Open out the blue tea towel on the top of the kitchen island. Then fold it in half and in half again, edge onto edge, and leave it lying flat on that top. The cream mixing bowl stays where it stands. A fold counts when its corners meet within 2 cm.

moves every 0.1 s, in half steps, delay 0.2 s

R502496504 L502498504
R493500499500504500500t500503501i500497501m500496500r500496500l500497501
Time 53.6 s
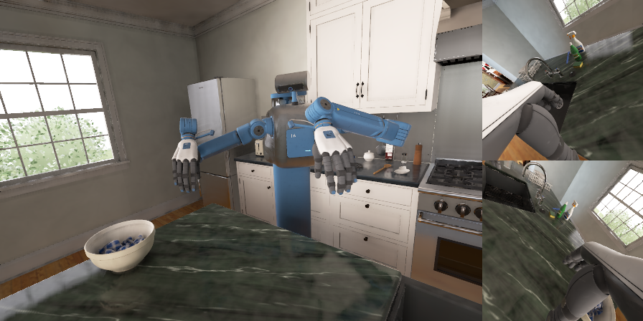C513 R438574498500600500502500400136t521485675i530648677m506649678r482650673l460647646e412568622 L570568446500600500498500600136t521515675i530351677m506351678r482350673l460353646e672540515

R477502495498508501500t500507501i500493501m500493500r500493500l500495503
R454506486498516501500t500510501i500490501m500490500r500490500l500493504
R429510479498524501500t500511500i500490500m500489500r500490500
R411512471498528501500t500510500i500490500m500489500r500489500l501494503
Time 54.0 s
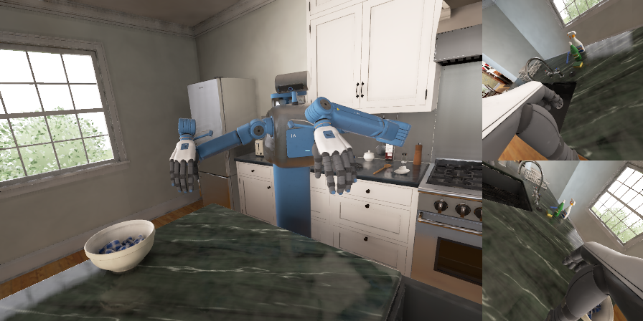C513 R433574497500600499495499400128t521492677i530641678m506642678r482643673l460642648e412568622 L570568446500600500498500600136t521515675i530351677m506351678r482350673l460353646e671540514

R400514468496532502500t500510500i500490500m500489500r500489500l501494503
R396512468496534505500t500510500i500490500m500489500r500489500l500492503
R396514468496534505500t500511500i500490500m500489500r500489500l500491503e491464491
R398512467496534505500t500511500i500489500m500489500r500489500l500493503e489452488
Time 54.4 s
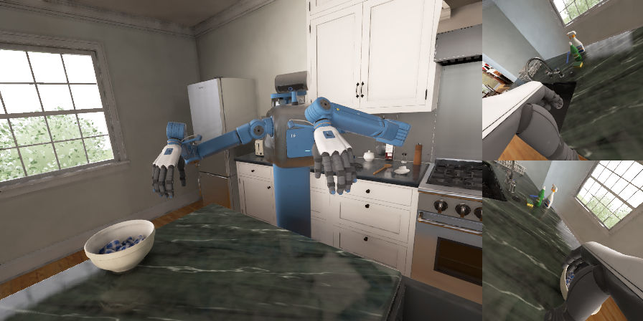C513 R413578490500600499474499404102t522504677i530628678m506628678r482629673l461634652e411565620 L569568446500600500498500600136t521515675i530351677m506351678r482350673l460353646e672540515

R398512467494536506500t500511500i500489500m500489500r500489500l500492502e488444486
R403512468494534506500t500511500i500489500m500489500r500489500l500491501e489440483
R411510471494530506500t500510500i500490500m500490500r500490500l500490500e490434485
R422506474494526506500t500508500i500495500m500495500r500495500l500490500e490420482
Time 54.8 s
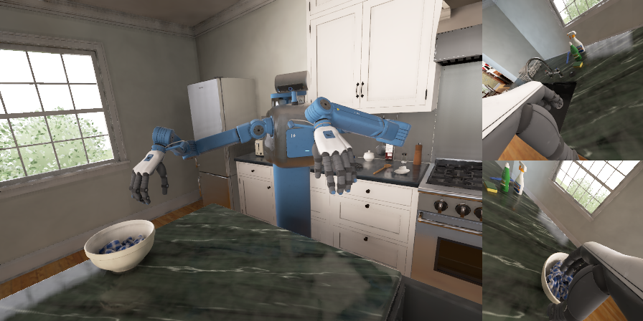C513 R392582482499600498451498413075t521518677i530614678m506614678r482615673l461622656e409554618 L570568446500600500498500600136t521515675i530351677m506351678r482350673l460353646e672540515

R440504482496520505500t500502500i500496500m500496500r500497500l500496500e494434485
R457500492496516505500t500502500l500496500e500474487
R470500496495512503500t500503500i500496500l500497500e504518482
R472500495495510503500t499500500i500499500l500500499e508548473
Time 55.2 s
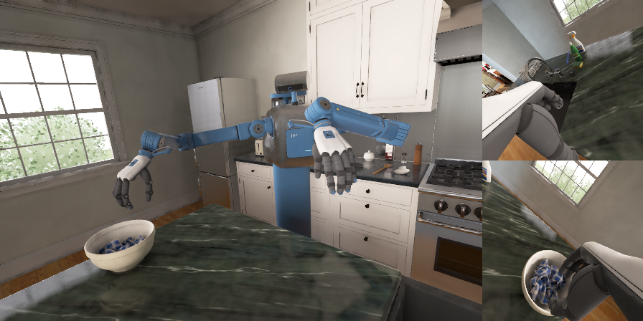C513 R378584477497600497439496421062t521524677i530607678m506607678r482609673l461614655e407542615 L570568446500600500498500600136t521515675i530351677m506351678r482350673l460353646e672540515

R474502494497510504500t500501500l500498500e512564464
R471502493497510504500i500502500l500499500e514564458
R470502491499510503500i500501500
R471504493499510503500
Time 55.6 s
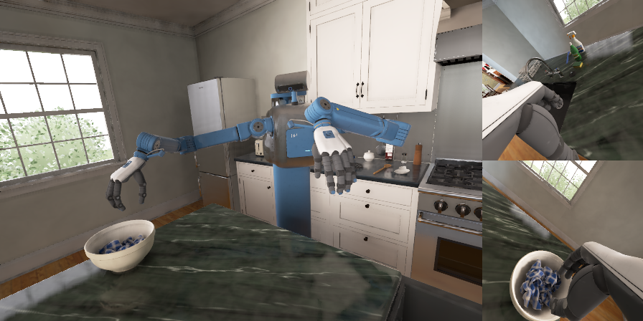C513 R371585475496600495433494426059t521526677i530606678m506607678r482608673l461611655e409550610 L569568446500600500498500600136t521515675i530351677m506351678r482350673l460353646e672540515

R484500495
R496496502 L502496504
R503494505498502501500
hold
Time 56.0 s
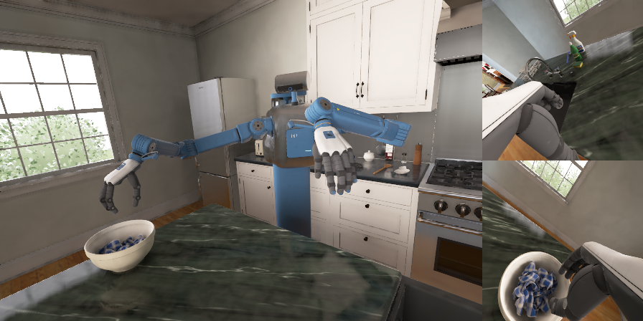C513 R367586473495600496430493429059t521526677i530607678m506607678r482608673l461611655e410554606 L570568446500600500498500600136t521515675i530351677m506351678r482350673l460353646e672540515

R503498505
R505500504t500502500i500498500m500498500r500498500l500498500
R512508500497504504500t500503500m500499500r500497500
R519518497495510507500t501509499i500494499m500498499l500498500 L504498503
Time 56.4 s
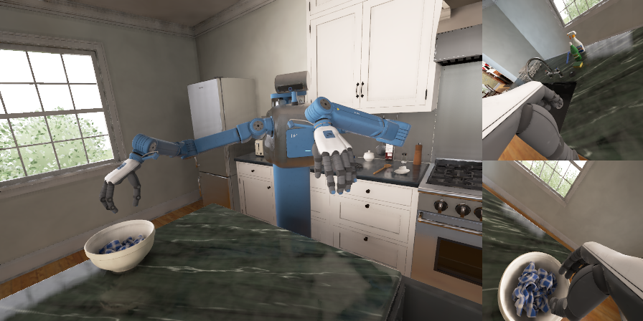C513 R367586473495600495429493430059t521526677i530607678m506606678r482608673l461610655e410554606 L569568446500600500498500600136t521515675i530351677m506351678r482350673l460353646e672540515

R531534490491516512500t500501500i500498500m500499500
R540546485488520516500i500501500
R546558480485524519500i500502500
R541564480485524519500
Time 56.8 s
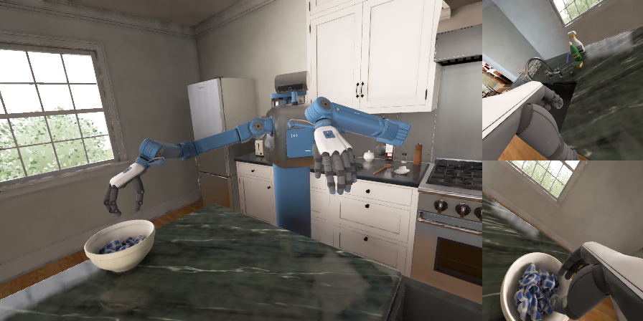C513 R372592470487599490423483438053t522530676i530603678m506605678r482606673l461609655e411557607 L570568446500600500498500600136t521515675i530351677m506351678r482350673l460353646e672540515

R526578481492518514500
R505584484495510507500
R492578489
R487566493
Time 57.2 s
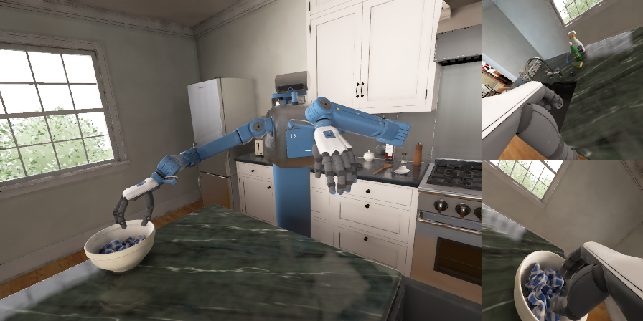C513 R376608466475596485418471450054t521529677i530604678m506605678r482605673l461609655e415570604 L570568446500600500498500600136t521515675i530351677m506351678r482350673l460353646e672540515

R489548497
R495536498
R495528498
R495526498
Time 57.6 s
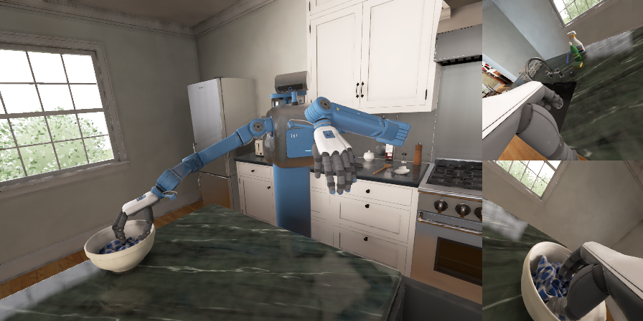C513 R374620464475596485418471451054t521529677i530604678m506605678r482605673l461609655e417576602 L570568446500600500498500600136t521515675i530351677m506351678r482350673l460353646e672540515

hold
R501502502
R502498504
Rt500499500
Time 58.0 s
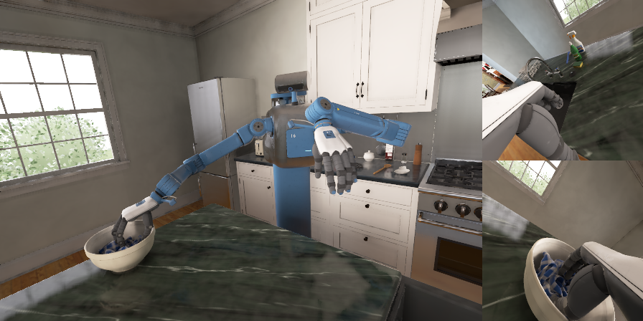C513 R373624463476596485418472450054t521529677i530604678m506605678r482605673l461609655e418578602 L569568446500600500498500600136t521515675i530351677m506351678r482350673l460353646e672540515

Rt500502500i500499500m500498500r500498500l500498500
Rt500505500i500496500m500495500r500495500l500495500
Rr500495500
Rt500504500i500496500m500495500r500495500l500495500
Rt500504500i500496500m500495500r500495500l500495500
Rt500504500i500496500m500495500r500495500l500495500
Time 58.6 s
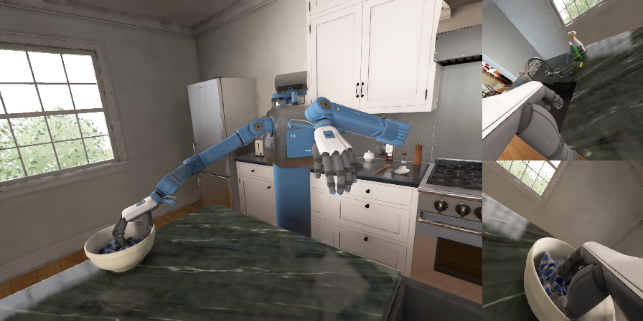C513 R373624463475596485418471450046t521533677i530601678m506600678r482601673l461604655e418578602 L570568446500600500498500600136t521515675i530351677m506351678r482350673l460353646e672540515

Rt500504500i500496500m500495500r500495500l500495500
Rt500504500i500496500m500495500r500495500l500495500
Rt500504500i500496500m500495500r500495500l500495500
Rt500505500i500496500m500495500r500495500l501494500
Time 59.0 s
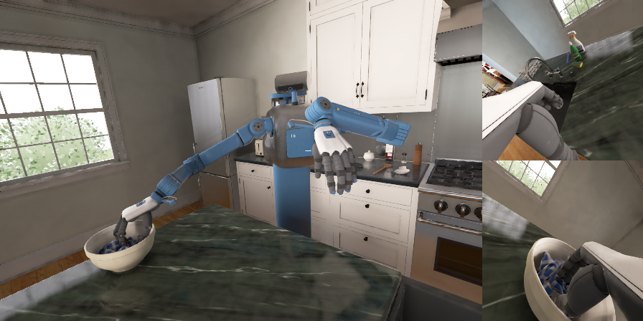C513 R373624463475596485418471451037t521537677i530596678m506594678r482595673l460598655e418578602 L570568446500600500498500600136t521515675i530351677m506351678r482350673l460353646e672540515

Rt500505500i500496500m500495500r500495500l501494500
Rt500505500i500496500m500495500r500495500l500495500
Rt500505500i500496500m500495500r500495500l500495500
Rt500505500i500496500m500495500r500495500l500495500
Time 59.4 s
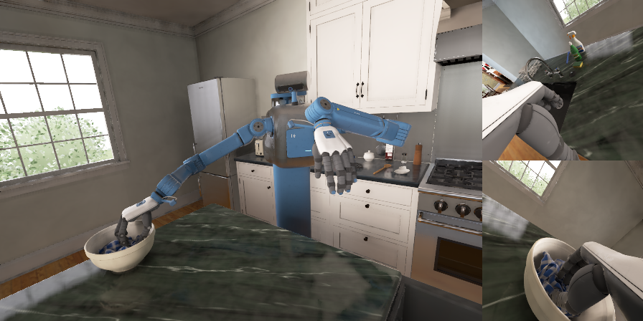C513 R373624463475596485418471451026t522542677i530591678m506588678r482588673l461591655e418578602 L570568446500600500498500600136t521515675i530351677m506351678r482350673l460353646e672540515

Rt500505500i500496500m500495500r500495500l500495500
Rt500506500i500495500m500495500r500495500l500495500
Rt500506500i500495500m500495500r500495500l500495500
Rt500506500i500495500m500495500r500495500l500495500
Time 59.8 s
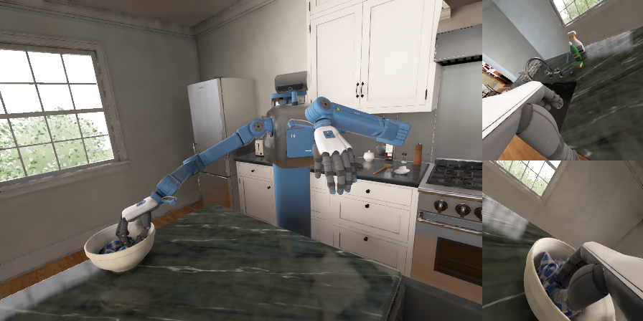C513 R372624463475596485418471451015t522548677i530586678m506582678r482582673l461584655e418578602 L570568446500600500498500600136t521515675i530351677m506351678r482350673l460353646e672540515

Rt500506500i500495500m500495500r500495500l500495500
Rt500506500i500495500m500495500r500495500l500494500
Rt500506500i500495500m500494500r500495500l500494500
Rt500506500i500494500m500495500r500495500
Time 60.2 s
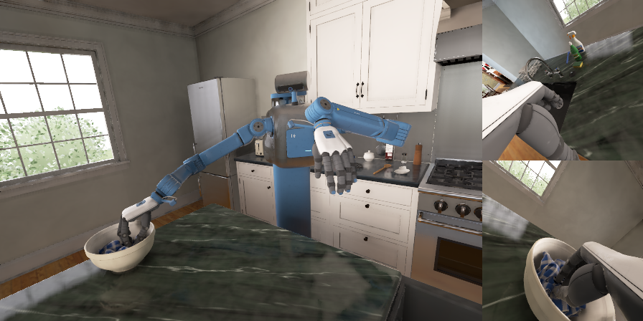C513 R372624463475596485418471451002t522555677i530580678m506575678r482576673l461578655e418578602 L570568446500600500498500600136t521515675i530351677m506351678r482350673l460353646e672540515

Rt500507499i500494500
Rt500505499i500493500
Rt500507498i500496499m500497498
Rt501522492i499489495m500493496
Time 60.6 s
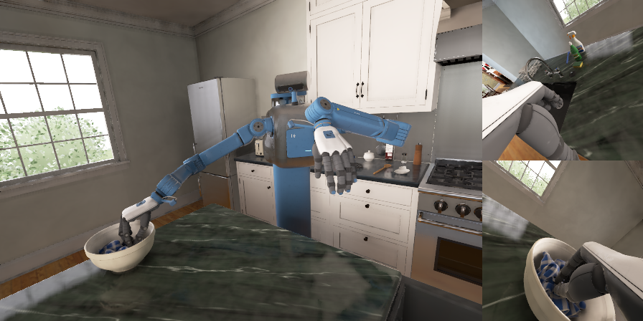C513 R372624463475596485418471451000t522557678i530576679m506573680r482570673l460573655e418578602 L570568446500600500498500600136t521515675i530351677m506351678r482350673l460353646e672540515

Rt503536485i498483492m501489494
Rt505545479i498481490m501487493
hold
hold
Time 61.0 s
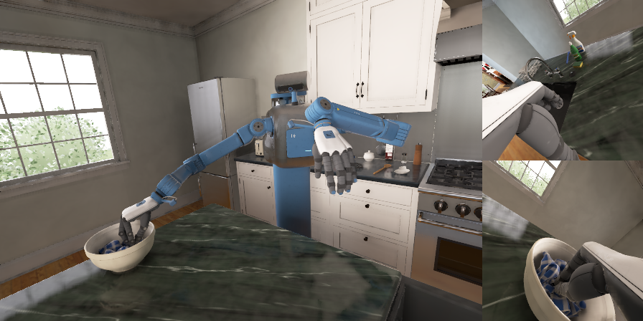C513 R373624463475596485418471451000t521559678i529570678m506572679r482570673l461573655e418578602 L570568446500600500498500600136t521515675i530351677m506351678r482350673l460353646e672540515

hold
hold
hold
hold
R503494505
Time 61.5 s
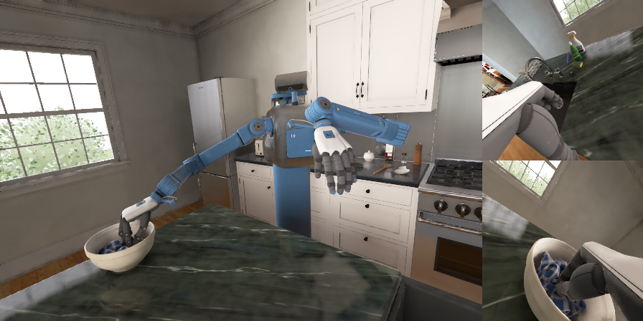C513 R373624463475596485418471451000t519562677i524575678m504573679r482570673l461573655e418578602 L570568446500600500498500600136t521515675i530351677m506351678r482350673l460353646e672540515

R504492507
Re501498490
hold
hold
R501480502 Lt500499500i500501500m500501500r500501500
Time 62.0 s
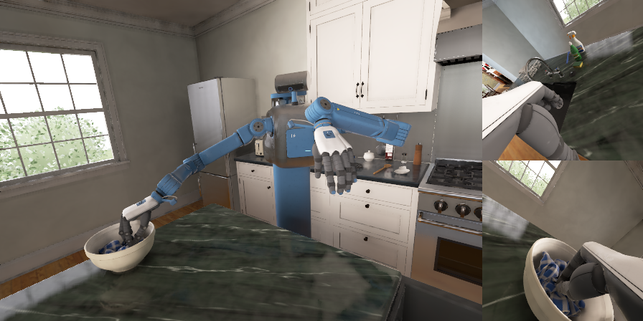C513 R373623464475596485418471451000t519562677i524575678m504573679r482570673l461573655e418576602 L570568446500600500498500600136t521515675i530351677m506351678r482350673l460353646e672540515

R498458501 Lt500496501i500504501m500504500r500504500l500503502
R495428498 Lt500493501i500507501m500508500r500508500l500505503
R493408499 Lt500491501i500509501m500510500r500510500l500507504
R493386499 Lt500490500i500510500m500511500r500510500l500508504
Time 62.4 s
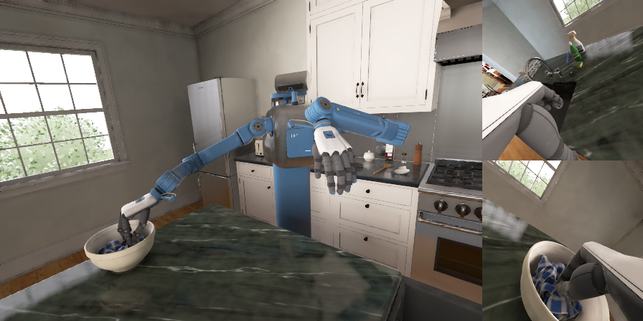C513 R372616463475596485418471451000t519562677i524575678m504573679r482570673l461573655e417574602 L569568446500600500498500600135t522512676i530356678m506355678r482354673l460356647e672540515

R496374500 Lt500490500i500510500m500511500r500510500l501509504
R501370502e495464471 Lt499489500i500510500m500511500r500511500l501509504
R504368503 Lt499489500i500510500m500511500r500511500l501508503
R505368504t509539481 Lt500489500i500510500m500511500r500511500l500507503
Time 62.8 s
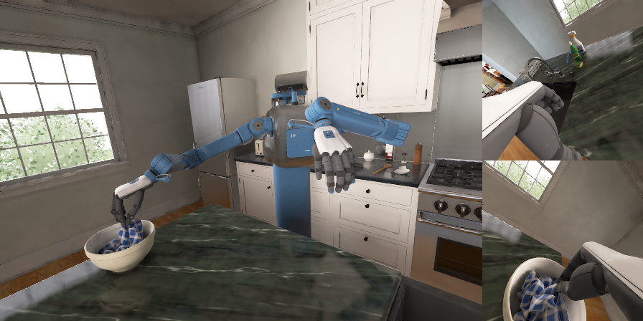C513 R371592462475596485418471451000t517564676i524576679m505570678r482570673l461573655e415566599 L570568446500600500498500600108t522499677i530369678m506369678r482368673l461366652e672540515

R507370505i504475490 Lt500489500i500511500m500511500r500511500l500508502
R508370507 Lt500489500i500511500m500511500r500511500l500510501
R510370506t502496500i503497499m501503499r500504500l500504500 Lt500490500i500511500m500511500r500511500l500509500
R513370502499500503500 L505496504499500503500t500490500i500511500m500511500r500511500
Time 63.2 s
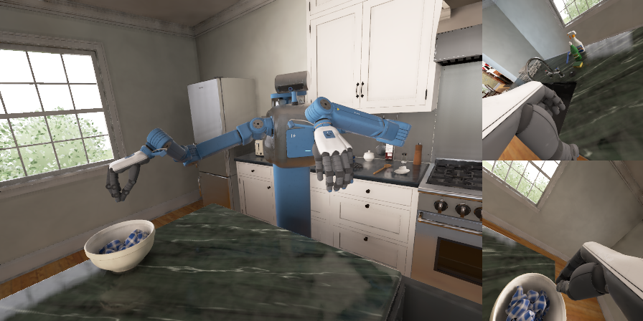C513 R372565463475596485418471451000t521567675i534575679m505570678r482570673l461573655e415560592 L570568446500600500498500600081t521485677i530383678m506383678r482382673l462379657e672540515

R521372500m501503500 L507496505499498507500t500491500i500511500m500511500r500511500l499505499
R537378496497498504500t503514494i497487495m501496498e518468438 L515494508499494514500t500491500i500511500m500510500r500510500l500507500
R553384492497496506500t504520492i498484494m500495498 L523494513495490521500t500491500i500505500m500505500r500505500l500510500
R564388488496496509500t503513495i499489496m500497499 L527492517494488526500t500499500i500502500m500501500r500504500l500510500
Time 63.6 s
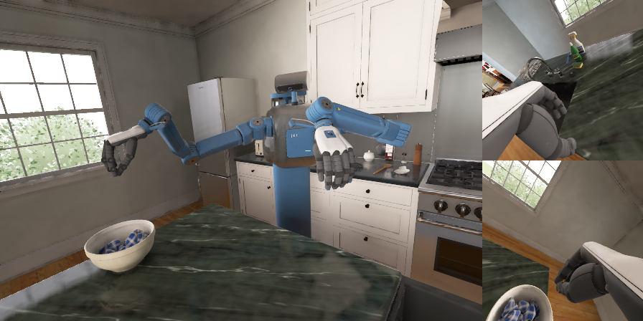C513 R375539463474595484418470451000t520564675i530576679m506572677r482574673l460577655e418554581 L570567447495600500496500600055t521473677i530397678m506397678r482396673l461387655e674542515

R572390486494496510500t502503499i500494498m499500500 L530492518496488530500t501487498i500509498m500505499
R574392485493496508500t501495501i500498500m500502501 L529492516497488531500t501500500i500502500m500502500l500499500
R573394483493494508500 L529492516498488533500t500498500i500502500m500501500l500499500
R573396483495494507500t500496500m500502501 L527492517498488533500i500496501l500501500
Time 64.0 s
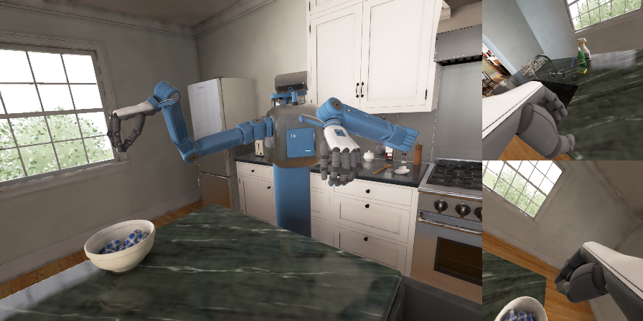C513 R389517459469593480422463450000t520564675i531576679m505572678r482574673l460577655e423548569 L575566449476597494487503599039t522463676i530405677m506402677r483400673l461396655e686550519

R574396485494496510500i500499499 L527494517497486531500e547546527
R576398484494496510500t501500499i500499499 L527494517496486530500e545544528
R578402485493494508500 L526494518496488530500e541546530
R590420485495494507500m500499500 L522496515495490528500e534548529
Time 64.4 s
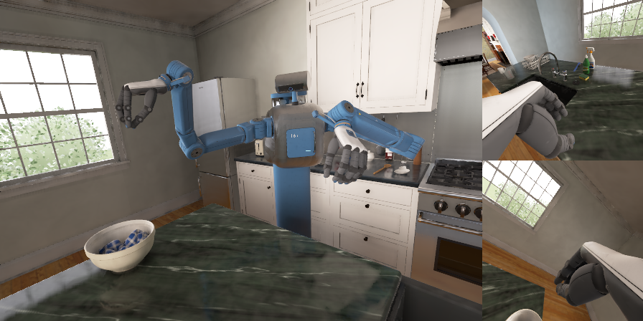C513 R403495455464590475426456449000t519560675i531574678m505574679r482574673l460577655e430539556 L579564452455588488477502597045t521466676i530401678m506400678r483400673l461397655e696560525

R602442483496494505500t501501500m500499499 L519500515494490526500e530546529
R615466481497496504500 L514502513493490524500
R621480480497496504500i500499500m501499499e547488452 L511502512492490523500
R625488480497494504500e548490454 L508502511491490521500
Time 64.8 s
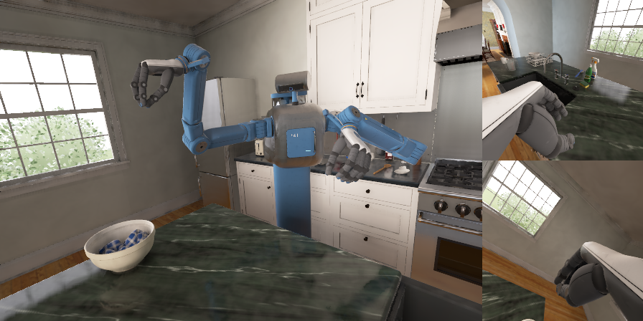C513 R424482451462588471430452447000t519560674i531575678m505574678r482574673l460577655e439532546 L582563454440578480469501595045t521466676i530401678m506400678r483400673l461397655e704569532

R626490481499494503500 L508502511490490519500
R627490483498494501500 L508504511490492519500
R626488481498494501500m500498499e552480458 L508500511490492519500
R604488487498496501500i499498499e512446493 L508502511492492518500
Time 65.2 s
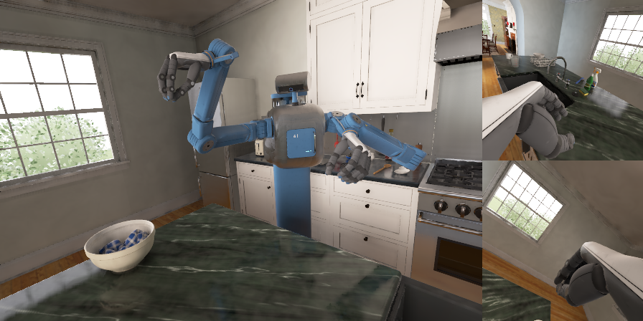C513 R449481446461586468433449446000t519560675i531575679m506574678r482574673l460577655e450530536 L583564455432567470462503593045t521466676i530401678m506400678r483400673l461397655e707578537

R576490493e490428515 L505502509493494513500
R555494497500498500500t502502500e489436517 L502502508496496509500
R556496494499494498500e500446509 L502500508496496509500
R579494487499494498500e516436500 L506500506494494515500
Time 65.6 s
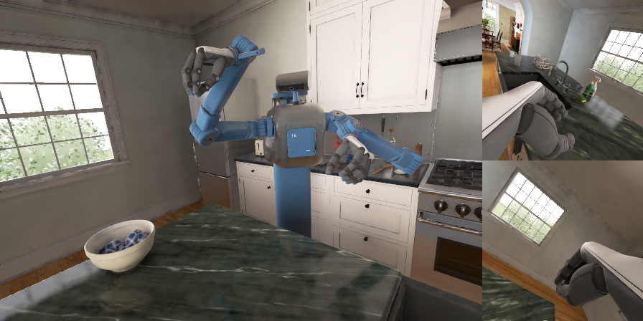C513 R468479443459585467435447445000t519560675i530574678m505573678r482574673l460577655e450518537 L584564457427558464458504591045t521466676i530401678m506400678r483400673l461397655e708584541

R610490484499494498500e531424494 L507502510492492518500
R629486482498494501500e550420484 L511504512491490521500
R630486484496494502500e559428479 L511504512489490522500
R627488483498494501500t501501500e567438477 L508504511488490520500
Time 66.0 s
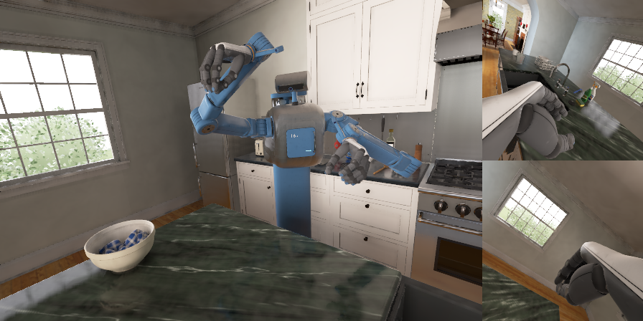C513 R488478439460584464437446444000t519561675i530575678m505573678r482574673l460577655e456503536 L584564457423547457453503588045t521466676i530401678m506400678r483400673l461397655e709591546

R625488482498494501500e576446472 L504504511490490519500
R624488480498494501500e582452471 L504502511491490521500
R625488482496492502500e587458471 L504502511491492521500
R617490484e585472472 L505506509490492519500
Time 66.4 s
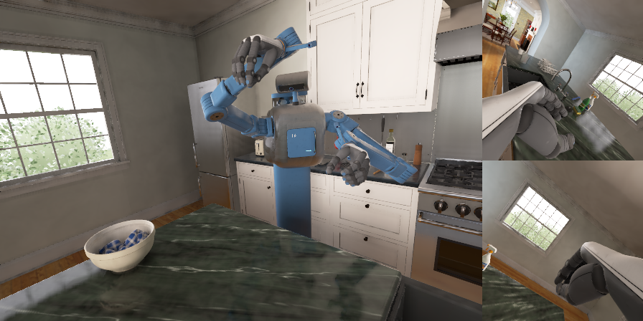C513 R514475435459583462440444442000t519560675i530574678m505573678r482574673l460577655e471490532 L586564459421533449446502584045t521466676i530401678m506400678r483400673l461397655e708601553

R604490487497494499500e582484471 L505504509492492518500
R579492491497496499500e565496476 L502502508494492515500
R553494494498496501500e548498483 L499500507494496510500
R526496497 L497498504496498505500
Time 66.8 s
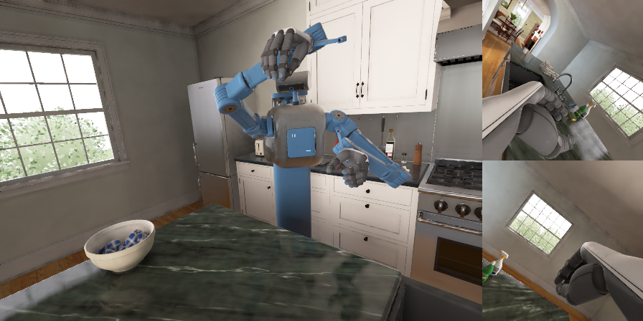C513 R536474432460582460442443441000t519560675i530574678m505573678r482574673l460577655e487484527 L587564460420520443442500581045t521466676i530401678m506400678r483400673l461397655e705609559

L497498504
hold
R497500504i500499500
hold
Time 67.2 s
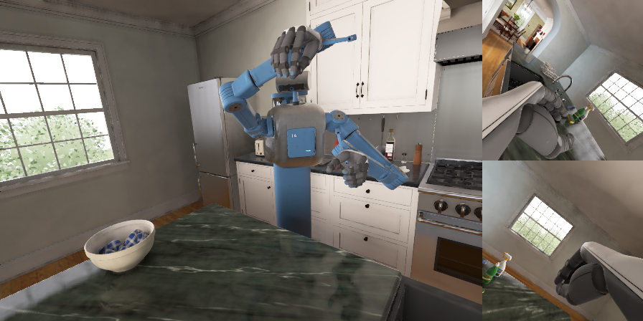C513 R539473431460582459443443441000t519560675i530574678m505573678r482574673l460577655e490484526 L586564460420517442441500581045t521466676i530401678m506400678r483400673l461397655e704611561

hold
Ri500498499 L501498502
hold
hold
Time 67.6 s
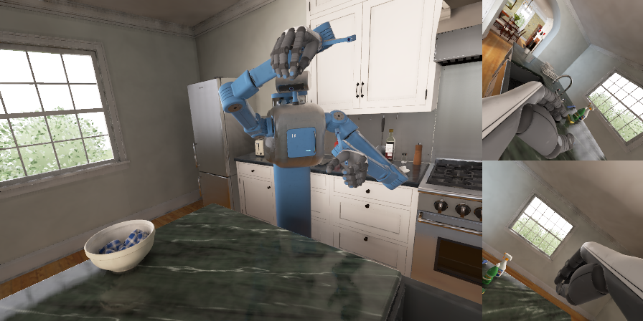C513 R539474431460582459443443441000t519560675i531575679m505573678r482574673l460577655e490484526 L587564460420517442441500581045t521466676i530401678m506400678r483400673l461397655e704611561

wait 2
R497498504 L498496505
hold
R497498504
hold
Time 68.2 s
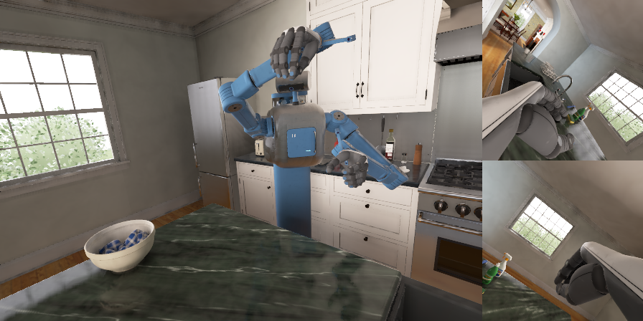C513 R539474431460582459443443441000t519560675i531575678m505573678r482574673l460577655e490484526 L586564461420517442441500581045t521466676i530401678m506400678r483400673l461397655e704611561

hold
R485504506t501499500i499500500m500501500r500502500l500502500
R466510509501500497500t501485502i501514502m500514502r499512501l498513502
R439520513503500496500t502470502i501530502m499530502r499528501l498528502
R420528516504502495500t501461501i500537500m500533501r500533500l500533501e435528515
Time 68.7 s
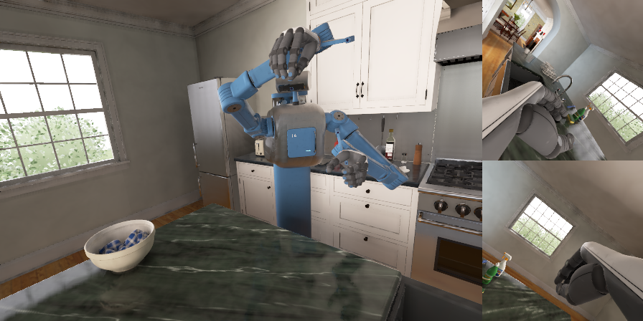C513 R536475431460582459443443441000t520558676i530577679m505576678r482577673l460580656e486486526 L587564461420517442441500581045t521466676i530401678m506400678r483400673l461397655e704611561

R397538520506502494500t500470499m501521498r501523499l501523499e418534524
R383544523505502493500t500484499i499514498m501515498r501513499l502513498e407542530
R374548523507502492500r500508499l501507498e402548537
R372548524508502493500t501499500i499501499l501505499e408544543
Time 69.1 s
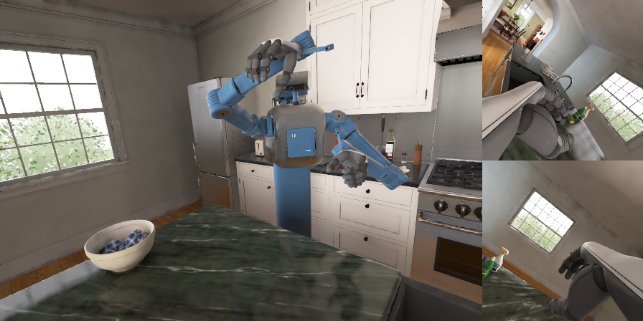C513 R516483435463585462441447440071t521519676i531614679m506609678r482609673l460613656e469492532 L586564461420518442441500581045t521466676i530401678m506400678r483400673l461397655e704611561

R374550523510502493500e414546547
R376548524508502493500r500501500e418548549
R376546524508504493500e422546554
R376548524508504493500e427542558
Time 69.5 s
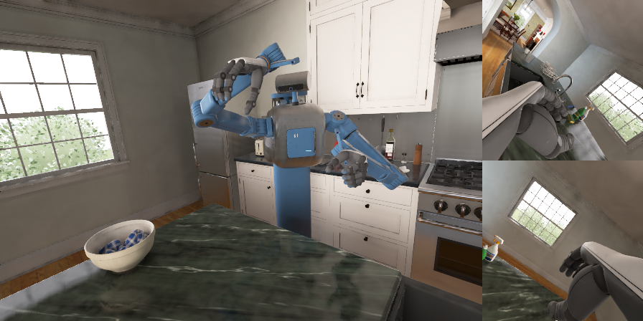C513 R490494439467588466438453438075t521518676i530615678m506615678r482615672l461618655e448502543 L586564461420518442441500581045t521466676i530401678m506400678r483400673l461397655e704611561

R376548524508502493500e432542560
R376548524508502493500e438540561
R377548526505502493500e441542564
R379550525505502493500e448540563
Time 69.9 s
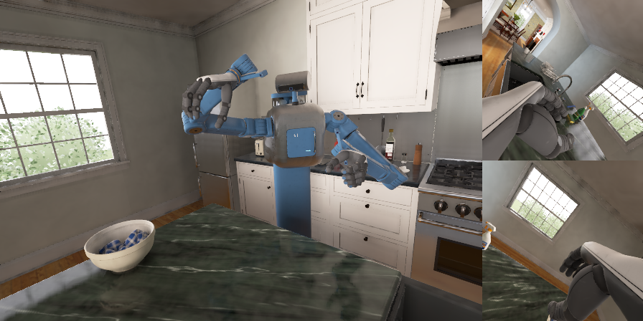C513 R463505444471591472435459436075t522518676i530615678m506615678r482615672l461618655e433510557 L586564461420518442441500581045t521466676i530401678m506400678r483400673l461397655e704611561

R382554526506502494500e451538565
R387558527506502494500e457532564
R394568531505502493500
R397574533505502493500
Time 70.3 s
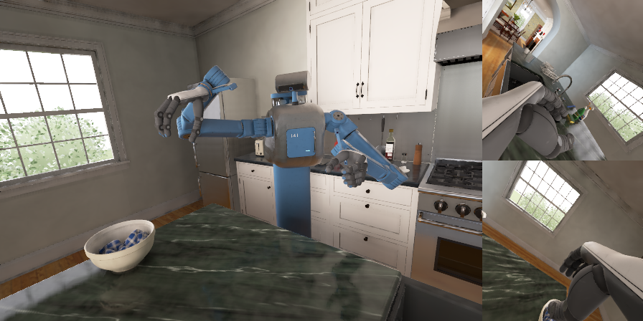C513 R438517449475594477432466435075t522518676i530615678m506615678r482615672l461618655e422518571 L586564461420518442441500581045t521466676i530401678m506400678r483400673l461397655e704611561

R403582535507500492500
R405586536507500492500
R408588536507498492500
R408590536505498493500
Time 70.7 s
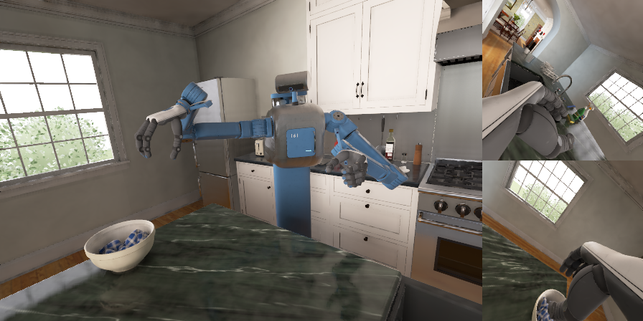C513 R417535455481596482430474433075t522518676i530615678m506615678r482615672l461618655e414525586 L586564461420518442441500581045t521466676i530401678m506400678r483400673l461397655e704611561

R408590536505500493500
R406590537505500493500
R408590536506500494500
R408590536508500493500
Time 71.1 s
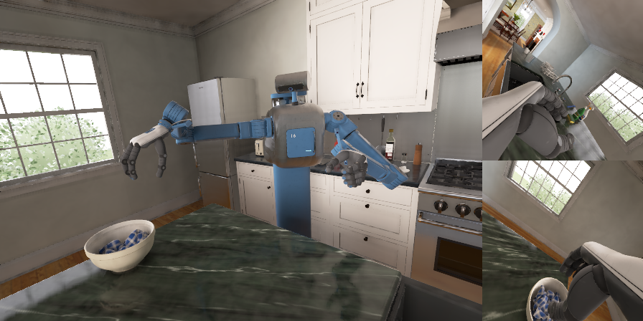C513 R398554462486598487430481431075t522518676i530615678m506615678r482615672l461618655e410530600 L586564461420518442441500581045t521466676i530401678m506400678r483400673l461397655e704611561

R410590535507500492500
R410586535505500493500
R421576531503500494500
R435562526503500496500
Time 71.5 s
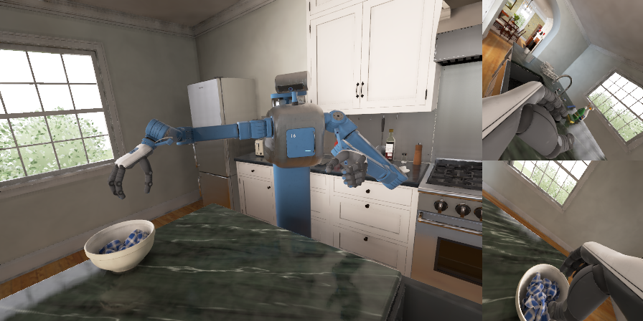C513 R378574470492599493429490430075t522518676i530615678m506615678r482615672l461618655e408532608 L586564461420518442441500581045t521466676i530401678m506400678r483400673l461397655e704611561

R454544520502500499500
R471530514502500499500
R488512507
hold
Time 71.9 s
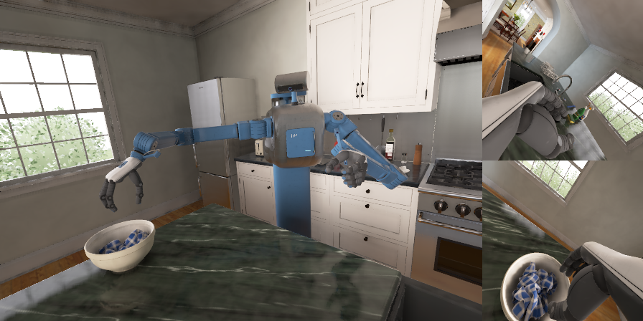C513 R367585474495600495429493429075t522518676i530615678m506615678r482615672l461618655e408533610 L586564461420518442441500581045t521466676i530401678m506400678r483400673l461397655e704611561

R504496503
hold
hold
hold
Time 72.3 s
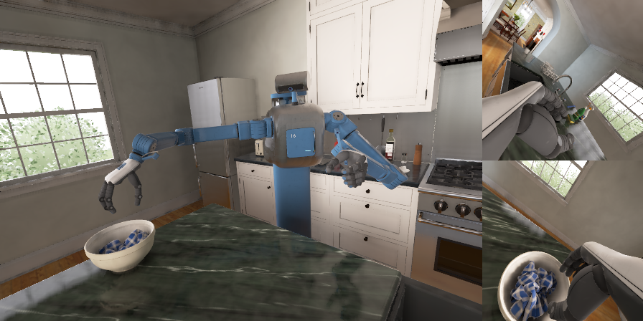C513 R366586474495600495429493430075t522518676i530615678m506615678r482615672l461618655e408533610 L586564461420518442441500581045t521466676i530401678m506400678r483400673l461397655e704611561

R505496502
R507496501
hold
hold
hold
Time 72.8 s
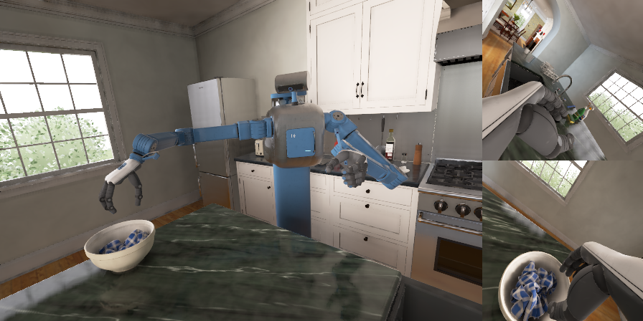C513 R367586474495600495429493430075t522518676i530615678m506615678r482615672l461618655e408533610 L586564461420518442441500581045t521466676i530401678m506400678r483400673l461397655e704611561

R504496503500494500500t500503500i500497500m500497500r500497500l500498500
R505498502499488503500t500507500i500494500m500494500r500494500l500495500
R507500501499480503500t500510500i500491500m500491500r500491500l500492500
R510502501502474504500t500511500i500489500m500490500r500489500l500490500
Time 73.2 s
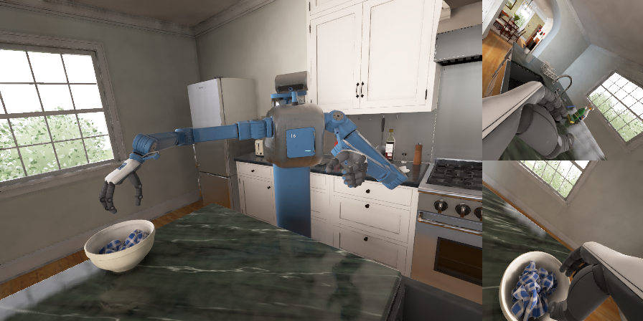C513 R367586474495600495432493427070t522520676i530612678m506612678r482613672l461616655e407533611 L586564461420518442441500581045t521466676i530401678m506400678r483400673l461397655e704611561

R512502500502468504500t500503500i500498500m500499500r500495500l500494500
R513504500500466504500t501515498i500492499m500496499r500496500l500495500
R512504500500464504500t500499500i500499500m500498500l500499500
R513502502499464503500t499501500i500497500m500496500l500498500
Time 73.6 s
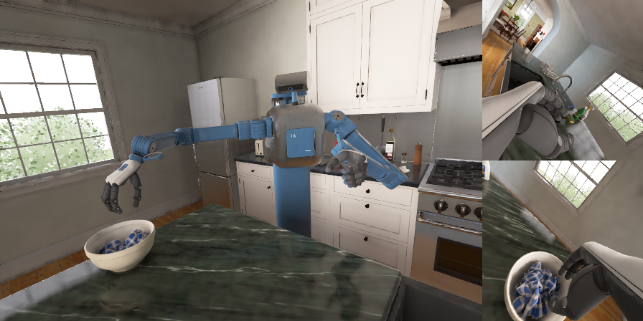C513 R369587473492600495450492414053t522531676i530604678m506606678r482604672l461607655e407533613 L586564461420518442441500581045t521466676i530401678m506400678r483400673l461397655e704611561

R511502503499464503500t500505500i500496500m500498500
R510502501502466504500t501521496i500489498m500495499
R512502500502466504500t500498500i500501500m500500501
R513502500501464502500t499492502m500500501
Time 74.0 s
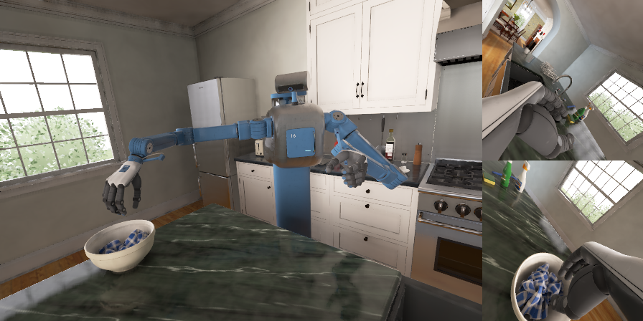C513 R371589473490599494475492404037t522540675i530596677m506601677r482602672l461605655e407533614 L586564461420518442441500581045t521466676i530401678m506400678r483400673l461397655e704611561

R512504500499464503500t499487503
R512504500500464504500
R513504502502464504500t500499500
R513504502502464504500
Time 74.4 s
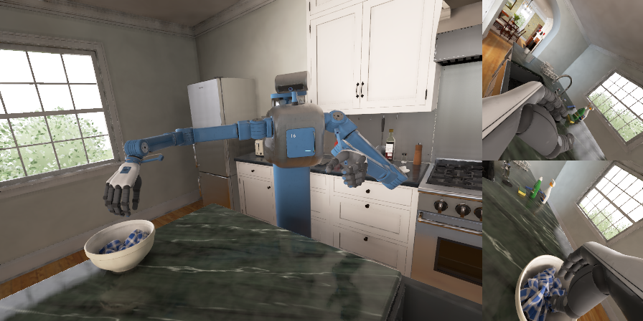C513 R373590472489599492501493400047t521532677i530601678m506601678r482602672l461605655e407533613 L586564461420518442441500581045t521466676i530401678m506400678r483400673l461397655e704611561

R512504500502466504500e502500470
R510508501502466504500e503500469
R508510502499464503500e504504470
R507518505497464504500e503510471
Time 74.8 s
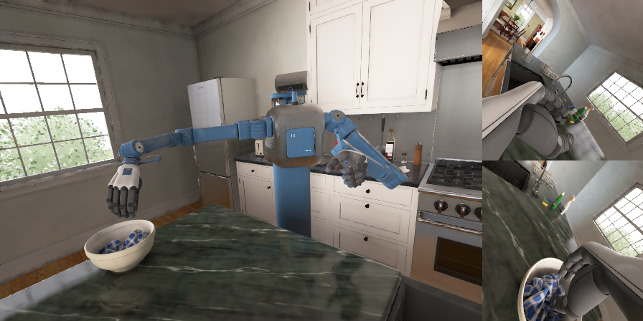C513 R375592472487599491527494404047t521532677i530601678m506601678r482602672l461605655e408533609 L586564460421517442441500581045t521466676i530401678m506400678r483400673l461397655e704611561

R505520504497466504500e504508470
R506520506497466504500
R506520506497464504500
R506522506497464504500
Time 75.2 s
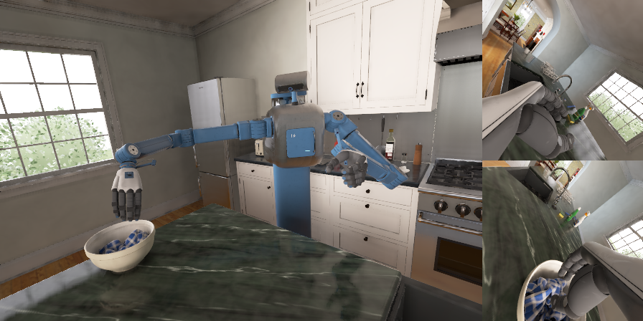C513 R375597472487598485551494414047t521532677i530601678m506601678r482602672l461605655e408535605 L586564461420518442441500581045t521466676i530401678m506400678r483400673l461397655e704611561

R505522504497466504500
R505522504497466504500
R505528504497468504500
R502534504499474503500
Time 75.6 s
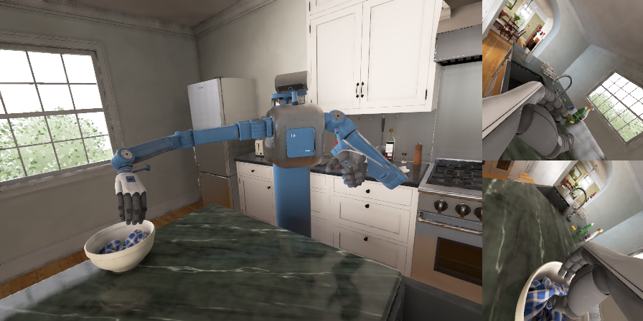C513 R376602472489597479572493430047t521532677i530601678m506601678r482602672l461605655e410537599 L586564461421518442441500581045t521466676i530401678m506400678r483400673l461397655e704611561

R500540500501484502500
R498542496501492502500
R498540496
R498534496
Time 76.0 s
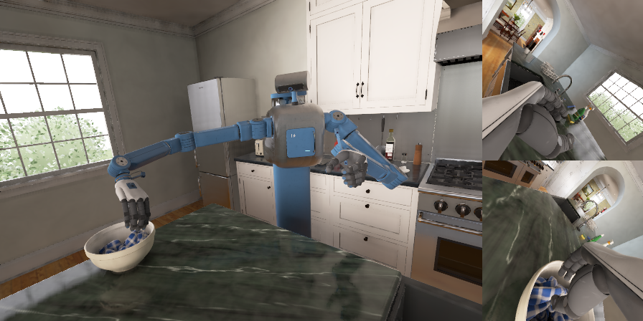C513 R376610472490597477581494441047t521532677i530601678m506601678r482602672l461605655e412540593 L586564461421518442441500581045t521466676i530401678m506400678r483400673l461397655e704611561

R499530498
R502524499
R501514502
hold
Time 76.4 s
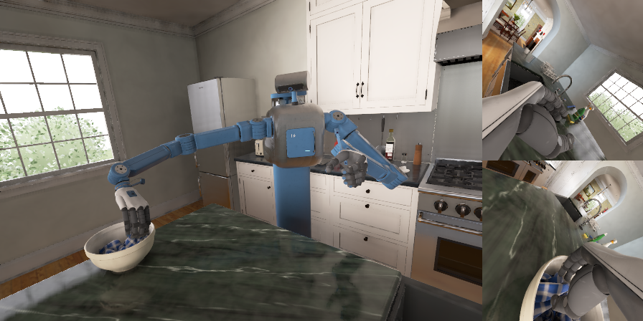C513 R375618471490597477581494441047t521532677i530601678m506601678r482602672l461605655e413543590 L586564461420518442441500581045t521466676i530401678m506400678r483400673l461397655e704611561

hold
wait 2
Rt500502500m500498500r500499500l500499500
Rt500506500i500496501m500494500r500495500l500495500
hold
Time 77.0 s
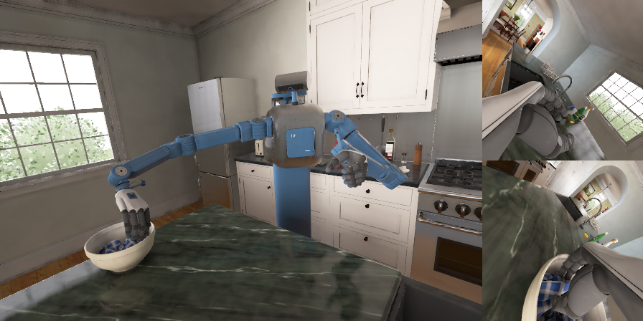C513 R375618471490597477581495441047t521532677i530601678m506601678r482602672l461605655e413543589 L586564461420518442441500581045t521466676i530401678m506400678r483400673l461397655e704611561

Rt500505500i500495500m500494500r500495500l500495500
Rt500504500i500494500m500494500r500495500l500495500
Rt500504500i500493500m500494500r500495500l500495500
Rt500505500i500494500m500494500r500495500l500494500
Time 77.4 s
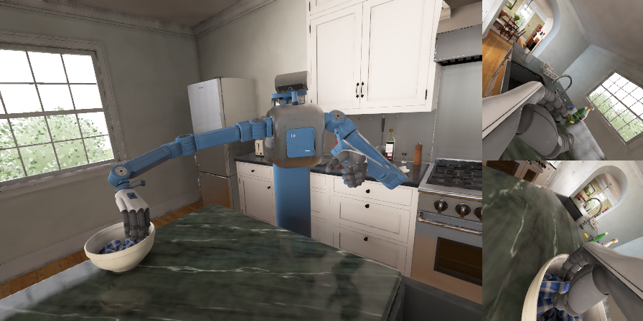C513 R375618471490597477581495441034t521539677i530596678m506593678r482596672l460599655e413543589 L586564461420518442441500581045t521466676i530401678m506400678r483400673l461397655e704611561

Rt500505500i500493500m500494500r500495500l501494500
Rt500505500i500493500m500494500r500495500l501494500
Rt500505500i500493500m500494500r500495500l500494500
Rt500505500i500493500m500494500r500495500l500494500
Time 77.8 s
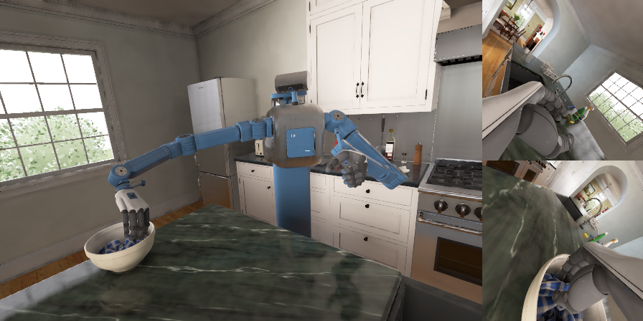C513 R375618471490597477581495441020t522545677i530587679m506585678r482589673l461591655e413543589 L586564461420518442441500581045t521466676i530401678m506400678r483400673l461397655e704611561

Rt500505499i500493499m500494499r500495500l500494500
Rt500506499i500492499m500494499r500495500l500494500
Ri500493499m500494499r500495500l500494500
Ri500494500m500495500r500495500l500494500
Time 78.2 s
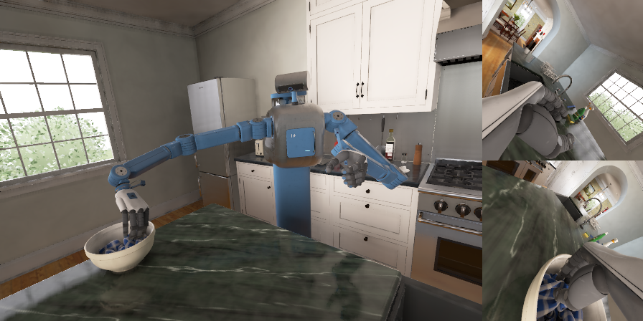C513 R375618471490597477581495441008t522549677i530579678m506579678r482583673l461583655e413543589 L586564461420518442441500581045t521466676i530401678m506400678r483400673l461397655e704611561

Rt500505500i500494500m500494500r500495500l500494500
Rt500505500i500494499m500494500r500495500l500494500
Rt500505500i500494499r500495500l500495500
Rt500504499i500496499m500498499r500495500
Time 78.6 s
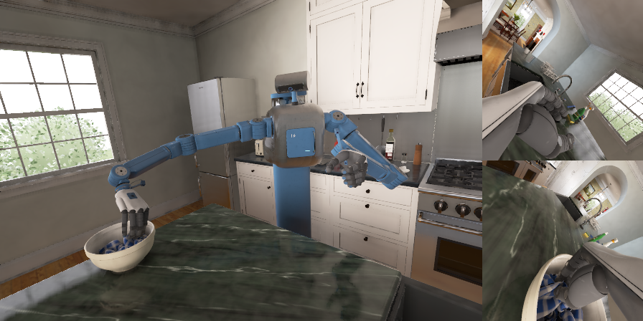C513 R375618471490597477581495441001t521551677i530574679m506573679r482577673l461576656e413543589 L586564461420518442441500581045t521466676i530401678m506400678r483400673l461397655e704611561

Rt501518494i499489496m501494497r500495500
Rt503533487i498481492m501490494
Rt505543481i497475489m501487493
hold
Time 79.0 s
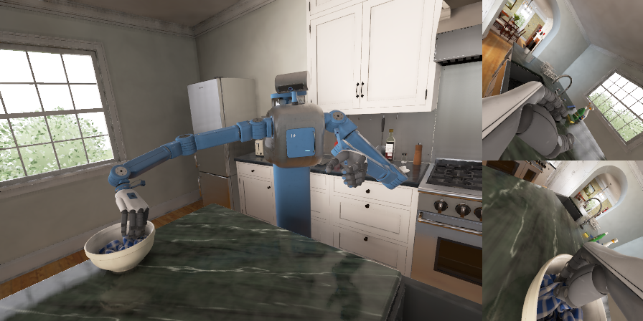C513 R375618471490597477581495441000t522552677i530573679m506572679r482571673l461573655e413543589 L586564461420518442441500581045t521466676i530401678m506400678r483400673l461397655e704611561

hold
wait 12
R501478502
R500456500e504486482
R501430497
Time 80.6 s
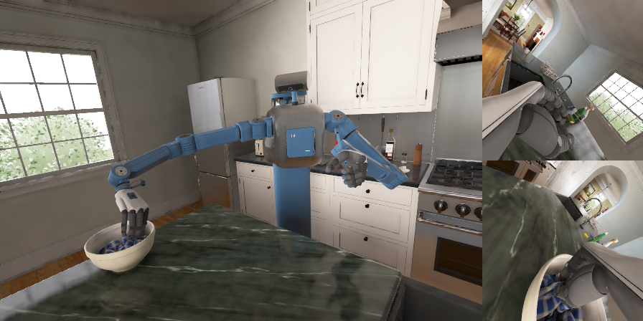C513 R375618471490597477581495441000t522553677i531573679m505572679r482570673l461573655e413543589 L586564461420518442441500581045t521466676i530401678m506400678r483400673l461397655e704611561

R501412497
R498398496
R497392495
R496392493
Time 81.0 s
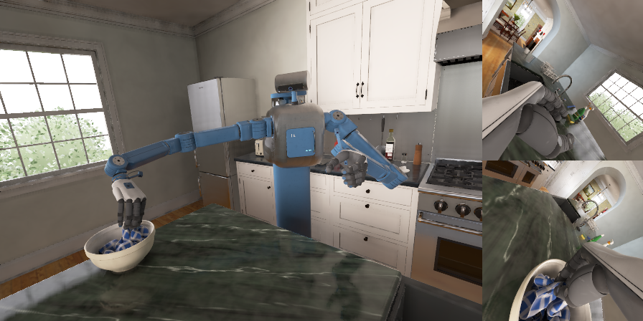C513 R374601470490597477581494441000t522553677i531573679m505572679r482570673l461573655e413538590 L586564461420518442441500581045t521466676i530401678m506400678r483400673l461397655e704611561

R497394495
R499396494e516466457 Le494500494
R502404495e517466456
R500422496501500502500e519472460
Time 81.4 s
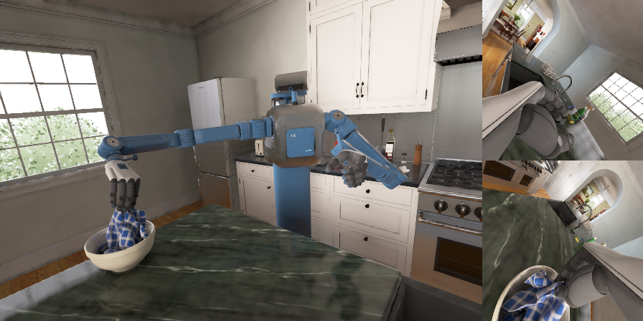C513 R373580468491597477581494441000t522553677i531573679m505572679r482570673l461573655e414532586 L586564460421518442441500581045t521466676i530401678m506400678r483400673l461397655e704611561

R501444497e518476465
R502470499e514488472
hold
hold
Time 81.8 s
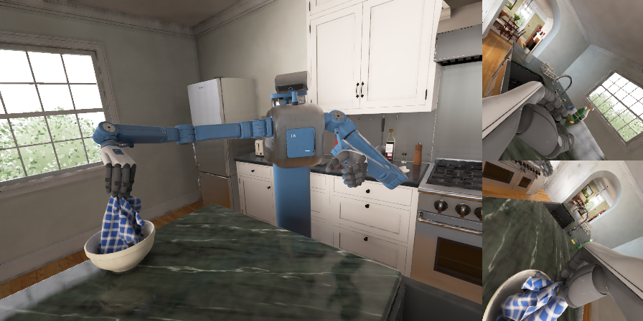C513 R373568467490597477581494441000t522553677i531573679m505572679r482570673l461573655e416527582 L586564461420518442441500581045t521466676i530401678m506400678r483400673l461397655e704611561

hold
R505496504
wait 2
R505496504
hold
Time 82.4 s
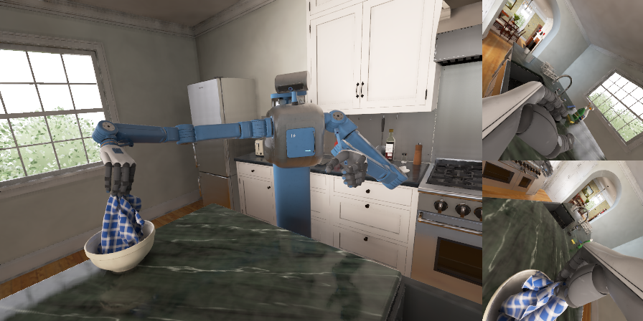C513 R373568467490597477581495441000t522553677i531573679m505572679r482570673l461573655e416527582 L586564461420518442441500581045t521466676i530401678m506400678r483400673l461397655e704611561

hold
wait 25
R505492504
R506478503
R509460504498500501500
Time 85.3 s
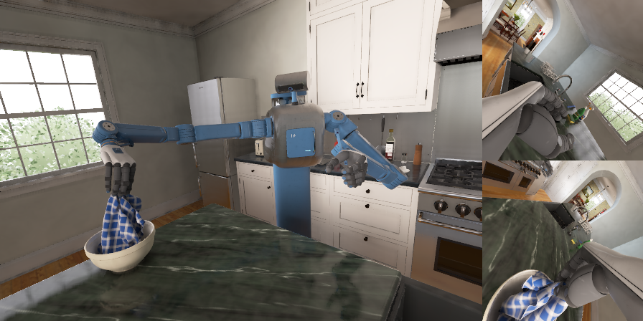C513 R373568467490597478581495441000t522553677i531573679m505572679r482570673l461573655e415527582 L586564461420518442441500581045t521466676i530401678m506400678r483400673l461397655e704611561

R514434504496500500500
R519410506
R523388505495500498500
R525376504495500498500e515456481
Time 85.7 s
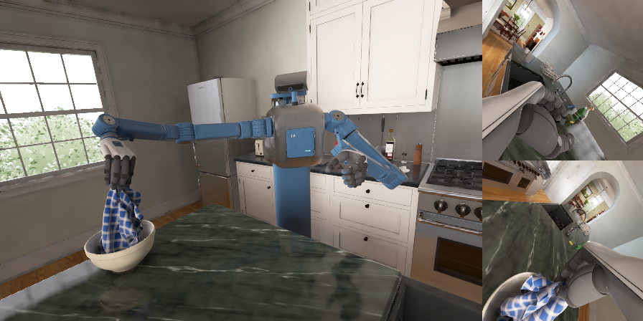C513 R374557467490596476581493441000t522553677i531573679m505572679r482570673l461573655e415524583 L586564461420518442441500581045t521466676i530401678m506400678r483400673l461397655e704611561

R525372504493502499500e517450477 Le495498496
R525372504495502498500e522446470
R526376506495500498500e527448465
R530374502495500498500
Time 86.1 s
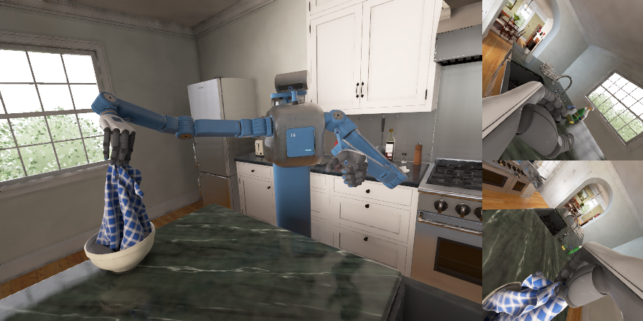C513 R379531468491595471580490441000t522553677i531573679m505572679r482570673l461573655e417515581 L586564461420518442441500581045t521466676i530401678m506400678r483400673l461397655e705611561

R540382499495500498500
R552390495495500496500
R568402488497498495500
R582410483498498492500
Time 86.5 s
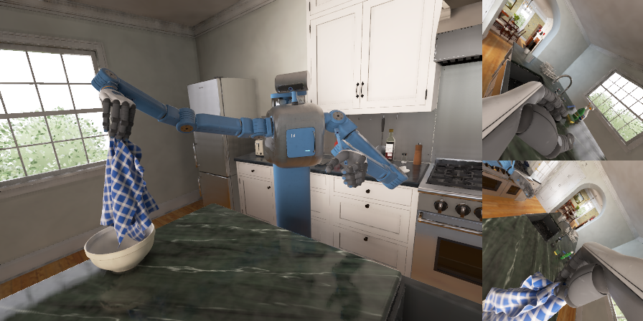C513 R386507467494594467580485441000t522553677i531573679m505572679r482570673l461573655e422505576 L586564461420518442441500581045t521466676i530401678m506400678r483400673l461397655e704611561

R593418479499498489500e528464471
R596422480498498488500e524466473
R599424478498496488500e528470469
R599426478498496488500e531472465 L502496504
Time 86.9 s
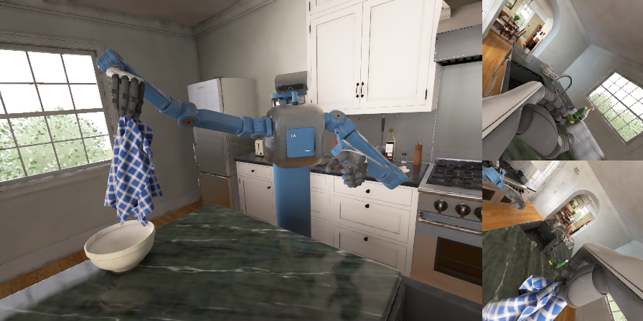C513 R404490462501594467579479443000t522553677i531573679m505572679r482570673l461573655e426498572 L586564460420518442441500581045t521466676i530401678m506400678r483400673l461397655e704611561

R603434476498498488500e527480470
R606444477498498488500e521490475
R611462478498498488500e510504481
R616476478500498487500e507512483
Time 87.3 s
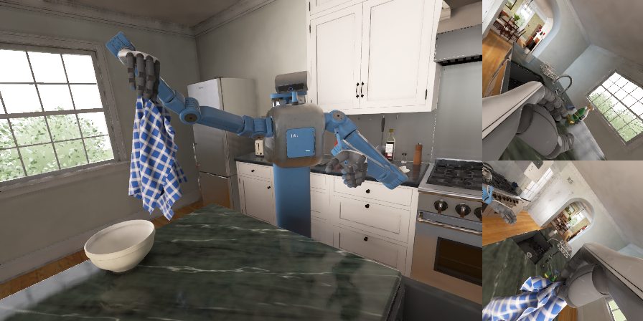C513 R425477456510594466578472444000t522553677i531573679m505572679r482570673l461573655e430494568 L586564461420518442441500581045t521466676i530401678m506400678r483400673l461397655e704611561

R619488476500498488500e506518485
R624494476499498489500
R624498476500498491500
R625498478500500488500
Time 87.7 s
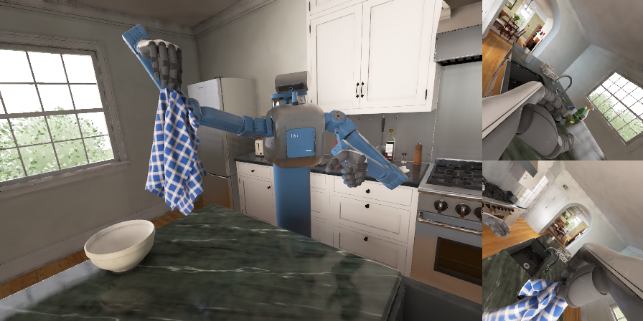C513 R450473451517593467576467445000t522553677i531573679m505572679r482570673l461573655e431496565 L586564461420518442441500581045t521466676i530401678m506400678r483400673l461397655e704611561

R626500477500500488500e512510473
R624500476500498488500e516506475
R622498477500498488500e520504471
R622500477499500489500e524506464
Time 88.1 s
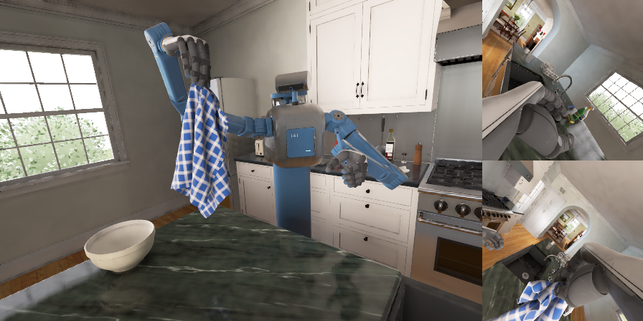C513 R476473445523592468574463445000t522553677i531573679m505572679r482570673l461573655e433498561 L586564460420518442441500581045t521466676i530401678m506400678r483400673l461397655e704611561

R624500476499500489500e527504462
R624500476500498488500e533500459
R625498475500498488500e536498458
R622500477500500491500e538500457
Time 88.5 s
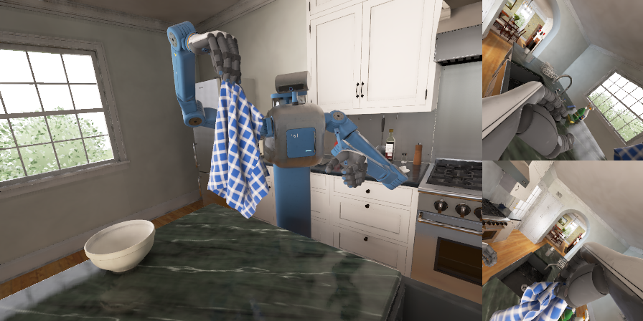C513 R501473440529591470572458445000t522553677i531573679m505572679r482570673l461573655e438498555 L586564461420518442441500581045t521466676i530401678m506400678r483400673l461397655e704611561

R612500480500500491500e537500459
R598498483500500491500e535500465
R573498488
R548500492497500495500
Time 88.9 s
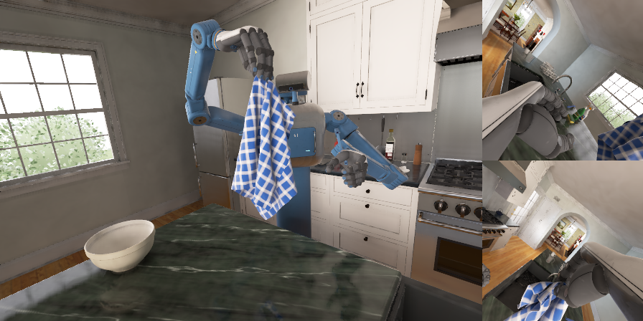C513 R525473435535589471570455444000t522553677i531573679m505572679r482570673l461573655e445496548 L586564460421518442441500581045t521466676i530401678m506400678r483400673l461397655e704611561

R526500497
hold
hold
hold
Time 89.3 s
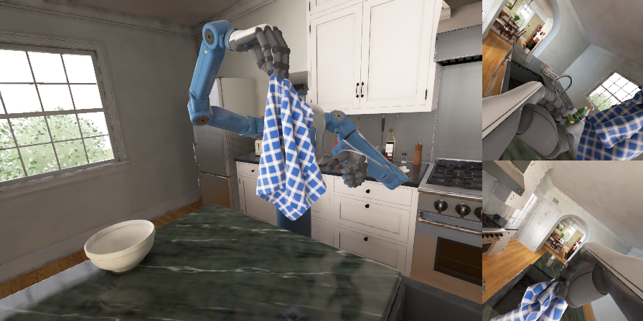C513 R531474433537588471569453445000t522553677i531573679m505572679r482570673l461573655e447497546 L586564461420518442441500581045t521466676i530401678m506400678r483400673l461397655e704611560

R502496504
hold
hold
hold
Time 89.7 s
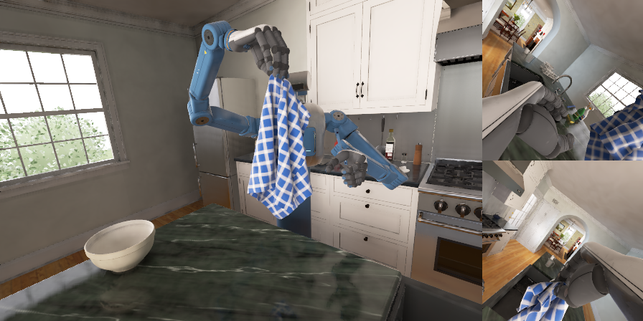C513 R531474433537588470569453445000t522553677i531573679m505572679r482570673l461573655e447497546 L586564461420518442441500581045t521466676i530401678m506400678r483400673l461397655e704611561

hold
hold
hold
R502498504
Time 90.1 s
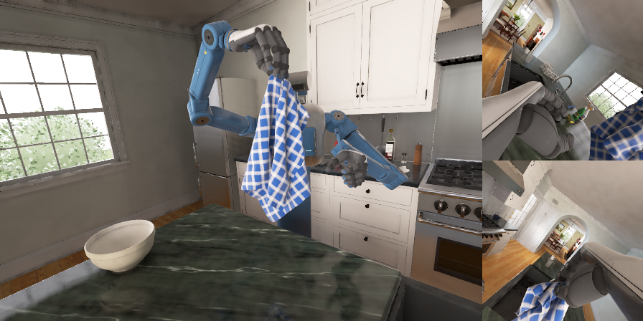C513 R531474433537588470569453445000t522553677i531573679m505572679r482570673l461573655e447497546 L586564461420518442441500581045t521466676i530401678m506400678r483400673l461397655e704611561

hold
hold
R502496504
hold
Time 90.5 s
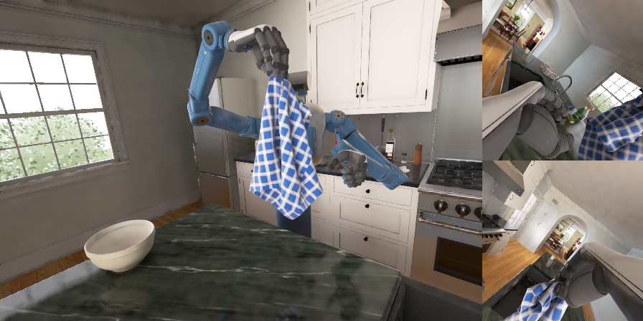C513 R531474433537588470569453445000t522553677i531573679m505572679r482570673l461573655e447497546 L586564461420518442441500581045t521466676i530401678m506400678r483400673l461397655e704611560

hold
hold
hold
hold
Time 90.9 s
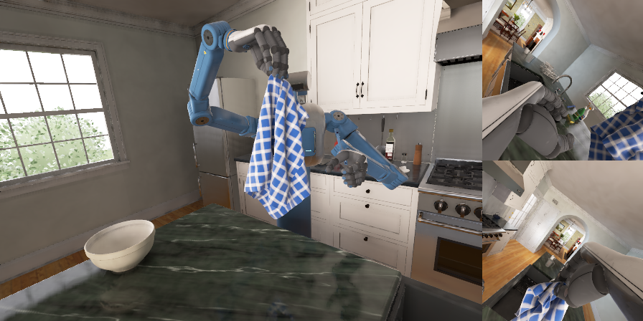C513 R531474433537588470569453445000t522553677i531573679m505572679r482570673l461573655e447497546 L586564461420518442441500581045t521466676i530401678m506400678r483400673l461397655e704611560

hold
hold
hold
hold
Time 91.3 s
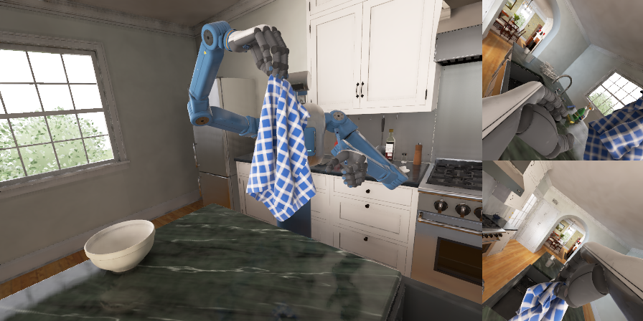C513 R531474433537588470569453445000t522553677i531573679m505572679r482570673l461573655e447497546 L586564461420518442441500581045t521466676i530401678m506400678r483400673l461397655e704611560

hold
hold
hold
hold
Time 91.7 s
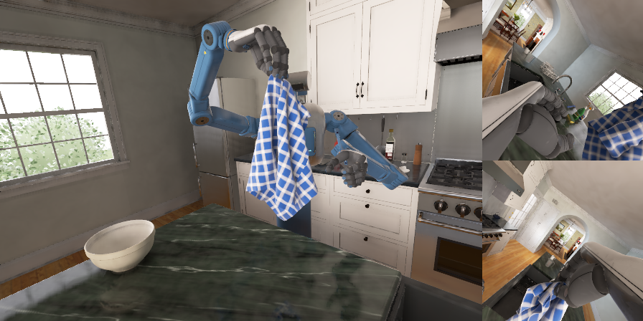C513 R531474433537588470569453445000t522553677i531573679m505572679r482570673l461573655e447497546 L586564461420518442441500581045t521466676i530401678m506400678r483400673l461397655e704611560

hold
hold
hold
hold
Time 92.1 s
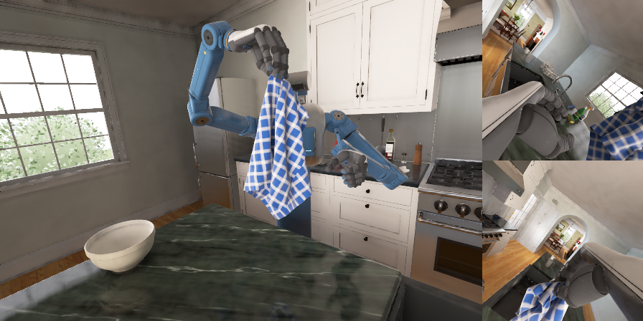C513 R531474433537588470569453445000t522553677i531573679m505572679r482570673l461573655e447497546 L586564461420518442441500581045t521466676i530401678m506400678r483400673l461397655e704611560

hold
hold
hold
hold
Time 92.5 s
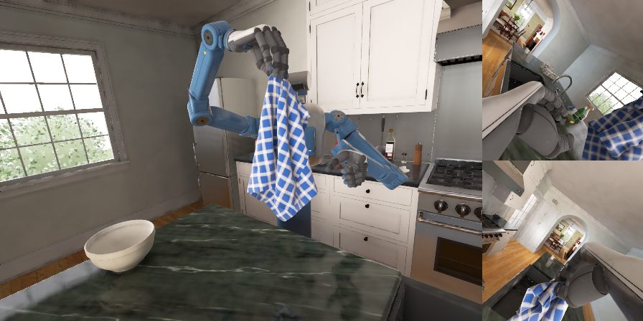C513 R531474433537588470569453445000t522553677i531573679m505572679r482570673l461573655e447497546 L586564461420518442441500581045t521466676i530401678m506400678r483400673l461397655e704611560

hold
hold
hold
hold
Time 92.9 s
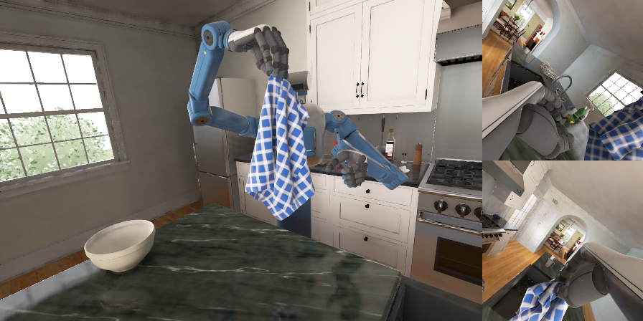C513 R531474433537588470569453445000t522553677i531573679m505572679r482570673l461573655e447497546 L586564461420518442441500581045t521466676i530401678m506400678r483400673l461397655e704611560

hold
hold
hold
hold
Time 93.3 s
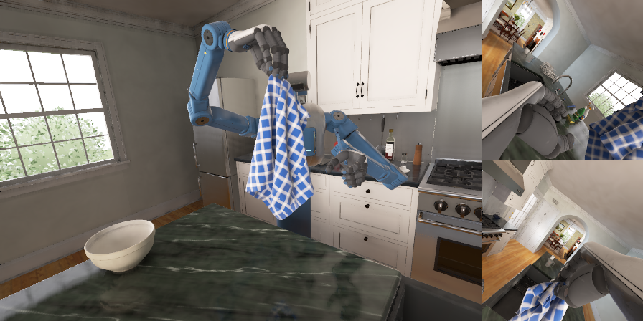C513 R531474433537588470569453445000t522553677i531573679m505572679r482570673l461573655e447497546 L586564461420518442441500581045t521466676i530401678m506400678r483400673l461397655e704611560

hold
hold
hold
hold
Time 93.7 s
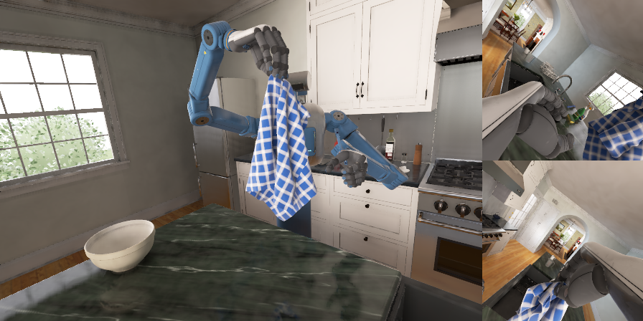C513 R531474433537588470569453445000t522553677i531573679m505572679r482570673l461573655e447497546 L586564461420518442441500581045t521466676i530401678m506400678r483400673l461397655e704611560

hold
hold
hold
hold
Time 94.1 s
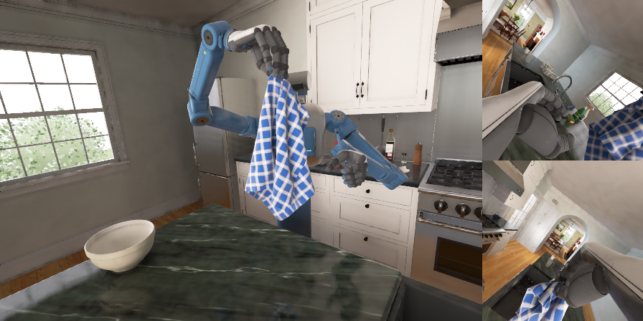C513 R531474433537588470569453445000t522553677i531573679m505572679r482570673l461573655e447497546 L586564461420518442441500581045t521466676i530401678m506400678r483400673l461397655e704611560

hold
hold
hold
hold
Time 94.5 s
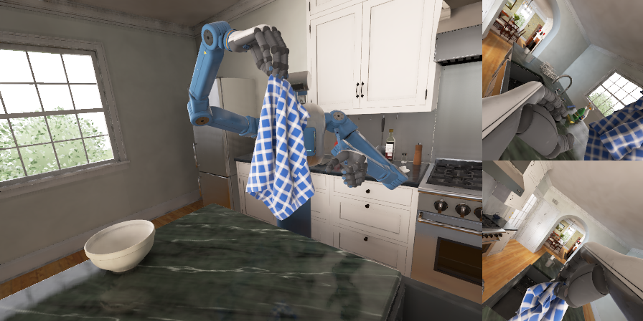C513 R531474433537588470569453445000t522553677i531573679m505572679r482570673l461573655e447497546 L586564461420518442441500581045t521466676i530401678m506400678r483400673l461397655e704611560

hold
hold
hold
hold
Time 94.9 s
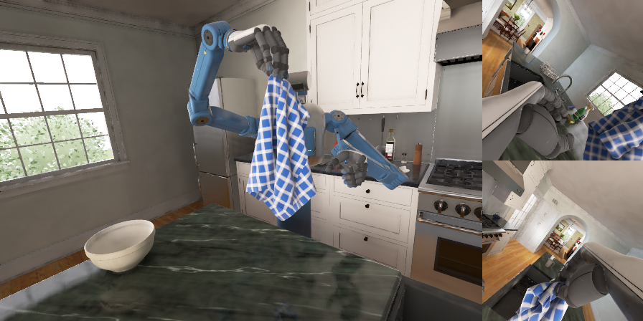C513 R531474433537588470569453445000t522553677i531573679m505572679r482570673l461573655e447497546 L586564461420518442441500581045t521466676i530401678m506400678r483400673l461397655e704611560

hold
hold
hold
hold
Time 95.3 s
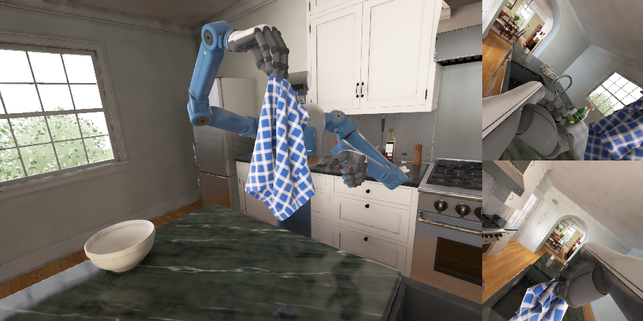C513 R531474433537588470569453445000t522553677i531573679m505572679r482570673l461573655e447497546 L586564461420518442441500581045t521466676i530401678m506400678r483400673l461397655e704611560

R503492505 L495500498499504503500t500501500i500499500m500499500r500499500l500499500
R503488505500498500500 L486504492500512504500t500504500i500496500m500496500r500495500l500496500
R504482507500494500500 L474510482499520507500t500505500i500495500m500495500l500495500
R504478507499492498500 L469514476499526510500e515484494
R503474510499492498500 L460518472500532512500
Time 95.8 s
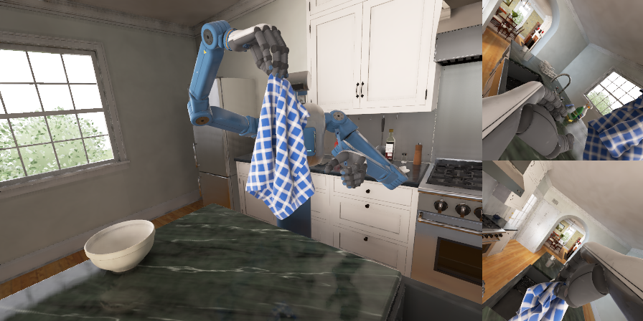C513 R531472433537588471569453445000t522553677i531573679m505572679r482570673l461573655e448496545 L583565459417516446446499584049t521468676i530398678m506398678r482397673l461394655e704611560

R502472508499492498500 L456518469498534513500
R503472510499490498500 L454518470498536513500
R501472511499490498500 L454518470498536513500
R501470511499492498500 L455516468500534512500e507442451
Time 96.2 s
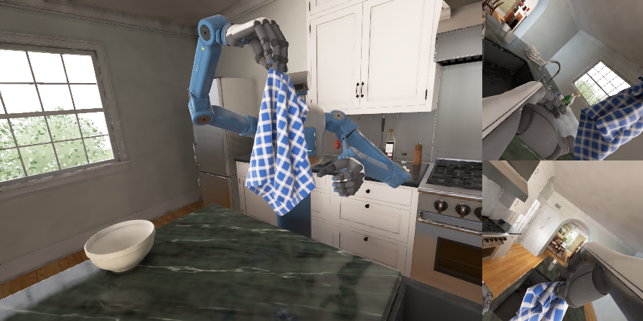C513 R531468434540587473572451450000t522553677i531573679m505572679r482570673l461573655e451495543 L573568454406508467466497594055t521471676i530396678m506395678r482395673l461392655e706606557

R503470510498492501500 L455518468499534510500e504426441
R503472510500492500500 L455516468499534510500e499410432
R503472510499492498500 L458516468499532510500e490396423
R502476508499492498500 L459514467499528510500e479388420
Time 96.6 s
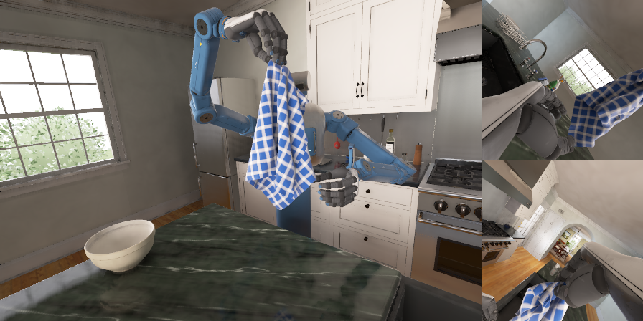C513 R530462436543587474575450455000t522553677i531573679m505572679r482570673l461573655e454493542 L562572448400499493493496600055t521471676i530396678m506395678r482395673l461392655e707593546

R502476508499492498500 L460514469498528508500e464390422
R503476510499492498500 L459514470499528507500
R503474510499492498500 L458516473498528505500
R503476510500492500500 L464510476498524505500
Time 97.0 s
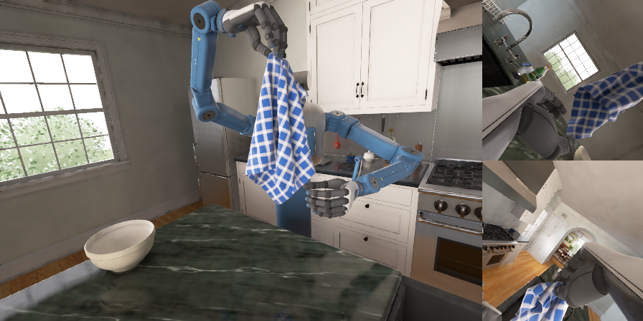C513 R530458437545586477576449460000t522553677i531573679m505572679r482570673l461573655e457491540 L552576443402490515516498599055t521471676i530396678m506395678r482395673l461392655e700573531

R504482507 L474506482499518503500
R504488507500498500500 L486504492500510500500
L496500500
hold
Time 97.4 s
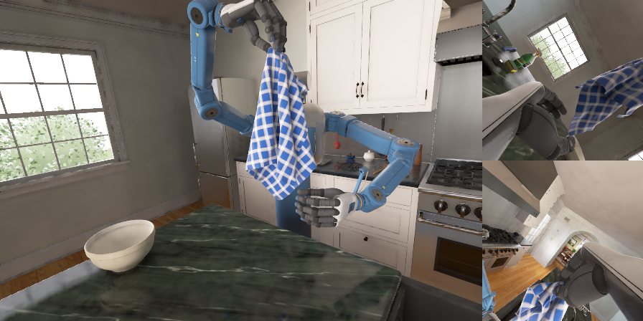C513 R530454438547586478577448463000t522553677i531573679m505572679r482570673l461573655e460489539 L545578438406486532532500595055t521471676i530396678m506395678r482395673l461392655e688565523

hold
hold
hold
hold
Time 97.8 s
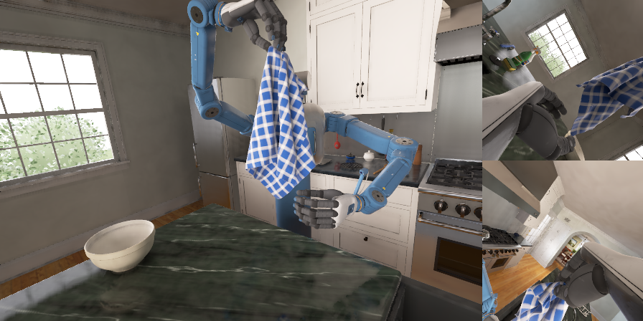C513 R531454438547586478577448464000t522553677i531573679m505572679r482570673l461573655e460489539 L545578438406486532532500595055t521471676i530396678m506395678r482395673l461392655e688564523

hold
hold
R506496503 L506496503
hold
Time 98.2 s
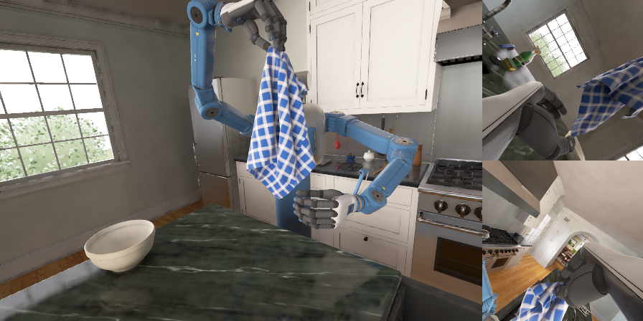C513 R530454438547586479577448464000t522553677i531573679m505572679r482570673l461573655e460489539 L545578438406486532532500595055t521471676i530396678m506395678r482395673l461392655e688564523

hold
hold
R503498505
hold
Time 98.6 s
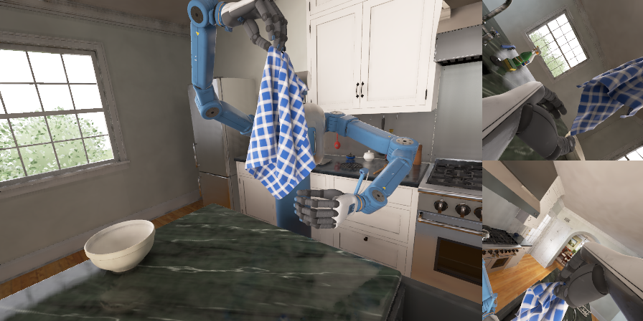C513 R531454438547586479578448464000t522553677i531573679m505572679r482570673l461573655e460489539 L545578438406486532532500595055t521471676i530396678m506395678r482395673l461392655e688564523

hold
hold
hold
hold
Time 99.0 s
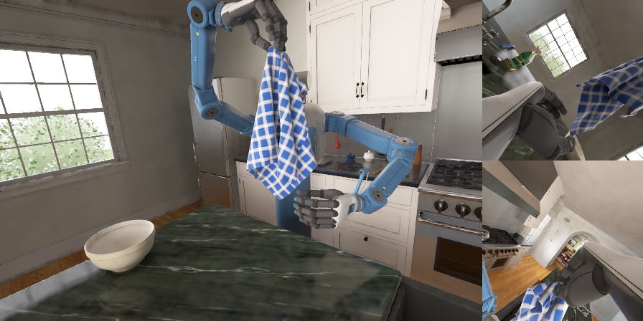C513 R531454438547586479577448464000t522553677i531573679m505572679r482570673l461573655e460489539 L545578438406486532532500595055t521471676i530396678m506395678r482395673l461392655e688564523

hold
hold
hold
hold
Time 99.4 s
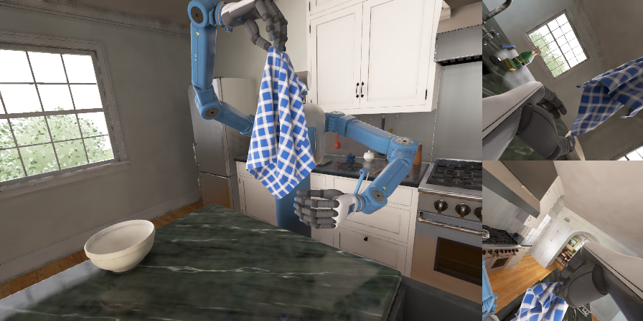C513 R531454438547586479577448464000t522553677i531573679m505572679r482570673l461573655e460489539 L545578438406486532532500595055t521471676i530396678m506395678r482395673l461392655e688564523

L491500505502502508500
L481504508507502517500
L467510511509502525500
L462510509511502528500
L457510512511504533500
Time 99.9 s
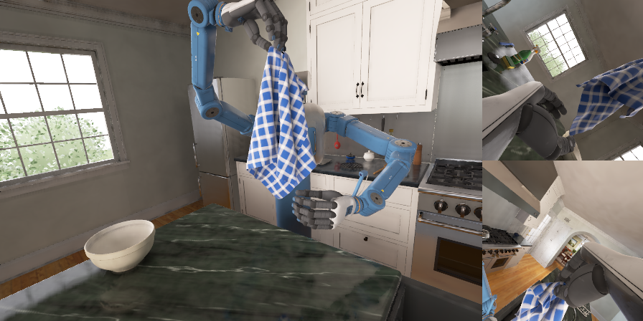C513 R531454438547586479578448464000t522553677i531573679m505572679r482570673l461573655e460489539 L543579439408479532533499594055t521471676i530396678m506395678r482395673l461392655e683571524

L459506513512502530500
L465502515509500520500
L473492513505500513500
L477486512
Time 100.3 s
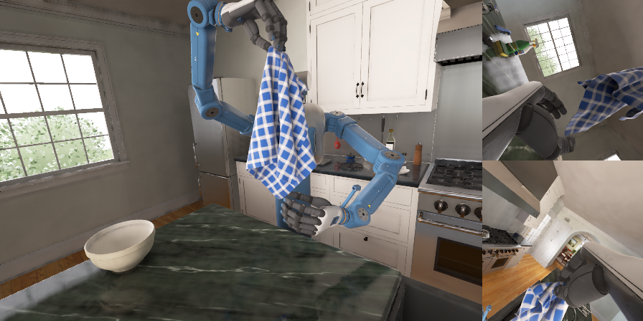C513 R530454438547586479577448464000t522553677i531573679m505572679r482570673l461573655e460489539 L534580440415459532536500593055t521471676i530396678m506395678r482395673l461392655e670583525

L475486513
L479486511
Re511494494 L482486512
L489490508
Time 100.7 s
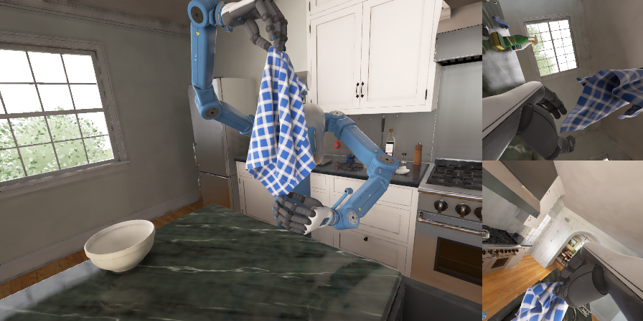C513 R531454438547586479578448464000t522553677i531573679m505572679r482570673l461573655e460489539 L528578442417455532536500593055t521471676i530396678m506395678r482395673l461392655e667584525

hold
hold
L504496503
hold
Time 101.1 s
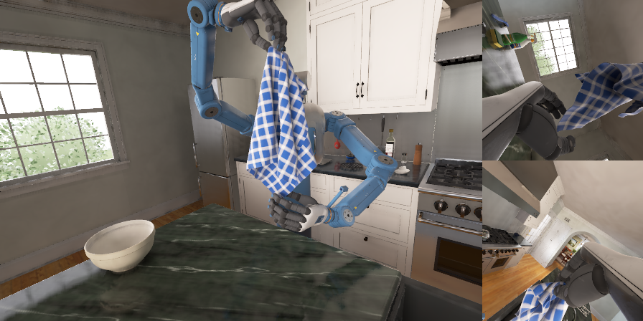C513 R531454438547586479577448464000t522553677i531573679m505572679r482570673l461573655e460488539 L526576443417455532536500593055t521471676i530396678m506395678r482395673l461392655e666584525

hold
hold
hold
hold
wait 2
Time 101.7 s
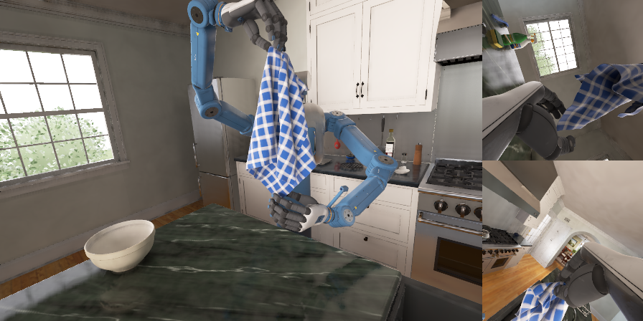C513 R531454438547586479577448464000t522553677i531573679m505572679r482570673l461573655e460488539 L526576443417455532536500593055t521471676i530396678m506395678r482395673l461392655e666584525

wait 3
Lt500498500i500501500r500501500
Lt500495500i500505500m500504500r500504500l500503500
Lt500495500i500506500m500505500r500505500l500504500
Lt500496500i500506500m500505500r500505500l500504500
Lt500497500i500506500m500505500r500505500l500504500
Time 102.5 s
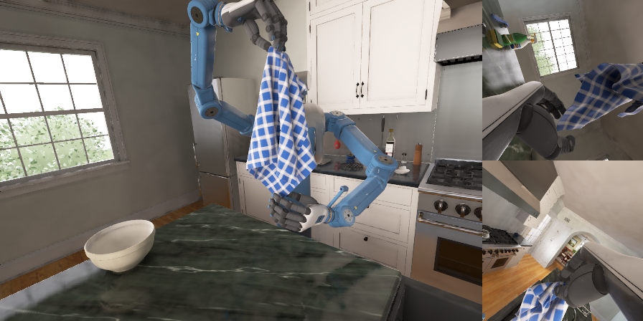C513 R531454438547586479577448464000t522553677i531573679m505572679r482570673l461573655e460488539 L526576443417455532536500593049t521468676i530398678m506397678r483397673l461393655e666584525

Lt500497500i500506500m500505500r500505500l500504500
Lt500497500i500506500m500505500r500505500l500505500
Lt500497500i500506500m500505500r500505500l500505500
Lt500496500i500506500m500505500r500505500l500505500
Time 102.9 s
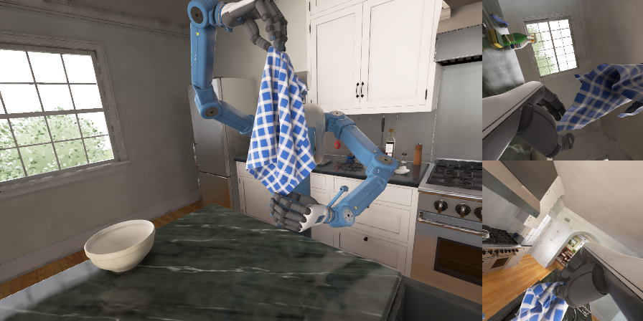C513 R531454438547586479577448464000t522553677i531573679m505572679r482570673l461573655e460488539 L526576443417455532536500593038t522464676i530406678m506404678r483404673l461399655e666584525

Li500506500m500505500r500505500l500505500
Lt500496500i500506500m500505500r500505500l500505500
Lt500496500i500506500m500505500r500505500l500506500
Lt499496500i500506500m500505500r500505500l500506500
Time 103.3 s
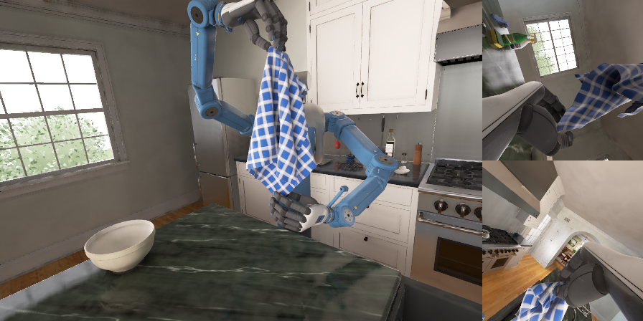C513 R531454438547586479577448464000t522553677i531573679m505572679r482570673l461573655e460488539 L526576443417455532536500593028t522461676i530414678m506410678r483410673l461405655e666584525

Lt499496500i500506500m500505500r500505500l500506500
Lt500496500i500506500m500505500r500505500l500506500
Lt500495500i500507499m500505500r500505500l500506500
Lt500495500m500505500r500505500l500506500
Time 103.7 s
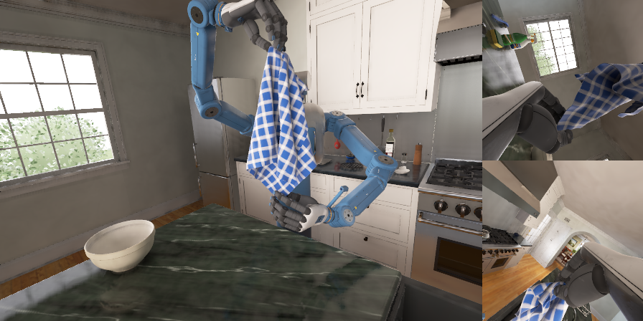C513 R531454438547586479577448464000t522553677i531573679m505572679r482570673l461573655e460488539 L526576443417455532536500593016t521456677i530421679m506416678r483416673l461412655e666584525

Lt500495500i500505500m500505500r500505500l500506500
Lt500495500i500504500m500505500r500505500l500506500
Lt500495500i500504499m500505500r500505500l501506500
Lt500495500i500503499m500505500r500505500l501506500
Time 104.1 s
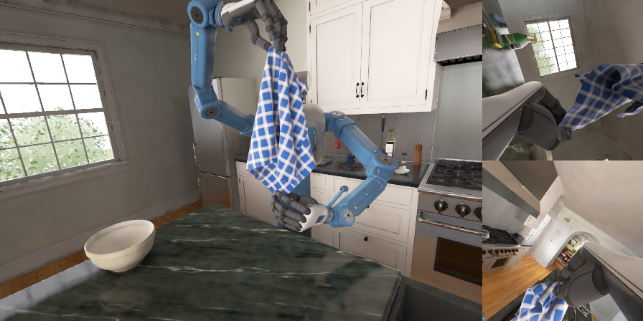C513 R531454438547586479577448464000t522553677i531573679m505572679r482570673l461573655e460488539 L526576443417455532536500593004t521450677i530427679m506422678r483422673l460420655e666584525

Lt500494500m500505500r500505500
Lt500493500m500505500
Lt500492499
Lt501494498m500501499
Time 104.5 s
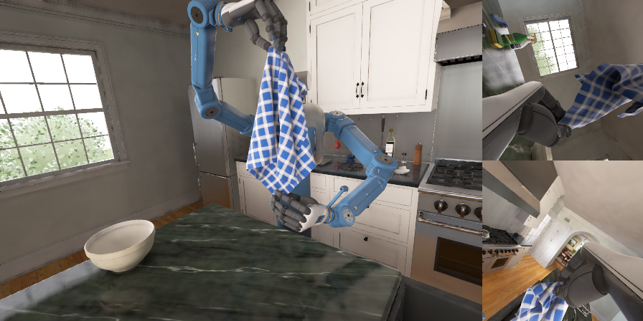C513 R531454438547586479577448464000t522553677i531573679m505572679r482570673l461573655e460488539 L526576443417455532536500593000t521447678i530427679m506428678r482429673l461427656e666584525

Lt502478492i499513495m500505497
Lt504464485i498521492m501509495
Lt506457480i497525489m501511494
Lt505458481
hold
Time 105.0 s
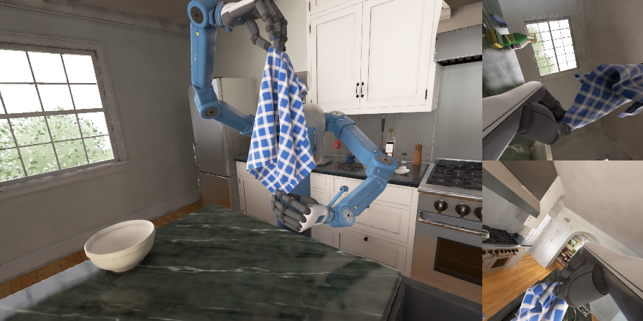C513 R531454438547586479577448464000t522553677i531573679m505572679r482570673l461573655e460488539 L526576443417455532536500593000t521443677i532427679m506431678r483430673l461427655e666584525

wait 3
R492502507 L511494503501496497500
R481508511497500499500 L520490503501490493500
R462514514497500495500 L532484501500482488500
R449520519496500493500 L541478500499478485500
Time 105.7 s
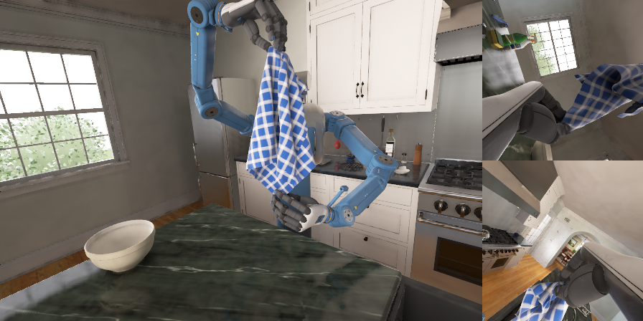C513 R529454438547586478578448464000t522553677i531573679m505572679r482570673l461573655e458489540 L527576443415456530534499594000t521443677i531427679m506431677r483430673l461427655e669585526

R436526521498500492500 L550474500498474480500
R432528521498498492500e460538519 L553472501497470479500
R429530520498498492500 L556470502497470479500
R429530520496500493500 L554470503497470479500
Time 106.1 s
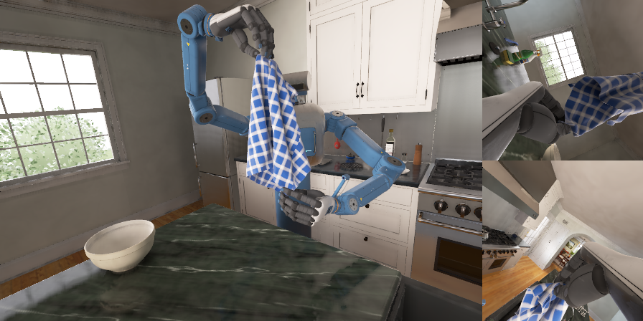C513 R518459441551583476575444465000t522553677i531573679m505572679r482570673l461573655e447498545 L535573442407468515517496599000t521443677i531427679m506431677r483430673l461427655e683593534

R429530520497500495500 L553470501497470479500
R429530520499498494500 L550472500497470479500
R433534518498498492500e470532521 L551464497497470479500
R437536518498500492500 L550456496497472479500
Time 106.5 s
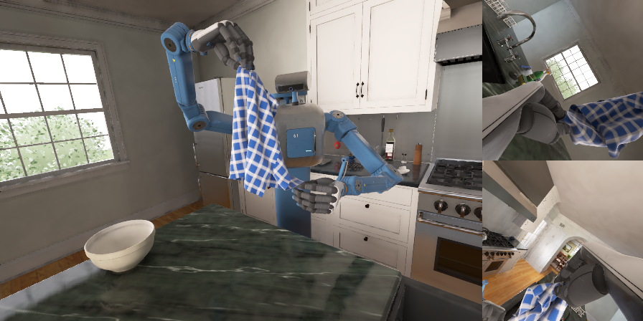C513 R503466445555579474572439467000t522553677i531573679m505572679r482570673l461573655e438506551 L546568440401485494494497600000t521443677i531427679m506431677r483430673l461427655e682610547

R447544520498500492500 L547438495497478477500
R459550520498498492500 L544422492496482472500
R470558516498498492500 L542402489496486468500e531416435
R474560514495500491500 L541394487496490463500
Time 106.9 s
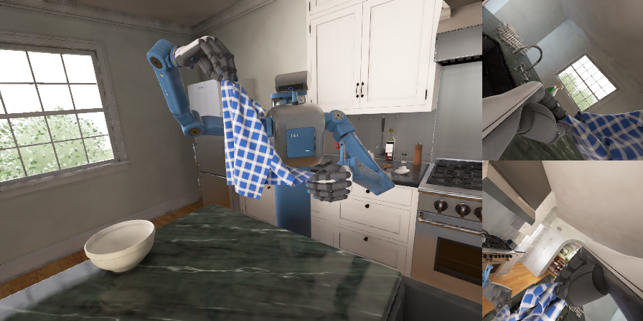C513 R490475448560575472568434468000t522553677i531573679m505572679r482570673l461573655e430515559 L557559438403503475475501597000t521442677i531426679m506431677r483430673l461427655e682610547

R475562516497500490500 L541388487498492462500
R474562519497498490500e477546533 L540388490500492462500
R476562518497498490500e478540530 L539386492500492462500e525362436
R475562516497498490500e484548525 L540388490499492460500e520356444
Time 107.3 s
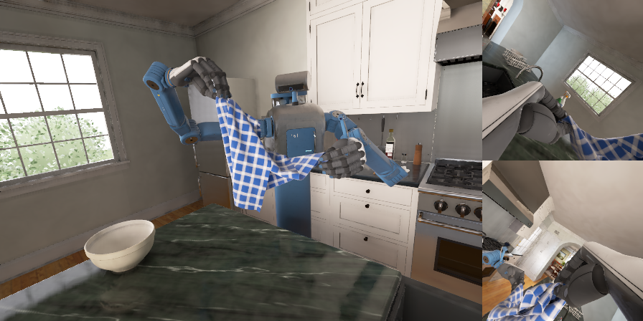C513 R484488450564570470564429470000t522553677i531573679m505572679r482570673l461573655e423526567 L565540434409527467469509595000t521442677i531426679m506431677r483430673l461427655e689587533

R476562515497498490500e488552520 L540388490497492461500e510412467
R478566514497498490500e490552519 L537394489497492461500e496368459
R488562511497500490500e492548515 L525392491497492461500e496358463
R500560509498500492500e499550510 L518384495492494461500e487356468
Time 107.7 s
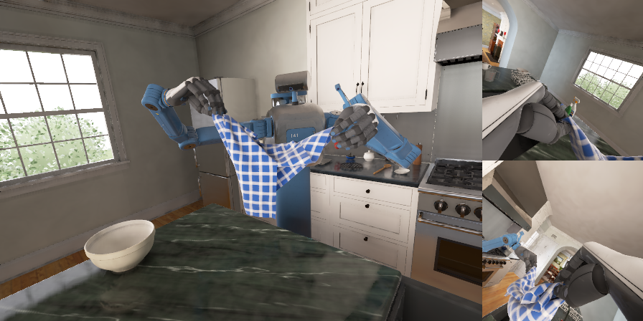C513 R478501453569565467559424473000t522553677i531573679m505572679r482570673l461573655e418535575 L574519431422549462467520592000t521442677i531426679m506431677r483430673l461427655e691562524

R517556507496498493500e505556497 L500390504489498463500e471380477
R529554503496498493500e511560487 L486396508484500466500e463394482
R538552498499498494500e516566484 L473398510482502467500e457402484
R541550496499498494500e522570481 L470400512480502468500e453404489
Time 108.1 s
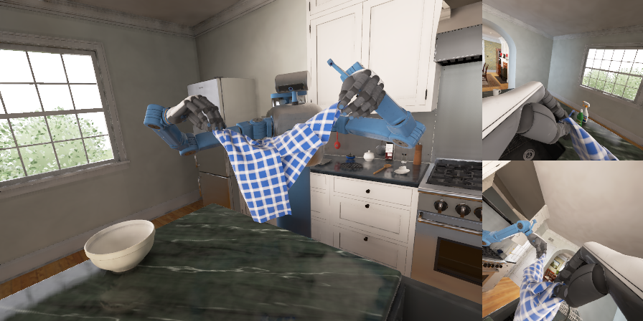C513 R479513454573559466554420475000t522553677i531573679m505573679r482570673l461573655e418546579 L576498430439566457472533590000t521442677i531426679m506431677r483430673l461427655e688534519

R542550498496498493500e525574479 L466398514480502468500e451408495
R542550498496500493500e530580479 L467400515479504466500e452410499
R542550498498500492500e535584476 L467398515477504467500e452412503
R544550497498500492500e539582476 L467400515478504469500e450416509
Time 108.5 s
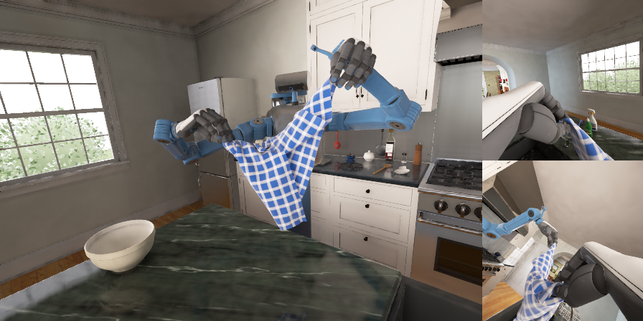C513 R487524452576555465550417477000t522553677i531573679m505573679r482570673l461573655e421561577 L570478431455573449484550585000t521442677i531426679m506431677r483430673l461427655e679514518

R545550498497498495500e540576478 L469400514478504469500e449418512
R544550497497498495500e543576479 L469402514478504469500e449422514
R541546496497498495500e539564483 L471408514480504472500e451430515
R538542498497498495500 L473418513482504476500
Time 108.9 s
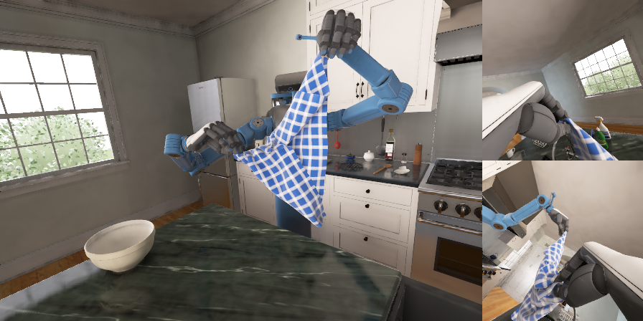C513 R496535451578551464546414478000t522553677i531573679m505573679r482570673l461573655e428577575 L564458432472575440501563577000t521442677i531426679m506431677r483430673l461427655e670495520

R527528499497500495500 L481436511485502481500
R519520501 L490458507489502488500
R513510502 L496478505493502495500
hold
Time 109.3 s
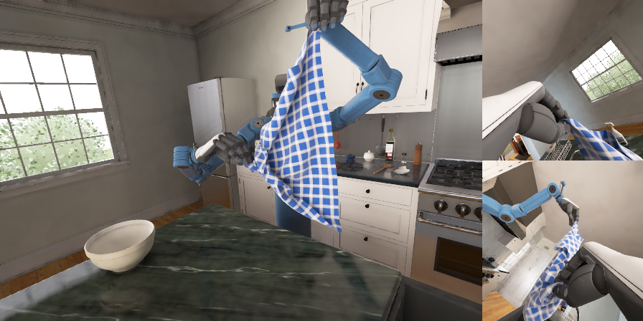C513 R502543450580547463542412480000t522553677i531573679m505573679r482570673l461573655e432585575 L559443434484572433514569571000t521441677i531426679m506431677r483430673l461427655e662484524

hold
hold
hold
L503496505
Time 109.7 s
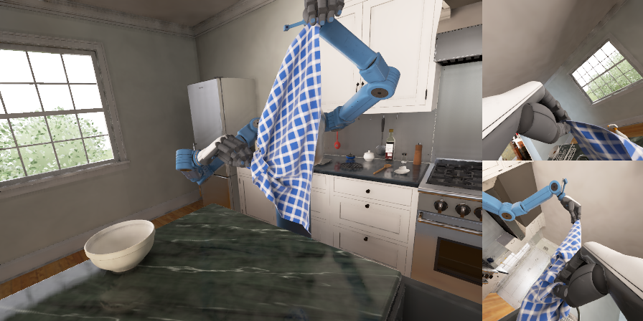C513 R503544450580547463542412480000t522553677i531573679m505573679r482570673l461573655e432585575 L559441434485571431516570569000t521441677i531426679m506431677r483430673l461427655e662484524

hold
hold
hold
hold
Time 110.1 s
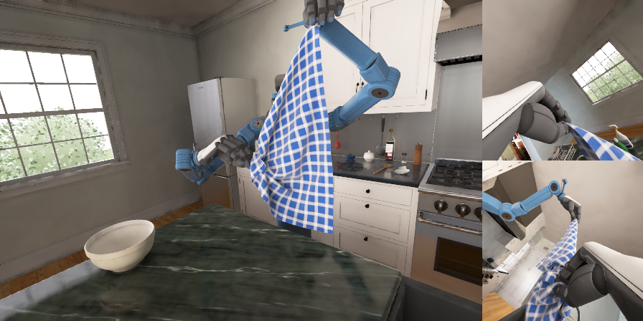C513 R503544450580547463542412480000t522553677i531573679m505573679r482570673l461573655e432585575 L559441434484571431516571569000t521441677i531426679m506431677r483430673l461427655e662484524

hold
hold
hold
hold
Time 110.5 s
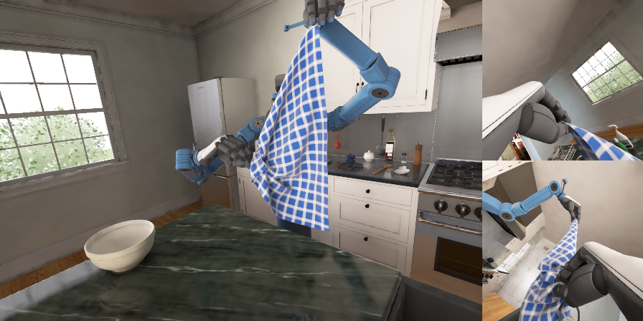C513 R503544450580547463542412480000t522553677i531573679m505573679r482570673l461573655e432585575 L559441434484571431516571569000t521441677i531426679m506431677r483430673l461427655e662484524

hold
hold
hold
hold
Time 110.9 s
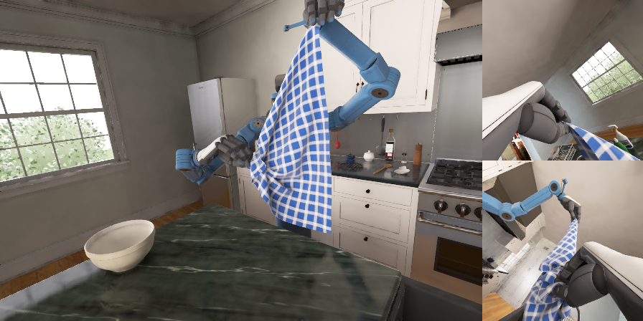C513 R503544450580547463542412480000t522553677i531573679m505573679r482570673l461573655e432585575 L559441434484571431516571569000t521441677i531426679m506431677r483430673l461427655e662484524

hold
hold
hold
hold
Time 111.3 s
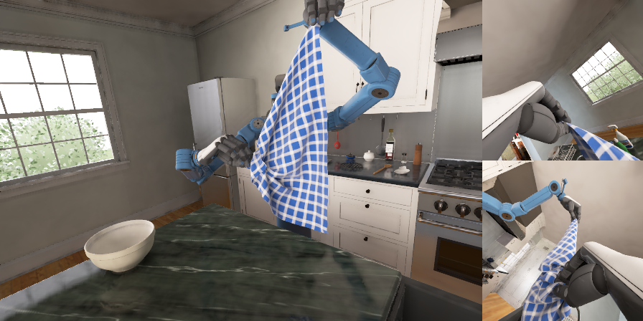C513 R503544450580547463542412480000t522553677i531573679m505573679r482570673l461573655e432585575 L559441434484571431516571569000t521441677i531426679m506431677r483430673l461427655e662484524

hold
hold
hold
hold
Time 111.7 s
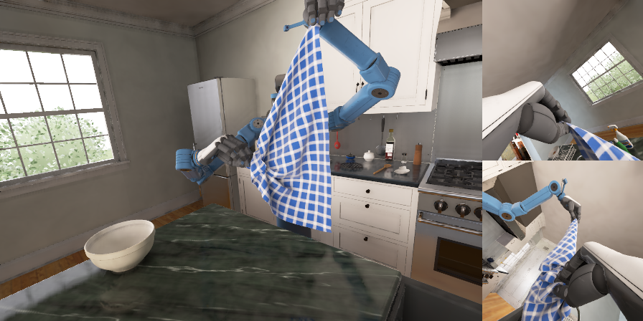C513 R503544450580547463542412480000t522553677i531573679m505573679r482570673l461573655e432585575 L559441434484571431516571569000t521441677i531426679m506431677r483430673l461427655e662484524

hold
hold
hold
hold
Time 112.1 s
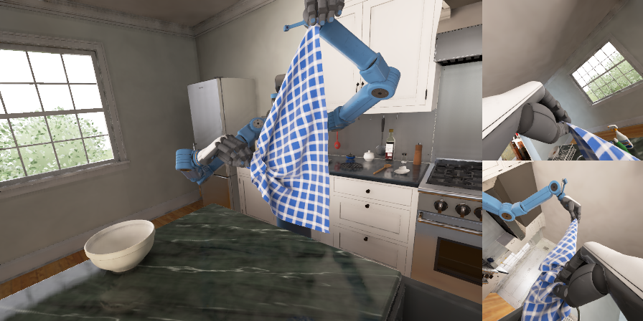C513 R503544450580547463542412480000t522553677i531573679m505573679r482570673l461573655e432585575 L559441434484571431516571569000t521441677i531426679m506431677r483430673l461427655e662484524

hold
hold
hold
hold
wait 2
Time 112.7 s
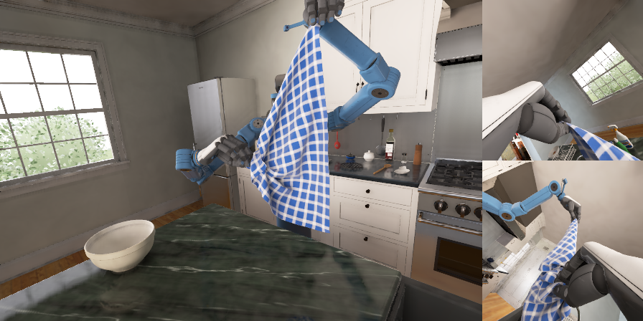C513 R503544450580547463542412480000t522553677i531573679m505573679r482570673l461573655e432585575 L559441434484571431516571569000t521441677i531426679m506431677r483430673l461427655e662484524

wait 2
Rt504538484i497478491m501489494r500501500l500502500
Rt502521492i499495498m501500497r500509501l499507500
Rt500498498i499511499m501513498r500518500l499515500
Rt500488500i500519501r501514499l500515500
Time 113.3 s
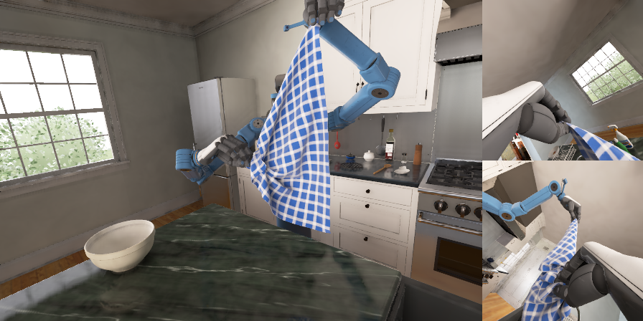C513 R503544450580547463542412480000t522553677i530573679m505574679r482572673l461575655e432585575 L559441434484571431516571569000t521441677i531426679m506431677r483430673l461427655e662484524

Rt500485500i499520499m500518500r500510499l501515500
Rt499487501i500514498m500511501r500508500l501510500
Rt500496500i500504499m500506501
Ri500499500
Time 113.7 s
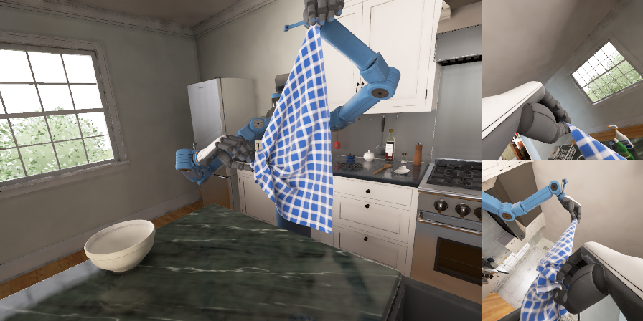C513 R503544450580547463542412480031t521541676i529593678m506592678r482589672l461594655e432585575 L559441434484571431516571569000t521441677i531426679m506431677r483430673l461427655e662484524

Rt500501500m500499500
hold
hold
hold
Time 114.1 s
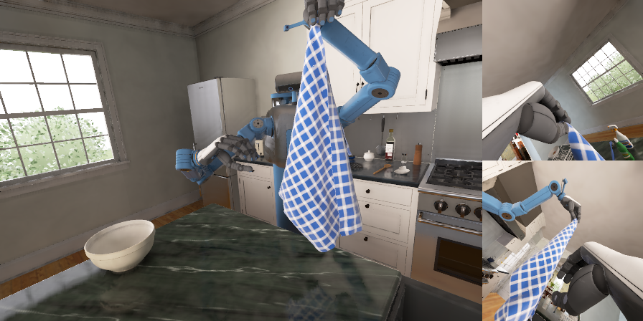C513 R503544450580547463542412480031t521540676i530592678m506593678r482593673l461596655e432585575 L559441434484571431516571569000t521441677i531426679m506431677r483430673l461427655e662484524

hold
hold
hold
hold
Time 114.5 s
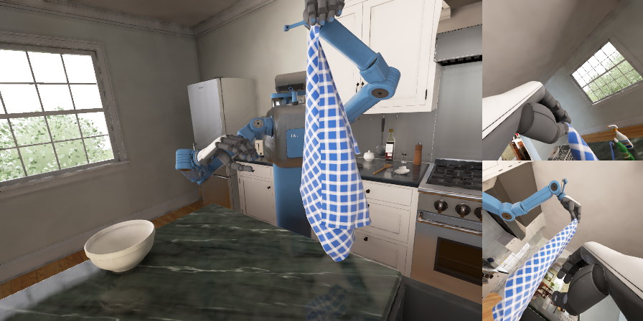C513 R503544450580547463542412480031t521540676i530592678m506593678r482593673l461596655e432585575 L559441434484571431516571569000t521441677i531426679m506431677r483430673l461427655e662484524

hold
hold
hold
Re513512486
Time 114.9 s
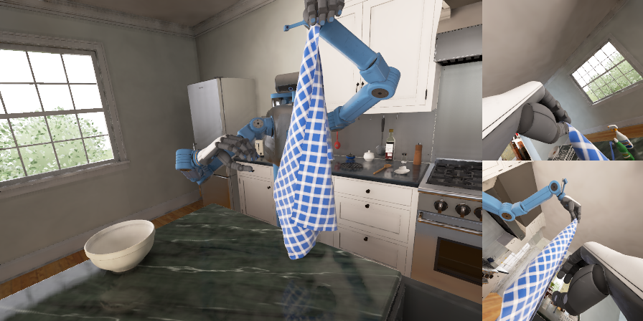C513 R503544450580547463542412480031t521540676i530592678m506593678r482593673l461596655e432585575 L559441434484571431516571569000t521441677i531426679m506431677r483430673l461427655e662484524

Re528528480
Re538538474
Re542538473
Re544538472
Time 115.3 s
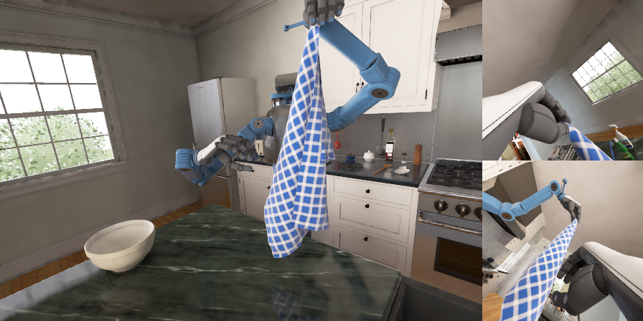C513 R503544450580547463542412480031t521540676i530592678m506593678r482593673l461596655e436589573 L559441434484571431516571569000t521441677i531426679m506431677r483430673l461427655e662484524

R504496503e547536470
Re549534469
Re549532469
Re550528466
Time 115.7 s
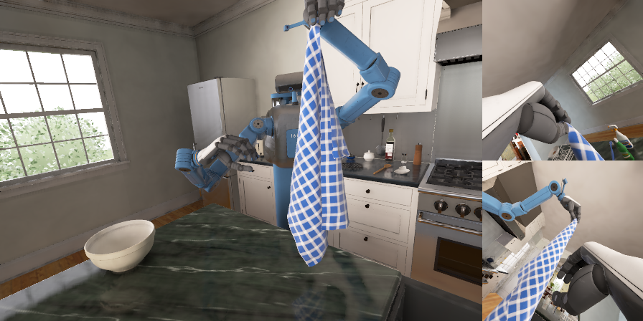C513 R503544450580547463542412480030t521541676i530592678m506592678r482593673l461596655e445597569 L559441434484571431516571569000t521441677i531426679m506431677r483430673l461427655e662484524

Re552526465
R500494504t500498500i500502500m500502500r500502500l500502500e551522468
R487494509503504501500t500494500i500506500m500506500r500506500l500506500e533518482
R468492517505510502500t500493500i500507500m500507500r500507500l500507500e503508505
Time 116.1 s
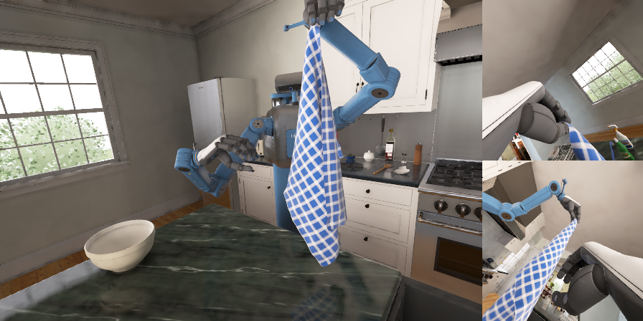C513 R503544450580546463542411480031t521540676i530593678m506593678r482593673l461596655e455604564 L559441434484571431516571569000t521441677i531426679m506431677r483430673l461427655e662484524

R444490526508518502500
R428484535513524502500
R429486536517526498500
R443490533519524492500
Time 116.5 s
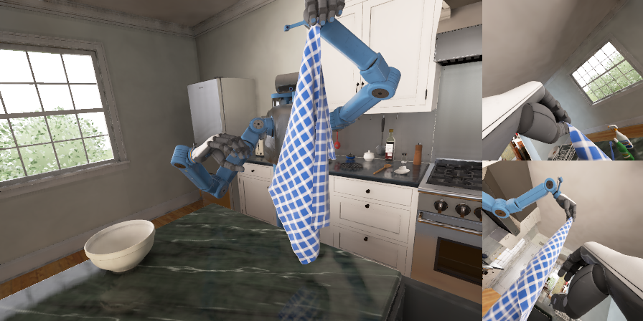C513 R491543454575550457540413470044t521534676i530599678m506600678r482600673l461603655e450605571 L559441434484571431516571569000t521441677i531426679m506431677r483430673l461427655e662484524

R473498526519520485500
R494502519521518480500
R509504516522518477500
R508502519522518477500
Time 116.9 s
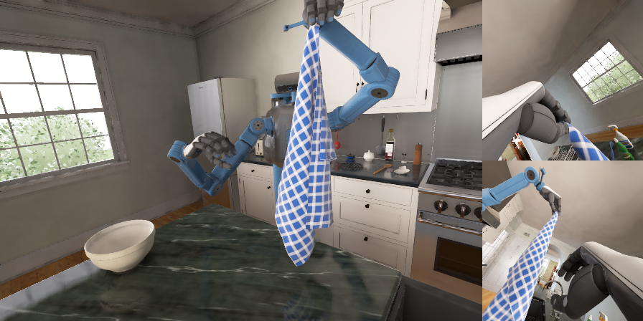C513 R483542459573549453525416452045t521534676i530600678m506600678r482600673l461603655e444607583 L559441434484571431516571569000t521441677i531426679m506431677r483430673l461427655e662484524

R508504519521518475500
R506504519521518475500 L502496508
R508504519521516475500
R511502519519516476500
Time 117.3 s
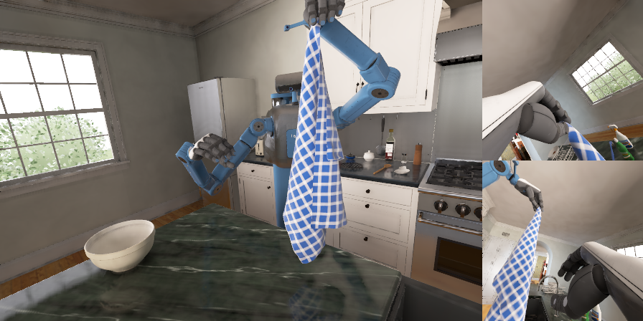C513 R484543462575544450503423437045t521533676i530600678m506600678r482600673l461603655e442611594 L559441434484571431516571569000t521441677i531426679m506431677r483430673l461427655e662484524

R510504518520518478500
R510504518522518477500
R511502519521518475500
R511502519521516475500 L502496504
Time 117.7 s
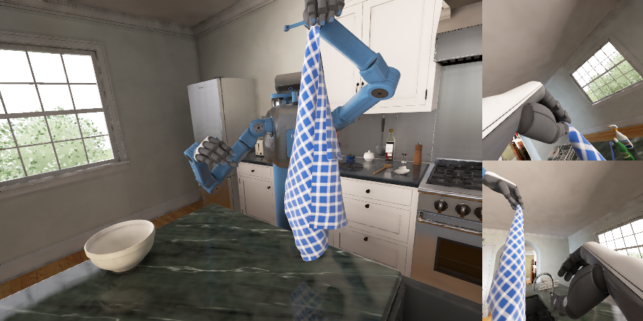C513 R486544465576539447482435427045t521533676i530600678m506600678r482600673l461603655e439611604 L559441434484571431516571569000t521441677i531426679m506431677r483430673l461427655e662484524

R511502519522516477500
R510502518522516477500
R510502518522518477500
R511502517522518477500
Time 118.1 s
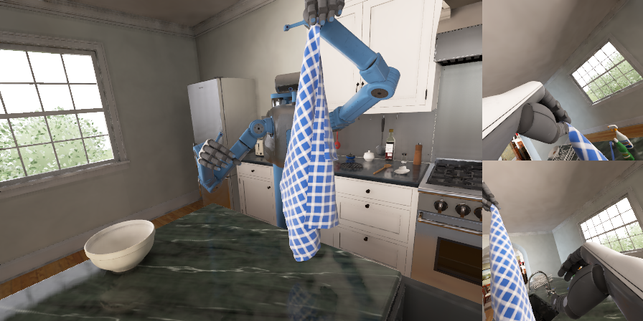C513 R487545468575533443462452421045t521533676i530600678m506600678r482600673l461603655e440613610 L559441434484571431516571569000t521441677i531426679m506431677r483430673l461427655e662484524

R512502518522516477500
R512502518522516477500
R510502518522516477500
R510502518522516477500
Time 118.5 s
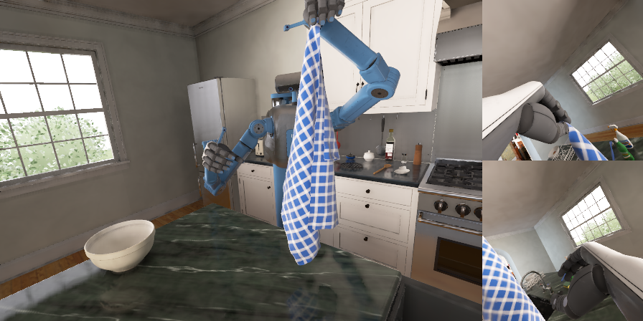C513 R488546471573529438445472421045t521533676i530600678m506600678r482600673l461603655e447620609 L559441434484571431516571569000t521441677i531426679m506431677r483430673l461427655e662484524

R510502518521514480500
R510500515519512481500
R508500511515510485500
R507500508511506492500
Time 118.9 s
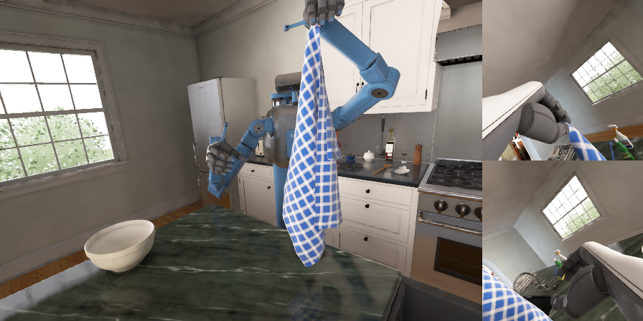C513 R489546474570525434433494426045t521533676i530600678m506600678r482600673l461603655e451623605 L559441434484571431516571569000t521441677i531426679m506431677r483430673l461427655e662484524

R506498506505502497500
hold
hold
hold
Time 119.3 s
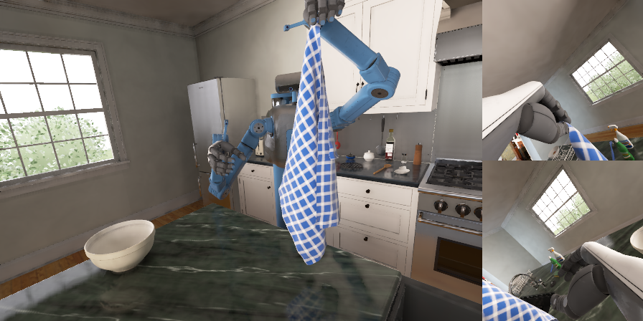C513 R490547475569525433430500428045t521533676i530600678m506600678r482600673l461603655e452623603 L559441434484571431516571569000t521441677i531426679m506431677r483430673l461427655e662484524

hold
hold
hold
hold
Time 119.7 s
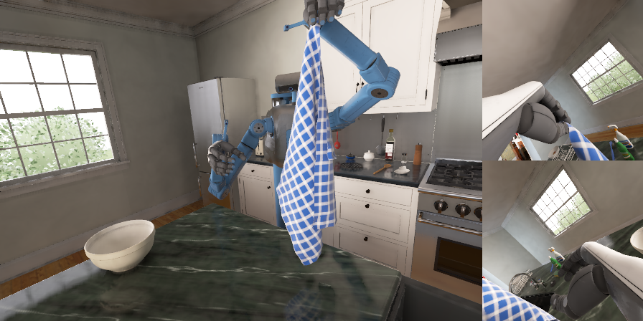C513 R490547475570526433430500428045t521533676i530600678m506600678r482600673l461603655e452623603 L559441434484571431516571569000t521441677i531426679m506431677r483430673l461427655e662484524

hold
hold
hold
hold
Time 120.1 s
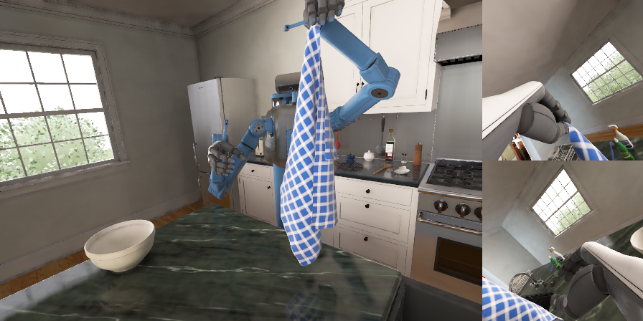C513 R490547475570526433431500428045t521533676i530600678m506600678r482600673l461603655e452623603 L559441434484571431516571569000t521441677i531426679m506431677r483430673l461427655e662484524

hold
hold
hold
hold
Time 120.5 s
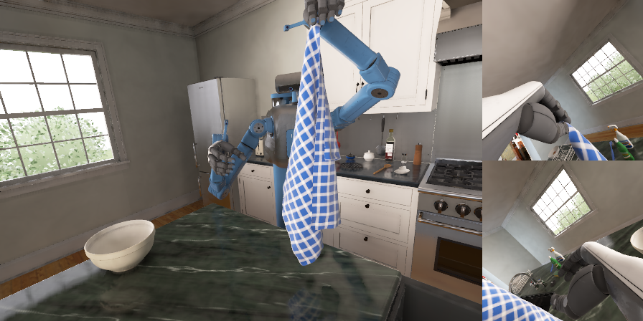C513 R490547475570526433431500428045t521533676i530600678m506600678r482600673l461603655e452623603 L559441434484571431516571569000t521441677i531426679m506431677r483430673l461427655e662484524

hold
hold
hold
hold
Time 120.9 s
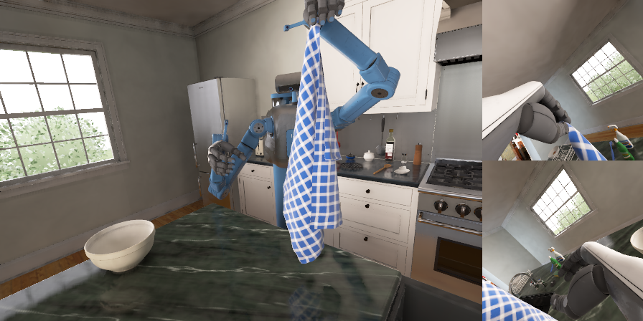C513 R490547475570526433431500428045t521533676i530600678m506600678r482600673l461603655e452623603 L559441434484571431516571569000t521441677i531426679m506431677r483430673l461427655e662484524

hold
hold
hold
hold
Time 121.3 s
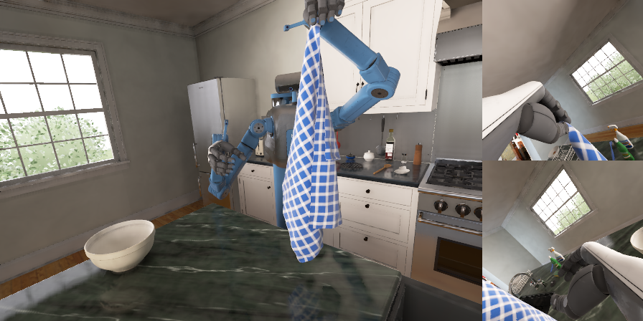C513 R490547475570526433431500428045t521533676i530600678m506600678r482600673l461603655e452623603 L559441434484571431516571569000t521441677i531426679m506431677r483430673l461427655e662484524

hold
hold
hold
hold
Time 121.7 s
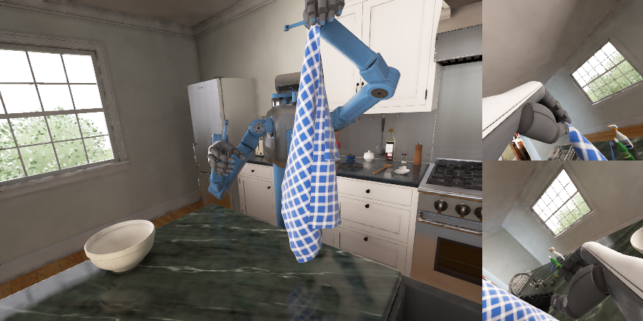C513 R490547475570526433431500428045t521533676i530600678m506600678r482600673l461603655e452623603 L559441434484571431516571569000t521441677i531426679m506431677r483430673l461427655e662484524

hold
hold
hold
hold
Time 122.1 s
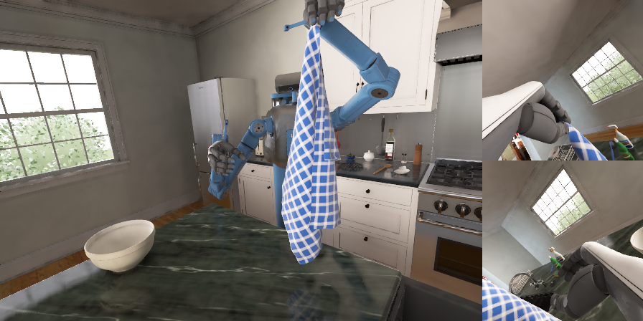C513 R490547475570526433431500428045t521533676i530600678m506600678r482600673l461603655e452623603 L559441434484571431516571569000t521441677i531426679m506431677r483430673l461427655e662484524

hold
hold
hold
hold
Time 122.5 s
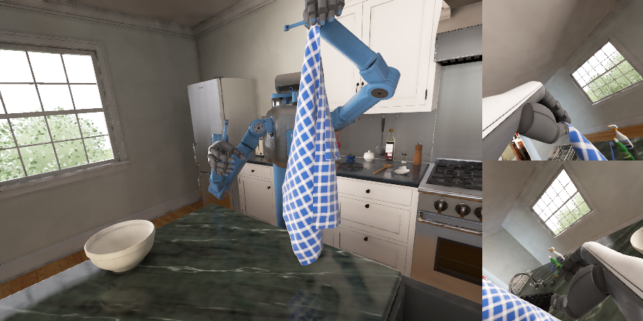C513 R490547475570526433431500428045t521533676i530600678m506600678r482600673l461603655e452623603 L559441434484571431516571569000t521441677i531426679m506431677r483430673l461427655e662484524

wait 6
R501494497500498500500t500502500i500498500m500498500r500498500l500498500 L502498508498506501500
R498494492500494500500t500504500m500499500 L502498512498512501500
R496492484499490498500t501509499i500495499m500498499r500498500 L501498515496518502500
R492490477498486496500t500501500i500498500m500499500 L501498518496524502500
R490486473498484496500i501500500 L498498522497530504500e532532492
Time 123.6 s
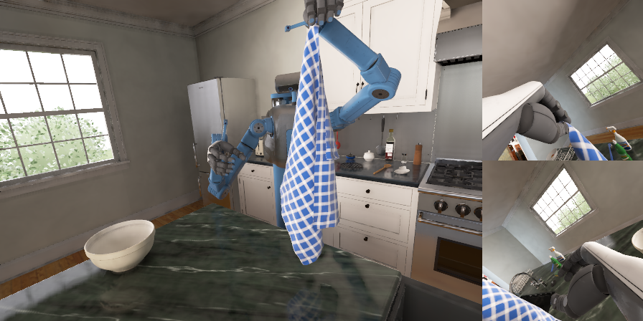C513 R489546474571526435433500426041t521536676i530598678m506598678r482599673l461601655e451621602 L558441435481570431519571567000t521441677i531426679m506431677r483430673l461427655e665487523

R488486470496484497500i500502500 L499498523497534504500e534536491
R488486470496484497500i500501500 L496498527496536505500e531540490
R488486470498484496500 L498498526496536505500
R488484470498484496500 L497498524496536505500
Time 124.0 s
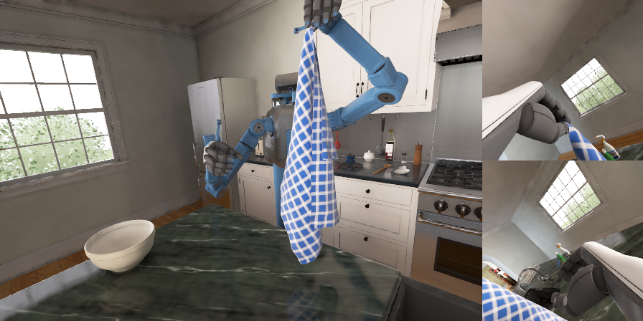C513 R487544468579523444442500419039t521537676i530597678m506598678r482598673l461601655e447617598 L556441439465568435532573560000t521441677i531426679m506431677r483430673l461427655e672493522

R487486468498484496500 L496498523496536505500
R487486468496484497500 L496498523497536506500
R488486470496484497500 L496498523497536506500
R489486472498484496500 L497498524496536505500
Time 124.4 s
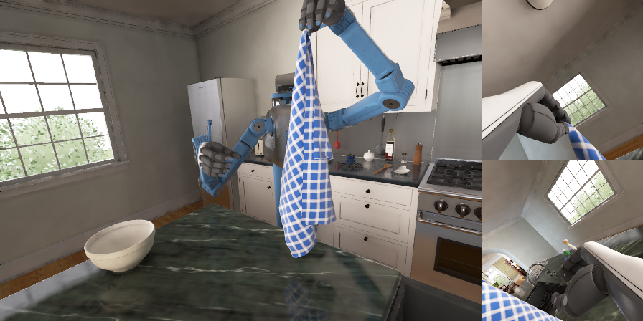C513 R485542461586520454453501412040t521536676i530597678m506597678r482598673l461601655e444612592 L554441444449565444544576548000t521441677i531426679m506431677r483430673l461427655e676500520

R491488471498484496500 L497498524497536504500
R496494472498484496500 L496498525498536505500
R499498478498482496500 L495498523499536507500
R503500480500482496500 L493498524499536507500
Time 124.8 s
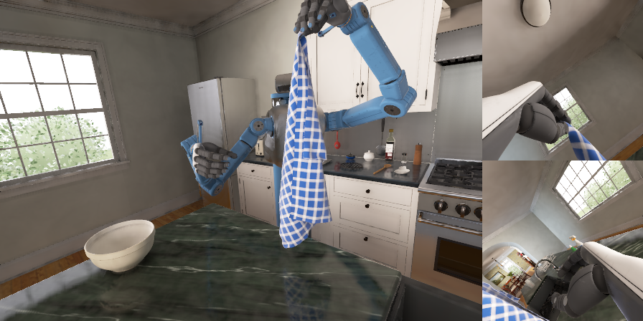C513 R483540455592518465465500406040t521536676i530597678m506597678r482598673l461601655e444608584 L552441448435562456552578534000t521441677i531426679m506430678r483430673l461427655e676507518

R503500480500484496500 L493498524500536504500
R506502478500484496500 L494498526500536504500
R505500479498484496500 L494498526499536507500
R506500481498482496500 L494498526499536507500e444516489
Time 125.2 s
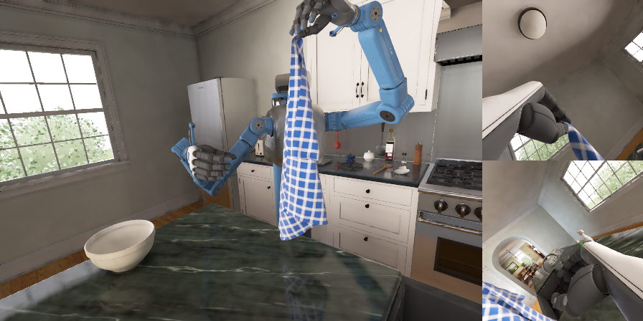C513 R483540450597515478478501402040t521536676i530597678m506597678r482598673l461601655e446605577 L549441454424559473556580520000t521441677i531426679m506430678r483430673l461427655e669513515

R506502481499482498500 L493498524500536504500e443508495
R507502480501484497500 L491496525500536504500e436498496
R507500480500484496500 L489498526500536504500e433496498
R506500481498484496500 L490500524500534504500e436486499
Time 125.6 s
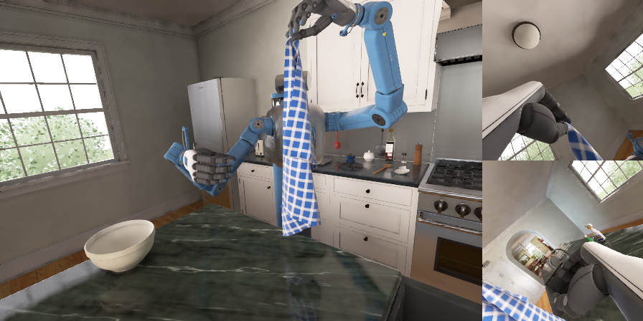C513 R484541446599512492491501400040t521536676i530597678m506597678r482598673l461601655e449602568 L547441459417556493556583505000t521441677i531426679m506430678r483430673l461427655e659516514

R505500484499486498500 L492498523500530504500
R505498488499490498500 L494498519501524502500
R506496494499492498500 L497498515500516500500
R504496500 L501496511500508500500
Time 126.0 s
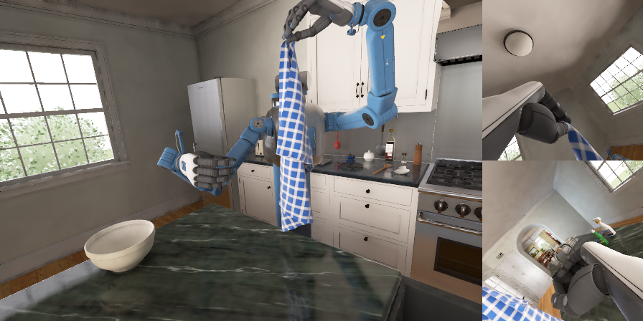C513 R485542442600509503503501400040t521536676i530597678m506597678r482598673l461601655e452598560 L544441464416553511552585493000t520441677i531426679m506430678r483430673l461427655e649514514

hold
hold
hold
hold
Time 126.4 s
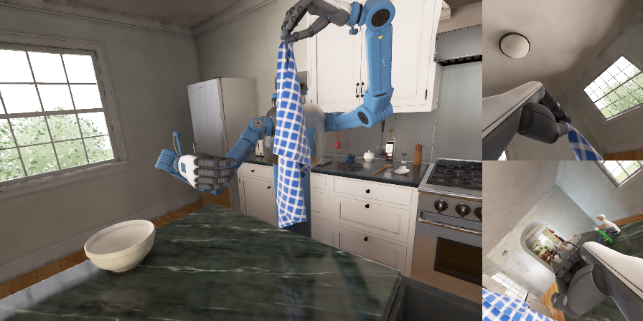C513 R485542442599508506506500400040t521536676i530597678m506597678r482598673l461601655e453597559 L544441465417553516552585490000t520441677i531426679m506430678r483430673l461427655e647513514

hold
R501498502 L503498505
L503498505
hold
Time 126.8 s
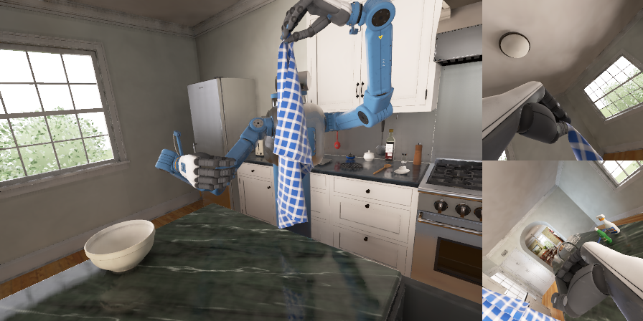C513 R485542442599509505505500400040t521536676i530597678m506597678r482598673l461601655e453597559 L544441465417553516552585490000t520441677i531426679m506430678r483430673l461427655e647513514

hold
hold
hold
hold
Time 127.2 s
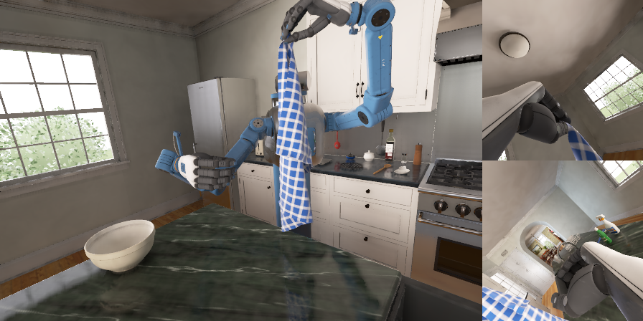C513 R485542442599509505505500400040t521536676i530597678m506597678r482598673l461601655e453597559 L544441465417553516552585490000t520441677i531426679m506430678r483430673l461427655e647513514

hold
hold
hold
hold
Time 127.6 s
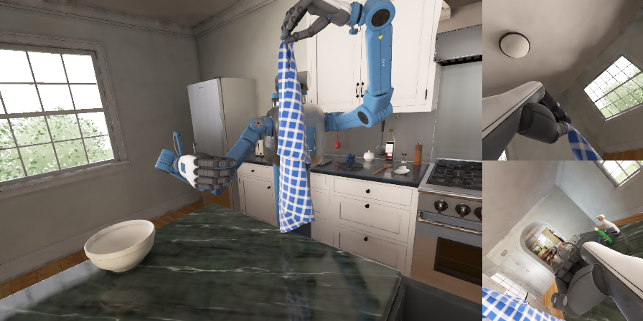C513 R485542442599509505505500400040t521536676i530597678m506597678r482598673l461601655e453597559 L544441465417553516552585490000t520441677i531426679m506430678r483430673l461427655e647513514

hold
hold
hold
hold
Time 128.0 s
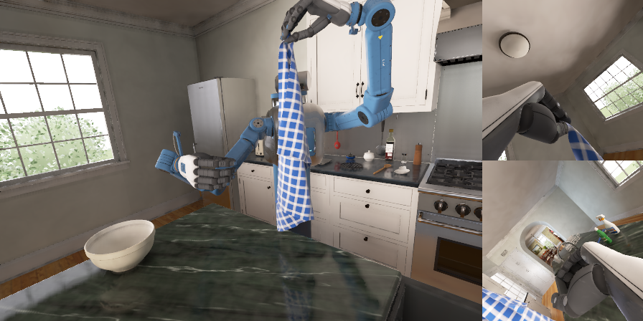C513 R485542442599509505505500400040t521536676i530597678m506597678r482598673l461601655e453597559 L544441465417553516552585490000t520441677i531426679m506430678r483430673l461427655e647513514

hold
hold
hold
hold
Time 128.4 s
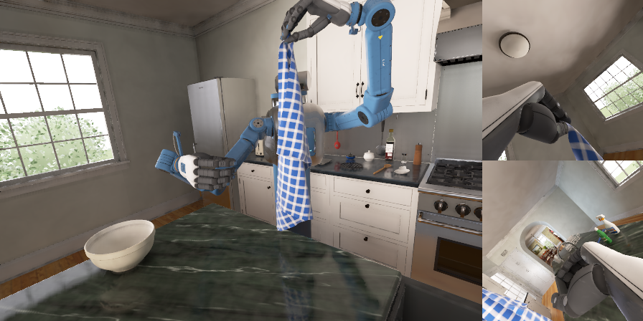C513 R485542442599509505505500400040t521536676i530597678m506597678r482598673l461601655e453597559 L544441465417553516552585490000t520441677i531426679m506430678r483430673l461427655e647513514

hold
hold
hold
hold
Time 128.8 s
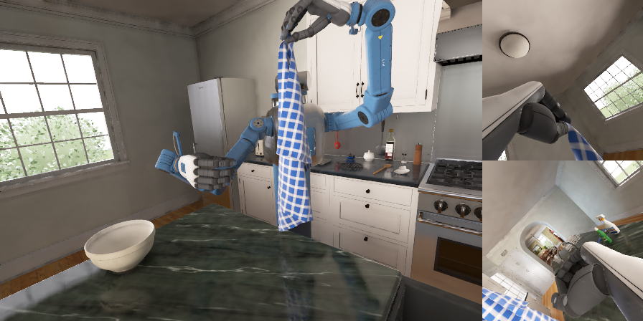C513 R485542442599509505505500400040t521536676i530597678m506597678r482598673l461601655e453597559 L544441465417553516552585490000t520441677i531426679m506430678r483430673l461427655e647513514

hold
hold
hold
hold
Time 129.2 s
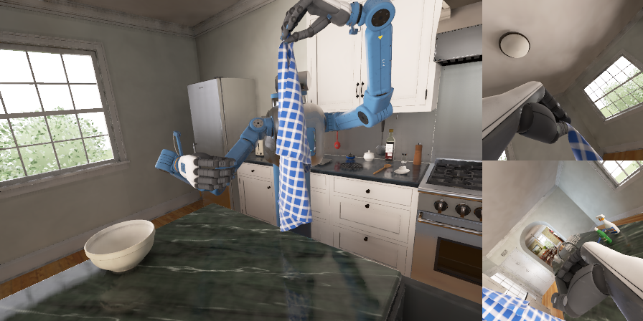C513 R485542442599509505505500400040t521536676i530597678m506597678r482598673l461601655e453597559 L544441465417553516552585490000t520441677i531426679m506430678r483430673l461427655e647513514

hold
hold
hold
hold
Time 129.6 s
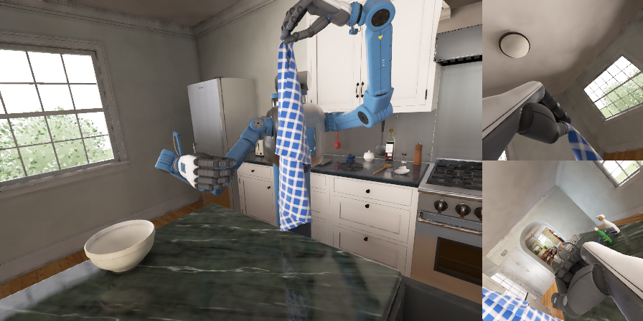C513 R485542442599509505505500400040t521536676i530597678m506597678r482598673l461601655e453597559 L544441465417553516552585490000t520441677i531426679m506430678r483430673l461427655e647513514

hold
hold
hold
hold
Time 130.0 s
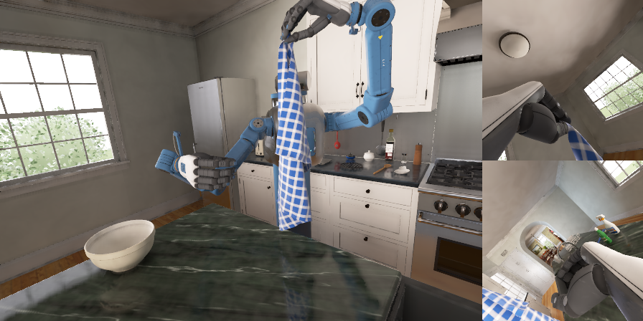C513 R485542442599509505505500400040t521536676i530597678m506597678r482598673l461601655e453597559 L544441465417553516552585490000t520441677i531426679m506430678r483430673l461427655e647513514

hold
hold
hold
hold
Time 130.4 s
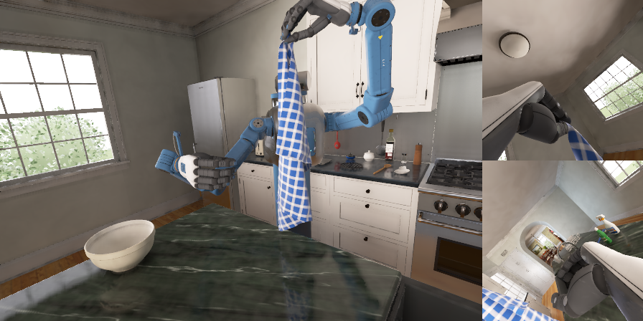C513 R485542442599509505505500400040t521536676i530597678m506597678r482598673l461601655e453597559 L544441465417553516552585490000t520441677i531426679m506430678r483430673l461427655e647513514

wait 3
Re491488500
Re470478512
Re455468522
Re452464524
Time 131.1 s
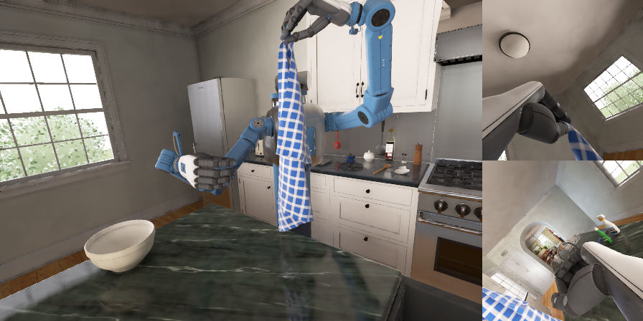C513 R485542442599509506506500400040t521536676i530597678m506597678r482598673l461601655e450595561 L544441465417553516552585490000t520441677i531426679m506430678r483430673l461427655e647513514

Re453462523
Re455460522
Re459458520
Re462456518
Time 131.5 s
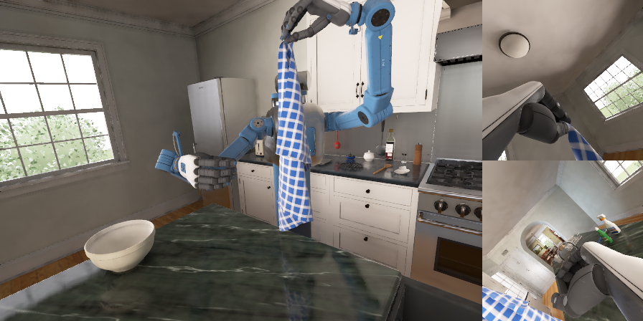C513 R485542442599509506506500400040t521536676i530597678m506597678r482598673l461601655e439588567 L544441465417553516552585490000t520441677i531426679m506430678r483430673l461427655e647513514

Re465456515
Re466454514
Re470454512
Re473454510
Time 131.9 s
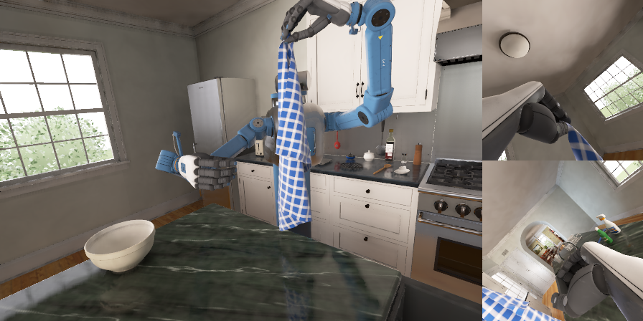C513 R485542442599509506506500400040t521536676i530597678m506597678r482598673l461601655e431579572 L544441465417553516552585490000t520441677i531426679m506430678r483430673l461427655e647513514

Re478456505
Re480456504
Re485462501
hold
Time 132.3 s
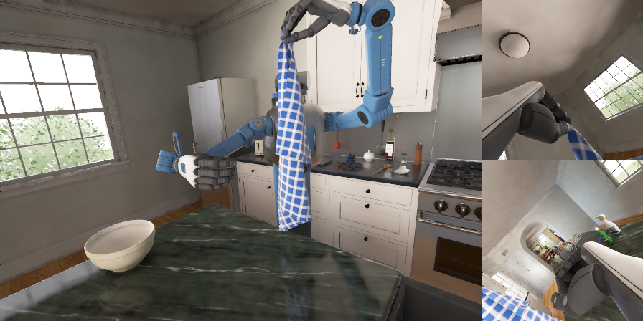C513 R485542442599508506506500400040t521536676i530597678m506597678r482598673l461601655e425569575 L544441465417553516552585490000t520441677i531426679m506430678r483430673l461427655e647513514

R502498504
hold
hold
hold
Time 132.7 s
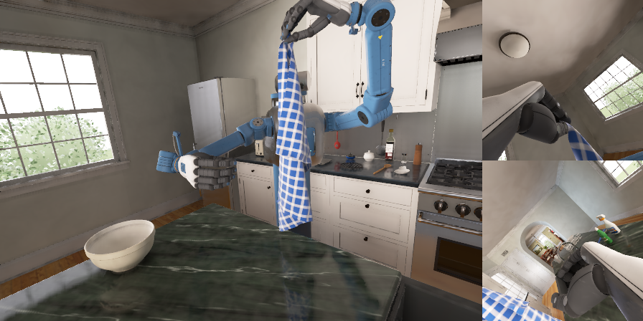C513 R485542442599509505505500400040t521536676i530597678m506597678r482598673l461601655e423566576 L544441465417553516552585490000t520441677i531426679m506430678r483430673l461427655e647513514

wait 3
Re515518482
Re524536478
Re530544475
Re533546473
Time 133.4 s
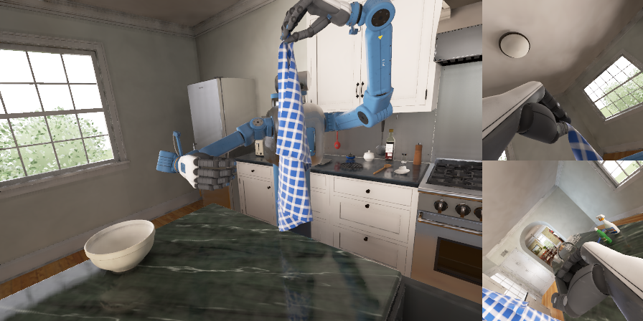C513 R485542442599509505505500400040t521536676i530597678m506597678r482598673l461601655e425569576 L544441465417553516552585490000t520441677i531426679m506430678r483430673l461427655e647513514

Re537548471
R505496504e538546470
Re541544466
Re544544464
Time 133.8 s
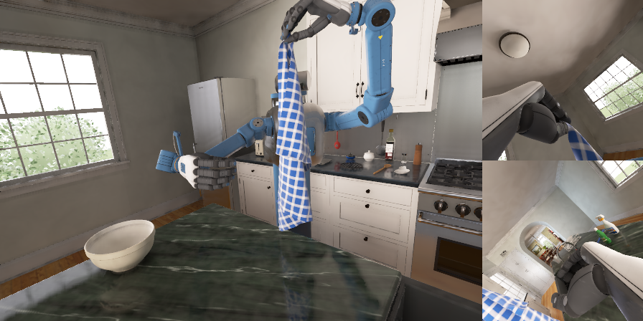C513 R485542442599509505505500400040t521536676i530597678m506597678r482598673l461601655e430578573 L544441465417553516552585490000t520441677i531426679m506430678r483430673l461427655e647513514

Re546542463
Re546538463
Re550536459
R504496503e554536457
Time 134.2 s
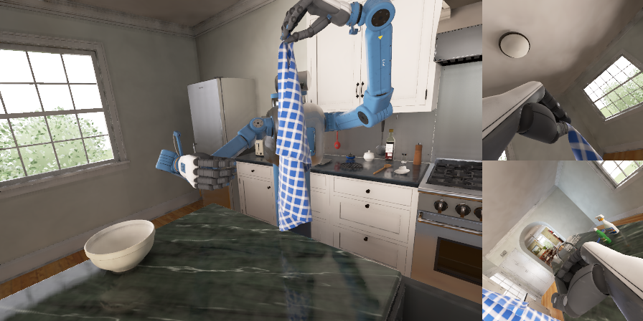C513 R485542442600509505505500400040t521536676i530597678m506597678r482598673l461601655e438587569 L544441465417553516552585490000t520441677i531426679m506430678r483430673l461427655e647513514

Re556532456
R507496505500500500500t500502500i500498500m500498500r500498500l500498500e550528466
R516494512500506500500t500503500m500499500r500497500l500497500e529526491
R526492522500514500500t500499500i500499500r499500500l500499500
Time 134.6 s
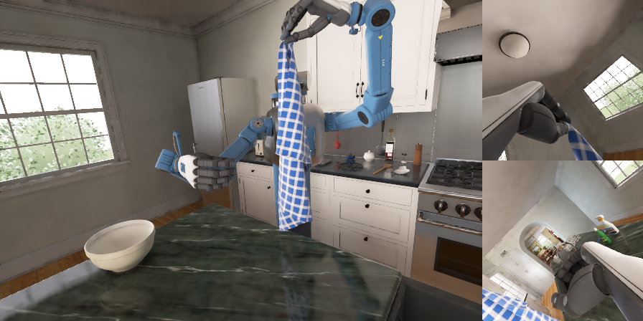C513 R485542442600508505505500400040t521536676i530597678m506597678r482598673l461601655e447595563 L544441465417553516552585490000t520441677i531426679m506430678r483430673l461427655e647513514

R535488535498522501500t500501500i500499500m500499500r500499500l500499500
R545486546497528499500t500508498i500495499m500497499
R552486549499532498500t500501500i500499500m500498500
R555488550500534496500i500501500m500500501
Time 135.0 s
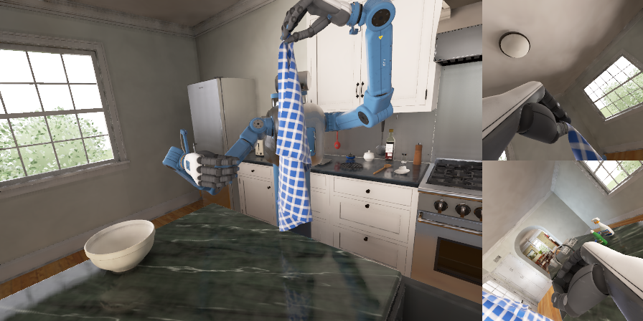C513 R490541446599509492492500400036t521538676i530595678m506596678r482596673l461599655e446603573 L544441465417553516552585490000t520441677i531426679m506430678r483430673l461427655e647513514

R556488549498534496500i500502500m500501500
R556488549499534498500i500501500e504532553
R559486550499534498500e521538534
R561486549498532496500
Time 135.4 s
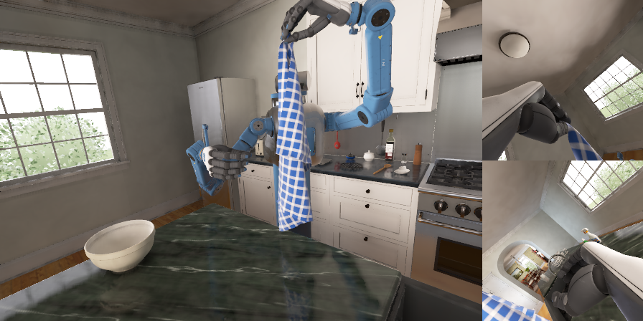C513 R500539454594508467467500406035t521539676i530595678m506595678r482595673l461599656e444610589 L544441465417553516552585490000t520441677i531426679m506430678r483430673l461427655e647513514

R559488545499530498500
R553488539499528498500
R542490532499522498500
R530492522499514498500
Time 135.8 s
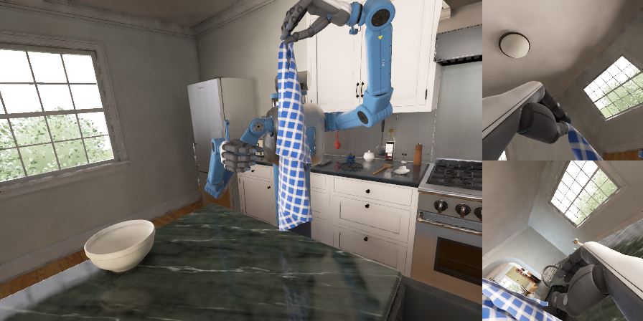C513 R511536463583506445445500417035t521538676i530595678m506595677r482595673l461599656e454620591 L544441465417553516552585490000t520441677i531426679m506430678r483430673l461427655e647513514

R516496509
hold
hold
hold
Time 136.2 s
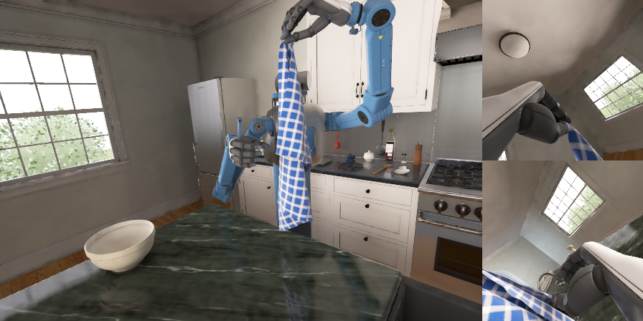C513 R515535466577505437437500423035t521538676i530595678m506595677r482595673l461599656e460624589 L544441465417553516552585490000t520441677i531426679m506430678r483430673l461427655e647513514

hold
R504496503
R505496504
hold
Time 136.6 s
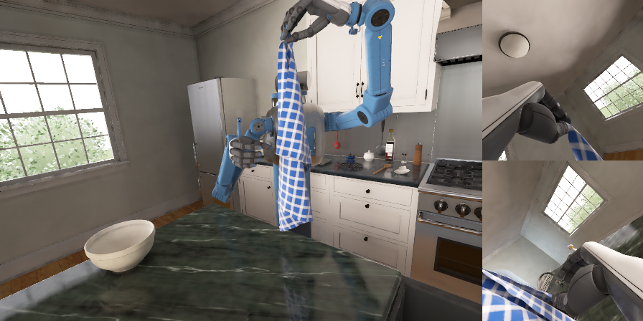C513 R515535466578505437437500422035t521538676i530595678m506595677r482595673l461599656e459623589 L543441465417553516552585490000t520441677i531426679m506430678r483430673l461427655e647513514

R504498503
hold
hold
hold
hold
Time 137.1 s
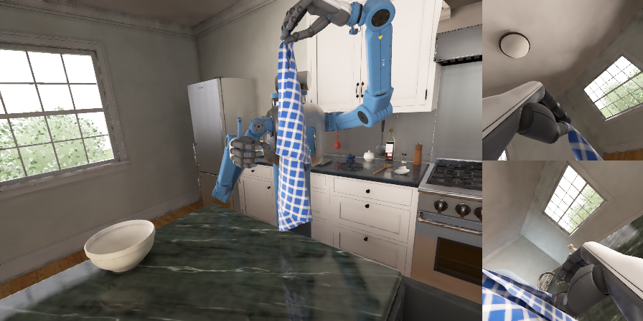C513 R515535466578505438437500422035t521538676i530595678m506595677r482595673l461599656e460624589 L544441465417553516552585490000t520441677i531426679m506430678r483430673l461427655e647513514

R513496500
R524496494
R531496490
R529498491
R528498489
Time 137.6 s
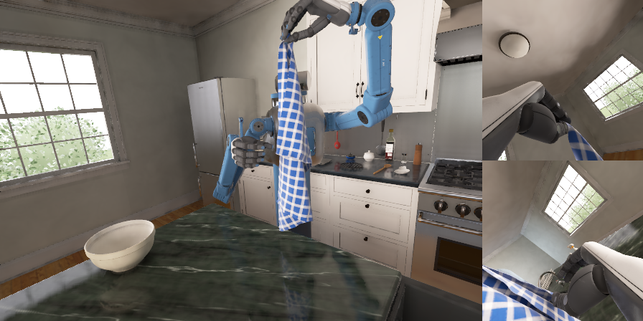C513 R519535464578505438437500422035t521538676i530595678m506595677r482595673l461599656e462624586 L544441465417553516552585490000t520441677i531426679m506430678r483430673l461427655e647513514

R526496488e513498474
R523496483e512496473
R518498479e513496474
R517496477e516496475
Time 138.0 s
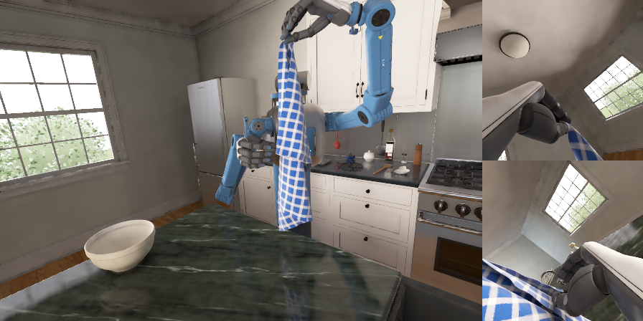C513 R524535461578505437437500422035t521538676i530595678m506595677r482595673l461599656e465624582 L544441465417553516552585490000t520441677i531426679m506430678r483430673l461427655e647513514

R514498476
R513498477
R515496481
R510496490
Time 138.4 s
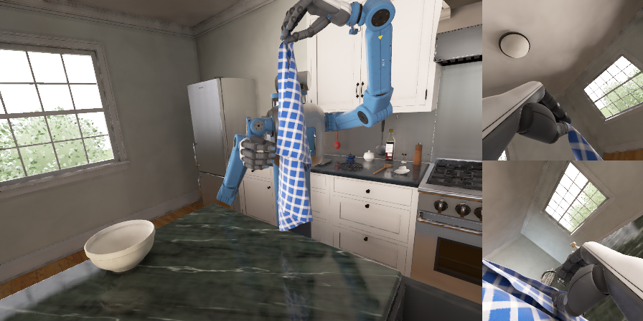C513 R526535455578505438438500422035t521538676i530595678m506595677r482595673l461599656e468623577 L544441465417553516552585490000t520441677i531426679m506430678r483430673l461427655e647513514

hold
hold
hold
hold
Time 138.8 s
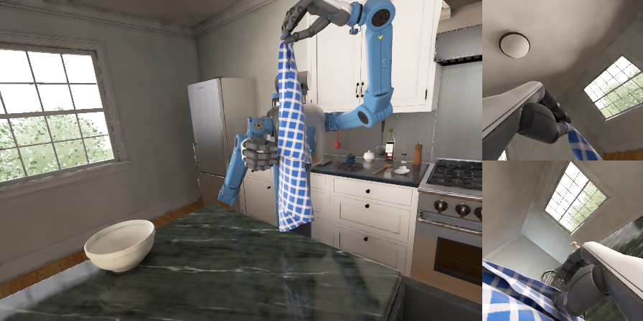C513 R527535453578505438438500422035t521538676i530595678m506595677r482595673l461599656e469623576 L544441465417553516552585490000t520441677i531426679m506430678r483430673l461427655e647513514

R501498502
R499498503
hold
hold
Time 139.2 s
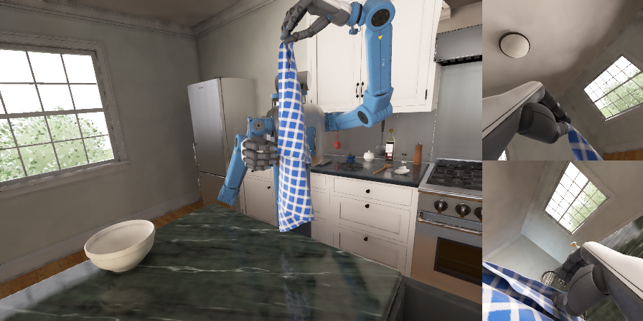C513 R527535453578505438437500422035t521538676i530595678m506595677r482595673l461599656e469623576 L544441465417553516552585490000t520441677i531426679m506430678r483430673l461427655e647513514

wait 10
Rt500501500r500499500l500498500
Rt500504500i500496500m500496500r500495500l500494500
hold
Rt500504500i500496500r500495500l500494499
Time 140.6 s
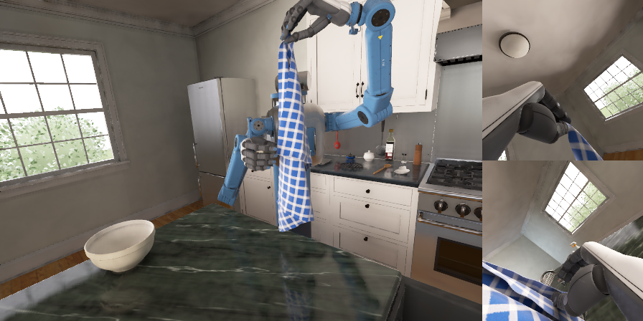C513 R527535453578505438437500422035t521539676i530595678m506595677r482595673l461598656e469623576 L544441465417553516552585490000t520441677i531426679m506430678r483430673l461427655e647513514

Rt500503500i500496500m500496500r500495500l500493499
Rt500503500i500496500m500496500r500495500
Rt500503500i500496500m500496500r500495500l501495500
Rt500504500i500496500m500496500r500495500l501496500
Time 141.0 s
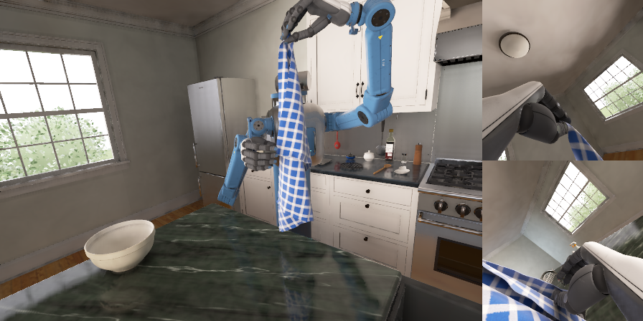C513 R527535453578505438437500422024t522544676i530589678m506590677r482588673l460589655e469623576 L544441465417553516552585490000t520441677i531426679m506430678r483430673l461427655e647513514

Rt500504500i500496500m500496500r500495500l500496500
Rt500504500i500495500m500496500r500495500l500496500
Rt500504500i500495500m500496500r500495500l500496500
Rt500504500i500495500m500496500r500495500l500496500
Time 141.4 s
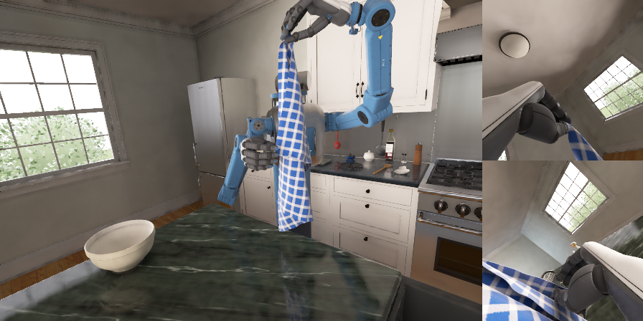C513 R527535453578505438437500422015t522548676i530584678m506585677r482582673l461584655e469623576 L544441465417553516552585490000t520441677i531426679m506430678r483430673l461427655e647513514

Rt499504500i500495500m500496500r500495500l500496500
Rt499504500i500495500m500496500r500495500l500496500
Rt500504500i500495500m500496500r500495500l500496500
Rt500504500i500495500m500496500r500495500l500496500
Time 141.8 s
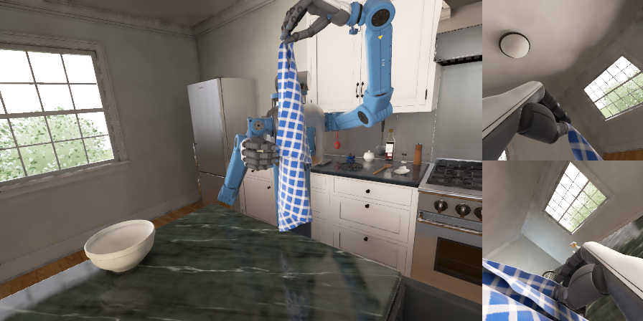C513 R527535453578505438437500422005t521553676i530578678m506580678r482576673l461579655e469623576 L544441465417553516552585490000t520441677i531426679m506430678r483430673l461427655e647513514

Rt500504500i500494500m500496500l500496500
Rt500505500i500494499m500496500
Rt500507500m500496501
Rt501503499i500497499m500495500
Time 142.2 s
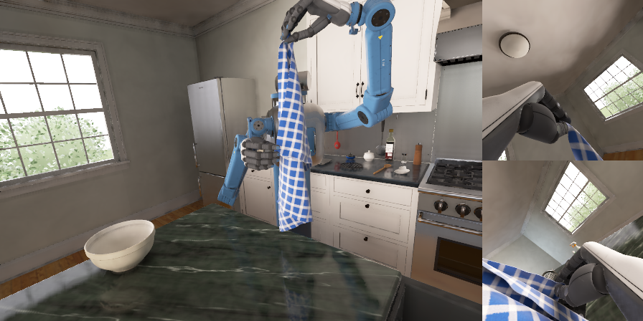C513 R527535453578505438437500422000t521555677i530574679m506575678r482570673l461574655e469623576 L544441465417553516552585490000t520441677i531426679m506430678r483430673l461427655e647513514

Rt501510497i499493498m500499499
Rt503525491i498484495m500495497
Rt505539484i497478491m501492495
Rt506543480i497475489m501490495
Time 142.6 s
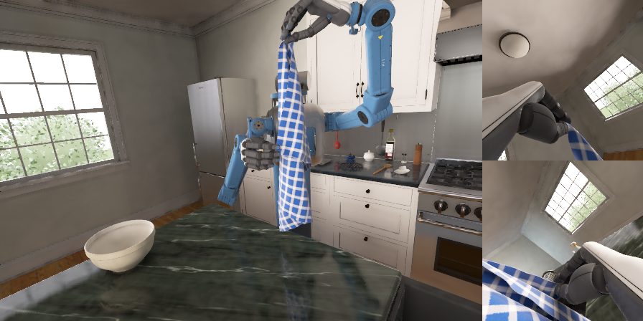C513 R527535453578505438437500422000t520556678i530573679m506572678r482570673l461573655e469623576 L544441465417553516552585490000t520441677i531426679m506430678r483430673l461427655e647513514

hold
hold
hold
hold
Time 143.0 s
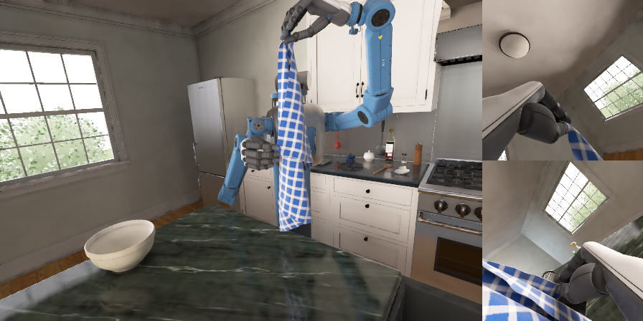C513 R527535453578505438437500422000t520560677i532572679m506571677r482570673l461573655e469623576 L544441465417553516552585490000t520441677i531426679m506430678r483430673l461427655e647513514

hold
hold
hold
hold
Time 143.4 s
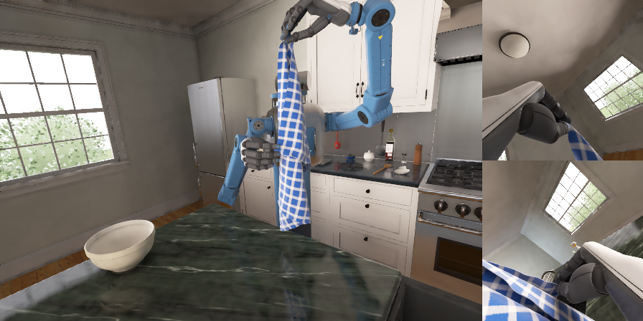C513 R527535453578505438437500422000t520560676i532571679m506571677r482570673l461573655e469623576 L544441465417553516552585490000t520441677i531426679m506430678r483430673l461427655e647513514

hold
hold
hold
hold
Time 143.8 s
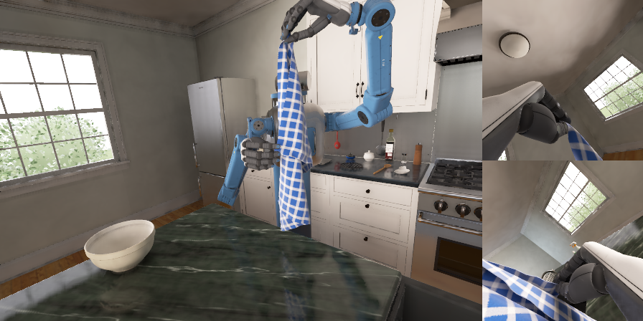C513 R527535453578505438437500422000t520560676i532571679m506571677r482570673l461573655e469623576 L544441465417553516552585490000t520441677i531426679m506430678r483430673l461427655e647513514

hold
hold
hold
hold
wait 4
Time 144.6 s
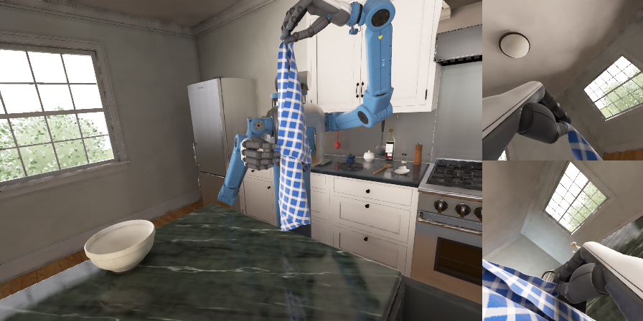C513 R527535453578505438437500422000t520560676i532571679m506571677r482570673l461573655e469623576 L544441465417553516552585490000t520441677i531426679m506430678r483430673l461427655e647513514

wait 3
R490488494502500504500 L510502501496498502500
R475480484505500509500 L516510496490496503500
R458466468508500514500 L526518488484490504500
R447458456509500520500 L533524485477488503500
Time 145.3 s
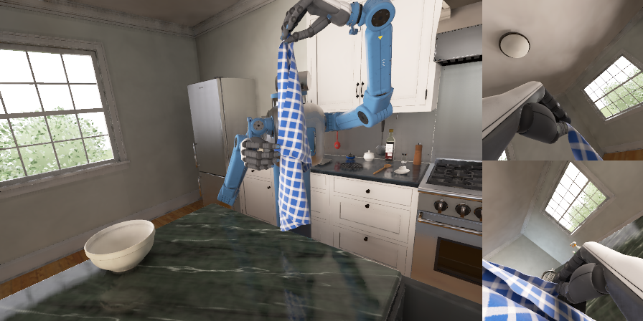C513 R525534452578507438437500422000t520560676i532571679m506571677r482570673l461573655e466620574 L544442465416553514552585489000t520441677i531426679m506430678r483430673l461427655e648515514

R438448449511500524500 L536528483471486505500
R439446447512502526500 L537530484466484505500
R444444446512502526500 L535530485465482503500
R451444447511502524500 L535528485464484501500
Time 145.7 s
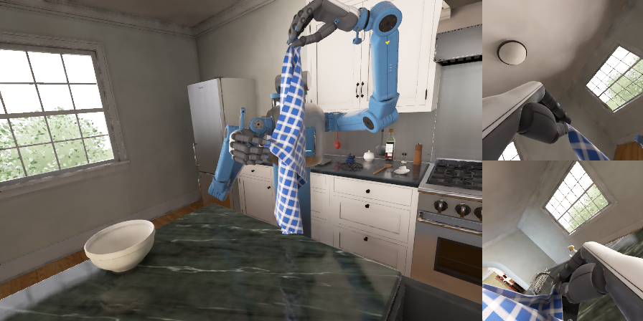C513 R514527442576522439438496422000t520561676i532572679m506571677r482570673l461573655e454603564 L550448459414551496551584479000t520441677i531426679m506430678r483430673l461427655e656524513

R461444449506502524500 L534526486465484499500e536532503
R467444447503500526500 L531526486467482498500
R475442445496500527500t506538482 L529526486467482498500
R477438444493500529500 L526528486467482498500
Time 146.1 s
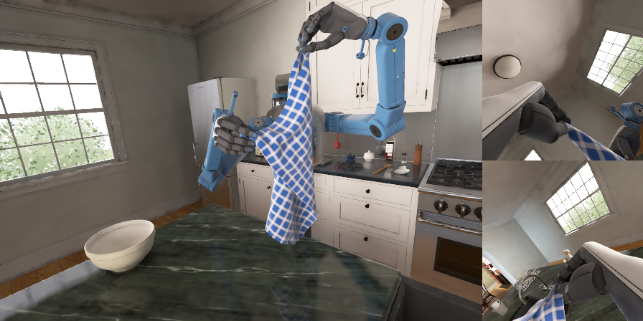C513 R504517431571538441439491421000t520562676i533572679m506571677r482570673l461573655e448584553 L556454454416547472554576466000t520441676i531426679m506430678r483430673l461427655e665532513

R479436441490500528500 L526526486466482496500
R480430438488500527500 L526524486466482496500
R484430438486500528500 L525524487466482496500
R485430440487500530500 L523526488466482496500
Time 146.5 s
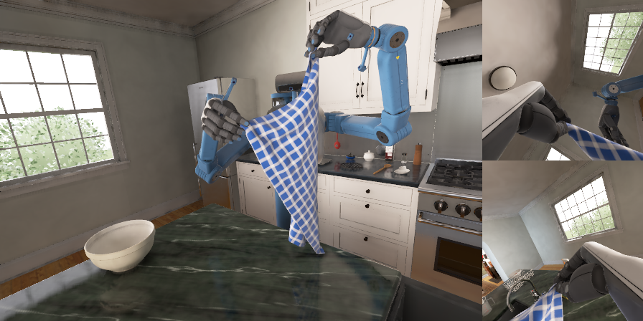C513 R498506418564549441445476420000t520562676i533573679m506572678r482570673l461573655e450569544 L562459449423539450562565456000t521441676i531426679m506430678r483430673l461427655e671539514

R488434440487500530500 L523524488466482496500
R488436440486500528500 L522524486466480496500
R494444442486500528500 L521522484468480495500
R496452447487502530500 L521522484468480495500e524532510
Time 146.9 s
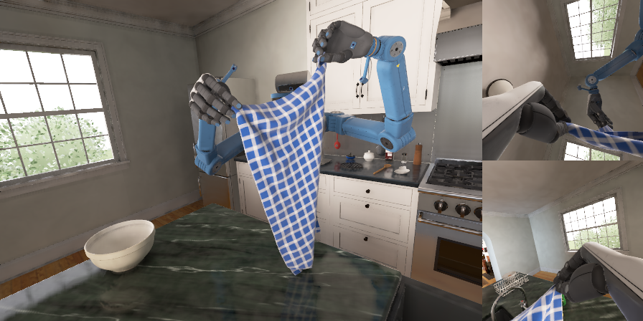C513 R494493404554557438454459422000t520563676i533573679m506572678r482570673l461573655e454555535 L567464445432526432570552451000t521441676i531426679m506430678r483430673l461427655e677547516

R503464455485502531500e522458477 L519522485468480495500
R511472462485500531500 L518524483467480493500
R517482468485498531500 L515520485465480494500
R522488474487498530500 L514522483468478495500
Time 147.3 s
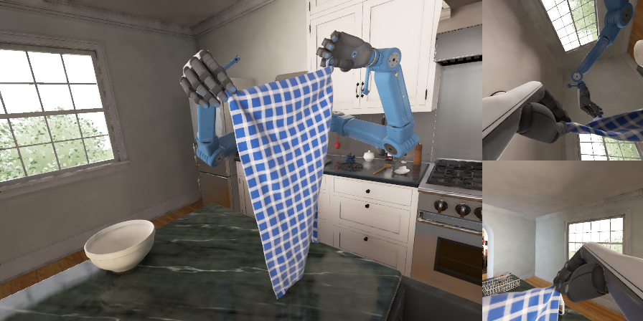C513 R492485393542562434465444425000t520563676i533572679m506572678r482570673l461573655e458544531 L571469439444511418579537452000t521440676i531426679m506430678r483430673l461427655e683554519

R522492477486500528500 L514522483468478495500
R521494480488498527500 L513520482467478493500
R519496481489498526500 L509518484469480494500
R515494482489498522500 L508516486474482494500
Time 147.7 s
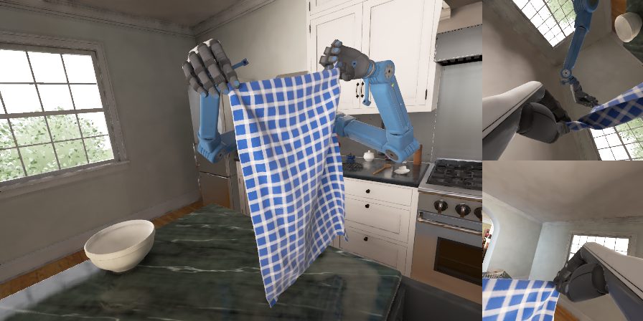C513 R494483387529564429480432430000t520563676i533572679m506573678r482570673l461573655e461541528 L574473435458492410588522457000t521440676i531425679m506430678r483430673l461427655e685562521

R512494489491500516500 L507512492481486494500
R509496495494500510500 L506506494486490496500
R506496499 L504500500492494498500
R504496503499500503500
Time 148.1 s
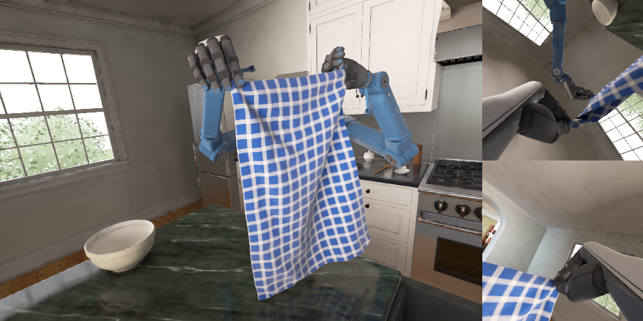C513 R496483382521564426491426434000t520564675i533572679m506573678r482570673l461573655e462540527 L576475431468478408593512465000t521440676i531425679m506430678r483430673l461427655e685566523

hold
hold
hold
hold
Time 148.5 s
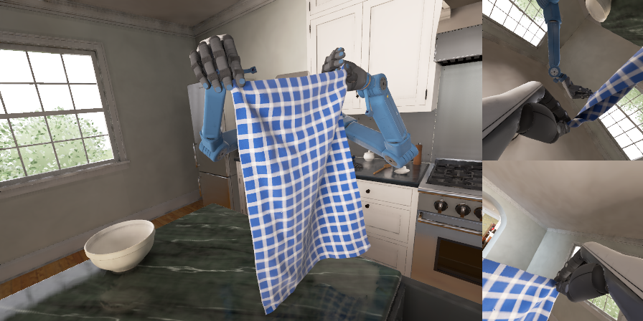C513 R497482382520564425492425434000t520564675i533572679m506573678r482570673l461573655e462540527 L576476431470476408594510467000t521440676i531425679m506430678r483430673l461427655e685566523

hold
hold
hold
hold
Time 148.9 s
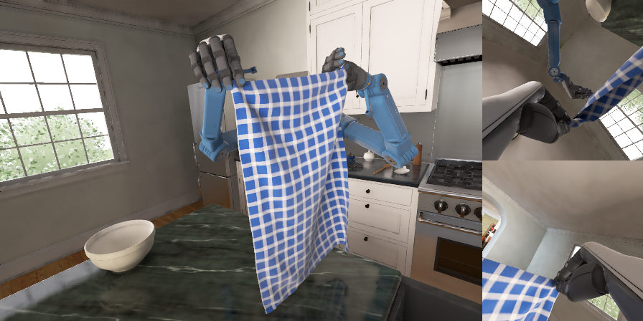C513 R497482382520564425492425434000t520564675i533572679m506573678r482570673l461573655e462540527 L576476431470476408594510467000t521440676i531425679m506430678r483430673l461427655e685566523

hold
hold
hold
hold
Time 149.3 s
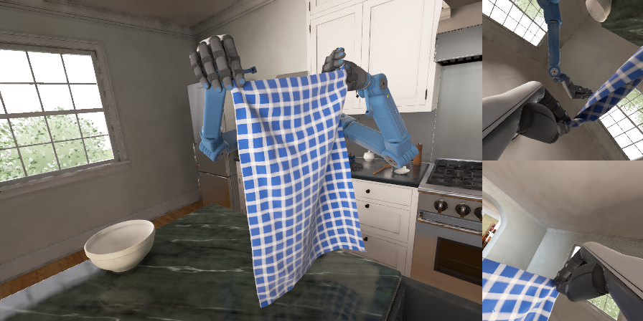C513 R497482382520564425492425434000t520564675i533572679m506573678r482570673l461573655e462540527 L576476431470476408594510466000t521440676i531425679m506430678r483430673l461427655e685566523

hold
hold
hold
hold
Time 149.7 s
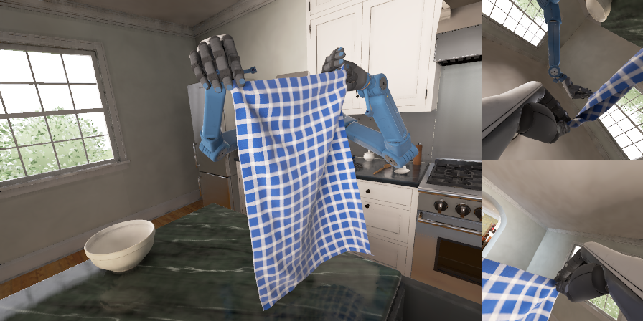C513 R497482382520564425492425434000t520564675i533572679m506573678r482570673l461573655e462540527 L576476431470476408594510466000t521440676i531425679m506430678r483430673l461427655e685566523

hold
hold
hold
hold
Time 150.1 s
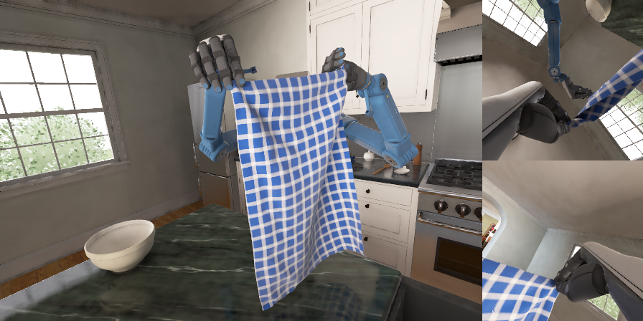C513 R497482382520564425492425434000t520564675i533572679m506573678r482570673l461573655e462540527 L576476431470476408594510466000t521440676i531425679m506430678r483430673l461427655e685566523

hold
hold
hold
hold
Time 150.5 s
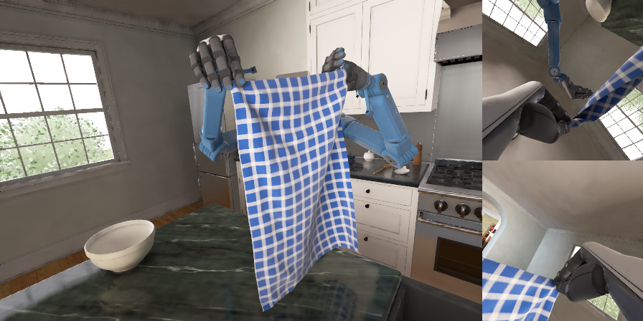C513 R497482382520564425492425434000t520564675i533572679m506573678r482570673l461573655e462540527 L576476431470476408594510466000t521440676i531425679m506430678r483430673l461427655e685566523

hold
hold
hold
hold
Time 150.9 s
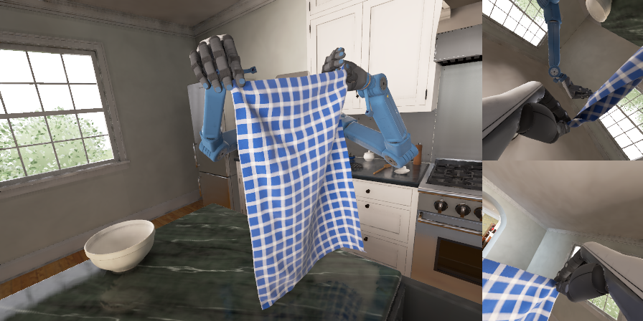C513 R497482382520564425492425434000t520564675i533572679m506573678r482570673l461573655e462540527 L576476431470476408594510466000t521440676i531425679m506430678r483430673l461427655e685566523

hold
hold
hold
hold
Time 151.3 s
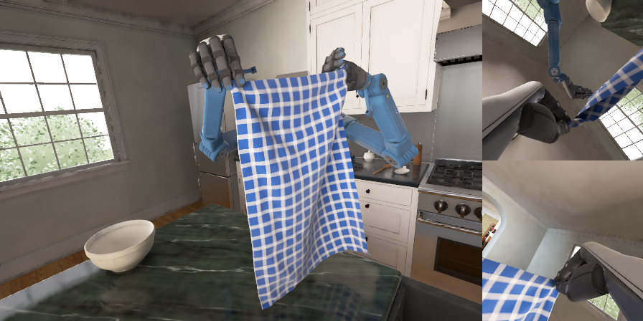C513 R497482382520564425492425434000t520564675i533572679m506573678r482570673l461573655e462540527 L576476431470476408594510466000t521440676i531425679m506430678r483430673l461427655e685566523

hold
hold
hold
hold
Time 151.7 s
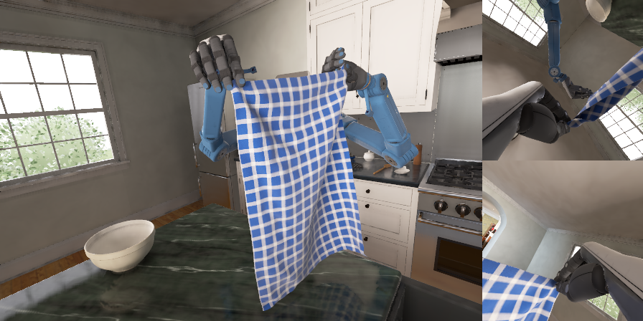C513 R497482382520564425492425434000t520564675i533572679m506573678r482570673l461573655e462540527 L576476431470476408594510466000t521440676i531425679m506430678r483430673l461427655e685566523

hold
hold
hold
hold
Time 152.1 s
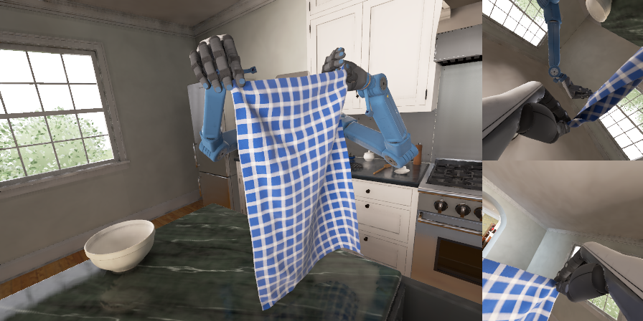C513 R497482382520564425492425434000t520564675i533572679m506573678r482570673l461573655e462540527 L576476431470476408594510466000t521440676i531425679m506430678r483430673l461427655e685566523

hold
hold
hold
hold
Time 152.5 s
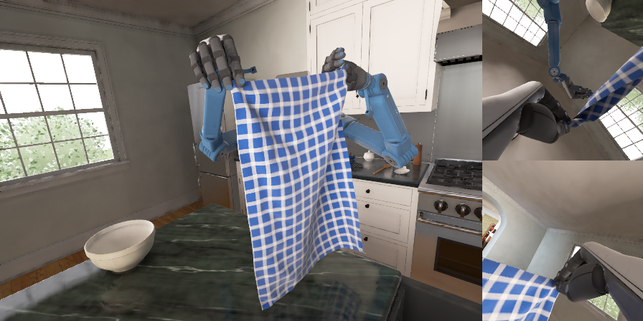C513 R497482382520564425492425434000t520564675i533572679m506573678r482570673l461573655e462540527 L576476431470476408594510466000t521440676i531425679m506430678r483430673l461427655e685566523

hold
hold
hold
hold
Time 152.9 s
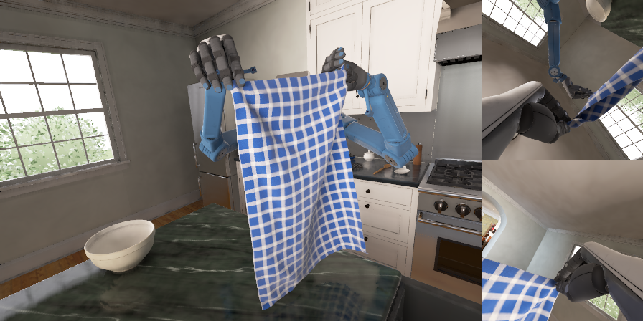C513 R497482382520564425492425434000t520564675i533572679m506573678r482570673l461573655e462540527 L576476431470476408594510466000t521440676i531425679m506430678r483430673l461427655e685566523

hold
hold
hold
hold
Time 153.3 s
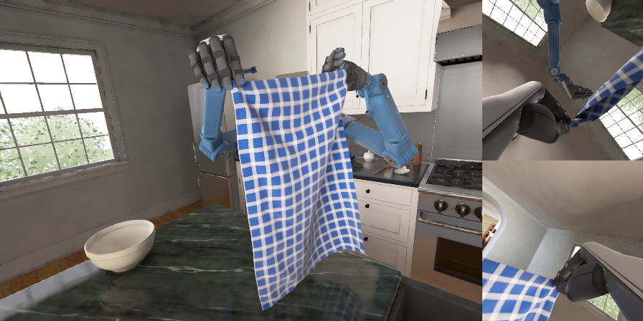C513 R497482382520564425492425434000t520564675i533572679m506573678r482570673l461573655e462540527 L576476431470476408594510466000t521440676i531425679m506430678r483430673l461427655e685566523

hold
hold
hold
hold
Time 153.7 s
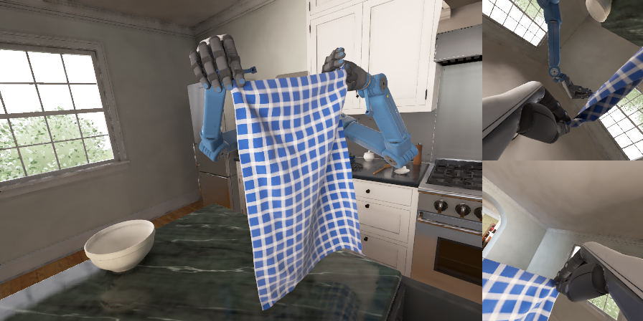C513 R497482382520564425492425434000t520564675i533572679m506573678r482570673l461573655e462540527 L576476431470476408594510466000t521440676i531425679m506430678r483430673l461427655e685566523

hold
hold
hold
hold
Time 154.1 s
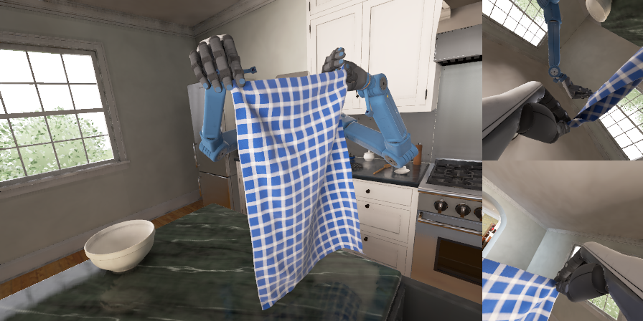C513 R497482382520564425492425434000t520564675i533572679m506573678r482570673l461573655e462540527 L576476431470476408594510466000t521440676i531425679m506430678r483430673l461427655e685566523

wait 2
R504496500498500501500 L503500501495496498500
R507496496 L504504498489492497500
R509498491497498504500 L505510493482488496500
R511496487 L507512487477484495500
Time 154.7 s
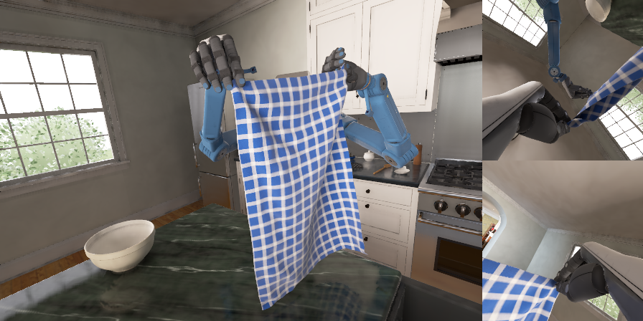C513 R497482382520563425492425435000t520564675i533572679m506573678r482570673l461573655e463540527 L576476430471475408594509468000t521440676i531425679m506430678r483430673l461427655e685567523

R512494484497500504500 L508516482473480492500
R514494483 L508516482470478491500
R512496484497500504500 L509516484469478489500
R510496485 L508514485468478488500
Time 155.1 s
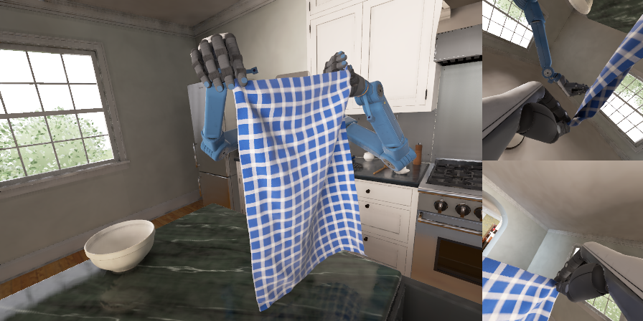C513 R498482378519563425494424435000t520564675i533572679m506573678r482570673l461573655e466538525 L578478427480460410598499479000t521440676i531425679m506430678r483430673l461427655e683573525

R511494487496500502500 L509514484468478488500
R513494486 L509514484470480487500
R511496487496500502500 L509514484470480487500
R511496487 L509512484470480487500
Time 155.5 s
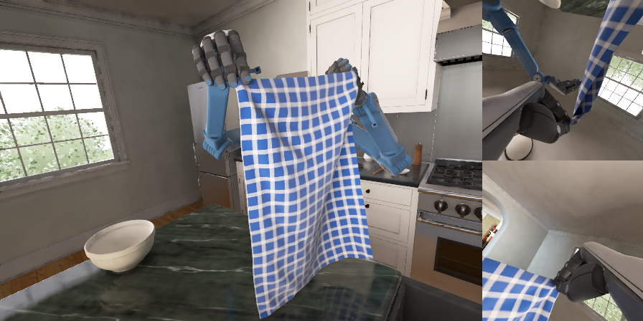C513 R500482374519562424496423436000t520564675i533572679m506573678r482570673l461573655e469537523 L579481423489442419599488495000t521440676i531425679m506430678r483430673l461427655e681579526

R509496488 L508512485471480484500
R509496488498498501500 L508510486471480484500
R510496490497498504500 L511510487471480484500
R510496490 L511510487473480483500
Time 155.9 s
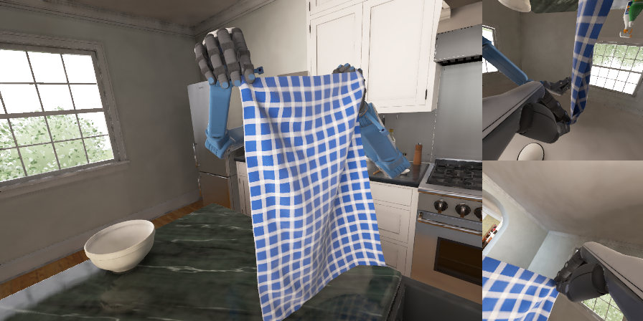C513 R502482370518562424496423437000t520564675i533572679m506573678r482570673l461573655e472535522 L581483419492427432597477513000t521440676i531425679m506430678r483430673l461427655e680582527

R510496490 L512506489472480481500
R510496490498500501500 L512506489472482481500
R510496493496500502500 L512506489472482481500
R510494493 L515504490473482480500
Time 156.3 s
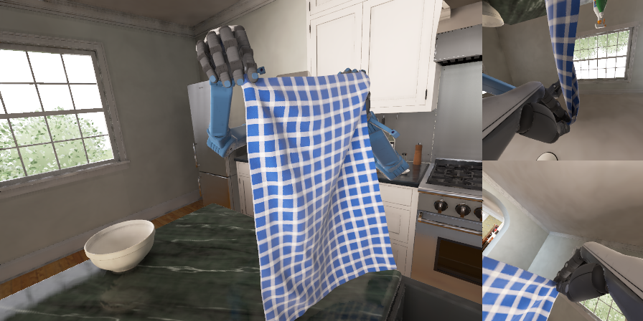C513 R503482367518562423498422437000t520564675i533572679m506573678r482570673l461573655e475533520 L582485417490415447590470532000t521440676i531425680m506430678r483430673l461427655e680583528

R510496493 L513504491472484479500
R510496493498500501500 L514502492472484479500
R511496494497500504500 L517502493474484478500
R511496496 L518500495475484475500
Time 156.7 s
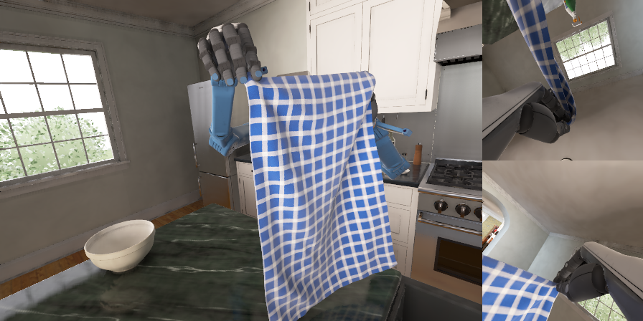C513 R505482364518561423498422438000t520564675i533572679m506573678r482570673l461573655e477532519 L584486415482408464580465549000t521440676i531425680m506430678r483430673l461427655e682581527

R511496496 L519498497473486476500
R514496497498500501500 L519496497473486476500
R512496498496500502500 L517498498475486475500
R510498497 L518496499476486472500e530456493
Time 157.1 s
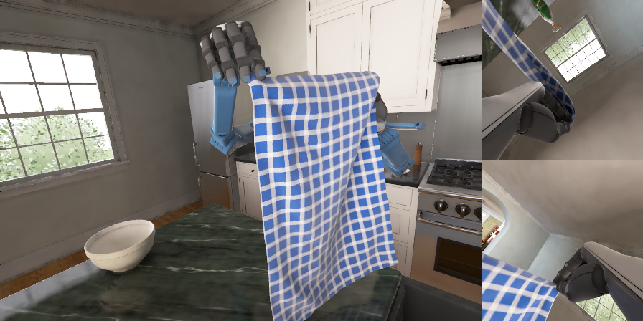C513 R506482363517560422500421439000t520564675i533572679m506573678r482570673l461573655e479531519 L586486414469407479568463563000t521439676i531425680m506430678r483430673l461427655e687577527

R510496497 L518492499476488472500
R512494498498500501500 L521492500476488472500
R515494499 L519492501478488471500
R515496499497500504500 L519492501477488469500
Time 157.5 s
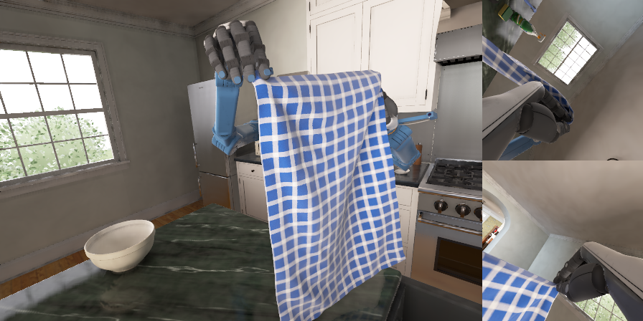C513 R508482361517560422500420440000t520564675i533572679m506573678r482570673l461573655e481531518 L588487414453412492555464576000t521439676i531425680m506430678r483430673l461427655e694568527

R513496500 L519490501477488469500
R512498498 L517490502478490469500
R511498499498498501500 L519490501478490469500
R511498499 L518488504478490469500
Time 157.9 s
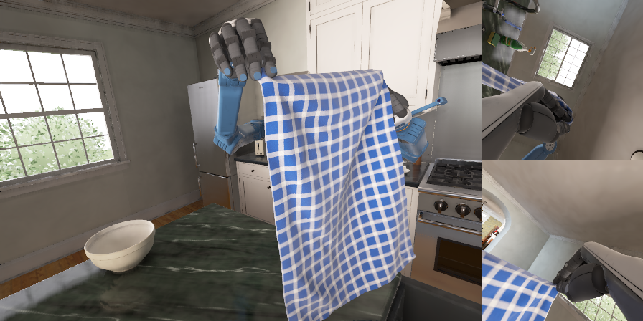C513 R511481360516559421501420440000t520564675i533572679m506573678r482570673l461573655e483530517 L590487414435424501540467585000t521439676i531425680m506430678r483430673l461427655e701558527

R511496499498500501500 L516488505478490469500
R512496498 L516486505480490468500
R513496500498500501500 L517488502480490468500
R513498500 L516486505482490467500
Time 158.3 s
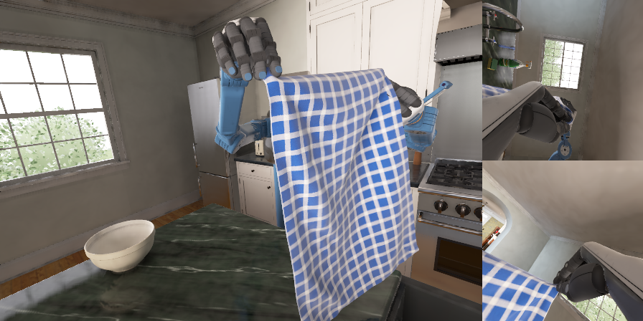C513 R513481358517559421502419441000t520564675i533572679m506573678r482570673l461573655e484529517 L592486414419441507528473592000t521439676i531424680m506430678r483430673l461427655e707546528

R511500499497500504500e519490494 L515488506482490467500e517426507
R511498499e519486494 L515486506482490467500
R511498499 L513486507481490465500
R511498499498500501500 L511484508483490464500
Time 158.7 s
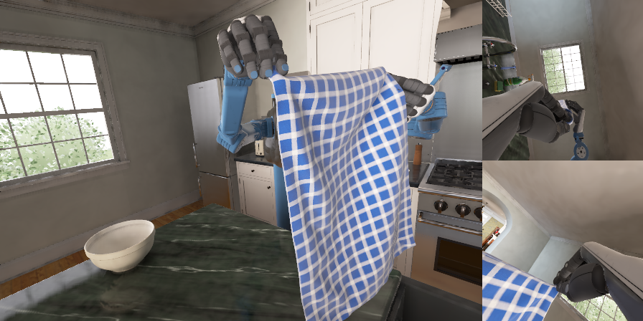C513 R515481357516558420504419442000t520564675i533572679m506573678r482570673l461573655e486528516 L594486414408462507516480597000t521439676i531424680m506430678r483430673l461427655e713531531

R511498499 L511484508483490464500
R512496500 L509484509484492466500
R512496500498500501500 L509486509485490465500
R511498499 L509486509484490463500
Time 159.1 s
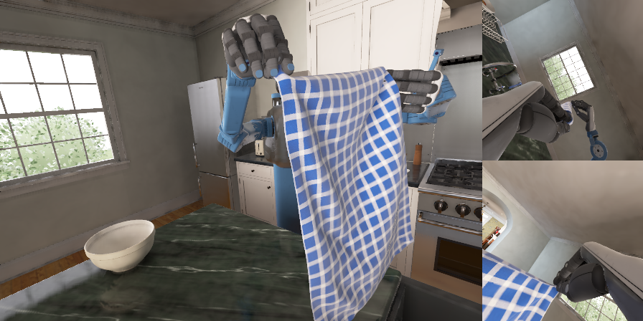C513 R517481356516558420504418442000t520564675i533572679m506573678r482570673l461573655e488528516 L596486414401487504506490599000t521439676i531424680m506430678r483430673l461427655e716516534

R511498499498498501500 L507484510484490463500
R512496500 L505484509484490463500
R512496500496500502500 L505484509487490464500
R512496500 L504484511487490464500
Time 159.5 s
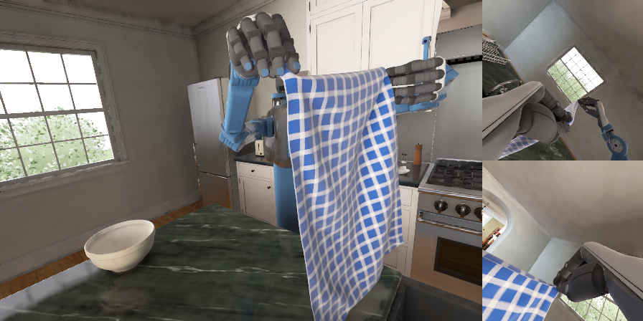C513 R520481355516557420505418443000t520564675i533572679m506573678r482570673l461573655e490527515 L598485414401513498498500600000t521439676i531424680m506430678r483430673l461427655e717499539

R512498500 L504484511487488464500
R512496500499500503500 L504486511484488463500e464410526
R513498502 L502486512486488462500e458410527
R513498502 L502486512487488464500e452412529
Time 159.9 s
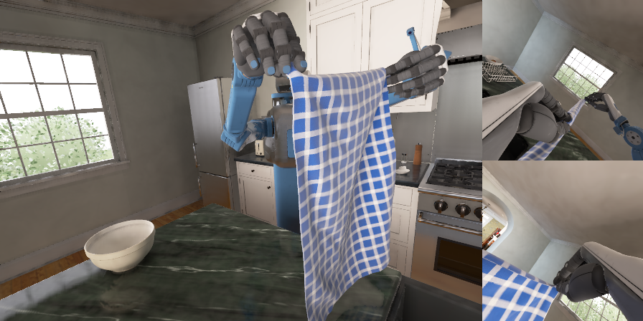C513 R522481354516557419505418444000t519564675i533572679m506573678r482570673l461573655e492526514 L599485415407536488492511599000t521439676i531424680m506430678r483430673l461427655e714480546

R510498501498500501500 L501484511487486464500e446410530
R512498500 L500488512486486462500e438412532
R512498500498500501500 L500488512486486462500
R513500502 L500490513489486463500e429428529
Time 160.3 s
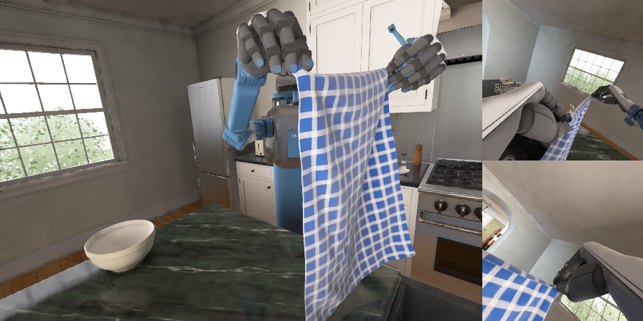C513 R524481353515556419506417444000t519564675i533572679m506573678r482570673l461573655e494526514 L601484415421556477487523597000t521439676i531424680m506430678r483430673l461427655e705460555

R513498502498500501500 L500490513489486463500e432440526
R514498501 L500490512487484464500e432448521
R514496501498500501500 L498490513488484466500e433454518
R515498503 L496492514488484466500e440466512
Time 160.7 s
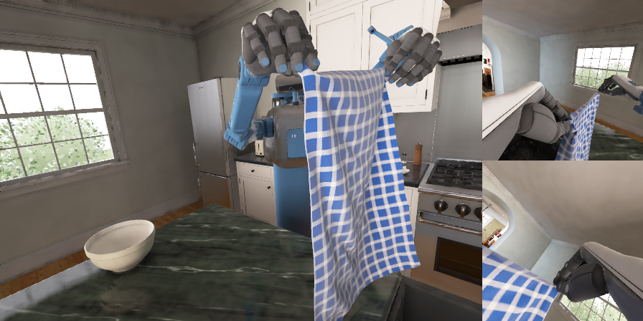C513 R527481352515556419507417444000t519564675i533572679m506573678r482570673l461573655e495525513 L603483416440572464486534593000t521439676i531424680m506430678r483430673l461427655e692445564

R514498504497500504500 L498494513488482466500e452480503
R515498503 L498496513486482466500e462492493
R515498503 L500496512486482466500e472500486
R517496502498498501500 L500496512486482466500e479506477
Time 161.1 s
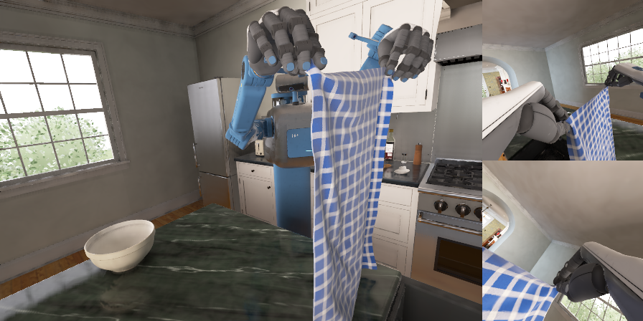C513 R529481351515555418508417445000t519564675i533572679m506573678r482570673l461573655e497525513 L604482417464580452484546587000t521439676i531424680m506430678r483430673l461427655e683438569

R518496504 L498496513487482468500e479512470
R516498505 L498496513486480471500e479516466
R517498507498500501500 L498500513487480473500e475518466
R515498506 L499500510488484474500e473516467
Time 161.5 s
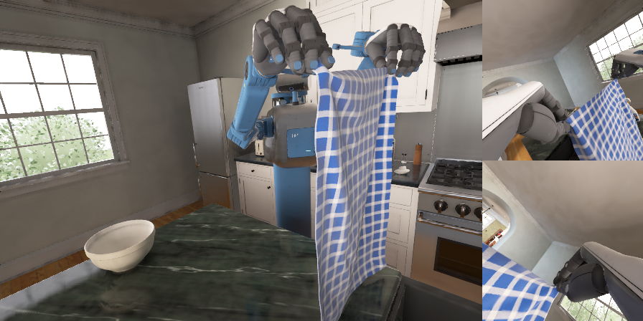C513 R532481351515555418509416446000t519564675i533572679m506573678r482570673l461573655e499524513 L606481418490580441485558580000t521439676i531424680m506430678r483430673l461427655e681439567

L498500508493490483500e478512473
R504496507
hold
hold
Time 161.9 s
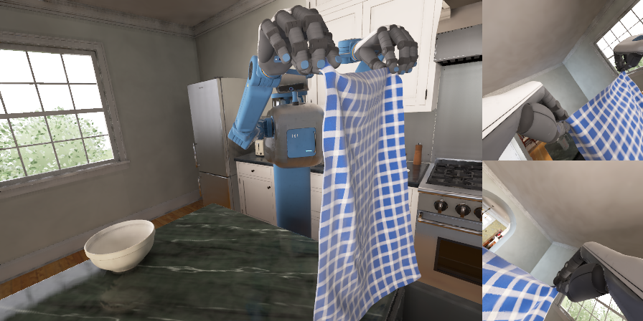C513 R534481351515555417509416446000t519564675i533572679m506573678r482570673l461573655e500525513 L607480419507576435486565574000t521439676i531424680m506430678r483430673l461427655e678439564

L502498504
hold
R504498507
hold
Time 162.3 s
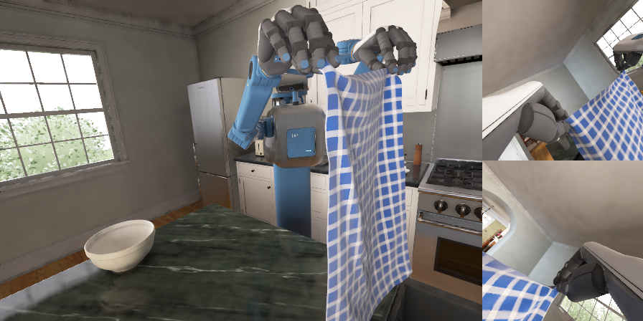C513 R534481351515555417509416446000t519564675i533572679m506573678r482570673l461573655e500525513 L607481419507576435487565575000t521439676i531424680m506430678r483430673l461427655e678440564

hold
R502498508
hold
hold
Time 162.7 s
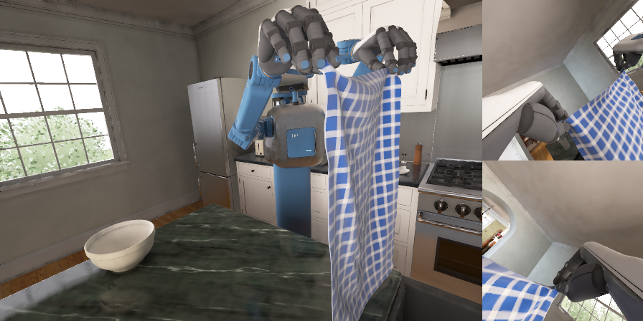C513 R534481351515555417509416446000t519564675i533572679m506573678r482570673l461573655e499525513 L607481419507576435487565575000t521439676i531424680m506430678r483430673l461427655e678440564

hold
hold
hold
hold
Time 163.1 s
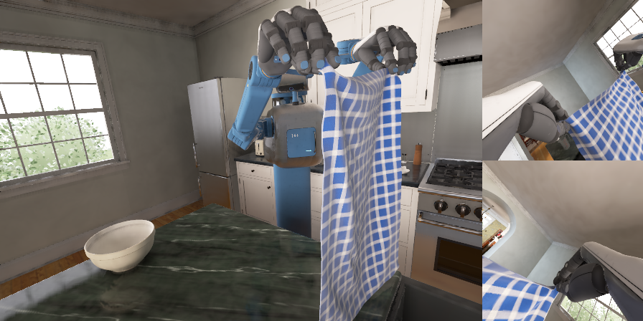C513 R534481351515555417509416446000t519564675i533572679m506573678r482570673l461573655e499525513 L607481419507576435487565575000t521439676i531424680m506430678r483430673l461427655e678440564

R506498506 L503496505498498496500e490510482
R507498505 L501496506496494493500e489512479
hold
L502498504498498496500
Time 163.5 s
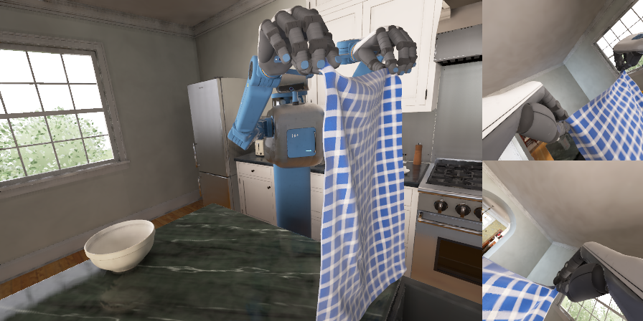C513 R535481351515555417509416446000t519564675i533572679m506573678r482570673l461573655e500525513 L607480419509575435487566574000t521439676i531424680m506430678r483430673l461427655e677440563

hold
hold
R504496507
hold
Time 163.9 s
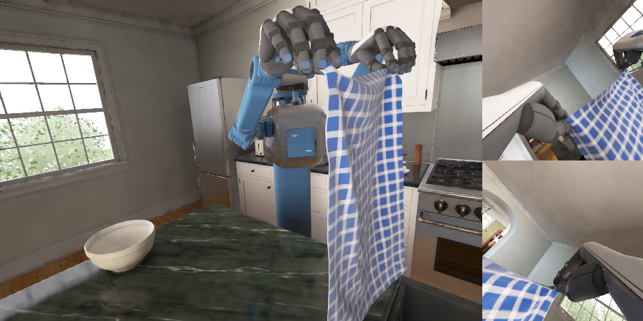C513 R535481351515555417509416446000t519564675i533572679m506573678r482570673l461573655e500525513 L607481419512574434487567573000t521439676i531424680m506430678r483430673l461427655e677440563

hold
hold
hold
hold
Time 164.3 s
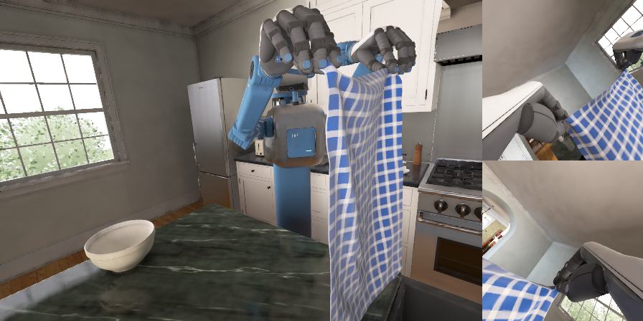C513 R535481351515555417509416446000t519564675i533572679m506573678r482570673l461573655e500525512 L607480419512574434487567573000t521439676i531424680m506430678r483430673l461427655e677440563

hold
hold
hold
hold
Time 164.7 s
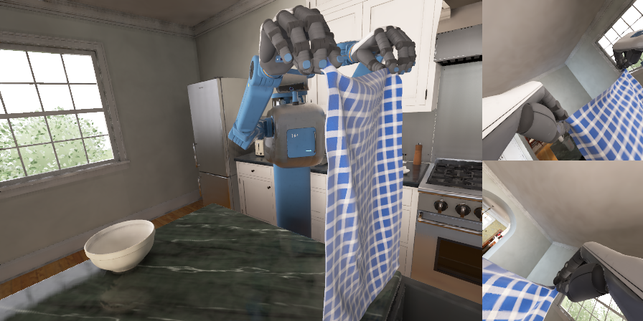C513 R535481351515555417509416446000t519564675i533572679m506573678r482570673l461573655e500525512 L607481419512574434487567573000t521439676i531424680m506430678r483430673l461427655e677440563

hold
hold
hold
hold
hold
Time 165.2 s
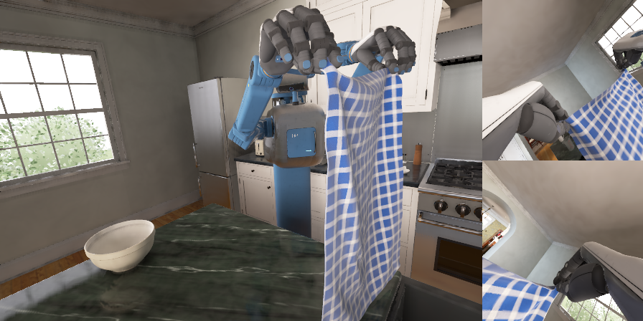C513 R535481351515555417509416446000t519564675i533572679m506573678r482570673l461573655e500525512 L607481419512574434487567573000t521439676i531424680m506430678r483430673l461427655e677440563

hold
hold
hold
hold
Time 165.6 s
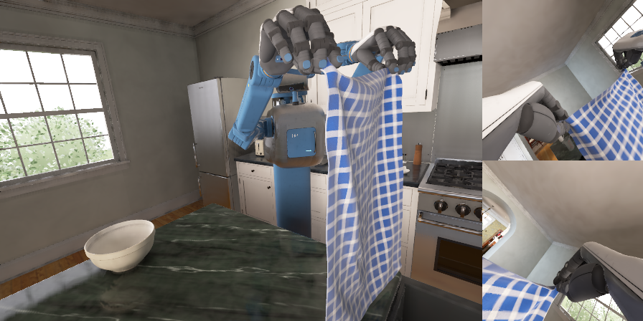C513 R535481351515555417509416446000t519564675i533572679m506573678r482570673l461573655e500525512 L607481419512574434487567573000t521439676i531424680m506430678r483430673l461427655e677440563

hold
R495512507 L495512507501500502500e504524473
R484528509501498502500 L488528511e513538457
R467544511505496502500 L474546519504500503500e516548446
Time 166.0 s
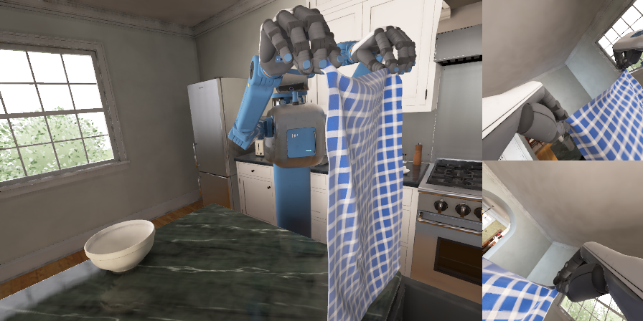C513 R535482351515554417509416446000t519564675i533572679m506573678r482570673l461573655e499526513 L607481420512574434487567573000t521439676i531424680m506430678r483430673l461427655e678441562

R455546518508496502500 L458550527504498503500e501540452
R439548531511494503500 L446550543506498503500
R436544542514492504500m501488494 L437544555507498505500
R435544549514492504500 L437544559508498507500
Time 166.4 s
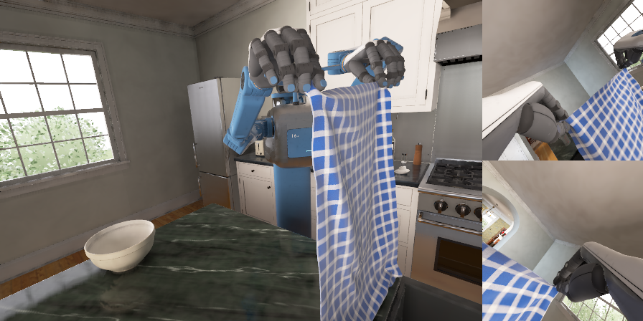C513 R526492354515559421512419442000t519564675i533572679m506573678r482570673l461573655e490533515 L599492425510576436485565575000t521439676i531424680m506430678r483430673l461427655e679447555

R444550551514492504500 L443554558507500505500
R450560550515494506500 L452562554507500505500
R453564548513494507500e445532528 L456568549509500504500
R454568550513494507500e444532531 L458570548509498504500e474526464
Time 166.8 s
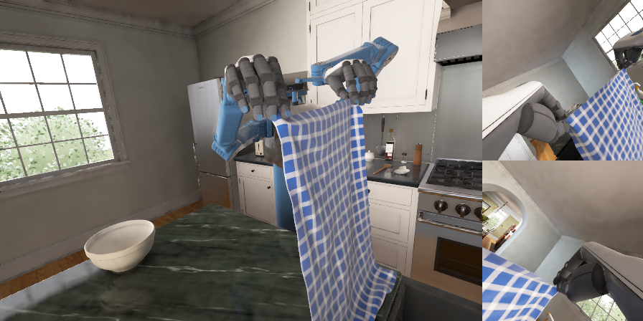C513 R513503364517566427517425436000t519564675i533572679m506574678r482570673l461573655e476541520 L586503436507579439481561577000t521439676i531424680m506430678r483430673l461427655e673447553

R453568551514492504500e446530531 L456566549507498505500e480540454
R453564551514492504500 L454564553507500505500
R451564552514494504500 L454564553507500505500
R452562554512494505500 L455564552507500505500
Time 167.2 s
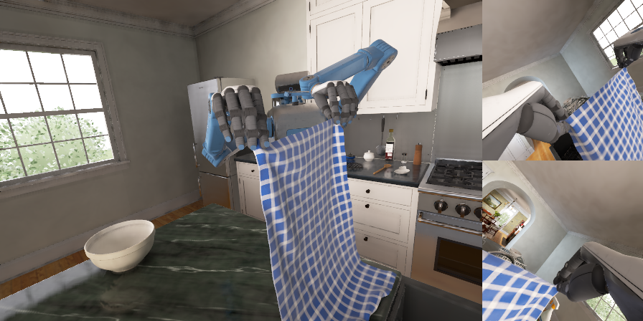C513 R503518373517572433522431432000t519564675i533572679m506574678r482570673l461573655e462548528 L576518446505582443479556580000t521439676i531424680m506430678r483430673l461427655e669452547

R451564552512494505500 L455566552509500504500
R452564549515494506500 L455566552509500504500
R453566548515492506500 L455566552507498505500
R453566551514492504500 L457566551508498507500
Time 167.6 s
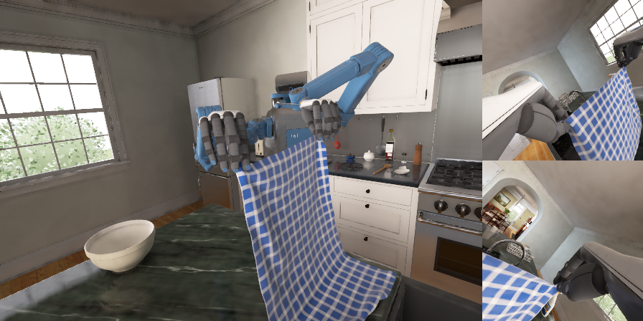C513 R493532384516577439527437427000t519565675i533572679m506574678r482570673l461573655e451555537 L565532457502585448477551583000t521439676i531424680m506430678r483430673l461427655e661455543

R453564551514494504500 L455566552507500505500
R451564552512494505500 L454564550507500505500
R453564551513494507500e466510539 L455566552507500505500
R453566551515494506500 L455566552507500505500
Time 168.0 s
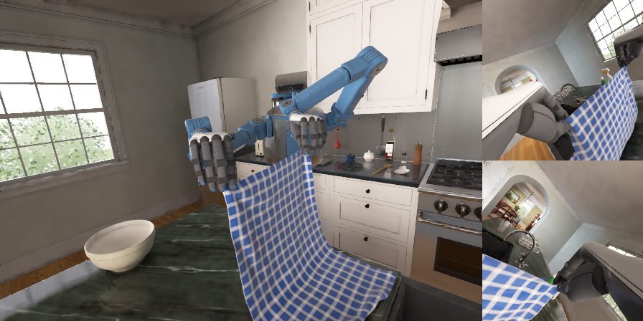C513 R483546394516582446532444424000t519565675i533572679m506574678r482570673l461573655e442560547 L555546467499587451474547585000t521439676i531424680m506430678r483430673l461427655e651460538

R453564551514494504500 L455566552507498505500
R453564551512494505500 L454566550507498505500e456574453
R452564549512494505500t507534483 L454566550507500505500e474614432
R453566548513496507500 L456568549507500505500e482640425
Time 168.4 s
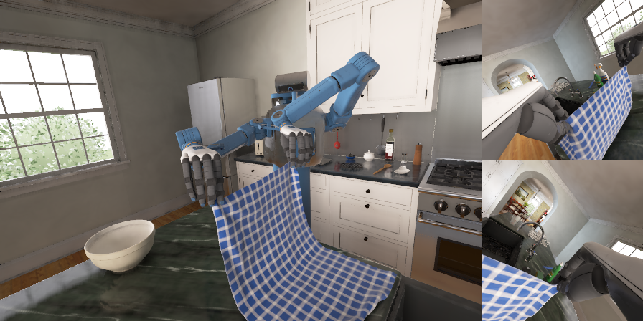C513 R472561405515587453537451421000t519565675i533572679m506574679r482570673l461573655e434562557 L545560477496589455471542586000t521439676i531424680m506430678r483430673l461427655e641468532

R455568547513496507500 L458570548506500506500e477650433
R454566550513494507500 L456570549506502506500e474656444
R453564551511494508500 L454568550506502506500e471662454
R453564551511496508500 L454568550506500506500e467658468
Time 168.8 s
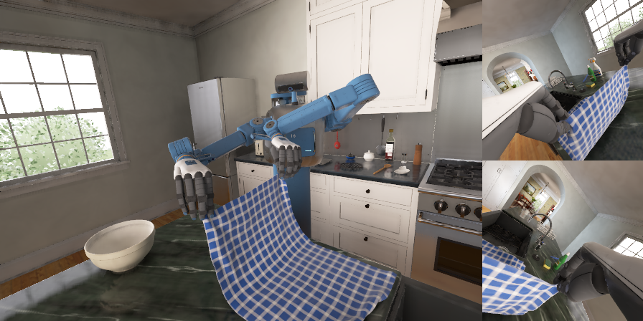C513 R462575414512591460542459419000t519565675i533572679m506574679r482570673l461573655e428564566 L535575487493591460470537588000t521439676i531424680m506430678r483430673l461427655e637497519

R453566551510496506500 L456568549504500507500e456628485
R453568551512494505500 L456570549504500507500
R453566551513494507500 L456568549504500507500e454582503
R453566551511496508500 L455568552507500508500
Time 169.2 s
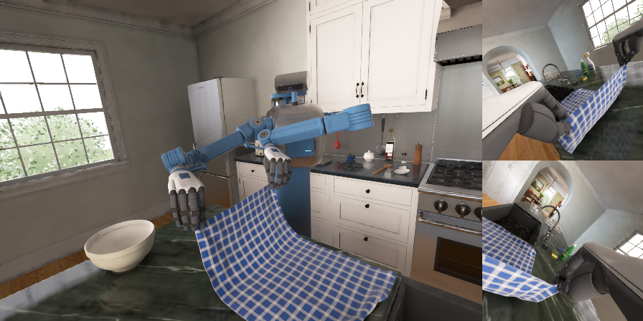C513 R452590425509594466546466418000t519565675i533572679m506575679r482570673l461573655e423565575 L525589497489592463469532589000t521439676i531424680m506430678r483430673l461427655e628522515

R454566550511496508500 L457568551506500506500e456590510
R454566550511496508500 L456566549506500506500e451584515
R455566547511496508500 L454568550506502506500e460602519
R454568550510494506500 L456568549504502507500e456592524
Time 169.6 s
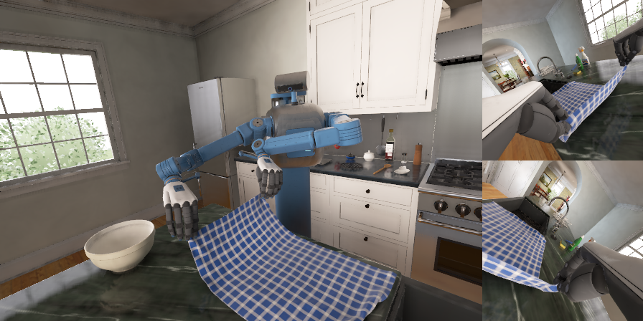C513 R442604435505596473550475417000t519565675i533572679m506575679r482570673l461573655e420565583 L515604508485593467467527591000t521439676i531424680m506429678r483430673l461427655e618539517

R453564548510494506500 L456566549504500507500e461594528
R454566550511496508500 L455566552505500509500e459594534
R455560547511496508500 L457564551507500508500e465586535
R462552543510496506500 L464556542e472582536
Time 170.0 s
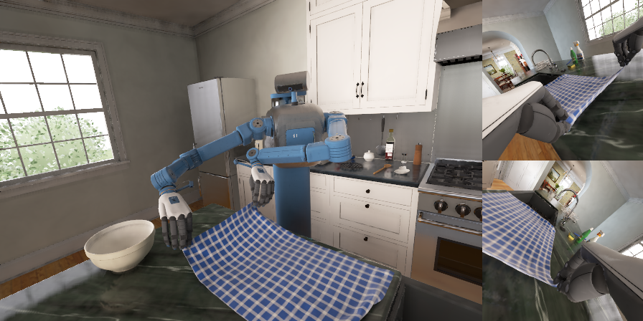C513 R431619445501598480554483418000t519566675i533572679m506575679r482570673l461573655e417566589 L504618518481594471466522592000t521438676i531424680m506429678r483430673l461427655e610559523

R470544537507498505500 L469546535503502505500e475570534
R475534530506498506500 L475536530503502505500e480550527
R479528528506498506500 L480530527503500505500e485546526
R481524524505498504500 L483526523e488552529
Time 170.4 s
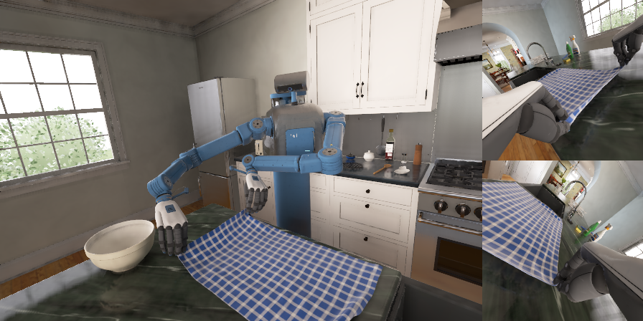C513 R424629453498599485557489418000t519566675i533572679m506575679r482570673l461573655e416565593 L497629525478594474466518592000t521438676i531424680m506429678r483430673l461427655e605572529

R484522520504498503500 L487522518502500504500e490542524
R492514514 L493512513
R498502505501500502500
L503496501
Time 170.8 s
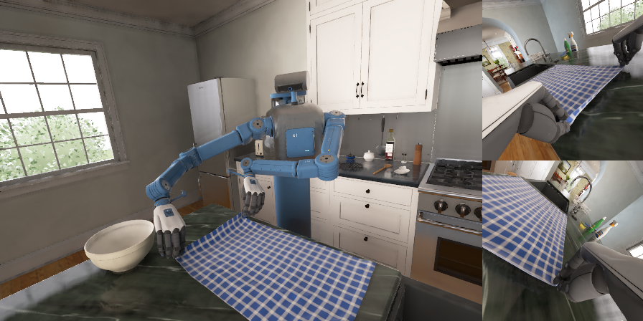C513 R420635457496599488558492419000t519566675i533572679m506575679r482570673l461573655e416566594 L493634529477594475466516593000t521438676i531424680m506429678r483430673l461427655e603580533

hold
hold
L502498504498500501500
R501496502
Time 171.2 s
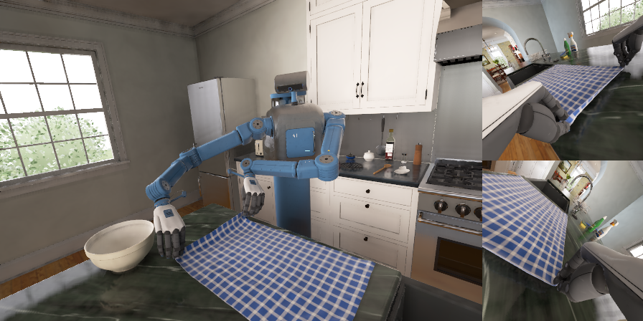C513 R420634456496599488558493419000t519566675i533572679m506575679r482570673l461573655e416566594 L493634529476594475466516593000t521438676i531424680m506429678r483430673l461427655e603580533

R500496500
hold
R503496501
hold
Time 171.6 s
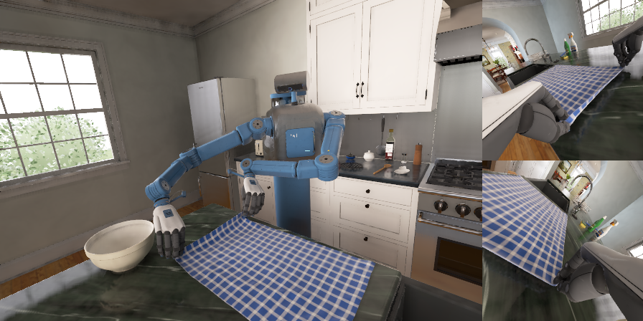C513 R420634456496599488558493419000t519566675i533572679m506575679r482570673l461573655e416566594 L493634529476594474466517592000t521438676i531424680m506429678r483430673l461427655e603580533

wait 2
Rt507529486i495479491m501489494r500502500l500502501 Lt504469485i497524490m500509495r500498500l499499500
Rt505509495i496492496m500500498r499510501l499509501 Lt502488494i498509496m500498498r499491500l499493500
Rt503485501i496511499m500514501r500513500l500517501 Lt500510500i498495498m500486500r499481501l499488500
Rt502477502i496515499m500514499r500518501l500514500 Lt499519501i497485500m501482500r500486500l500485500
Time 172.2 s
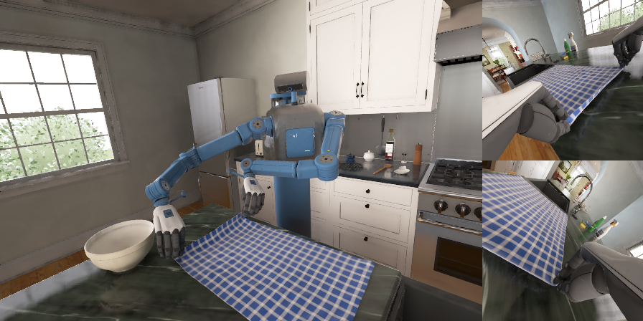C513 R420634456496599488558493419000t519566675i535572679m506575679r482571673l461574655e416566594 L493634529476594474466517592000t523439676i534425680m505429678r483429673l461426655e603580533

Rt505474503i498517499m501513499r501510499l501508499 Lt500522502i498480500m500482500r501489500l500491499
Ri499512500m500505499r500508500l501506499 Lt500514501i499488499m500491500r501495499l501491500
Rt500496500i499505500 Lt500504500i499498499m500498500
Rt499501500m500499500l500504500 Lt500499500i500504499
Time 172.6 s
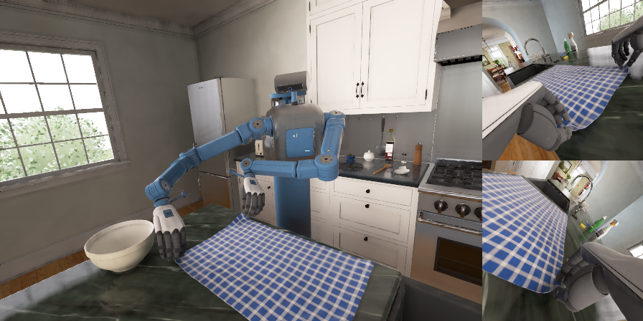C513 R420634456496599488558493419025t522543676i530588677m506590678r483588673l461589655e416566594 L493634529476594474466517592027t521457676i530408679m506410678r482412673l461412655e603580533

hold
Rt500502500
Lt500499500
hold
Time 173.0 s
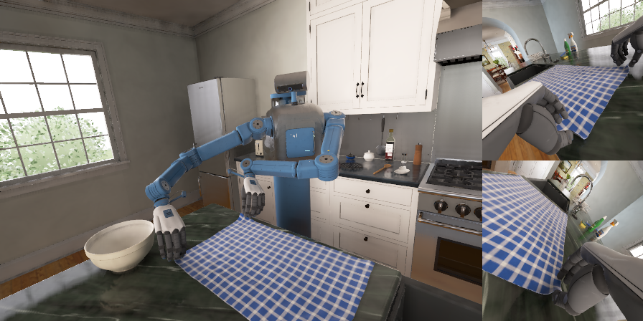C513 R420634456496599488558493419026t521543676i529591677m506590678r482591673l461594655e416566594 L493634529476594474466517592027t521457676i530410678m506410678r483409672l461407655e603580533

hold
R499488507t500495500i500504500m500505500r500505500l500505500 L507490508t500504500i500496500m500496500r500496500l500495500
R495480512t500492500i500508500m500508500r500508500l500508500 L510480515t500508500i500492500m500492500r500492500l500492500
R493466513t500489500i500511500m500511500r500511500l500511500 L514466513502498499500t500511500i500489500m500490500r500490500l500489500
R497454511t500489500i500511500m500511500r500511500l500511500 L518456504503496496500t500511500i500489500m500489500r500489500l500489500
R504438500t500490500i500509500m500509500r500509500l500509500 L523442488506492494500t500510500i500490500m500490500r500490500l500490500e496438475
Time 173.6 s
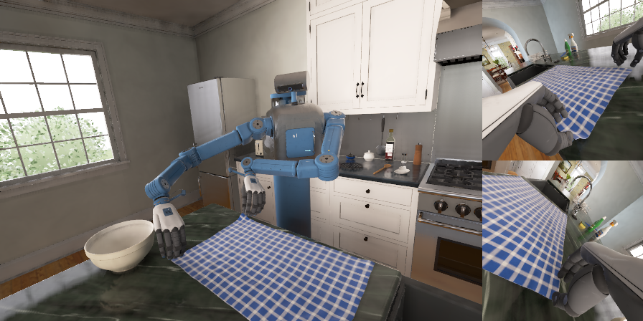C513 R419631457496599488558493419041t521536676i529598677m506598678r482599673l461602655e415564595 L495630531476594475465516592041t521465676i530403678m506402678r483402672l461399655e603579533

R517434489502498499500 L530436472510490493500e496402463
R541454466503496501500 L541452450510486493500e515418465
R566480446504494500500 L552478437512484493500e528446471
R584498432504492500500 L559496429512482493500e540466474
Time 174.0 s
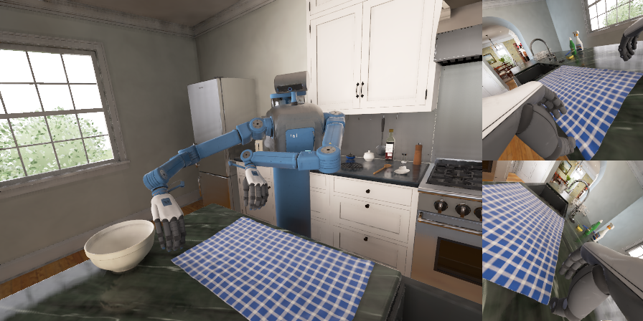C513 R422620455496599488559493419059t521526676i529607678m506607678r482607673l461610655e415562592 L501620526482596477459513590060t521474676i530393678m506393678r483392672l461389655e605565526

R587500430504490500500 L563500427512482493500e540478478
R586500433504490500500 L562500430511482492500e539490483
R585500434504492498500 L560500431510482493500e536496487
R585498434502492499500 L560502431510482493500e533478485
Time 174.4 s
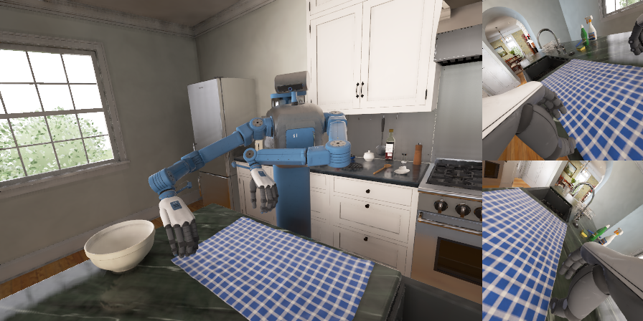C513 R439621440498600493564496423060t521526676i529607678m506607678r482608673l461610655e425569575 L514620511488598485448507585061t521474676i530393678m506393678r483392672l461389655e615560521

R586500433502492499500 L560502431511482494500e533464482
R586500433503490501500 L562500430511482494500
R585502434503490501500 L562500430510482493500
R580500438503492501500 L558500434508482493500
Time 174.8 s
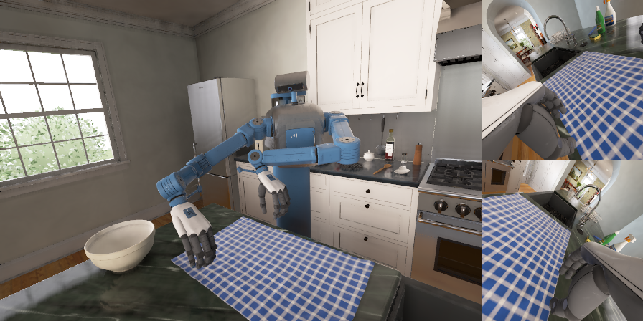C513 R456622426500600496569497427060t521526676i529607678m506607678r482608673l461610655e438571557 L526621496494599491438503578061t521474676i530393678m506392678r483392672l461389655e623555518

R572500445502494499500 L553502442506484494500
R559498454500494500500 L543502454507488496500
R549498464500496500500 L536500462505490497500
R537498475500498500500 L528498471503492496500
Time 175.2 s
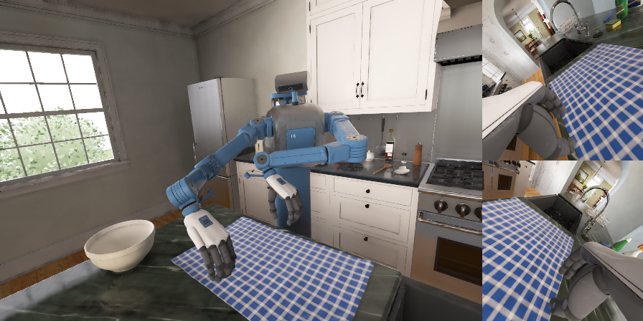C513 R471623413501600499573499431060t521526676i529607678m506607678r482608673l461610655e452569541 L537622483499600497429501571061t521474676i530393678m506392678r483392672l461389655e629554516

R527498483498498501500 L519498481501494497500
R514496492498498501500
L504496500
hold
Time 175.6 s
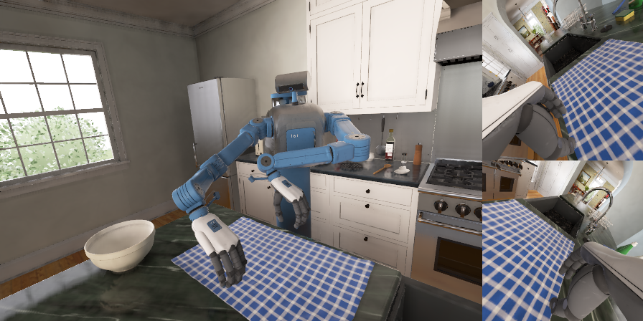C513 R477623409501600500574499433060t521526676i529607678m506607678r482608673l461610655e459568536 L541623479501600500426501567061t521474676i530393678m506392678r483392672l461389655e630553516

L502496504500500500500
R505498504 L501500502
R504512507500502500500 L501514502500498500500
R503528510500504500500 L499530503500496500500e486526508
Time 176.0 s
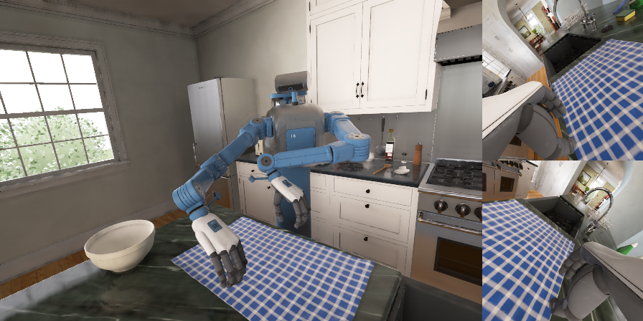C513 R477623409501600499574499433060t521526676i529607678m506607678r482608673l461610655e459568536 L541623479501600500426501568061t521474676i530393678m506392678r483392672l461389655e630553516

R503540510e510512497 L500542504e487532509
R503542505 L500544504e489530508
R502536504 L502536504
R503526505 L504528503
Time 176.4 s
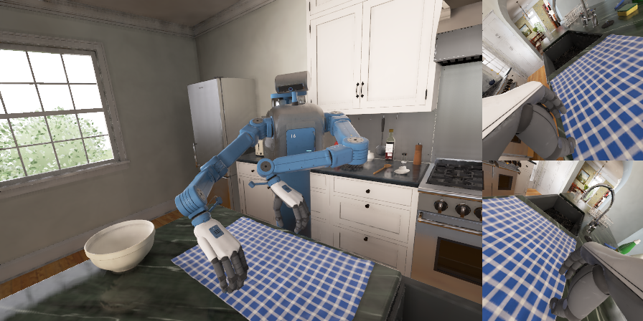C513 R477631410501600500573499431060t521526676i529607678m506607678r482608673l461610655e458571537 L541631479501600500425501566061t521474676i530393678m506392678r483392672l461389655e629558517

R505510504
L504502503
R502496504
hold
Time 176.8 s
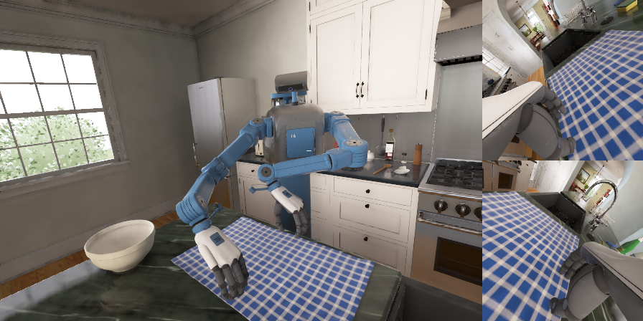C513 R477635410501600500573499431060t521526676i529607678m506607678r482608673l461610655e459573538 L541635479501600500425501566061t521474676i530393678m506392678r483392672l461389655e629560518

hold
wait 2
R504500503 L501500502
R502504504 L501504502
R502506504 L502508504
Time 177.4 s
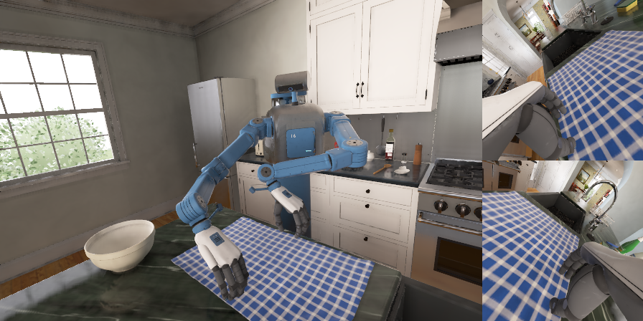C513 R477635410501600500573499431060t521526676i529607678m506607678r482608673l461610655e459573538 L541635479501600500425501566061t521474676i530393678m506392678r483392672l461389655e629560518

R502506504 L504508503
R505506504 L504508503
R503508505 L503506501
R502508504 L501506502
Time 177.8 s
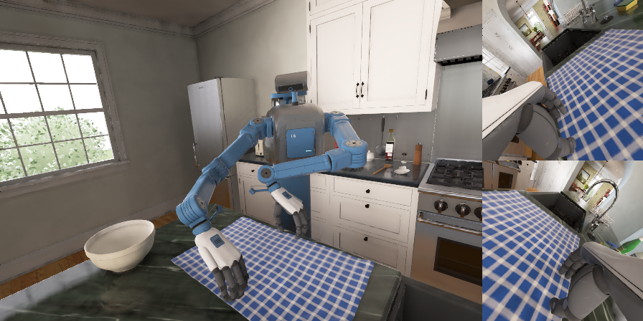C513 R477637410501600500573499431060t521526676i529607678m506607678r482608673l461610655e460574537 L541637479501600500425501566061t521474676i530393678m506392678r483392672l461389655e629561518

R502508504 L502506504
R502506504 L502508504
R502506504 L504508503
hold
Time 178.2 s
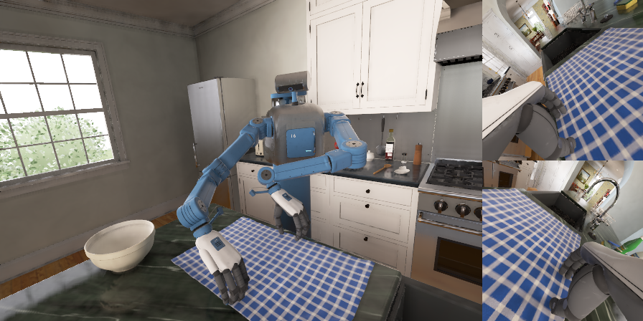C513 R477640410501600500573499431060t521526676i529607678m506607678r482608673l461610655e460574537 L541639479501600500425501566061t521474676i530393678m506392678r483392672l461389655e628562518

hold
hold
R500506504t500500501m500501501 L501500502
L501502502
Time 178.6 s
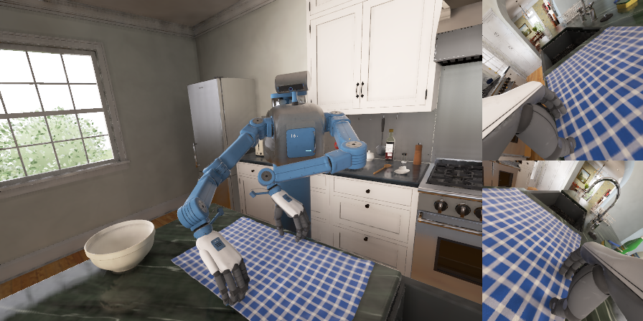C513 R477640410501600500573499431060t521525676i529607678m506607677r482608673l461610655e461574537 L541640479501600500425501566061t521474676i530393678m506392678r483392672l461389655e628562518

R500508504 L501506502
L501508502
L503510501
R502508504
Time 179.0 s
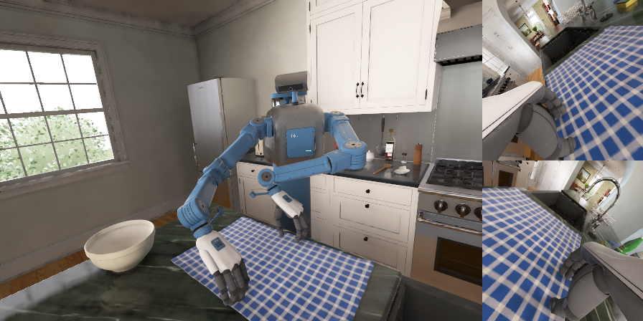C513 R477640410501600500573499431059t521526677i529607678m506607678r482608673l461610655e461574537 L541640479501600500425501566060t521474676i530393678m506392678r483392672l461389655e628562518

L503508501
R502510504
Lm500500501
Rm499501500
R502508504 Lt501500501
hold
Rt500499499m500501500 L501508502
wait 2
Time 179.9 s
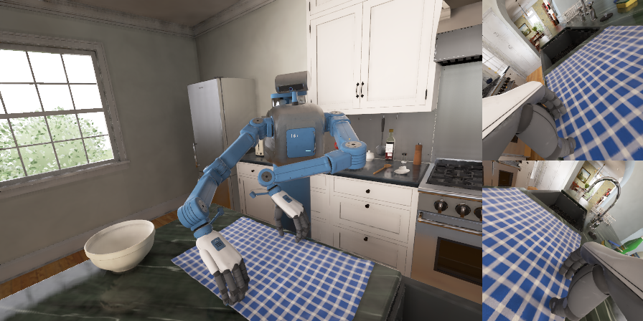C513 R477640410500600500573500431060t521526677i529607678m505607678r482608673l461610655e461574537 L541640479500600500425500566060t521474677i530393678m506393678r483392672l461389655e628562518

Rt500504500i500498500m500497500r500496500l500496500 Lt501496500i500503500m500504500r500503500l500501500
Ri500497501m500496501r500494500l500495500 Lt501494500i500505500m500505500r500505500l500503500
Rl500495500 Lm500505500
Rt500504500i500496500m500495500r500494500l500495500 Li500504500m500505500r500505500l500503500
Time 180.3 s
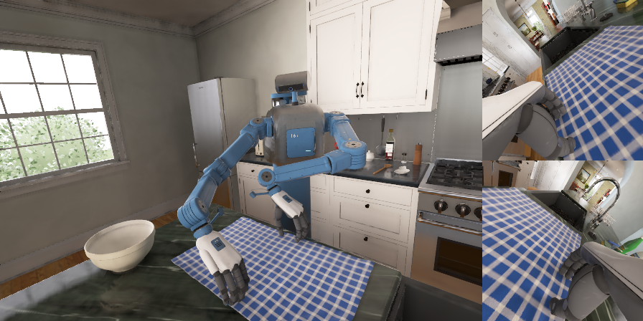C513 R477640410501600500573499431058t521526676i529606678m505605678r482604673l461607655e461574537 L541640479500600500425500566056t520473677i530395678m506396678r483394672l461390655e628562518

Rt500504501i500494500m500495500r500494500l500495500 Lt501494499i500504500m500505500r500504500l500503500
Rm500495500r500494500l500495500 Li500504500m500505500r500504500l500503500
Rt500504500i500495500m500495500r500494500l500495500 Lt501494500i500504500m500505500r500504500l500503500
Rt500506500i500495500m500495500r500494500l500495500 Li500504500m500504500r500504500l500503500
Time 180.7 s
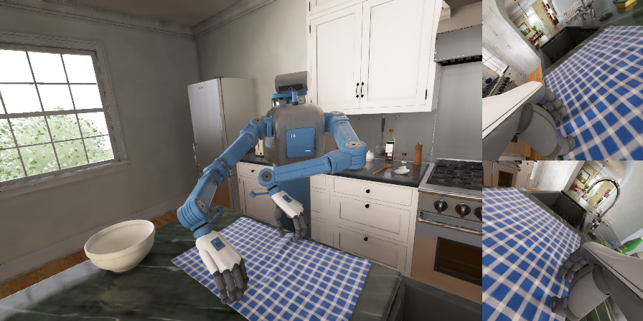C513 R477640410501600500573499431049t521529677i529600678m505599678r482597673l461601655e461574537 L541640479500600500425500566047t521469676i530400678m506402678r483400672l461394655e628562518

Ri500495500m500495500r500494500l500495500 Lt500496500i500504500m500504500r500504500l500504500
Rt500506500i500495500m500495500r500494500l500495500 Lt500495500i500504500m500504500r500504500l500504500
Rt500507500i500495500m500495500r500494500l500495500 Li500504500m500504500r500504500l500504500
Rt500507500i500495500m500495500r500494500l500495500 Lt501495500i500504500m500504500r500504500l500505500
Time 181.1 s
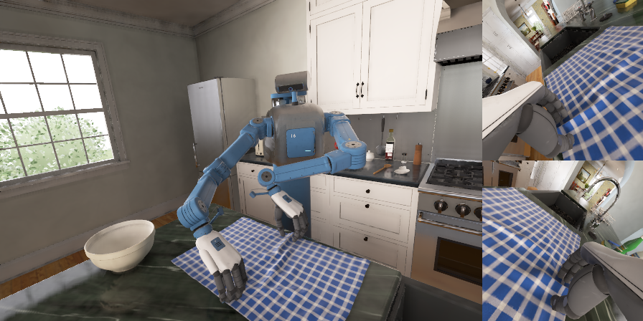C513 R477640410500600500573500431040t521532677i529594678m505593678r482589673l461595655e461574537 L541640479500600500425500566039t521466677i530405678m506407678r483405672l461399655e628562518

Rt500508500i500495500m500495500r500494500l500495500 Lt501494500i500504500m500504500r500504500l500505500
Rt500509499i500494500m500495500r500494500l500495500 Lt501494500i500504500m500504500r500504500l500505500
Rt500509499i500494500m500495500r500494500l500495500 Lt501494500i500504500m500504500r500504500l500506500
Rt500509499i500494500m500495500r500494499l500495500 Lt500493499i500504500m500504500r500504500l500506500
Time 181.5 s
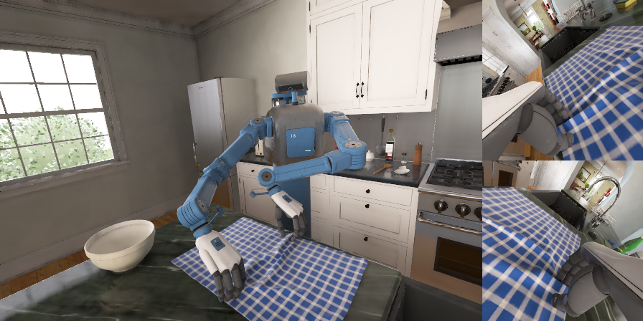C513 R477639410500600500572500431029t521537677i529588678m505587678r482582673l461589655e461574537 L541640479500600500425500566031t521463677i530410678m506412678r483410672l461404655e628563518

Rt500507500i500494500m500495500r500494499l500495500 Lt501493499i500504500m500504500r499504500l500506500
Rt500506500i500494500m500495500r500494500l500495500 Lt501493499i500504500m500505500r499504500l500506500
Rt500507500i500494500m500494500l500495500 Li500504500m500504500r500504500l500506500
Rt500508500i500494500m500494500r500496500l500495500 Lt500496500i500504500m500504500r500505500l500506500
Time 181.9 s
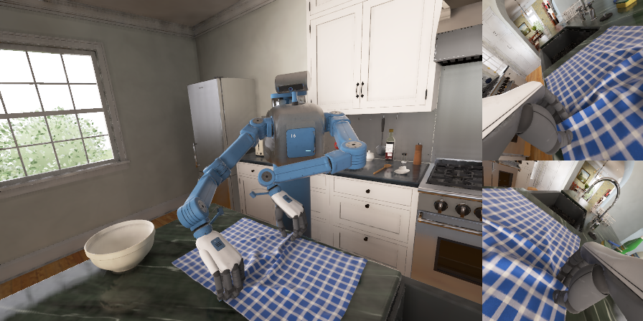C513 R477639410501600500573499431016t521544677i529581678m505581678r482574673l460582655e461574537 L541640479500600500425500566020t521457676i530415678m506417678r482415672l461412656e628562518

Rt500509499i500493499m500494499l501495500 Lt500496500i500504500m500504500r500505500l500506500
Rt500510499i500493500m500494500l501495500 Li500504500m500504500r500505500l500506499
Rt500511499i500494499m500495500l500495500 Lt500495500i500504500m500504500r500505500l500506499
Rm500496500l500497500 Lt500495500i500504500m500504500r500505500l500506500
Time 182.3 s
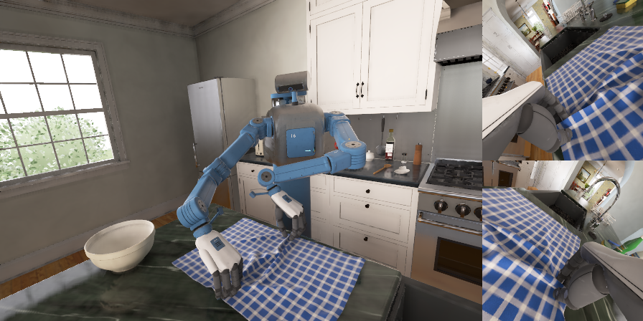C513 R477639410500600500572500431003t521549678i529574678m505573678r482570673l461576655e461574537 L541640479500600500425500566012t521454676i530420678m506422678r482421672l461420655e628562518

R504510503t500506499m500499500 Lt500494500i500504500m500504500r500505500
Rt502521494i499490497m501495498 Lt500494500i500505500m500505500r500505500l500504500
Rt504535486i499482493m501491495 Lt500493500i500505500m500505500r500504500
Rt505546480i498477490m501487494 Lt500493500i500505500
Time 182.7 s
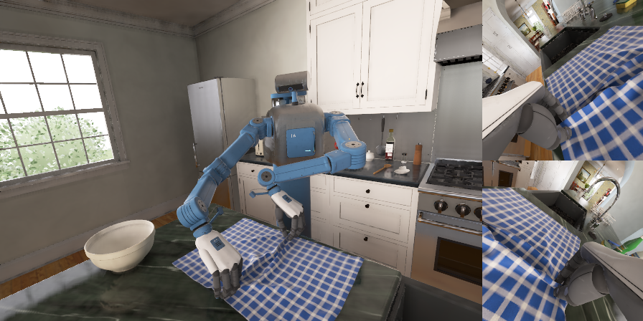C513 R477639410500600500573500431000t521551678i530572678m505572679r482570672l461573655e461574537 L541640479500600500425500566003t521450677i530425678m506427678r482427673l461426655e628562518

Ri497477490 Lt500491499i500504500
R505510504 Lt501489497i500504499m500502499
Rt505544480 Lt503473491i499512495m500507497
Lt505460483i498520492m501511495
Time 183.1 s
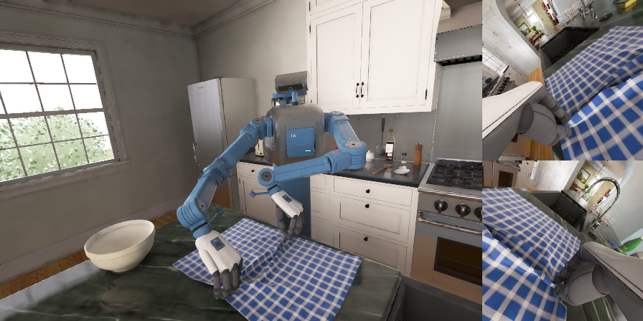C513 R477639410501600499573499431000t522555678i533572679m505568677r482570672l461573655e461574537 L541640479500600500425500566000t521448678i530428678m506429678r482430673l461427655e628562518

Lt506455480i497521490m501512494
hold
Li494519491
hold
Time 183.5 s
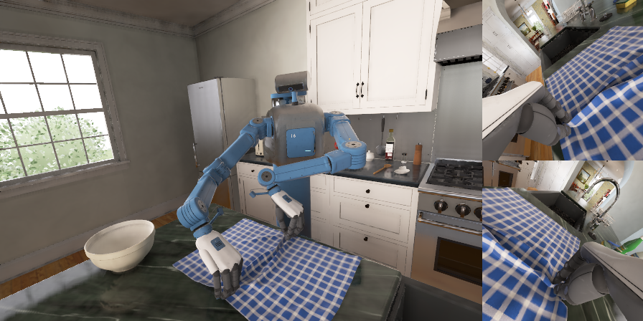C513 R477639410501600499573499431000t523555677i534572679m505567677r482570672l461573655e461574537 L541640479500600500425500566000t521445677i535431678m505431678r482430673l461427655e628562518

Li492517492
hold
hold
hold
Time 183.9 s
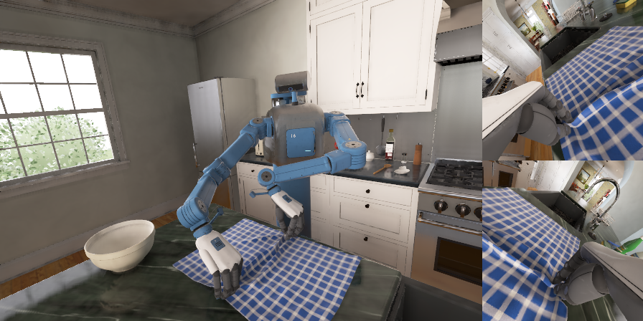C513 R477639410501600499573499431000t523555677i534572679m505567677r482570672l461573655e461574537 L541640479500600500425500566000t521445677i538433677m505431678r482430673l461427655e628562518

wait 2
R502508504 L505506502
R502496504 L505494502
R502480504 L505478502
R500456504 L504450503498502501500
R500430504498498501500 L501426506498504501500
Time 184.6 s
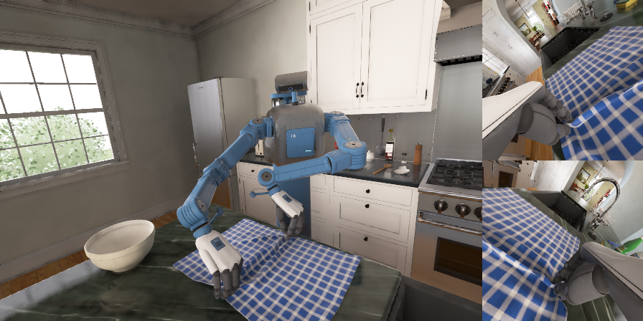C513 R477639410501600500573499431000t523555677i534572679m505567677r482570672l461573655e461574537 L541639479501600500425501566000t521444677i538432677m505430678r482430673l461427655e629561518

R501408506 L503408505
R502398504 L503400505e494438489
R499394503 L505396504502500499500e494422489
R500396500 L502396504e491406491
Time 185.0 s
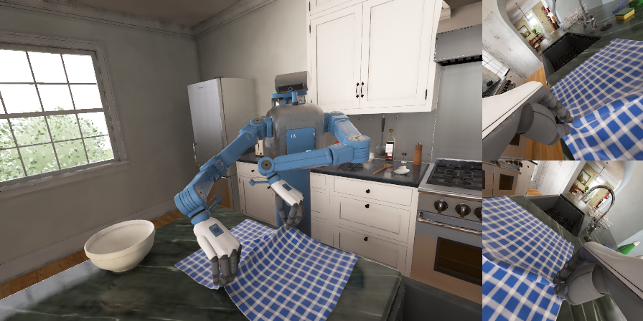C513 R477622410500600499573499432000t523555677i534572679m505567677r482570672l461573655e457569538 L541622479500600498426501568000t521444677i538432677m505430678r482430673l461427655e631551515

R500396500 L504396503
R503394501 L502394504
R502392504e512440473 L504394503e492394507
R504394503 L504394503e491374509
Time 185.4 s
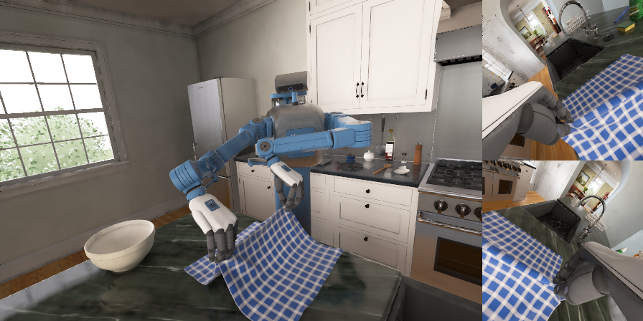C513 R476601409501600499573499432000t523555677i534572679m505567677r482570672l461573655e455560536 L541600479500600499426501568000t521444677i538432677m505430678r482430673l461427655e631534514

R502394504 L504392503e492386514
R502394504 L502394504e492416515
R502394504 L503394501e493410520
R504400507501502502500 L507402501502502499500e498418522
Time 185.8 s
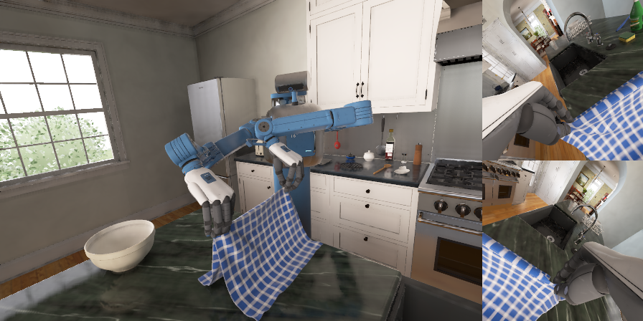C513 R476579409501600499573499432000t523555677i534572679m505567677r482570672l461573655e455548533 L541579480500600499426501568000t521444677i538432677m505430678r482430673l461427655e631510516

R508416519501508502500 L521416497500508500500
R512436534501514502500 L537436493500516500500
R513458550500522500500 L560456485500524500500e571470500
R516476562500530500500 L575474482500528500500e589454509
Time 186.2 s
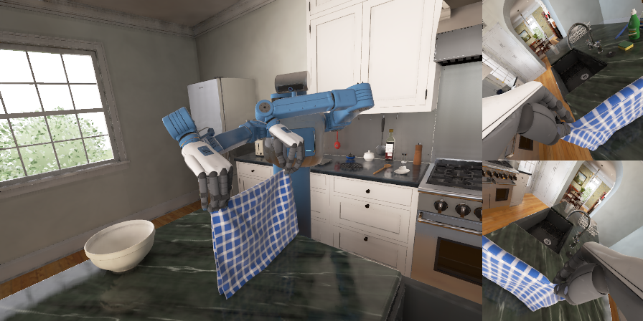C513 R477562412500600499570499428000t523555677i534572679m505567677r482570672l461573655e454542533 L545561478501600499430501572000t521444677i538432677m505430678r482430673l461427655e636496519

R518486570500534500500 L583484482501532502500e597438520
R521488573502534499500 L584486484501534502500e600452521
R523488576504532498500 L583486482501534502500e603482514
R526490577504532498500 L580488479501532502500
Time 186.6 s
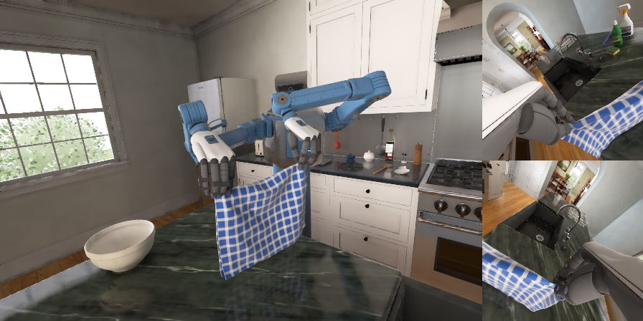C513 R480558426499600499551499414000t522556677i534572679m505567677r482570672l461573655e440547546 L561558474500600499448501586000t521444677i538432677m505430678r482430673l461427655e657484523

R531494579506532499500 L575494479501532502500
R535496581509532500500 L569496481503532501500
R538498586510532501500 L565498485503532501500e588538507
R539498588510532501500 L564498483501532502500e586544508
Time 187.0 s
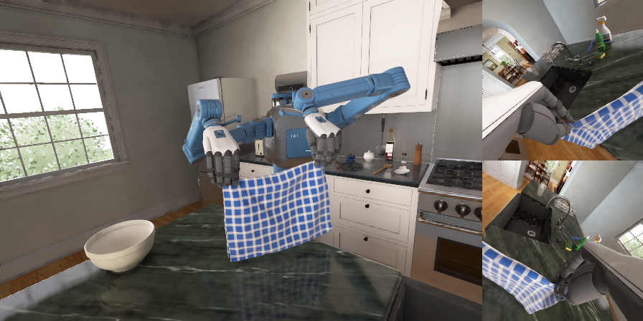C513 R486557442499600501529501404000t522556677i534572679m505567677r482570672l461573655e432548555 L576557470500600501470499596000t521444677i538432677m505430678r482430673l461427655e678486526

R542498589512532500500 L562498484501532502500
R542498589513532502500 L560498485503532501500
R544498590513530502500e496492502 L554496486504530503500
R547498591512530500500 L545498487504530503500
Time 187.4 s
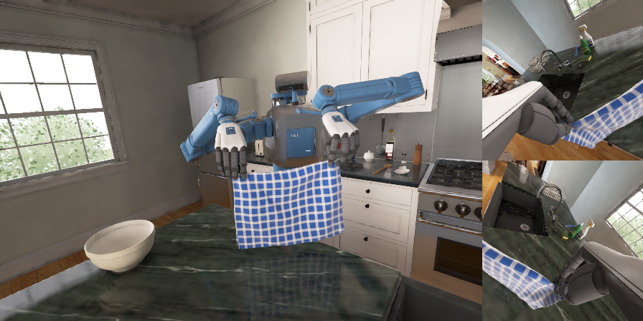C513 R494557460500600507506507400000t522556677i534572679m505568677r482570672l461573655e428547561 L589557466501600502494498600000t521443677i538432677m505430678r482430673l461427655e696492530

R547498591511530499500 L536498487503530501500
R547498591511532499500e504482491 L531498490503532501500
R550496591512532500500e501456490 L531498490501532502500
R550496591512530500500e499434494 L531498490501530502500
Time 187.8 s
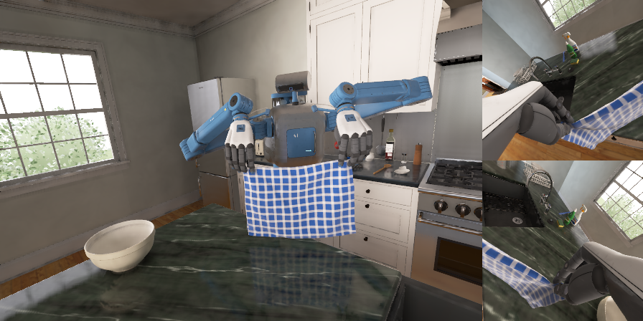C513 R504557479503599511483512402000t522556677i534572679m505568677r482570672l461573655e427545562 L596557463502600505517495598000t521443677i538432677m505429678r482430673l461427655e707497533

R552496592511530499500e501432493 L527498492503530501500
R553496589511530499500e506430490 L522496490503530501500e510512501
R555498588510530497500e512428484 L512500493501532502500e514522501
R556500586510532497500e517426482 L507502496501532502500
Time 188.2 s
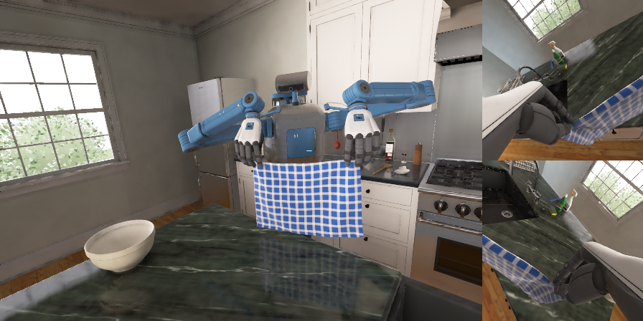C513 R514557498507599515462517409000t522556677i534572679m505568677r482570672l461573655e426531562 L602556461503600506539493592000t521443677i538432677m505429678r482430673l461427655e713501536

R558500587510532497500e524422478 L504504498501532502500
R559498584508530498500e529416478 L503500496500530500500
R554498578508526498500e531418481 L504500498500528500500
R548498567508524498500e532422483 L502500499501524502500
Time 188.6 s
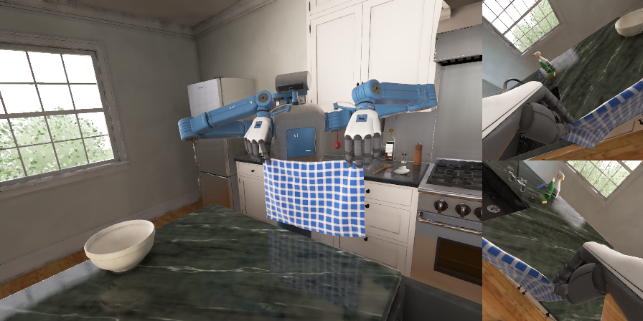C513 R526558515514598516442521421000t522556677i534572679m505568677r482570672l461573655e429515560 L602557460505600506559492580000t520443677i538433677m505429678r482430673l461427655e715505536

R535498552508518498500e528434489 L502498499501518502500
R525498537506512499500e521452493 L500500500500512500500
R513498520e513474495
hold
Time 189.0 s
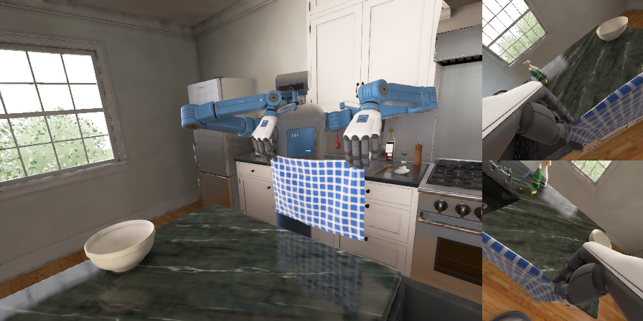C513 R534558526518597517432524431000t522556677i534572679m505568678r482570672l461573655e434501559 L602558459505600506570492571000t520443677i538433677m505429679r482430673l461427655e714508535

hold
L502498504
hold
hold
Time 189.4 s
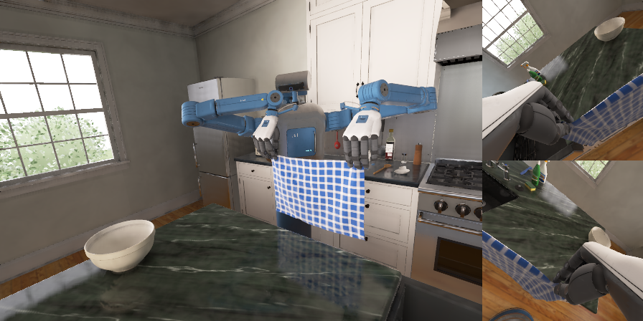C513 R534558527518597518432525431000t522556677i534572679m505568678r482570672l461573655e434500559 L602558459506600506570492571000t520443677i538433677m505429679r482430673l461427655e714508535

hold
hold
hold
hold
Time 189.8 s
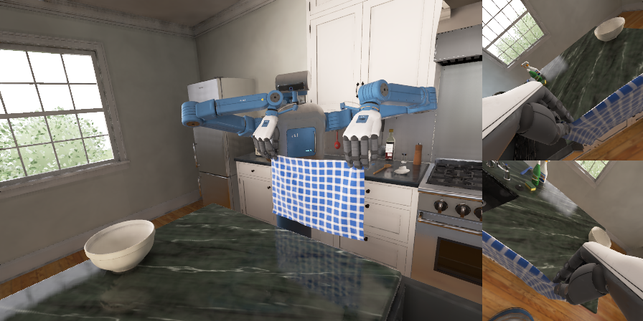C513 R534558527518597518432525431000t522556677i534572679m505568678r482570672l461573655e434500559 L602558459506600506570492571000t520443677i538433677m505429679r482430673l461427655e715508535

hold
hold
hold
hold
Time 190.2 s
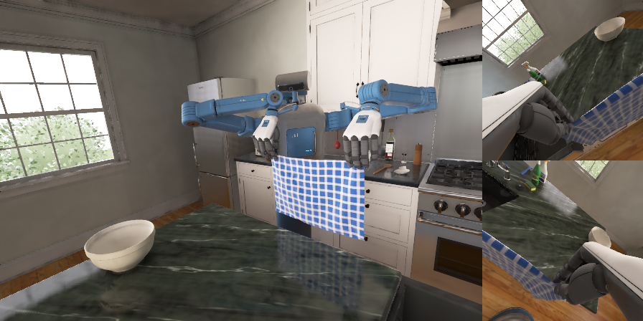C513 R534558527518597518432525431000t522556677i534572679m505568678r482570672l461573655e434500559 L602558459506600506570492571000t520443677i538433677m505429679r482430673l461427655e715508535

hold
hold
hold
hold
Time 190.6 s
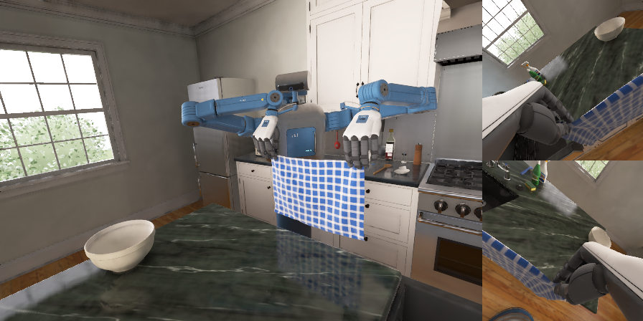C513 R534558527518597518432525431000t522556677i534572679m505568678r482570672l461573655e434500559 L602558459506600506570492571000t520443677i538433677m505429679r482430673l461427655e715508535

hold
hold
hold
hold
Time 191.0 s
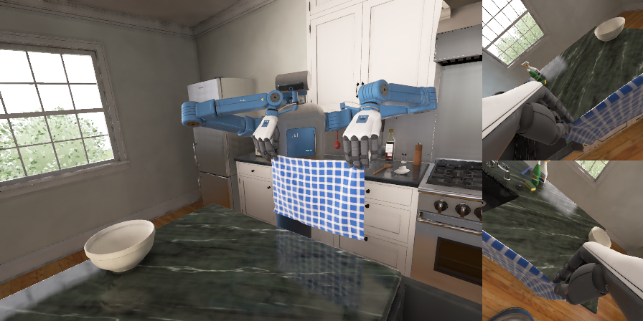C513 R534558527518597518432525431000t522556677i534572679m505568678r482570672l461573655e434500559 L602558459506600506570492571000t520443677i538433677m505429679r482430673l461427655e715508535

hold
hold
hold
hold
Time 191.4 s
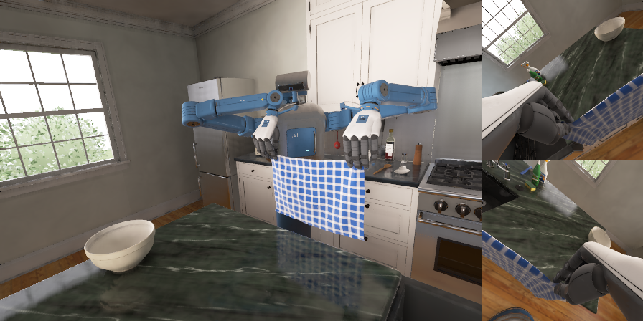C513 R534558527518597518432525431000t522556677i534572679m505568678r482570672l461573655e434500559 L602558459506600506570492571000t520443677i538433677m505429679r482430673l461427655e715508535

hold
hold
hold
R500514504e501498502 L500514504
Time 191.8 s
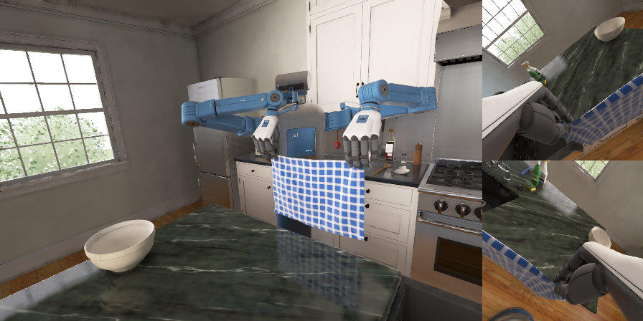C513 R534558527518597518432525431000t522556677i534572679m505568678r482570672l461573655e434500559 L602558459506600506570492571000t520443677i538433677m505429679r482430673l461427655e715508535

R497534506e498494508 L496534505
R493558508e492510507 L494562506
R489572508 L490574507
R487582509 L489584508
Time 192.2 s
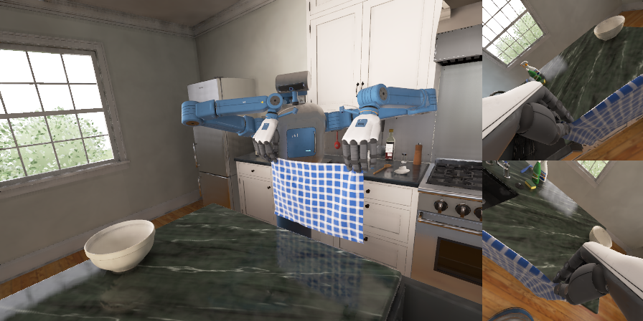C513 R533565527518597518432525431000t522556677i534572679m505568678r482570672l461573655e433499560 L601565459506600506570492571000t520443677i538433677m505429679r482430673l461427655e715511534

R484580504 L484582504
R472566490 L473566488
R457546471 L459546470499500503500
R444530455498502501500 L446528454497498504500
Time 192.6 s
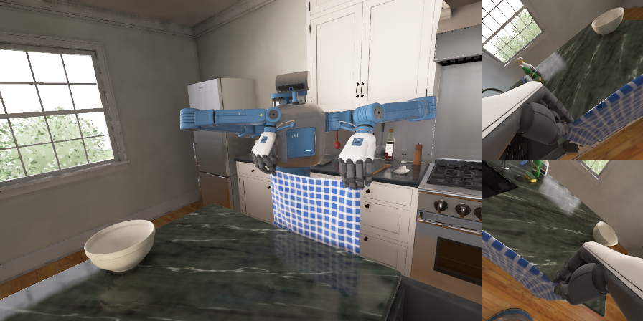C513 R530581527518597519432526431000t522556677i534572679m505568678r482570672l461573655e430509561 L597582459506600506570492571000t520443677i538433677m505429679r482430673l461427655e713518531

R436522446496502502500e473524538 L439522447496498502500
R437522443 L437518443495498503500
R438524445496500502500 L440522444493498504500e430514468
R441534450495500503500e481538524 L444534451492496507500e436524475
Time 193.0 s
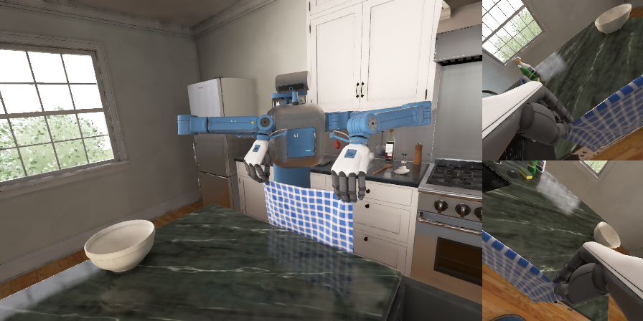C513 R517587516517597518432525432000t522556677i534572679m505568678r482570672l461573655e423515569 L585587448504600506569493572000t520443677i538433677m505429679r482430673l461427655e699522524

R446544454493500504500 L448542455490496507500
R448552458494502506500 L450550459490494507500
R448554458494502506500 L449552457489494506500
R446554459493500504500 L448554460489494508500
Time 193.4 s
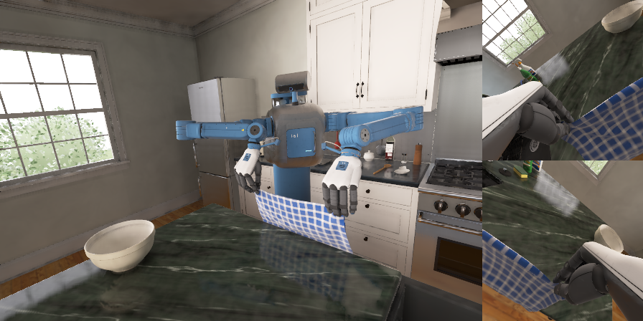C513 R505596505515597517431523431000t522556677i534572679m505568678r482570672l461573655e419521574 L573596438501600502568498574000t520443677i538433677m505429679r482430673l461427655e688527519

R446554459493500504500 L448552460489496508500
R446554459493502504500 L448554460489496508500
R446554459493502504500 L448552460490494507500
R446554459493500504500e499516503 L448554460490494507500
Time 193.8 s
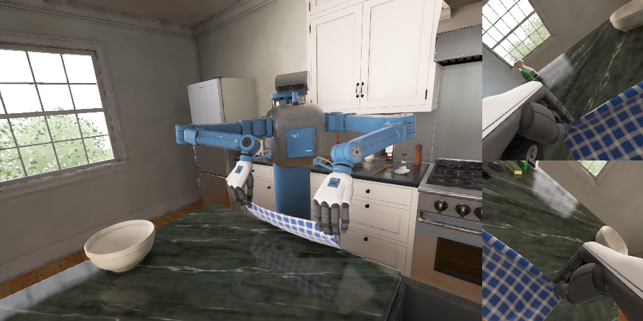C513 R494608496513598514431519431000t522556677i534572679m505568678r482570672l461573655e417527578 L561608428496600497565505576000t520443677i538433677m505429679r482430673l461427655e676536515

R448554458494500506500e502512495 L448552460488494507500
R448554458494500506500e504514491 L449554457488494507500
R446554459493502504500e502516495 L448552458489494508500
R442550456491502505500e502516495 L448550458489494508500
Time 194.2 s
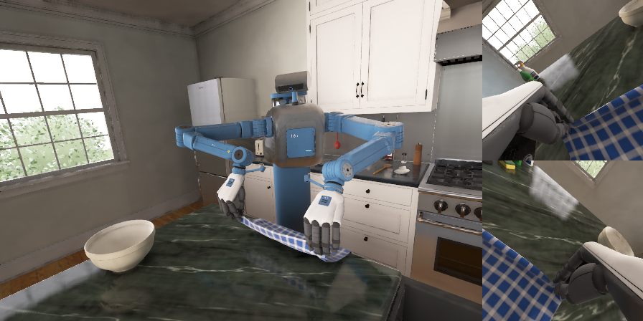C513 R482620486510599512430516430000t522556677i534572679m505568678r482570672l461573655e417529578 L550620419493599491562511578000t520443677i538433677m505429679r482430673l461427655e662544514

R441542455 L444540455488494507500
R448534458493500504500 L448532460489494506500
R452526462493500504500 L453526464489494506500
R459520467494500506500 L465520469489494506500
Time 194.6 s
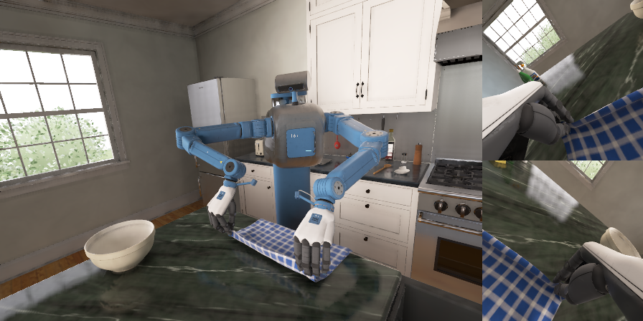C513 R470630477509599510430513430000t522556677i534572679m505568678r482570672l461573655e417532578 L538630409489598487559517579000t520443677i538433677m505429679r482430673l461427655e645553514

R467516473 L470514473491496505500
R473514476495500503500 L474512478491496505500
R476512481 L476510481
R484506488 L487504489
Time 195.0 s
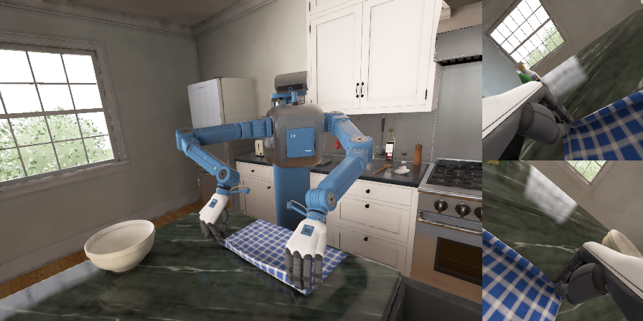C513 R462634470506600507430510429000t522556677i534572679m505568678r482570672l461573655e418534576 L530635403486597482556522580000t520443677i538433677m505429679r482430673l461427655e631557517

hold
L505494504
L506494506496498502500
hold
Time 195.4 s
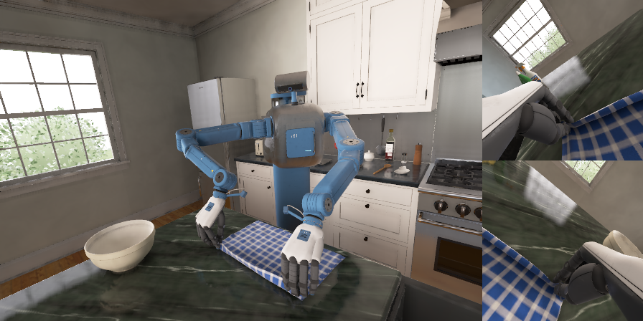C513 R460636468506600506430509429000t522556677i534572679m505568678r482570672l461573655e418534576 L528636400486597481556524580000t520443677i538433677m505429679r482430673l461427655e626559518

hold
hold
hold
hold
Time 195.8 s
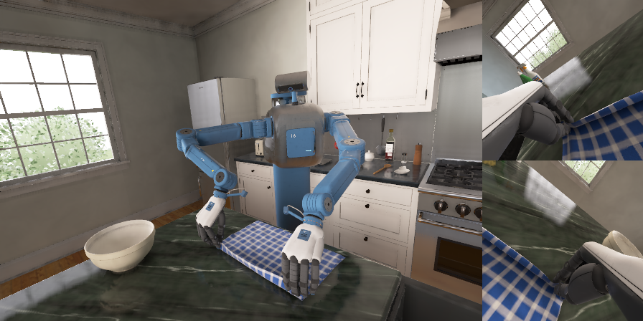C513 R460636468506600506430509429000t522556677i534572679m505568678r482570672l461573655e418534576 L528636400485597480555525580000t520443677i538433677m505429679r482430673l461427655e626559518

hold
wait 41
L505494509
hold
hold
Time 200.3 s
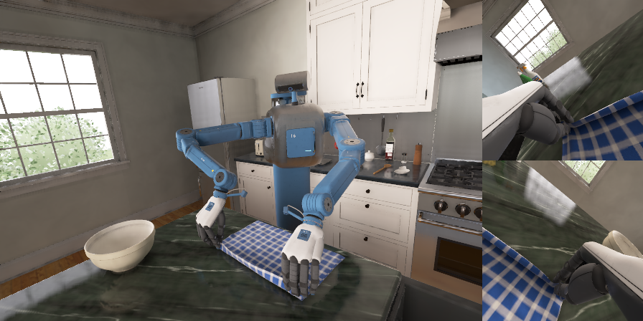C513 R460636468506600506430509429000t522556677i534572679m505568678r482570672l461573655e418534576 L528636400486597480555525580000t520443677i538433677m505429679r482430673l461427655e627559518

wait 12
Rt503537483i494480491m502494495r500502500l500502500 Lt505465484i491513494m502510494r500498500l500498500
Rt501517492i495493496m501506498r500510501l499508500 Lt503484492i492500498m501498497r500490501l500491501
Rt499494498i497510499m501518500r500519501l499516501 Lt502507499i494484501m501487499r500481501l499486501
Rt499485500i497515499m501514500r500515500l500515500 Lt503517501i498479502m500482501r501485500l500484500
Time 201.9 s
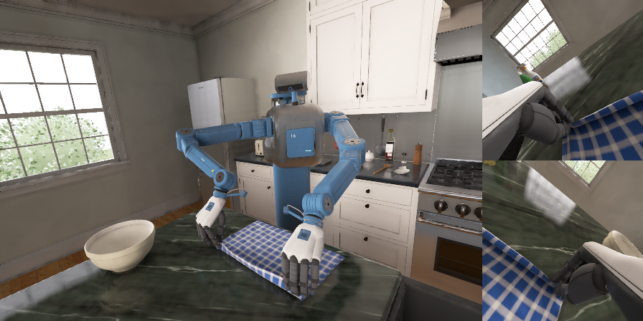C513 R460636468506600506430509429000t522557677i535573679m505569677r482571672l461574655e418534576 L528636400486597480555525580000t519442676i535431678m506428679r482429672l461426655e627558518

Rt500481501i497521500m500519501r500511499 Lt504520502i498481499m500483500r500489499l501491499
Rt500487501i498513500m500510501r500505499l501508499 Lt500513501i499489499m500491500r500495499l501491499
Rt500496501i499504500m500506501 Lt500503500i499498499m500498499
Ri500498500 Lm500501500
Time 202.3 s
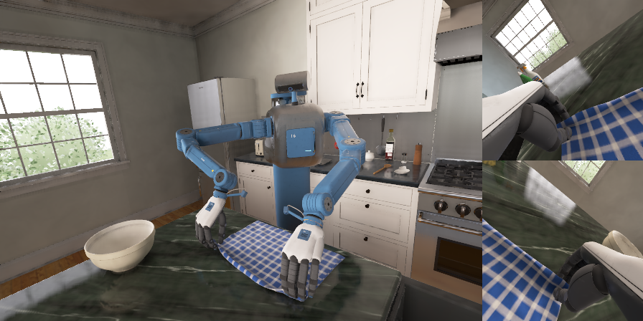C513 R460636468506600506430508429027t521542676i530592678m506589677r482589672l461590655e418534576 L528636400486597480555525580028t522458676i530409678m506408678r482411672l461410655e627558518

Rt500502500m500499500l500501500
Ri500499500
hold
hold
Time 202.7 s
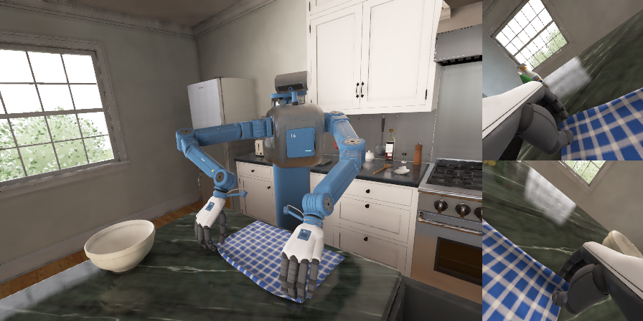C513 R460636468506600506430508429028t521542676i530592678m506591678r482591672l461595655e418534576 L528636400486597480555525580029t522458676i530409678m506409678r482409672l461405655e627558518

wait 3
L503494510
hold
L505494509
hold
hold
R498494501499500503500t500496500i500503500m500504500r500504500l500504500 L502492504495500503500t499504500i500496500m500496500r500495500l500496500
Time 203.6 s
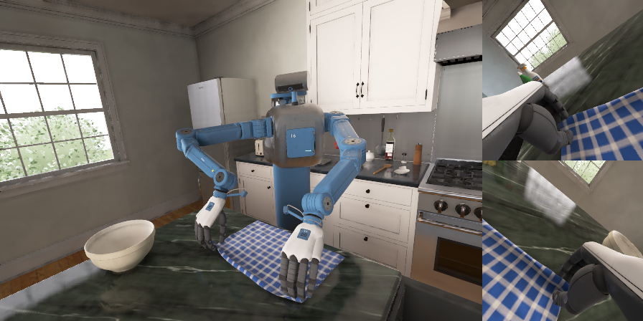C513 R460636468506600506430508429028t521542676i530592678m506591678r482591672l461595655e418534576 L528636401486597480555525580029t522458676i530409678m506409678r482409672l461405655e628558517

R495490496497500504500t500492500i500507500m500507500r500508500l500507500 L498488501490500507500t499508500i500492500m500492500r500492500l500492500
R490482490496500505500t500489500i500510500m500510500r500511500l500510500 L496482497483500511500t500511500i500490500m500490500r500489500l500490500
R486474487494500506500t500489500i500511500m500511500r500511500l500511500 L492476498478498514500t500511500i500489500m500489500r500489500l500489500
R488460491494496506500t500491500i500509500m500509500r500509500l500509500e499488498 L492464502480496513500t500509500i500491500m500491500r500491500l500491500
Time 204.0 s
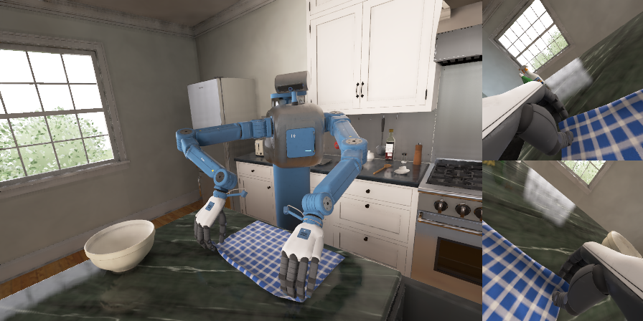C513 R459635468505600505430507429038t521537676i530596678m506596678r482597672l461600655e418534576 L527634400483595475554530579039t521464676i530403678m506403678r482403672l461400655e631559517

R494446494494492506500 L496452509484494513500m500495500l500495500
R497438495496490505500 L498444513486492512500i500498500
R503448494497482504500 L506454528492484507500e526512497
R511458487498474501500 L512462543501478502500e526504497
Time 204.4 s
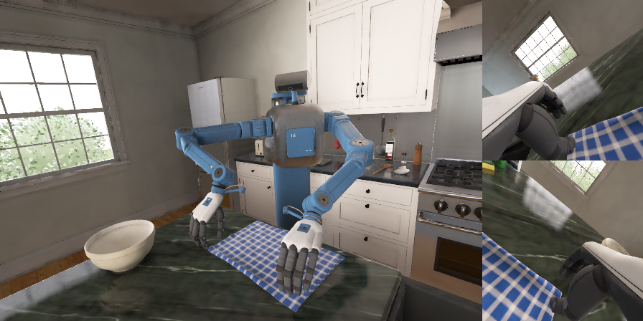C513 R456626465501600501432501426059t521527676i530607678m506607678r482608672l461610655e417531579 L525626398475589462548545575060t521474676i530393678m506393678r482392672l461390655e639562517

R516472484498468501500 L520470557509472500500e523500497
R520478482497464499500 L525480564514470497500
R524486485499462498500e502492499 L526486568516470496500
R524488485499462498500 L527488570517472493500e500482496
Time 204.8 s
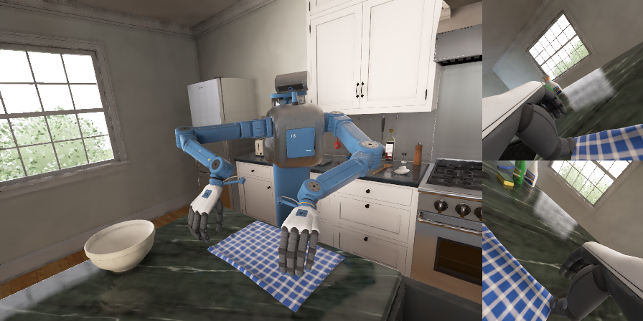C513 R458619462499600500448499415059t521526676i530607678m506607678r482608672l461610655e415531582 L528619407480589459533546583060t521474676i530393678m506393678r482392672l461390655e647563516

R525486484499464498500 L527488570519472492500e493460490
R524486485499464498500 L527486567519470492500e484446488
R523486483497464499500 L527486567519470494500e480442488
R523486483497462499500 L528486569519470494500e477458492
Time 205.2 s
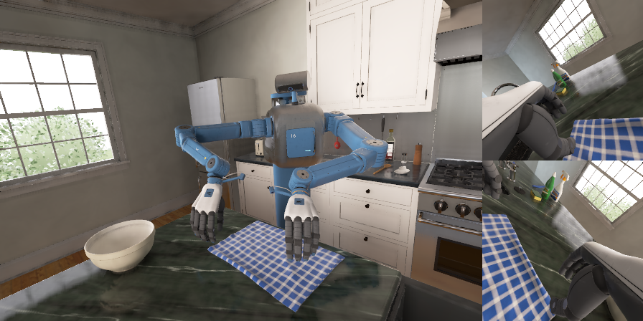C513 R463617458499600500473500404059t521526676i530607678m506607678r482608672l461610655e415529582 L534616421490593465515536592060t521474676i530393678m506393678r482392672l461390655e650557515

R525490484499462498500 L527488567519470492500
R529492482499464498500 L524494569519470494500
R535500476499464498500 L512500568518468495500
R541510471498464496500 L504510571515466499500
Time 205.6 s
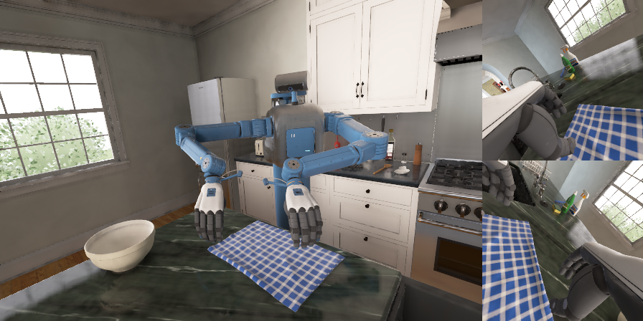C513 R468615454499600500500500400059t521526676i530607678m506607678r482608672l461610655e416528580 L540615435498597474495526596060t521474676i530393678m506393678r482392672l461390655e649552514

R545516466498464496500 L496516573513464500500e443502504
R547518465497464499500 L498518572513464500500e445492503
R548518467497464499500 L496518573513464500500e444500506
R549518469499464498500 L498518572514464501500
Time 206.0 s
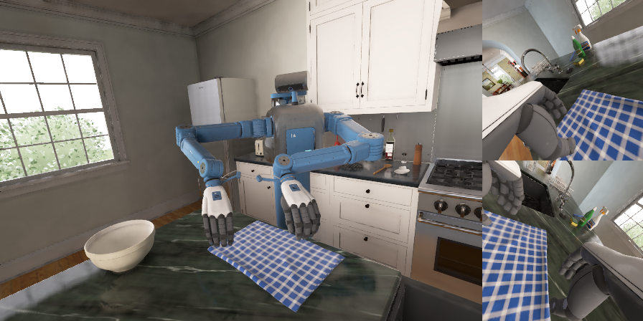C513 R476617447500600500527500404059t521526676i530607678m506607678r482608672l461610655e420528572 L540617449501598483470517594060t521474676i530393678m506393678r482392672l461390655e641552514

R549518469499462498500 L498518572514464501500
R548518467498462496500 L498518572513466502500e452506508
R545516469499466498500 L499518569512468500500e454502507
R541514471497470499500 L498514563512470500500e458500507
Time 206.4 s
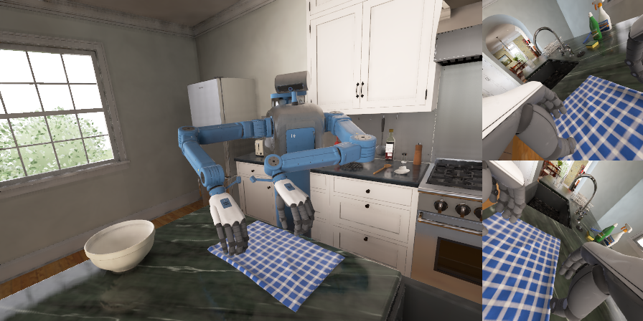C513 R485621440500600500552500415059t521526676i530607678m506607678r482608672l461610655e427532561 L540621464501600491447508584060t521474676i530393678m506393678r482392672l461390655e634555516

R536512478497476499500 L499512553512474500500e464498506
R525508487499482498500 L499506537509482500500e475492504
R515502494499490498500 L501502522506490499500e481494503
hold
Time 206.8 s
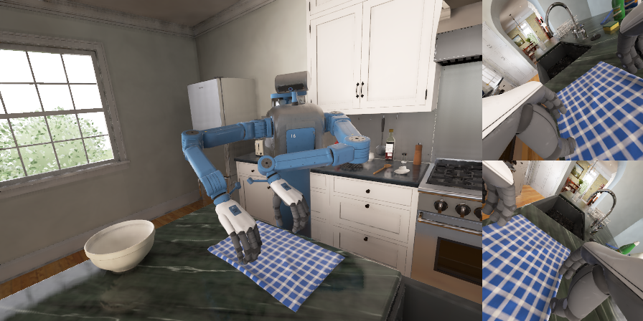C513 R493625434501600499569499427059t521526676i530607678m506607678r482608672l461610655e432536553 L539625475500600497431503572060t521474676i530393678m506393678r482392672l461390655e629555516

hold
hold
hold
hold
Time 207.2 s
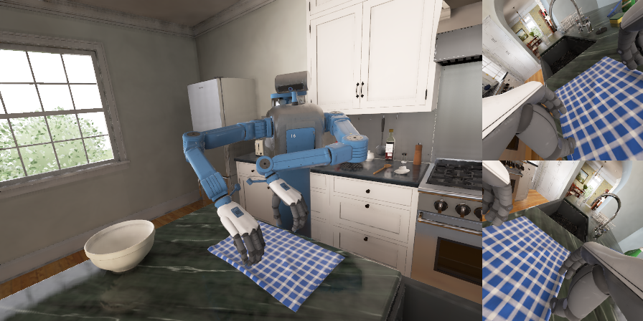C513 R494625433501600499571498429059t521526676i530607678m506607678r482608672l461610655e433537553 L539625477501600499429501570060t521474676i530393678m506393678r482392672l461390655e628554516

L502500499
hold
hold
R504496503
hold
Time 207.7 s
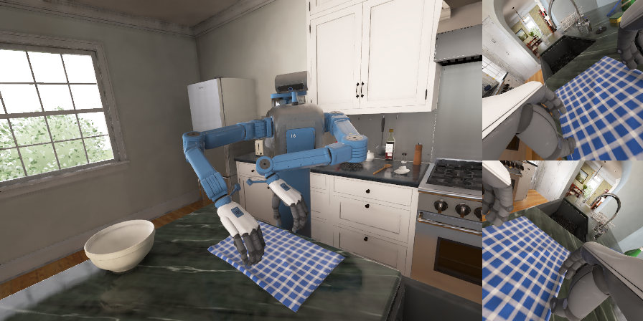C513 R494625433501600499571498429059t521526676i530607678m506607678r482608672l461610655e433537553 L539625477501600499429501570060t521474676i530393678m506393678r482392672l461390655e628554517

hold
R505508509500502500500 L504510503498502501500
R508522514 L505526504500504500500
R510540518500504500500 L505544504500504500500
R510548515498504501500e506516494 L505550504500504500500
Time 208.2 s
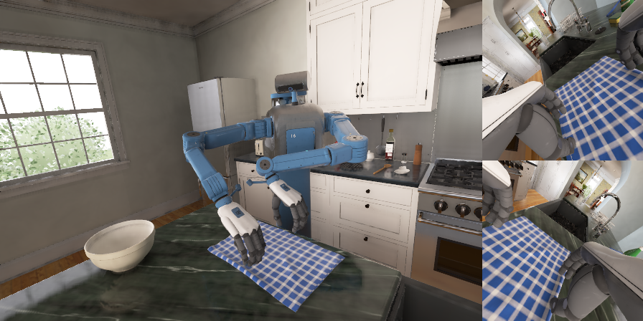C513 R494628435501600499570499429059t521526676i530607678m506607678r482608672l461610655e433538553 L539628477501600499430502571060t521474676i530393678m506393678r482392672l461390655e629555517

R507548512e509518491 L505548504
R504536507e511522487 L502538504
R502526504e510522490 L501526502
R502520504e510518490 L502520504
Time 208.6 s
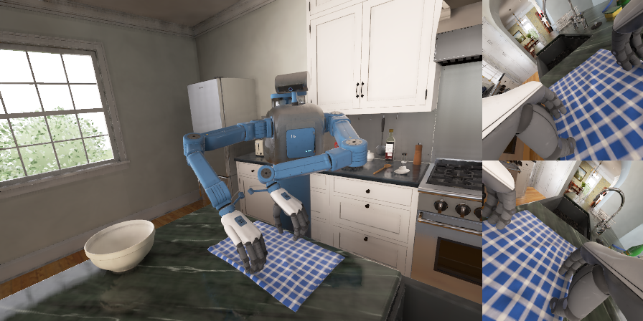C513 R495638436501600499569498427059t521526676i530607678m506607678r482608672l461610655e433540553 L539638477501600499431502573060t521474676i530393678m506393678r482392672l461390655e628560518

R504510503
R504508503500500500500 L504508503
hold
Rt502500501
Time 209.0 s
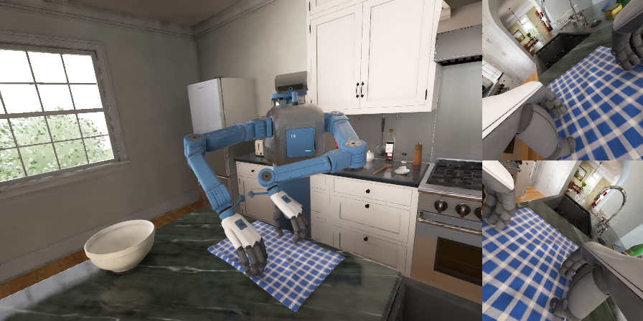C513 R496639436501600499569499427060t520526676i530607678m506607678r482608672l461610655e434541552 L539640477501600499431501573060t521474676i530393678m506393678r482392672l461390655e628561518

Lt500501501
hold
R500508504t502503500i500498500m500499500r500499500l500498500 Lt500499500i500501500m500501500r500501500l500502500
Rt501506500i500495500m500495500r500496500l500495500 Lt500495500i500505500m500504500r500505500l500506500
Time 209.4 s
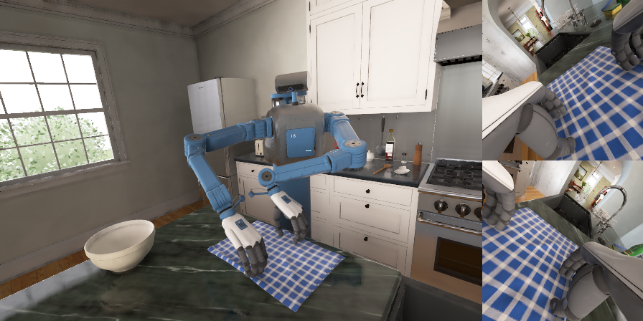C513 R496639436500600499569499427060t520525677i530607678m506607678r482608672l461610655e434541552 L539640477500600499431501573059t521474677i530393678m506393678r482392672l461390655e628561518

Rl500495500
Ri500495500m500495500r500496500l500495500 Li500505500m500504500r500504500l500506500
Rt501506500i500495500m500495500r500496500l500495500 Lt501495500i500505500m500504500r500504500l500505500
Ri500495500m500495500r500496500l500495500 Li500505500m500504500r500504500l500505500
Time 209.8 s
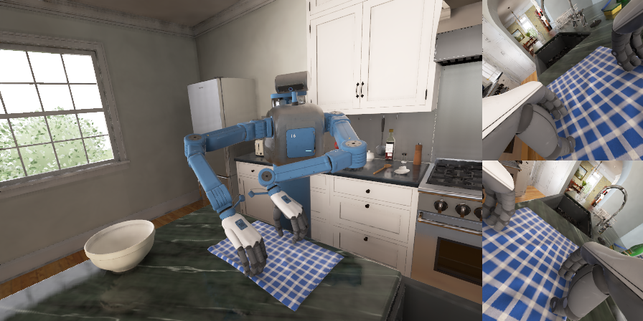C513 R495639436500600499569499427053t520528677i529602678m506602678r482604672l461605655e434541552 L539640477500600499431501573054t521472677i530397678m506397677r482397672l461396655e628561518

Rt501506500i500495500m500495500r500496500l500495500 Lt501495500i500505500m500504500r500504500l500505500
Rt501506500i500495500m500495500r500496500l500495500 Lt500495500i500505500m500504500r500504500l500505500
Rt501501500i500494500m500495500r500496500l500495500 Lt500494500i500505500m500504500r500504500l500505500
Ri500494500m500495500r500496500l500495500 Lt500494500i500505500m500504501r500504500l500505500
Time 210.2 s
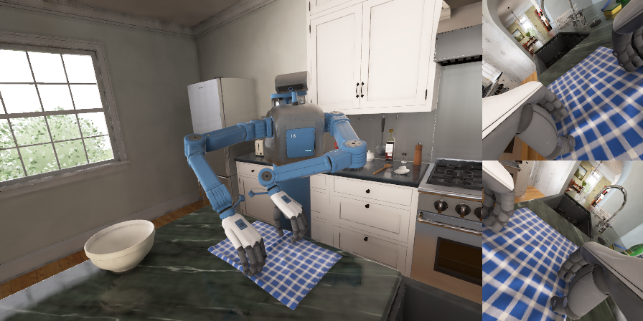C513 R495639436500600499569499427044t520531677i529596678m506596678r482599672l461599655e434541552 L539640477500600499431500573047t521470677i530403678m506402677r482402672l461402655e628561518

Ri500494500m500495500r500496500l500495500 Lt501498500i500505500m500504501r500504500l500505500
Ri500494500m500495500r500496500l500495500 Li500505500m500505500r500504500l500505500
Ri500494500m500495500r500496500l500495500 Li500506500m500505500r500504500l500505500
Ri500494500m500495500r500496500l500495500 Li500506500m500505500r500504500l500505500
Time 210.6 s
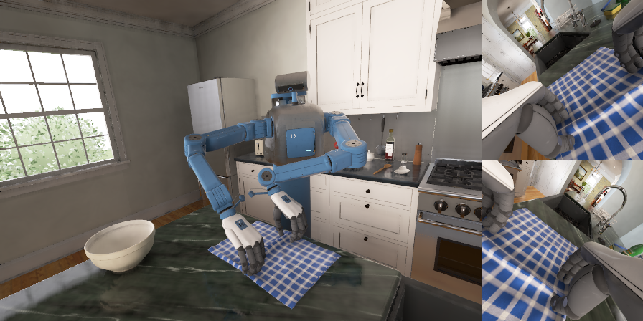C513 R496639436500600499569499427038t520530677i529590678m506589678r482594672l461592655e434541552 L539640477500600499431501573040t521469677i530409678m506407678r482407672l461408655e628561518

Ri500493500m500495500r500496500l500495500 Li500506500m500505500r500504500l500505500
Ri500493500m500495500r500496500l500495500 Li500506500m500505500r500504500l500505500
Ri500493500m500495500r500496500l500495500 Li500506500m500505500r500504500l500505500
Ri500493499m500495500r500496500l500495500 Li500506500m500505500r500504500l500505500
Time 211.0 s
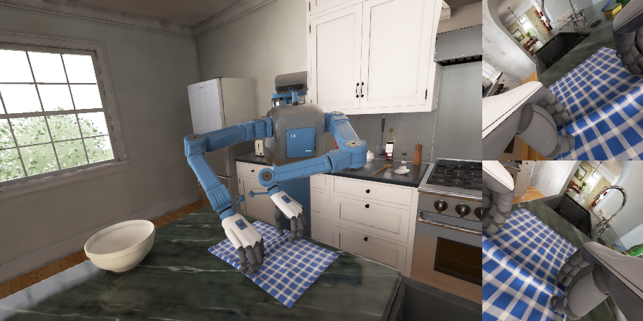C513 R496639436501600499569499427031t520530677i529582679m506583678r482589672l461586655e434541552 L539640477500600499431501573033t521469677i530416678m506414678r482412672l461415655e628561518

Ri500493499m500495500r500496500l500495500 Li500507500m500505500r500504500l500505500
Ri500493500m500495500r500496500l500495500 Li500507500m500505500r500504500l500505500
Rm500495500r500496500l500495500 Li500507500m500505500r500504500l500505500
Ri500495499m500495500r500496500l501495500 Li500507499m500505500r500504500l500505500
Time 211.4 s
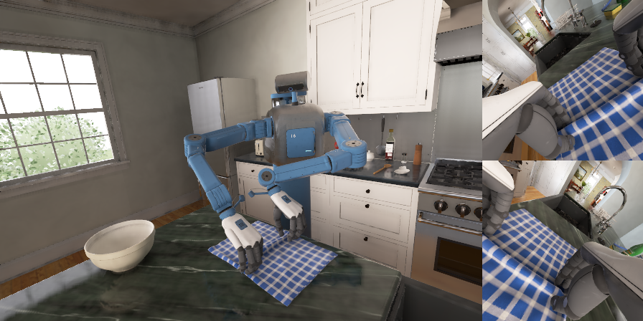C513 R496639436500600499569499427024t520531677i530575678m506577678r482584672l460580655e434541552 L539640477500600499431501573026t521469677i530423679m506420678r482417672l460421655e628561518

Rm500495500r500496500l501495500 Li500506499m500505500r500504500l501505500
Rt501513498i500495498m500499499r500495500 Lm500505500r500504500
Rt503528494i499489496m500496497r500493500 Lm500505500r500504500
Rt504542488i498482492m500493495r500491500 Lt500492500m499500500r500505500
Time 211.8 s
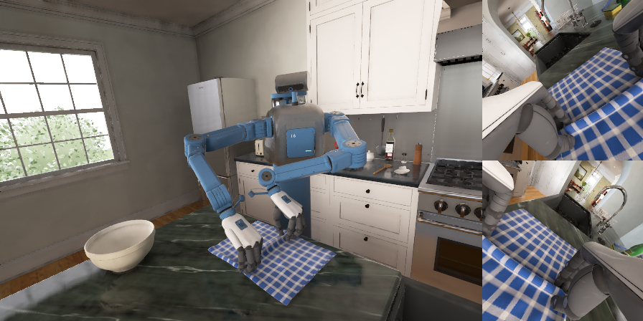C513 R495639436500600499569499427017t520532677i530569677m506571678r482579672l461574655e434541552 L539640477500600499431501573019t521469677i530431678m506426678r482422672l461427655e628561518

Rt504538487i498482492m501491496 Lt502478496i499506498m500502498r500507500
Rt504534488m501492497 Lt503463490i498513494m501507496
Rt505534487m501492497 Lt504457485i498517492m501511495
Rt504535487m500491497
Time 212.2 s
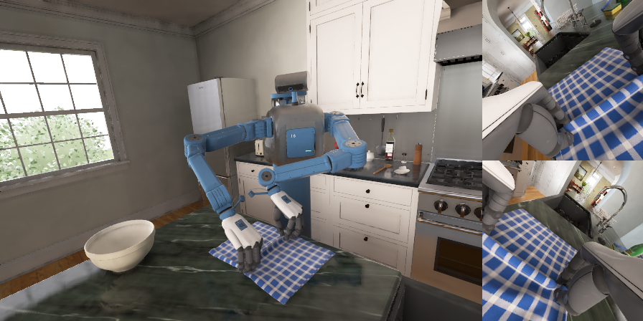C513 R495640436501600499569499427000t521547675i529567677m506568676r482570672l461573655e434541552 L539640477500600499431501573002t521456675i529435676m506430676r482429673l461428655e628561518

Rt504536486 Lt505466487m500507497
Lt505466487m501508497
Rt504536486 Lt505466487
Lt505465487
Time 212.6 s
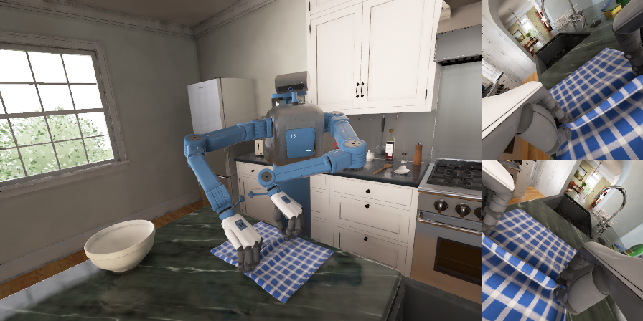C513 R495640436501600499569499427000t522548675i529567677m505567677r482570672l461573655e434541552 L539640477501600499431501573000t521452675i529433677m506433676r482430672l461428655e628561518

hold
hold
R501488502 L504488503500500500500
R501468502 L504468503t504465486
R500436500 L504436503
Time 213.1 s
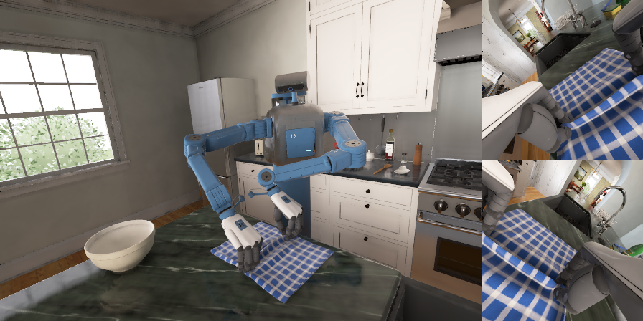C513 R495639436501600499569499427000t522548675i529568677m505566676r482570672l461573655e433541552 L539640477501600499431501573000t521451675i529432677m507433677r482430672l461428655e628561518

R501410502e496466502 L505410504i498520491e502462492
R502396504t503535486 L506396506e502456492
R501392502501502502500 L504394507e497432490
R499392503 L504394503503502501500e499416489
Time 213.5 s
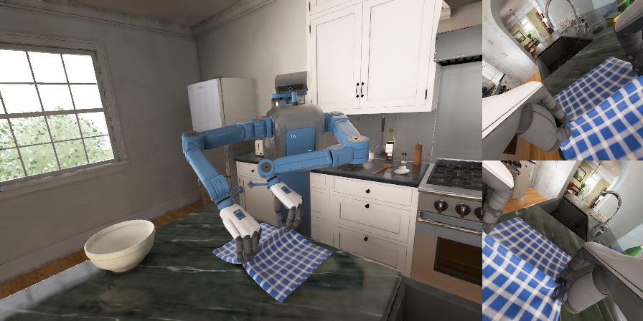C513 R495624436501600498569498427000t522549675i530569677m506565676r482570672l461573655e431534555 L540624477501600498431502573000t521451675i529432677m507433677r482430672l461428655e630553516

R496392502503504501500 L506394499503504501500e504402491
R492394507503508501500 L511394494502508499500
R492394511501514502500e498482501 L514394492502514499500e516410496
R492398518501518502500e492468518 L519400492502518499500e524418498
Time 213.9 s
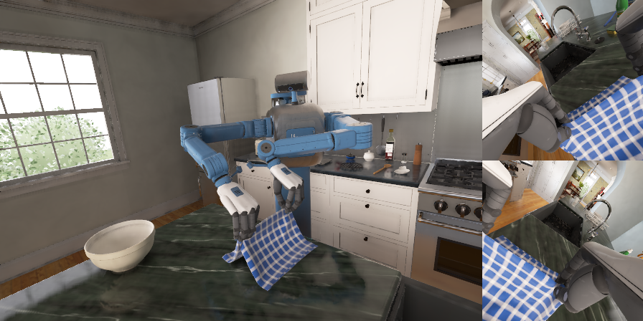C513 R494602437501600499566499425000t522550675i530569678m506565676r482570672l461573655e429525558 L540602477500600499433501575000t521451675i529432677m507433677r482430672l461428655e633534514

R497408524501520502500e493458517 L523410492500522500500e533406502
R511432537503524501500e493460520 L536434492501526502500e551402506
R525460550505530502500 L553460492503530501500e572424506
R536482562509534504500 L564480492504534500500
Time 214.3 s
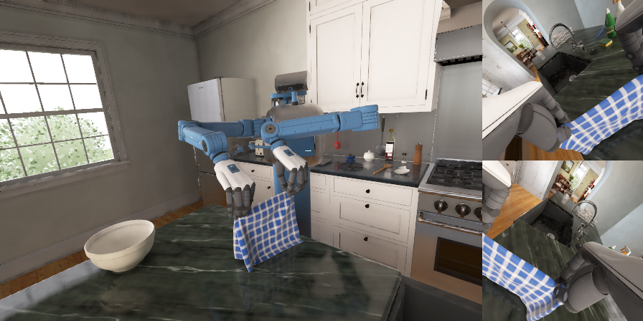C513 R494584441500600500554499416000t522550675i530569678m506565676r482570672l461573655e426518564 L544585474500600499445501584000t521451675i529432677m507433677r482430672l461428655e641514514

R543488566509536504500 L569490492504536503500
R545494566509538504500 L569496492504538503500
R546496568509538504500 L570496494504538503500
R544496569509536504500 L568496495503538501500
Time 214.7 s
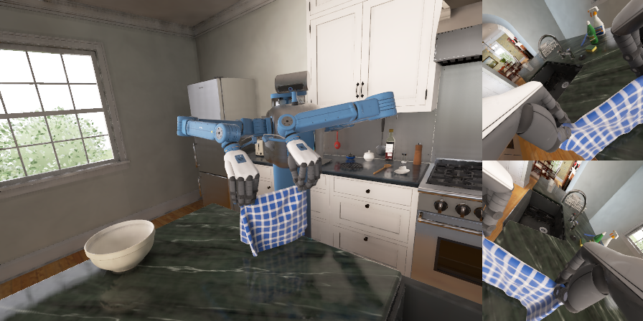C513 R502582454500600505530505405000t522550675i530569678m506565676r482570672l461573655e424514568 L558582472500600501469499595000t521450675i529432677m507433677r482430672l461428655e661509515

R543494570509536504500 L566494496501538502500
R543494575511536503500e513474486 L557496501503536501500
R543496579510536501500 L547496506504536503500
R540498585510536501500 L530498513504536503500
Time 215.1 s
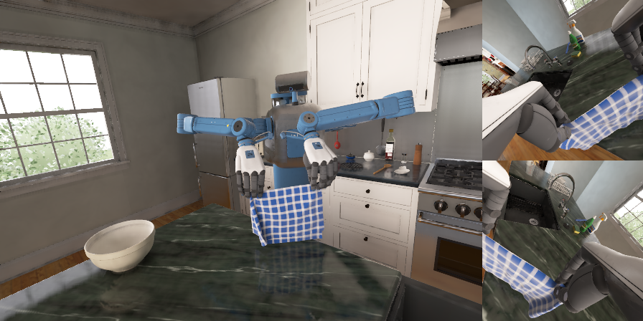C513 R510582469501599510504510401000t522550675i530569678m506565676r482570672l461573655e425510569 L570582471501600503496497600000t521450675i529432677m507433677r482430672l461428655e681509519

R536500592510536501500 L518498517503538501500
R536498595509538500500e515480485 L510498522502538499500
R536498596509538500500e517478482 L510498522503536501500
R538498595511536499500e520478478 L508498523503536501500
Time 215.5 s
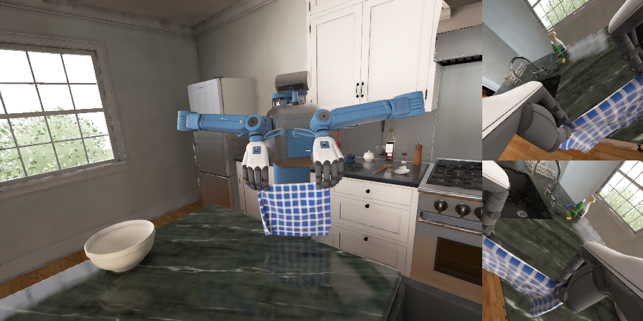C513 R518582487505599514477514404000t522550675i530569678m506565676r482570672l461573655e425507568 L575581474502600504523495597000t521450675i529432677m507433677r482430672l461428655e693511523

R541498596511536499500e524478473 L510500522503538501500
R541498596511536499500e528472471 L510498522503538501500
R538498595512536500500e529476466 L511500524503536501500
R536498592512534500500e533476464 L508498523503536501500
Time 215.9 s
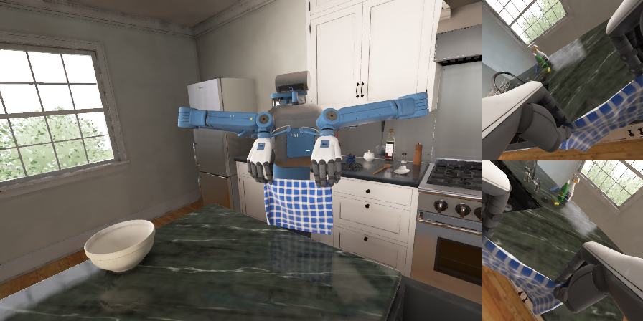C513 R526581507512598515453519414000t522550675i530569678m506565676r482570672l461573655e428503566 L576582479504600505548494587000t521450675i529432677m507433677r482430672l461428655e700513525

R533498587509532500500e535476465 L507498521503534501500
R527498570509526500500 L506498515503526501500
R519498551507518501500 L506498511503518501500
R510500531507508501500
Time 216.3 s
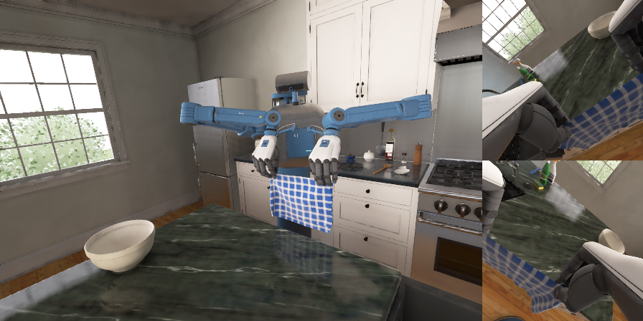C513 R533581523518597516434523428000t522550675i530569678m506565676r482570672l461573655e434498560 L577581483506600505567492573000t521450675i529432677m507433677r482430672l461428655e704515527

L506500499
hold
hold
hold
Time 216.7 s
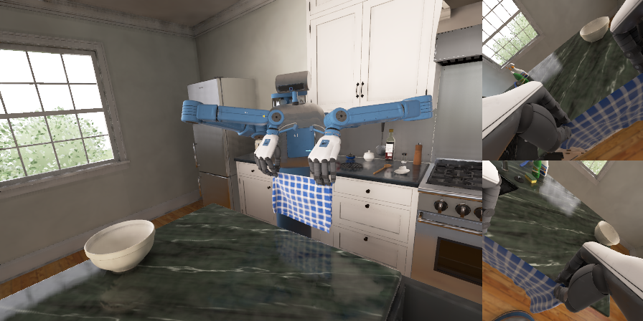C513 R534581526518597517431525432000t522551675i530569678m506565676r482570672l461573655e435497559 L577582484505600506570492571000t521450675i529432677m507433677r482430672l461428655e705516527

hold
hold
hold
hold
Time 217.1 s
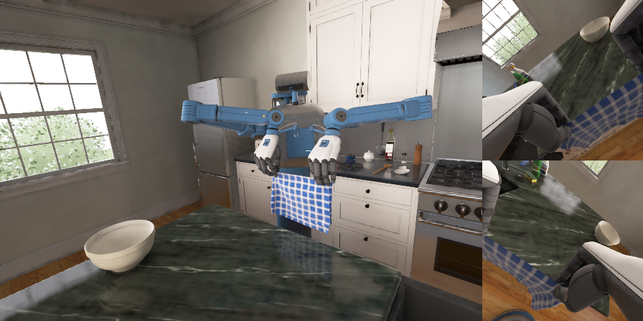C513 R534581527518597517431525432000t522551675i530569678m506565676r482570672l461573655e435497559 L577582484505600506570492571000t521450675i529432677m507433677r482430672l461428655e705516527

hold
hold
hold
hold
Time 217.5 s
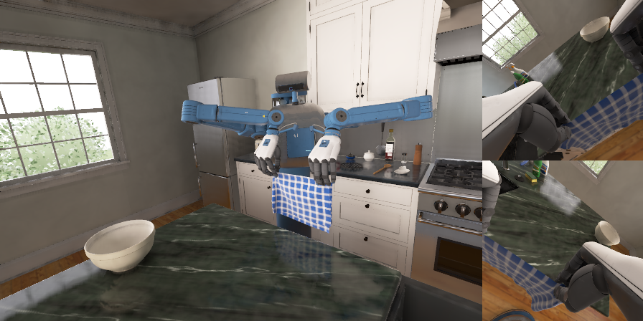C513 R534581527518597517431525432000t522551675i530569678m506565676r482570672l461573655e435497559 L577582484505600506570492571000t521450675i529432677m507433677r482430672l461428655e705516527

hold
hold
hold
hold
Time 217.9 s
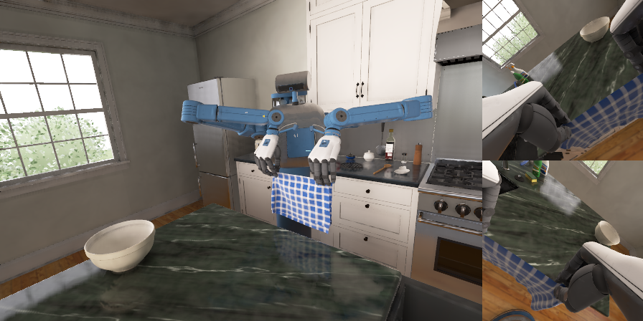C513 R534581527518597517431525432000t522551675i530569678m506565676r482570672l461573655e435497559 L577582484505600506570492571000t521450675i529432677m507433677r482430672l461428655e705516527

hold
hold
hold
R498516505 L505514497
R498536505 L505536497
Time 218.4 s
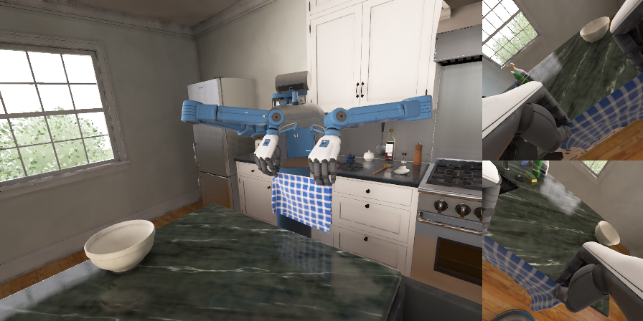C513 R534581527518597517431525432000t522551675i530569678m506565676r482570672l461573655e435497559 L577582484505600506570492571000t521450675i529432677m507433677r482430672l461428655e705516527

R499562503 L503564496
R498580501e507538476 L502582495
R495592498e505542477 L498594492
R488590495e504544482 L491590487498500501500
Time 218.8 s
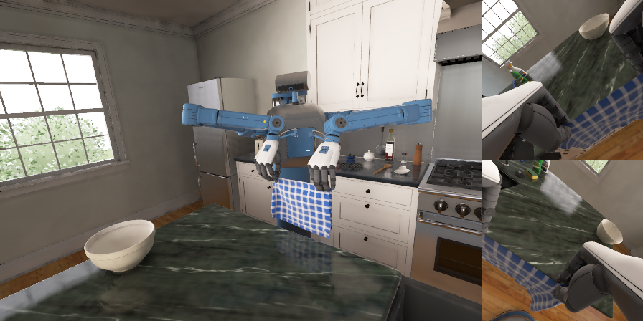C513 R534593526518597518432526432000t522551675i530569678m506565676r482570672l461573655e436503555 L577593484506600506570492571000t521450675i529432677m507433677r482430672l461428655e704522526

R470570478497500504500e492540498 L473572471
R449548457494500506500 L453548451496500502500
R434532442492500507500 L438530436495500503500
R430526438492500507500 L433526432494498506500
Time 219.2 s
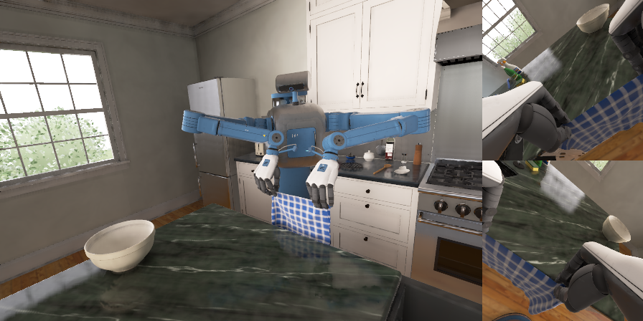C513 R528608520516597517431523431000t522551675i530569678m506565676r482570672l461573655e434510555 L571608478505600506571492570000t521450675i529432677m507433677r482430672l461428655e697531522

R429526436492500507500 L434526429492498507500
R431528435492500507500e479518525 L437528430492498507500
R433530436491500509500e487514514 L438530431490498507500
R433530436491500509500e491516509 L438532431489498508500
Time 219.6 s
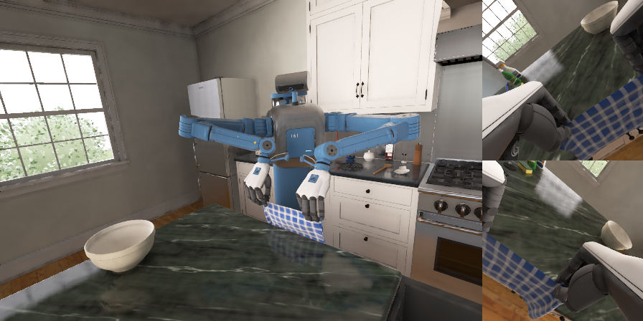C513 R514614506513598513431518430000t522551675i530569678m506565676r482570672l461573655e428515562 L556614463502600504571496571000t521450675i529432677m507433677r482430672l461428655e683536517

R433532439491502509500e488524511 L439534433489500508500
R432534437490502507500e486542512 L436534432489500508500
R432534437490500507500e486544512 L436532432489498508500
R430534438490500507500e492528507 L436532432488498511500
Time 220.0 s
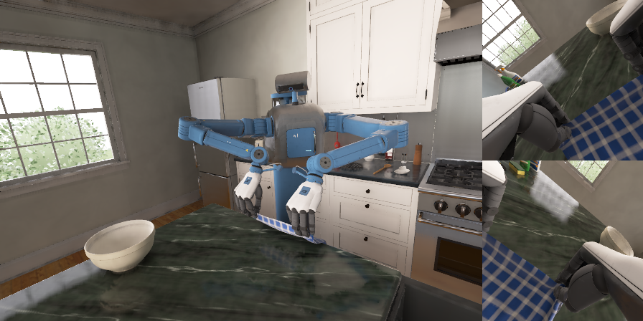C513 R500621491507599508430511430000t522551675i530569678m506565676r482570672l461573655e425520564 L542621449497600499571503570000t521450675i529432677m507433677r482430672l461428655e668543514

R432534437490500507500 L437538434490498510500
R434536438490500507500 L439538433490498507500
R436538441492500507500 L441536437489498506500
R439536447492500507500 L445534441489498506500
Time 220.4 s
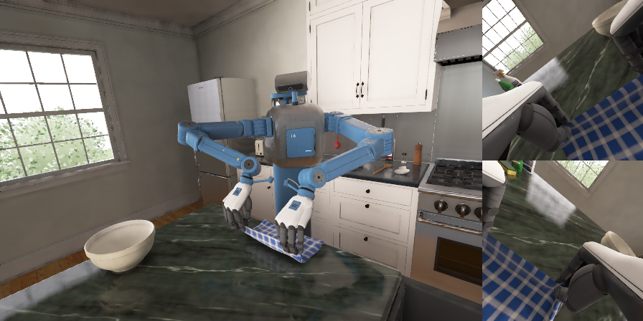C513 R486629477503600504430505429000t522551675i530569678m506565676r482570672l461573655e424524565 L528629435493600495571509570000t521450675i529432677m507432677r482430672l461428655e650550514

R452526458e508512486 L459528454
R468518474496500505500e508506486 L474518469493498504500
R483506489e506502490 L490508485
R496502500496500502500
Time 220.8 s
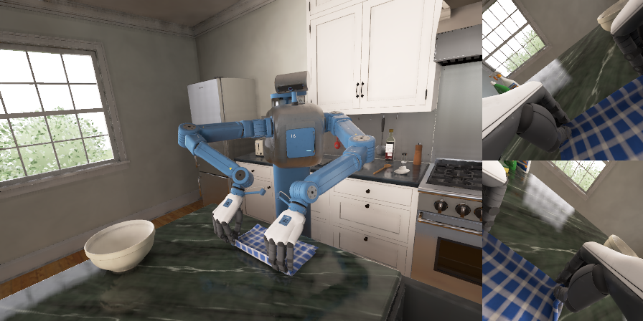C513 R475635467500600501430501429000t522550675i530569678m506565676r482570672l461573655e425526564 L518635425490599492571513570000t521450675i529432677m507432677r482430672l461428655e634556516

hold
L505498502498498501500
R497498504
R501498502500500500500 L502498504500500500500
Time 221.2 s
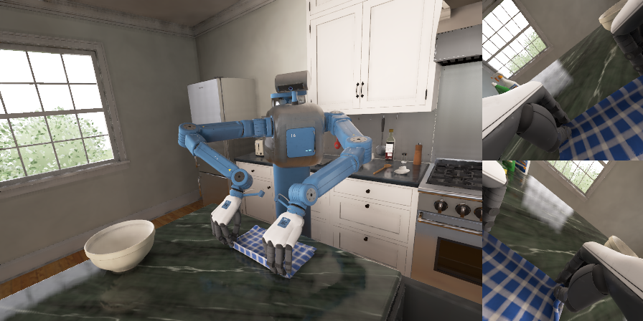C513 R475635467500600500430500429000t522550675i530569678m506565676r482570672l461573655e425527564 L517636424489599490570515570000t521450675i529432677m507432677r482430672l461428655e633556516

hold
hold
hold
R502496504 L503496505
hold
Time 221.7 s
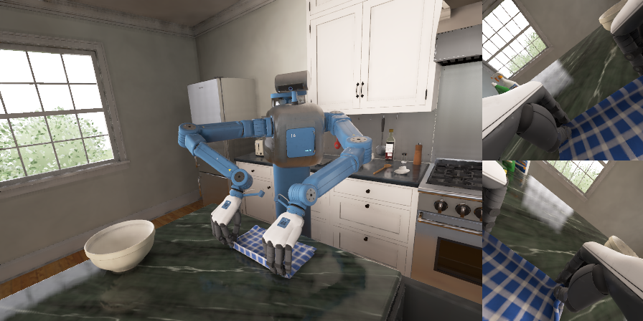C513 R475635466500600500430500429000t522551675i530569678m506565676r482570672l461573655e425527564 L517636424489599490570514570000t521450675i529432677m507432677r482430672l461428655e633556516

hold
R501498502
Rt503533487 Lt504466487
Rt503529489i498484492m501498497r500503501l499502500 Lt504471489i499515493m500505496r500498501l499497500
Rt501513495i500500498m500510500r500511501l499508500 Lt502486495i500499498m499493499r500489501l498489501
Rt500496501i500515501m500516501r500518500l498517501 Lt501503500i500484501m499481501r500486500l499481501
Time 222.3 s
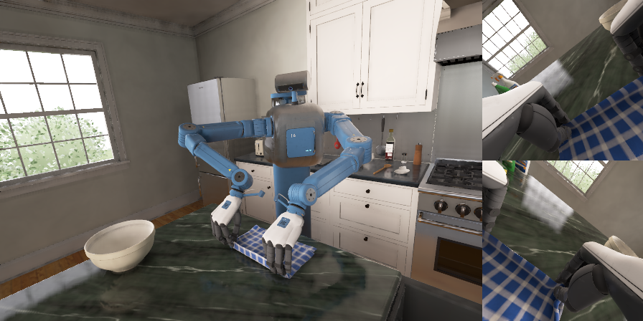C513 R475635466500600500430500429000t522551675i529570678m506566676r482570672l461573655e425527563 L517636424489599490570514570000t521450675i529431678m507432677r482430673l461427655e633556516

Rt499489502i501518501m500522502r501513499l500517500 Lt500509502i500481501m500486500r500480501l500485500
Rt499485503i500520500m500518502r500511500 Lt500514503i500479500m500483501r500489499
Rt499491501i500510499r500507500l501507499 Lt499509502i500489500m500491501r500493500l501494499
Rt500498500i500503499m500503500 Lt500502500i500497500m500494501
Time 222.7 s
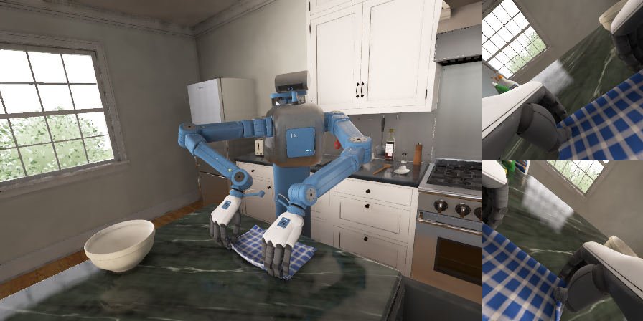C513 R475635466500600500430500429023t521544676i530589679m506588678r483587672l460591655e425527564 L517636424489599490570514570022t522456676i530412678m506414677r482410673l460410655e633556516

Ri500498500
Lt500499500
hold
hold
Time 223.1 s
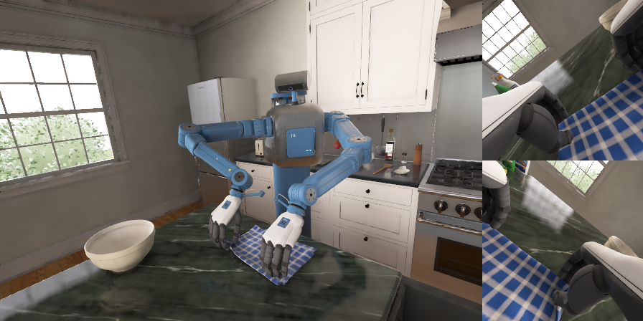C513 R475635466500600500430500429028t521542676i530591678m506591678r482592672l461595655e425527564 L517636424489599490570514570029t521458677i530409678m506409678r482409673l461405655e633556516

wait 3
L503494505
hold
L503496505
hold
Rt500499500i500501500m500501500r500501500
R497490499t500496500i500504500m500504500r500504500l500504500 L500488500496498502500t500504500i500497500m500497500r500496500l500497500
R488480495t500493500i500507500m500507500r500507500l500507500 L496478493494498506500t500506500i500494500m500494500r500493500l500494500
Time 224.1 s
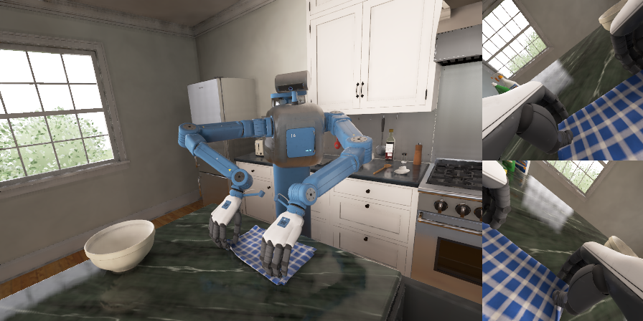C513 R475635466500600500430500429028t521542676i530591678m506591678r482592672l461595655e425527564 L517636424489599490570514570029t521458677i530409678m506409678r482409673l461405655e633556516

R483456493 L496456493492492507500
R484432495 L498434496494484506500r500497500
R489422501e492476518 L505426509496476505500e508480493
R493428508496500497500e489480522 L518436520500470500500e515496499
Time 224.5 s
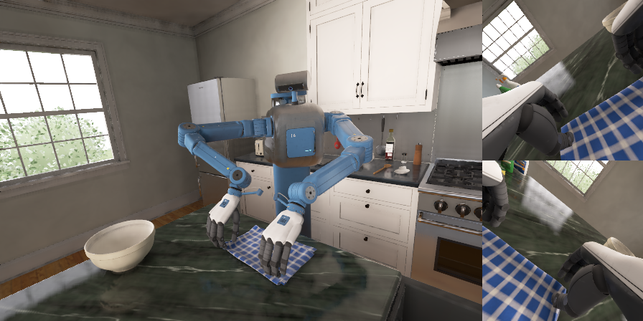C513 R472630465500600500429500429041t521535676i530598678m506598678r482599672l461602655e423525567 L516630422487598486566519572040t521464677i530403678m506403678r482402673l461400655e635552515

R494444515495500496500 L532460530504466498500e517500498
R492460515492500493500 L538480536505464497500e514486497
R491470516491500491500 L543494538508464498500e511484496
R491474516491500491500 L543496541509466495500
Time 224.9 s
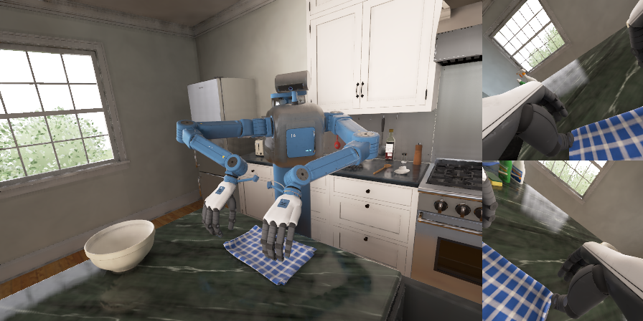C513 R470616466502600497429499429042t521535676i530598678m506598678r482599672l461602655e419522575 L520618426489598483548521585040t521464677i530403678m506403678r482402673l461399655e642550514

R493472517493500490500 L547496540509466495500
R494472519493500490500 L545496541509464495500
R493472520490500490500 L547496540509464495500
R492472518490500490500 L545496541509464495500
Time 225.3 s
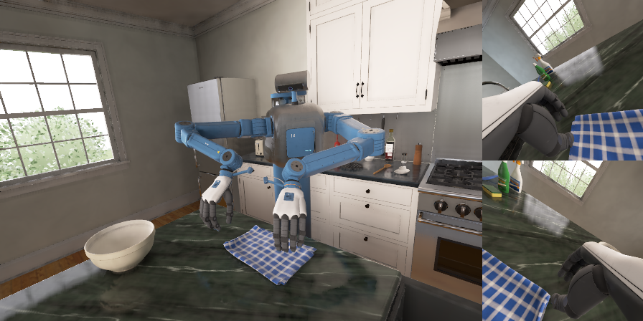C513 R469611469509599490429499429042t521535676i530598678m506598678r482599672l461602655e415524584 L529617434493599485525517595040t521464677i530403678m506403678r482402673l461399655e647547513

R492472518491500491500 L544498542509464495500
R493472517493500490500 L543500541511464494500
R493474517492500489500 L539506538511466494500
R493472517490500490500 L533512536509464495500
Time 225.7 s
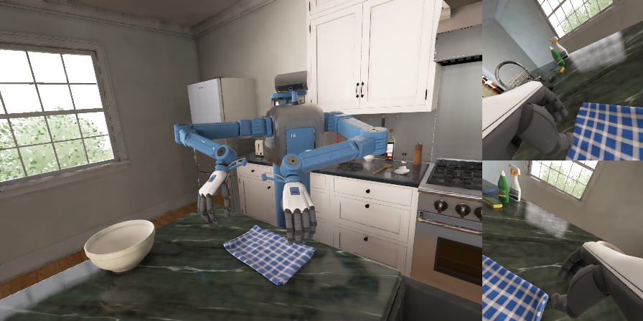C513 R467606472515597483429499429042t521535676i530598678m506598678r482599672l461602655e411526595 L538616442497599487499513599040t521464677i530403678m506403678r482402673l461399655e649546513

R493470517490500490500 L529518537508464498500
R493470517491502491500 L526520536506464499500e471526505
R493472517491500491500 L525522534506464499500e472532506
R495472516490500490500 L525524534508464498500
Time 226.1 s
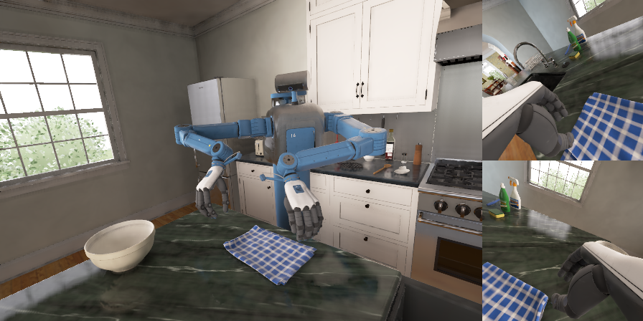C513 R465600475522595477429499429042t521535676i530598678m506598678r482599672l461602655e409529605 L545619449499600491473508596040t521464677i530403678m506403678r482402673l461399655e647549514

R493472517490500490500 L528524535508464498500e472512504
R495470516490500490500 L528522535506464499500e473496501
R493472517491500491500 L525520534506466499500e475488500
R495474516491500491500 L524518532506468499500e473494501
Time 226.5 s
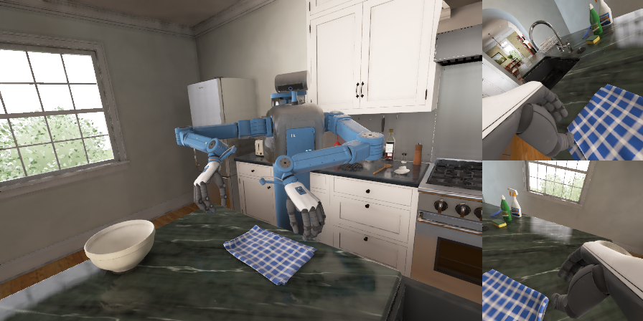C513 R464594478529591470429499430042t521535676i530598678m506598678r482599672l461602655e407533614 L550623456500600495449505586040t521464677i530403678m506403678r482402673l461399655e644552514

R496480514493500492500 L521514525506472499500
R499484510494500494500 L515512519505480497500
R501490506 L509510513505490497500
R502494504499500498500
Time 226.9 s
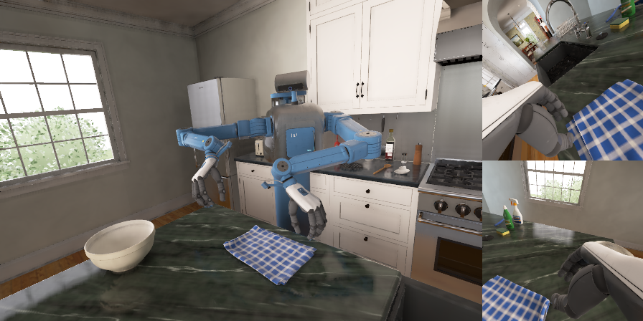C513 R463590480534587465429499430042t521535676i530598678m506598678r482599672l461602655e406535621 L554627461500600497431502572040t521464677i530403678m506403678r482402673l461399655e642552514

hold
L502498504500500500500
hold
hold
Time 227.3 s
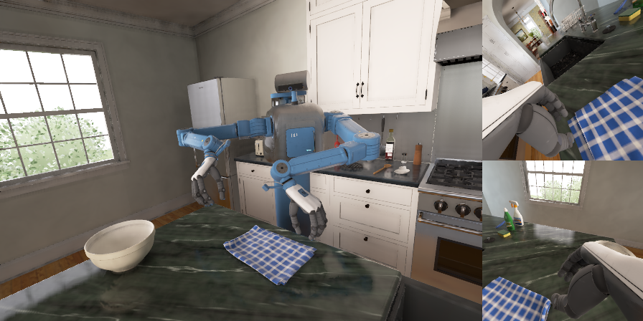C513 R463589480535587465429500430042t521535676i530598678m506598678r482599672l461602655e406535622 L554628462501600499429502571040t521464677i530403678m506403678r482402673l461399655e641552515

L504504503
L504514503
L504530503
L502542504
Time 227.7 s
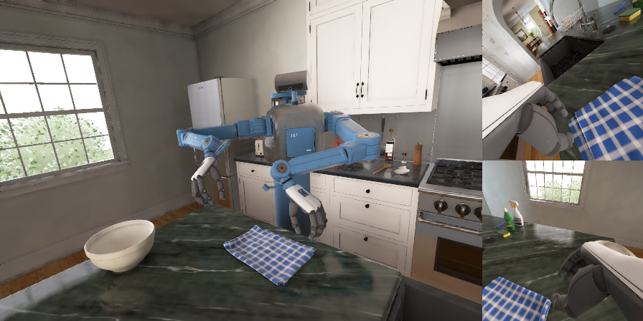C513 R463589480535587465429500430042t521535676i530598678m506598678r482599672l461602655e406535622 L554629462501600498429502571040t521464677i530403678m506403678r482402673l461399655e641553515

L502542504
L502534504
L504524503
L502520504
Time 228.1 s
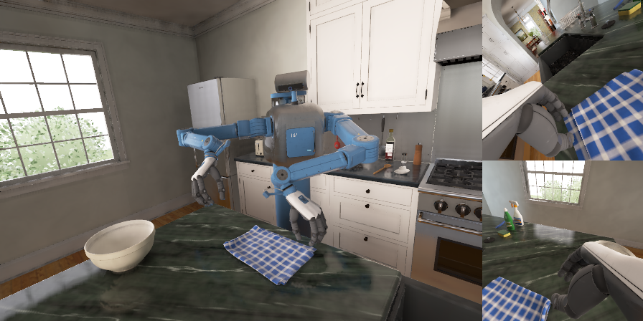C513 R463589480535587465429500430042t521535676i530598678m506598678r482599672l461602655e406535622 L554637462501600499429502571040t521464677i530403678m506403678r482402673l461399655e640557516

L502512504
hold
L504506503
hold
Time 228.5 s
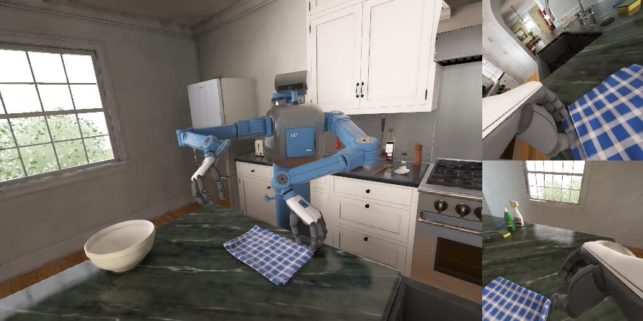C513 R463589480535587465429500430042t521535676i530598678m506598678r482599672l461602655e406535622 L554640462501600499429502571039t521463676i530403678m506403678r482402673l461399655e640558516

hold
Lt500498500i500503500m500502500r500503500l500502500
Lt500495500i500506500m500505500r500506500l500505500
hold
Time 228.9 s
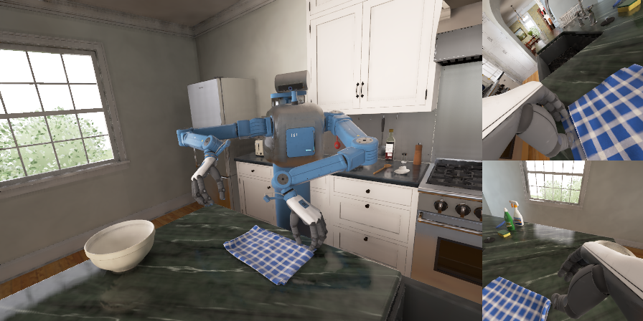C513 R463589480535587465429500430042t521535676i530598678m506598678r482599672l461602655e406535622 L554640462500600499429501571040t521463676i530403678m506403678r482402673l461399655e640558516

Li500506500m500505500r500506500l500505500
Lt501496500i500506500m500505500r500506500l500505500
Lt501496500i500506500m500505500r500506500
Lt501496500i500506500m500505500r500506500l500505500
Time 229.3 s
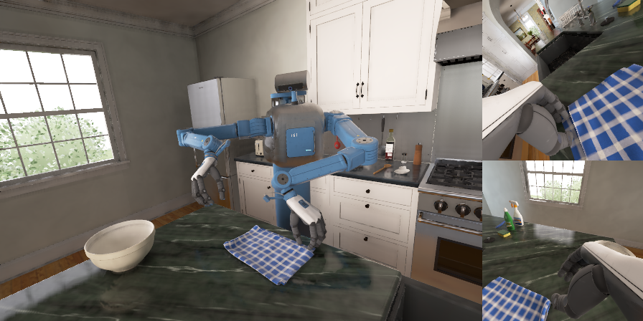C513 R463589480535587465429500430042t521535676i530598678m506598678r482599672l461602655e406535622 L554640462500600499429501571030t521460676i530410678m506408678r482409673l461405655e640558516

Lt500495500i500506500m500505500r500506500l500505500
Lt500495500i500507500m500505500r500506500
Lt500495500i500507500m500505500r500506500l500505500
Lt500495500i500507499m500505500r500506500l500505500
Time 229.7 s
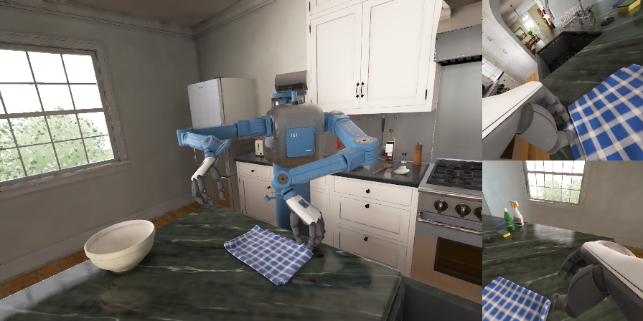C513 R463589480535587465429500430042t521535676i530598678m506598678r482599672l461602655e406535622 L554640462500600499429501571020t521457677i530417679m506415678r482417673l461411655e640558516

Lt500494500i500507499m500505500r500506500
Lt500494500i500507500m500505500r500506500l500505500
Lt500494500m500505500r500506499l500505500
Lt500494500i500504500m500505500l500505500
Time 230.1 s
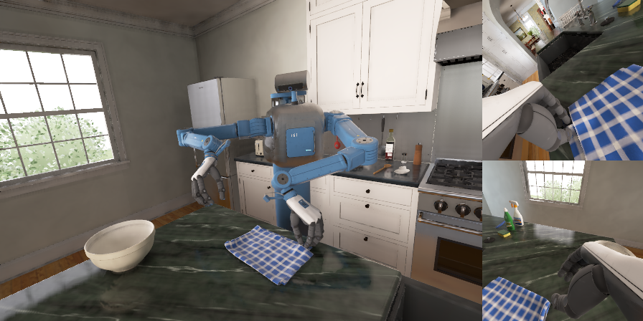C513 R463589480535587465429500430042t521535676i530598678m506598678r482599672l461602655e406535622 L554640462500600499429501571007t521452677i530426678m506421678r482425673l461417655e640558516

Lt500498500m500505500l500505500
Li500503499m500506499r500501500l500505500
Lt501488497i499506498m500503499l500505500
Lt503472491i498513495m500505497
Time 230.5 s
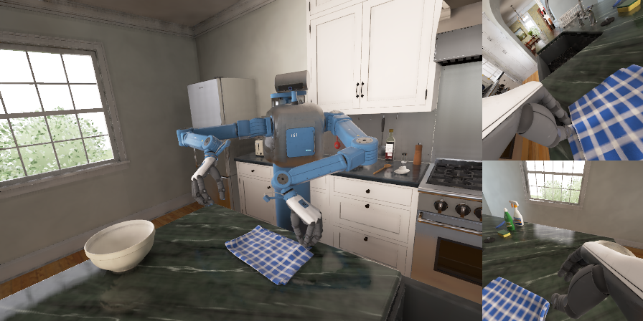C513 R463589480535587465429500430042t521535676i530598678m506598678r482599672l461602655e406535622 L554640462500600499429501571000t521450678i530429678m506427679r482429672l461423655e640558516

Lt505458483i497520491m500508495
Lt505456481i498523490m501510494
hold
Lt507467484i492518491
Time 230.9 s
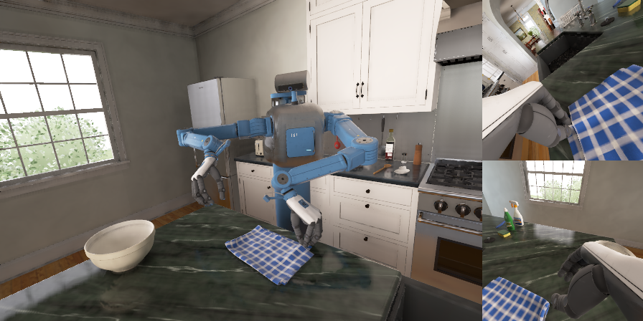C513 R463589480535587465429500430042t521535676i530598678m506598678r482599672l461602655e406535622 L554640462500600499429501571000t519442676i536431678m506430676r482430672l461427655e640559516

Li498522490
hold
Li497522490
hold
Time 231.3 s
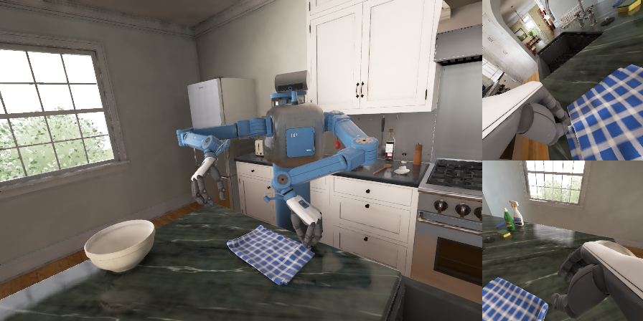C513 R463589480535587465429500430042t521535676i530598678m506598678r482599672l461602655e406535622 L555640462501600498429502571000t516438674i530430678m506427677r482430672l461427655e640559516

hold
hold
R502490504497500499500 L504486503
R503482505495500496500 L504466503
R505470509491500491500 L503438501499502498500
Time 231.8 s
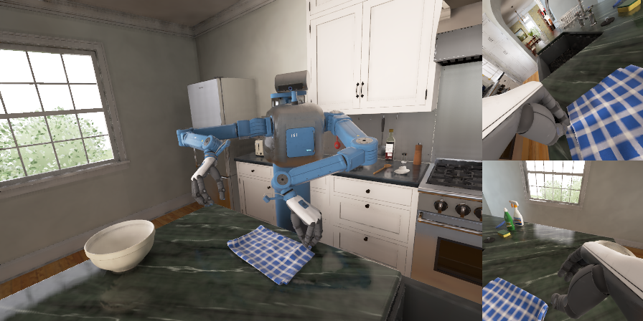C513 R463589480535586464429500430042t521535676i530598678m506598678r482599672l461602655e406535622 L554640462501600499429502571000t515438674i528429678m506426678r482430672l461427655e640558516

R506460511490500490500 L500416500499504498500e498460492
R507454512486500487500 L497394499496506497500
R508452511485500485500 L497384499495508496500e497414490
R509456509486500487500 L496380497493514495500e495402491
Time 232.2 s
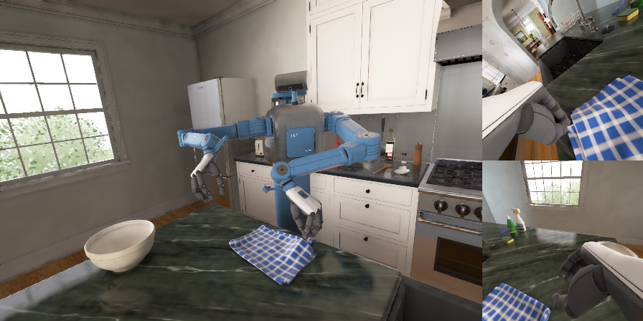C513 R464581481541581458429499430042t521535676i530598678m506598678r482599672l461602655e406538628 L554624462502600497431504572000t515438674i528429678m506426678r482430672l461427655e642550514

R510462506489500488500e501512515 L494380494487520493500
R511468503490500490500 L490380494485524492500
R511472503491500491500 L490380494482528492500
R511472503491500491500 L490380494482530492500
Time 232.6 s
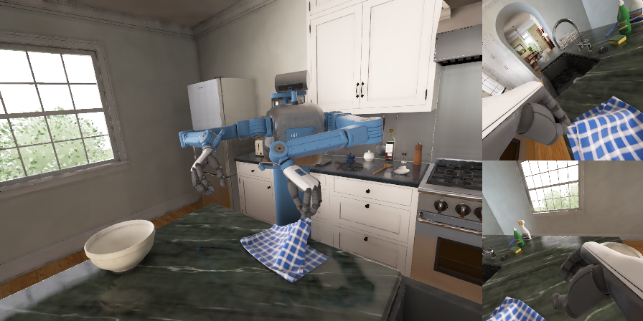C513 R466573482548573451429500430042t521535676i530598678m506598678r482599672l461602655e407540633 L553600460505599488441513580000t515438674i528429678m506426678r482430672l461427655e643530513

R511472503491500491500 L491382496482530492500
R510472501491500491500 L489382497480528493500
R510472501491500491500 L489382497481528494500e517432511
R511472503491500491500 L490384494481530494500e523436513
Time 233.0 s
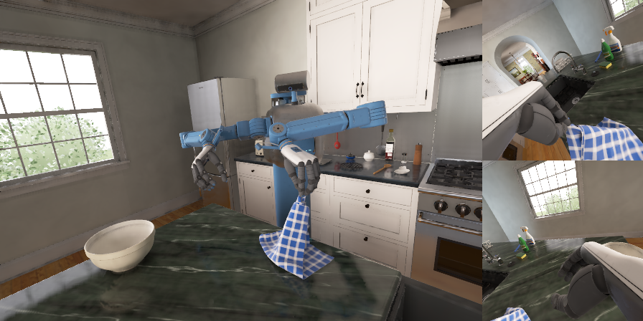C513 R468568482552567447429500430042t521535676i530598678m506598678r482599672l461602655e407541635 L550575457508596473461528588000t515438674i528429678m506426678r482430672l461427655e646513514

R511472503490500490500 L492384493480530493500e524440514
R513472502491500491500 L493384495480530493500
R511474503491500491500 L493384495481528494500
R513474502491500491500 L492382493481530499500
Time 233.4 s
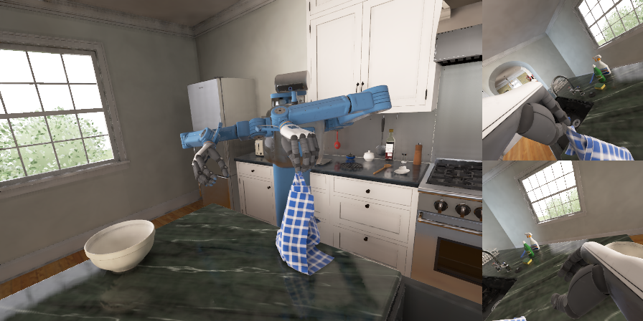C513 R469562481556560443429500430042t521535676i530598678m506598678r482599672l461602655e407543637 L547551455507591459482541589000t515438674i528429678m506426678r482430672l461427655e652499517

R512476500493500490500 L493384490481530503500
R515476499493500492500 L493382488481530506500
R515478499492500493500 L495384487480530509500
R515478499492500493500 L495386487481532511500e551488511
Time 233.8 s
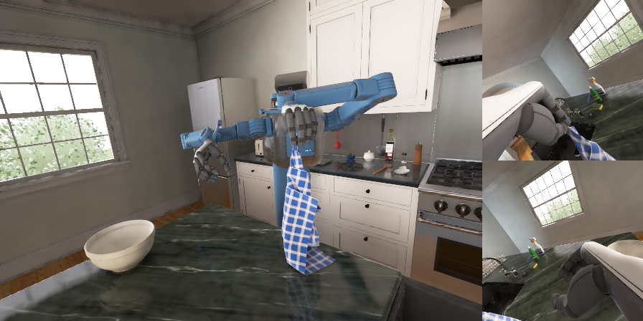C513 R472557481560553440429500430042t521535676i530598678m506598678r482599672l461602655e407543638 L545527452498585447501553585000t515438674i528429678m506426678r482430672l461427655e661487522

R513478500492500493500 L495386487481532511500e550496509
R513478500494500494500 L494384485481530511500
R513478500494500494500 L494384485479530511500
R515478499492500493500 L494384485479532511500
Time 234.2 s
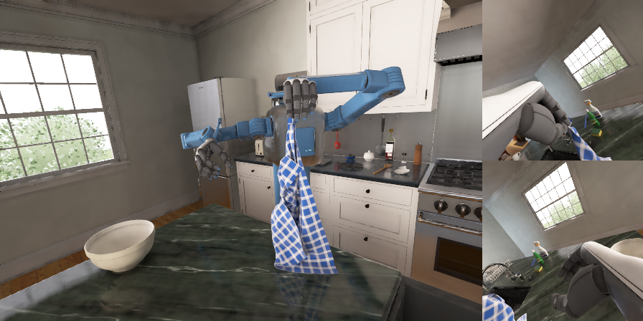C513 R475553480562547437429500430042t521535676i530598678m506598678r482599672l461602655e407544638 L542503448482577439515564575000t515438674i528429678m506426678r482430672l461427655e671483525

R515478499492500493500 L496386484479532511500
R515478499493500492500 L495384482482532512500
R513478500493500492500e500504491 L495386482482532512500
R513478500492500493500 L495384482479530511500e511516494
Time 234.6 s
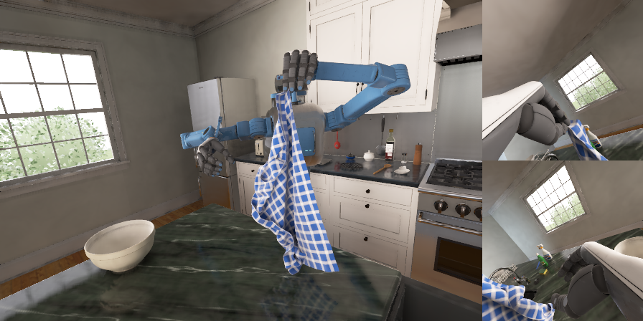C513 R477548479564541435429500430042t521535676i530598678m506598678r482599672l461602655e407543637 L538479444464567435527574561000t515438674i528429678m506427678r482430672l461427655e678481528

R513478500492500493500 L497388481479530511500e502516492
R513482500494500494500 L498396483482528512500
R512482500494500494500 L499408485483524511500
R510484501495500496500 L500430491487520509500
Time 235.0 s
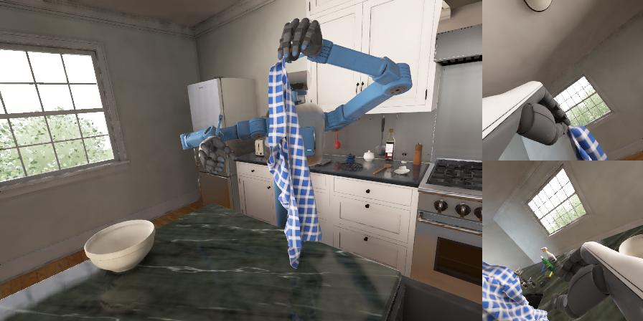C513 R480544478566534433429500430042t521535676i530598678m506598678r482599672l461602655e407544636 L536455440447556436534583545000t515438674i528429678m506426678r482430672l461427655e680480529

R508488502496500497500 L501450493490514507500
L503474496
hold
hold
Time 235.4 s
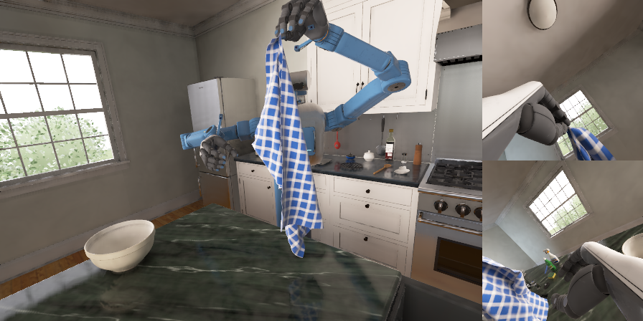C513 R481542478567531432429500430042t521535676i530598678m506598678r482599672l461602655e407544635 L534444438439550439536586535000t515438674i528430678m506426678r482430672l461427655e679478530

hold
hold
R502496504 L505496504
hold
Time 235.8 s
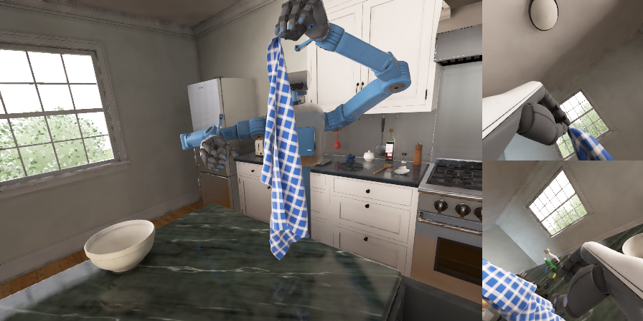C513 R481542478567531432429500430042t521535676i530598678m506598678r482599672l461602655e407544635 L534444438439550439535587535000t515438674i528430678m506426678r482430672l461427655e679479529

L505498504
hold
hold
hold
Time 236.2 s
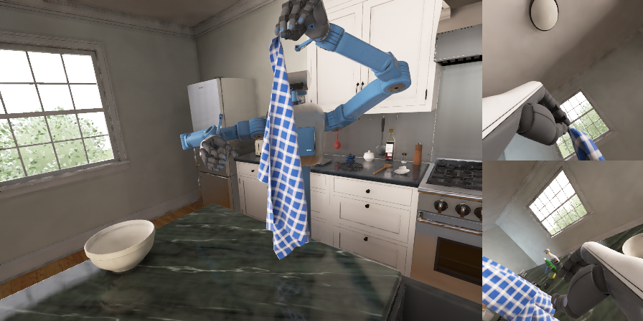C513 R481542478567531432429500430042t521535676i530598678m506598678r482599672l461602655e407544635 L535444438439549439535587535000t515438674i528430678m506426678r482430672l461427655e679479529

hold
hold
hold
hold
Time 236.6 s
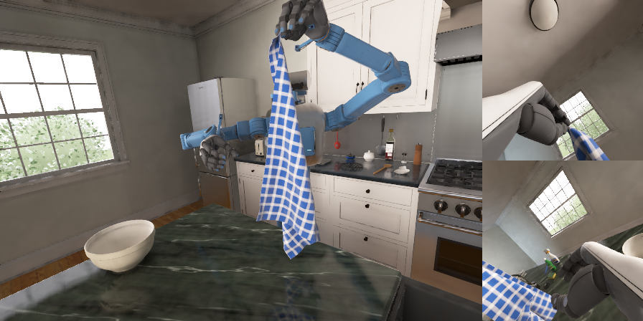C513 R481542478567531432429500430042t521535676i530598678m506598678r482599672l461602655e407544635 L535445438438549439535587535000t515438674i528430678m506426678r482430672l461427655e679479529

hold
hold
hold
hold
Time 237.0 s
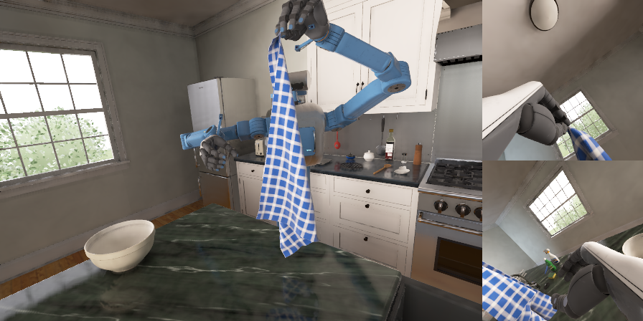C513 R481542478567531432429500430042t521535676i530598678m506598678r482599672l461602655e407544635 L535444438439550439535587535000t515438674i528430678m506426678r482430672l461427655e679479529

hold
hold
hold
hold
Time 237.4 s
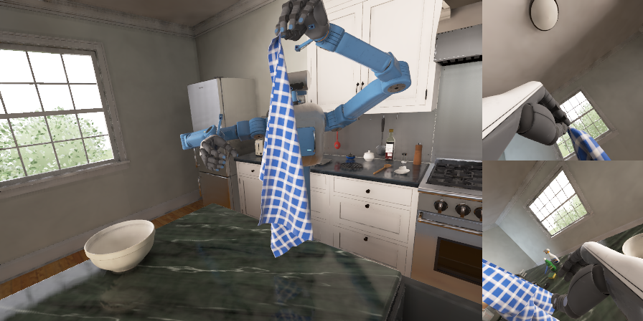C513 R481542478567531432429500430042t521535676i530598678m506598678r482599672l461602655e407544635 L535444438438549439535587535000t515438674i528430678m506426678r482430672l461427655e679479529

hold
hold
hold
hold
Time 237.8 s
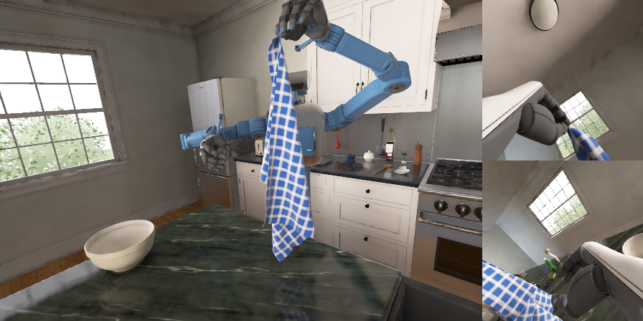C513 R481542478567531432429500430042t521535676i530598678m506598678r482599672l461602655e407544635 L535444438439550439535587535000t515438674i528430678m506426678r482430672l461427655e679479529

hold
hold
hold
hold
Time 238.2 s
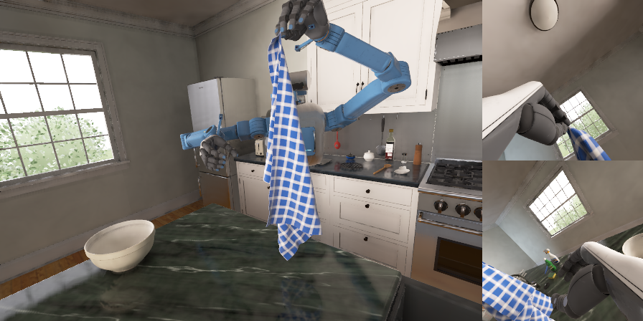C513 R481542478567531432429500430042t521535676i530598678m506598678r482599672l461602655e407544635 L535444438439550439535587535000t515438674i528430678m506426678r482430672l461427655e679479529

hold
hold
hold
hold
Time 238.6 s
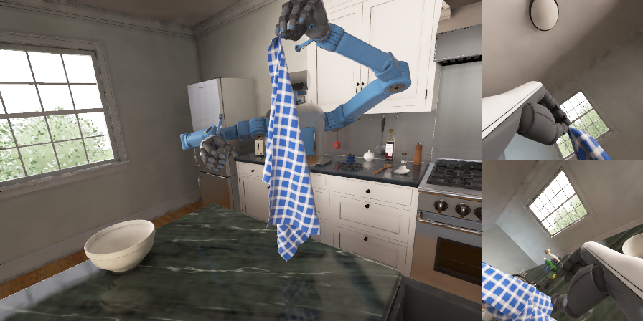C513 R481542478567531432429500430042t521535676i530598678m506598678r482599672l461602655e407544635 L535444438439550439535587535000t515438674i528430678m506426678r482430672l461427655e679479529

hold
hold
hold
hold
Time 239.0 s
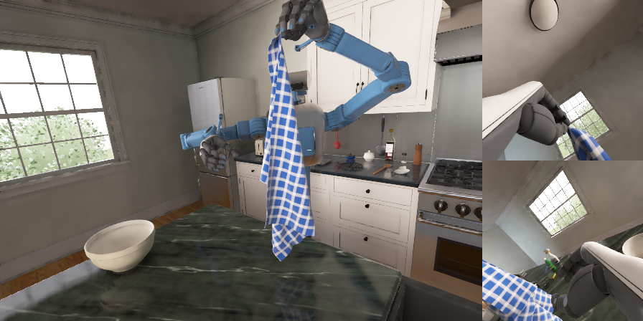C513 R481542478567531432429500430042t521535676i530598678m506598678r482599672l461602655e407544635 L535444438438550439535587535000t515438674i528430678m506426678r482430672l461427655e679479529

hold
hold
hold
hold
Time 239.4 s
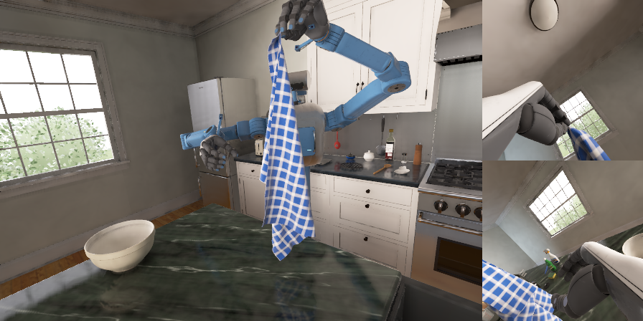C513 R481542478567531432429500430042t521535676i530598678m506598678r482599672l461602655e407544635 L535444438438550439535587535000t515438674i528430678m506426678r482430672l461427655e679479529

hold
hold
hold
hold
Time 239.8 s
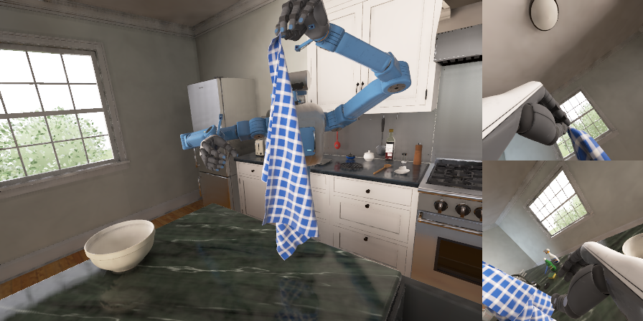C513 R481542478567531432429500430042t521535676i530598678m506598678r482599672l461602655e407544635 L535444438439550439535587535000t515438674i528430678m506426678r482430672l461427655e679479529

hold
hold
hold
hold
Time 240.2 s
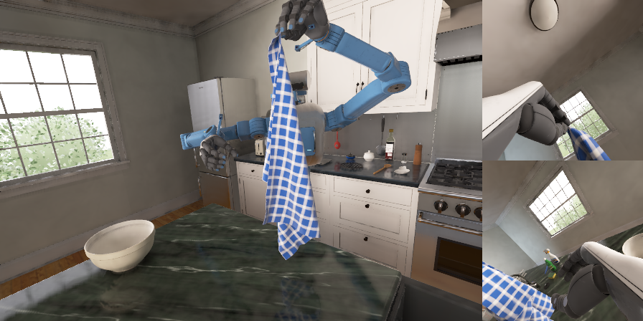C513 R481542478567531432429500430042t521535676i530598678m506598678r482599672l461602655e407544635 L535444438439550439535587535000t515438674i528430678m506426678r482430672l461427655e679479529

hold
hold
hold
hold
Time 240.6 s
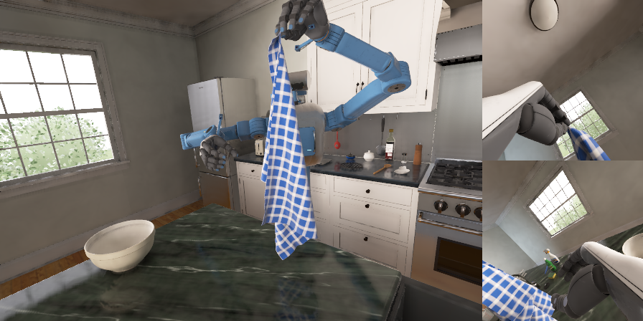C513 R481542478567531432429500430042t521535676i530598678m506598678r482599672l461602655e407544635 L535444438438549439535587535000t515438674i528430678m506426678r482430672l461427655e679479529

hold
hold
hold
hold
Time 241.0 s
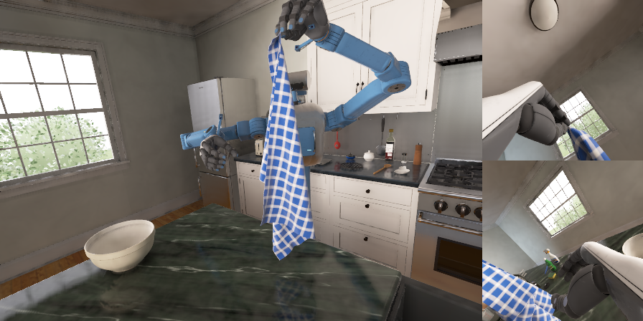C513 R481542478567531432429500430042t521535676i530598678m506598678r482599672l461602655e407544635 L535444438439550439535587535000t515438674i528430678m506426678r482430672l461427655e679479529

hold
hold
hold
hold
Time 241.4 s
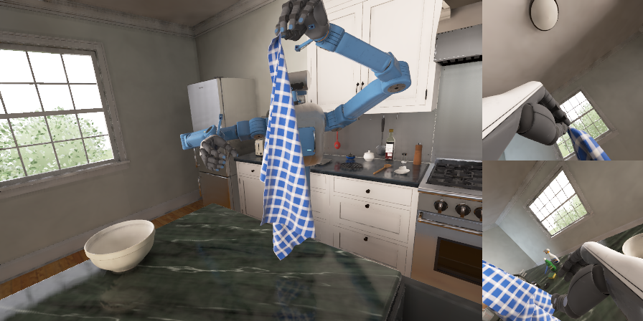C513 R481542478567531432429500430042t521535676i530598678m506598678r482599672l461602655e407544635 L535444438439550439535587535000t515438674i528430678m506426678r482430672l461427655e679479529

hold
hold
hold
hold
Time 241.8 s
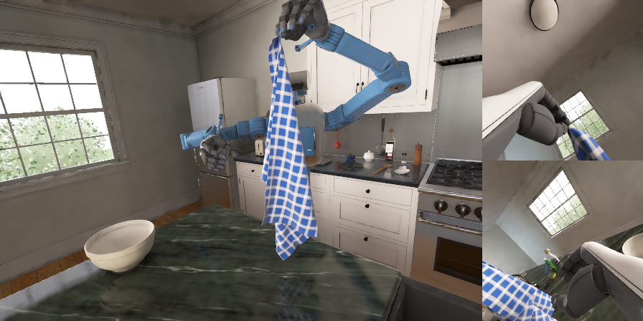C513 R481542478567531432429500430042t521535676i530598678m506598678r482599672l461602655e407544635 L535444438438550439535587535000t515438674i528430678m506426678r482430672l461427655e679479529

hold
hold
hold
hold
hold
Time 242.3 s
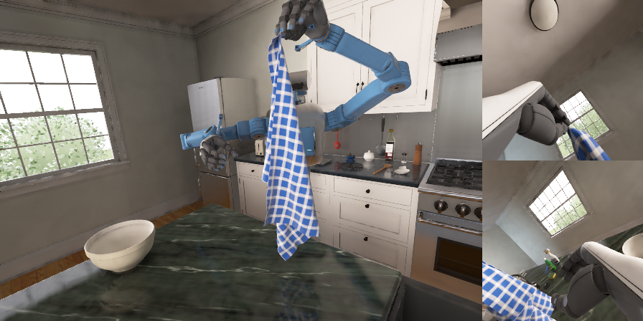C513 R481542478567531432429500430042t521535676i530598678m506598678r482599672l461602655e407544635 L535444438438550439535587535000t515438674i528430678m506426678r482430672l461427655e679479529

hold
hold
hold
hold
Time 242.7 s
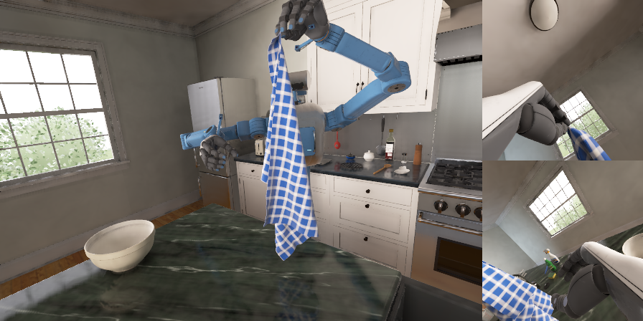C513 R481542478567531432429500430042t521535676i530598678m506598678r482599672l461602655e407544635 L535444438439550439535587535000t515438674i528430678m506426678r482430672l461427655e679479529

hold
hold
hold
hold
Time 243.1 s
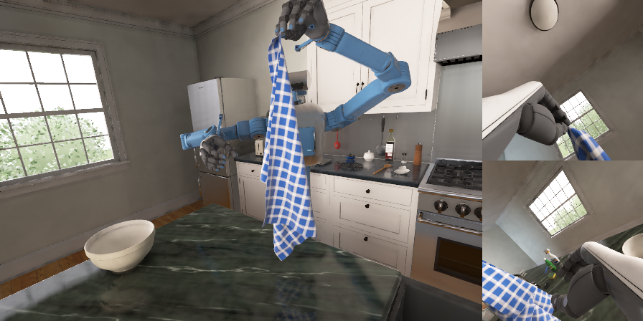C513 R481542478567531432429500430042t521535676i530598678m506598678r482599672l461602655e407544635 L535444438439550439535587535000t515438674i528430678m506426678r482430672l461427655e679479529

R507496501 L505498504500496500500
R514498497497502499500 L505498504500490500500
R524498494497504499500 L504498507500482500500
R529500491499506498500 L504498507500476500500
R535498490499508498500 L503496510499472498500
R537500489497508499500 L503496510499468498500
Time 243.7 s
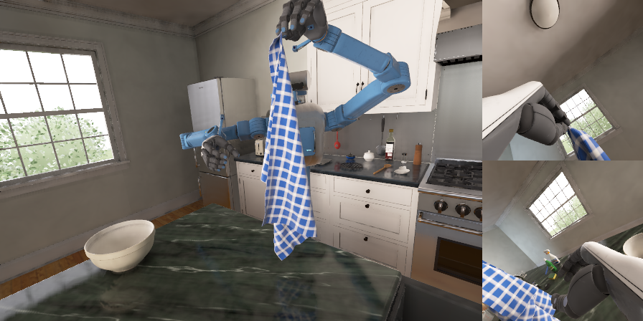C513 R484542476566530431428500431042t521535676i530598678m506598678r482599672l461602655e407542631 L535445438444550434531587539000t515438674i528429678m506426678r482430672l461427655e677480528

R539500488497510499500 L503496510499466498500
R539500488497508499500 L503496510500466500500i500523490
R541500487497508499500 L502498508499466498500
R538500486497508499500 L504498507499466498500
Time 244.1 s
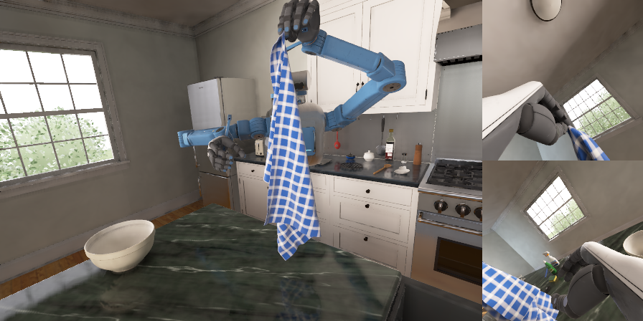C513 R491543473561529426423500436042t521535676i530598678m506598678r482599672l461602655e406535621 L537444438460550423522587544000t515438674i528429678m506426678r482430672l461427655e670476529

R538500486499508498500 L504496507499466498500
R538500486499508498500 L504498507500466500500e435460519
R538500486497508499500 L503498505499466498500e431448528
R539500488497508499500e513478432 L504496507501466497500
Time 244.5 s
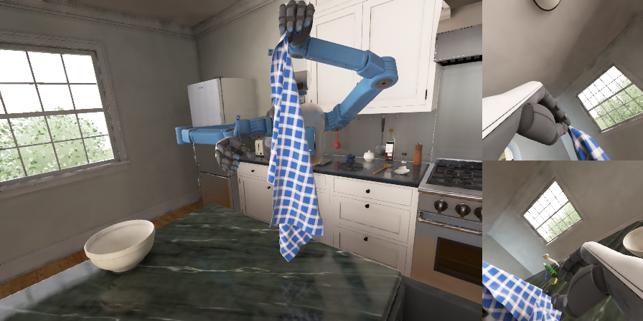C513 R498543469557527423420500440042t521535676i530598678m506598678r482599672l461602655e408528609 L538445438479549416511587548000t516438674i529429678m506427678r482430672l461427655e660470531

R541500487496508497500e517482427 L502496508501466497500e420458530
R541502487498508496500e519490426 L503498505502466499500e416458534
R536500487499508498500e520502432 L503494505499468498500
R531500490499506498500e516518446 L505494504499472498500
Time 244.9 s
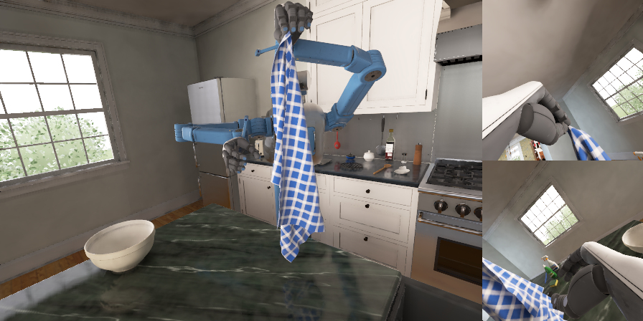C513 R505544466553524419416500445042t521535676i530598678m506598678r482599672l461602655e411524595 L539445438499550413500587550000t516438674i529429678m506427678r482430672l461427655e647460538

R530500488497506499500e515526448 L505496504499472498500
R534498486497508499500e521528438 L505498504500468500500
R538498486497508499500e525528434 L503498505500468500500
R537500489497508499500 L502496504499470498500
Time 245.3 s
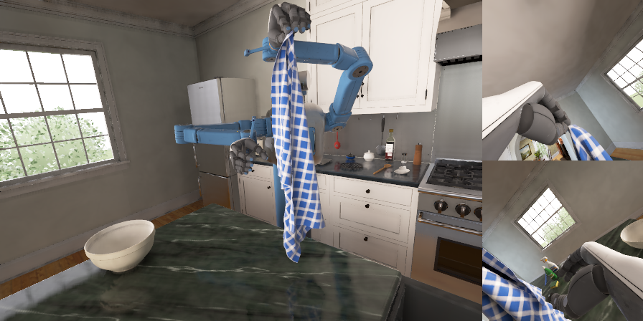C513 R511544463549523416414500450042t521535676i530598678m506598678r482599672l461602655e415528584 L540445438516549415490587548000t516437674i529429678m506426678r482430672l461427655e634458541

R532502492497506499500 L505498504499472498500
R524498494497504499500e517526464 L505496504499478498500e447514508
R516498496e513526477 L506496506500486500500
R509498500499502498500e506516490 L505496504e468510504
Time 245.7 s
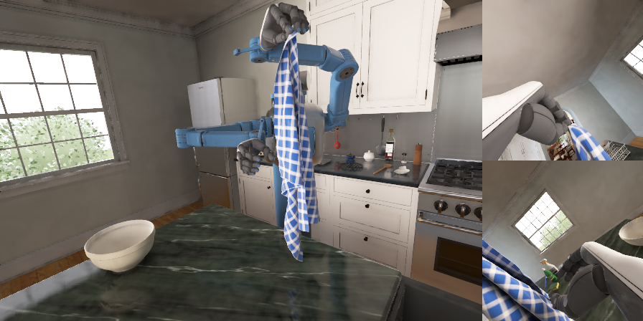C513 R517545460545522413411500454042t521535676i530598678m506598678r482599672l461602655e419532573 L541445438533550420480587546000t516437674i529429678m506426678r482430672l461427655e621459543

hold
hold
hold
R504498503
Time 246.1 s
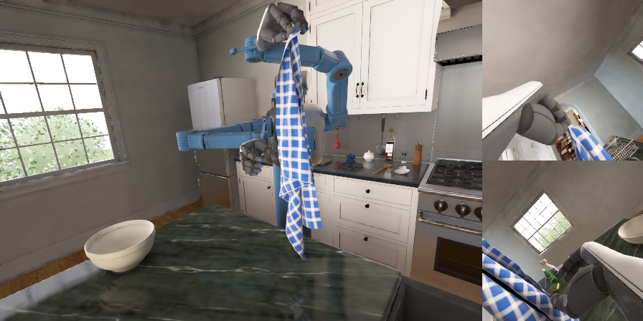C513 R518545459544521413411501455042t521535676i530598678m506598678r482599672l461602655e420534572 L542444439536550421479587545000t516437674i529429678m506426678r482430672l461427655e618459544

hold
hold
L502498504
hold
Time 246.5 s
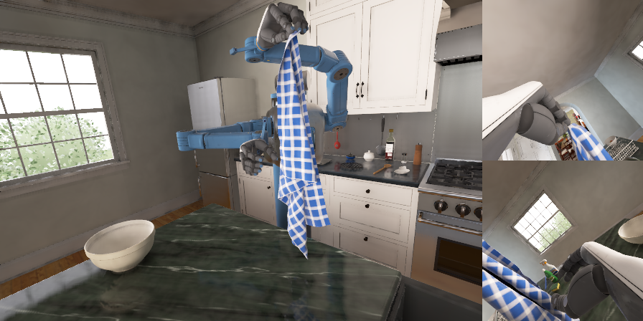C513 R518545459544521413411501455042t521535676i530598678m506598678r482599672l461602655e420534571 L542445439536550421479587545000t516437674i529429678m506426678r482430672l461427655e618459544

hold
hold
hold
hold
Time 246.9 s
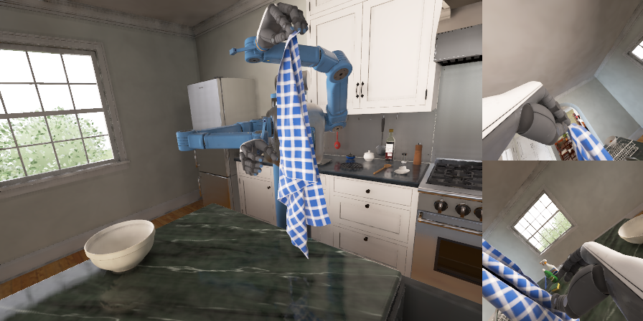C513 R518545459544521413411501455042t521535676i530598678m506598678r482599672l461602655e420534572 L541445439536550421479587545000t516437674i529429678m506426678r482430672l461427655e618459544

hold
hold
hold
hold
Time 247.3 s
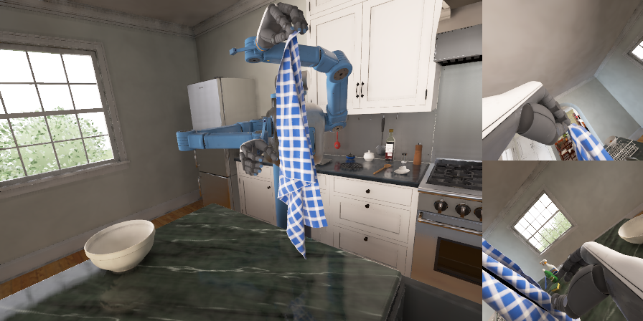C513 R518545459544521413411501455042t521535676i530598678m506598678r482599672l461602655e420534572 L541445439536550421479587545000t516437674i529429678m506426678r482430672l461427655e618459544

hold
hold
hold
hold
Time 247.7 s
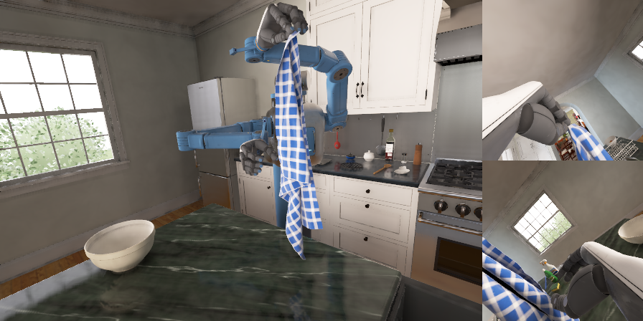C513 R518545459544521413411501455042t521535676i530598678m506598678r482599672l461602655e420534572 L541445439536550421479587545000t516437674i529429678m506426678r482430672l461427655e618459544

hold
hold
hold
hold
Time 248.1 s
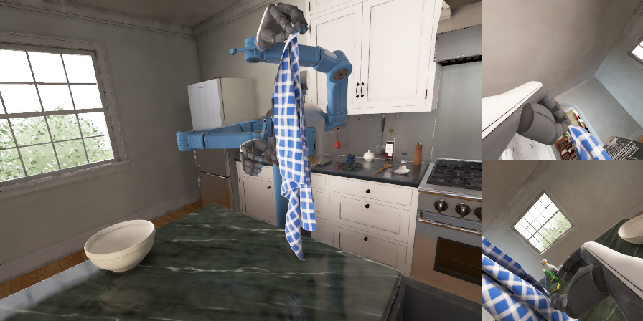C513 R518545459544521413411501455042t521535676i530598678m506598678r482599672l461602655e420534572 L541445439536550421479587545000t516437674i529429678m506426678r482430672l461427655e618459544

hold
hold
hold
hold
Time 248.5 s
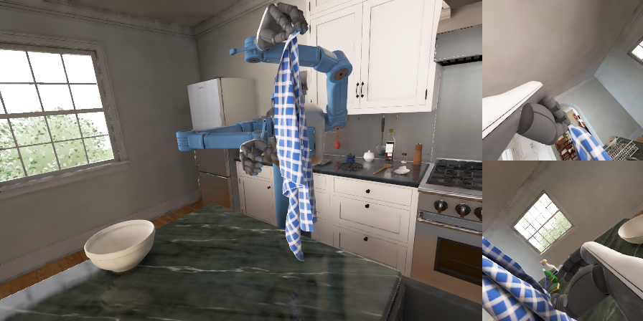C513 R518545459544521413411501455042t521535676i530598678m506598678r482599672l461602655e420534572 L541445439536550421479587545000t516437674i529429678m506426678r482430672l461427655e618459544

hold
hold
hold
hold
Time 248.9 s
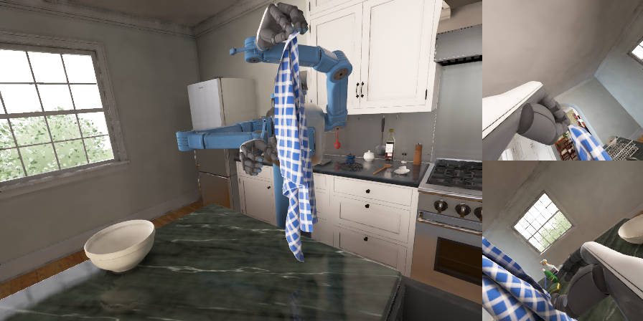C513 R518545459544521413411501455042t521535676i530598678m506598678r482599672l461602655e420534572 L541445439536550421479587545000t516437674i529429678m506426678r482430672l461427655e618459544

hold
hold
hold
hold
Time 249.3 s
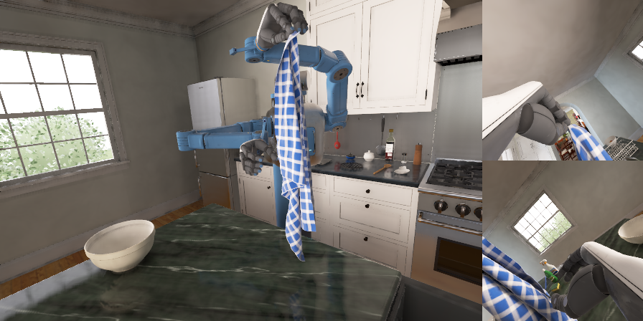C513 R518545459544521413411501455042t521535676i530598678m506598678r482599672l461602655e420534572 L541445439536550421479587545000t516437674i529429678m506426678r482430672l461427655e618459544

hold
hold
hold
hold
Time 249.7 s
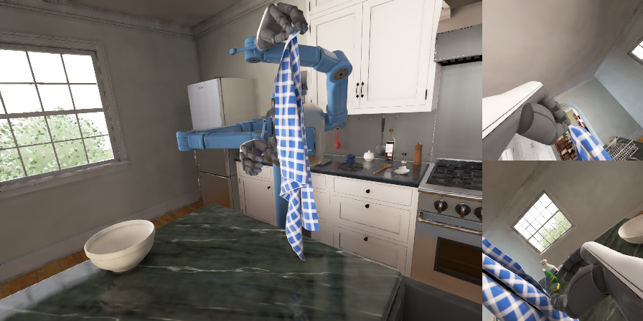C513 R518545459544521413411501455042t521535676i530598678m506598678r482599672l461602655e420534572 L541445439536550421479587545000t516437674i529429678m506426678r482430672l461427655e618459544

hold
hold
hold
hold
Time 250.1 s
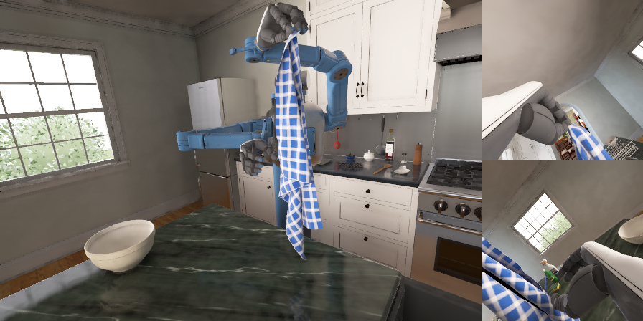C513 R518545459544521413411501455042t521535676i530598678m506598678r482599672l461602655e420534572 L541445439536550421479587545000t516437674i529429678m506426678r482430672l461427655e618459544

hold
hold
hold
hold
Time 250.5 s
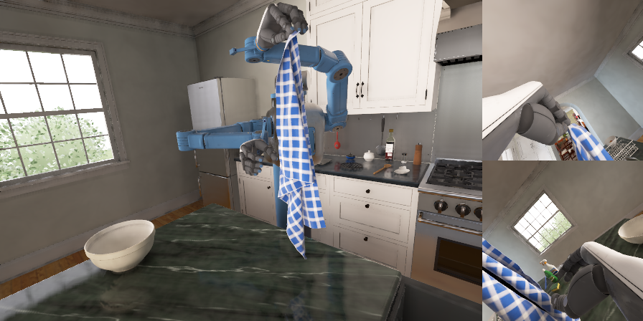C513 R518545459544521413411501455042t521535676i530598678m506598678r482599672l461602655e420534572 L541445439536550421479587545000t516437674i529429678m506426678r482430672l461427655e618459544

hold
hold
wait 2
R500494496500494500500
R498492488500488500500e486510528 Le487508498
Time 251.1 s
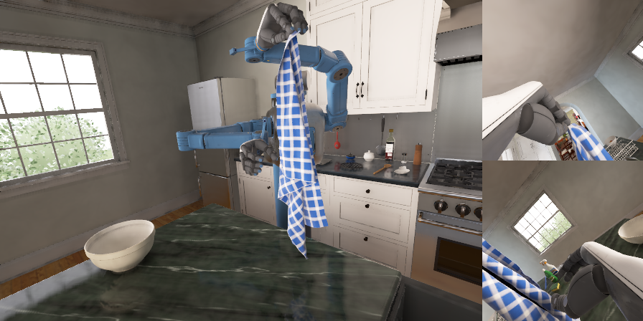C513 R518545459544521413411501455042t521535676i530598678m506598678r482599672l461602655e420534572 L541445439536550421479587545000t516437674i529429678m506426678r482430672l461427655e618459544

R492488477500478500500e477514546
R491488471499470503500
R486484462498466501500
R487482459500464500500
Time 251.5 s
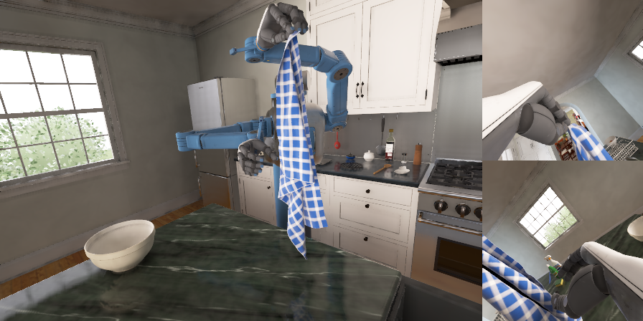C513 R518543454556521420418500443042t521535676i530598678m506598678r482599672l461602655e417535579 L541445439536550421479587545000t516437674i529429678m506426678r482430672l461427655e618459544

R486480458500462500500
R486480458500462500500
R490482457500464500500
R498486455498466501500
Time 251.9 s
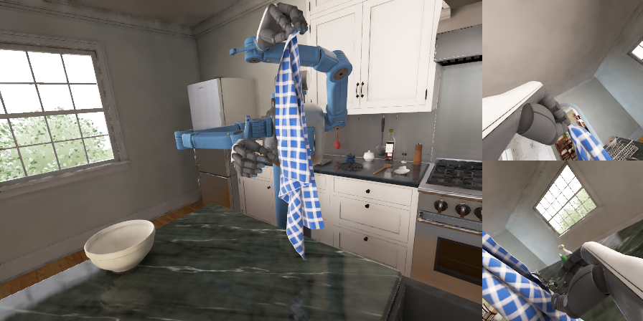C513 R516541446575521438436501423042t521535676i530598678m506598678r482599672l461602655e414534586 L541445439536550421479587545000t516437674i529429678m506426678r482430672l461427655e618459544

R522494452498472501500
R541506450498480501500
R547510461500488500500e525494441 Le487510498
R536512474500494500500e520498457
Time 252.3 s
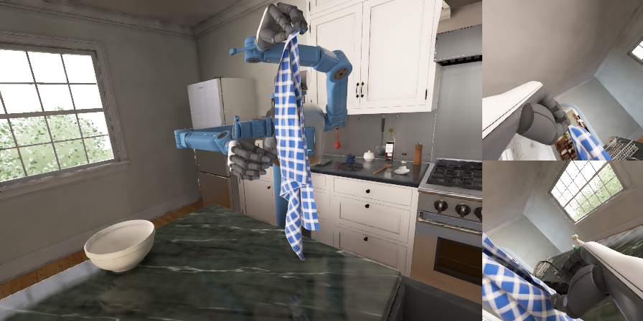C513 R520540436587521455454500411042t521535676i530598678m506598678r482599672l461602655e416532580 L541445439536550421479587545000t516437674i529429678m506426678r482430672l461427655e618459544

R524508485499498498500
R519514489499500498500
R518514490499500498500
R518518490499500498500
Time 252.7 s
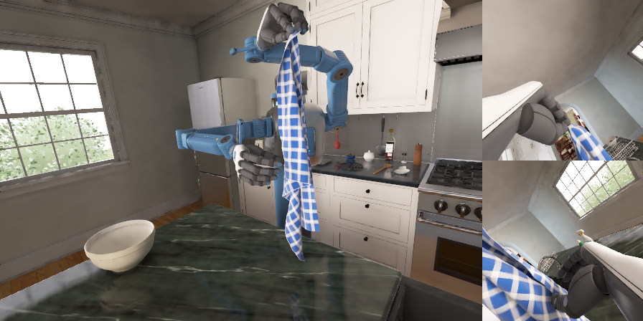C513 R526543431589520458457500410042t521535676i530598678m506598678r482599672l461602655e419533573 L542445439536550421479587545000t516437674i529429678m506426678r482430672l461427655e618459544

R518516490498500496500
R519516492
R514508497
hold
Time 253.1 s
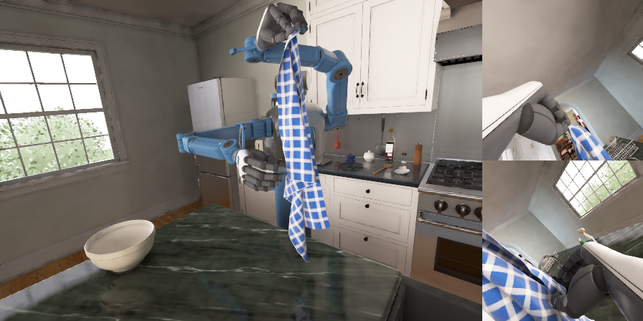C513 R529547429589518459458501409042t521535676i530598678m506598678r482599672l461602655e421537570 L541445438536550421479587545000t516437674i529429678m506426678r482430672l461427655e618459544

hold
R500496504
hold
hold
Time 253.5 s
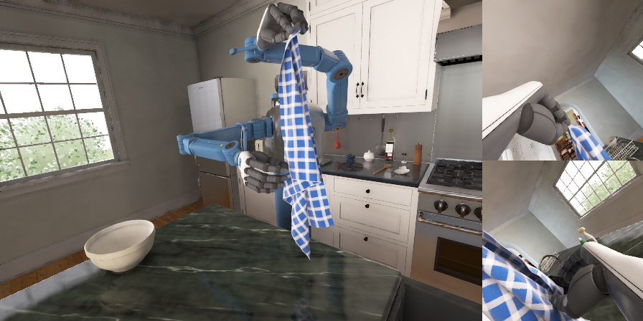C513 R529548429589518458458500409042t521535676i530598678m506598678r482599672l461602655e421538570 L541445439536550421479587545000t516437674i529429678m506426678r482430672l461427655e618459544

hold
hold
hold
hold
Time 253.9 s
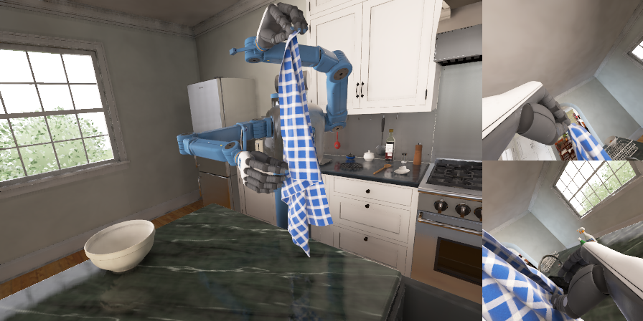C513 R529548429589518458458501409042t521535676i530598678m506598678r482599672l461602655e421538570 L541445438536550421479587545000t516437674i529429678m506426678r482430672l461427655e618459544

hold
hold
hold
hold
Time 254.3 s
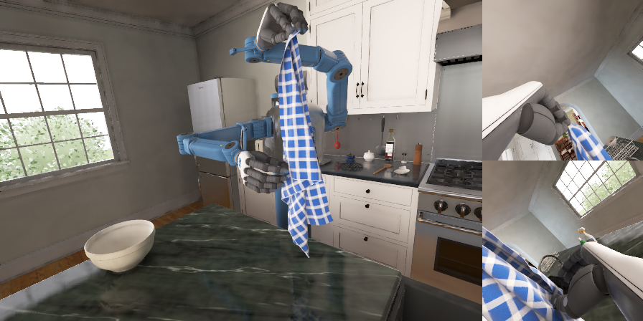C513 R529548429589518458458500409042t521535676i530598678m506598678r482599672l461602655e421538570 L541445439536550421479587545000t516437674i529429678m506426678r482430672l461427655e618459544

hold
hold
hold
hold
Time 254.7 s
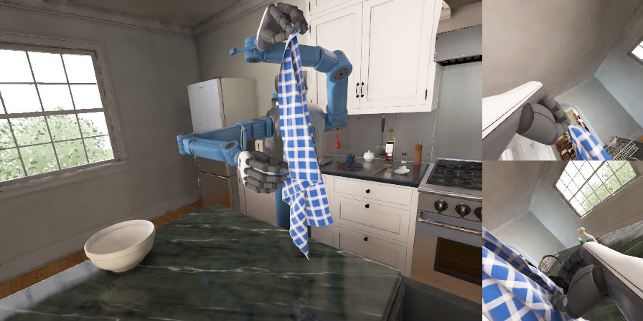C513 R529548429589518458458500409042t521535676i530598678m506598678r482599672l461602655e421538570 L541445439536550421479587545000t516437674i529429678m506426678r482430672l461427655e618459544

hold
hold
hold
hold
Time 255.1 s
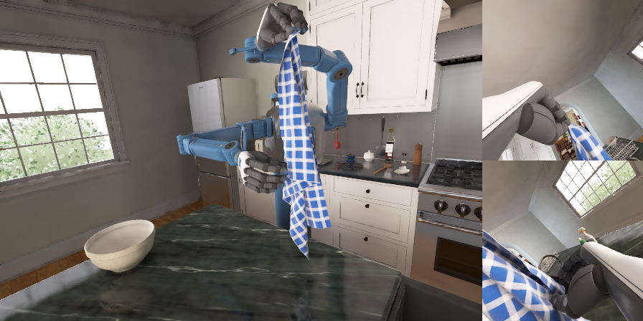C513 R529548429589518458458500409042t521535676i530598678m506598678r482599672l461602655e421538570 L541445439536550421479587545000t516437674i529429678m506426678r482430672l461427655e618459544

hold
hold
hold
hold
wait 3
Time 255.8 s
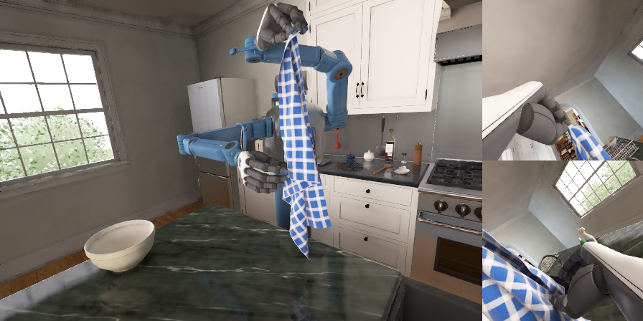C513 R529548429589518458458500409042t521535676i530598678m506598678r482599672l461602655e421538570 L541445439536550421479587545000t516437674i529429678m506426678r482430672l461427655e618459544

hold
hold
hold
hold
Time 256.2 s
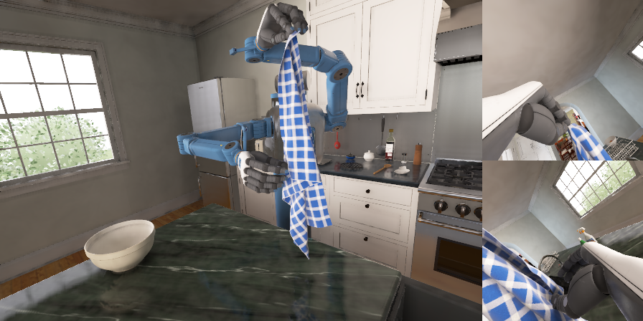C513 R529548429589518458458500409042t521535676i530598678m506598678r482599672l461602655e421538570 L541445439536550421479587545000t516437674i529429678m506426678r482430672l461427655e618459544

hold
hold
hold
hold
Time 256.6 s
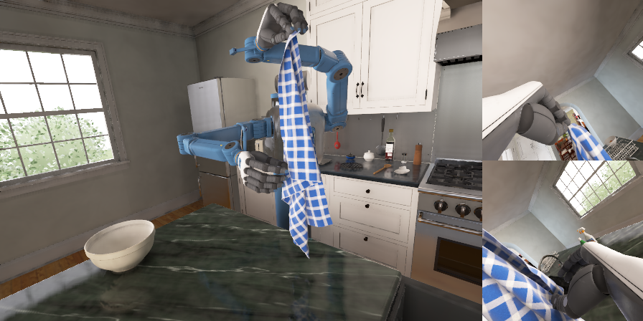C513 R529548429589518458458500409042t521535676i530598678m506598678r482599672l461602655e421538570 L541445439536550421479587545000t516437674i529429678m506426678r482430672l461427655e618459544

hold
R492492514500502500500 L505498504500502500500
R480486527501504502500 L505498504500506500500
R467480541500504504500 L507496505500512500500
R465474549500504504500 L508496507500514500500
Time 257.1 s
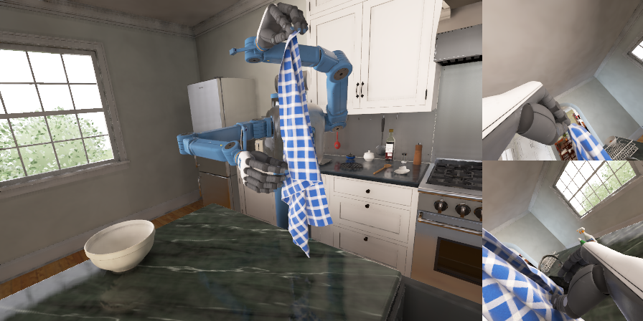C513 R528547430589518457457501410042t521535676i530598678m506598678r482599672l461602655e420538573 L541445438536550421479587545000t516437674i529429678m506426678r482430672l461427655e620459544

R471472548502504504500 L510496506498516501500
R482468542501506502500e482476535 L507498505500518500500
R492464536501506502500e489480526 L508498502500520500500
R498460533501506502500 L510498501501520502500
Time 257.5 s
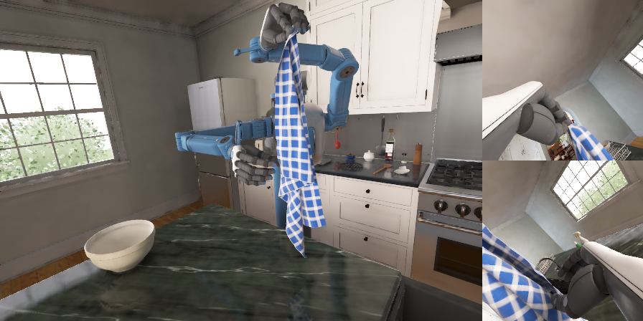C513 R520542439586520454453500412042t521535676i530598678m506598678r482599672l461602655e415533582 L541445439527549417485587546000t516437674i529429678m506426678r482430672l461427655e629457543

R502458533501508502500 L509498504501520502500
R502456533500508500500 L507494505501522502500
R502456533500508500500 L508494507500522500500
R504458532498506501500 L509496504500520500500
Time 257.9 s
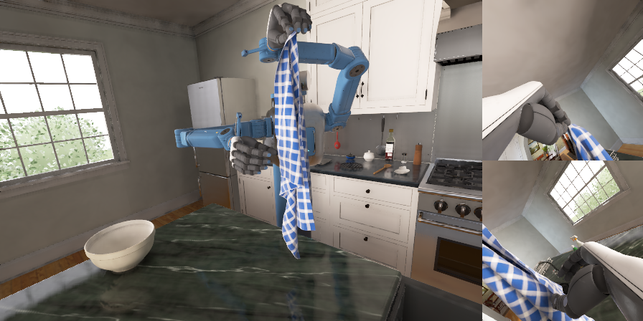C513 R519535445583521448447500415042t521535676i530598678m506598678r482599672l461602655e413531587 L542445439515549414491587549000t516437674i529429678m506426678r482430672l461427655e640457541

R504464528498506501500 L507498505500518500500
R503472521500504500500 L506498503501514502500
R502482512500502500500 L505498502501508502500
hold
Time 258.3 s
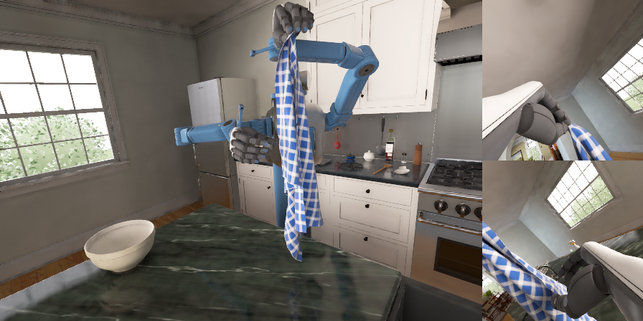C513 R518527451580521444442500418042t521535676i530598678m506598678r482599672l461602655e412530590 L542444439504549413498587549000t516437674i529429678m506426678r482430672l461427655e649458540

hold
hold
R504498503
hold
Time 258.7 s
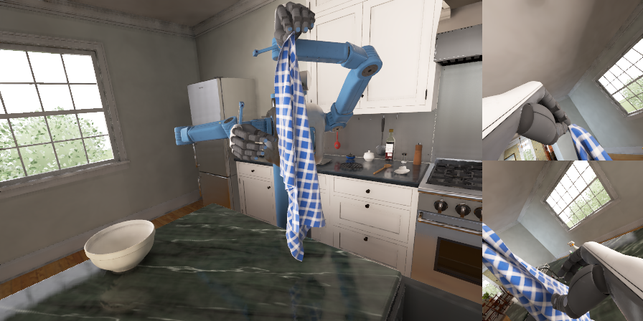C513 R518526451580521443442500418042t521535676i530598678m506598678r482599672l461602655e412530590 L542445439502550413499587550000t516437674i529429678m506426678r482430672l461427655e650458539

hold
L505496504
hold
hold
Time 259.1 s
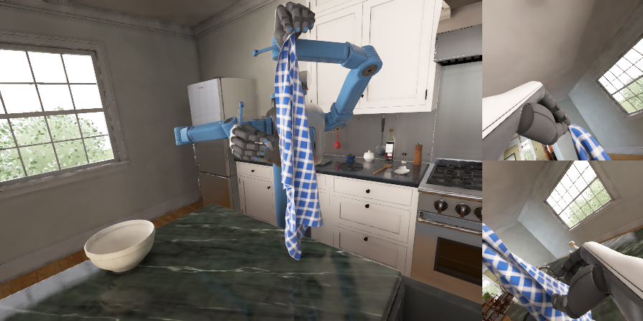C513 R519526451580521444442500418042t521535676i530598678m506598678r482599672l461602655e412530590 L542445439502550413499587550000t516437674i529429678m506426678r482430672l461427655e650458539

hold
hold
hold
hold
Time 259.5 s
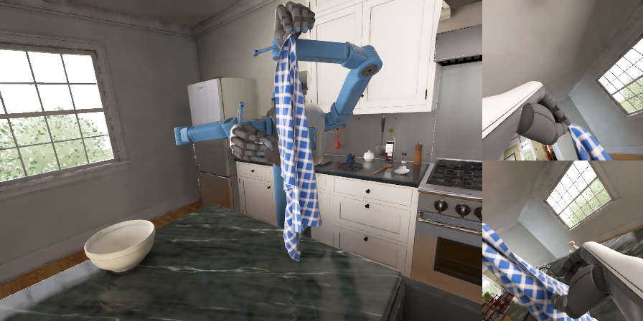C513 R519526451580521444442500418042t521535676i530598678m506598678r482599672l461602655e412530590 L542445439502550413499587550000t516437674i529429678m506426678r482430672l461427655e650458539

hold
hold
hold
hold
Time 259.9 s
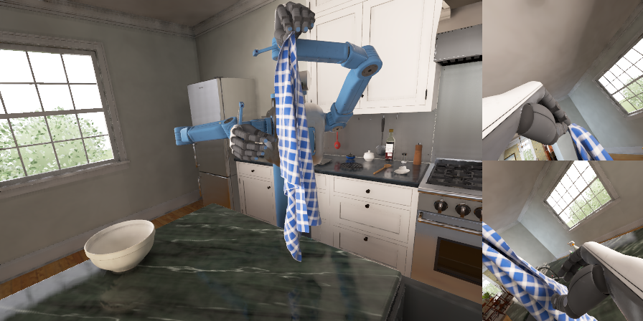C513 R519526451580521444442500418042t521535676i530598678m506598678r482599672l461602655e412530590 L542445439502550413499587550000t516437674i529429678m506426678r482430672l461427655e650458539

hold
hold
hold
hold
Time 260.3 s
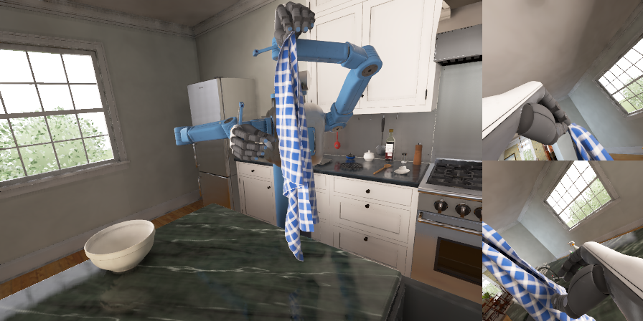C513 R519526451580521444442500418042t521535676i530598678m506598678r482599672l461602655e412530590 L542445439502550413499587550000t516437674i529429678m506426678r482430672l461427655e650458539

hold
hold
hold
hold
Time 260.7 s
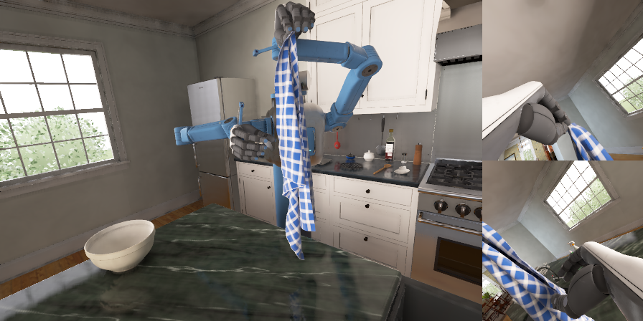C513 R519526451580521444442500418042t521535676i530598678m506598678r482599672l461602655e412530590 L542445439502550413499587550000t516437674i529429678m506426678r482430672l461427655e650458539

hold
hold
R508484498500506500500
R514470492500512500500
R519458489500516500500
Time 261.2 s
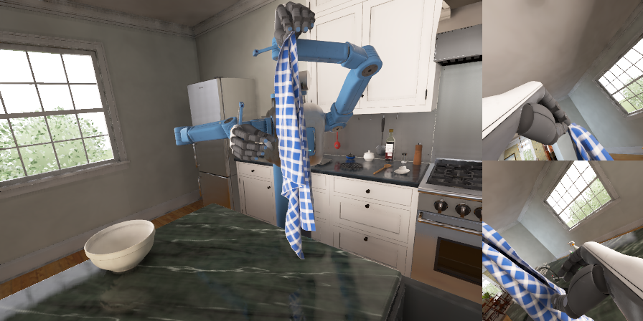C513 R518526451580521443442500419042t521535676i530598678m506598678r482599672l461602655e413530589 L542445439502550413499587550000t516437674i529429678m506426678r482430672l461427655e650458539

R523456488500516500500e518480454
R522456486498516501500
R520460482498516501500
R515474474500514500500
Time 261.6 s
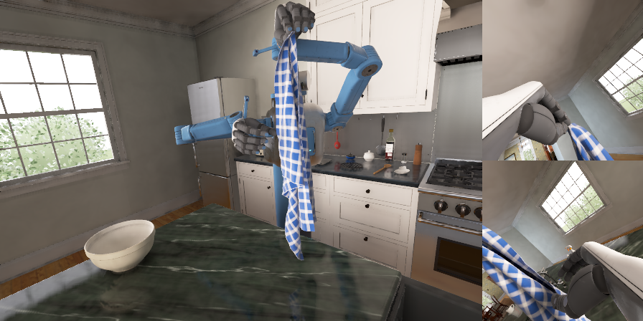C513 R521518448573521435434500425042t521535676i530598678m506598678r482599672l461602655e416526581 L542445439502550413499587550000t516437674i529429678m506426678r482430672l461427655e650458539

R512486464500510500500
R508498457500506500500
R505506459
R503518471
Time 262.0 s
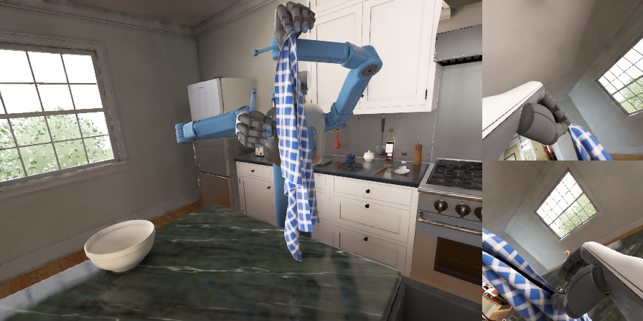C513 R524514441567521429427500431042t521535676i530598678m506598678r482599672l461602655e421525571 L542445439502550413499587550000t516437674i529429678m506426678r482430672l461427655e650458539

R503530485e507508487
R502538495
R503540501
R504546503500502500500
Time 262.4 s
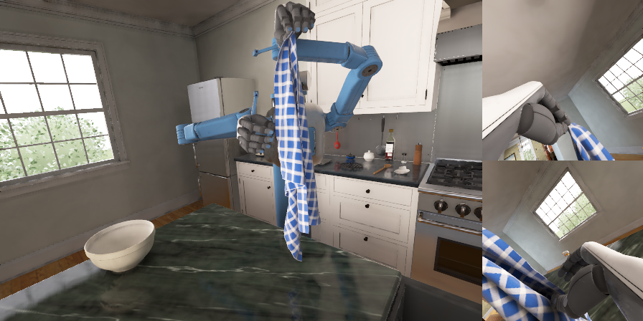C513 R524519434567521429427500432042t521535676i530598678m506598678r482599672l461602655e422526569 L542445439502550413499587550000t516437674i529429678m506426678r482430672l461427655e650458539

R504546500
R504546500499500498500
R504544503
R503546505497500499500
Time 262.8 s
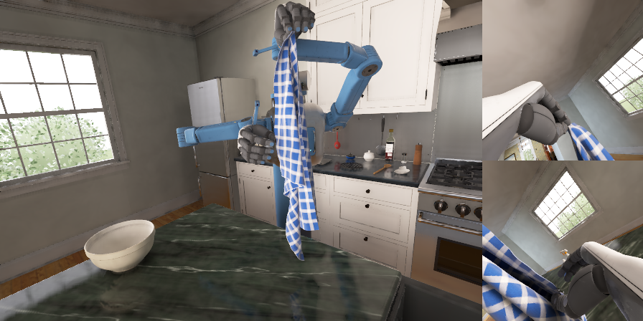C513 R524529434566521428427500432042t521535676i530598678m506598678r482599672l461602655e422531569 L542445439502550413499587550000t516437674i529429678m506426678r482430672l461427655e650458539

R503544505497500499500e502540499
R504546503e504548495 Le494512489
R504544503499500498500e505552497
R504542503498500496500e504552500
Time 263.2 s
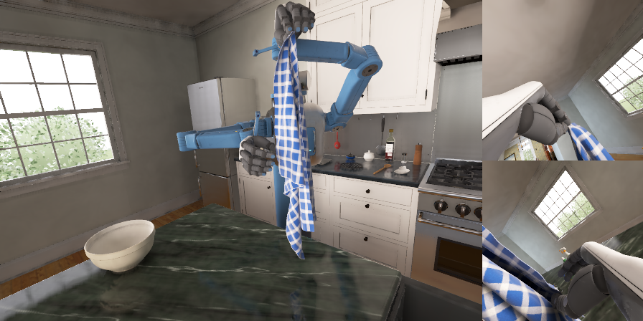C513 R524539434567519428427500432042t521535676i530598678m506598678r482599672l461602655e422538569 L542444439502550413499587550000t516437674i529429678m506426678r482430672l461427655e650458539

R503534501e506548499 L504496503498500501500
R502520504 L503496505
hold
R504494503
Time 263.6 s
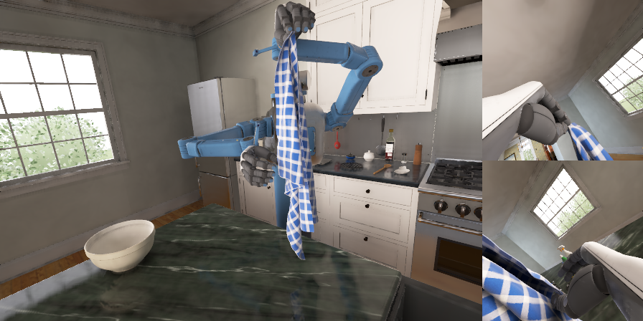C513 R524547434567518428427501432042t521535676i530598678m506598678r482599672l461602655e422547570 L542445439502550413499587549000t516437674i529429678m506426678r482430672l461427655e650459539

hold
R504498503
hold
hold
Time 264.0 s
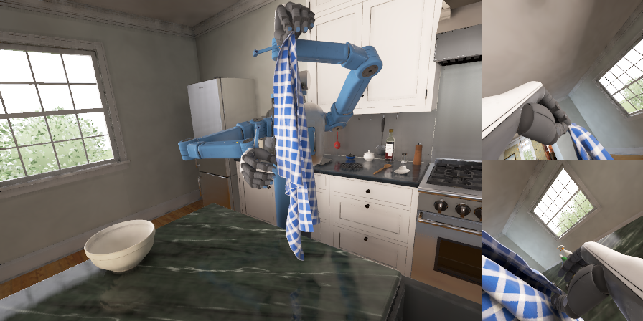C513 R524548434567518428427500432042t521535676i530598678m506598678r482599672l461602655e422547570 L542445439502549413499587549000t516437674i529429678m506426678r482430672l461427655e650458539

hold
hold
hold
hold
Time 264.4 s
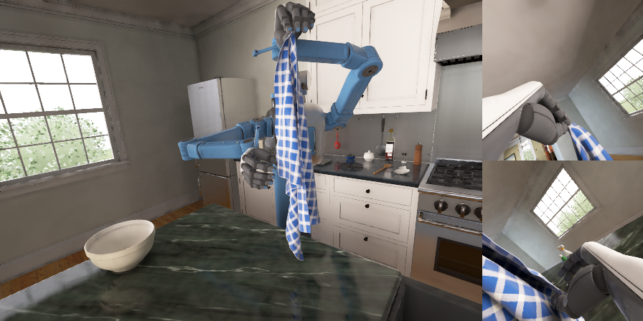C513 R524548434567518428427501432042t521535676i530598678m506598678r482599672l461602655e422547570 L542445439502549413499587549000t516437674i529429678m506426678r482430672l461427655e650458539

hold
hold
hold
hold
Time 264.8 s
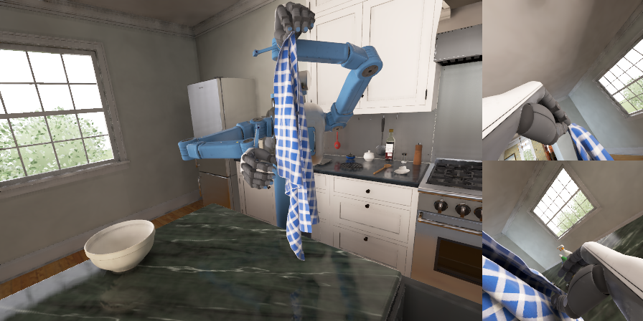C513 R524548434567518428427500432042t521535676i530598678m506598678r482599672l461602655e422547570 L542445439502549413499587549000t516437674i529429678m506426678r482430672l461427655e650458539

hold
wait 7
Rt500503500i500497500m500498500r500498500l500497500
Rt500505500i500495500m500495500r500495500l500495500
Ri500495500l500495500
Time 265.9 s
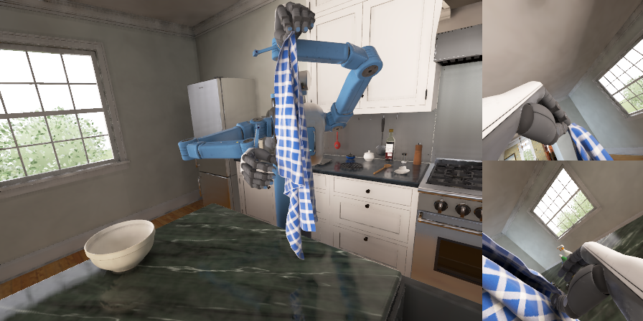C513 R524548434567518428427500432041t521535676i530598678m506598678r482599672l461602655e422547570 L542445439502549413499587549000t516437674i529429678m506426678r482430672l461427655e650458539

Rt500504500i500495500m500495500r500495500l500495500
Rt500503500i500495500m500495500r500495500l500495500
Rt500503500i500495500m500495500r500495500l501495500
Rt500503500i500495500m500495500r500495500l501495500
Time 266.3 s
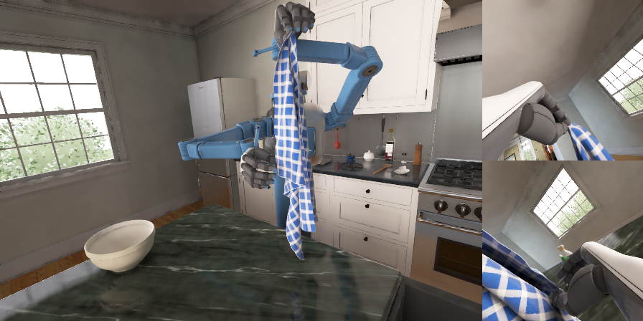C513 R524548434567518428427501432029t521541676i530591678m506592678r482592673l460595655e422547570 L542445439502549413499587549000t516437674i529429678m506426678r482430672l461427655e650458539

Rt500503500i500495500m500495500r500495500l500495500
Rt500504500i500495500m500495500r500495500l500496500
Rt500504500i500495500m500495500r500495500l500496500
Rt500504500i500495500m500495500r500495500l500496500
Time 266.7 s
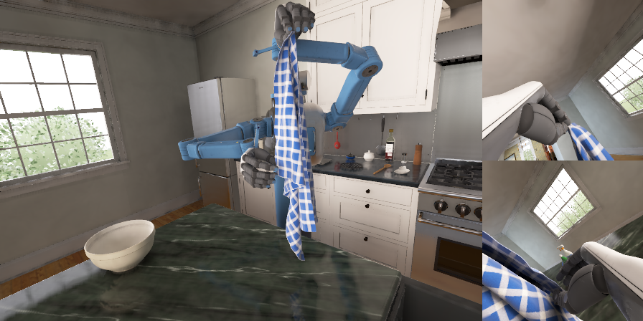C513 R524548434567518428427501432019t522544676i530585678m506585678r482586673l461589655e422547570 L542445439502549413499587549000t516437674i529429678m506426678r482430672l461427655e650458539

Rt500504500i500494500m500495500r500495500l500496500
Rt500504500i500494500m500495500r500495500l500496500
Rt500504500i500494500m500495500r500495500l500496500
Rt500504500i500494500m500495500r500495500l500496500
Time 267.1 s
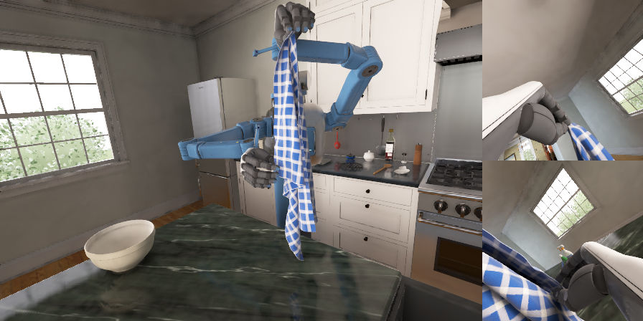C513 R524548434567518428427501432008t522549676i530578678m506579678r482580673l461584655e422547570 L542445439502549413499587549000t516437674i529429678m506426678r482430672l461427655e650458539

Rt500504500i500494499m500495500r500495500l500496500
Rt499504500i500495499m500495500r500495500l500496500
Rt499505500i500496499m500495500r500495500l500495500
Rt500506500l500495500
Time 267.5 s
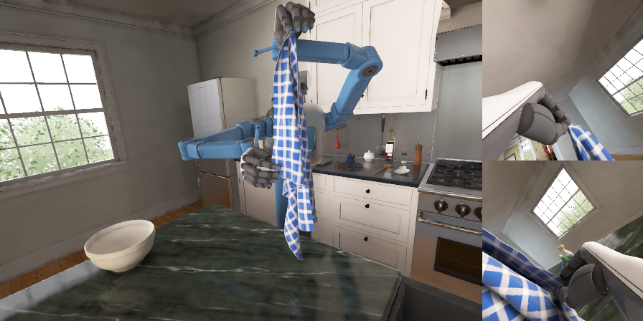C513 R524548434567518428427501432000t522552677i530573679m506573678r482574673l461579655e422547570 L542445439502549413499587549000t516437674i529429678m506426678r482430672l461427655e650458539

Rt500505499l500496500
Rt501515495i499490497m500496498
Rt503530488i498482493m501492495
Rt505543481i497475490m501488494
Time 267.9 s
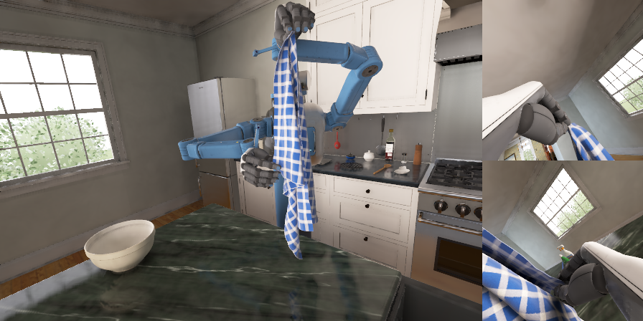C513 R524548434567518428427501432000t521553678i530573679m506570678r482570673l460573655e422547570 L542445439502549413499587549000t516437674i529429678m506426678r482430672l461427655e650458539

hold
hold
hold
Rt504543480
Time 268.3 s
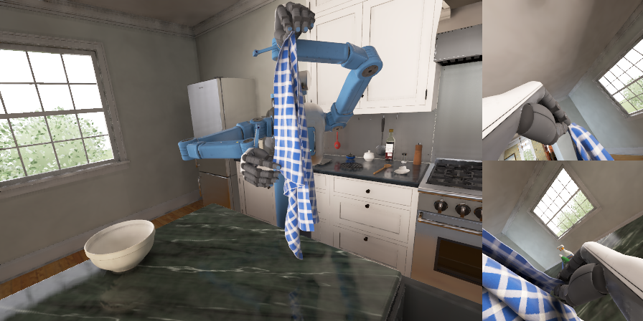C513 R524548434567518428427500432000t522554678i531573679m505568677r482570673l460573655e422547570 L542445439502549413499587549000t516437674i529429678m506426678r482430672l461427655e650458539

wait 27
R501486490500500504500 L513496502
R502474474502498512500 L525494500503498501500
R503458455503494521500 L541494496504496500500
R504448441505492527500e519456460 L552494495505496502500
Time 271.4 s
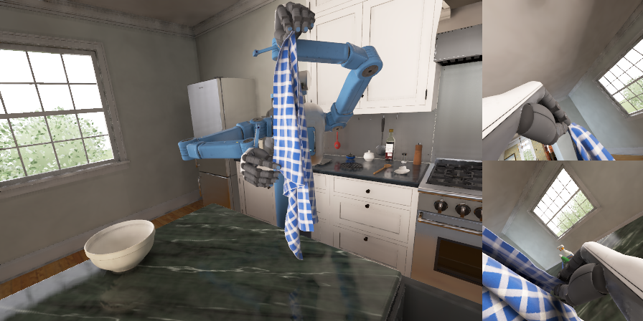C513 R524546432567519428427499432000t522554677i532573679m505568677r482570673l460573655e423545568 L543445439502549413499587549000t516437674i529429678m506426678r482430672l461427655e651458539

R501436431506492531500e526442452 L561494494505496502500
R503430426507490533500 L566494496507494501500
R499430423507492535500 L565498499507494501500
R497430424507492533500 L561504499507494501500
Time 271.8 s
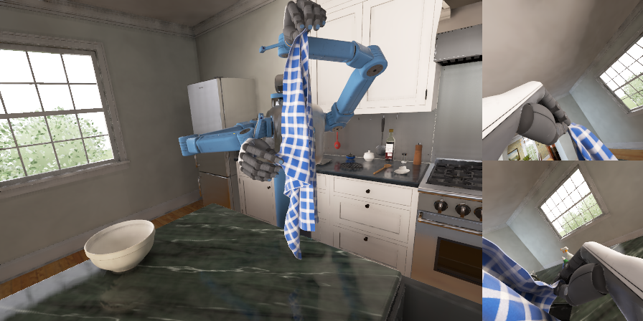C513 R524537419566535433432488427000t522554677i532573679m505567677r482570673l460573655e428535559 L553444437504553415497585553000t516437674i529429678m506426678r482430672l461427655e659458539

R497430427507492533500e549436444 L563510498507494501500
R498430426504492532500e557428442 L563514498507494501500
R500428425504494532500 L563518498507494501500
R503428426504494532500 L561526499507494501500
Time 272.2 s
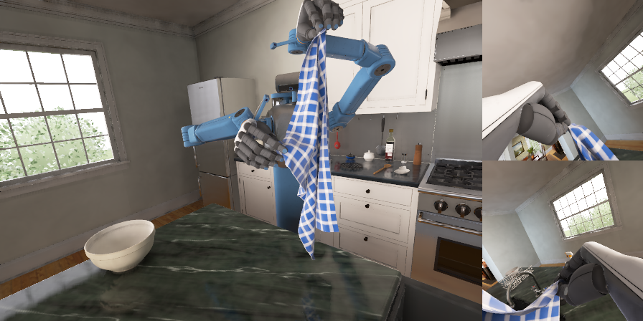C513 R523524403561553440442477421000t522554677i532573679m505567677r482570673l460573655e437521549 L566446436507557418494582556000t516437674i529429678m506426678r482430672l461427655e668459540

R504426427505494534500 L560530497507492501500
R505428429504494532500t504542481 L559534495507492501500
R507430433499494532500 L553538494507494501500
R508438439494494531500e587456450 L551540493507494501500
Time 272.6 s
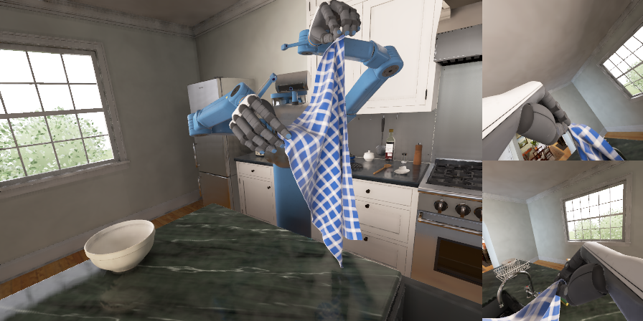C513 R523511387551568447454469417000t522555677i532573679m505567677r482570673l460573655e452508537 L579452435510560421490580560000t516437674i529429678m506426678r482430672l461427655e677461540

R512442446488496532500 L544540492507494501500
R513446452480496531500 L540540490504494500500
R514450454478496530500 L537540489504496500500
R514454454477496529500 L537542489506494499500
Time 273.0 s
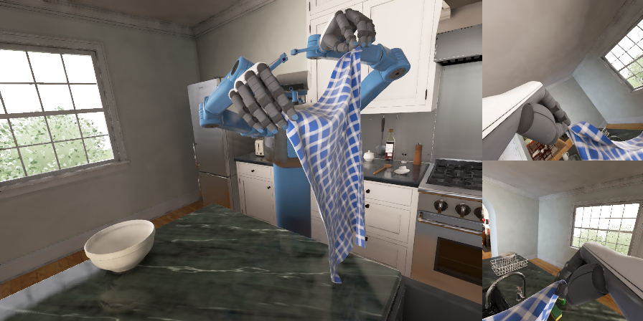C513 R524499374538576447468457416000t523555677i532573679m505567677r482570673l460573655e467499530 L588461433513564424488577563000t516437674i529429678m506426678r482430672l461427655e683465540

R519456455477494529500 L536542487507494501500
R521460459478494530500 L534544484505494502500
R522462461478496530500 L535542481505496502500
R523464463477494529500 L531540481505496502500
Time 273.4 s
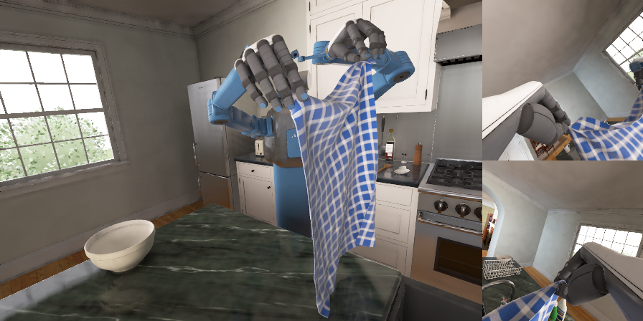C513 R527490363525574438483440422000t523555677i532573679m505567677r482570673l461573655e479497525 L596471430516567427485575565000t516437674i529429678m506426678r482430672l461427655e687469538

R522466465479494528500 L529538482504496500500
R520470469479496525500 L525536484504494500500
R515476478484496520500 L521526489
R511484487489498513500 L515516494503498501500
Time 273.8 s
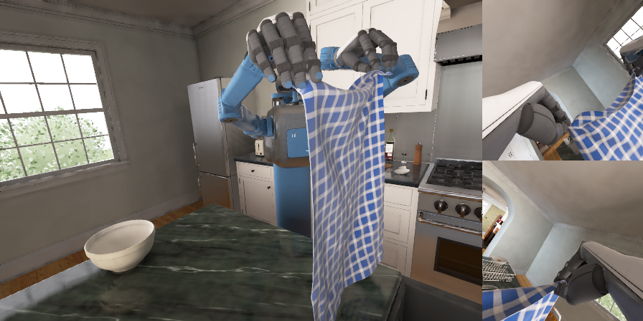C513 R530483354514569429500428430000t523555677i532573679m505567677r482570673l461573655e491496521 L602480425517569430483572567000t516437674i529429678m506426678r482430672l461427655e689472537

R505490497492500507500 L508506498
L504500503
hold
hold
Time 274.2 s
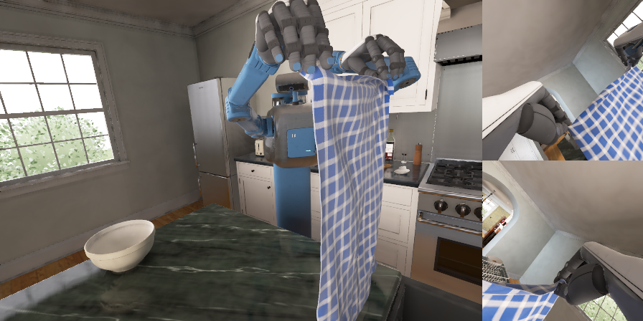C513 R532480350509566425508424435000t523556677i532573679m505567677r482570673l461573655e496496519 L604484423518570431482571568000t516437674i529429678m506426678r482430672l461427655e690474536

hold
hold
hold
hold
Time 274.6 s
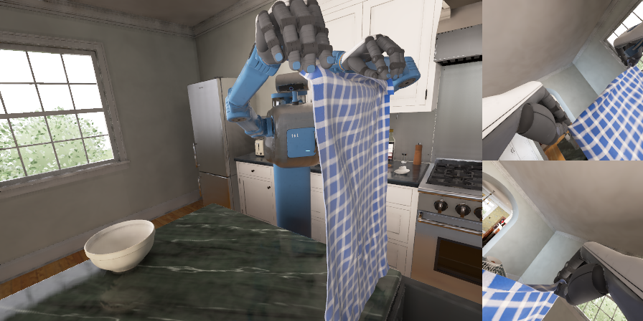C513 R531480350509565425508424435000t523556677i532573679m505567677r482570673l461573655e496496519 L604484423518570431482571568000t516437674i529429678m506426678r482430672l461427655e690474536

hold
hold
hold
hold
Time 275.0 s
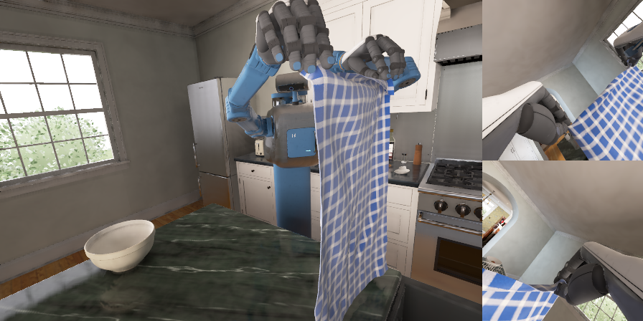C513 R532480350509565425507424435000t523556677i532573679m505567677r482570673l461573655e496496519 L604484423518570431482571568000t516437674i529429678m506426678r482430672l461427655e690474536

hold
hold
hold
hold
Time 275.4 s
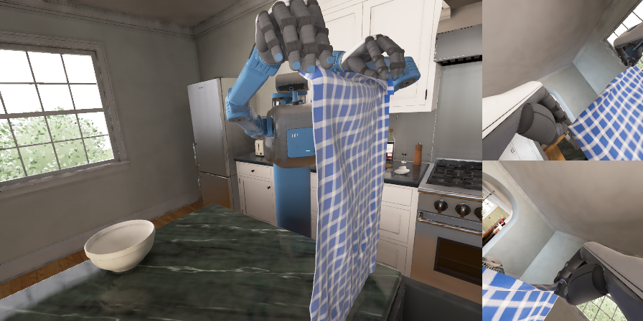C513 R531480350509565425507424435000t523556677i532573679m505567677r482570673l461573655e496496519 L604484423518570431482571568000t516437674i529429678m506426678r482430672l461427655e690474536

hold
hold
hold
hold
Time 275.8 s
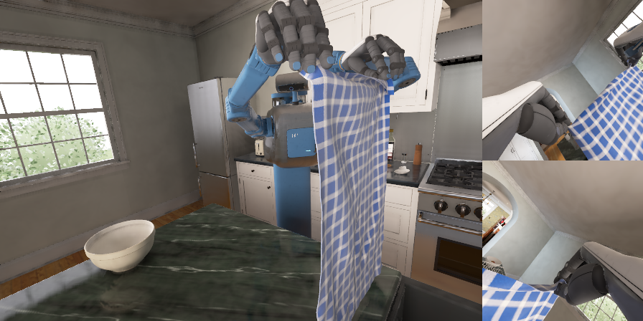C513 R531480350509565425507424435000t523556677i532573679m505567677r482570673l461573655e496496519 L604484423518570431482571568000t516437674i529429678m506426678r482430672l461427655e690474536

hold
hold
hold
hold
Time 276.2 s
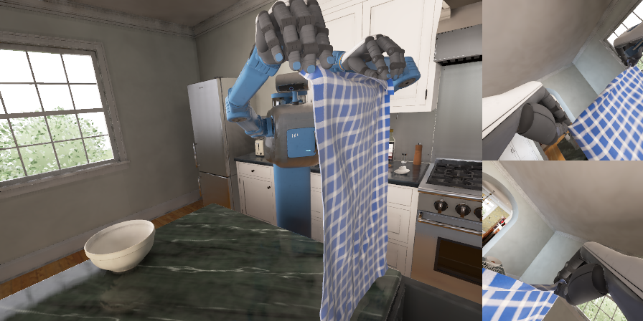C513 R531480350509565425507424435000t523556677i532573679m505567677r482570673l461573655e496496519 L604484423518570431482571568000t516437674i529429678m506426678r482430672l461427655e690474536

hold
hold
hold
hold
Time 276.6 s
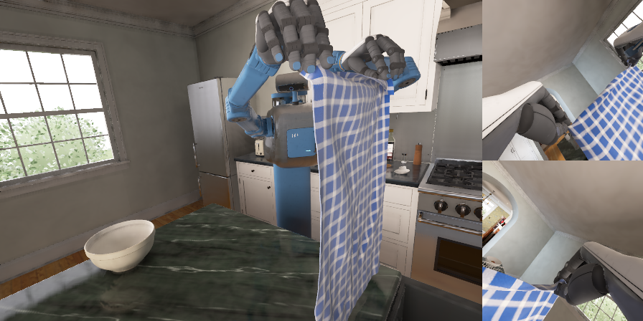C513 R531480350509565425507424435000t523556677i532573679m505567677r482570673l461573655e496496519 L604484423518570431482571568000t516437674i529429678m506426678r482430672l461427655e690474536

hold
hold
hold
hold
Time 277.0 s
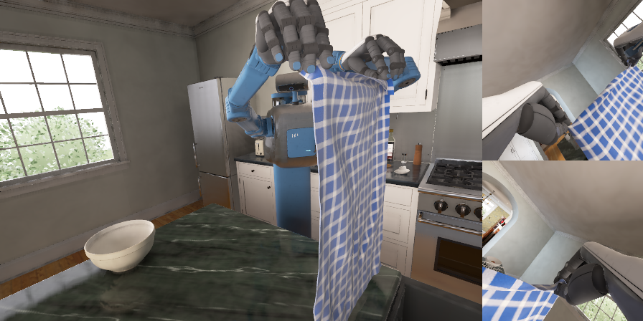C513 R531480350509565425507424435000t523556677i532573679m505567677r482570673l461573655e496496519 L604484423518570431482571568000t516437674i529429678m506426678r482430672l461427655e690474536

hold
hold
hold
hold
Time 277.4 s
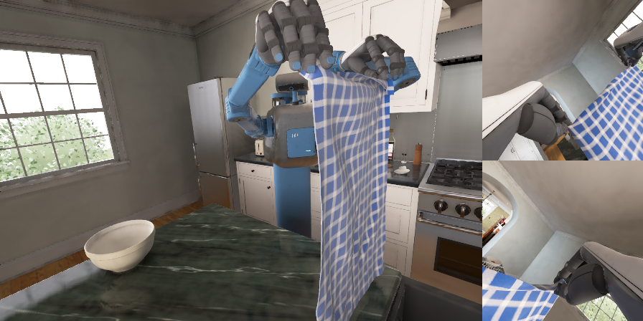C513 R531480350509565425507424435000t523556677i532573679m505567677r482570673l461573655e496496519 L604484423518570431482571568000t516437674i529429678m506426678r482430672l461427655e690474536

hold
hold
hold
hold
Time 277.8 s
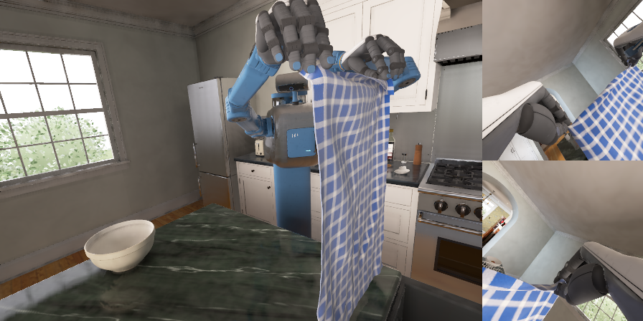C513 R531480350509565425507424435000t523556677i532573679m505567677r482570673l461573655e496496519 L604484423518570431482571568000t516437674i529429678m506426678r482430672l461427655e690474536

hold
hold
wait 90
R498514513500498500500e503508494 L498512508
R491534516503498501500 L493530513
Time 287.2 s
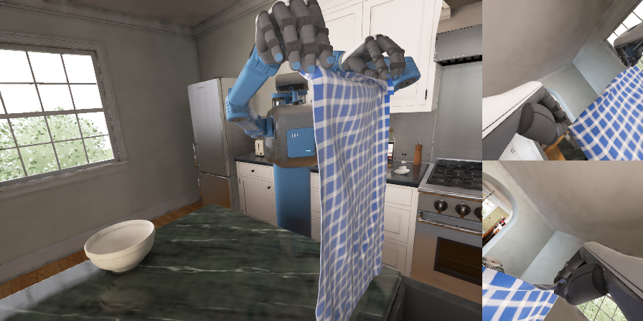C513 R531480350509565425507424435000t523556677i532574679m505567677r482570673l461573655e496496519 L604484423518570431482571568000t516437674i529429678m506426678r482430672l461427655e690474536

R477552524504496500500 L483550523503502501500
R466562534507494501500 L473556533505502502500
R448560551510492501500 L456554549508504502500
R440552565512490500500e411522533 L442546561510504501500
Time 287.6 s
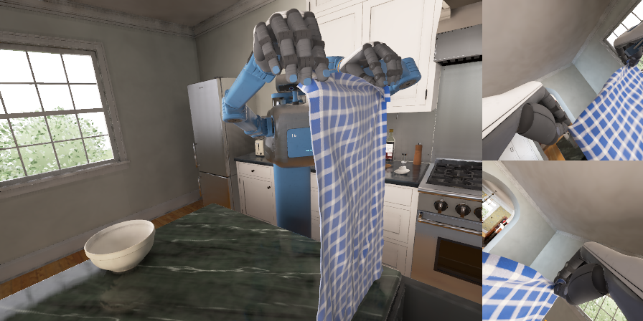C513 R529488353510567426509425434000t523556677i532574679m505567677r482570673l461573655e485499522 L602491426517571432482570569000t516437674i529429678m506426678r482430672l461427655e691476535

R436550571513490502500 L440548565512504500500
R442556568513488502500 L445554562512504500500
R449566562515488503500 L451562556512504500500
R450572555515490503500 L454568550512504500500
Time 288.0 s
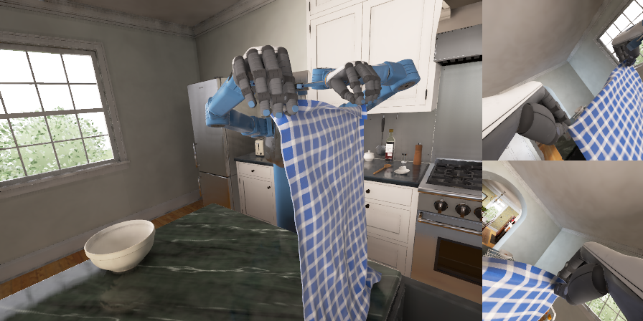C513 R516500364513571431514430430000t523556677i532574679m505567677r482570673l461573655e464503530 L590503438514575436483566573000t516437674i529429678m506426678r482430672l461427655e686477532

R454572554513490502500 L454570550510504501500
R452574554513490502500e449534532 L453570551510504501500
R449570557513490502500 L452566554510504501500
R449568557513490502500 L453566555512504500500
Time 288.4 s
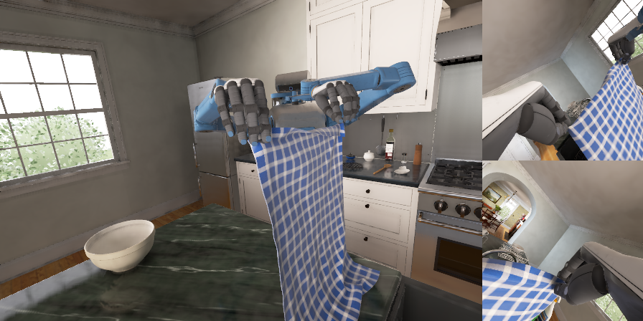C513 R505515375515577438520436426000t523556677i532574679m505567677r482570673l461573655e450510539 L579517448511579440485561578000t516437674i529429678m506426678r482430672l461427655e680481528

R449568557513490502500 L453566555510504501500
R451570556514490504500 L452568554510504501500e454538475
R451572556514490504500 L453570551510504501500
R452570554511490503500e468538529 L453570551512504500500
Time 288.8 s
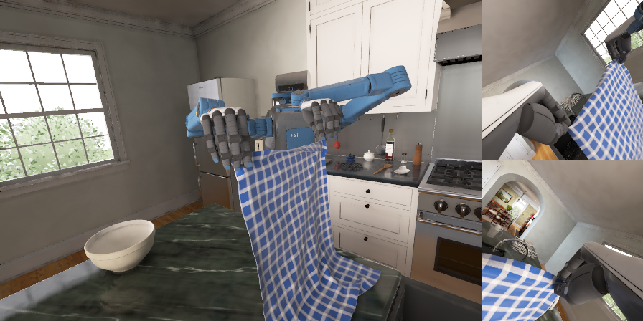C513 R494530386517581444526442423000t522556677i532573679m505567677r482570673l461573655e439517548 L568532459509583445487556582000t516437674i529429678m506426678r482430672l461427655e672486524

R452570554511490503500e471532530 L454570553512504500500
R450570555513490502500 L452568554510504501500
R450570555513490502500 L452568554510504501500
R450568555513490502500 L451566552509506500500e444518489
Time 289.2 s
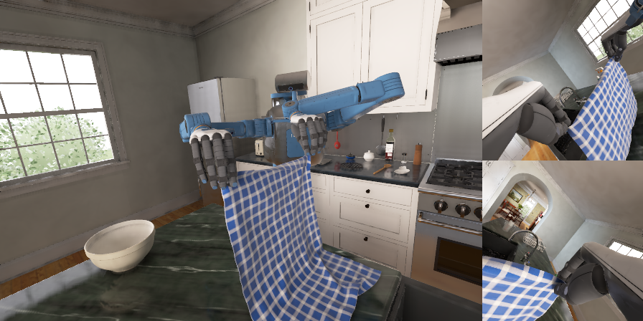C513 R483546397518585451533448421000t522556677i532574679m505567677r482570673l461573655e430524557 L558548470506587451488549586000t516437674i529429678m506426678r482430672l461427655e662493520

R450570555511490503500 L454568553509506500500e439502497
R450570555511492503500 L454568553510504501500e438512495
R452570554512492505500 L452568554510504501500e440536490
R452570554512490505500 L454570553510504501500
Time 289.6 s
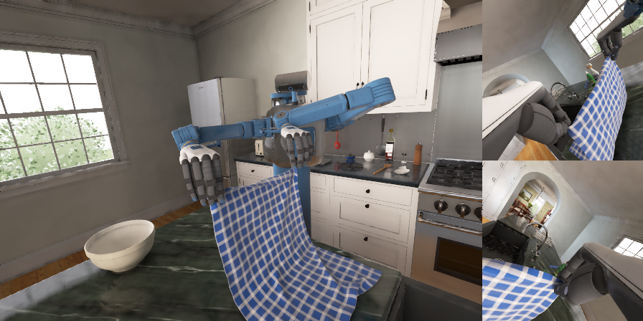C513 R472561408519589459539455420000t522556677i532574679m505567677r482570673l461573655e424530565 L547562481504590456491544589000t516437674i529429678m506426678r482430672l461427655e650495519

R452572554512490505500 L454570550510504501500e444572485
R451572552512490505500 L453570551509504500500e454614477
R453570551510490506500 L453570551509506500500e454626482
R452570554510492506500 L454572553510506501500e449596494
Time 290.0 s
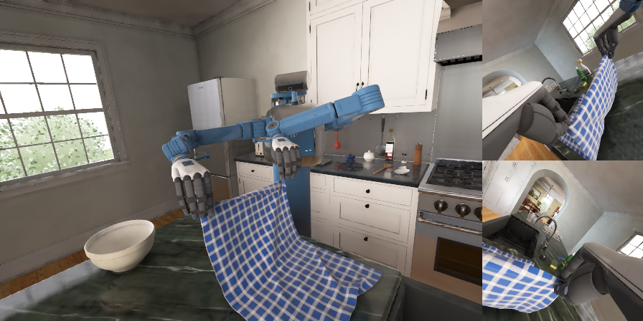C513 R461577419518592466545462419000t522556677i532574679m505567677r482570673l461573655e420535572 L536577491503592462493538592000t516437674i529429678m506426678r482430672l461427655e639510515

R450570555510492506500 L454572553508504502500e446564502
R450570555510490506500 L452570554507504501500e446578505
R452570554510490506500 L452570554507504501500
R451570552510492506500e498514508 L453570551510504501500e453586510
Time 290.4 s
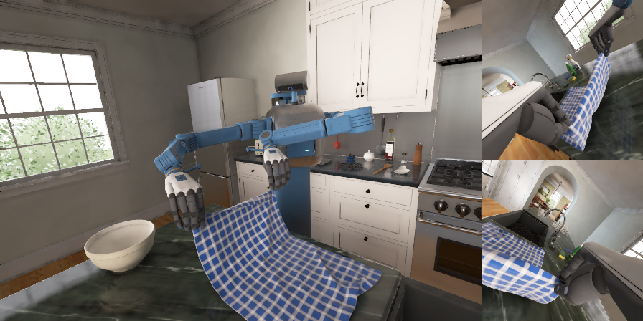C513 R451592430515595473552469420000t522556677i532574679m505567677r482570673l461573655e417539579 L526593502502595468496532595000t516437674i529429678m506426678r482430672l461427655e628527515

R451570552512492505500e498512508 L453570551508506502500e458598516
R453570551512492505500e499516503 L454572553508506502500e455602522
R453570551510492506500e501520502 L454572553508504502500e456590524
R452568554510492506500e501518502 L453570551508504502500e457596530
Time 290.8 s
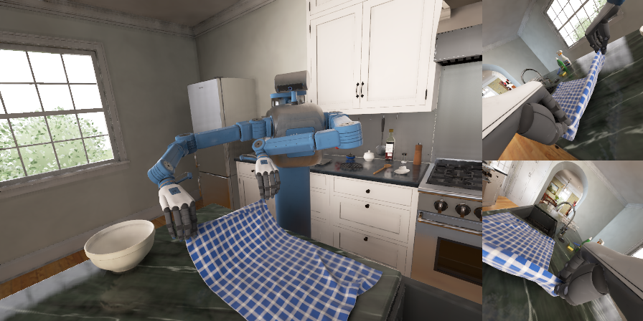C513 R440608441513597480558476422000t522556677i532574679m505567677r482570673l461573655e415541583 L515608513501597474499526597000t516437674i529429678m506426678r482430672l461427655e618546518

R450570555508492507500e502518499 L453570551507506501500e456586533
R453568551508490507500 L453570551507506501500e459588538
R453566551508492507500 L453566551508504502500e461584542
R458560548508492507500 L458562548508504502500e466586546
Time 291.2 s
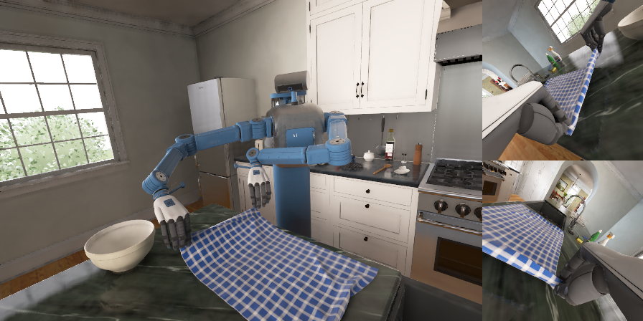C513 R429623452510599487563483424000t522556677i532574679m505567677r482570673l461573655e414544586 L504623523500598480502520598000t516437674i529429678m506426678r482430672l461427655e609564524

R465546537507494505500 L468546538505504502500e475574541
R479530528506496503500 L478532526e482550530
R490514515 L492516514501502502500
hold
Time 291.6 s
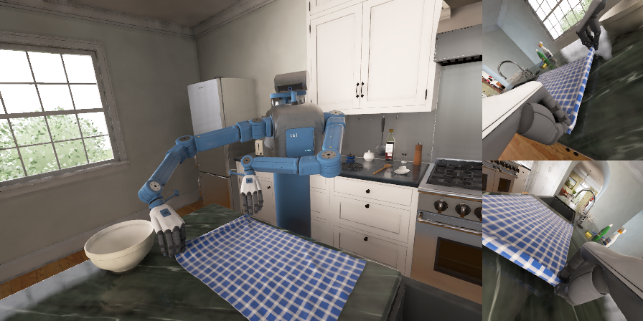C513 R420635460507599492567489427000t522557677i532574679m505567677r482570673l461573655e414546587 L495635532500599485505515599000t516437674i529429678m506426678r482430672l461427655e603578532

hold
hold
Lt508473488i499515492m500510495r500496500l500496500
hold
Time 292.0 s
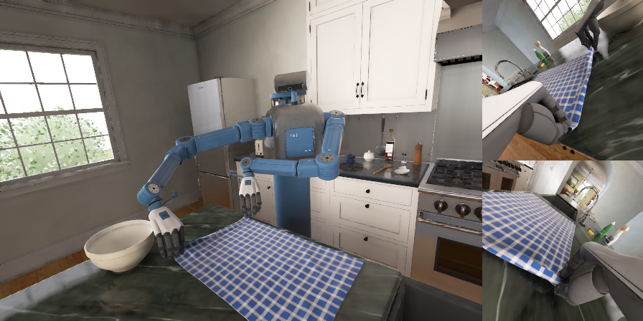C513 R419637461507600493568490427000t522557677i532574679m505567677r482570673l461573655e414546587 L495637533499599486505514599000t516437674i529430678m506426678r482430672l461427655e604579533

L499498503t509471487i500516492
L498496501t508476489i501515493m501509496
L501496502t507484493i500511495m500507497
Lt504492496i498505497m500505498
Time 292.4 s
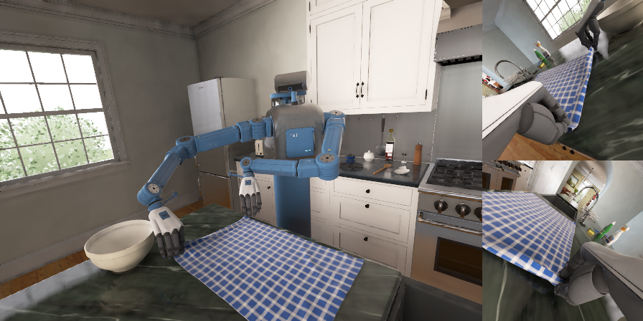C513 R419637461507600493568491427000t522557677i532574679m505567677r482570673l461573655e414546587 L494637533499599486505514599000t517436674i530429678m505426678r482426672l461423655e603579533

Lt503500499i499501499m500502499
Lt503507501i500498501m500500501
Lm500500501
Rt503535484i496478491m501494496r500502500l500502500 Lt502506501i501496501m500498500r500498500l500498500
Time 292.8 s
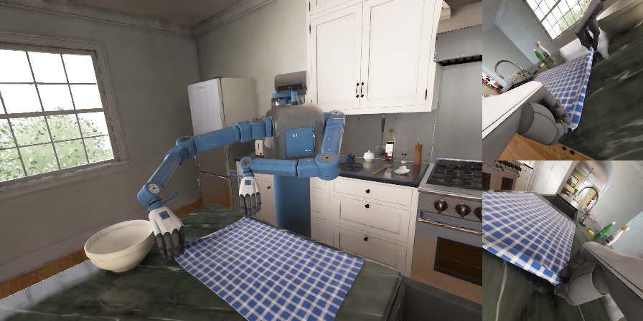C513 R419637461507600493568491427000t522557677i532574679m505567677r482570673l461573655e414546587 L494637533499599486505514599000t518438673i531428677m505426678r482426672l461423655e603579533

Rt501516493i497495497m501507499r499510501l498509501 Lt501510502i502490502m500491500r500491501l500491501
Rt499493499i498512499m501512499r500512500l500517501 Lt500516502i500483501m500485500r500485500l500489500
Rt499484500i499517499m500519501r500518500l500514500 Lt500516501i499484500m500484500r500486500l500486500
Rt500479501i499516498m500519501r501514499l501509499 Lt501510500i498488499r500489500l501491499
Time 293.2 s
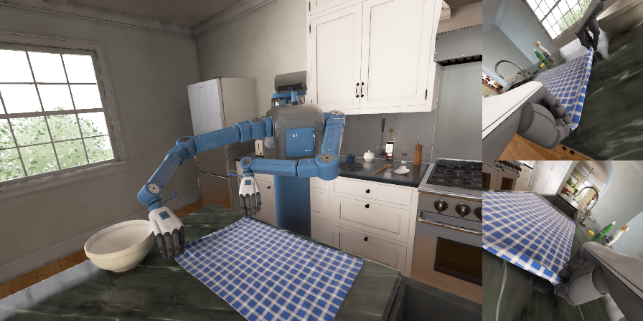C513 R419637461507600493568491427000t522558676i531576680m506571676r482576673l460579655e414546587 L494637533499599486505514599006t520447675i532421679m505421678r482421673l461418655e603579533

Rt500487501i500511500r500510500l501508499 Lt501504500i499495499l500492500
Rt500496500i500503500 Ll500496500
Rt500501500 Lt500500501i500501500
Ri500499500m500500501 Lm501500500
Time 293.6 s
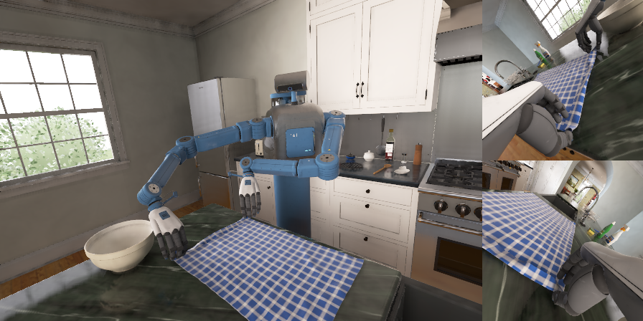C513 R419637461507600493568491427032t521539676i530593678m506592677r482592672l461593655e414546587 L494637533499599486505514599032t521460676i531407678m505407678r482407673l461406655e603579533

Lt501499501i499501500
Lt501499500
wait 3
R502480504t500496500i500504500m500504499r500504500l500504500 L501484502t500503500i500497500m500497500r500497500l500497500
R502462504t500493500i500507500m500507499r500508500l500507500 L501466502t500507500i500494500m500494500r500494500l500493500
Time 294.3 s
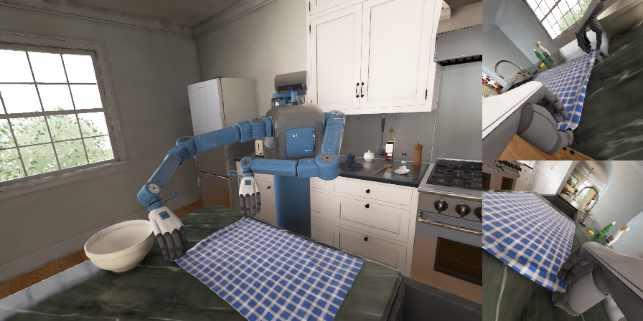C513 R419637461507600493568491427031t521541676i530592678m506593678r482593673l461596655e414546587 L494637533499599486505514599031t521459677i530408678m506407678r482407673l461404655e603579533

R503436501t500490500i500510500m500510500r500511500l500510500 L502442504t500510500i500490500m500491500r500491500l500490500
R508422498t500489500i500511500m500511500r500511500l500511500 L504430500500496500500t500511500i500489500m500490500r500489500l500489500e492476493
R524424482501498502500t500492500r500508500 L515432482501488502500t500509500i500491500m500491500r500491500l500491500e499472489
R545442462t500495500 L532448462504480500500l500495500e506450478
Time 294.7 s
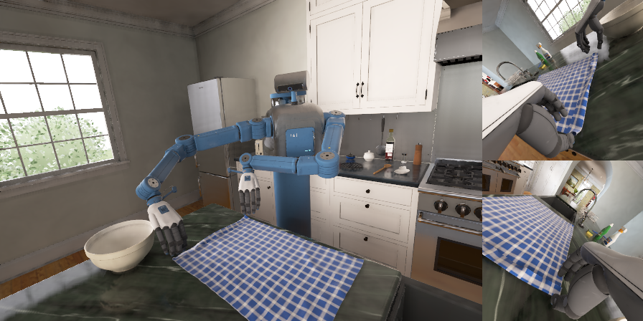C513 R419626461506600493567491427051t521531676i530603678m506603678r482604673l461606655e413543589 L494626533499599486504515599050t521469677i530398678m506398678r482398673l461394655e603574531

R566462441501496502500 L545460441504472500500e512426468
R576476434502496504500 L554470432506466499500e517424468
R579478432502496504500 L555474429506464499500e521434472
R576478434502498504500 L556474431507464501500e523438476
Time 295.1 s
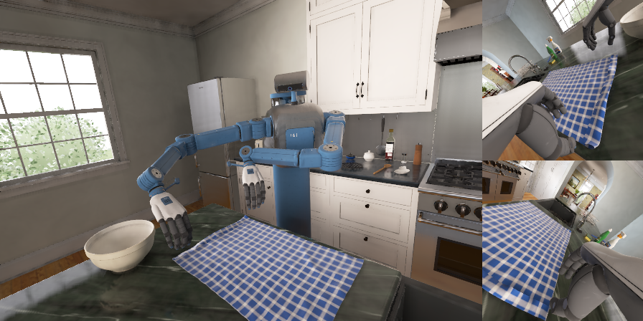C513 R431618450505600494569492428059t521526676i530607678m506607677r482608673l461610655e417542580 L502618522500599489486511598060t521474677i530393678m506393678r482392673l461389655e606562525

R575486437501498502500 L558484432504464500500e524462482
R576496438501496502500 L559496433504466500500e524470485
R576510438500496504500 L561512433504466500500e525478487
R577518436500496504500 L560516431504464500500
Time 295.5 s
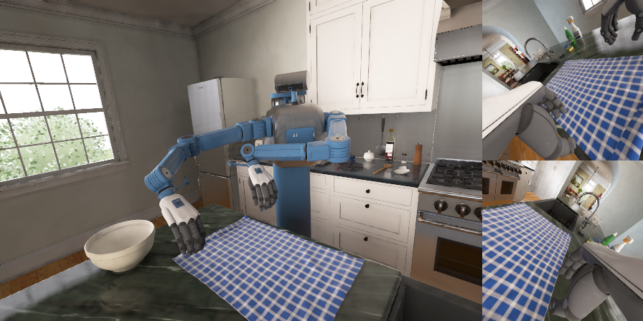C513 R446615436504600497571495430059t521526676i530607678m506607677r482608673l461610655e424543565 L514616508502600493461507592060t521474677i530393678m506393678r482392673l461389655e613553520

R577522436 L563522432503464501500
R575522437499496503500e570516419 L560522435504466503500
R569520442499496503500 L559522441504468503500e527508495
R564516449499496503500 L553518446503470501500e515488494
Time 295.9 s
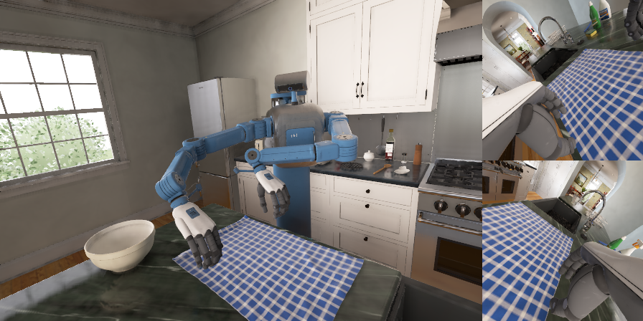C513 R461621422503600499573497432059t521526676i530607678m506607677r482608673l461610655e436545550 L526620493501600497439503579060t521474677i530393678m506393678r482392673l461389655e620554518

R548512463499498503500 L542512459500478500500e509486495
R532506476 L527506474500486500500
R516500491 L513500491500492500500
L505498497
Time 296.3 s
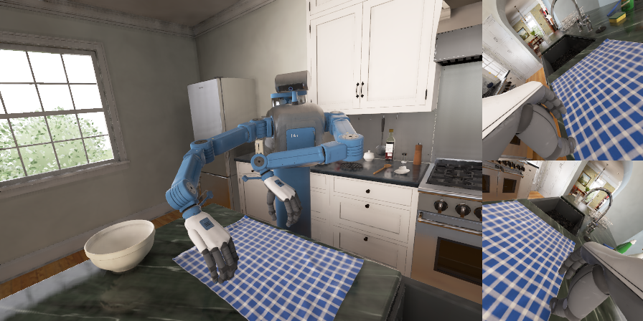C513 R471624413502600500574499433059t521526676i530607678m506607677r482608673l461610655e447547540 L535624484501600499426501568060t521474677i530393678m506393678r482392673l461389655e624552517

R500496504498500501500
hold
R504496503
R504500503 L504500503
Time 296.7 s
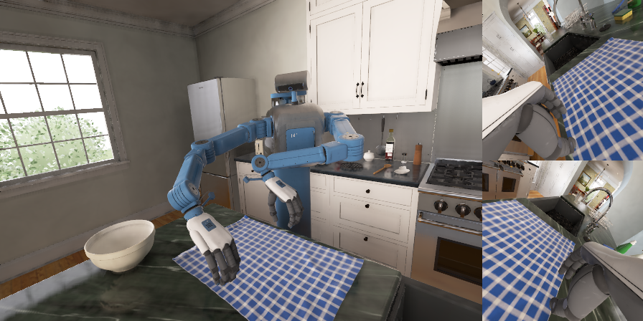C513 R472624413501600499574498433059t521526676i530607678m506607677r482608673l461610655e447547539 L535624484501600499425501567060t521474677i530393678m506393678r482392673l461389655e624553517

R503510505 L502510504
R501524506500502500500 L502526504500502500500
R502542508500504500500 L500546504500504500500
R502554508500504500500 L502558504500504500500
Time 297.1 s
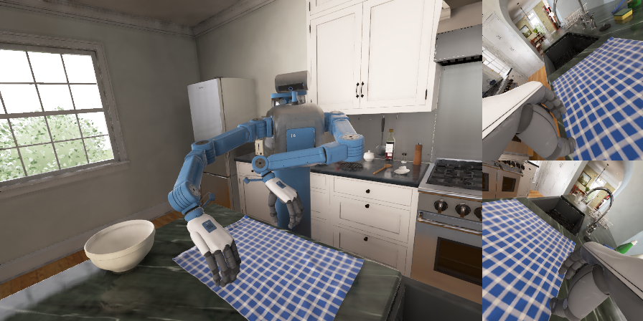C513 R472627413501600499574498433059t521526676i530607678m506607677r482608673l461610655e447548539 L536627484501600499426501567060t521474677i530393678m506393678r482392673l461389655e624554517

R502550508 L502554504
R501540506 L503540501
R502526504498502501500 L502528504
R504520503 L502520504
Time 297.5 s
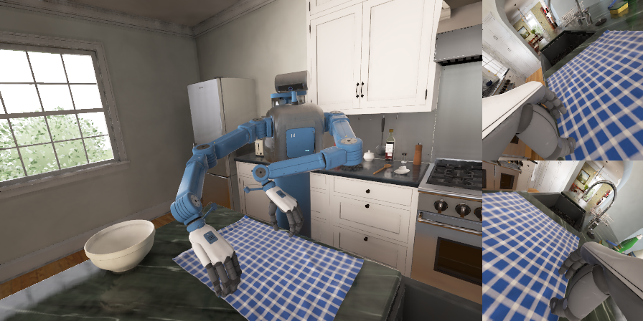C513 R471637414501600499573499431059t521526676i530607678m506607677r482608673l461610655e448554540 L535638484501600499427501568060t521474677i530393678m506393678r482392673l461389655e623559519

R504508503 L502510504
hold
Lm500500499
R502506504
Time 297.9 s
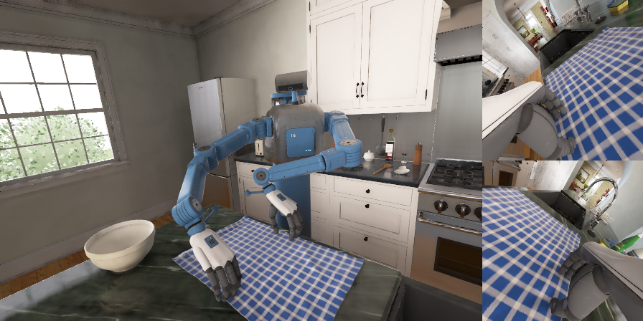C513 R472639414501600499572499431060t521526676i530607678m506607677r482608673l461610655e449555539 L535640484501600499427501568060t522474676i530393678m506393678r482392673l461389655e623560519

hold
Rt501500501m500500501
Rt501502500i500499500r500498500l500497500 Lt500499500i500503499m500501500r500502500l500502500
Rt500506500i500495500m500496500r500495500l500494500 Lt500495500i500506499m500504500r500506500l500505500
Rm500495500r500495500 Li500505500
Rt500505500i500495500m500495500r500495500l500494500 Li500504500m500504500r500506500l500505500
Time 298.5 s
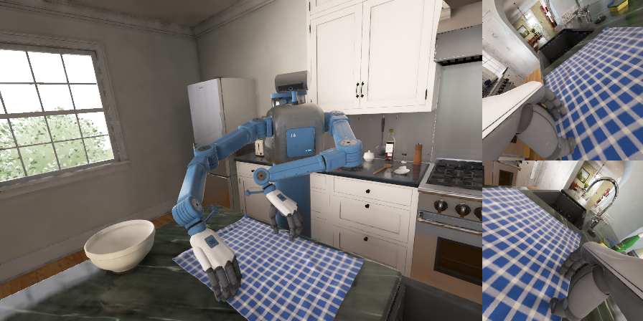C513 R471639414500600499572499431058t521526676i530605678m506606678r482606673l461607655e449555539 L535640484500600499427501568057t521473676i529396678m506394677r482394673l461391655e623560519

Rt500504500i500495500m500495500r500495500l500495500 Lt500496500i500503500m500504500r500506500l500505500
Rt500504500i500495500m500495500r500495500l500495500 Lt500496500i500504500m500504500r500506500l500505500
Ri500495500m500495500r500495500l500495500 Li500504500m500504500r500506500l500505500
Rt500505500i500495500m500495500r500495500l500495500 Lt501495500i500504500m500504500r500506500l500505500
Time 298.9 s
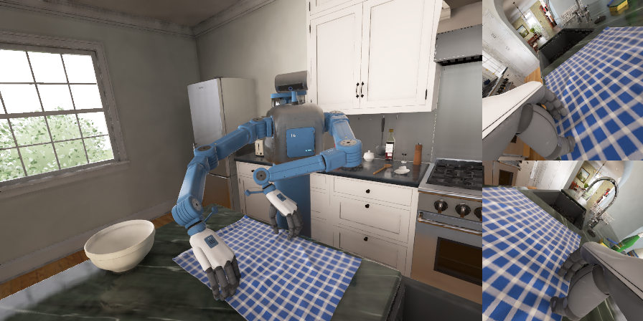C513 R471639414500600499572499431049t521529677i530599678m506599678r482599673l461600655e449555539 L535640484500600500427500568050t521471677i529401678m506399677r482402673l461398655e623560519

Rt500505500i500495500m500495500r500495500l500495500 Lt501495500i500504500m500504500r500506500l500505500
Rt500506500i500495500m500495500r500495500l500495500 Lt501494500i500504500m500504500r500506500l500505500
Rt501506500i500495500m500495500r500495500l500495500 Lt500494500i500504500m500504500r500506500l500505500
Rt501507500i500495500m500495500r500495500l500495500 Lt500494500i500504500m500504500r500506500l500505500
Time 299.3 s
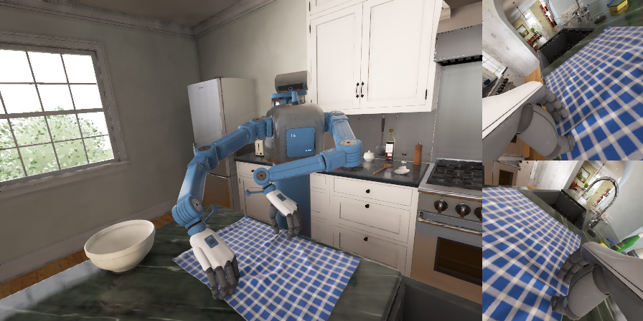C513 R471639414500600499572499431041t521531677i530593678m506593678r482593673l461594655e449555539 L535640484500600500427500568043t521469677i529405678m506404677r482410673l461404655e623560519

Rt501507500i500495500m500495500r500495500l500495500 Lt500494499i500504500m500504500r500506500l500506500
Rt500507500i500495500m500495500r500495500l500495500 Lt500493499i500504500m500504500r500506500l500506500
Rt500508500i500495500m500495500r500495500l500495500 Lt501493500i500504500m500504500r500506500l500506500
Rt500508500i500494500m500495500r500495500l500495500 Li500504500m500504500r500506500l501506500
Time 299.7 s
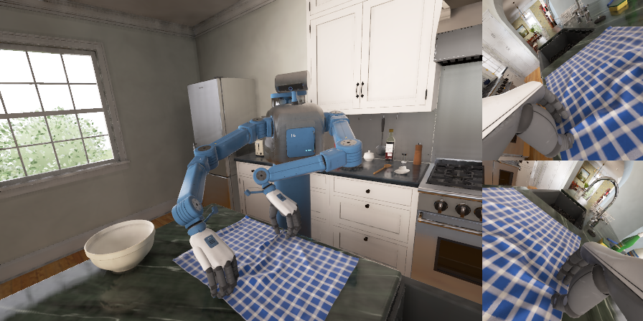C513 R471639414500600499572499431030t521535677i530587678m506587678r482587673l461588655e449555539 L535640484500600500427500568033t521464676i529410678m506409678r482417673l460411655e623560519

Rt501509499i500494500m500495500r500495500l500495500 Lt501495500i500504500m500504500r500506499l501506500
Rt501509499i500494500m500495500r500495500l500495500 Lt500494500i500504500m500504500r500506499l500506500
Rt501509499i500494500m500495500r500495500l500495500 Lt500493500i500504500m500504500r500506500l500505500
Ri500494500m500495500r500495500l500495500 Lt500493500i500504500m500504500r500505500l500505500
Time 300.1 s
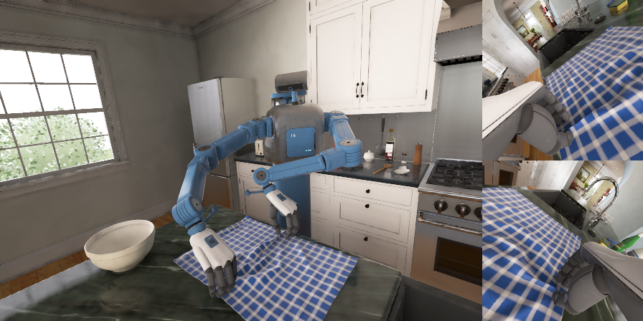C513 R471639414500600499572499431016t521543677i530580678m506581678r482581673l460581655e450555539 L535640484500600499427500568024t521459677i529415678m506413678r482425672l461419655e623560519

Rt500506500i500494500m500495500r500494500l501495500 Lt501492499i500504500m500504500l500506500
Rt500505500i500493499m500495500r500494500l501495500 Lt501492499i500505500m500504500l500505500
Rt500506500i500494499m500495500r500494500 Lt501492499i500505500m500504500
Rt500507500m500495500 Lt500494500i500505500m500504500
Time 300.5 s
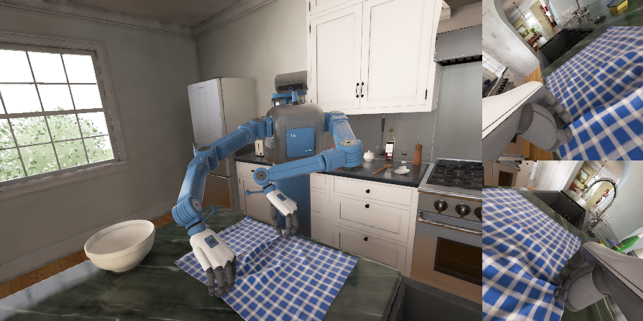C513 R472639414501600499572498431003t521549677i530573679m506575678r482574673l461575655e449555539 L535640484500600500427500568013t521453677i529420678m506418678r482430672l461426655e623560519

Rt501509498i499494498m500498499l500499500 Lt500494500i500505500m500504500
Rt502525491i498485494m500494496 Lt500494500i500506500m500504500
Rt504540484i497478491m501490495 Lt500492499i500506499m500505500
Rt505543481i497477490m501489495 Lt500492499i500506499m500505500
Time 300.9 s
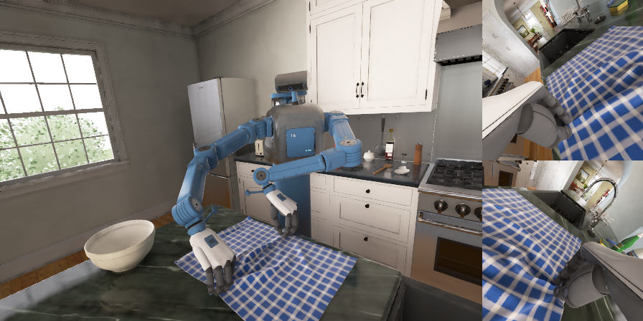C513 R472639414501600499572499431000t521551677i530571678m506571677r482570673l461573655e449555539 L535640484500600499427501568004t521449677i530425679m506423678r482430672l461427655e623560519

Lt500496499i500504499m500505500
Ri492481491 Lt501495499m499500500
Ri493480491 Lt502481494i499511496m500503498
Rt506538483 Lt504467487i498519492m500506496
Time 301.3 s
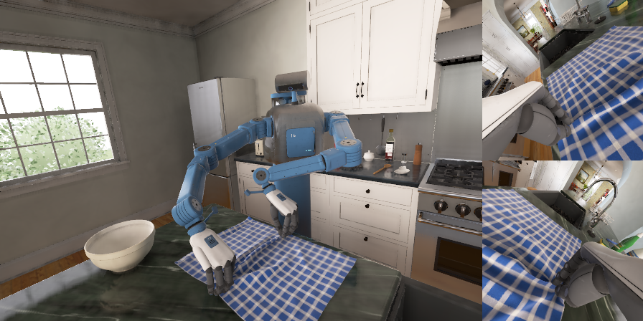C513 R472639414501600499572498431000t520556676i534570678m506571677r482570673l461573655e449555539 L535640484500600499427501568000t521447678i530427679m506428678r482430672l461427655e623560519

Lt505457481i497524490m501510495
hold
Lt506466484
Li493520491
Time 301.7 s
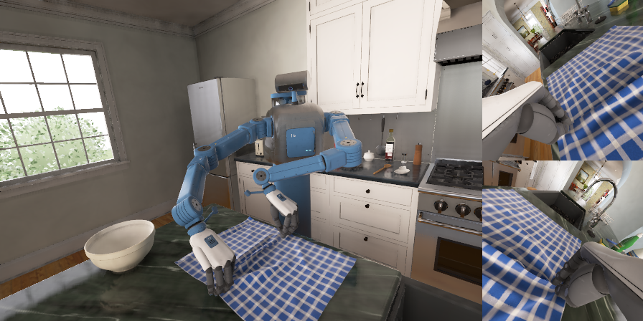C513 R472639413501600499572498431000t521556676i535569678m506571678r482570673l461573655e449555539 L535641484501600499427501568000t520437675i534431678m506430676r482430672l461427655e623560519

hold
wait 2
L504492503i495518492
L503482501t505484492i496509496m500497499r499491502l498491501
L502472499t503517502i500485501m500483502r499476502l498479502
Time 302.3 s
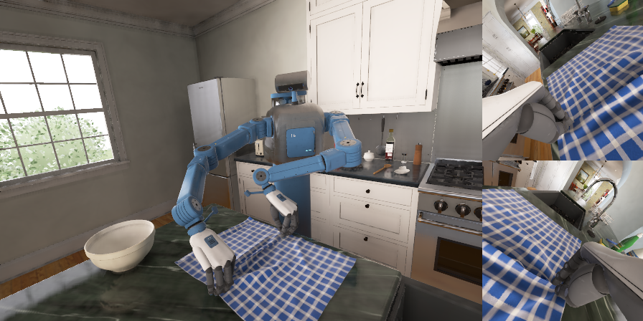C513 R472639413501600499572498431000t521556676i535569678m506571678r482570673l461573655e449555539 L535640484501600499427501568000t519436674i533431678m505430677r482430672l461427655e623560519

L504466498501502502500t504533503i501465501m500469503r500470501l500467500e501492497
L504468495t504534504i502465500m499467502r501469500l502473499
L507476492502500504500t501527501i499476499m500479499r501483498
L504486495i499492499r501492498l501493499
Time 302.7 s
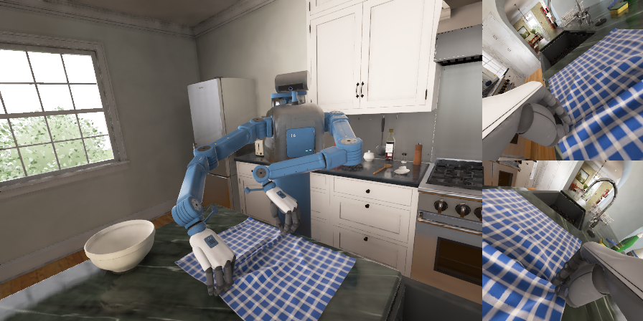C513 R471639413501600499572498431000t521556676i535569678m506571678r482570673l461573655e449555539 L536635483500600499428501569029t521457677i531407679m505406679r481404674l459400657e625557518

hold
Lm501499500r500499500
Ll500499500
hold
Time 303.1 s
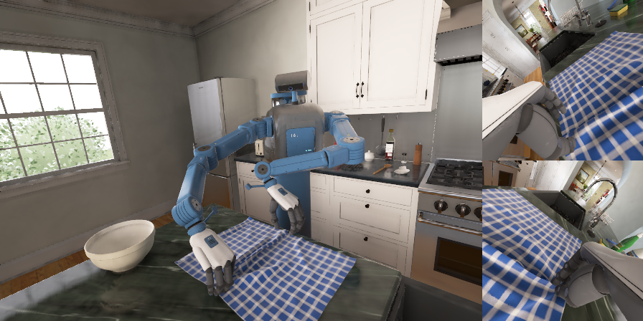C513 R471639413501600499572498431000t521556676i535569678m506571678r482570673l461573655e449555539 L536633482499600500427499569061t522475677i530393678m505392678r482391672l461389655e626556518

L503498501
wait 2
L501510502
L501522502
L503530501
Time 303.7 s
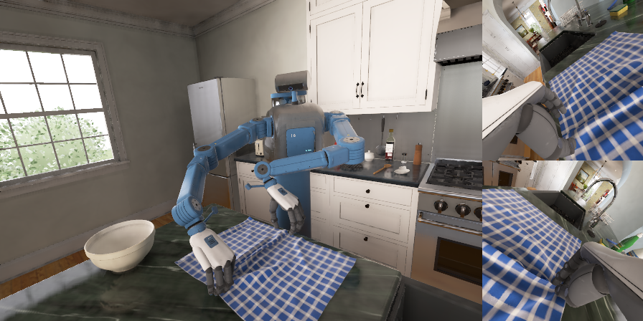C513 R471639414501600499572498431000t521556676i535569678m506571678r482570673l461573655e449555539 L536633482499600500427500569062t522475677i530392678m506392678r482391673l461388655e626557518

L503528501
L501526502
L502520504
hold
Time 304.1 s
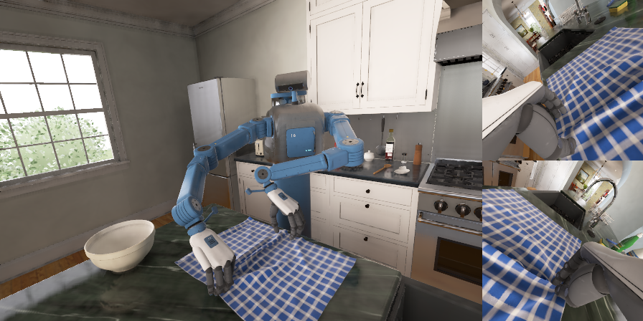C513 R472639413501600499572498431000t521556676i535569678m506571678r482570673l461573655e449555539 L536640482499600500427499569062t522475677i530392678m506392678r482391673l461388655e625559518

Li500499500
L503506501
Lt499500500
hold
Lm499499501
Lt499498500i500501500m500501501r500502500l500501500
Lt500495500i500505500m500504500r500505500l500504500
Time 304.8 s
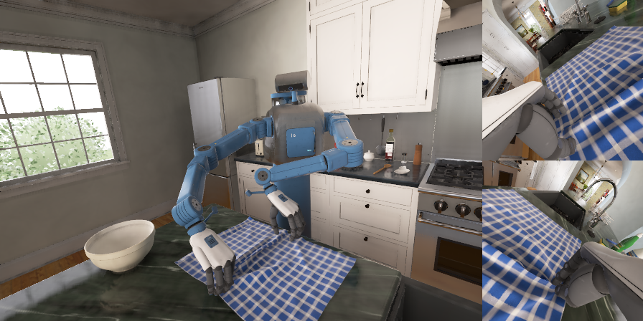C513 R471639414501600499572498431000t521556676i535569678m506571678r482570673l461573655e449555539 L536640482499600500427500569062t521475676i530393678m506392678r482391673l461389655e625560519

hold
Lt500495500i500505500m500505500r500505500l500504500
Lt500496500i500505500m500504500r500505500l500504500
Lt500496500m500504500r500505500l500504500
Lt500496500i500505500m500504500r500505500l500504500
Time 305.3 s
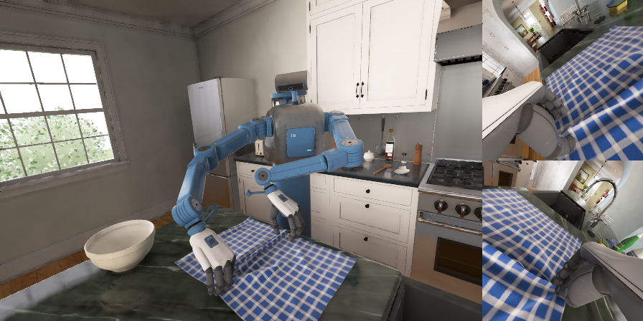C513 R472639414501600499572498431000t521556676i535569678m506571678r482570673l461573655e449555539 L536640482499600500427500569053t521471677i530397678m506398677r482398673l461394655e625560519

Lt500496500i500505500m500504500r500505500l500505500
Lt500495500i500505500m500504501r500505500l500505500
Lt500495500i500505500m500504501r500505500l500505500
Lt500495500i500506500m500504500r500505500l500505500
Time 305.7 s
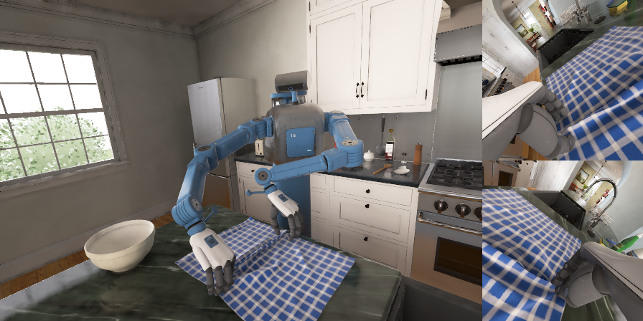C513 R472639414501600499572498431000t521556676i535569678m506571678r482570673l461573655e449555539 L536640482499600500427500569045t521468677i530401678m506402678r482404673l461400655e625560519

Lt500495500i500506500m500505500r500505500l500505500
Lt500495500i500506500m500505500r500505500l500505500
Lt500494500i500506500m500505500r500505500l500505500
Lt500494500i500506500m500505500r500505500l500506500
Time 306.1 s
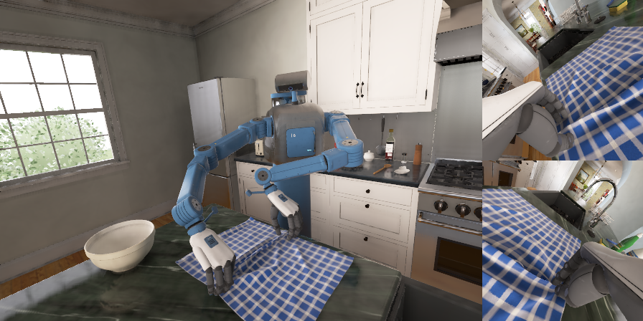C513 R471639414501600499572498431000t521556676i535569678m506571678r482570673l461573655e449555539 L536640482499600500427500569035t521464677i530407678m506408678r482410673l461406655e625560519

Lt500494500i500506500m500505500r500505500l500506500
Lt500494499i500507499m500505500r500505500l500506500
Lt500494499i500507499m500505500r500505500l500506500
Lt500494500i500506500m500505500r500505500l500506500
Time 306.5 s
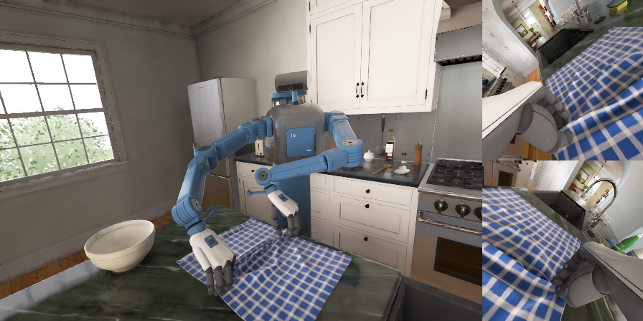C513 R471639414501600499572498431000t521556676i535569678m506571678r482570673l461573655e449555539 L536640482499600500427500569023t521458677i530414678m506415678r482417673l461413655e625560519

Li500504500m500504500r500505500l500506500
Lt500496500i500505500m500504500r500505500l500506500
Lt500494500i500506500m500505500r500505500l500506500
Lt500494500i500505500r500505500l500506500
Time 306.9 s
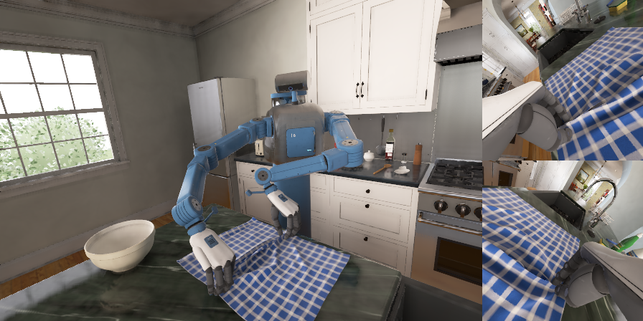C513 R471639414501600499572498431000t521556676i535569678m506571678r482570673l461573655e449555539 L536640482499600500427499569012t521453677i530420678m506420678r482423673l460421655e625560519

Lt500494500i500506500m500505500r500505500
Lt500498499i500507499m500505500r500504500l501503500
Lm500505500
Lt500496499m500502500
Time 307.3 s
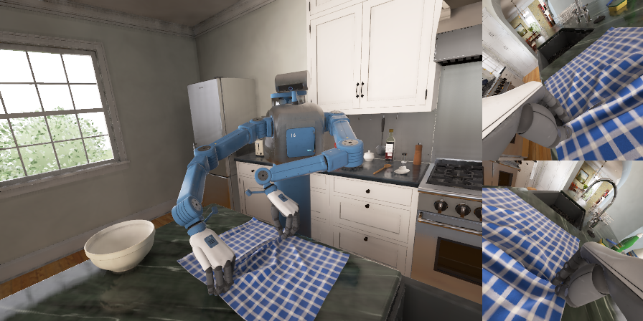C513 R471639414501600499572498431000t521556676i535569678m506571678r482570673l461573655e449555539 L536640482499600500427499569003t521450677i530426679m506426678r482429673l461427655e625560519

Lt502481495i499508497m500502498
Lt503467488i498515493m500505496
Lt505457482i497522490m501509495
Lm501510495
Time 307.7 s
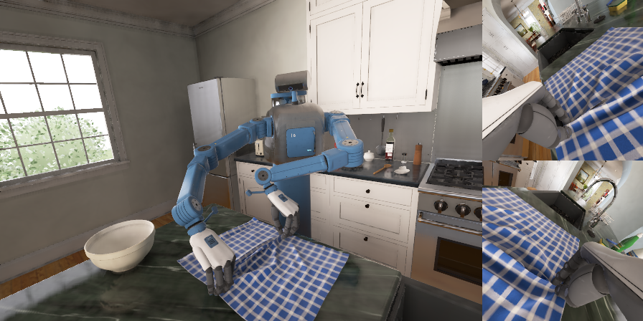C513 R471639414501600499572498431000t521556676i535569678m506571678r482570673l461573655e449555539 L536640482499600500427499569000t521448677i530427678m506427678r482430673l461427655e625560519

Li496521490
Li490518492
Lm500511495
Li491519492
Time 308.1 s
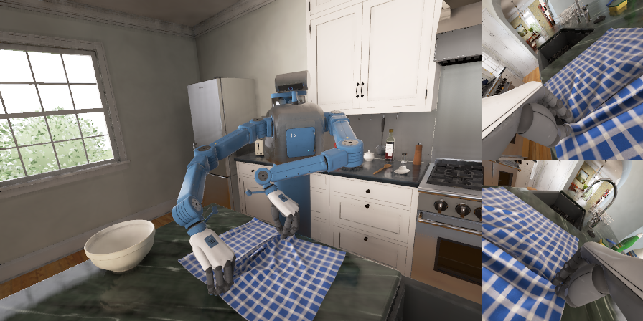C513 R471639414501600499572498431000t521556676i535569678m506571678r482570673l461573655e449555539 L536640482499600500427499569000t521446676i536429678m506426678r482430673l461427655e625560519

Lt507461483i498523490
Li501524490
Lm502512495
hold
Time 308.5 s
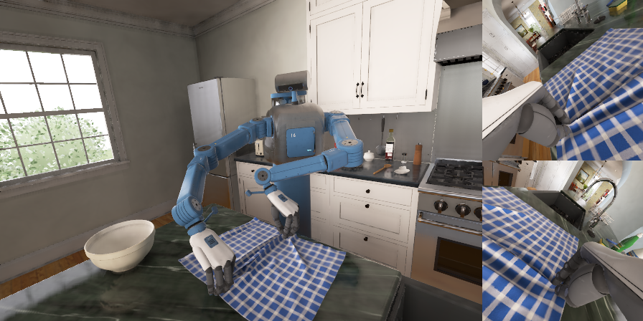C513 R472639414501600499572498431000t521556676i535569678m506571678r482570673l461573655e449555539 L536640482499600500427500569000t520444676i533428679m505426678r482430673l461427655e625560519

hold
Lt509461482
hold
R503502505 L504500503
R502488504 L504484503
R502466504501498502500e508484489 L504462503499498498500
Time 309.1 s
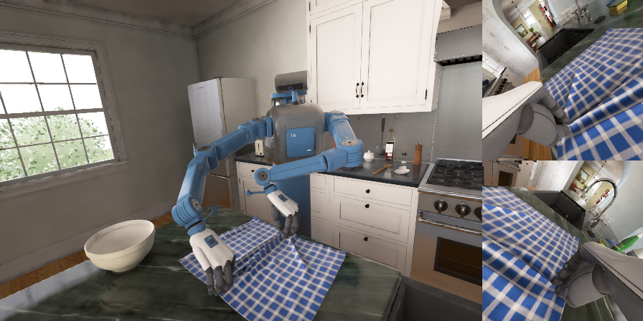C513 R472639414501600499572498431000t521556676i535569678m506571678r482570673l461573655e449555539 L536640482499600500427500569000t517444676i527427679m505426678r482430673l461427655e625560519

R504436503e503466489 L504434503
R502410504 L503414505
R501398506 L505404504e501458493
R502398504 L501404506e497460495
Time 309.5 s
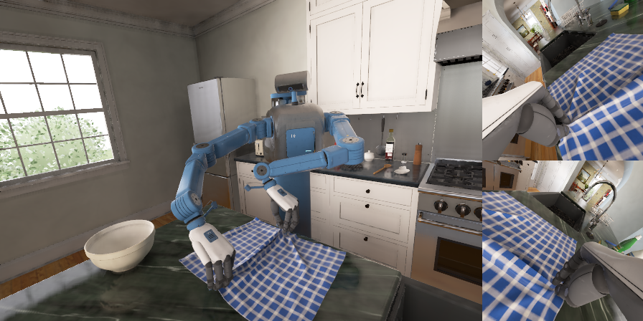C513 R472629413500600499573499431000t521556676i535569678m506572678r482570673l461573655e446548540 L536629482500600499427501568000t517444676i527427679m505425679r482430673l461427655e625554517

R501400502 L502404504e492434493
R500402500 L502406504e492412493
R498404501 L502406504e493398495
R501410502e515486485 L503414505e493418499
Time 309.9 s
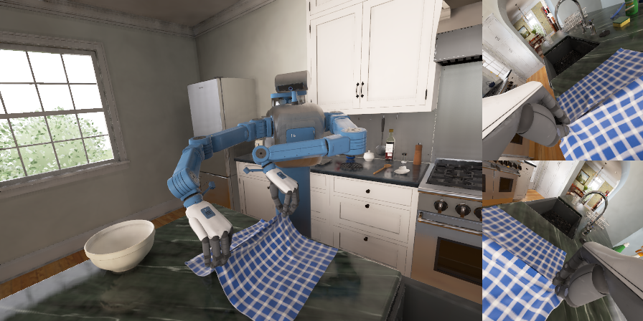C513 R472609414501600499573499431000t521556676i535569678m506572678r482570673l461573655e443539542 L536609482500600499427501568000t517444676i527427679m505425679r482430673l461427655e626540515

R501426502e517476486 L505430504e491444505
R502452504 L504454503e493458504
R501474502 L504478503
R501490502
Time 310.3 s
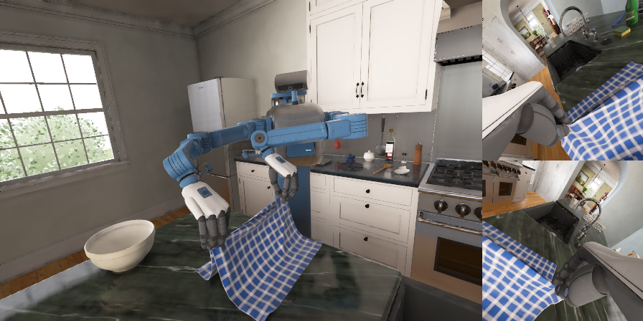C513 R471595413501600499573499431000t521556676i535569678m506572678r482570673l461573655e443533542 L536595483500600499427500568000t517444676i527427679m505425679r482430673l461427655e626525515

hold
hold
hold
hold
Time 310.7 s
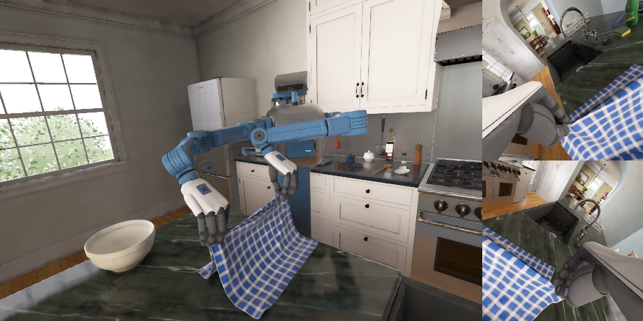C513 R471594413501600499573499431000t521556676i535569678m506572678r482570673l461573655e443533542 L536594483500600500427500568000t517444676i527427679m505425679r482430673l461427655e626524515

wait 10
R501478502 L504482503
R502458504 L504462503e491462505
R504432503 L504434503e491432509
R503414505 L503416505e492432511
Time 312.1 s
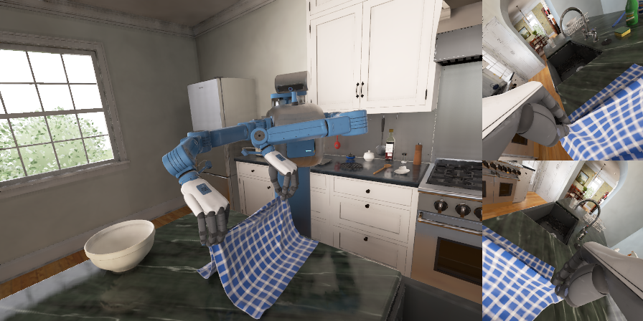C513 R471592413501600499573499431000t521556676i535569678m506572678r482570673l461573655e443532542 L536592482500600500427500568000t517444676i527427679m505425679r482430673l461427655e626521516

R502400504 L503404505e489418517
R502396504 L504400503e493420520
R507402508501502502500 L511404499500504500500
R509412516501508502500 L525416496500508500500e521440514
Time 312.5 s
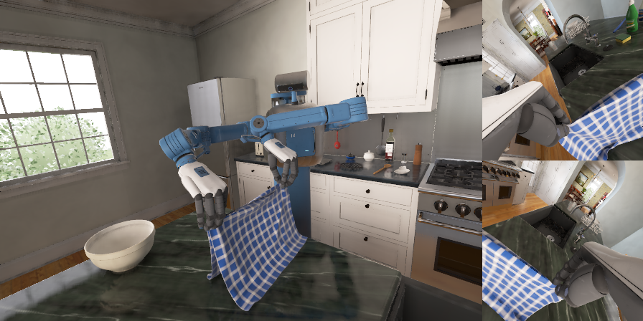C513 R471575413501600499573499431000t521556676i535569678m506572678r482570673l461573655e444524541 L536575482500600499427501568000t517444676i527427679m505425679r482430673l461427655e626503519

R517436532501516502500 L550440487500518500500e551436511
R524458548500524500500 L574460480500526500500e583448505
R531476561500530500500 L590478476500530500500e602450508
R534480563500534500500 L597482472500532500500e612462510
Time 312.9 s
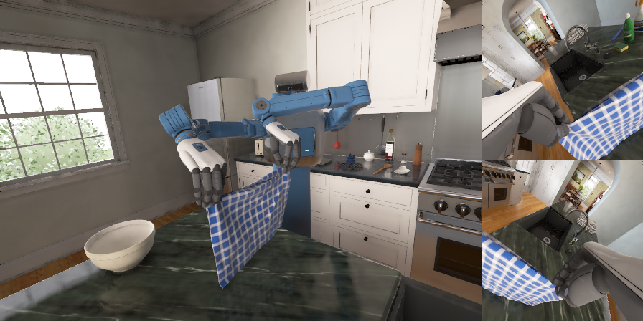C513 R473561418500600500567500426000t521556676i535569678m506572678r482570673l461573655e439518547 L543560480501600499433501574000t517444676i527427679m505425679r482430673l461427655e637490521

R535484565500534500500 L598484472501534502500e617482507
R535488568502534499500 L597488472501534502500
R537490573504534500500 L589490475501534502500
R540494583507534501500e479486537 L579494478503534501500
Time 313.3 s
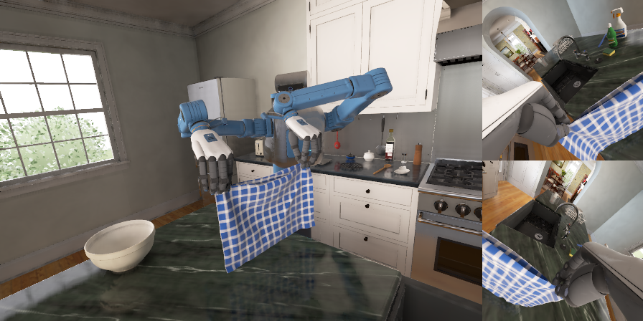C513 R480557430500600499547499412000t521556676i535569678m506572678r482570673l461573655e429515561 L562557474500600499453501588000t517444676i527427679m505425679r482430673l461427655e663484524

R542494589508534502500m501488494e483484532 L572496477503534501500e598534508
R543496592510534501500e488486525 L570496478501534502500e595544507
R545496592510534501500e494488515 L571498480501534502500
R545496592513534502500e497486511 L568498479503534501500
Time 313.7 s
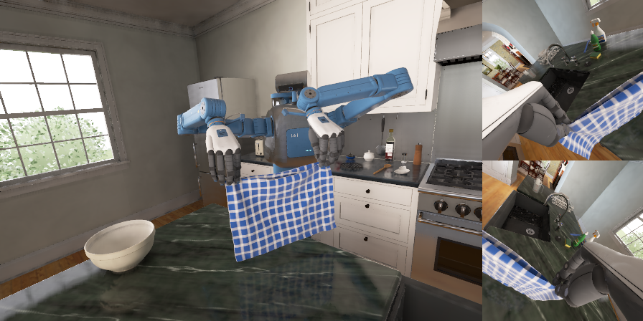C513 R488557447499600503523503403000t520556676i535569678m506572678r482570673l461573655e423512570 L578556469500600501477499597000t517444676i527427679m505425679r482430673l461427655e685489526

R547498591513532502500e500486504 L559498484503534501500
R546498589512532500500e504488498 L550498487504532503500
R545496592512530500500e506488494 L538498491502530504500
R545496592512530500500e506484494 L532498492501530502500
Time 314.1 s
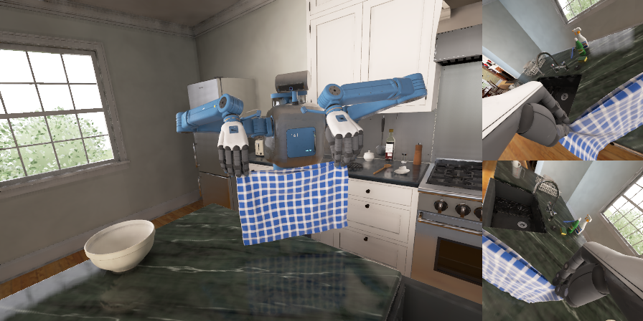C513 R497557466501600508498508400000t520556676i535569678m506572678r482570673l461573655e421510574 L591556465501600503502497600000t517444676i527427679m505425679r482430673l461427655e701494531

R547498591512528500500e509480491 L529498495503530501500
R549498590512528500500e514478483 L528498496503528501500
R549496590512530500500e515476481 L527498495503528501500
R551496589512530500500 L524498494503530501500
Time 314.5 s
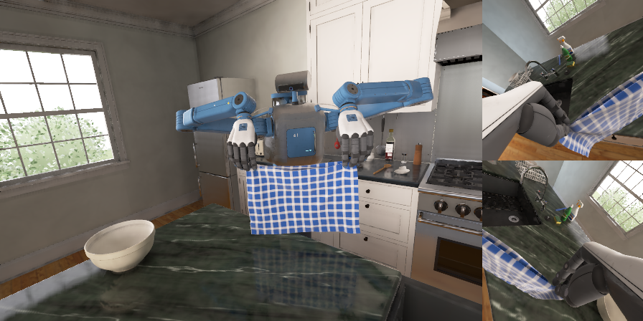C513 R506557485504599512477513404000t520556676i535569678m506572678r482570673l461573655e421507575 L597557463502600505524495597000t517444676i527426679m505425679r482430673l461427655e710499534

R553496589511530499500 L518498495503530501500
R557496588511530499500 L510498497501530502500
R556496586511530499500e534466461 L505498497500530500500i500525489
R558498585511530499500e535460460 L501496497500532500500
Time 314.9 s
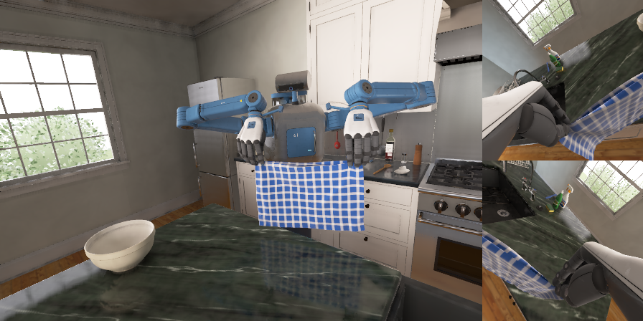C513 R517557503509598515456517412000t520556676i535569678m506572678r482570673l461573655e424503572 L601557462503600506544493589000t517444676i527426679m505425679r482430673l461427655e714503536

R556498581511528499500e538460461 L499498498503530501500
R553496576510526497500 L501498497503528501500
R543496558508520498500 L502498499501522502500t506462483
R530496543509514500500 L500498500500514500500
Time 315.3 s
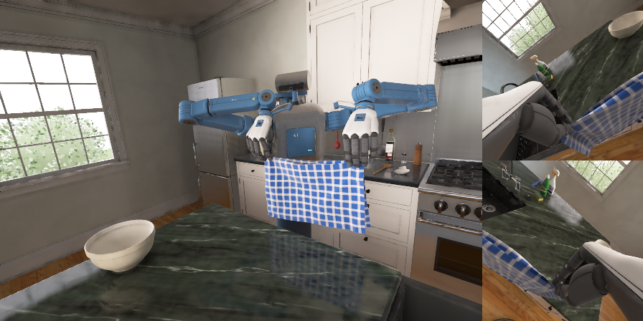C513 R528557520515598516438522425000t520556676i535569678m506572679r482570673l461573655e431495566 L601556461505600506563492577000t520443676i533427679m505426679r482430673l461427655e714506535

R516496525 L501498502500508500500
R506496511504502500500 Lm501513494
hold
L501498502
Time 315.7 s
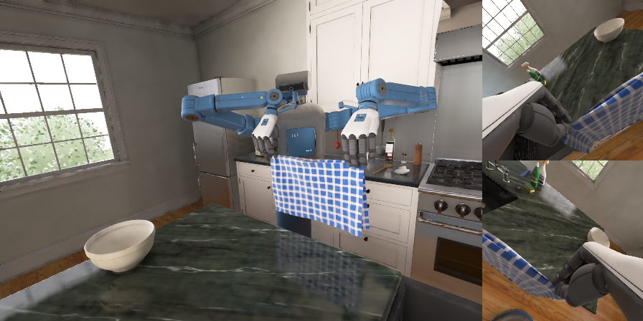C513 R534556527518597517431524431000t520556676i535569678m506572679r482570673l461573655e434492563 L601557460506600506571492570000t520443676i533427679m505426679r482430673l461427655e714508534

hold
R502498504
hold
hold
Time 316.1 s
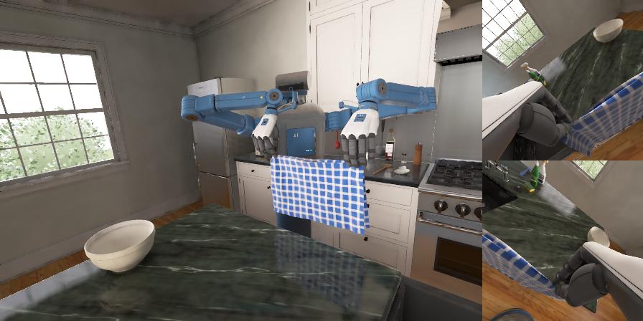C513 R534556527518597517431525432000t520556676i535569678m506572679r482570673l461573655e434492563 L601557460505600506571492570000t520443676i533427679m505426679r482430673l461427655e714508534

hold
hold
hold
hold
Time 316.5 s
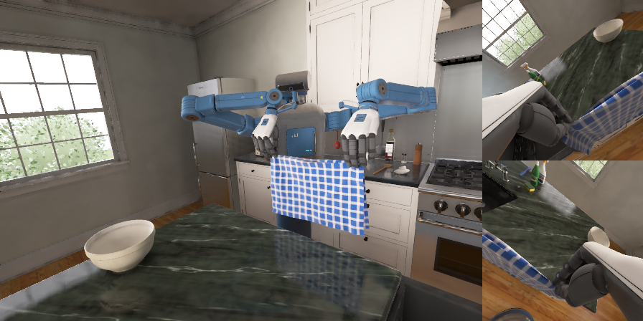C513 R534556527518597517431525432000t520556676i535569678m506572679r482570673l461573655e434492563 L601557460505600506571492570000t520443676i533427679m505426679r482430673l461427655e714508534

hold
hold
hold
hold
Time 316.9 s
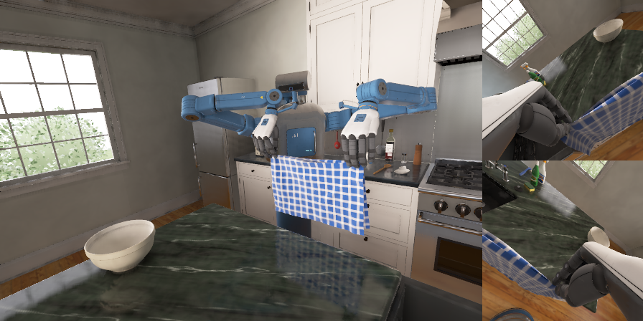C513 R534556527518597517431525432000t520556676i535569678m506572679r482570673l461573655e434492563 L601557460505600506571492570000t520443676i533427679m505426679r482430673l461427655e714508534

hold
hold
hold
hold
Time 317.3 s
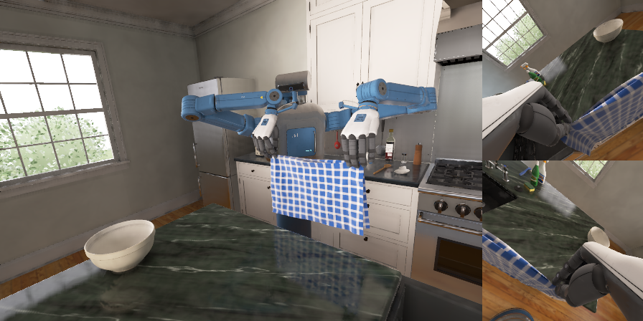C513 R534556527518597517431525432000t520556676i535569678m506572679r482570673l461573655e434492563 L601557460505600506571492570000t520443676i533427679m505426679r482430673l461427655e714508534

hold
hold
hold
hold
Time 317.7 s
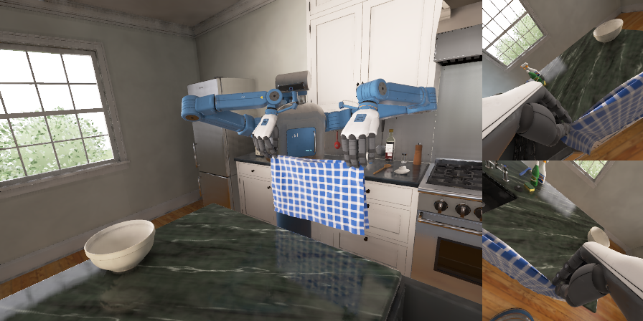C513 R534557527518597517431525432000t520556676i535569678m506572679r482570673l461573655e434492563 L601557460505600506571492570000t520443676i533427679m505426679r482430673l461427655e714508534

hold
hold
hold
hold
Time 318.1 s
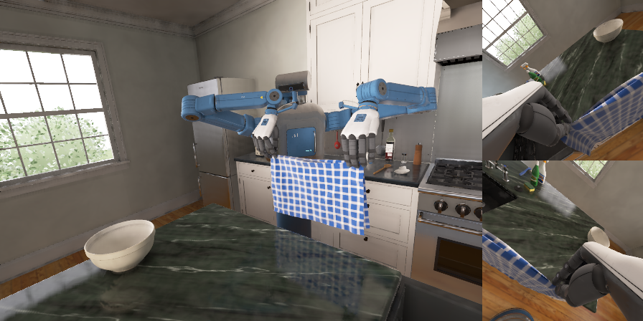C513 R534557527518597517431525432000t520556676i535569678m506572679r482570673l461573655e434492563 L601557460505600506571492570000t520443676i533427679m505426679r482430673l461427655e714508534

hold
hold
hold
hold
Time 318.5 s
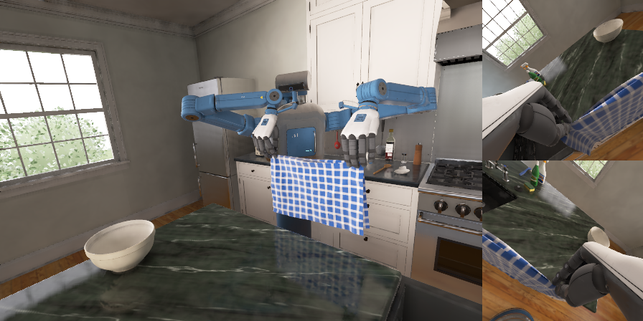C513 R534557527518597517431525432000t520556676i535569678m506572679r482570673l461573655e434492563 L601557460505600506571492570000t520443676i533427679m505426679r482430673l461427655e714508534

hold
hold
hold
hold
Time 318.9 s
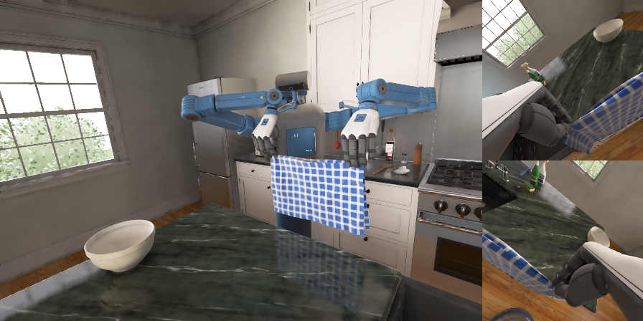C513 R534557527518597517431525432000t520556676i535569678m506572679r482570673l461573655e434492563 L601557460505600506571492570000t520443676i533427679m505426679r482430673l461427655e714508534

R501514502 L503514501
R499534503 L500534500
R498560501 L500562500
R497580499e498536483 L499580498e498534492
R496592497e497540481 L498594496
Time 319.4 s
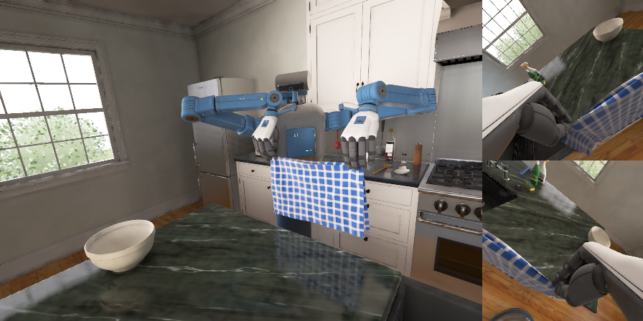C513 R534561527518597517431525432000t520556676i535569678m506572679r482570673l461573655e434495562 L601561460505600506571492570000t520443676i533427679m505426679r482430673l461427655e714511534

R493592495e493548483 L492592493
R472572479e483548502 L474574478498498501500
R451552461e471546522 L452550458
R434532445498500501500e465538537 L435532444496498502500
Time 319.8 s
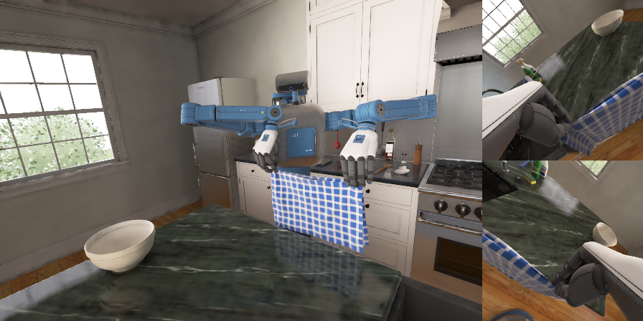C513 R532580525518597518432525432000t520556676i535569678m506572679r482570673l461573655e432504560 L599580458506600506571492570000t520443676i533427679m505426679r482430673l461427655e712518531

R426526440 L428526439496496505500
R426530440497500504500 L431530440494496506500
R430536442496500505500 L434536442491496505500
R436548449494500506500 L437550448489494506500
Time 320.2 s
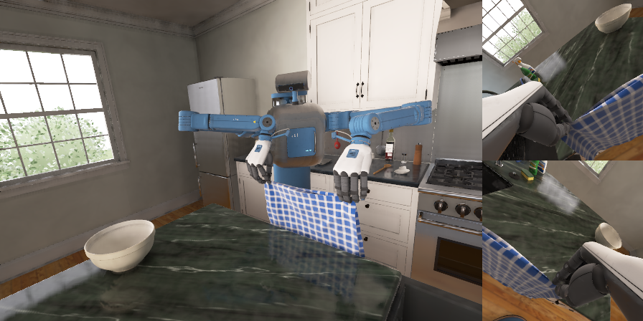C513 R519587513518597518432525431000t520556676i535569678m506572679r482570673l461573655e424511568 L586588446504600505569494572000t520443676i533427679m505426679r482430673l461427655e698523523

R436556453 L440556453490494507500
R437562455493500504500e487528518 L440562457489494508500
R435562456494502506500 L439562456489494508500
R437560455494502506500 L439562456489494508500
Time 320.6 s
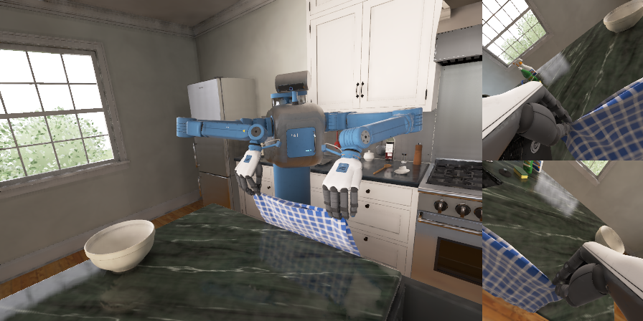C513 R505598502515597516431522431000t520556676i535569678m506572679r482570673l461573655e420518573 L572598435500600501567499574000t520443676i533427679m505426679r482430673l461427655e684530517

R434562454494500506500 L439562456489492508500
R434564454492500507500 L439562456487492509500
R435562456 L439562456487494509500
R437560455493502504500e499520498 L441562455487494509500
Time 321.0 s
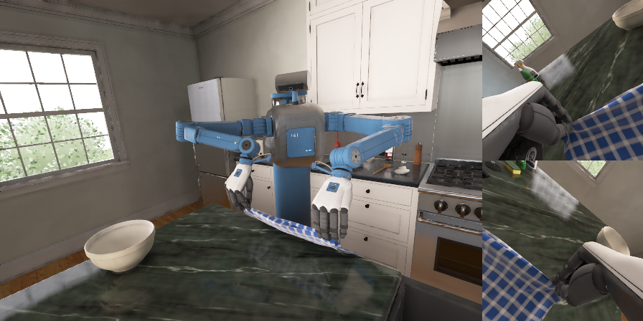C513 R492612492512598514431518430000t520556676i535569678m506572679r482570673l461573655e418523576 L558612425495600496564506576000t520443676i533427679m505426679r482430673l461427655e670540514

R434560454494502506500e504516491 L439562456489492508500
R431556453492500507500e504516491 L437556455488492507500
R429548450492500507500e502514492 L433548452486494508500
R429540450494500506500 L432538450486494508500
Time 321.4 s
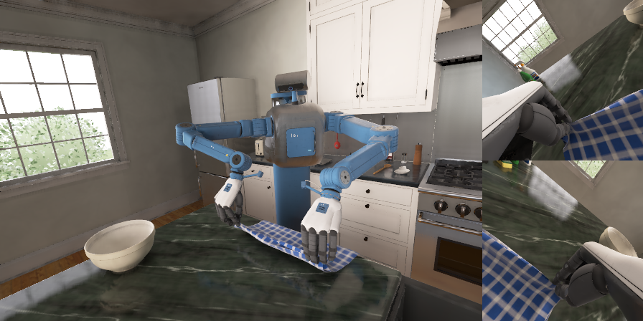C513 R478625482510599511430515430000t520556676i535569678m506572679r482570673l461573655e418527576 L545625414490599490561514578000t520443676i533427679m505426679r482430673l461427655e653550514

R434538454494500506500 L437536455488492507500
R448528462 L451528465488494507500
R463518474 L469518476489496506500
R482504487496500505500 L487504489493496504500
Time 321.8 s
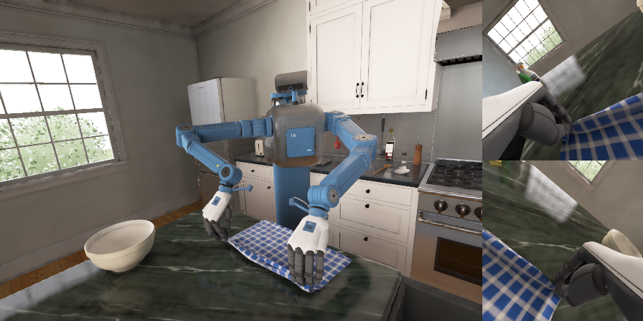C513 R464634471507599508430511429000t520556676i535569678m506572679r482570673l461573655e419529575 L531634404487598484557521579000t520443676i533427679m505426679r482430673l461427655e631557517

L497498499
hold
hold
R499500503
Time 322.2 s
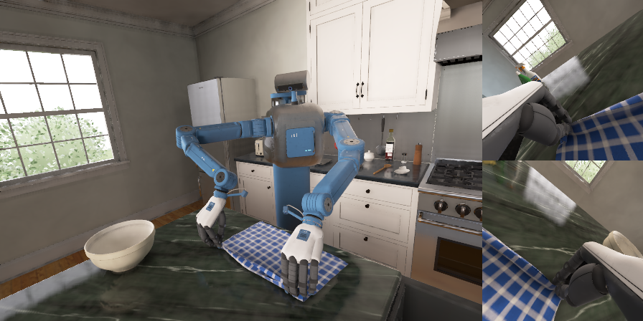C513 R461635468506600506430508429000t520556676i535569678m506572679r482570673l461573655e419530574 L528636401485597481555524580000t520443676i533427679m505426679r482430673l461427655e625559518

hold
hold
hold
hold
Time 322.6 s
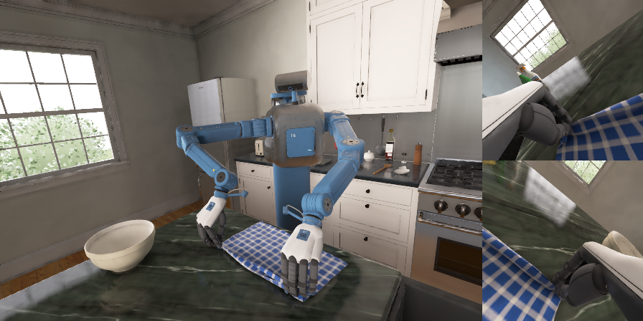C513 R461636468505600506430508429000t520556676i535569678m506572679r482570673l461573655e419530574 L527636400485597480555525580000t520443676i533427679m505426679r482430673l461427655e625559518

hold
hold
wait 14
R509482509 L512480514
R518464515502500499500 L520464521502502499500
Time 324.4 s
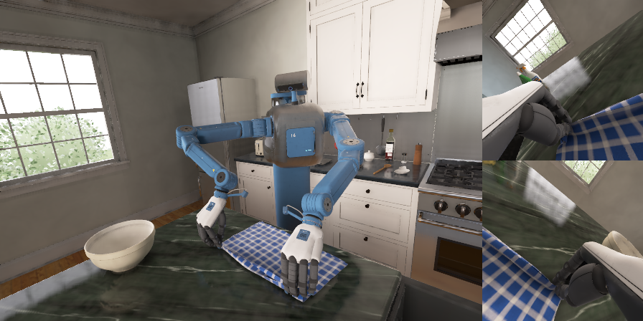C513 R461636468505600506430508429000t520556676i535569678m506572679r482570673l461573655e419530574 L527636400485597480555525580000t520443676i533427679m505426679r482430673l461427655e625559518

R529440523501500497500 L535438527503502496500
R537424530501500497500e498478508 L541424534505504497500
R542414536504500498500e498474508 L546410539507504496500
R546412539505500497500e500474504 L547410540509504495500
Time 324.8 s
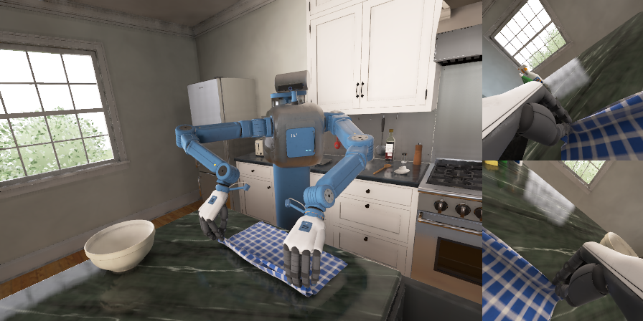C513 R465625472507600506430509430000t520556676i535569678m506572679r482570673l461573655e417527578 L532626405487597481557523579000t520443676i533427679m505426679r482430673l461427655e639551514

R547414540 L550412541509504495500
R548416542505500497500 L551414543509506495500
R552418545 L554418546509506495500
R554418546505498497500 L555420547509506495500
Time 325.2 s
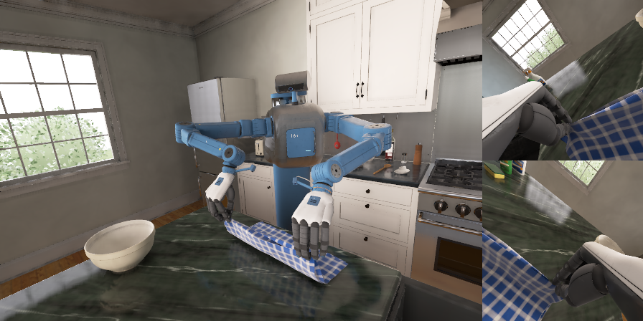C513 R475608480508599507429511430000t520556676i535569678m506572679r482570673l461573655e416523581 L542609413489598485559519579000t520443676i533427679m505426679r482430673l461427655e656540513

R557418546507498496500e505472493 L557420546511504494500
R555420547e508470489 L555420547511504494500
R555420547505500497500e512468484 L555418547509504495500
R555422547507500496500e515468481 L557422546508506493500
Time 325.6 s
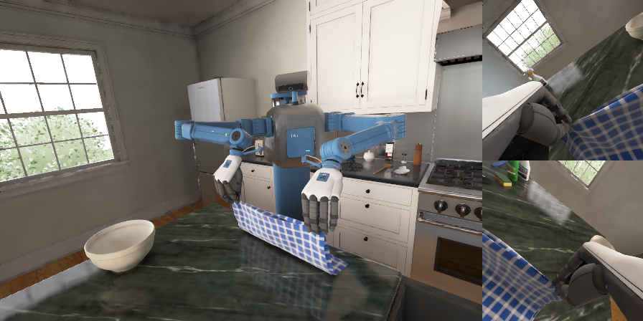C513 R486591490510599509430514430000t520556676i535569678m506572679r482570673l461573655e416518582 L553593422492599489562513578000t520443676i533427679m505426679r482430673l461427655e671529514

R558422548e513466482 L561426549510506493500
R562426551507498496500 L562430551510506493500
R565434553507498496500 L565436553510504493500
R568440558507500496500 L567442557511506492500
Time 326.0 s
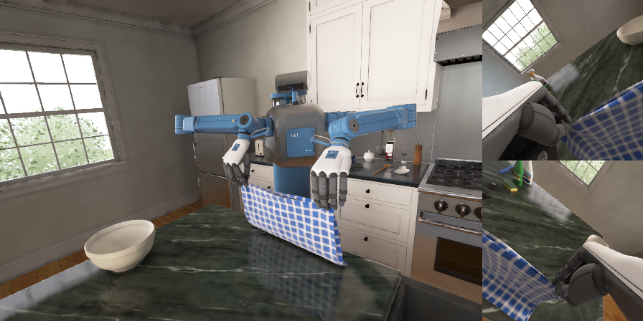C513 R498576499512599511430517430000t520556676i535569678m506572679r482570673l461573655e418512580 L565578432495600494565508576000t520443676i533427679m505426679r482430673l461427655e683520518

R571444559507500496500 L571446559511506492500
R572448561507498496500e528454469 L574452560510506493500
R575456562507498496500 L575460562510506493500
R577468565507500496500 L576472564511506494500
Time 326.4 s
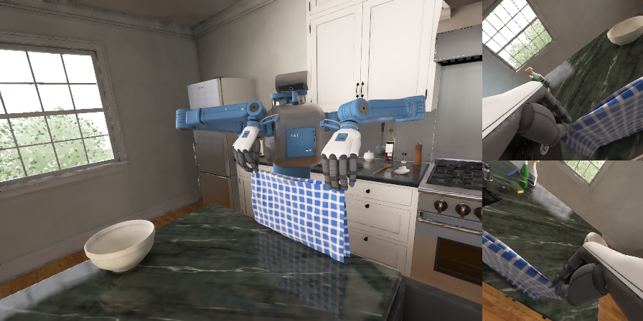C513 R512565511515598514431520431000t520556676i535569678m506572679r482570673l461573655e423504575 L579567444500600499567501574000t520443676i533427679m505426679r482430673l461427655e696514523

R575482566507500496500 L576484564511504494500
R572492561 L572494561510504493500
R557496551505498497500 L557498551508504493500
R541498537505498497500 L541498537
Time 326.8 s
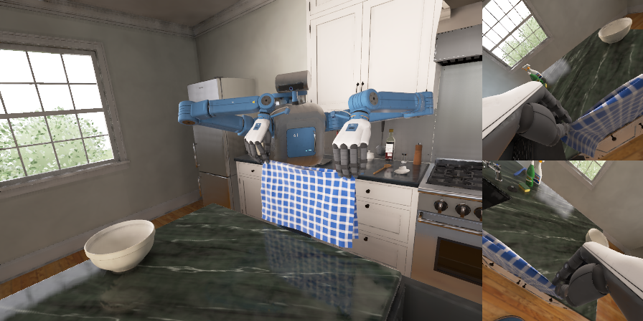C513 R527561524517597515431523432000t520556676i535569678m506572679r482570673l461573655e429496567 L594564457503600503569495572000t520443676i533427679m505426679r482430673l461427655e710512531

R520498521 L520498521
R507498510 L507498508504502498500
hold
hold
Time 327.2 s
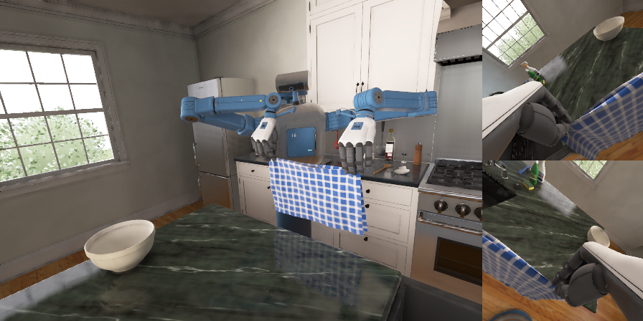C513 R532561529517597517431524432000t520556676i535569678m506572679r482570673l461573655e432494564 L599564462505600505570493571000t520443676i533427679m505426679r482430673l461427655e715512534

hold
hold
L504496503
hold
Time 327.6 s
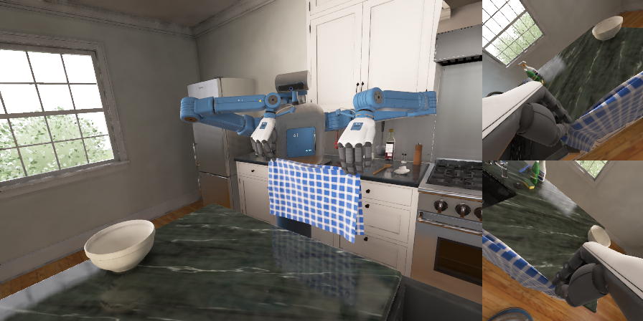C513 R532561529518597518432525432000t520556676i535569678m506572679r482570673l461573655e432494564 L599564462505600506570492571000t520443676i533427679m505426679r482430673l461427655e714512533

L503498501
hold
hold
hold
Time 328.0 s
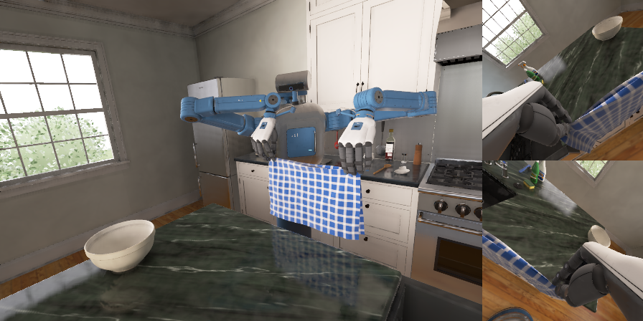C513 R532561529518597518431525432000t520556676i535569678m506572679r482570673l461573655e432494564 L599564462505600506570492571000t520443676i533427679m505426679r482430673l461427655e714512533

hold
hold
hold
hold
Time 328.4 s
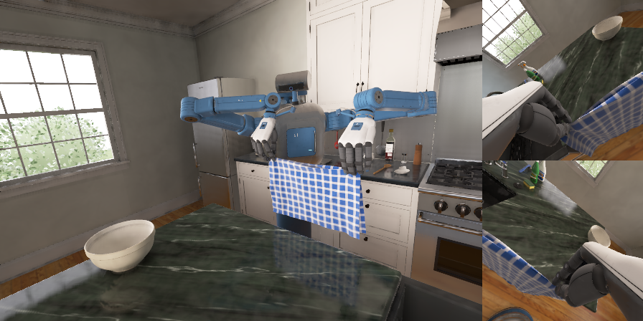C513 R532561529518597518431525432000t520556676i535569678m506572679r482570673l461573655e432494564 L599564462505600506570492571000t520443676i533427679m505426679r482430673l461427655e714512533

hold
hold
hold
hold
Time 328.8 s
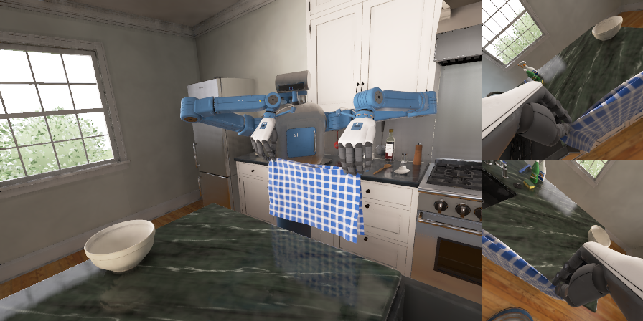C513 R532561529518597518431525432000t520556676i535569678m506572679r482570673l461573655e432494564 L599564462505600506570492571000t520443676i533427679m505426679r482430673l461427655e714512533

hold
hold
hold
hold
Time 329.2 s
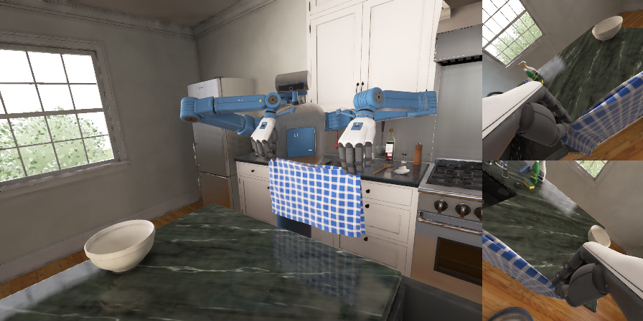C513 R532561529518597518431525432000t520556676i535569678m506572679r482570673l461573655e432494564 L599564462505600506570492571000t520443676i533427679m505426679r482430673l461427655e714512533

hold
hold
hold
hold
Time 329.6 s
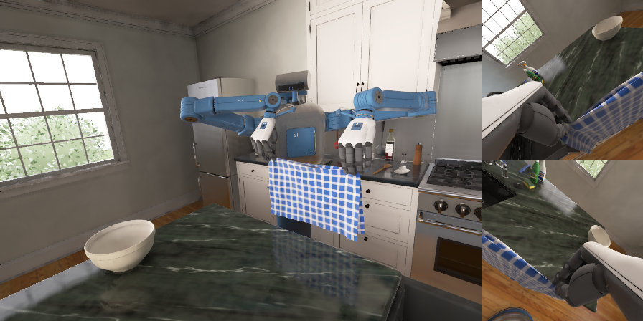C513 R532561529518597518431525432000t520556676i535569678m506572679r482570673l461573655e432494564 L599564462505600506570492571000t520443676i533427679m505426679r482430673l461427655e714512533

hold
hold
hold
hold
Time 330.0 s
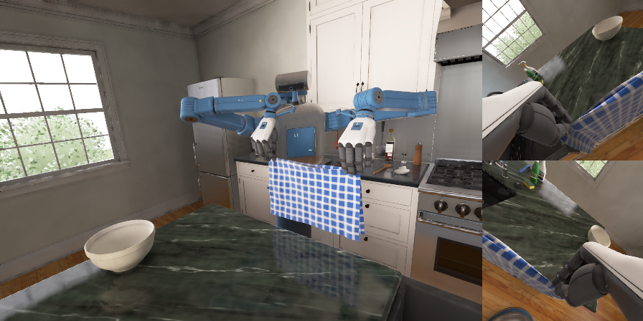C513 R532561529518597518431525432000t520556676i535569678m506572679r482570673l461573655e432494564 L599564462505600506570492571000t520443676i533427679m505426679r482430673l461427655e714512533

hold
hold
hold
hold
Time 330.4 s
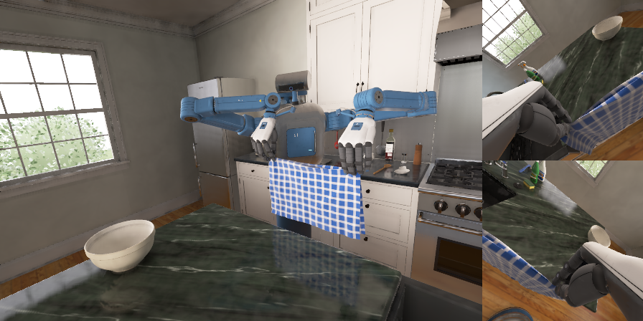C513 R532561529518597518431525432000t520556676i535569678m506572679r482570673l461573655e432494564 L599564462505600506570492571000t520443676i533427679m505426679r482430673l461427655e714512533

hold
hold
hold
hold
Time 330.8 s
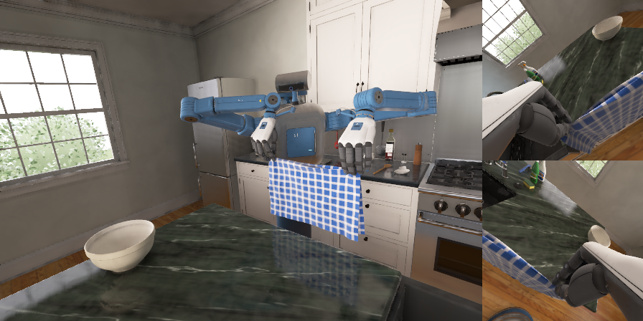C513 R532561529518597518431525432000t520556676i535569678m506572679r482570673l461573655e432494564 L599564462505600506570492571000t520443676i533427679m505426679r482430673l461427655e714512533

hold
hold
hold
hold
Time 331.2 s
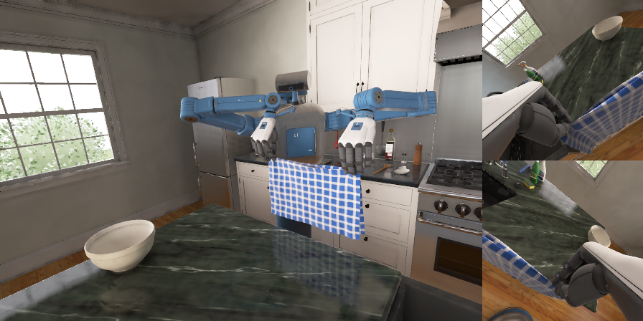C513 R532561529518597518431525432000t520556676i535569678m506572679r482570673l461573655e432494564 L599564462505600506570492571000t520443676i533427679m505426679r482430673l461427655e714512533

hold
hold
hold
hold
hold
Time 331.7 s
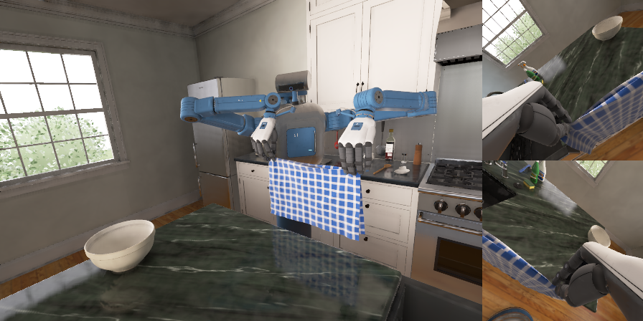C513 R532561529518597518431525432000t520556676i535569678m506572679r482570673l461573655e432494564 L599564462505600506570492571000t520443676i533427679m505426679r482430673l461427655e714512533

L498502505
L496504509
hold
L500500504
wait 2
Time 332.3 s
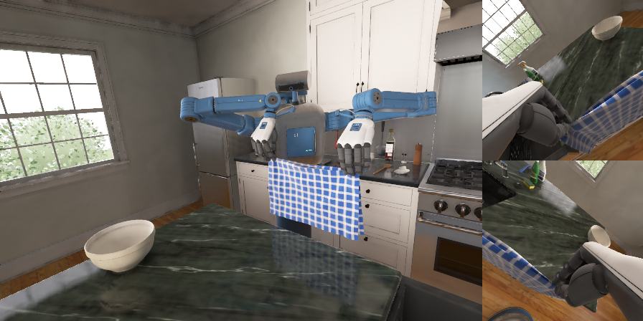C513 R532561529518597518432525432000t520556676i535569678m506572679r482570673l461573655e432494564 L598565463505600506570492571000t520443676i533427679m505426679r482430673l461427655e714512533

hold
hold
hold
hold
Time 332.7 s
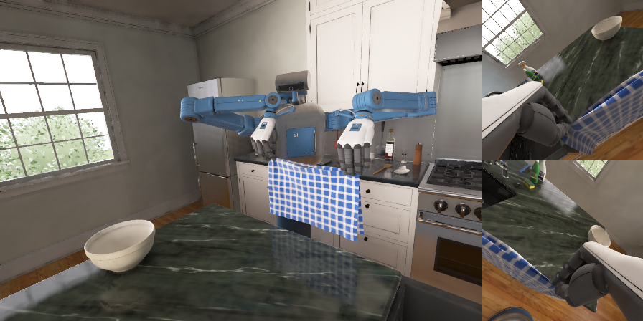C513 R532561529518597518432525432000t520556676i535569678m506572679r482570673l461573655e432494564 L598565463505600506570492571000t520443676i533427679m505426679r482430673l461427655e714512533

hold
hold
hold
hold
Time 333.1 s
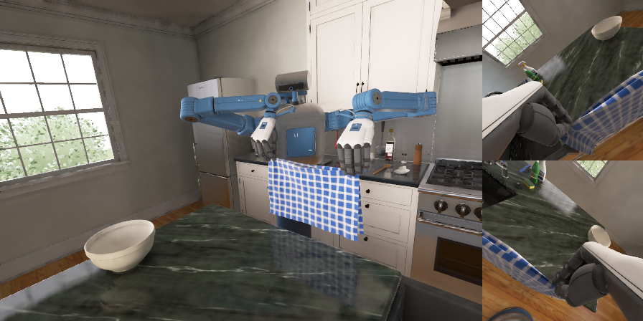C513 R532561529518597518432525432000t520556676i535569678m506572679r482570673l461573655e432494564 L598565463505600506570492571000t520443676i533427679m505426679r482430673l461427655e714512533

hold
hold
hold
hold
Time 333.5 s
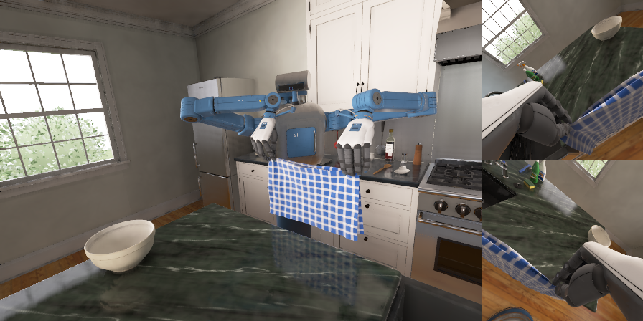C513 R532561529518597518432525432000t520556676i535569678m506572679r482570673l461573655e432494564 L598565463505600506570492571000t520443676i533427679m505426679r482430673l461427655e714512533

hold
hold
hold
hold
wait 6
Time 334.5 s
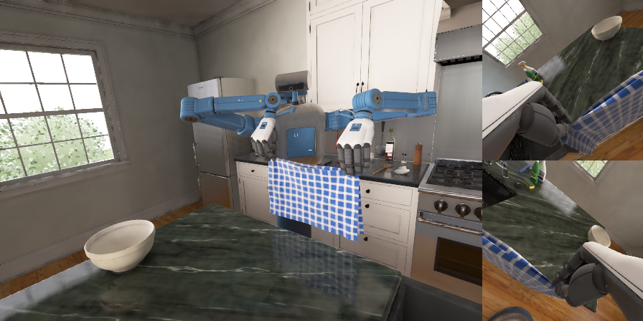C513 R532561529518597518432525432000t520556676i535569678m506572679r482570673l461573655e432494564 L598565463505600506570492571000t520443676i533427679m505426679r482430673l461427655e714512533

hold
R501514502 L501514502e496502497
R500534500e501512493 L499532498
R496558497 L498558496
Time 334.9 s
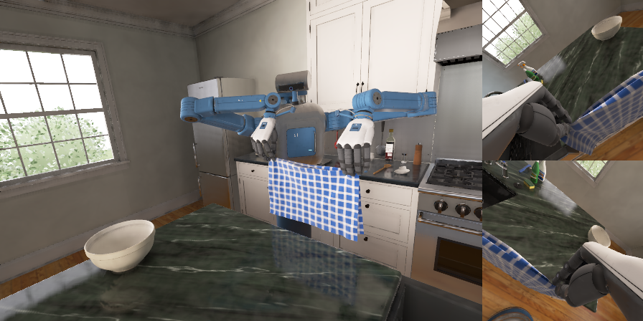C513 R532561529518597518432525432000t520556676i535569678m506572679r482570673l461573655e432494564 L598565463505600506570492571000t520443676i533427679m505426679r482430673l461427655e714512533

R493572495 L494574494
R485580494 L489582492
R477576492 L480574488
R454556486e468544529 L456554483498498501500
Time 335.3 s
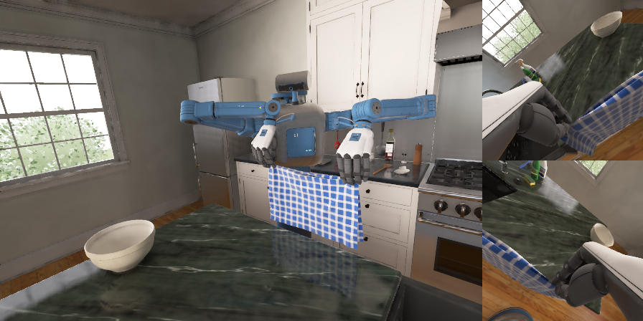C513 R531574528518597519432526432000t520556676i535569678m506572679r482570673l461573655e431501563 L597578461506600506570492570000t520443676i533427679m505426679r482430673l461427655e713519531

R431536478e454542554 L435534476
R418522472e452540567 L422520474496498502500
R418524467496500502500 L422520470495498503500
R428528460 L431522460493498504500
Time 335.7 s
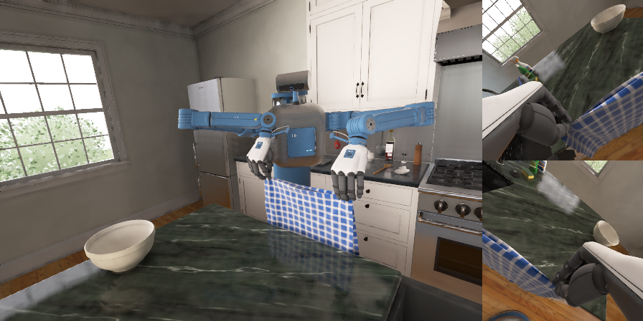C513 R520585523518597519432526432000t520556676i535569678m506572679r482570673l461573655e422510572 L587589457505600507570492571000t520443676i533427679m505426679r482430673l461427655e702523525

R437532450495502503500 L442528452493498504500
R444538446496502505500 L452534449494496506500
R445542448496500505500 L454540452492496507500
R448548451494500506500 L456542456490494507500
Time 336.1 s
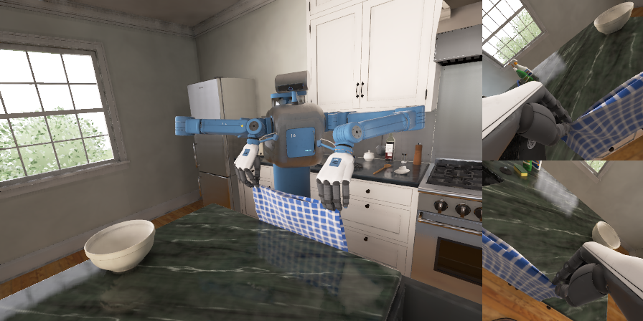C513 R505591514517597517432524431000t520556676i535569678m506572679r482570673l461573655e417517580 L572595448504600504569495572000t520443676i533427679m505426679r482430673l461427655e689528519

R447552454e493518508 L457546459489494508500
R449554453493502504500e496518502 L457546459489494508500
R448552451491502505500e499516498 L459546458489494508500
R451554452491500505500 L458546457489494508500
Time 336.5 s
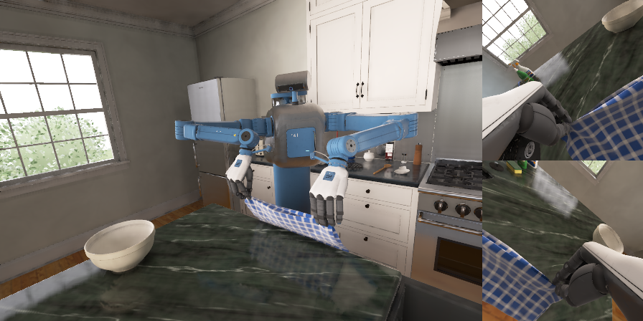C513 R494603503515598516431522431000t520556676i535569678m506572679r482570673l461573655e416521582 L562605438499600500567501575000t520443676i533427679m505426679r482430673l461427655e679535516

R451556452492500507500 L458550457489494508500
R451556452 L458548457489494508500
R451554452493502504500 L459548458490494507500
R449552453491502505500 L459546458490494507500
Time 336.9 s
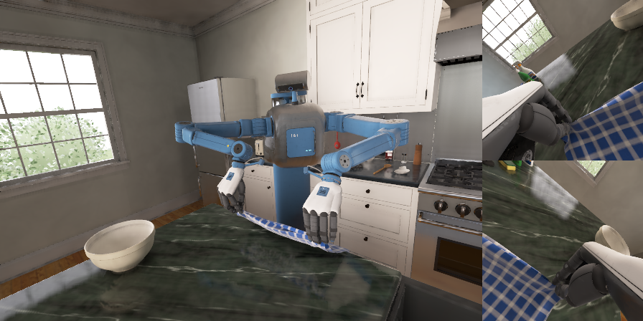C513 R483615492511598513431518430000t520556676i535569678m506572679r482570673l461573655e416525581 L552616428494600494564508577000t520443676i533427679m505426679r482430673l461427655e668543514

R449552453e509512479 L456546458489494508500
R447546449494500506500e510508476 L454542452488494507500
R445540446492500507500e510508476 L450540450488494507500
R443534445e510510476 L448534446488494507500
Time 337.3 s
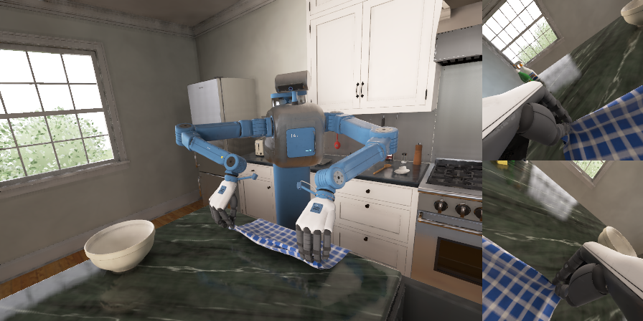C513 R472626481510599511430515430000t520556676i535569678m506572679r482570673l461573655e417527579 L543626418490599489560515579000t520443676i533427679m505426679r482430673l461427655e654551514

R446532447493502504500e510510476 L450532450488494507500
R457524459493502504500e509508479 L459524458489494506500
R471516472493500504500 L474516473491496505500
R485504485 L491504487
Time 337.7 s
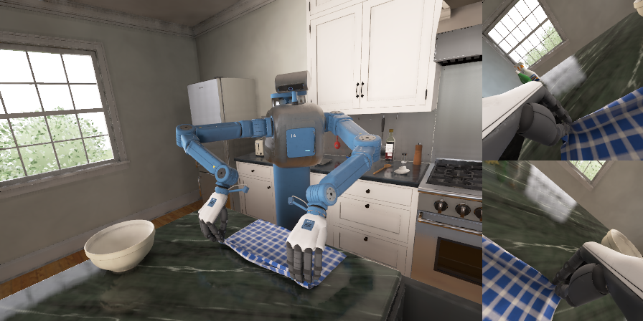C513 R461634470507599508430511430000t520556676i535569678m506572679r482570673l461573655e419529575 L531634407487598484557521579000t520443676i533427679m505426679r482430673l461427655e635557516

L501498497494498501500
Lt506462482
L505494504496498502500
hold
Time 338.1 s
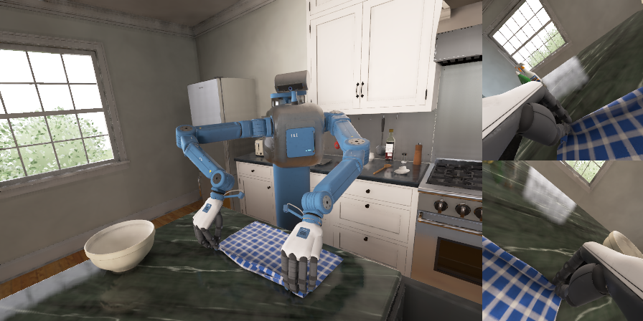C513 R458636467506600506430509429000t520556676i535569678m506572679r482570673l461573655e419529574 L528636404486597481556524579000t520443676i533427679m505426679r482430673l461427655e631559517

hold
hold
hold
hold
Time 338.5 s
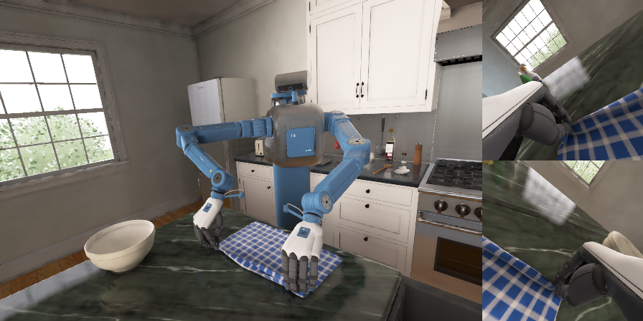C513 R457636467506600506430508429000t520556676i535569678m506572679r482570673l461573655e419529574 L528636404485597480555525580000t520443676i533427679m505426679r482430673l461427655e632559517

L507494508
hold
hold
hold
hold
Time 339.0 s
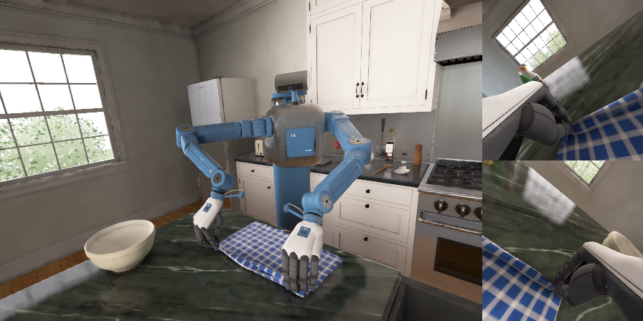C513 R458636467506600506430508429000t520556676i535569678m506572679r482570673l461573655e419529574 L529636404485597480555525580000t520443676i533427679m505426679r482430673l461427655e633558517

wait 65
Lt506462483
Rt504526489i493488495m500495496r500506500l499505501 Lt504474489i496515494m501506495r500495500l499495500
Rt502503497i495505499m500509498r500510500l499511501 Lt502497497i498496499m501493498r500490500l498485501
Rt501487500i497518501m500519500r501515500l499515500 Lt501513500i497491498m501487498r500484500l499482500
Rt503484501i499520499m500516499r501510499l500516500 Lt502517501i498482500m501484500r501488499l500487500
Rt502482502i498519499m500512500r500511500l500511499 Lt501519502i498482499m500486501r500488500l501492499
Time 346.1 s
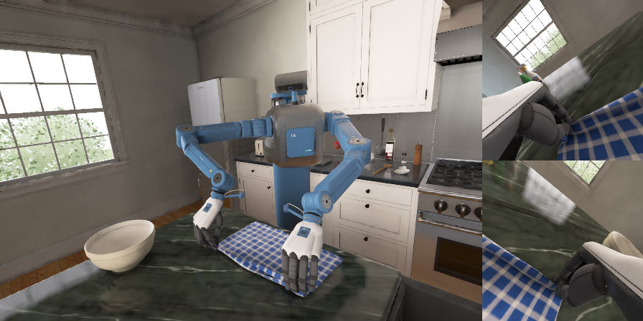C513 R458636467506600506430508429001t520556674i531576678m506581677r482579673l460583656e419529574 L529636404485597480555525580001t521443674i531422678m506420677r482420673l460415656e633559517

Rt500493501i498508500m500503500r499508500l501507500 Lt500508501i500490500m500494501l501495499
Rt500499501i499501501 Lt500501500i500499499
Ri500498501 Lt500498500i501502500m500502500l500498500
Rr500501500
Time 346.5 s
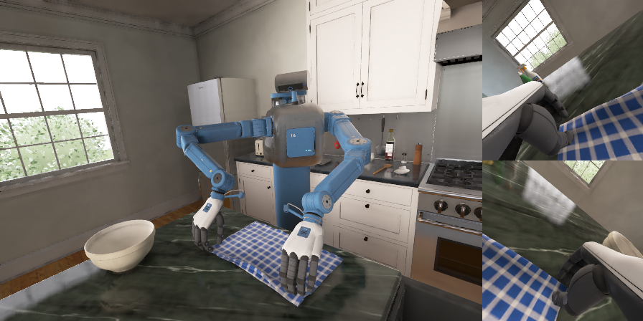C513 R457636467506600506430508429031t521540677i529593678m506592678r482591673l461595655e419529574 L529636404485597480555525580032t521460676i530407678m506408678r482409673l461406655e633559517

hold
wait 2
R504482503t500498499i500502499m500502500r500503500l500502500 L504482507498500501500t500504500i500496500m500495500r500495500l500496500
R506468506t500494499i500506499m500506500r500506500l500506500 L506468511495500503500t500508500i500492500m500492500r500492500l500492500
R518454515t500491500i500509500m500509500r500509500l500509500 L518454517495502503500t500510500i500490500m500490500r500490500l500490500
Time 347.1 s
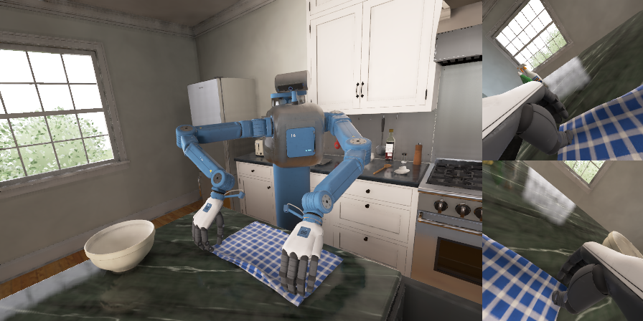C513 R458636467506600506430508429029t521541677i529591678m506591678r482592673l461595655e419529575 L529636404485597480555525580029t522459676i530408678m506409678r482408673l461405655e633558517

R534450529t500491500i500509500m500509500r500508500l500508500 L531452528498504501500m500493500r500493500
R554452546499500503500e502486499 L549452539507506496500
R571462559 L559460550514506492500
R579476566499500503500 L564474554517508489500
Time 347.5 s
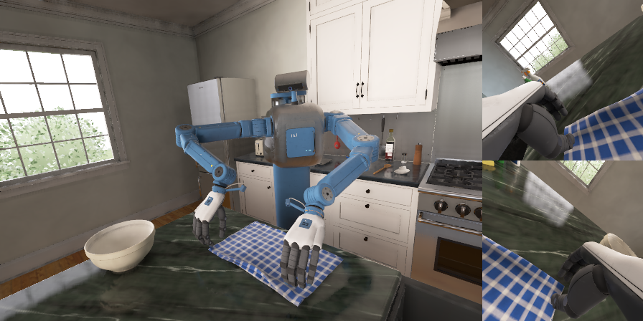C513 R462627470506600505429507429047t521532677i529601678m506601678r482602673l461604655e417527578 L532627407484596477556528578049t521468676i530398678m506398678r482398673l461395655e647553514

R580488568 L563486557517510489500
R578502569501502502500 L564500559517512489500
R579514571501502502500e516498466 L566510558515512490500
R580520572501502502500 L567518559515514490500
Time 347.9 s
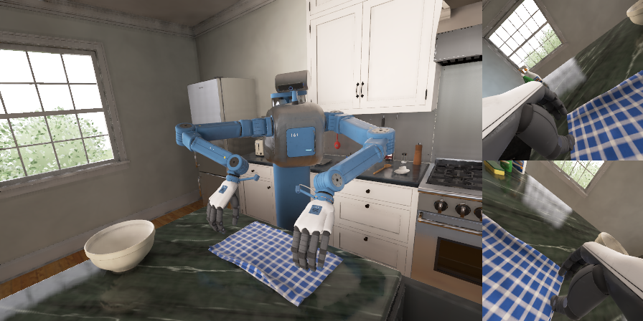C513 R477622483504600503429504430050t521531676i529602678m506602678r482603673l461605655e418527577 L545623418490599486562517577050t521469676i530398678m506398678r482397673l461395655e662547514

R579518571499502503500 L565520560515514490500
R576518568 L560516556513512491500
R567518561501502502500 L552514549511510492500
R551514547501502502500e529502452 L541510537510508493500
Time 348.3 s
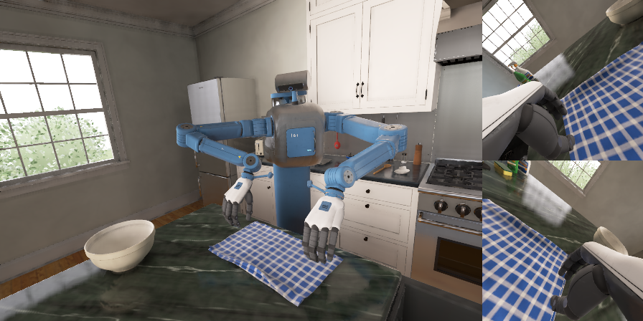C513 R493626497502600500427501431050t521531676i529602678m506602678r482603673l461605655e421528570 L558626430496600495569507572050t521469676i530398678m506398678r482397673l461395655e675546516

R535508531501500502500e525498462 L529508528508506493500
R518504517e513500482 L515502515
L506498506
hold
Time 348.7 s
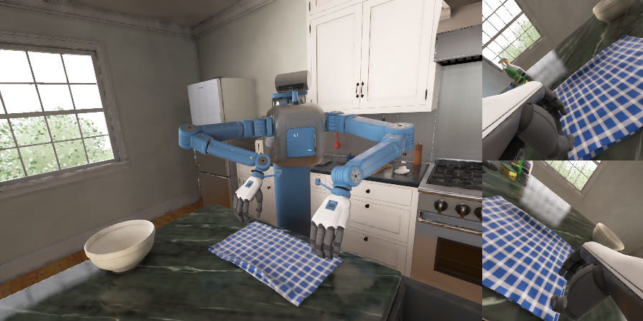C513 R502628506500600500427500432050t521531676i529602678m506602678r482603673l461605655e425528563 L566629437500600499573500569050t521469676i530398678m506398678r482397673l461395655e681545517

hold
hold
hold
R504498503 L501500502
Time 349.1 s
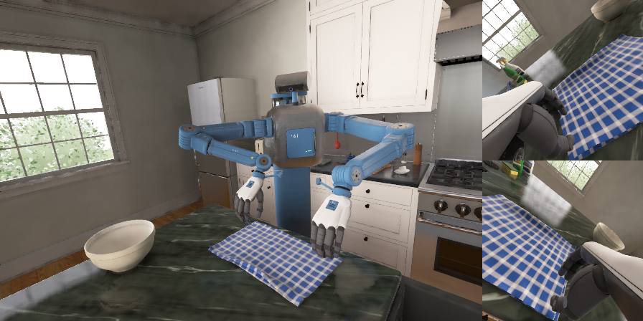C513 R502629506501600500427501432050t521531676i529602678m506602678r482603673l461605655e425529563 L566629438500600500573500568050t521469676i530398678m506398678r482397673l461395655e681546517

hold
L499500503
hold
L502498504
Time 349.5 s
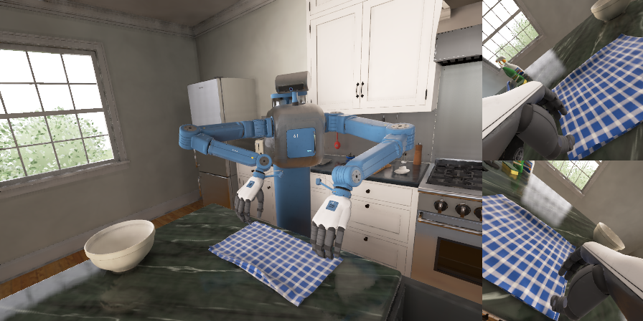C513 R503629506500600501427501432050t521531676i529602678m506602678r482603673l461605655e425529563 L566629437500600500573499568050t521469676i530398678m506398678r482397673l461395655e680546517

hold
R504508503 L505506504
R505522504 L505522504
R505536504 L504538507
R505542504 L503544505
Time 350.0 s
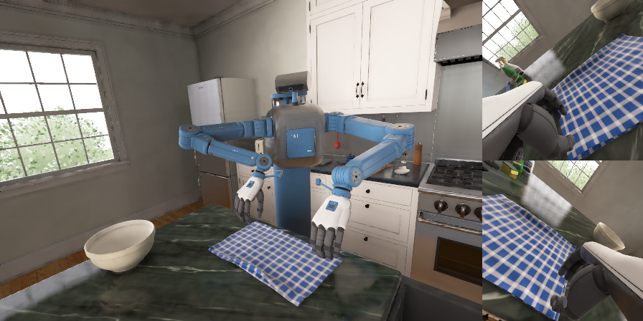C513 R503630506501600501427501432050t521531676i529602678m506602678r482603673l461605655e426530562 L566630438500600500573500568050t521469676i530398678m506398678r482397673l461395655e680547517

R503540505 L503542505
R503530505 L502532504
R502518504 L502520504500500500500
hold
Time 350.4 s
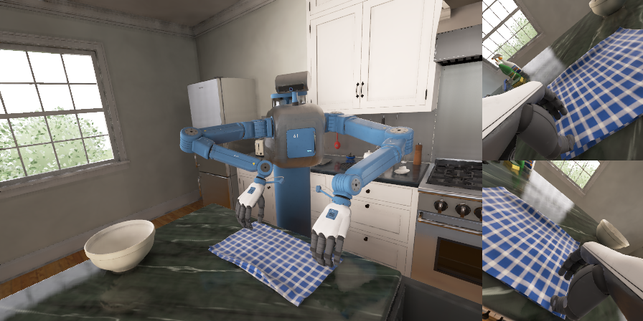C513 R503639507500600501427501432050t521531676i529602678m506602678r482603673l461605655e427534560 L566640438500600501573499568050t521469676i530398678m506398678r482397673l461395655e679552517

hold
Ri501499501
Rt501499501
Rm500499501 Lt500501501
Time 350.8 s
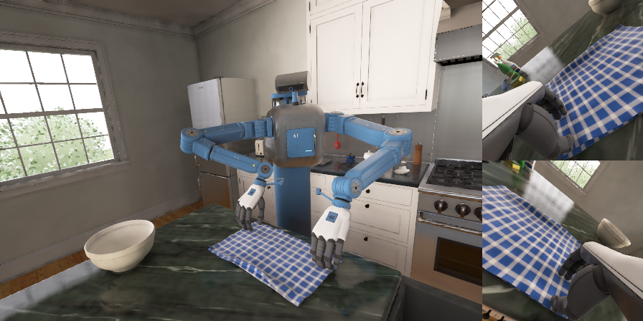C513 R503639507501600500427501432050t521531676i530602678m506602678r482603673l461605655e427534560 L566640438500600501573499568050t521469676i530398678m506398678r482397673l461395655e679552517

Li499500501
hold
Rm499500500
L504508503502500499500
R501508502502500499500e503494494 L504508503503500496500t501501500m499499501
R501506502e503494494 L502508504503500496500i500499500
R501506502502500499500i500501500e504500495
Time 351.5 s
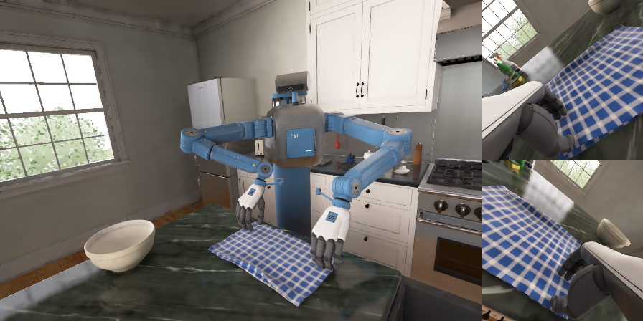C513 R503639507501600500427501432049t521531677i530602678m505602678r482603673l461605655e427534560 L566640438501600501573498568050t521469677i529399678m506398678r482397673l461395655e678552517

R502506504m500501500
Li501499500
hold
Rm500501500 L504508503504500498500m500498501
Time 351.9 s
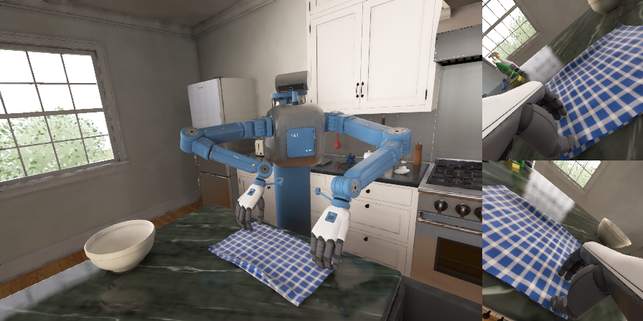C513 R503639506501600501427502432049t521531677i530601678m505602678r482603673l461605655e427533560 L566640438502600502573498568050t522470677i529399678m505398678r482397673l461395655e677551517

Ri500502500 Li500498500
Rt502500500 Lt500500499m501498501
Rm501501500 L505508504
hold
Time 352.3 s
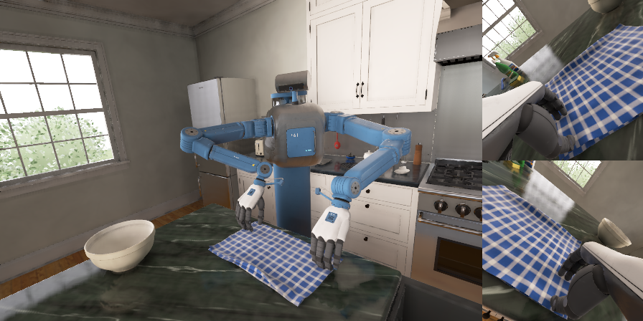C513 R503639506501600501427502432050t521531677i530602678m505602678r482603673l461605655e427533560 L566640438502600502573497568050t522470677i530398678m505399678r482397673l461395655e677551517

L505508504500500500500
Rm500501501 L505508504498500501500i500499500r500501500l500501500
Lt500496500i500502500m500501500r500505500l500504500
Lt500493499i500504499m500502499l500505500
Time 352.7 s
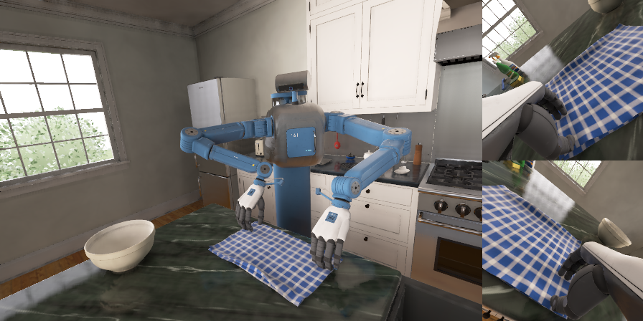C513 R503639507501600501427502432050t522531677i530602678m506602677r482603673l461605655e427533561 L566640438501600501573499568050t522469676i530398678m506398678r482397673l461395655e678551517

Lt500491499i500505499r500504500
Lt500494500m500502500r500502500l500503500
Rt501500500 Lt500498500i500501500r500502500
Lt500501501r500502500l500502500
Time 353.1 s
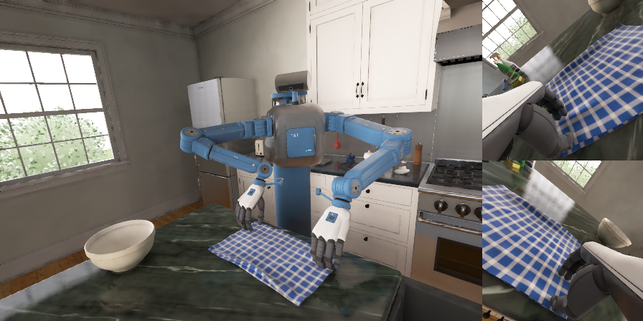C513 R503639507501600501427502432050t522531677i530602678m506602678r482603673l461605655e427533561 L566641438501600501573499568040t522462675i530401677m506400677r482402673l461400655e678552517

Lt500502501i500501501m500501501r500503500l500502500
Rt500500499 Lt500503501i500500501
Ri501502501 Ll500502500
Rt500504500i500498500m500497500r500496500l500497500 Lt500493498i500505499m500504499r500502500l500503500
Ri500496500m500495500r500495500l500496500 Lt502479494i499512497m500507498
Ri500496500r500495500l500496500 Lt503466489i499519495m500511497
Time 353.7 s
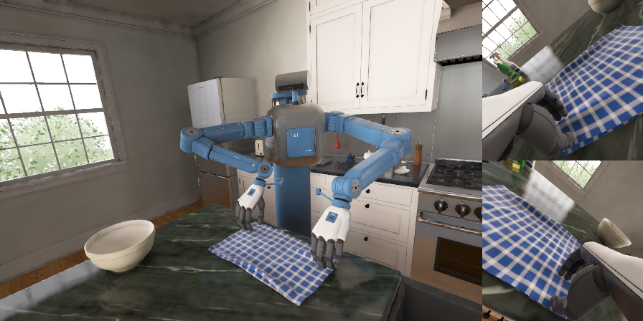C513 R503639506501600501427501432049t522531676i530601678m506601678r482602673l461605655e427533560 L566640438501600501573499568039t522463676i530403678m506402677r482406673l461403655e678551517

Rt500504500i500496500m500495500r500495500l500495500 Lt503470490i499517496m500509498r500501500l500501500
Rt500505500i500496500m500495500r500495500l500495500 Li500512497m500507499r500503500l500503500
Ri500496500r500495500l500495500 Lt501488496i500511497m500506500r500505500l500505500
Rt500505500i500496500m500495500r500495500l500495500 Lt501486495i500513496m500506499r500506500l500505500
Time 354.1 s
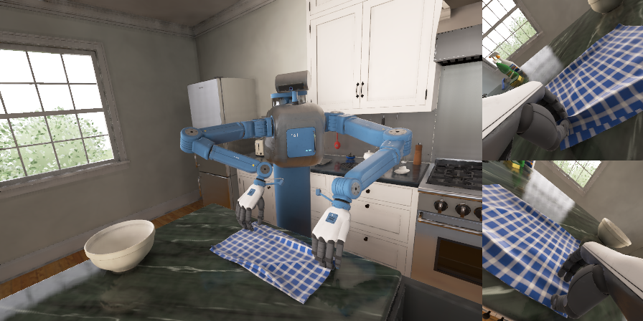C513 R503639506501600501427502432040t521535677i530597678m506595678r482595673l461598655e427533561 L566641438501600501573498568001t524437669i529416675m506413675r482408673l460406655e678552517

Rt500505500i500496500m500495500r500495500l500494500 L502502504t501485494i499514496m500507499r500505500l500505500
Rt500505500i500496500r500495500l500494500 Lt501484494i499515496r500504500l501504500
Rt500505500i500496500m500495500r500495500l500494500 Li499516495m500508498r500503500l501504500
Rt500506500i500496500m500495500r500495500l500494500 Lt501482493i500517495r500503500
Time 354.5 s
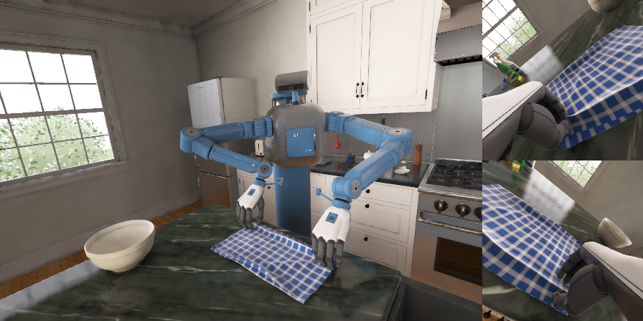C513 R503639506502600501427502432031t521539677i530592678m506590678r482589673l461591655e427533561 L566641438501600501573498568000t524436670i529416676m506416676r482415673l461412655e678552517

Ri500496500r500495500l500494500 Lt501481492i500518494m500508497r500503500l500503500
Rt500506499i500496500m500495500r500495500l500494500 Li499519494m500508498r500503500
Rt500507499i500496500m500495500r500495500l500494500 Lt501480491m501509497l500502500
Rt500506500i500496500m500495500r500495500l500494500 Li499520493r500502500l500502500
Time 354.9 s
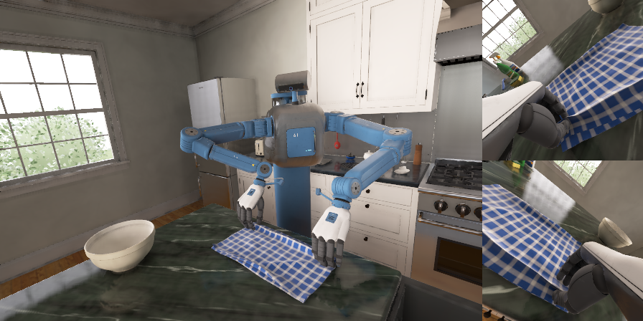C513 R503639507502600502427503432021t521543677i530587678m506585678r482582673l461584655e427533561 L566641438501600501573499568000t524436671i530416677m506417676r482419673l461416655e678552517

Ri500496500m500495500r500495500l500494500 Lt501479491m501509497r500502500l500502500
Rt500505500i500496500m500495500r500495500l500494500 Li499520493
Rt500506500i500496500m500495500r500495500l501495499 Lt501478490l500501500
Rt500502500i500496501m500495500r500495500 Li499521492m500510496r500501500l500501500
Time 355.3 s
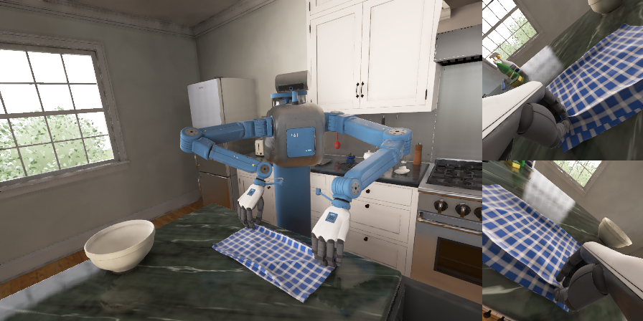C513 R503639506502600502427502432011t521548677i530582678m506579678r482576673l460576656e427533561 L566641438501600501573499568000t525436671i530416678m506418677r482421673l461418655e678552517

Ri500495500m500494499r500495500 Lt501477490i499522492
Ri500494500m500494500l500499500 Lr500501500l500501500
Ri500493499m500494499 Lr500501500l500501500
Ri500494499 Li499523492m500510496r500502500l500502500
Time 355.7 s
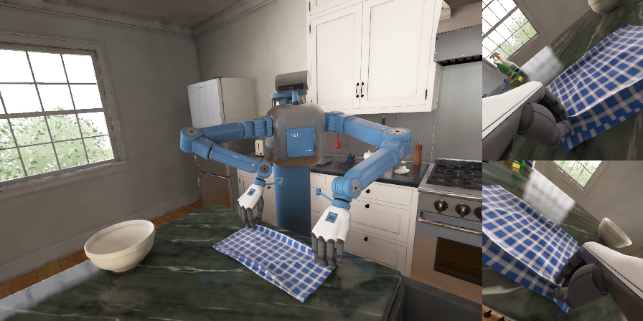C513 R503639506502600501427502432005t521549677i530577678m506574678r482570673l461573655e427533561 L566640438501600501573499568000t524436672i530416678m506419677r482422673l461419655e678552517

Ri500494499m500497499 Lt501476489m500511496
Rt501518495i499493497m500496498
Rt503532489i499486494m500492496 Li498523491r500501500l500501500
Rt505544482i498480491m501488494 Lt501475488m501511495
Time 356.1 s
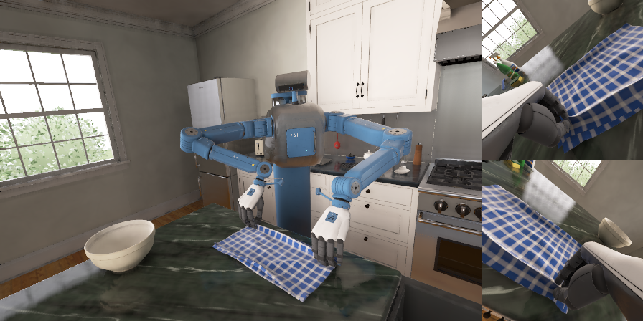C513 R503639506502600501427502432002t521549677i530573678m506572678r482570673l461573655e427533561 L566640438501600501573499568000t525437672i531416679m505419678r482424673l461421655e678551517

hold
hold
Ri498478490m501487493
Rt505542481
hold
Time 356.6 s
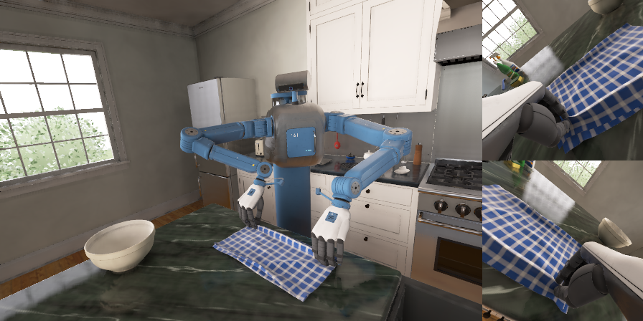C513 R503639506502600501427502432000t521552677i530574678m506572679r482570673l461573655e427533560 L566640438501600501573499568000t525437672i530416679m505420678r482424673l461422655e678551517

Rt505541482i491482492
hold
hold
Ri496479491
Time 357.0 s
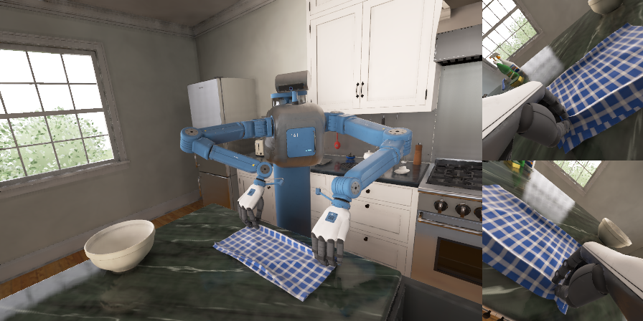C513 R503639506502600501427502432000t519555676i534571678m505572678r482570673l461573655e427533560 L566640438501600501573499568000t525437672i530416679m505420678r482424673l461422655e678551517

Ri497478490
hold
R500498504 L505496502
R500482504i491483492 L505480502
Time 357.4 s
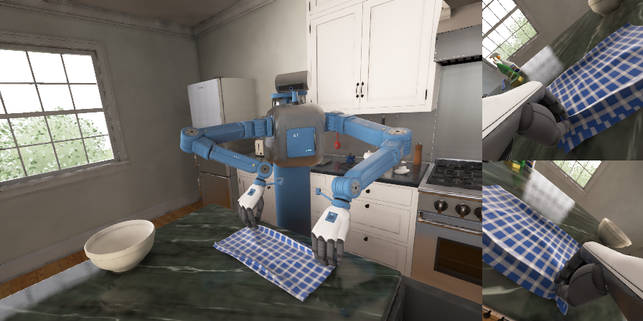C513 R503639506501600501427502432000t520556676i537570678m505572678r482570673l461573655e427533560 L566640438501600501573499568000t525437672i530416679m505420678r482424673l461422655e678551517

R498456501 L503454501500498500500
R495430498 L496424497i499524491
R490412494i495479491e487460523 L492404493498498501500
R485408490 L487400489499496503500t501474488
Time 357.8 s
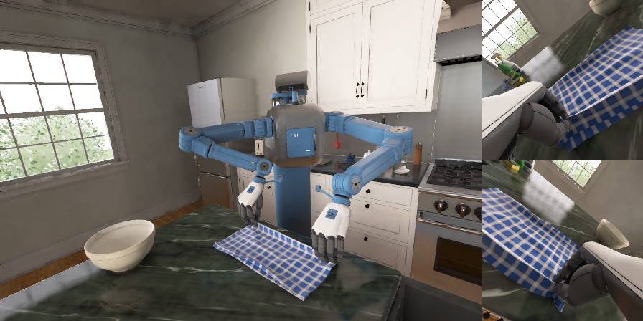C513 R503632506502600501427502432000t519557676i532572678m505573679r482570673l461573655e425531563 L566633438501600501573499569000t525437672i530416679m505420678r482424673l461422655e679547517

R479410482i497478490 L481406481497494504500r500501500l500501500
R473414476i499476489 L476412477496494505500
R466420471t508537483 L466416471494494506500
R459424466e486476533 L462420468492492507500
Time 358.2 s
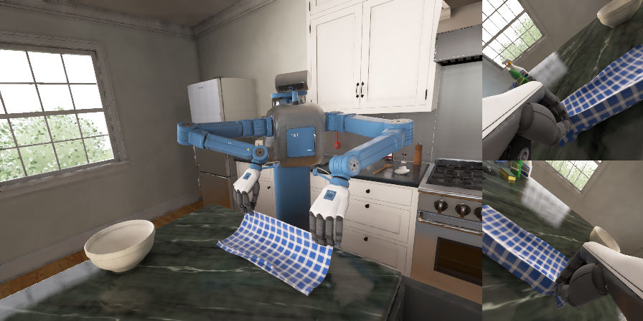C513 R498613502502600501427502432000t518557676i526574679m505573679r482570673l461573655e421524571 L561614434498600499570502571000t526437673i532416679m505420678r482425673l461422655e677538516

R455426463e490476528 L459424466490490507500
R453424464 L457424467490490507500m501511495
R456426465 L456424465489490508500
R453428464 L456428465488490507500
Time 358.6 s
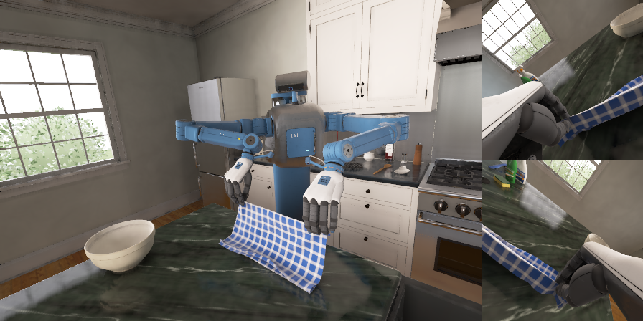C513 R489598494502600502427503432000t518557676i527574679m505573679r482570673l461573655e418519578 L552598426494600494565509575000t526437673i532416679m506420678r482425673l461422655e669532514

R449436457 L451438461488490507500
R443448454 L444448455490492507500i497524490
R437462448499500503500e498492505 L439462451490492507500
R434470445497500504500e499492503 L436468446488492507500
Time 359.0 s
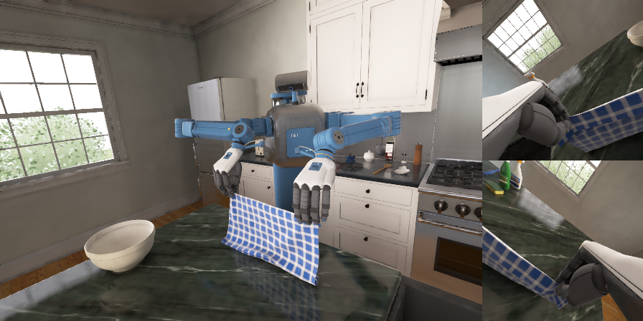C513 R478585485502600502427503432000t518557676i527574679m505573679r482570673l461573655e416518583 L541585417490599488560516579000t526437673i532416679m506421678r482425673l461423655e657527513

R433472443e503494496 L434472445488492507500
R432472446e503496494 L435472447488490507500
R435472447495502503500 L438474449488490507500
R438472449 L441472450486492508500
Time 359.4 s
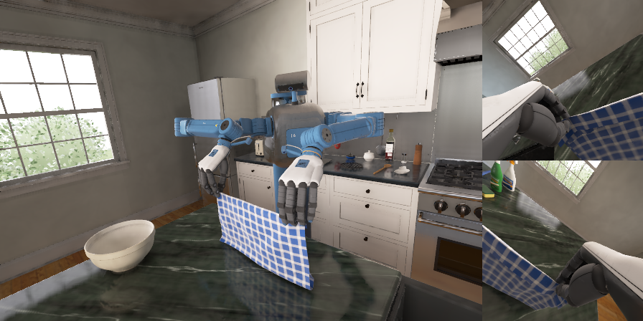C513 R463579473501600502427502432000t518557676i527574679m505573679r482570673l461573655e416516584 L526579404486597482555523581000t525437673i531416679m506421678r482425673l461423655e637527513

R447478456 L449476457487492505500
R459482466497500504500 L461482466489492504500
R473488480 L476488481
R489492492 L494496494
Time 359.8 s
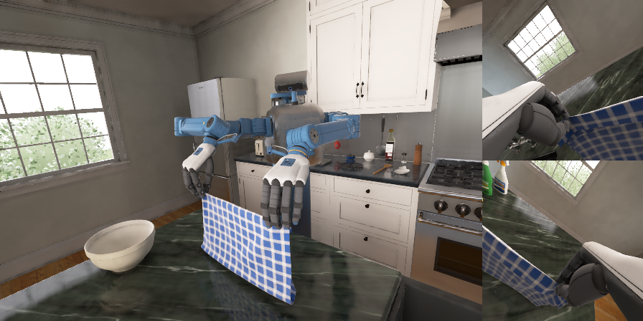C513 R452575463501600501427501432000t518557676i527574679m505573679r482570673l461573655e417516582 L515575394484596476550529582000t525436673i531416679m506421678r482425673l461423655e614528518

R501496502496500502500
hold
hold
hold
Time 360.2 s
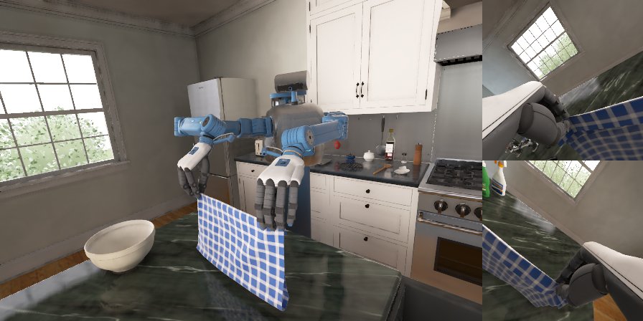C513 R450574461500600500427500432000t518557676i528574679m505573679r482570673l461573655e416516582 L513574392484595474549530582000t525436673i531416679m506420678r482425673l461423655e608528521

hold
R500502504
hold
hold
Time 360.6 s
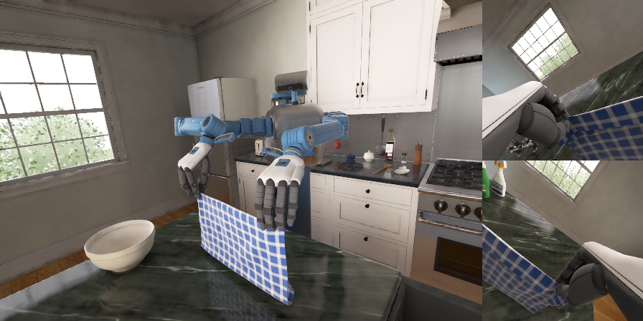C513 R450574461500600500427500432000t518557676i528574679m505573679r482570673l461573655e416516582 L512574392484595474549531582000t525436673i531416679m506420678r482425673l461423655e608528521

hold
hold
hold
hold
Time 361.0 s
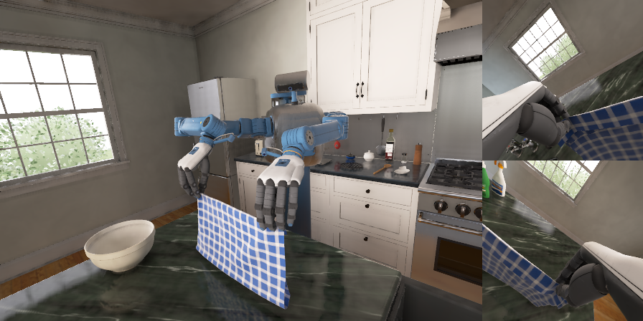C513 R450574461500600499427499432000t518557676i528574679m505573679r482570673l461573655e416516582 L513574392484595474549531582000t525436673i531416679m506420678r482425673l461423655e608528521

hold
hold
hold
hold
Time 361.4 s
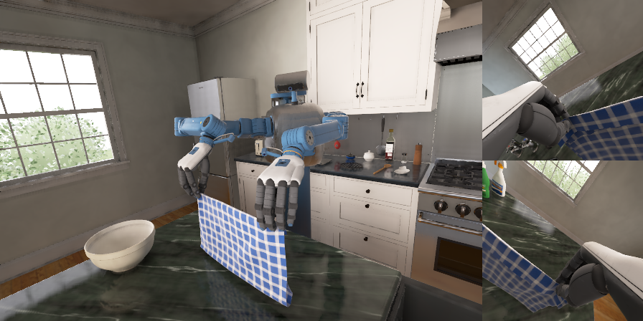C513 R450574461500600499427499432000t518557676i528574679m505573679r482570673l461573655e416516582 L513574392484595474549531582000t525436673i531416679m506420678r482425673l461423655e608528521

hold
hold
hold
hold
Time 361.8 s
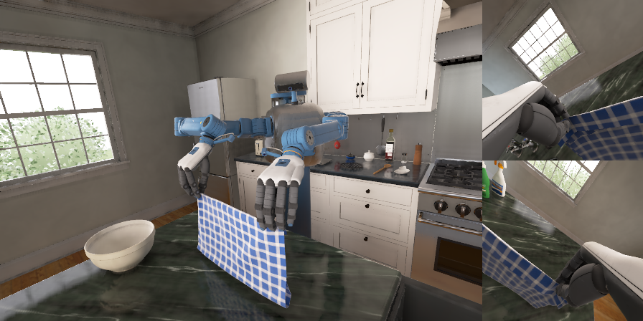C513 R450574461500600499427499432000t518557676i528574679m505573679r482570673l461573655e416516582 L513574392484595474549531582000t525436673i531416679m506420678r482425673l461423655e608528521

hold
hold
hold
hold
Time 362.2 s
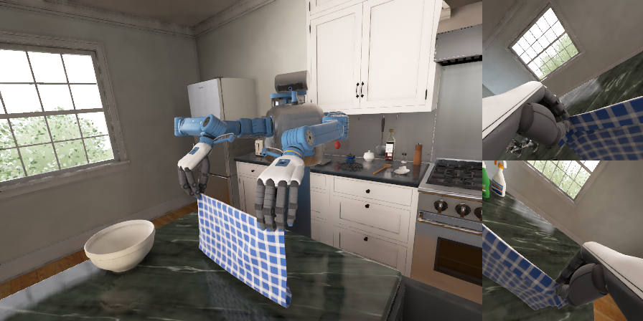C513 R450574461500600499427499432000t518557676i528574679m505573679r482570673l461573655e416516582 L513574392484595474549531582000t525436673i531416679m506420678r482425673l461423655e608528521

R507508508 L513510516500500500500
R512520514 L518526520502502499500
R524534523 L529544528505504497500
R533540532502500499500e501506497 L537552535509504495500
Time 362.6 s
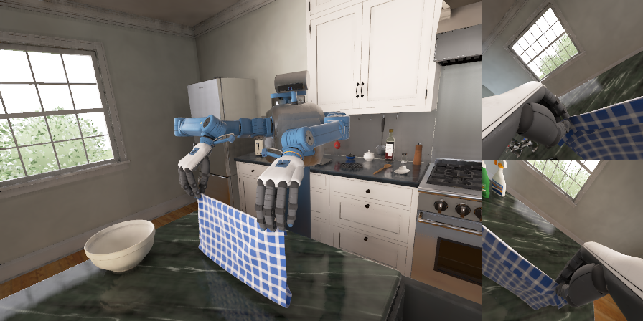C513 R451576462500600499427500432000t518557676i528574679m505573679r482570673l461573655e416516583 L513577394484595474549530581000t525436673i531416679m506420678r482425673l461423655e612529519

R544546542505500497500 L548552542511506492500
R551546547506500494500 L554548548515508490500
R554548548507500492500 L558544548518506488500
R553550546509500491500 L557546546522506486500
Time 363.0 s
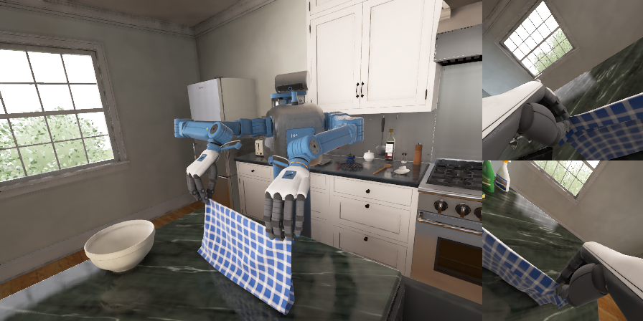C513 R459585469502600502427502432000t518557676i528574679m505573679r482570673l461573655e415518584 L521588401488597481554522581000t525436673i531416679m506421678r482425673l461423655e627532515

R553552546510500490500 L554548546524506485500
R553554546510500490500 L553550544525506484500
R553554544510500490500e504504486 L553550544524504485500
R554554546510498490500 L553548544524504485500
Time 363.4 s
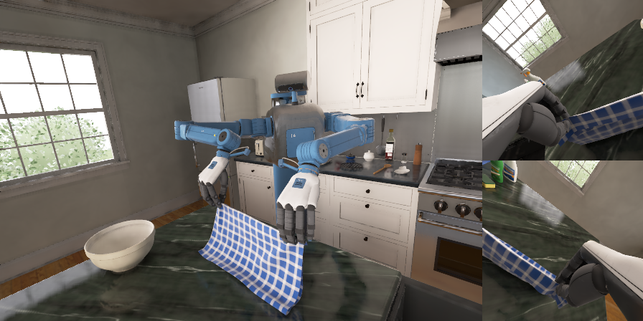C513 R470596479508599507427511433000t518557676i528574679m505573679r482570673l461573655e415521584 L533599410498600496558505581000t525437673i531416679m506421678r482425673l461423655e634535514

R554554546510498490500 L556550545523506483500
R553556546510500490500 L553552546523506483500
R552554545510500490500 L552554545523504483500
R550554546512500489500 L551552543521504484500
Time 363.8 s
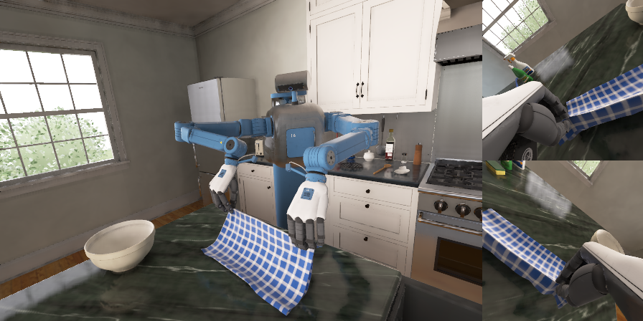C513 R481608488515598514428520433000t518557676i527575679m505573679r482570673l461573655e416523582 L543610420508599511560487579000t525437673i531416679m506421678r482425673l461423655e639537513

R549554544510500490500e507508480 L550552541521504484500
R547550540510500490500 L549548539519504485500
R539538534507500492500 L539538534516504487500
R528526526505500493500 L530526525510502490500
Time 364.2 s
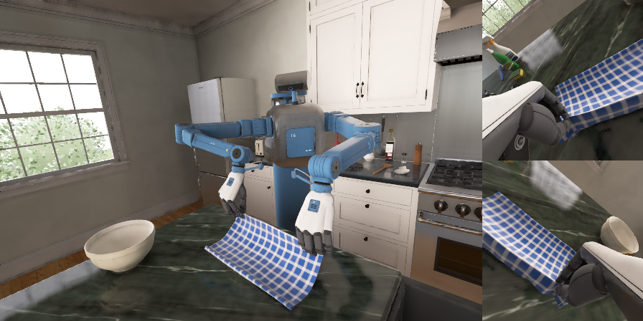C513 R491619497522595521430530435000t518557676i528575679m505573679r482570673l461573655e417525579 L554621428519595524560470574000t525437673i531416679m506421678r482425673l461423655e641541513

R515512515 L518512515
hold
R502498504
hold
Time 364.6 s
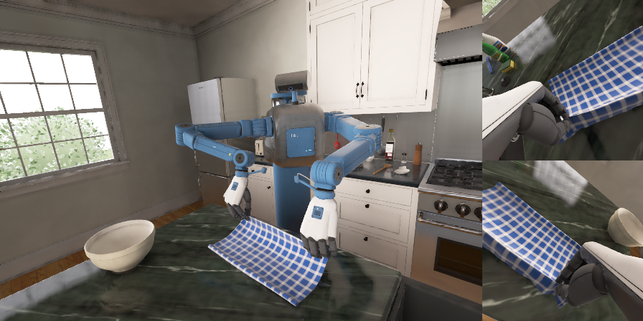C513 R494623500525594523431533436000t518557676i528575679m505573679r482570673l461573655e417526578 L557624431523593528559464572000t525437673i531416679m506421678r482425673l461423655e641543513

hold
hold
hold
hold
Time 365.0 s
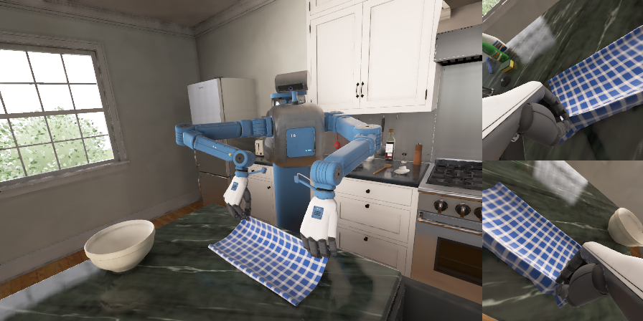C513 R494623500525594523431534436000t518557676i528575679m505573679r482570673l461573655e417526578 L557624431523593528559464572000t525437673i531416679m506421678r482425673l461423655e641543513

hold
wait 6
R509506509 L510504510
R518514515 L516512516
R518520517 L518518517500498500500
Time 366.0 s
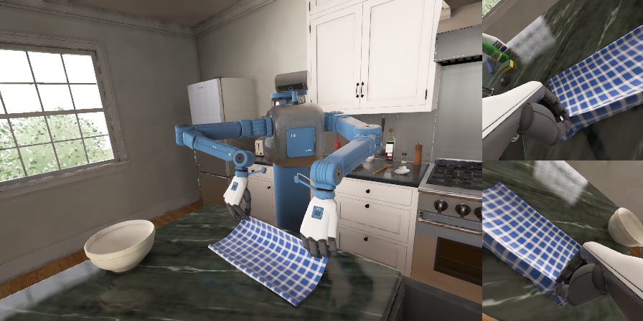C513 R494623500525594523431534436000t518557676i528575679m505573679r482570673l461573655e417526578 L557624431523593528559464572000t525437673i531416679m506421678r482425673l461423655e642543513

R514520513 L517518514
R504522503 L505518504501496502500
R492522493 L493518492
R485524485 L486518487498496501500
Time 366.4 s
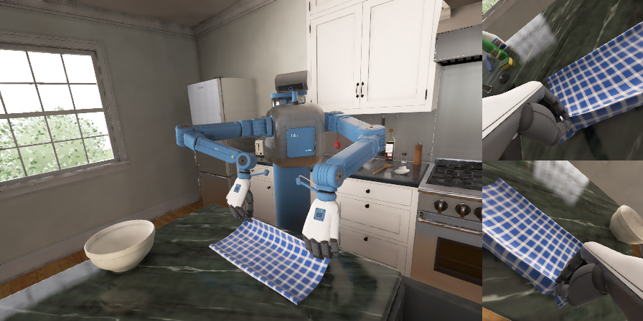C513 R497628502524594523431533436000t518557676i528575679m505573679r482570673l461573655e418528576 L560628434523593528558464573000t525437673i531416679m506421678r482425673l461423655e646545513

R484524488 L486520487496496502500
R496522497496500505500e508502485 L500520496493500504500
R508518507490500510500 L511520508489504508500
R520512516487500514500 L524514519486508512500
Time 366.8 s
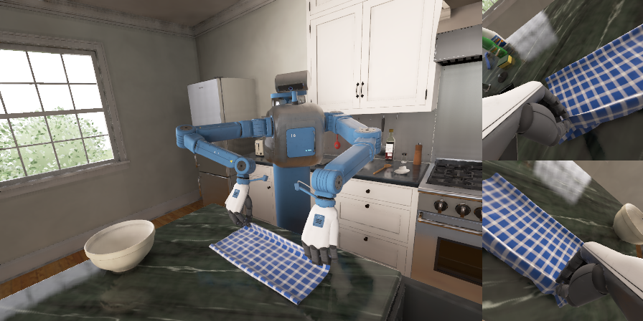C513 R494633499525594523431534436000t518557676i528575679m505573679r482570673l461573655e419529575 L557633431521594528557465575000t525437673i531416679m506421678r482425673l461423655e641548514

R527506524488500516500 L529508523484510513500e578504501
R528504526488500516500 L530504525485510515500e580506504
R525504525487500514500 L528502526485510515500
R525506525487500514500 L528504526485510515500
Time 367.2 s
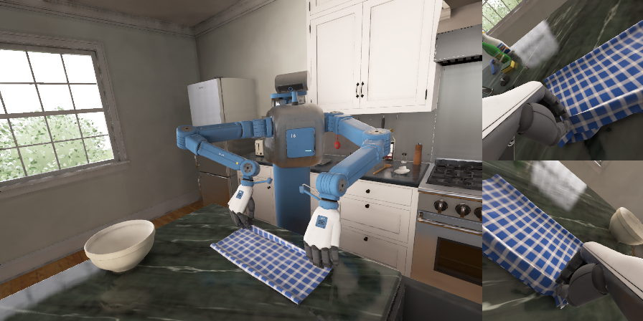C513 R498636502515598515428521433000t518557676i528575679m505573679r482570673l461573655e421530570 L561636434515597517563477574000t525437673i531416679m506421678r482425673l461423655e659548514

R525506525487500514500 L526502527485510515500
R524504523490500515500 L527502524488510516500
R523504522491500512500 L526502522489508513500
R515502515 L518502515495506507500
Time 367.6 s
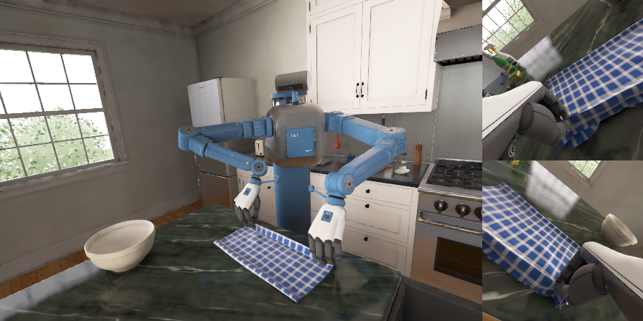C513 R502637506506600505427507432000t518557676i527575679m505573679r482570673l461573655e425532564 L565637438506600505570492571000t525436673i531416679m506421678r482425673l461423655e675551516

R507502508499500503500
hold
hold
hold
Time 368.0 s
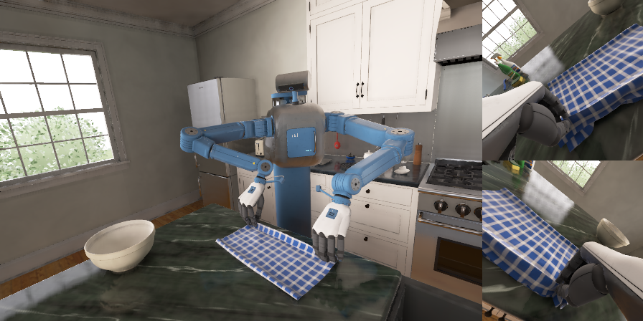C513 R504637508501600501427502432000t518557676i527574679m505573679r482570673l461573655e427533561 L567638439502600501573498568000t525436673i531416679m506421678r482425673l461423655e680552518

hold
R498492501505500497500 L500488500502496499500
R494482497510500493500 L496478497504494495500
R490472494509500488500 L491468496507494492500
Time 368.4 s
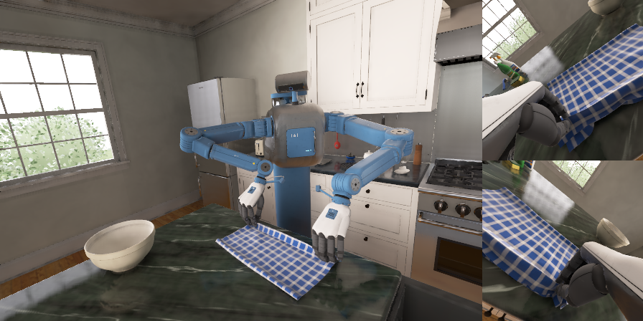C513 R504637508502600502427502432000t518557676i527574679m505573679r482570673l461573655e427532561 L567638440502600502573497569000t525436673i531416679m506421678r482425673l461423655e680551518

R490468494509500488500e479480532 L490468494509494491500
R487470493511500487500e484482529 L489468492510492490500
R487472489513500486500e482484530 L492472489511492487500
R487476489515500485500e487486526 L490476490513494486500
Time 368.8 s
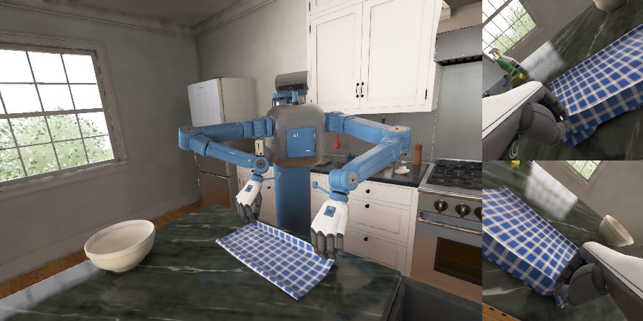C513 R503632507509599509427513433000t518557676i527575679m505573679r482570673l461573655e422529568 L565632438507599508569490572000t525436673i531416679m506421678r482425673l461423655e673547515

R487482489513500486500e487492523 L488482491511494487500
R490498494 L491496491507496492500
R494512497 L494512494
R493518495 L494520494
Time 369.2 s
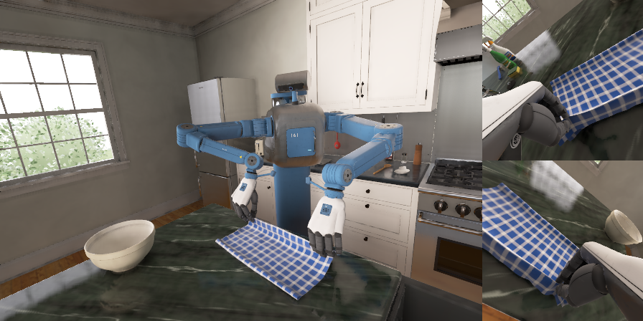C513 R500628504519596518429526435000t518557676i527575679m505573679r482570673l461573655e420527573 L563628436514597517564477573000t525436673i531416679m506421678r482425673l461423655e662544513

R490518490498500501500 L493520490496500502500
R486518487497500504500 L487516489
R484518488496500505500 L485514485495500503500
R484516488494500506500 L485514485495500503500
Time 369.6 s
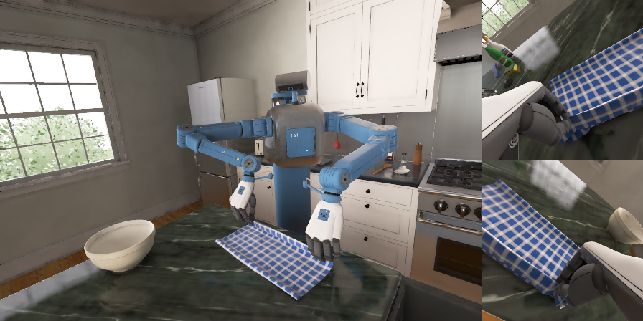C513 R498632502519597518429526434000t518557676i528575679m505573679r482570673l461573655e420529573 L561633434515597518564477573000t525436673i531416679m506421678r482425673l461423655e657547513

R487514489494500506500 L490514490494500506500
R494510494490500510500 L495510496490504507500
R503506501487500514500 L503506501486506512500
R508504507486500517500 L507504505486508512500
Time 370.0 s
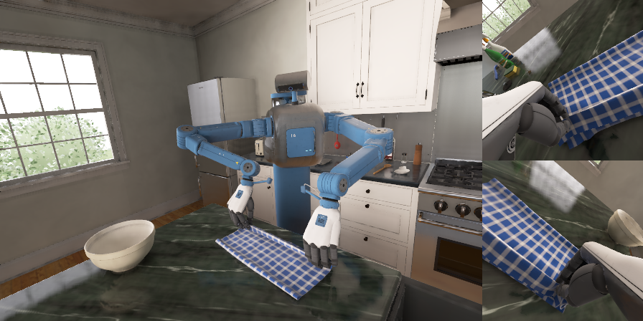C513 R494636499515598515428521434000t518557676i527575679m505573679r482570673l461573655e420530572 L557636431512598515565481574000t525436673i531416679m506421678r482425673l461423655e656549514

R507504505485500515500 L509502504487508514500
R505504504491500509500 L505502504491506509500
hold
hold
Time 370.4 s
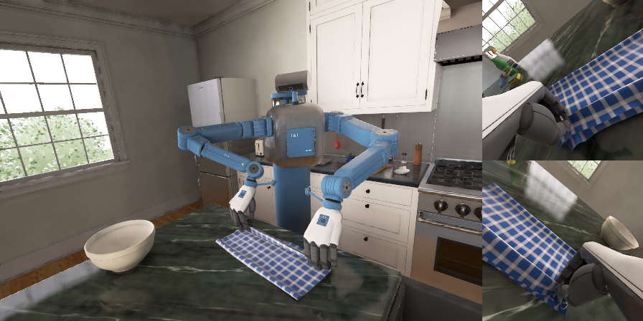C513 R495637499505600505427507432000t518557676i527575679m505573679r482570673l461573655e422532568 L558637430505600505570493571000t525436673i531416679m506421678r482425673l461423655e664552515

hold
hold
hold
hold
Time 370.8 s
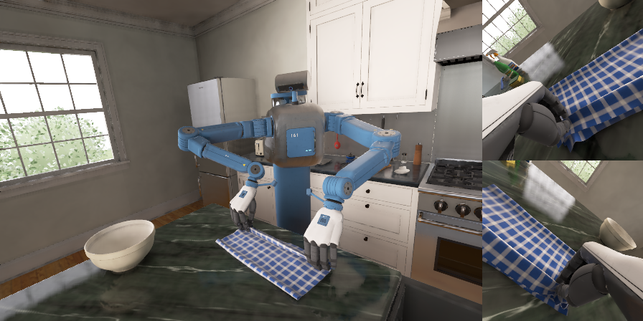C513 R495637499505600505427507432000t518557676i527575679m505573679r482570673l461573655e422532568 L557638431504600505570494571000t525436673i531416679m506421678r482425673l461423655e664552515

hold
R502498504506500494500 L504496503506496494500
R506496506511500487500e496490509 L507494505512490489500
R507494508515500482500 L507492508515488485500
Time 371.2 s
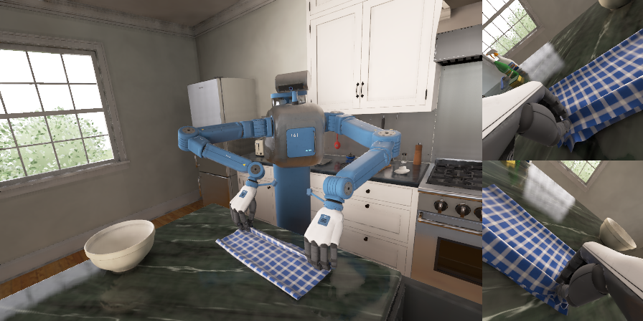C513 R495637499505600505427507432000t518557676i527575679m505573679r482570673l461573655e422532568 L558638431504600505570493571000t525436673i531416679m506421678r482425673l461423655e663552515

R508494511517500482500 L510492510516490484500
R513494516517500482500 L515492515515494485500
R519494519515500485500 L521494518513496486500
R526496522513498486500 L526496522512498489500
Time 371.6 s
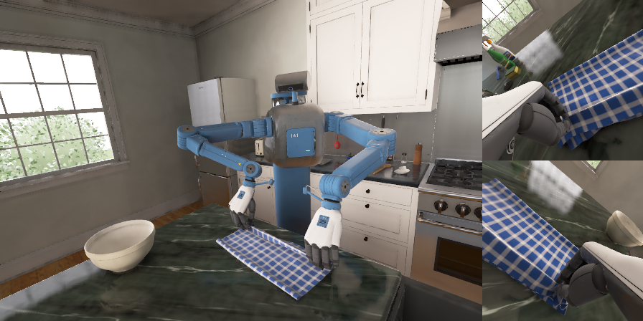C513 R497637501517597516429524434000t518557676i528575679m505573679r482570673l461573655e420530572 L560637433513598517563478574000t525436673i531416679m506421678r482425673l461423655e656549514

R527498524511498487500 L529498523510500490500
R526500527507500492500 L530500525508502493500
R526498527 L528500526
R526498527502500499500 L528500526501502497500
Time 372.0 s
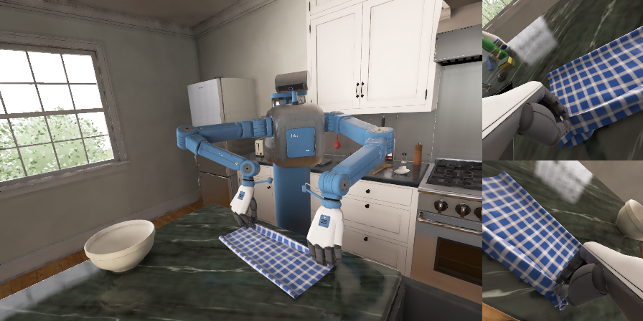C513 R502637505526593525432536436000t518557676i528575679m505573679r482570673l461573655e420530572 L565637437520595525561468573000t525436673i531416679m506421678r482425673l461423655e657547513

R524498523 L526498522499502498500
R516498516 L515498515500502500500
hold
hold
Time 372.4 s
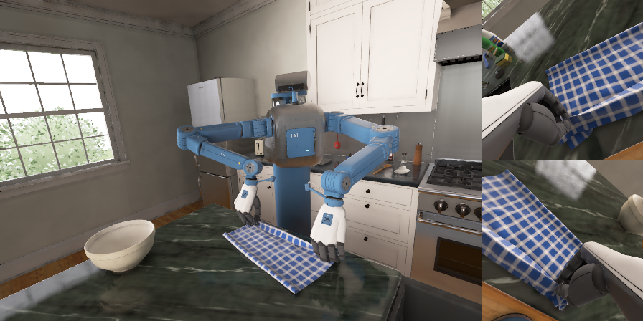C513 R507637510527593525432537437000t518557676i528575679m505573679r482570673l461573655e420531571 L570637442522594525561467572000t525437673i531416679m506421678r482425673l461423655e663546514

hold
R501498502
L504496503
R503488501 L504488503
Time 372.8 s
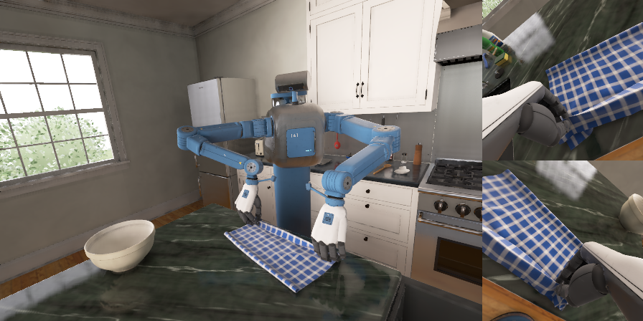C513 R507637510527593525432537437000t518557676i528575679m505573679r482570673l461573655e420531571 L569637442522594525561467572000t525436673i531416679m506421678r482425673l461423655e663547514

R503474501499498503500e503486494 L504472503498502501500
R503460501497496504500e503482496 L503456501497502504500
R503450501496494505500e502482499 L504446500496502505500
R503446501e497486506 L507444501
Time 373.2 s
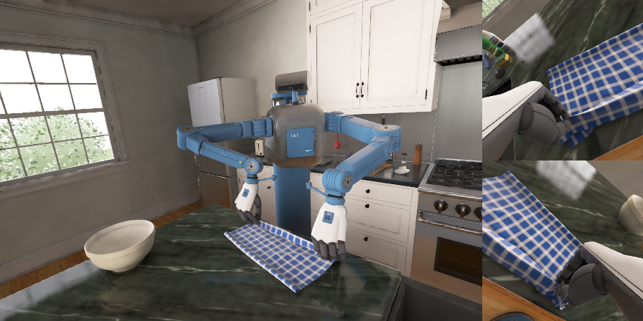C513 R507634510526593525432536436000t518557676i527575679m505573679r482570673l461573655e420529571 L570634442522594525562467571000t525436673i531416679m506421678r482425673l461423655e665544514

R504444500498498501500e501480502 L508442502498502501500
R504446503501498502500e497482504 L510444506
R506444503 L510444506
R512464509 L518466513
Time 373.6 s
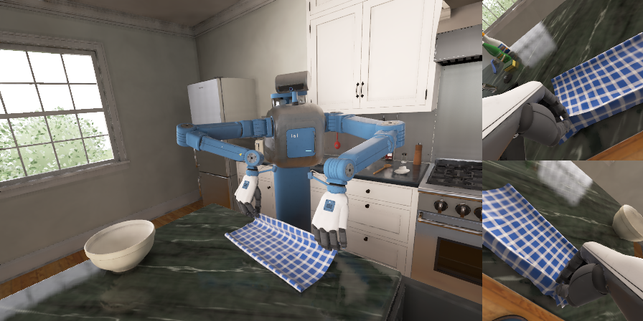C513 R507623509524594523433534434000t518557676i527575679m505573679r482570673l461573655e420525573 L570623442520595522564470571000t525436673i531416679m506421678r482425673l461423655e668538514

R520488516502500499500 L527488520504500498500
R528510526504500498500 L534512529
R531520528504500495500 L538526532505500497500
R532524530 L538528532
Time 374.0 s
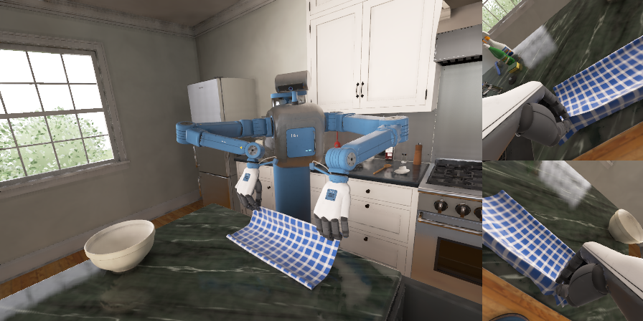C513 R510617512524594524433534434000t518557676i528575679m505573679r482570673l461573655e420524572 L574617445521595523564469571000t525436673i531416679m506421678r482425673l461423655e674536515

R532528530 L538530532
R531530531502500499500 L536532533501498497500
R530534529e518508470 L536534533
R527538529498498501500 L531536531500500500500
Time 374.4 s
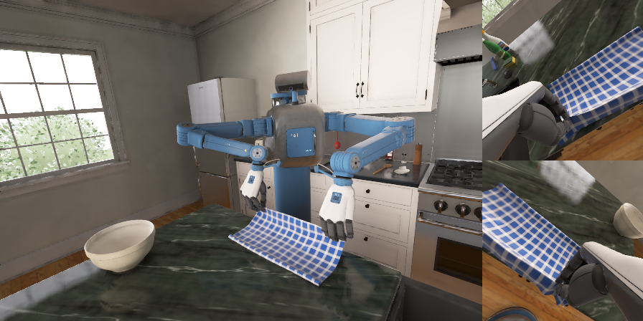C513 R516623517526593525434536434000t518557676i528575679m505573679r482570673l461573655e422526568 L581624451521595524563468570000t525436673i531416679m506421678r482425673l461423655e682538517

R525540525496498505500 L528538526496500505500
R519540522493500508500 L521540523493500508500
R516536516490500510500 L518536517490500510500
R511528512491500509500 L513526511491500509500
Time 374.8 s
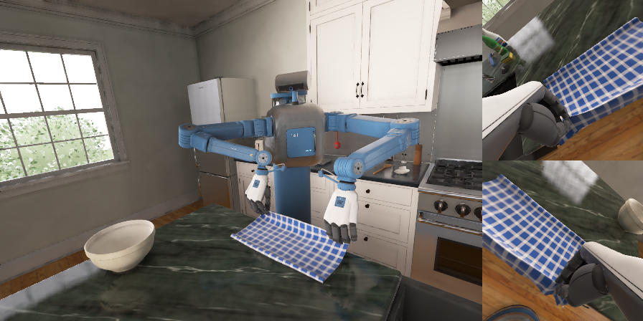C513 R521632522524594524434534433000t518557676i528575679m505573679r482570673l461573655e426529562 L587632456520595522563470571000t525436673i531416679m506421678r482425673l461423655e690542520

L506512506
R502502504498500501500
hold
hold
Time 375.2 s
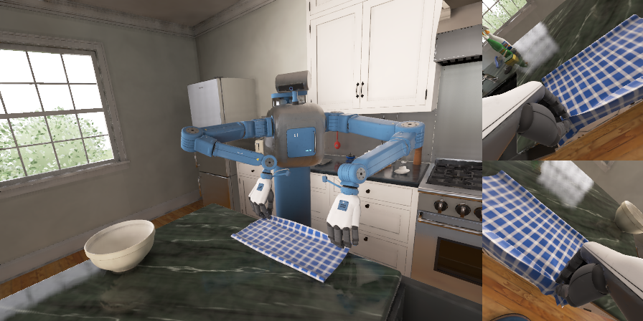C513 R523637524519596520432527432000t518557676i528575679m505573679r482570673l461573655e429532558 L588636458515597518565477573000t525436673i531416679m506421678r482425673l461423655e694545522

hold
hold
L504498503
hold
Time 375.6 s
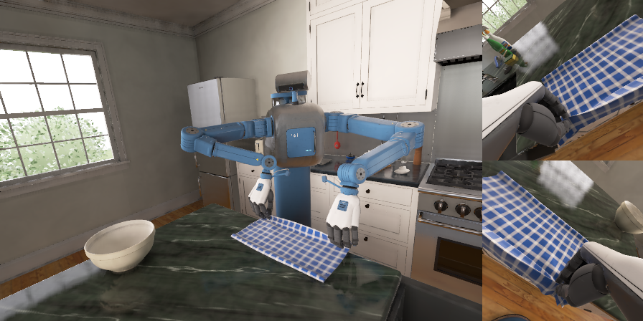C513 R523637524519596519432527432000t518557676i528575679m505573679r482570673l461573655e429532558 L588636458515597518565476573000t525436673i531416679m506421678r482425673l461423655e694545522

hold
R502500504496500505500 L504500503496502502500
R505502504490500510500 L505506504490504507500
R507504508485500515500e532504458 L507510505488506511500
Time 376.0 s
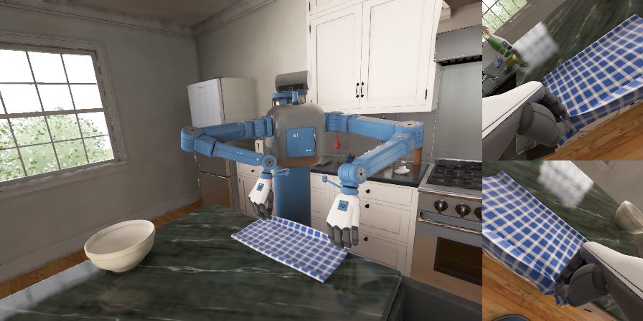C513 R523637523518597518432526432000t518557676i528575679m505573679r482570673l461573655e429532557 L588636458515597517565477572000t525436673i531416679m506421678r482425673l461423655e695545522

R509506509485500518500 L508510507487506514500
R506506506486500517500 L506508503487504514500
R498506501487500514500 L500508500489504513500
R491502496490500510500 L494504494491502509500
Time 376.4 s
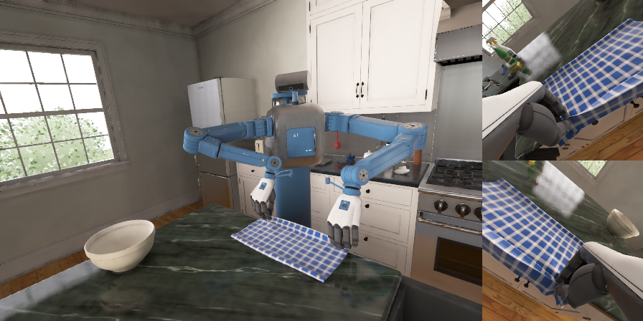C513 R523638524508599508430511430000t518557676i528575679m505573679r482570673l461573655e436534549 L588639458507599508569489571000t525436673i531416679m506421678r482425673l461423655e701549525

R486502492495500507500 L488502491494500506500
R484500488 L486500487
R483500486 L485500485
R483500486 L485498485498500501500
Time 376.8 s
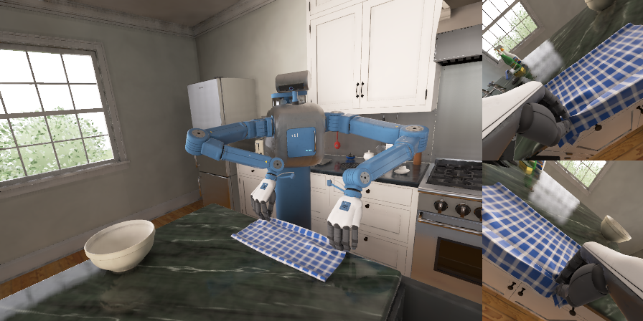C513 R521639521503600503430504429000t518557676i528574679m505573679r482570673l461573655e437534548 L586640456503600503570496571000t525436673i531417679m506421678r482425673l461423655e702551526

R482500485 L485498485
R483502486 L487498484
R485500485 L487498484
R485500485498500501500e492492507 L486498487
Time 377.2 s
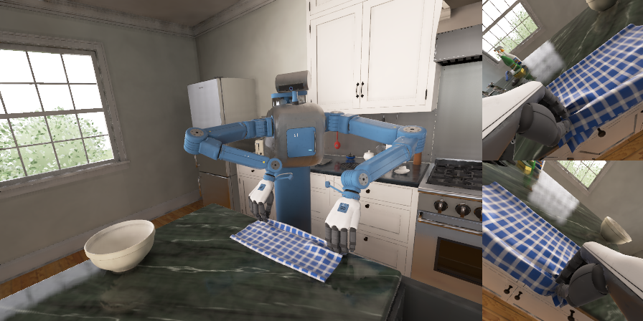C513 R517639518503600503429504429000t519557676i528575679m505573679r482570673l461573655e435533551 L583640452503600503570496571000t525436673i531417679m506421678r482425673l461423655e698552524

R483500486 L488498486
R488502491 L491498491
L496498497
hold
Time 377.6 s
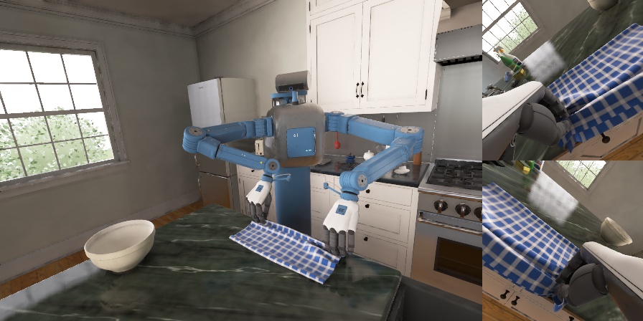C513 R514639515503600503429504429000t519557676i527575679m505573679r482570673l461573655e433532553 L580640449503600503570496571000t525436673i531417679m506421678r482425673l461423655e694552523

L503498501
hold
R497502499 L499498498
R493502495 L494498494498500501500
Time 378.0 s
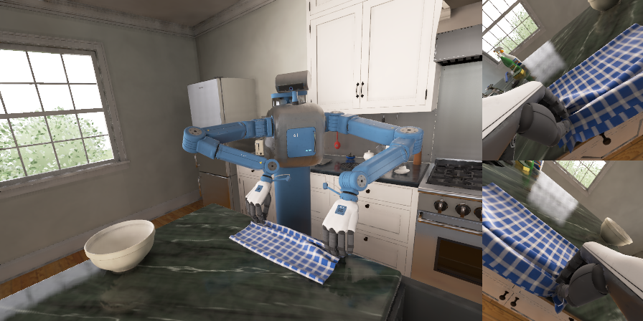C513 R514639515503600503429504429000t518557676i527575679m505573679r482570673l461573655e433532553 L579640449503600503570496571000t525436673i531417679m506421678r482425673l461423655e694552522

R489502492499500503500 L491498491
R488502491 L491500491498500501500
R491504491 L493502492
R493506495498500501500 L494506494499500503500
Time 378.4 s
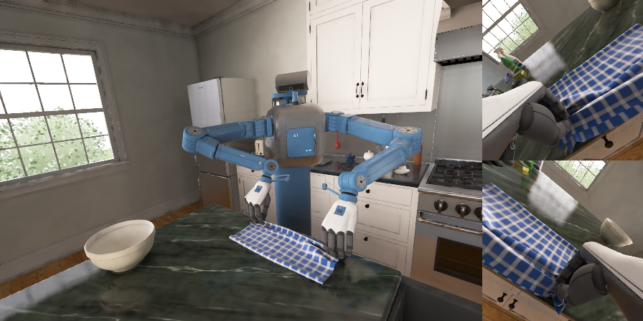C513 R512639513502600502430503429000t519557676i527575679m505573679r482570673l461573655e432532554 L577640447502600502570497571000t525436673i531417679m506421678r482425673l461423655e692552522

R496506500 L498506496
L500506500498500501500t501474488
hold
R498506501
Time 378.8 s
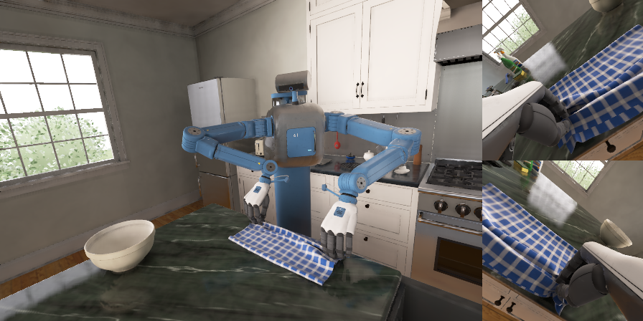C513 R511639512501600501430502429000t519557676i528575679m505573679r482570673l461573655e431532555 L576640446501600502571498571000t525436673i531417679m506421678r482425673l461423655e691553521

hold
hold
R501498502 L501498502
hold
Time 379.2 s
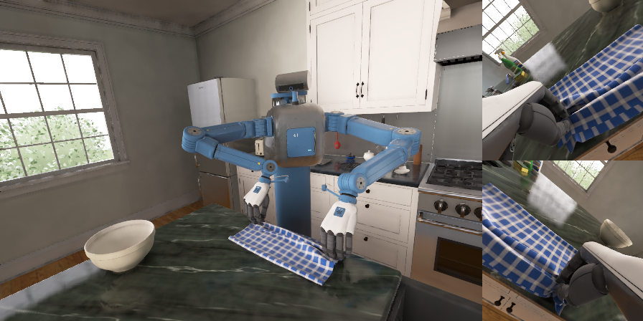C513 R511639512501600501430502429000t519557676i527575679m505573679r482570673l461573655e431532555 L576640446501600502571498571000t525436673i531417679m506421678r482425673l461423655e691553521

hold
Lr500501500l500501500
hold
hold
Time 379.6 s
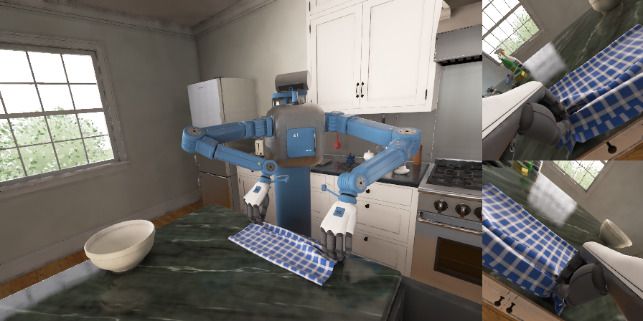C513 R511639512501600501429502429000t519557676i527575679m505573679r482570673l461573655e431532555 L576640446501600502571498571000t525436673i531416679m506421678r482426673l461423655e691553521

R501498502 L501498502
hold
hold
hold
R501498502
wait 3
R502498504
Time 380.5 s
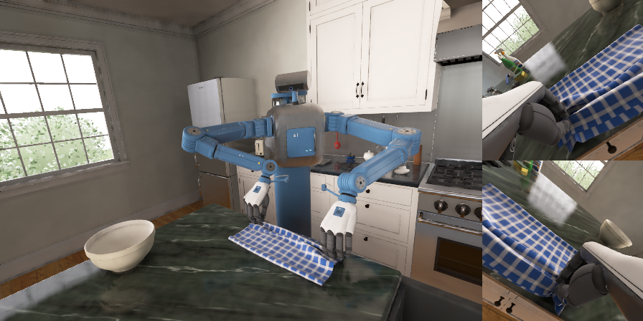C513 R511638512501600502429502429000t519557676i527575679m505573679r482570673l461573655e431532555 L576640446501600502571498571000t525436673i531416679m506421678r482426673l461423655e691553521

Rt506526488i501484493m501494495r500507501l498506501 Lt500484493i498517494m500505497r500494501l499494501
Rt504498498i502507499m501514500r500515501l497520502 Lt497509501i498498498m500489500r500485501l499487501
Rt503475501i502522500m501526499r499530502l500526501 Lt496532504i499482499m500481500r500478500l500472500
Rt502468502i500528499r500529499l501523500 Lt496537504i499480499m500483499r500474500l500480500
Rt500471502i500524499m500517499l501513499 Lt498530503i500480501m500483501r500483499l501488500
Rt500488501m500510500r501509498l501511499 L502496504t500511500i500492500m500490500r500490499l501492499
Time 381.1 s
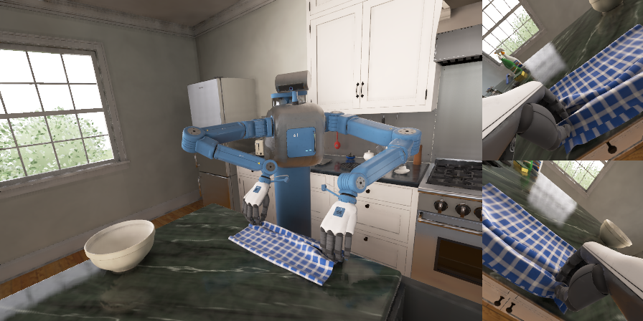C513 R511638512501600502430502429034t522539676i530593679m506595678r481597674l460598656e431532555 L576640446501600502571498571037t522462676i530403678m506404677r482404673l460399656e691553521

Rt500498500i500504500
Lm500498500
R503498501
hold
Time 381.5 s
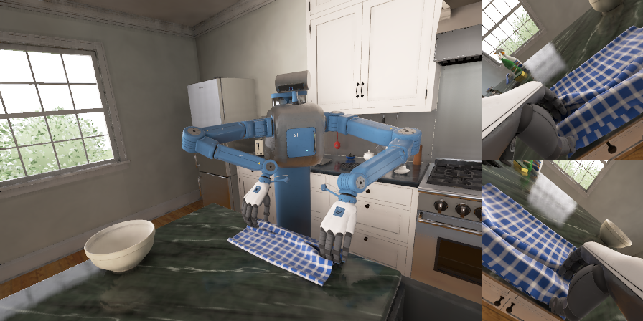C513 R511638512501600502430502429056t522527677i530605678m506605678r482606672l461608655e431532555 L576640446501600502570498571057t521473676i530395678m506395678r482394672l461392655e691553521

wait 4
L501496502
hold
hold
hold
R502486504498500501500 L505486504498500501500
R500474504497500504500 L505472504497498504500
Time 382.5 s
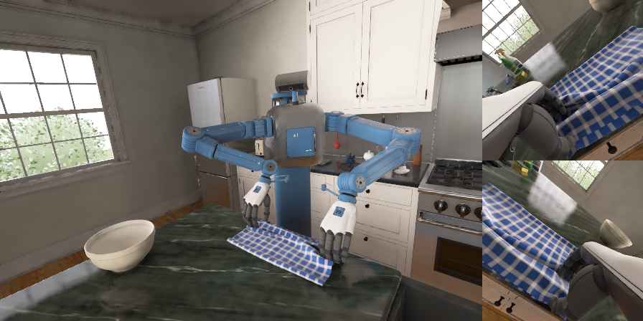C513 R511638511501600502429502429056t522528676i530605678m506605678r482606672l461609655e431532555 L576640446501600502571498571057t521473676i530395678m506394678r482394672l461391655e691553521

R499450503496500505500 L501446502496498505500
R495434491494500506500e500472504 L492432498494496506500
R482446462493500508500e501472502 L464442481492494507500
R468472433492500511500e504482495 L436470466491494509500
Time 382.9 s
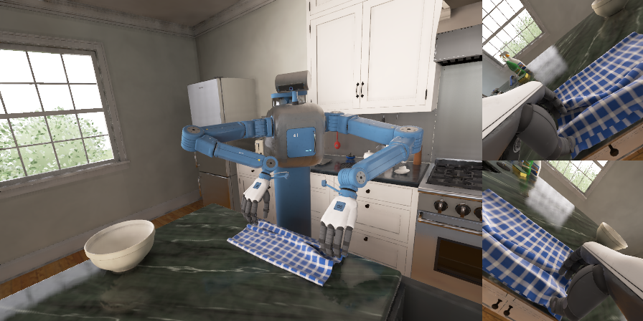C513 R510630511499600498429498429056t522528676i530605678m506605678r482606672l461609655e430528556 L575630445498600498569503572057t521473676i530395678m506394678r482394672l461391655e693549522

R457492412491500512500e507490492 L415488453490494510500
R452500408488500511500e507496492 L411496449488494511500
R449504410484500513500e508500489 L412500448484492513500
R446504418483500514500e509502488 L416502446483492514500
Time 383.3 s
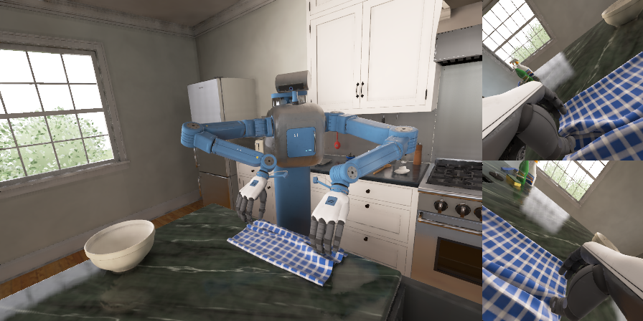C513 R501627494491599493430489430056t522528676i530605678m506605678r482606672l461609655e431526556 L559626436492599492566511575057t521473676i530395678m506394678r482394672l461391655e681551518

R445508428483500514500e503522496 L427508446480492513500
R445514441483500514500e496542505 L439518447480492513500
R456514456486500512500 L454516457483492511500
R469510469489500508500 L469508472487494509500
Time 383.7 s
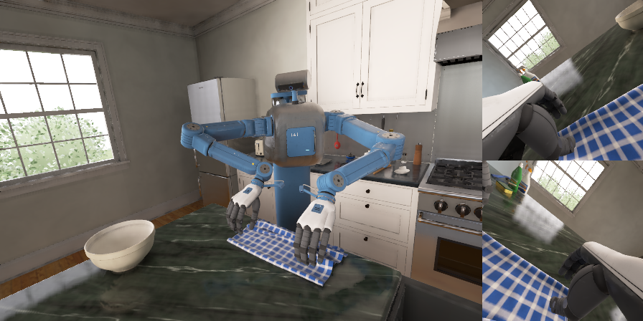C513 R489629478482597483432475431056t522528676i530605678m506605678r482606672l461609655e430529556 L543628423484597481560525576057t521473676i530395678m506394678r482394672l461391655e665558516

R487502484491500505500 L486502487
L499502498
R502496504
R502498504
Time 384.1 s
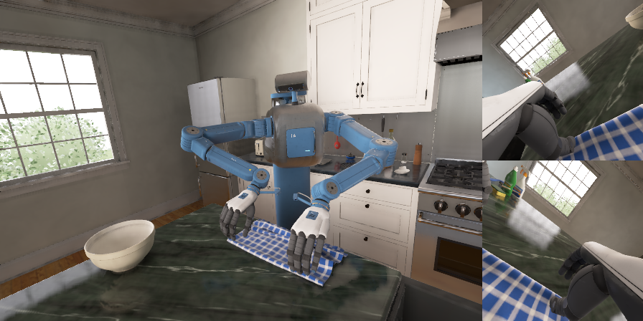C513 R485630473478595478433469433056t522528676i530605678m506605678r482606672l461609655e430531556 L538630418481595476557531576057t521473676i530395678m506394678r482394672l461391655e661562517

L501498502
hold
hold
R503498501 L501498502
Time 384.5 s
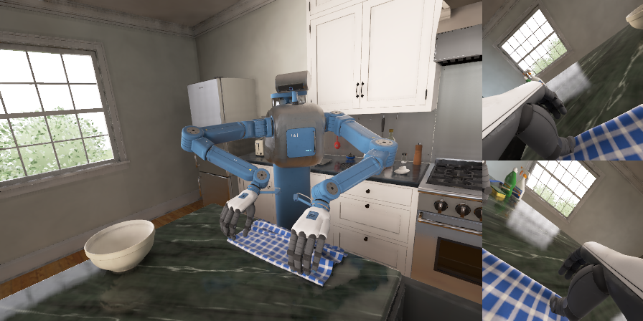C513 R485630473478595478433469433056t522528676i530605678m506605678r482606672l461609655e430531556 L538630418481595475557531576057t521473676i530395678m506394678r482394672l461391655e661562517

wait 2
R501496502
hold
R503500505 L505500509
R509504509 L508506523
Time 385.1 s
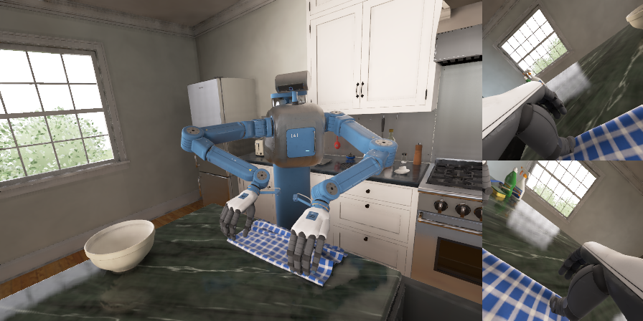C513 R484630473478595478433469433056t522528676i530605678m506605678r482606672l461609655e430531556 L538630418481595475557531576057t521473676i530395678m506394678r482394672l461391655e660562517

R511512512 L511516528
R512520509 L509526525
R507524508 L505528518
R502522504 L501526511
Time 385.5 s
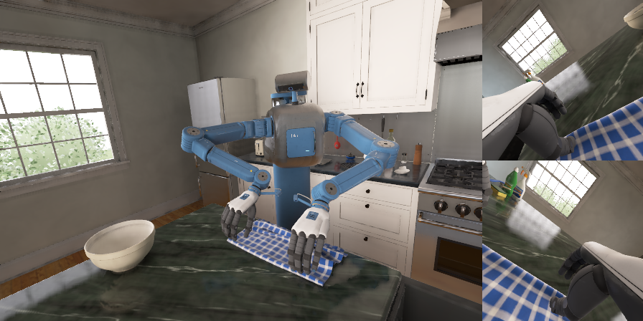C513 R486633474478595478433469433056t522528676i530605678m506605678r482606672l461609655e431533555 L540633422481595475557532576057t521473676i530395678m506394678r482394672l461391655e664566518

R499516503 L502514504
L502506504
R502500504
L502498504
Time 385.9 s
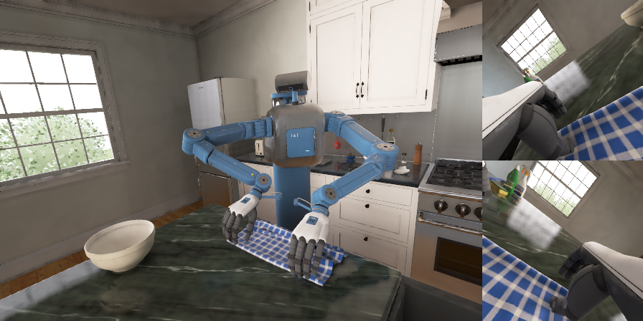C513 R486637474478595478433469433055t521529676i530605678m506605678r482606672l461609655e432535554 L540637423481595475557532576057t521473676i530395678m506394678r482394672l461391655e663568519

hold
Rt500498501
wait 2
Rt500497500
L502496504
hold
Rt500497500
L504498503
Rt500496501
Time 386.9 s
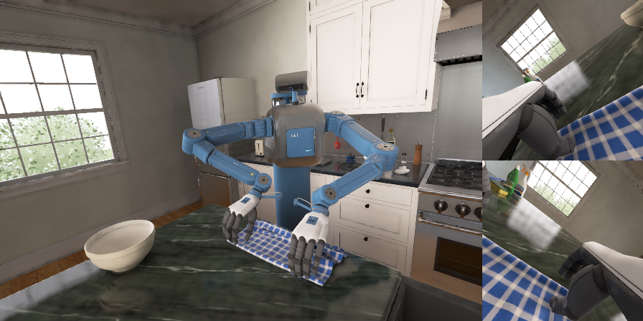C513 R486637474478595478433469433055t521529676i530605678m506605678r482606672l461609655e432535554 L540637423481595475557531576057t521473676i530395678m506394678r482394672l461391655e663568519

hold
L502498504
L502500504
hold
R501502502 L501498502
R493502495 L493498495
R483502489t500496500e504494495 L484498488498500501500
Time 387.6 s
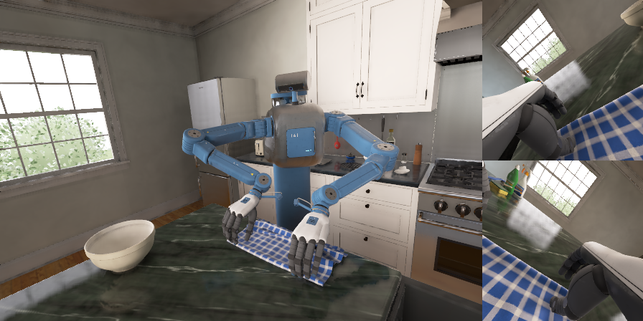C513 R486636474478595478433469433055t521529677i530605678m506605678r482606672l461609655e432535554 L540637423481595475557531576057t521472676i530395678m506394678r482394672l461391655e663568519

R475502484 L474498482496498502500
R474504482 L475498479t500500501
R473504480e494518510 L475496479496498502500
R473502480t501499500e492530514 L477496478
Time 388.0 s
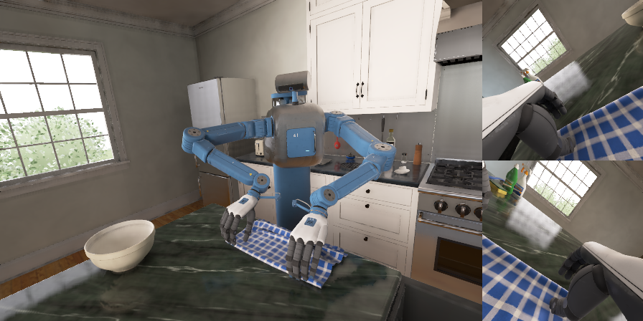C513 R483636472478595478433469433058t521526677i530605678m506605678r482606672l461609655e431533556 L536637420480595474556532576057t521472676i530395678m506394678r482394672l461391655e657568518

R474502482 L474498482496498502500
R474502482t501500500 L476498481496498502500
R476502481 L476498481495498503500
R475502479t501501501 L477498478
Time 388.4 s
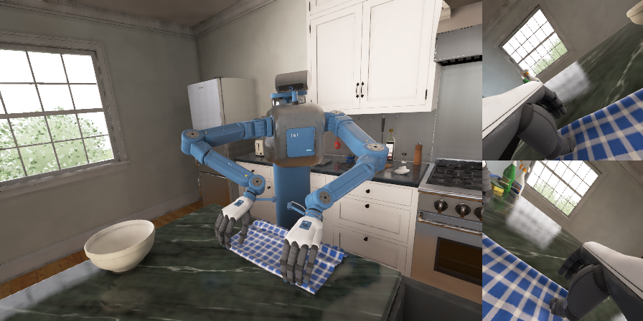C513 R478636467479595479432470433058t521526676i530605678m506605678r482606672l461609655e428536559 L530637415480594473555533576057t521472677i530395678m506394678r482394672l461391655e649567518

R475502479 L473498480
R473502480 L475498479496498502500
R474502482 L473498480495498503500t500500499
R474502482 L476498481495498503500
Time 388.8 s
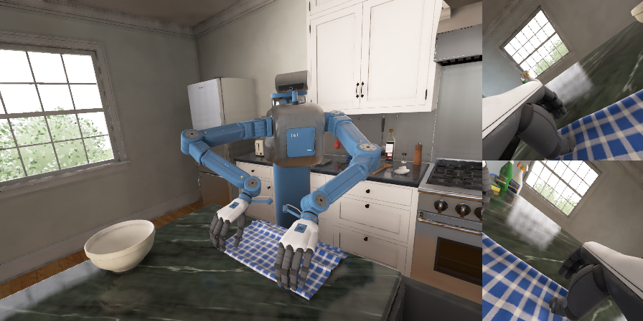C513 R473636463478595479433470433056t522528677i530605678m506605678r482606672l461609655e427536560 L525637411479594472555535576056t521472677i530395678m506394678r482394672l461391655e639566518

R474502482t500499500 L476496481495498503500
R478502485e505498493 L482496483
R486502492 L489496492496498502500
hold
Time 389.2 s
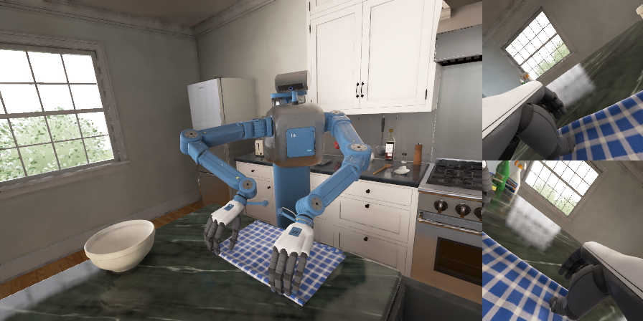C513 R467636459479595479432470433056t522528677i530605678m506605678r482606672l461609655e427535561 L519637406479593470554537576056t521472676i530395678m506394678r482394672l461391655e630565519

hold
Lt501501501
R501500502t500501500i500499500m500498500r500499500l500499500 L502494504t500500501i500501500m500502500r500501500l500502500
R501486502501500502500t500505500i500495500m500495500r500495500l500496500 L501482506t500496500i500504500m500505500r500505500l500505500
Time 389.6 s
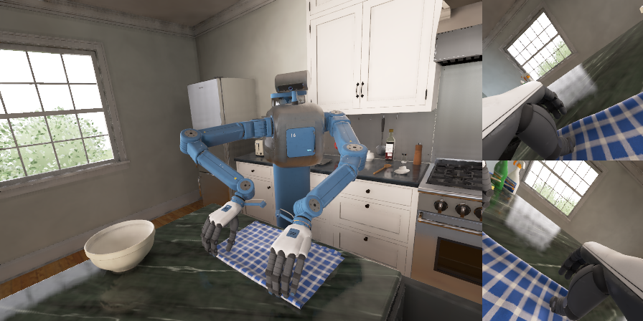C513 R466636458478595478433469433055t522528677i530605678m506605678r482606672l461609655e427535561 L518637405478593469553538576056t521472676i530395678m506394678r482394672l461391655e629566519

R502470504502500499500t500509500i500492500m500491500r500492500l500492500 L504468507t500492500i500508500m500508500r500508500l500509500
R508452514504498498500t500511500i500490500m500490500r500490500l500490500 L516452512502502499500t500489500i500510500m500510500r500510500l500510500
R518446529507496496500t500511500i500489500m500489500r500489500l500489500 L529446523505502497500t500489500i500511500m500511500r500511500l500510500
R535456552509492495500t500504500i500496500m500495500r500496500l500495500 L556458536509504495500t500496500i500504500m500505500r500504500l500505500
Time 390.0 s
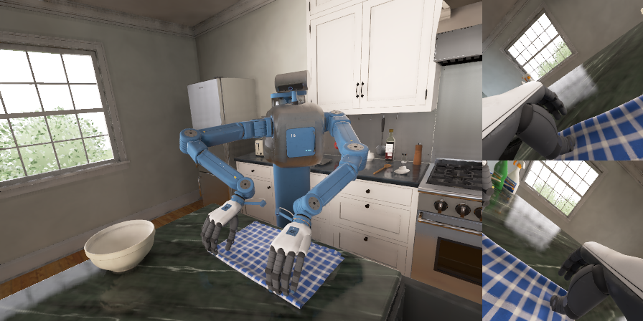C513 R466633458479596479432471433043t522535677i530599678m506599678r482600672l461603655e425533563 L518633404478592469553538576045t521467677i530400678m506401678r482400672l461398655e632563518

R548476572511488496500t500503500i500496500m500496500r500496500l500496500e486488524 L577476549513508491500t500496500i500504500m500504500r500504500l500504500e584478486
R556490586511486496500t500505498i500497499m500498499r500495500l500495500e485492526 L591492555517508489500i500501500m500501500
R557492588513484495500t499500500i500499500m500499500r500499500l500498500e487492526 L591494558518510488500t501488497i500506499m500503499
R555496588513484495500t500502500i500499500m500499500r500499500 L592496557518510488500t500498500i500501500m500501500
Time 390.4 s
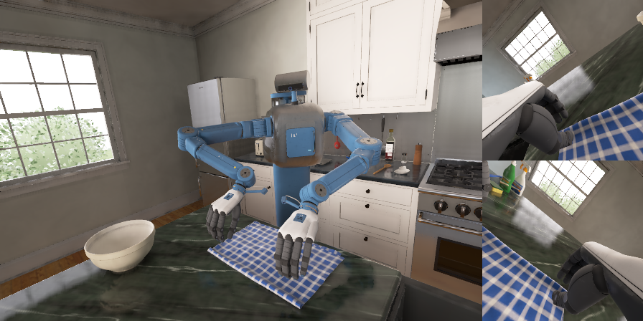C513 R474626470483597484437477426028t522542677i530592678m506591678r482592672l461595655e421531570 L530626412482595474557531576030t521459677i530408678m506409678r482408672l461406655e652558515

R556498590513486495500t500507498i500497499m500498499 L591498558517510489500t500495499i500502500m500502500
R557508592514486497500t500499500i500501500m500499500 L589506559517510489500t501490498i500505499m500503499
R558514589514486497500t500498500i500500501m500501500e499504503 L587514560515510490500t500501500i500499500m500501500
R558518589512486498500i500501501 L587520560513510491500t499506501i500498500m500499500
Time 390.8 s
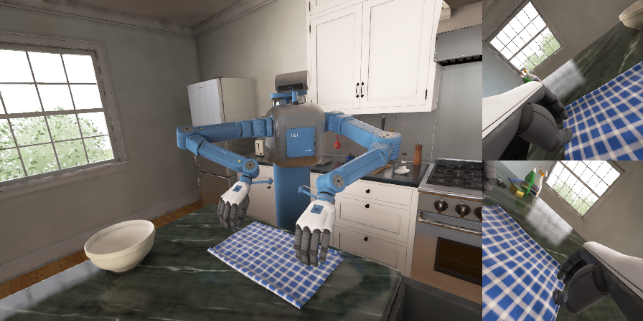C513 R485626488487599490444484419020t522547675i530588677m506589677r482590672l461593655e419531575 L549625424488598484563520575021t522453676i530411678m506411678r482409672l461407655e671553516

R558520589511486496500 L587522560513512491500i500497501m500498501
R553520585510486497500e504508491 L582520558512510493500
R547516574510488497500 L572516552512510493500
R539512559509490500500 L556514540510508493500
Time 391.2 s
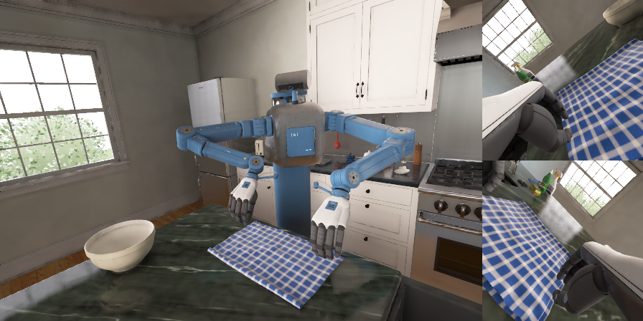C513 R497629506489599496453491412025t522543676i530589678m506590678r482590672l461593655e419533575 L567630436493599492569511571024t521456676i530410678m506411678r482409672l461407655e688551520

R526508540506494499500 L538508527
R512504523 L519504515505502497500
L508502507
hold
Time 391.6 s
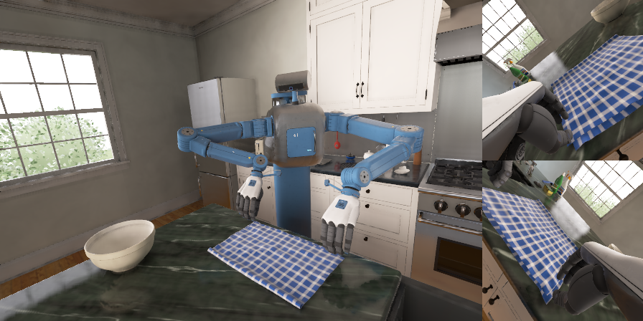C513 R503632517490599499458494410025t522543676i530589678m506590678r482590672l461593655e419534573 L577632443496600496572506569025t521457676i530411678m506411678r482409672l461407655e695550523

R503498501
hold
hold
hold
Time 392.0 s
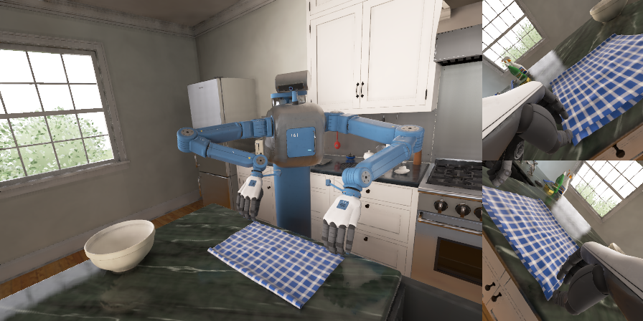C513 R503632517490600499458495409025t522543676i530589678m506590678r482590672l461593655e419534573 L577632444497600497573504569025t521457676i530411678m506411678r482409672l461407655e695550523

R502496504
hold
hold
hold
R505512502 L505510504
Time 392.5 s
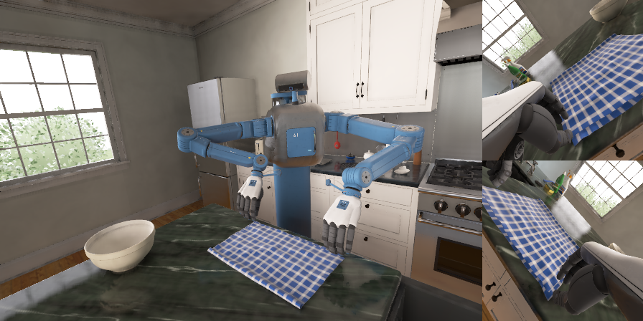C513 R503632518490600499458495409025t522543676i530589678m506590678r482590672l461593655e419534573 L577632444497600497573504569025t521457676i530411678m506411678r482409672l461407655e695550523

R504526500 L507522505
R504532500 L507532505
R504528500 L506530503
R504524503e505520493 L503524505
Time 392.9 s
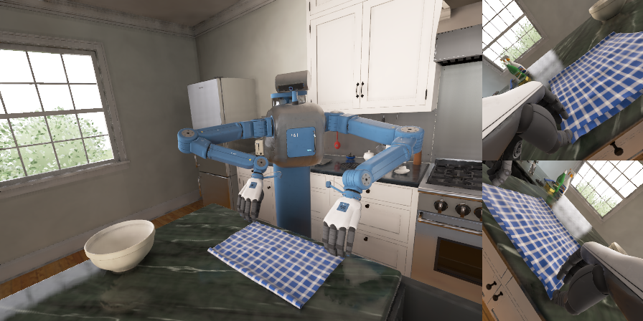C513 R504636517490600500458495410025t522543676i530589678m506590678r482590672l461593655e420536572 L578637444497600497573504569025t521457676i530411678m506411678r482409672l461407655e695552523

R502516504e502520499 L502518504
R502508504500500500500e500514500 L502508504
Rr500499500l500499500
Rt500502500i500498500m500499500r500496500l500496500
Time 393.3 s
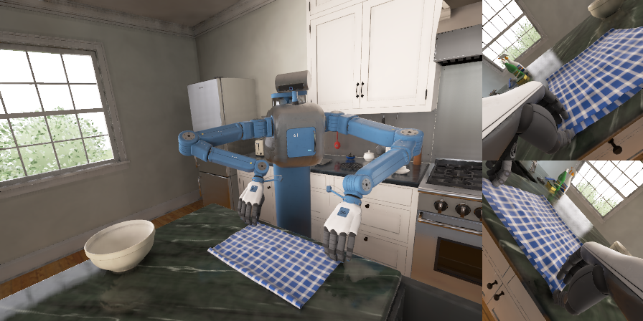C513 R504640517490600500458496409024t521544676i530590678m506590678r482590672l461593655e421539571 L578640444497600497573504568025t521456676i530411678m506411678r482409672l461407655e695554523

Rt501506499i500496499m500498499r500495500l500495500 Lt501501501
Rt501507499i500495499
Rl500497500
Rt501504499r500499500
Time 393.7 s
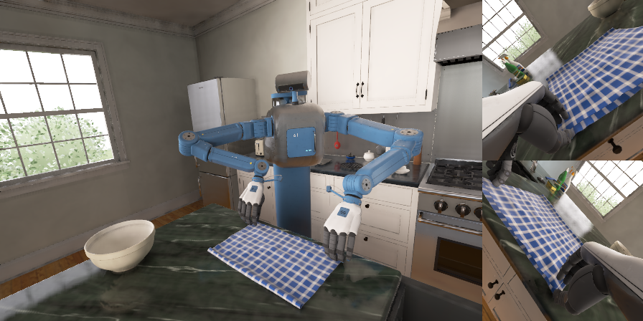C513 R505640518491600500458496409020t521546675i530587677m506588677r482586672l461589655e421539571 L578640444497600497573504568024t521456677i530411678m506411678r482409672l461407655e694554523

Rt501502500r500499500
Rt501500500i500501500
R500504500501500502500t501498501m500500501r500499500 L501506502t501501500
R500504500503500501500i500502501l500499500 L501506502500500500500
R499504498504500498500t500497501 L502506504502500499500t501501500
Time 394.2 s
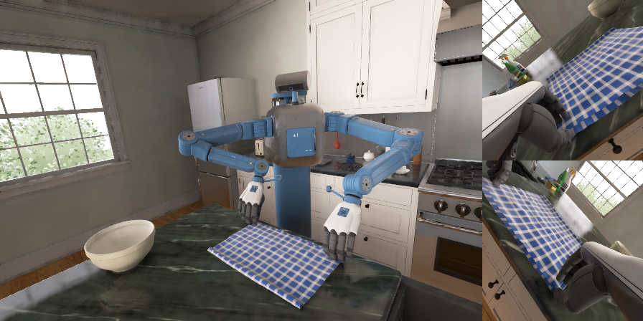C513 R504640518490600500458496409017t521548675i530585677m506588677r482584672l461587655e421539571 L578640444497600497573504569025t521457677i530411678m506411678r482409672l461407655e694554523

R498504501504500498500r500499500 L502506504
hold
Rr500499500 L502506504500500500500
hold
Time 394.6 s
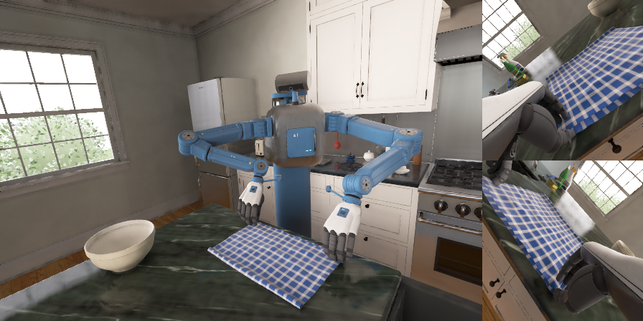C513 R504640517492600502458499409018t521547676i530584677m506588678r482583672l461586655e420539572 L578640444498600499573503568025t521457676i530411678m506411678r482409672l461407655e694554523

hold
R501504502t500496501i500505501m500502500r500502501l500502500 L501506502t501505501i500496500m500495500r500497500l500496500
R499504498t500487501i500514502m500511501r499514501l499513501 L500506500t501510501i500492500m500490500r500493500l500493500
R498504496t500478501i500524501m500518500r500520501l500520501 L499506498t501515500i500490500m500486500r500490500l500490500
R496506497t500476501i500525501m500521500r500525499l500519501 L497508499500500500500t502519500i500489500m500484499r500489500l500489500
R496506497t501480500i501523500l501516499 L497508499t501522499i500489500m500487499r500489500l500489500
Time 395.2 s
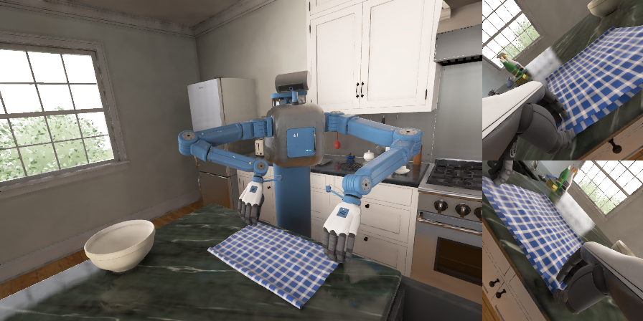C513 R504640517491600502458498409029t521541676i529589677m506594678r482591673l460594656e420539572 L577640444498600499573502568034t521460677i530405678m506404678r482405672l461402655e693554522

R499504498t501484500i501516500r500510499l501511499 L499506498t501523499i500489500m500487500r500489500l500489500
R499504498502500499500t501487500i501512500r500504500 L499506498t500518499i500491500r500491500l500492500
R499504498t501491500 L498506501500500500500t500514500i500492500r500495500l500495500
R498504496 L498506501i500494500m500497501
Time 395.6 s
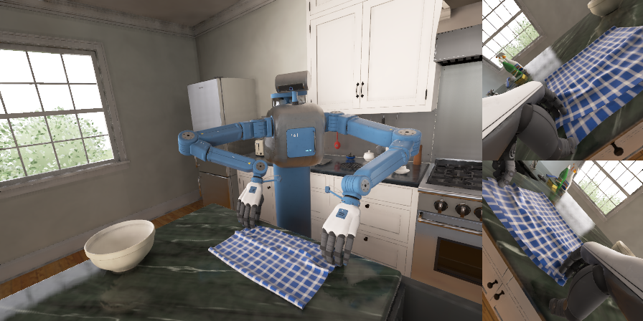C513 R503640515491600503458499409072t521520676i530615678m506612678r482612672l461614656e420539572 L576641442498600499573502568069t523480675i530393678m506388677r482390672l461388655e691554522

R498504496t500502500r500499500 L497506499t499497501i500503500m500499501r500502500l500502500
R498504496t500514500i500495501m500498500r500496500l500497499 L499508498t500483500i500511499m500503500r500506500l500505500
R497504495t501526498i500489500m500495499 L499508498t501470497i500517498m500506499l500505500
R497504495t502535495i500483499m500492499 L498508496t501468496i500515498m500507499r500505500l500504500
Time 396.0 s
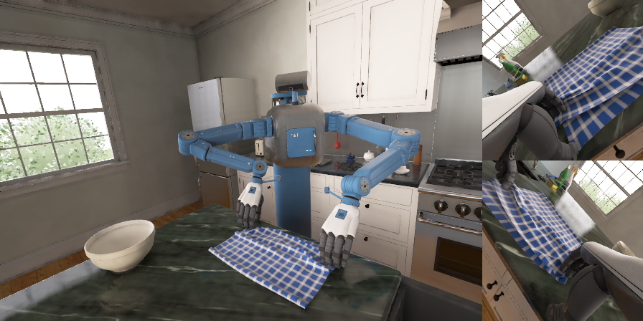C513 R503640514492600502458499409080t521514676i530618678m506612678r482612673l461615656e420538573 L575641442498600499573502568076t522486676i530390678m506387677r482388672l461386655e690554521

R498504496i500485498m500492498r500497500l500497500 L496508497500500500500t501480497i500510499m500508500r500505500l500505500
R497504499t499486502i500500501m500503501r500501500l500501500 L497506499t499498500i500505500m500506501r500508500l500508500
R497504499t498474504i500510501m500508501r500504500l500504500 L500506500t499506502i500502501m500504501r500509500l500510500
Ri500513502r500505500 L501506502t499508502m500503501r500508500l500509500
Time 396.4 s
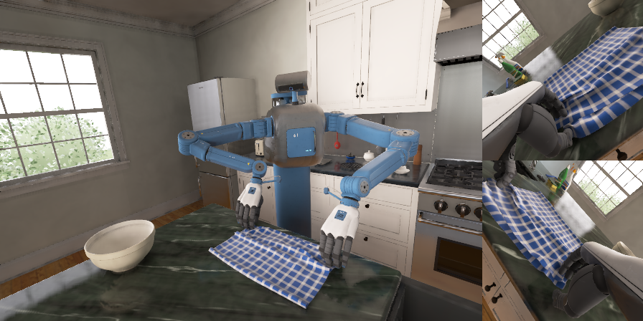C513 R502640512492600502458499409033t523548672i530602677m506603676r482608673l461611655e420538573 L574641441498600499573502568032t523454673i530406676m506396676r482396672l461392655e688554521

Rt500488501i501512501 Lt499507502r500506500
R501504502t500493500i501508500 Lt500505502i500499501l500503500
Rt500495500i501507500 Lt500505501m500501501r500502500l500502500
Lt500505501r500502500l500502500
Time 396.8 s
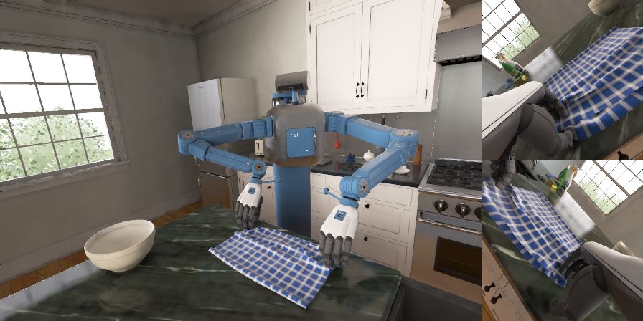C513 R502640512492600502458499409069t521522676i530612678m506612678r482613673l461616655e420538573 L574641440498600499573502568036t522461675i530408677m506399676r482405672l461402655e688554521

Ri500503501 Li500499501m500501501l500502500
Ri500502501 L505510504
Ri500501501 Lt499504501
Rt500501500i500500501 Lr500501500l500501500
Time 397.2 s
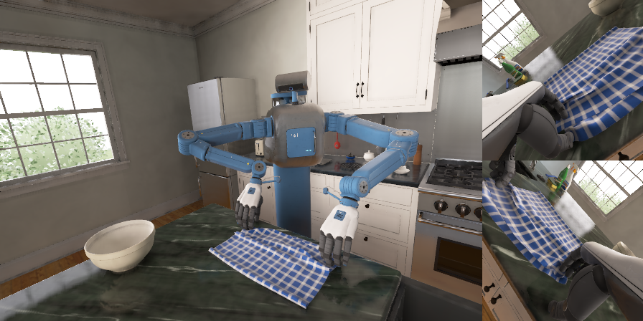C513 R502640512492600502458499409074t521518676i530616678m506612678r482613673l461616655e420538573 L574641440498600499573502568038t522464675i530409677m506400677r482408672l461405655e688554521

R499496503504502498500t501502500 L505502504503496496500t500495500i500502500m500503500
R499482503503506496500t501503500i501499500 L505486504503492496500t501484497i500508498m500506499
R498466501503508496500t500502500 L503470505503486496500t502471492i499515496m500509498r500501500l500501500
R498454501502510495500i500497499 L501454506504476498500t502476493i499513496m500509498r500503500l500503500
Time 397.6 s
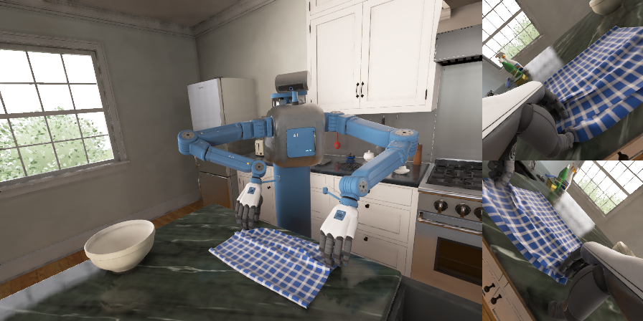C513 R502639512493600503456500410073t521520676i530615679m506612678r482613673l461616655e419538574 L574640440500600500571501570031t522459675i530411677m506403677r482409672l461406655e687553520

R497458499500512496500 L500456509502466499500t499513504i500489503m500499502r500496500l500496500
R496476497499510498500 L502472512501462497500t498522507i501484504
R498492496500506500500 L503492510501474497500
hold
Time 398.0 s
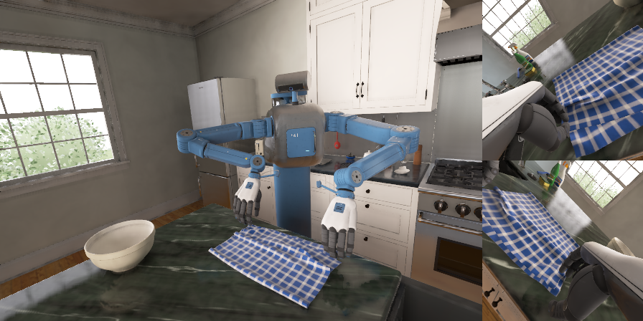C513 R501631512496600503450501414070t521520676i530612678m506612678r482613673l461616655e418536576 L574633442500600501554499584026t522455675i529410678m506407678r482406672l461404655e688549520

R500500500 L503500501500498500500
R501498502500500500500
L502496504
L502496504
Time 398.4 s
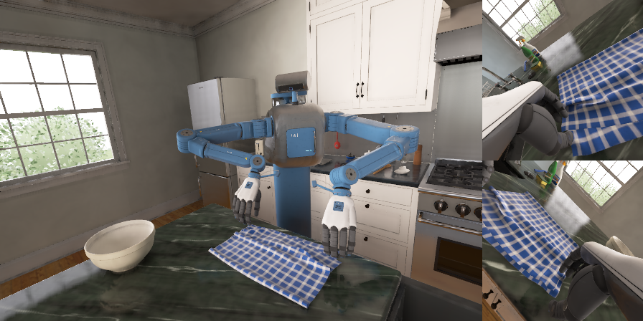C513 R500631511496600504449502414070t521520676i530612678m506612678r482613673l461616655e418536576 L574633442500600501550499587035t521461677i530405678m506405678r482405672l461402655e687549520

hold
hold
hold
hold
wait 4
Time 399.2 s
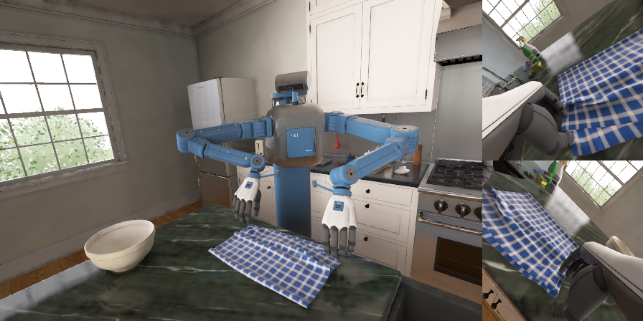C513 R500631511497600504449501414070t521520676i530612678m506612678r482613673l461616655e418536576 L574633442500600501550499587035t521461677i530405678m506405678r482405672l461402655e687549520

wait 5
R501498502 L502498504500494500500
R500496500500502500500 L503496505500486500500
R496496497500506500500 L502494508500478500500
R495494496499508498500 L501494511500470500500
R495496496497508499500 L500494513500466500500
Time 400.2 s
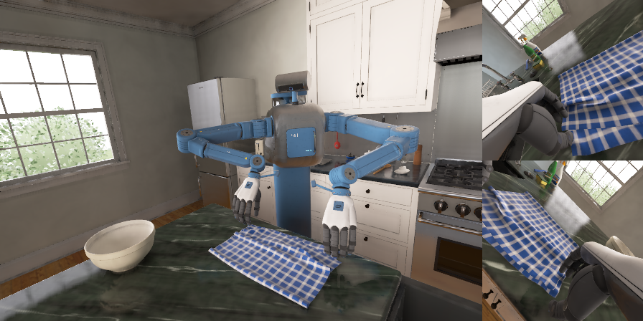C513 R500631511497600504448502415070t521520676i530612678m506612678r482613673l461616655e418536576 L574632442500600501544499590035t521462677i530405678m506405678r482405672l461402655e687549519

R495494496497508499500 L500494513500462500500
R494494494499510498500 L502494512499462498500
R494494494499510498500 L502494512501462497500
R494496494500508500500 L500494513501462497500
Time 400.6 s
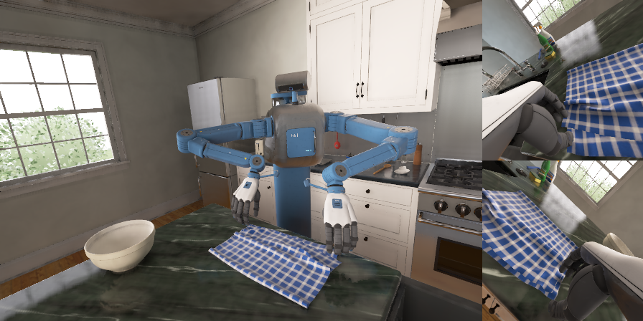C513 R499631509498600503443501418070t521520676i530612678m506612678r482613673l461616655e418536576 L574631444499600501520499598035t521462677i530405678m506405678r482405672l461402655e684550519

R494496494498508501500 L500494513501460497500
R494494494497510499500 L500494513502460499500
R495494496499510498500 L502494512502460499500
R494494497499508498500 L502494512501462497500
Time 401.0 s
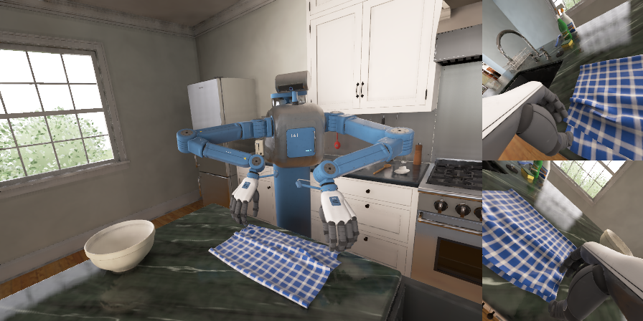C513 R497630507499600502437501422070t521520676i530612678m506612678r482613673l461616655e418536575 L574630446499600501491499600035t521462677i530405678m506405678r482405672l461402655e677551517

R494494494500508500500 L500494513501462497500
R494494494498508501500 L501492511501464497500
R495494496497508499500 L501494511501468497500
R496496497499506498500 L502494508501474497500
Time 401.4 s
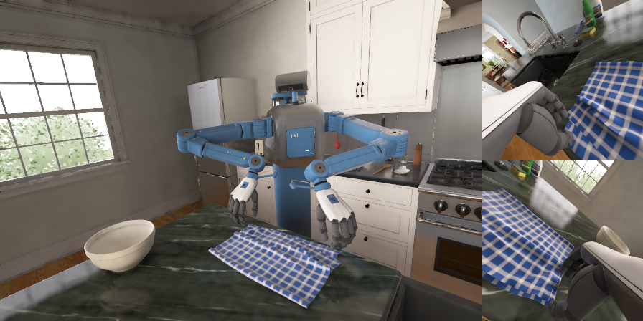C513 R496629506500600502432502426070t521520676i530612678m506612678r482613673l461616655e419536575 L574630448498600501464499593035t521462677i530405678m506405678r482405672l461402655e670552516

R499496498500504500500 L502496508501482497500
hold
L502498504502498499500
hold
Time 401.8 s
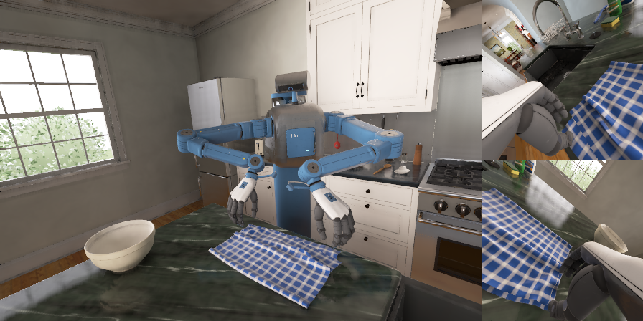C513 R495629505501600501429502429070t521520676i530612678m506612678r482613673l461616655e419536575 L574629449499600501449499586035t521462677i530405678m506405678r482405672l461402655e666553515

hold
hold
hold
hold
R501498502
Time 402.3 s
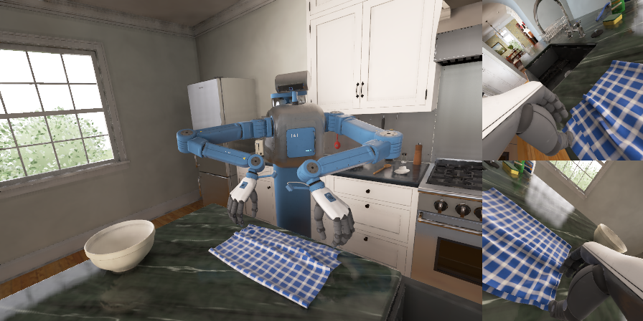C513 R495629505501600501430501429070t521520676i530612678m506612678r482613673l461616655e419536575 L574629449499600501449498586035t521462677i530405678m506405678r482405672l461402655e666553515

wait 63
R502498504500502500500l500498500 L502498504
R501502511500506500500t500504500i500496500m500497500r500496500l500495500 L504504507500508500500
R501506518501508502500t500507500i500493500m500493500r500493500l500491500 L508510511500518500500
R501508522504510503500t500510500i500490500m500490500r500490500l500490500 L510514515500524500500
R501510522504512503500t500511500i500489500m500489500r500489500l500489500 L510514515501524502500
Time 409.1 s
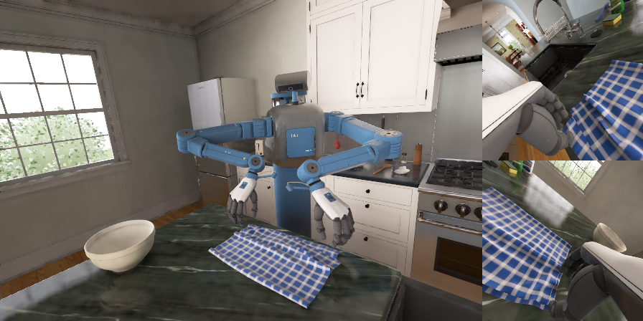C513 R494630506501600501428502431067t521522676i530610678m506611678r482611673l461612655e419536575 L575630450500600502452498588035t521462677i530405678m506405678r482405672l461402655e668553515

R502512520504512503500t500510500i500489500m500489500r500489500l500489500e509498479 L510516515501522502500
R501514518504508503500t500509500i500494500m500490500r500494500l500495500e508498482 L508516511501518502500
R501514511501504502500t500507500i500495500m500495500r500495500l500496500e508504486 L507516508
R502516508501502502500t500503500i500496500m500497500r500496500e506512490 L505514504498504501500
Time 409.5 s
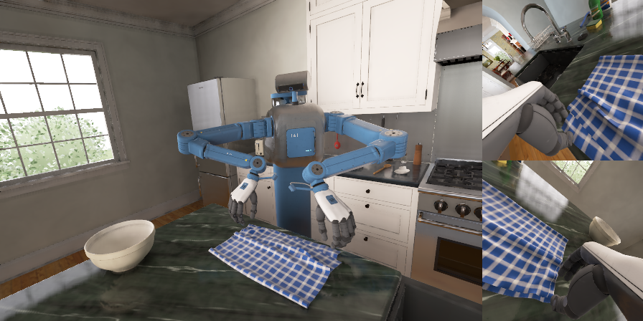C513 R494632510500600503422502437041t521535677i530597678m506597678r482597673l461598655e420537572 L576634453500600502467498594035t521462677i530405678m506405678r482405672l461402655e674554517

R500512504t500499500i500499500m500501500r500497500e504504491 L502510504498502501500
Rt500505499i500497499m500497500e503502494
R503496501t500501500i500499500m500499500
Rt500503500i500498500
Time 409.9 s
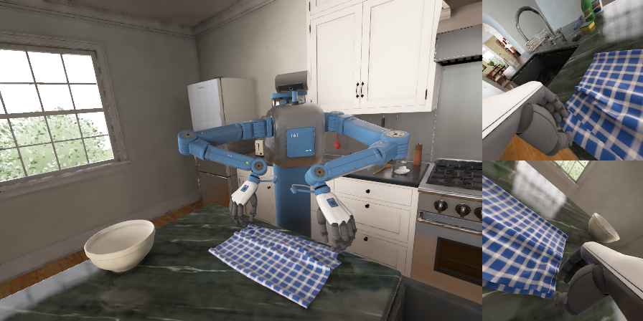C513 R494636511499600504421502438034t521538677i530593678m506593678r482593673l461596655e421538571 L576637453500600502471498596035t521462677i530405678m506405678r482405672l461402655e675555517

Rt501508498i500495499m500498499
Rt500500501i500500501m500501500
Rt500498500i500501500m500501500
Rt499495501
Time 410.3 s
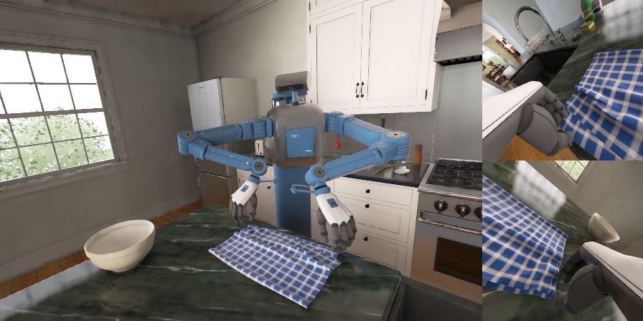C513 R494635511499600504421502438024t522545675i530589677m506591677r482593673l461596655e421538571 L577636453499600502471498596035t521462677i530405678m506405678r482405672l461402655e675555517

hold
R503504501 L502504504
R503512501501498497500 L502510504
R503516501 L503516501
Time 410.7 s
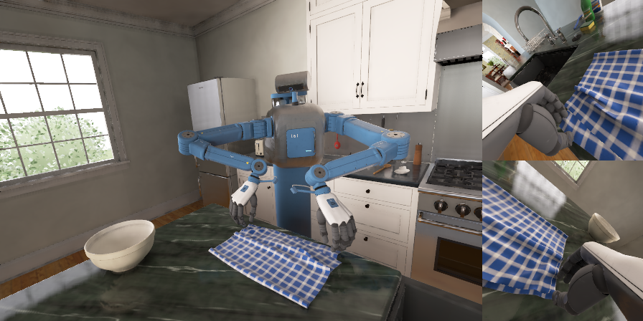C513 R494636511499600504421502438030t521541676i530592678m506592678r482593673l461596655e421538571 L577636453499600502471498596035t521462677i530405678m506405678r482405672l461402655e675555517

R501516502500496500500 L503514501
R503514501500496500500 L503514501
R503512501 L502512504
R504508503 L502508504
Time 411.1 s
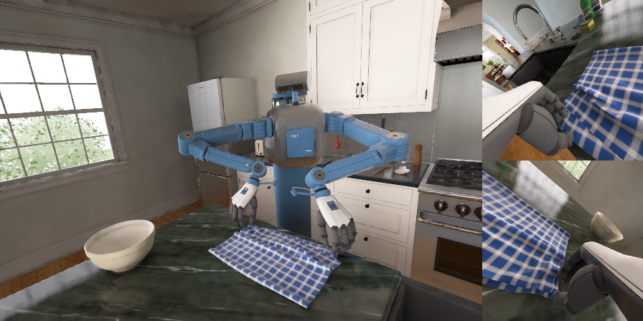C513 R494639511500600505423503436030t521541676i530592678m506592678r482593673l461596655e421539571 L577640453499600502471498596035t521462677i530405678m506405678r482405672l461402655e675557517

R504508503i500501501
R503508501502498499500
Ri501502501
hold
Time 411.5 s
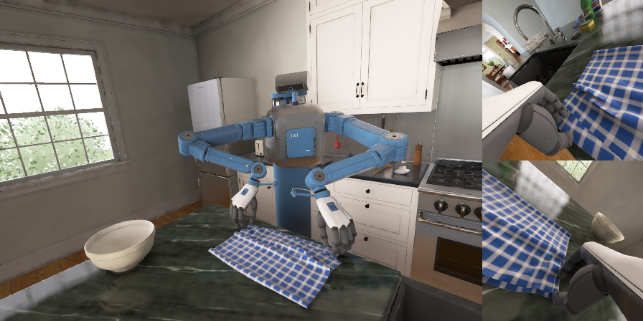C513 R494640511500600504423502436029t521541676i529591677m506592678r482593673l461596655e421539571 L577640453500600501471499596034t521462677i530406678m506406678r482405672l461402655e675557517

hold
R505508502501500502500 L502508504500500500500
R506506503499500503500i501504501 L502508504497500499500t500499500
R506506503499498503500
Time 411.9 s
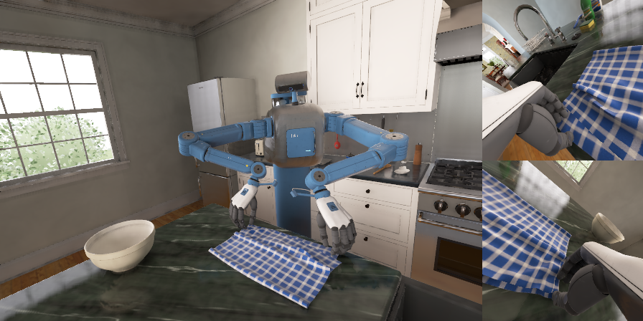C513 R494640511499600503423502436029t521541676i530590677m506592678r482593673l461596655e421540571 L577640453500600500470500596034t521462677i530406678m506406678r482405672l461402655e675557517

R504506503i501504501
Ri501503502
Ri501503502 Lm499500500
hold
Rt501499501 Li500500501
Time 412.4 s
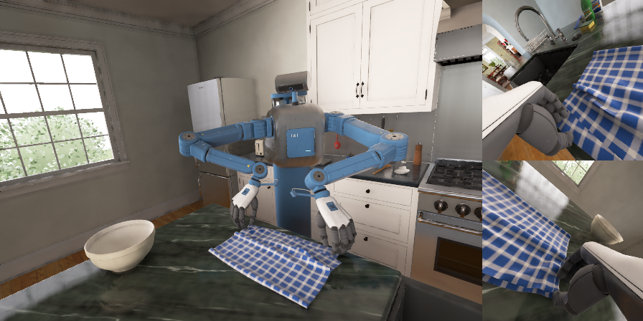C513 R494640511498600503424500435029t521541676i530591678m506592678r482593673l461596655e422540570 L577640453500600500470500596034t521461676i530406678m506406678r482405672l461402655e675557517

R501508502502500499500
Ri500505501
R503508501500500500500 Lm501500500
R504506503499500503500
R502506504499500503500i501505500 Li500499500
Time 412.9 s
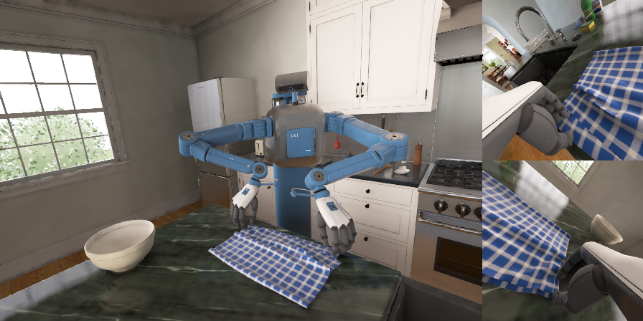C513 R495639510498600502424500436029t521541677i530591678m506592678r482593673l461596655e422540570 L577640453500600499470501596034t521461677i530407679m505406678r482405672l461402655e675557517

Rt502498500
hold
Ri500499500
R501506502i499498500 Lt501500501i501499500
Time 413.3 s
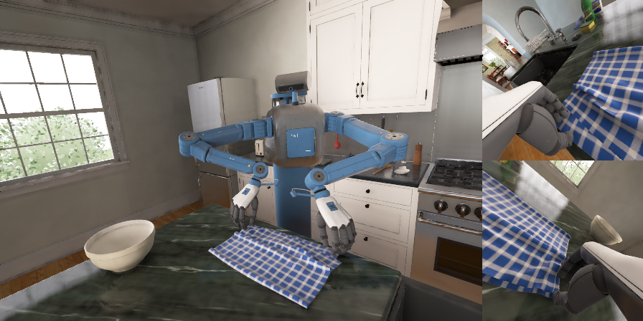C513 R495640511497600502424499435031t521541676i531595678m506592678r482593673l461596655e422540569 L577640453500600499471500596034t521461677i530406678m506406678r482405672l461402655e675557517

Rt502499500i499499499r500499500l500499500
Rt502506499i499496499m500499500r500495500l500496500 Lt501498500i500502500m500502500r500501500l500502500
Rt502519495i500490497m500496498l500495500 Lt500495500i500506500m500505500r500504500l500505500
Rt504531490i499484496m500492497 Lt500494500l500505500
Rt504533487i499483495m500491497 Li500506500m500505500r500504500l500505500
Rt503522491i499487496m500493498r500499500l500498500 Lt501494500i500506500m500505500r500504500l500506500
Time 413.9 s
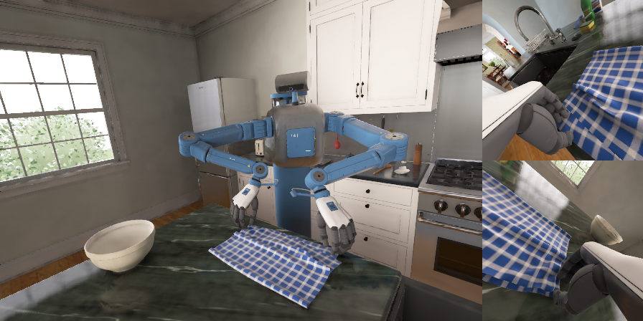C513 R495640510497600502424499435016t522552674i530588676m506590676r482589673l461592655e422540569 L576640453500600500471500596029t521459677i530409678m506409678r482407672l461405655e675557517

Ri500490497m500495499r500497500l500497500 Lt501494500i500506500m500505500r500504500l500506500
Rt502513495i500489497m500496500l500496500 Lt501494500i500506500m500505500r500504500l500506500
Rt502514494i500487496m500496500r500496500 Lt500494500i500506500m500505500r500504500l500506500
Rt502515494i499486496m500496500r500496500l500497500 Lt500493499i500507499m500505500r500504500l500506500
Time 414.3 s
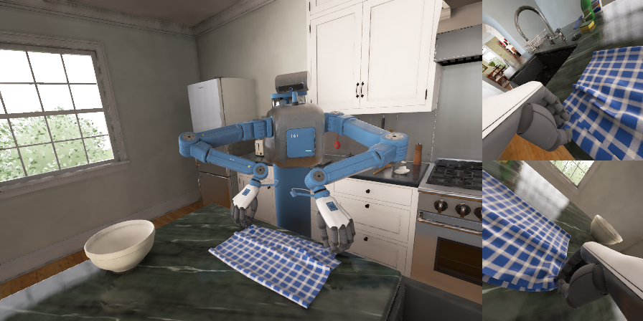C513 R494640511497600502424499436000t523568669i529582675m506581674r482586673l461589655e422541569 L576640453500600500471500596016t521453677i530416678m506415678r482412672l460412655e675557517

Rt502516493i499485495m500496499r500496500l500497500 Lt500493499i500507499m500505500r500504500l501506500
Ri499484495m500496499r500497500l500496500 Lt500493500i500506500m500505500r500504500l501506500
Rt503517492r500497500 L504508503t501500500i500505500m500505500r500504500l500506500
Rt503518492i499483494m500497499l500497500 Lt500501500i500506500m500505500r500505500l500505500
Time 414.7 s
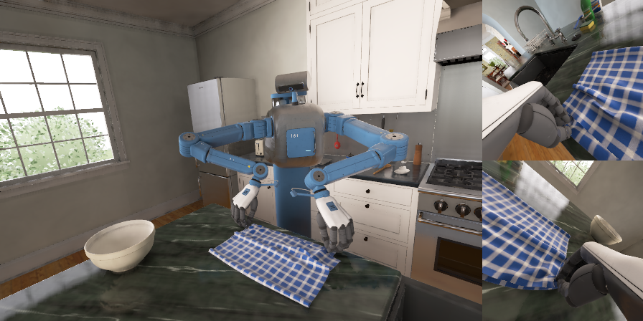C513 R494640511497600501424498436000t523569669i529581676m506577674r482582673l461585655e422540569 L576640453500600500471500596003t521447677i530424678m506421678r482417672l461420655e675557517

Rm501496499r500498500 Lm500505500r500505500l500505500
Rt503519491r500498500 Li499504499m500505500r500505500
Ri499482494l500499500 Lt501491498i499505498m500501499r500506500
Rm500496499 Lt502476492i498512495m500504497r500506500
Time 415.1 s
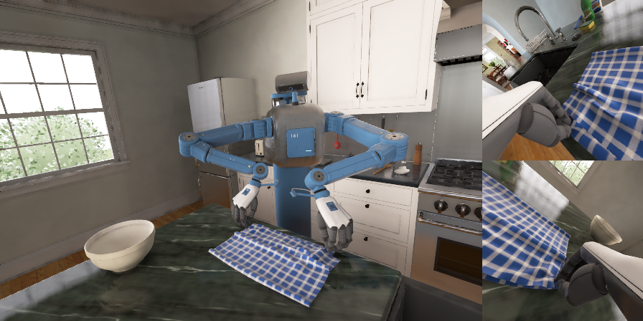C513 R495640511497600501424498436000t522569670i529581677m506576674r482579673l461582655e422540569 L576640453500600500470500596000t521447677i530429678m506428678r482423673l461426655e675557517

Rt503520491l500499500 Lt504463484i498518492m500507495r500505500
Ri500481493r500499500l500499500 Lt505462482i498520491m501509495
Rt503521490m500496498l500498500
Rt503522490m500495498r500498500
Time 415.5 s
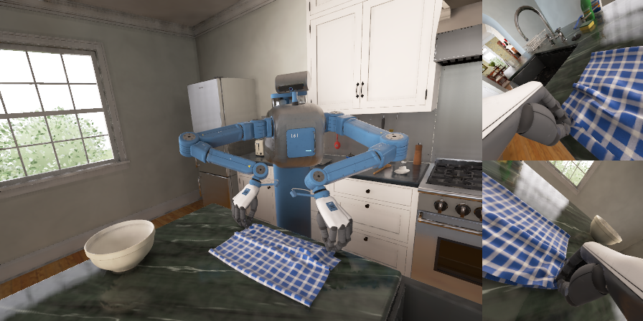C513 R495640510497600501424498436000t522568671i529580677m506575675r482578673l461581655e422540569 L576640453500600500471500596000t520442676i529430678m505429677r482430673l461428655e675557517

Ri498480492
hold
Rt503522489m501495498r500499500l500499500
hold
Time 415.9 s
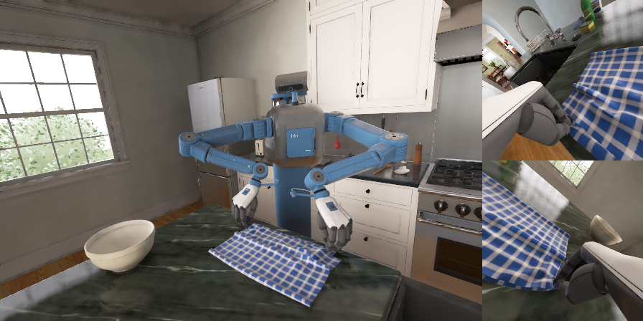C513 R495640510497600501424498436000t522569671i529581677m506575675r482576673l461579655e422540569 L576640453500600499471501596000t520441675i529430678m506429677r482430673l461428655e675557517

R499502503 L504504503
R499494503 L504496503
R499484503 L504484503
R502472504 L503470501
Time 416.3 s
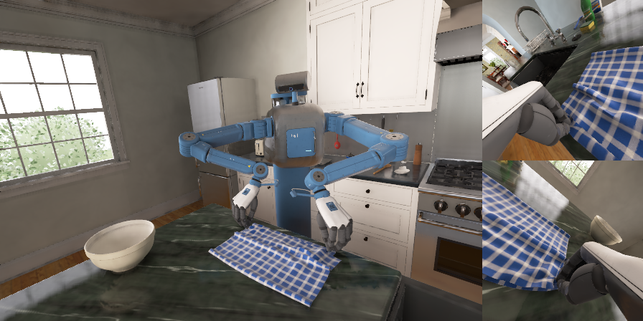C513 R494640510497600501424498435000t522569671i529581678m506575676r482575673l460578655e422540569 L577640453500600500471500596000t520441675i529429678m506428677r482430673l461428655e675557517

R502464504 L502458504i499522490
R502460504 L502456504e499488498
R503462501 L502460504
R503472501t499489505i501497500m499501502r500497500l500497500 L503470501
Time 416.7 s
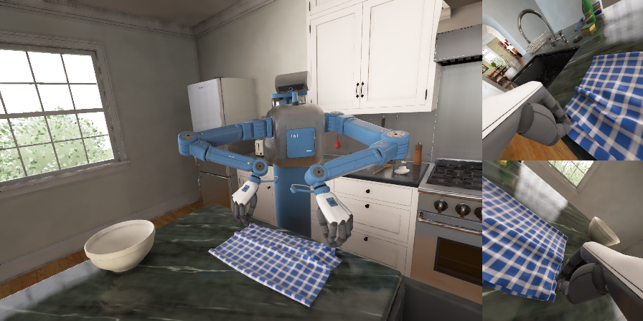C513 R494633511497600502423499436000t522569671i529581678m506575676r482575673l460578655e421538571 L576633453500600499470501596000t520441675i527429678m506429677r482430673l461428655e676554517

Rt499490505i501496500m499499502r500499500l500499500
Ri501495500
Ri500494500
Ri500496500
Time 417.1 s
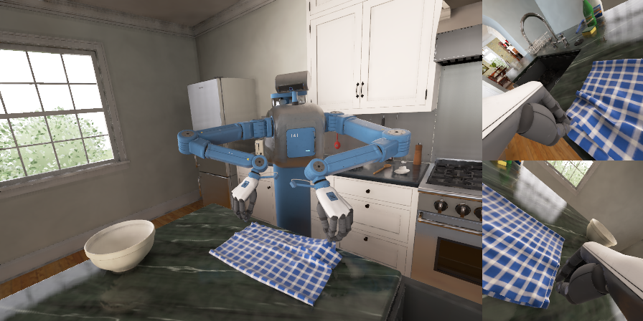C513 R494630511497600502424499436000t521560676i530578678m505574678r482574673l460577655e420537572 L577630453500600500470500596000t520441675i527429678m506429677r482430673l461428655e676552517

R502496504t502515495i499492496m501496498 L504496503
Rt504529488i499485493m501492496
Rt505536483i498481491m501490495
Rt504526489i499485494m500493497
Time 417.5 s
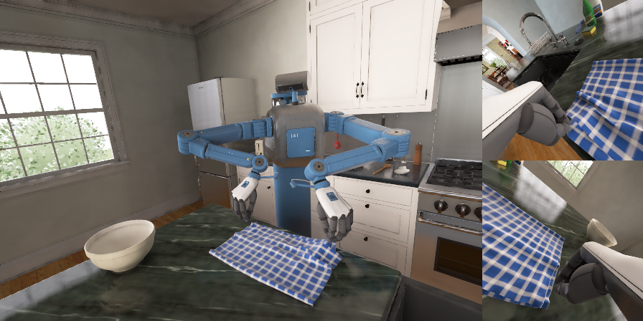C513 R494630511497600502424499436000t521563675i530576678m506573677r482574673l460577655e420537572 L577630453500600500470500596000t520441675i527429678m506429677r482430673l461428655e676552517

Rt503517492i499489496m500495498
Rt502509496i501493498m500497499
Rt501501498i500498499m500499500
Rt500496500i500501500m500501501
R501492502499500498500t500495500i500502500m500503501r500502500l500502501 L499490503
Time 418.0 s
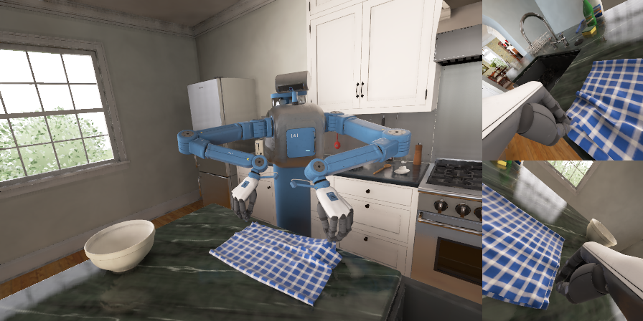C513 R494630511497600502424499436000t521563675i531577678m506572677r482574673l460577655e420537572 L577630453500600500470500596000t520441675i527429678m506429677r482430673l461428655e676552517

R498480501495500496500t500487502i500511501m500510501r500511501l499510501 L496476502497500499500
R495462498492498493500t500477502i500520501m500521501r500522501l499519501 L494452501495502498500
R489444497488496491500t500475501i500520500m500524501r500518500l501522500 L489428501492502498500
R486426496485496485500i500514500m500516500r500511499 L486406499491502496500
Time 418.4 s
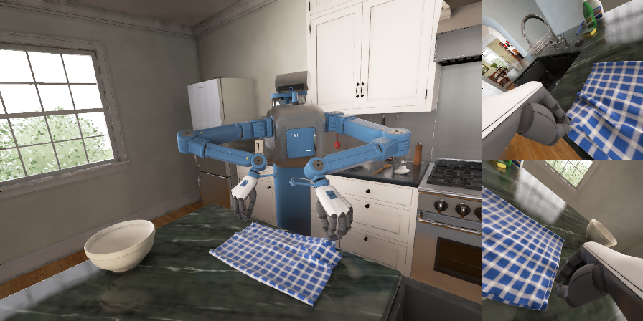C513 R494626510499600499424499435014t521549676i530587679m506583678r482585673l460587656e418536576 L576625453500600498471502596000t520441675i527429678m506429677r482430673l461428655e676550516

R484414495482496483500t500492500m500508500r500508499l501508499 L480392497489504497500
R483410493481496481500i500502500m500502499 L478384498489504497500
R485414490480496479500r500504500 L480382497486504496500e478448494
R490420490480496479500t500501500l500501500 L480382497484504495500
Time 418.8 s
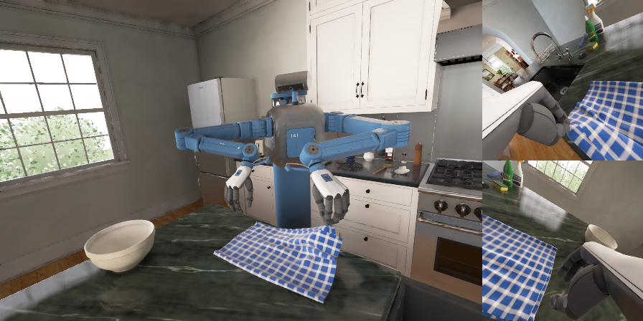C513 R491610508511599487426499433047t521532676i530601679m506599678r482599672l461602655e411533594 L572604451502599490473510596000t520441675i527429678m506429677r482430673l461428655e673538515

R495430487478498480500i499499500 L478384498484504495500
R497436486478498480500 L477382499482502496500
R499440485480498479500 L477382499479502495500
R499442485480498479500 L477382499479502495500
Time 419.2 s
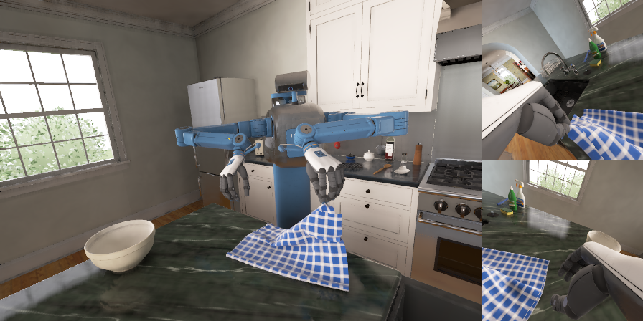C513 R490595504525593474427500431045t521533676i530600678m506599678r482600673l461603655e407533611 L567580450505597478476522594000t520441675i527429678m506429677r482430673l461428655e669525514

R501442486480500479500 L477384499479502495500e468442504
R502444487480500479500 L477384499479504495500e469446506
R502444487479498482500 L477384499479504495500e470426512
R502442487479498482500 L478382498479502495500e469406519
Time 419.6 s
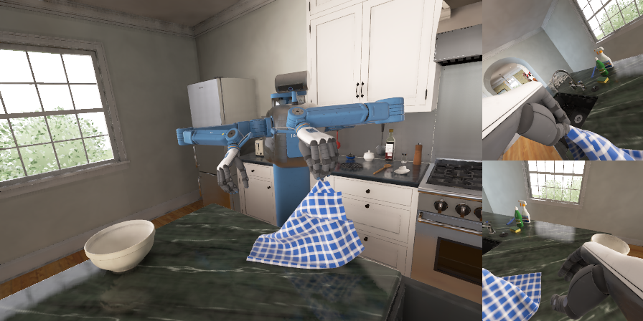C513 R490583500538584462428501430045t521533676i530600678m506599678r482600673l461603655e406534622 L562556448508593464479537590000t520441675i527429678m506429677r482430673l461428655e664512515

R503442489478500480500 L478382501479504495500e470414521
R503444489480500479500 L478384501479504495500
R504446486481500481500e501512527 L478384498477504496500
R509448479481500481500e501512511 L479384495477502496500
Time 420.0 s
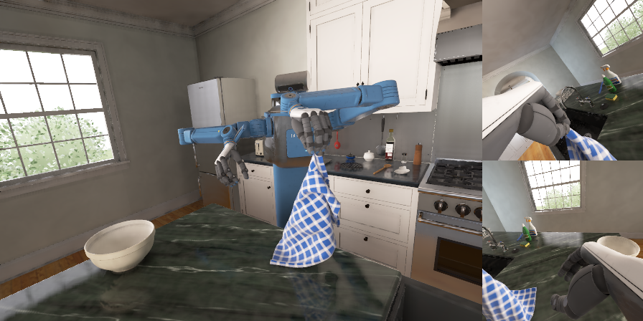C513 R491570496549572451429500430045t521533676i530600678m506599678r482600673l461603655e406535630 L557531447510586451483550585000t520441675i527429678m506429677r482430673l461428655e659494519

R516452475482500483500 L482386496480502497500
R521454472482502483500 L484384495480504497500
R526456472482502485500 L485384497478504498500
R528454471482502485500 L485382497478504498500e477462520
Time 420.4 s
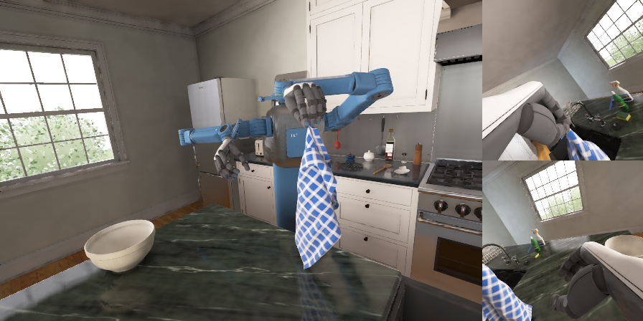C513 R494560490557559443429500430045t521533676i530600678m506599678r482600673l461603655e406536630 L552507444512578439486562577000t520441675i527429678m506429677r482430673l461428655e654482524

R528454471482502485500 L485382497478504498500
R525456470482502485500 L484384495478504498500
R527456470482502485500 L482384496478504498500
R528456471482502485500 L485384497478504498500
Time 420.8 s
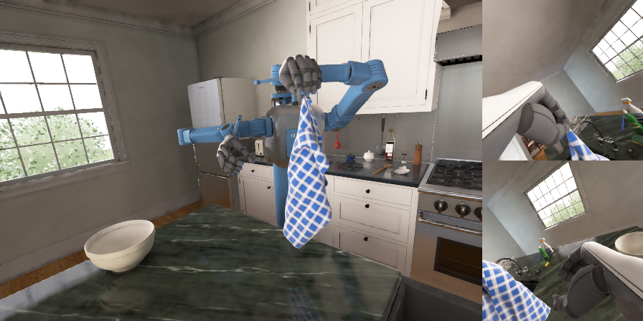C513 R499550483562545436428500430045t521533676i530600678m506599678r482600673l461603655e406534624 L548483442512569428489573568000t520441675i527429678m506429677r482430673l461428655e650473529

R528454471482502485500 L485384497477504499500
R526456472485502485500 L486390496478504498500
R525460475485502485500 L487400498480504497500e472460531
R521466480487502489500 L490416499482504501500e475464530
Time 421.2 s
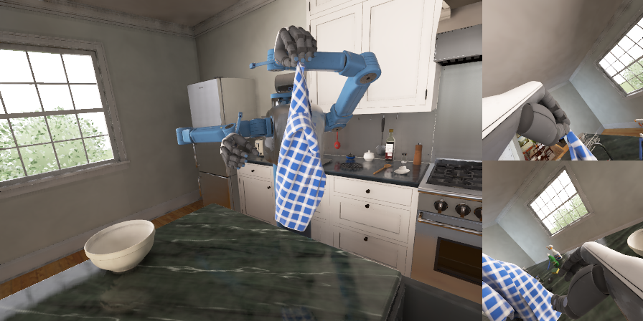C513 R504540476566530431428500431045t521533676i530600678m506599678r482600673l461603655e407532616 L544459440512558419492581558000t520441675i527429678m506429677r482430673l461428655e645464535

R516476487491502491500 L494438501487502500500
R511482492494502494500 L496462502491502500500
L503482501
hold
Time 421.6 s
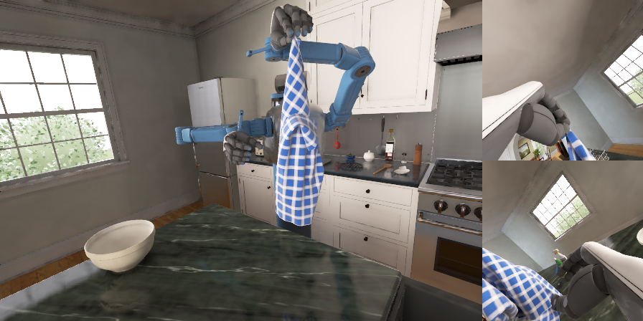C513 R507535473567521429427500432045t521533676i530600678m506599678r482600673l461603655e408531610 L542445439511551415494586551000t520441675i527429678m506429677r482430673l461428655e642458540

L505498502
hold
hold
hold
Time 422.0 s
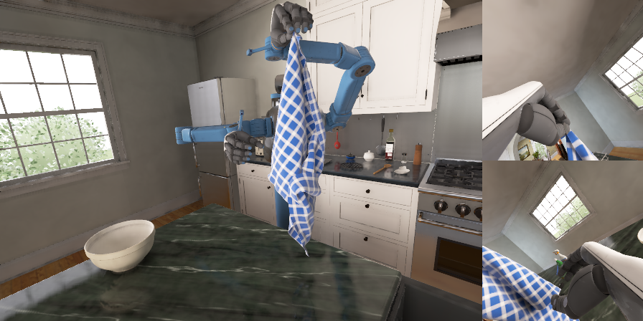C513 R508535472567521428427500432045t521533676i530600678m506599678r482600673l461603655e408531610 L542444439511550414494586550000t520441675i527429678m506429677r482430673l461428655e642458540

R502496504 L503498505
R502496504
L505498504
hold
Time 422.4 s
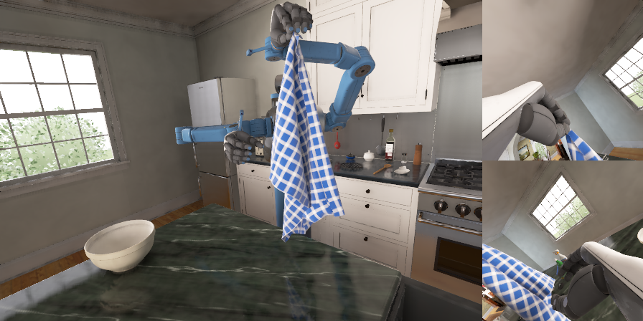C513 R507535472567521428427500432045t521533676i530600678m506599678r482600673l461603655e408531610 L542445439511550414494587550000t520441675i527429678m506429677r482430673l461428655e642458540

hold
hold
hold
hold
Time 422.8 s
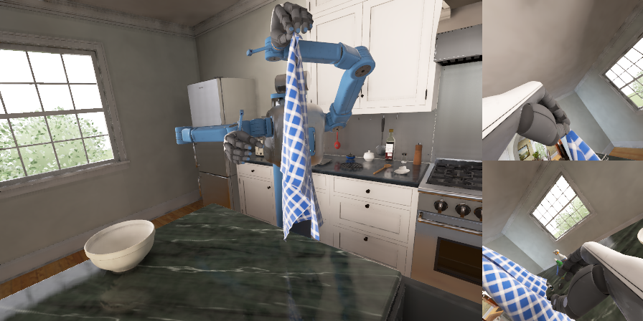C513 R507535472567521428427500432045t521533676i530600678m506599678r482600673l461603655e408531610 L542445439511550414494587550000t520441675i527429678m506429677r482430673l461428655e643458540

hold
hold
hold
hold
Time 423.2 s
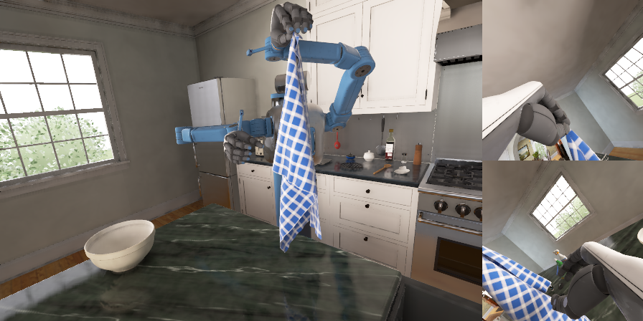C513 R507535472567521428427500432045t521533676i530600678m506599678r482600673l461603655e408531610 L542445439511550414494586550000t520441675i527429678m506429677r482430673l461428655e643458540

hold
hold
hold
hold
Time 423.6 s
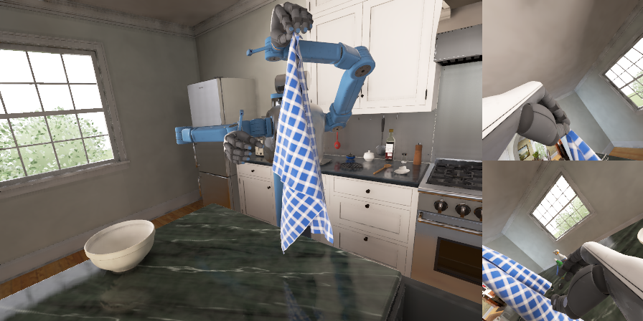C513 R507535472567521428427500432045t521533676i530600678m506599678r482600673l461603655e408531610 L542445439511550414494587550000t520441675i527429678m506429677r482430673l461428655e643458540

hold
hold
hold
hold
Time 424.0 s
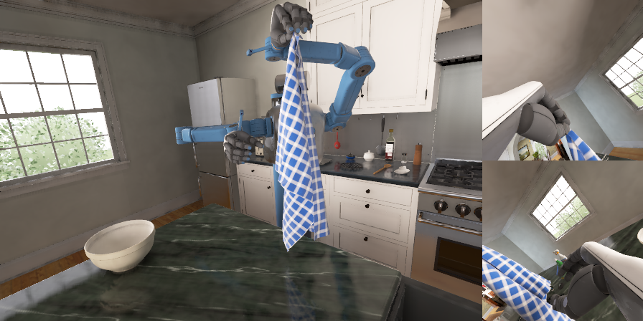C513 R507535472567521428427500432045t521533676i530600678m506599678r482600673l461603655e408531610 L542445439511550414494586550000t520441675i527429678m506429677r482430673l461428655e643458540

hold
hold
hold
hold
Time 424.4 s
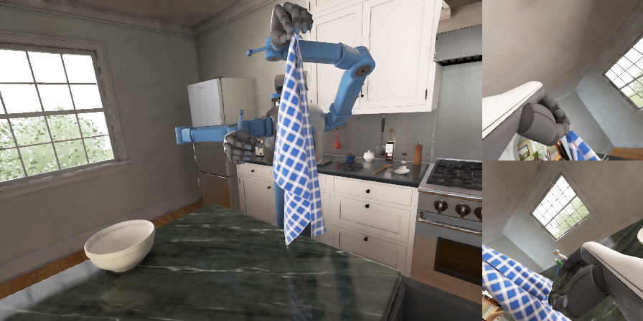C513 R507535472567521428427500432045t521533676i530600678m506599678r482600673l461603655e408531610 L542445439511550414494587550000t520441675i527429678m506429677r482430673l461428655e643458540

hold
hold
hold
hold
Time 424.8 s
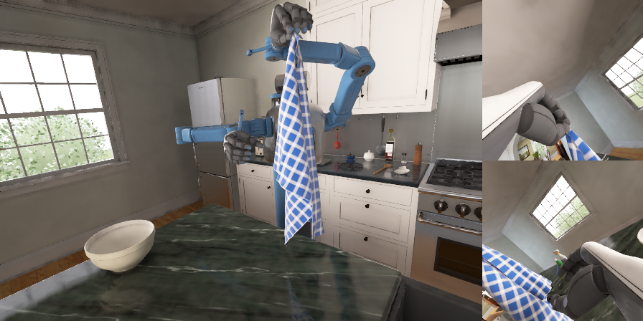C513 R507535472567521428427500432045t521533676i530600678m506599678r482600673l461603655e408531610 L542445439511550414494587550000t520441675i527429678m506429677r482430673l461428655e643458540

hold
hold
hold
hold
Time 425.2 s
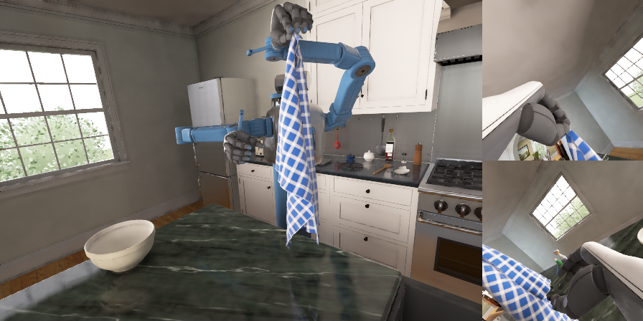C513 R507535472567521428427500432045t521533676i530600678m506599678r482600673l461603655e408531610 L542445439511550414494586550000t520441675i527429678m506429677r482430673l461428655e643458540

hold
hold
hold
hold
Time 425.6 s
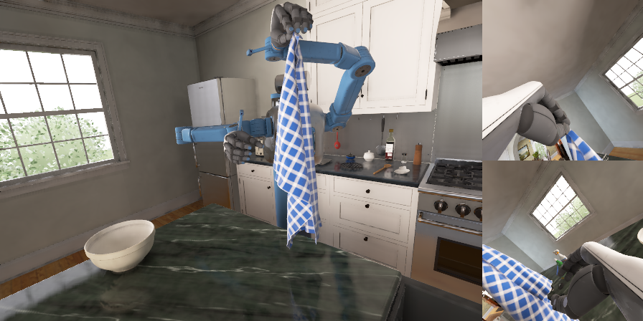C513 R507535472567521428427500432045t521533676i530600678m506599678r482600673l461603655e408531610 L542445439511550414494587550000t520441675i527429678m506429677r482430673l461428655e643458540

hold
hold
hold
hold
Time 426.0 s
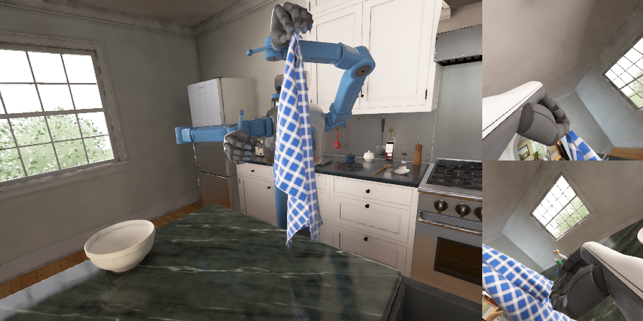C513 R507535472567521428427500432045t521533676i530600678m506599678r482600673l461603655e408531610 L542445439511550414494587550000t520441675i527429678m506429677r482430673l461428655e643458540

hold
hold
hold
hold
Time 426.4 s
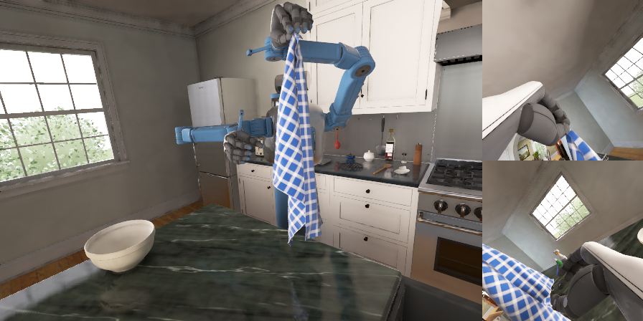C513 R507535472567521428427500432045t521533676i530600678m506599678r482600673l461603655e408531610 L542445439511550414494587550000t520441675i527429678m506429677r482430673l461428655e643458540

hold
hold
hold
hold
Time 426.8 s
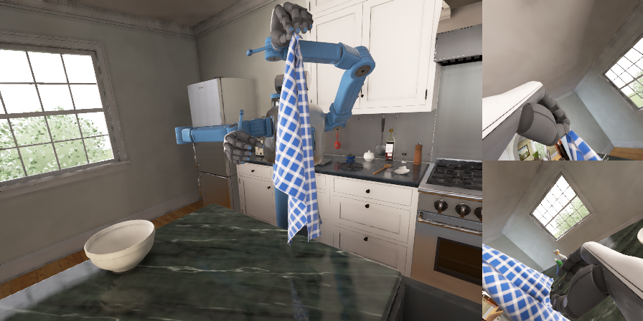C513 R507535472567521428427500432045t521533676i530600678m506599678r482600673l461603655e408531610 L542445439511550414494587550000t520441675i527429678m506429677r482430673l461428655e643458540

hold
hold
hold
hold
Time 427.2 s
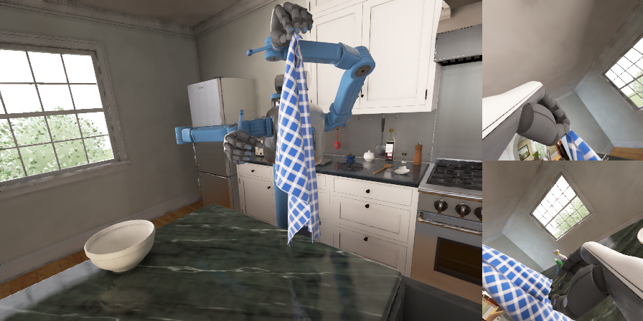C513 R507535472567521428427500432045t521533676i530600678m506599678r482600673l461603655e408531610 L542445439511550414494586550000t520441675i527429678m506429677r482430673l461428655e643458540

hold
hold
hold
hold
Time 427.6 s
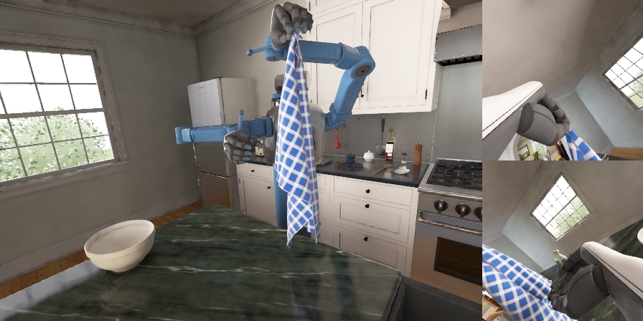C513 R507535472567521428427500432045t521533676i530600678m506599678r482600673l461603655e408531610 L542445439511550414494587550000t520441675i527429678m506429677r482430673l461428655e643458540

hold
hold
hold
hold
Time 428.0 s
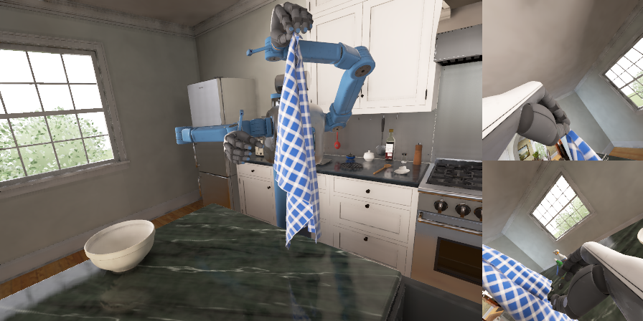C513 R507535472567521428427500432045t521533676i530600678m506599678r482600673l461603655e408531610 L542445439511550414494587550000t520441675i527429678m506429677r482430673l461428655e643458540

hold
hold
hold
hold
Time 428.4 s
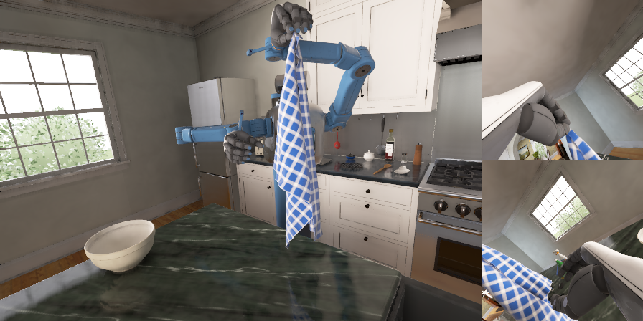C513 R507535472567521428427500432045t521533676i530600678m506599678r482600673l461603655e408531610 L542445439511550414494587550000t520441675i527429678m506429677r482430673l461428655e643458540

hold
hold
hold
hold
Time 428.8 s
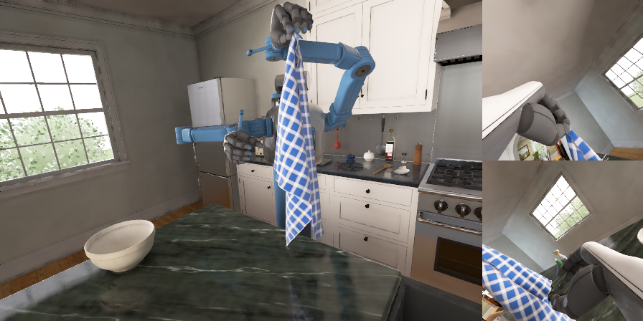C513 R507535472567521428427500432045t521533676i530600678m506599678r482600673l461603655e408531610 L542445439511550414494586550000t520441675i527429678m506429677r482430673l461428655e643458540

hold
hold
hold
hold
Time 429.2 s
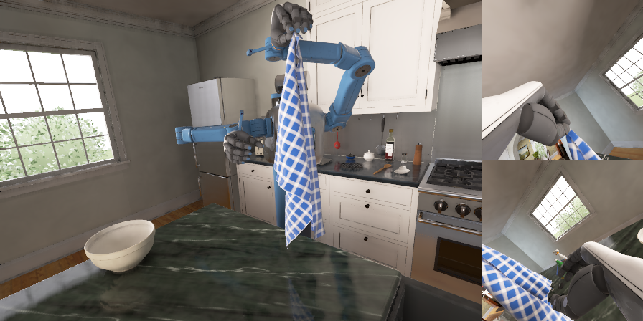C513 R507535472567521428427500432045t521533676i530600678m506599678r482600673l461603655e408531610 L542445439511550414494587550000t520441675i527429678m506429677r482430673l461428655e643458540

hold
hold
hold
hold
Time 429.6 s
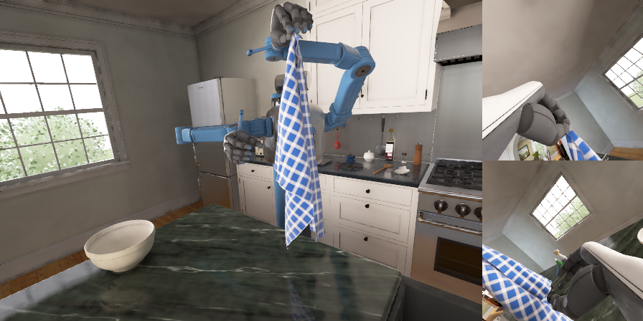C513 R507535472567521428427500432045t521533676i530600678m506599678r482600673l461603655e408531610 L542445439511550414494587550000t520441675i527429678m506429677r482430673l461428655e643458540

hold
hold
hold
hold
hold
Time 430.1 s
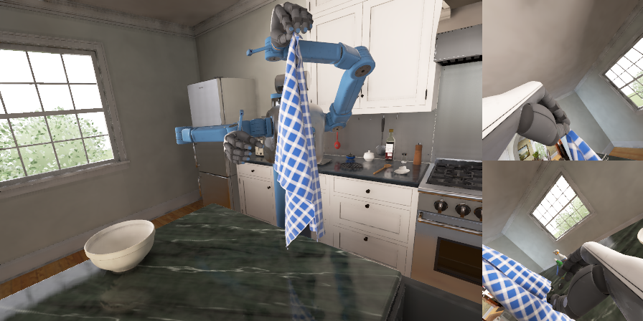C513 R507535472567521428427500432045t521533676i530600678m506599678r482600673l461603655e408531610 L542445439511550414494587550000t520441675i527429678m506429677r482430673l461428655e643458540

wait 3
R501498502 L505496504500504500500
R501498502500498500500 L507496505500512500500
R502500499500496500500 L509498504500520500500
R501500497500496500500 L511498503500526500500
R500502496500496500500 L513496502498530501500
R498504496498496501500 L513496502499534503500
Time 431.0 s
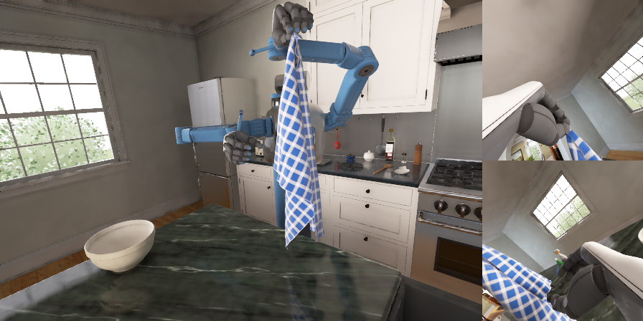C513 R507535472568521430428500431045t521533676i530600678m506599678r482600673l461603655e407531610 L542445439503550414499587550000t520441675i527429678m506429677r482430673l461428655e651459539

R498504496498494501500 L509498504501536502500
R498502496500494500500 L508498502500536500500
R497502495500496500500 L508496502500536500500
R498502496500496500500 L510496501501536502500
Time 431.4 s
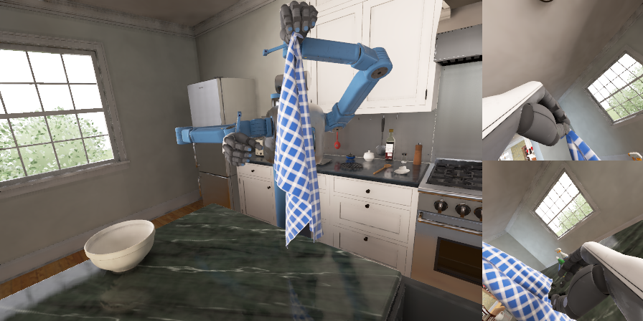C513 R507536470570521432431500428045t521533676i530600678m506599678r482600673l461603655e407531612 L542445439483550415511587549000t519441675i527429678m506428677r482430673l461428655e666463537

R500502496500494500500 L513496502501536502500
R501502493500494500500 L513496502499536503500
R501502493500496500500 L510496501499536503500
R502502492500496500500 L509498500499536503500
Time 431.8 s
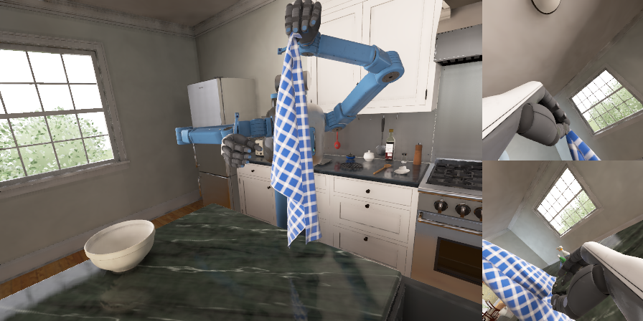C513 R506537469573521435434500425045t521533676i530600678m506599678r482600673l461603655e407532612 L542445439463551422523586545000t519441675i527429678m506428677r482430673l461428655e678469535

R502500492500496500500 L509498500501536502500m500510495
R501502493500496500500 L509498500501536502500t507465484
R502502495500496500500 L509494500501534502500
R502502495500496500500 L508496502499534503500
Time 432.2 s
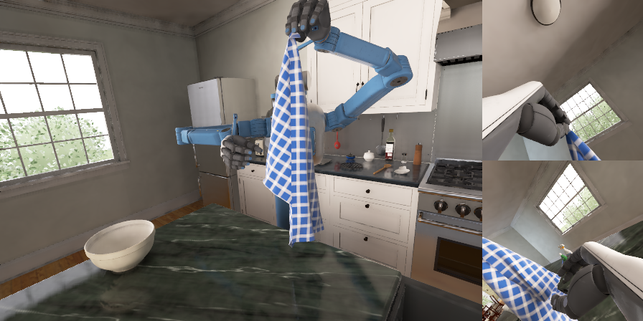C513 R506538467575521437436500423045t521533676i530600678m506599678r482600673l461603655e407532611 L542445439445551434533586539000t519441675i527429678m506428677r482430673l461428655e685472535

R502500495498496501500 L506496503499528503500
R500500496 L507494501499522503500
R502498499500498500500 L505492502499518503500t507465484e448392572
R500498500500498500500 L510488501498514501500e446414559
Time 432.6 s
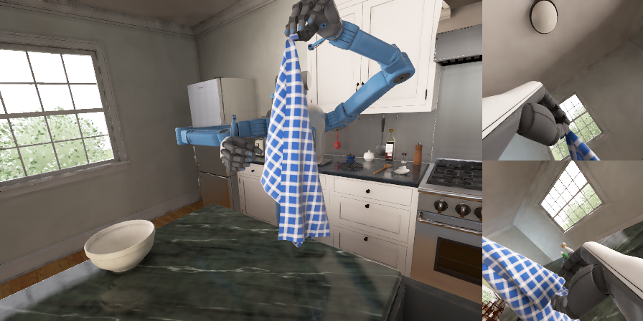C513 R506539465577520440438500421045t521533676i530600678m506599678r482600673l461603655e407532611 L542446439432550447540586531000t518441675i527429678m505428678r482430673l461428655e685462543

R502498499500498500500 L511492503499512498500e454450532
R504500498
L506502499502502499500
hold
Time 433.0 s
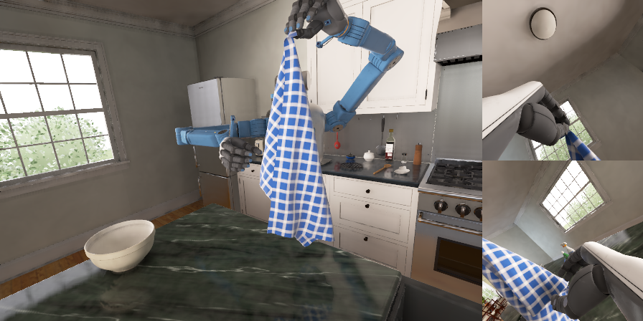C513 R506539464578520441440500420045t521533676i530600678m506599678r482600673l461603655e408531610 L542444439426550455543587525000t518441675i527429678m505428678r482430673l461428655e678450551

L503498505
hold
R503496505
hold
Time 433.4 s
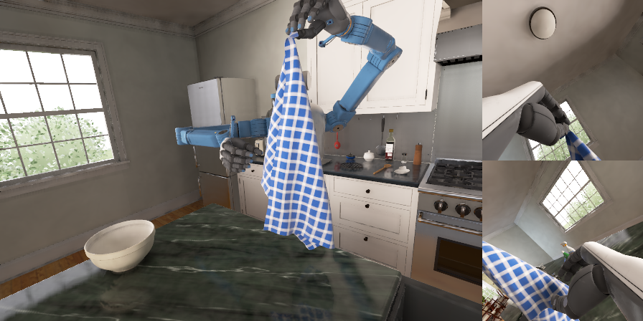C513 R506540464578520441440500420045t521533676i530600678m506599678r482600673l461603655e408531610 L543445438426550455543587526000t518441675i527429678m505428678r482430673l461428655e678450552

L504498503
L504500500
L504500500
hold
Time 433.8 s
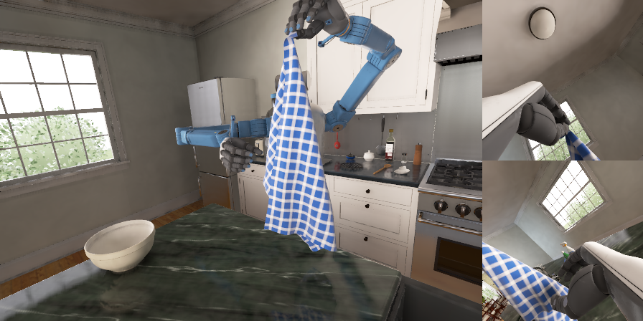C513 R506540464578520441439500420045t521533676i530600678m506599678r482600673l461603655e408531610 L543444439426550455543587526000t518441675i527429678m505428678r482430673l461428655e678450552

hold
hold
hold
hold
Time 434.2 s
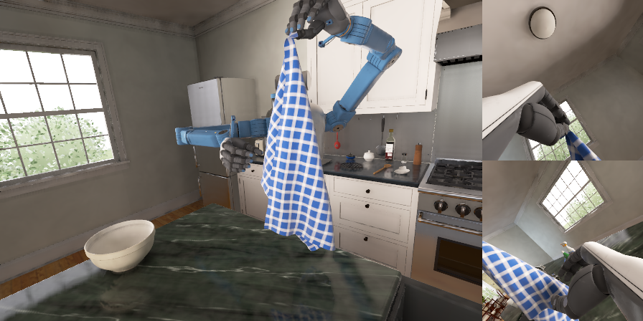C513 R506540464578520441439500420045t521533676i530600678m506599678r482600673l461603655e408531610 L543445438426550455543587526000t518441675i527429678m505428678r482430673l461428655e678450551

hold
hold
hold
hold
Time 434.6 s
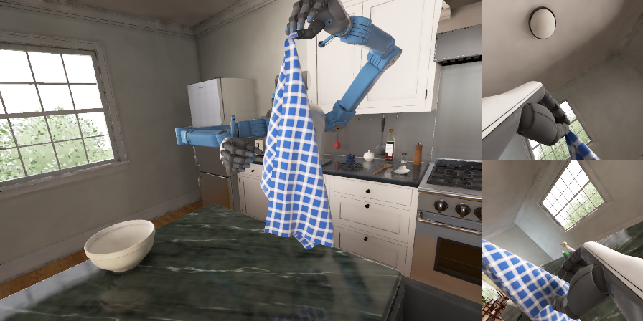C513 R506540464578520441439500420045t521533676i530600678m506599678r482600673l461603655e408531610 L543445438426550455543587526000t518441675i527429678m505428678r482430673l461428655e678450551

hold
hold
hold
hold
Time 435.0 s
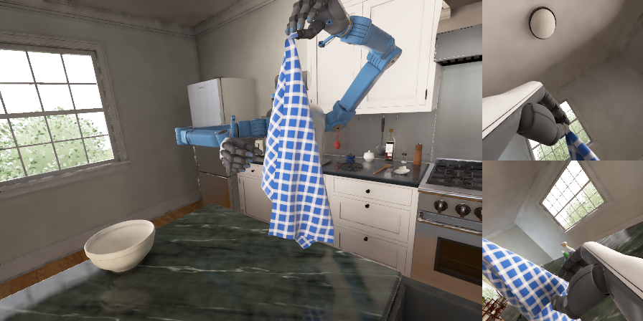C513 R506540464578520441439500420045t521533676i530600678m506599678r482600673l461603655e408531610 L543445438426550455543587526000t518441675i527429678m505428678r482430673l461428655e678450551

hold
hold
hold
hold
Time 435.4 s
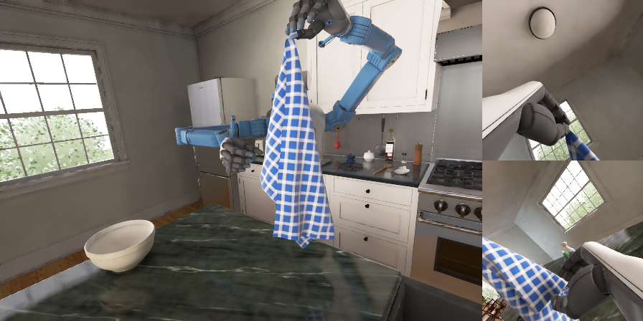C513 R506540464578520441439500420045t521533676i530600678m506599678r482600673l461603655e408531610 L543445438426550455543587526000t518441675i527429678m505428678r482430673l461428655e678450551

hold
hold
hold
hold
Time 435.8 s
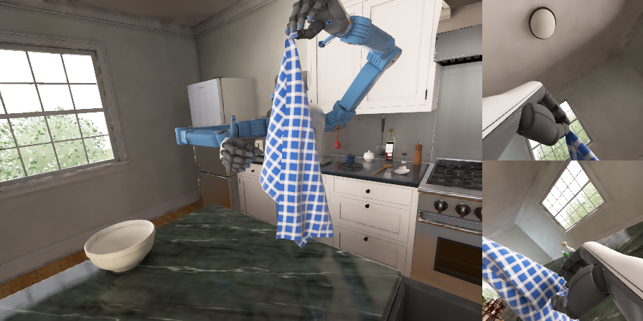C513 R506540464578520441439500420045t521533676i530600678m506599678r482600673l461603655e408531610 L543445438426550455543587526000t518441675i527429678m505428678r482430673l461428655e678450551

hold
hold
hold
hold
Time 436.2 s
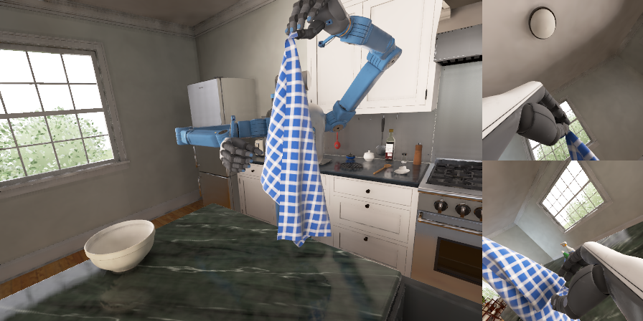C513 R506540464578520441439500420045t521533676i530600678m506599678r482600673l461603655e408531610 L543445438426550455543587526000t518441675i527429678m505428678r482430673l461428655e678450551

hold
hold
hold
hold
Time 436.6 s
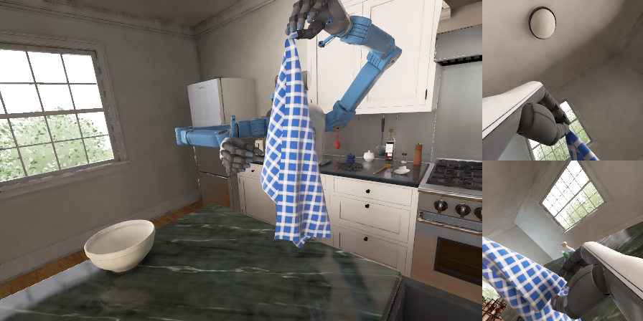C513 R506540464578520441439500420045t521533676i530600678m506599678r482600673l461603655e408531610 L543445438426550455543587526000t518441675i527429678m505428678r482430673l461428655e678450551

hold
hold
hold
hold
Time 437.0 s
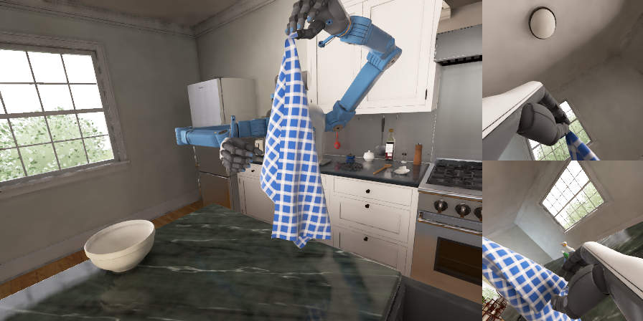C513 R506540464578520441439500420045t521533676i530600678m506599678r482600673l461603655e408531610 L543445438426550455543587526000t518441675i527429678m505428678r482430673l461428655e678450551

hold
hold
hold
hold
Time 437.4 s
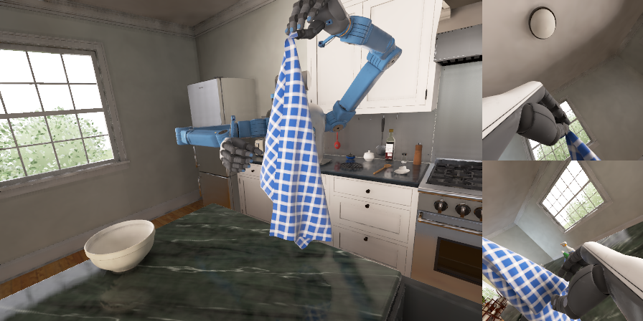C513 R506540464578520441439500420045t521533676i530600678m506599678r482600673l461603655e408531610 L543445438426550455543587526000t518441675i527429678m505428678r482430673l461428655e678450551

hold
hold
hold
hold
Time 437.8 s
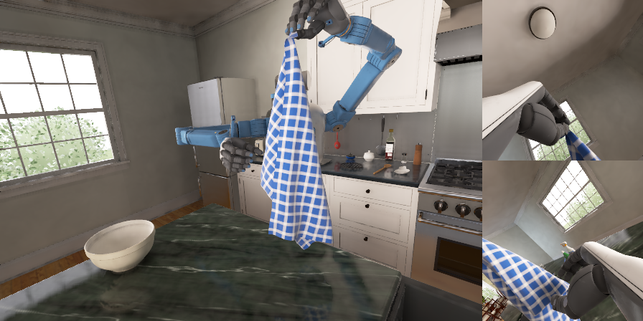C513 R506540464578520441439500420045t521533676i530600678m506599678r482600673l461603655e408531610 L543445438426550455543587526000t518441675i527429678m505428678r482430673l461428655e678450551

hold
hold
hold
hold
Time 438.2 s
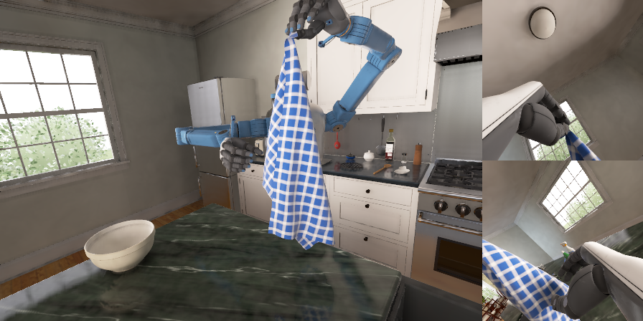C513 R506540464578520441439500420045t521533676i530600678m506599678r482600673l461603655e408531610 L543445438426550455543587526000t518441675i527429678m505428678r482430673l461428655e678450551

hold
hold
hold
hold
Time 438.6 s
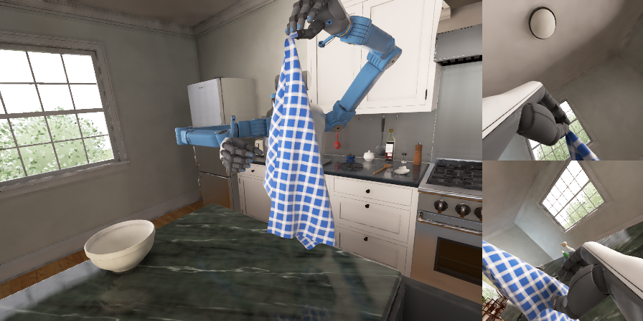C513 R506540464578520441439500420045t521533676i530600678m506599678r482600673l461603655e408531610 L543445438426550455543587526000t518441675i527429678m505428678r482430673l461428655e678450551

hold
hold
hold
hold
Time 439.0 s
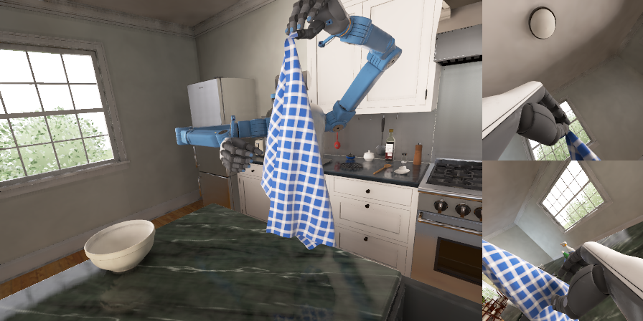C513 R506540464578520441439500420045t521533676i530600678m506599678r482600673l461603655e408531610 L543445438426550455543587526000t518441675i527429678m505428678r482430673l461428655e678450551

hold
hold
hold
hold
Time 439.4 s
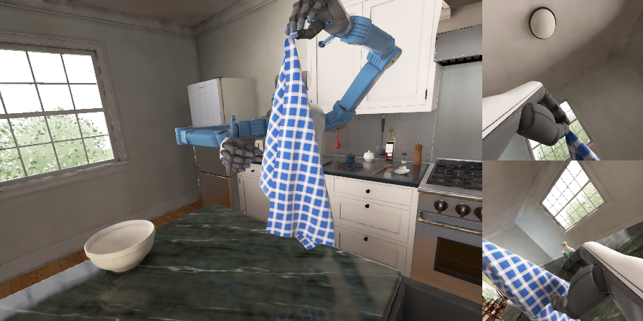C513 R506540464578520441439500420045t521533676i530600678m506599678r482600673l461603655e408531610 L543445438426550455543587526000t518441675i527429678m505428678r482430673l461428655e678450551

hold
hold
hold
hold
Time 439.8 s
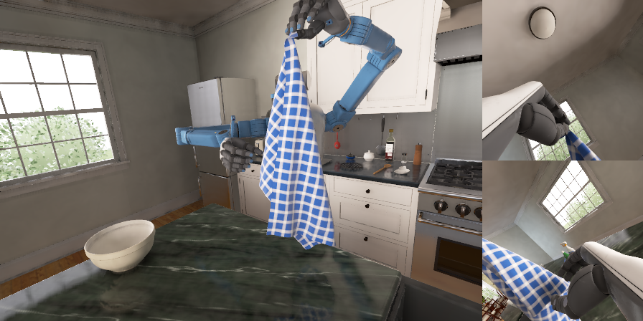C513 R506540464578520441439500420045t521533676i530600678m506599678r482600673l461603655e408531610 L543445438426550455543587526000t518441675i527429678m505428678r482430673l461428655e678450551

hold
hold
hold
hold
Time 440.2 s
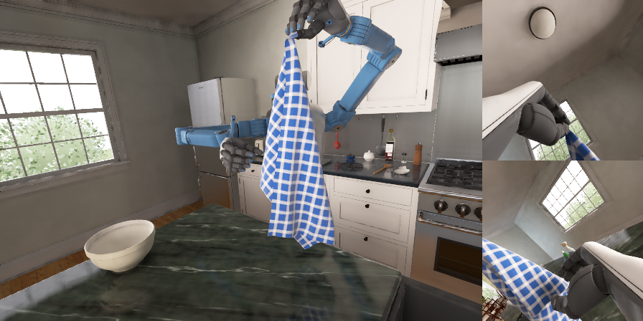C513 R506540464578520441439500420045t521533676i530600678m506599678r482600673l461603655e408531610 L543445438426550455543587526000t518441675i527429678m505428678r482430673l461428655e678450551

hold
hold
hold
hold
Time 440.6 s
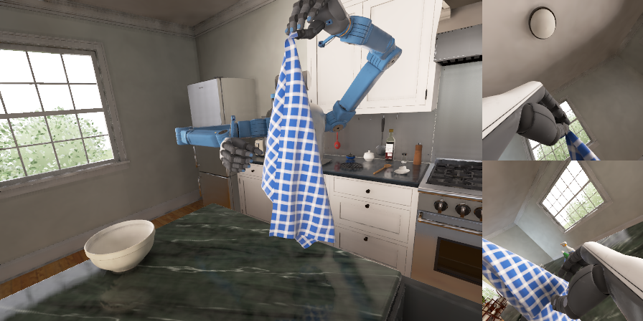C513 R506540464578520441439500420045t521533676i530600678m506599678r482600673l461603655e408531610 L543445438426550455543587526000t518441675i527429678m505428678r482430673l461428655e678450551

hold
hold
hold
hold
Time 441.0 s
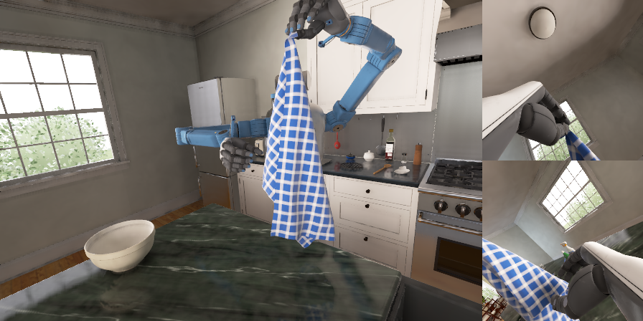C513 R506540464578520441439500420045t521533676i530600678m506599678r482600673l461603655e408531610 L543445438426550455543587526000t518441675i527429678m505428678r482430673l461428655e678450551

hold
hold
hold
hold
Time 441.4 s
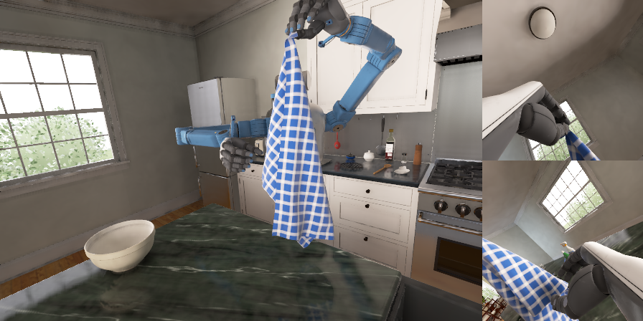C513 R506540464578520441439500420045t521533676i530600678m506599678r482600673l461603655e408531610 L543445438426550455543587526000t518441675i527429678m505428678r482430673l461428655e678450551

hold
hold
hold
hold
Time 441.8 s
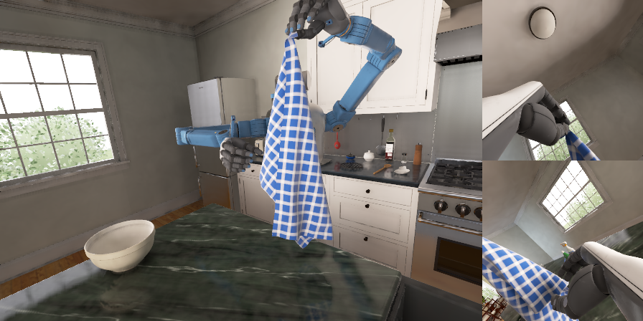C513 R506540464578520441439500420045t521533676i530600678m506599678r482600673l461603655e408531610 L543445438426550455543587526000t518441675i527429678m505428678r482430673l461428655e678450551

hold
hold
hold
hold
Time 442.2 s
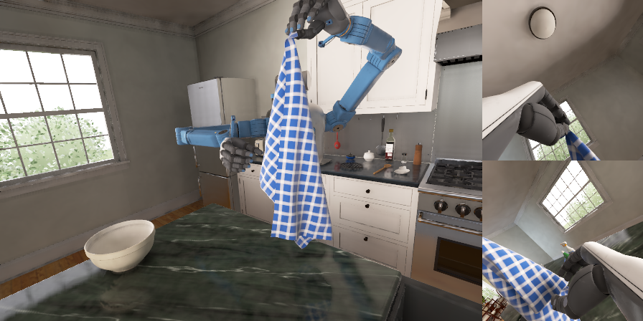C513 R506540464578520441439500420045t521533676i530600678m506599678r482600673l461603655e408531610 L543445438426550455543587526000t518441675i527429678m505428678r482430673l461428655e678450551

hold
hold
hold
hold
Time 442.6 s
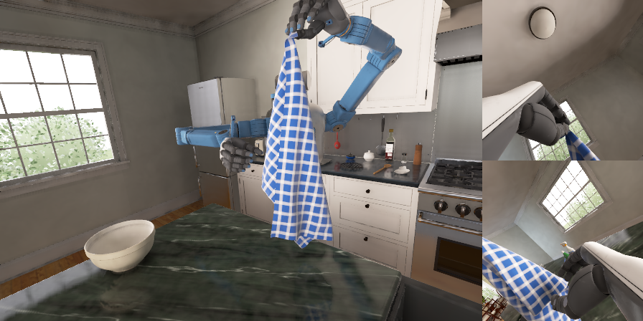C513 R506540464578520441439500420045t521533676i530600678m506599678r482600673l461603655e408531610 L543445438426550455543587526000t518441675i527429678m505428678r482430673l461428655e678450551

hold
hold
hold
hold
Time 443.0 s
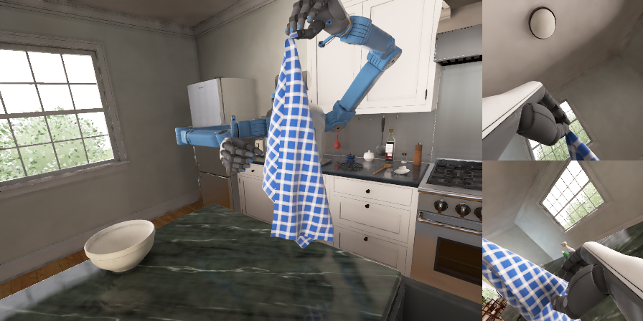C513 R506540464578520441439500420045t521533676i530600678m506599678r482600673l461603655e408531610 L543445438426550455543587526000t518441675i527429678m505428678r482430673l461428655e678450551

hold
hold
hold
hold
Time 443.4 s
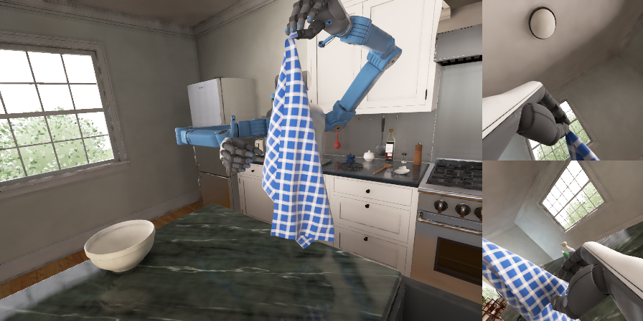C513 R506540464578520441439500420045t521533676i530600678m506599678r482600673l461603655e408531610 L543445438426550455543587526000t518441675i527429678m505428678r482430673l461428655e678450551

hold
hold
hold
hold
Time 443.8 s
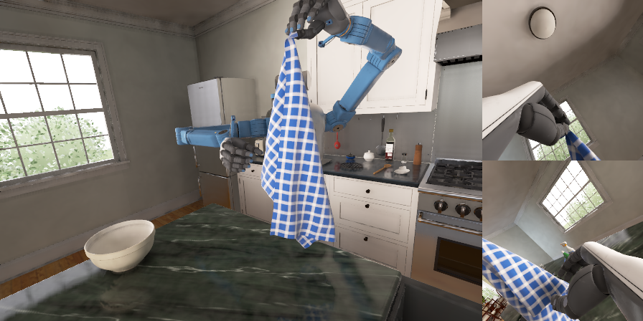C513 R506540464578520441439500420045t521533676i530600678m506599678r482600673l461603655e408531610 L543445438426550455543587526000t518441675i527429678m505428678r482430673l461428655e678450551

hold
hold
hold
hold
hold
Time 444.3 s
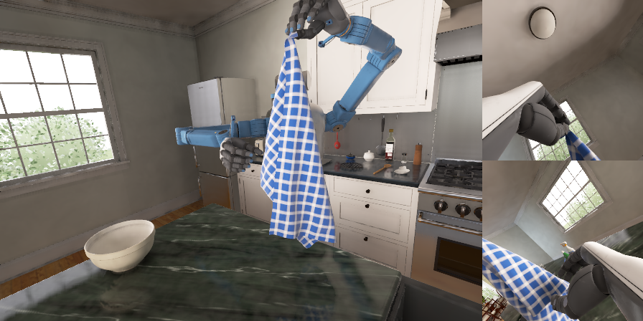C513 R506540464578520441439500420045t521533676i530600678m506599678r482600673l461603655e408531610 L543445438426550455543587526000t518441675i527429678m505428678r482430673l461428655e678450551

hold
hold
hold
hold
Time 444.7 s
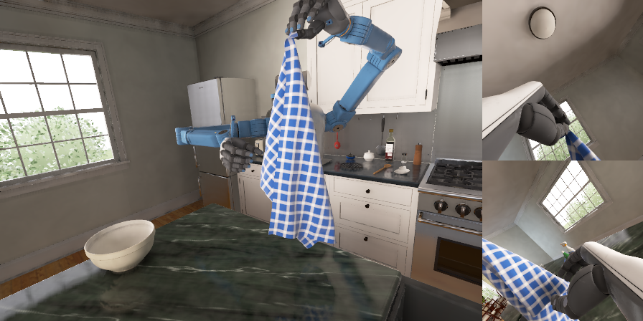C513 R506540464578520441439500420045t521533676i530600678m506599678r482600673l461603655e408531610 L543445438426550455543587526000t518441675i527429678m505428678r482430673l461428655e678450551

hold
hold
hold
hold
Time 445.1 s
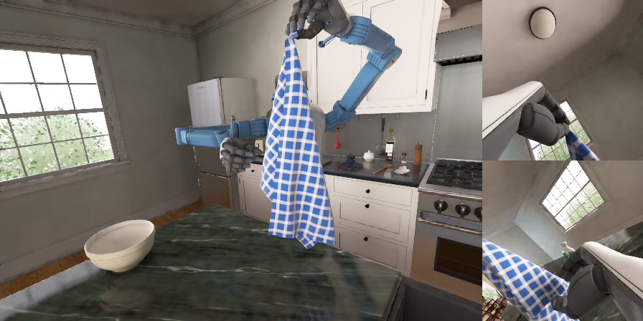C513 R506540464578520441439500420045t521533676i530600678m506599678r482600673l461603655e408531610 L543445438426550455543587526000t518441675i527429678m505428678r482430673l461428655e678450551

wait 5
R506498503500502500500 L503496505500496500500
R508498507500506500500 L503496505500492500500
R511498508500508500500 L501496506498490501500
R511496508500508500500 L504498507498490501500
R511496508500506500500 L498504508500490500500
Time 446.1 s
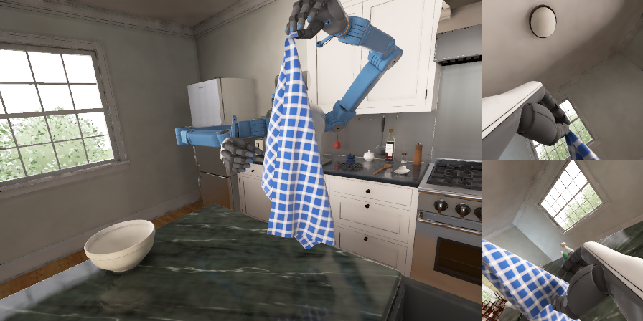C513 R507540464576520438437500423045t521533676i530600678m506599678r482600673l461603655e408531609 L542444438428550452542587528000t518441675i527429678m505428678r482430673l461428655e680452550

R511496508500506500500 L498504508500492500500e520584437
R512498509498510501500 L499502507500488500500e515600428
R515498510498514501500 L505496504499482503500
R518496515500516500500 L504494507499476503500
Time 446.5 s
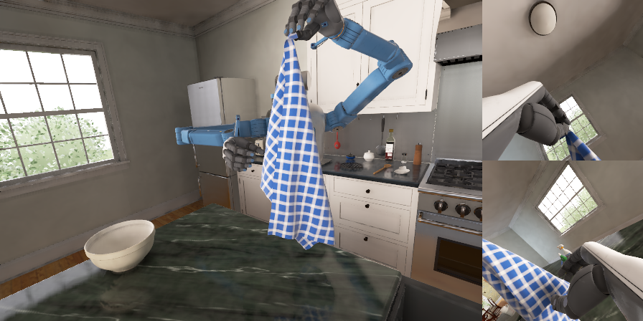C513 R508540465572520434432500426045t521533676i530600678m506599678r482600673l461603655e408531607 L542445438433551446540586532000t518441675i527429678m505428678r482430673l461428655e686468538

R521496518499518498500 L502494508498474501500
R521496518499520498500 L498494513498474501500
R522498515497520499500 L495498512498472501500
R525498512498520501500 L495498507500472500500
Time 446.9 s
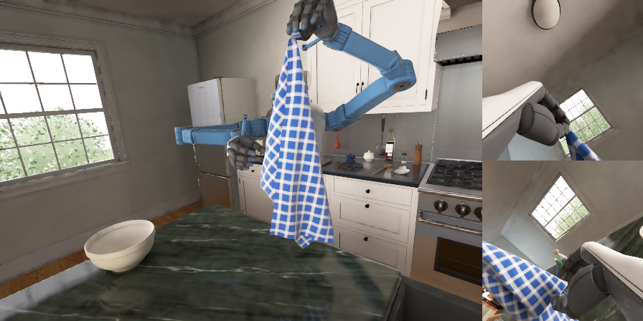C513 R511540468563520425423500436045t521533676i530600678m506599678r482600673l461603655e409530600 L543445438443550435533586538000t519441675i527429678m505428678r482430673l461428655e685478532

R527498508500518500500e523502429 L494500506499472498500
R528496505500518500500e523514426 L496498505499472498500
R530498504499518498500e528524421 L493498508499472498500
R530496504497520499500e533526418 L494496510499472498500e464486501
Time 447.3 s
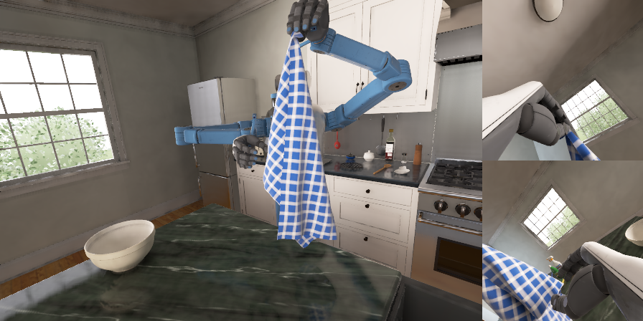C513 R515539469552519417415500447045t521533676i530600678m506599678r482600673l461603655e413530588 L543445438457550425524587544000t519441675i527429678m505428677r482430673l461428655e679476531

R530494504497520499500e538528415 L493498508499472498500e447480499
R530494502497520499500e544528413 L494500506499472498500
R530496502499518498500e546524418 L494500506499472498500
R526496502500516500500e542526431 L495498507499474498500
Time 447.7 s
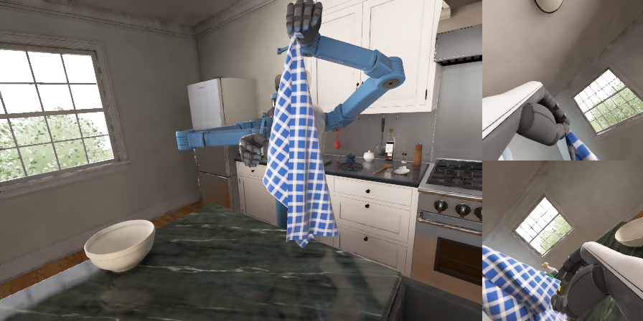C513 R519539469540518410409500460045t521533676i530600678m506599678r482600673l461603655e420535571 L543445438473550418515587548000t519441675i527429678m505429677r482430673l461428655e670473531

R522494502498514501500e536524444 L497494506499480498500e455476504
R515498503497510499500e526520461 L498498508499486498500
R511500503e518518479
R505494502500502500500 L500494504
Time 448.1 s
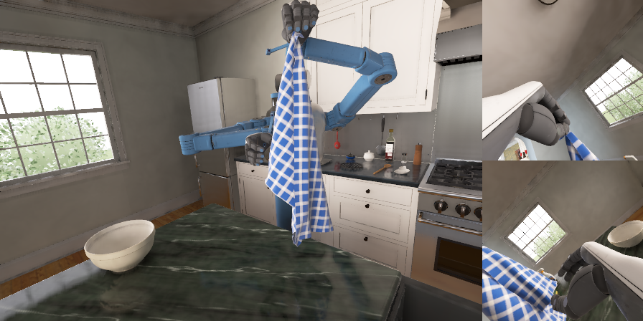C513 R523539469531518407405500468045t521533676i530600678m506599678r482600673l461603655e428539560 L542445439485550415508587549000t519441675i527429678m505429677r482430673l461428655e662469532

hold
hold
L502496504500498500500
L502496504
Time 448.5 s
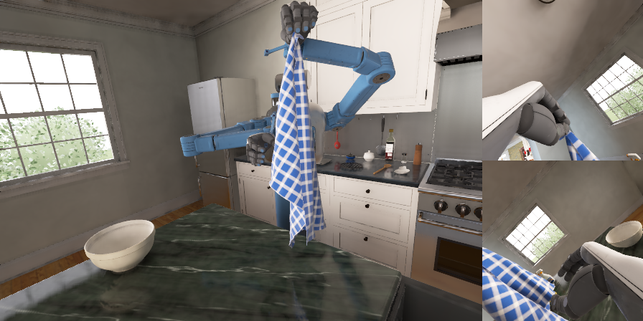C513 R523539469530518406405500469045t521533676i530600678m506599678r482600673l461603655e428540559 L542445439486550414508587549000t519441675i527429678m505429677r482430673l461428655e662467532

hold
hold
hold
hold
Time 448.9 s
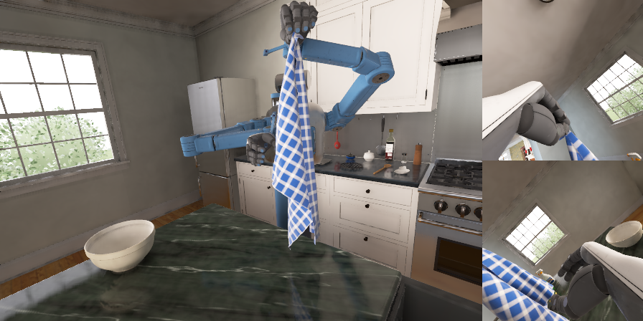C513 R523539469530518406405500469045t521533676i530600678m506599678r482600673l461603655e428540559 L542445439487550414508587549000t519441675i527429678m505429677r482430673l461428655e661467533

L505496504
hold
hold
hold
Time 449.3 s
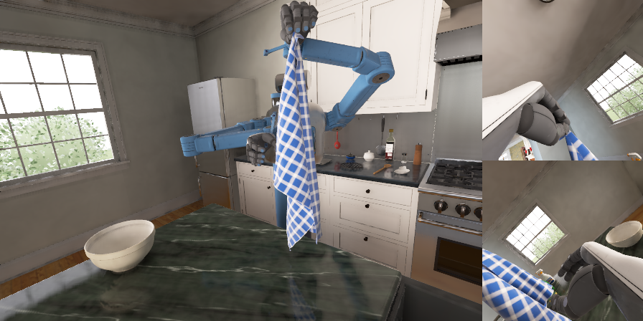C513 R523539469530518406405500469045t521533676i530600678m506599678r482600673l461603655e428540559 L542445439487550414508587549000t519441675i527429678m505429677r482430673l461428655e661467533

hold
hold
hold
hold
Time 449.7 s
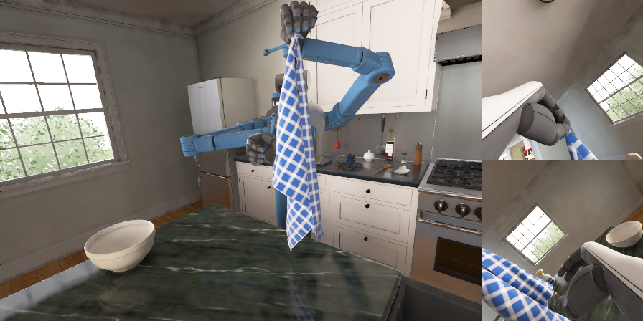C513 R523539469530518406405500469045t521533676i530600678m506599678r482600673l461603655e428540559 L542445439487550414508587549000t519441675i527429678m505429677r482430673l461428655e661467533

hold
hold
hold
hold
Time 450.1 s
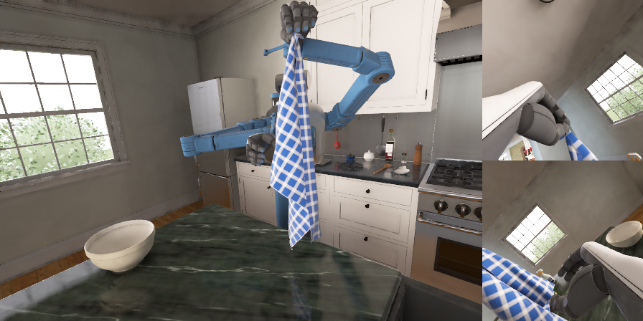C513 R523539469530518406405500469045t521533676i530600678m506599678r482600673l461603655e428540559 L542445439487550414508587549000t519441675i527429678m505429677r482430673l461428655e661467533

hold
hold
hold
hold
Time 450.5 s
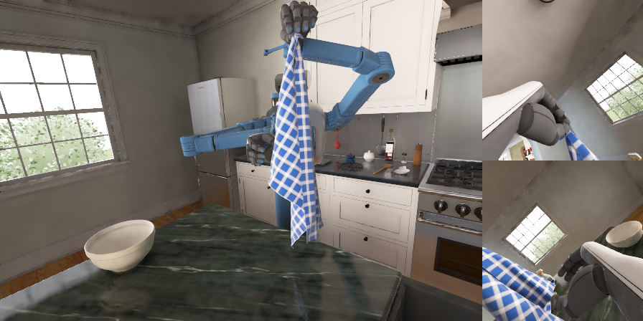C513 R523539469530518406405500469045t521533676i530600678m506599678r482600673l461603655e428540559 L542445439487550414508587549000t519441675i527429678m505429677r482430673l461428655e661467533

hold
hold
hold
hold
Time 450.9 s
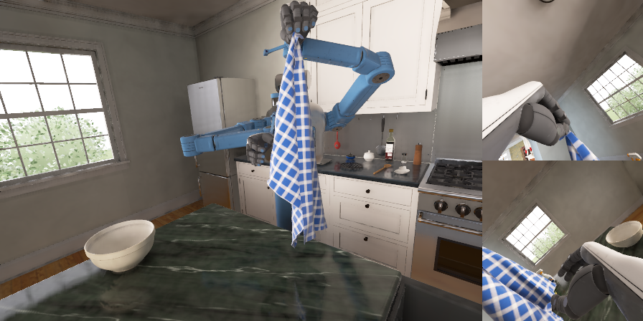C513 R523539469530518406405500469045t521533676i530600678m506599678r482600673l461603655e428540559 L542445439487550414508587549000t519441675i527429678m505429677r482430673l461428655e661467533

hold
hold
hold
hold
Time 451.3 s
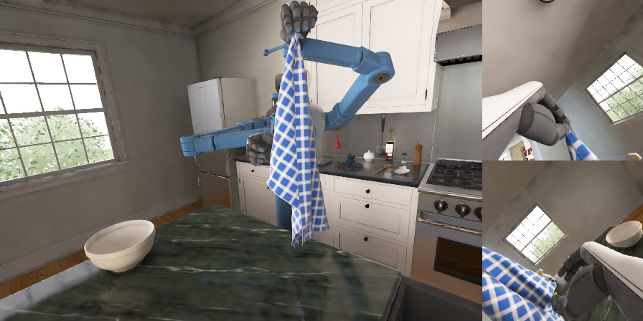C513 R523539469530518406405500469045t521533676i530600678m506599678r482600673l461603655e428540559 L542445439487550414508587549000t519441675i527429678m505429677r482430673l461428655e661467533

hold
hold
hold
R510498490e510520490
R518500479e519536481
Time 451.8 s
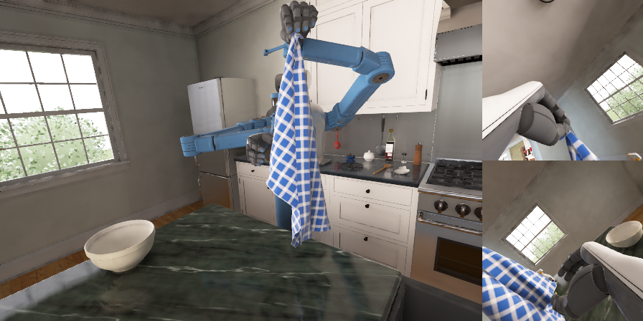C513 R523539469530518406405500469045t521533676i530600678m506599678r482600673l461603655e428540559 L542445439487550414508587549000t519441675i527429678m505429677r482430673l461428655e661467533

R523506467e525546475
R525506462e528544471
R525504462e529546473
R522502465e529548478
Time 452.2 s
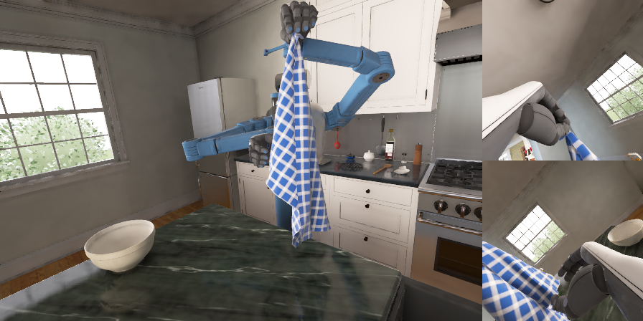C513 R527540462530518406405500469045t521533676i530600678m506599678r482600673l461603655e433547554 L542445439487550414508587549000t519441675i527429678m505429677r482430673l461428655e661467532

R515502474e524540485
R514502479e517530489
R510500481e515524490
R510500481e518528490
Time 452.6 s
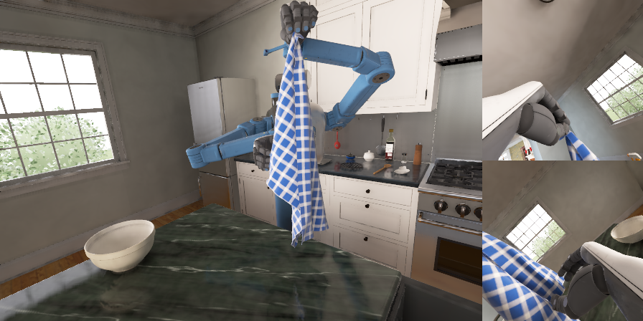C513 R530541455530518406405500469045t521533676i530600678m506599678r482600673l461603655e438555550 L542445439487550414508587549000t519441675i527429678m505429677r482430673l461428655e661467533

R510502481e516528491
R511500483e514524492
R508500489
hold
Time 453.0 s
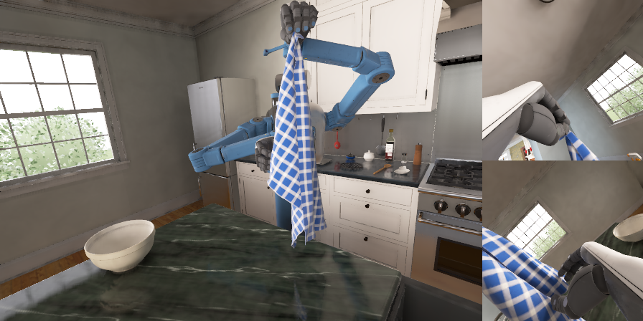C513 R531542451530518406405500469045t521533676i530600678m506599678r482600673l461603655e441560548 L542445439487550414508587549000t519441675i527429678m505429677r482430673l461428655e661467533

hold
hold
hold
hold
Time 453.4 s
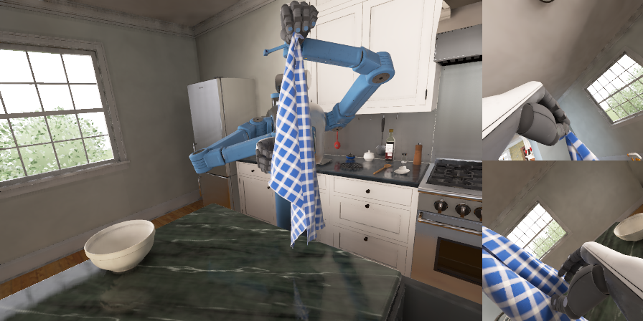C513 R532542450530518406405500469045t521533676i530600678m506599678r482600673l461603655e442560548 L542445439487550414508587549000t519441675i527429678m505429677r482430673l461428655e661467533

R502498504
hold
hold
R502496504
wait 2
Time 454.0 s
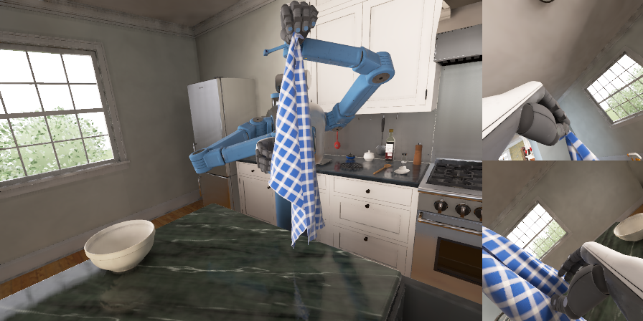C513 R531542450530518406405500469045t521533676i530600678m506599678r482600673l461603655e441560548 L542445439487550414508587549000t519441675i527429678m505429677r482430673l461428655e661467533

hold
hold
hold
hold
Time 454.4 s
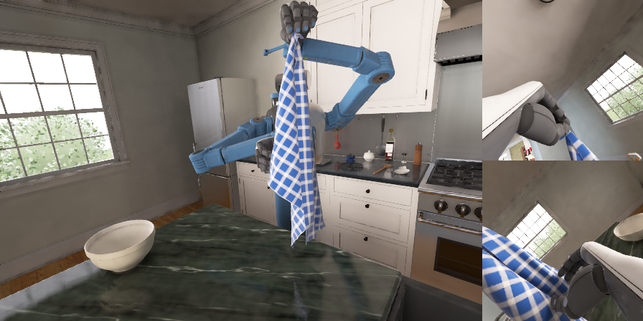C513 R531542450530518406405500469045t521533676i530600678m506599678r482600673l461603655e441560548 L542445439487550414508587549000t519441675i527429678m505429677r482430673l461428655e661467533

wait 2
R501496497500502500500t500499500i500502499m500502500r500502500l500502500e505510497
R499498489500504500500t500495500i500505499m500505500r500505500l500505500e515522494
R499498485500504500500t500494500i500506500m500506500r500506500l500506500e517526493
R500500484498504501500m500505500e519524492
R500498484498506501500e516524491
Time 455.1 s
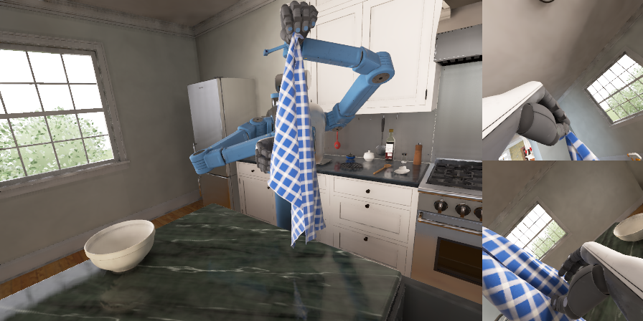C513 R531542449529518406404500471051t521530676i530603678m505603678r482604673l461606655e443563548 L542444439487550414508587549000t519441675i527429678m505429677r482430673l461428655e661467533

R500498487r500501500e519524492
R501496493499504498500
hold
L503496505
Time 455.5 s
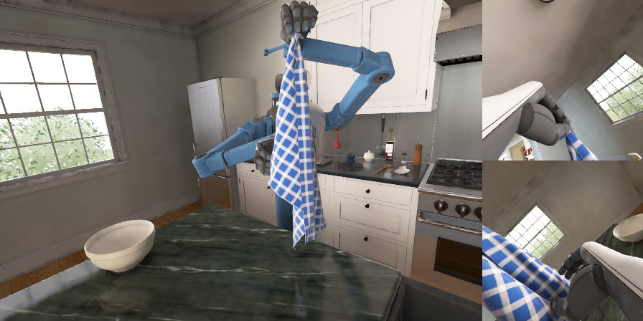C513 R530542445526518405404500474057t521527676i530606678m505606678r482607673l461609655e446567546 L542445439487550414508587549000t519441675i527429678m505429677r482430673l461428655e661467533

R502498504
hold
hold
hold
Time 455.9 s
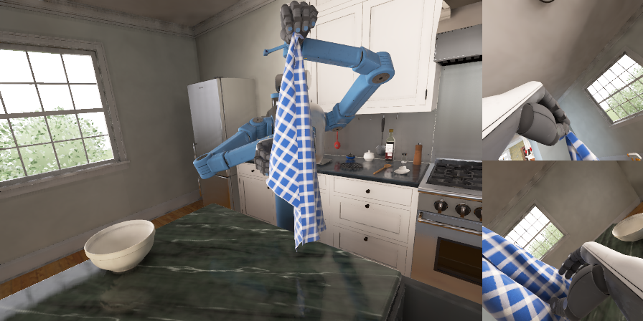C513 R530542445525517405403500474058t521527676i530606678m505606678r482607673l461609655e447567546 L542445439487550414508587549000t519441675i527429678m505429677r482430673l461428655e661467533

hold
hold
hold
hold
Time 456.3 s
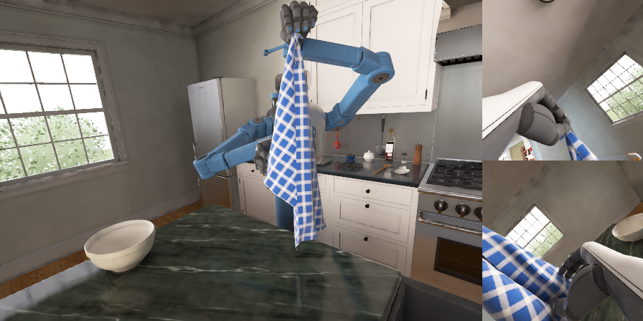C513 R530542445525517405403500474058t521527676i530606678m505606678r482607673l461609655e447567546 L542445439487550414508587549000t519441675i527429678m505429677r482430673l461428655e661467533

hold
hold
hold
hold
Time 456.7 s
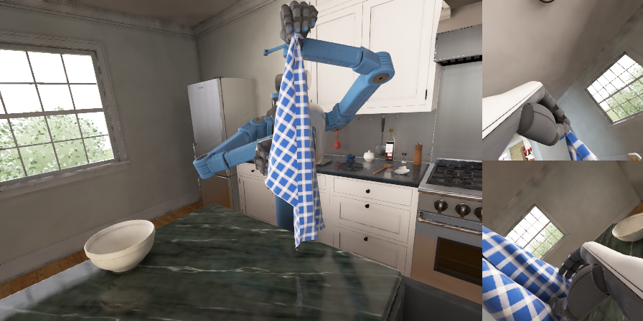C513 R530542445525517405403500474058t521527676i530606678m505606678r482607673l461609655e447567546 L542445439487550414508587549000t519441675i527429678m505429677r482430673l461428655e661467533

hold
hold
hold
hold
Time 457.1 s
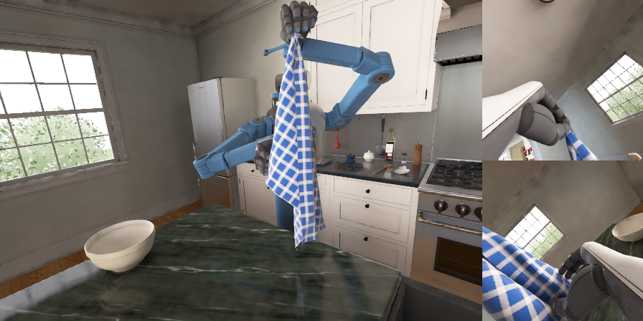C513 R530542445525517405403500474058t521527676i530606678m505606678r482607673l461609655e447567546 L542445439487550414508587549000t519441675i527429678m505429677r482430673l461428655e661467533

hold
hold
hold
hold
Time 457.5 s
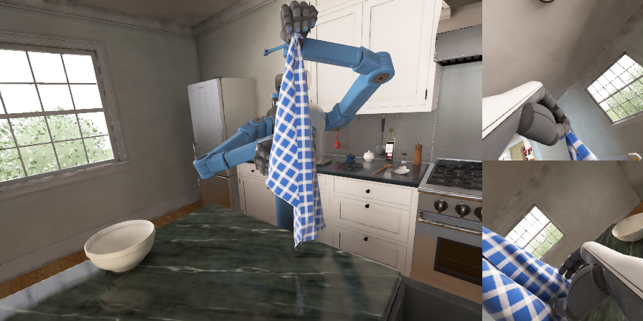C513 R530542445525517405403500474058t521527676i530606678m505606678r482607673l461609655e447567546 L542445439487550414508587549000t519441675i527429678m505429677r482430673l461428655e661467533

hold
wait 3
Rt500502500i500497500m500498500r500498500l500498500
Rt500505500i500494500m500495500r500495500l500495500
hold
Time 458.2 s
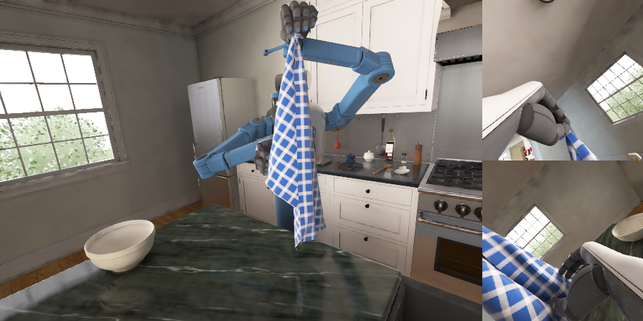C513 R530542445525517405403500474058t521527676i530606678m505606678r482607673l461609655e447567546 L542445439487550414508587549000t519441675i527429678m505429677r482430673l461428655e661467533

Rt500504500i500494500m500495500r500495500l500495500
Rt500503500i500494500m500495500r500495500l500495500
Rt500503500i500494500m500495500r500495500l500495500
Rt500503500i500494500m500495500r500495500l500495500
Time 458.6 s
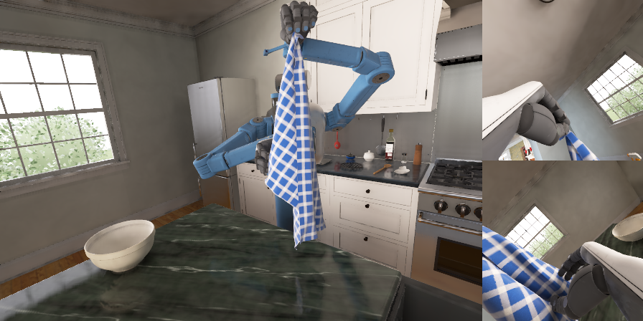C513 R530542445525517405403500474046t521532676i530598678m506601678r482601673l461603655e447567546 L542445439487550414508587549000t519441675i527429678m505429677r482430673l461428655e661467533

Rt500504500i500494500m500495500r500495500l500495500
Rt500504500i500494500m500495500r500495500l500495500
Rt500504500i500494500m500495500r500495500l500495500
Rt500504500i500494500m500495500r500495500l500495500
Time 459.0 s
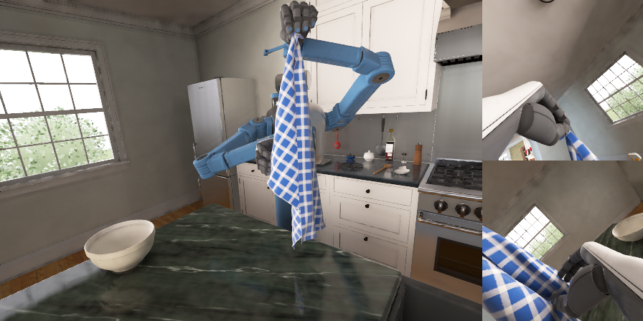C513 R530542445525517405403500474035t521536676i529591678m506594678r482594673l461597655e447567546 L542445439487550414508587549000t519441675i527429678m505429677r482430673l461428655e661467533

Rt500504500i500494500m500495500r500495500l500495500
Rt500504500i500494500m500495500r500495500l500495500
Rt500505500i500494500m500495500r500495500l501495500
Rt500505500i500493500m500495500r500495500l501495500
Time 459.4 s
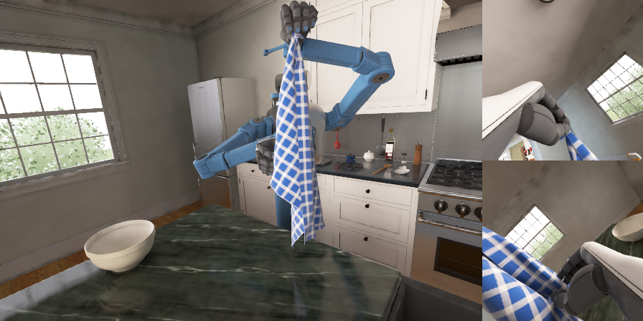C513 R530542445525517405403500474024t521541677i529583678m506588678r482588673l460591655e447567546 L542445439487550414508587549000t519441675i527429678m505429677r482430673l461428655e661467533

Rt500505500i500493500m500495500r500495500l500495500
Rt500505500i500493499m500495500r500495500l500495500
Rt500505500i500493499m500495500r500495500l500495500
Rt500505500m500495500r500495500l500495500
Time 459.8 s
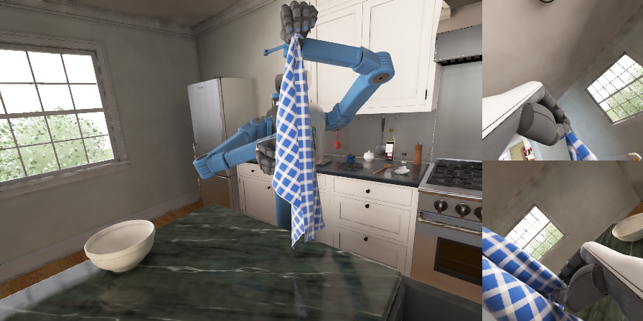C513 R530542445525517405403500474011t522546677i530575679m506582678r482582673l461584655e447567546 L542445439487550414508587549000t519441675i527429678m505429677r482430673l461428655e661467533

Rt500505500m500495500r500495500l500495500
Rt500505500m500494500r500495500l500495500
Rt500507500m500494500r500495500l500495500
Rt500508499m500495499r500495500l500496500
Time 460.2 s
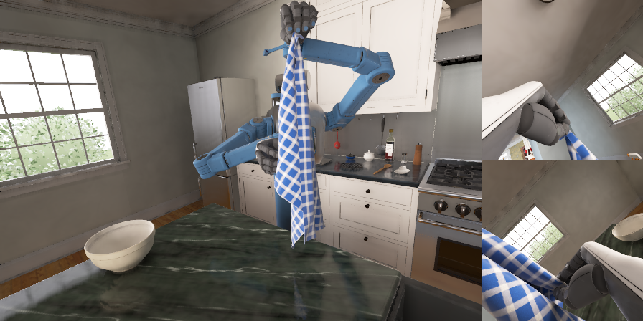C513 R530542445525517405403500474002t522550677i530571678m506575678r482576673l461578655e447567546 L542445439487550414508587549000t519441675i527429678m505429677r482430673l461428655e661467533

Rt500511497i500493498
Rt502526490i499485494m501493496
Rt504539483i498477491m501490495
Rt504543480i497476489m501489494
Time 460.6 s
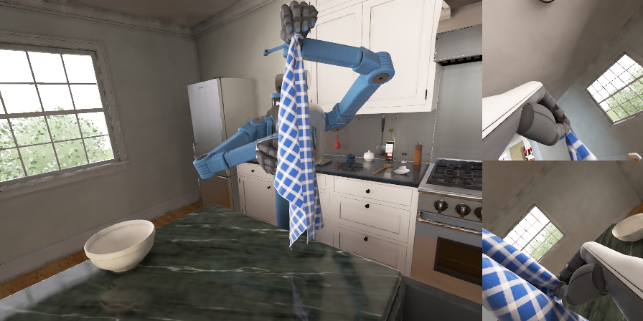C513 R530542445525517405403500474000t522552678i530573679m505571678r482570673l461573655e447567546 L542445439487550414508587549000t519441675i527429678m505429677r482430673l461428655e661467533

Rt505542481i499475489
hold
hold
hold
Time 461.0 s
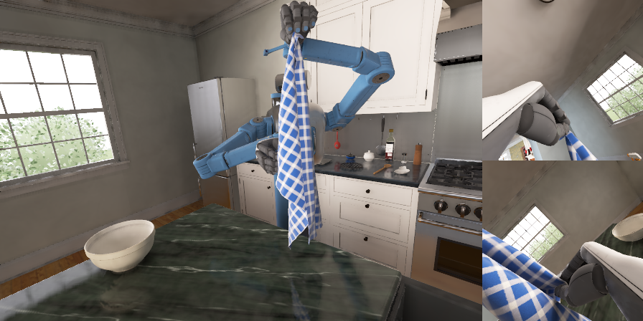C513 R530542445525517405403500474000t522554677i528574679m505570677r482570673l461573655e447567546 L542445439487550414508587549000t519441675i527429678m505429677r482430673l461428655e661467533

hold
hold
hold
hold
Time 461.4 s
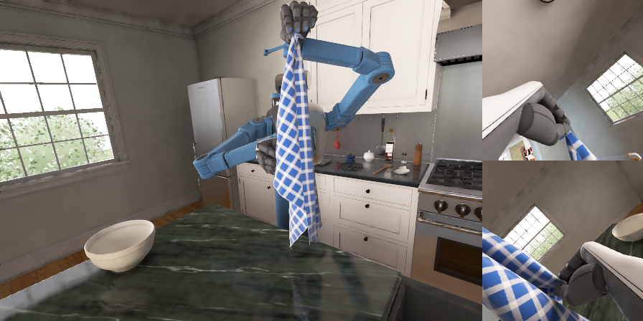C513 R530542445525517405403500474000t523554677i530574679m506568677r482570673l461573655e447567546 L542445439487550414508587549000t519441675i527429678m505429677r482430673l461428655e661467533

hold
hold
hold
hold
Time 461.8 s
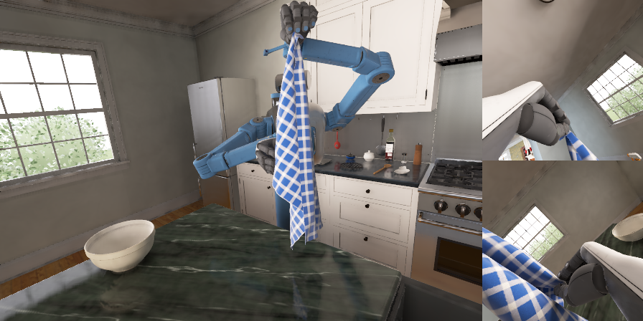C513 R530542445525517405403500474000t523554677i530574679m506568677r482570673l461573655e447567546 L542445439487550414508587549000t519441675i527429678m505429677r482430673l461428655e661467533

hold
hold
hold
hold
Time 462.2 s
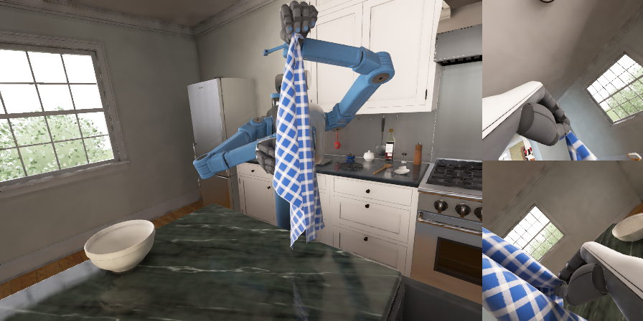C513 R530542445525517405403500474000t523554677i530574679m506568677r482570673l461573655e447567546 L542445439487550414508587549000t519441675i527429678m505429677r482430673l461428655e661467533

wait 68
R502490492502496504500e502510504 L510496501
R500482479505492509500e502512504 L518496499502498499500
R499472460508486514500e495494503 L531496494504494500500
R498464446510482518500e487474500 L539496492505492502500
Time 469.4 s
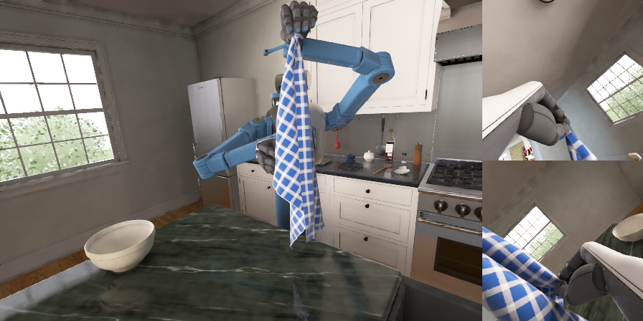C513 R530541443527519406404499473000t523554677i530574679m506568677r482570673l461573655e447569546 L543444439487550414508587549000t519441675i527429678m505429677r482430673l461428655e662467533

R494456435511478521500e483454498 L545492491505492502500
R494454430513476525500e484448495 L547494490506492499500
R495450428512474526500e489446492 L552496490506490499500
R494450426512474526500e496448489 L553500492504490500500
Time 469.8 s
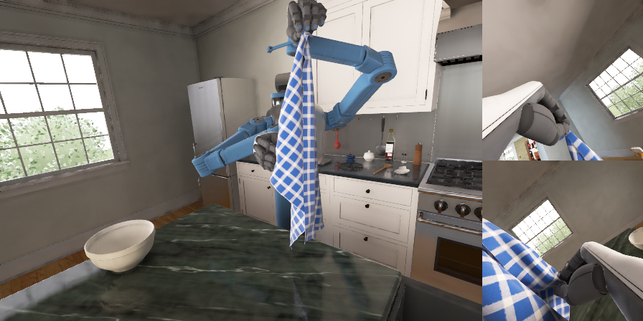C513 R529535431535530412409489460000t523554677i530574679m506568677r482570673l461573655e444560546 L551444436491553416505585553000t519441675i527429678m505429677r482430673l461428655e665466534

R493450424513474525500e502446483 L553504494505490502500
R492450422513476525500e512444475 L553508492507490501500
R492450422513476525500 L553510492506490499500
R493450424513476525500 L552512495506490499500
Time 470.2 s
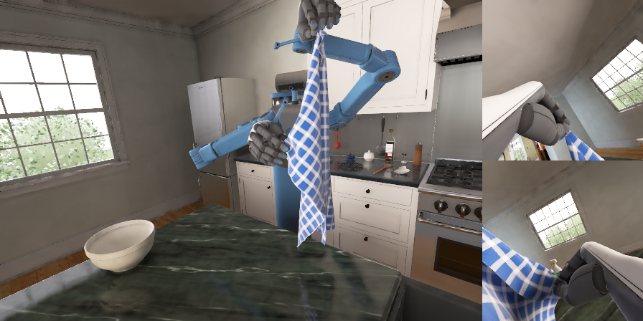C513 R529527415544546423421479442000t523554677i530574679m506568677r482570673l461573655e445549542 L561445434496556418500582557000t519441675i527429678m505429677r482430673l461428655e670466534

R495448423511476524500 L552518495506490499500
R496446422511476524500e542440461 L551524493507490501500
R499446423511476524500e551434456 L550530491507490501500
R498446426507478526500e562436455 L550530491504490500500e508512493
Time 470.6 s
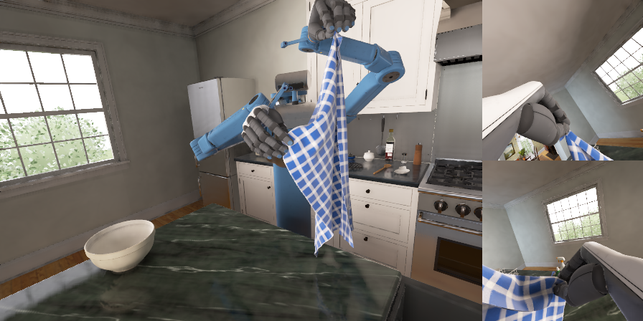C513 R527519398547562437438473427000t523554677i530574679m506568677r482570673l461573655e451537535 L572449432502560420497580560000t519441675i527429678m505429677r482430673l461428655e675467535

R501452431501482527500e565448456 L545534491504490500500e514522492
R505454438493486529500 L541534491506492499500
R509458445485490531500 L537538489506492499500
R510462447480492531500 L534538488506492499500
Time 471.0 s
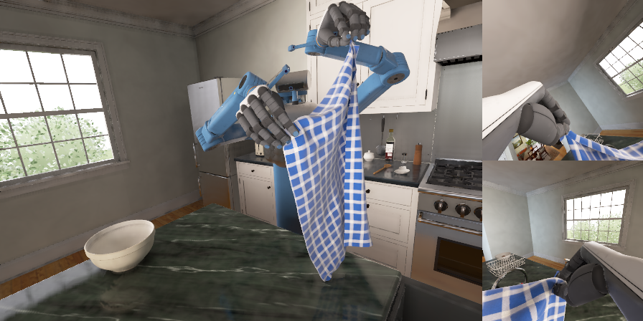C513 R527510383544574448456467416000t523554677i530574679m506568677r482570673l461573655e463524527 L581457430507563422492578562000t519441675i527429678m505429677r482430673l461428655e680470534

R511464449478492530500 L532538487504492500500
R511464449478492530500 L534536486505492502500
R514468451479492532500 L533540485507492501500
R517470452479492532500 L532540483506492499500
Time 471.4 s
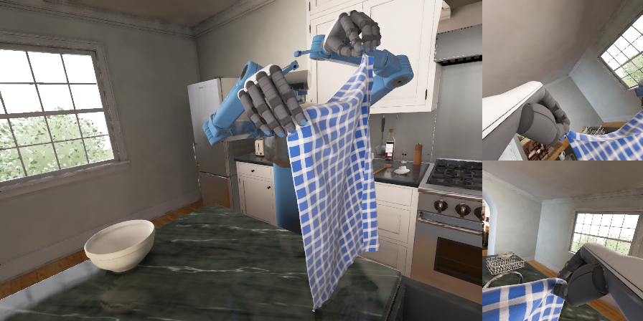C513 R528504371531576443472450418000t523555677i530574679m506568677r482570673l461573655e472519522 L588465426511565425489576565000t519441675i527429678m505429677r482430673l461428655e683473533

R519472455478492530500e560480476 L531540481504492500500
R517474456480492529500e564480479 L528538480504492500500
R516474462480492529500e564482479 L524538482504492500500
R516478466482494526500e567486477 L521534484504492500500
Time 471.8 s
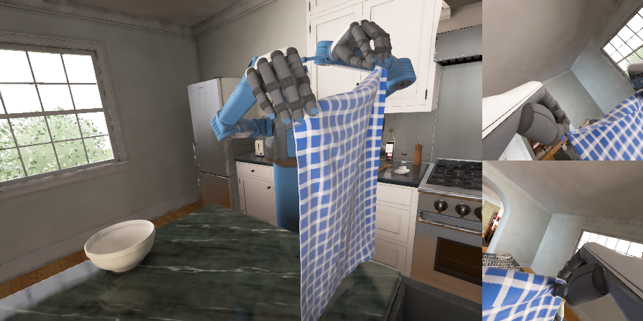C513 R530498360519574435491436424000t523555677i530574679m506568677r482570673l461573655e483514519 L595475422515569429485573567000t519441675i527428678m505429677r482430673l461428655e684477532

R511482474484496520500e557490483 L518526488
R509486484489496513500 L512514493502496499500
R504492495493498508500 L507506501
hold
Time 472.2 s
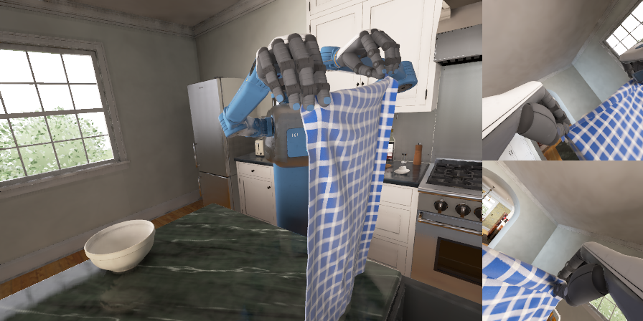C513 R532495352510569429507428431000t524555677i530574679m506568677r482570673l461573655e491511517 L599482418518570431482571568000t519441675i527428678m505429677r482430673l461428655e684479530

hold
hold
hold
L504498503
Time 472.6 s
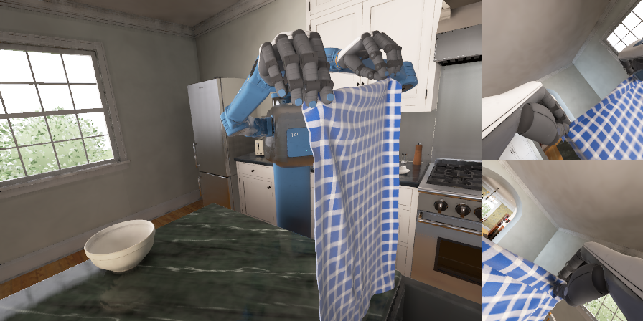C513 R532494351509568427509427432000t524555677i530574679m506568676r482570673l461573655e491511516 L599482418519571432482571568000t519441675i527428678m505429677r482430673l461428655e684479530

hold
L504498503
L502498504
hold
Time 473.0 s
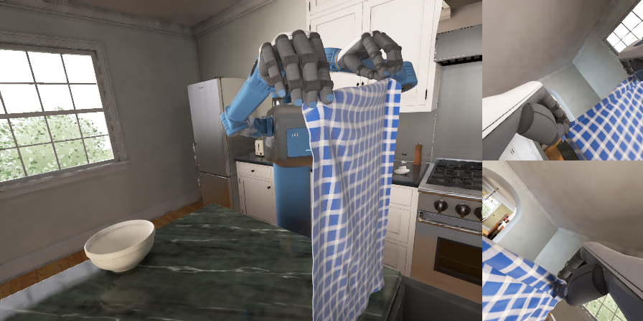C513 R532494351509568427508427432000t524555677i530574679m506568676r482570673l461573655e491511516 L599482418519571432482571568000t519441675i527428678m505429677r482430673l461428655e684479530

hold
L502498504
hold
hold
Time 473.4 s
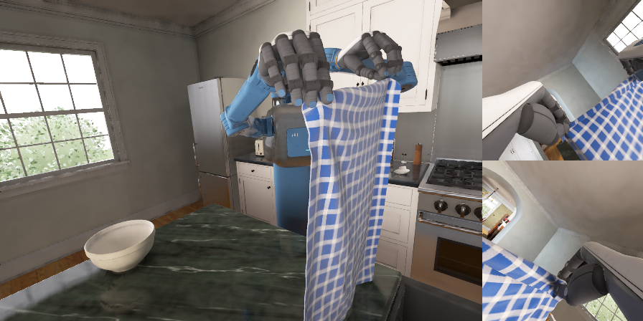C513 R532494351509568427508427432000t524555677i530574679m506568676r482570673l461573655e491511516 L599482418519571432482571568000t519441675i527428678m505429677r482430673l461428655e684479530

hold
hold
hold
hold
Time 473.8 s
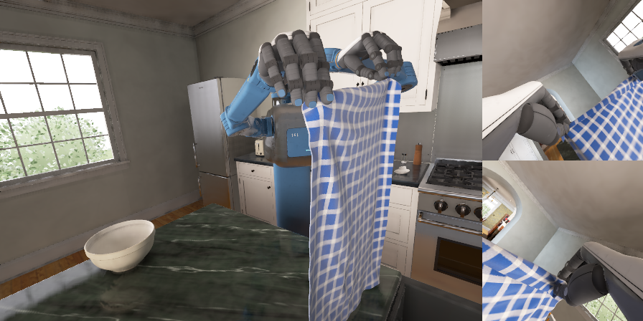C513 R532494351509568427508427432000t524555677i530574679m506568676r482570673l461573655e491511516 L599483418519571432482571568000t519441675i527428678m505429677r482430673l461428655e684479530

hold
hold
hold
hold
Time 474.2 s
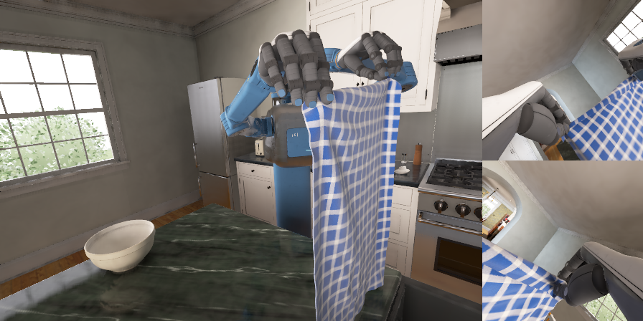C513 R532494351509568427508427432000t524555677i530574679m506568676r482570673l461573655e491511516 L599483418519571432482571568000t519441675i527428678m505429677r482430673l461428655e684479530

hold
hold
hold
hold
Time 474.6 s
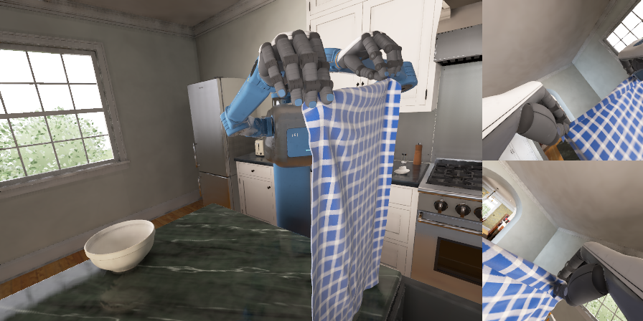C513 R532494351509568427508427432000t524555677i530574679m506568676r482570673l461573655e491511516 L599483418519571432482571568000t519441675i527428678m505429677r482430673l461428655e684479530

hold
hold
hold
hold
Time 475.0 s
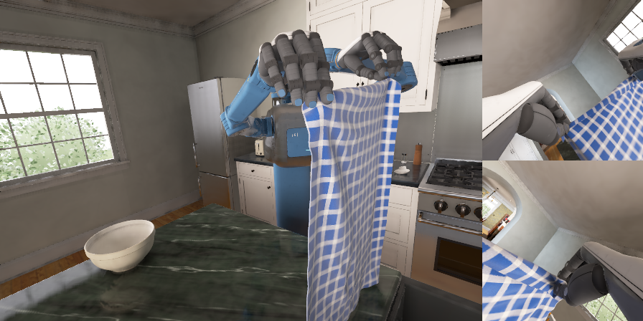C513 R532494351509568427508427432000t524555677i530574679m506568676r482570673l461573655e491511516 L599483418519571432482571568000t519441675i527428678m505429677r482430673l461428655e684479530

hold
hold
hold
hold
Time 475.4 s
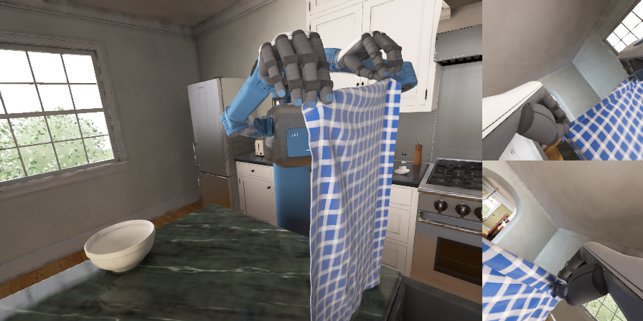C513 R532494351509568427508427432000t524555677i530574679m506568676r482570673l461573655e491511516 L599483418519571432482571568000t519441675i527428678m505429677r482430673l461428655e684479530

hold
hold
hold
hold
hold
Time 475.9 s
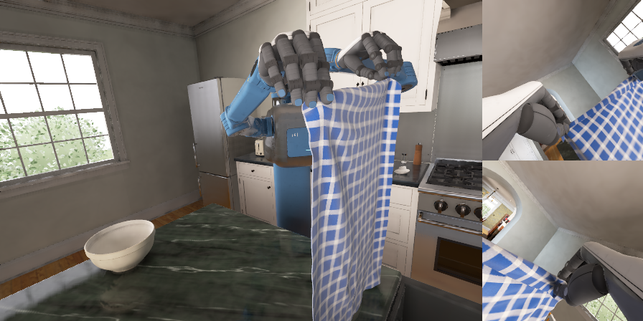C513 R532494351509568427508427432000t524555677i530574679m506568676r482570673l461573655e491511516 L599483418519571432482571568000t519441675i527428678m505429677r482430673l461428655e684479530

hold
hold
hold
hold
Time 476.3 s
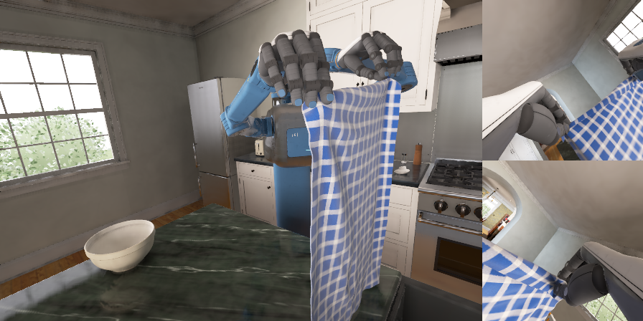C513 R532494351509568427508427432000t524555677i530574679m506568676r482570673l461573655e491511516 L599483418519571432482571568000t519441675i527428678m505429677r482430673l461428655e684479530

hold
R505514509 L503500505
R506532515 L500506509501500502500
R501556522502498499500 L496518518501502502500
R490568533503496501500 L489530526503502501500
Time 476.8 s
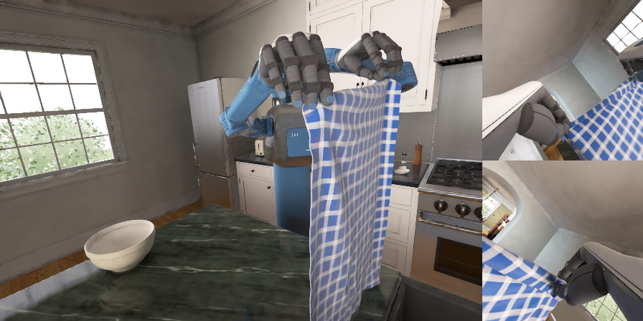C513 R532498352509568427508427432000t524555677i530574679m506568676r482570673l461573655e489513517 L599483418518571432482571568000t519441675i527428678m505429677r482430673l461428655e684480530

R471568548507494501500 L475540541507504501500
R455558559510490501500 L457544555510506501500
R442548566513488502500e425520534 L444544565510506501500
R438548566514488501500e429510536 L441546567513506502500
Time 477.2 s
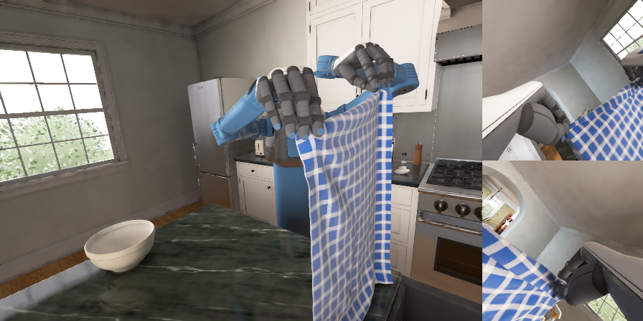C513 R527511360510571430511429430000t524555677i530574679m506568676r482570673l461573655e474523521 L593492426515574434483568572000t519441675i527428678m505429677r482430673l461428655e685481530

R442552561514490501500 L444556560514506501500
R448562555513490502500 L451564552512506500500
R454570550513490502500 L456570549512504500500
R453570548513490502500 L456570549512506500500e471536477
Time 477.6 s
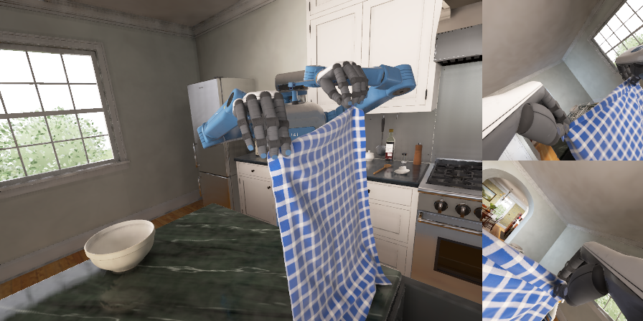C513 R515523372514576436517435426000t524555677i530574679m506568676r482570673l461573655e457527531 L581503438512578439486562577000t519440675i527428678m505429677r482430673l461428655e681484527

R453566551513490502500 L454568550512506500500e470534478
R452566554511490503500 L454570553512506500500
R452564554511490503500 L452566554512506500500
R452566554513490502500 L454568553512506500500
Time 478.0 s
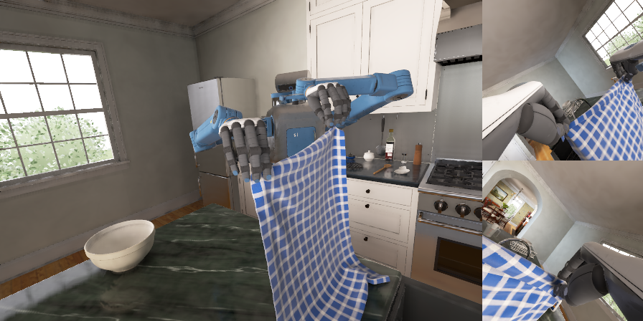C513 R505538382516580442523440423000t524555677i530574679m506568676r482570673l461573655e445532540 L571519448509582444488557582000t519440675i527428678m505429677r482430673l461428655e675489523

R453564551513490502500e468516533 L455568552510504501500
R453568551511490503500e471516530 L455570552510504501500
R453566551511490503500 L453570551512506500500
R453566551511490503500 L453568551512506500500
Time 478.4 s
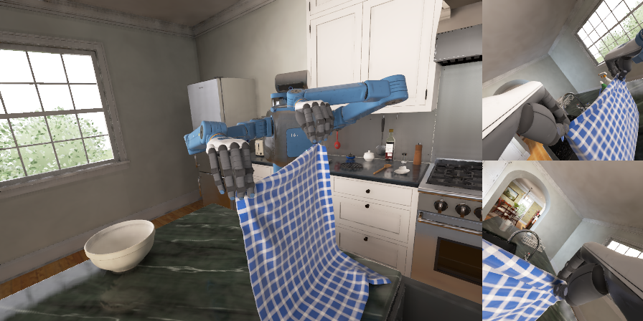C513 R494552393517584449529446421000t524555677i530574679m506568676r482570673l461573655e436536549 L560534459506586449491551586000t519440675i527428678m505429677r482430673l461428655e668494520

R453566551511492503500 L454570553512506500500e455512493
R453566551511492503500 L454568553510506501500e454506495
R451564552511490503500 L454566553510506501500e451516493
R451564552511490503500 L453566551510506501500e452534487
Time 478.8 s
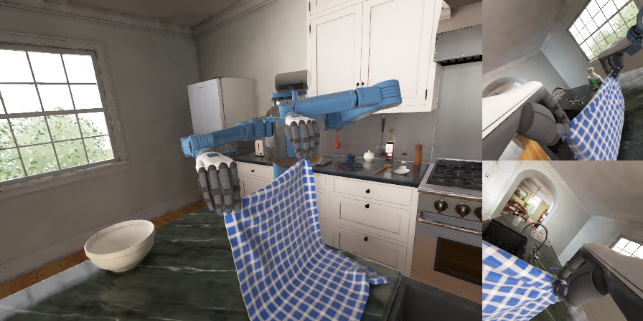C513 R484567403518588456535452419000t524555677i530574679m506568676r482570673l461573655e429541558 L549549469503589455494545589000t519440675i527428678m505428677r482430673l461428655e660497518

R452566549513492502500 L454568550512506500500
R453566548511492503500 L454570550512506500500
R455562547511492503500 L454568550509506500500
R457562546509490504500 L454570553509506500500t507465484
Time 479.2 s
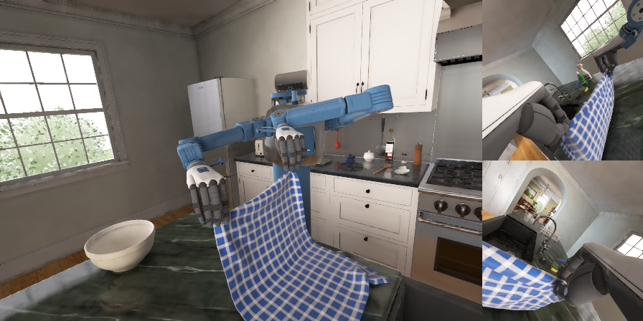C513 R474581413518591463541459419000t524555677i530574679m506568676r482570673l461573655e424545566 L539564480501593462498538593000t519440675i527428678m505428678r482430673l461428655e650503516

R457560546509490504500e492514515 L454568553509508500500e448560492
R457560546509492504500 L454570550510506501500e452574492
R457558546509492504500 L454570550510506501500e450568495
R459560545510492506500 L453570551512506500500e445558500
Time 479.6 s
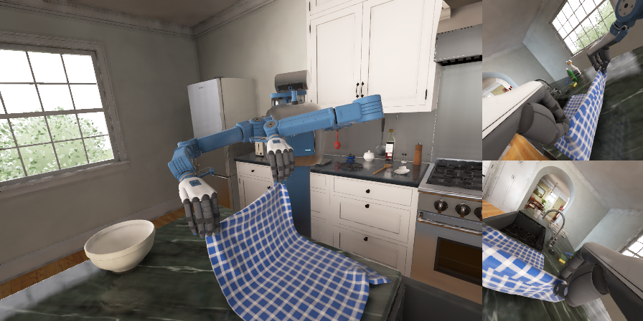C513 R464595423517594469547465419000t524555677i530574679m506568676r482570673l461573655e421547573 L528579490500595468502532595000t519440675i527428678m505428678r482430673l461428655e639514514

R458560544510492506500 L453568551509506500500e451564502
R456560544510492506500 L453570551509506500500e450570504
R458558544509492504500e500514500 L453570551509508500500e454590507
R464552542509492504500e502512504 L453566551510508501500e456596510
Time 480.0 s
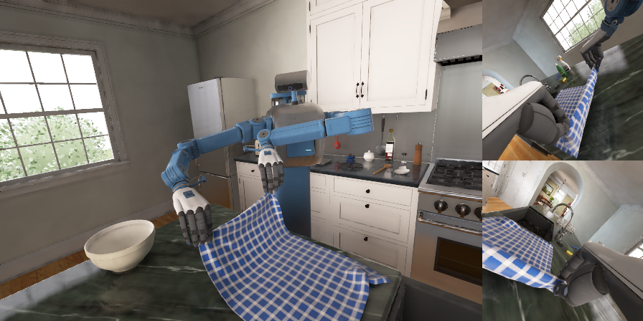C513 R455609432515596476553472420000t524555677i530574679m506568676r482570673l461573655e419550578 L518595501499597475506525597000t519440675i527428678m505428678r482430673l461428655e629527515

R466552539510492506500e504516500 L455572552510506501500e456584515
R468550538508492507500e504516495 L454572550507506501500e451586520
R469548535508492507500 L454570550507506501500e454592525
R466546534508492507500 L454572550510506501500e458588527
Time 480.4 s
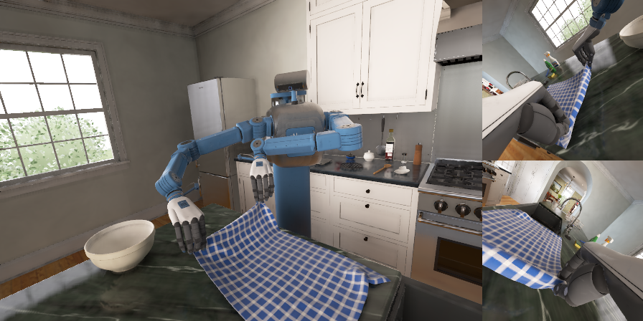C513 R447620440513598483559479422000t524555677i530574679m506568676r482570673l461573655e418552580 L507610511499598482510518598000t519440675i527428678m505428678r482430673l461428655e619545517

R472542531508492507500 L454570550510506501500e459592534
R475538530508492507500 L454570550507506501500e458584536
R479532525507492505500 L456568549507506501500e460582540
R483528523507492505500 L459562545507504501500e464578542
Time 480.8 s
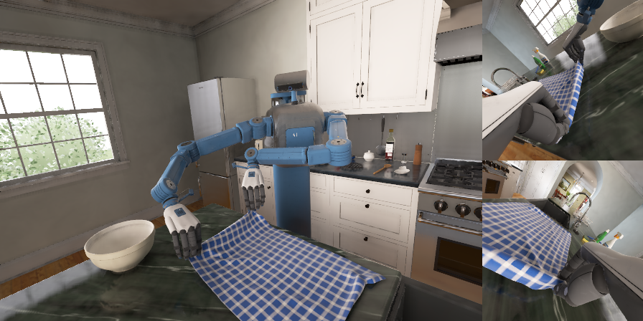C513 R440630447509599489564485425000t524555677i530574679m506568676r482570673l461573655e418553581 L497625522499599489514511598000t518440675i527428678m505428678r482430673l461428655e611563524

R487522518507494505500 L469550535505504502500e471558534
R493512513505496504500 L479534525504504503500e479528520
R497502506 L493516513501502502500e490512510
hold
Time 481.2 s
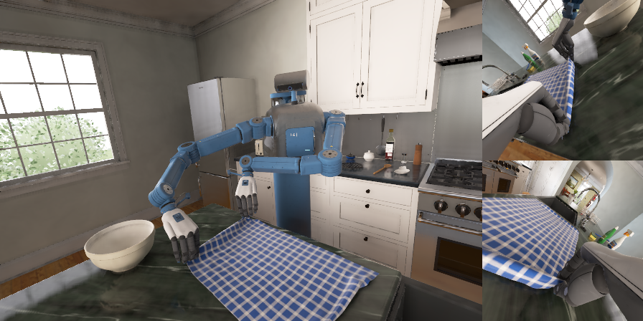C513 R436636450507600493568490427000t524555677i531574679m506568676r482570673l461573655e418554580 L489636529499600493517507598000t518440675i527428678m505428678r482430673l461428655e605574530

hold
hold
hold
Rt503539482i497474489m501493496 L501498502t507466484i501522491l500499500
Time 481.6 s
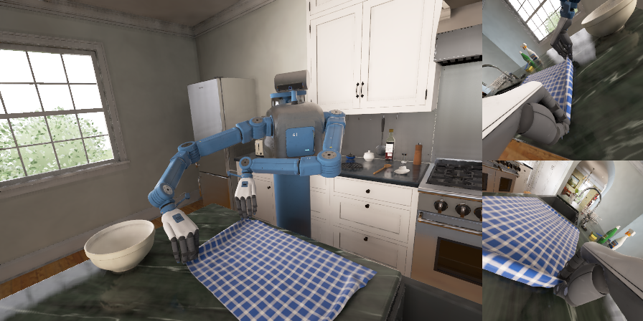C513 R436636450506600493568491427000t524555677i531574679m506568676r482570673l461573655e418554580 L489637530499600493517507598000t518440675i527428678m505428678r482430673l461428655e605575531

Rt501527488i498484493m501500498r500506500l499505500 Lt506478490i501514494m501504496r500494501l499494500
Rt499504497i499503498m500514501r500515501l499510500 Lt504502499i503494500m501490499r500485501l497486501
Rt498487500i500515500m500522502r500520500l500521500 Lt503518502i504484500m501481501r500477502l499483500
Rt498483501i500518500m500521502l501516500 Lt502522502i502482500m501483500r500484500l501484500
Rt498482502i500516499m500514501r500510499 Lt501518502m500488501r500491499l502491499
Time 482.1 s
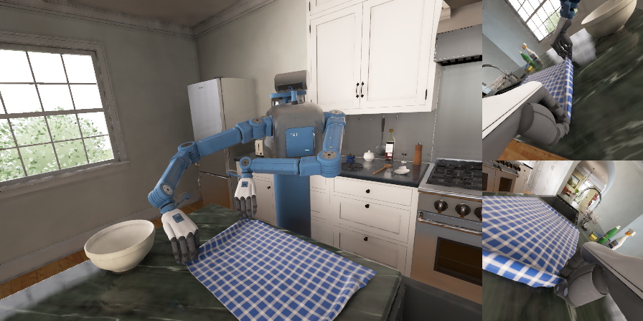C513 R436636450506600493568491427002t523556675i530579678m506580677r482583673l460584655e418554580 L489637530499600493518507598001t521443675i529422678m506418677r482416674l459415656e605575531

Rt499493500i500506499m500505500r500504500l501504500 Lt500506501m500497500l501494500
Rt500499500i500500499m500501500
Ri500498500m500499500l500502500 Lt500499500
hold
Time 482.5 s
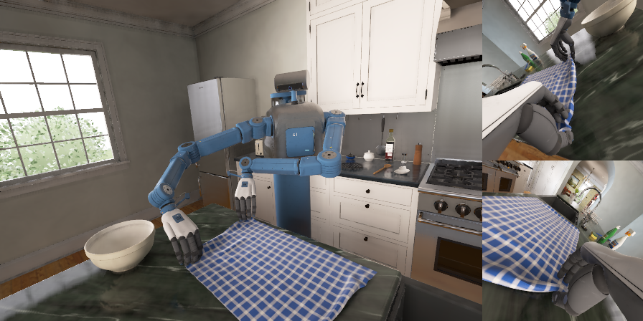C513 R436636450506600493568491427031t521540676i530593678m506593678r482593673l461595655e418554580 L489637530499600493518507598031t521460677i530408678m506408678r482407673l461404655e605575531

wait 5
L501496502
hold
hold
hold
hold
R501480502t500496500i500504500m500504500r500504500l500504500 L503482501t500503500i500497500m500497500r500497500l500497500
R503460501t500493500i500507500m500507500r500507500l500507500 L504462500500498500500t500506500i500493500m500494500r500494500l500494500
R504434500t500490500i500510500m500510500r500510500l500510500 L507436496500496500500t500509500i500490500m500491500r500491500l500491500
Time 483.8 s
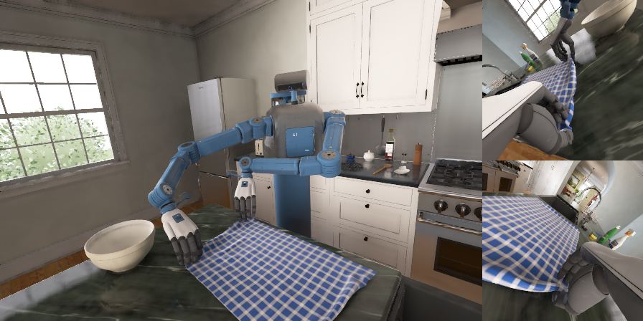C513 R436635450506600493568491427031t521540677i530593678m506593678r482593673l461597655e418554581 L489636529499600493518507598031t522460677i530408678m506407678r482407673l461404655e605574530

R507420496t500489500i500511500m500511500r500511500l500511500 L513424491500494500500t500511500i500489500m500489500r500489500l500490500e497472490
R519428481501500502500i500508500m500508500r500508500l500508500 L529432473500484500500t500510500i500491500m500491500r500490500l500491500e506468485
R537450464t500495500i500505500r500505500 L548452454502474499500t500506500m500494500r500494500e513452477
R548472451504498503500 L560468438502468499500e521442472
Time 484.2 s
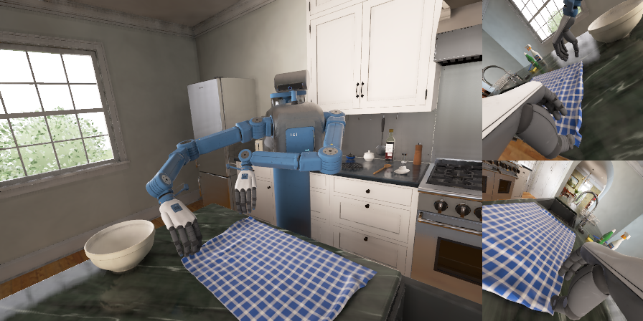C513 R438621449506600493568491427056t521528677i530605678m506606678r482606673l461609655e417550580 L492622527499600493512507599055t521471677i530395679m506395678r482394673l461392656e606568528

R550478445 L566474430502464499500e522442474
R553478446502500504500 L566476430502462499500e522442477
R552478449502500504500 L569476430502462499500e525450479
R552486449 L569484430502462499500
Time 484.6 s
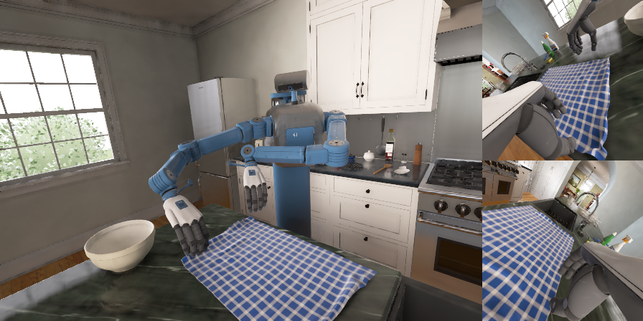C513 R447617438505600496569494427060t521526677i530607678m506607678r482608673l461610655e423550569 L504617513500600494487506599060t521474677i530393679m506393678r482392673l461390656e612557522

R553498446499500503500 L573498429504464498500
R553514446500500504500 L575514425504464498500e534482486
R554522444502498504500 L577524419504464498500e532482487
R555526443502498504500 L577524419503464501500
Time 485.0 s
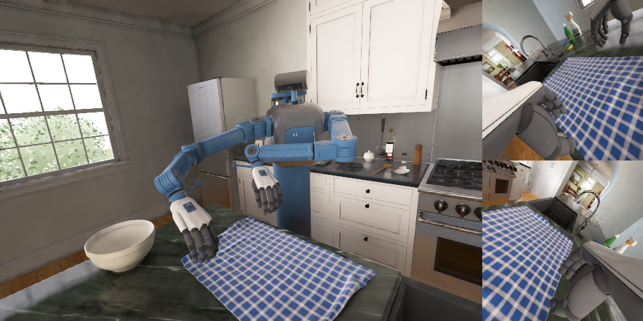C513 R457616426504600497569496428060t521526677i530607678m506607678r482608673l461610655e432551556 L519617498501600496461503592060t521474677i530393679m506393678r482392673l461390656e620552518

R554526445501500506500 L576526422503466501500
R552522449 L573524429503468501500
R546518455500500504500e573506438 L564520438503472501500
R535514467e563502445 L549514453501478502500
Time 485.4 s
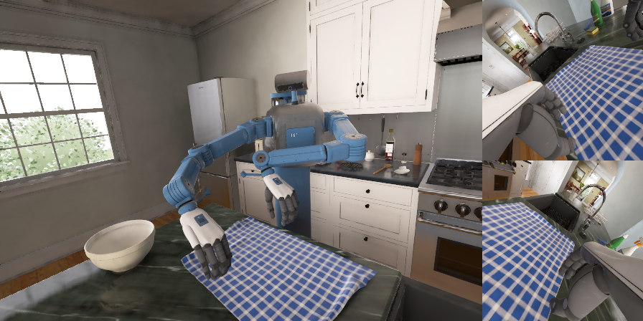C513 R468623414501600500569499428060t521526677i530607678m506607678r482608673l461610655e445554543 L534623481500600500440500580060t521474677i530393679m506393678r482392673l461390656e629553516

R524508478 L533510468500484500500
R511502492 L517504486
hold
L502496504
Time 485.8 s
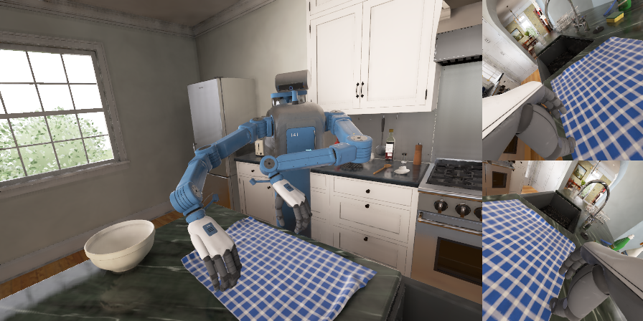C513 R473625408501600501569500428060t521526677i530607678m506607678r482608673l461610655e453554536 L542626474499600501431499572060t521474677i530393679m506393678r482392673l461390656e632555516

hold
R504498503t500502500i500499500m500498500r500498500l500499500 L504500503t500498500i500502500m500502500r500502500l500502499
R502508504500502500500t500504500m500499500l500498500 L506510503
R498520508500504500500t501508499i500498500m500499500 L506524506l500501500
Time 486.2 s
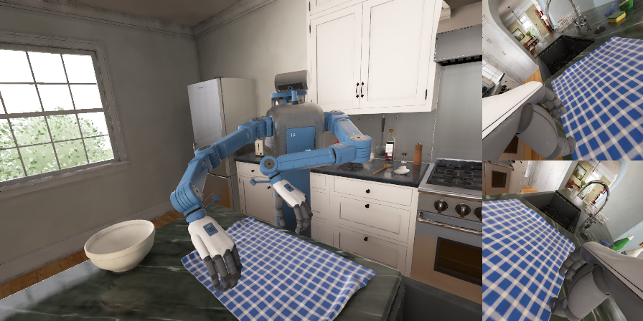C513 R473625408500600500569500428059t521526677i530607678m506607678r482608673l461610655e452554536 L542625474500600500431500572059t521474677i530393679m506393678r482392673l461390655e632555516

R493536513500508500500t501500500l500499500 L507542510e499532507
R492546514498510501500t500498500 L508554511e500538509
R496546509 L507552510e500534509
R500536504 L505538504
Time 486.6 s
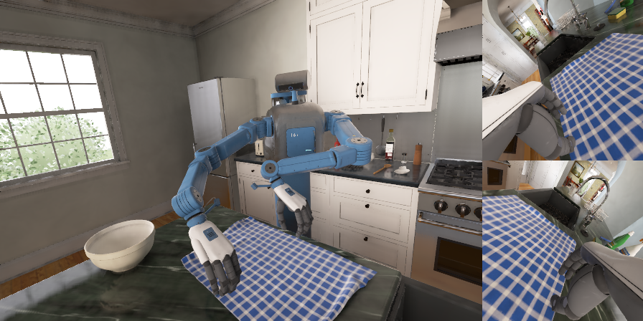C513 R472633409500600500566500425055t522529676i530605678m506606678r482606673l461609655e451557539 L543634475500600501431499572056t521472677i530395678m506395678r482394673l461391655e633560517

R504526503500500500500 L504528503
R505518504 L502520504
R505508504 L502510504
hold
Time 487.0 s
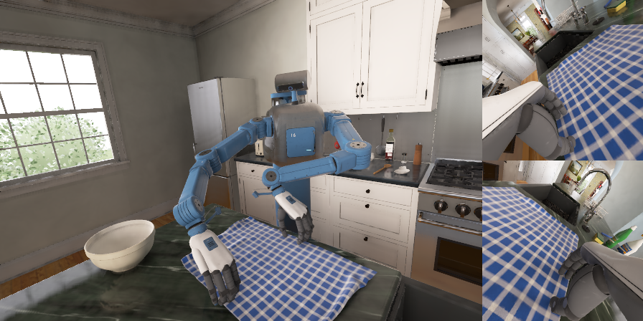C513 R472639409500600500565500424056t521528677i530605678m506605678r482606673l461609655e452560538 L543640475500600500431500572056t521472677i529395678m506395678r482394673l461391655e633563518

hold
R500506504 Lt500501500
R500508504 Li500500499
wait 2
Lt499501500
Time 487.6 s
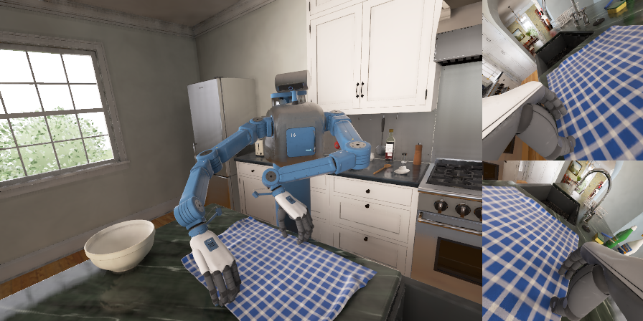C513 R472640409500600500565500424056t521528676i530605678m506605678r482606673l461609655e453561538 L543640475500600500431500572056t522472677i530395678m506395678r482394673l461391655e633563518

Li500500501
hold
hold
Rt501499500m499500501 Lm499499501
R500508504501500502500
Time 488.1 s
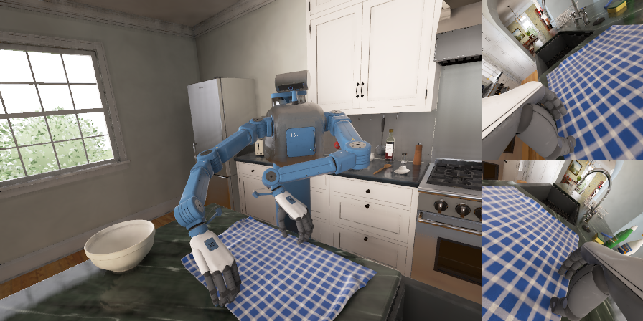C513 R472640409500600500565500424056t521528676i530605678m506605677r482606673l461609655e453561538 L543640475500600500431500572056t521472676i530395678m506395678r482394673l461391655e633563518

hold
R500508504i500500501
Rt500500501 Lm500499501
Ri500501501m500502502 Li501499500
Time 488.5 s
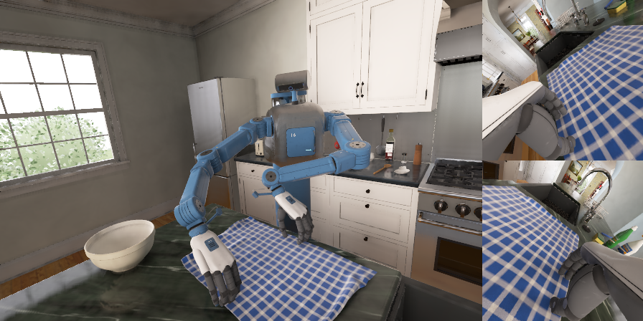C513 R472640409500600500565500424056t521527676i530604678m505604678r482606673l461609655e453561538 L543640475500600500431500572056t521472676i529395678m505395678r482394673l461391655e632563518

Rm500502501
hold
Rm500502501 Lm500499501
Rm501503501 Lt500501501
Ri500502500
Rt500500499
Lt499502500m501499501
Ri500501499m500503500
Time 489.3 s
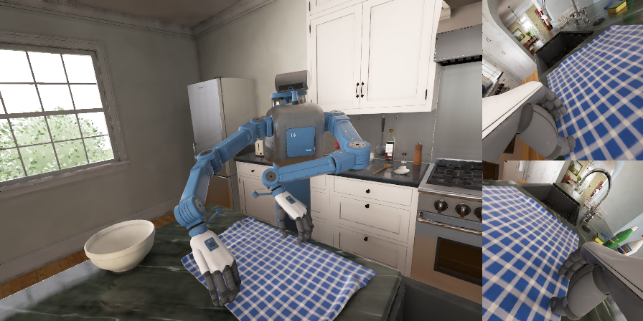C513 R472639409500600500565500424055t522528677i530605679m506605678r482606673l461609655e453561538 L543640475500600500431500572056t521472677i530395678m505395678r482394673l461391655e633563518

hold
Li499500500m500498501
hold
R501508506500500500500t500502500m500501500r500497500l500498500 L501508502500502500500
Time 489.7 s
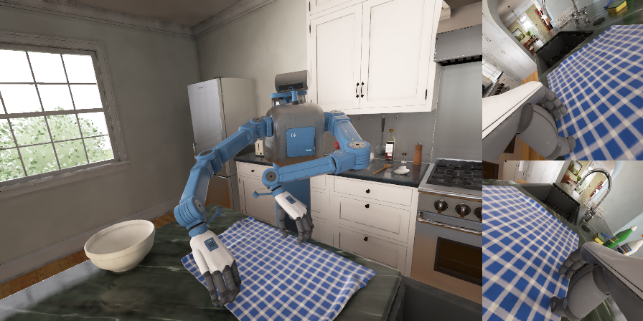C513 R472640409500600500565500424056t522528676i530606677m506605677r482606673l461609655e453561538 L543640475500600500431500572056t521472677i530395678m506395678r482394673l461391655e632563518

R501508506499500498500t500507499i500498500m500499500r500495500l500496500
Rt501511499i500495500m500498500 Lt500502500
Rt501511499m500497500 L502508504
Ri500496500m500497500r500499500l500498500
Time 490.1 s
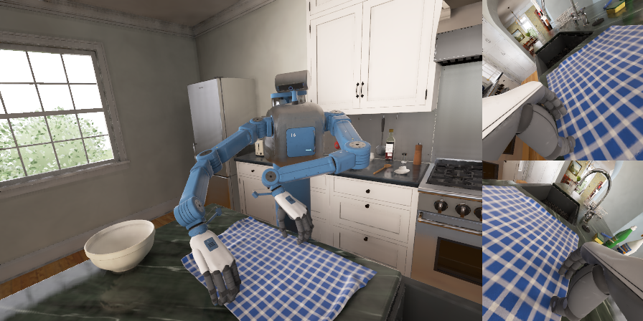C513 R471640410500600499565499424051t521532675i530604677m506605677r482602673l461605655e452561538 L543640475501600500431500573056t521472677i529395678m506395678r482394673l461391655e632563518

Rt500502500r500497500l500497500
Rt500499500m500498500l500496500
Rt500497501r500497500 Li501500500
Rt500500501i500498500m500498500l500498500 Lt500499500i501502500m500501500r500502500l500501500
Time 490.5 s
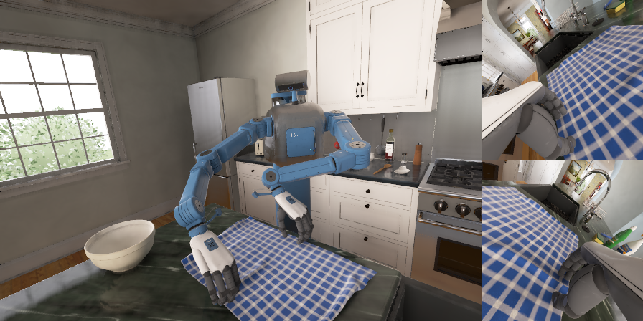C513 R472640409501600499565499424041t522539675i530601677m506602677r482599673l461602655e452561538 L543640475501600500431501573056t521472676i529395678m506395678r482394673l461391655e632563518

R500506504t501512498i500492499m500496500 Lt500496500i500505500m500505500r500505500l500504500
Rt502526493i499485497m500492499r500499500l500498500 Lr500505500
Rt503533489i499481496m500489498r500497500l500497500 Lt500496500i500505500m500505500r500505500l500504500
Rt502525491i499484496m500490498r500495500l500495500 Lt500496500i500505500m500505500r500505500l500505500
Rt501514495i500489497m500492499r500493500l500494500 Lt500496500i500505500m500505500r500505500
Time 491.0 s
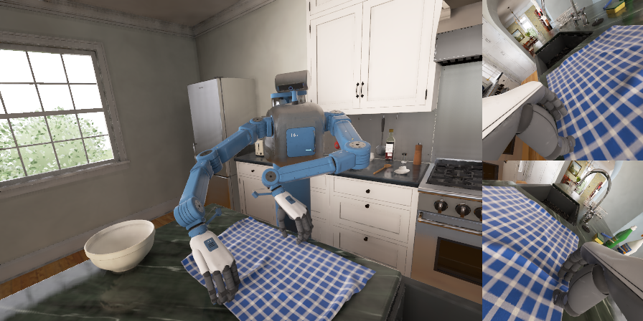C513 R472640409501600499565499424015t523556671i529590676m506595676r482597673l461600655e453561538 L543640475500600500431500573050t521470677i530399678m506399678r482399673l461395655e632563518

Ri500489497m500494499r500494500l500494500 Lt500495500i500505500m500505500r500505500l500505500
Rt501511496i500488497m500495500r500495500l500495500 Lt501495500i500505500m500504500r500505500l500505500
Rt501512495i500487496m500495499r500496500l500496500 Lt501495500i500505500m500504500r500505500l500505500
Rt501513495i500485496m500496500r500496500l500496500 Lt501495500i500505500m500504500r500505500l500506500
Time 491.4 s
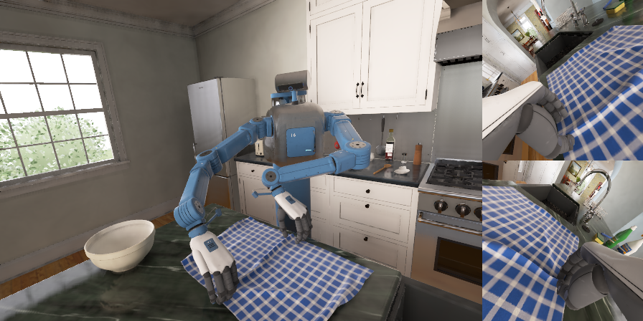C513 R472640410501600499565499424000t524566668i529585675m506585674r482590673l461593655e452561539 L543640475500600500431500573042t521467677i530404678m506405678r482405673l461400655e633563518

Rt501514494m500496499r500496500l500496500 Lt500495500i500505500m500504500r500505500l500506500
Rt501515494i499484496m500496500 Lt500494500i500505500m500504500r500505500l500506500
Rt501516493i499483495m500495499r500497500l500497500 Lt500494500i500505500m500504500r500506500l500506500
Rr500497500l500497500 Lt500494500i500505500m500504500r500506500l500506500
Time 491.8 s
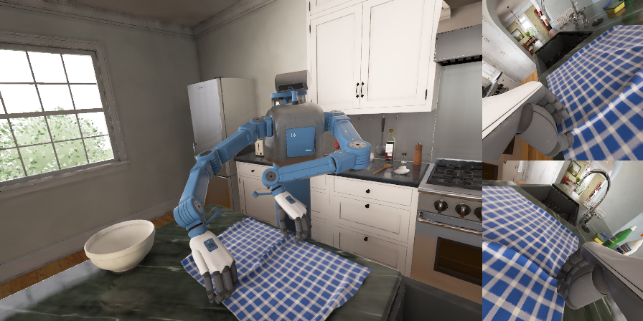C513 R471640409501600499565498424000t524567669i530584676m506581674r482585673l461588655e452561539 L543640475500600500431500573032t521463677i530410678m506410678r482411673l461408655e633563518

Rt502518492i499482494m500494499r500497500l500497500 Lt500494500i500505500m500504500r500506500l500506500
Rt502519492r500497500l500497500 Lt500494500i500505500m500504500r500506500l501506500
Ri499482493m500494498 Lt500494500i500505500m500504500r500506500l501506500
Rt502520491i499481493m500494498r500498500l500498500 Lt501493500i500505500m500504500r500506500l500506500
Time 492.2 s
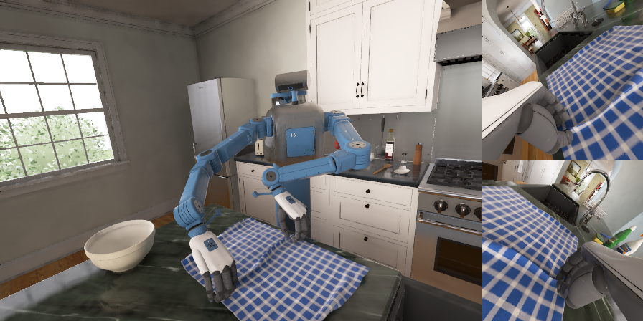C513 R472640409501600499565498424000t524566670i530583677m506579675r482581673l460584655e452561539 L543640475500600500431500573021t521458677i530416678m506415678r482419673l460415655e633563518

Rt502521491i499480493r500498500l500498500 Lt501493500i500506500m500504501r500506500l500506500
Rt502521490i498480493m501493497 Lt501492499i500506499m500504500r500506500l500506500
Ri498480493r500498500 Lt500497499i500507499m500505500r500505500l500505500
Rt502522489i498479492m501492497l501498500 Li500506500m500505500
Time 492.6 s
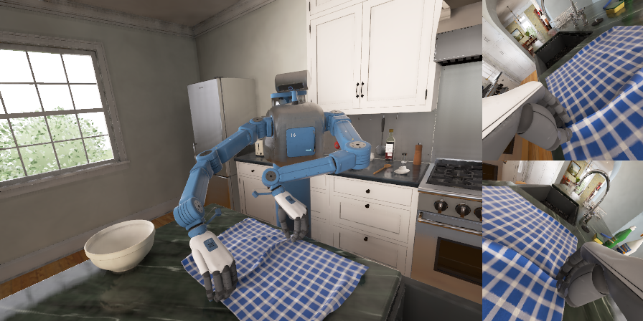C513 R472640409501600499565498424000t523567671i531583677m506579676r482579673l460581655e452561539 L543640475500600500431500573010t521452677i530422679m506420678r482426673l461423656e633563518

Lm500505500
Rr500499500 Li500505499m500505500
Lm500504500
Lt501493499i500504499m500501500
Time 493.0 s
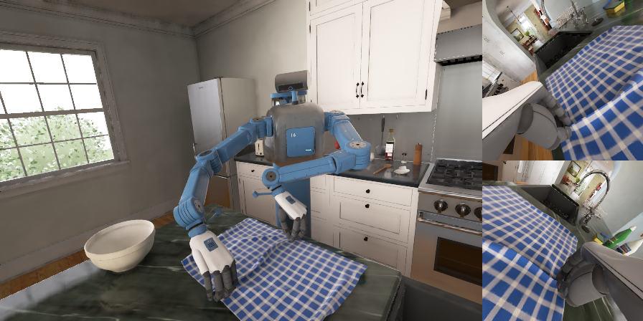C513 R472640409501600499565498424000t523567671i530582678m506578676r482577673l461579655e453561539 L543640475500600500431500573002t521450676i530428679m506426678r482430673l461427655e633563518

Lt502478493i499511496m500503498
Lt504464486i498519492m500507496
Lt505460483i497523490m501509495
Li496522490
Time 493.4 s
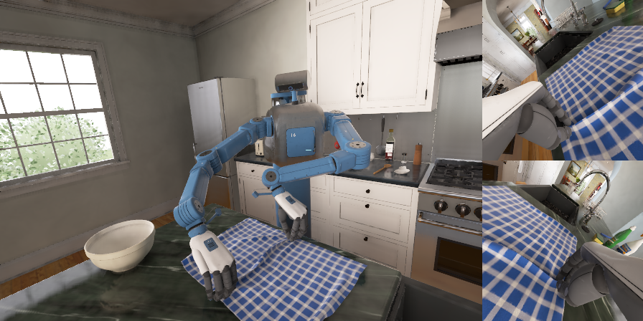C513 R472640409501600499565498424000t523567671i530582678m506578676r482576673l461579655e453561539 L543640475500600500431500573000t521448676i531429678m506428677r482430673l461427655e633563518

Lm501509495
Lm500510495
Li500523490
Lt508463484
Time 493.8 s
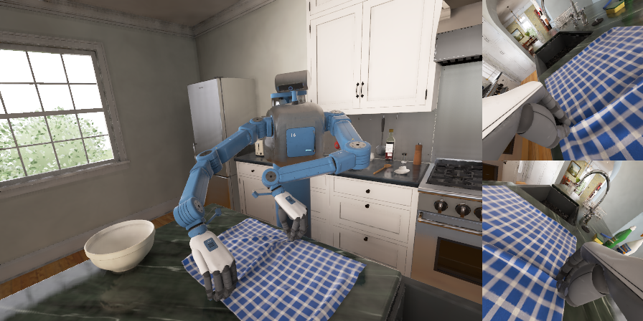C513 R472640409501600499565498424000t523567671i530582678m506578676r482576673l461579655e452561539 L543640475500600500431500573000t518445676i527429678m506428677r482430673l461427655e633563518

hold
Lm501511495
hold
R500504504 L504504503
R500496504 L504496503t508463483
R500484504 L504486503
R502472504i498479492 L503476501
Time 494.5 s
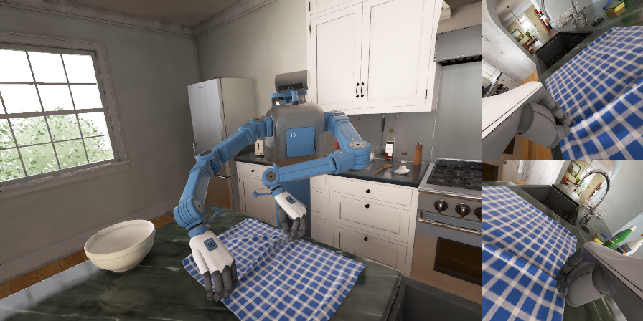C513 R472640409501600499565498424000t523567671i530582678m506578676r482576673l461579655e452561539 L543640475500600500431500573000t518445676i528429678m505428677r482430673l461427655e633563518

R505464504t503523489 L503470501
R503466505 L502468504t507467485
R503472505i499478492m500493497r500499500l500499500 L503474505
R502482504m500492497e515490485 L502484504
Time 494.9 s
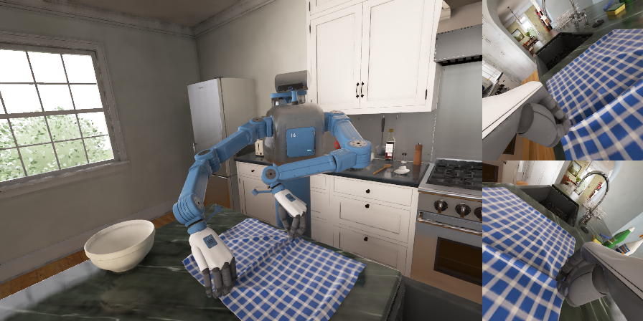C513 R472635409501600499565499424000t523567672i529582678m506577676r482576673l461579655e450559540 L543636475500600500431500573000t519441674i528432677m505429678r482430673l461427655e633560517

Rt503524489
Rt503525488r500499500l500499500
Ri498478491m500492496
Rm500491496r500499500l500499500
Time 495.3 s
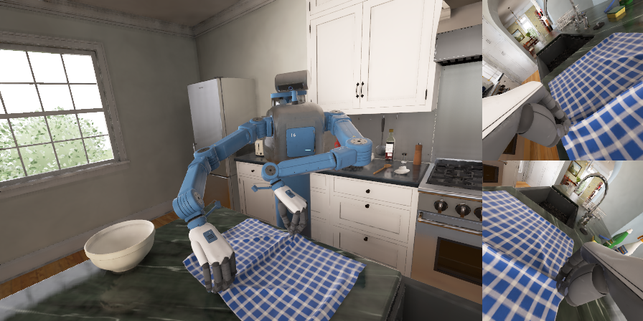C513 R472632409500600499565499424000t523566672i530582678m506577677r482576673l461578655e450557539 L543633475500600500431500573000t519441674i528431678m505429678r482430673l461427655e633559517

Rr500499500
Rt503525488i499477491m501491496
Lt507468486i499520491m502510495r500499500
Lt505483493i500506497m501499498r499491501l499491501
Rt503526487r500499500l500499500 Lt503510500i501485501m501481501r499478501l498479501
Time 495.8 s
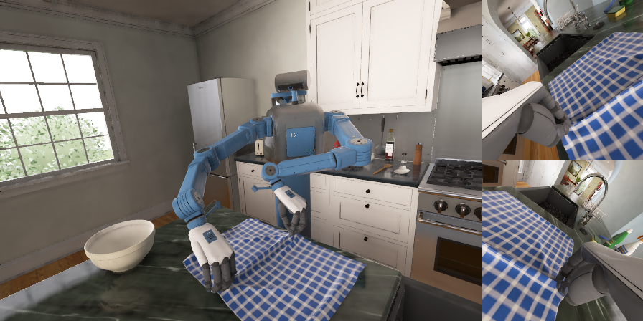C513 R472633410501600499565499424000t523567672i530581678m505577677r482574673l461577655e450557539 L543633475500600500431500573000t519441675i529431678m505428678r482430673l461427655e633559517

Rm501491496 Lt502529503i500471501m501474501r500472501l499475500
Lt502533504i501475501m501479500r501482499l501478499
Lt500521502i500481500m500485500r501489498l502487499
Li500492499r500494499l501493499
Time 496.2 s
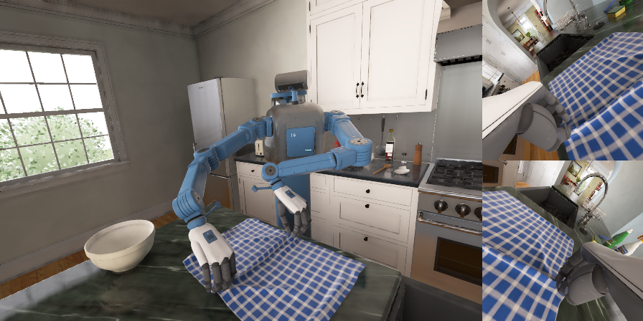C513 R472633410501600499565499424000t523567673i531581678m506577677r482573673l461576655e450557539 L543633475500600500431500573037t521463677i530406679m506405678r482403674l460401656e633559517

hold
Lm500499500r500497500
hold
hold
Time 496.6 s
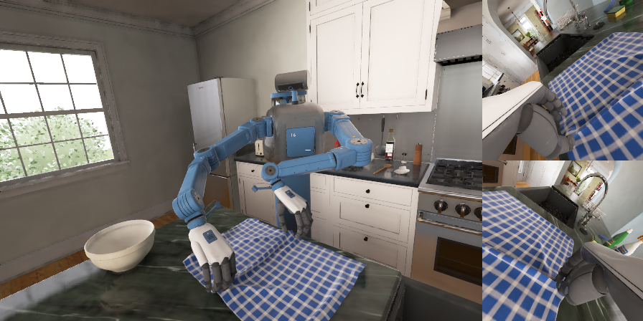C513 R472633410501600499565499424000t523567673i531581678m506577677r482573673l461576655e450557539 L543633475500600500431500573051t521470677i530398678m506398678r482397673l460395655e633559517

hold
L498488505497500499500t500497500i500502500m500502500r500502500l500503500
L491480509495502498500t500494500i500504500m500505500r500505500l500505500
L470480521489510492500t501490498i499504499m500503499e460494506
L454490532486514487500t500499500i499500500m500501500r500501500l501501500
L441500541482518485500t500499500i499500500m500501500r500501500l501501500
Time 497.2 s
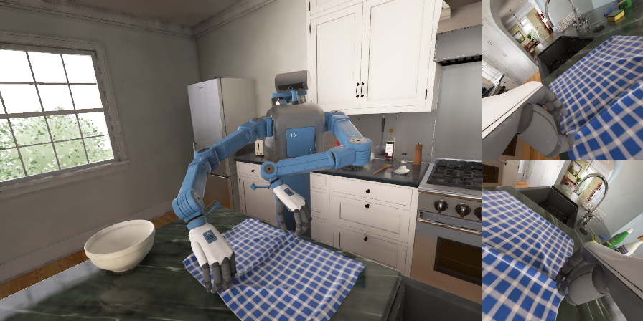C513 R472633409501600499565499424000t523567673i531581678m506577677r482573673l461576655e450557539 L541631477502600496433504574041t521464676i530402678m506402678r482401673l460399655e630557517

L442508540481516485500t501490498i500506499m500504499
L462524530485512490500t500501500i501500500m500501500
L484536513493506495500t500499500i501500500m500501500e471536518
L501536502t499507502i500498501m500499501e492550515
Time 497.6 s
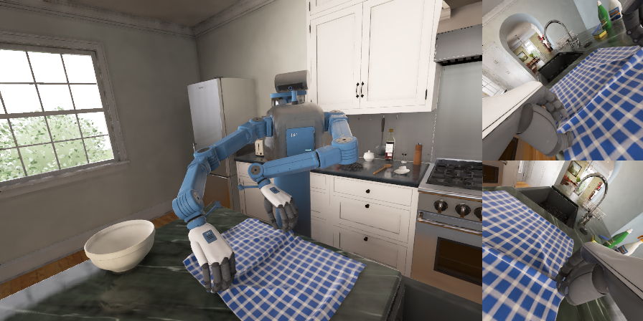C513 R471633410501600499565499424000t523567673i531581678m506577677r482573673l461576655e450557539 L529633483512598484443520580032t522458675i530405677m506404677r482402672l461400655e616556520

L504530503e498546513
L504516503
L501504506
Ri498478491 L494504515t500502500
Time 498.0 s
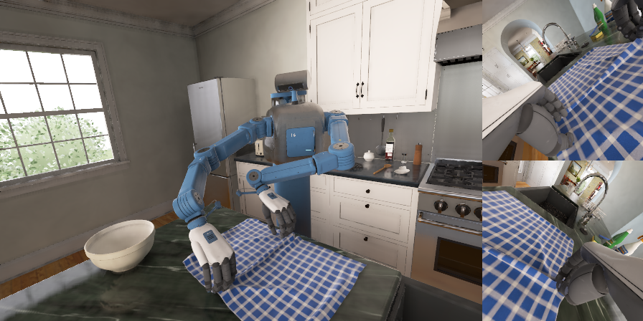C513 R472633409500600499565499424000t523567673i531581678m506577677r482573673l461576655e450557539 L529639483512598483444521580039t521463677i530403678m506403678r482402672l461400655e616564522

L486502524
L479502532
L475502534t500505501
L476502536
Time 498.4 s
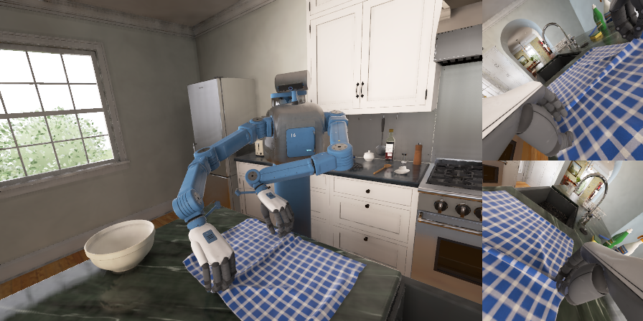C513 R472633410501600499565499424000t523567673i531580678m506577677r482573673l461576655e450557539 L526639487512598483444521580037t521461676i530403678m506403678r482402672l461400655e614564523

L476502536t500506501
L477502533t500507501
L481500528
L490488519t500507501e484504509
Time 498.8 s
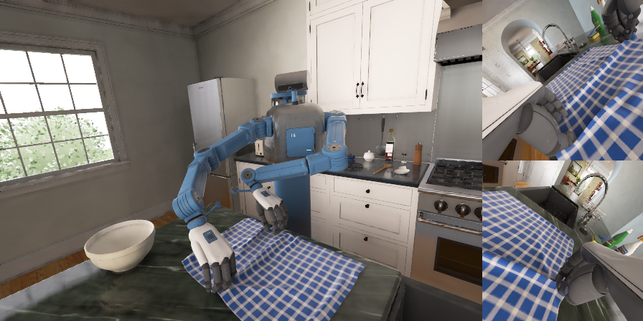C513 R472633410501600499565499424000t523566673i531580678m506577677r482573673l461576655e450557539 L521639493512598483444521580037t522462676i530403678m506403678r482402672l461400655e608565525

L499474507t499507501e494494501
L511460496501498502500t500501501e506474490
L524456485505494504500t500497500e515464482
L549468464512488509500
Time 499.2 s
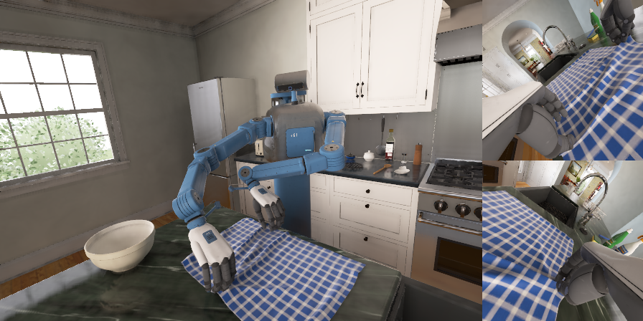C513 R472633410501600499565499424000t523566673i531580678m506577677r482573673l461576655e450557539 L520635495512598483443521580045t521469677i530403678m506403678r482402672l461400655e607563525

L569488447516482512500t500497499e565486474
L577500440517480514500e571492475
L567500448516482512500e561500483
L551498463512486509500
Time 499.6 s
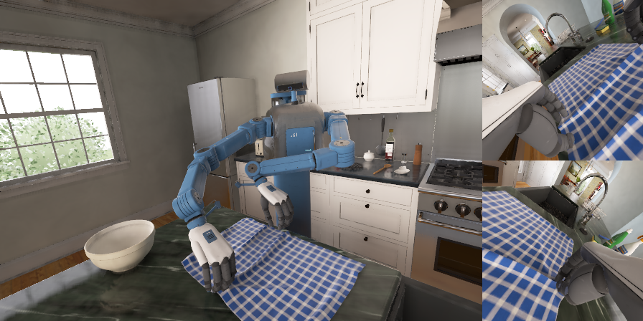C513 R472633409501600499565499424000t523567673i531580678m506577677r482573673l461576655e450557539 L531631486505600493434509574040t522465676i530403678m506403678r482402672l461400655e620559520

L533498477507490505500
L518498490504496503500
hold
R502496504
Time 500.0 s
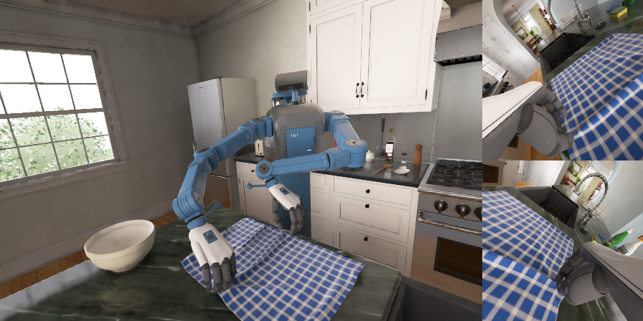C513 R472633410501600499565499424000t523566673i531580678m506577677r482573673l461576655e450557539 L539632480500600500428500569040t522464676i530403678m506403678r482402672l461400655e628560518

hold
L501498502t500499500i500501500m500502500r500501500l500501500
L495502496t500496500i500505500m500505500r500505500l500505500
L489508492500498500500m500505500
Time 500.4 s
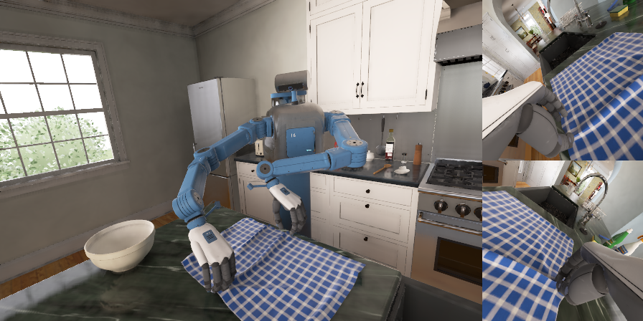C513 R472633409501600499565499424000t523567673i531580678m506577677r482573673l461576655e450557539 L539632480500600500428500570040t522464676i530403678m506403678r482402672l461400655e628560518

R502496504 L486514492t500496500i500505500m500505500r500505500l500505500
L487516493t500497500i500503500r500504500l500503500
L494516497498500501500t500497500
L500516500t500499500
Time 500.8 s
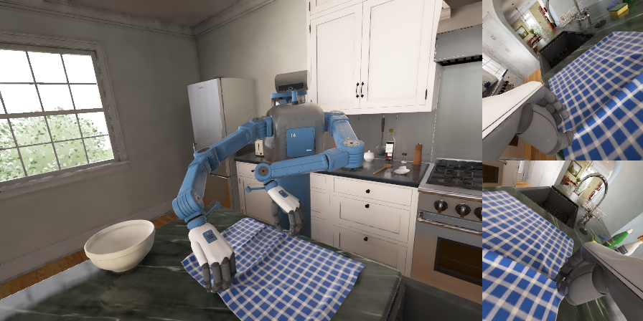C513 R471633409501600499565499424000t523567673i531580678m506577677r482573673l461576655e450557539 L536635478501600501428500569029t522460676i530409678m506409678r482408672l461406655e624561519

L504514503t500492498i500505499m500503499
L503512501t499499500i500501500m500501500
L503510501t500496499i500502499m500502499r500503500l500504500
L501512502t500502501i500498500m500499500r500499500l500501500
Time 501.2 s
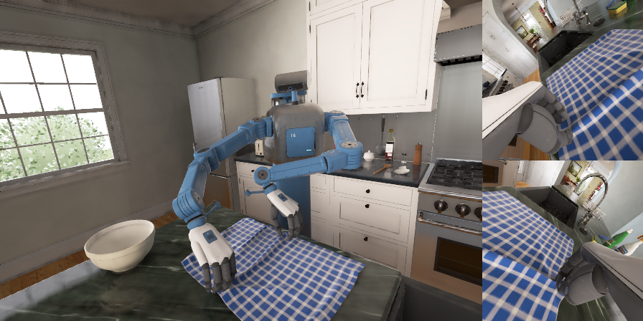C513 R472633409501600499565499424000t523567673i531580678m506577677r482573673l461576655e450557539 L536638477501600500427500569021t522454675i530413677m506412678r482410672l461406655e624562520

L502512504r500499500
L502510504i500498501l500498500
L504506503t500499500r500503500l500502500
Lt500496499i500502500m500501500r500506500l500505500
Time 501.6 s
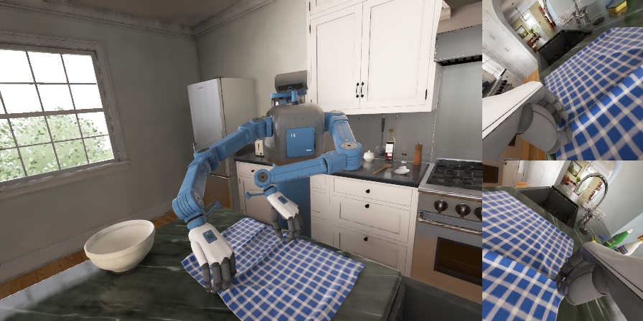C513 R472633410501600499565499424000t523567673i531580678m506577677r482573673l461576655e450557539 L535640477500600500428500569023t522455676i530411678m506411677r482409673l461407655e624563520

Lt500495499i500503499m500502500
Lt500496499i500502499
L502506504t500499500i500501500l500501500
Lt500501500i500499500r500501500l500501500
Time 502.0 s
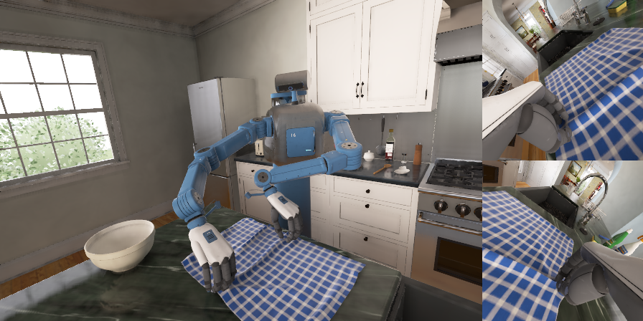C513 R472633409501600499565499424000t523567673i531580678m506577677r482573673l461576655e450557539 L535641477500600500428501569017t521452675i530413677m506413677r482415672l461412655e624563520

Lt500502501i500499501
Lt500503501
Lt500500501i500500501
Lt501488497i500506498m500504499r500501500l500501500
Lt503474491i500513496m500507498
Lt504466486i499519493m500510496r500502500l500502500
Lm500508498l500502500
Li499514495r500502500l500502500
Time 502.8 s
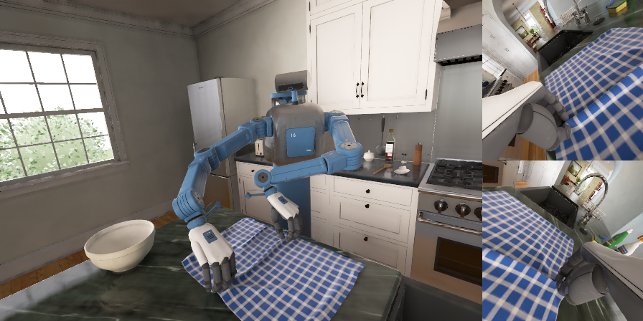C513 R472633409501600499565499424000t523567673i531580678m506577677r482573673l461576655e450557539 L536641477500600499427501569000t523439672i530420675m506419675r482417672l461414655e624563520

Lt503478490r500502500l500502500
Lt503477490i500516495m501504499r500503500l500502500
Ll500502500
Lt503476489i499517494m500505498r500502500l500502500
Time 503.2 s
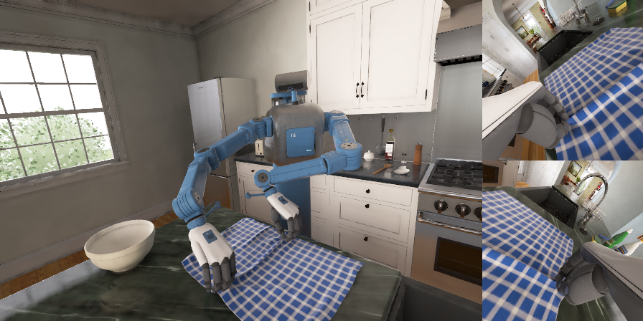C513 R472633410501600499565499424000t523567673i531580678m506577677r482573673l461576655e450557539 L535641477500600499428501569000t522437672i529419676m506423675r482419673l461416655e624563520

Li498518494m500506498r500502500l500503500
Lt503475489
Lr500502500
Lt503474488i499519493m500506498l500501500
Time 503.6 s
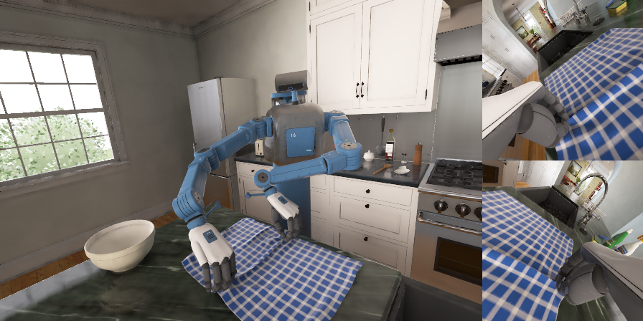C513 R472633410501600499565499424000t523567673i531580678m506577677r482573673l461576655e450557539 L535641477500600499428501569000t522437673i529420677m506424675r482423673l461420655e624563520

Lt504473488r500502500l500501500
Li499520493
Lm501507497l500501500
Lt504472487i499521492r500501500l500502500
Lm501507497r500502500
hold
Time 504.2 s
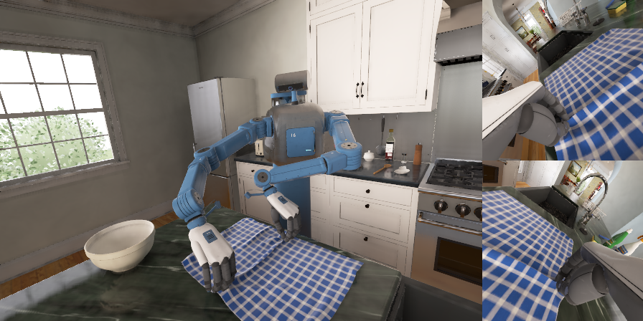C513 R472633410501600499565499424000t523567673i531580678m506577677r482573673l461576655e450557539 L535640477500600499428501569000t522437673i529419678m506425676r482425673l461422655e624563520

hold
Li499522492
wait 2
R502494504 L504492503t503471486m500508496l500501500
R502488504 L502474504
R502476504500498500500 L501448502i498522491e498482496
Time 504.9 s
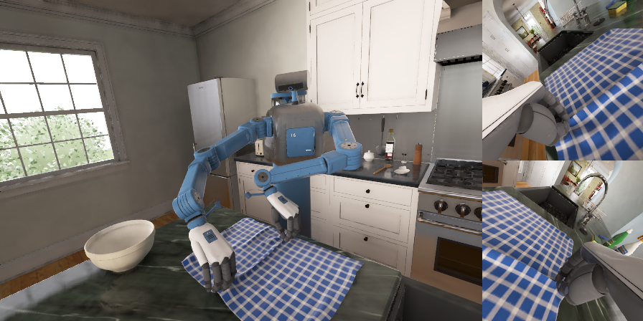C513 R472632410501600499565499424000t523567673i531580678m506577677r482573673l461576655e450557539 L536640477500600499428501569000t523437673i530420678m506425676r482427673l461423655e624563520

R502462504500496500500 L502430504r500501500e497474495
R504444503500494500500 L505422504
R504430503500494500500 L503420505e494446489
R504424503500494500500 L502420504m501507497e492432489
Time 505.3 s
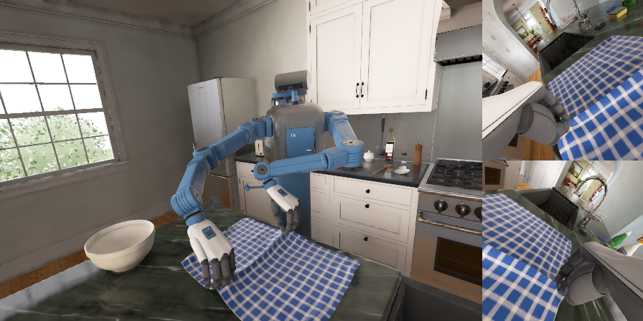C513 R471626409501600500567499426000t523566673i531580678m506577677r482573673l461576655e449554539 L536628477500600499428501569000t522437673i530420678m505426676r482427673l461424655e625557518

R502422504 L501420502e493430490
R502422504500496500500 L501420502e492428493
R501422502501494502500 L503418501t504471486e493426495
R502422504501494502500 L504420503l500501500e489414497
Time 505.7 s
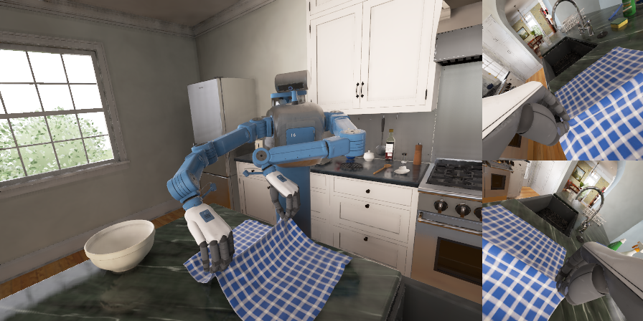C513 R471611409501600499570499428000t523567673i531580678m506577677r482573673l461576655e448548539 L536612477500600499428501569000t522437673i530419678m505426676r482427673l461424655e625543516

R504426503500496500500 L504426503
R504440503500496500500 L502436504
R502456504 L502454504
R504478503 L501478502
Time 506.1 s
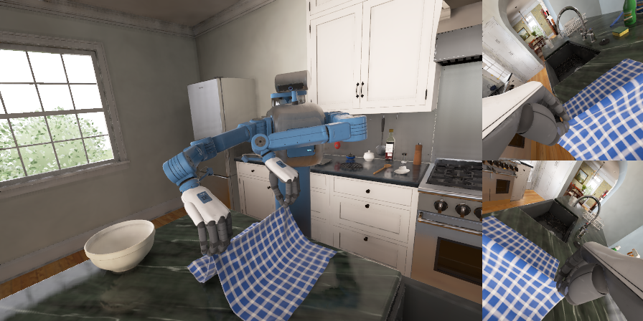C513 R471597409500600499572499431000t523567673i531580678m506577677r482573673l461576655e448542538 L536597477500600499427501569000t522436673i530419678m505426676r482427673l461425655e626529515

R503490501 L501492502
hold
hold
R503496505
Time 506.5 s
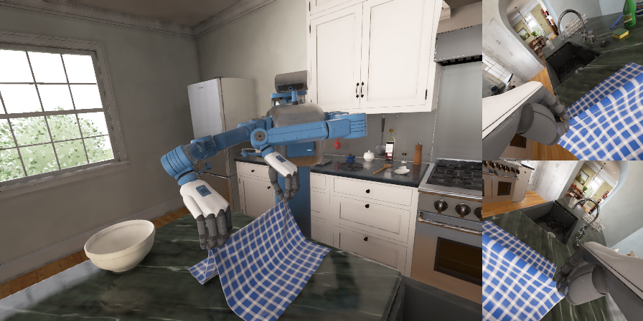C513 R471594409500600500573500431000t523567673i531580678m506577677r482573673l461576655e449541537 L535594477500600500428500569000t522436673i530419678m505426676r482427673l461425655e625527515

hold
hold
L504498503
hold
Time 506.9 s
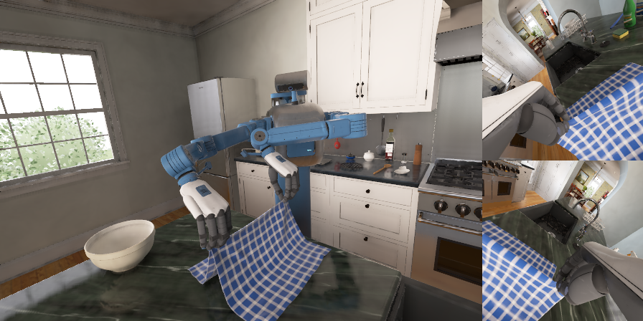C513 R471594409500600500573500431000t523567673i531580678m506577677r482573673l461576655e449541537 L536594477500600500428500569000t522436673i530419678m505426676r482427673l461425655e625527515

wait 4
R502480504 L502480504e493472504
R502460504 L502462504e489448506
R502432504 L502432504e490440507
R503414505 L503416505m501508497e492430511
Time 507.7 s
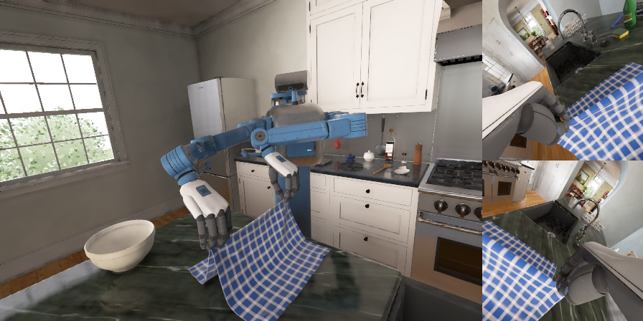C513 R471592409500600500573500431000t523567673i531580678m506577677r482573673l461576655e449539537 L536592477500600500427501569000t522436673i530419678m505426676r482427673l461425655e625521516

R505400504 L504402503e491416516
R505396504 L505398502e492422518
R505400509 L508400502i498523491e498422522
R506410515501504502500 L518410499501504502500e510428518
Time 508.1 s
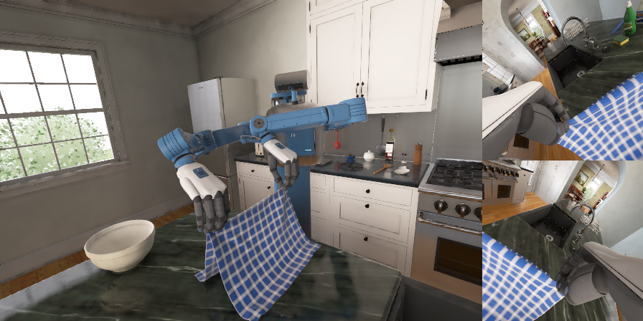C513 R472575409500600499573499431000t523567673i531580678m506577677r482573673l461576655e450530536 L536575477500600499427501569000t522436673i530419679m506426677r482427673l461425655e625505518

R515432533501514502500 L541432496500514500500
R524454553500524500500 L567454493500524500500t504470486i499524490r500501500
R530472568500530500500e436498562 L589472488500530500500e604466498
R537478576500532500500e438496566 L599480485501534502500e616458508
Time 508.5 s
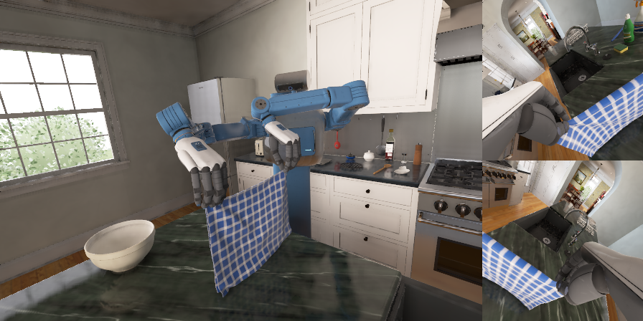C513 R473559414500600500568500427000t523567673i531580678m506577677r482573673l461576655e444525541 L541559477500600499432501573000t522437673i529420679m506427677r482428672l461425655e635492520

R540484581501534497500e446498564 L602484486503534501500m501508496l500501500e621472509
R539488584501534497500e454500554 L600486487502534499500
R539490584504534498500e463494550 L592490484502534499500
R540494585507534501500 L583494480503536501500
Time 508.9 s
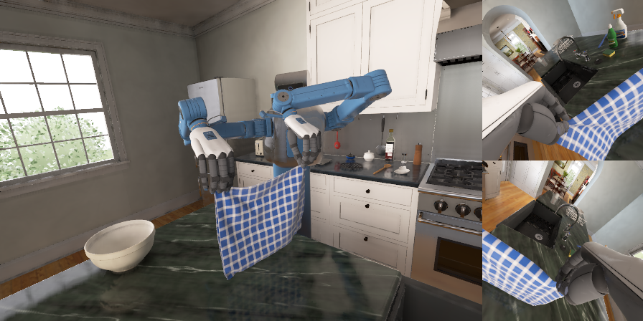C513 R480555429499600499548500412000t523567673i531580678m506577677r482573673l461576655e430524557 L561555473500600500452500588000t522436674i528419679m506426677r482428672l461425655e661485523

R543496588510536501500 L575496479503536501500
R546498589510536501500 L571498480503534501500e596538509
R545498592512534500500 L569498481503534501500e590544510
R545496592512534500500 L566498480504534503500
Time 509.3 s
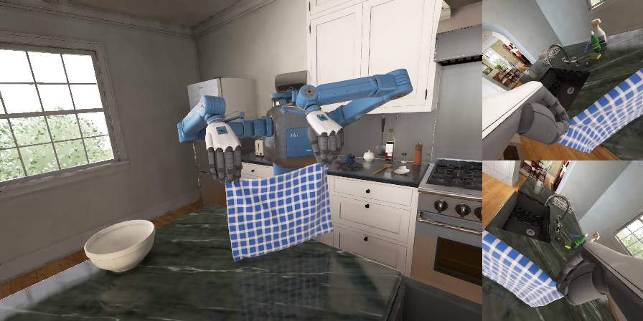C513 R488554447499600503524503403000t523567673i531580678m506576677r482573673l461576655e424522566 L577555469501600501476499597000t522436674i528419679m506425677r482428672l461426655e684489526

R545496592512534500500 L559498484502534504500
R547498591513532502500 L551496488501532502500
R547498591512530500500t503526487 L541498491503530501500
R547498591512528500500e507482492 L533498493503530501500
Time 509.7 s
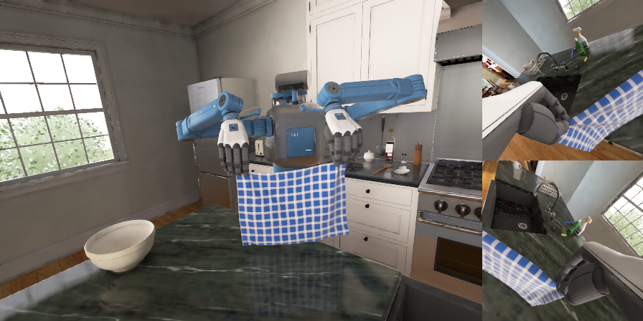C513 R497554466501600508498508400000t523567672i531580678m506576677r482573673l461576655e422520570 L590555465500600503501497600000t522436674i528419679m506425677r482428672l461426655e700496530

R547498591512528500500e508482489 L529498495503530501500
R549496590512530500500 L529496495503530501500
R549496590511530499500 L529498495503530501500
R551496589511528499500 L525498496501530502500
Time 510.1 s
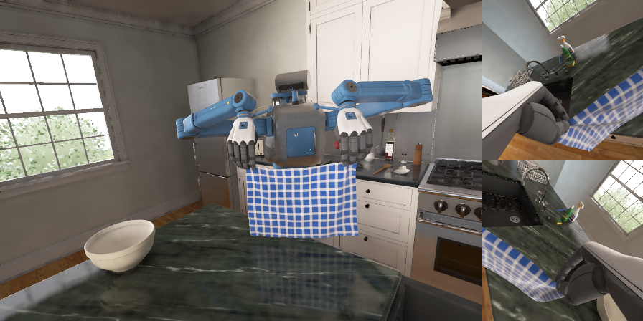C513 R507555484504599513477513404000t523567672i531581678m506576677r482573673l461576655e422518570 L596555463502600505523494597000t522436674i528419679m506425677r482428672l461426655e709500533

R552496588511528499500 L517498498501530502500
R557496588511530499500e528478460 L510496497501530502500
R558496585511532499500i497477491e534460459 L505498497503530501500
R559498584511530499500e536430469 L504498498503532501500
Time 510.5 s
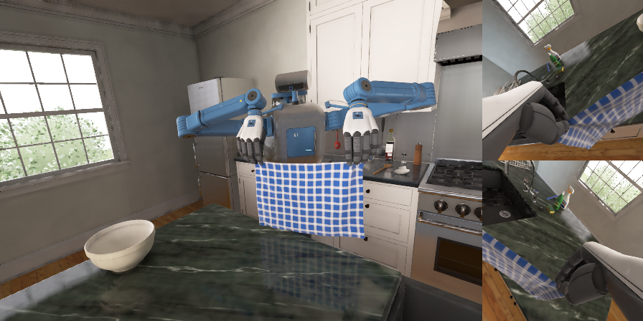C513 R517554503510598515457518412000t523567672i531581678m506576677r482573673l461576655e425514566 L600554462504600506544493589000t522436674i528419679m506425677r482428672l461426655e713504535

R557496580511528499500e537412480 L502498499500532500500
R553494576508528498500l500499500e538418482 L502498499500528500500
R542494561508522498500e535434485 L503498501500522500500
R530496543507514501500e527448487 L500496500501514502500
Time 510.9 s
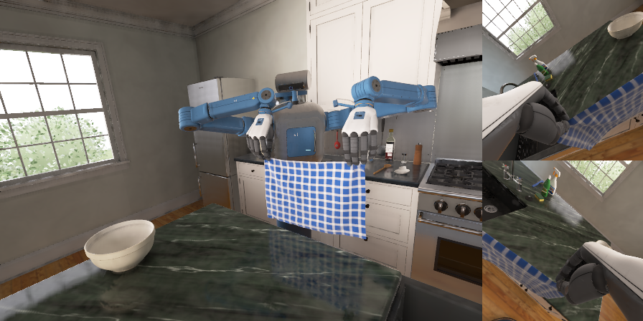C513 R529555519516597516438523425000t523568672i529581679m506576677r482573673l461576655e431499563 L601555461506600506564492577000t522436674i528419679m506425677r482428672l461426655e714507534

R515498524507506501500e517470493 L501498502501508502500
hold
hold
L501498502
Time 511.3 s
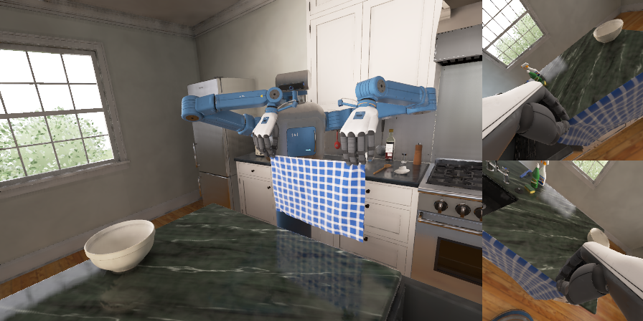C513 R534555527518597517431525432000t523568672i529581679m506576677r482573673l461575655e434492562 L601554461506600506571492570000t523436674i528419679m506425677r482428672l461426655e714509534

hold
hold
hold
hold
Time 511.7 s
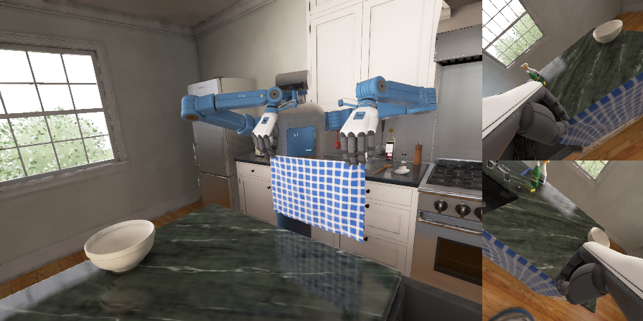C513 R534555527518597518432526432000t523568672i529581679m506576677r482573673l461575655e434492562 L600555461506600506571492570000t523436674i528419679m506425677r482428672l461426655e714509534

hold
hold
hold
hold
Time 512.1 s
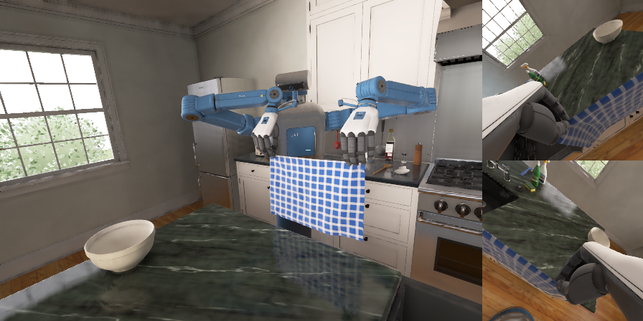C513 R534555527518597518432526431000t523568672i529581679m506576677r482573673l461575655e434492562 L600555461506600506571492570000t523436674i528419679m506425677r482428672l461426655e714509534

hold
hold
hold
hold
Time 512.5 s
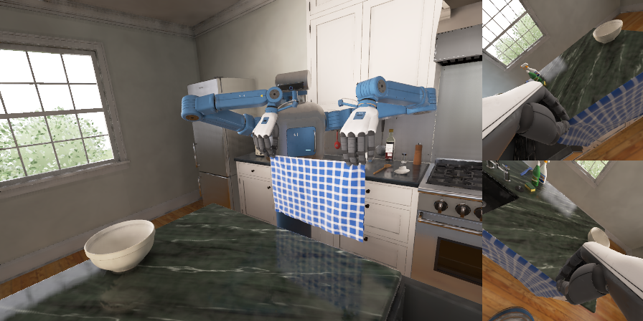C513 R534555527518597518432526431000t523568672i529581679m506576677r482573673l461575655e434492562 L600555461506600506571492570000t523436674i528419679m506425677r482428672l461426655e714509534

hold
hold
hold
hold
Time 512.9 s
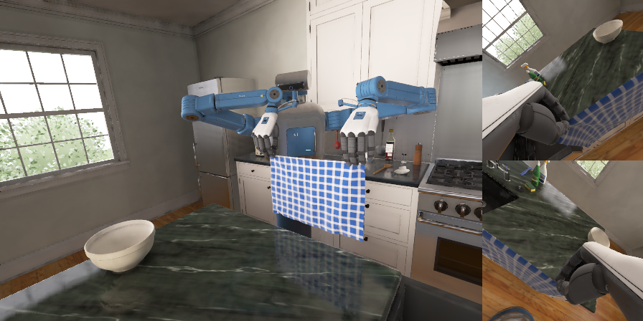C513 R534555527518597518432526431000t523568672i529581679m506576677r482573673l461575655e434492562 L600555461506600506571492570000t523436674i528419679m506425677r482428672l461426655e714509534

hold
hold
hold
hold
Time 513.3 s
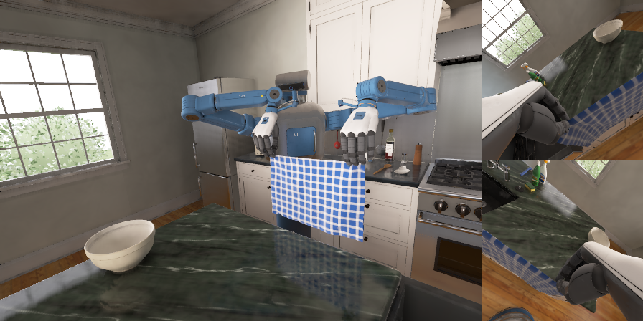C513 R534555527518597518432526431000t523568672i529581679m506576677r482573673l461575655e434492562 L600555461506600506571492570000t523436674i528419679m506425677r482428672l461426655e714509534

hold
hold
hold
hold
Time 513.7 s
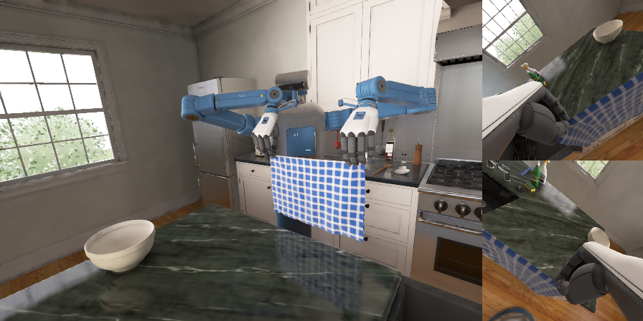C513 R534555527518597518432526431000t523568672i529581679m506576677r482573673l461575655e434492562 L600555461506600506571492570000t523436674i528419679m506425677r482428672l461426655e714509534

hold
hold
hold
hold
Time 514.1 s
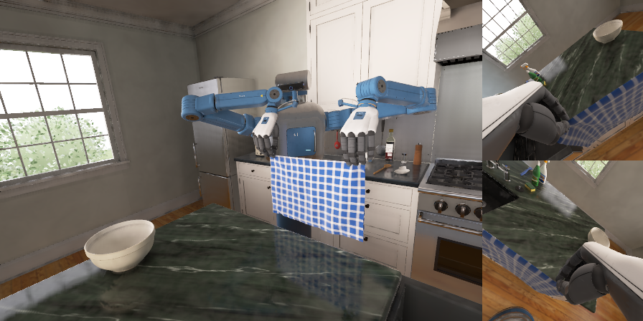C513 R534555527518597518432526431000t523568672i529581679m506576677r482573673l461575655e434492562 L600555461506600506571492570000t523436674i528419679m506425677r482428672l461426655e714509534

hold
hold
hold
hold
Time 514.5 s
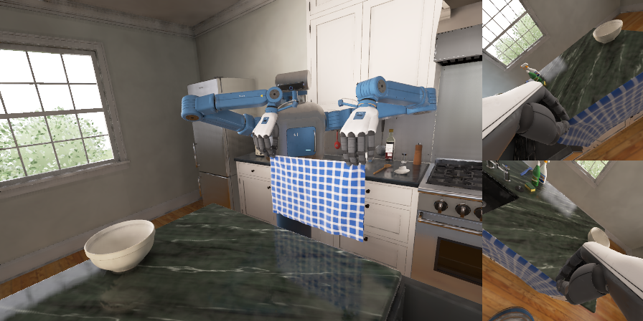C513 R534555527518597518432526431000t523568672i529581679m506576677r482573673l461575655e434492562 L600555461506600506571492570000t523436674i528419679m506425677r482428672l461426655e714509534

hold
hold
R500514504 L502514504499500498500
R500534504 L499536503
R497562504 L496564505496500497500
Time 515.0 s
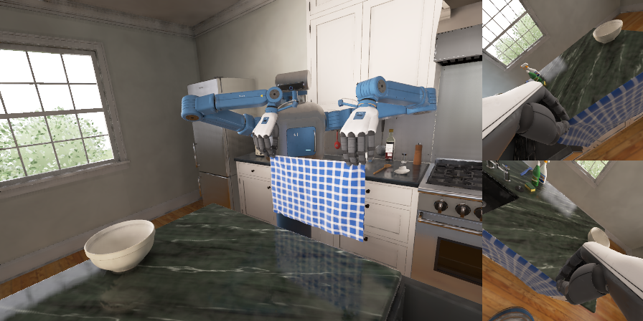C513 R534555527518597518432526431000t523568672i529581679m506576677r482573673l461575655e434492562 L600555461506600506571492570000t523436674i528419679m506425677r482428672l461426655e714509534

R495582503 L495580503495500496500e498532492
R494596506 L494594506494500494500e495532491
R492600507 L491600505495500496500e494540489
R491598505 L489598504494500497500e492540489
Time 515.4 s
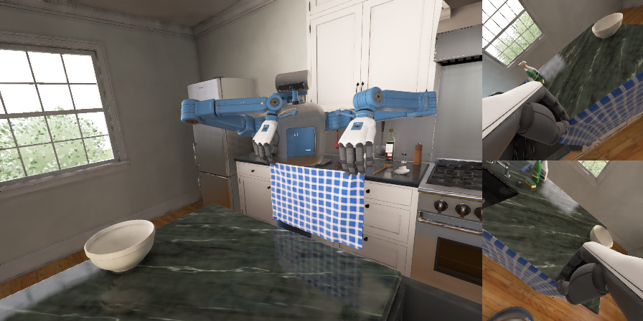C513 R533569527518597519432526432000t523568672i529581679m506576677r482573673l461575655e433500560 L600569461509600504570491571000t523436674i528419679m506425677r482428672l461426655e714514532

R483590498 L483588498494500497500e479540482
R461566483 L461566483495500498500
R437542464 L438542465494500501500
R420526453496502500500e457532560 L420524453493500504500
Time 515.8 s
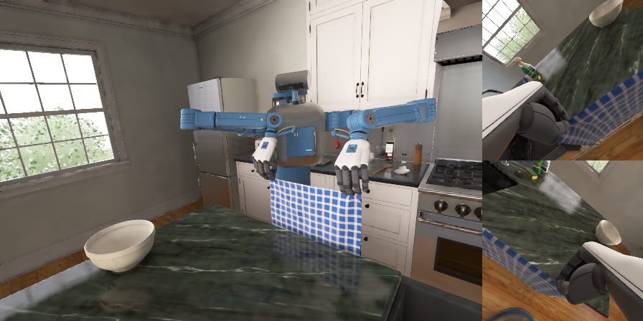C513 R530589526518597519432526431000t523568672i529581679m506576677r482573673l461575655e430510560 L596589460512599501570491571000t523436674i528419679m506425677r482428672l461426655e709522529

R413524449495502503500e459530559 L416522450493498504500
R418526449e467528552 L419526448491498505500
R425536450494500506500e475528538 L427534449489498506500
R430542447492500507500e479524532 L433542448486498508500
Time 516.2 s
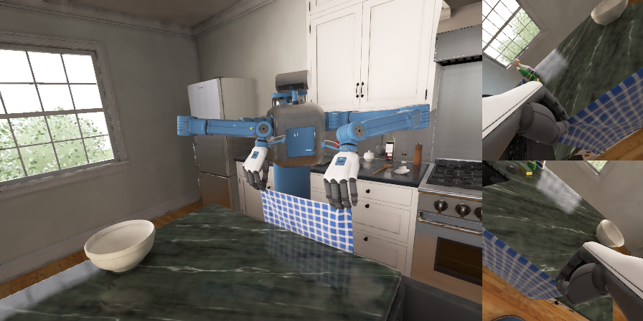C513 R514595516517597518432525431000t523568672i529581679m506576677r482573673l461575655e421517573 L580595450510599498569494572000t523436674i528418679m506425677r482428672l461426655e693526521

R433546448492500507500 L436546449484498509500
R433550448491502505500 L435552451484498509500
R431550449491502505500 L434550449484500509500
R429552450492502507500m501491496 L434552449485498510500
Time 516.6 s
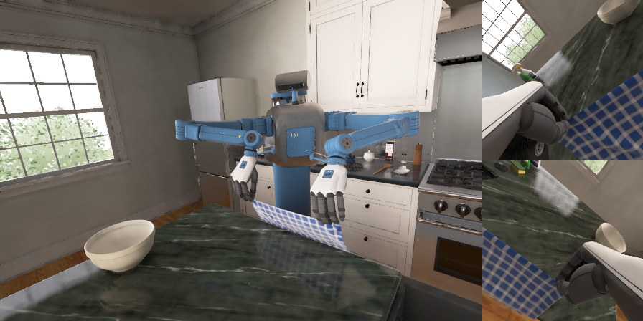C513 R499605504514598516431521430000t523568672i529581679m506576677r482573673l461575655e417522579 L565605439507599491569502573000t523436674i528418679m506425677r482428672l461426655e680534516

R431552449492500507500 L434550449483498511500
R433552448492500507500t503526487e498516501 L434550449482498510500
R433548448490502507500r500499500e502512495 L436550449482498510500
R430548447490502507500e500510496 L436550449484498509500
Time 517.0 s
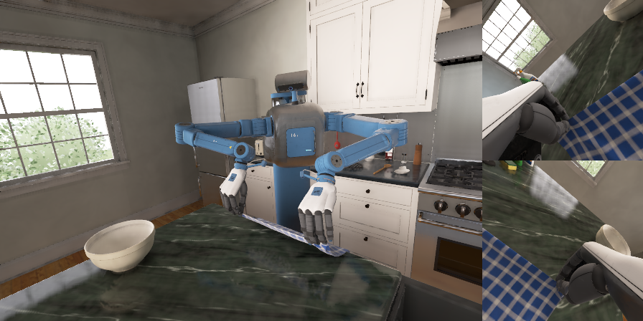C513 R484616493511599513431517430000t523567672i529581679m506576677r482573673l461575655e416526581 L550617427501599483568512573000t523436674i528418679m506425677r482428672l461426655e665543514

R430546447491500505500 L435548447484498509500
R429544445491500505500 L432544446482498510500
R430538442492502507500 L433538443482498510500
R432534442492502507500 L435534444482498510500
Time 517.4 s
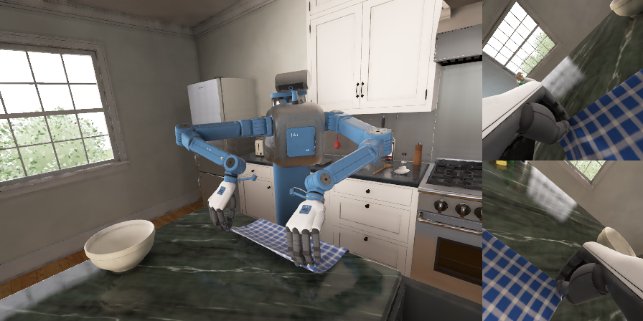C513 R470627481508599509430512429000t523568672i529581679m506576677r482572673l461575655e416528580 L536628415497597475566520572000t523436674i528418679m506425677r482428672l461426655e646552514

R436530446492500507500 L439532447484498509500
R448524460e508506482 L453524460485498506500
R465514473493500504500e509502479 L469512472489498504500
R483502486 L488502486490498503500
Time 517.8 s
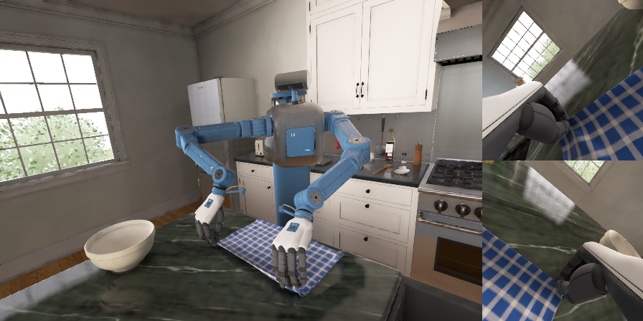C513 R456635469505600506430508429000t523568672i529581679m506576677r482572673l461575655e418530577 L521636403492594468565529570000t523436674i528418679m506425677r482428672l461426655e623560519

hold
hold
hold
hold
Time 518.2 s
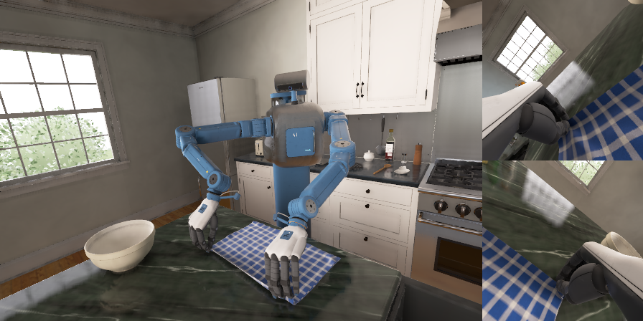C513 R452636466504600504430506429000t523568672i529581679m506576677r482572673l461575655e418530577 L518637400491593464564533569000t523436674i528418679m506425677r482428672l461426655e617561521

hold
R497500499499500503500 L503498505496500502500
R495502496 L499500503495498503500
R494504494498500501500 L498502501492498502500
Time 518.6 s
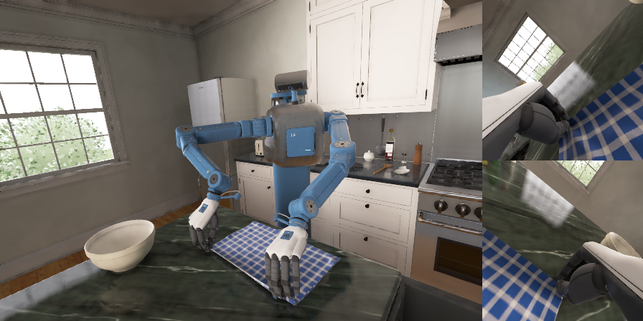C513 R452636466504600504430505429000t523568672i529581679m506576677r482572673l461575655e418530576 L518637400491593463564534569000t523436674i528418679m506425677r482428672l461426655e617561521

R493504495498500501500 L496500502492498502500
hold
hold
hold
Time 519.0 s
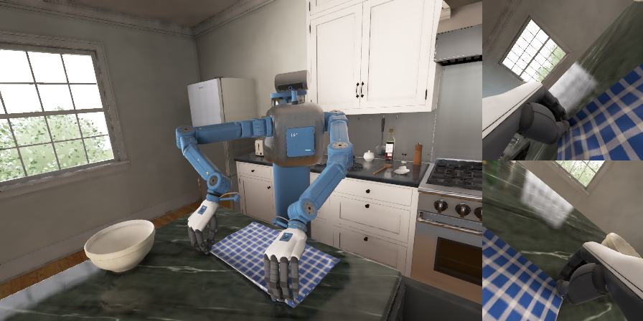C513 R451638464503600503430504429000t523568672i529581679m506576677r482572673l461575655e418531575 L516638398490591459563538568000t523436674i528418679m506425677r482428672l461426655e614563523

L507496510
hold
hold
R501498502 Lt503471486i500525490
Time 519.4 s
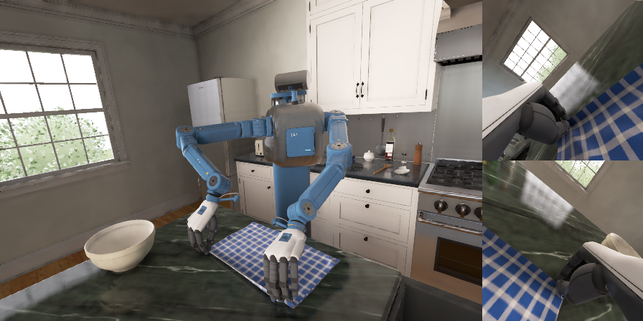C513 R451638464503600503430504429000t523568672i529581679m506576677r482572673l461575655e418531576 L516638398490590459562538568000t523436674i528418679m506425677r482428672l461426655e614563523

Rt501514493i500484493m500497497r500505500l499505500 Lt502482492i501517493m500503497r500495501l499495501
Rt499492501i501500498m499507499r500510500l499512500 Lt500505499i501502497m500492499r500490500l499487501
Rt498476504i501511500m499514500r500517501l500516500 Lt498520503i500492499m500484501r500483500l500482500
Rt498473505i500509499m500514501r500514500l500510500 Lt497524503i499490499m500483501l501487499
R502496504498500501500t499479503r500510500l501509500 Lt498521504m500490502r500489500l501491499
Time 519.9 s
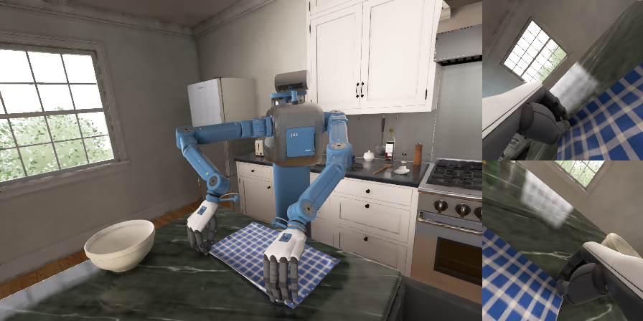C513 R450638464503600503430504429000t523565672i530582678m506580676r482579673l460583655e418531575 L516638397490590459562538568000t524437673i530418678m506422676r482422673l460418656e614563523

Rt500493501m500503501 Lt499508501i500496500r500495500
hold
hold
hold
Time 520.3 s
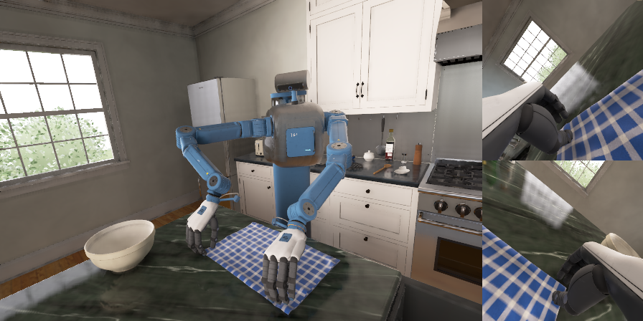C513 R450638464502600502430503429029t521541677i530591678m506592678r482592673l461594655e418531576 L516638397490590459562538568028t521458676i530408678m506408678r482408673l461406655e614563523

Lt501502501
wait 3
R503480501t500497500i500503501m500503500r500503500l500503500 L507482512497500504500t501507500i500497500m500497499r500496500l500496500
R503462501t500494500i500506501m500507500r500507500l500507500 L508466514494498506500t501512500i500493500m500493499r500493500l500493500
R504442503499496503500t500490500i500509500m500510500r500510500l500510500 L512446518493492508500t500513500i500490501m500490500r500490500l500490500
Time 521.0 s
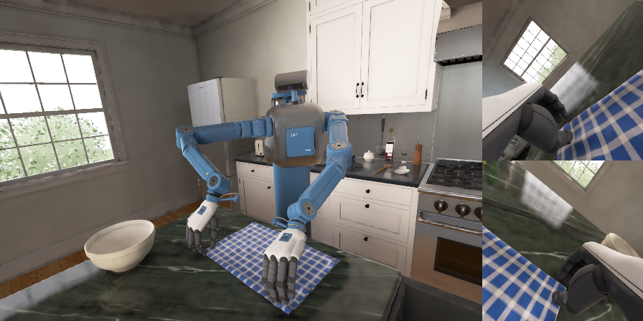C513 R450638464502600502430503429029t521541677i530591678m505591678r482592673l461595655e418531576 L516638398490590459562538568028t521458677i530408678m506408678r482408673l461405655e615563522

R505432502497492504500t500489500i500511500m500511500r500511500l500511500 L515434524495490512500t500510500i500489501m500489501r500489500l500489500
R511432499496486502500t500490500i500510500m500509500r500509500l500509500 L521432530496486514500t500507500i500491500m500491500r500491500l500491500
R515442494498478501500e498484508 L524442539501480511500
R518458488498472501500 L525458550507474510500t500502500
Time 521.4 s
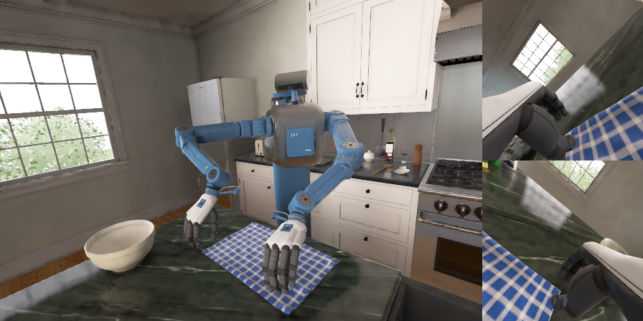C513 R451626463501600501432501426051t521531677i530603678m505603678r482604673l461607655e416529580 L518626400487587453555546570054t521472677i530397679m506397678r482396673l461393655e631563518

R523472483498466501500 L526474556515470506500l500499500e521484493
R526484481500464500500 L528486560517468502500e511478494
R529486482500462500500 L529486562518470499500e501464490
R529488482499462498500 L530488563521470500500e498450488
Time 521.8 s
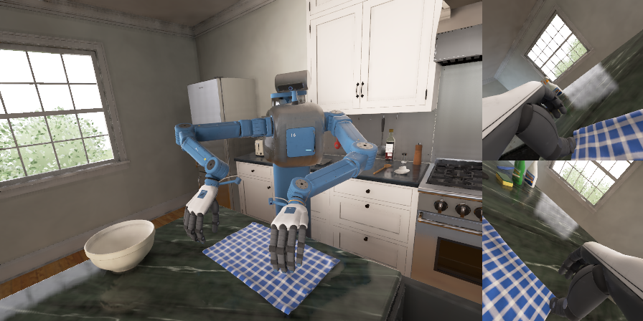C513 R455619460499600500450500414059t521526677i530607678m505607678r482607673l461610655e415526582 L524619410489589455537545581061t521475677i530393678m506393678r482392673l461390655e641562517

R529486482499464498500 L531484561521470500500e491440487
R527486483499464498500 L532486562521468500500e486456492
R529486482497464499500 L532486562522468499500
R529488482499464498500 L532490562522468499500
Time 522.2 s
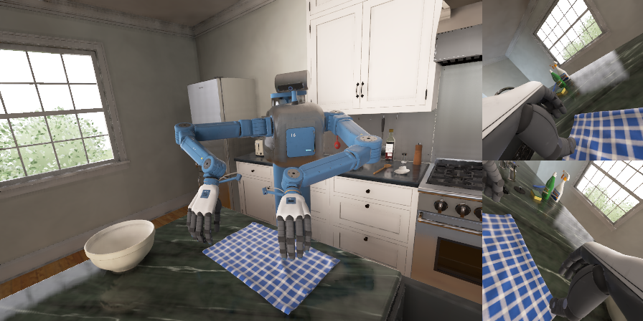C513 R460617456499600501475501403059t521526677i530607678m505607678r482607673l461610655e416525581 L530616423495593464517536592061t521475677i530393678m506393678r482392673l461389655e644553515

R531488481499462498500 L528488560520470498500
R533492477498462496500 L522494561520468498500
R536504474496464497500 L509504563518466499500
R543512470499464498500 L500514566514466501500
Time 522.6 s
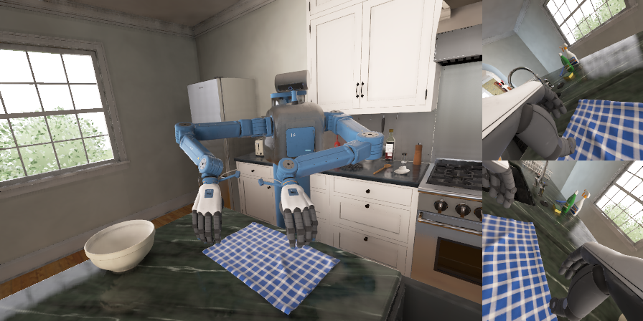C513 R466615452499600501502501400059t521526677i530607678m505607678r482607673l461610655e417525578 L536615435500597475494524597061t521475677i530393678m506393678r482392673l461389655e644552514

R546518468499464498500e528500446 L495520566514466501500
R547518465499464498500 L493520567514464501500e443504508
R545518466497464499500 L493520567514464501500e440498507
R546518468497464499500 L493518567512464500500
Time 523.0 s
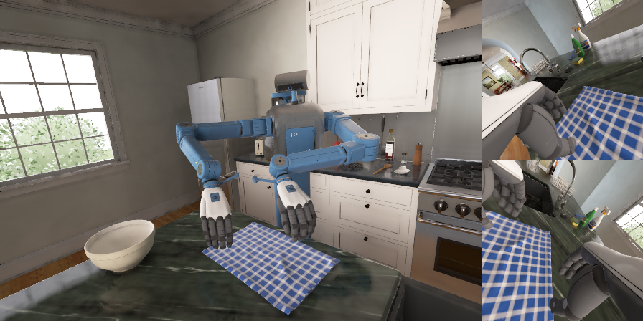C513 R474618445500600501529501404059t521526677i530607678m505607678r482607673l461610655e422524569 L536618449501599485469514594061t521475677i530393678m506393678r482392673l461389655e637554515

R546520468499464498500 L495520566514464501500e447504511
R548518467499464498500 L494518565513466502500e450496509
R545516469499466498500 L496516559512468500500
R538514474497472499500 L496514555512474500500
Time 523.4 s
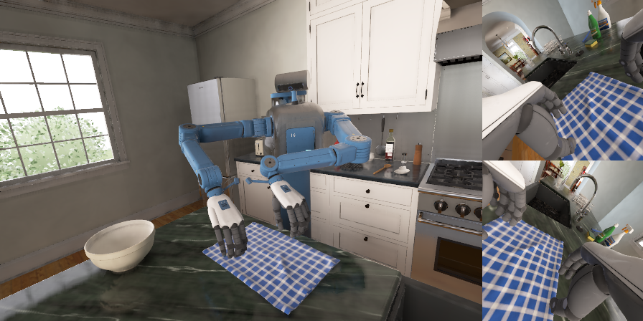C513 R484622437500600500553501415059t521526677i530607678m505607678r482607673l461610655e429529558 L535622462501600493445506583061t521475677i530393678m506393678r482392673l461389655e629554517

R527508483497480499500 L497510540509480500500e466508509
R519504492499488498500 L499506528506488499500e473498505
Le481494503
hold
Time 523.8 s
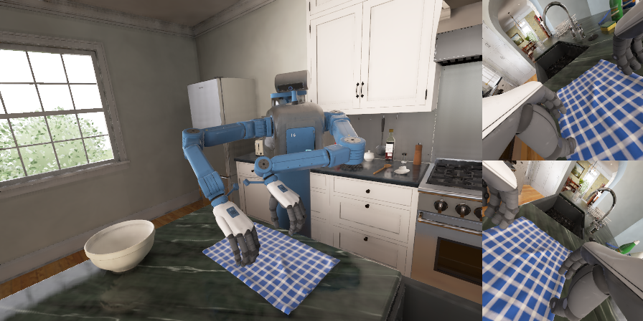C513 R490625432500600500568500427059t521526677i530607678m505607678r482607673l461610655e434534552 L534625471500600498431502573061t521475677i530393678m506393678r482392673l461389655e624556518

L502498504502500499500
L502498504
hold
R502498504t500501500i500499500m500499500r500499500l500499500 Lt500498500i500501500m500501500r500501500l500501500
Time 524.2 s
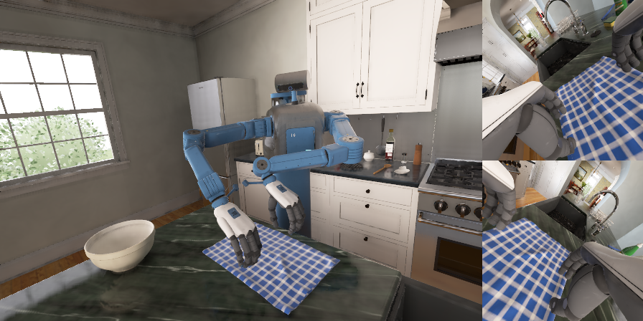C513 R491625432501600500569499428059t521526677i530607678m505607678r482607673l461610655e434534552 L534625473501600499431501572061t521475677i530393678m506393678r482392673l461389655e624556518

R501508506 L502510504t500496500m500501500
R499520507500502500500 L503524505501502502500t500492499i500503500
R499538510 L503542505501504502500t500499500i499500500l500501500
R499548510498502501500e509522491 L502552504500504500500t500502500i500501500m500501500
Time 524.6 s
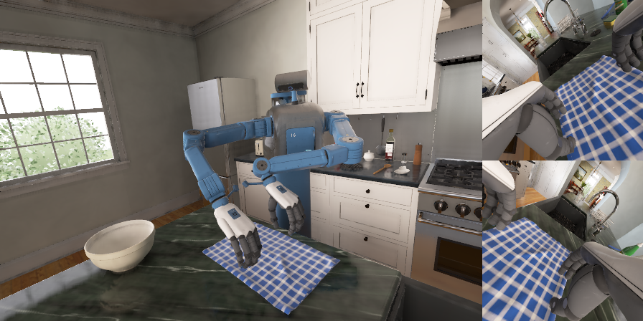C513 R491628432501600500569499427058t521527677i530606678m505606678r482607673l461610655e434535552 L534628473500600500431501572056t522471677i530394678m506394678r482393673l461390655e624557518

R500548509 L502550504i500499500
R503536505 L502538504
R502526504500502500500 L503528505
R504518503 L505520504
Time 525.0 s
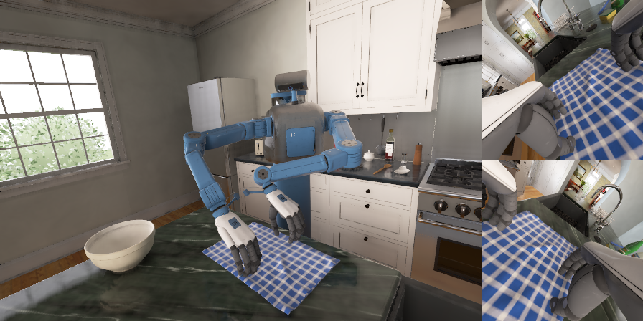C513 R490638433501600500568499427058t521527677i530606678m505606678r482607673l461609655e434538551 L534638473501600500432500574057t521473677i530394678m506395678r482393673l461391655e623561519

R502510504 L504510503
hold
L501508502500502500500
Lt499500500m500499501
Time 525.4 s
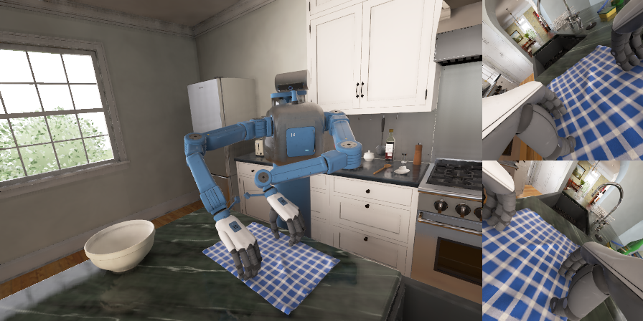C513 R490639433501600499567499426057t521527677i530606678m505606678r482607673l461609655e435540551 L534640473500600500432500574057t522473677i530394678m506395677r482393673l461391655e623562520

Ri499500500 L501508502500500500500i500501500
Rt501501500
Rm501500500
hold
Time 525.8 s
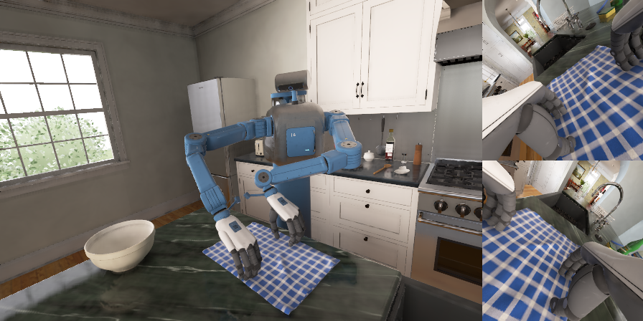C513 R490639433501600499567499426057t521527677i530606678m505606678r482607673l461609655e435540551 L534640473500600500432500574057t521473676i530394678m506395678r482393673l461391655e623562520

R502508504t501502500i500498500m500499500r500498500 Lm500500501r500501500l500502500
Rt501505500i500494500m500495500r500494500l500497500 Lt500496500i500504500m500504500r500505500l500505500
Rt500508500i500491500m500492500r500491500l500493500 Lt500492500i500508500m500508500r500508500l500509500
Rt500512500i500489500m500489500r500494500l500490500 Lt500489500i500510500m500511500r500511500l500510500
Ri500494500m500495500r500494500l500490500 L504508503t500496500i500501500m500501500r500504500l500504500
Rt501504500i500495500m500496500r500495500l500496500 Lt502481496i500509498m500504499r500504500l500503500
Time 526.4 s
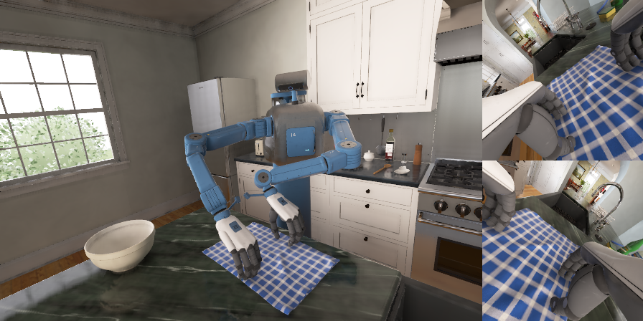C513 R490639433501600499567499426047t521531677i529600678m506599678r482599673l461605655e435540551 L534640473500600500433500574049t521469677i530399678m506400677r482399673l461398655e623562520

Rt501504500m500498500l500497500 Lt503467491i500516496m500507498r500503500l500503500
Rt501511497i500492498m500496499r500495500l500495500 Lt504462488i499520495m500510498r500504500
R500508504t502524494i500486497m500493498r500494500l500493500 Li499515496m500509498r500504500l500504500
Rt503525492i500486496m500492497r500494500l500494500 Lt501491497i500509498m500506500r500506500l500506500
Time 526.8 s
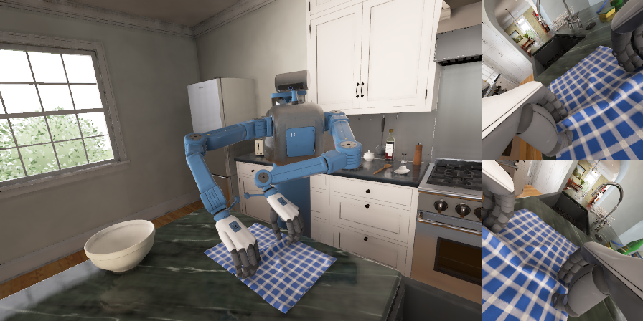C513 R490639433501600499567499426035t521537677i529594678m506594678r482594673l461597655e435540551 L534641473500600500433501574012t523443671i530413675m506408676r482405673l461403655e623562520

Rt501512497i500493498m500496499l500496500 Lt500498500i500506499m500503500
Rt500499501i500499500r500496500l500496500 Lt499504502i500503500m500501501r500505500l500505500
Rt499492504i500502502m500501502 Lt499508503i500501501m500500501r500504500l500504500
R500502504t499490504i500503502r500497500 Lt499510504i500499502m500499502
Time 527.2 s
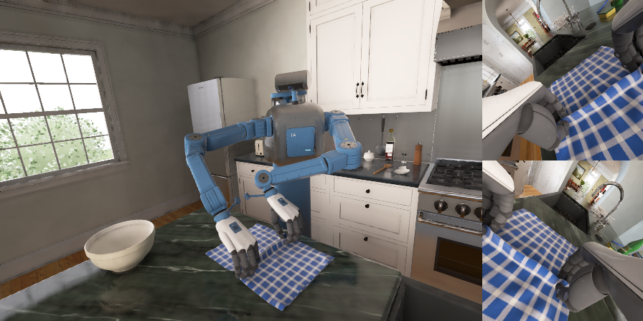C513 R490640433501600499567499426004t523559671i529582675m506586675r482587673l461590655e435540551 L534641473501600499433501574002t524438670i529416675m506414675r482412673l461409655e623562520

Rr500497500l500498500 Lt499510504i500497502r500502500
Ri500502501m500500501r500497500l500497500 Lt499507503r500502500l500501500
Rt500495501 Lt499505502r500502500l500502500
Ri500502501 Lm500500501r500502500
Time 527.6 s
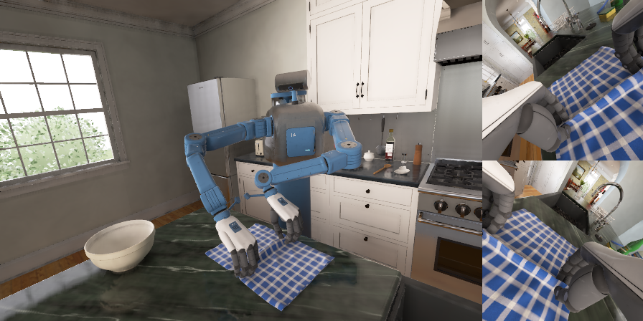C513 R490640433501600499567499426012t522551675i529583676m506586677r482583673l461587655e435540551 L534640473501600499433501574012t522448674i529416676m506414676r482415673l461412655e623562520

Rl500499500
Rt499496501 Lt500504501l500501500
Lr500501500
Ri501503501
Rt500496501 Lt499504501
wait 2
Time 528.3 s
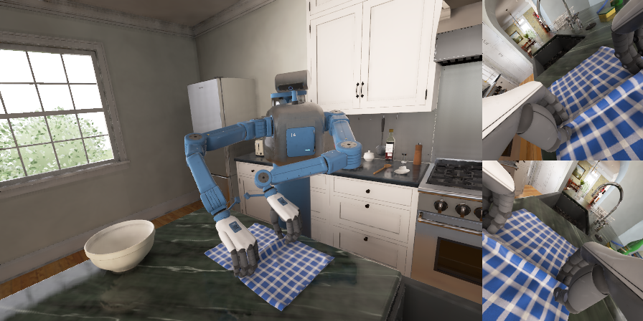C513 R490640433501600499567499426015t522548675i530583677m506586677r482582673l461584655e435540551 L534640473500600500433501574014t522450675i529416677m506414677r482418673l461415655e623562520

L501498502
hold
Rr500499500 Lt500503501
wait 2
L501498502
hold
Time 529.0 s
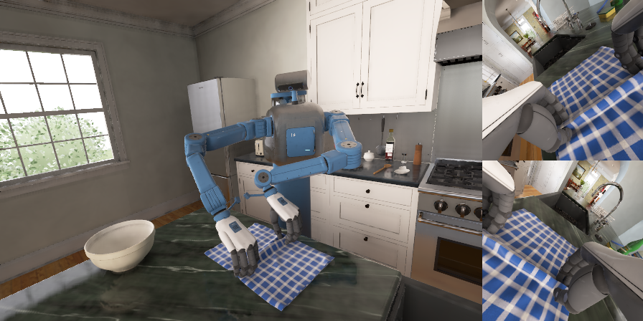C513 R490640433501600499567499426015t522548675i530583677m506586677r482581673l461584655e435540551 L534640473500600500433500574018t521454676i529414677m506414677r482418673l461415655e623562520

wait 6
Rt499498501i500502501
Rt500508498i500497499m500498499 Lt500504500i501495501m500496501r500495500l500496501
Rt502521493i499490497m500494498 Lt500514500i501486501m500486501r500484501l499485501
Rt504534487i499483494m500490497 Lt500521501i500479501m500479501r500476500l500477501
Rl500499500 Lt500519500i500481500m500482500r500483500l501483500
Ri499486495m500494498r500499500l500498500 Lt500515500i500485500m500485500r500487499l501486499
Rt503524489i499484494m500495498r500497500l500497500 Lt500512500i500491500m500489500
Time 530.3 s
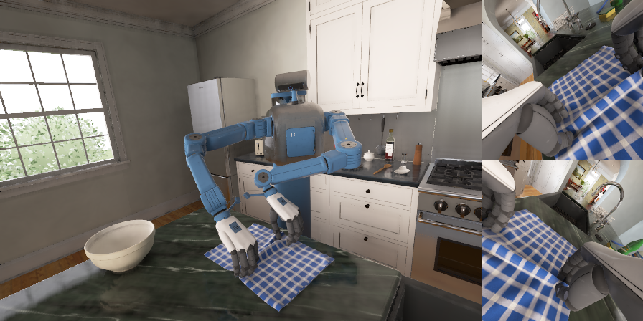C513 R490640433501600499567499426000t523560672i530579676m506579675r482581673l461584655e435540551 L534640473500600500433500574048t522468677i530398678m506399678r482399673l460397656e623562520

Rt503524489i499483494m500494498l500497500 Li500494500m500492500
Rt503525489i499482494r500497500l500497500 Lt499507500
Lt499502500i500497500m500495500
Rt503526488i499481493m501494498r500498500l500498500 Lt500491500i500503500m500502500r500502500l500502500
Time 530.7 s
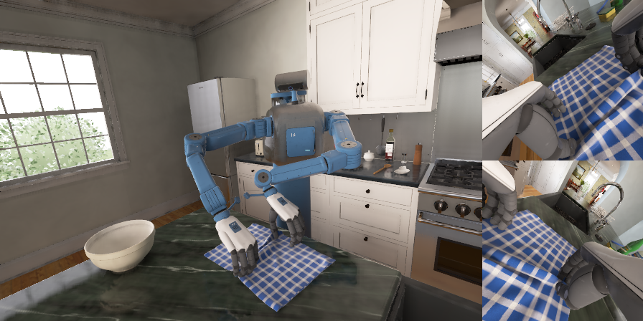C513 R490640433501600499567499426000t523561672i530579676m506577675r482578673l461581655e435540551 L534640473500600500433501574071t522479677i530387678m506386678r482391673l461387655e623562520

Rt503527488r500498500 Lt501479498i500509500m500506500
Rm500493498l500498500 Lt502468494i499516498m500510499
Rt503527488i498481493r500498500 Lt502470493i499516498m500510499r500501500l500502500
Ri498480493 Lt501485497m500508499r500504500l500505500
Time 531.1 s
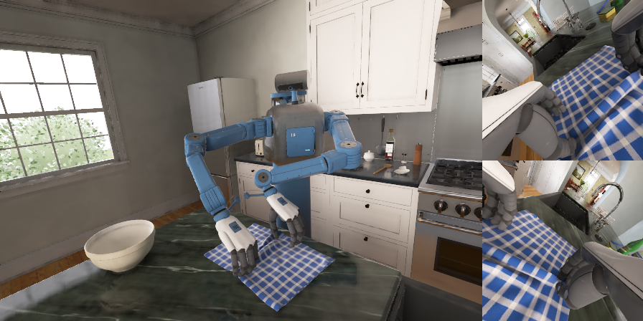C513 R490640433501600499567499426000t523561673i531579677m506576676r482576673l461579655e435540551 L534640473500600500433500574055t522466676i530391678m506389678r482392673l461389655e623562520

Rt503528487m501493497l500499500 Lt499502502i500503500m500505500r500507500l500508500
Rt503529487i498480492r500499500 Lt498509504m500503501r500509500l500508500
Ri498480492m501493497r500499500l500499500 Lt499508503i501499501m500502501r500507500l500506500
Ri498479492l500499500 Lt499506502m500502500r500505500l500504500
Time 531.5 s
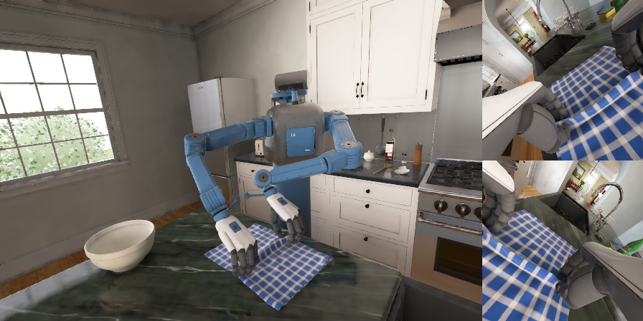C513 R490639433501600499567499426000t523560673i530578678m506575676r482574673l461577655e435540551 L534640473500600500433500574026t523448673i529404676m506398677r482397673l461395655e623562520

Rr500499500 Lt499505501i500499501m500502500r500503500l500503500
Rt503530486m500492496r500499500l500499500 Lr500502500
Ri498479491r500498500 Lt500504501l500502500
Rl500499500 Li500499500
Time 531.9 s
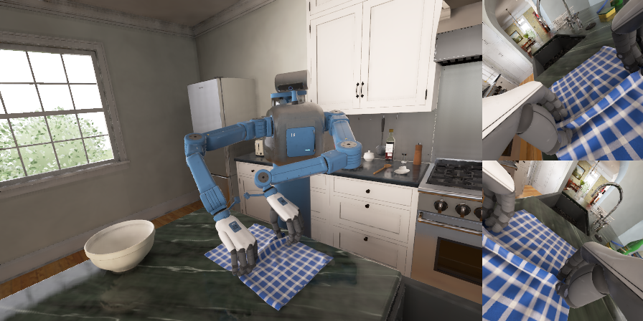C513 R490639433501600499567499426000t523560674i530578678m506575676r482573673l460576655e435540551 L534640473500600500433500574034t522456675i530403677m506400677r482404673l461401655e623562520

Lt500503501
Lr500501500
L503494501i500499500r500500501
L504486503t500505501i500497501m500498501r500497500l500496500
L502472504t500510501i500495501m500496501r500492500l500492500
L498452505497502499500t500511500i500495500m500495500r500490500l500490500
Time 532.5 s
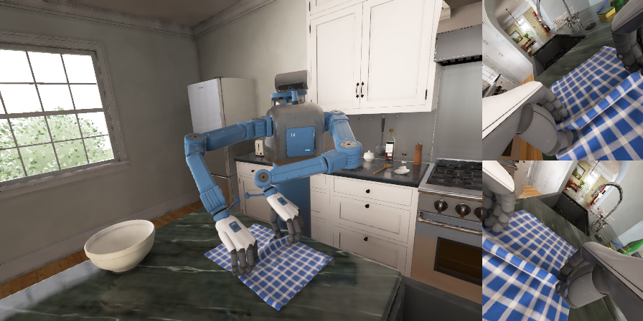C513 R490639433501600499567499426000t522560674i530578678m505575676r482572673l460575655e435540551 L534640473500600500433500574038t521460676i529401677m506401677r482405673l461402655e624561519

L493446508496508497500t500508500r500493500
L484464516493518495500
L473486522489526492500
L469500526486528492500
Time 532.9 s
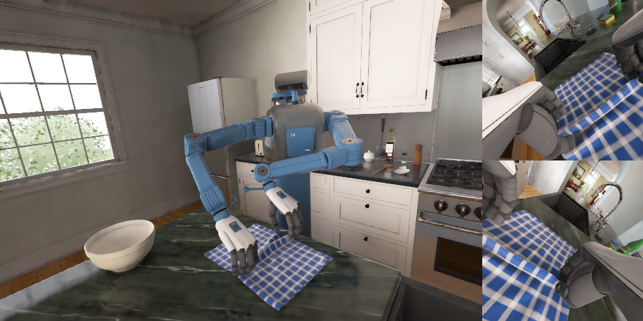C513 R490639433501600499567499426000t522560674i530578678m505575676r482572673l460575655e435540551 L533631474501600497436503576054t521471677i529396678m506396678r482395673l461392655e624556518

L469500526484528491500e481500506
L470500528485530492500e481518508
L471502527485530492500e487530509
L472504524485526494500e492536511
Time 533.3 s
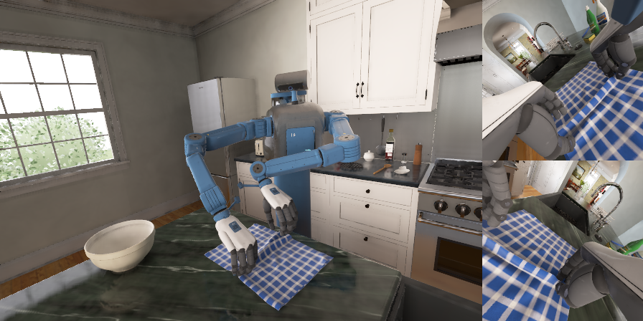C513 R490639433501600499567499426000t522560674i530578678m505575676r482572673l460575655e435540551 L526630478506599486453515587055t521471677i529396678m506395678r482395673l461392655e620555519

L477512520488522495500e492536511
L486524512492514498500e495538512
L495532507e498542513
L502532504e500546513
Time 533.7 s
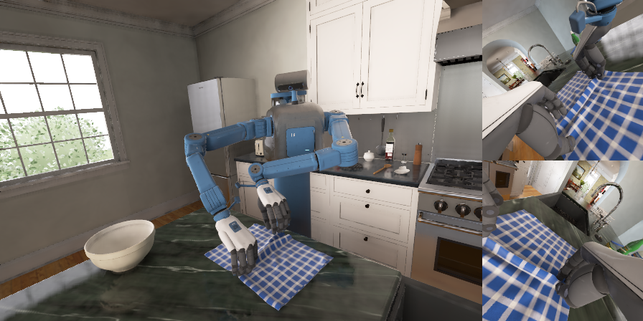C513 R490639433501600499567499426000t522560674i530578678m505575676r482572673l460575655e435540551 L521632482508597476471525592055t521471677i529396678m506395678r482395673l461392655e619562521

L503524501e500538512
L503512501
L497502504
L489502508
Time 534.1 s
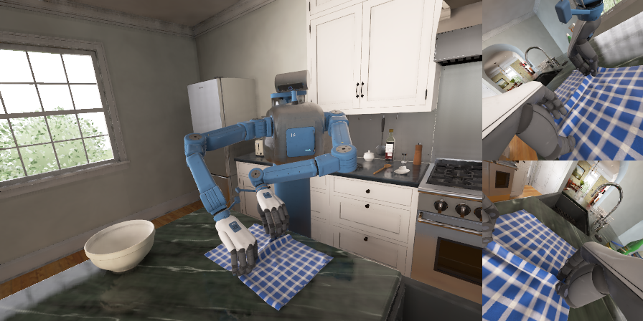C513 R490639433501600499567499426000t522560674i530578678m505575676r482572673l460575655e435540551 L520638482508597475471526592054t521471677i529396678m506395678r482395673l461392655e619568523

L480502513t501502500
L474500519
L472500520t501504500
L469500519
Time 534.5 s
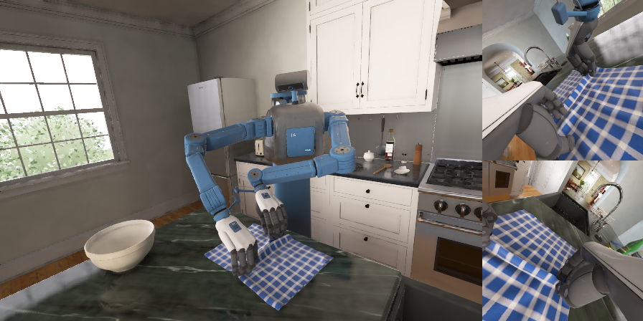C513 R490639433501600499567499426000t522560674i530578678m505575676r482572673l460575655e435540551 L517638484507597476471526592052t521469676i529396678m506395678r482395673l461392655e616568524

L469500519t501504501
L470500521t501504501
L472500520t501504501e468510517
L473500517t501505501
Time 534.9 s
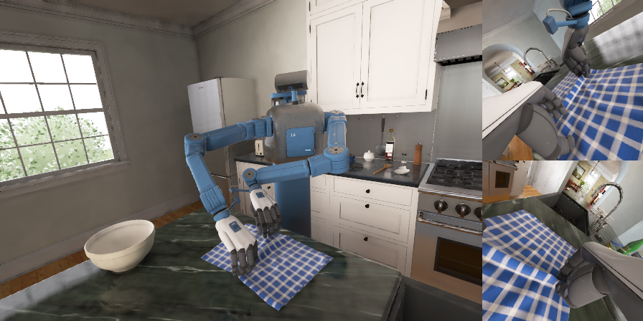C513 R490639433501600499567499426000t522560674i530578678m505575676r482572673l460575655e435540551 L511638487508597476471526592054t521470676i529396678m506395678r482395673l461392655e609568526

L478494514
L489480508
L504464503501498502500t501503500
L520456491504492503500t500499499
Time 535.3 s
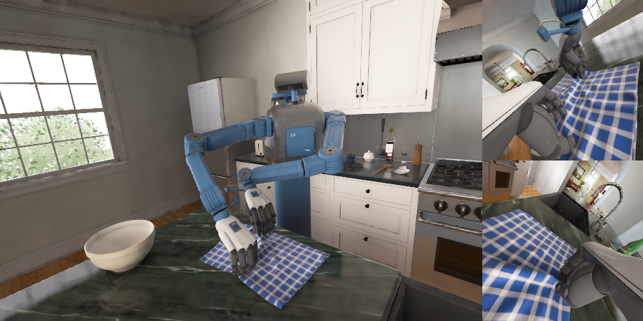C513 R490639433501600499567499426000t522560674i530578678m505575676r482572673l460575655e435540551 L506637490508597475471526592057t521474677i529396678m506395678r482395673l461392655e605568528

L537464480507484505500t500497499e517480486
L552482470513476507500
L561496462516470509500
L565504460518466508500e529490486
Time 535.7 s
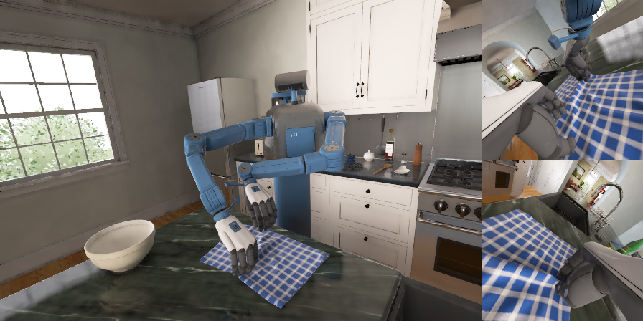C513 R490639433501600499567499426000t522560674i530578678m505575676r482572673l460575655e435540551 L510630488507598479463522591056t522473676i529396678m506395678r482395673l461392655e609565525

L568504461518466508500e527478483
L562502464515470508500e526468481
L554500469513474507500
L542500477509480504500
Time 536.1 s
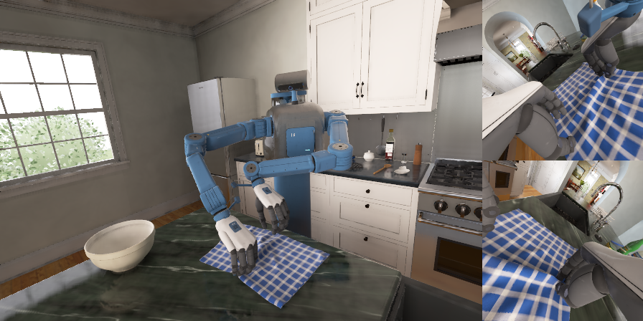C513 R490639433501600499567499426000t522560674i530578678m505575676r482572673l460575655e435540551 L523631480503600493442507581056t522472676i529396678m506395678r482395673l461392655e617562521

L527500487508486502500
L513498495
hold
hold
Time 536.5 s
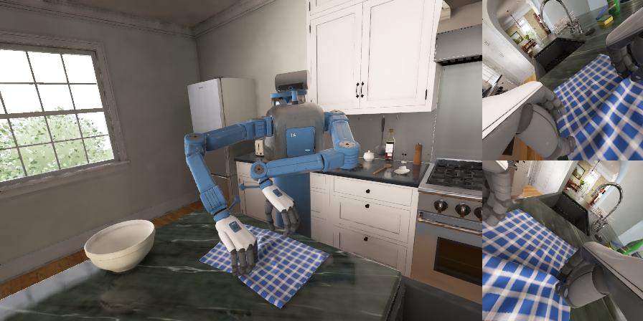C513 R490639433501600499567499426000t522560674i530578678m505575676r482572673l460575655e435540551 L530632476500600500432500573056t522472676i529396678m506395678r482395673l461392655e621562520

hold
L496502505500496500500t499498500i500502500m500502500r500503500l500502500
L489506508500492500500t499495500i500505500m500506500r500505500l500506500
L483508511500490500500t500491500i500509500m500509500r500505500l500509500
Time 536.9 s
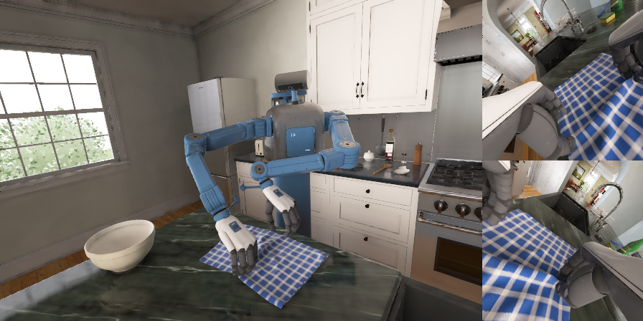C513 R490639433501600499567499426000t522560674i530578678m505575676r482572673l460575655e435540551 L530631476500600500431500573055t522472676i529396678m506395678r482395673l461392655e620562520

L482506512500490500500t500491500i500504500m500505500r500505500l500505500e462492509
L484508509500492500500t500497500i500504500m500505500r500505500l500504500e465486507
L489508506498494501500t500498500i500502500m500502500r500504500e472490506
L494512506498496501500i500502500m500501500e479498507
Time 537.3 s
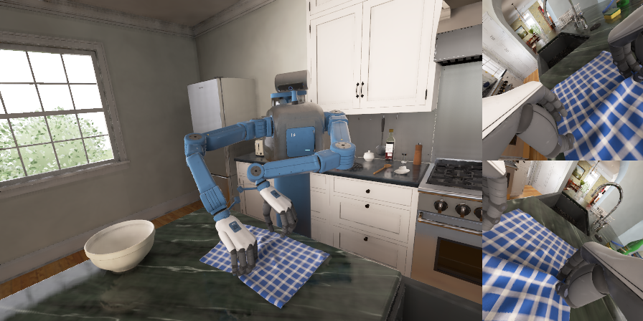C513 R490639433501600499567499426000t522560674i530578678m505575676r482572673l460575655e435540551 L527633478500600500426500568039t521463676i529403678m506403678r482401673l461399655e614561522

L499516503t501489498i500506499m500502499
L501516502500498500500t500499500i500501500m500501500
L501514502t500496500i500502500m500502500
L499512503t499505502i500497501m500499501
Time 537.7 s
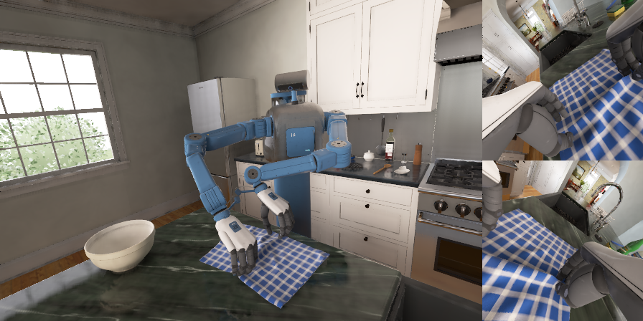C513 R490639433501600499567499426000t522560674i530578678m505575676r482572673l460575655e435540551 L525637479500600499425500566030t522458675i529407677m506406677r482404673l461401655e612561523

L501512502t500503501
L502510504
L504510503t500501500
hold
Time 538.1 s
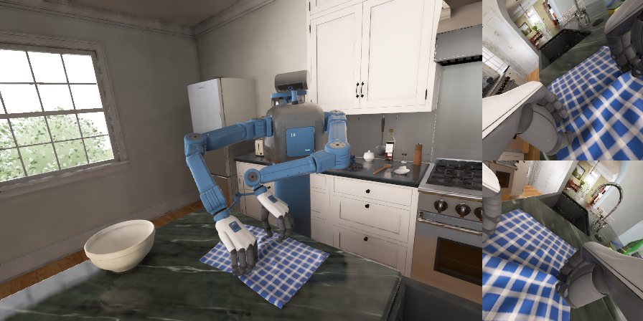C513 R490639433501600499567499426000t522560674i530578678m505575676r482572673l460575655e435540551 L525640479500600500424500565035t521461677i529405678m506405678r482404673l461401655e611563523

L503506501
Li501500500
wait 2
Lt500496500i500503500m500503500r500504500l500504500
Lt500495500i500505500m500505500r500505500l500506500
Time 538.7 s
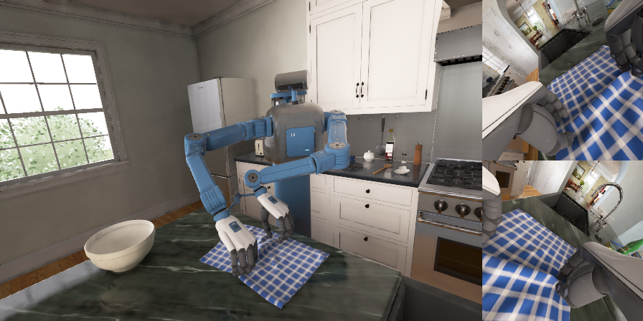C513 R490639433501600499567499426000t522560674i530578678m505575676r482572673l460575655e435540551 L525640479500600500424500565035t521461677i530406678m506406678r482404673l461401655e611563524

Lr500505500
Lt500495500i500505500m500505500r500505500l501506500
Lt500495500i500505500m500505500r500505500l501506500
Lt500495500i500505500r500505500l500506500
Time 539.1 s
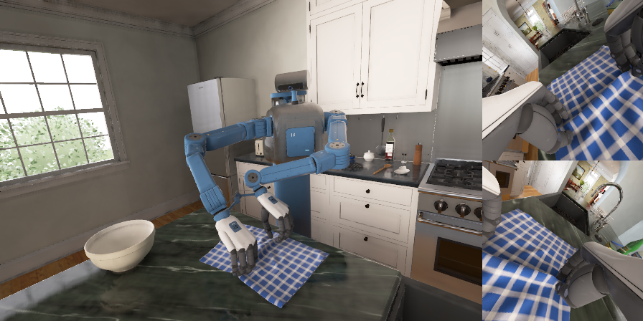C513 R490639433501600499567499426000t522560674i530578678m505575676r482572673l460575655e435540551 L525640478500600500424500565026t521457677i530411678m506411678r482410673l461407655e611563523

Lt500494500i500505500m500505500r500505500l500506500
Lt501494500i500506500m500505500r500505500l500506500
Lt501494499i500506499r500505500l500506500
Lt501493499i500506499m500505500r500505500l500506500
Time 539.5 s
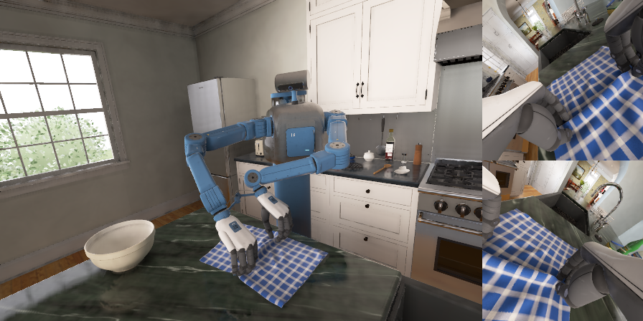C513 R490639433501600499567499426000t522560674i530578678m505575676r482572673l460575655e435540551 L525640478500600499424500565015t521453677i530416678m506417678r482417673l461416655e611563523

Lt500494499i500506499m500505500r500505500l500506500
Li500504500r500505500l500506500
Lt500496500i500504500m500504500r500505500l500506500
Lt500496500i500504500m500504500r500505500
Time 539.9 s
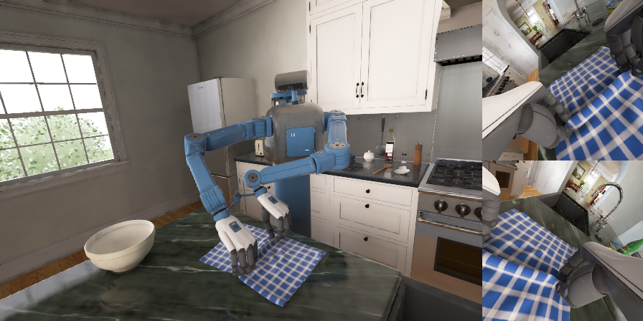C513 R490639433501600499567499426000t522560674i530578678m505575676r482572673l460575655e435540551 L525640478500600499424500565003t521447677i530422678m506423678r482423673l461423655e611563523

Lt500495500i500505500m500504500r500506500
Lt500499499i500505500m500505500
Lt500499499i500501500m500505500
Lt501493498i499503499m500501499
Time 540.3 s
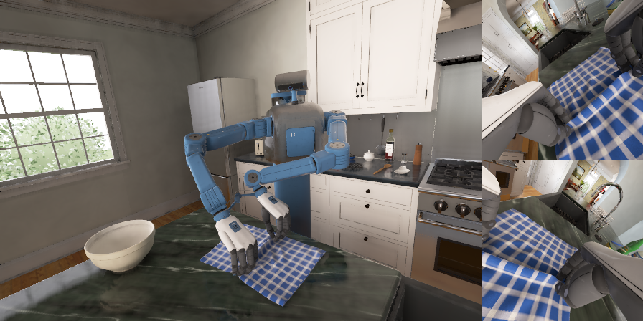C513 R490639433501600499567499426000t522560674i530578678m505575676r482572673l460575655e435540551 L525640478500600499424500565000t521447678i530425679m506426678r482429673l461427655e611563523

Lt501488497i499504498m500500499
Lt501485497i499505498m500500499
hold
hold
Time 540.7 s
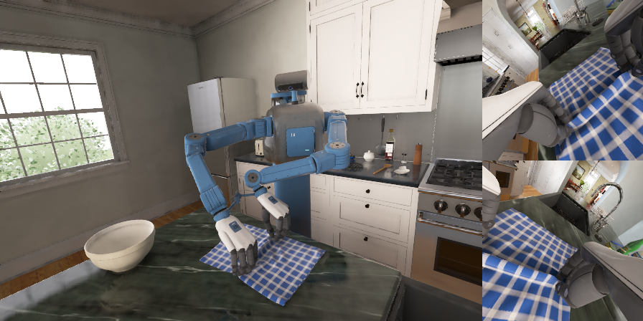C513 R490639433501600499567499426000t522560674i530578678m505575676r482572673l460575655e435540551 L525640478500600499424500565000t521446677i530425678m506426678r482430673l461427655e611563523

hold
Lt502484495i500509497m500504498
Lt503472489i499515494m500508496
R500504504 L504504503t505459482i498522491m501511495
R500500504 L504498503t505458480i498523490m501512494
R500492504501498502500 L504490503t505458481
R500482504501496502500i498478491 L504480503
R502470504500494500500 L503470505i491519491
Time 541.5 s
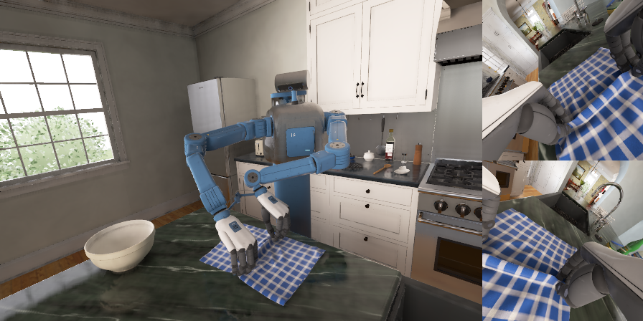C513 R490639433501600500568499427000t522560674i530578678m505574676r482572673l460575655e435540551 L525639478500600500424500565000t522443677i537427678m506426678r482430673l461427655e612562523

R502464504500494500500m501492497 L503464505i490517492
R502466504t503531486 L503466505
R503472501500496500500l501499500 L504472503i497523490
R503482501m501492496 L504484503
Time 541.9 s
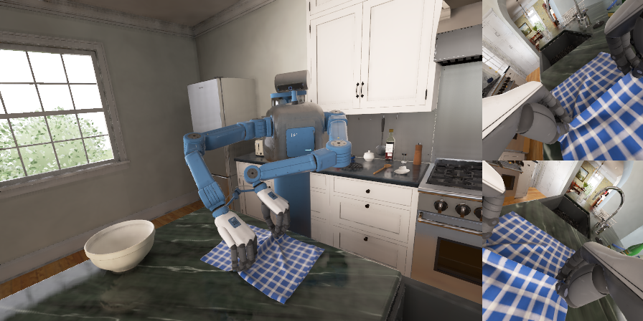C513 R490633434500600500571499429000t523561674i531578678m506574677r482572673l460575655e434538552 L525633479500600499424500565000t519439676i530424679m505424678r482430673l461427655e613559522

Ri497477491m501491496r500499500
Rt503531485l500499500 Li490518492
Ri498476490
Rt504532485 L502498504i491518492
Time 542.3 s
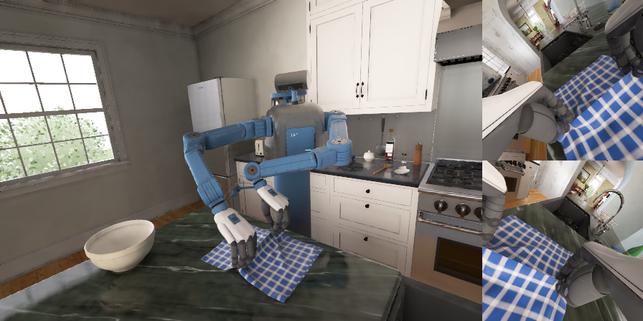C513 R490632433501600500572499430000t522561674i528578679m506574677r482571673l461574655e434538552 L525632479500600500424500565000t521438675i537429678m505424679r482430673l461427655e613558522

Li497523489m502515493
Li499524489
Ri498476490
hold
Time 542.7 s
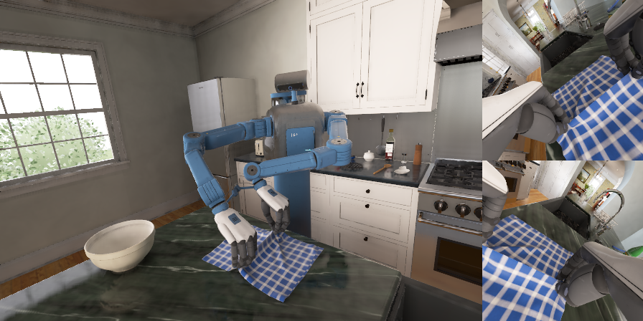C513 R490632434501600500572499430000t523561674i530578679m506574677r482571673l461573655e434538552 L525631478500600499424500565000t515437675i526424679m504421680r482430673l461427655e612558522

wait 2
Rm501491496
R498492501 L505494504
R498476501 L505480504502502499500e496498502
R498456501498498501500m500491495 L506458503e504488498
R496432502498494501500e503478496 L506434503500504500500e501458490
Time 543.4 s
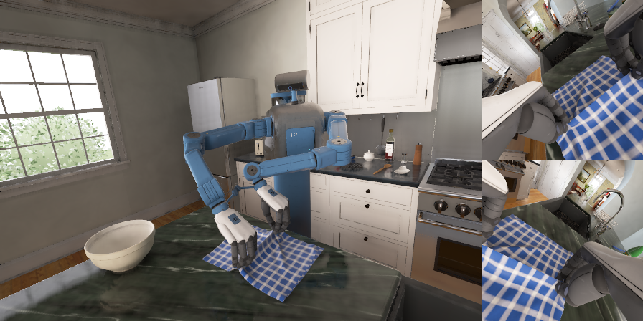C513 R490631434501600500572500430000t522561674i530578679m507574677r482571673l461573655e433537552 L525631478500600499424500565000t516437675i527424679m504421680r482430673l461427655e613557522

R496414505501494502500e501472497 L508418502500506500500e503428485
R495402503501494502500e499472498 L510408501502506499500m502517492
R496402505t504533485e500472500 L511404499502506499500e503422489
R496404505500502500500e497468504 L513404495502508499500e508418489
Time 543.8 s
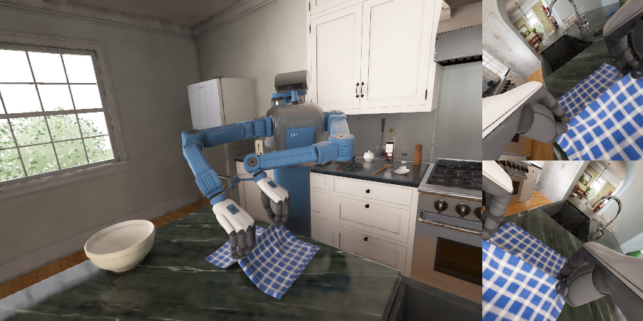C513 R490617434500600500574500433000t522561674i530578679m506573677r482571673l461573655e432531554 L525617478500600499427500568000t516437675i527424679m504421680r482430673l461427655e615546519

R495406507500508500500e497466506 L519406492502510499500e518426490
R496404509500514500500i498475489e496464509 L525406491502512499500e523418492
R497404511501518502500m501490495e495464512 L527408490502514499500e525414496
R498408513501518502500e498466508 L527408490502514499500
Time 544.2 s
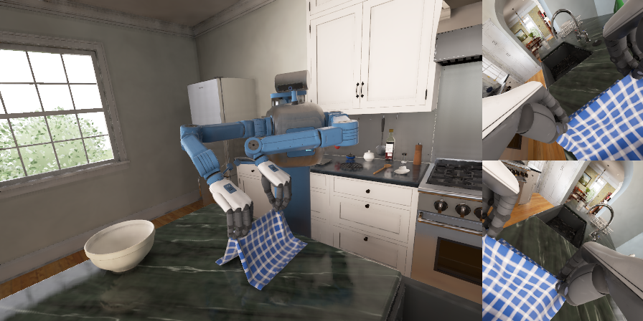C513 R489599435500600499572499431000t522561675i529579679m506574677r482571673l461573655e429523558 L528599476500600499431500572000t516437675i527424679m504421680r482430673l461427655e620529516

R502418517501520502500e497466511 L534418491502516499500
R516438530503526501500 L546440493502522499500
R528460544505530502500 L562462493503528501500
R542480557506534503500 L573480497503532501500e595472491
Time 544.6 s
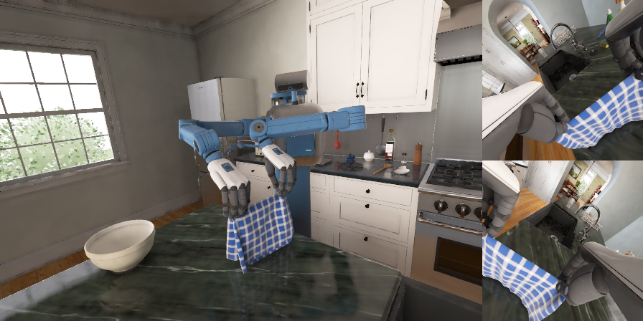C513 R489582439500600500562500421000t521562675i526579679m506574677r482571673l461573655e427516563 L533582473500600499439500579000t516437675i527424679m504421680r482430673l461427655e630516515

R551486561506536503500 L578488496503536501500e601460497
R553490564507536505500 L579490498503536501500e606468502
R551492565507536505500 L579490498503536501500
R551492564508534502500 L579492498504536500500
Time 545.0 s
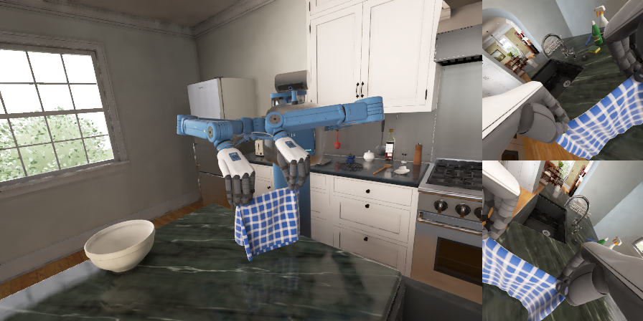C513 R498578450500600504540504408000t521562675i526579679m506574677r482571673l461573655e425511568 L547578472500600501460499591000t515437675i527424679m504421680r482430673l461427655e651509515

R551492564508534502500 L576492497504536500500
R551492564509536504500e517472482 L573492497504536503500
R551494568509536504500e519470481 L569494501504536503500
R546494573508534502500e518472483 L558494507503536501500
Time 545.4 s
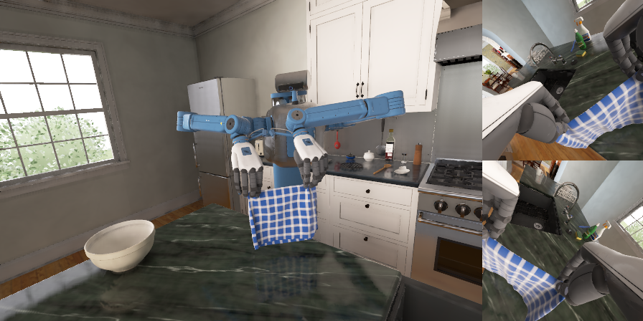C513 R508577463500600509515508402000t521562675i526579679m506574677r482571673l461573655e425507568 L562577471500600503485497599000t516437675i527424679m504421680r482430673l461427655e674508517

R540496578510534501500 L540496515502536499500
R534496584510534501500 L522496520502536499500
R532498588509534500500 L514498522503536501500
R532498588509534500500 L511498524503536501500
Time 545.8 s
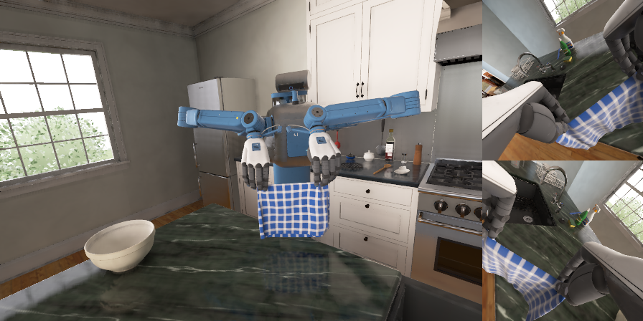C513 R517576478503599513489513401000t521562675i525579679m506574677r482571673l461573655e427502567 L572576473501600504511496599000t515437675i527424679m504421680r482430673l461427655e688510521

R534498588511534499500e518476483 L511498524503534501500
R537498589511534499500e523470480 L511498524502534499500
R536498587509534500500 L512498523503536501500
R534498588510534501500 L511496524503536501500
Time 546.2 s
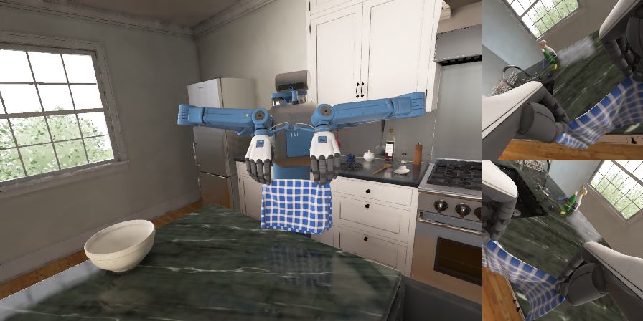C513 R524576496509598515465518408000t522562675i525580679m506574678r482571673l461573655e429499567 L573577477503600505535494593000t515437675i527424679m504421680r482430673l461427655e696512523

R534500588512534500500 L511496524503534501500
R533500587511532499500e532474471 L509498525503534501500
R531498581509530500500e531472474 L510498522503530501500
R525496566509524500500e531476477 L509498516502524499500
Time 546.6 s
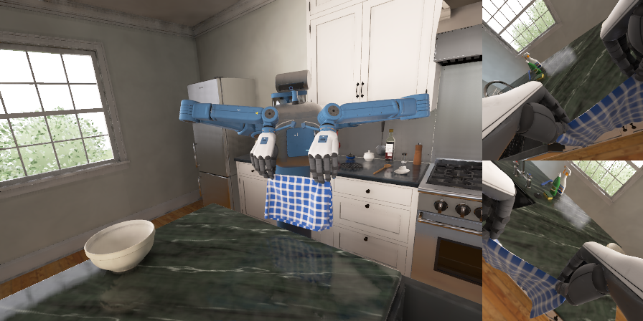C513 R531576514515598516443522421000t522562675i525580679m506574678r482571673l461573655e433494563 L575576482505600506558492581000t515437675i527424679m504421680r482430673l461427655e702514526

R516498546507516501500 L507498510502516499500
R507500526 L508498502500508500500
hold
L507498496
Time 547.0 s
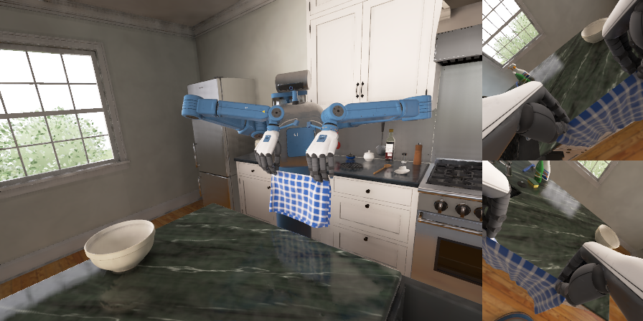C513 R536576524519597516432524431000t522562675i525580679m506574678r482571673l461573655e437490560 L576576486506600506570491571000t516437675i528424679m504421680r482430673l461427655e703516526

hold
hold
R499498507503500501500
hold
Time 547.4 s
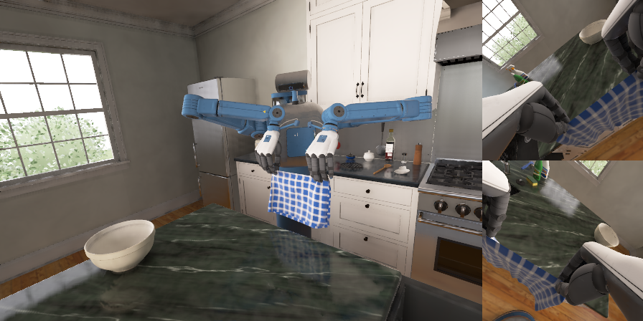C513 R536576525519597517432525431000t522562675i525580679m506574678r482571673l461573655e437490560 L575577486506600506571492570000t516437675i528424679m504421680r482430673l461427655e704516526

hold
R499500507
hold
hold
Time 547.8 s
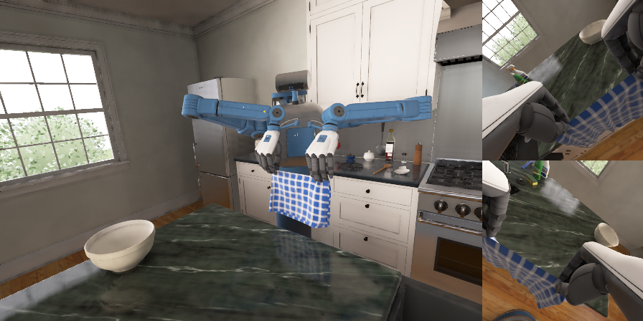C513 R536576525519597517432525431000t522562675i525580679m506574678r482571673l461573655e437490560 L576577486506600506571492570000t516437675i528424679m504421680r482430673l461427655e704516526

hold
hold
hold
hold
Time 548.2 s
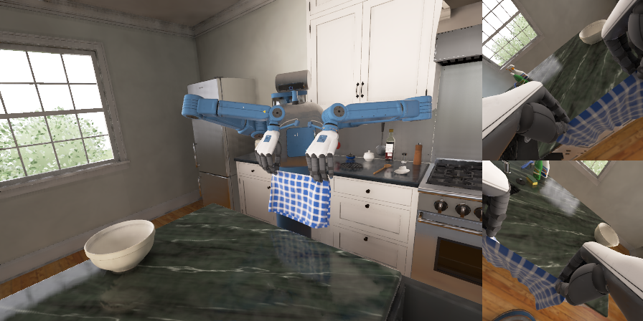C513 R536576525519597517432526431000t522562675i525580679m506574678r482571673l461573655e437490560 L576577486506600506571492570000t516437675i528424679m504421680r482430673l461427655e704516526

hold
hold
hold
hold
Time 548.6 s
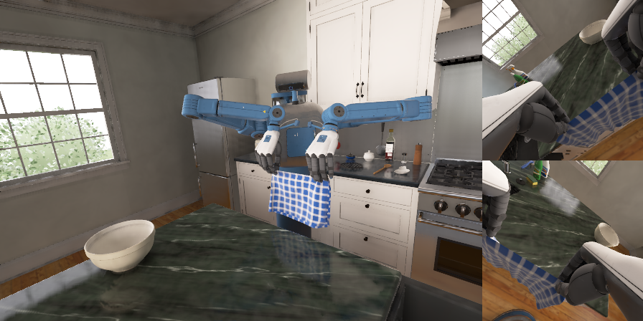C513 R536576525519597517432526431000t522562675i525580679m506574678r482571673l461573655e437490560 L576577486506600506571492570000t516437675i528424679m504421680r482430673l461427655e704516526

hold
hold
hold
hold
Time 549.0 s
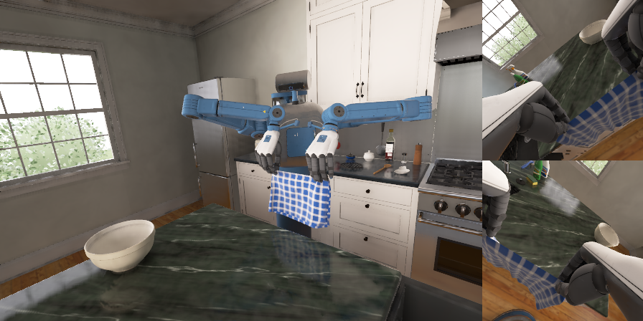C513 R536576525519597517432526431000t522562675i525580679m506574678r482571673l461573655e437490560 L576577486506600506571492570000t516437675i528424679m504421680r482430673l461427655e704516526

R500500509 L508500498
R508512511 L514512501
R518530515 L523528508
R524552519 L527550512
R527570520 L528570514
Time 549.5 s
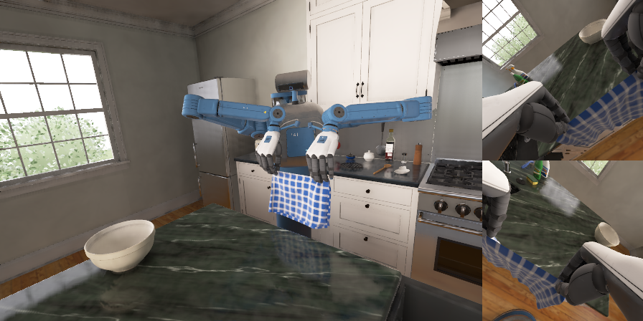C513 R537579526519597517432525431000t522562675i525580679m506574678r482571673l461573655e439491557 L577579487506600506571492570000t516437675i528424679m504421680r482430673l461427655e705518527

R518584515e530532454 L523584508
R505588509 L510588501
R489580497 L494580489
R473564483499500503500 L478566476
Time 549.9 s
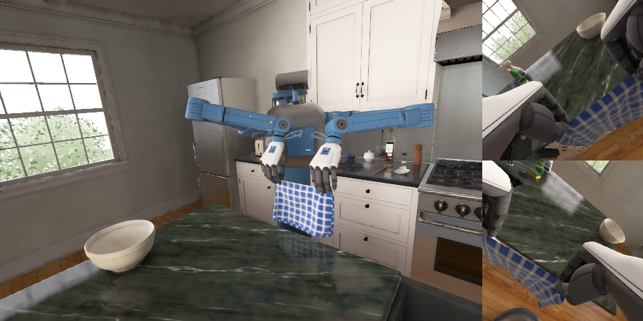C513 R541595527518597518432525432000t522562675i525580679m506574678r482571673l461573655e444496549 L580596489506600506571492570000t516437675i527424679m504421680r482430673l461427655e708526528

R454542466497500504500 L459542458498500501500
R441524450496500505500e468520529 L446524443496500502500e441516471
R434516442496500505500 L440512435495498503500
R433514441494500506500 L439512433495498503500
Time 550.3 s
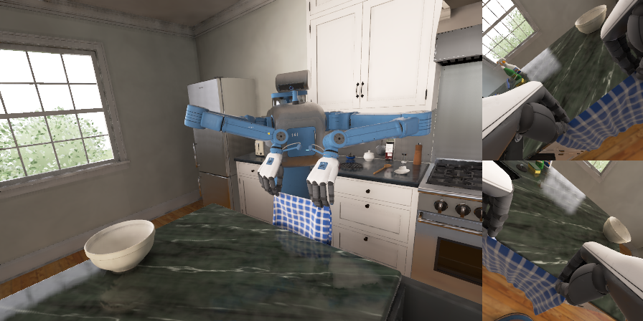C513 R533606520516597517431523431000t522562675i525580679m506574678r482571673l461573655e439503551 L572606481505600507571492570000t516437675i527424679m504421680r482430673l461427655e700532523

R433514441494500506500 L439514433493498504500
R436518441494500506500e477516524 L439516433491500505500
R437526443492502507500e478532519 L442524436492500507500
R440532444493502508500e479550511 L445532437490498507500
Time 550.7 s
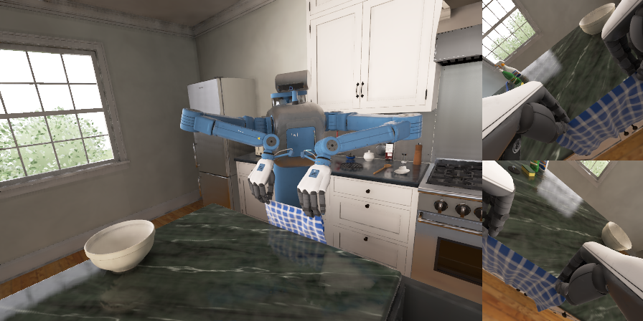C513 R519609506514598514431519430000t522562675i525580679m506574678r482571673l461573655e432507558 L558609467504600504571494570000t516437675i527424679m504421680r482430673l461427655e685535518

R438538445493500508500e480546513 L446536438490498507500
R437536443492500507500e488528511 L443534438489498508500
R438538445492500507500 L444538439489498508500
R440536444490500507500e489536506 L446534438489498508500
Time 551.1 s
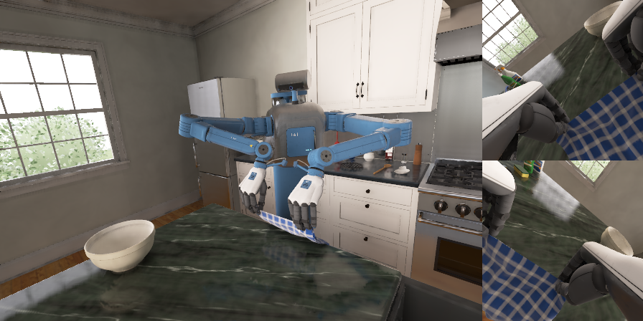C513 R507617493509599510430514430000t522562675i525580679m506574678r482571673l461573655e429515561 L546617455499600501571500570000t516437675i527424679m504421680r482430673l461427655e672542515

R441536446490500507500e489544506 L447536440489498508500
R439538447492502507500 L445536441489498508500
R438538445492502507500 L444538439490498507500
R438538445492500507500 L443536438491498505500
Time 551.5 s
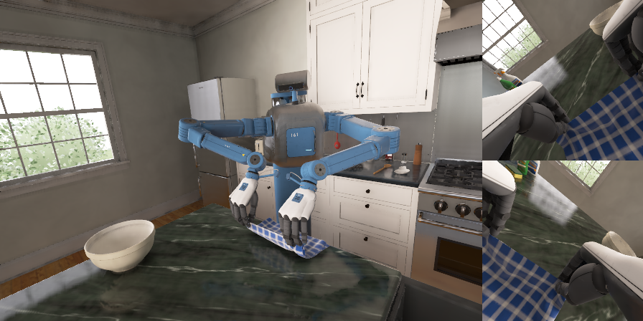C513 R494625481505600505430508429000t522561675i525580679m506574678r482571673l461573655e427521562 L533625442494600496571507570000t515437675i527424679m504421680r482430673l461427655e658549514

R439538447492500507500 L445536441491498505500
R441536450494500506500e508516486 L450534445491498505500
R453526460494502506500 L462524455491498505500
R467516473 L474518469
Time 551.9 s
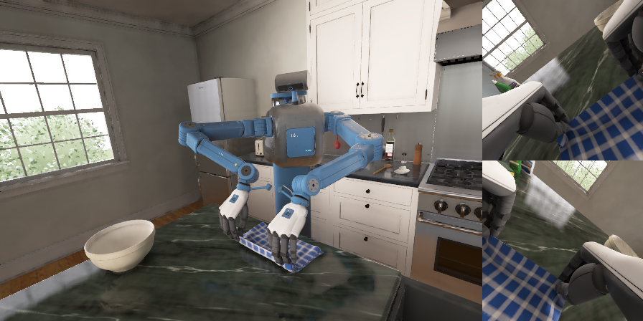C513 R482633468502600502430503429000t522561675i525580679m506574678r482571673l461573655e427525561 L521633429492599494571510570000t515437675i527424679m504421680r482430673l461427655e639555515

R483508489 L490506482
L502500495495498503500
R500498504
hold
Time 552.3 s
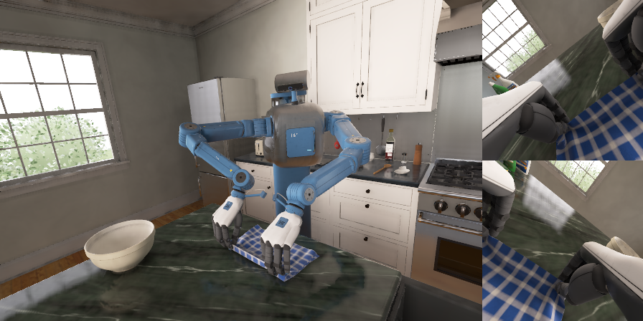C513 R477635464501600500429501429000t522561675i525580679m506574678r482571673l461573655e427526560 L516635425490599491570513570000t515437675i527424679m504421680r482430673l461427655e632557517

hold
L504500500
R497500504
R494504501 L501502497
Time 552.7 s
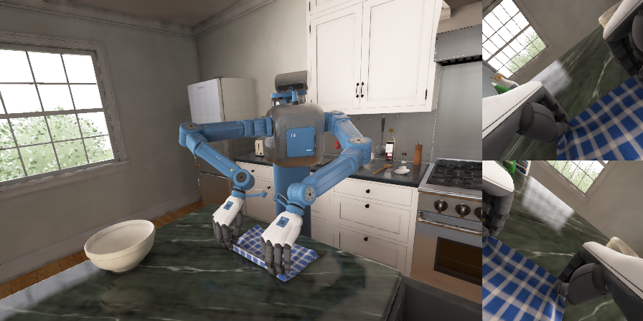C513 R477635464500600499429500429000t522561675i525580679m506574678r482571673l461573655e427526560 L516636425490599491570514570000t515437675i527424679m504421680r482430673l461427655e632557517

R491506496 L496506493
R490510494 L495508491
R490510494 L495508491
R494506497 L498504496
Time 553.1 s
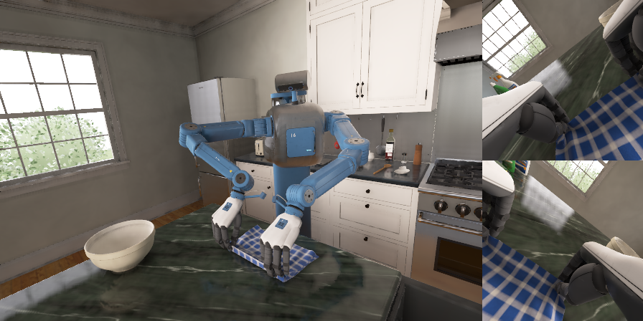C513 R476637462500600500429500429000t522561675i525580679m506574678r482571673l461573655e428526560 L515637423490599491570514570000t515437675i527424679m504421680r482430673l461427655e629559517

hold
R500498504
hold
L505498502
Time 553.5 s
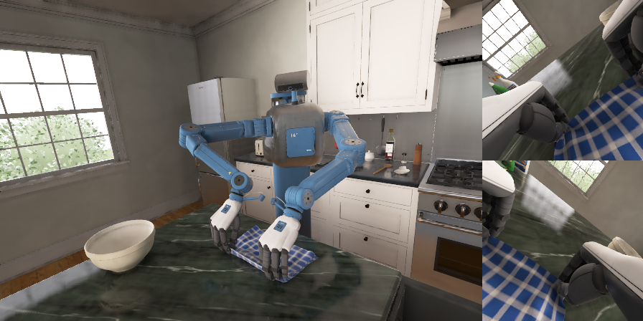C513 R475637461500600500429500429000t522561675i525580679m506574678r482571673l461573655e428527560 L514638423490599491570514570000t515437675i527424679m504421680r482430673l461427655e627559518

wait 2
Lt510467484i500524490
Rt503521491i503482493m500497497r500505500l499505500 Lt509479490i501515493m502510494r500494500l499495500
Rt500498498i503499497m500508499r500510500l499511500 Lt507503499i503498498m502497497r500485501l499490500
Rt499482502i504512500m500515500r500516500l499515500 Lt507519502i503484501m502488499r500478501l500481500
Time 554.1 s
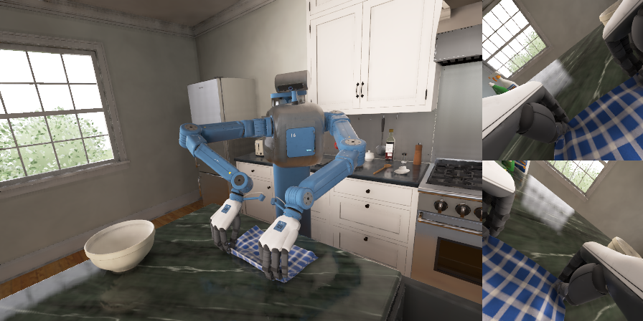C513 R475638461500600499429500429000t522561675i526580679m506574678r482571673l461574655e428527560 L514638423490599491570514570000t514437674i526424679m504421680r482429673l461426655e627559518

Rt498479502i502511499m500516501r500511499l500515500 Lt506522503i501484500m501488498r500485500
Rt498480503i502511500r500511500 Lt503521503i500486500m500490500r500492499l501489500
Rt499493501i500503500r500507500l501507500 Lt500508500i501496499m500497499l501495500
Rt500499500 Lt500501500i501500500
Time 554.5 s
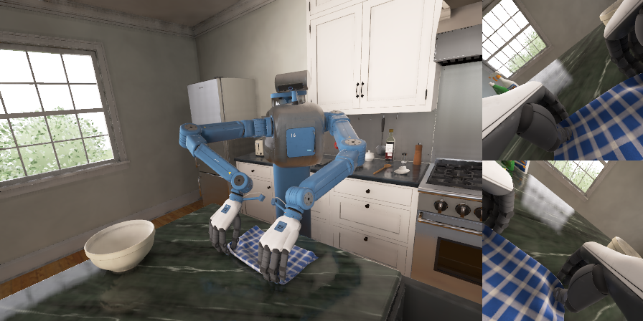C513 R475638462500600500429500429027t521542676i530591678m506591678r482587672l460592655e428527560 L514638422490599490570514570028t522458677i530409678m506409678r482409673l461408655e627559518

Li500502500m500501500
Rt500501500i500499500m500499500
hold
hold
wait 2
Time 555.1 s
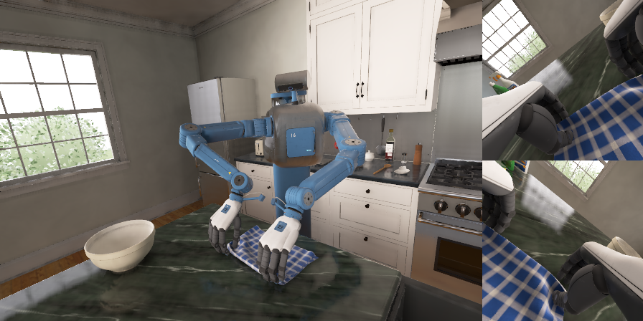C513 R475638462500600500429500429028t521542677i530591678m506591678r482592673l461595655e428527560 L514638422490599490570514570029t522459677i530409678m506409678r482408673l461405655e627559518

L503494505
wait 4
R492496493 L496488497
R482492483 L491480491
R478478480 L486468492
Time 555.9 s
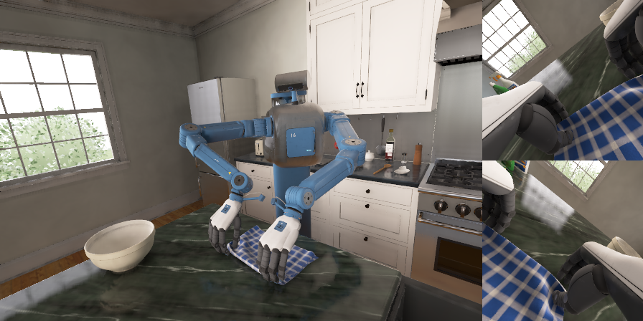C513 R475638461500600500429500429028t521542677i530591678m506591678r482592673l461595655e428527560 L514638422490599490570514570029t522459677i530409678m506409678r482408673l461405655e626559518

R483460486e502482499 L489460492
R490444494 L497450495
R495438503 L505448497
R496440514 L514444497
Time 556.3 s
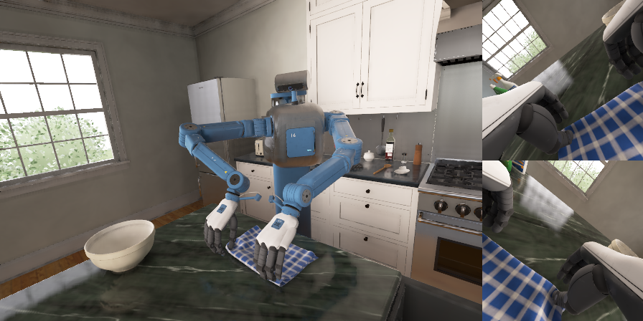C513 R470633457500600500429500429028t521542677i530591678m506591678r482592673l461595655e427524561 L511632419490599491570514570029t522459677i530409678m506409678r482408673l461405655e622555518

R497440520 L518440495
R497444524 L520440496
R497444524e492480518 L522442495
R498452522e492486515 L519450497
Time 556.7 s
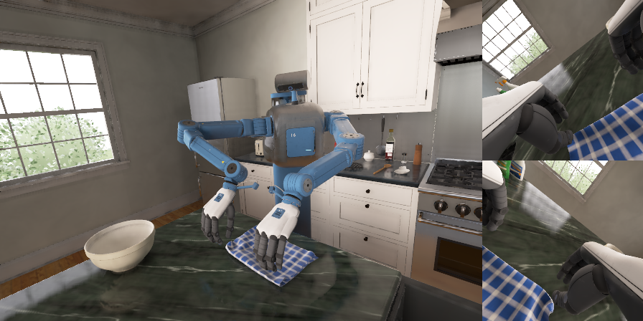C513 R469621460500600499429500430028t521542677i530591678m506591678r482592673l461595655e423521567 L513621418490599490570514570029t522459677i530409678m506409678r482408673l461405655e626549516

R500460516e496490509 L515460499
R501478511 L509476500
hold
hold
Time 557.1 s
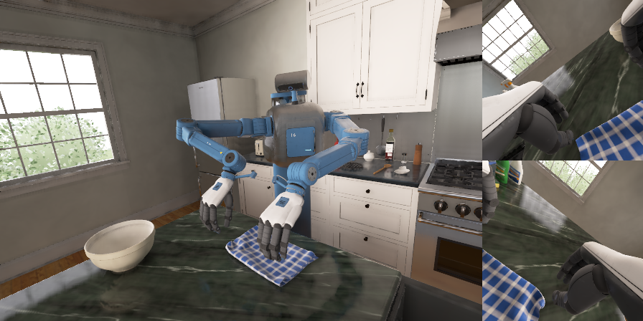C513 R468612464500600499429500429028t521542677i530591678m506591678r482592673l461595655e421519571 L516611416490599490570514570029t522459677i530409678m506409678r482408673l461405655e629545515

hold
R513506511504500498500t500499500i500501500m500502500r500501500l500501500 L519490510
R528514521508500493500t500495500i500505500m500505500r500505500l500505500 L537484518
R548526533512500489500t500492500i500508500m500508500r500508500l500508500 L563474523502498499500
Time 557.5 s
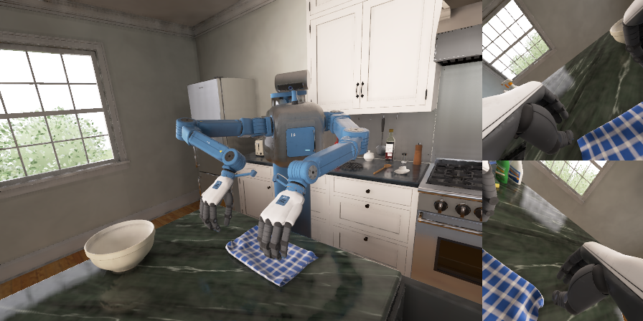C513 R468612464500600500429500429028t521542677i530591678m506591678r482592673l461595655e421519571 L516612416490599490570514570029t522459677i530409678m506409678r482408673l461405655e630545515

R562536539516500484500t500490500i500510500m500509500r500510500l500509500 L577468529
R568548545517500482500e513512474 L587462530504498498500
R562552543517500482500e515508474 L586466533504498498500
R540554528513498486500e515514474 L586466533504498498500
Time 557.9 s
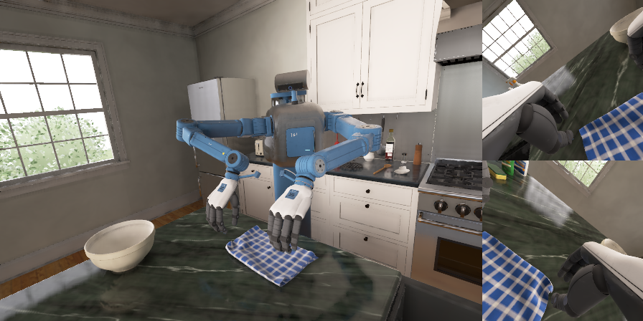C513 R479619471509599510430513430046t521533677i530600678m506600678r482601673l461604655e423520568 L529607421490599490569514571028t522459677i530409678m506409678r482408673l461405655e650540513

R516552512 L586466533505498497500
R501542502 L587464530505498497500
R496530497 L586466533505498497500
R493518495 L588464532505498497500
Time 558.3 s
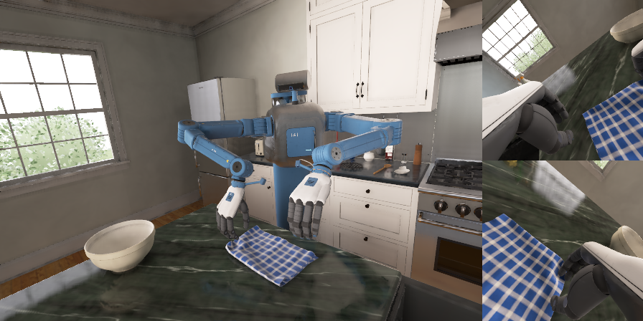C513 R486630476517597517432524431050t521531677i530602678m506602678r482603673l461605655e424523565 L546600427491599490567513573028t522459677i530409678m506409678r482408673l461405655e670536514

R486508492 L589466534505498497500
R483506489 L588466532505498497500
R482506487 L582468530505498497500
R482506487 L565474524
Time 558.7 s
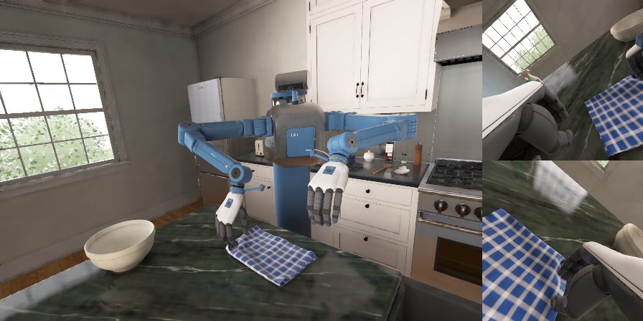C513 R484634474517597517432524431050t521531677i530602678m506602678r482603673l461605655e425525565 L564594433493599491566511574028t522459677i530409678m506409678r482408673l461405655e688531518

R481506485 L546482518504498498500
R482506487 L524488510
R484506488m500501500
R491504496
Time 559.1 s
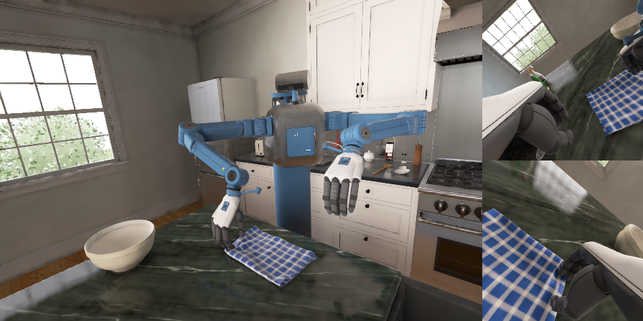C513 R480636471517597517432524431050t521531677i530602678m506601678r482603673l461605655e425526564 L576589437494599492565510575028t522459677i530409678m506409678r482408673l461405655e697529522

R497498499
R499482503m500502501e505492493
R498462501e504484495
R498434501e498478505
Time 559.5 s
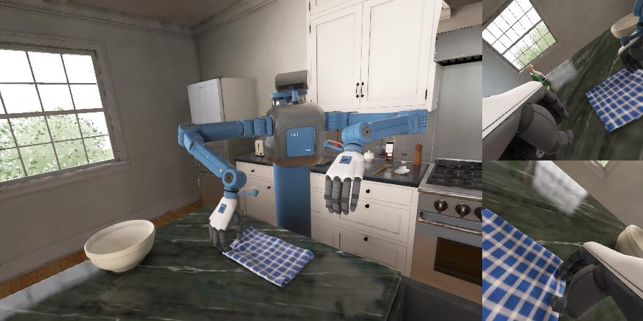C513 R478636469517597517432524431049t521530677i530601678m506601677r482603673l461605655e424526565 L576589437494600493565509575028t522459677i530409678m506409678r482408673l461405655e696529522

R500416509e492480515
R513412536497500504500e488476525
R526422568497500506500
R534430588495500507500m500499500
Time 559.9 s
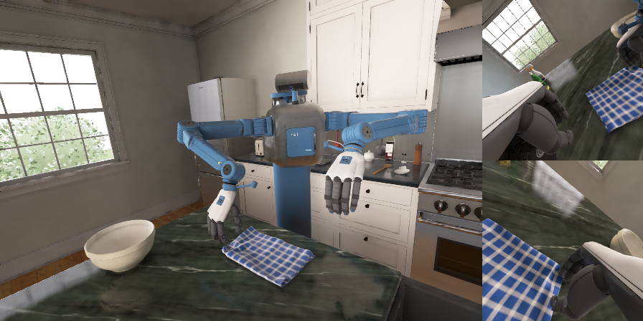C513 R477623470517597516431523431051t521530677i530602678m506603678r482603673l461605655e422521570 L576589437494600493565509575028t522459677i530409678m506409678r482408673l461405655e696529522

R536432592495500507500
R537434594497500506500
R536434592497498506500e489486531
R536440587497498506500
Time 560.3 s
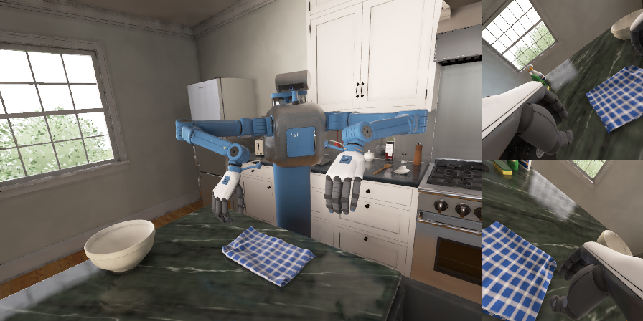C513 R484609487512599510430515430050t521530677i530602678m506602678r482603673l461605655e417520581 L576589438494600493565509575028t522459677i530409678m506409678r482408673l461405655e696529522

R532444580498498505500 L504498503
R525456564500500504500
R518468545502500504500
R512484523
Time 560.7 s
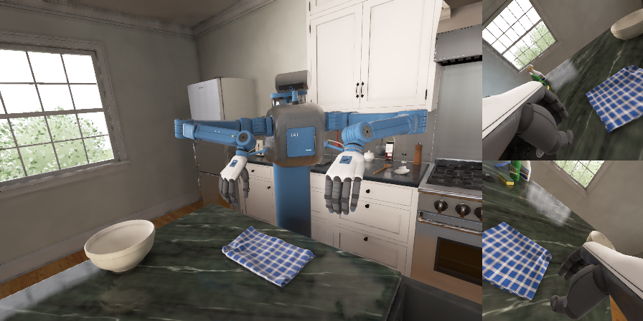C513 R490597504507600505430508430050t521530677i530602678m506602678r482603673l461605655e414518587 L577589437494600493565509575028t522459677i530409678m506409678r482408673l461405655e696529522

hold
R504498503
hold
hold
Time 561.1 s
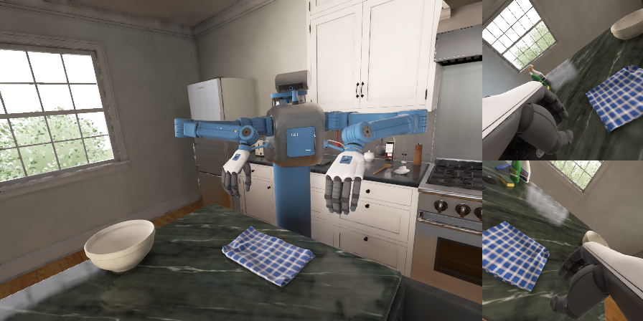C513 R491594508506600506429508430050t521530677i530602678m506602678r482603673l461605655e414518587 L577589437494600493565509575028t522459677i530409678m506409678r482408673l461405655e696529522

hold
hold
hold
hold
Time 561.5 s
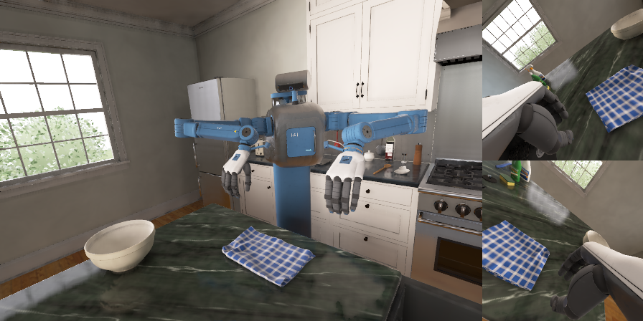C513 R491594508506600506429509430050t521530677i530602678m506602678r482603673l461605655e414518587 L577589438494600493565509575028t522459677i530409678m506409678r482408673l461405655e696529522

hold
hold
hold
hold
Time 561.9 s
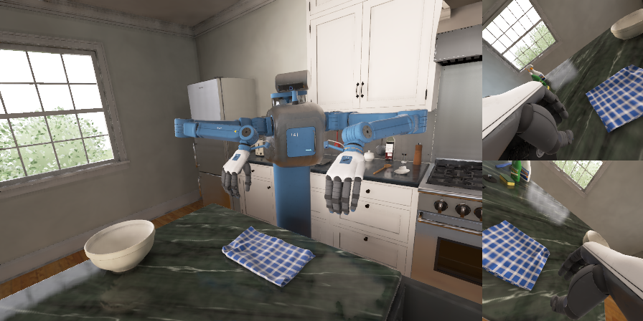C513 R491594508506600506429509430050t521530677i530602678m506602678r482603673l461605655e414518587 L577589437494600493565509575028t522459677i530409678m506409678r482408673l461405655e696529522

hold
hold
hold
hold
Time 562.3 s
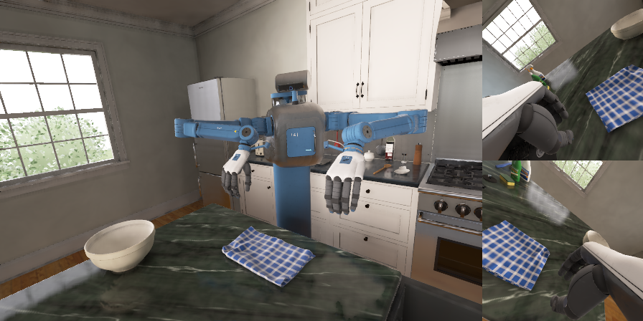C513 R491594508506600506429509430050t521530677i530602678m506602678r482603673l461605655e414518587 L577589437494600493565509575028t522459677i530409678m506409678r482408673l461405655e696529522

done
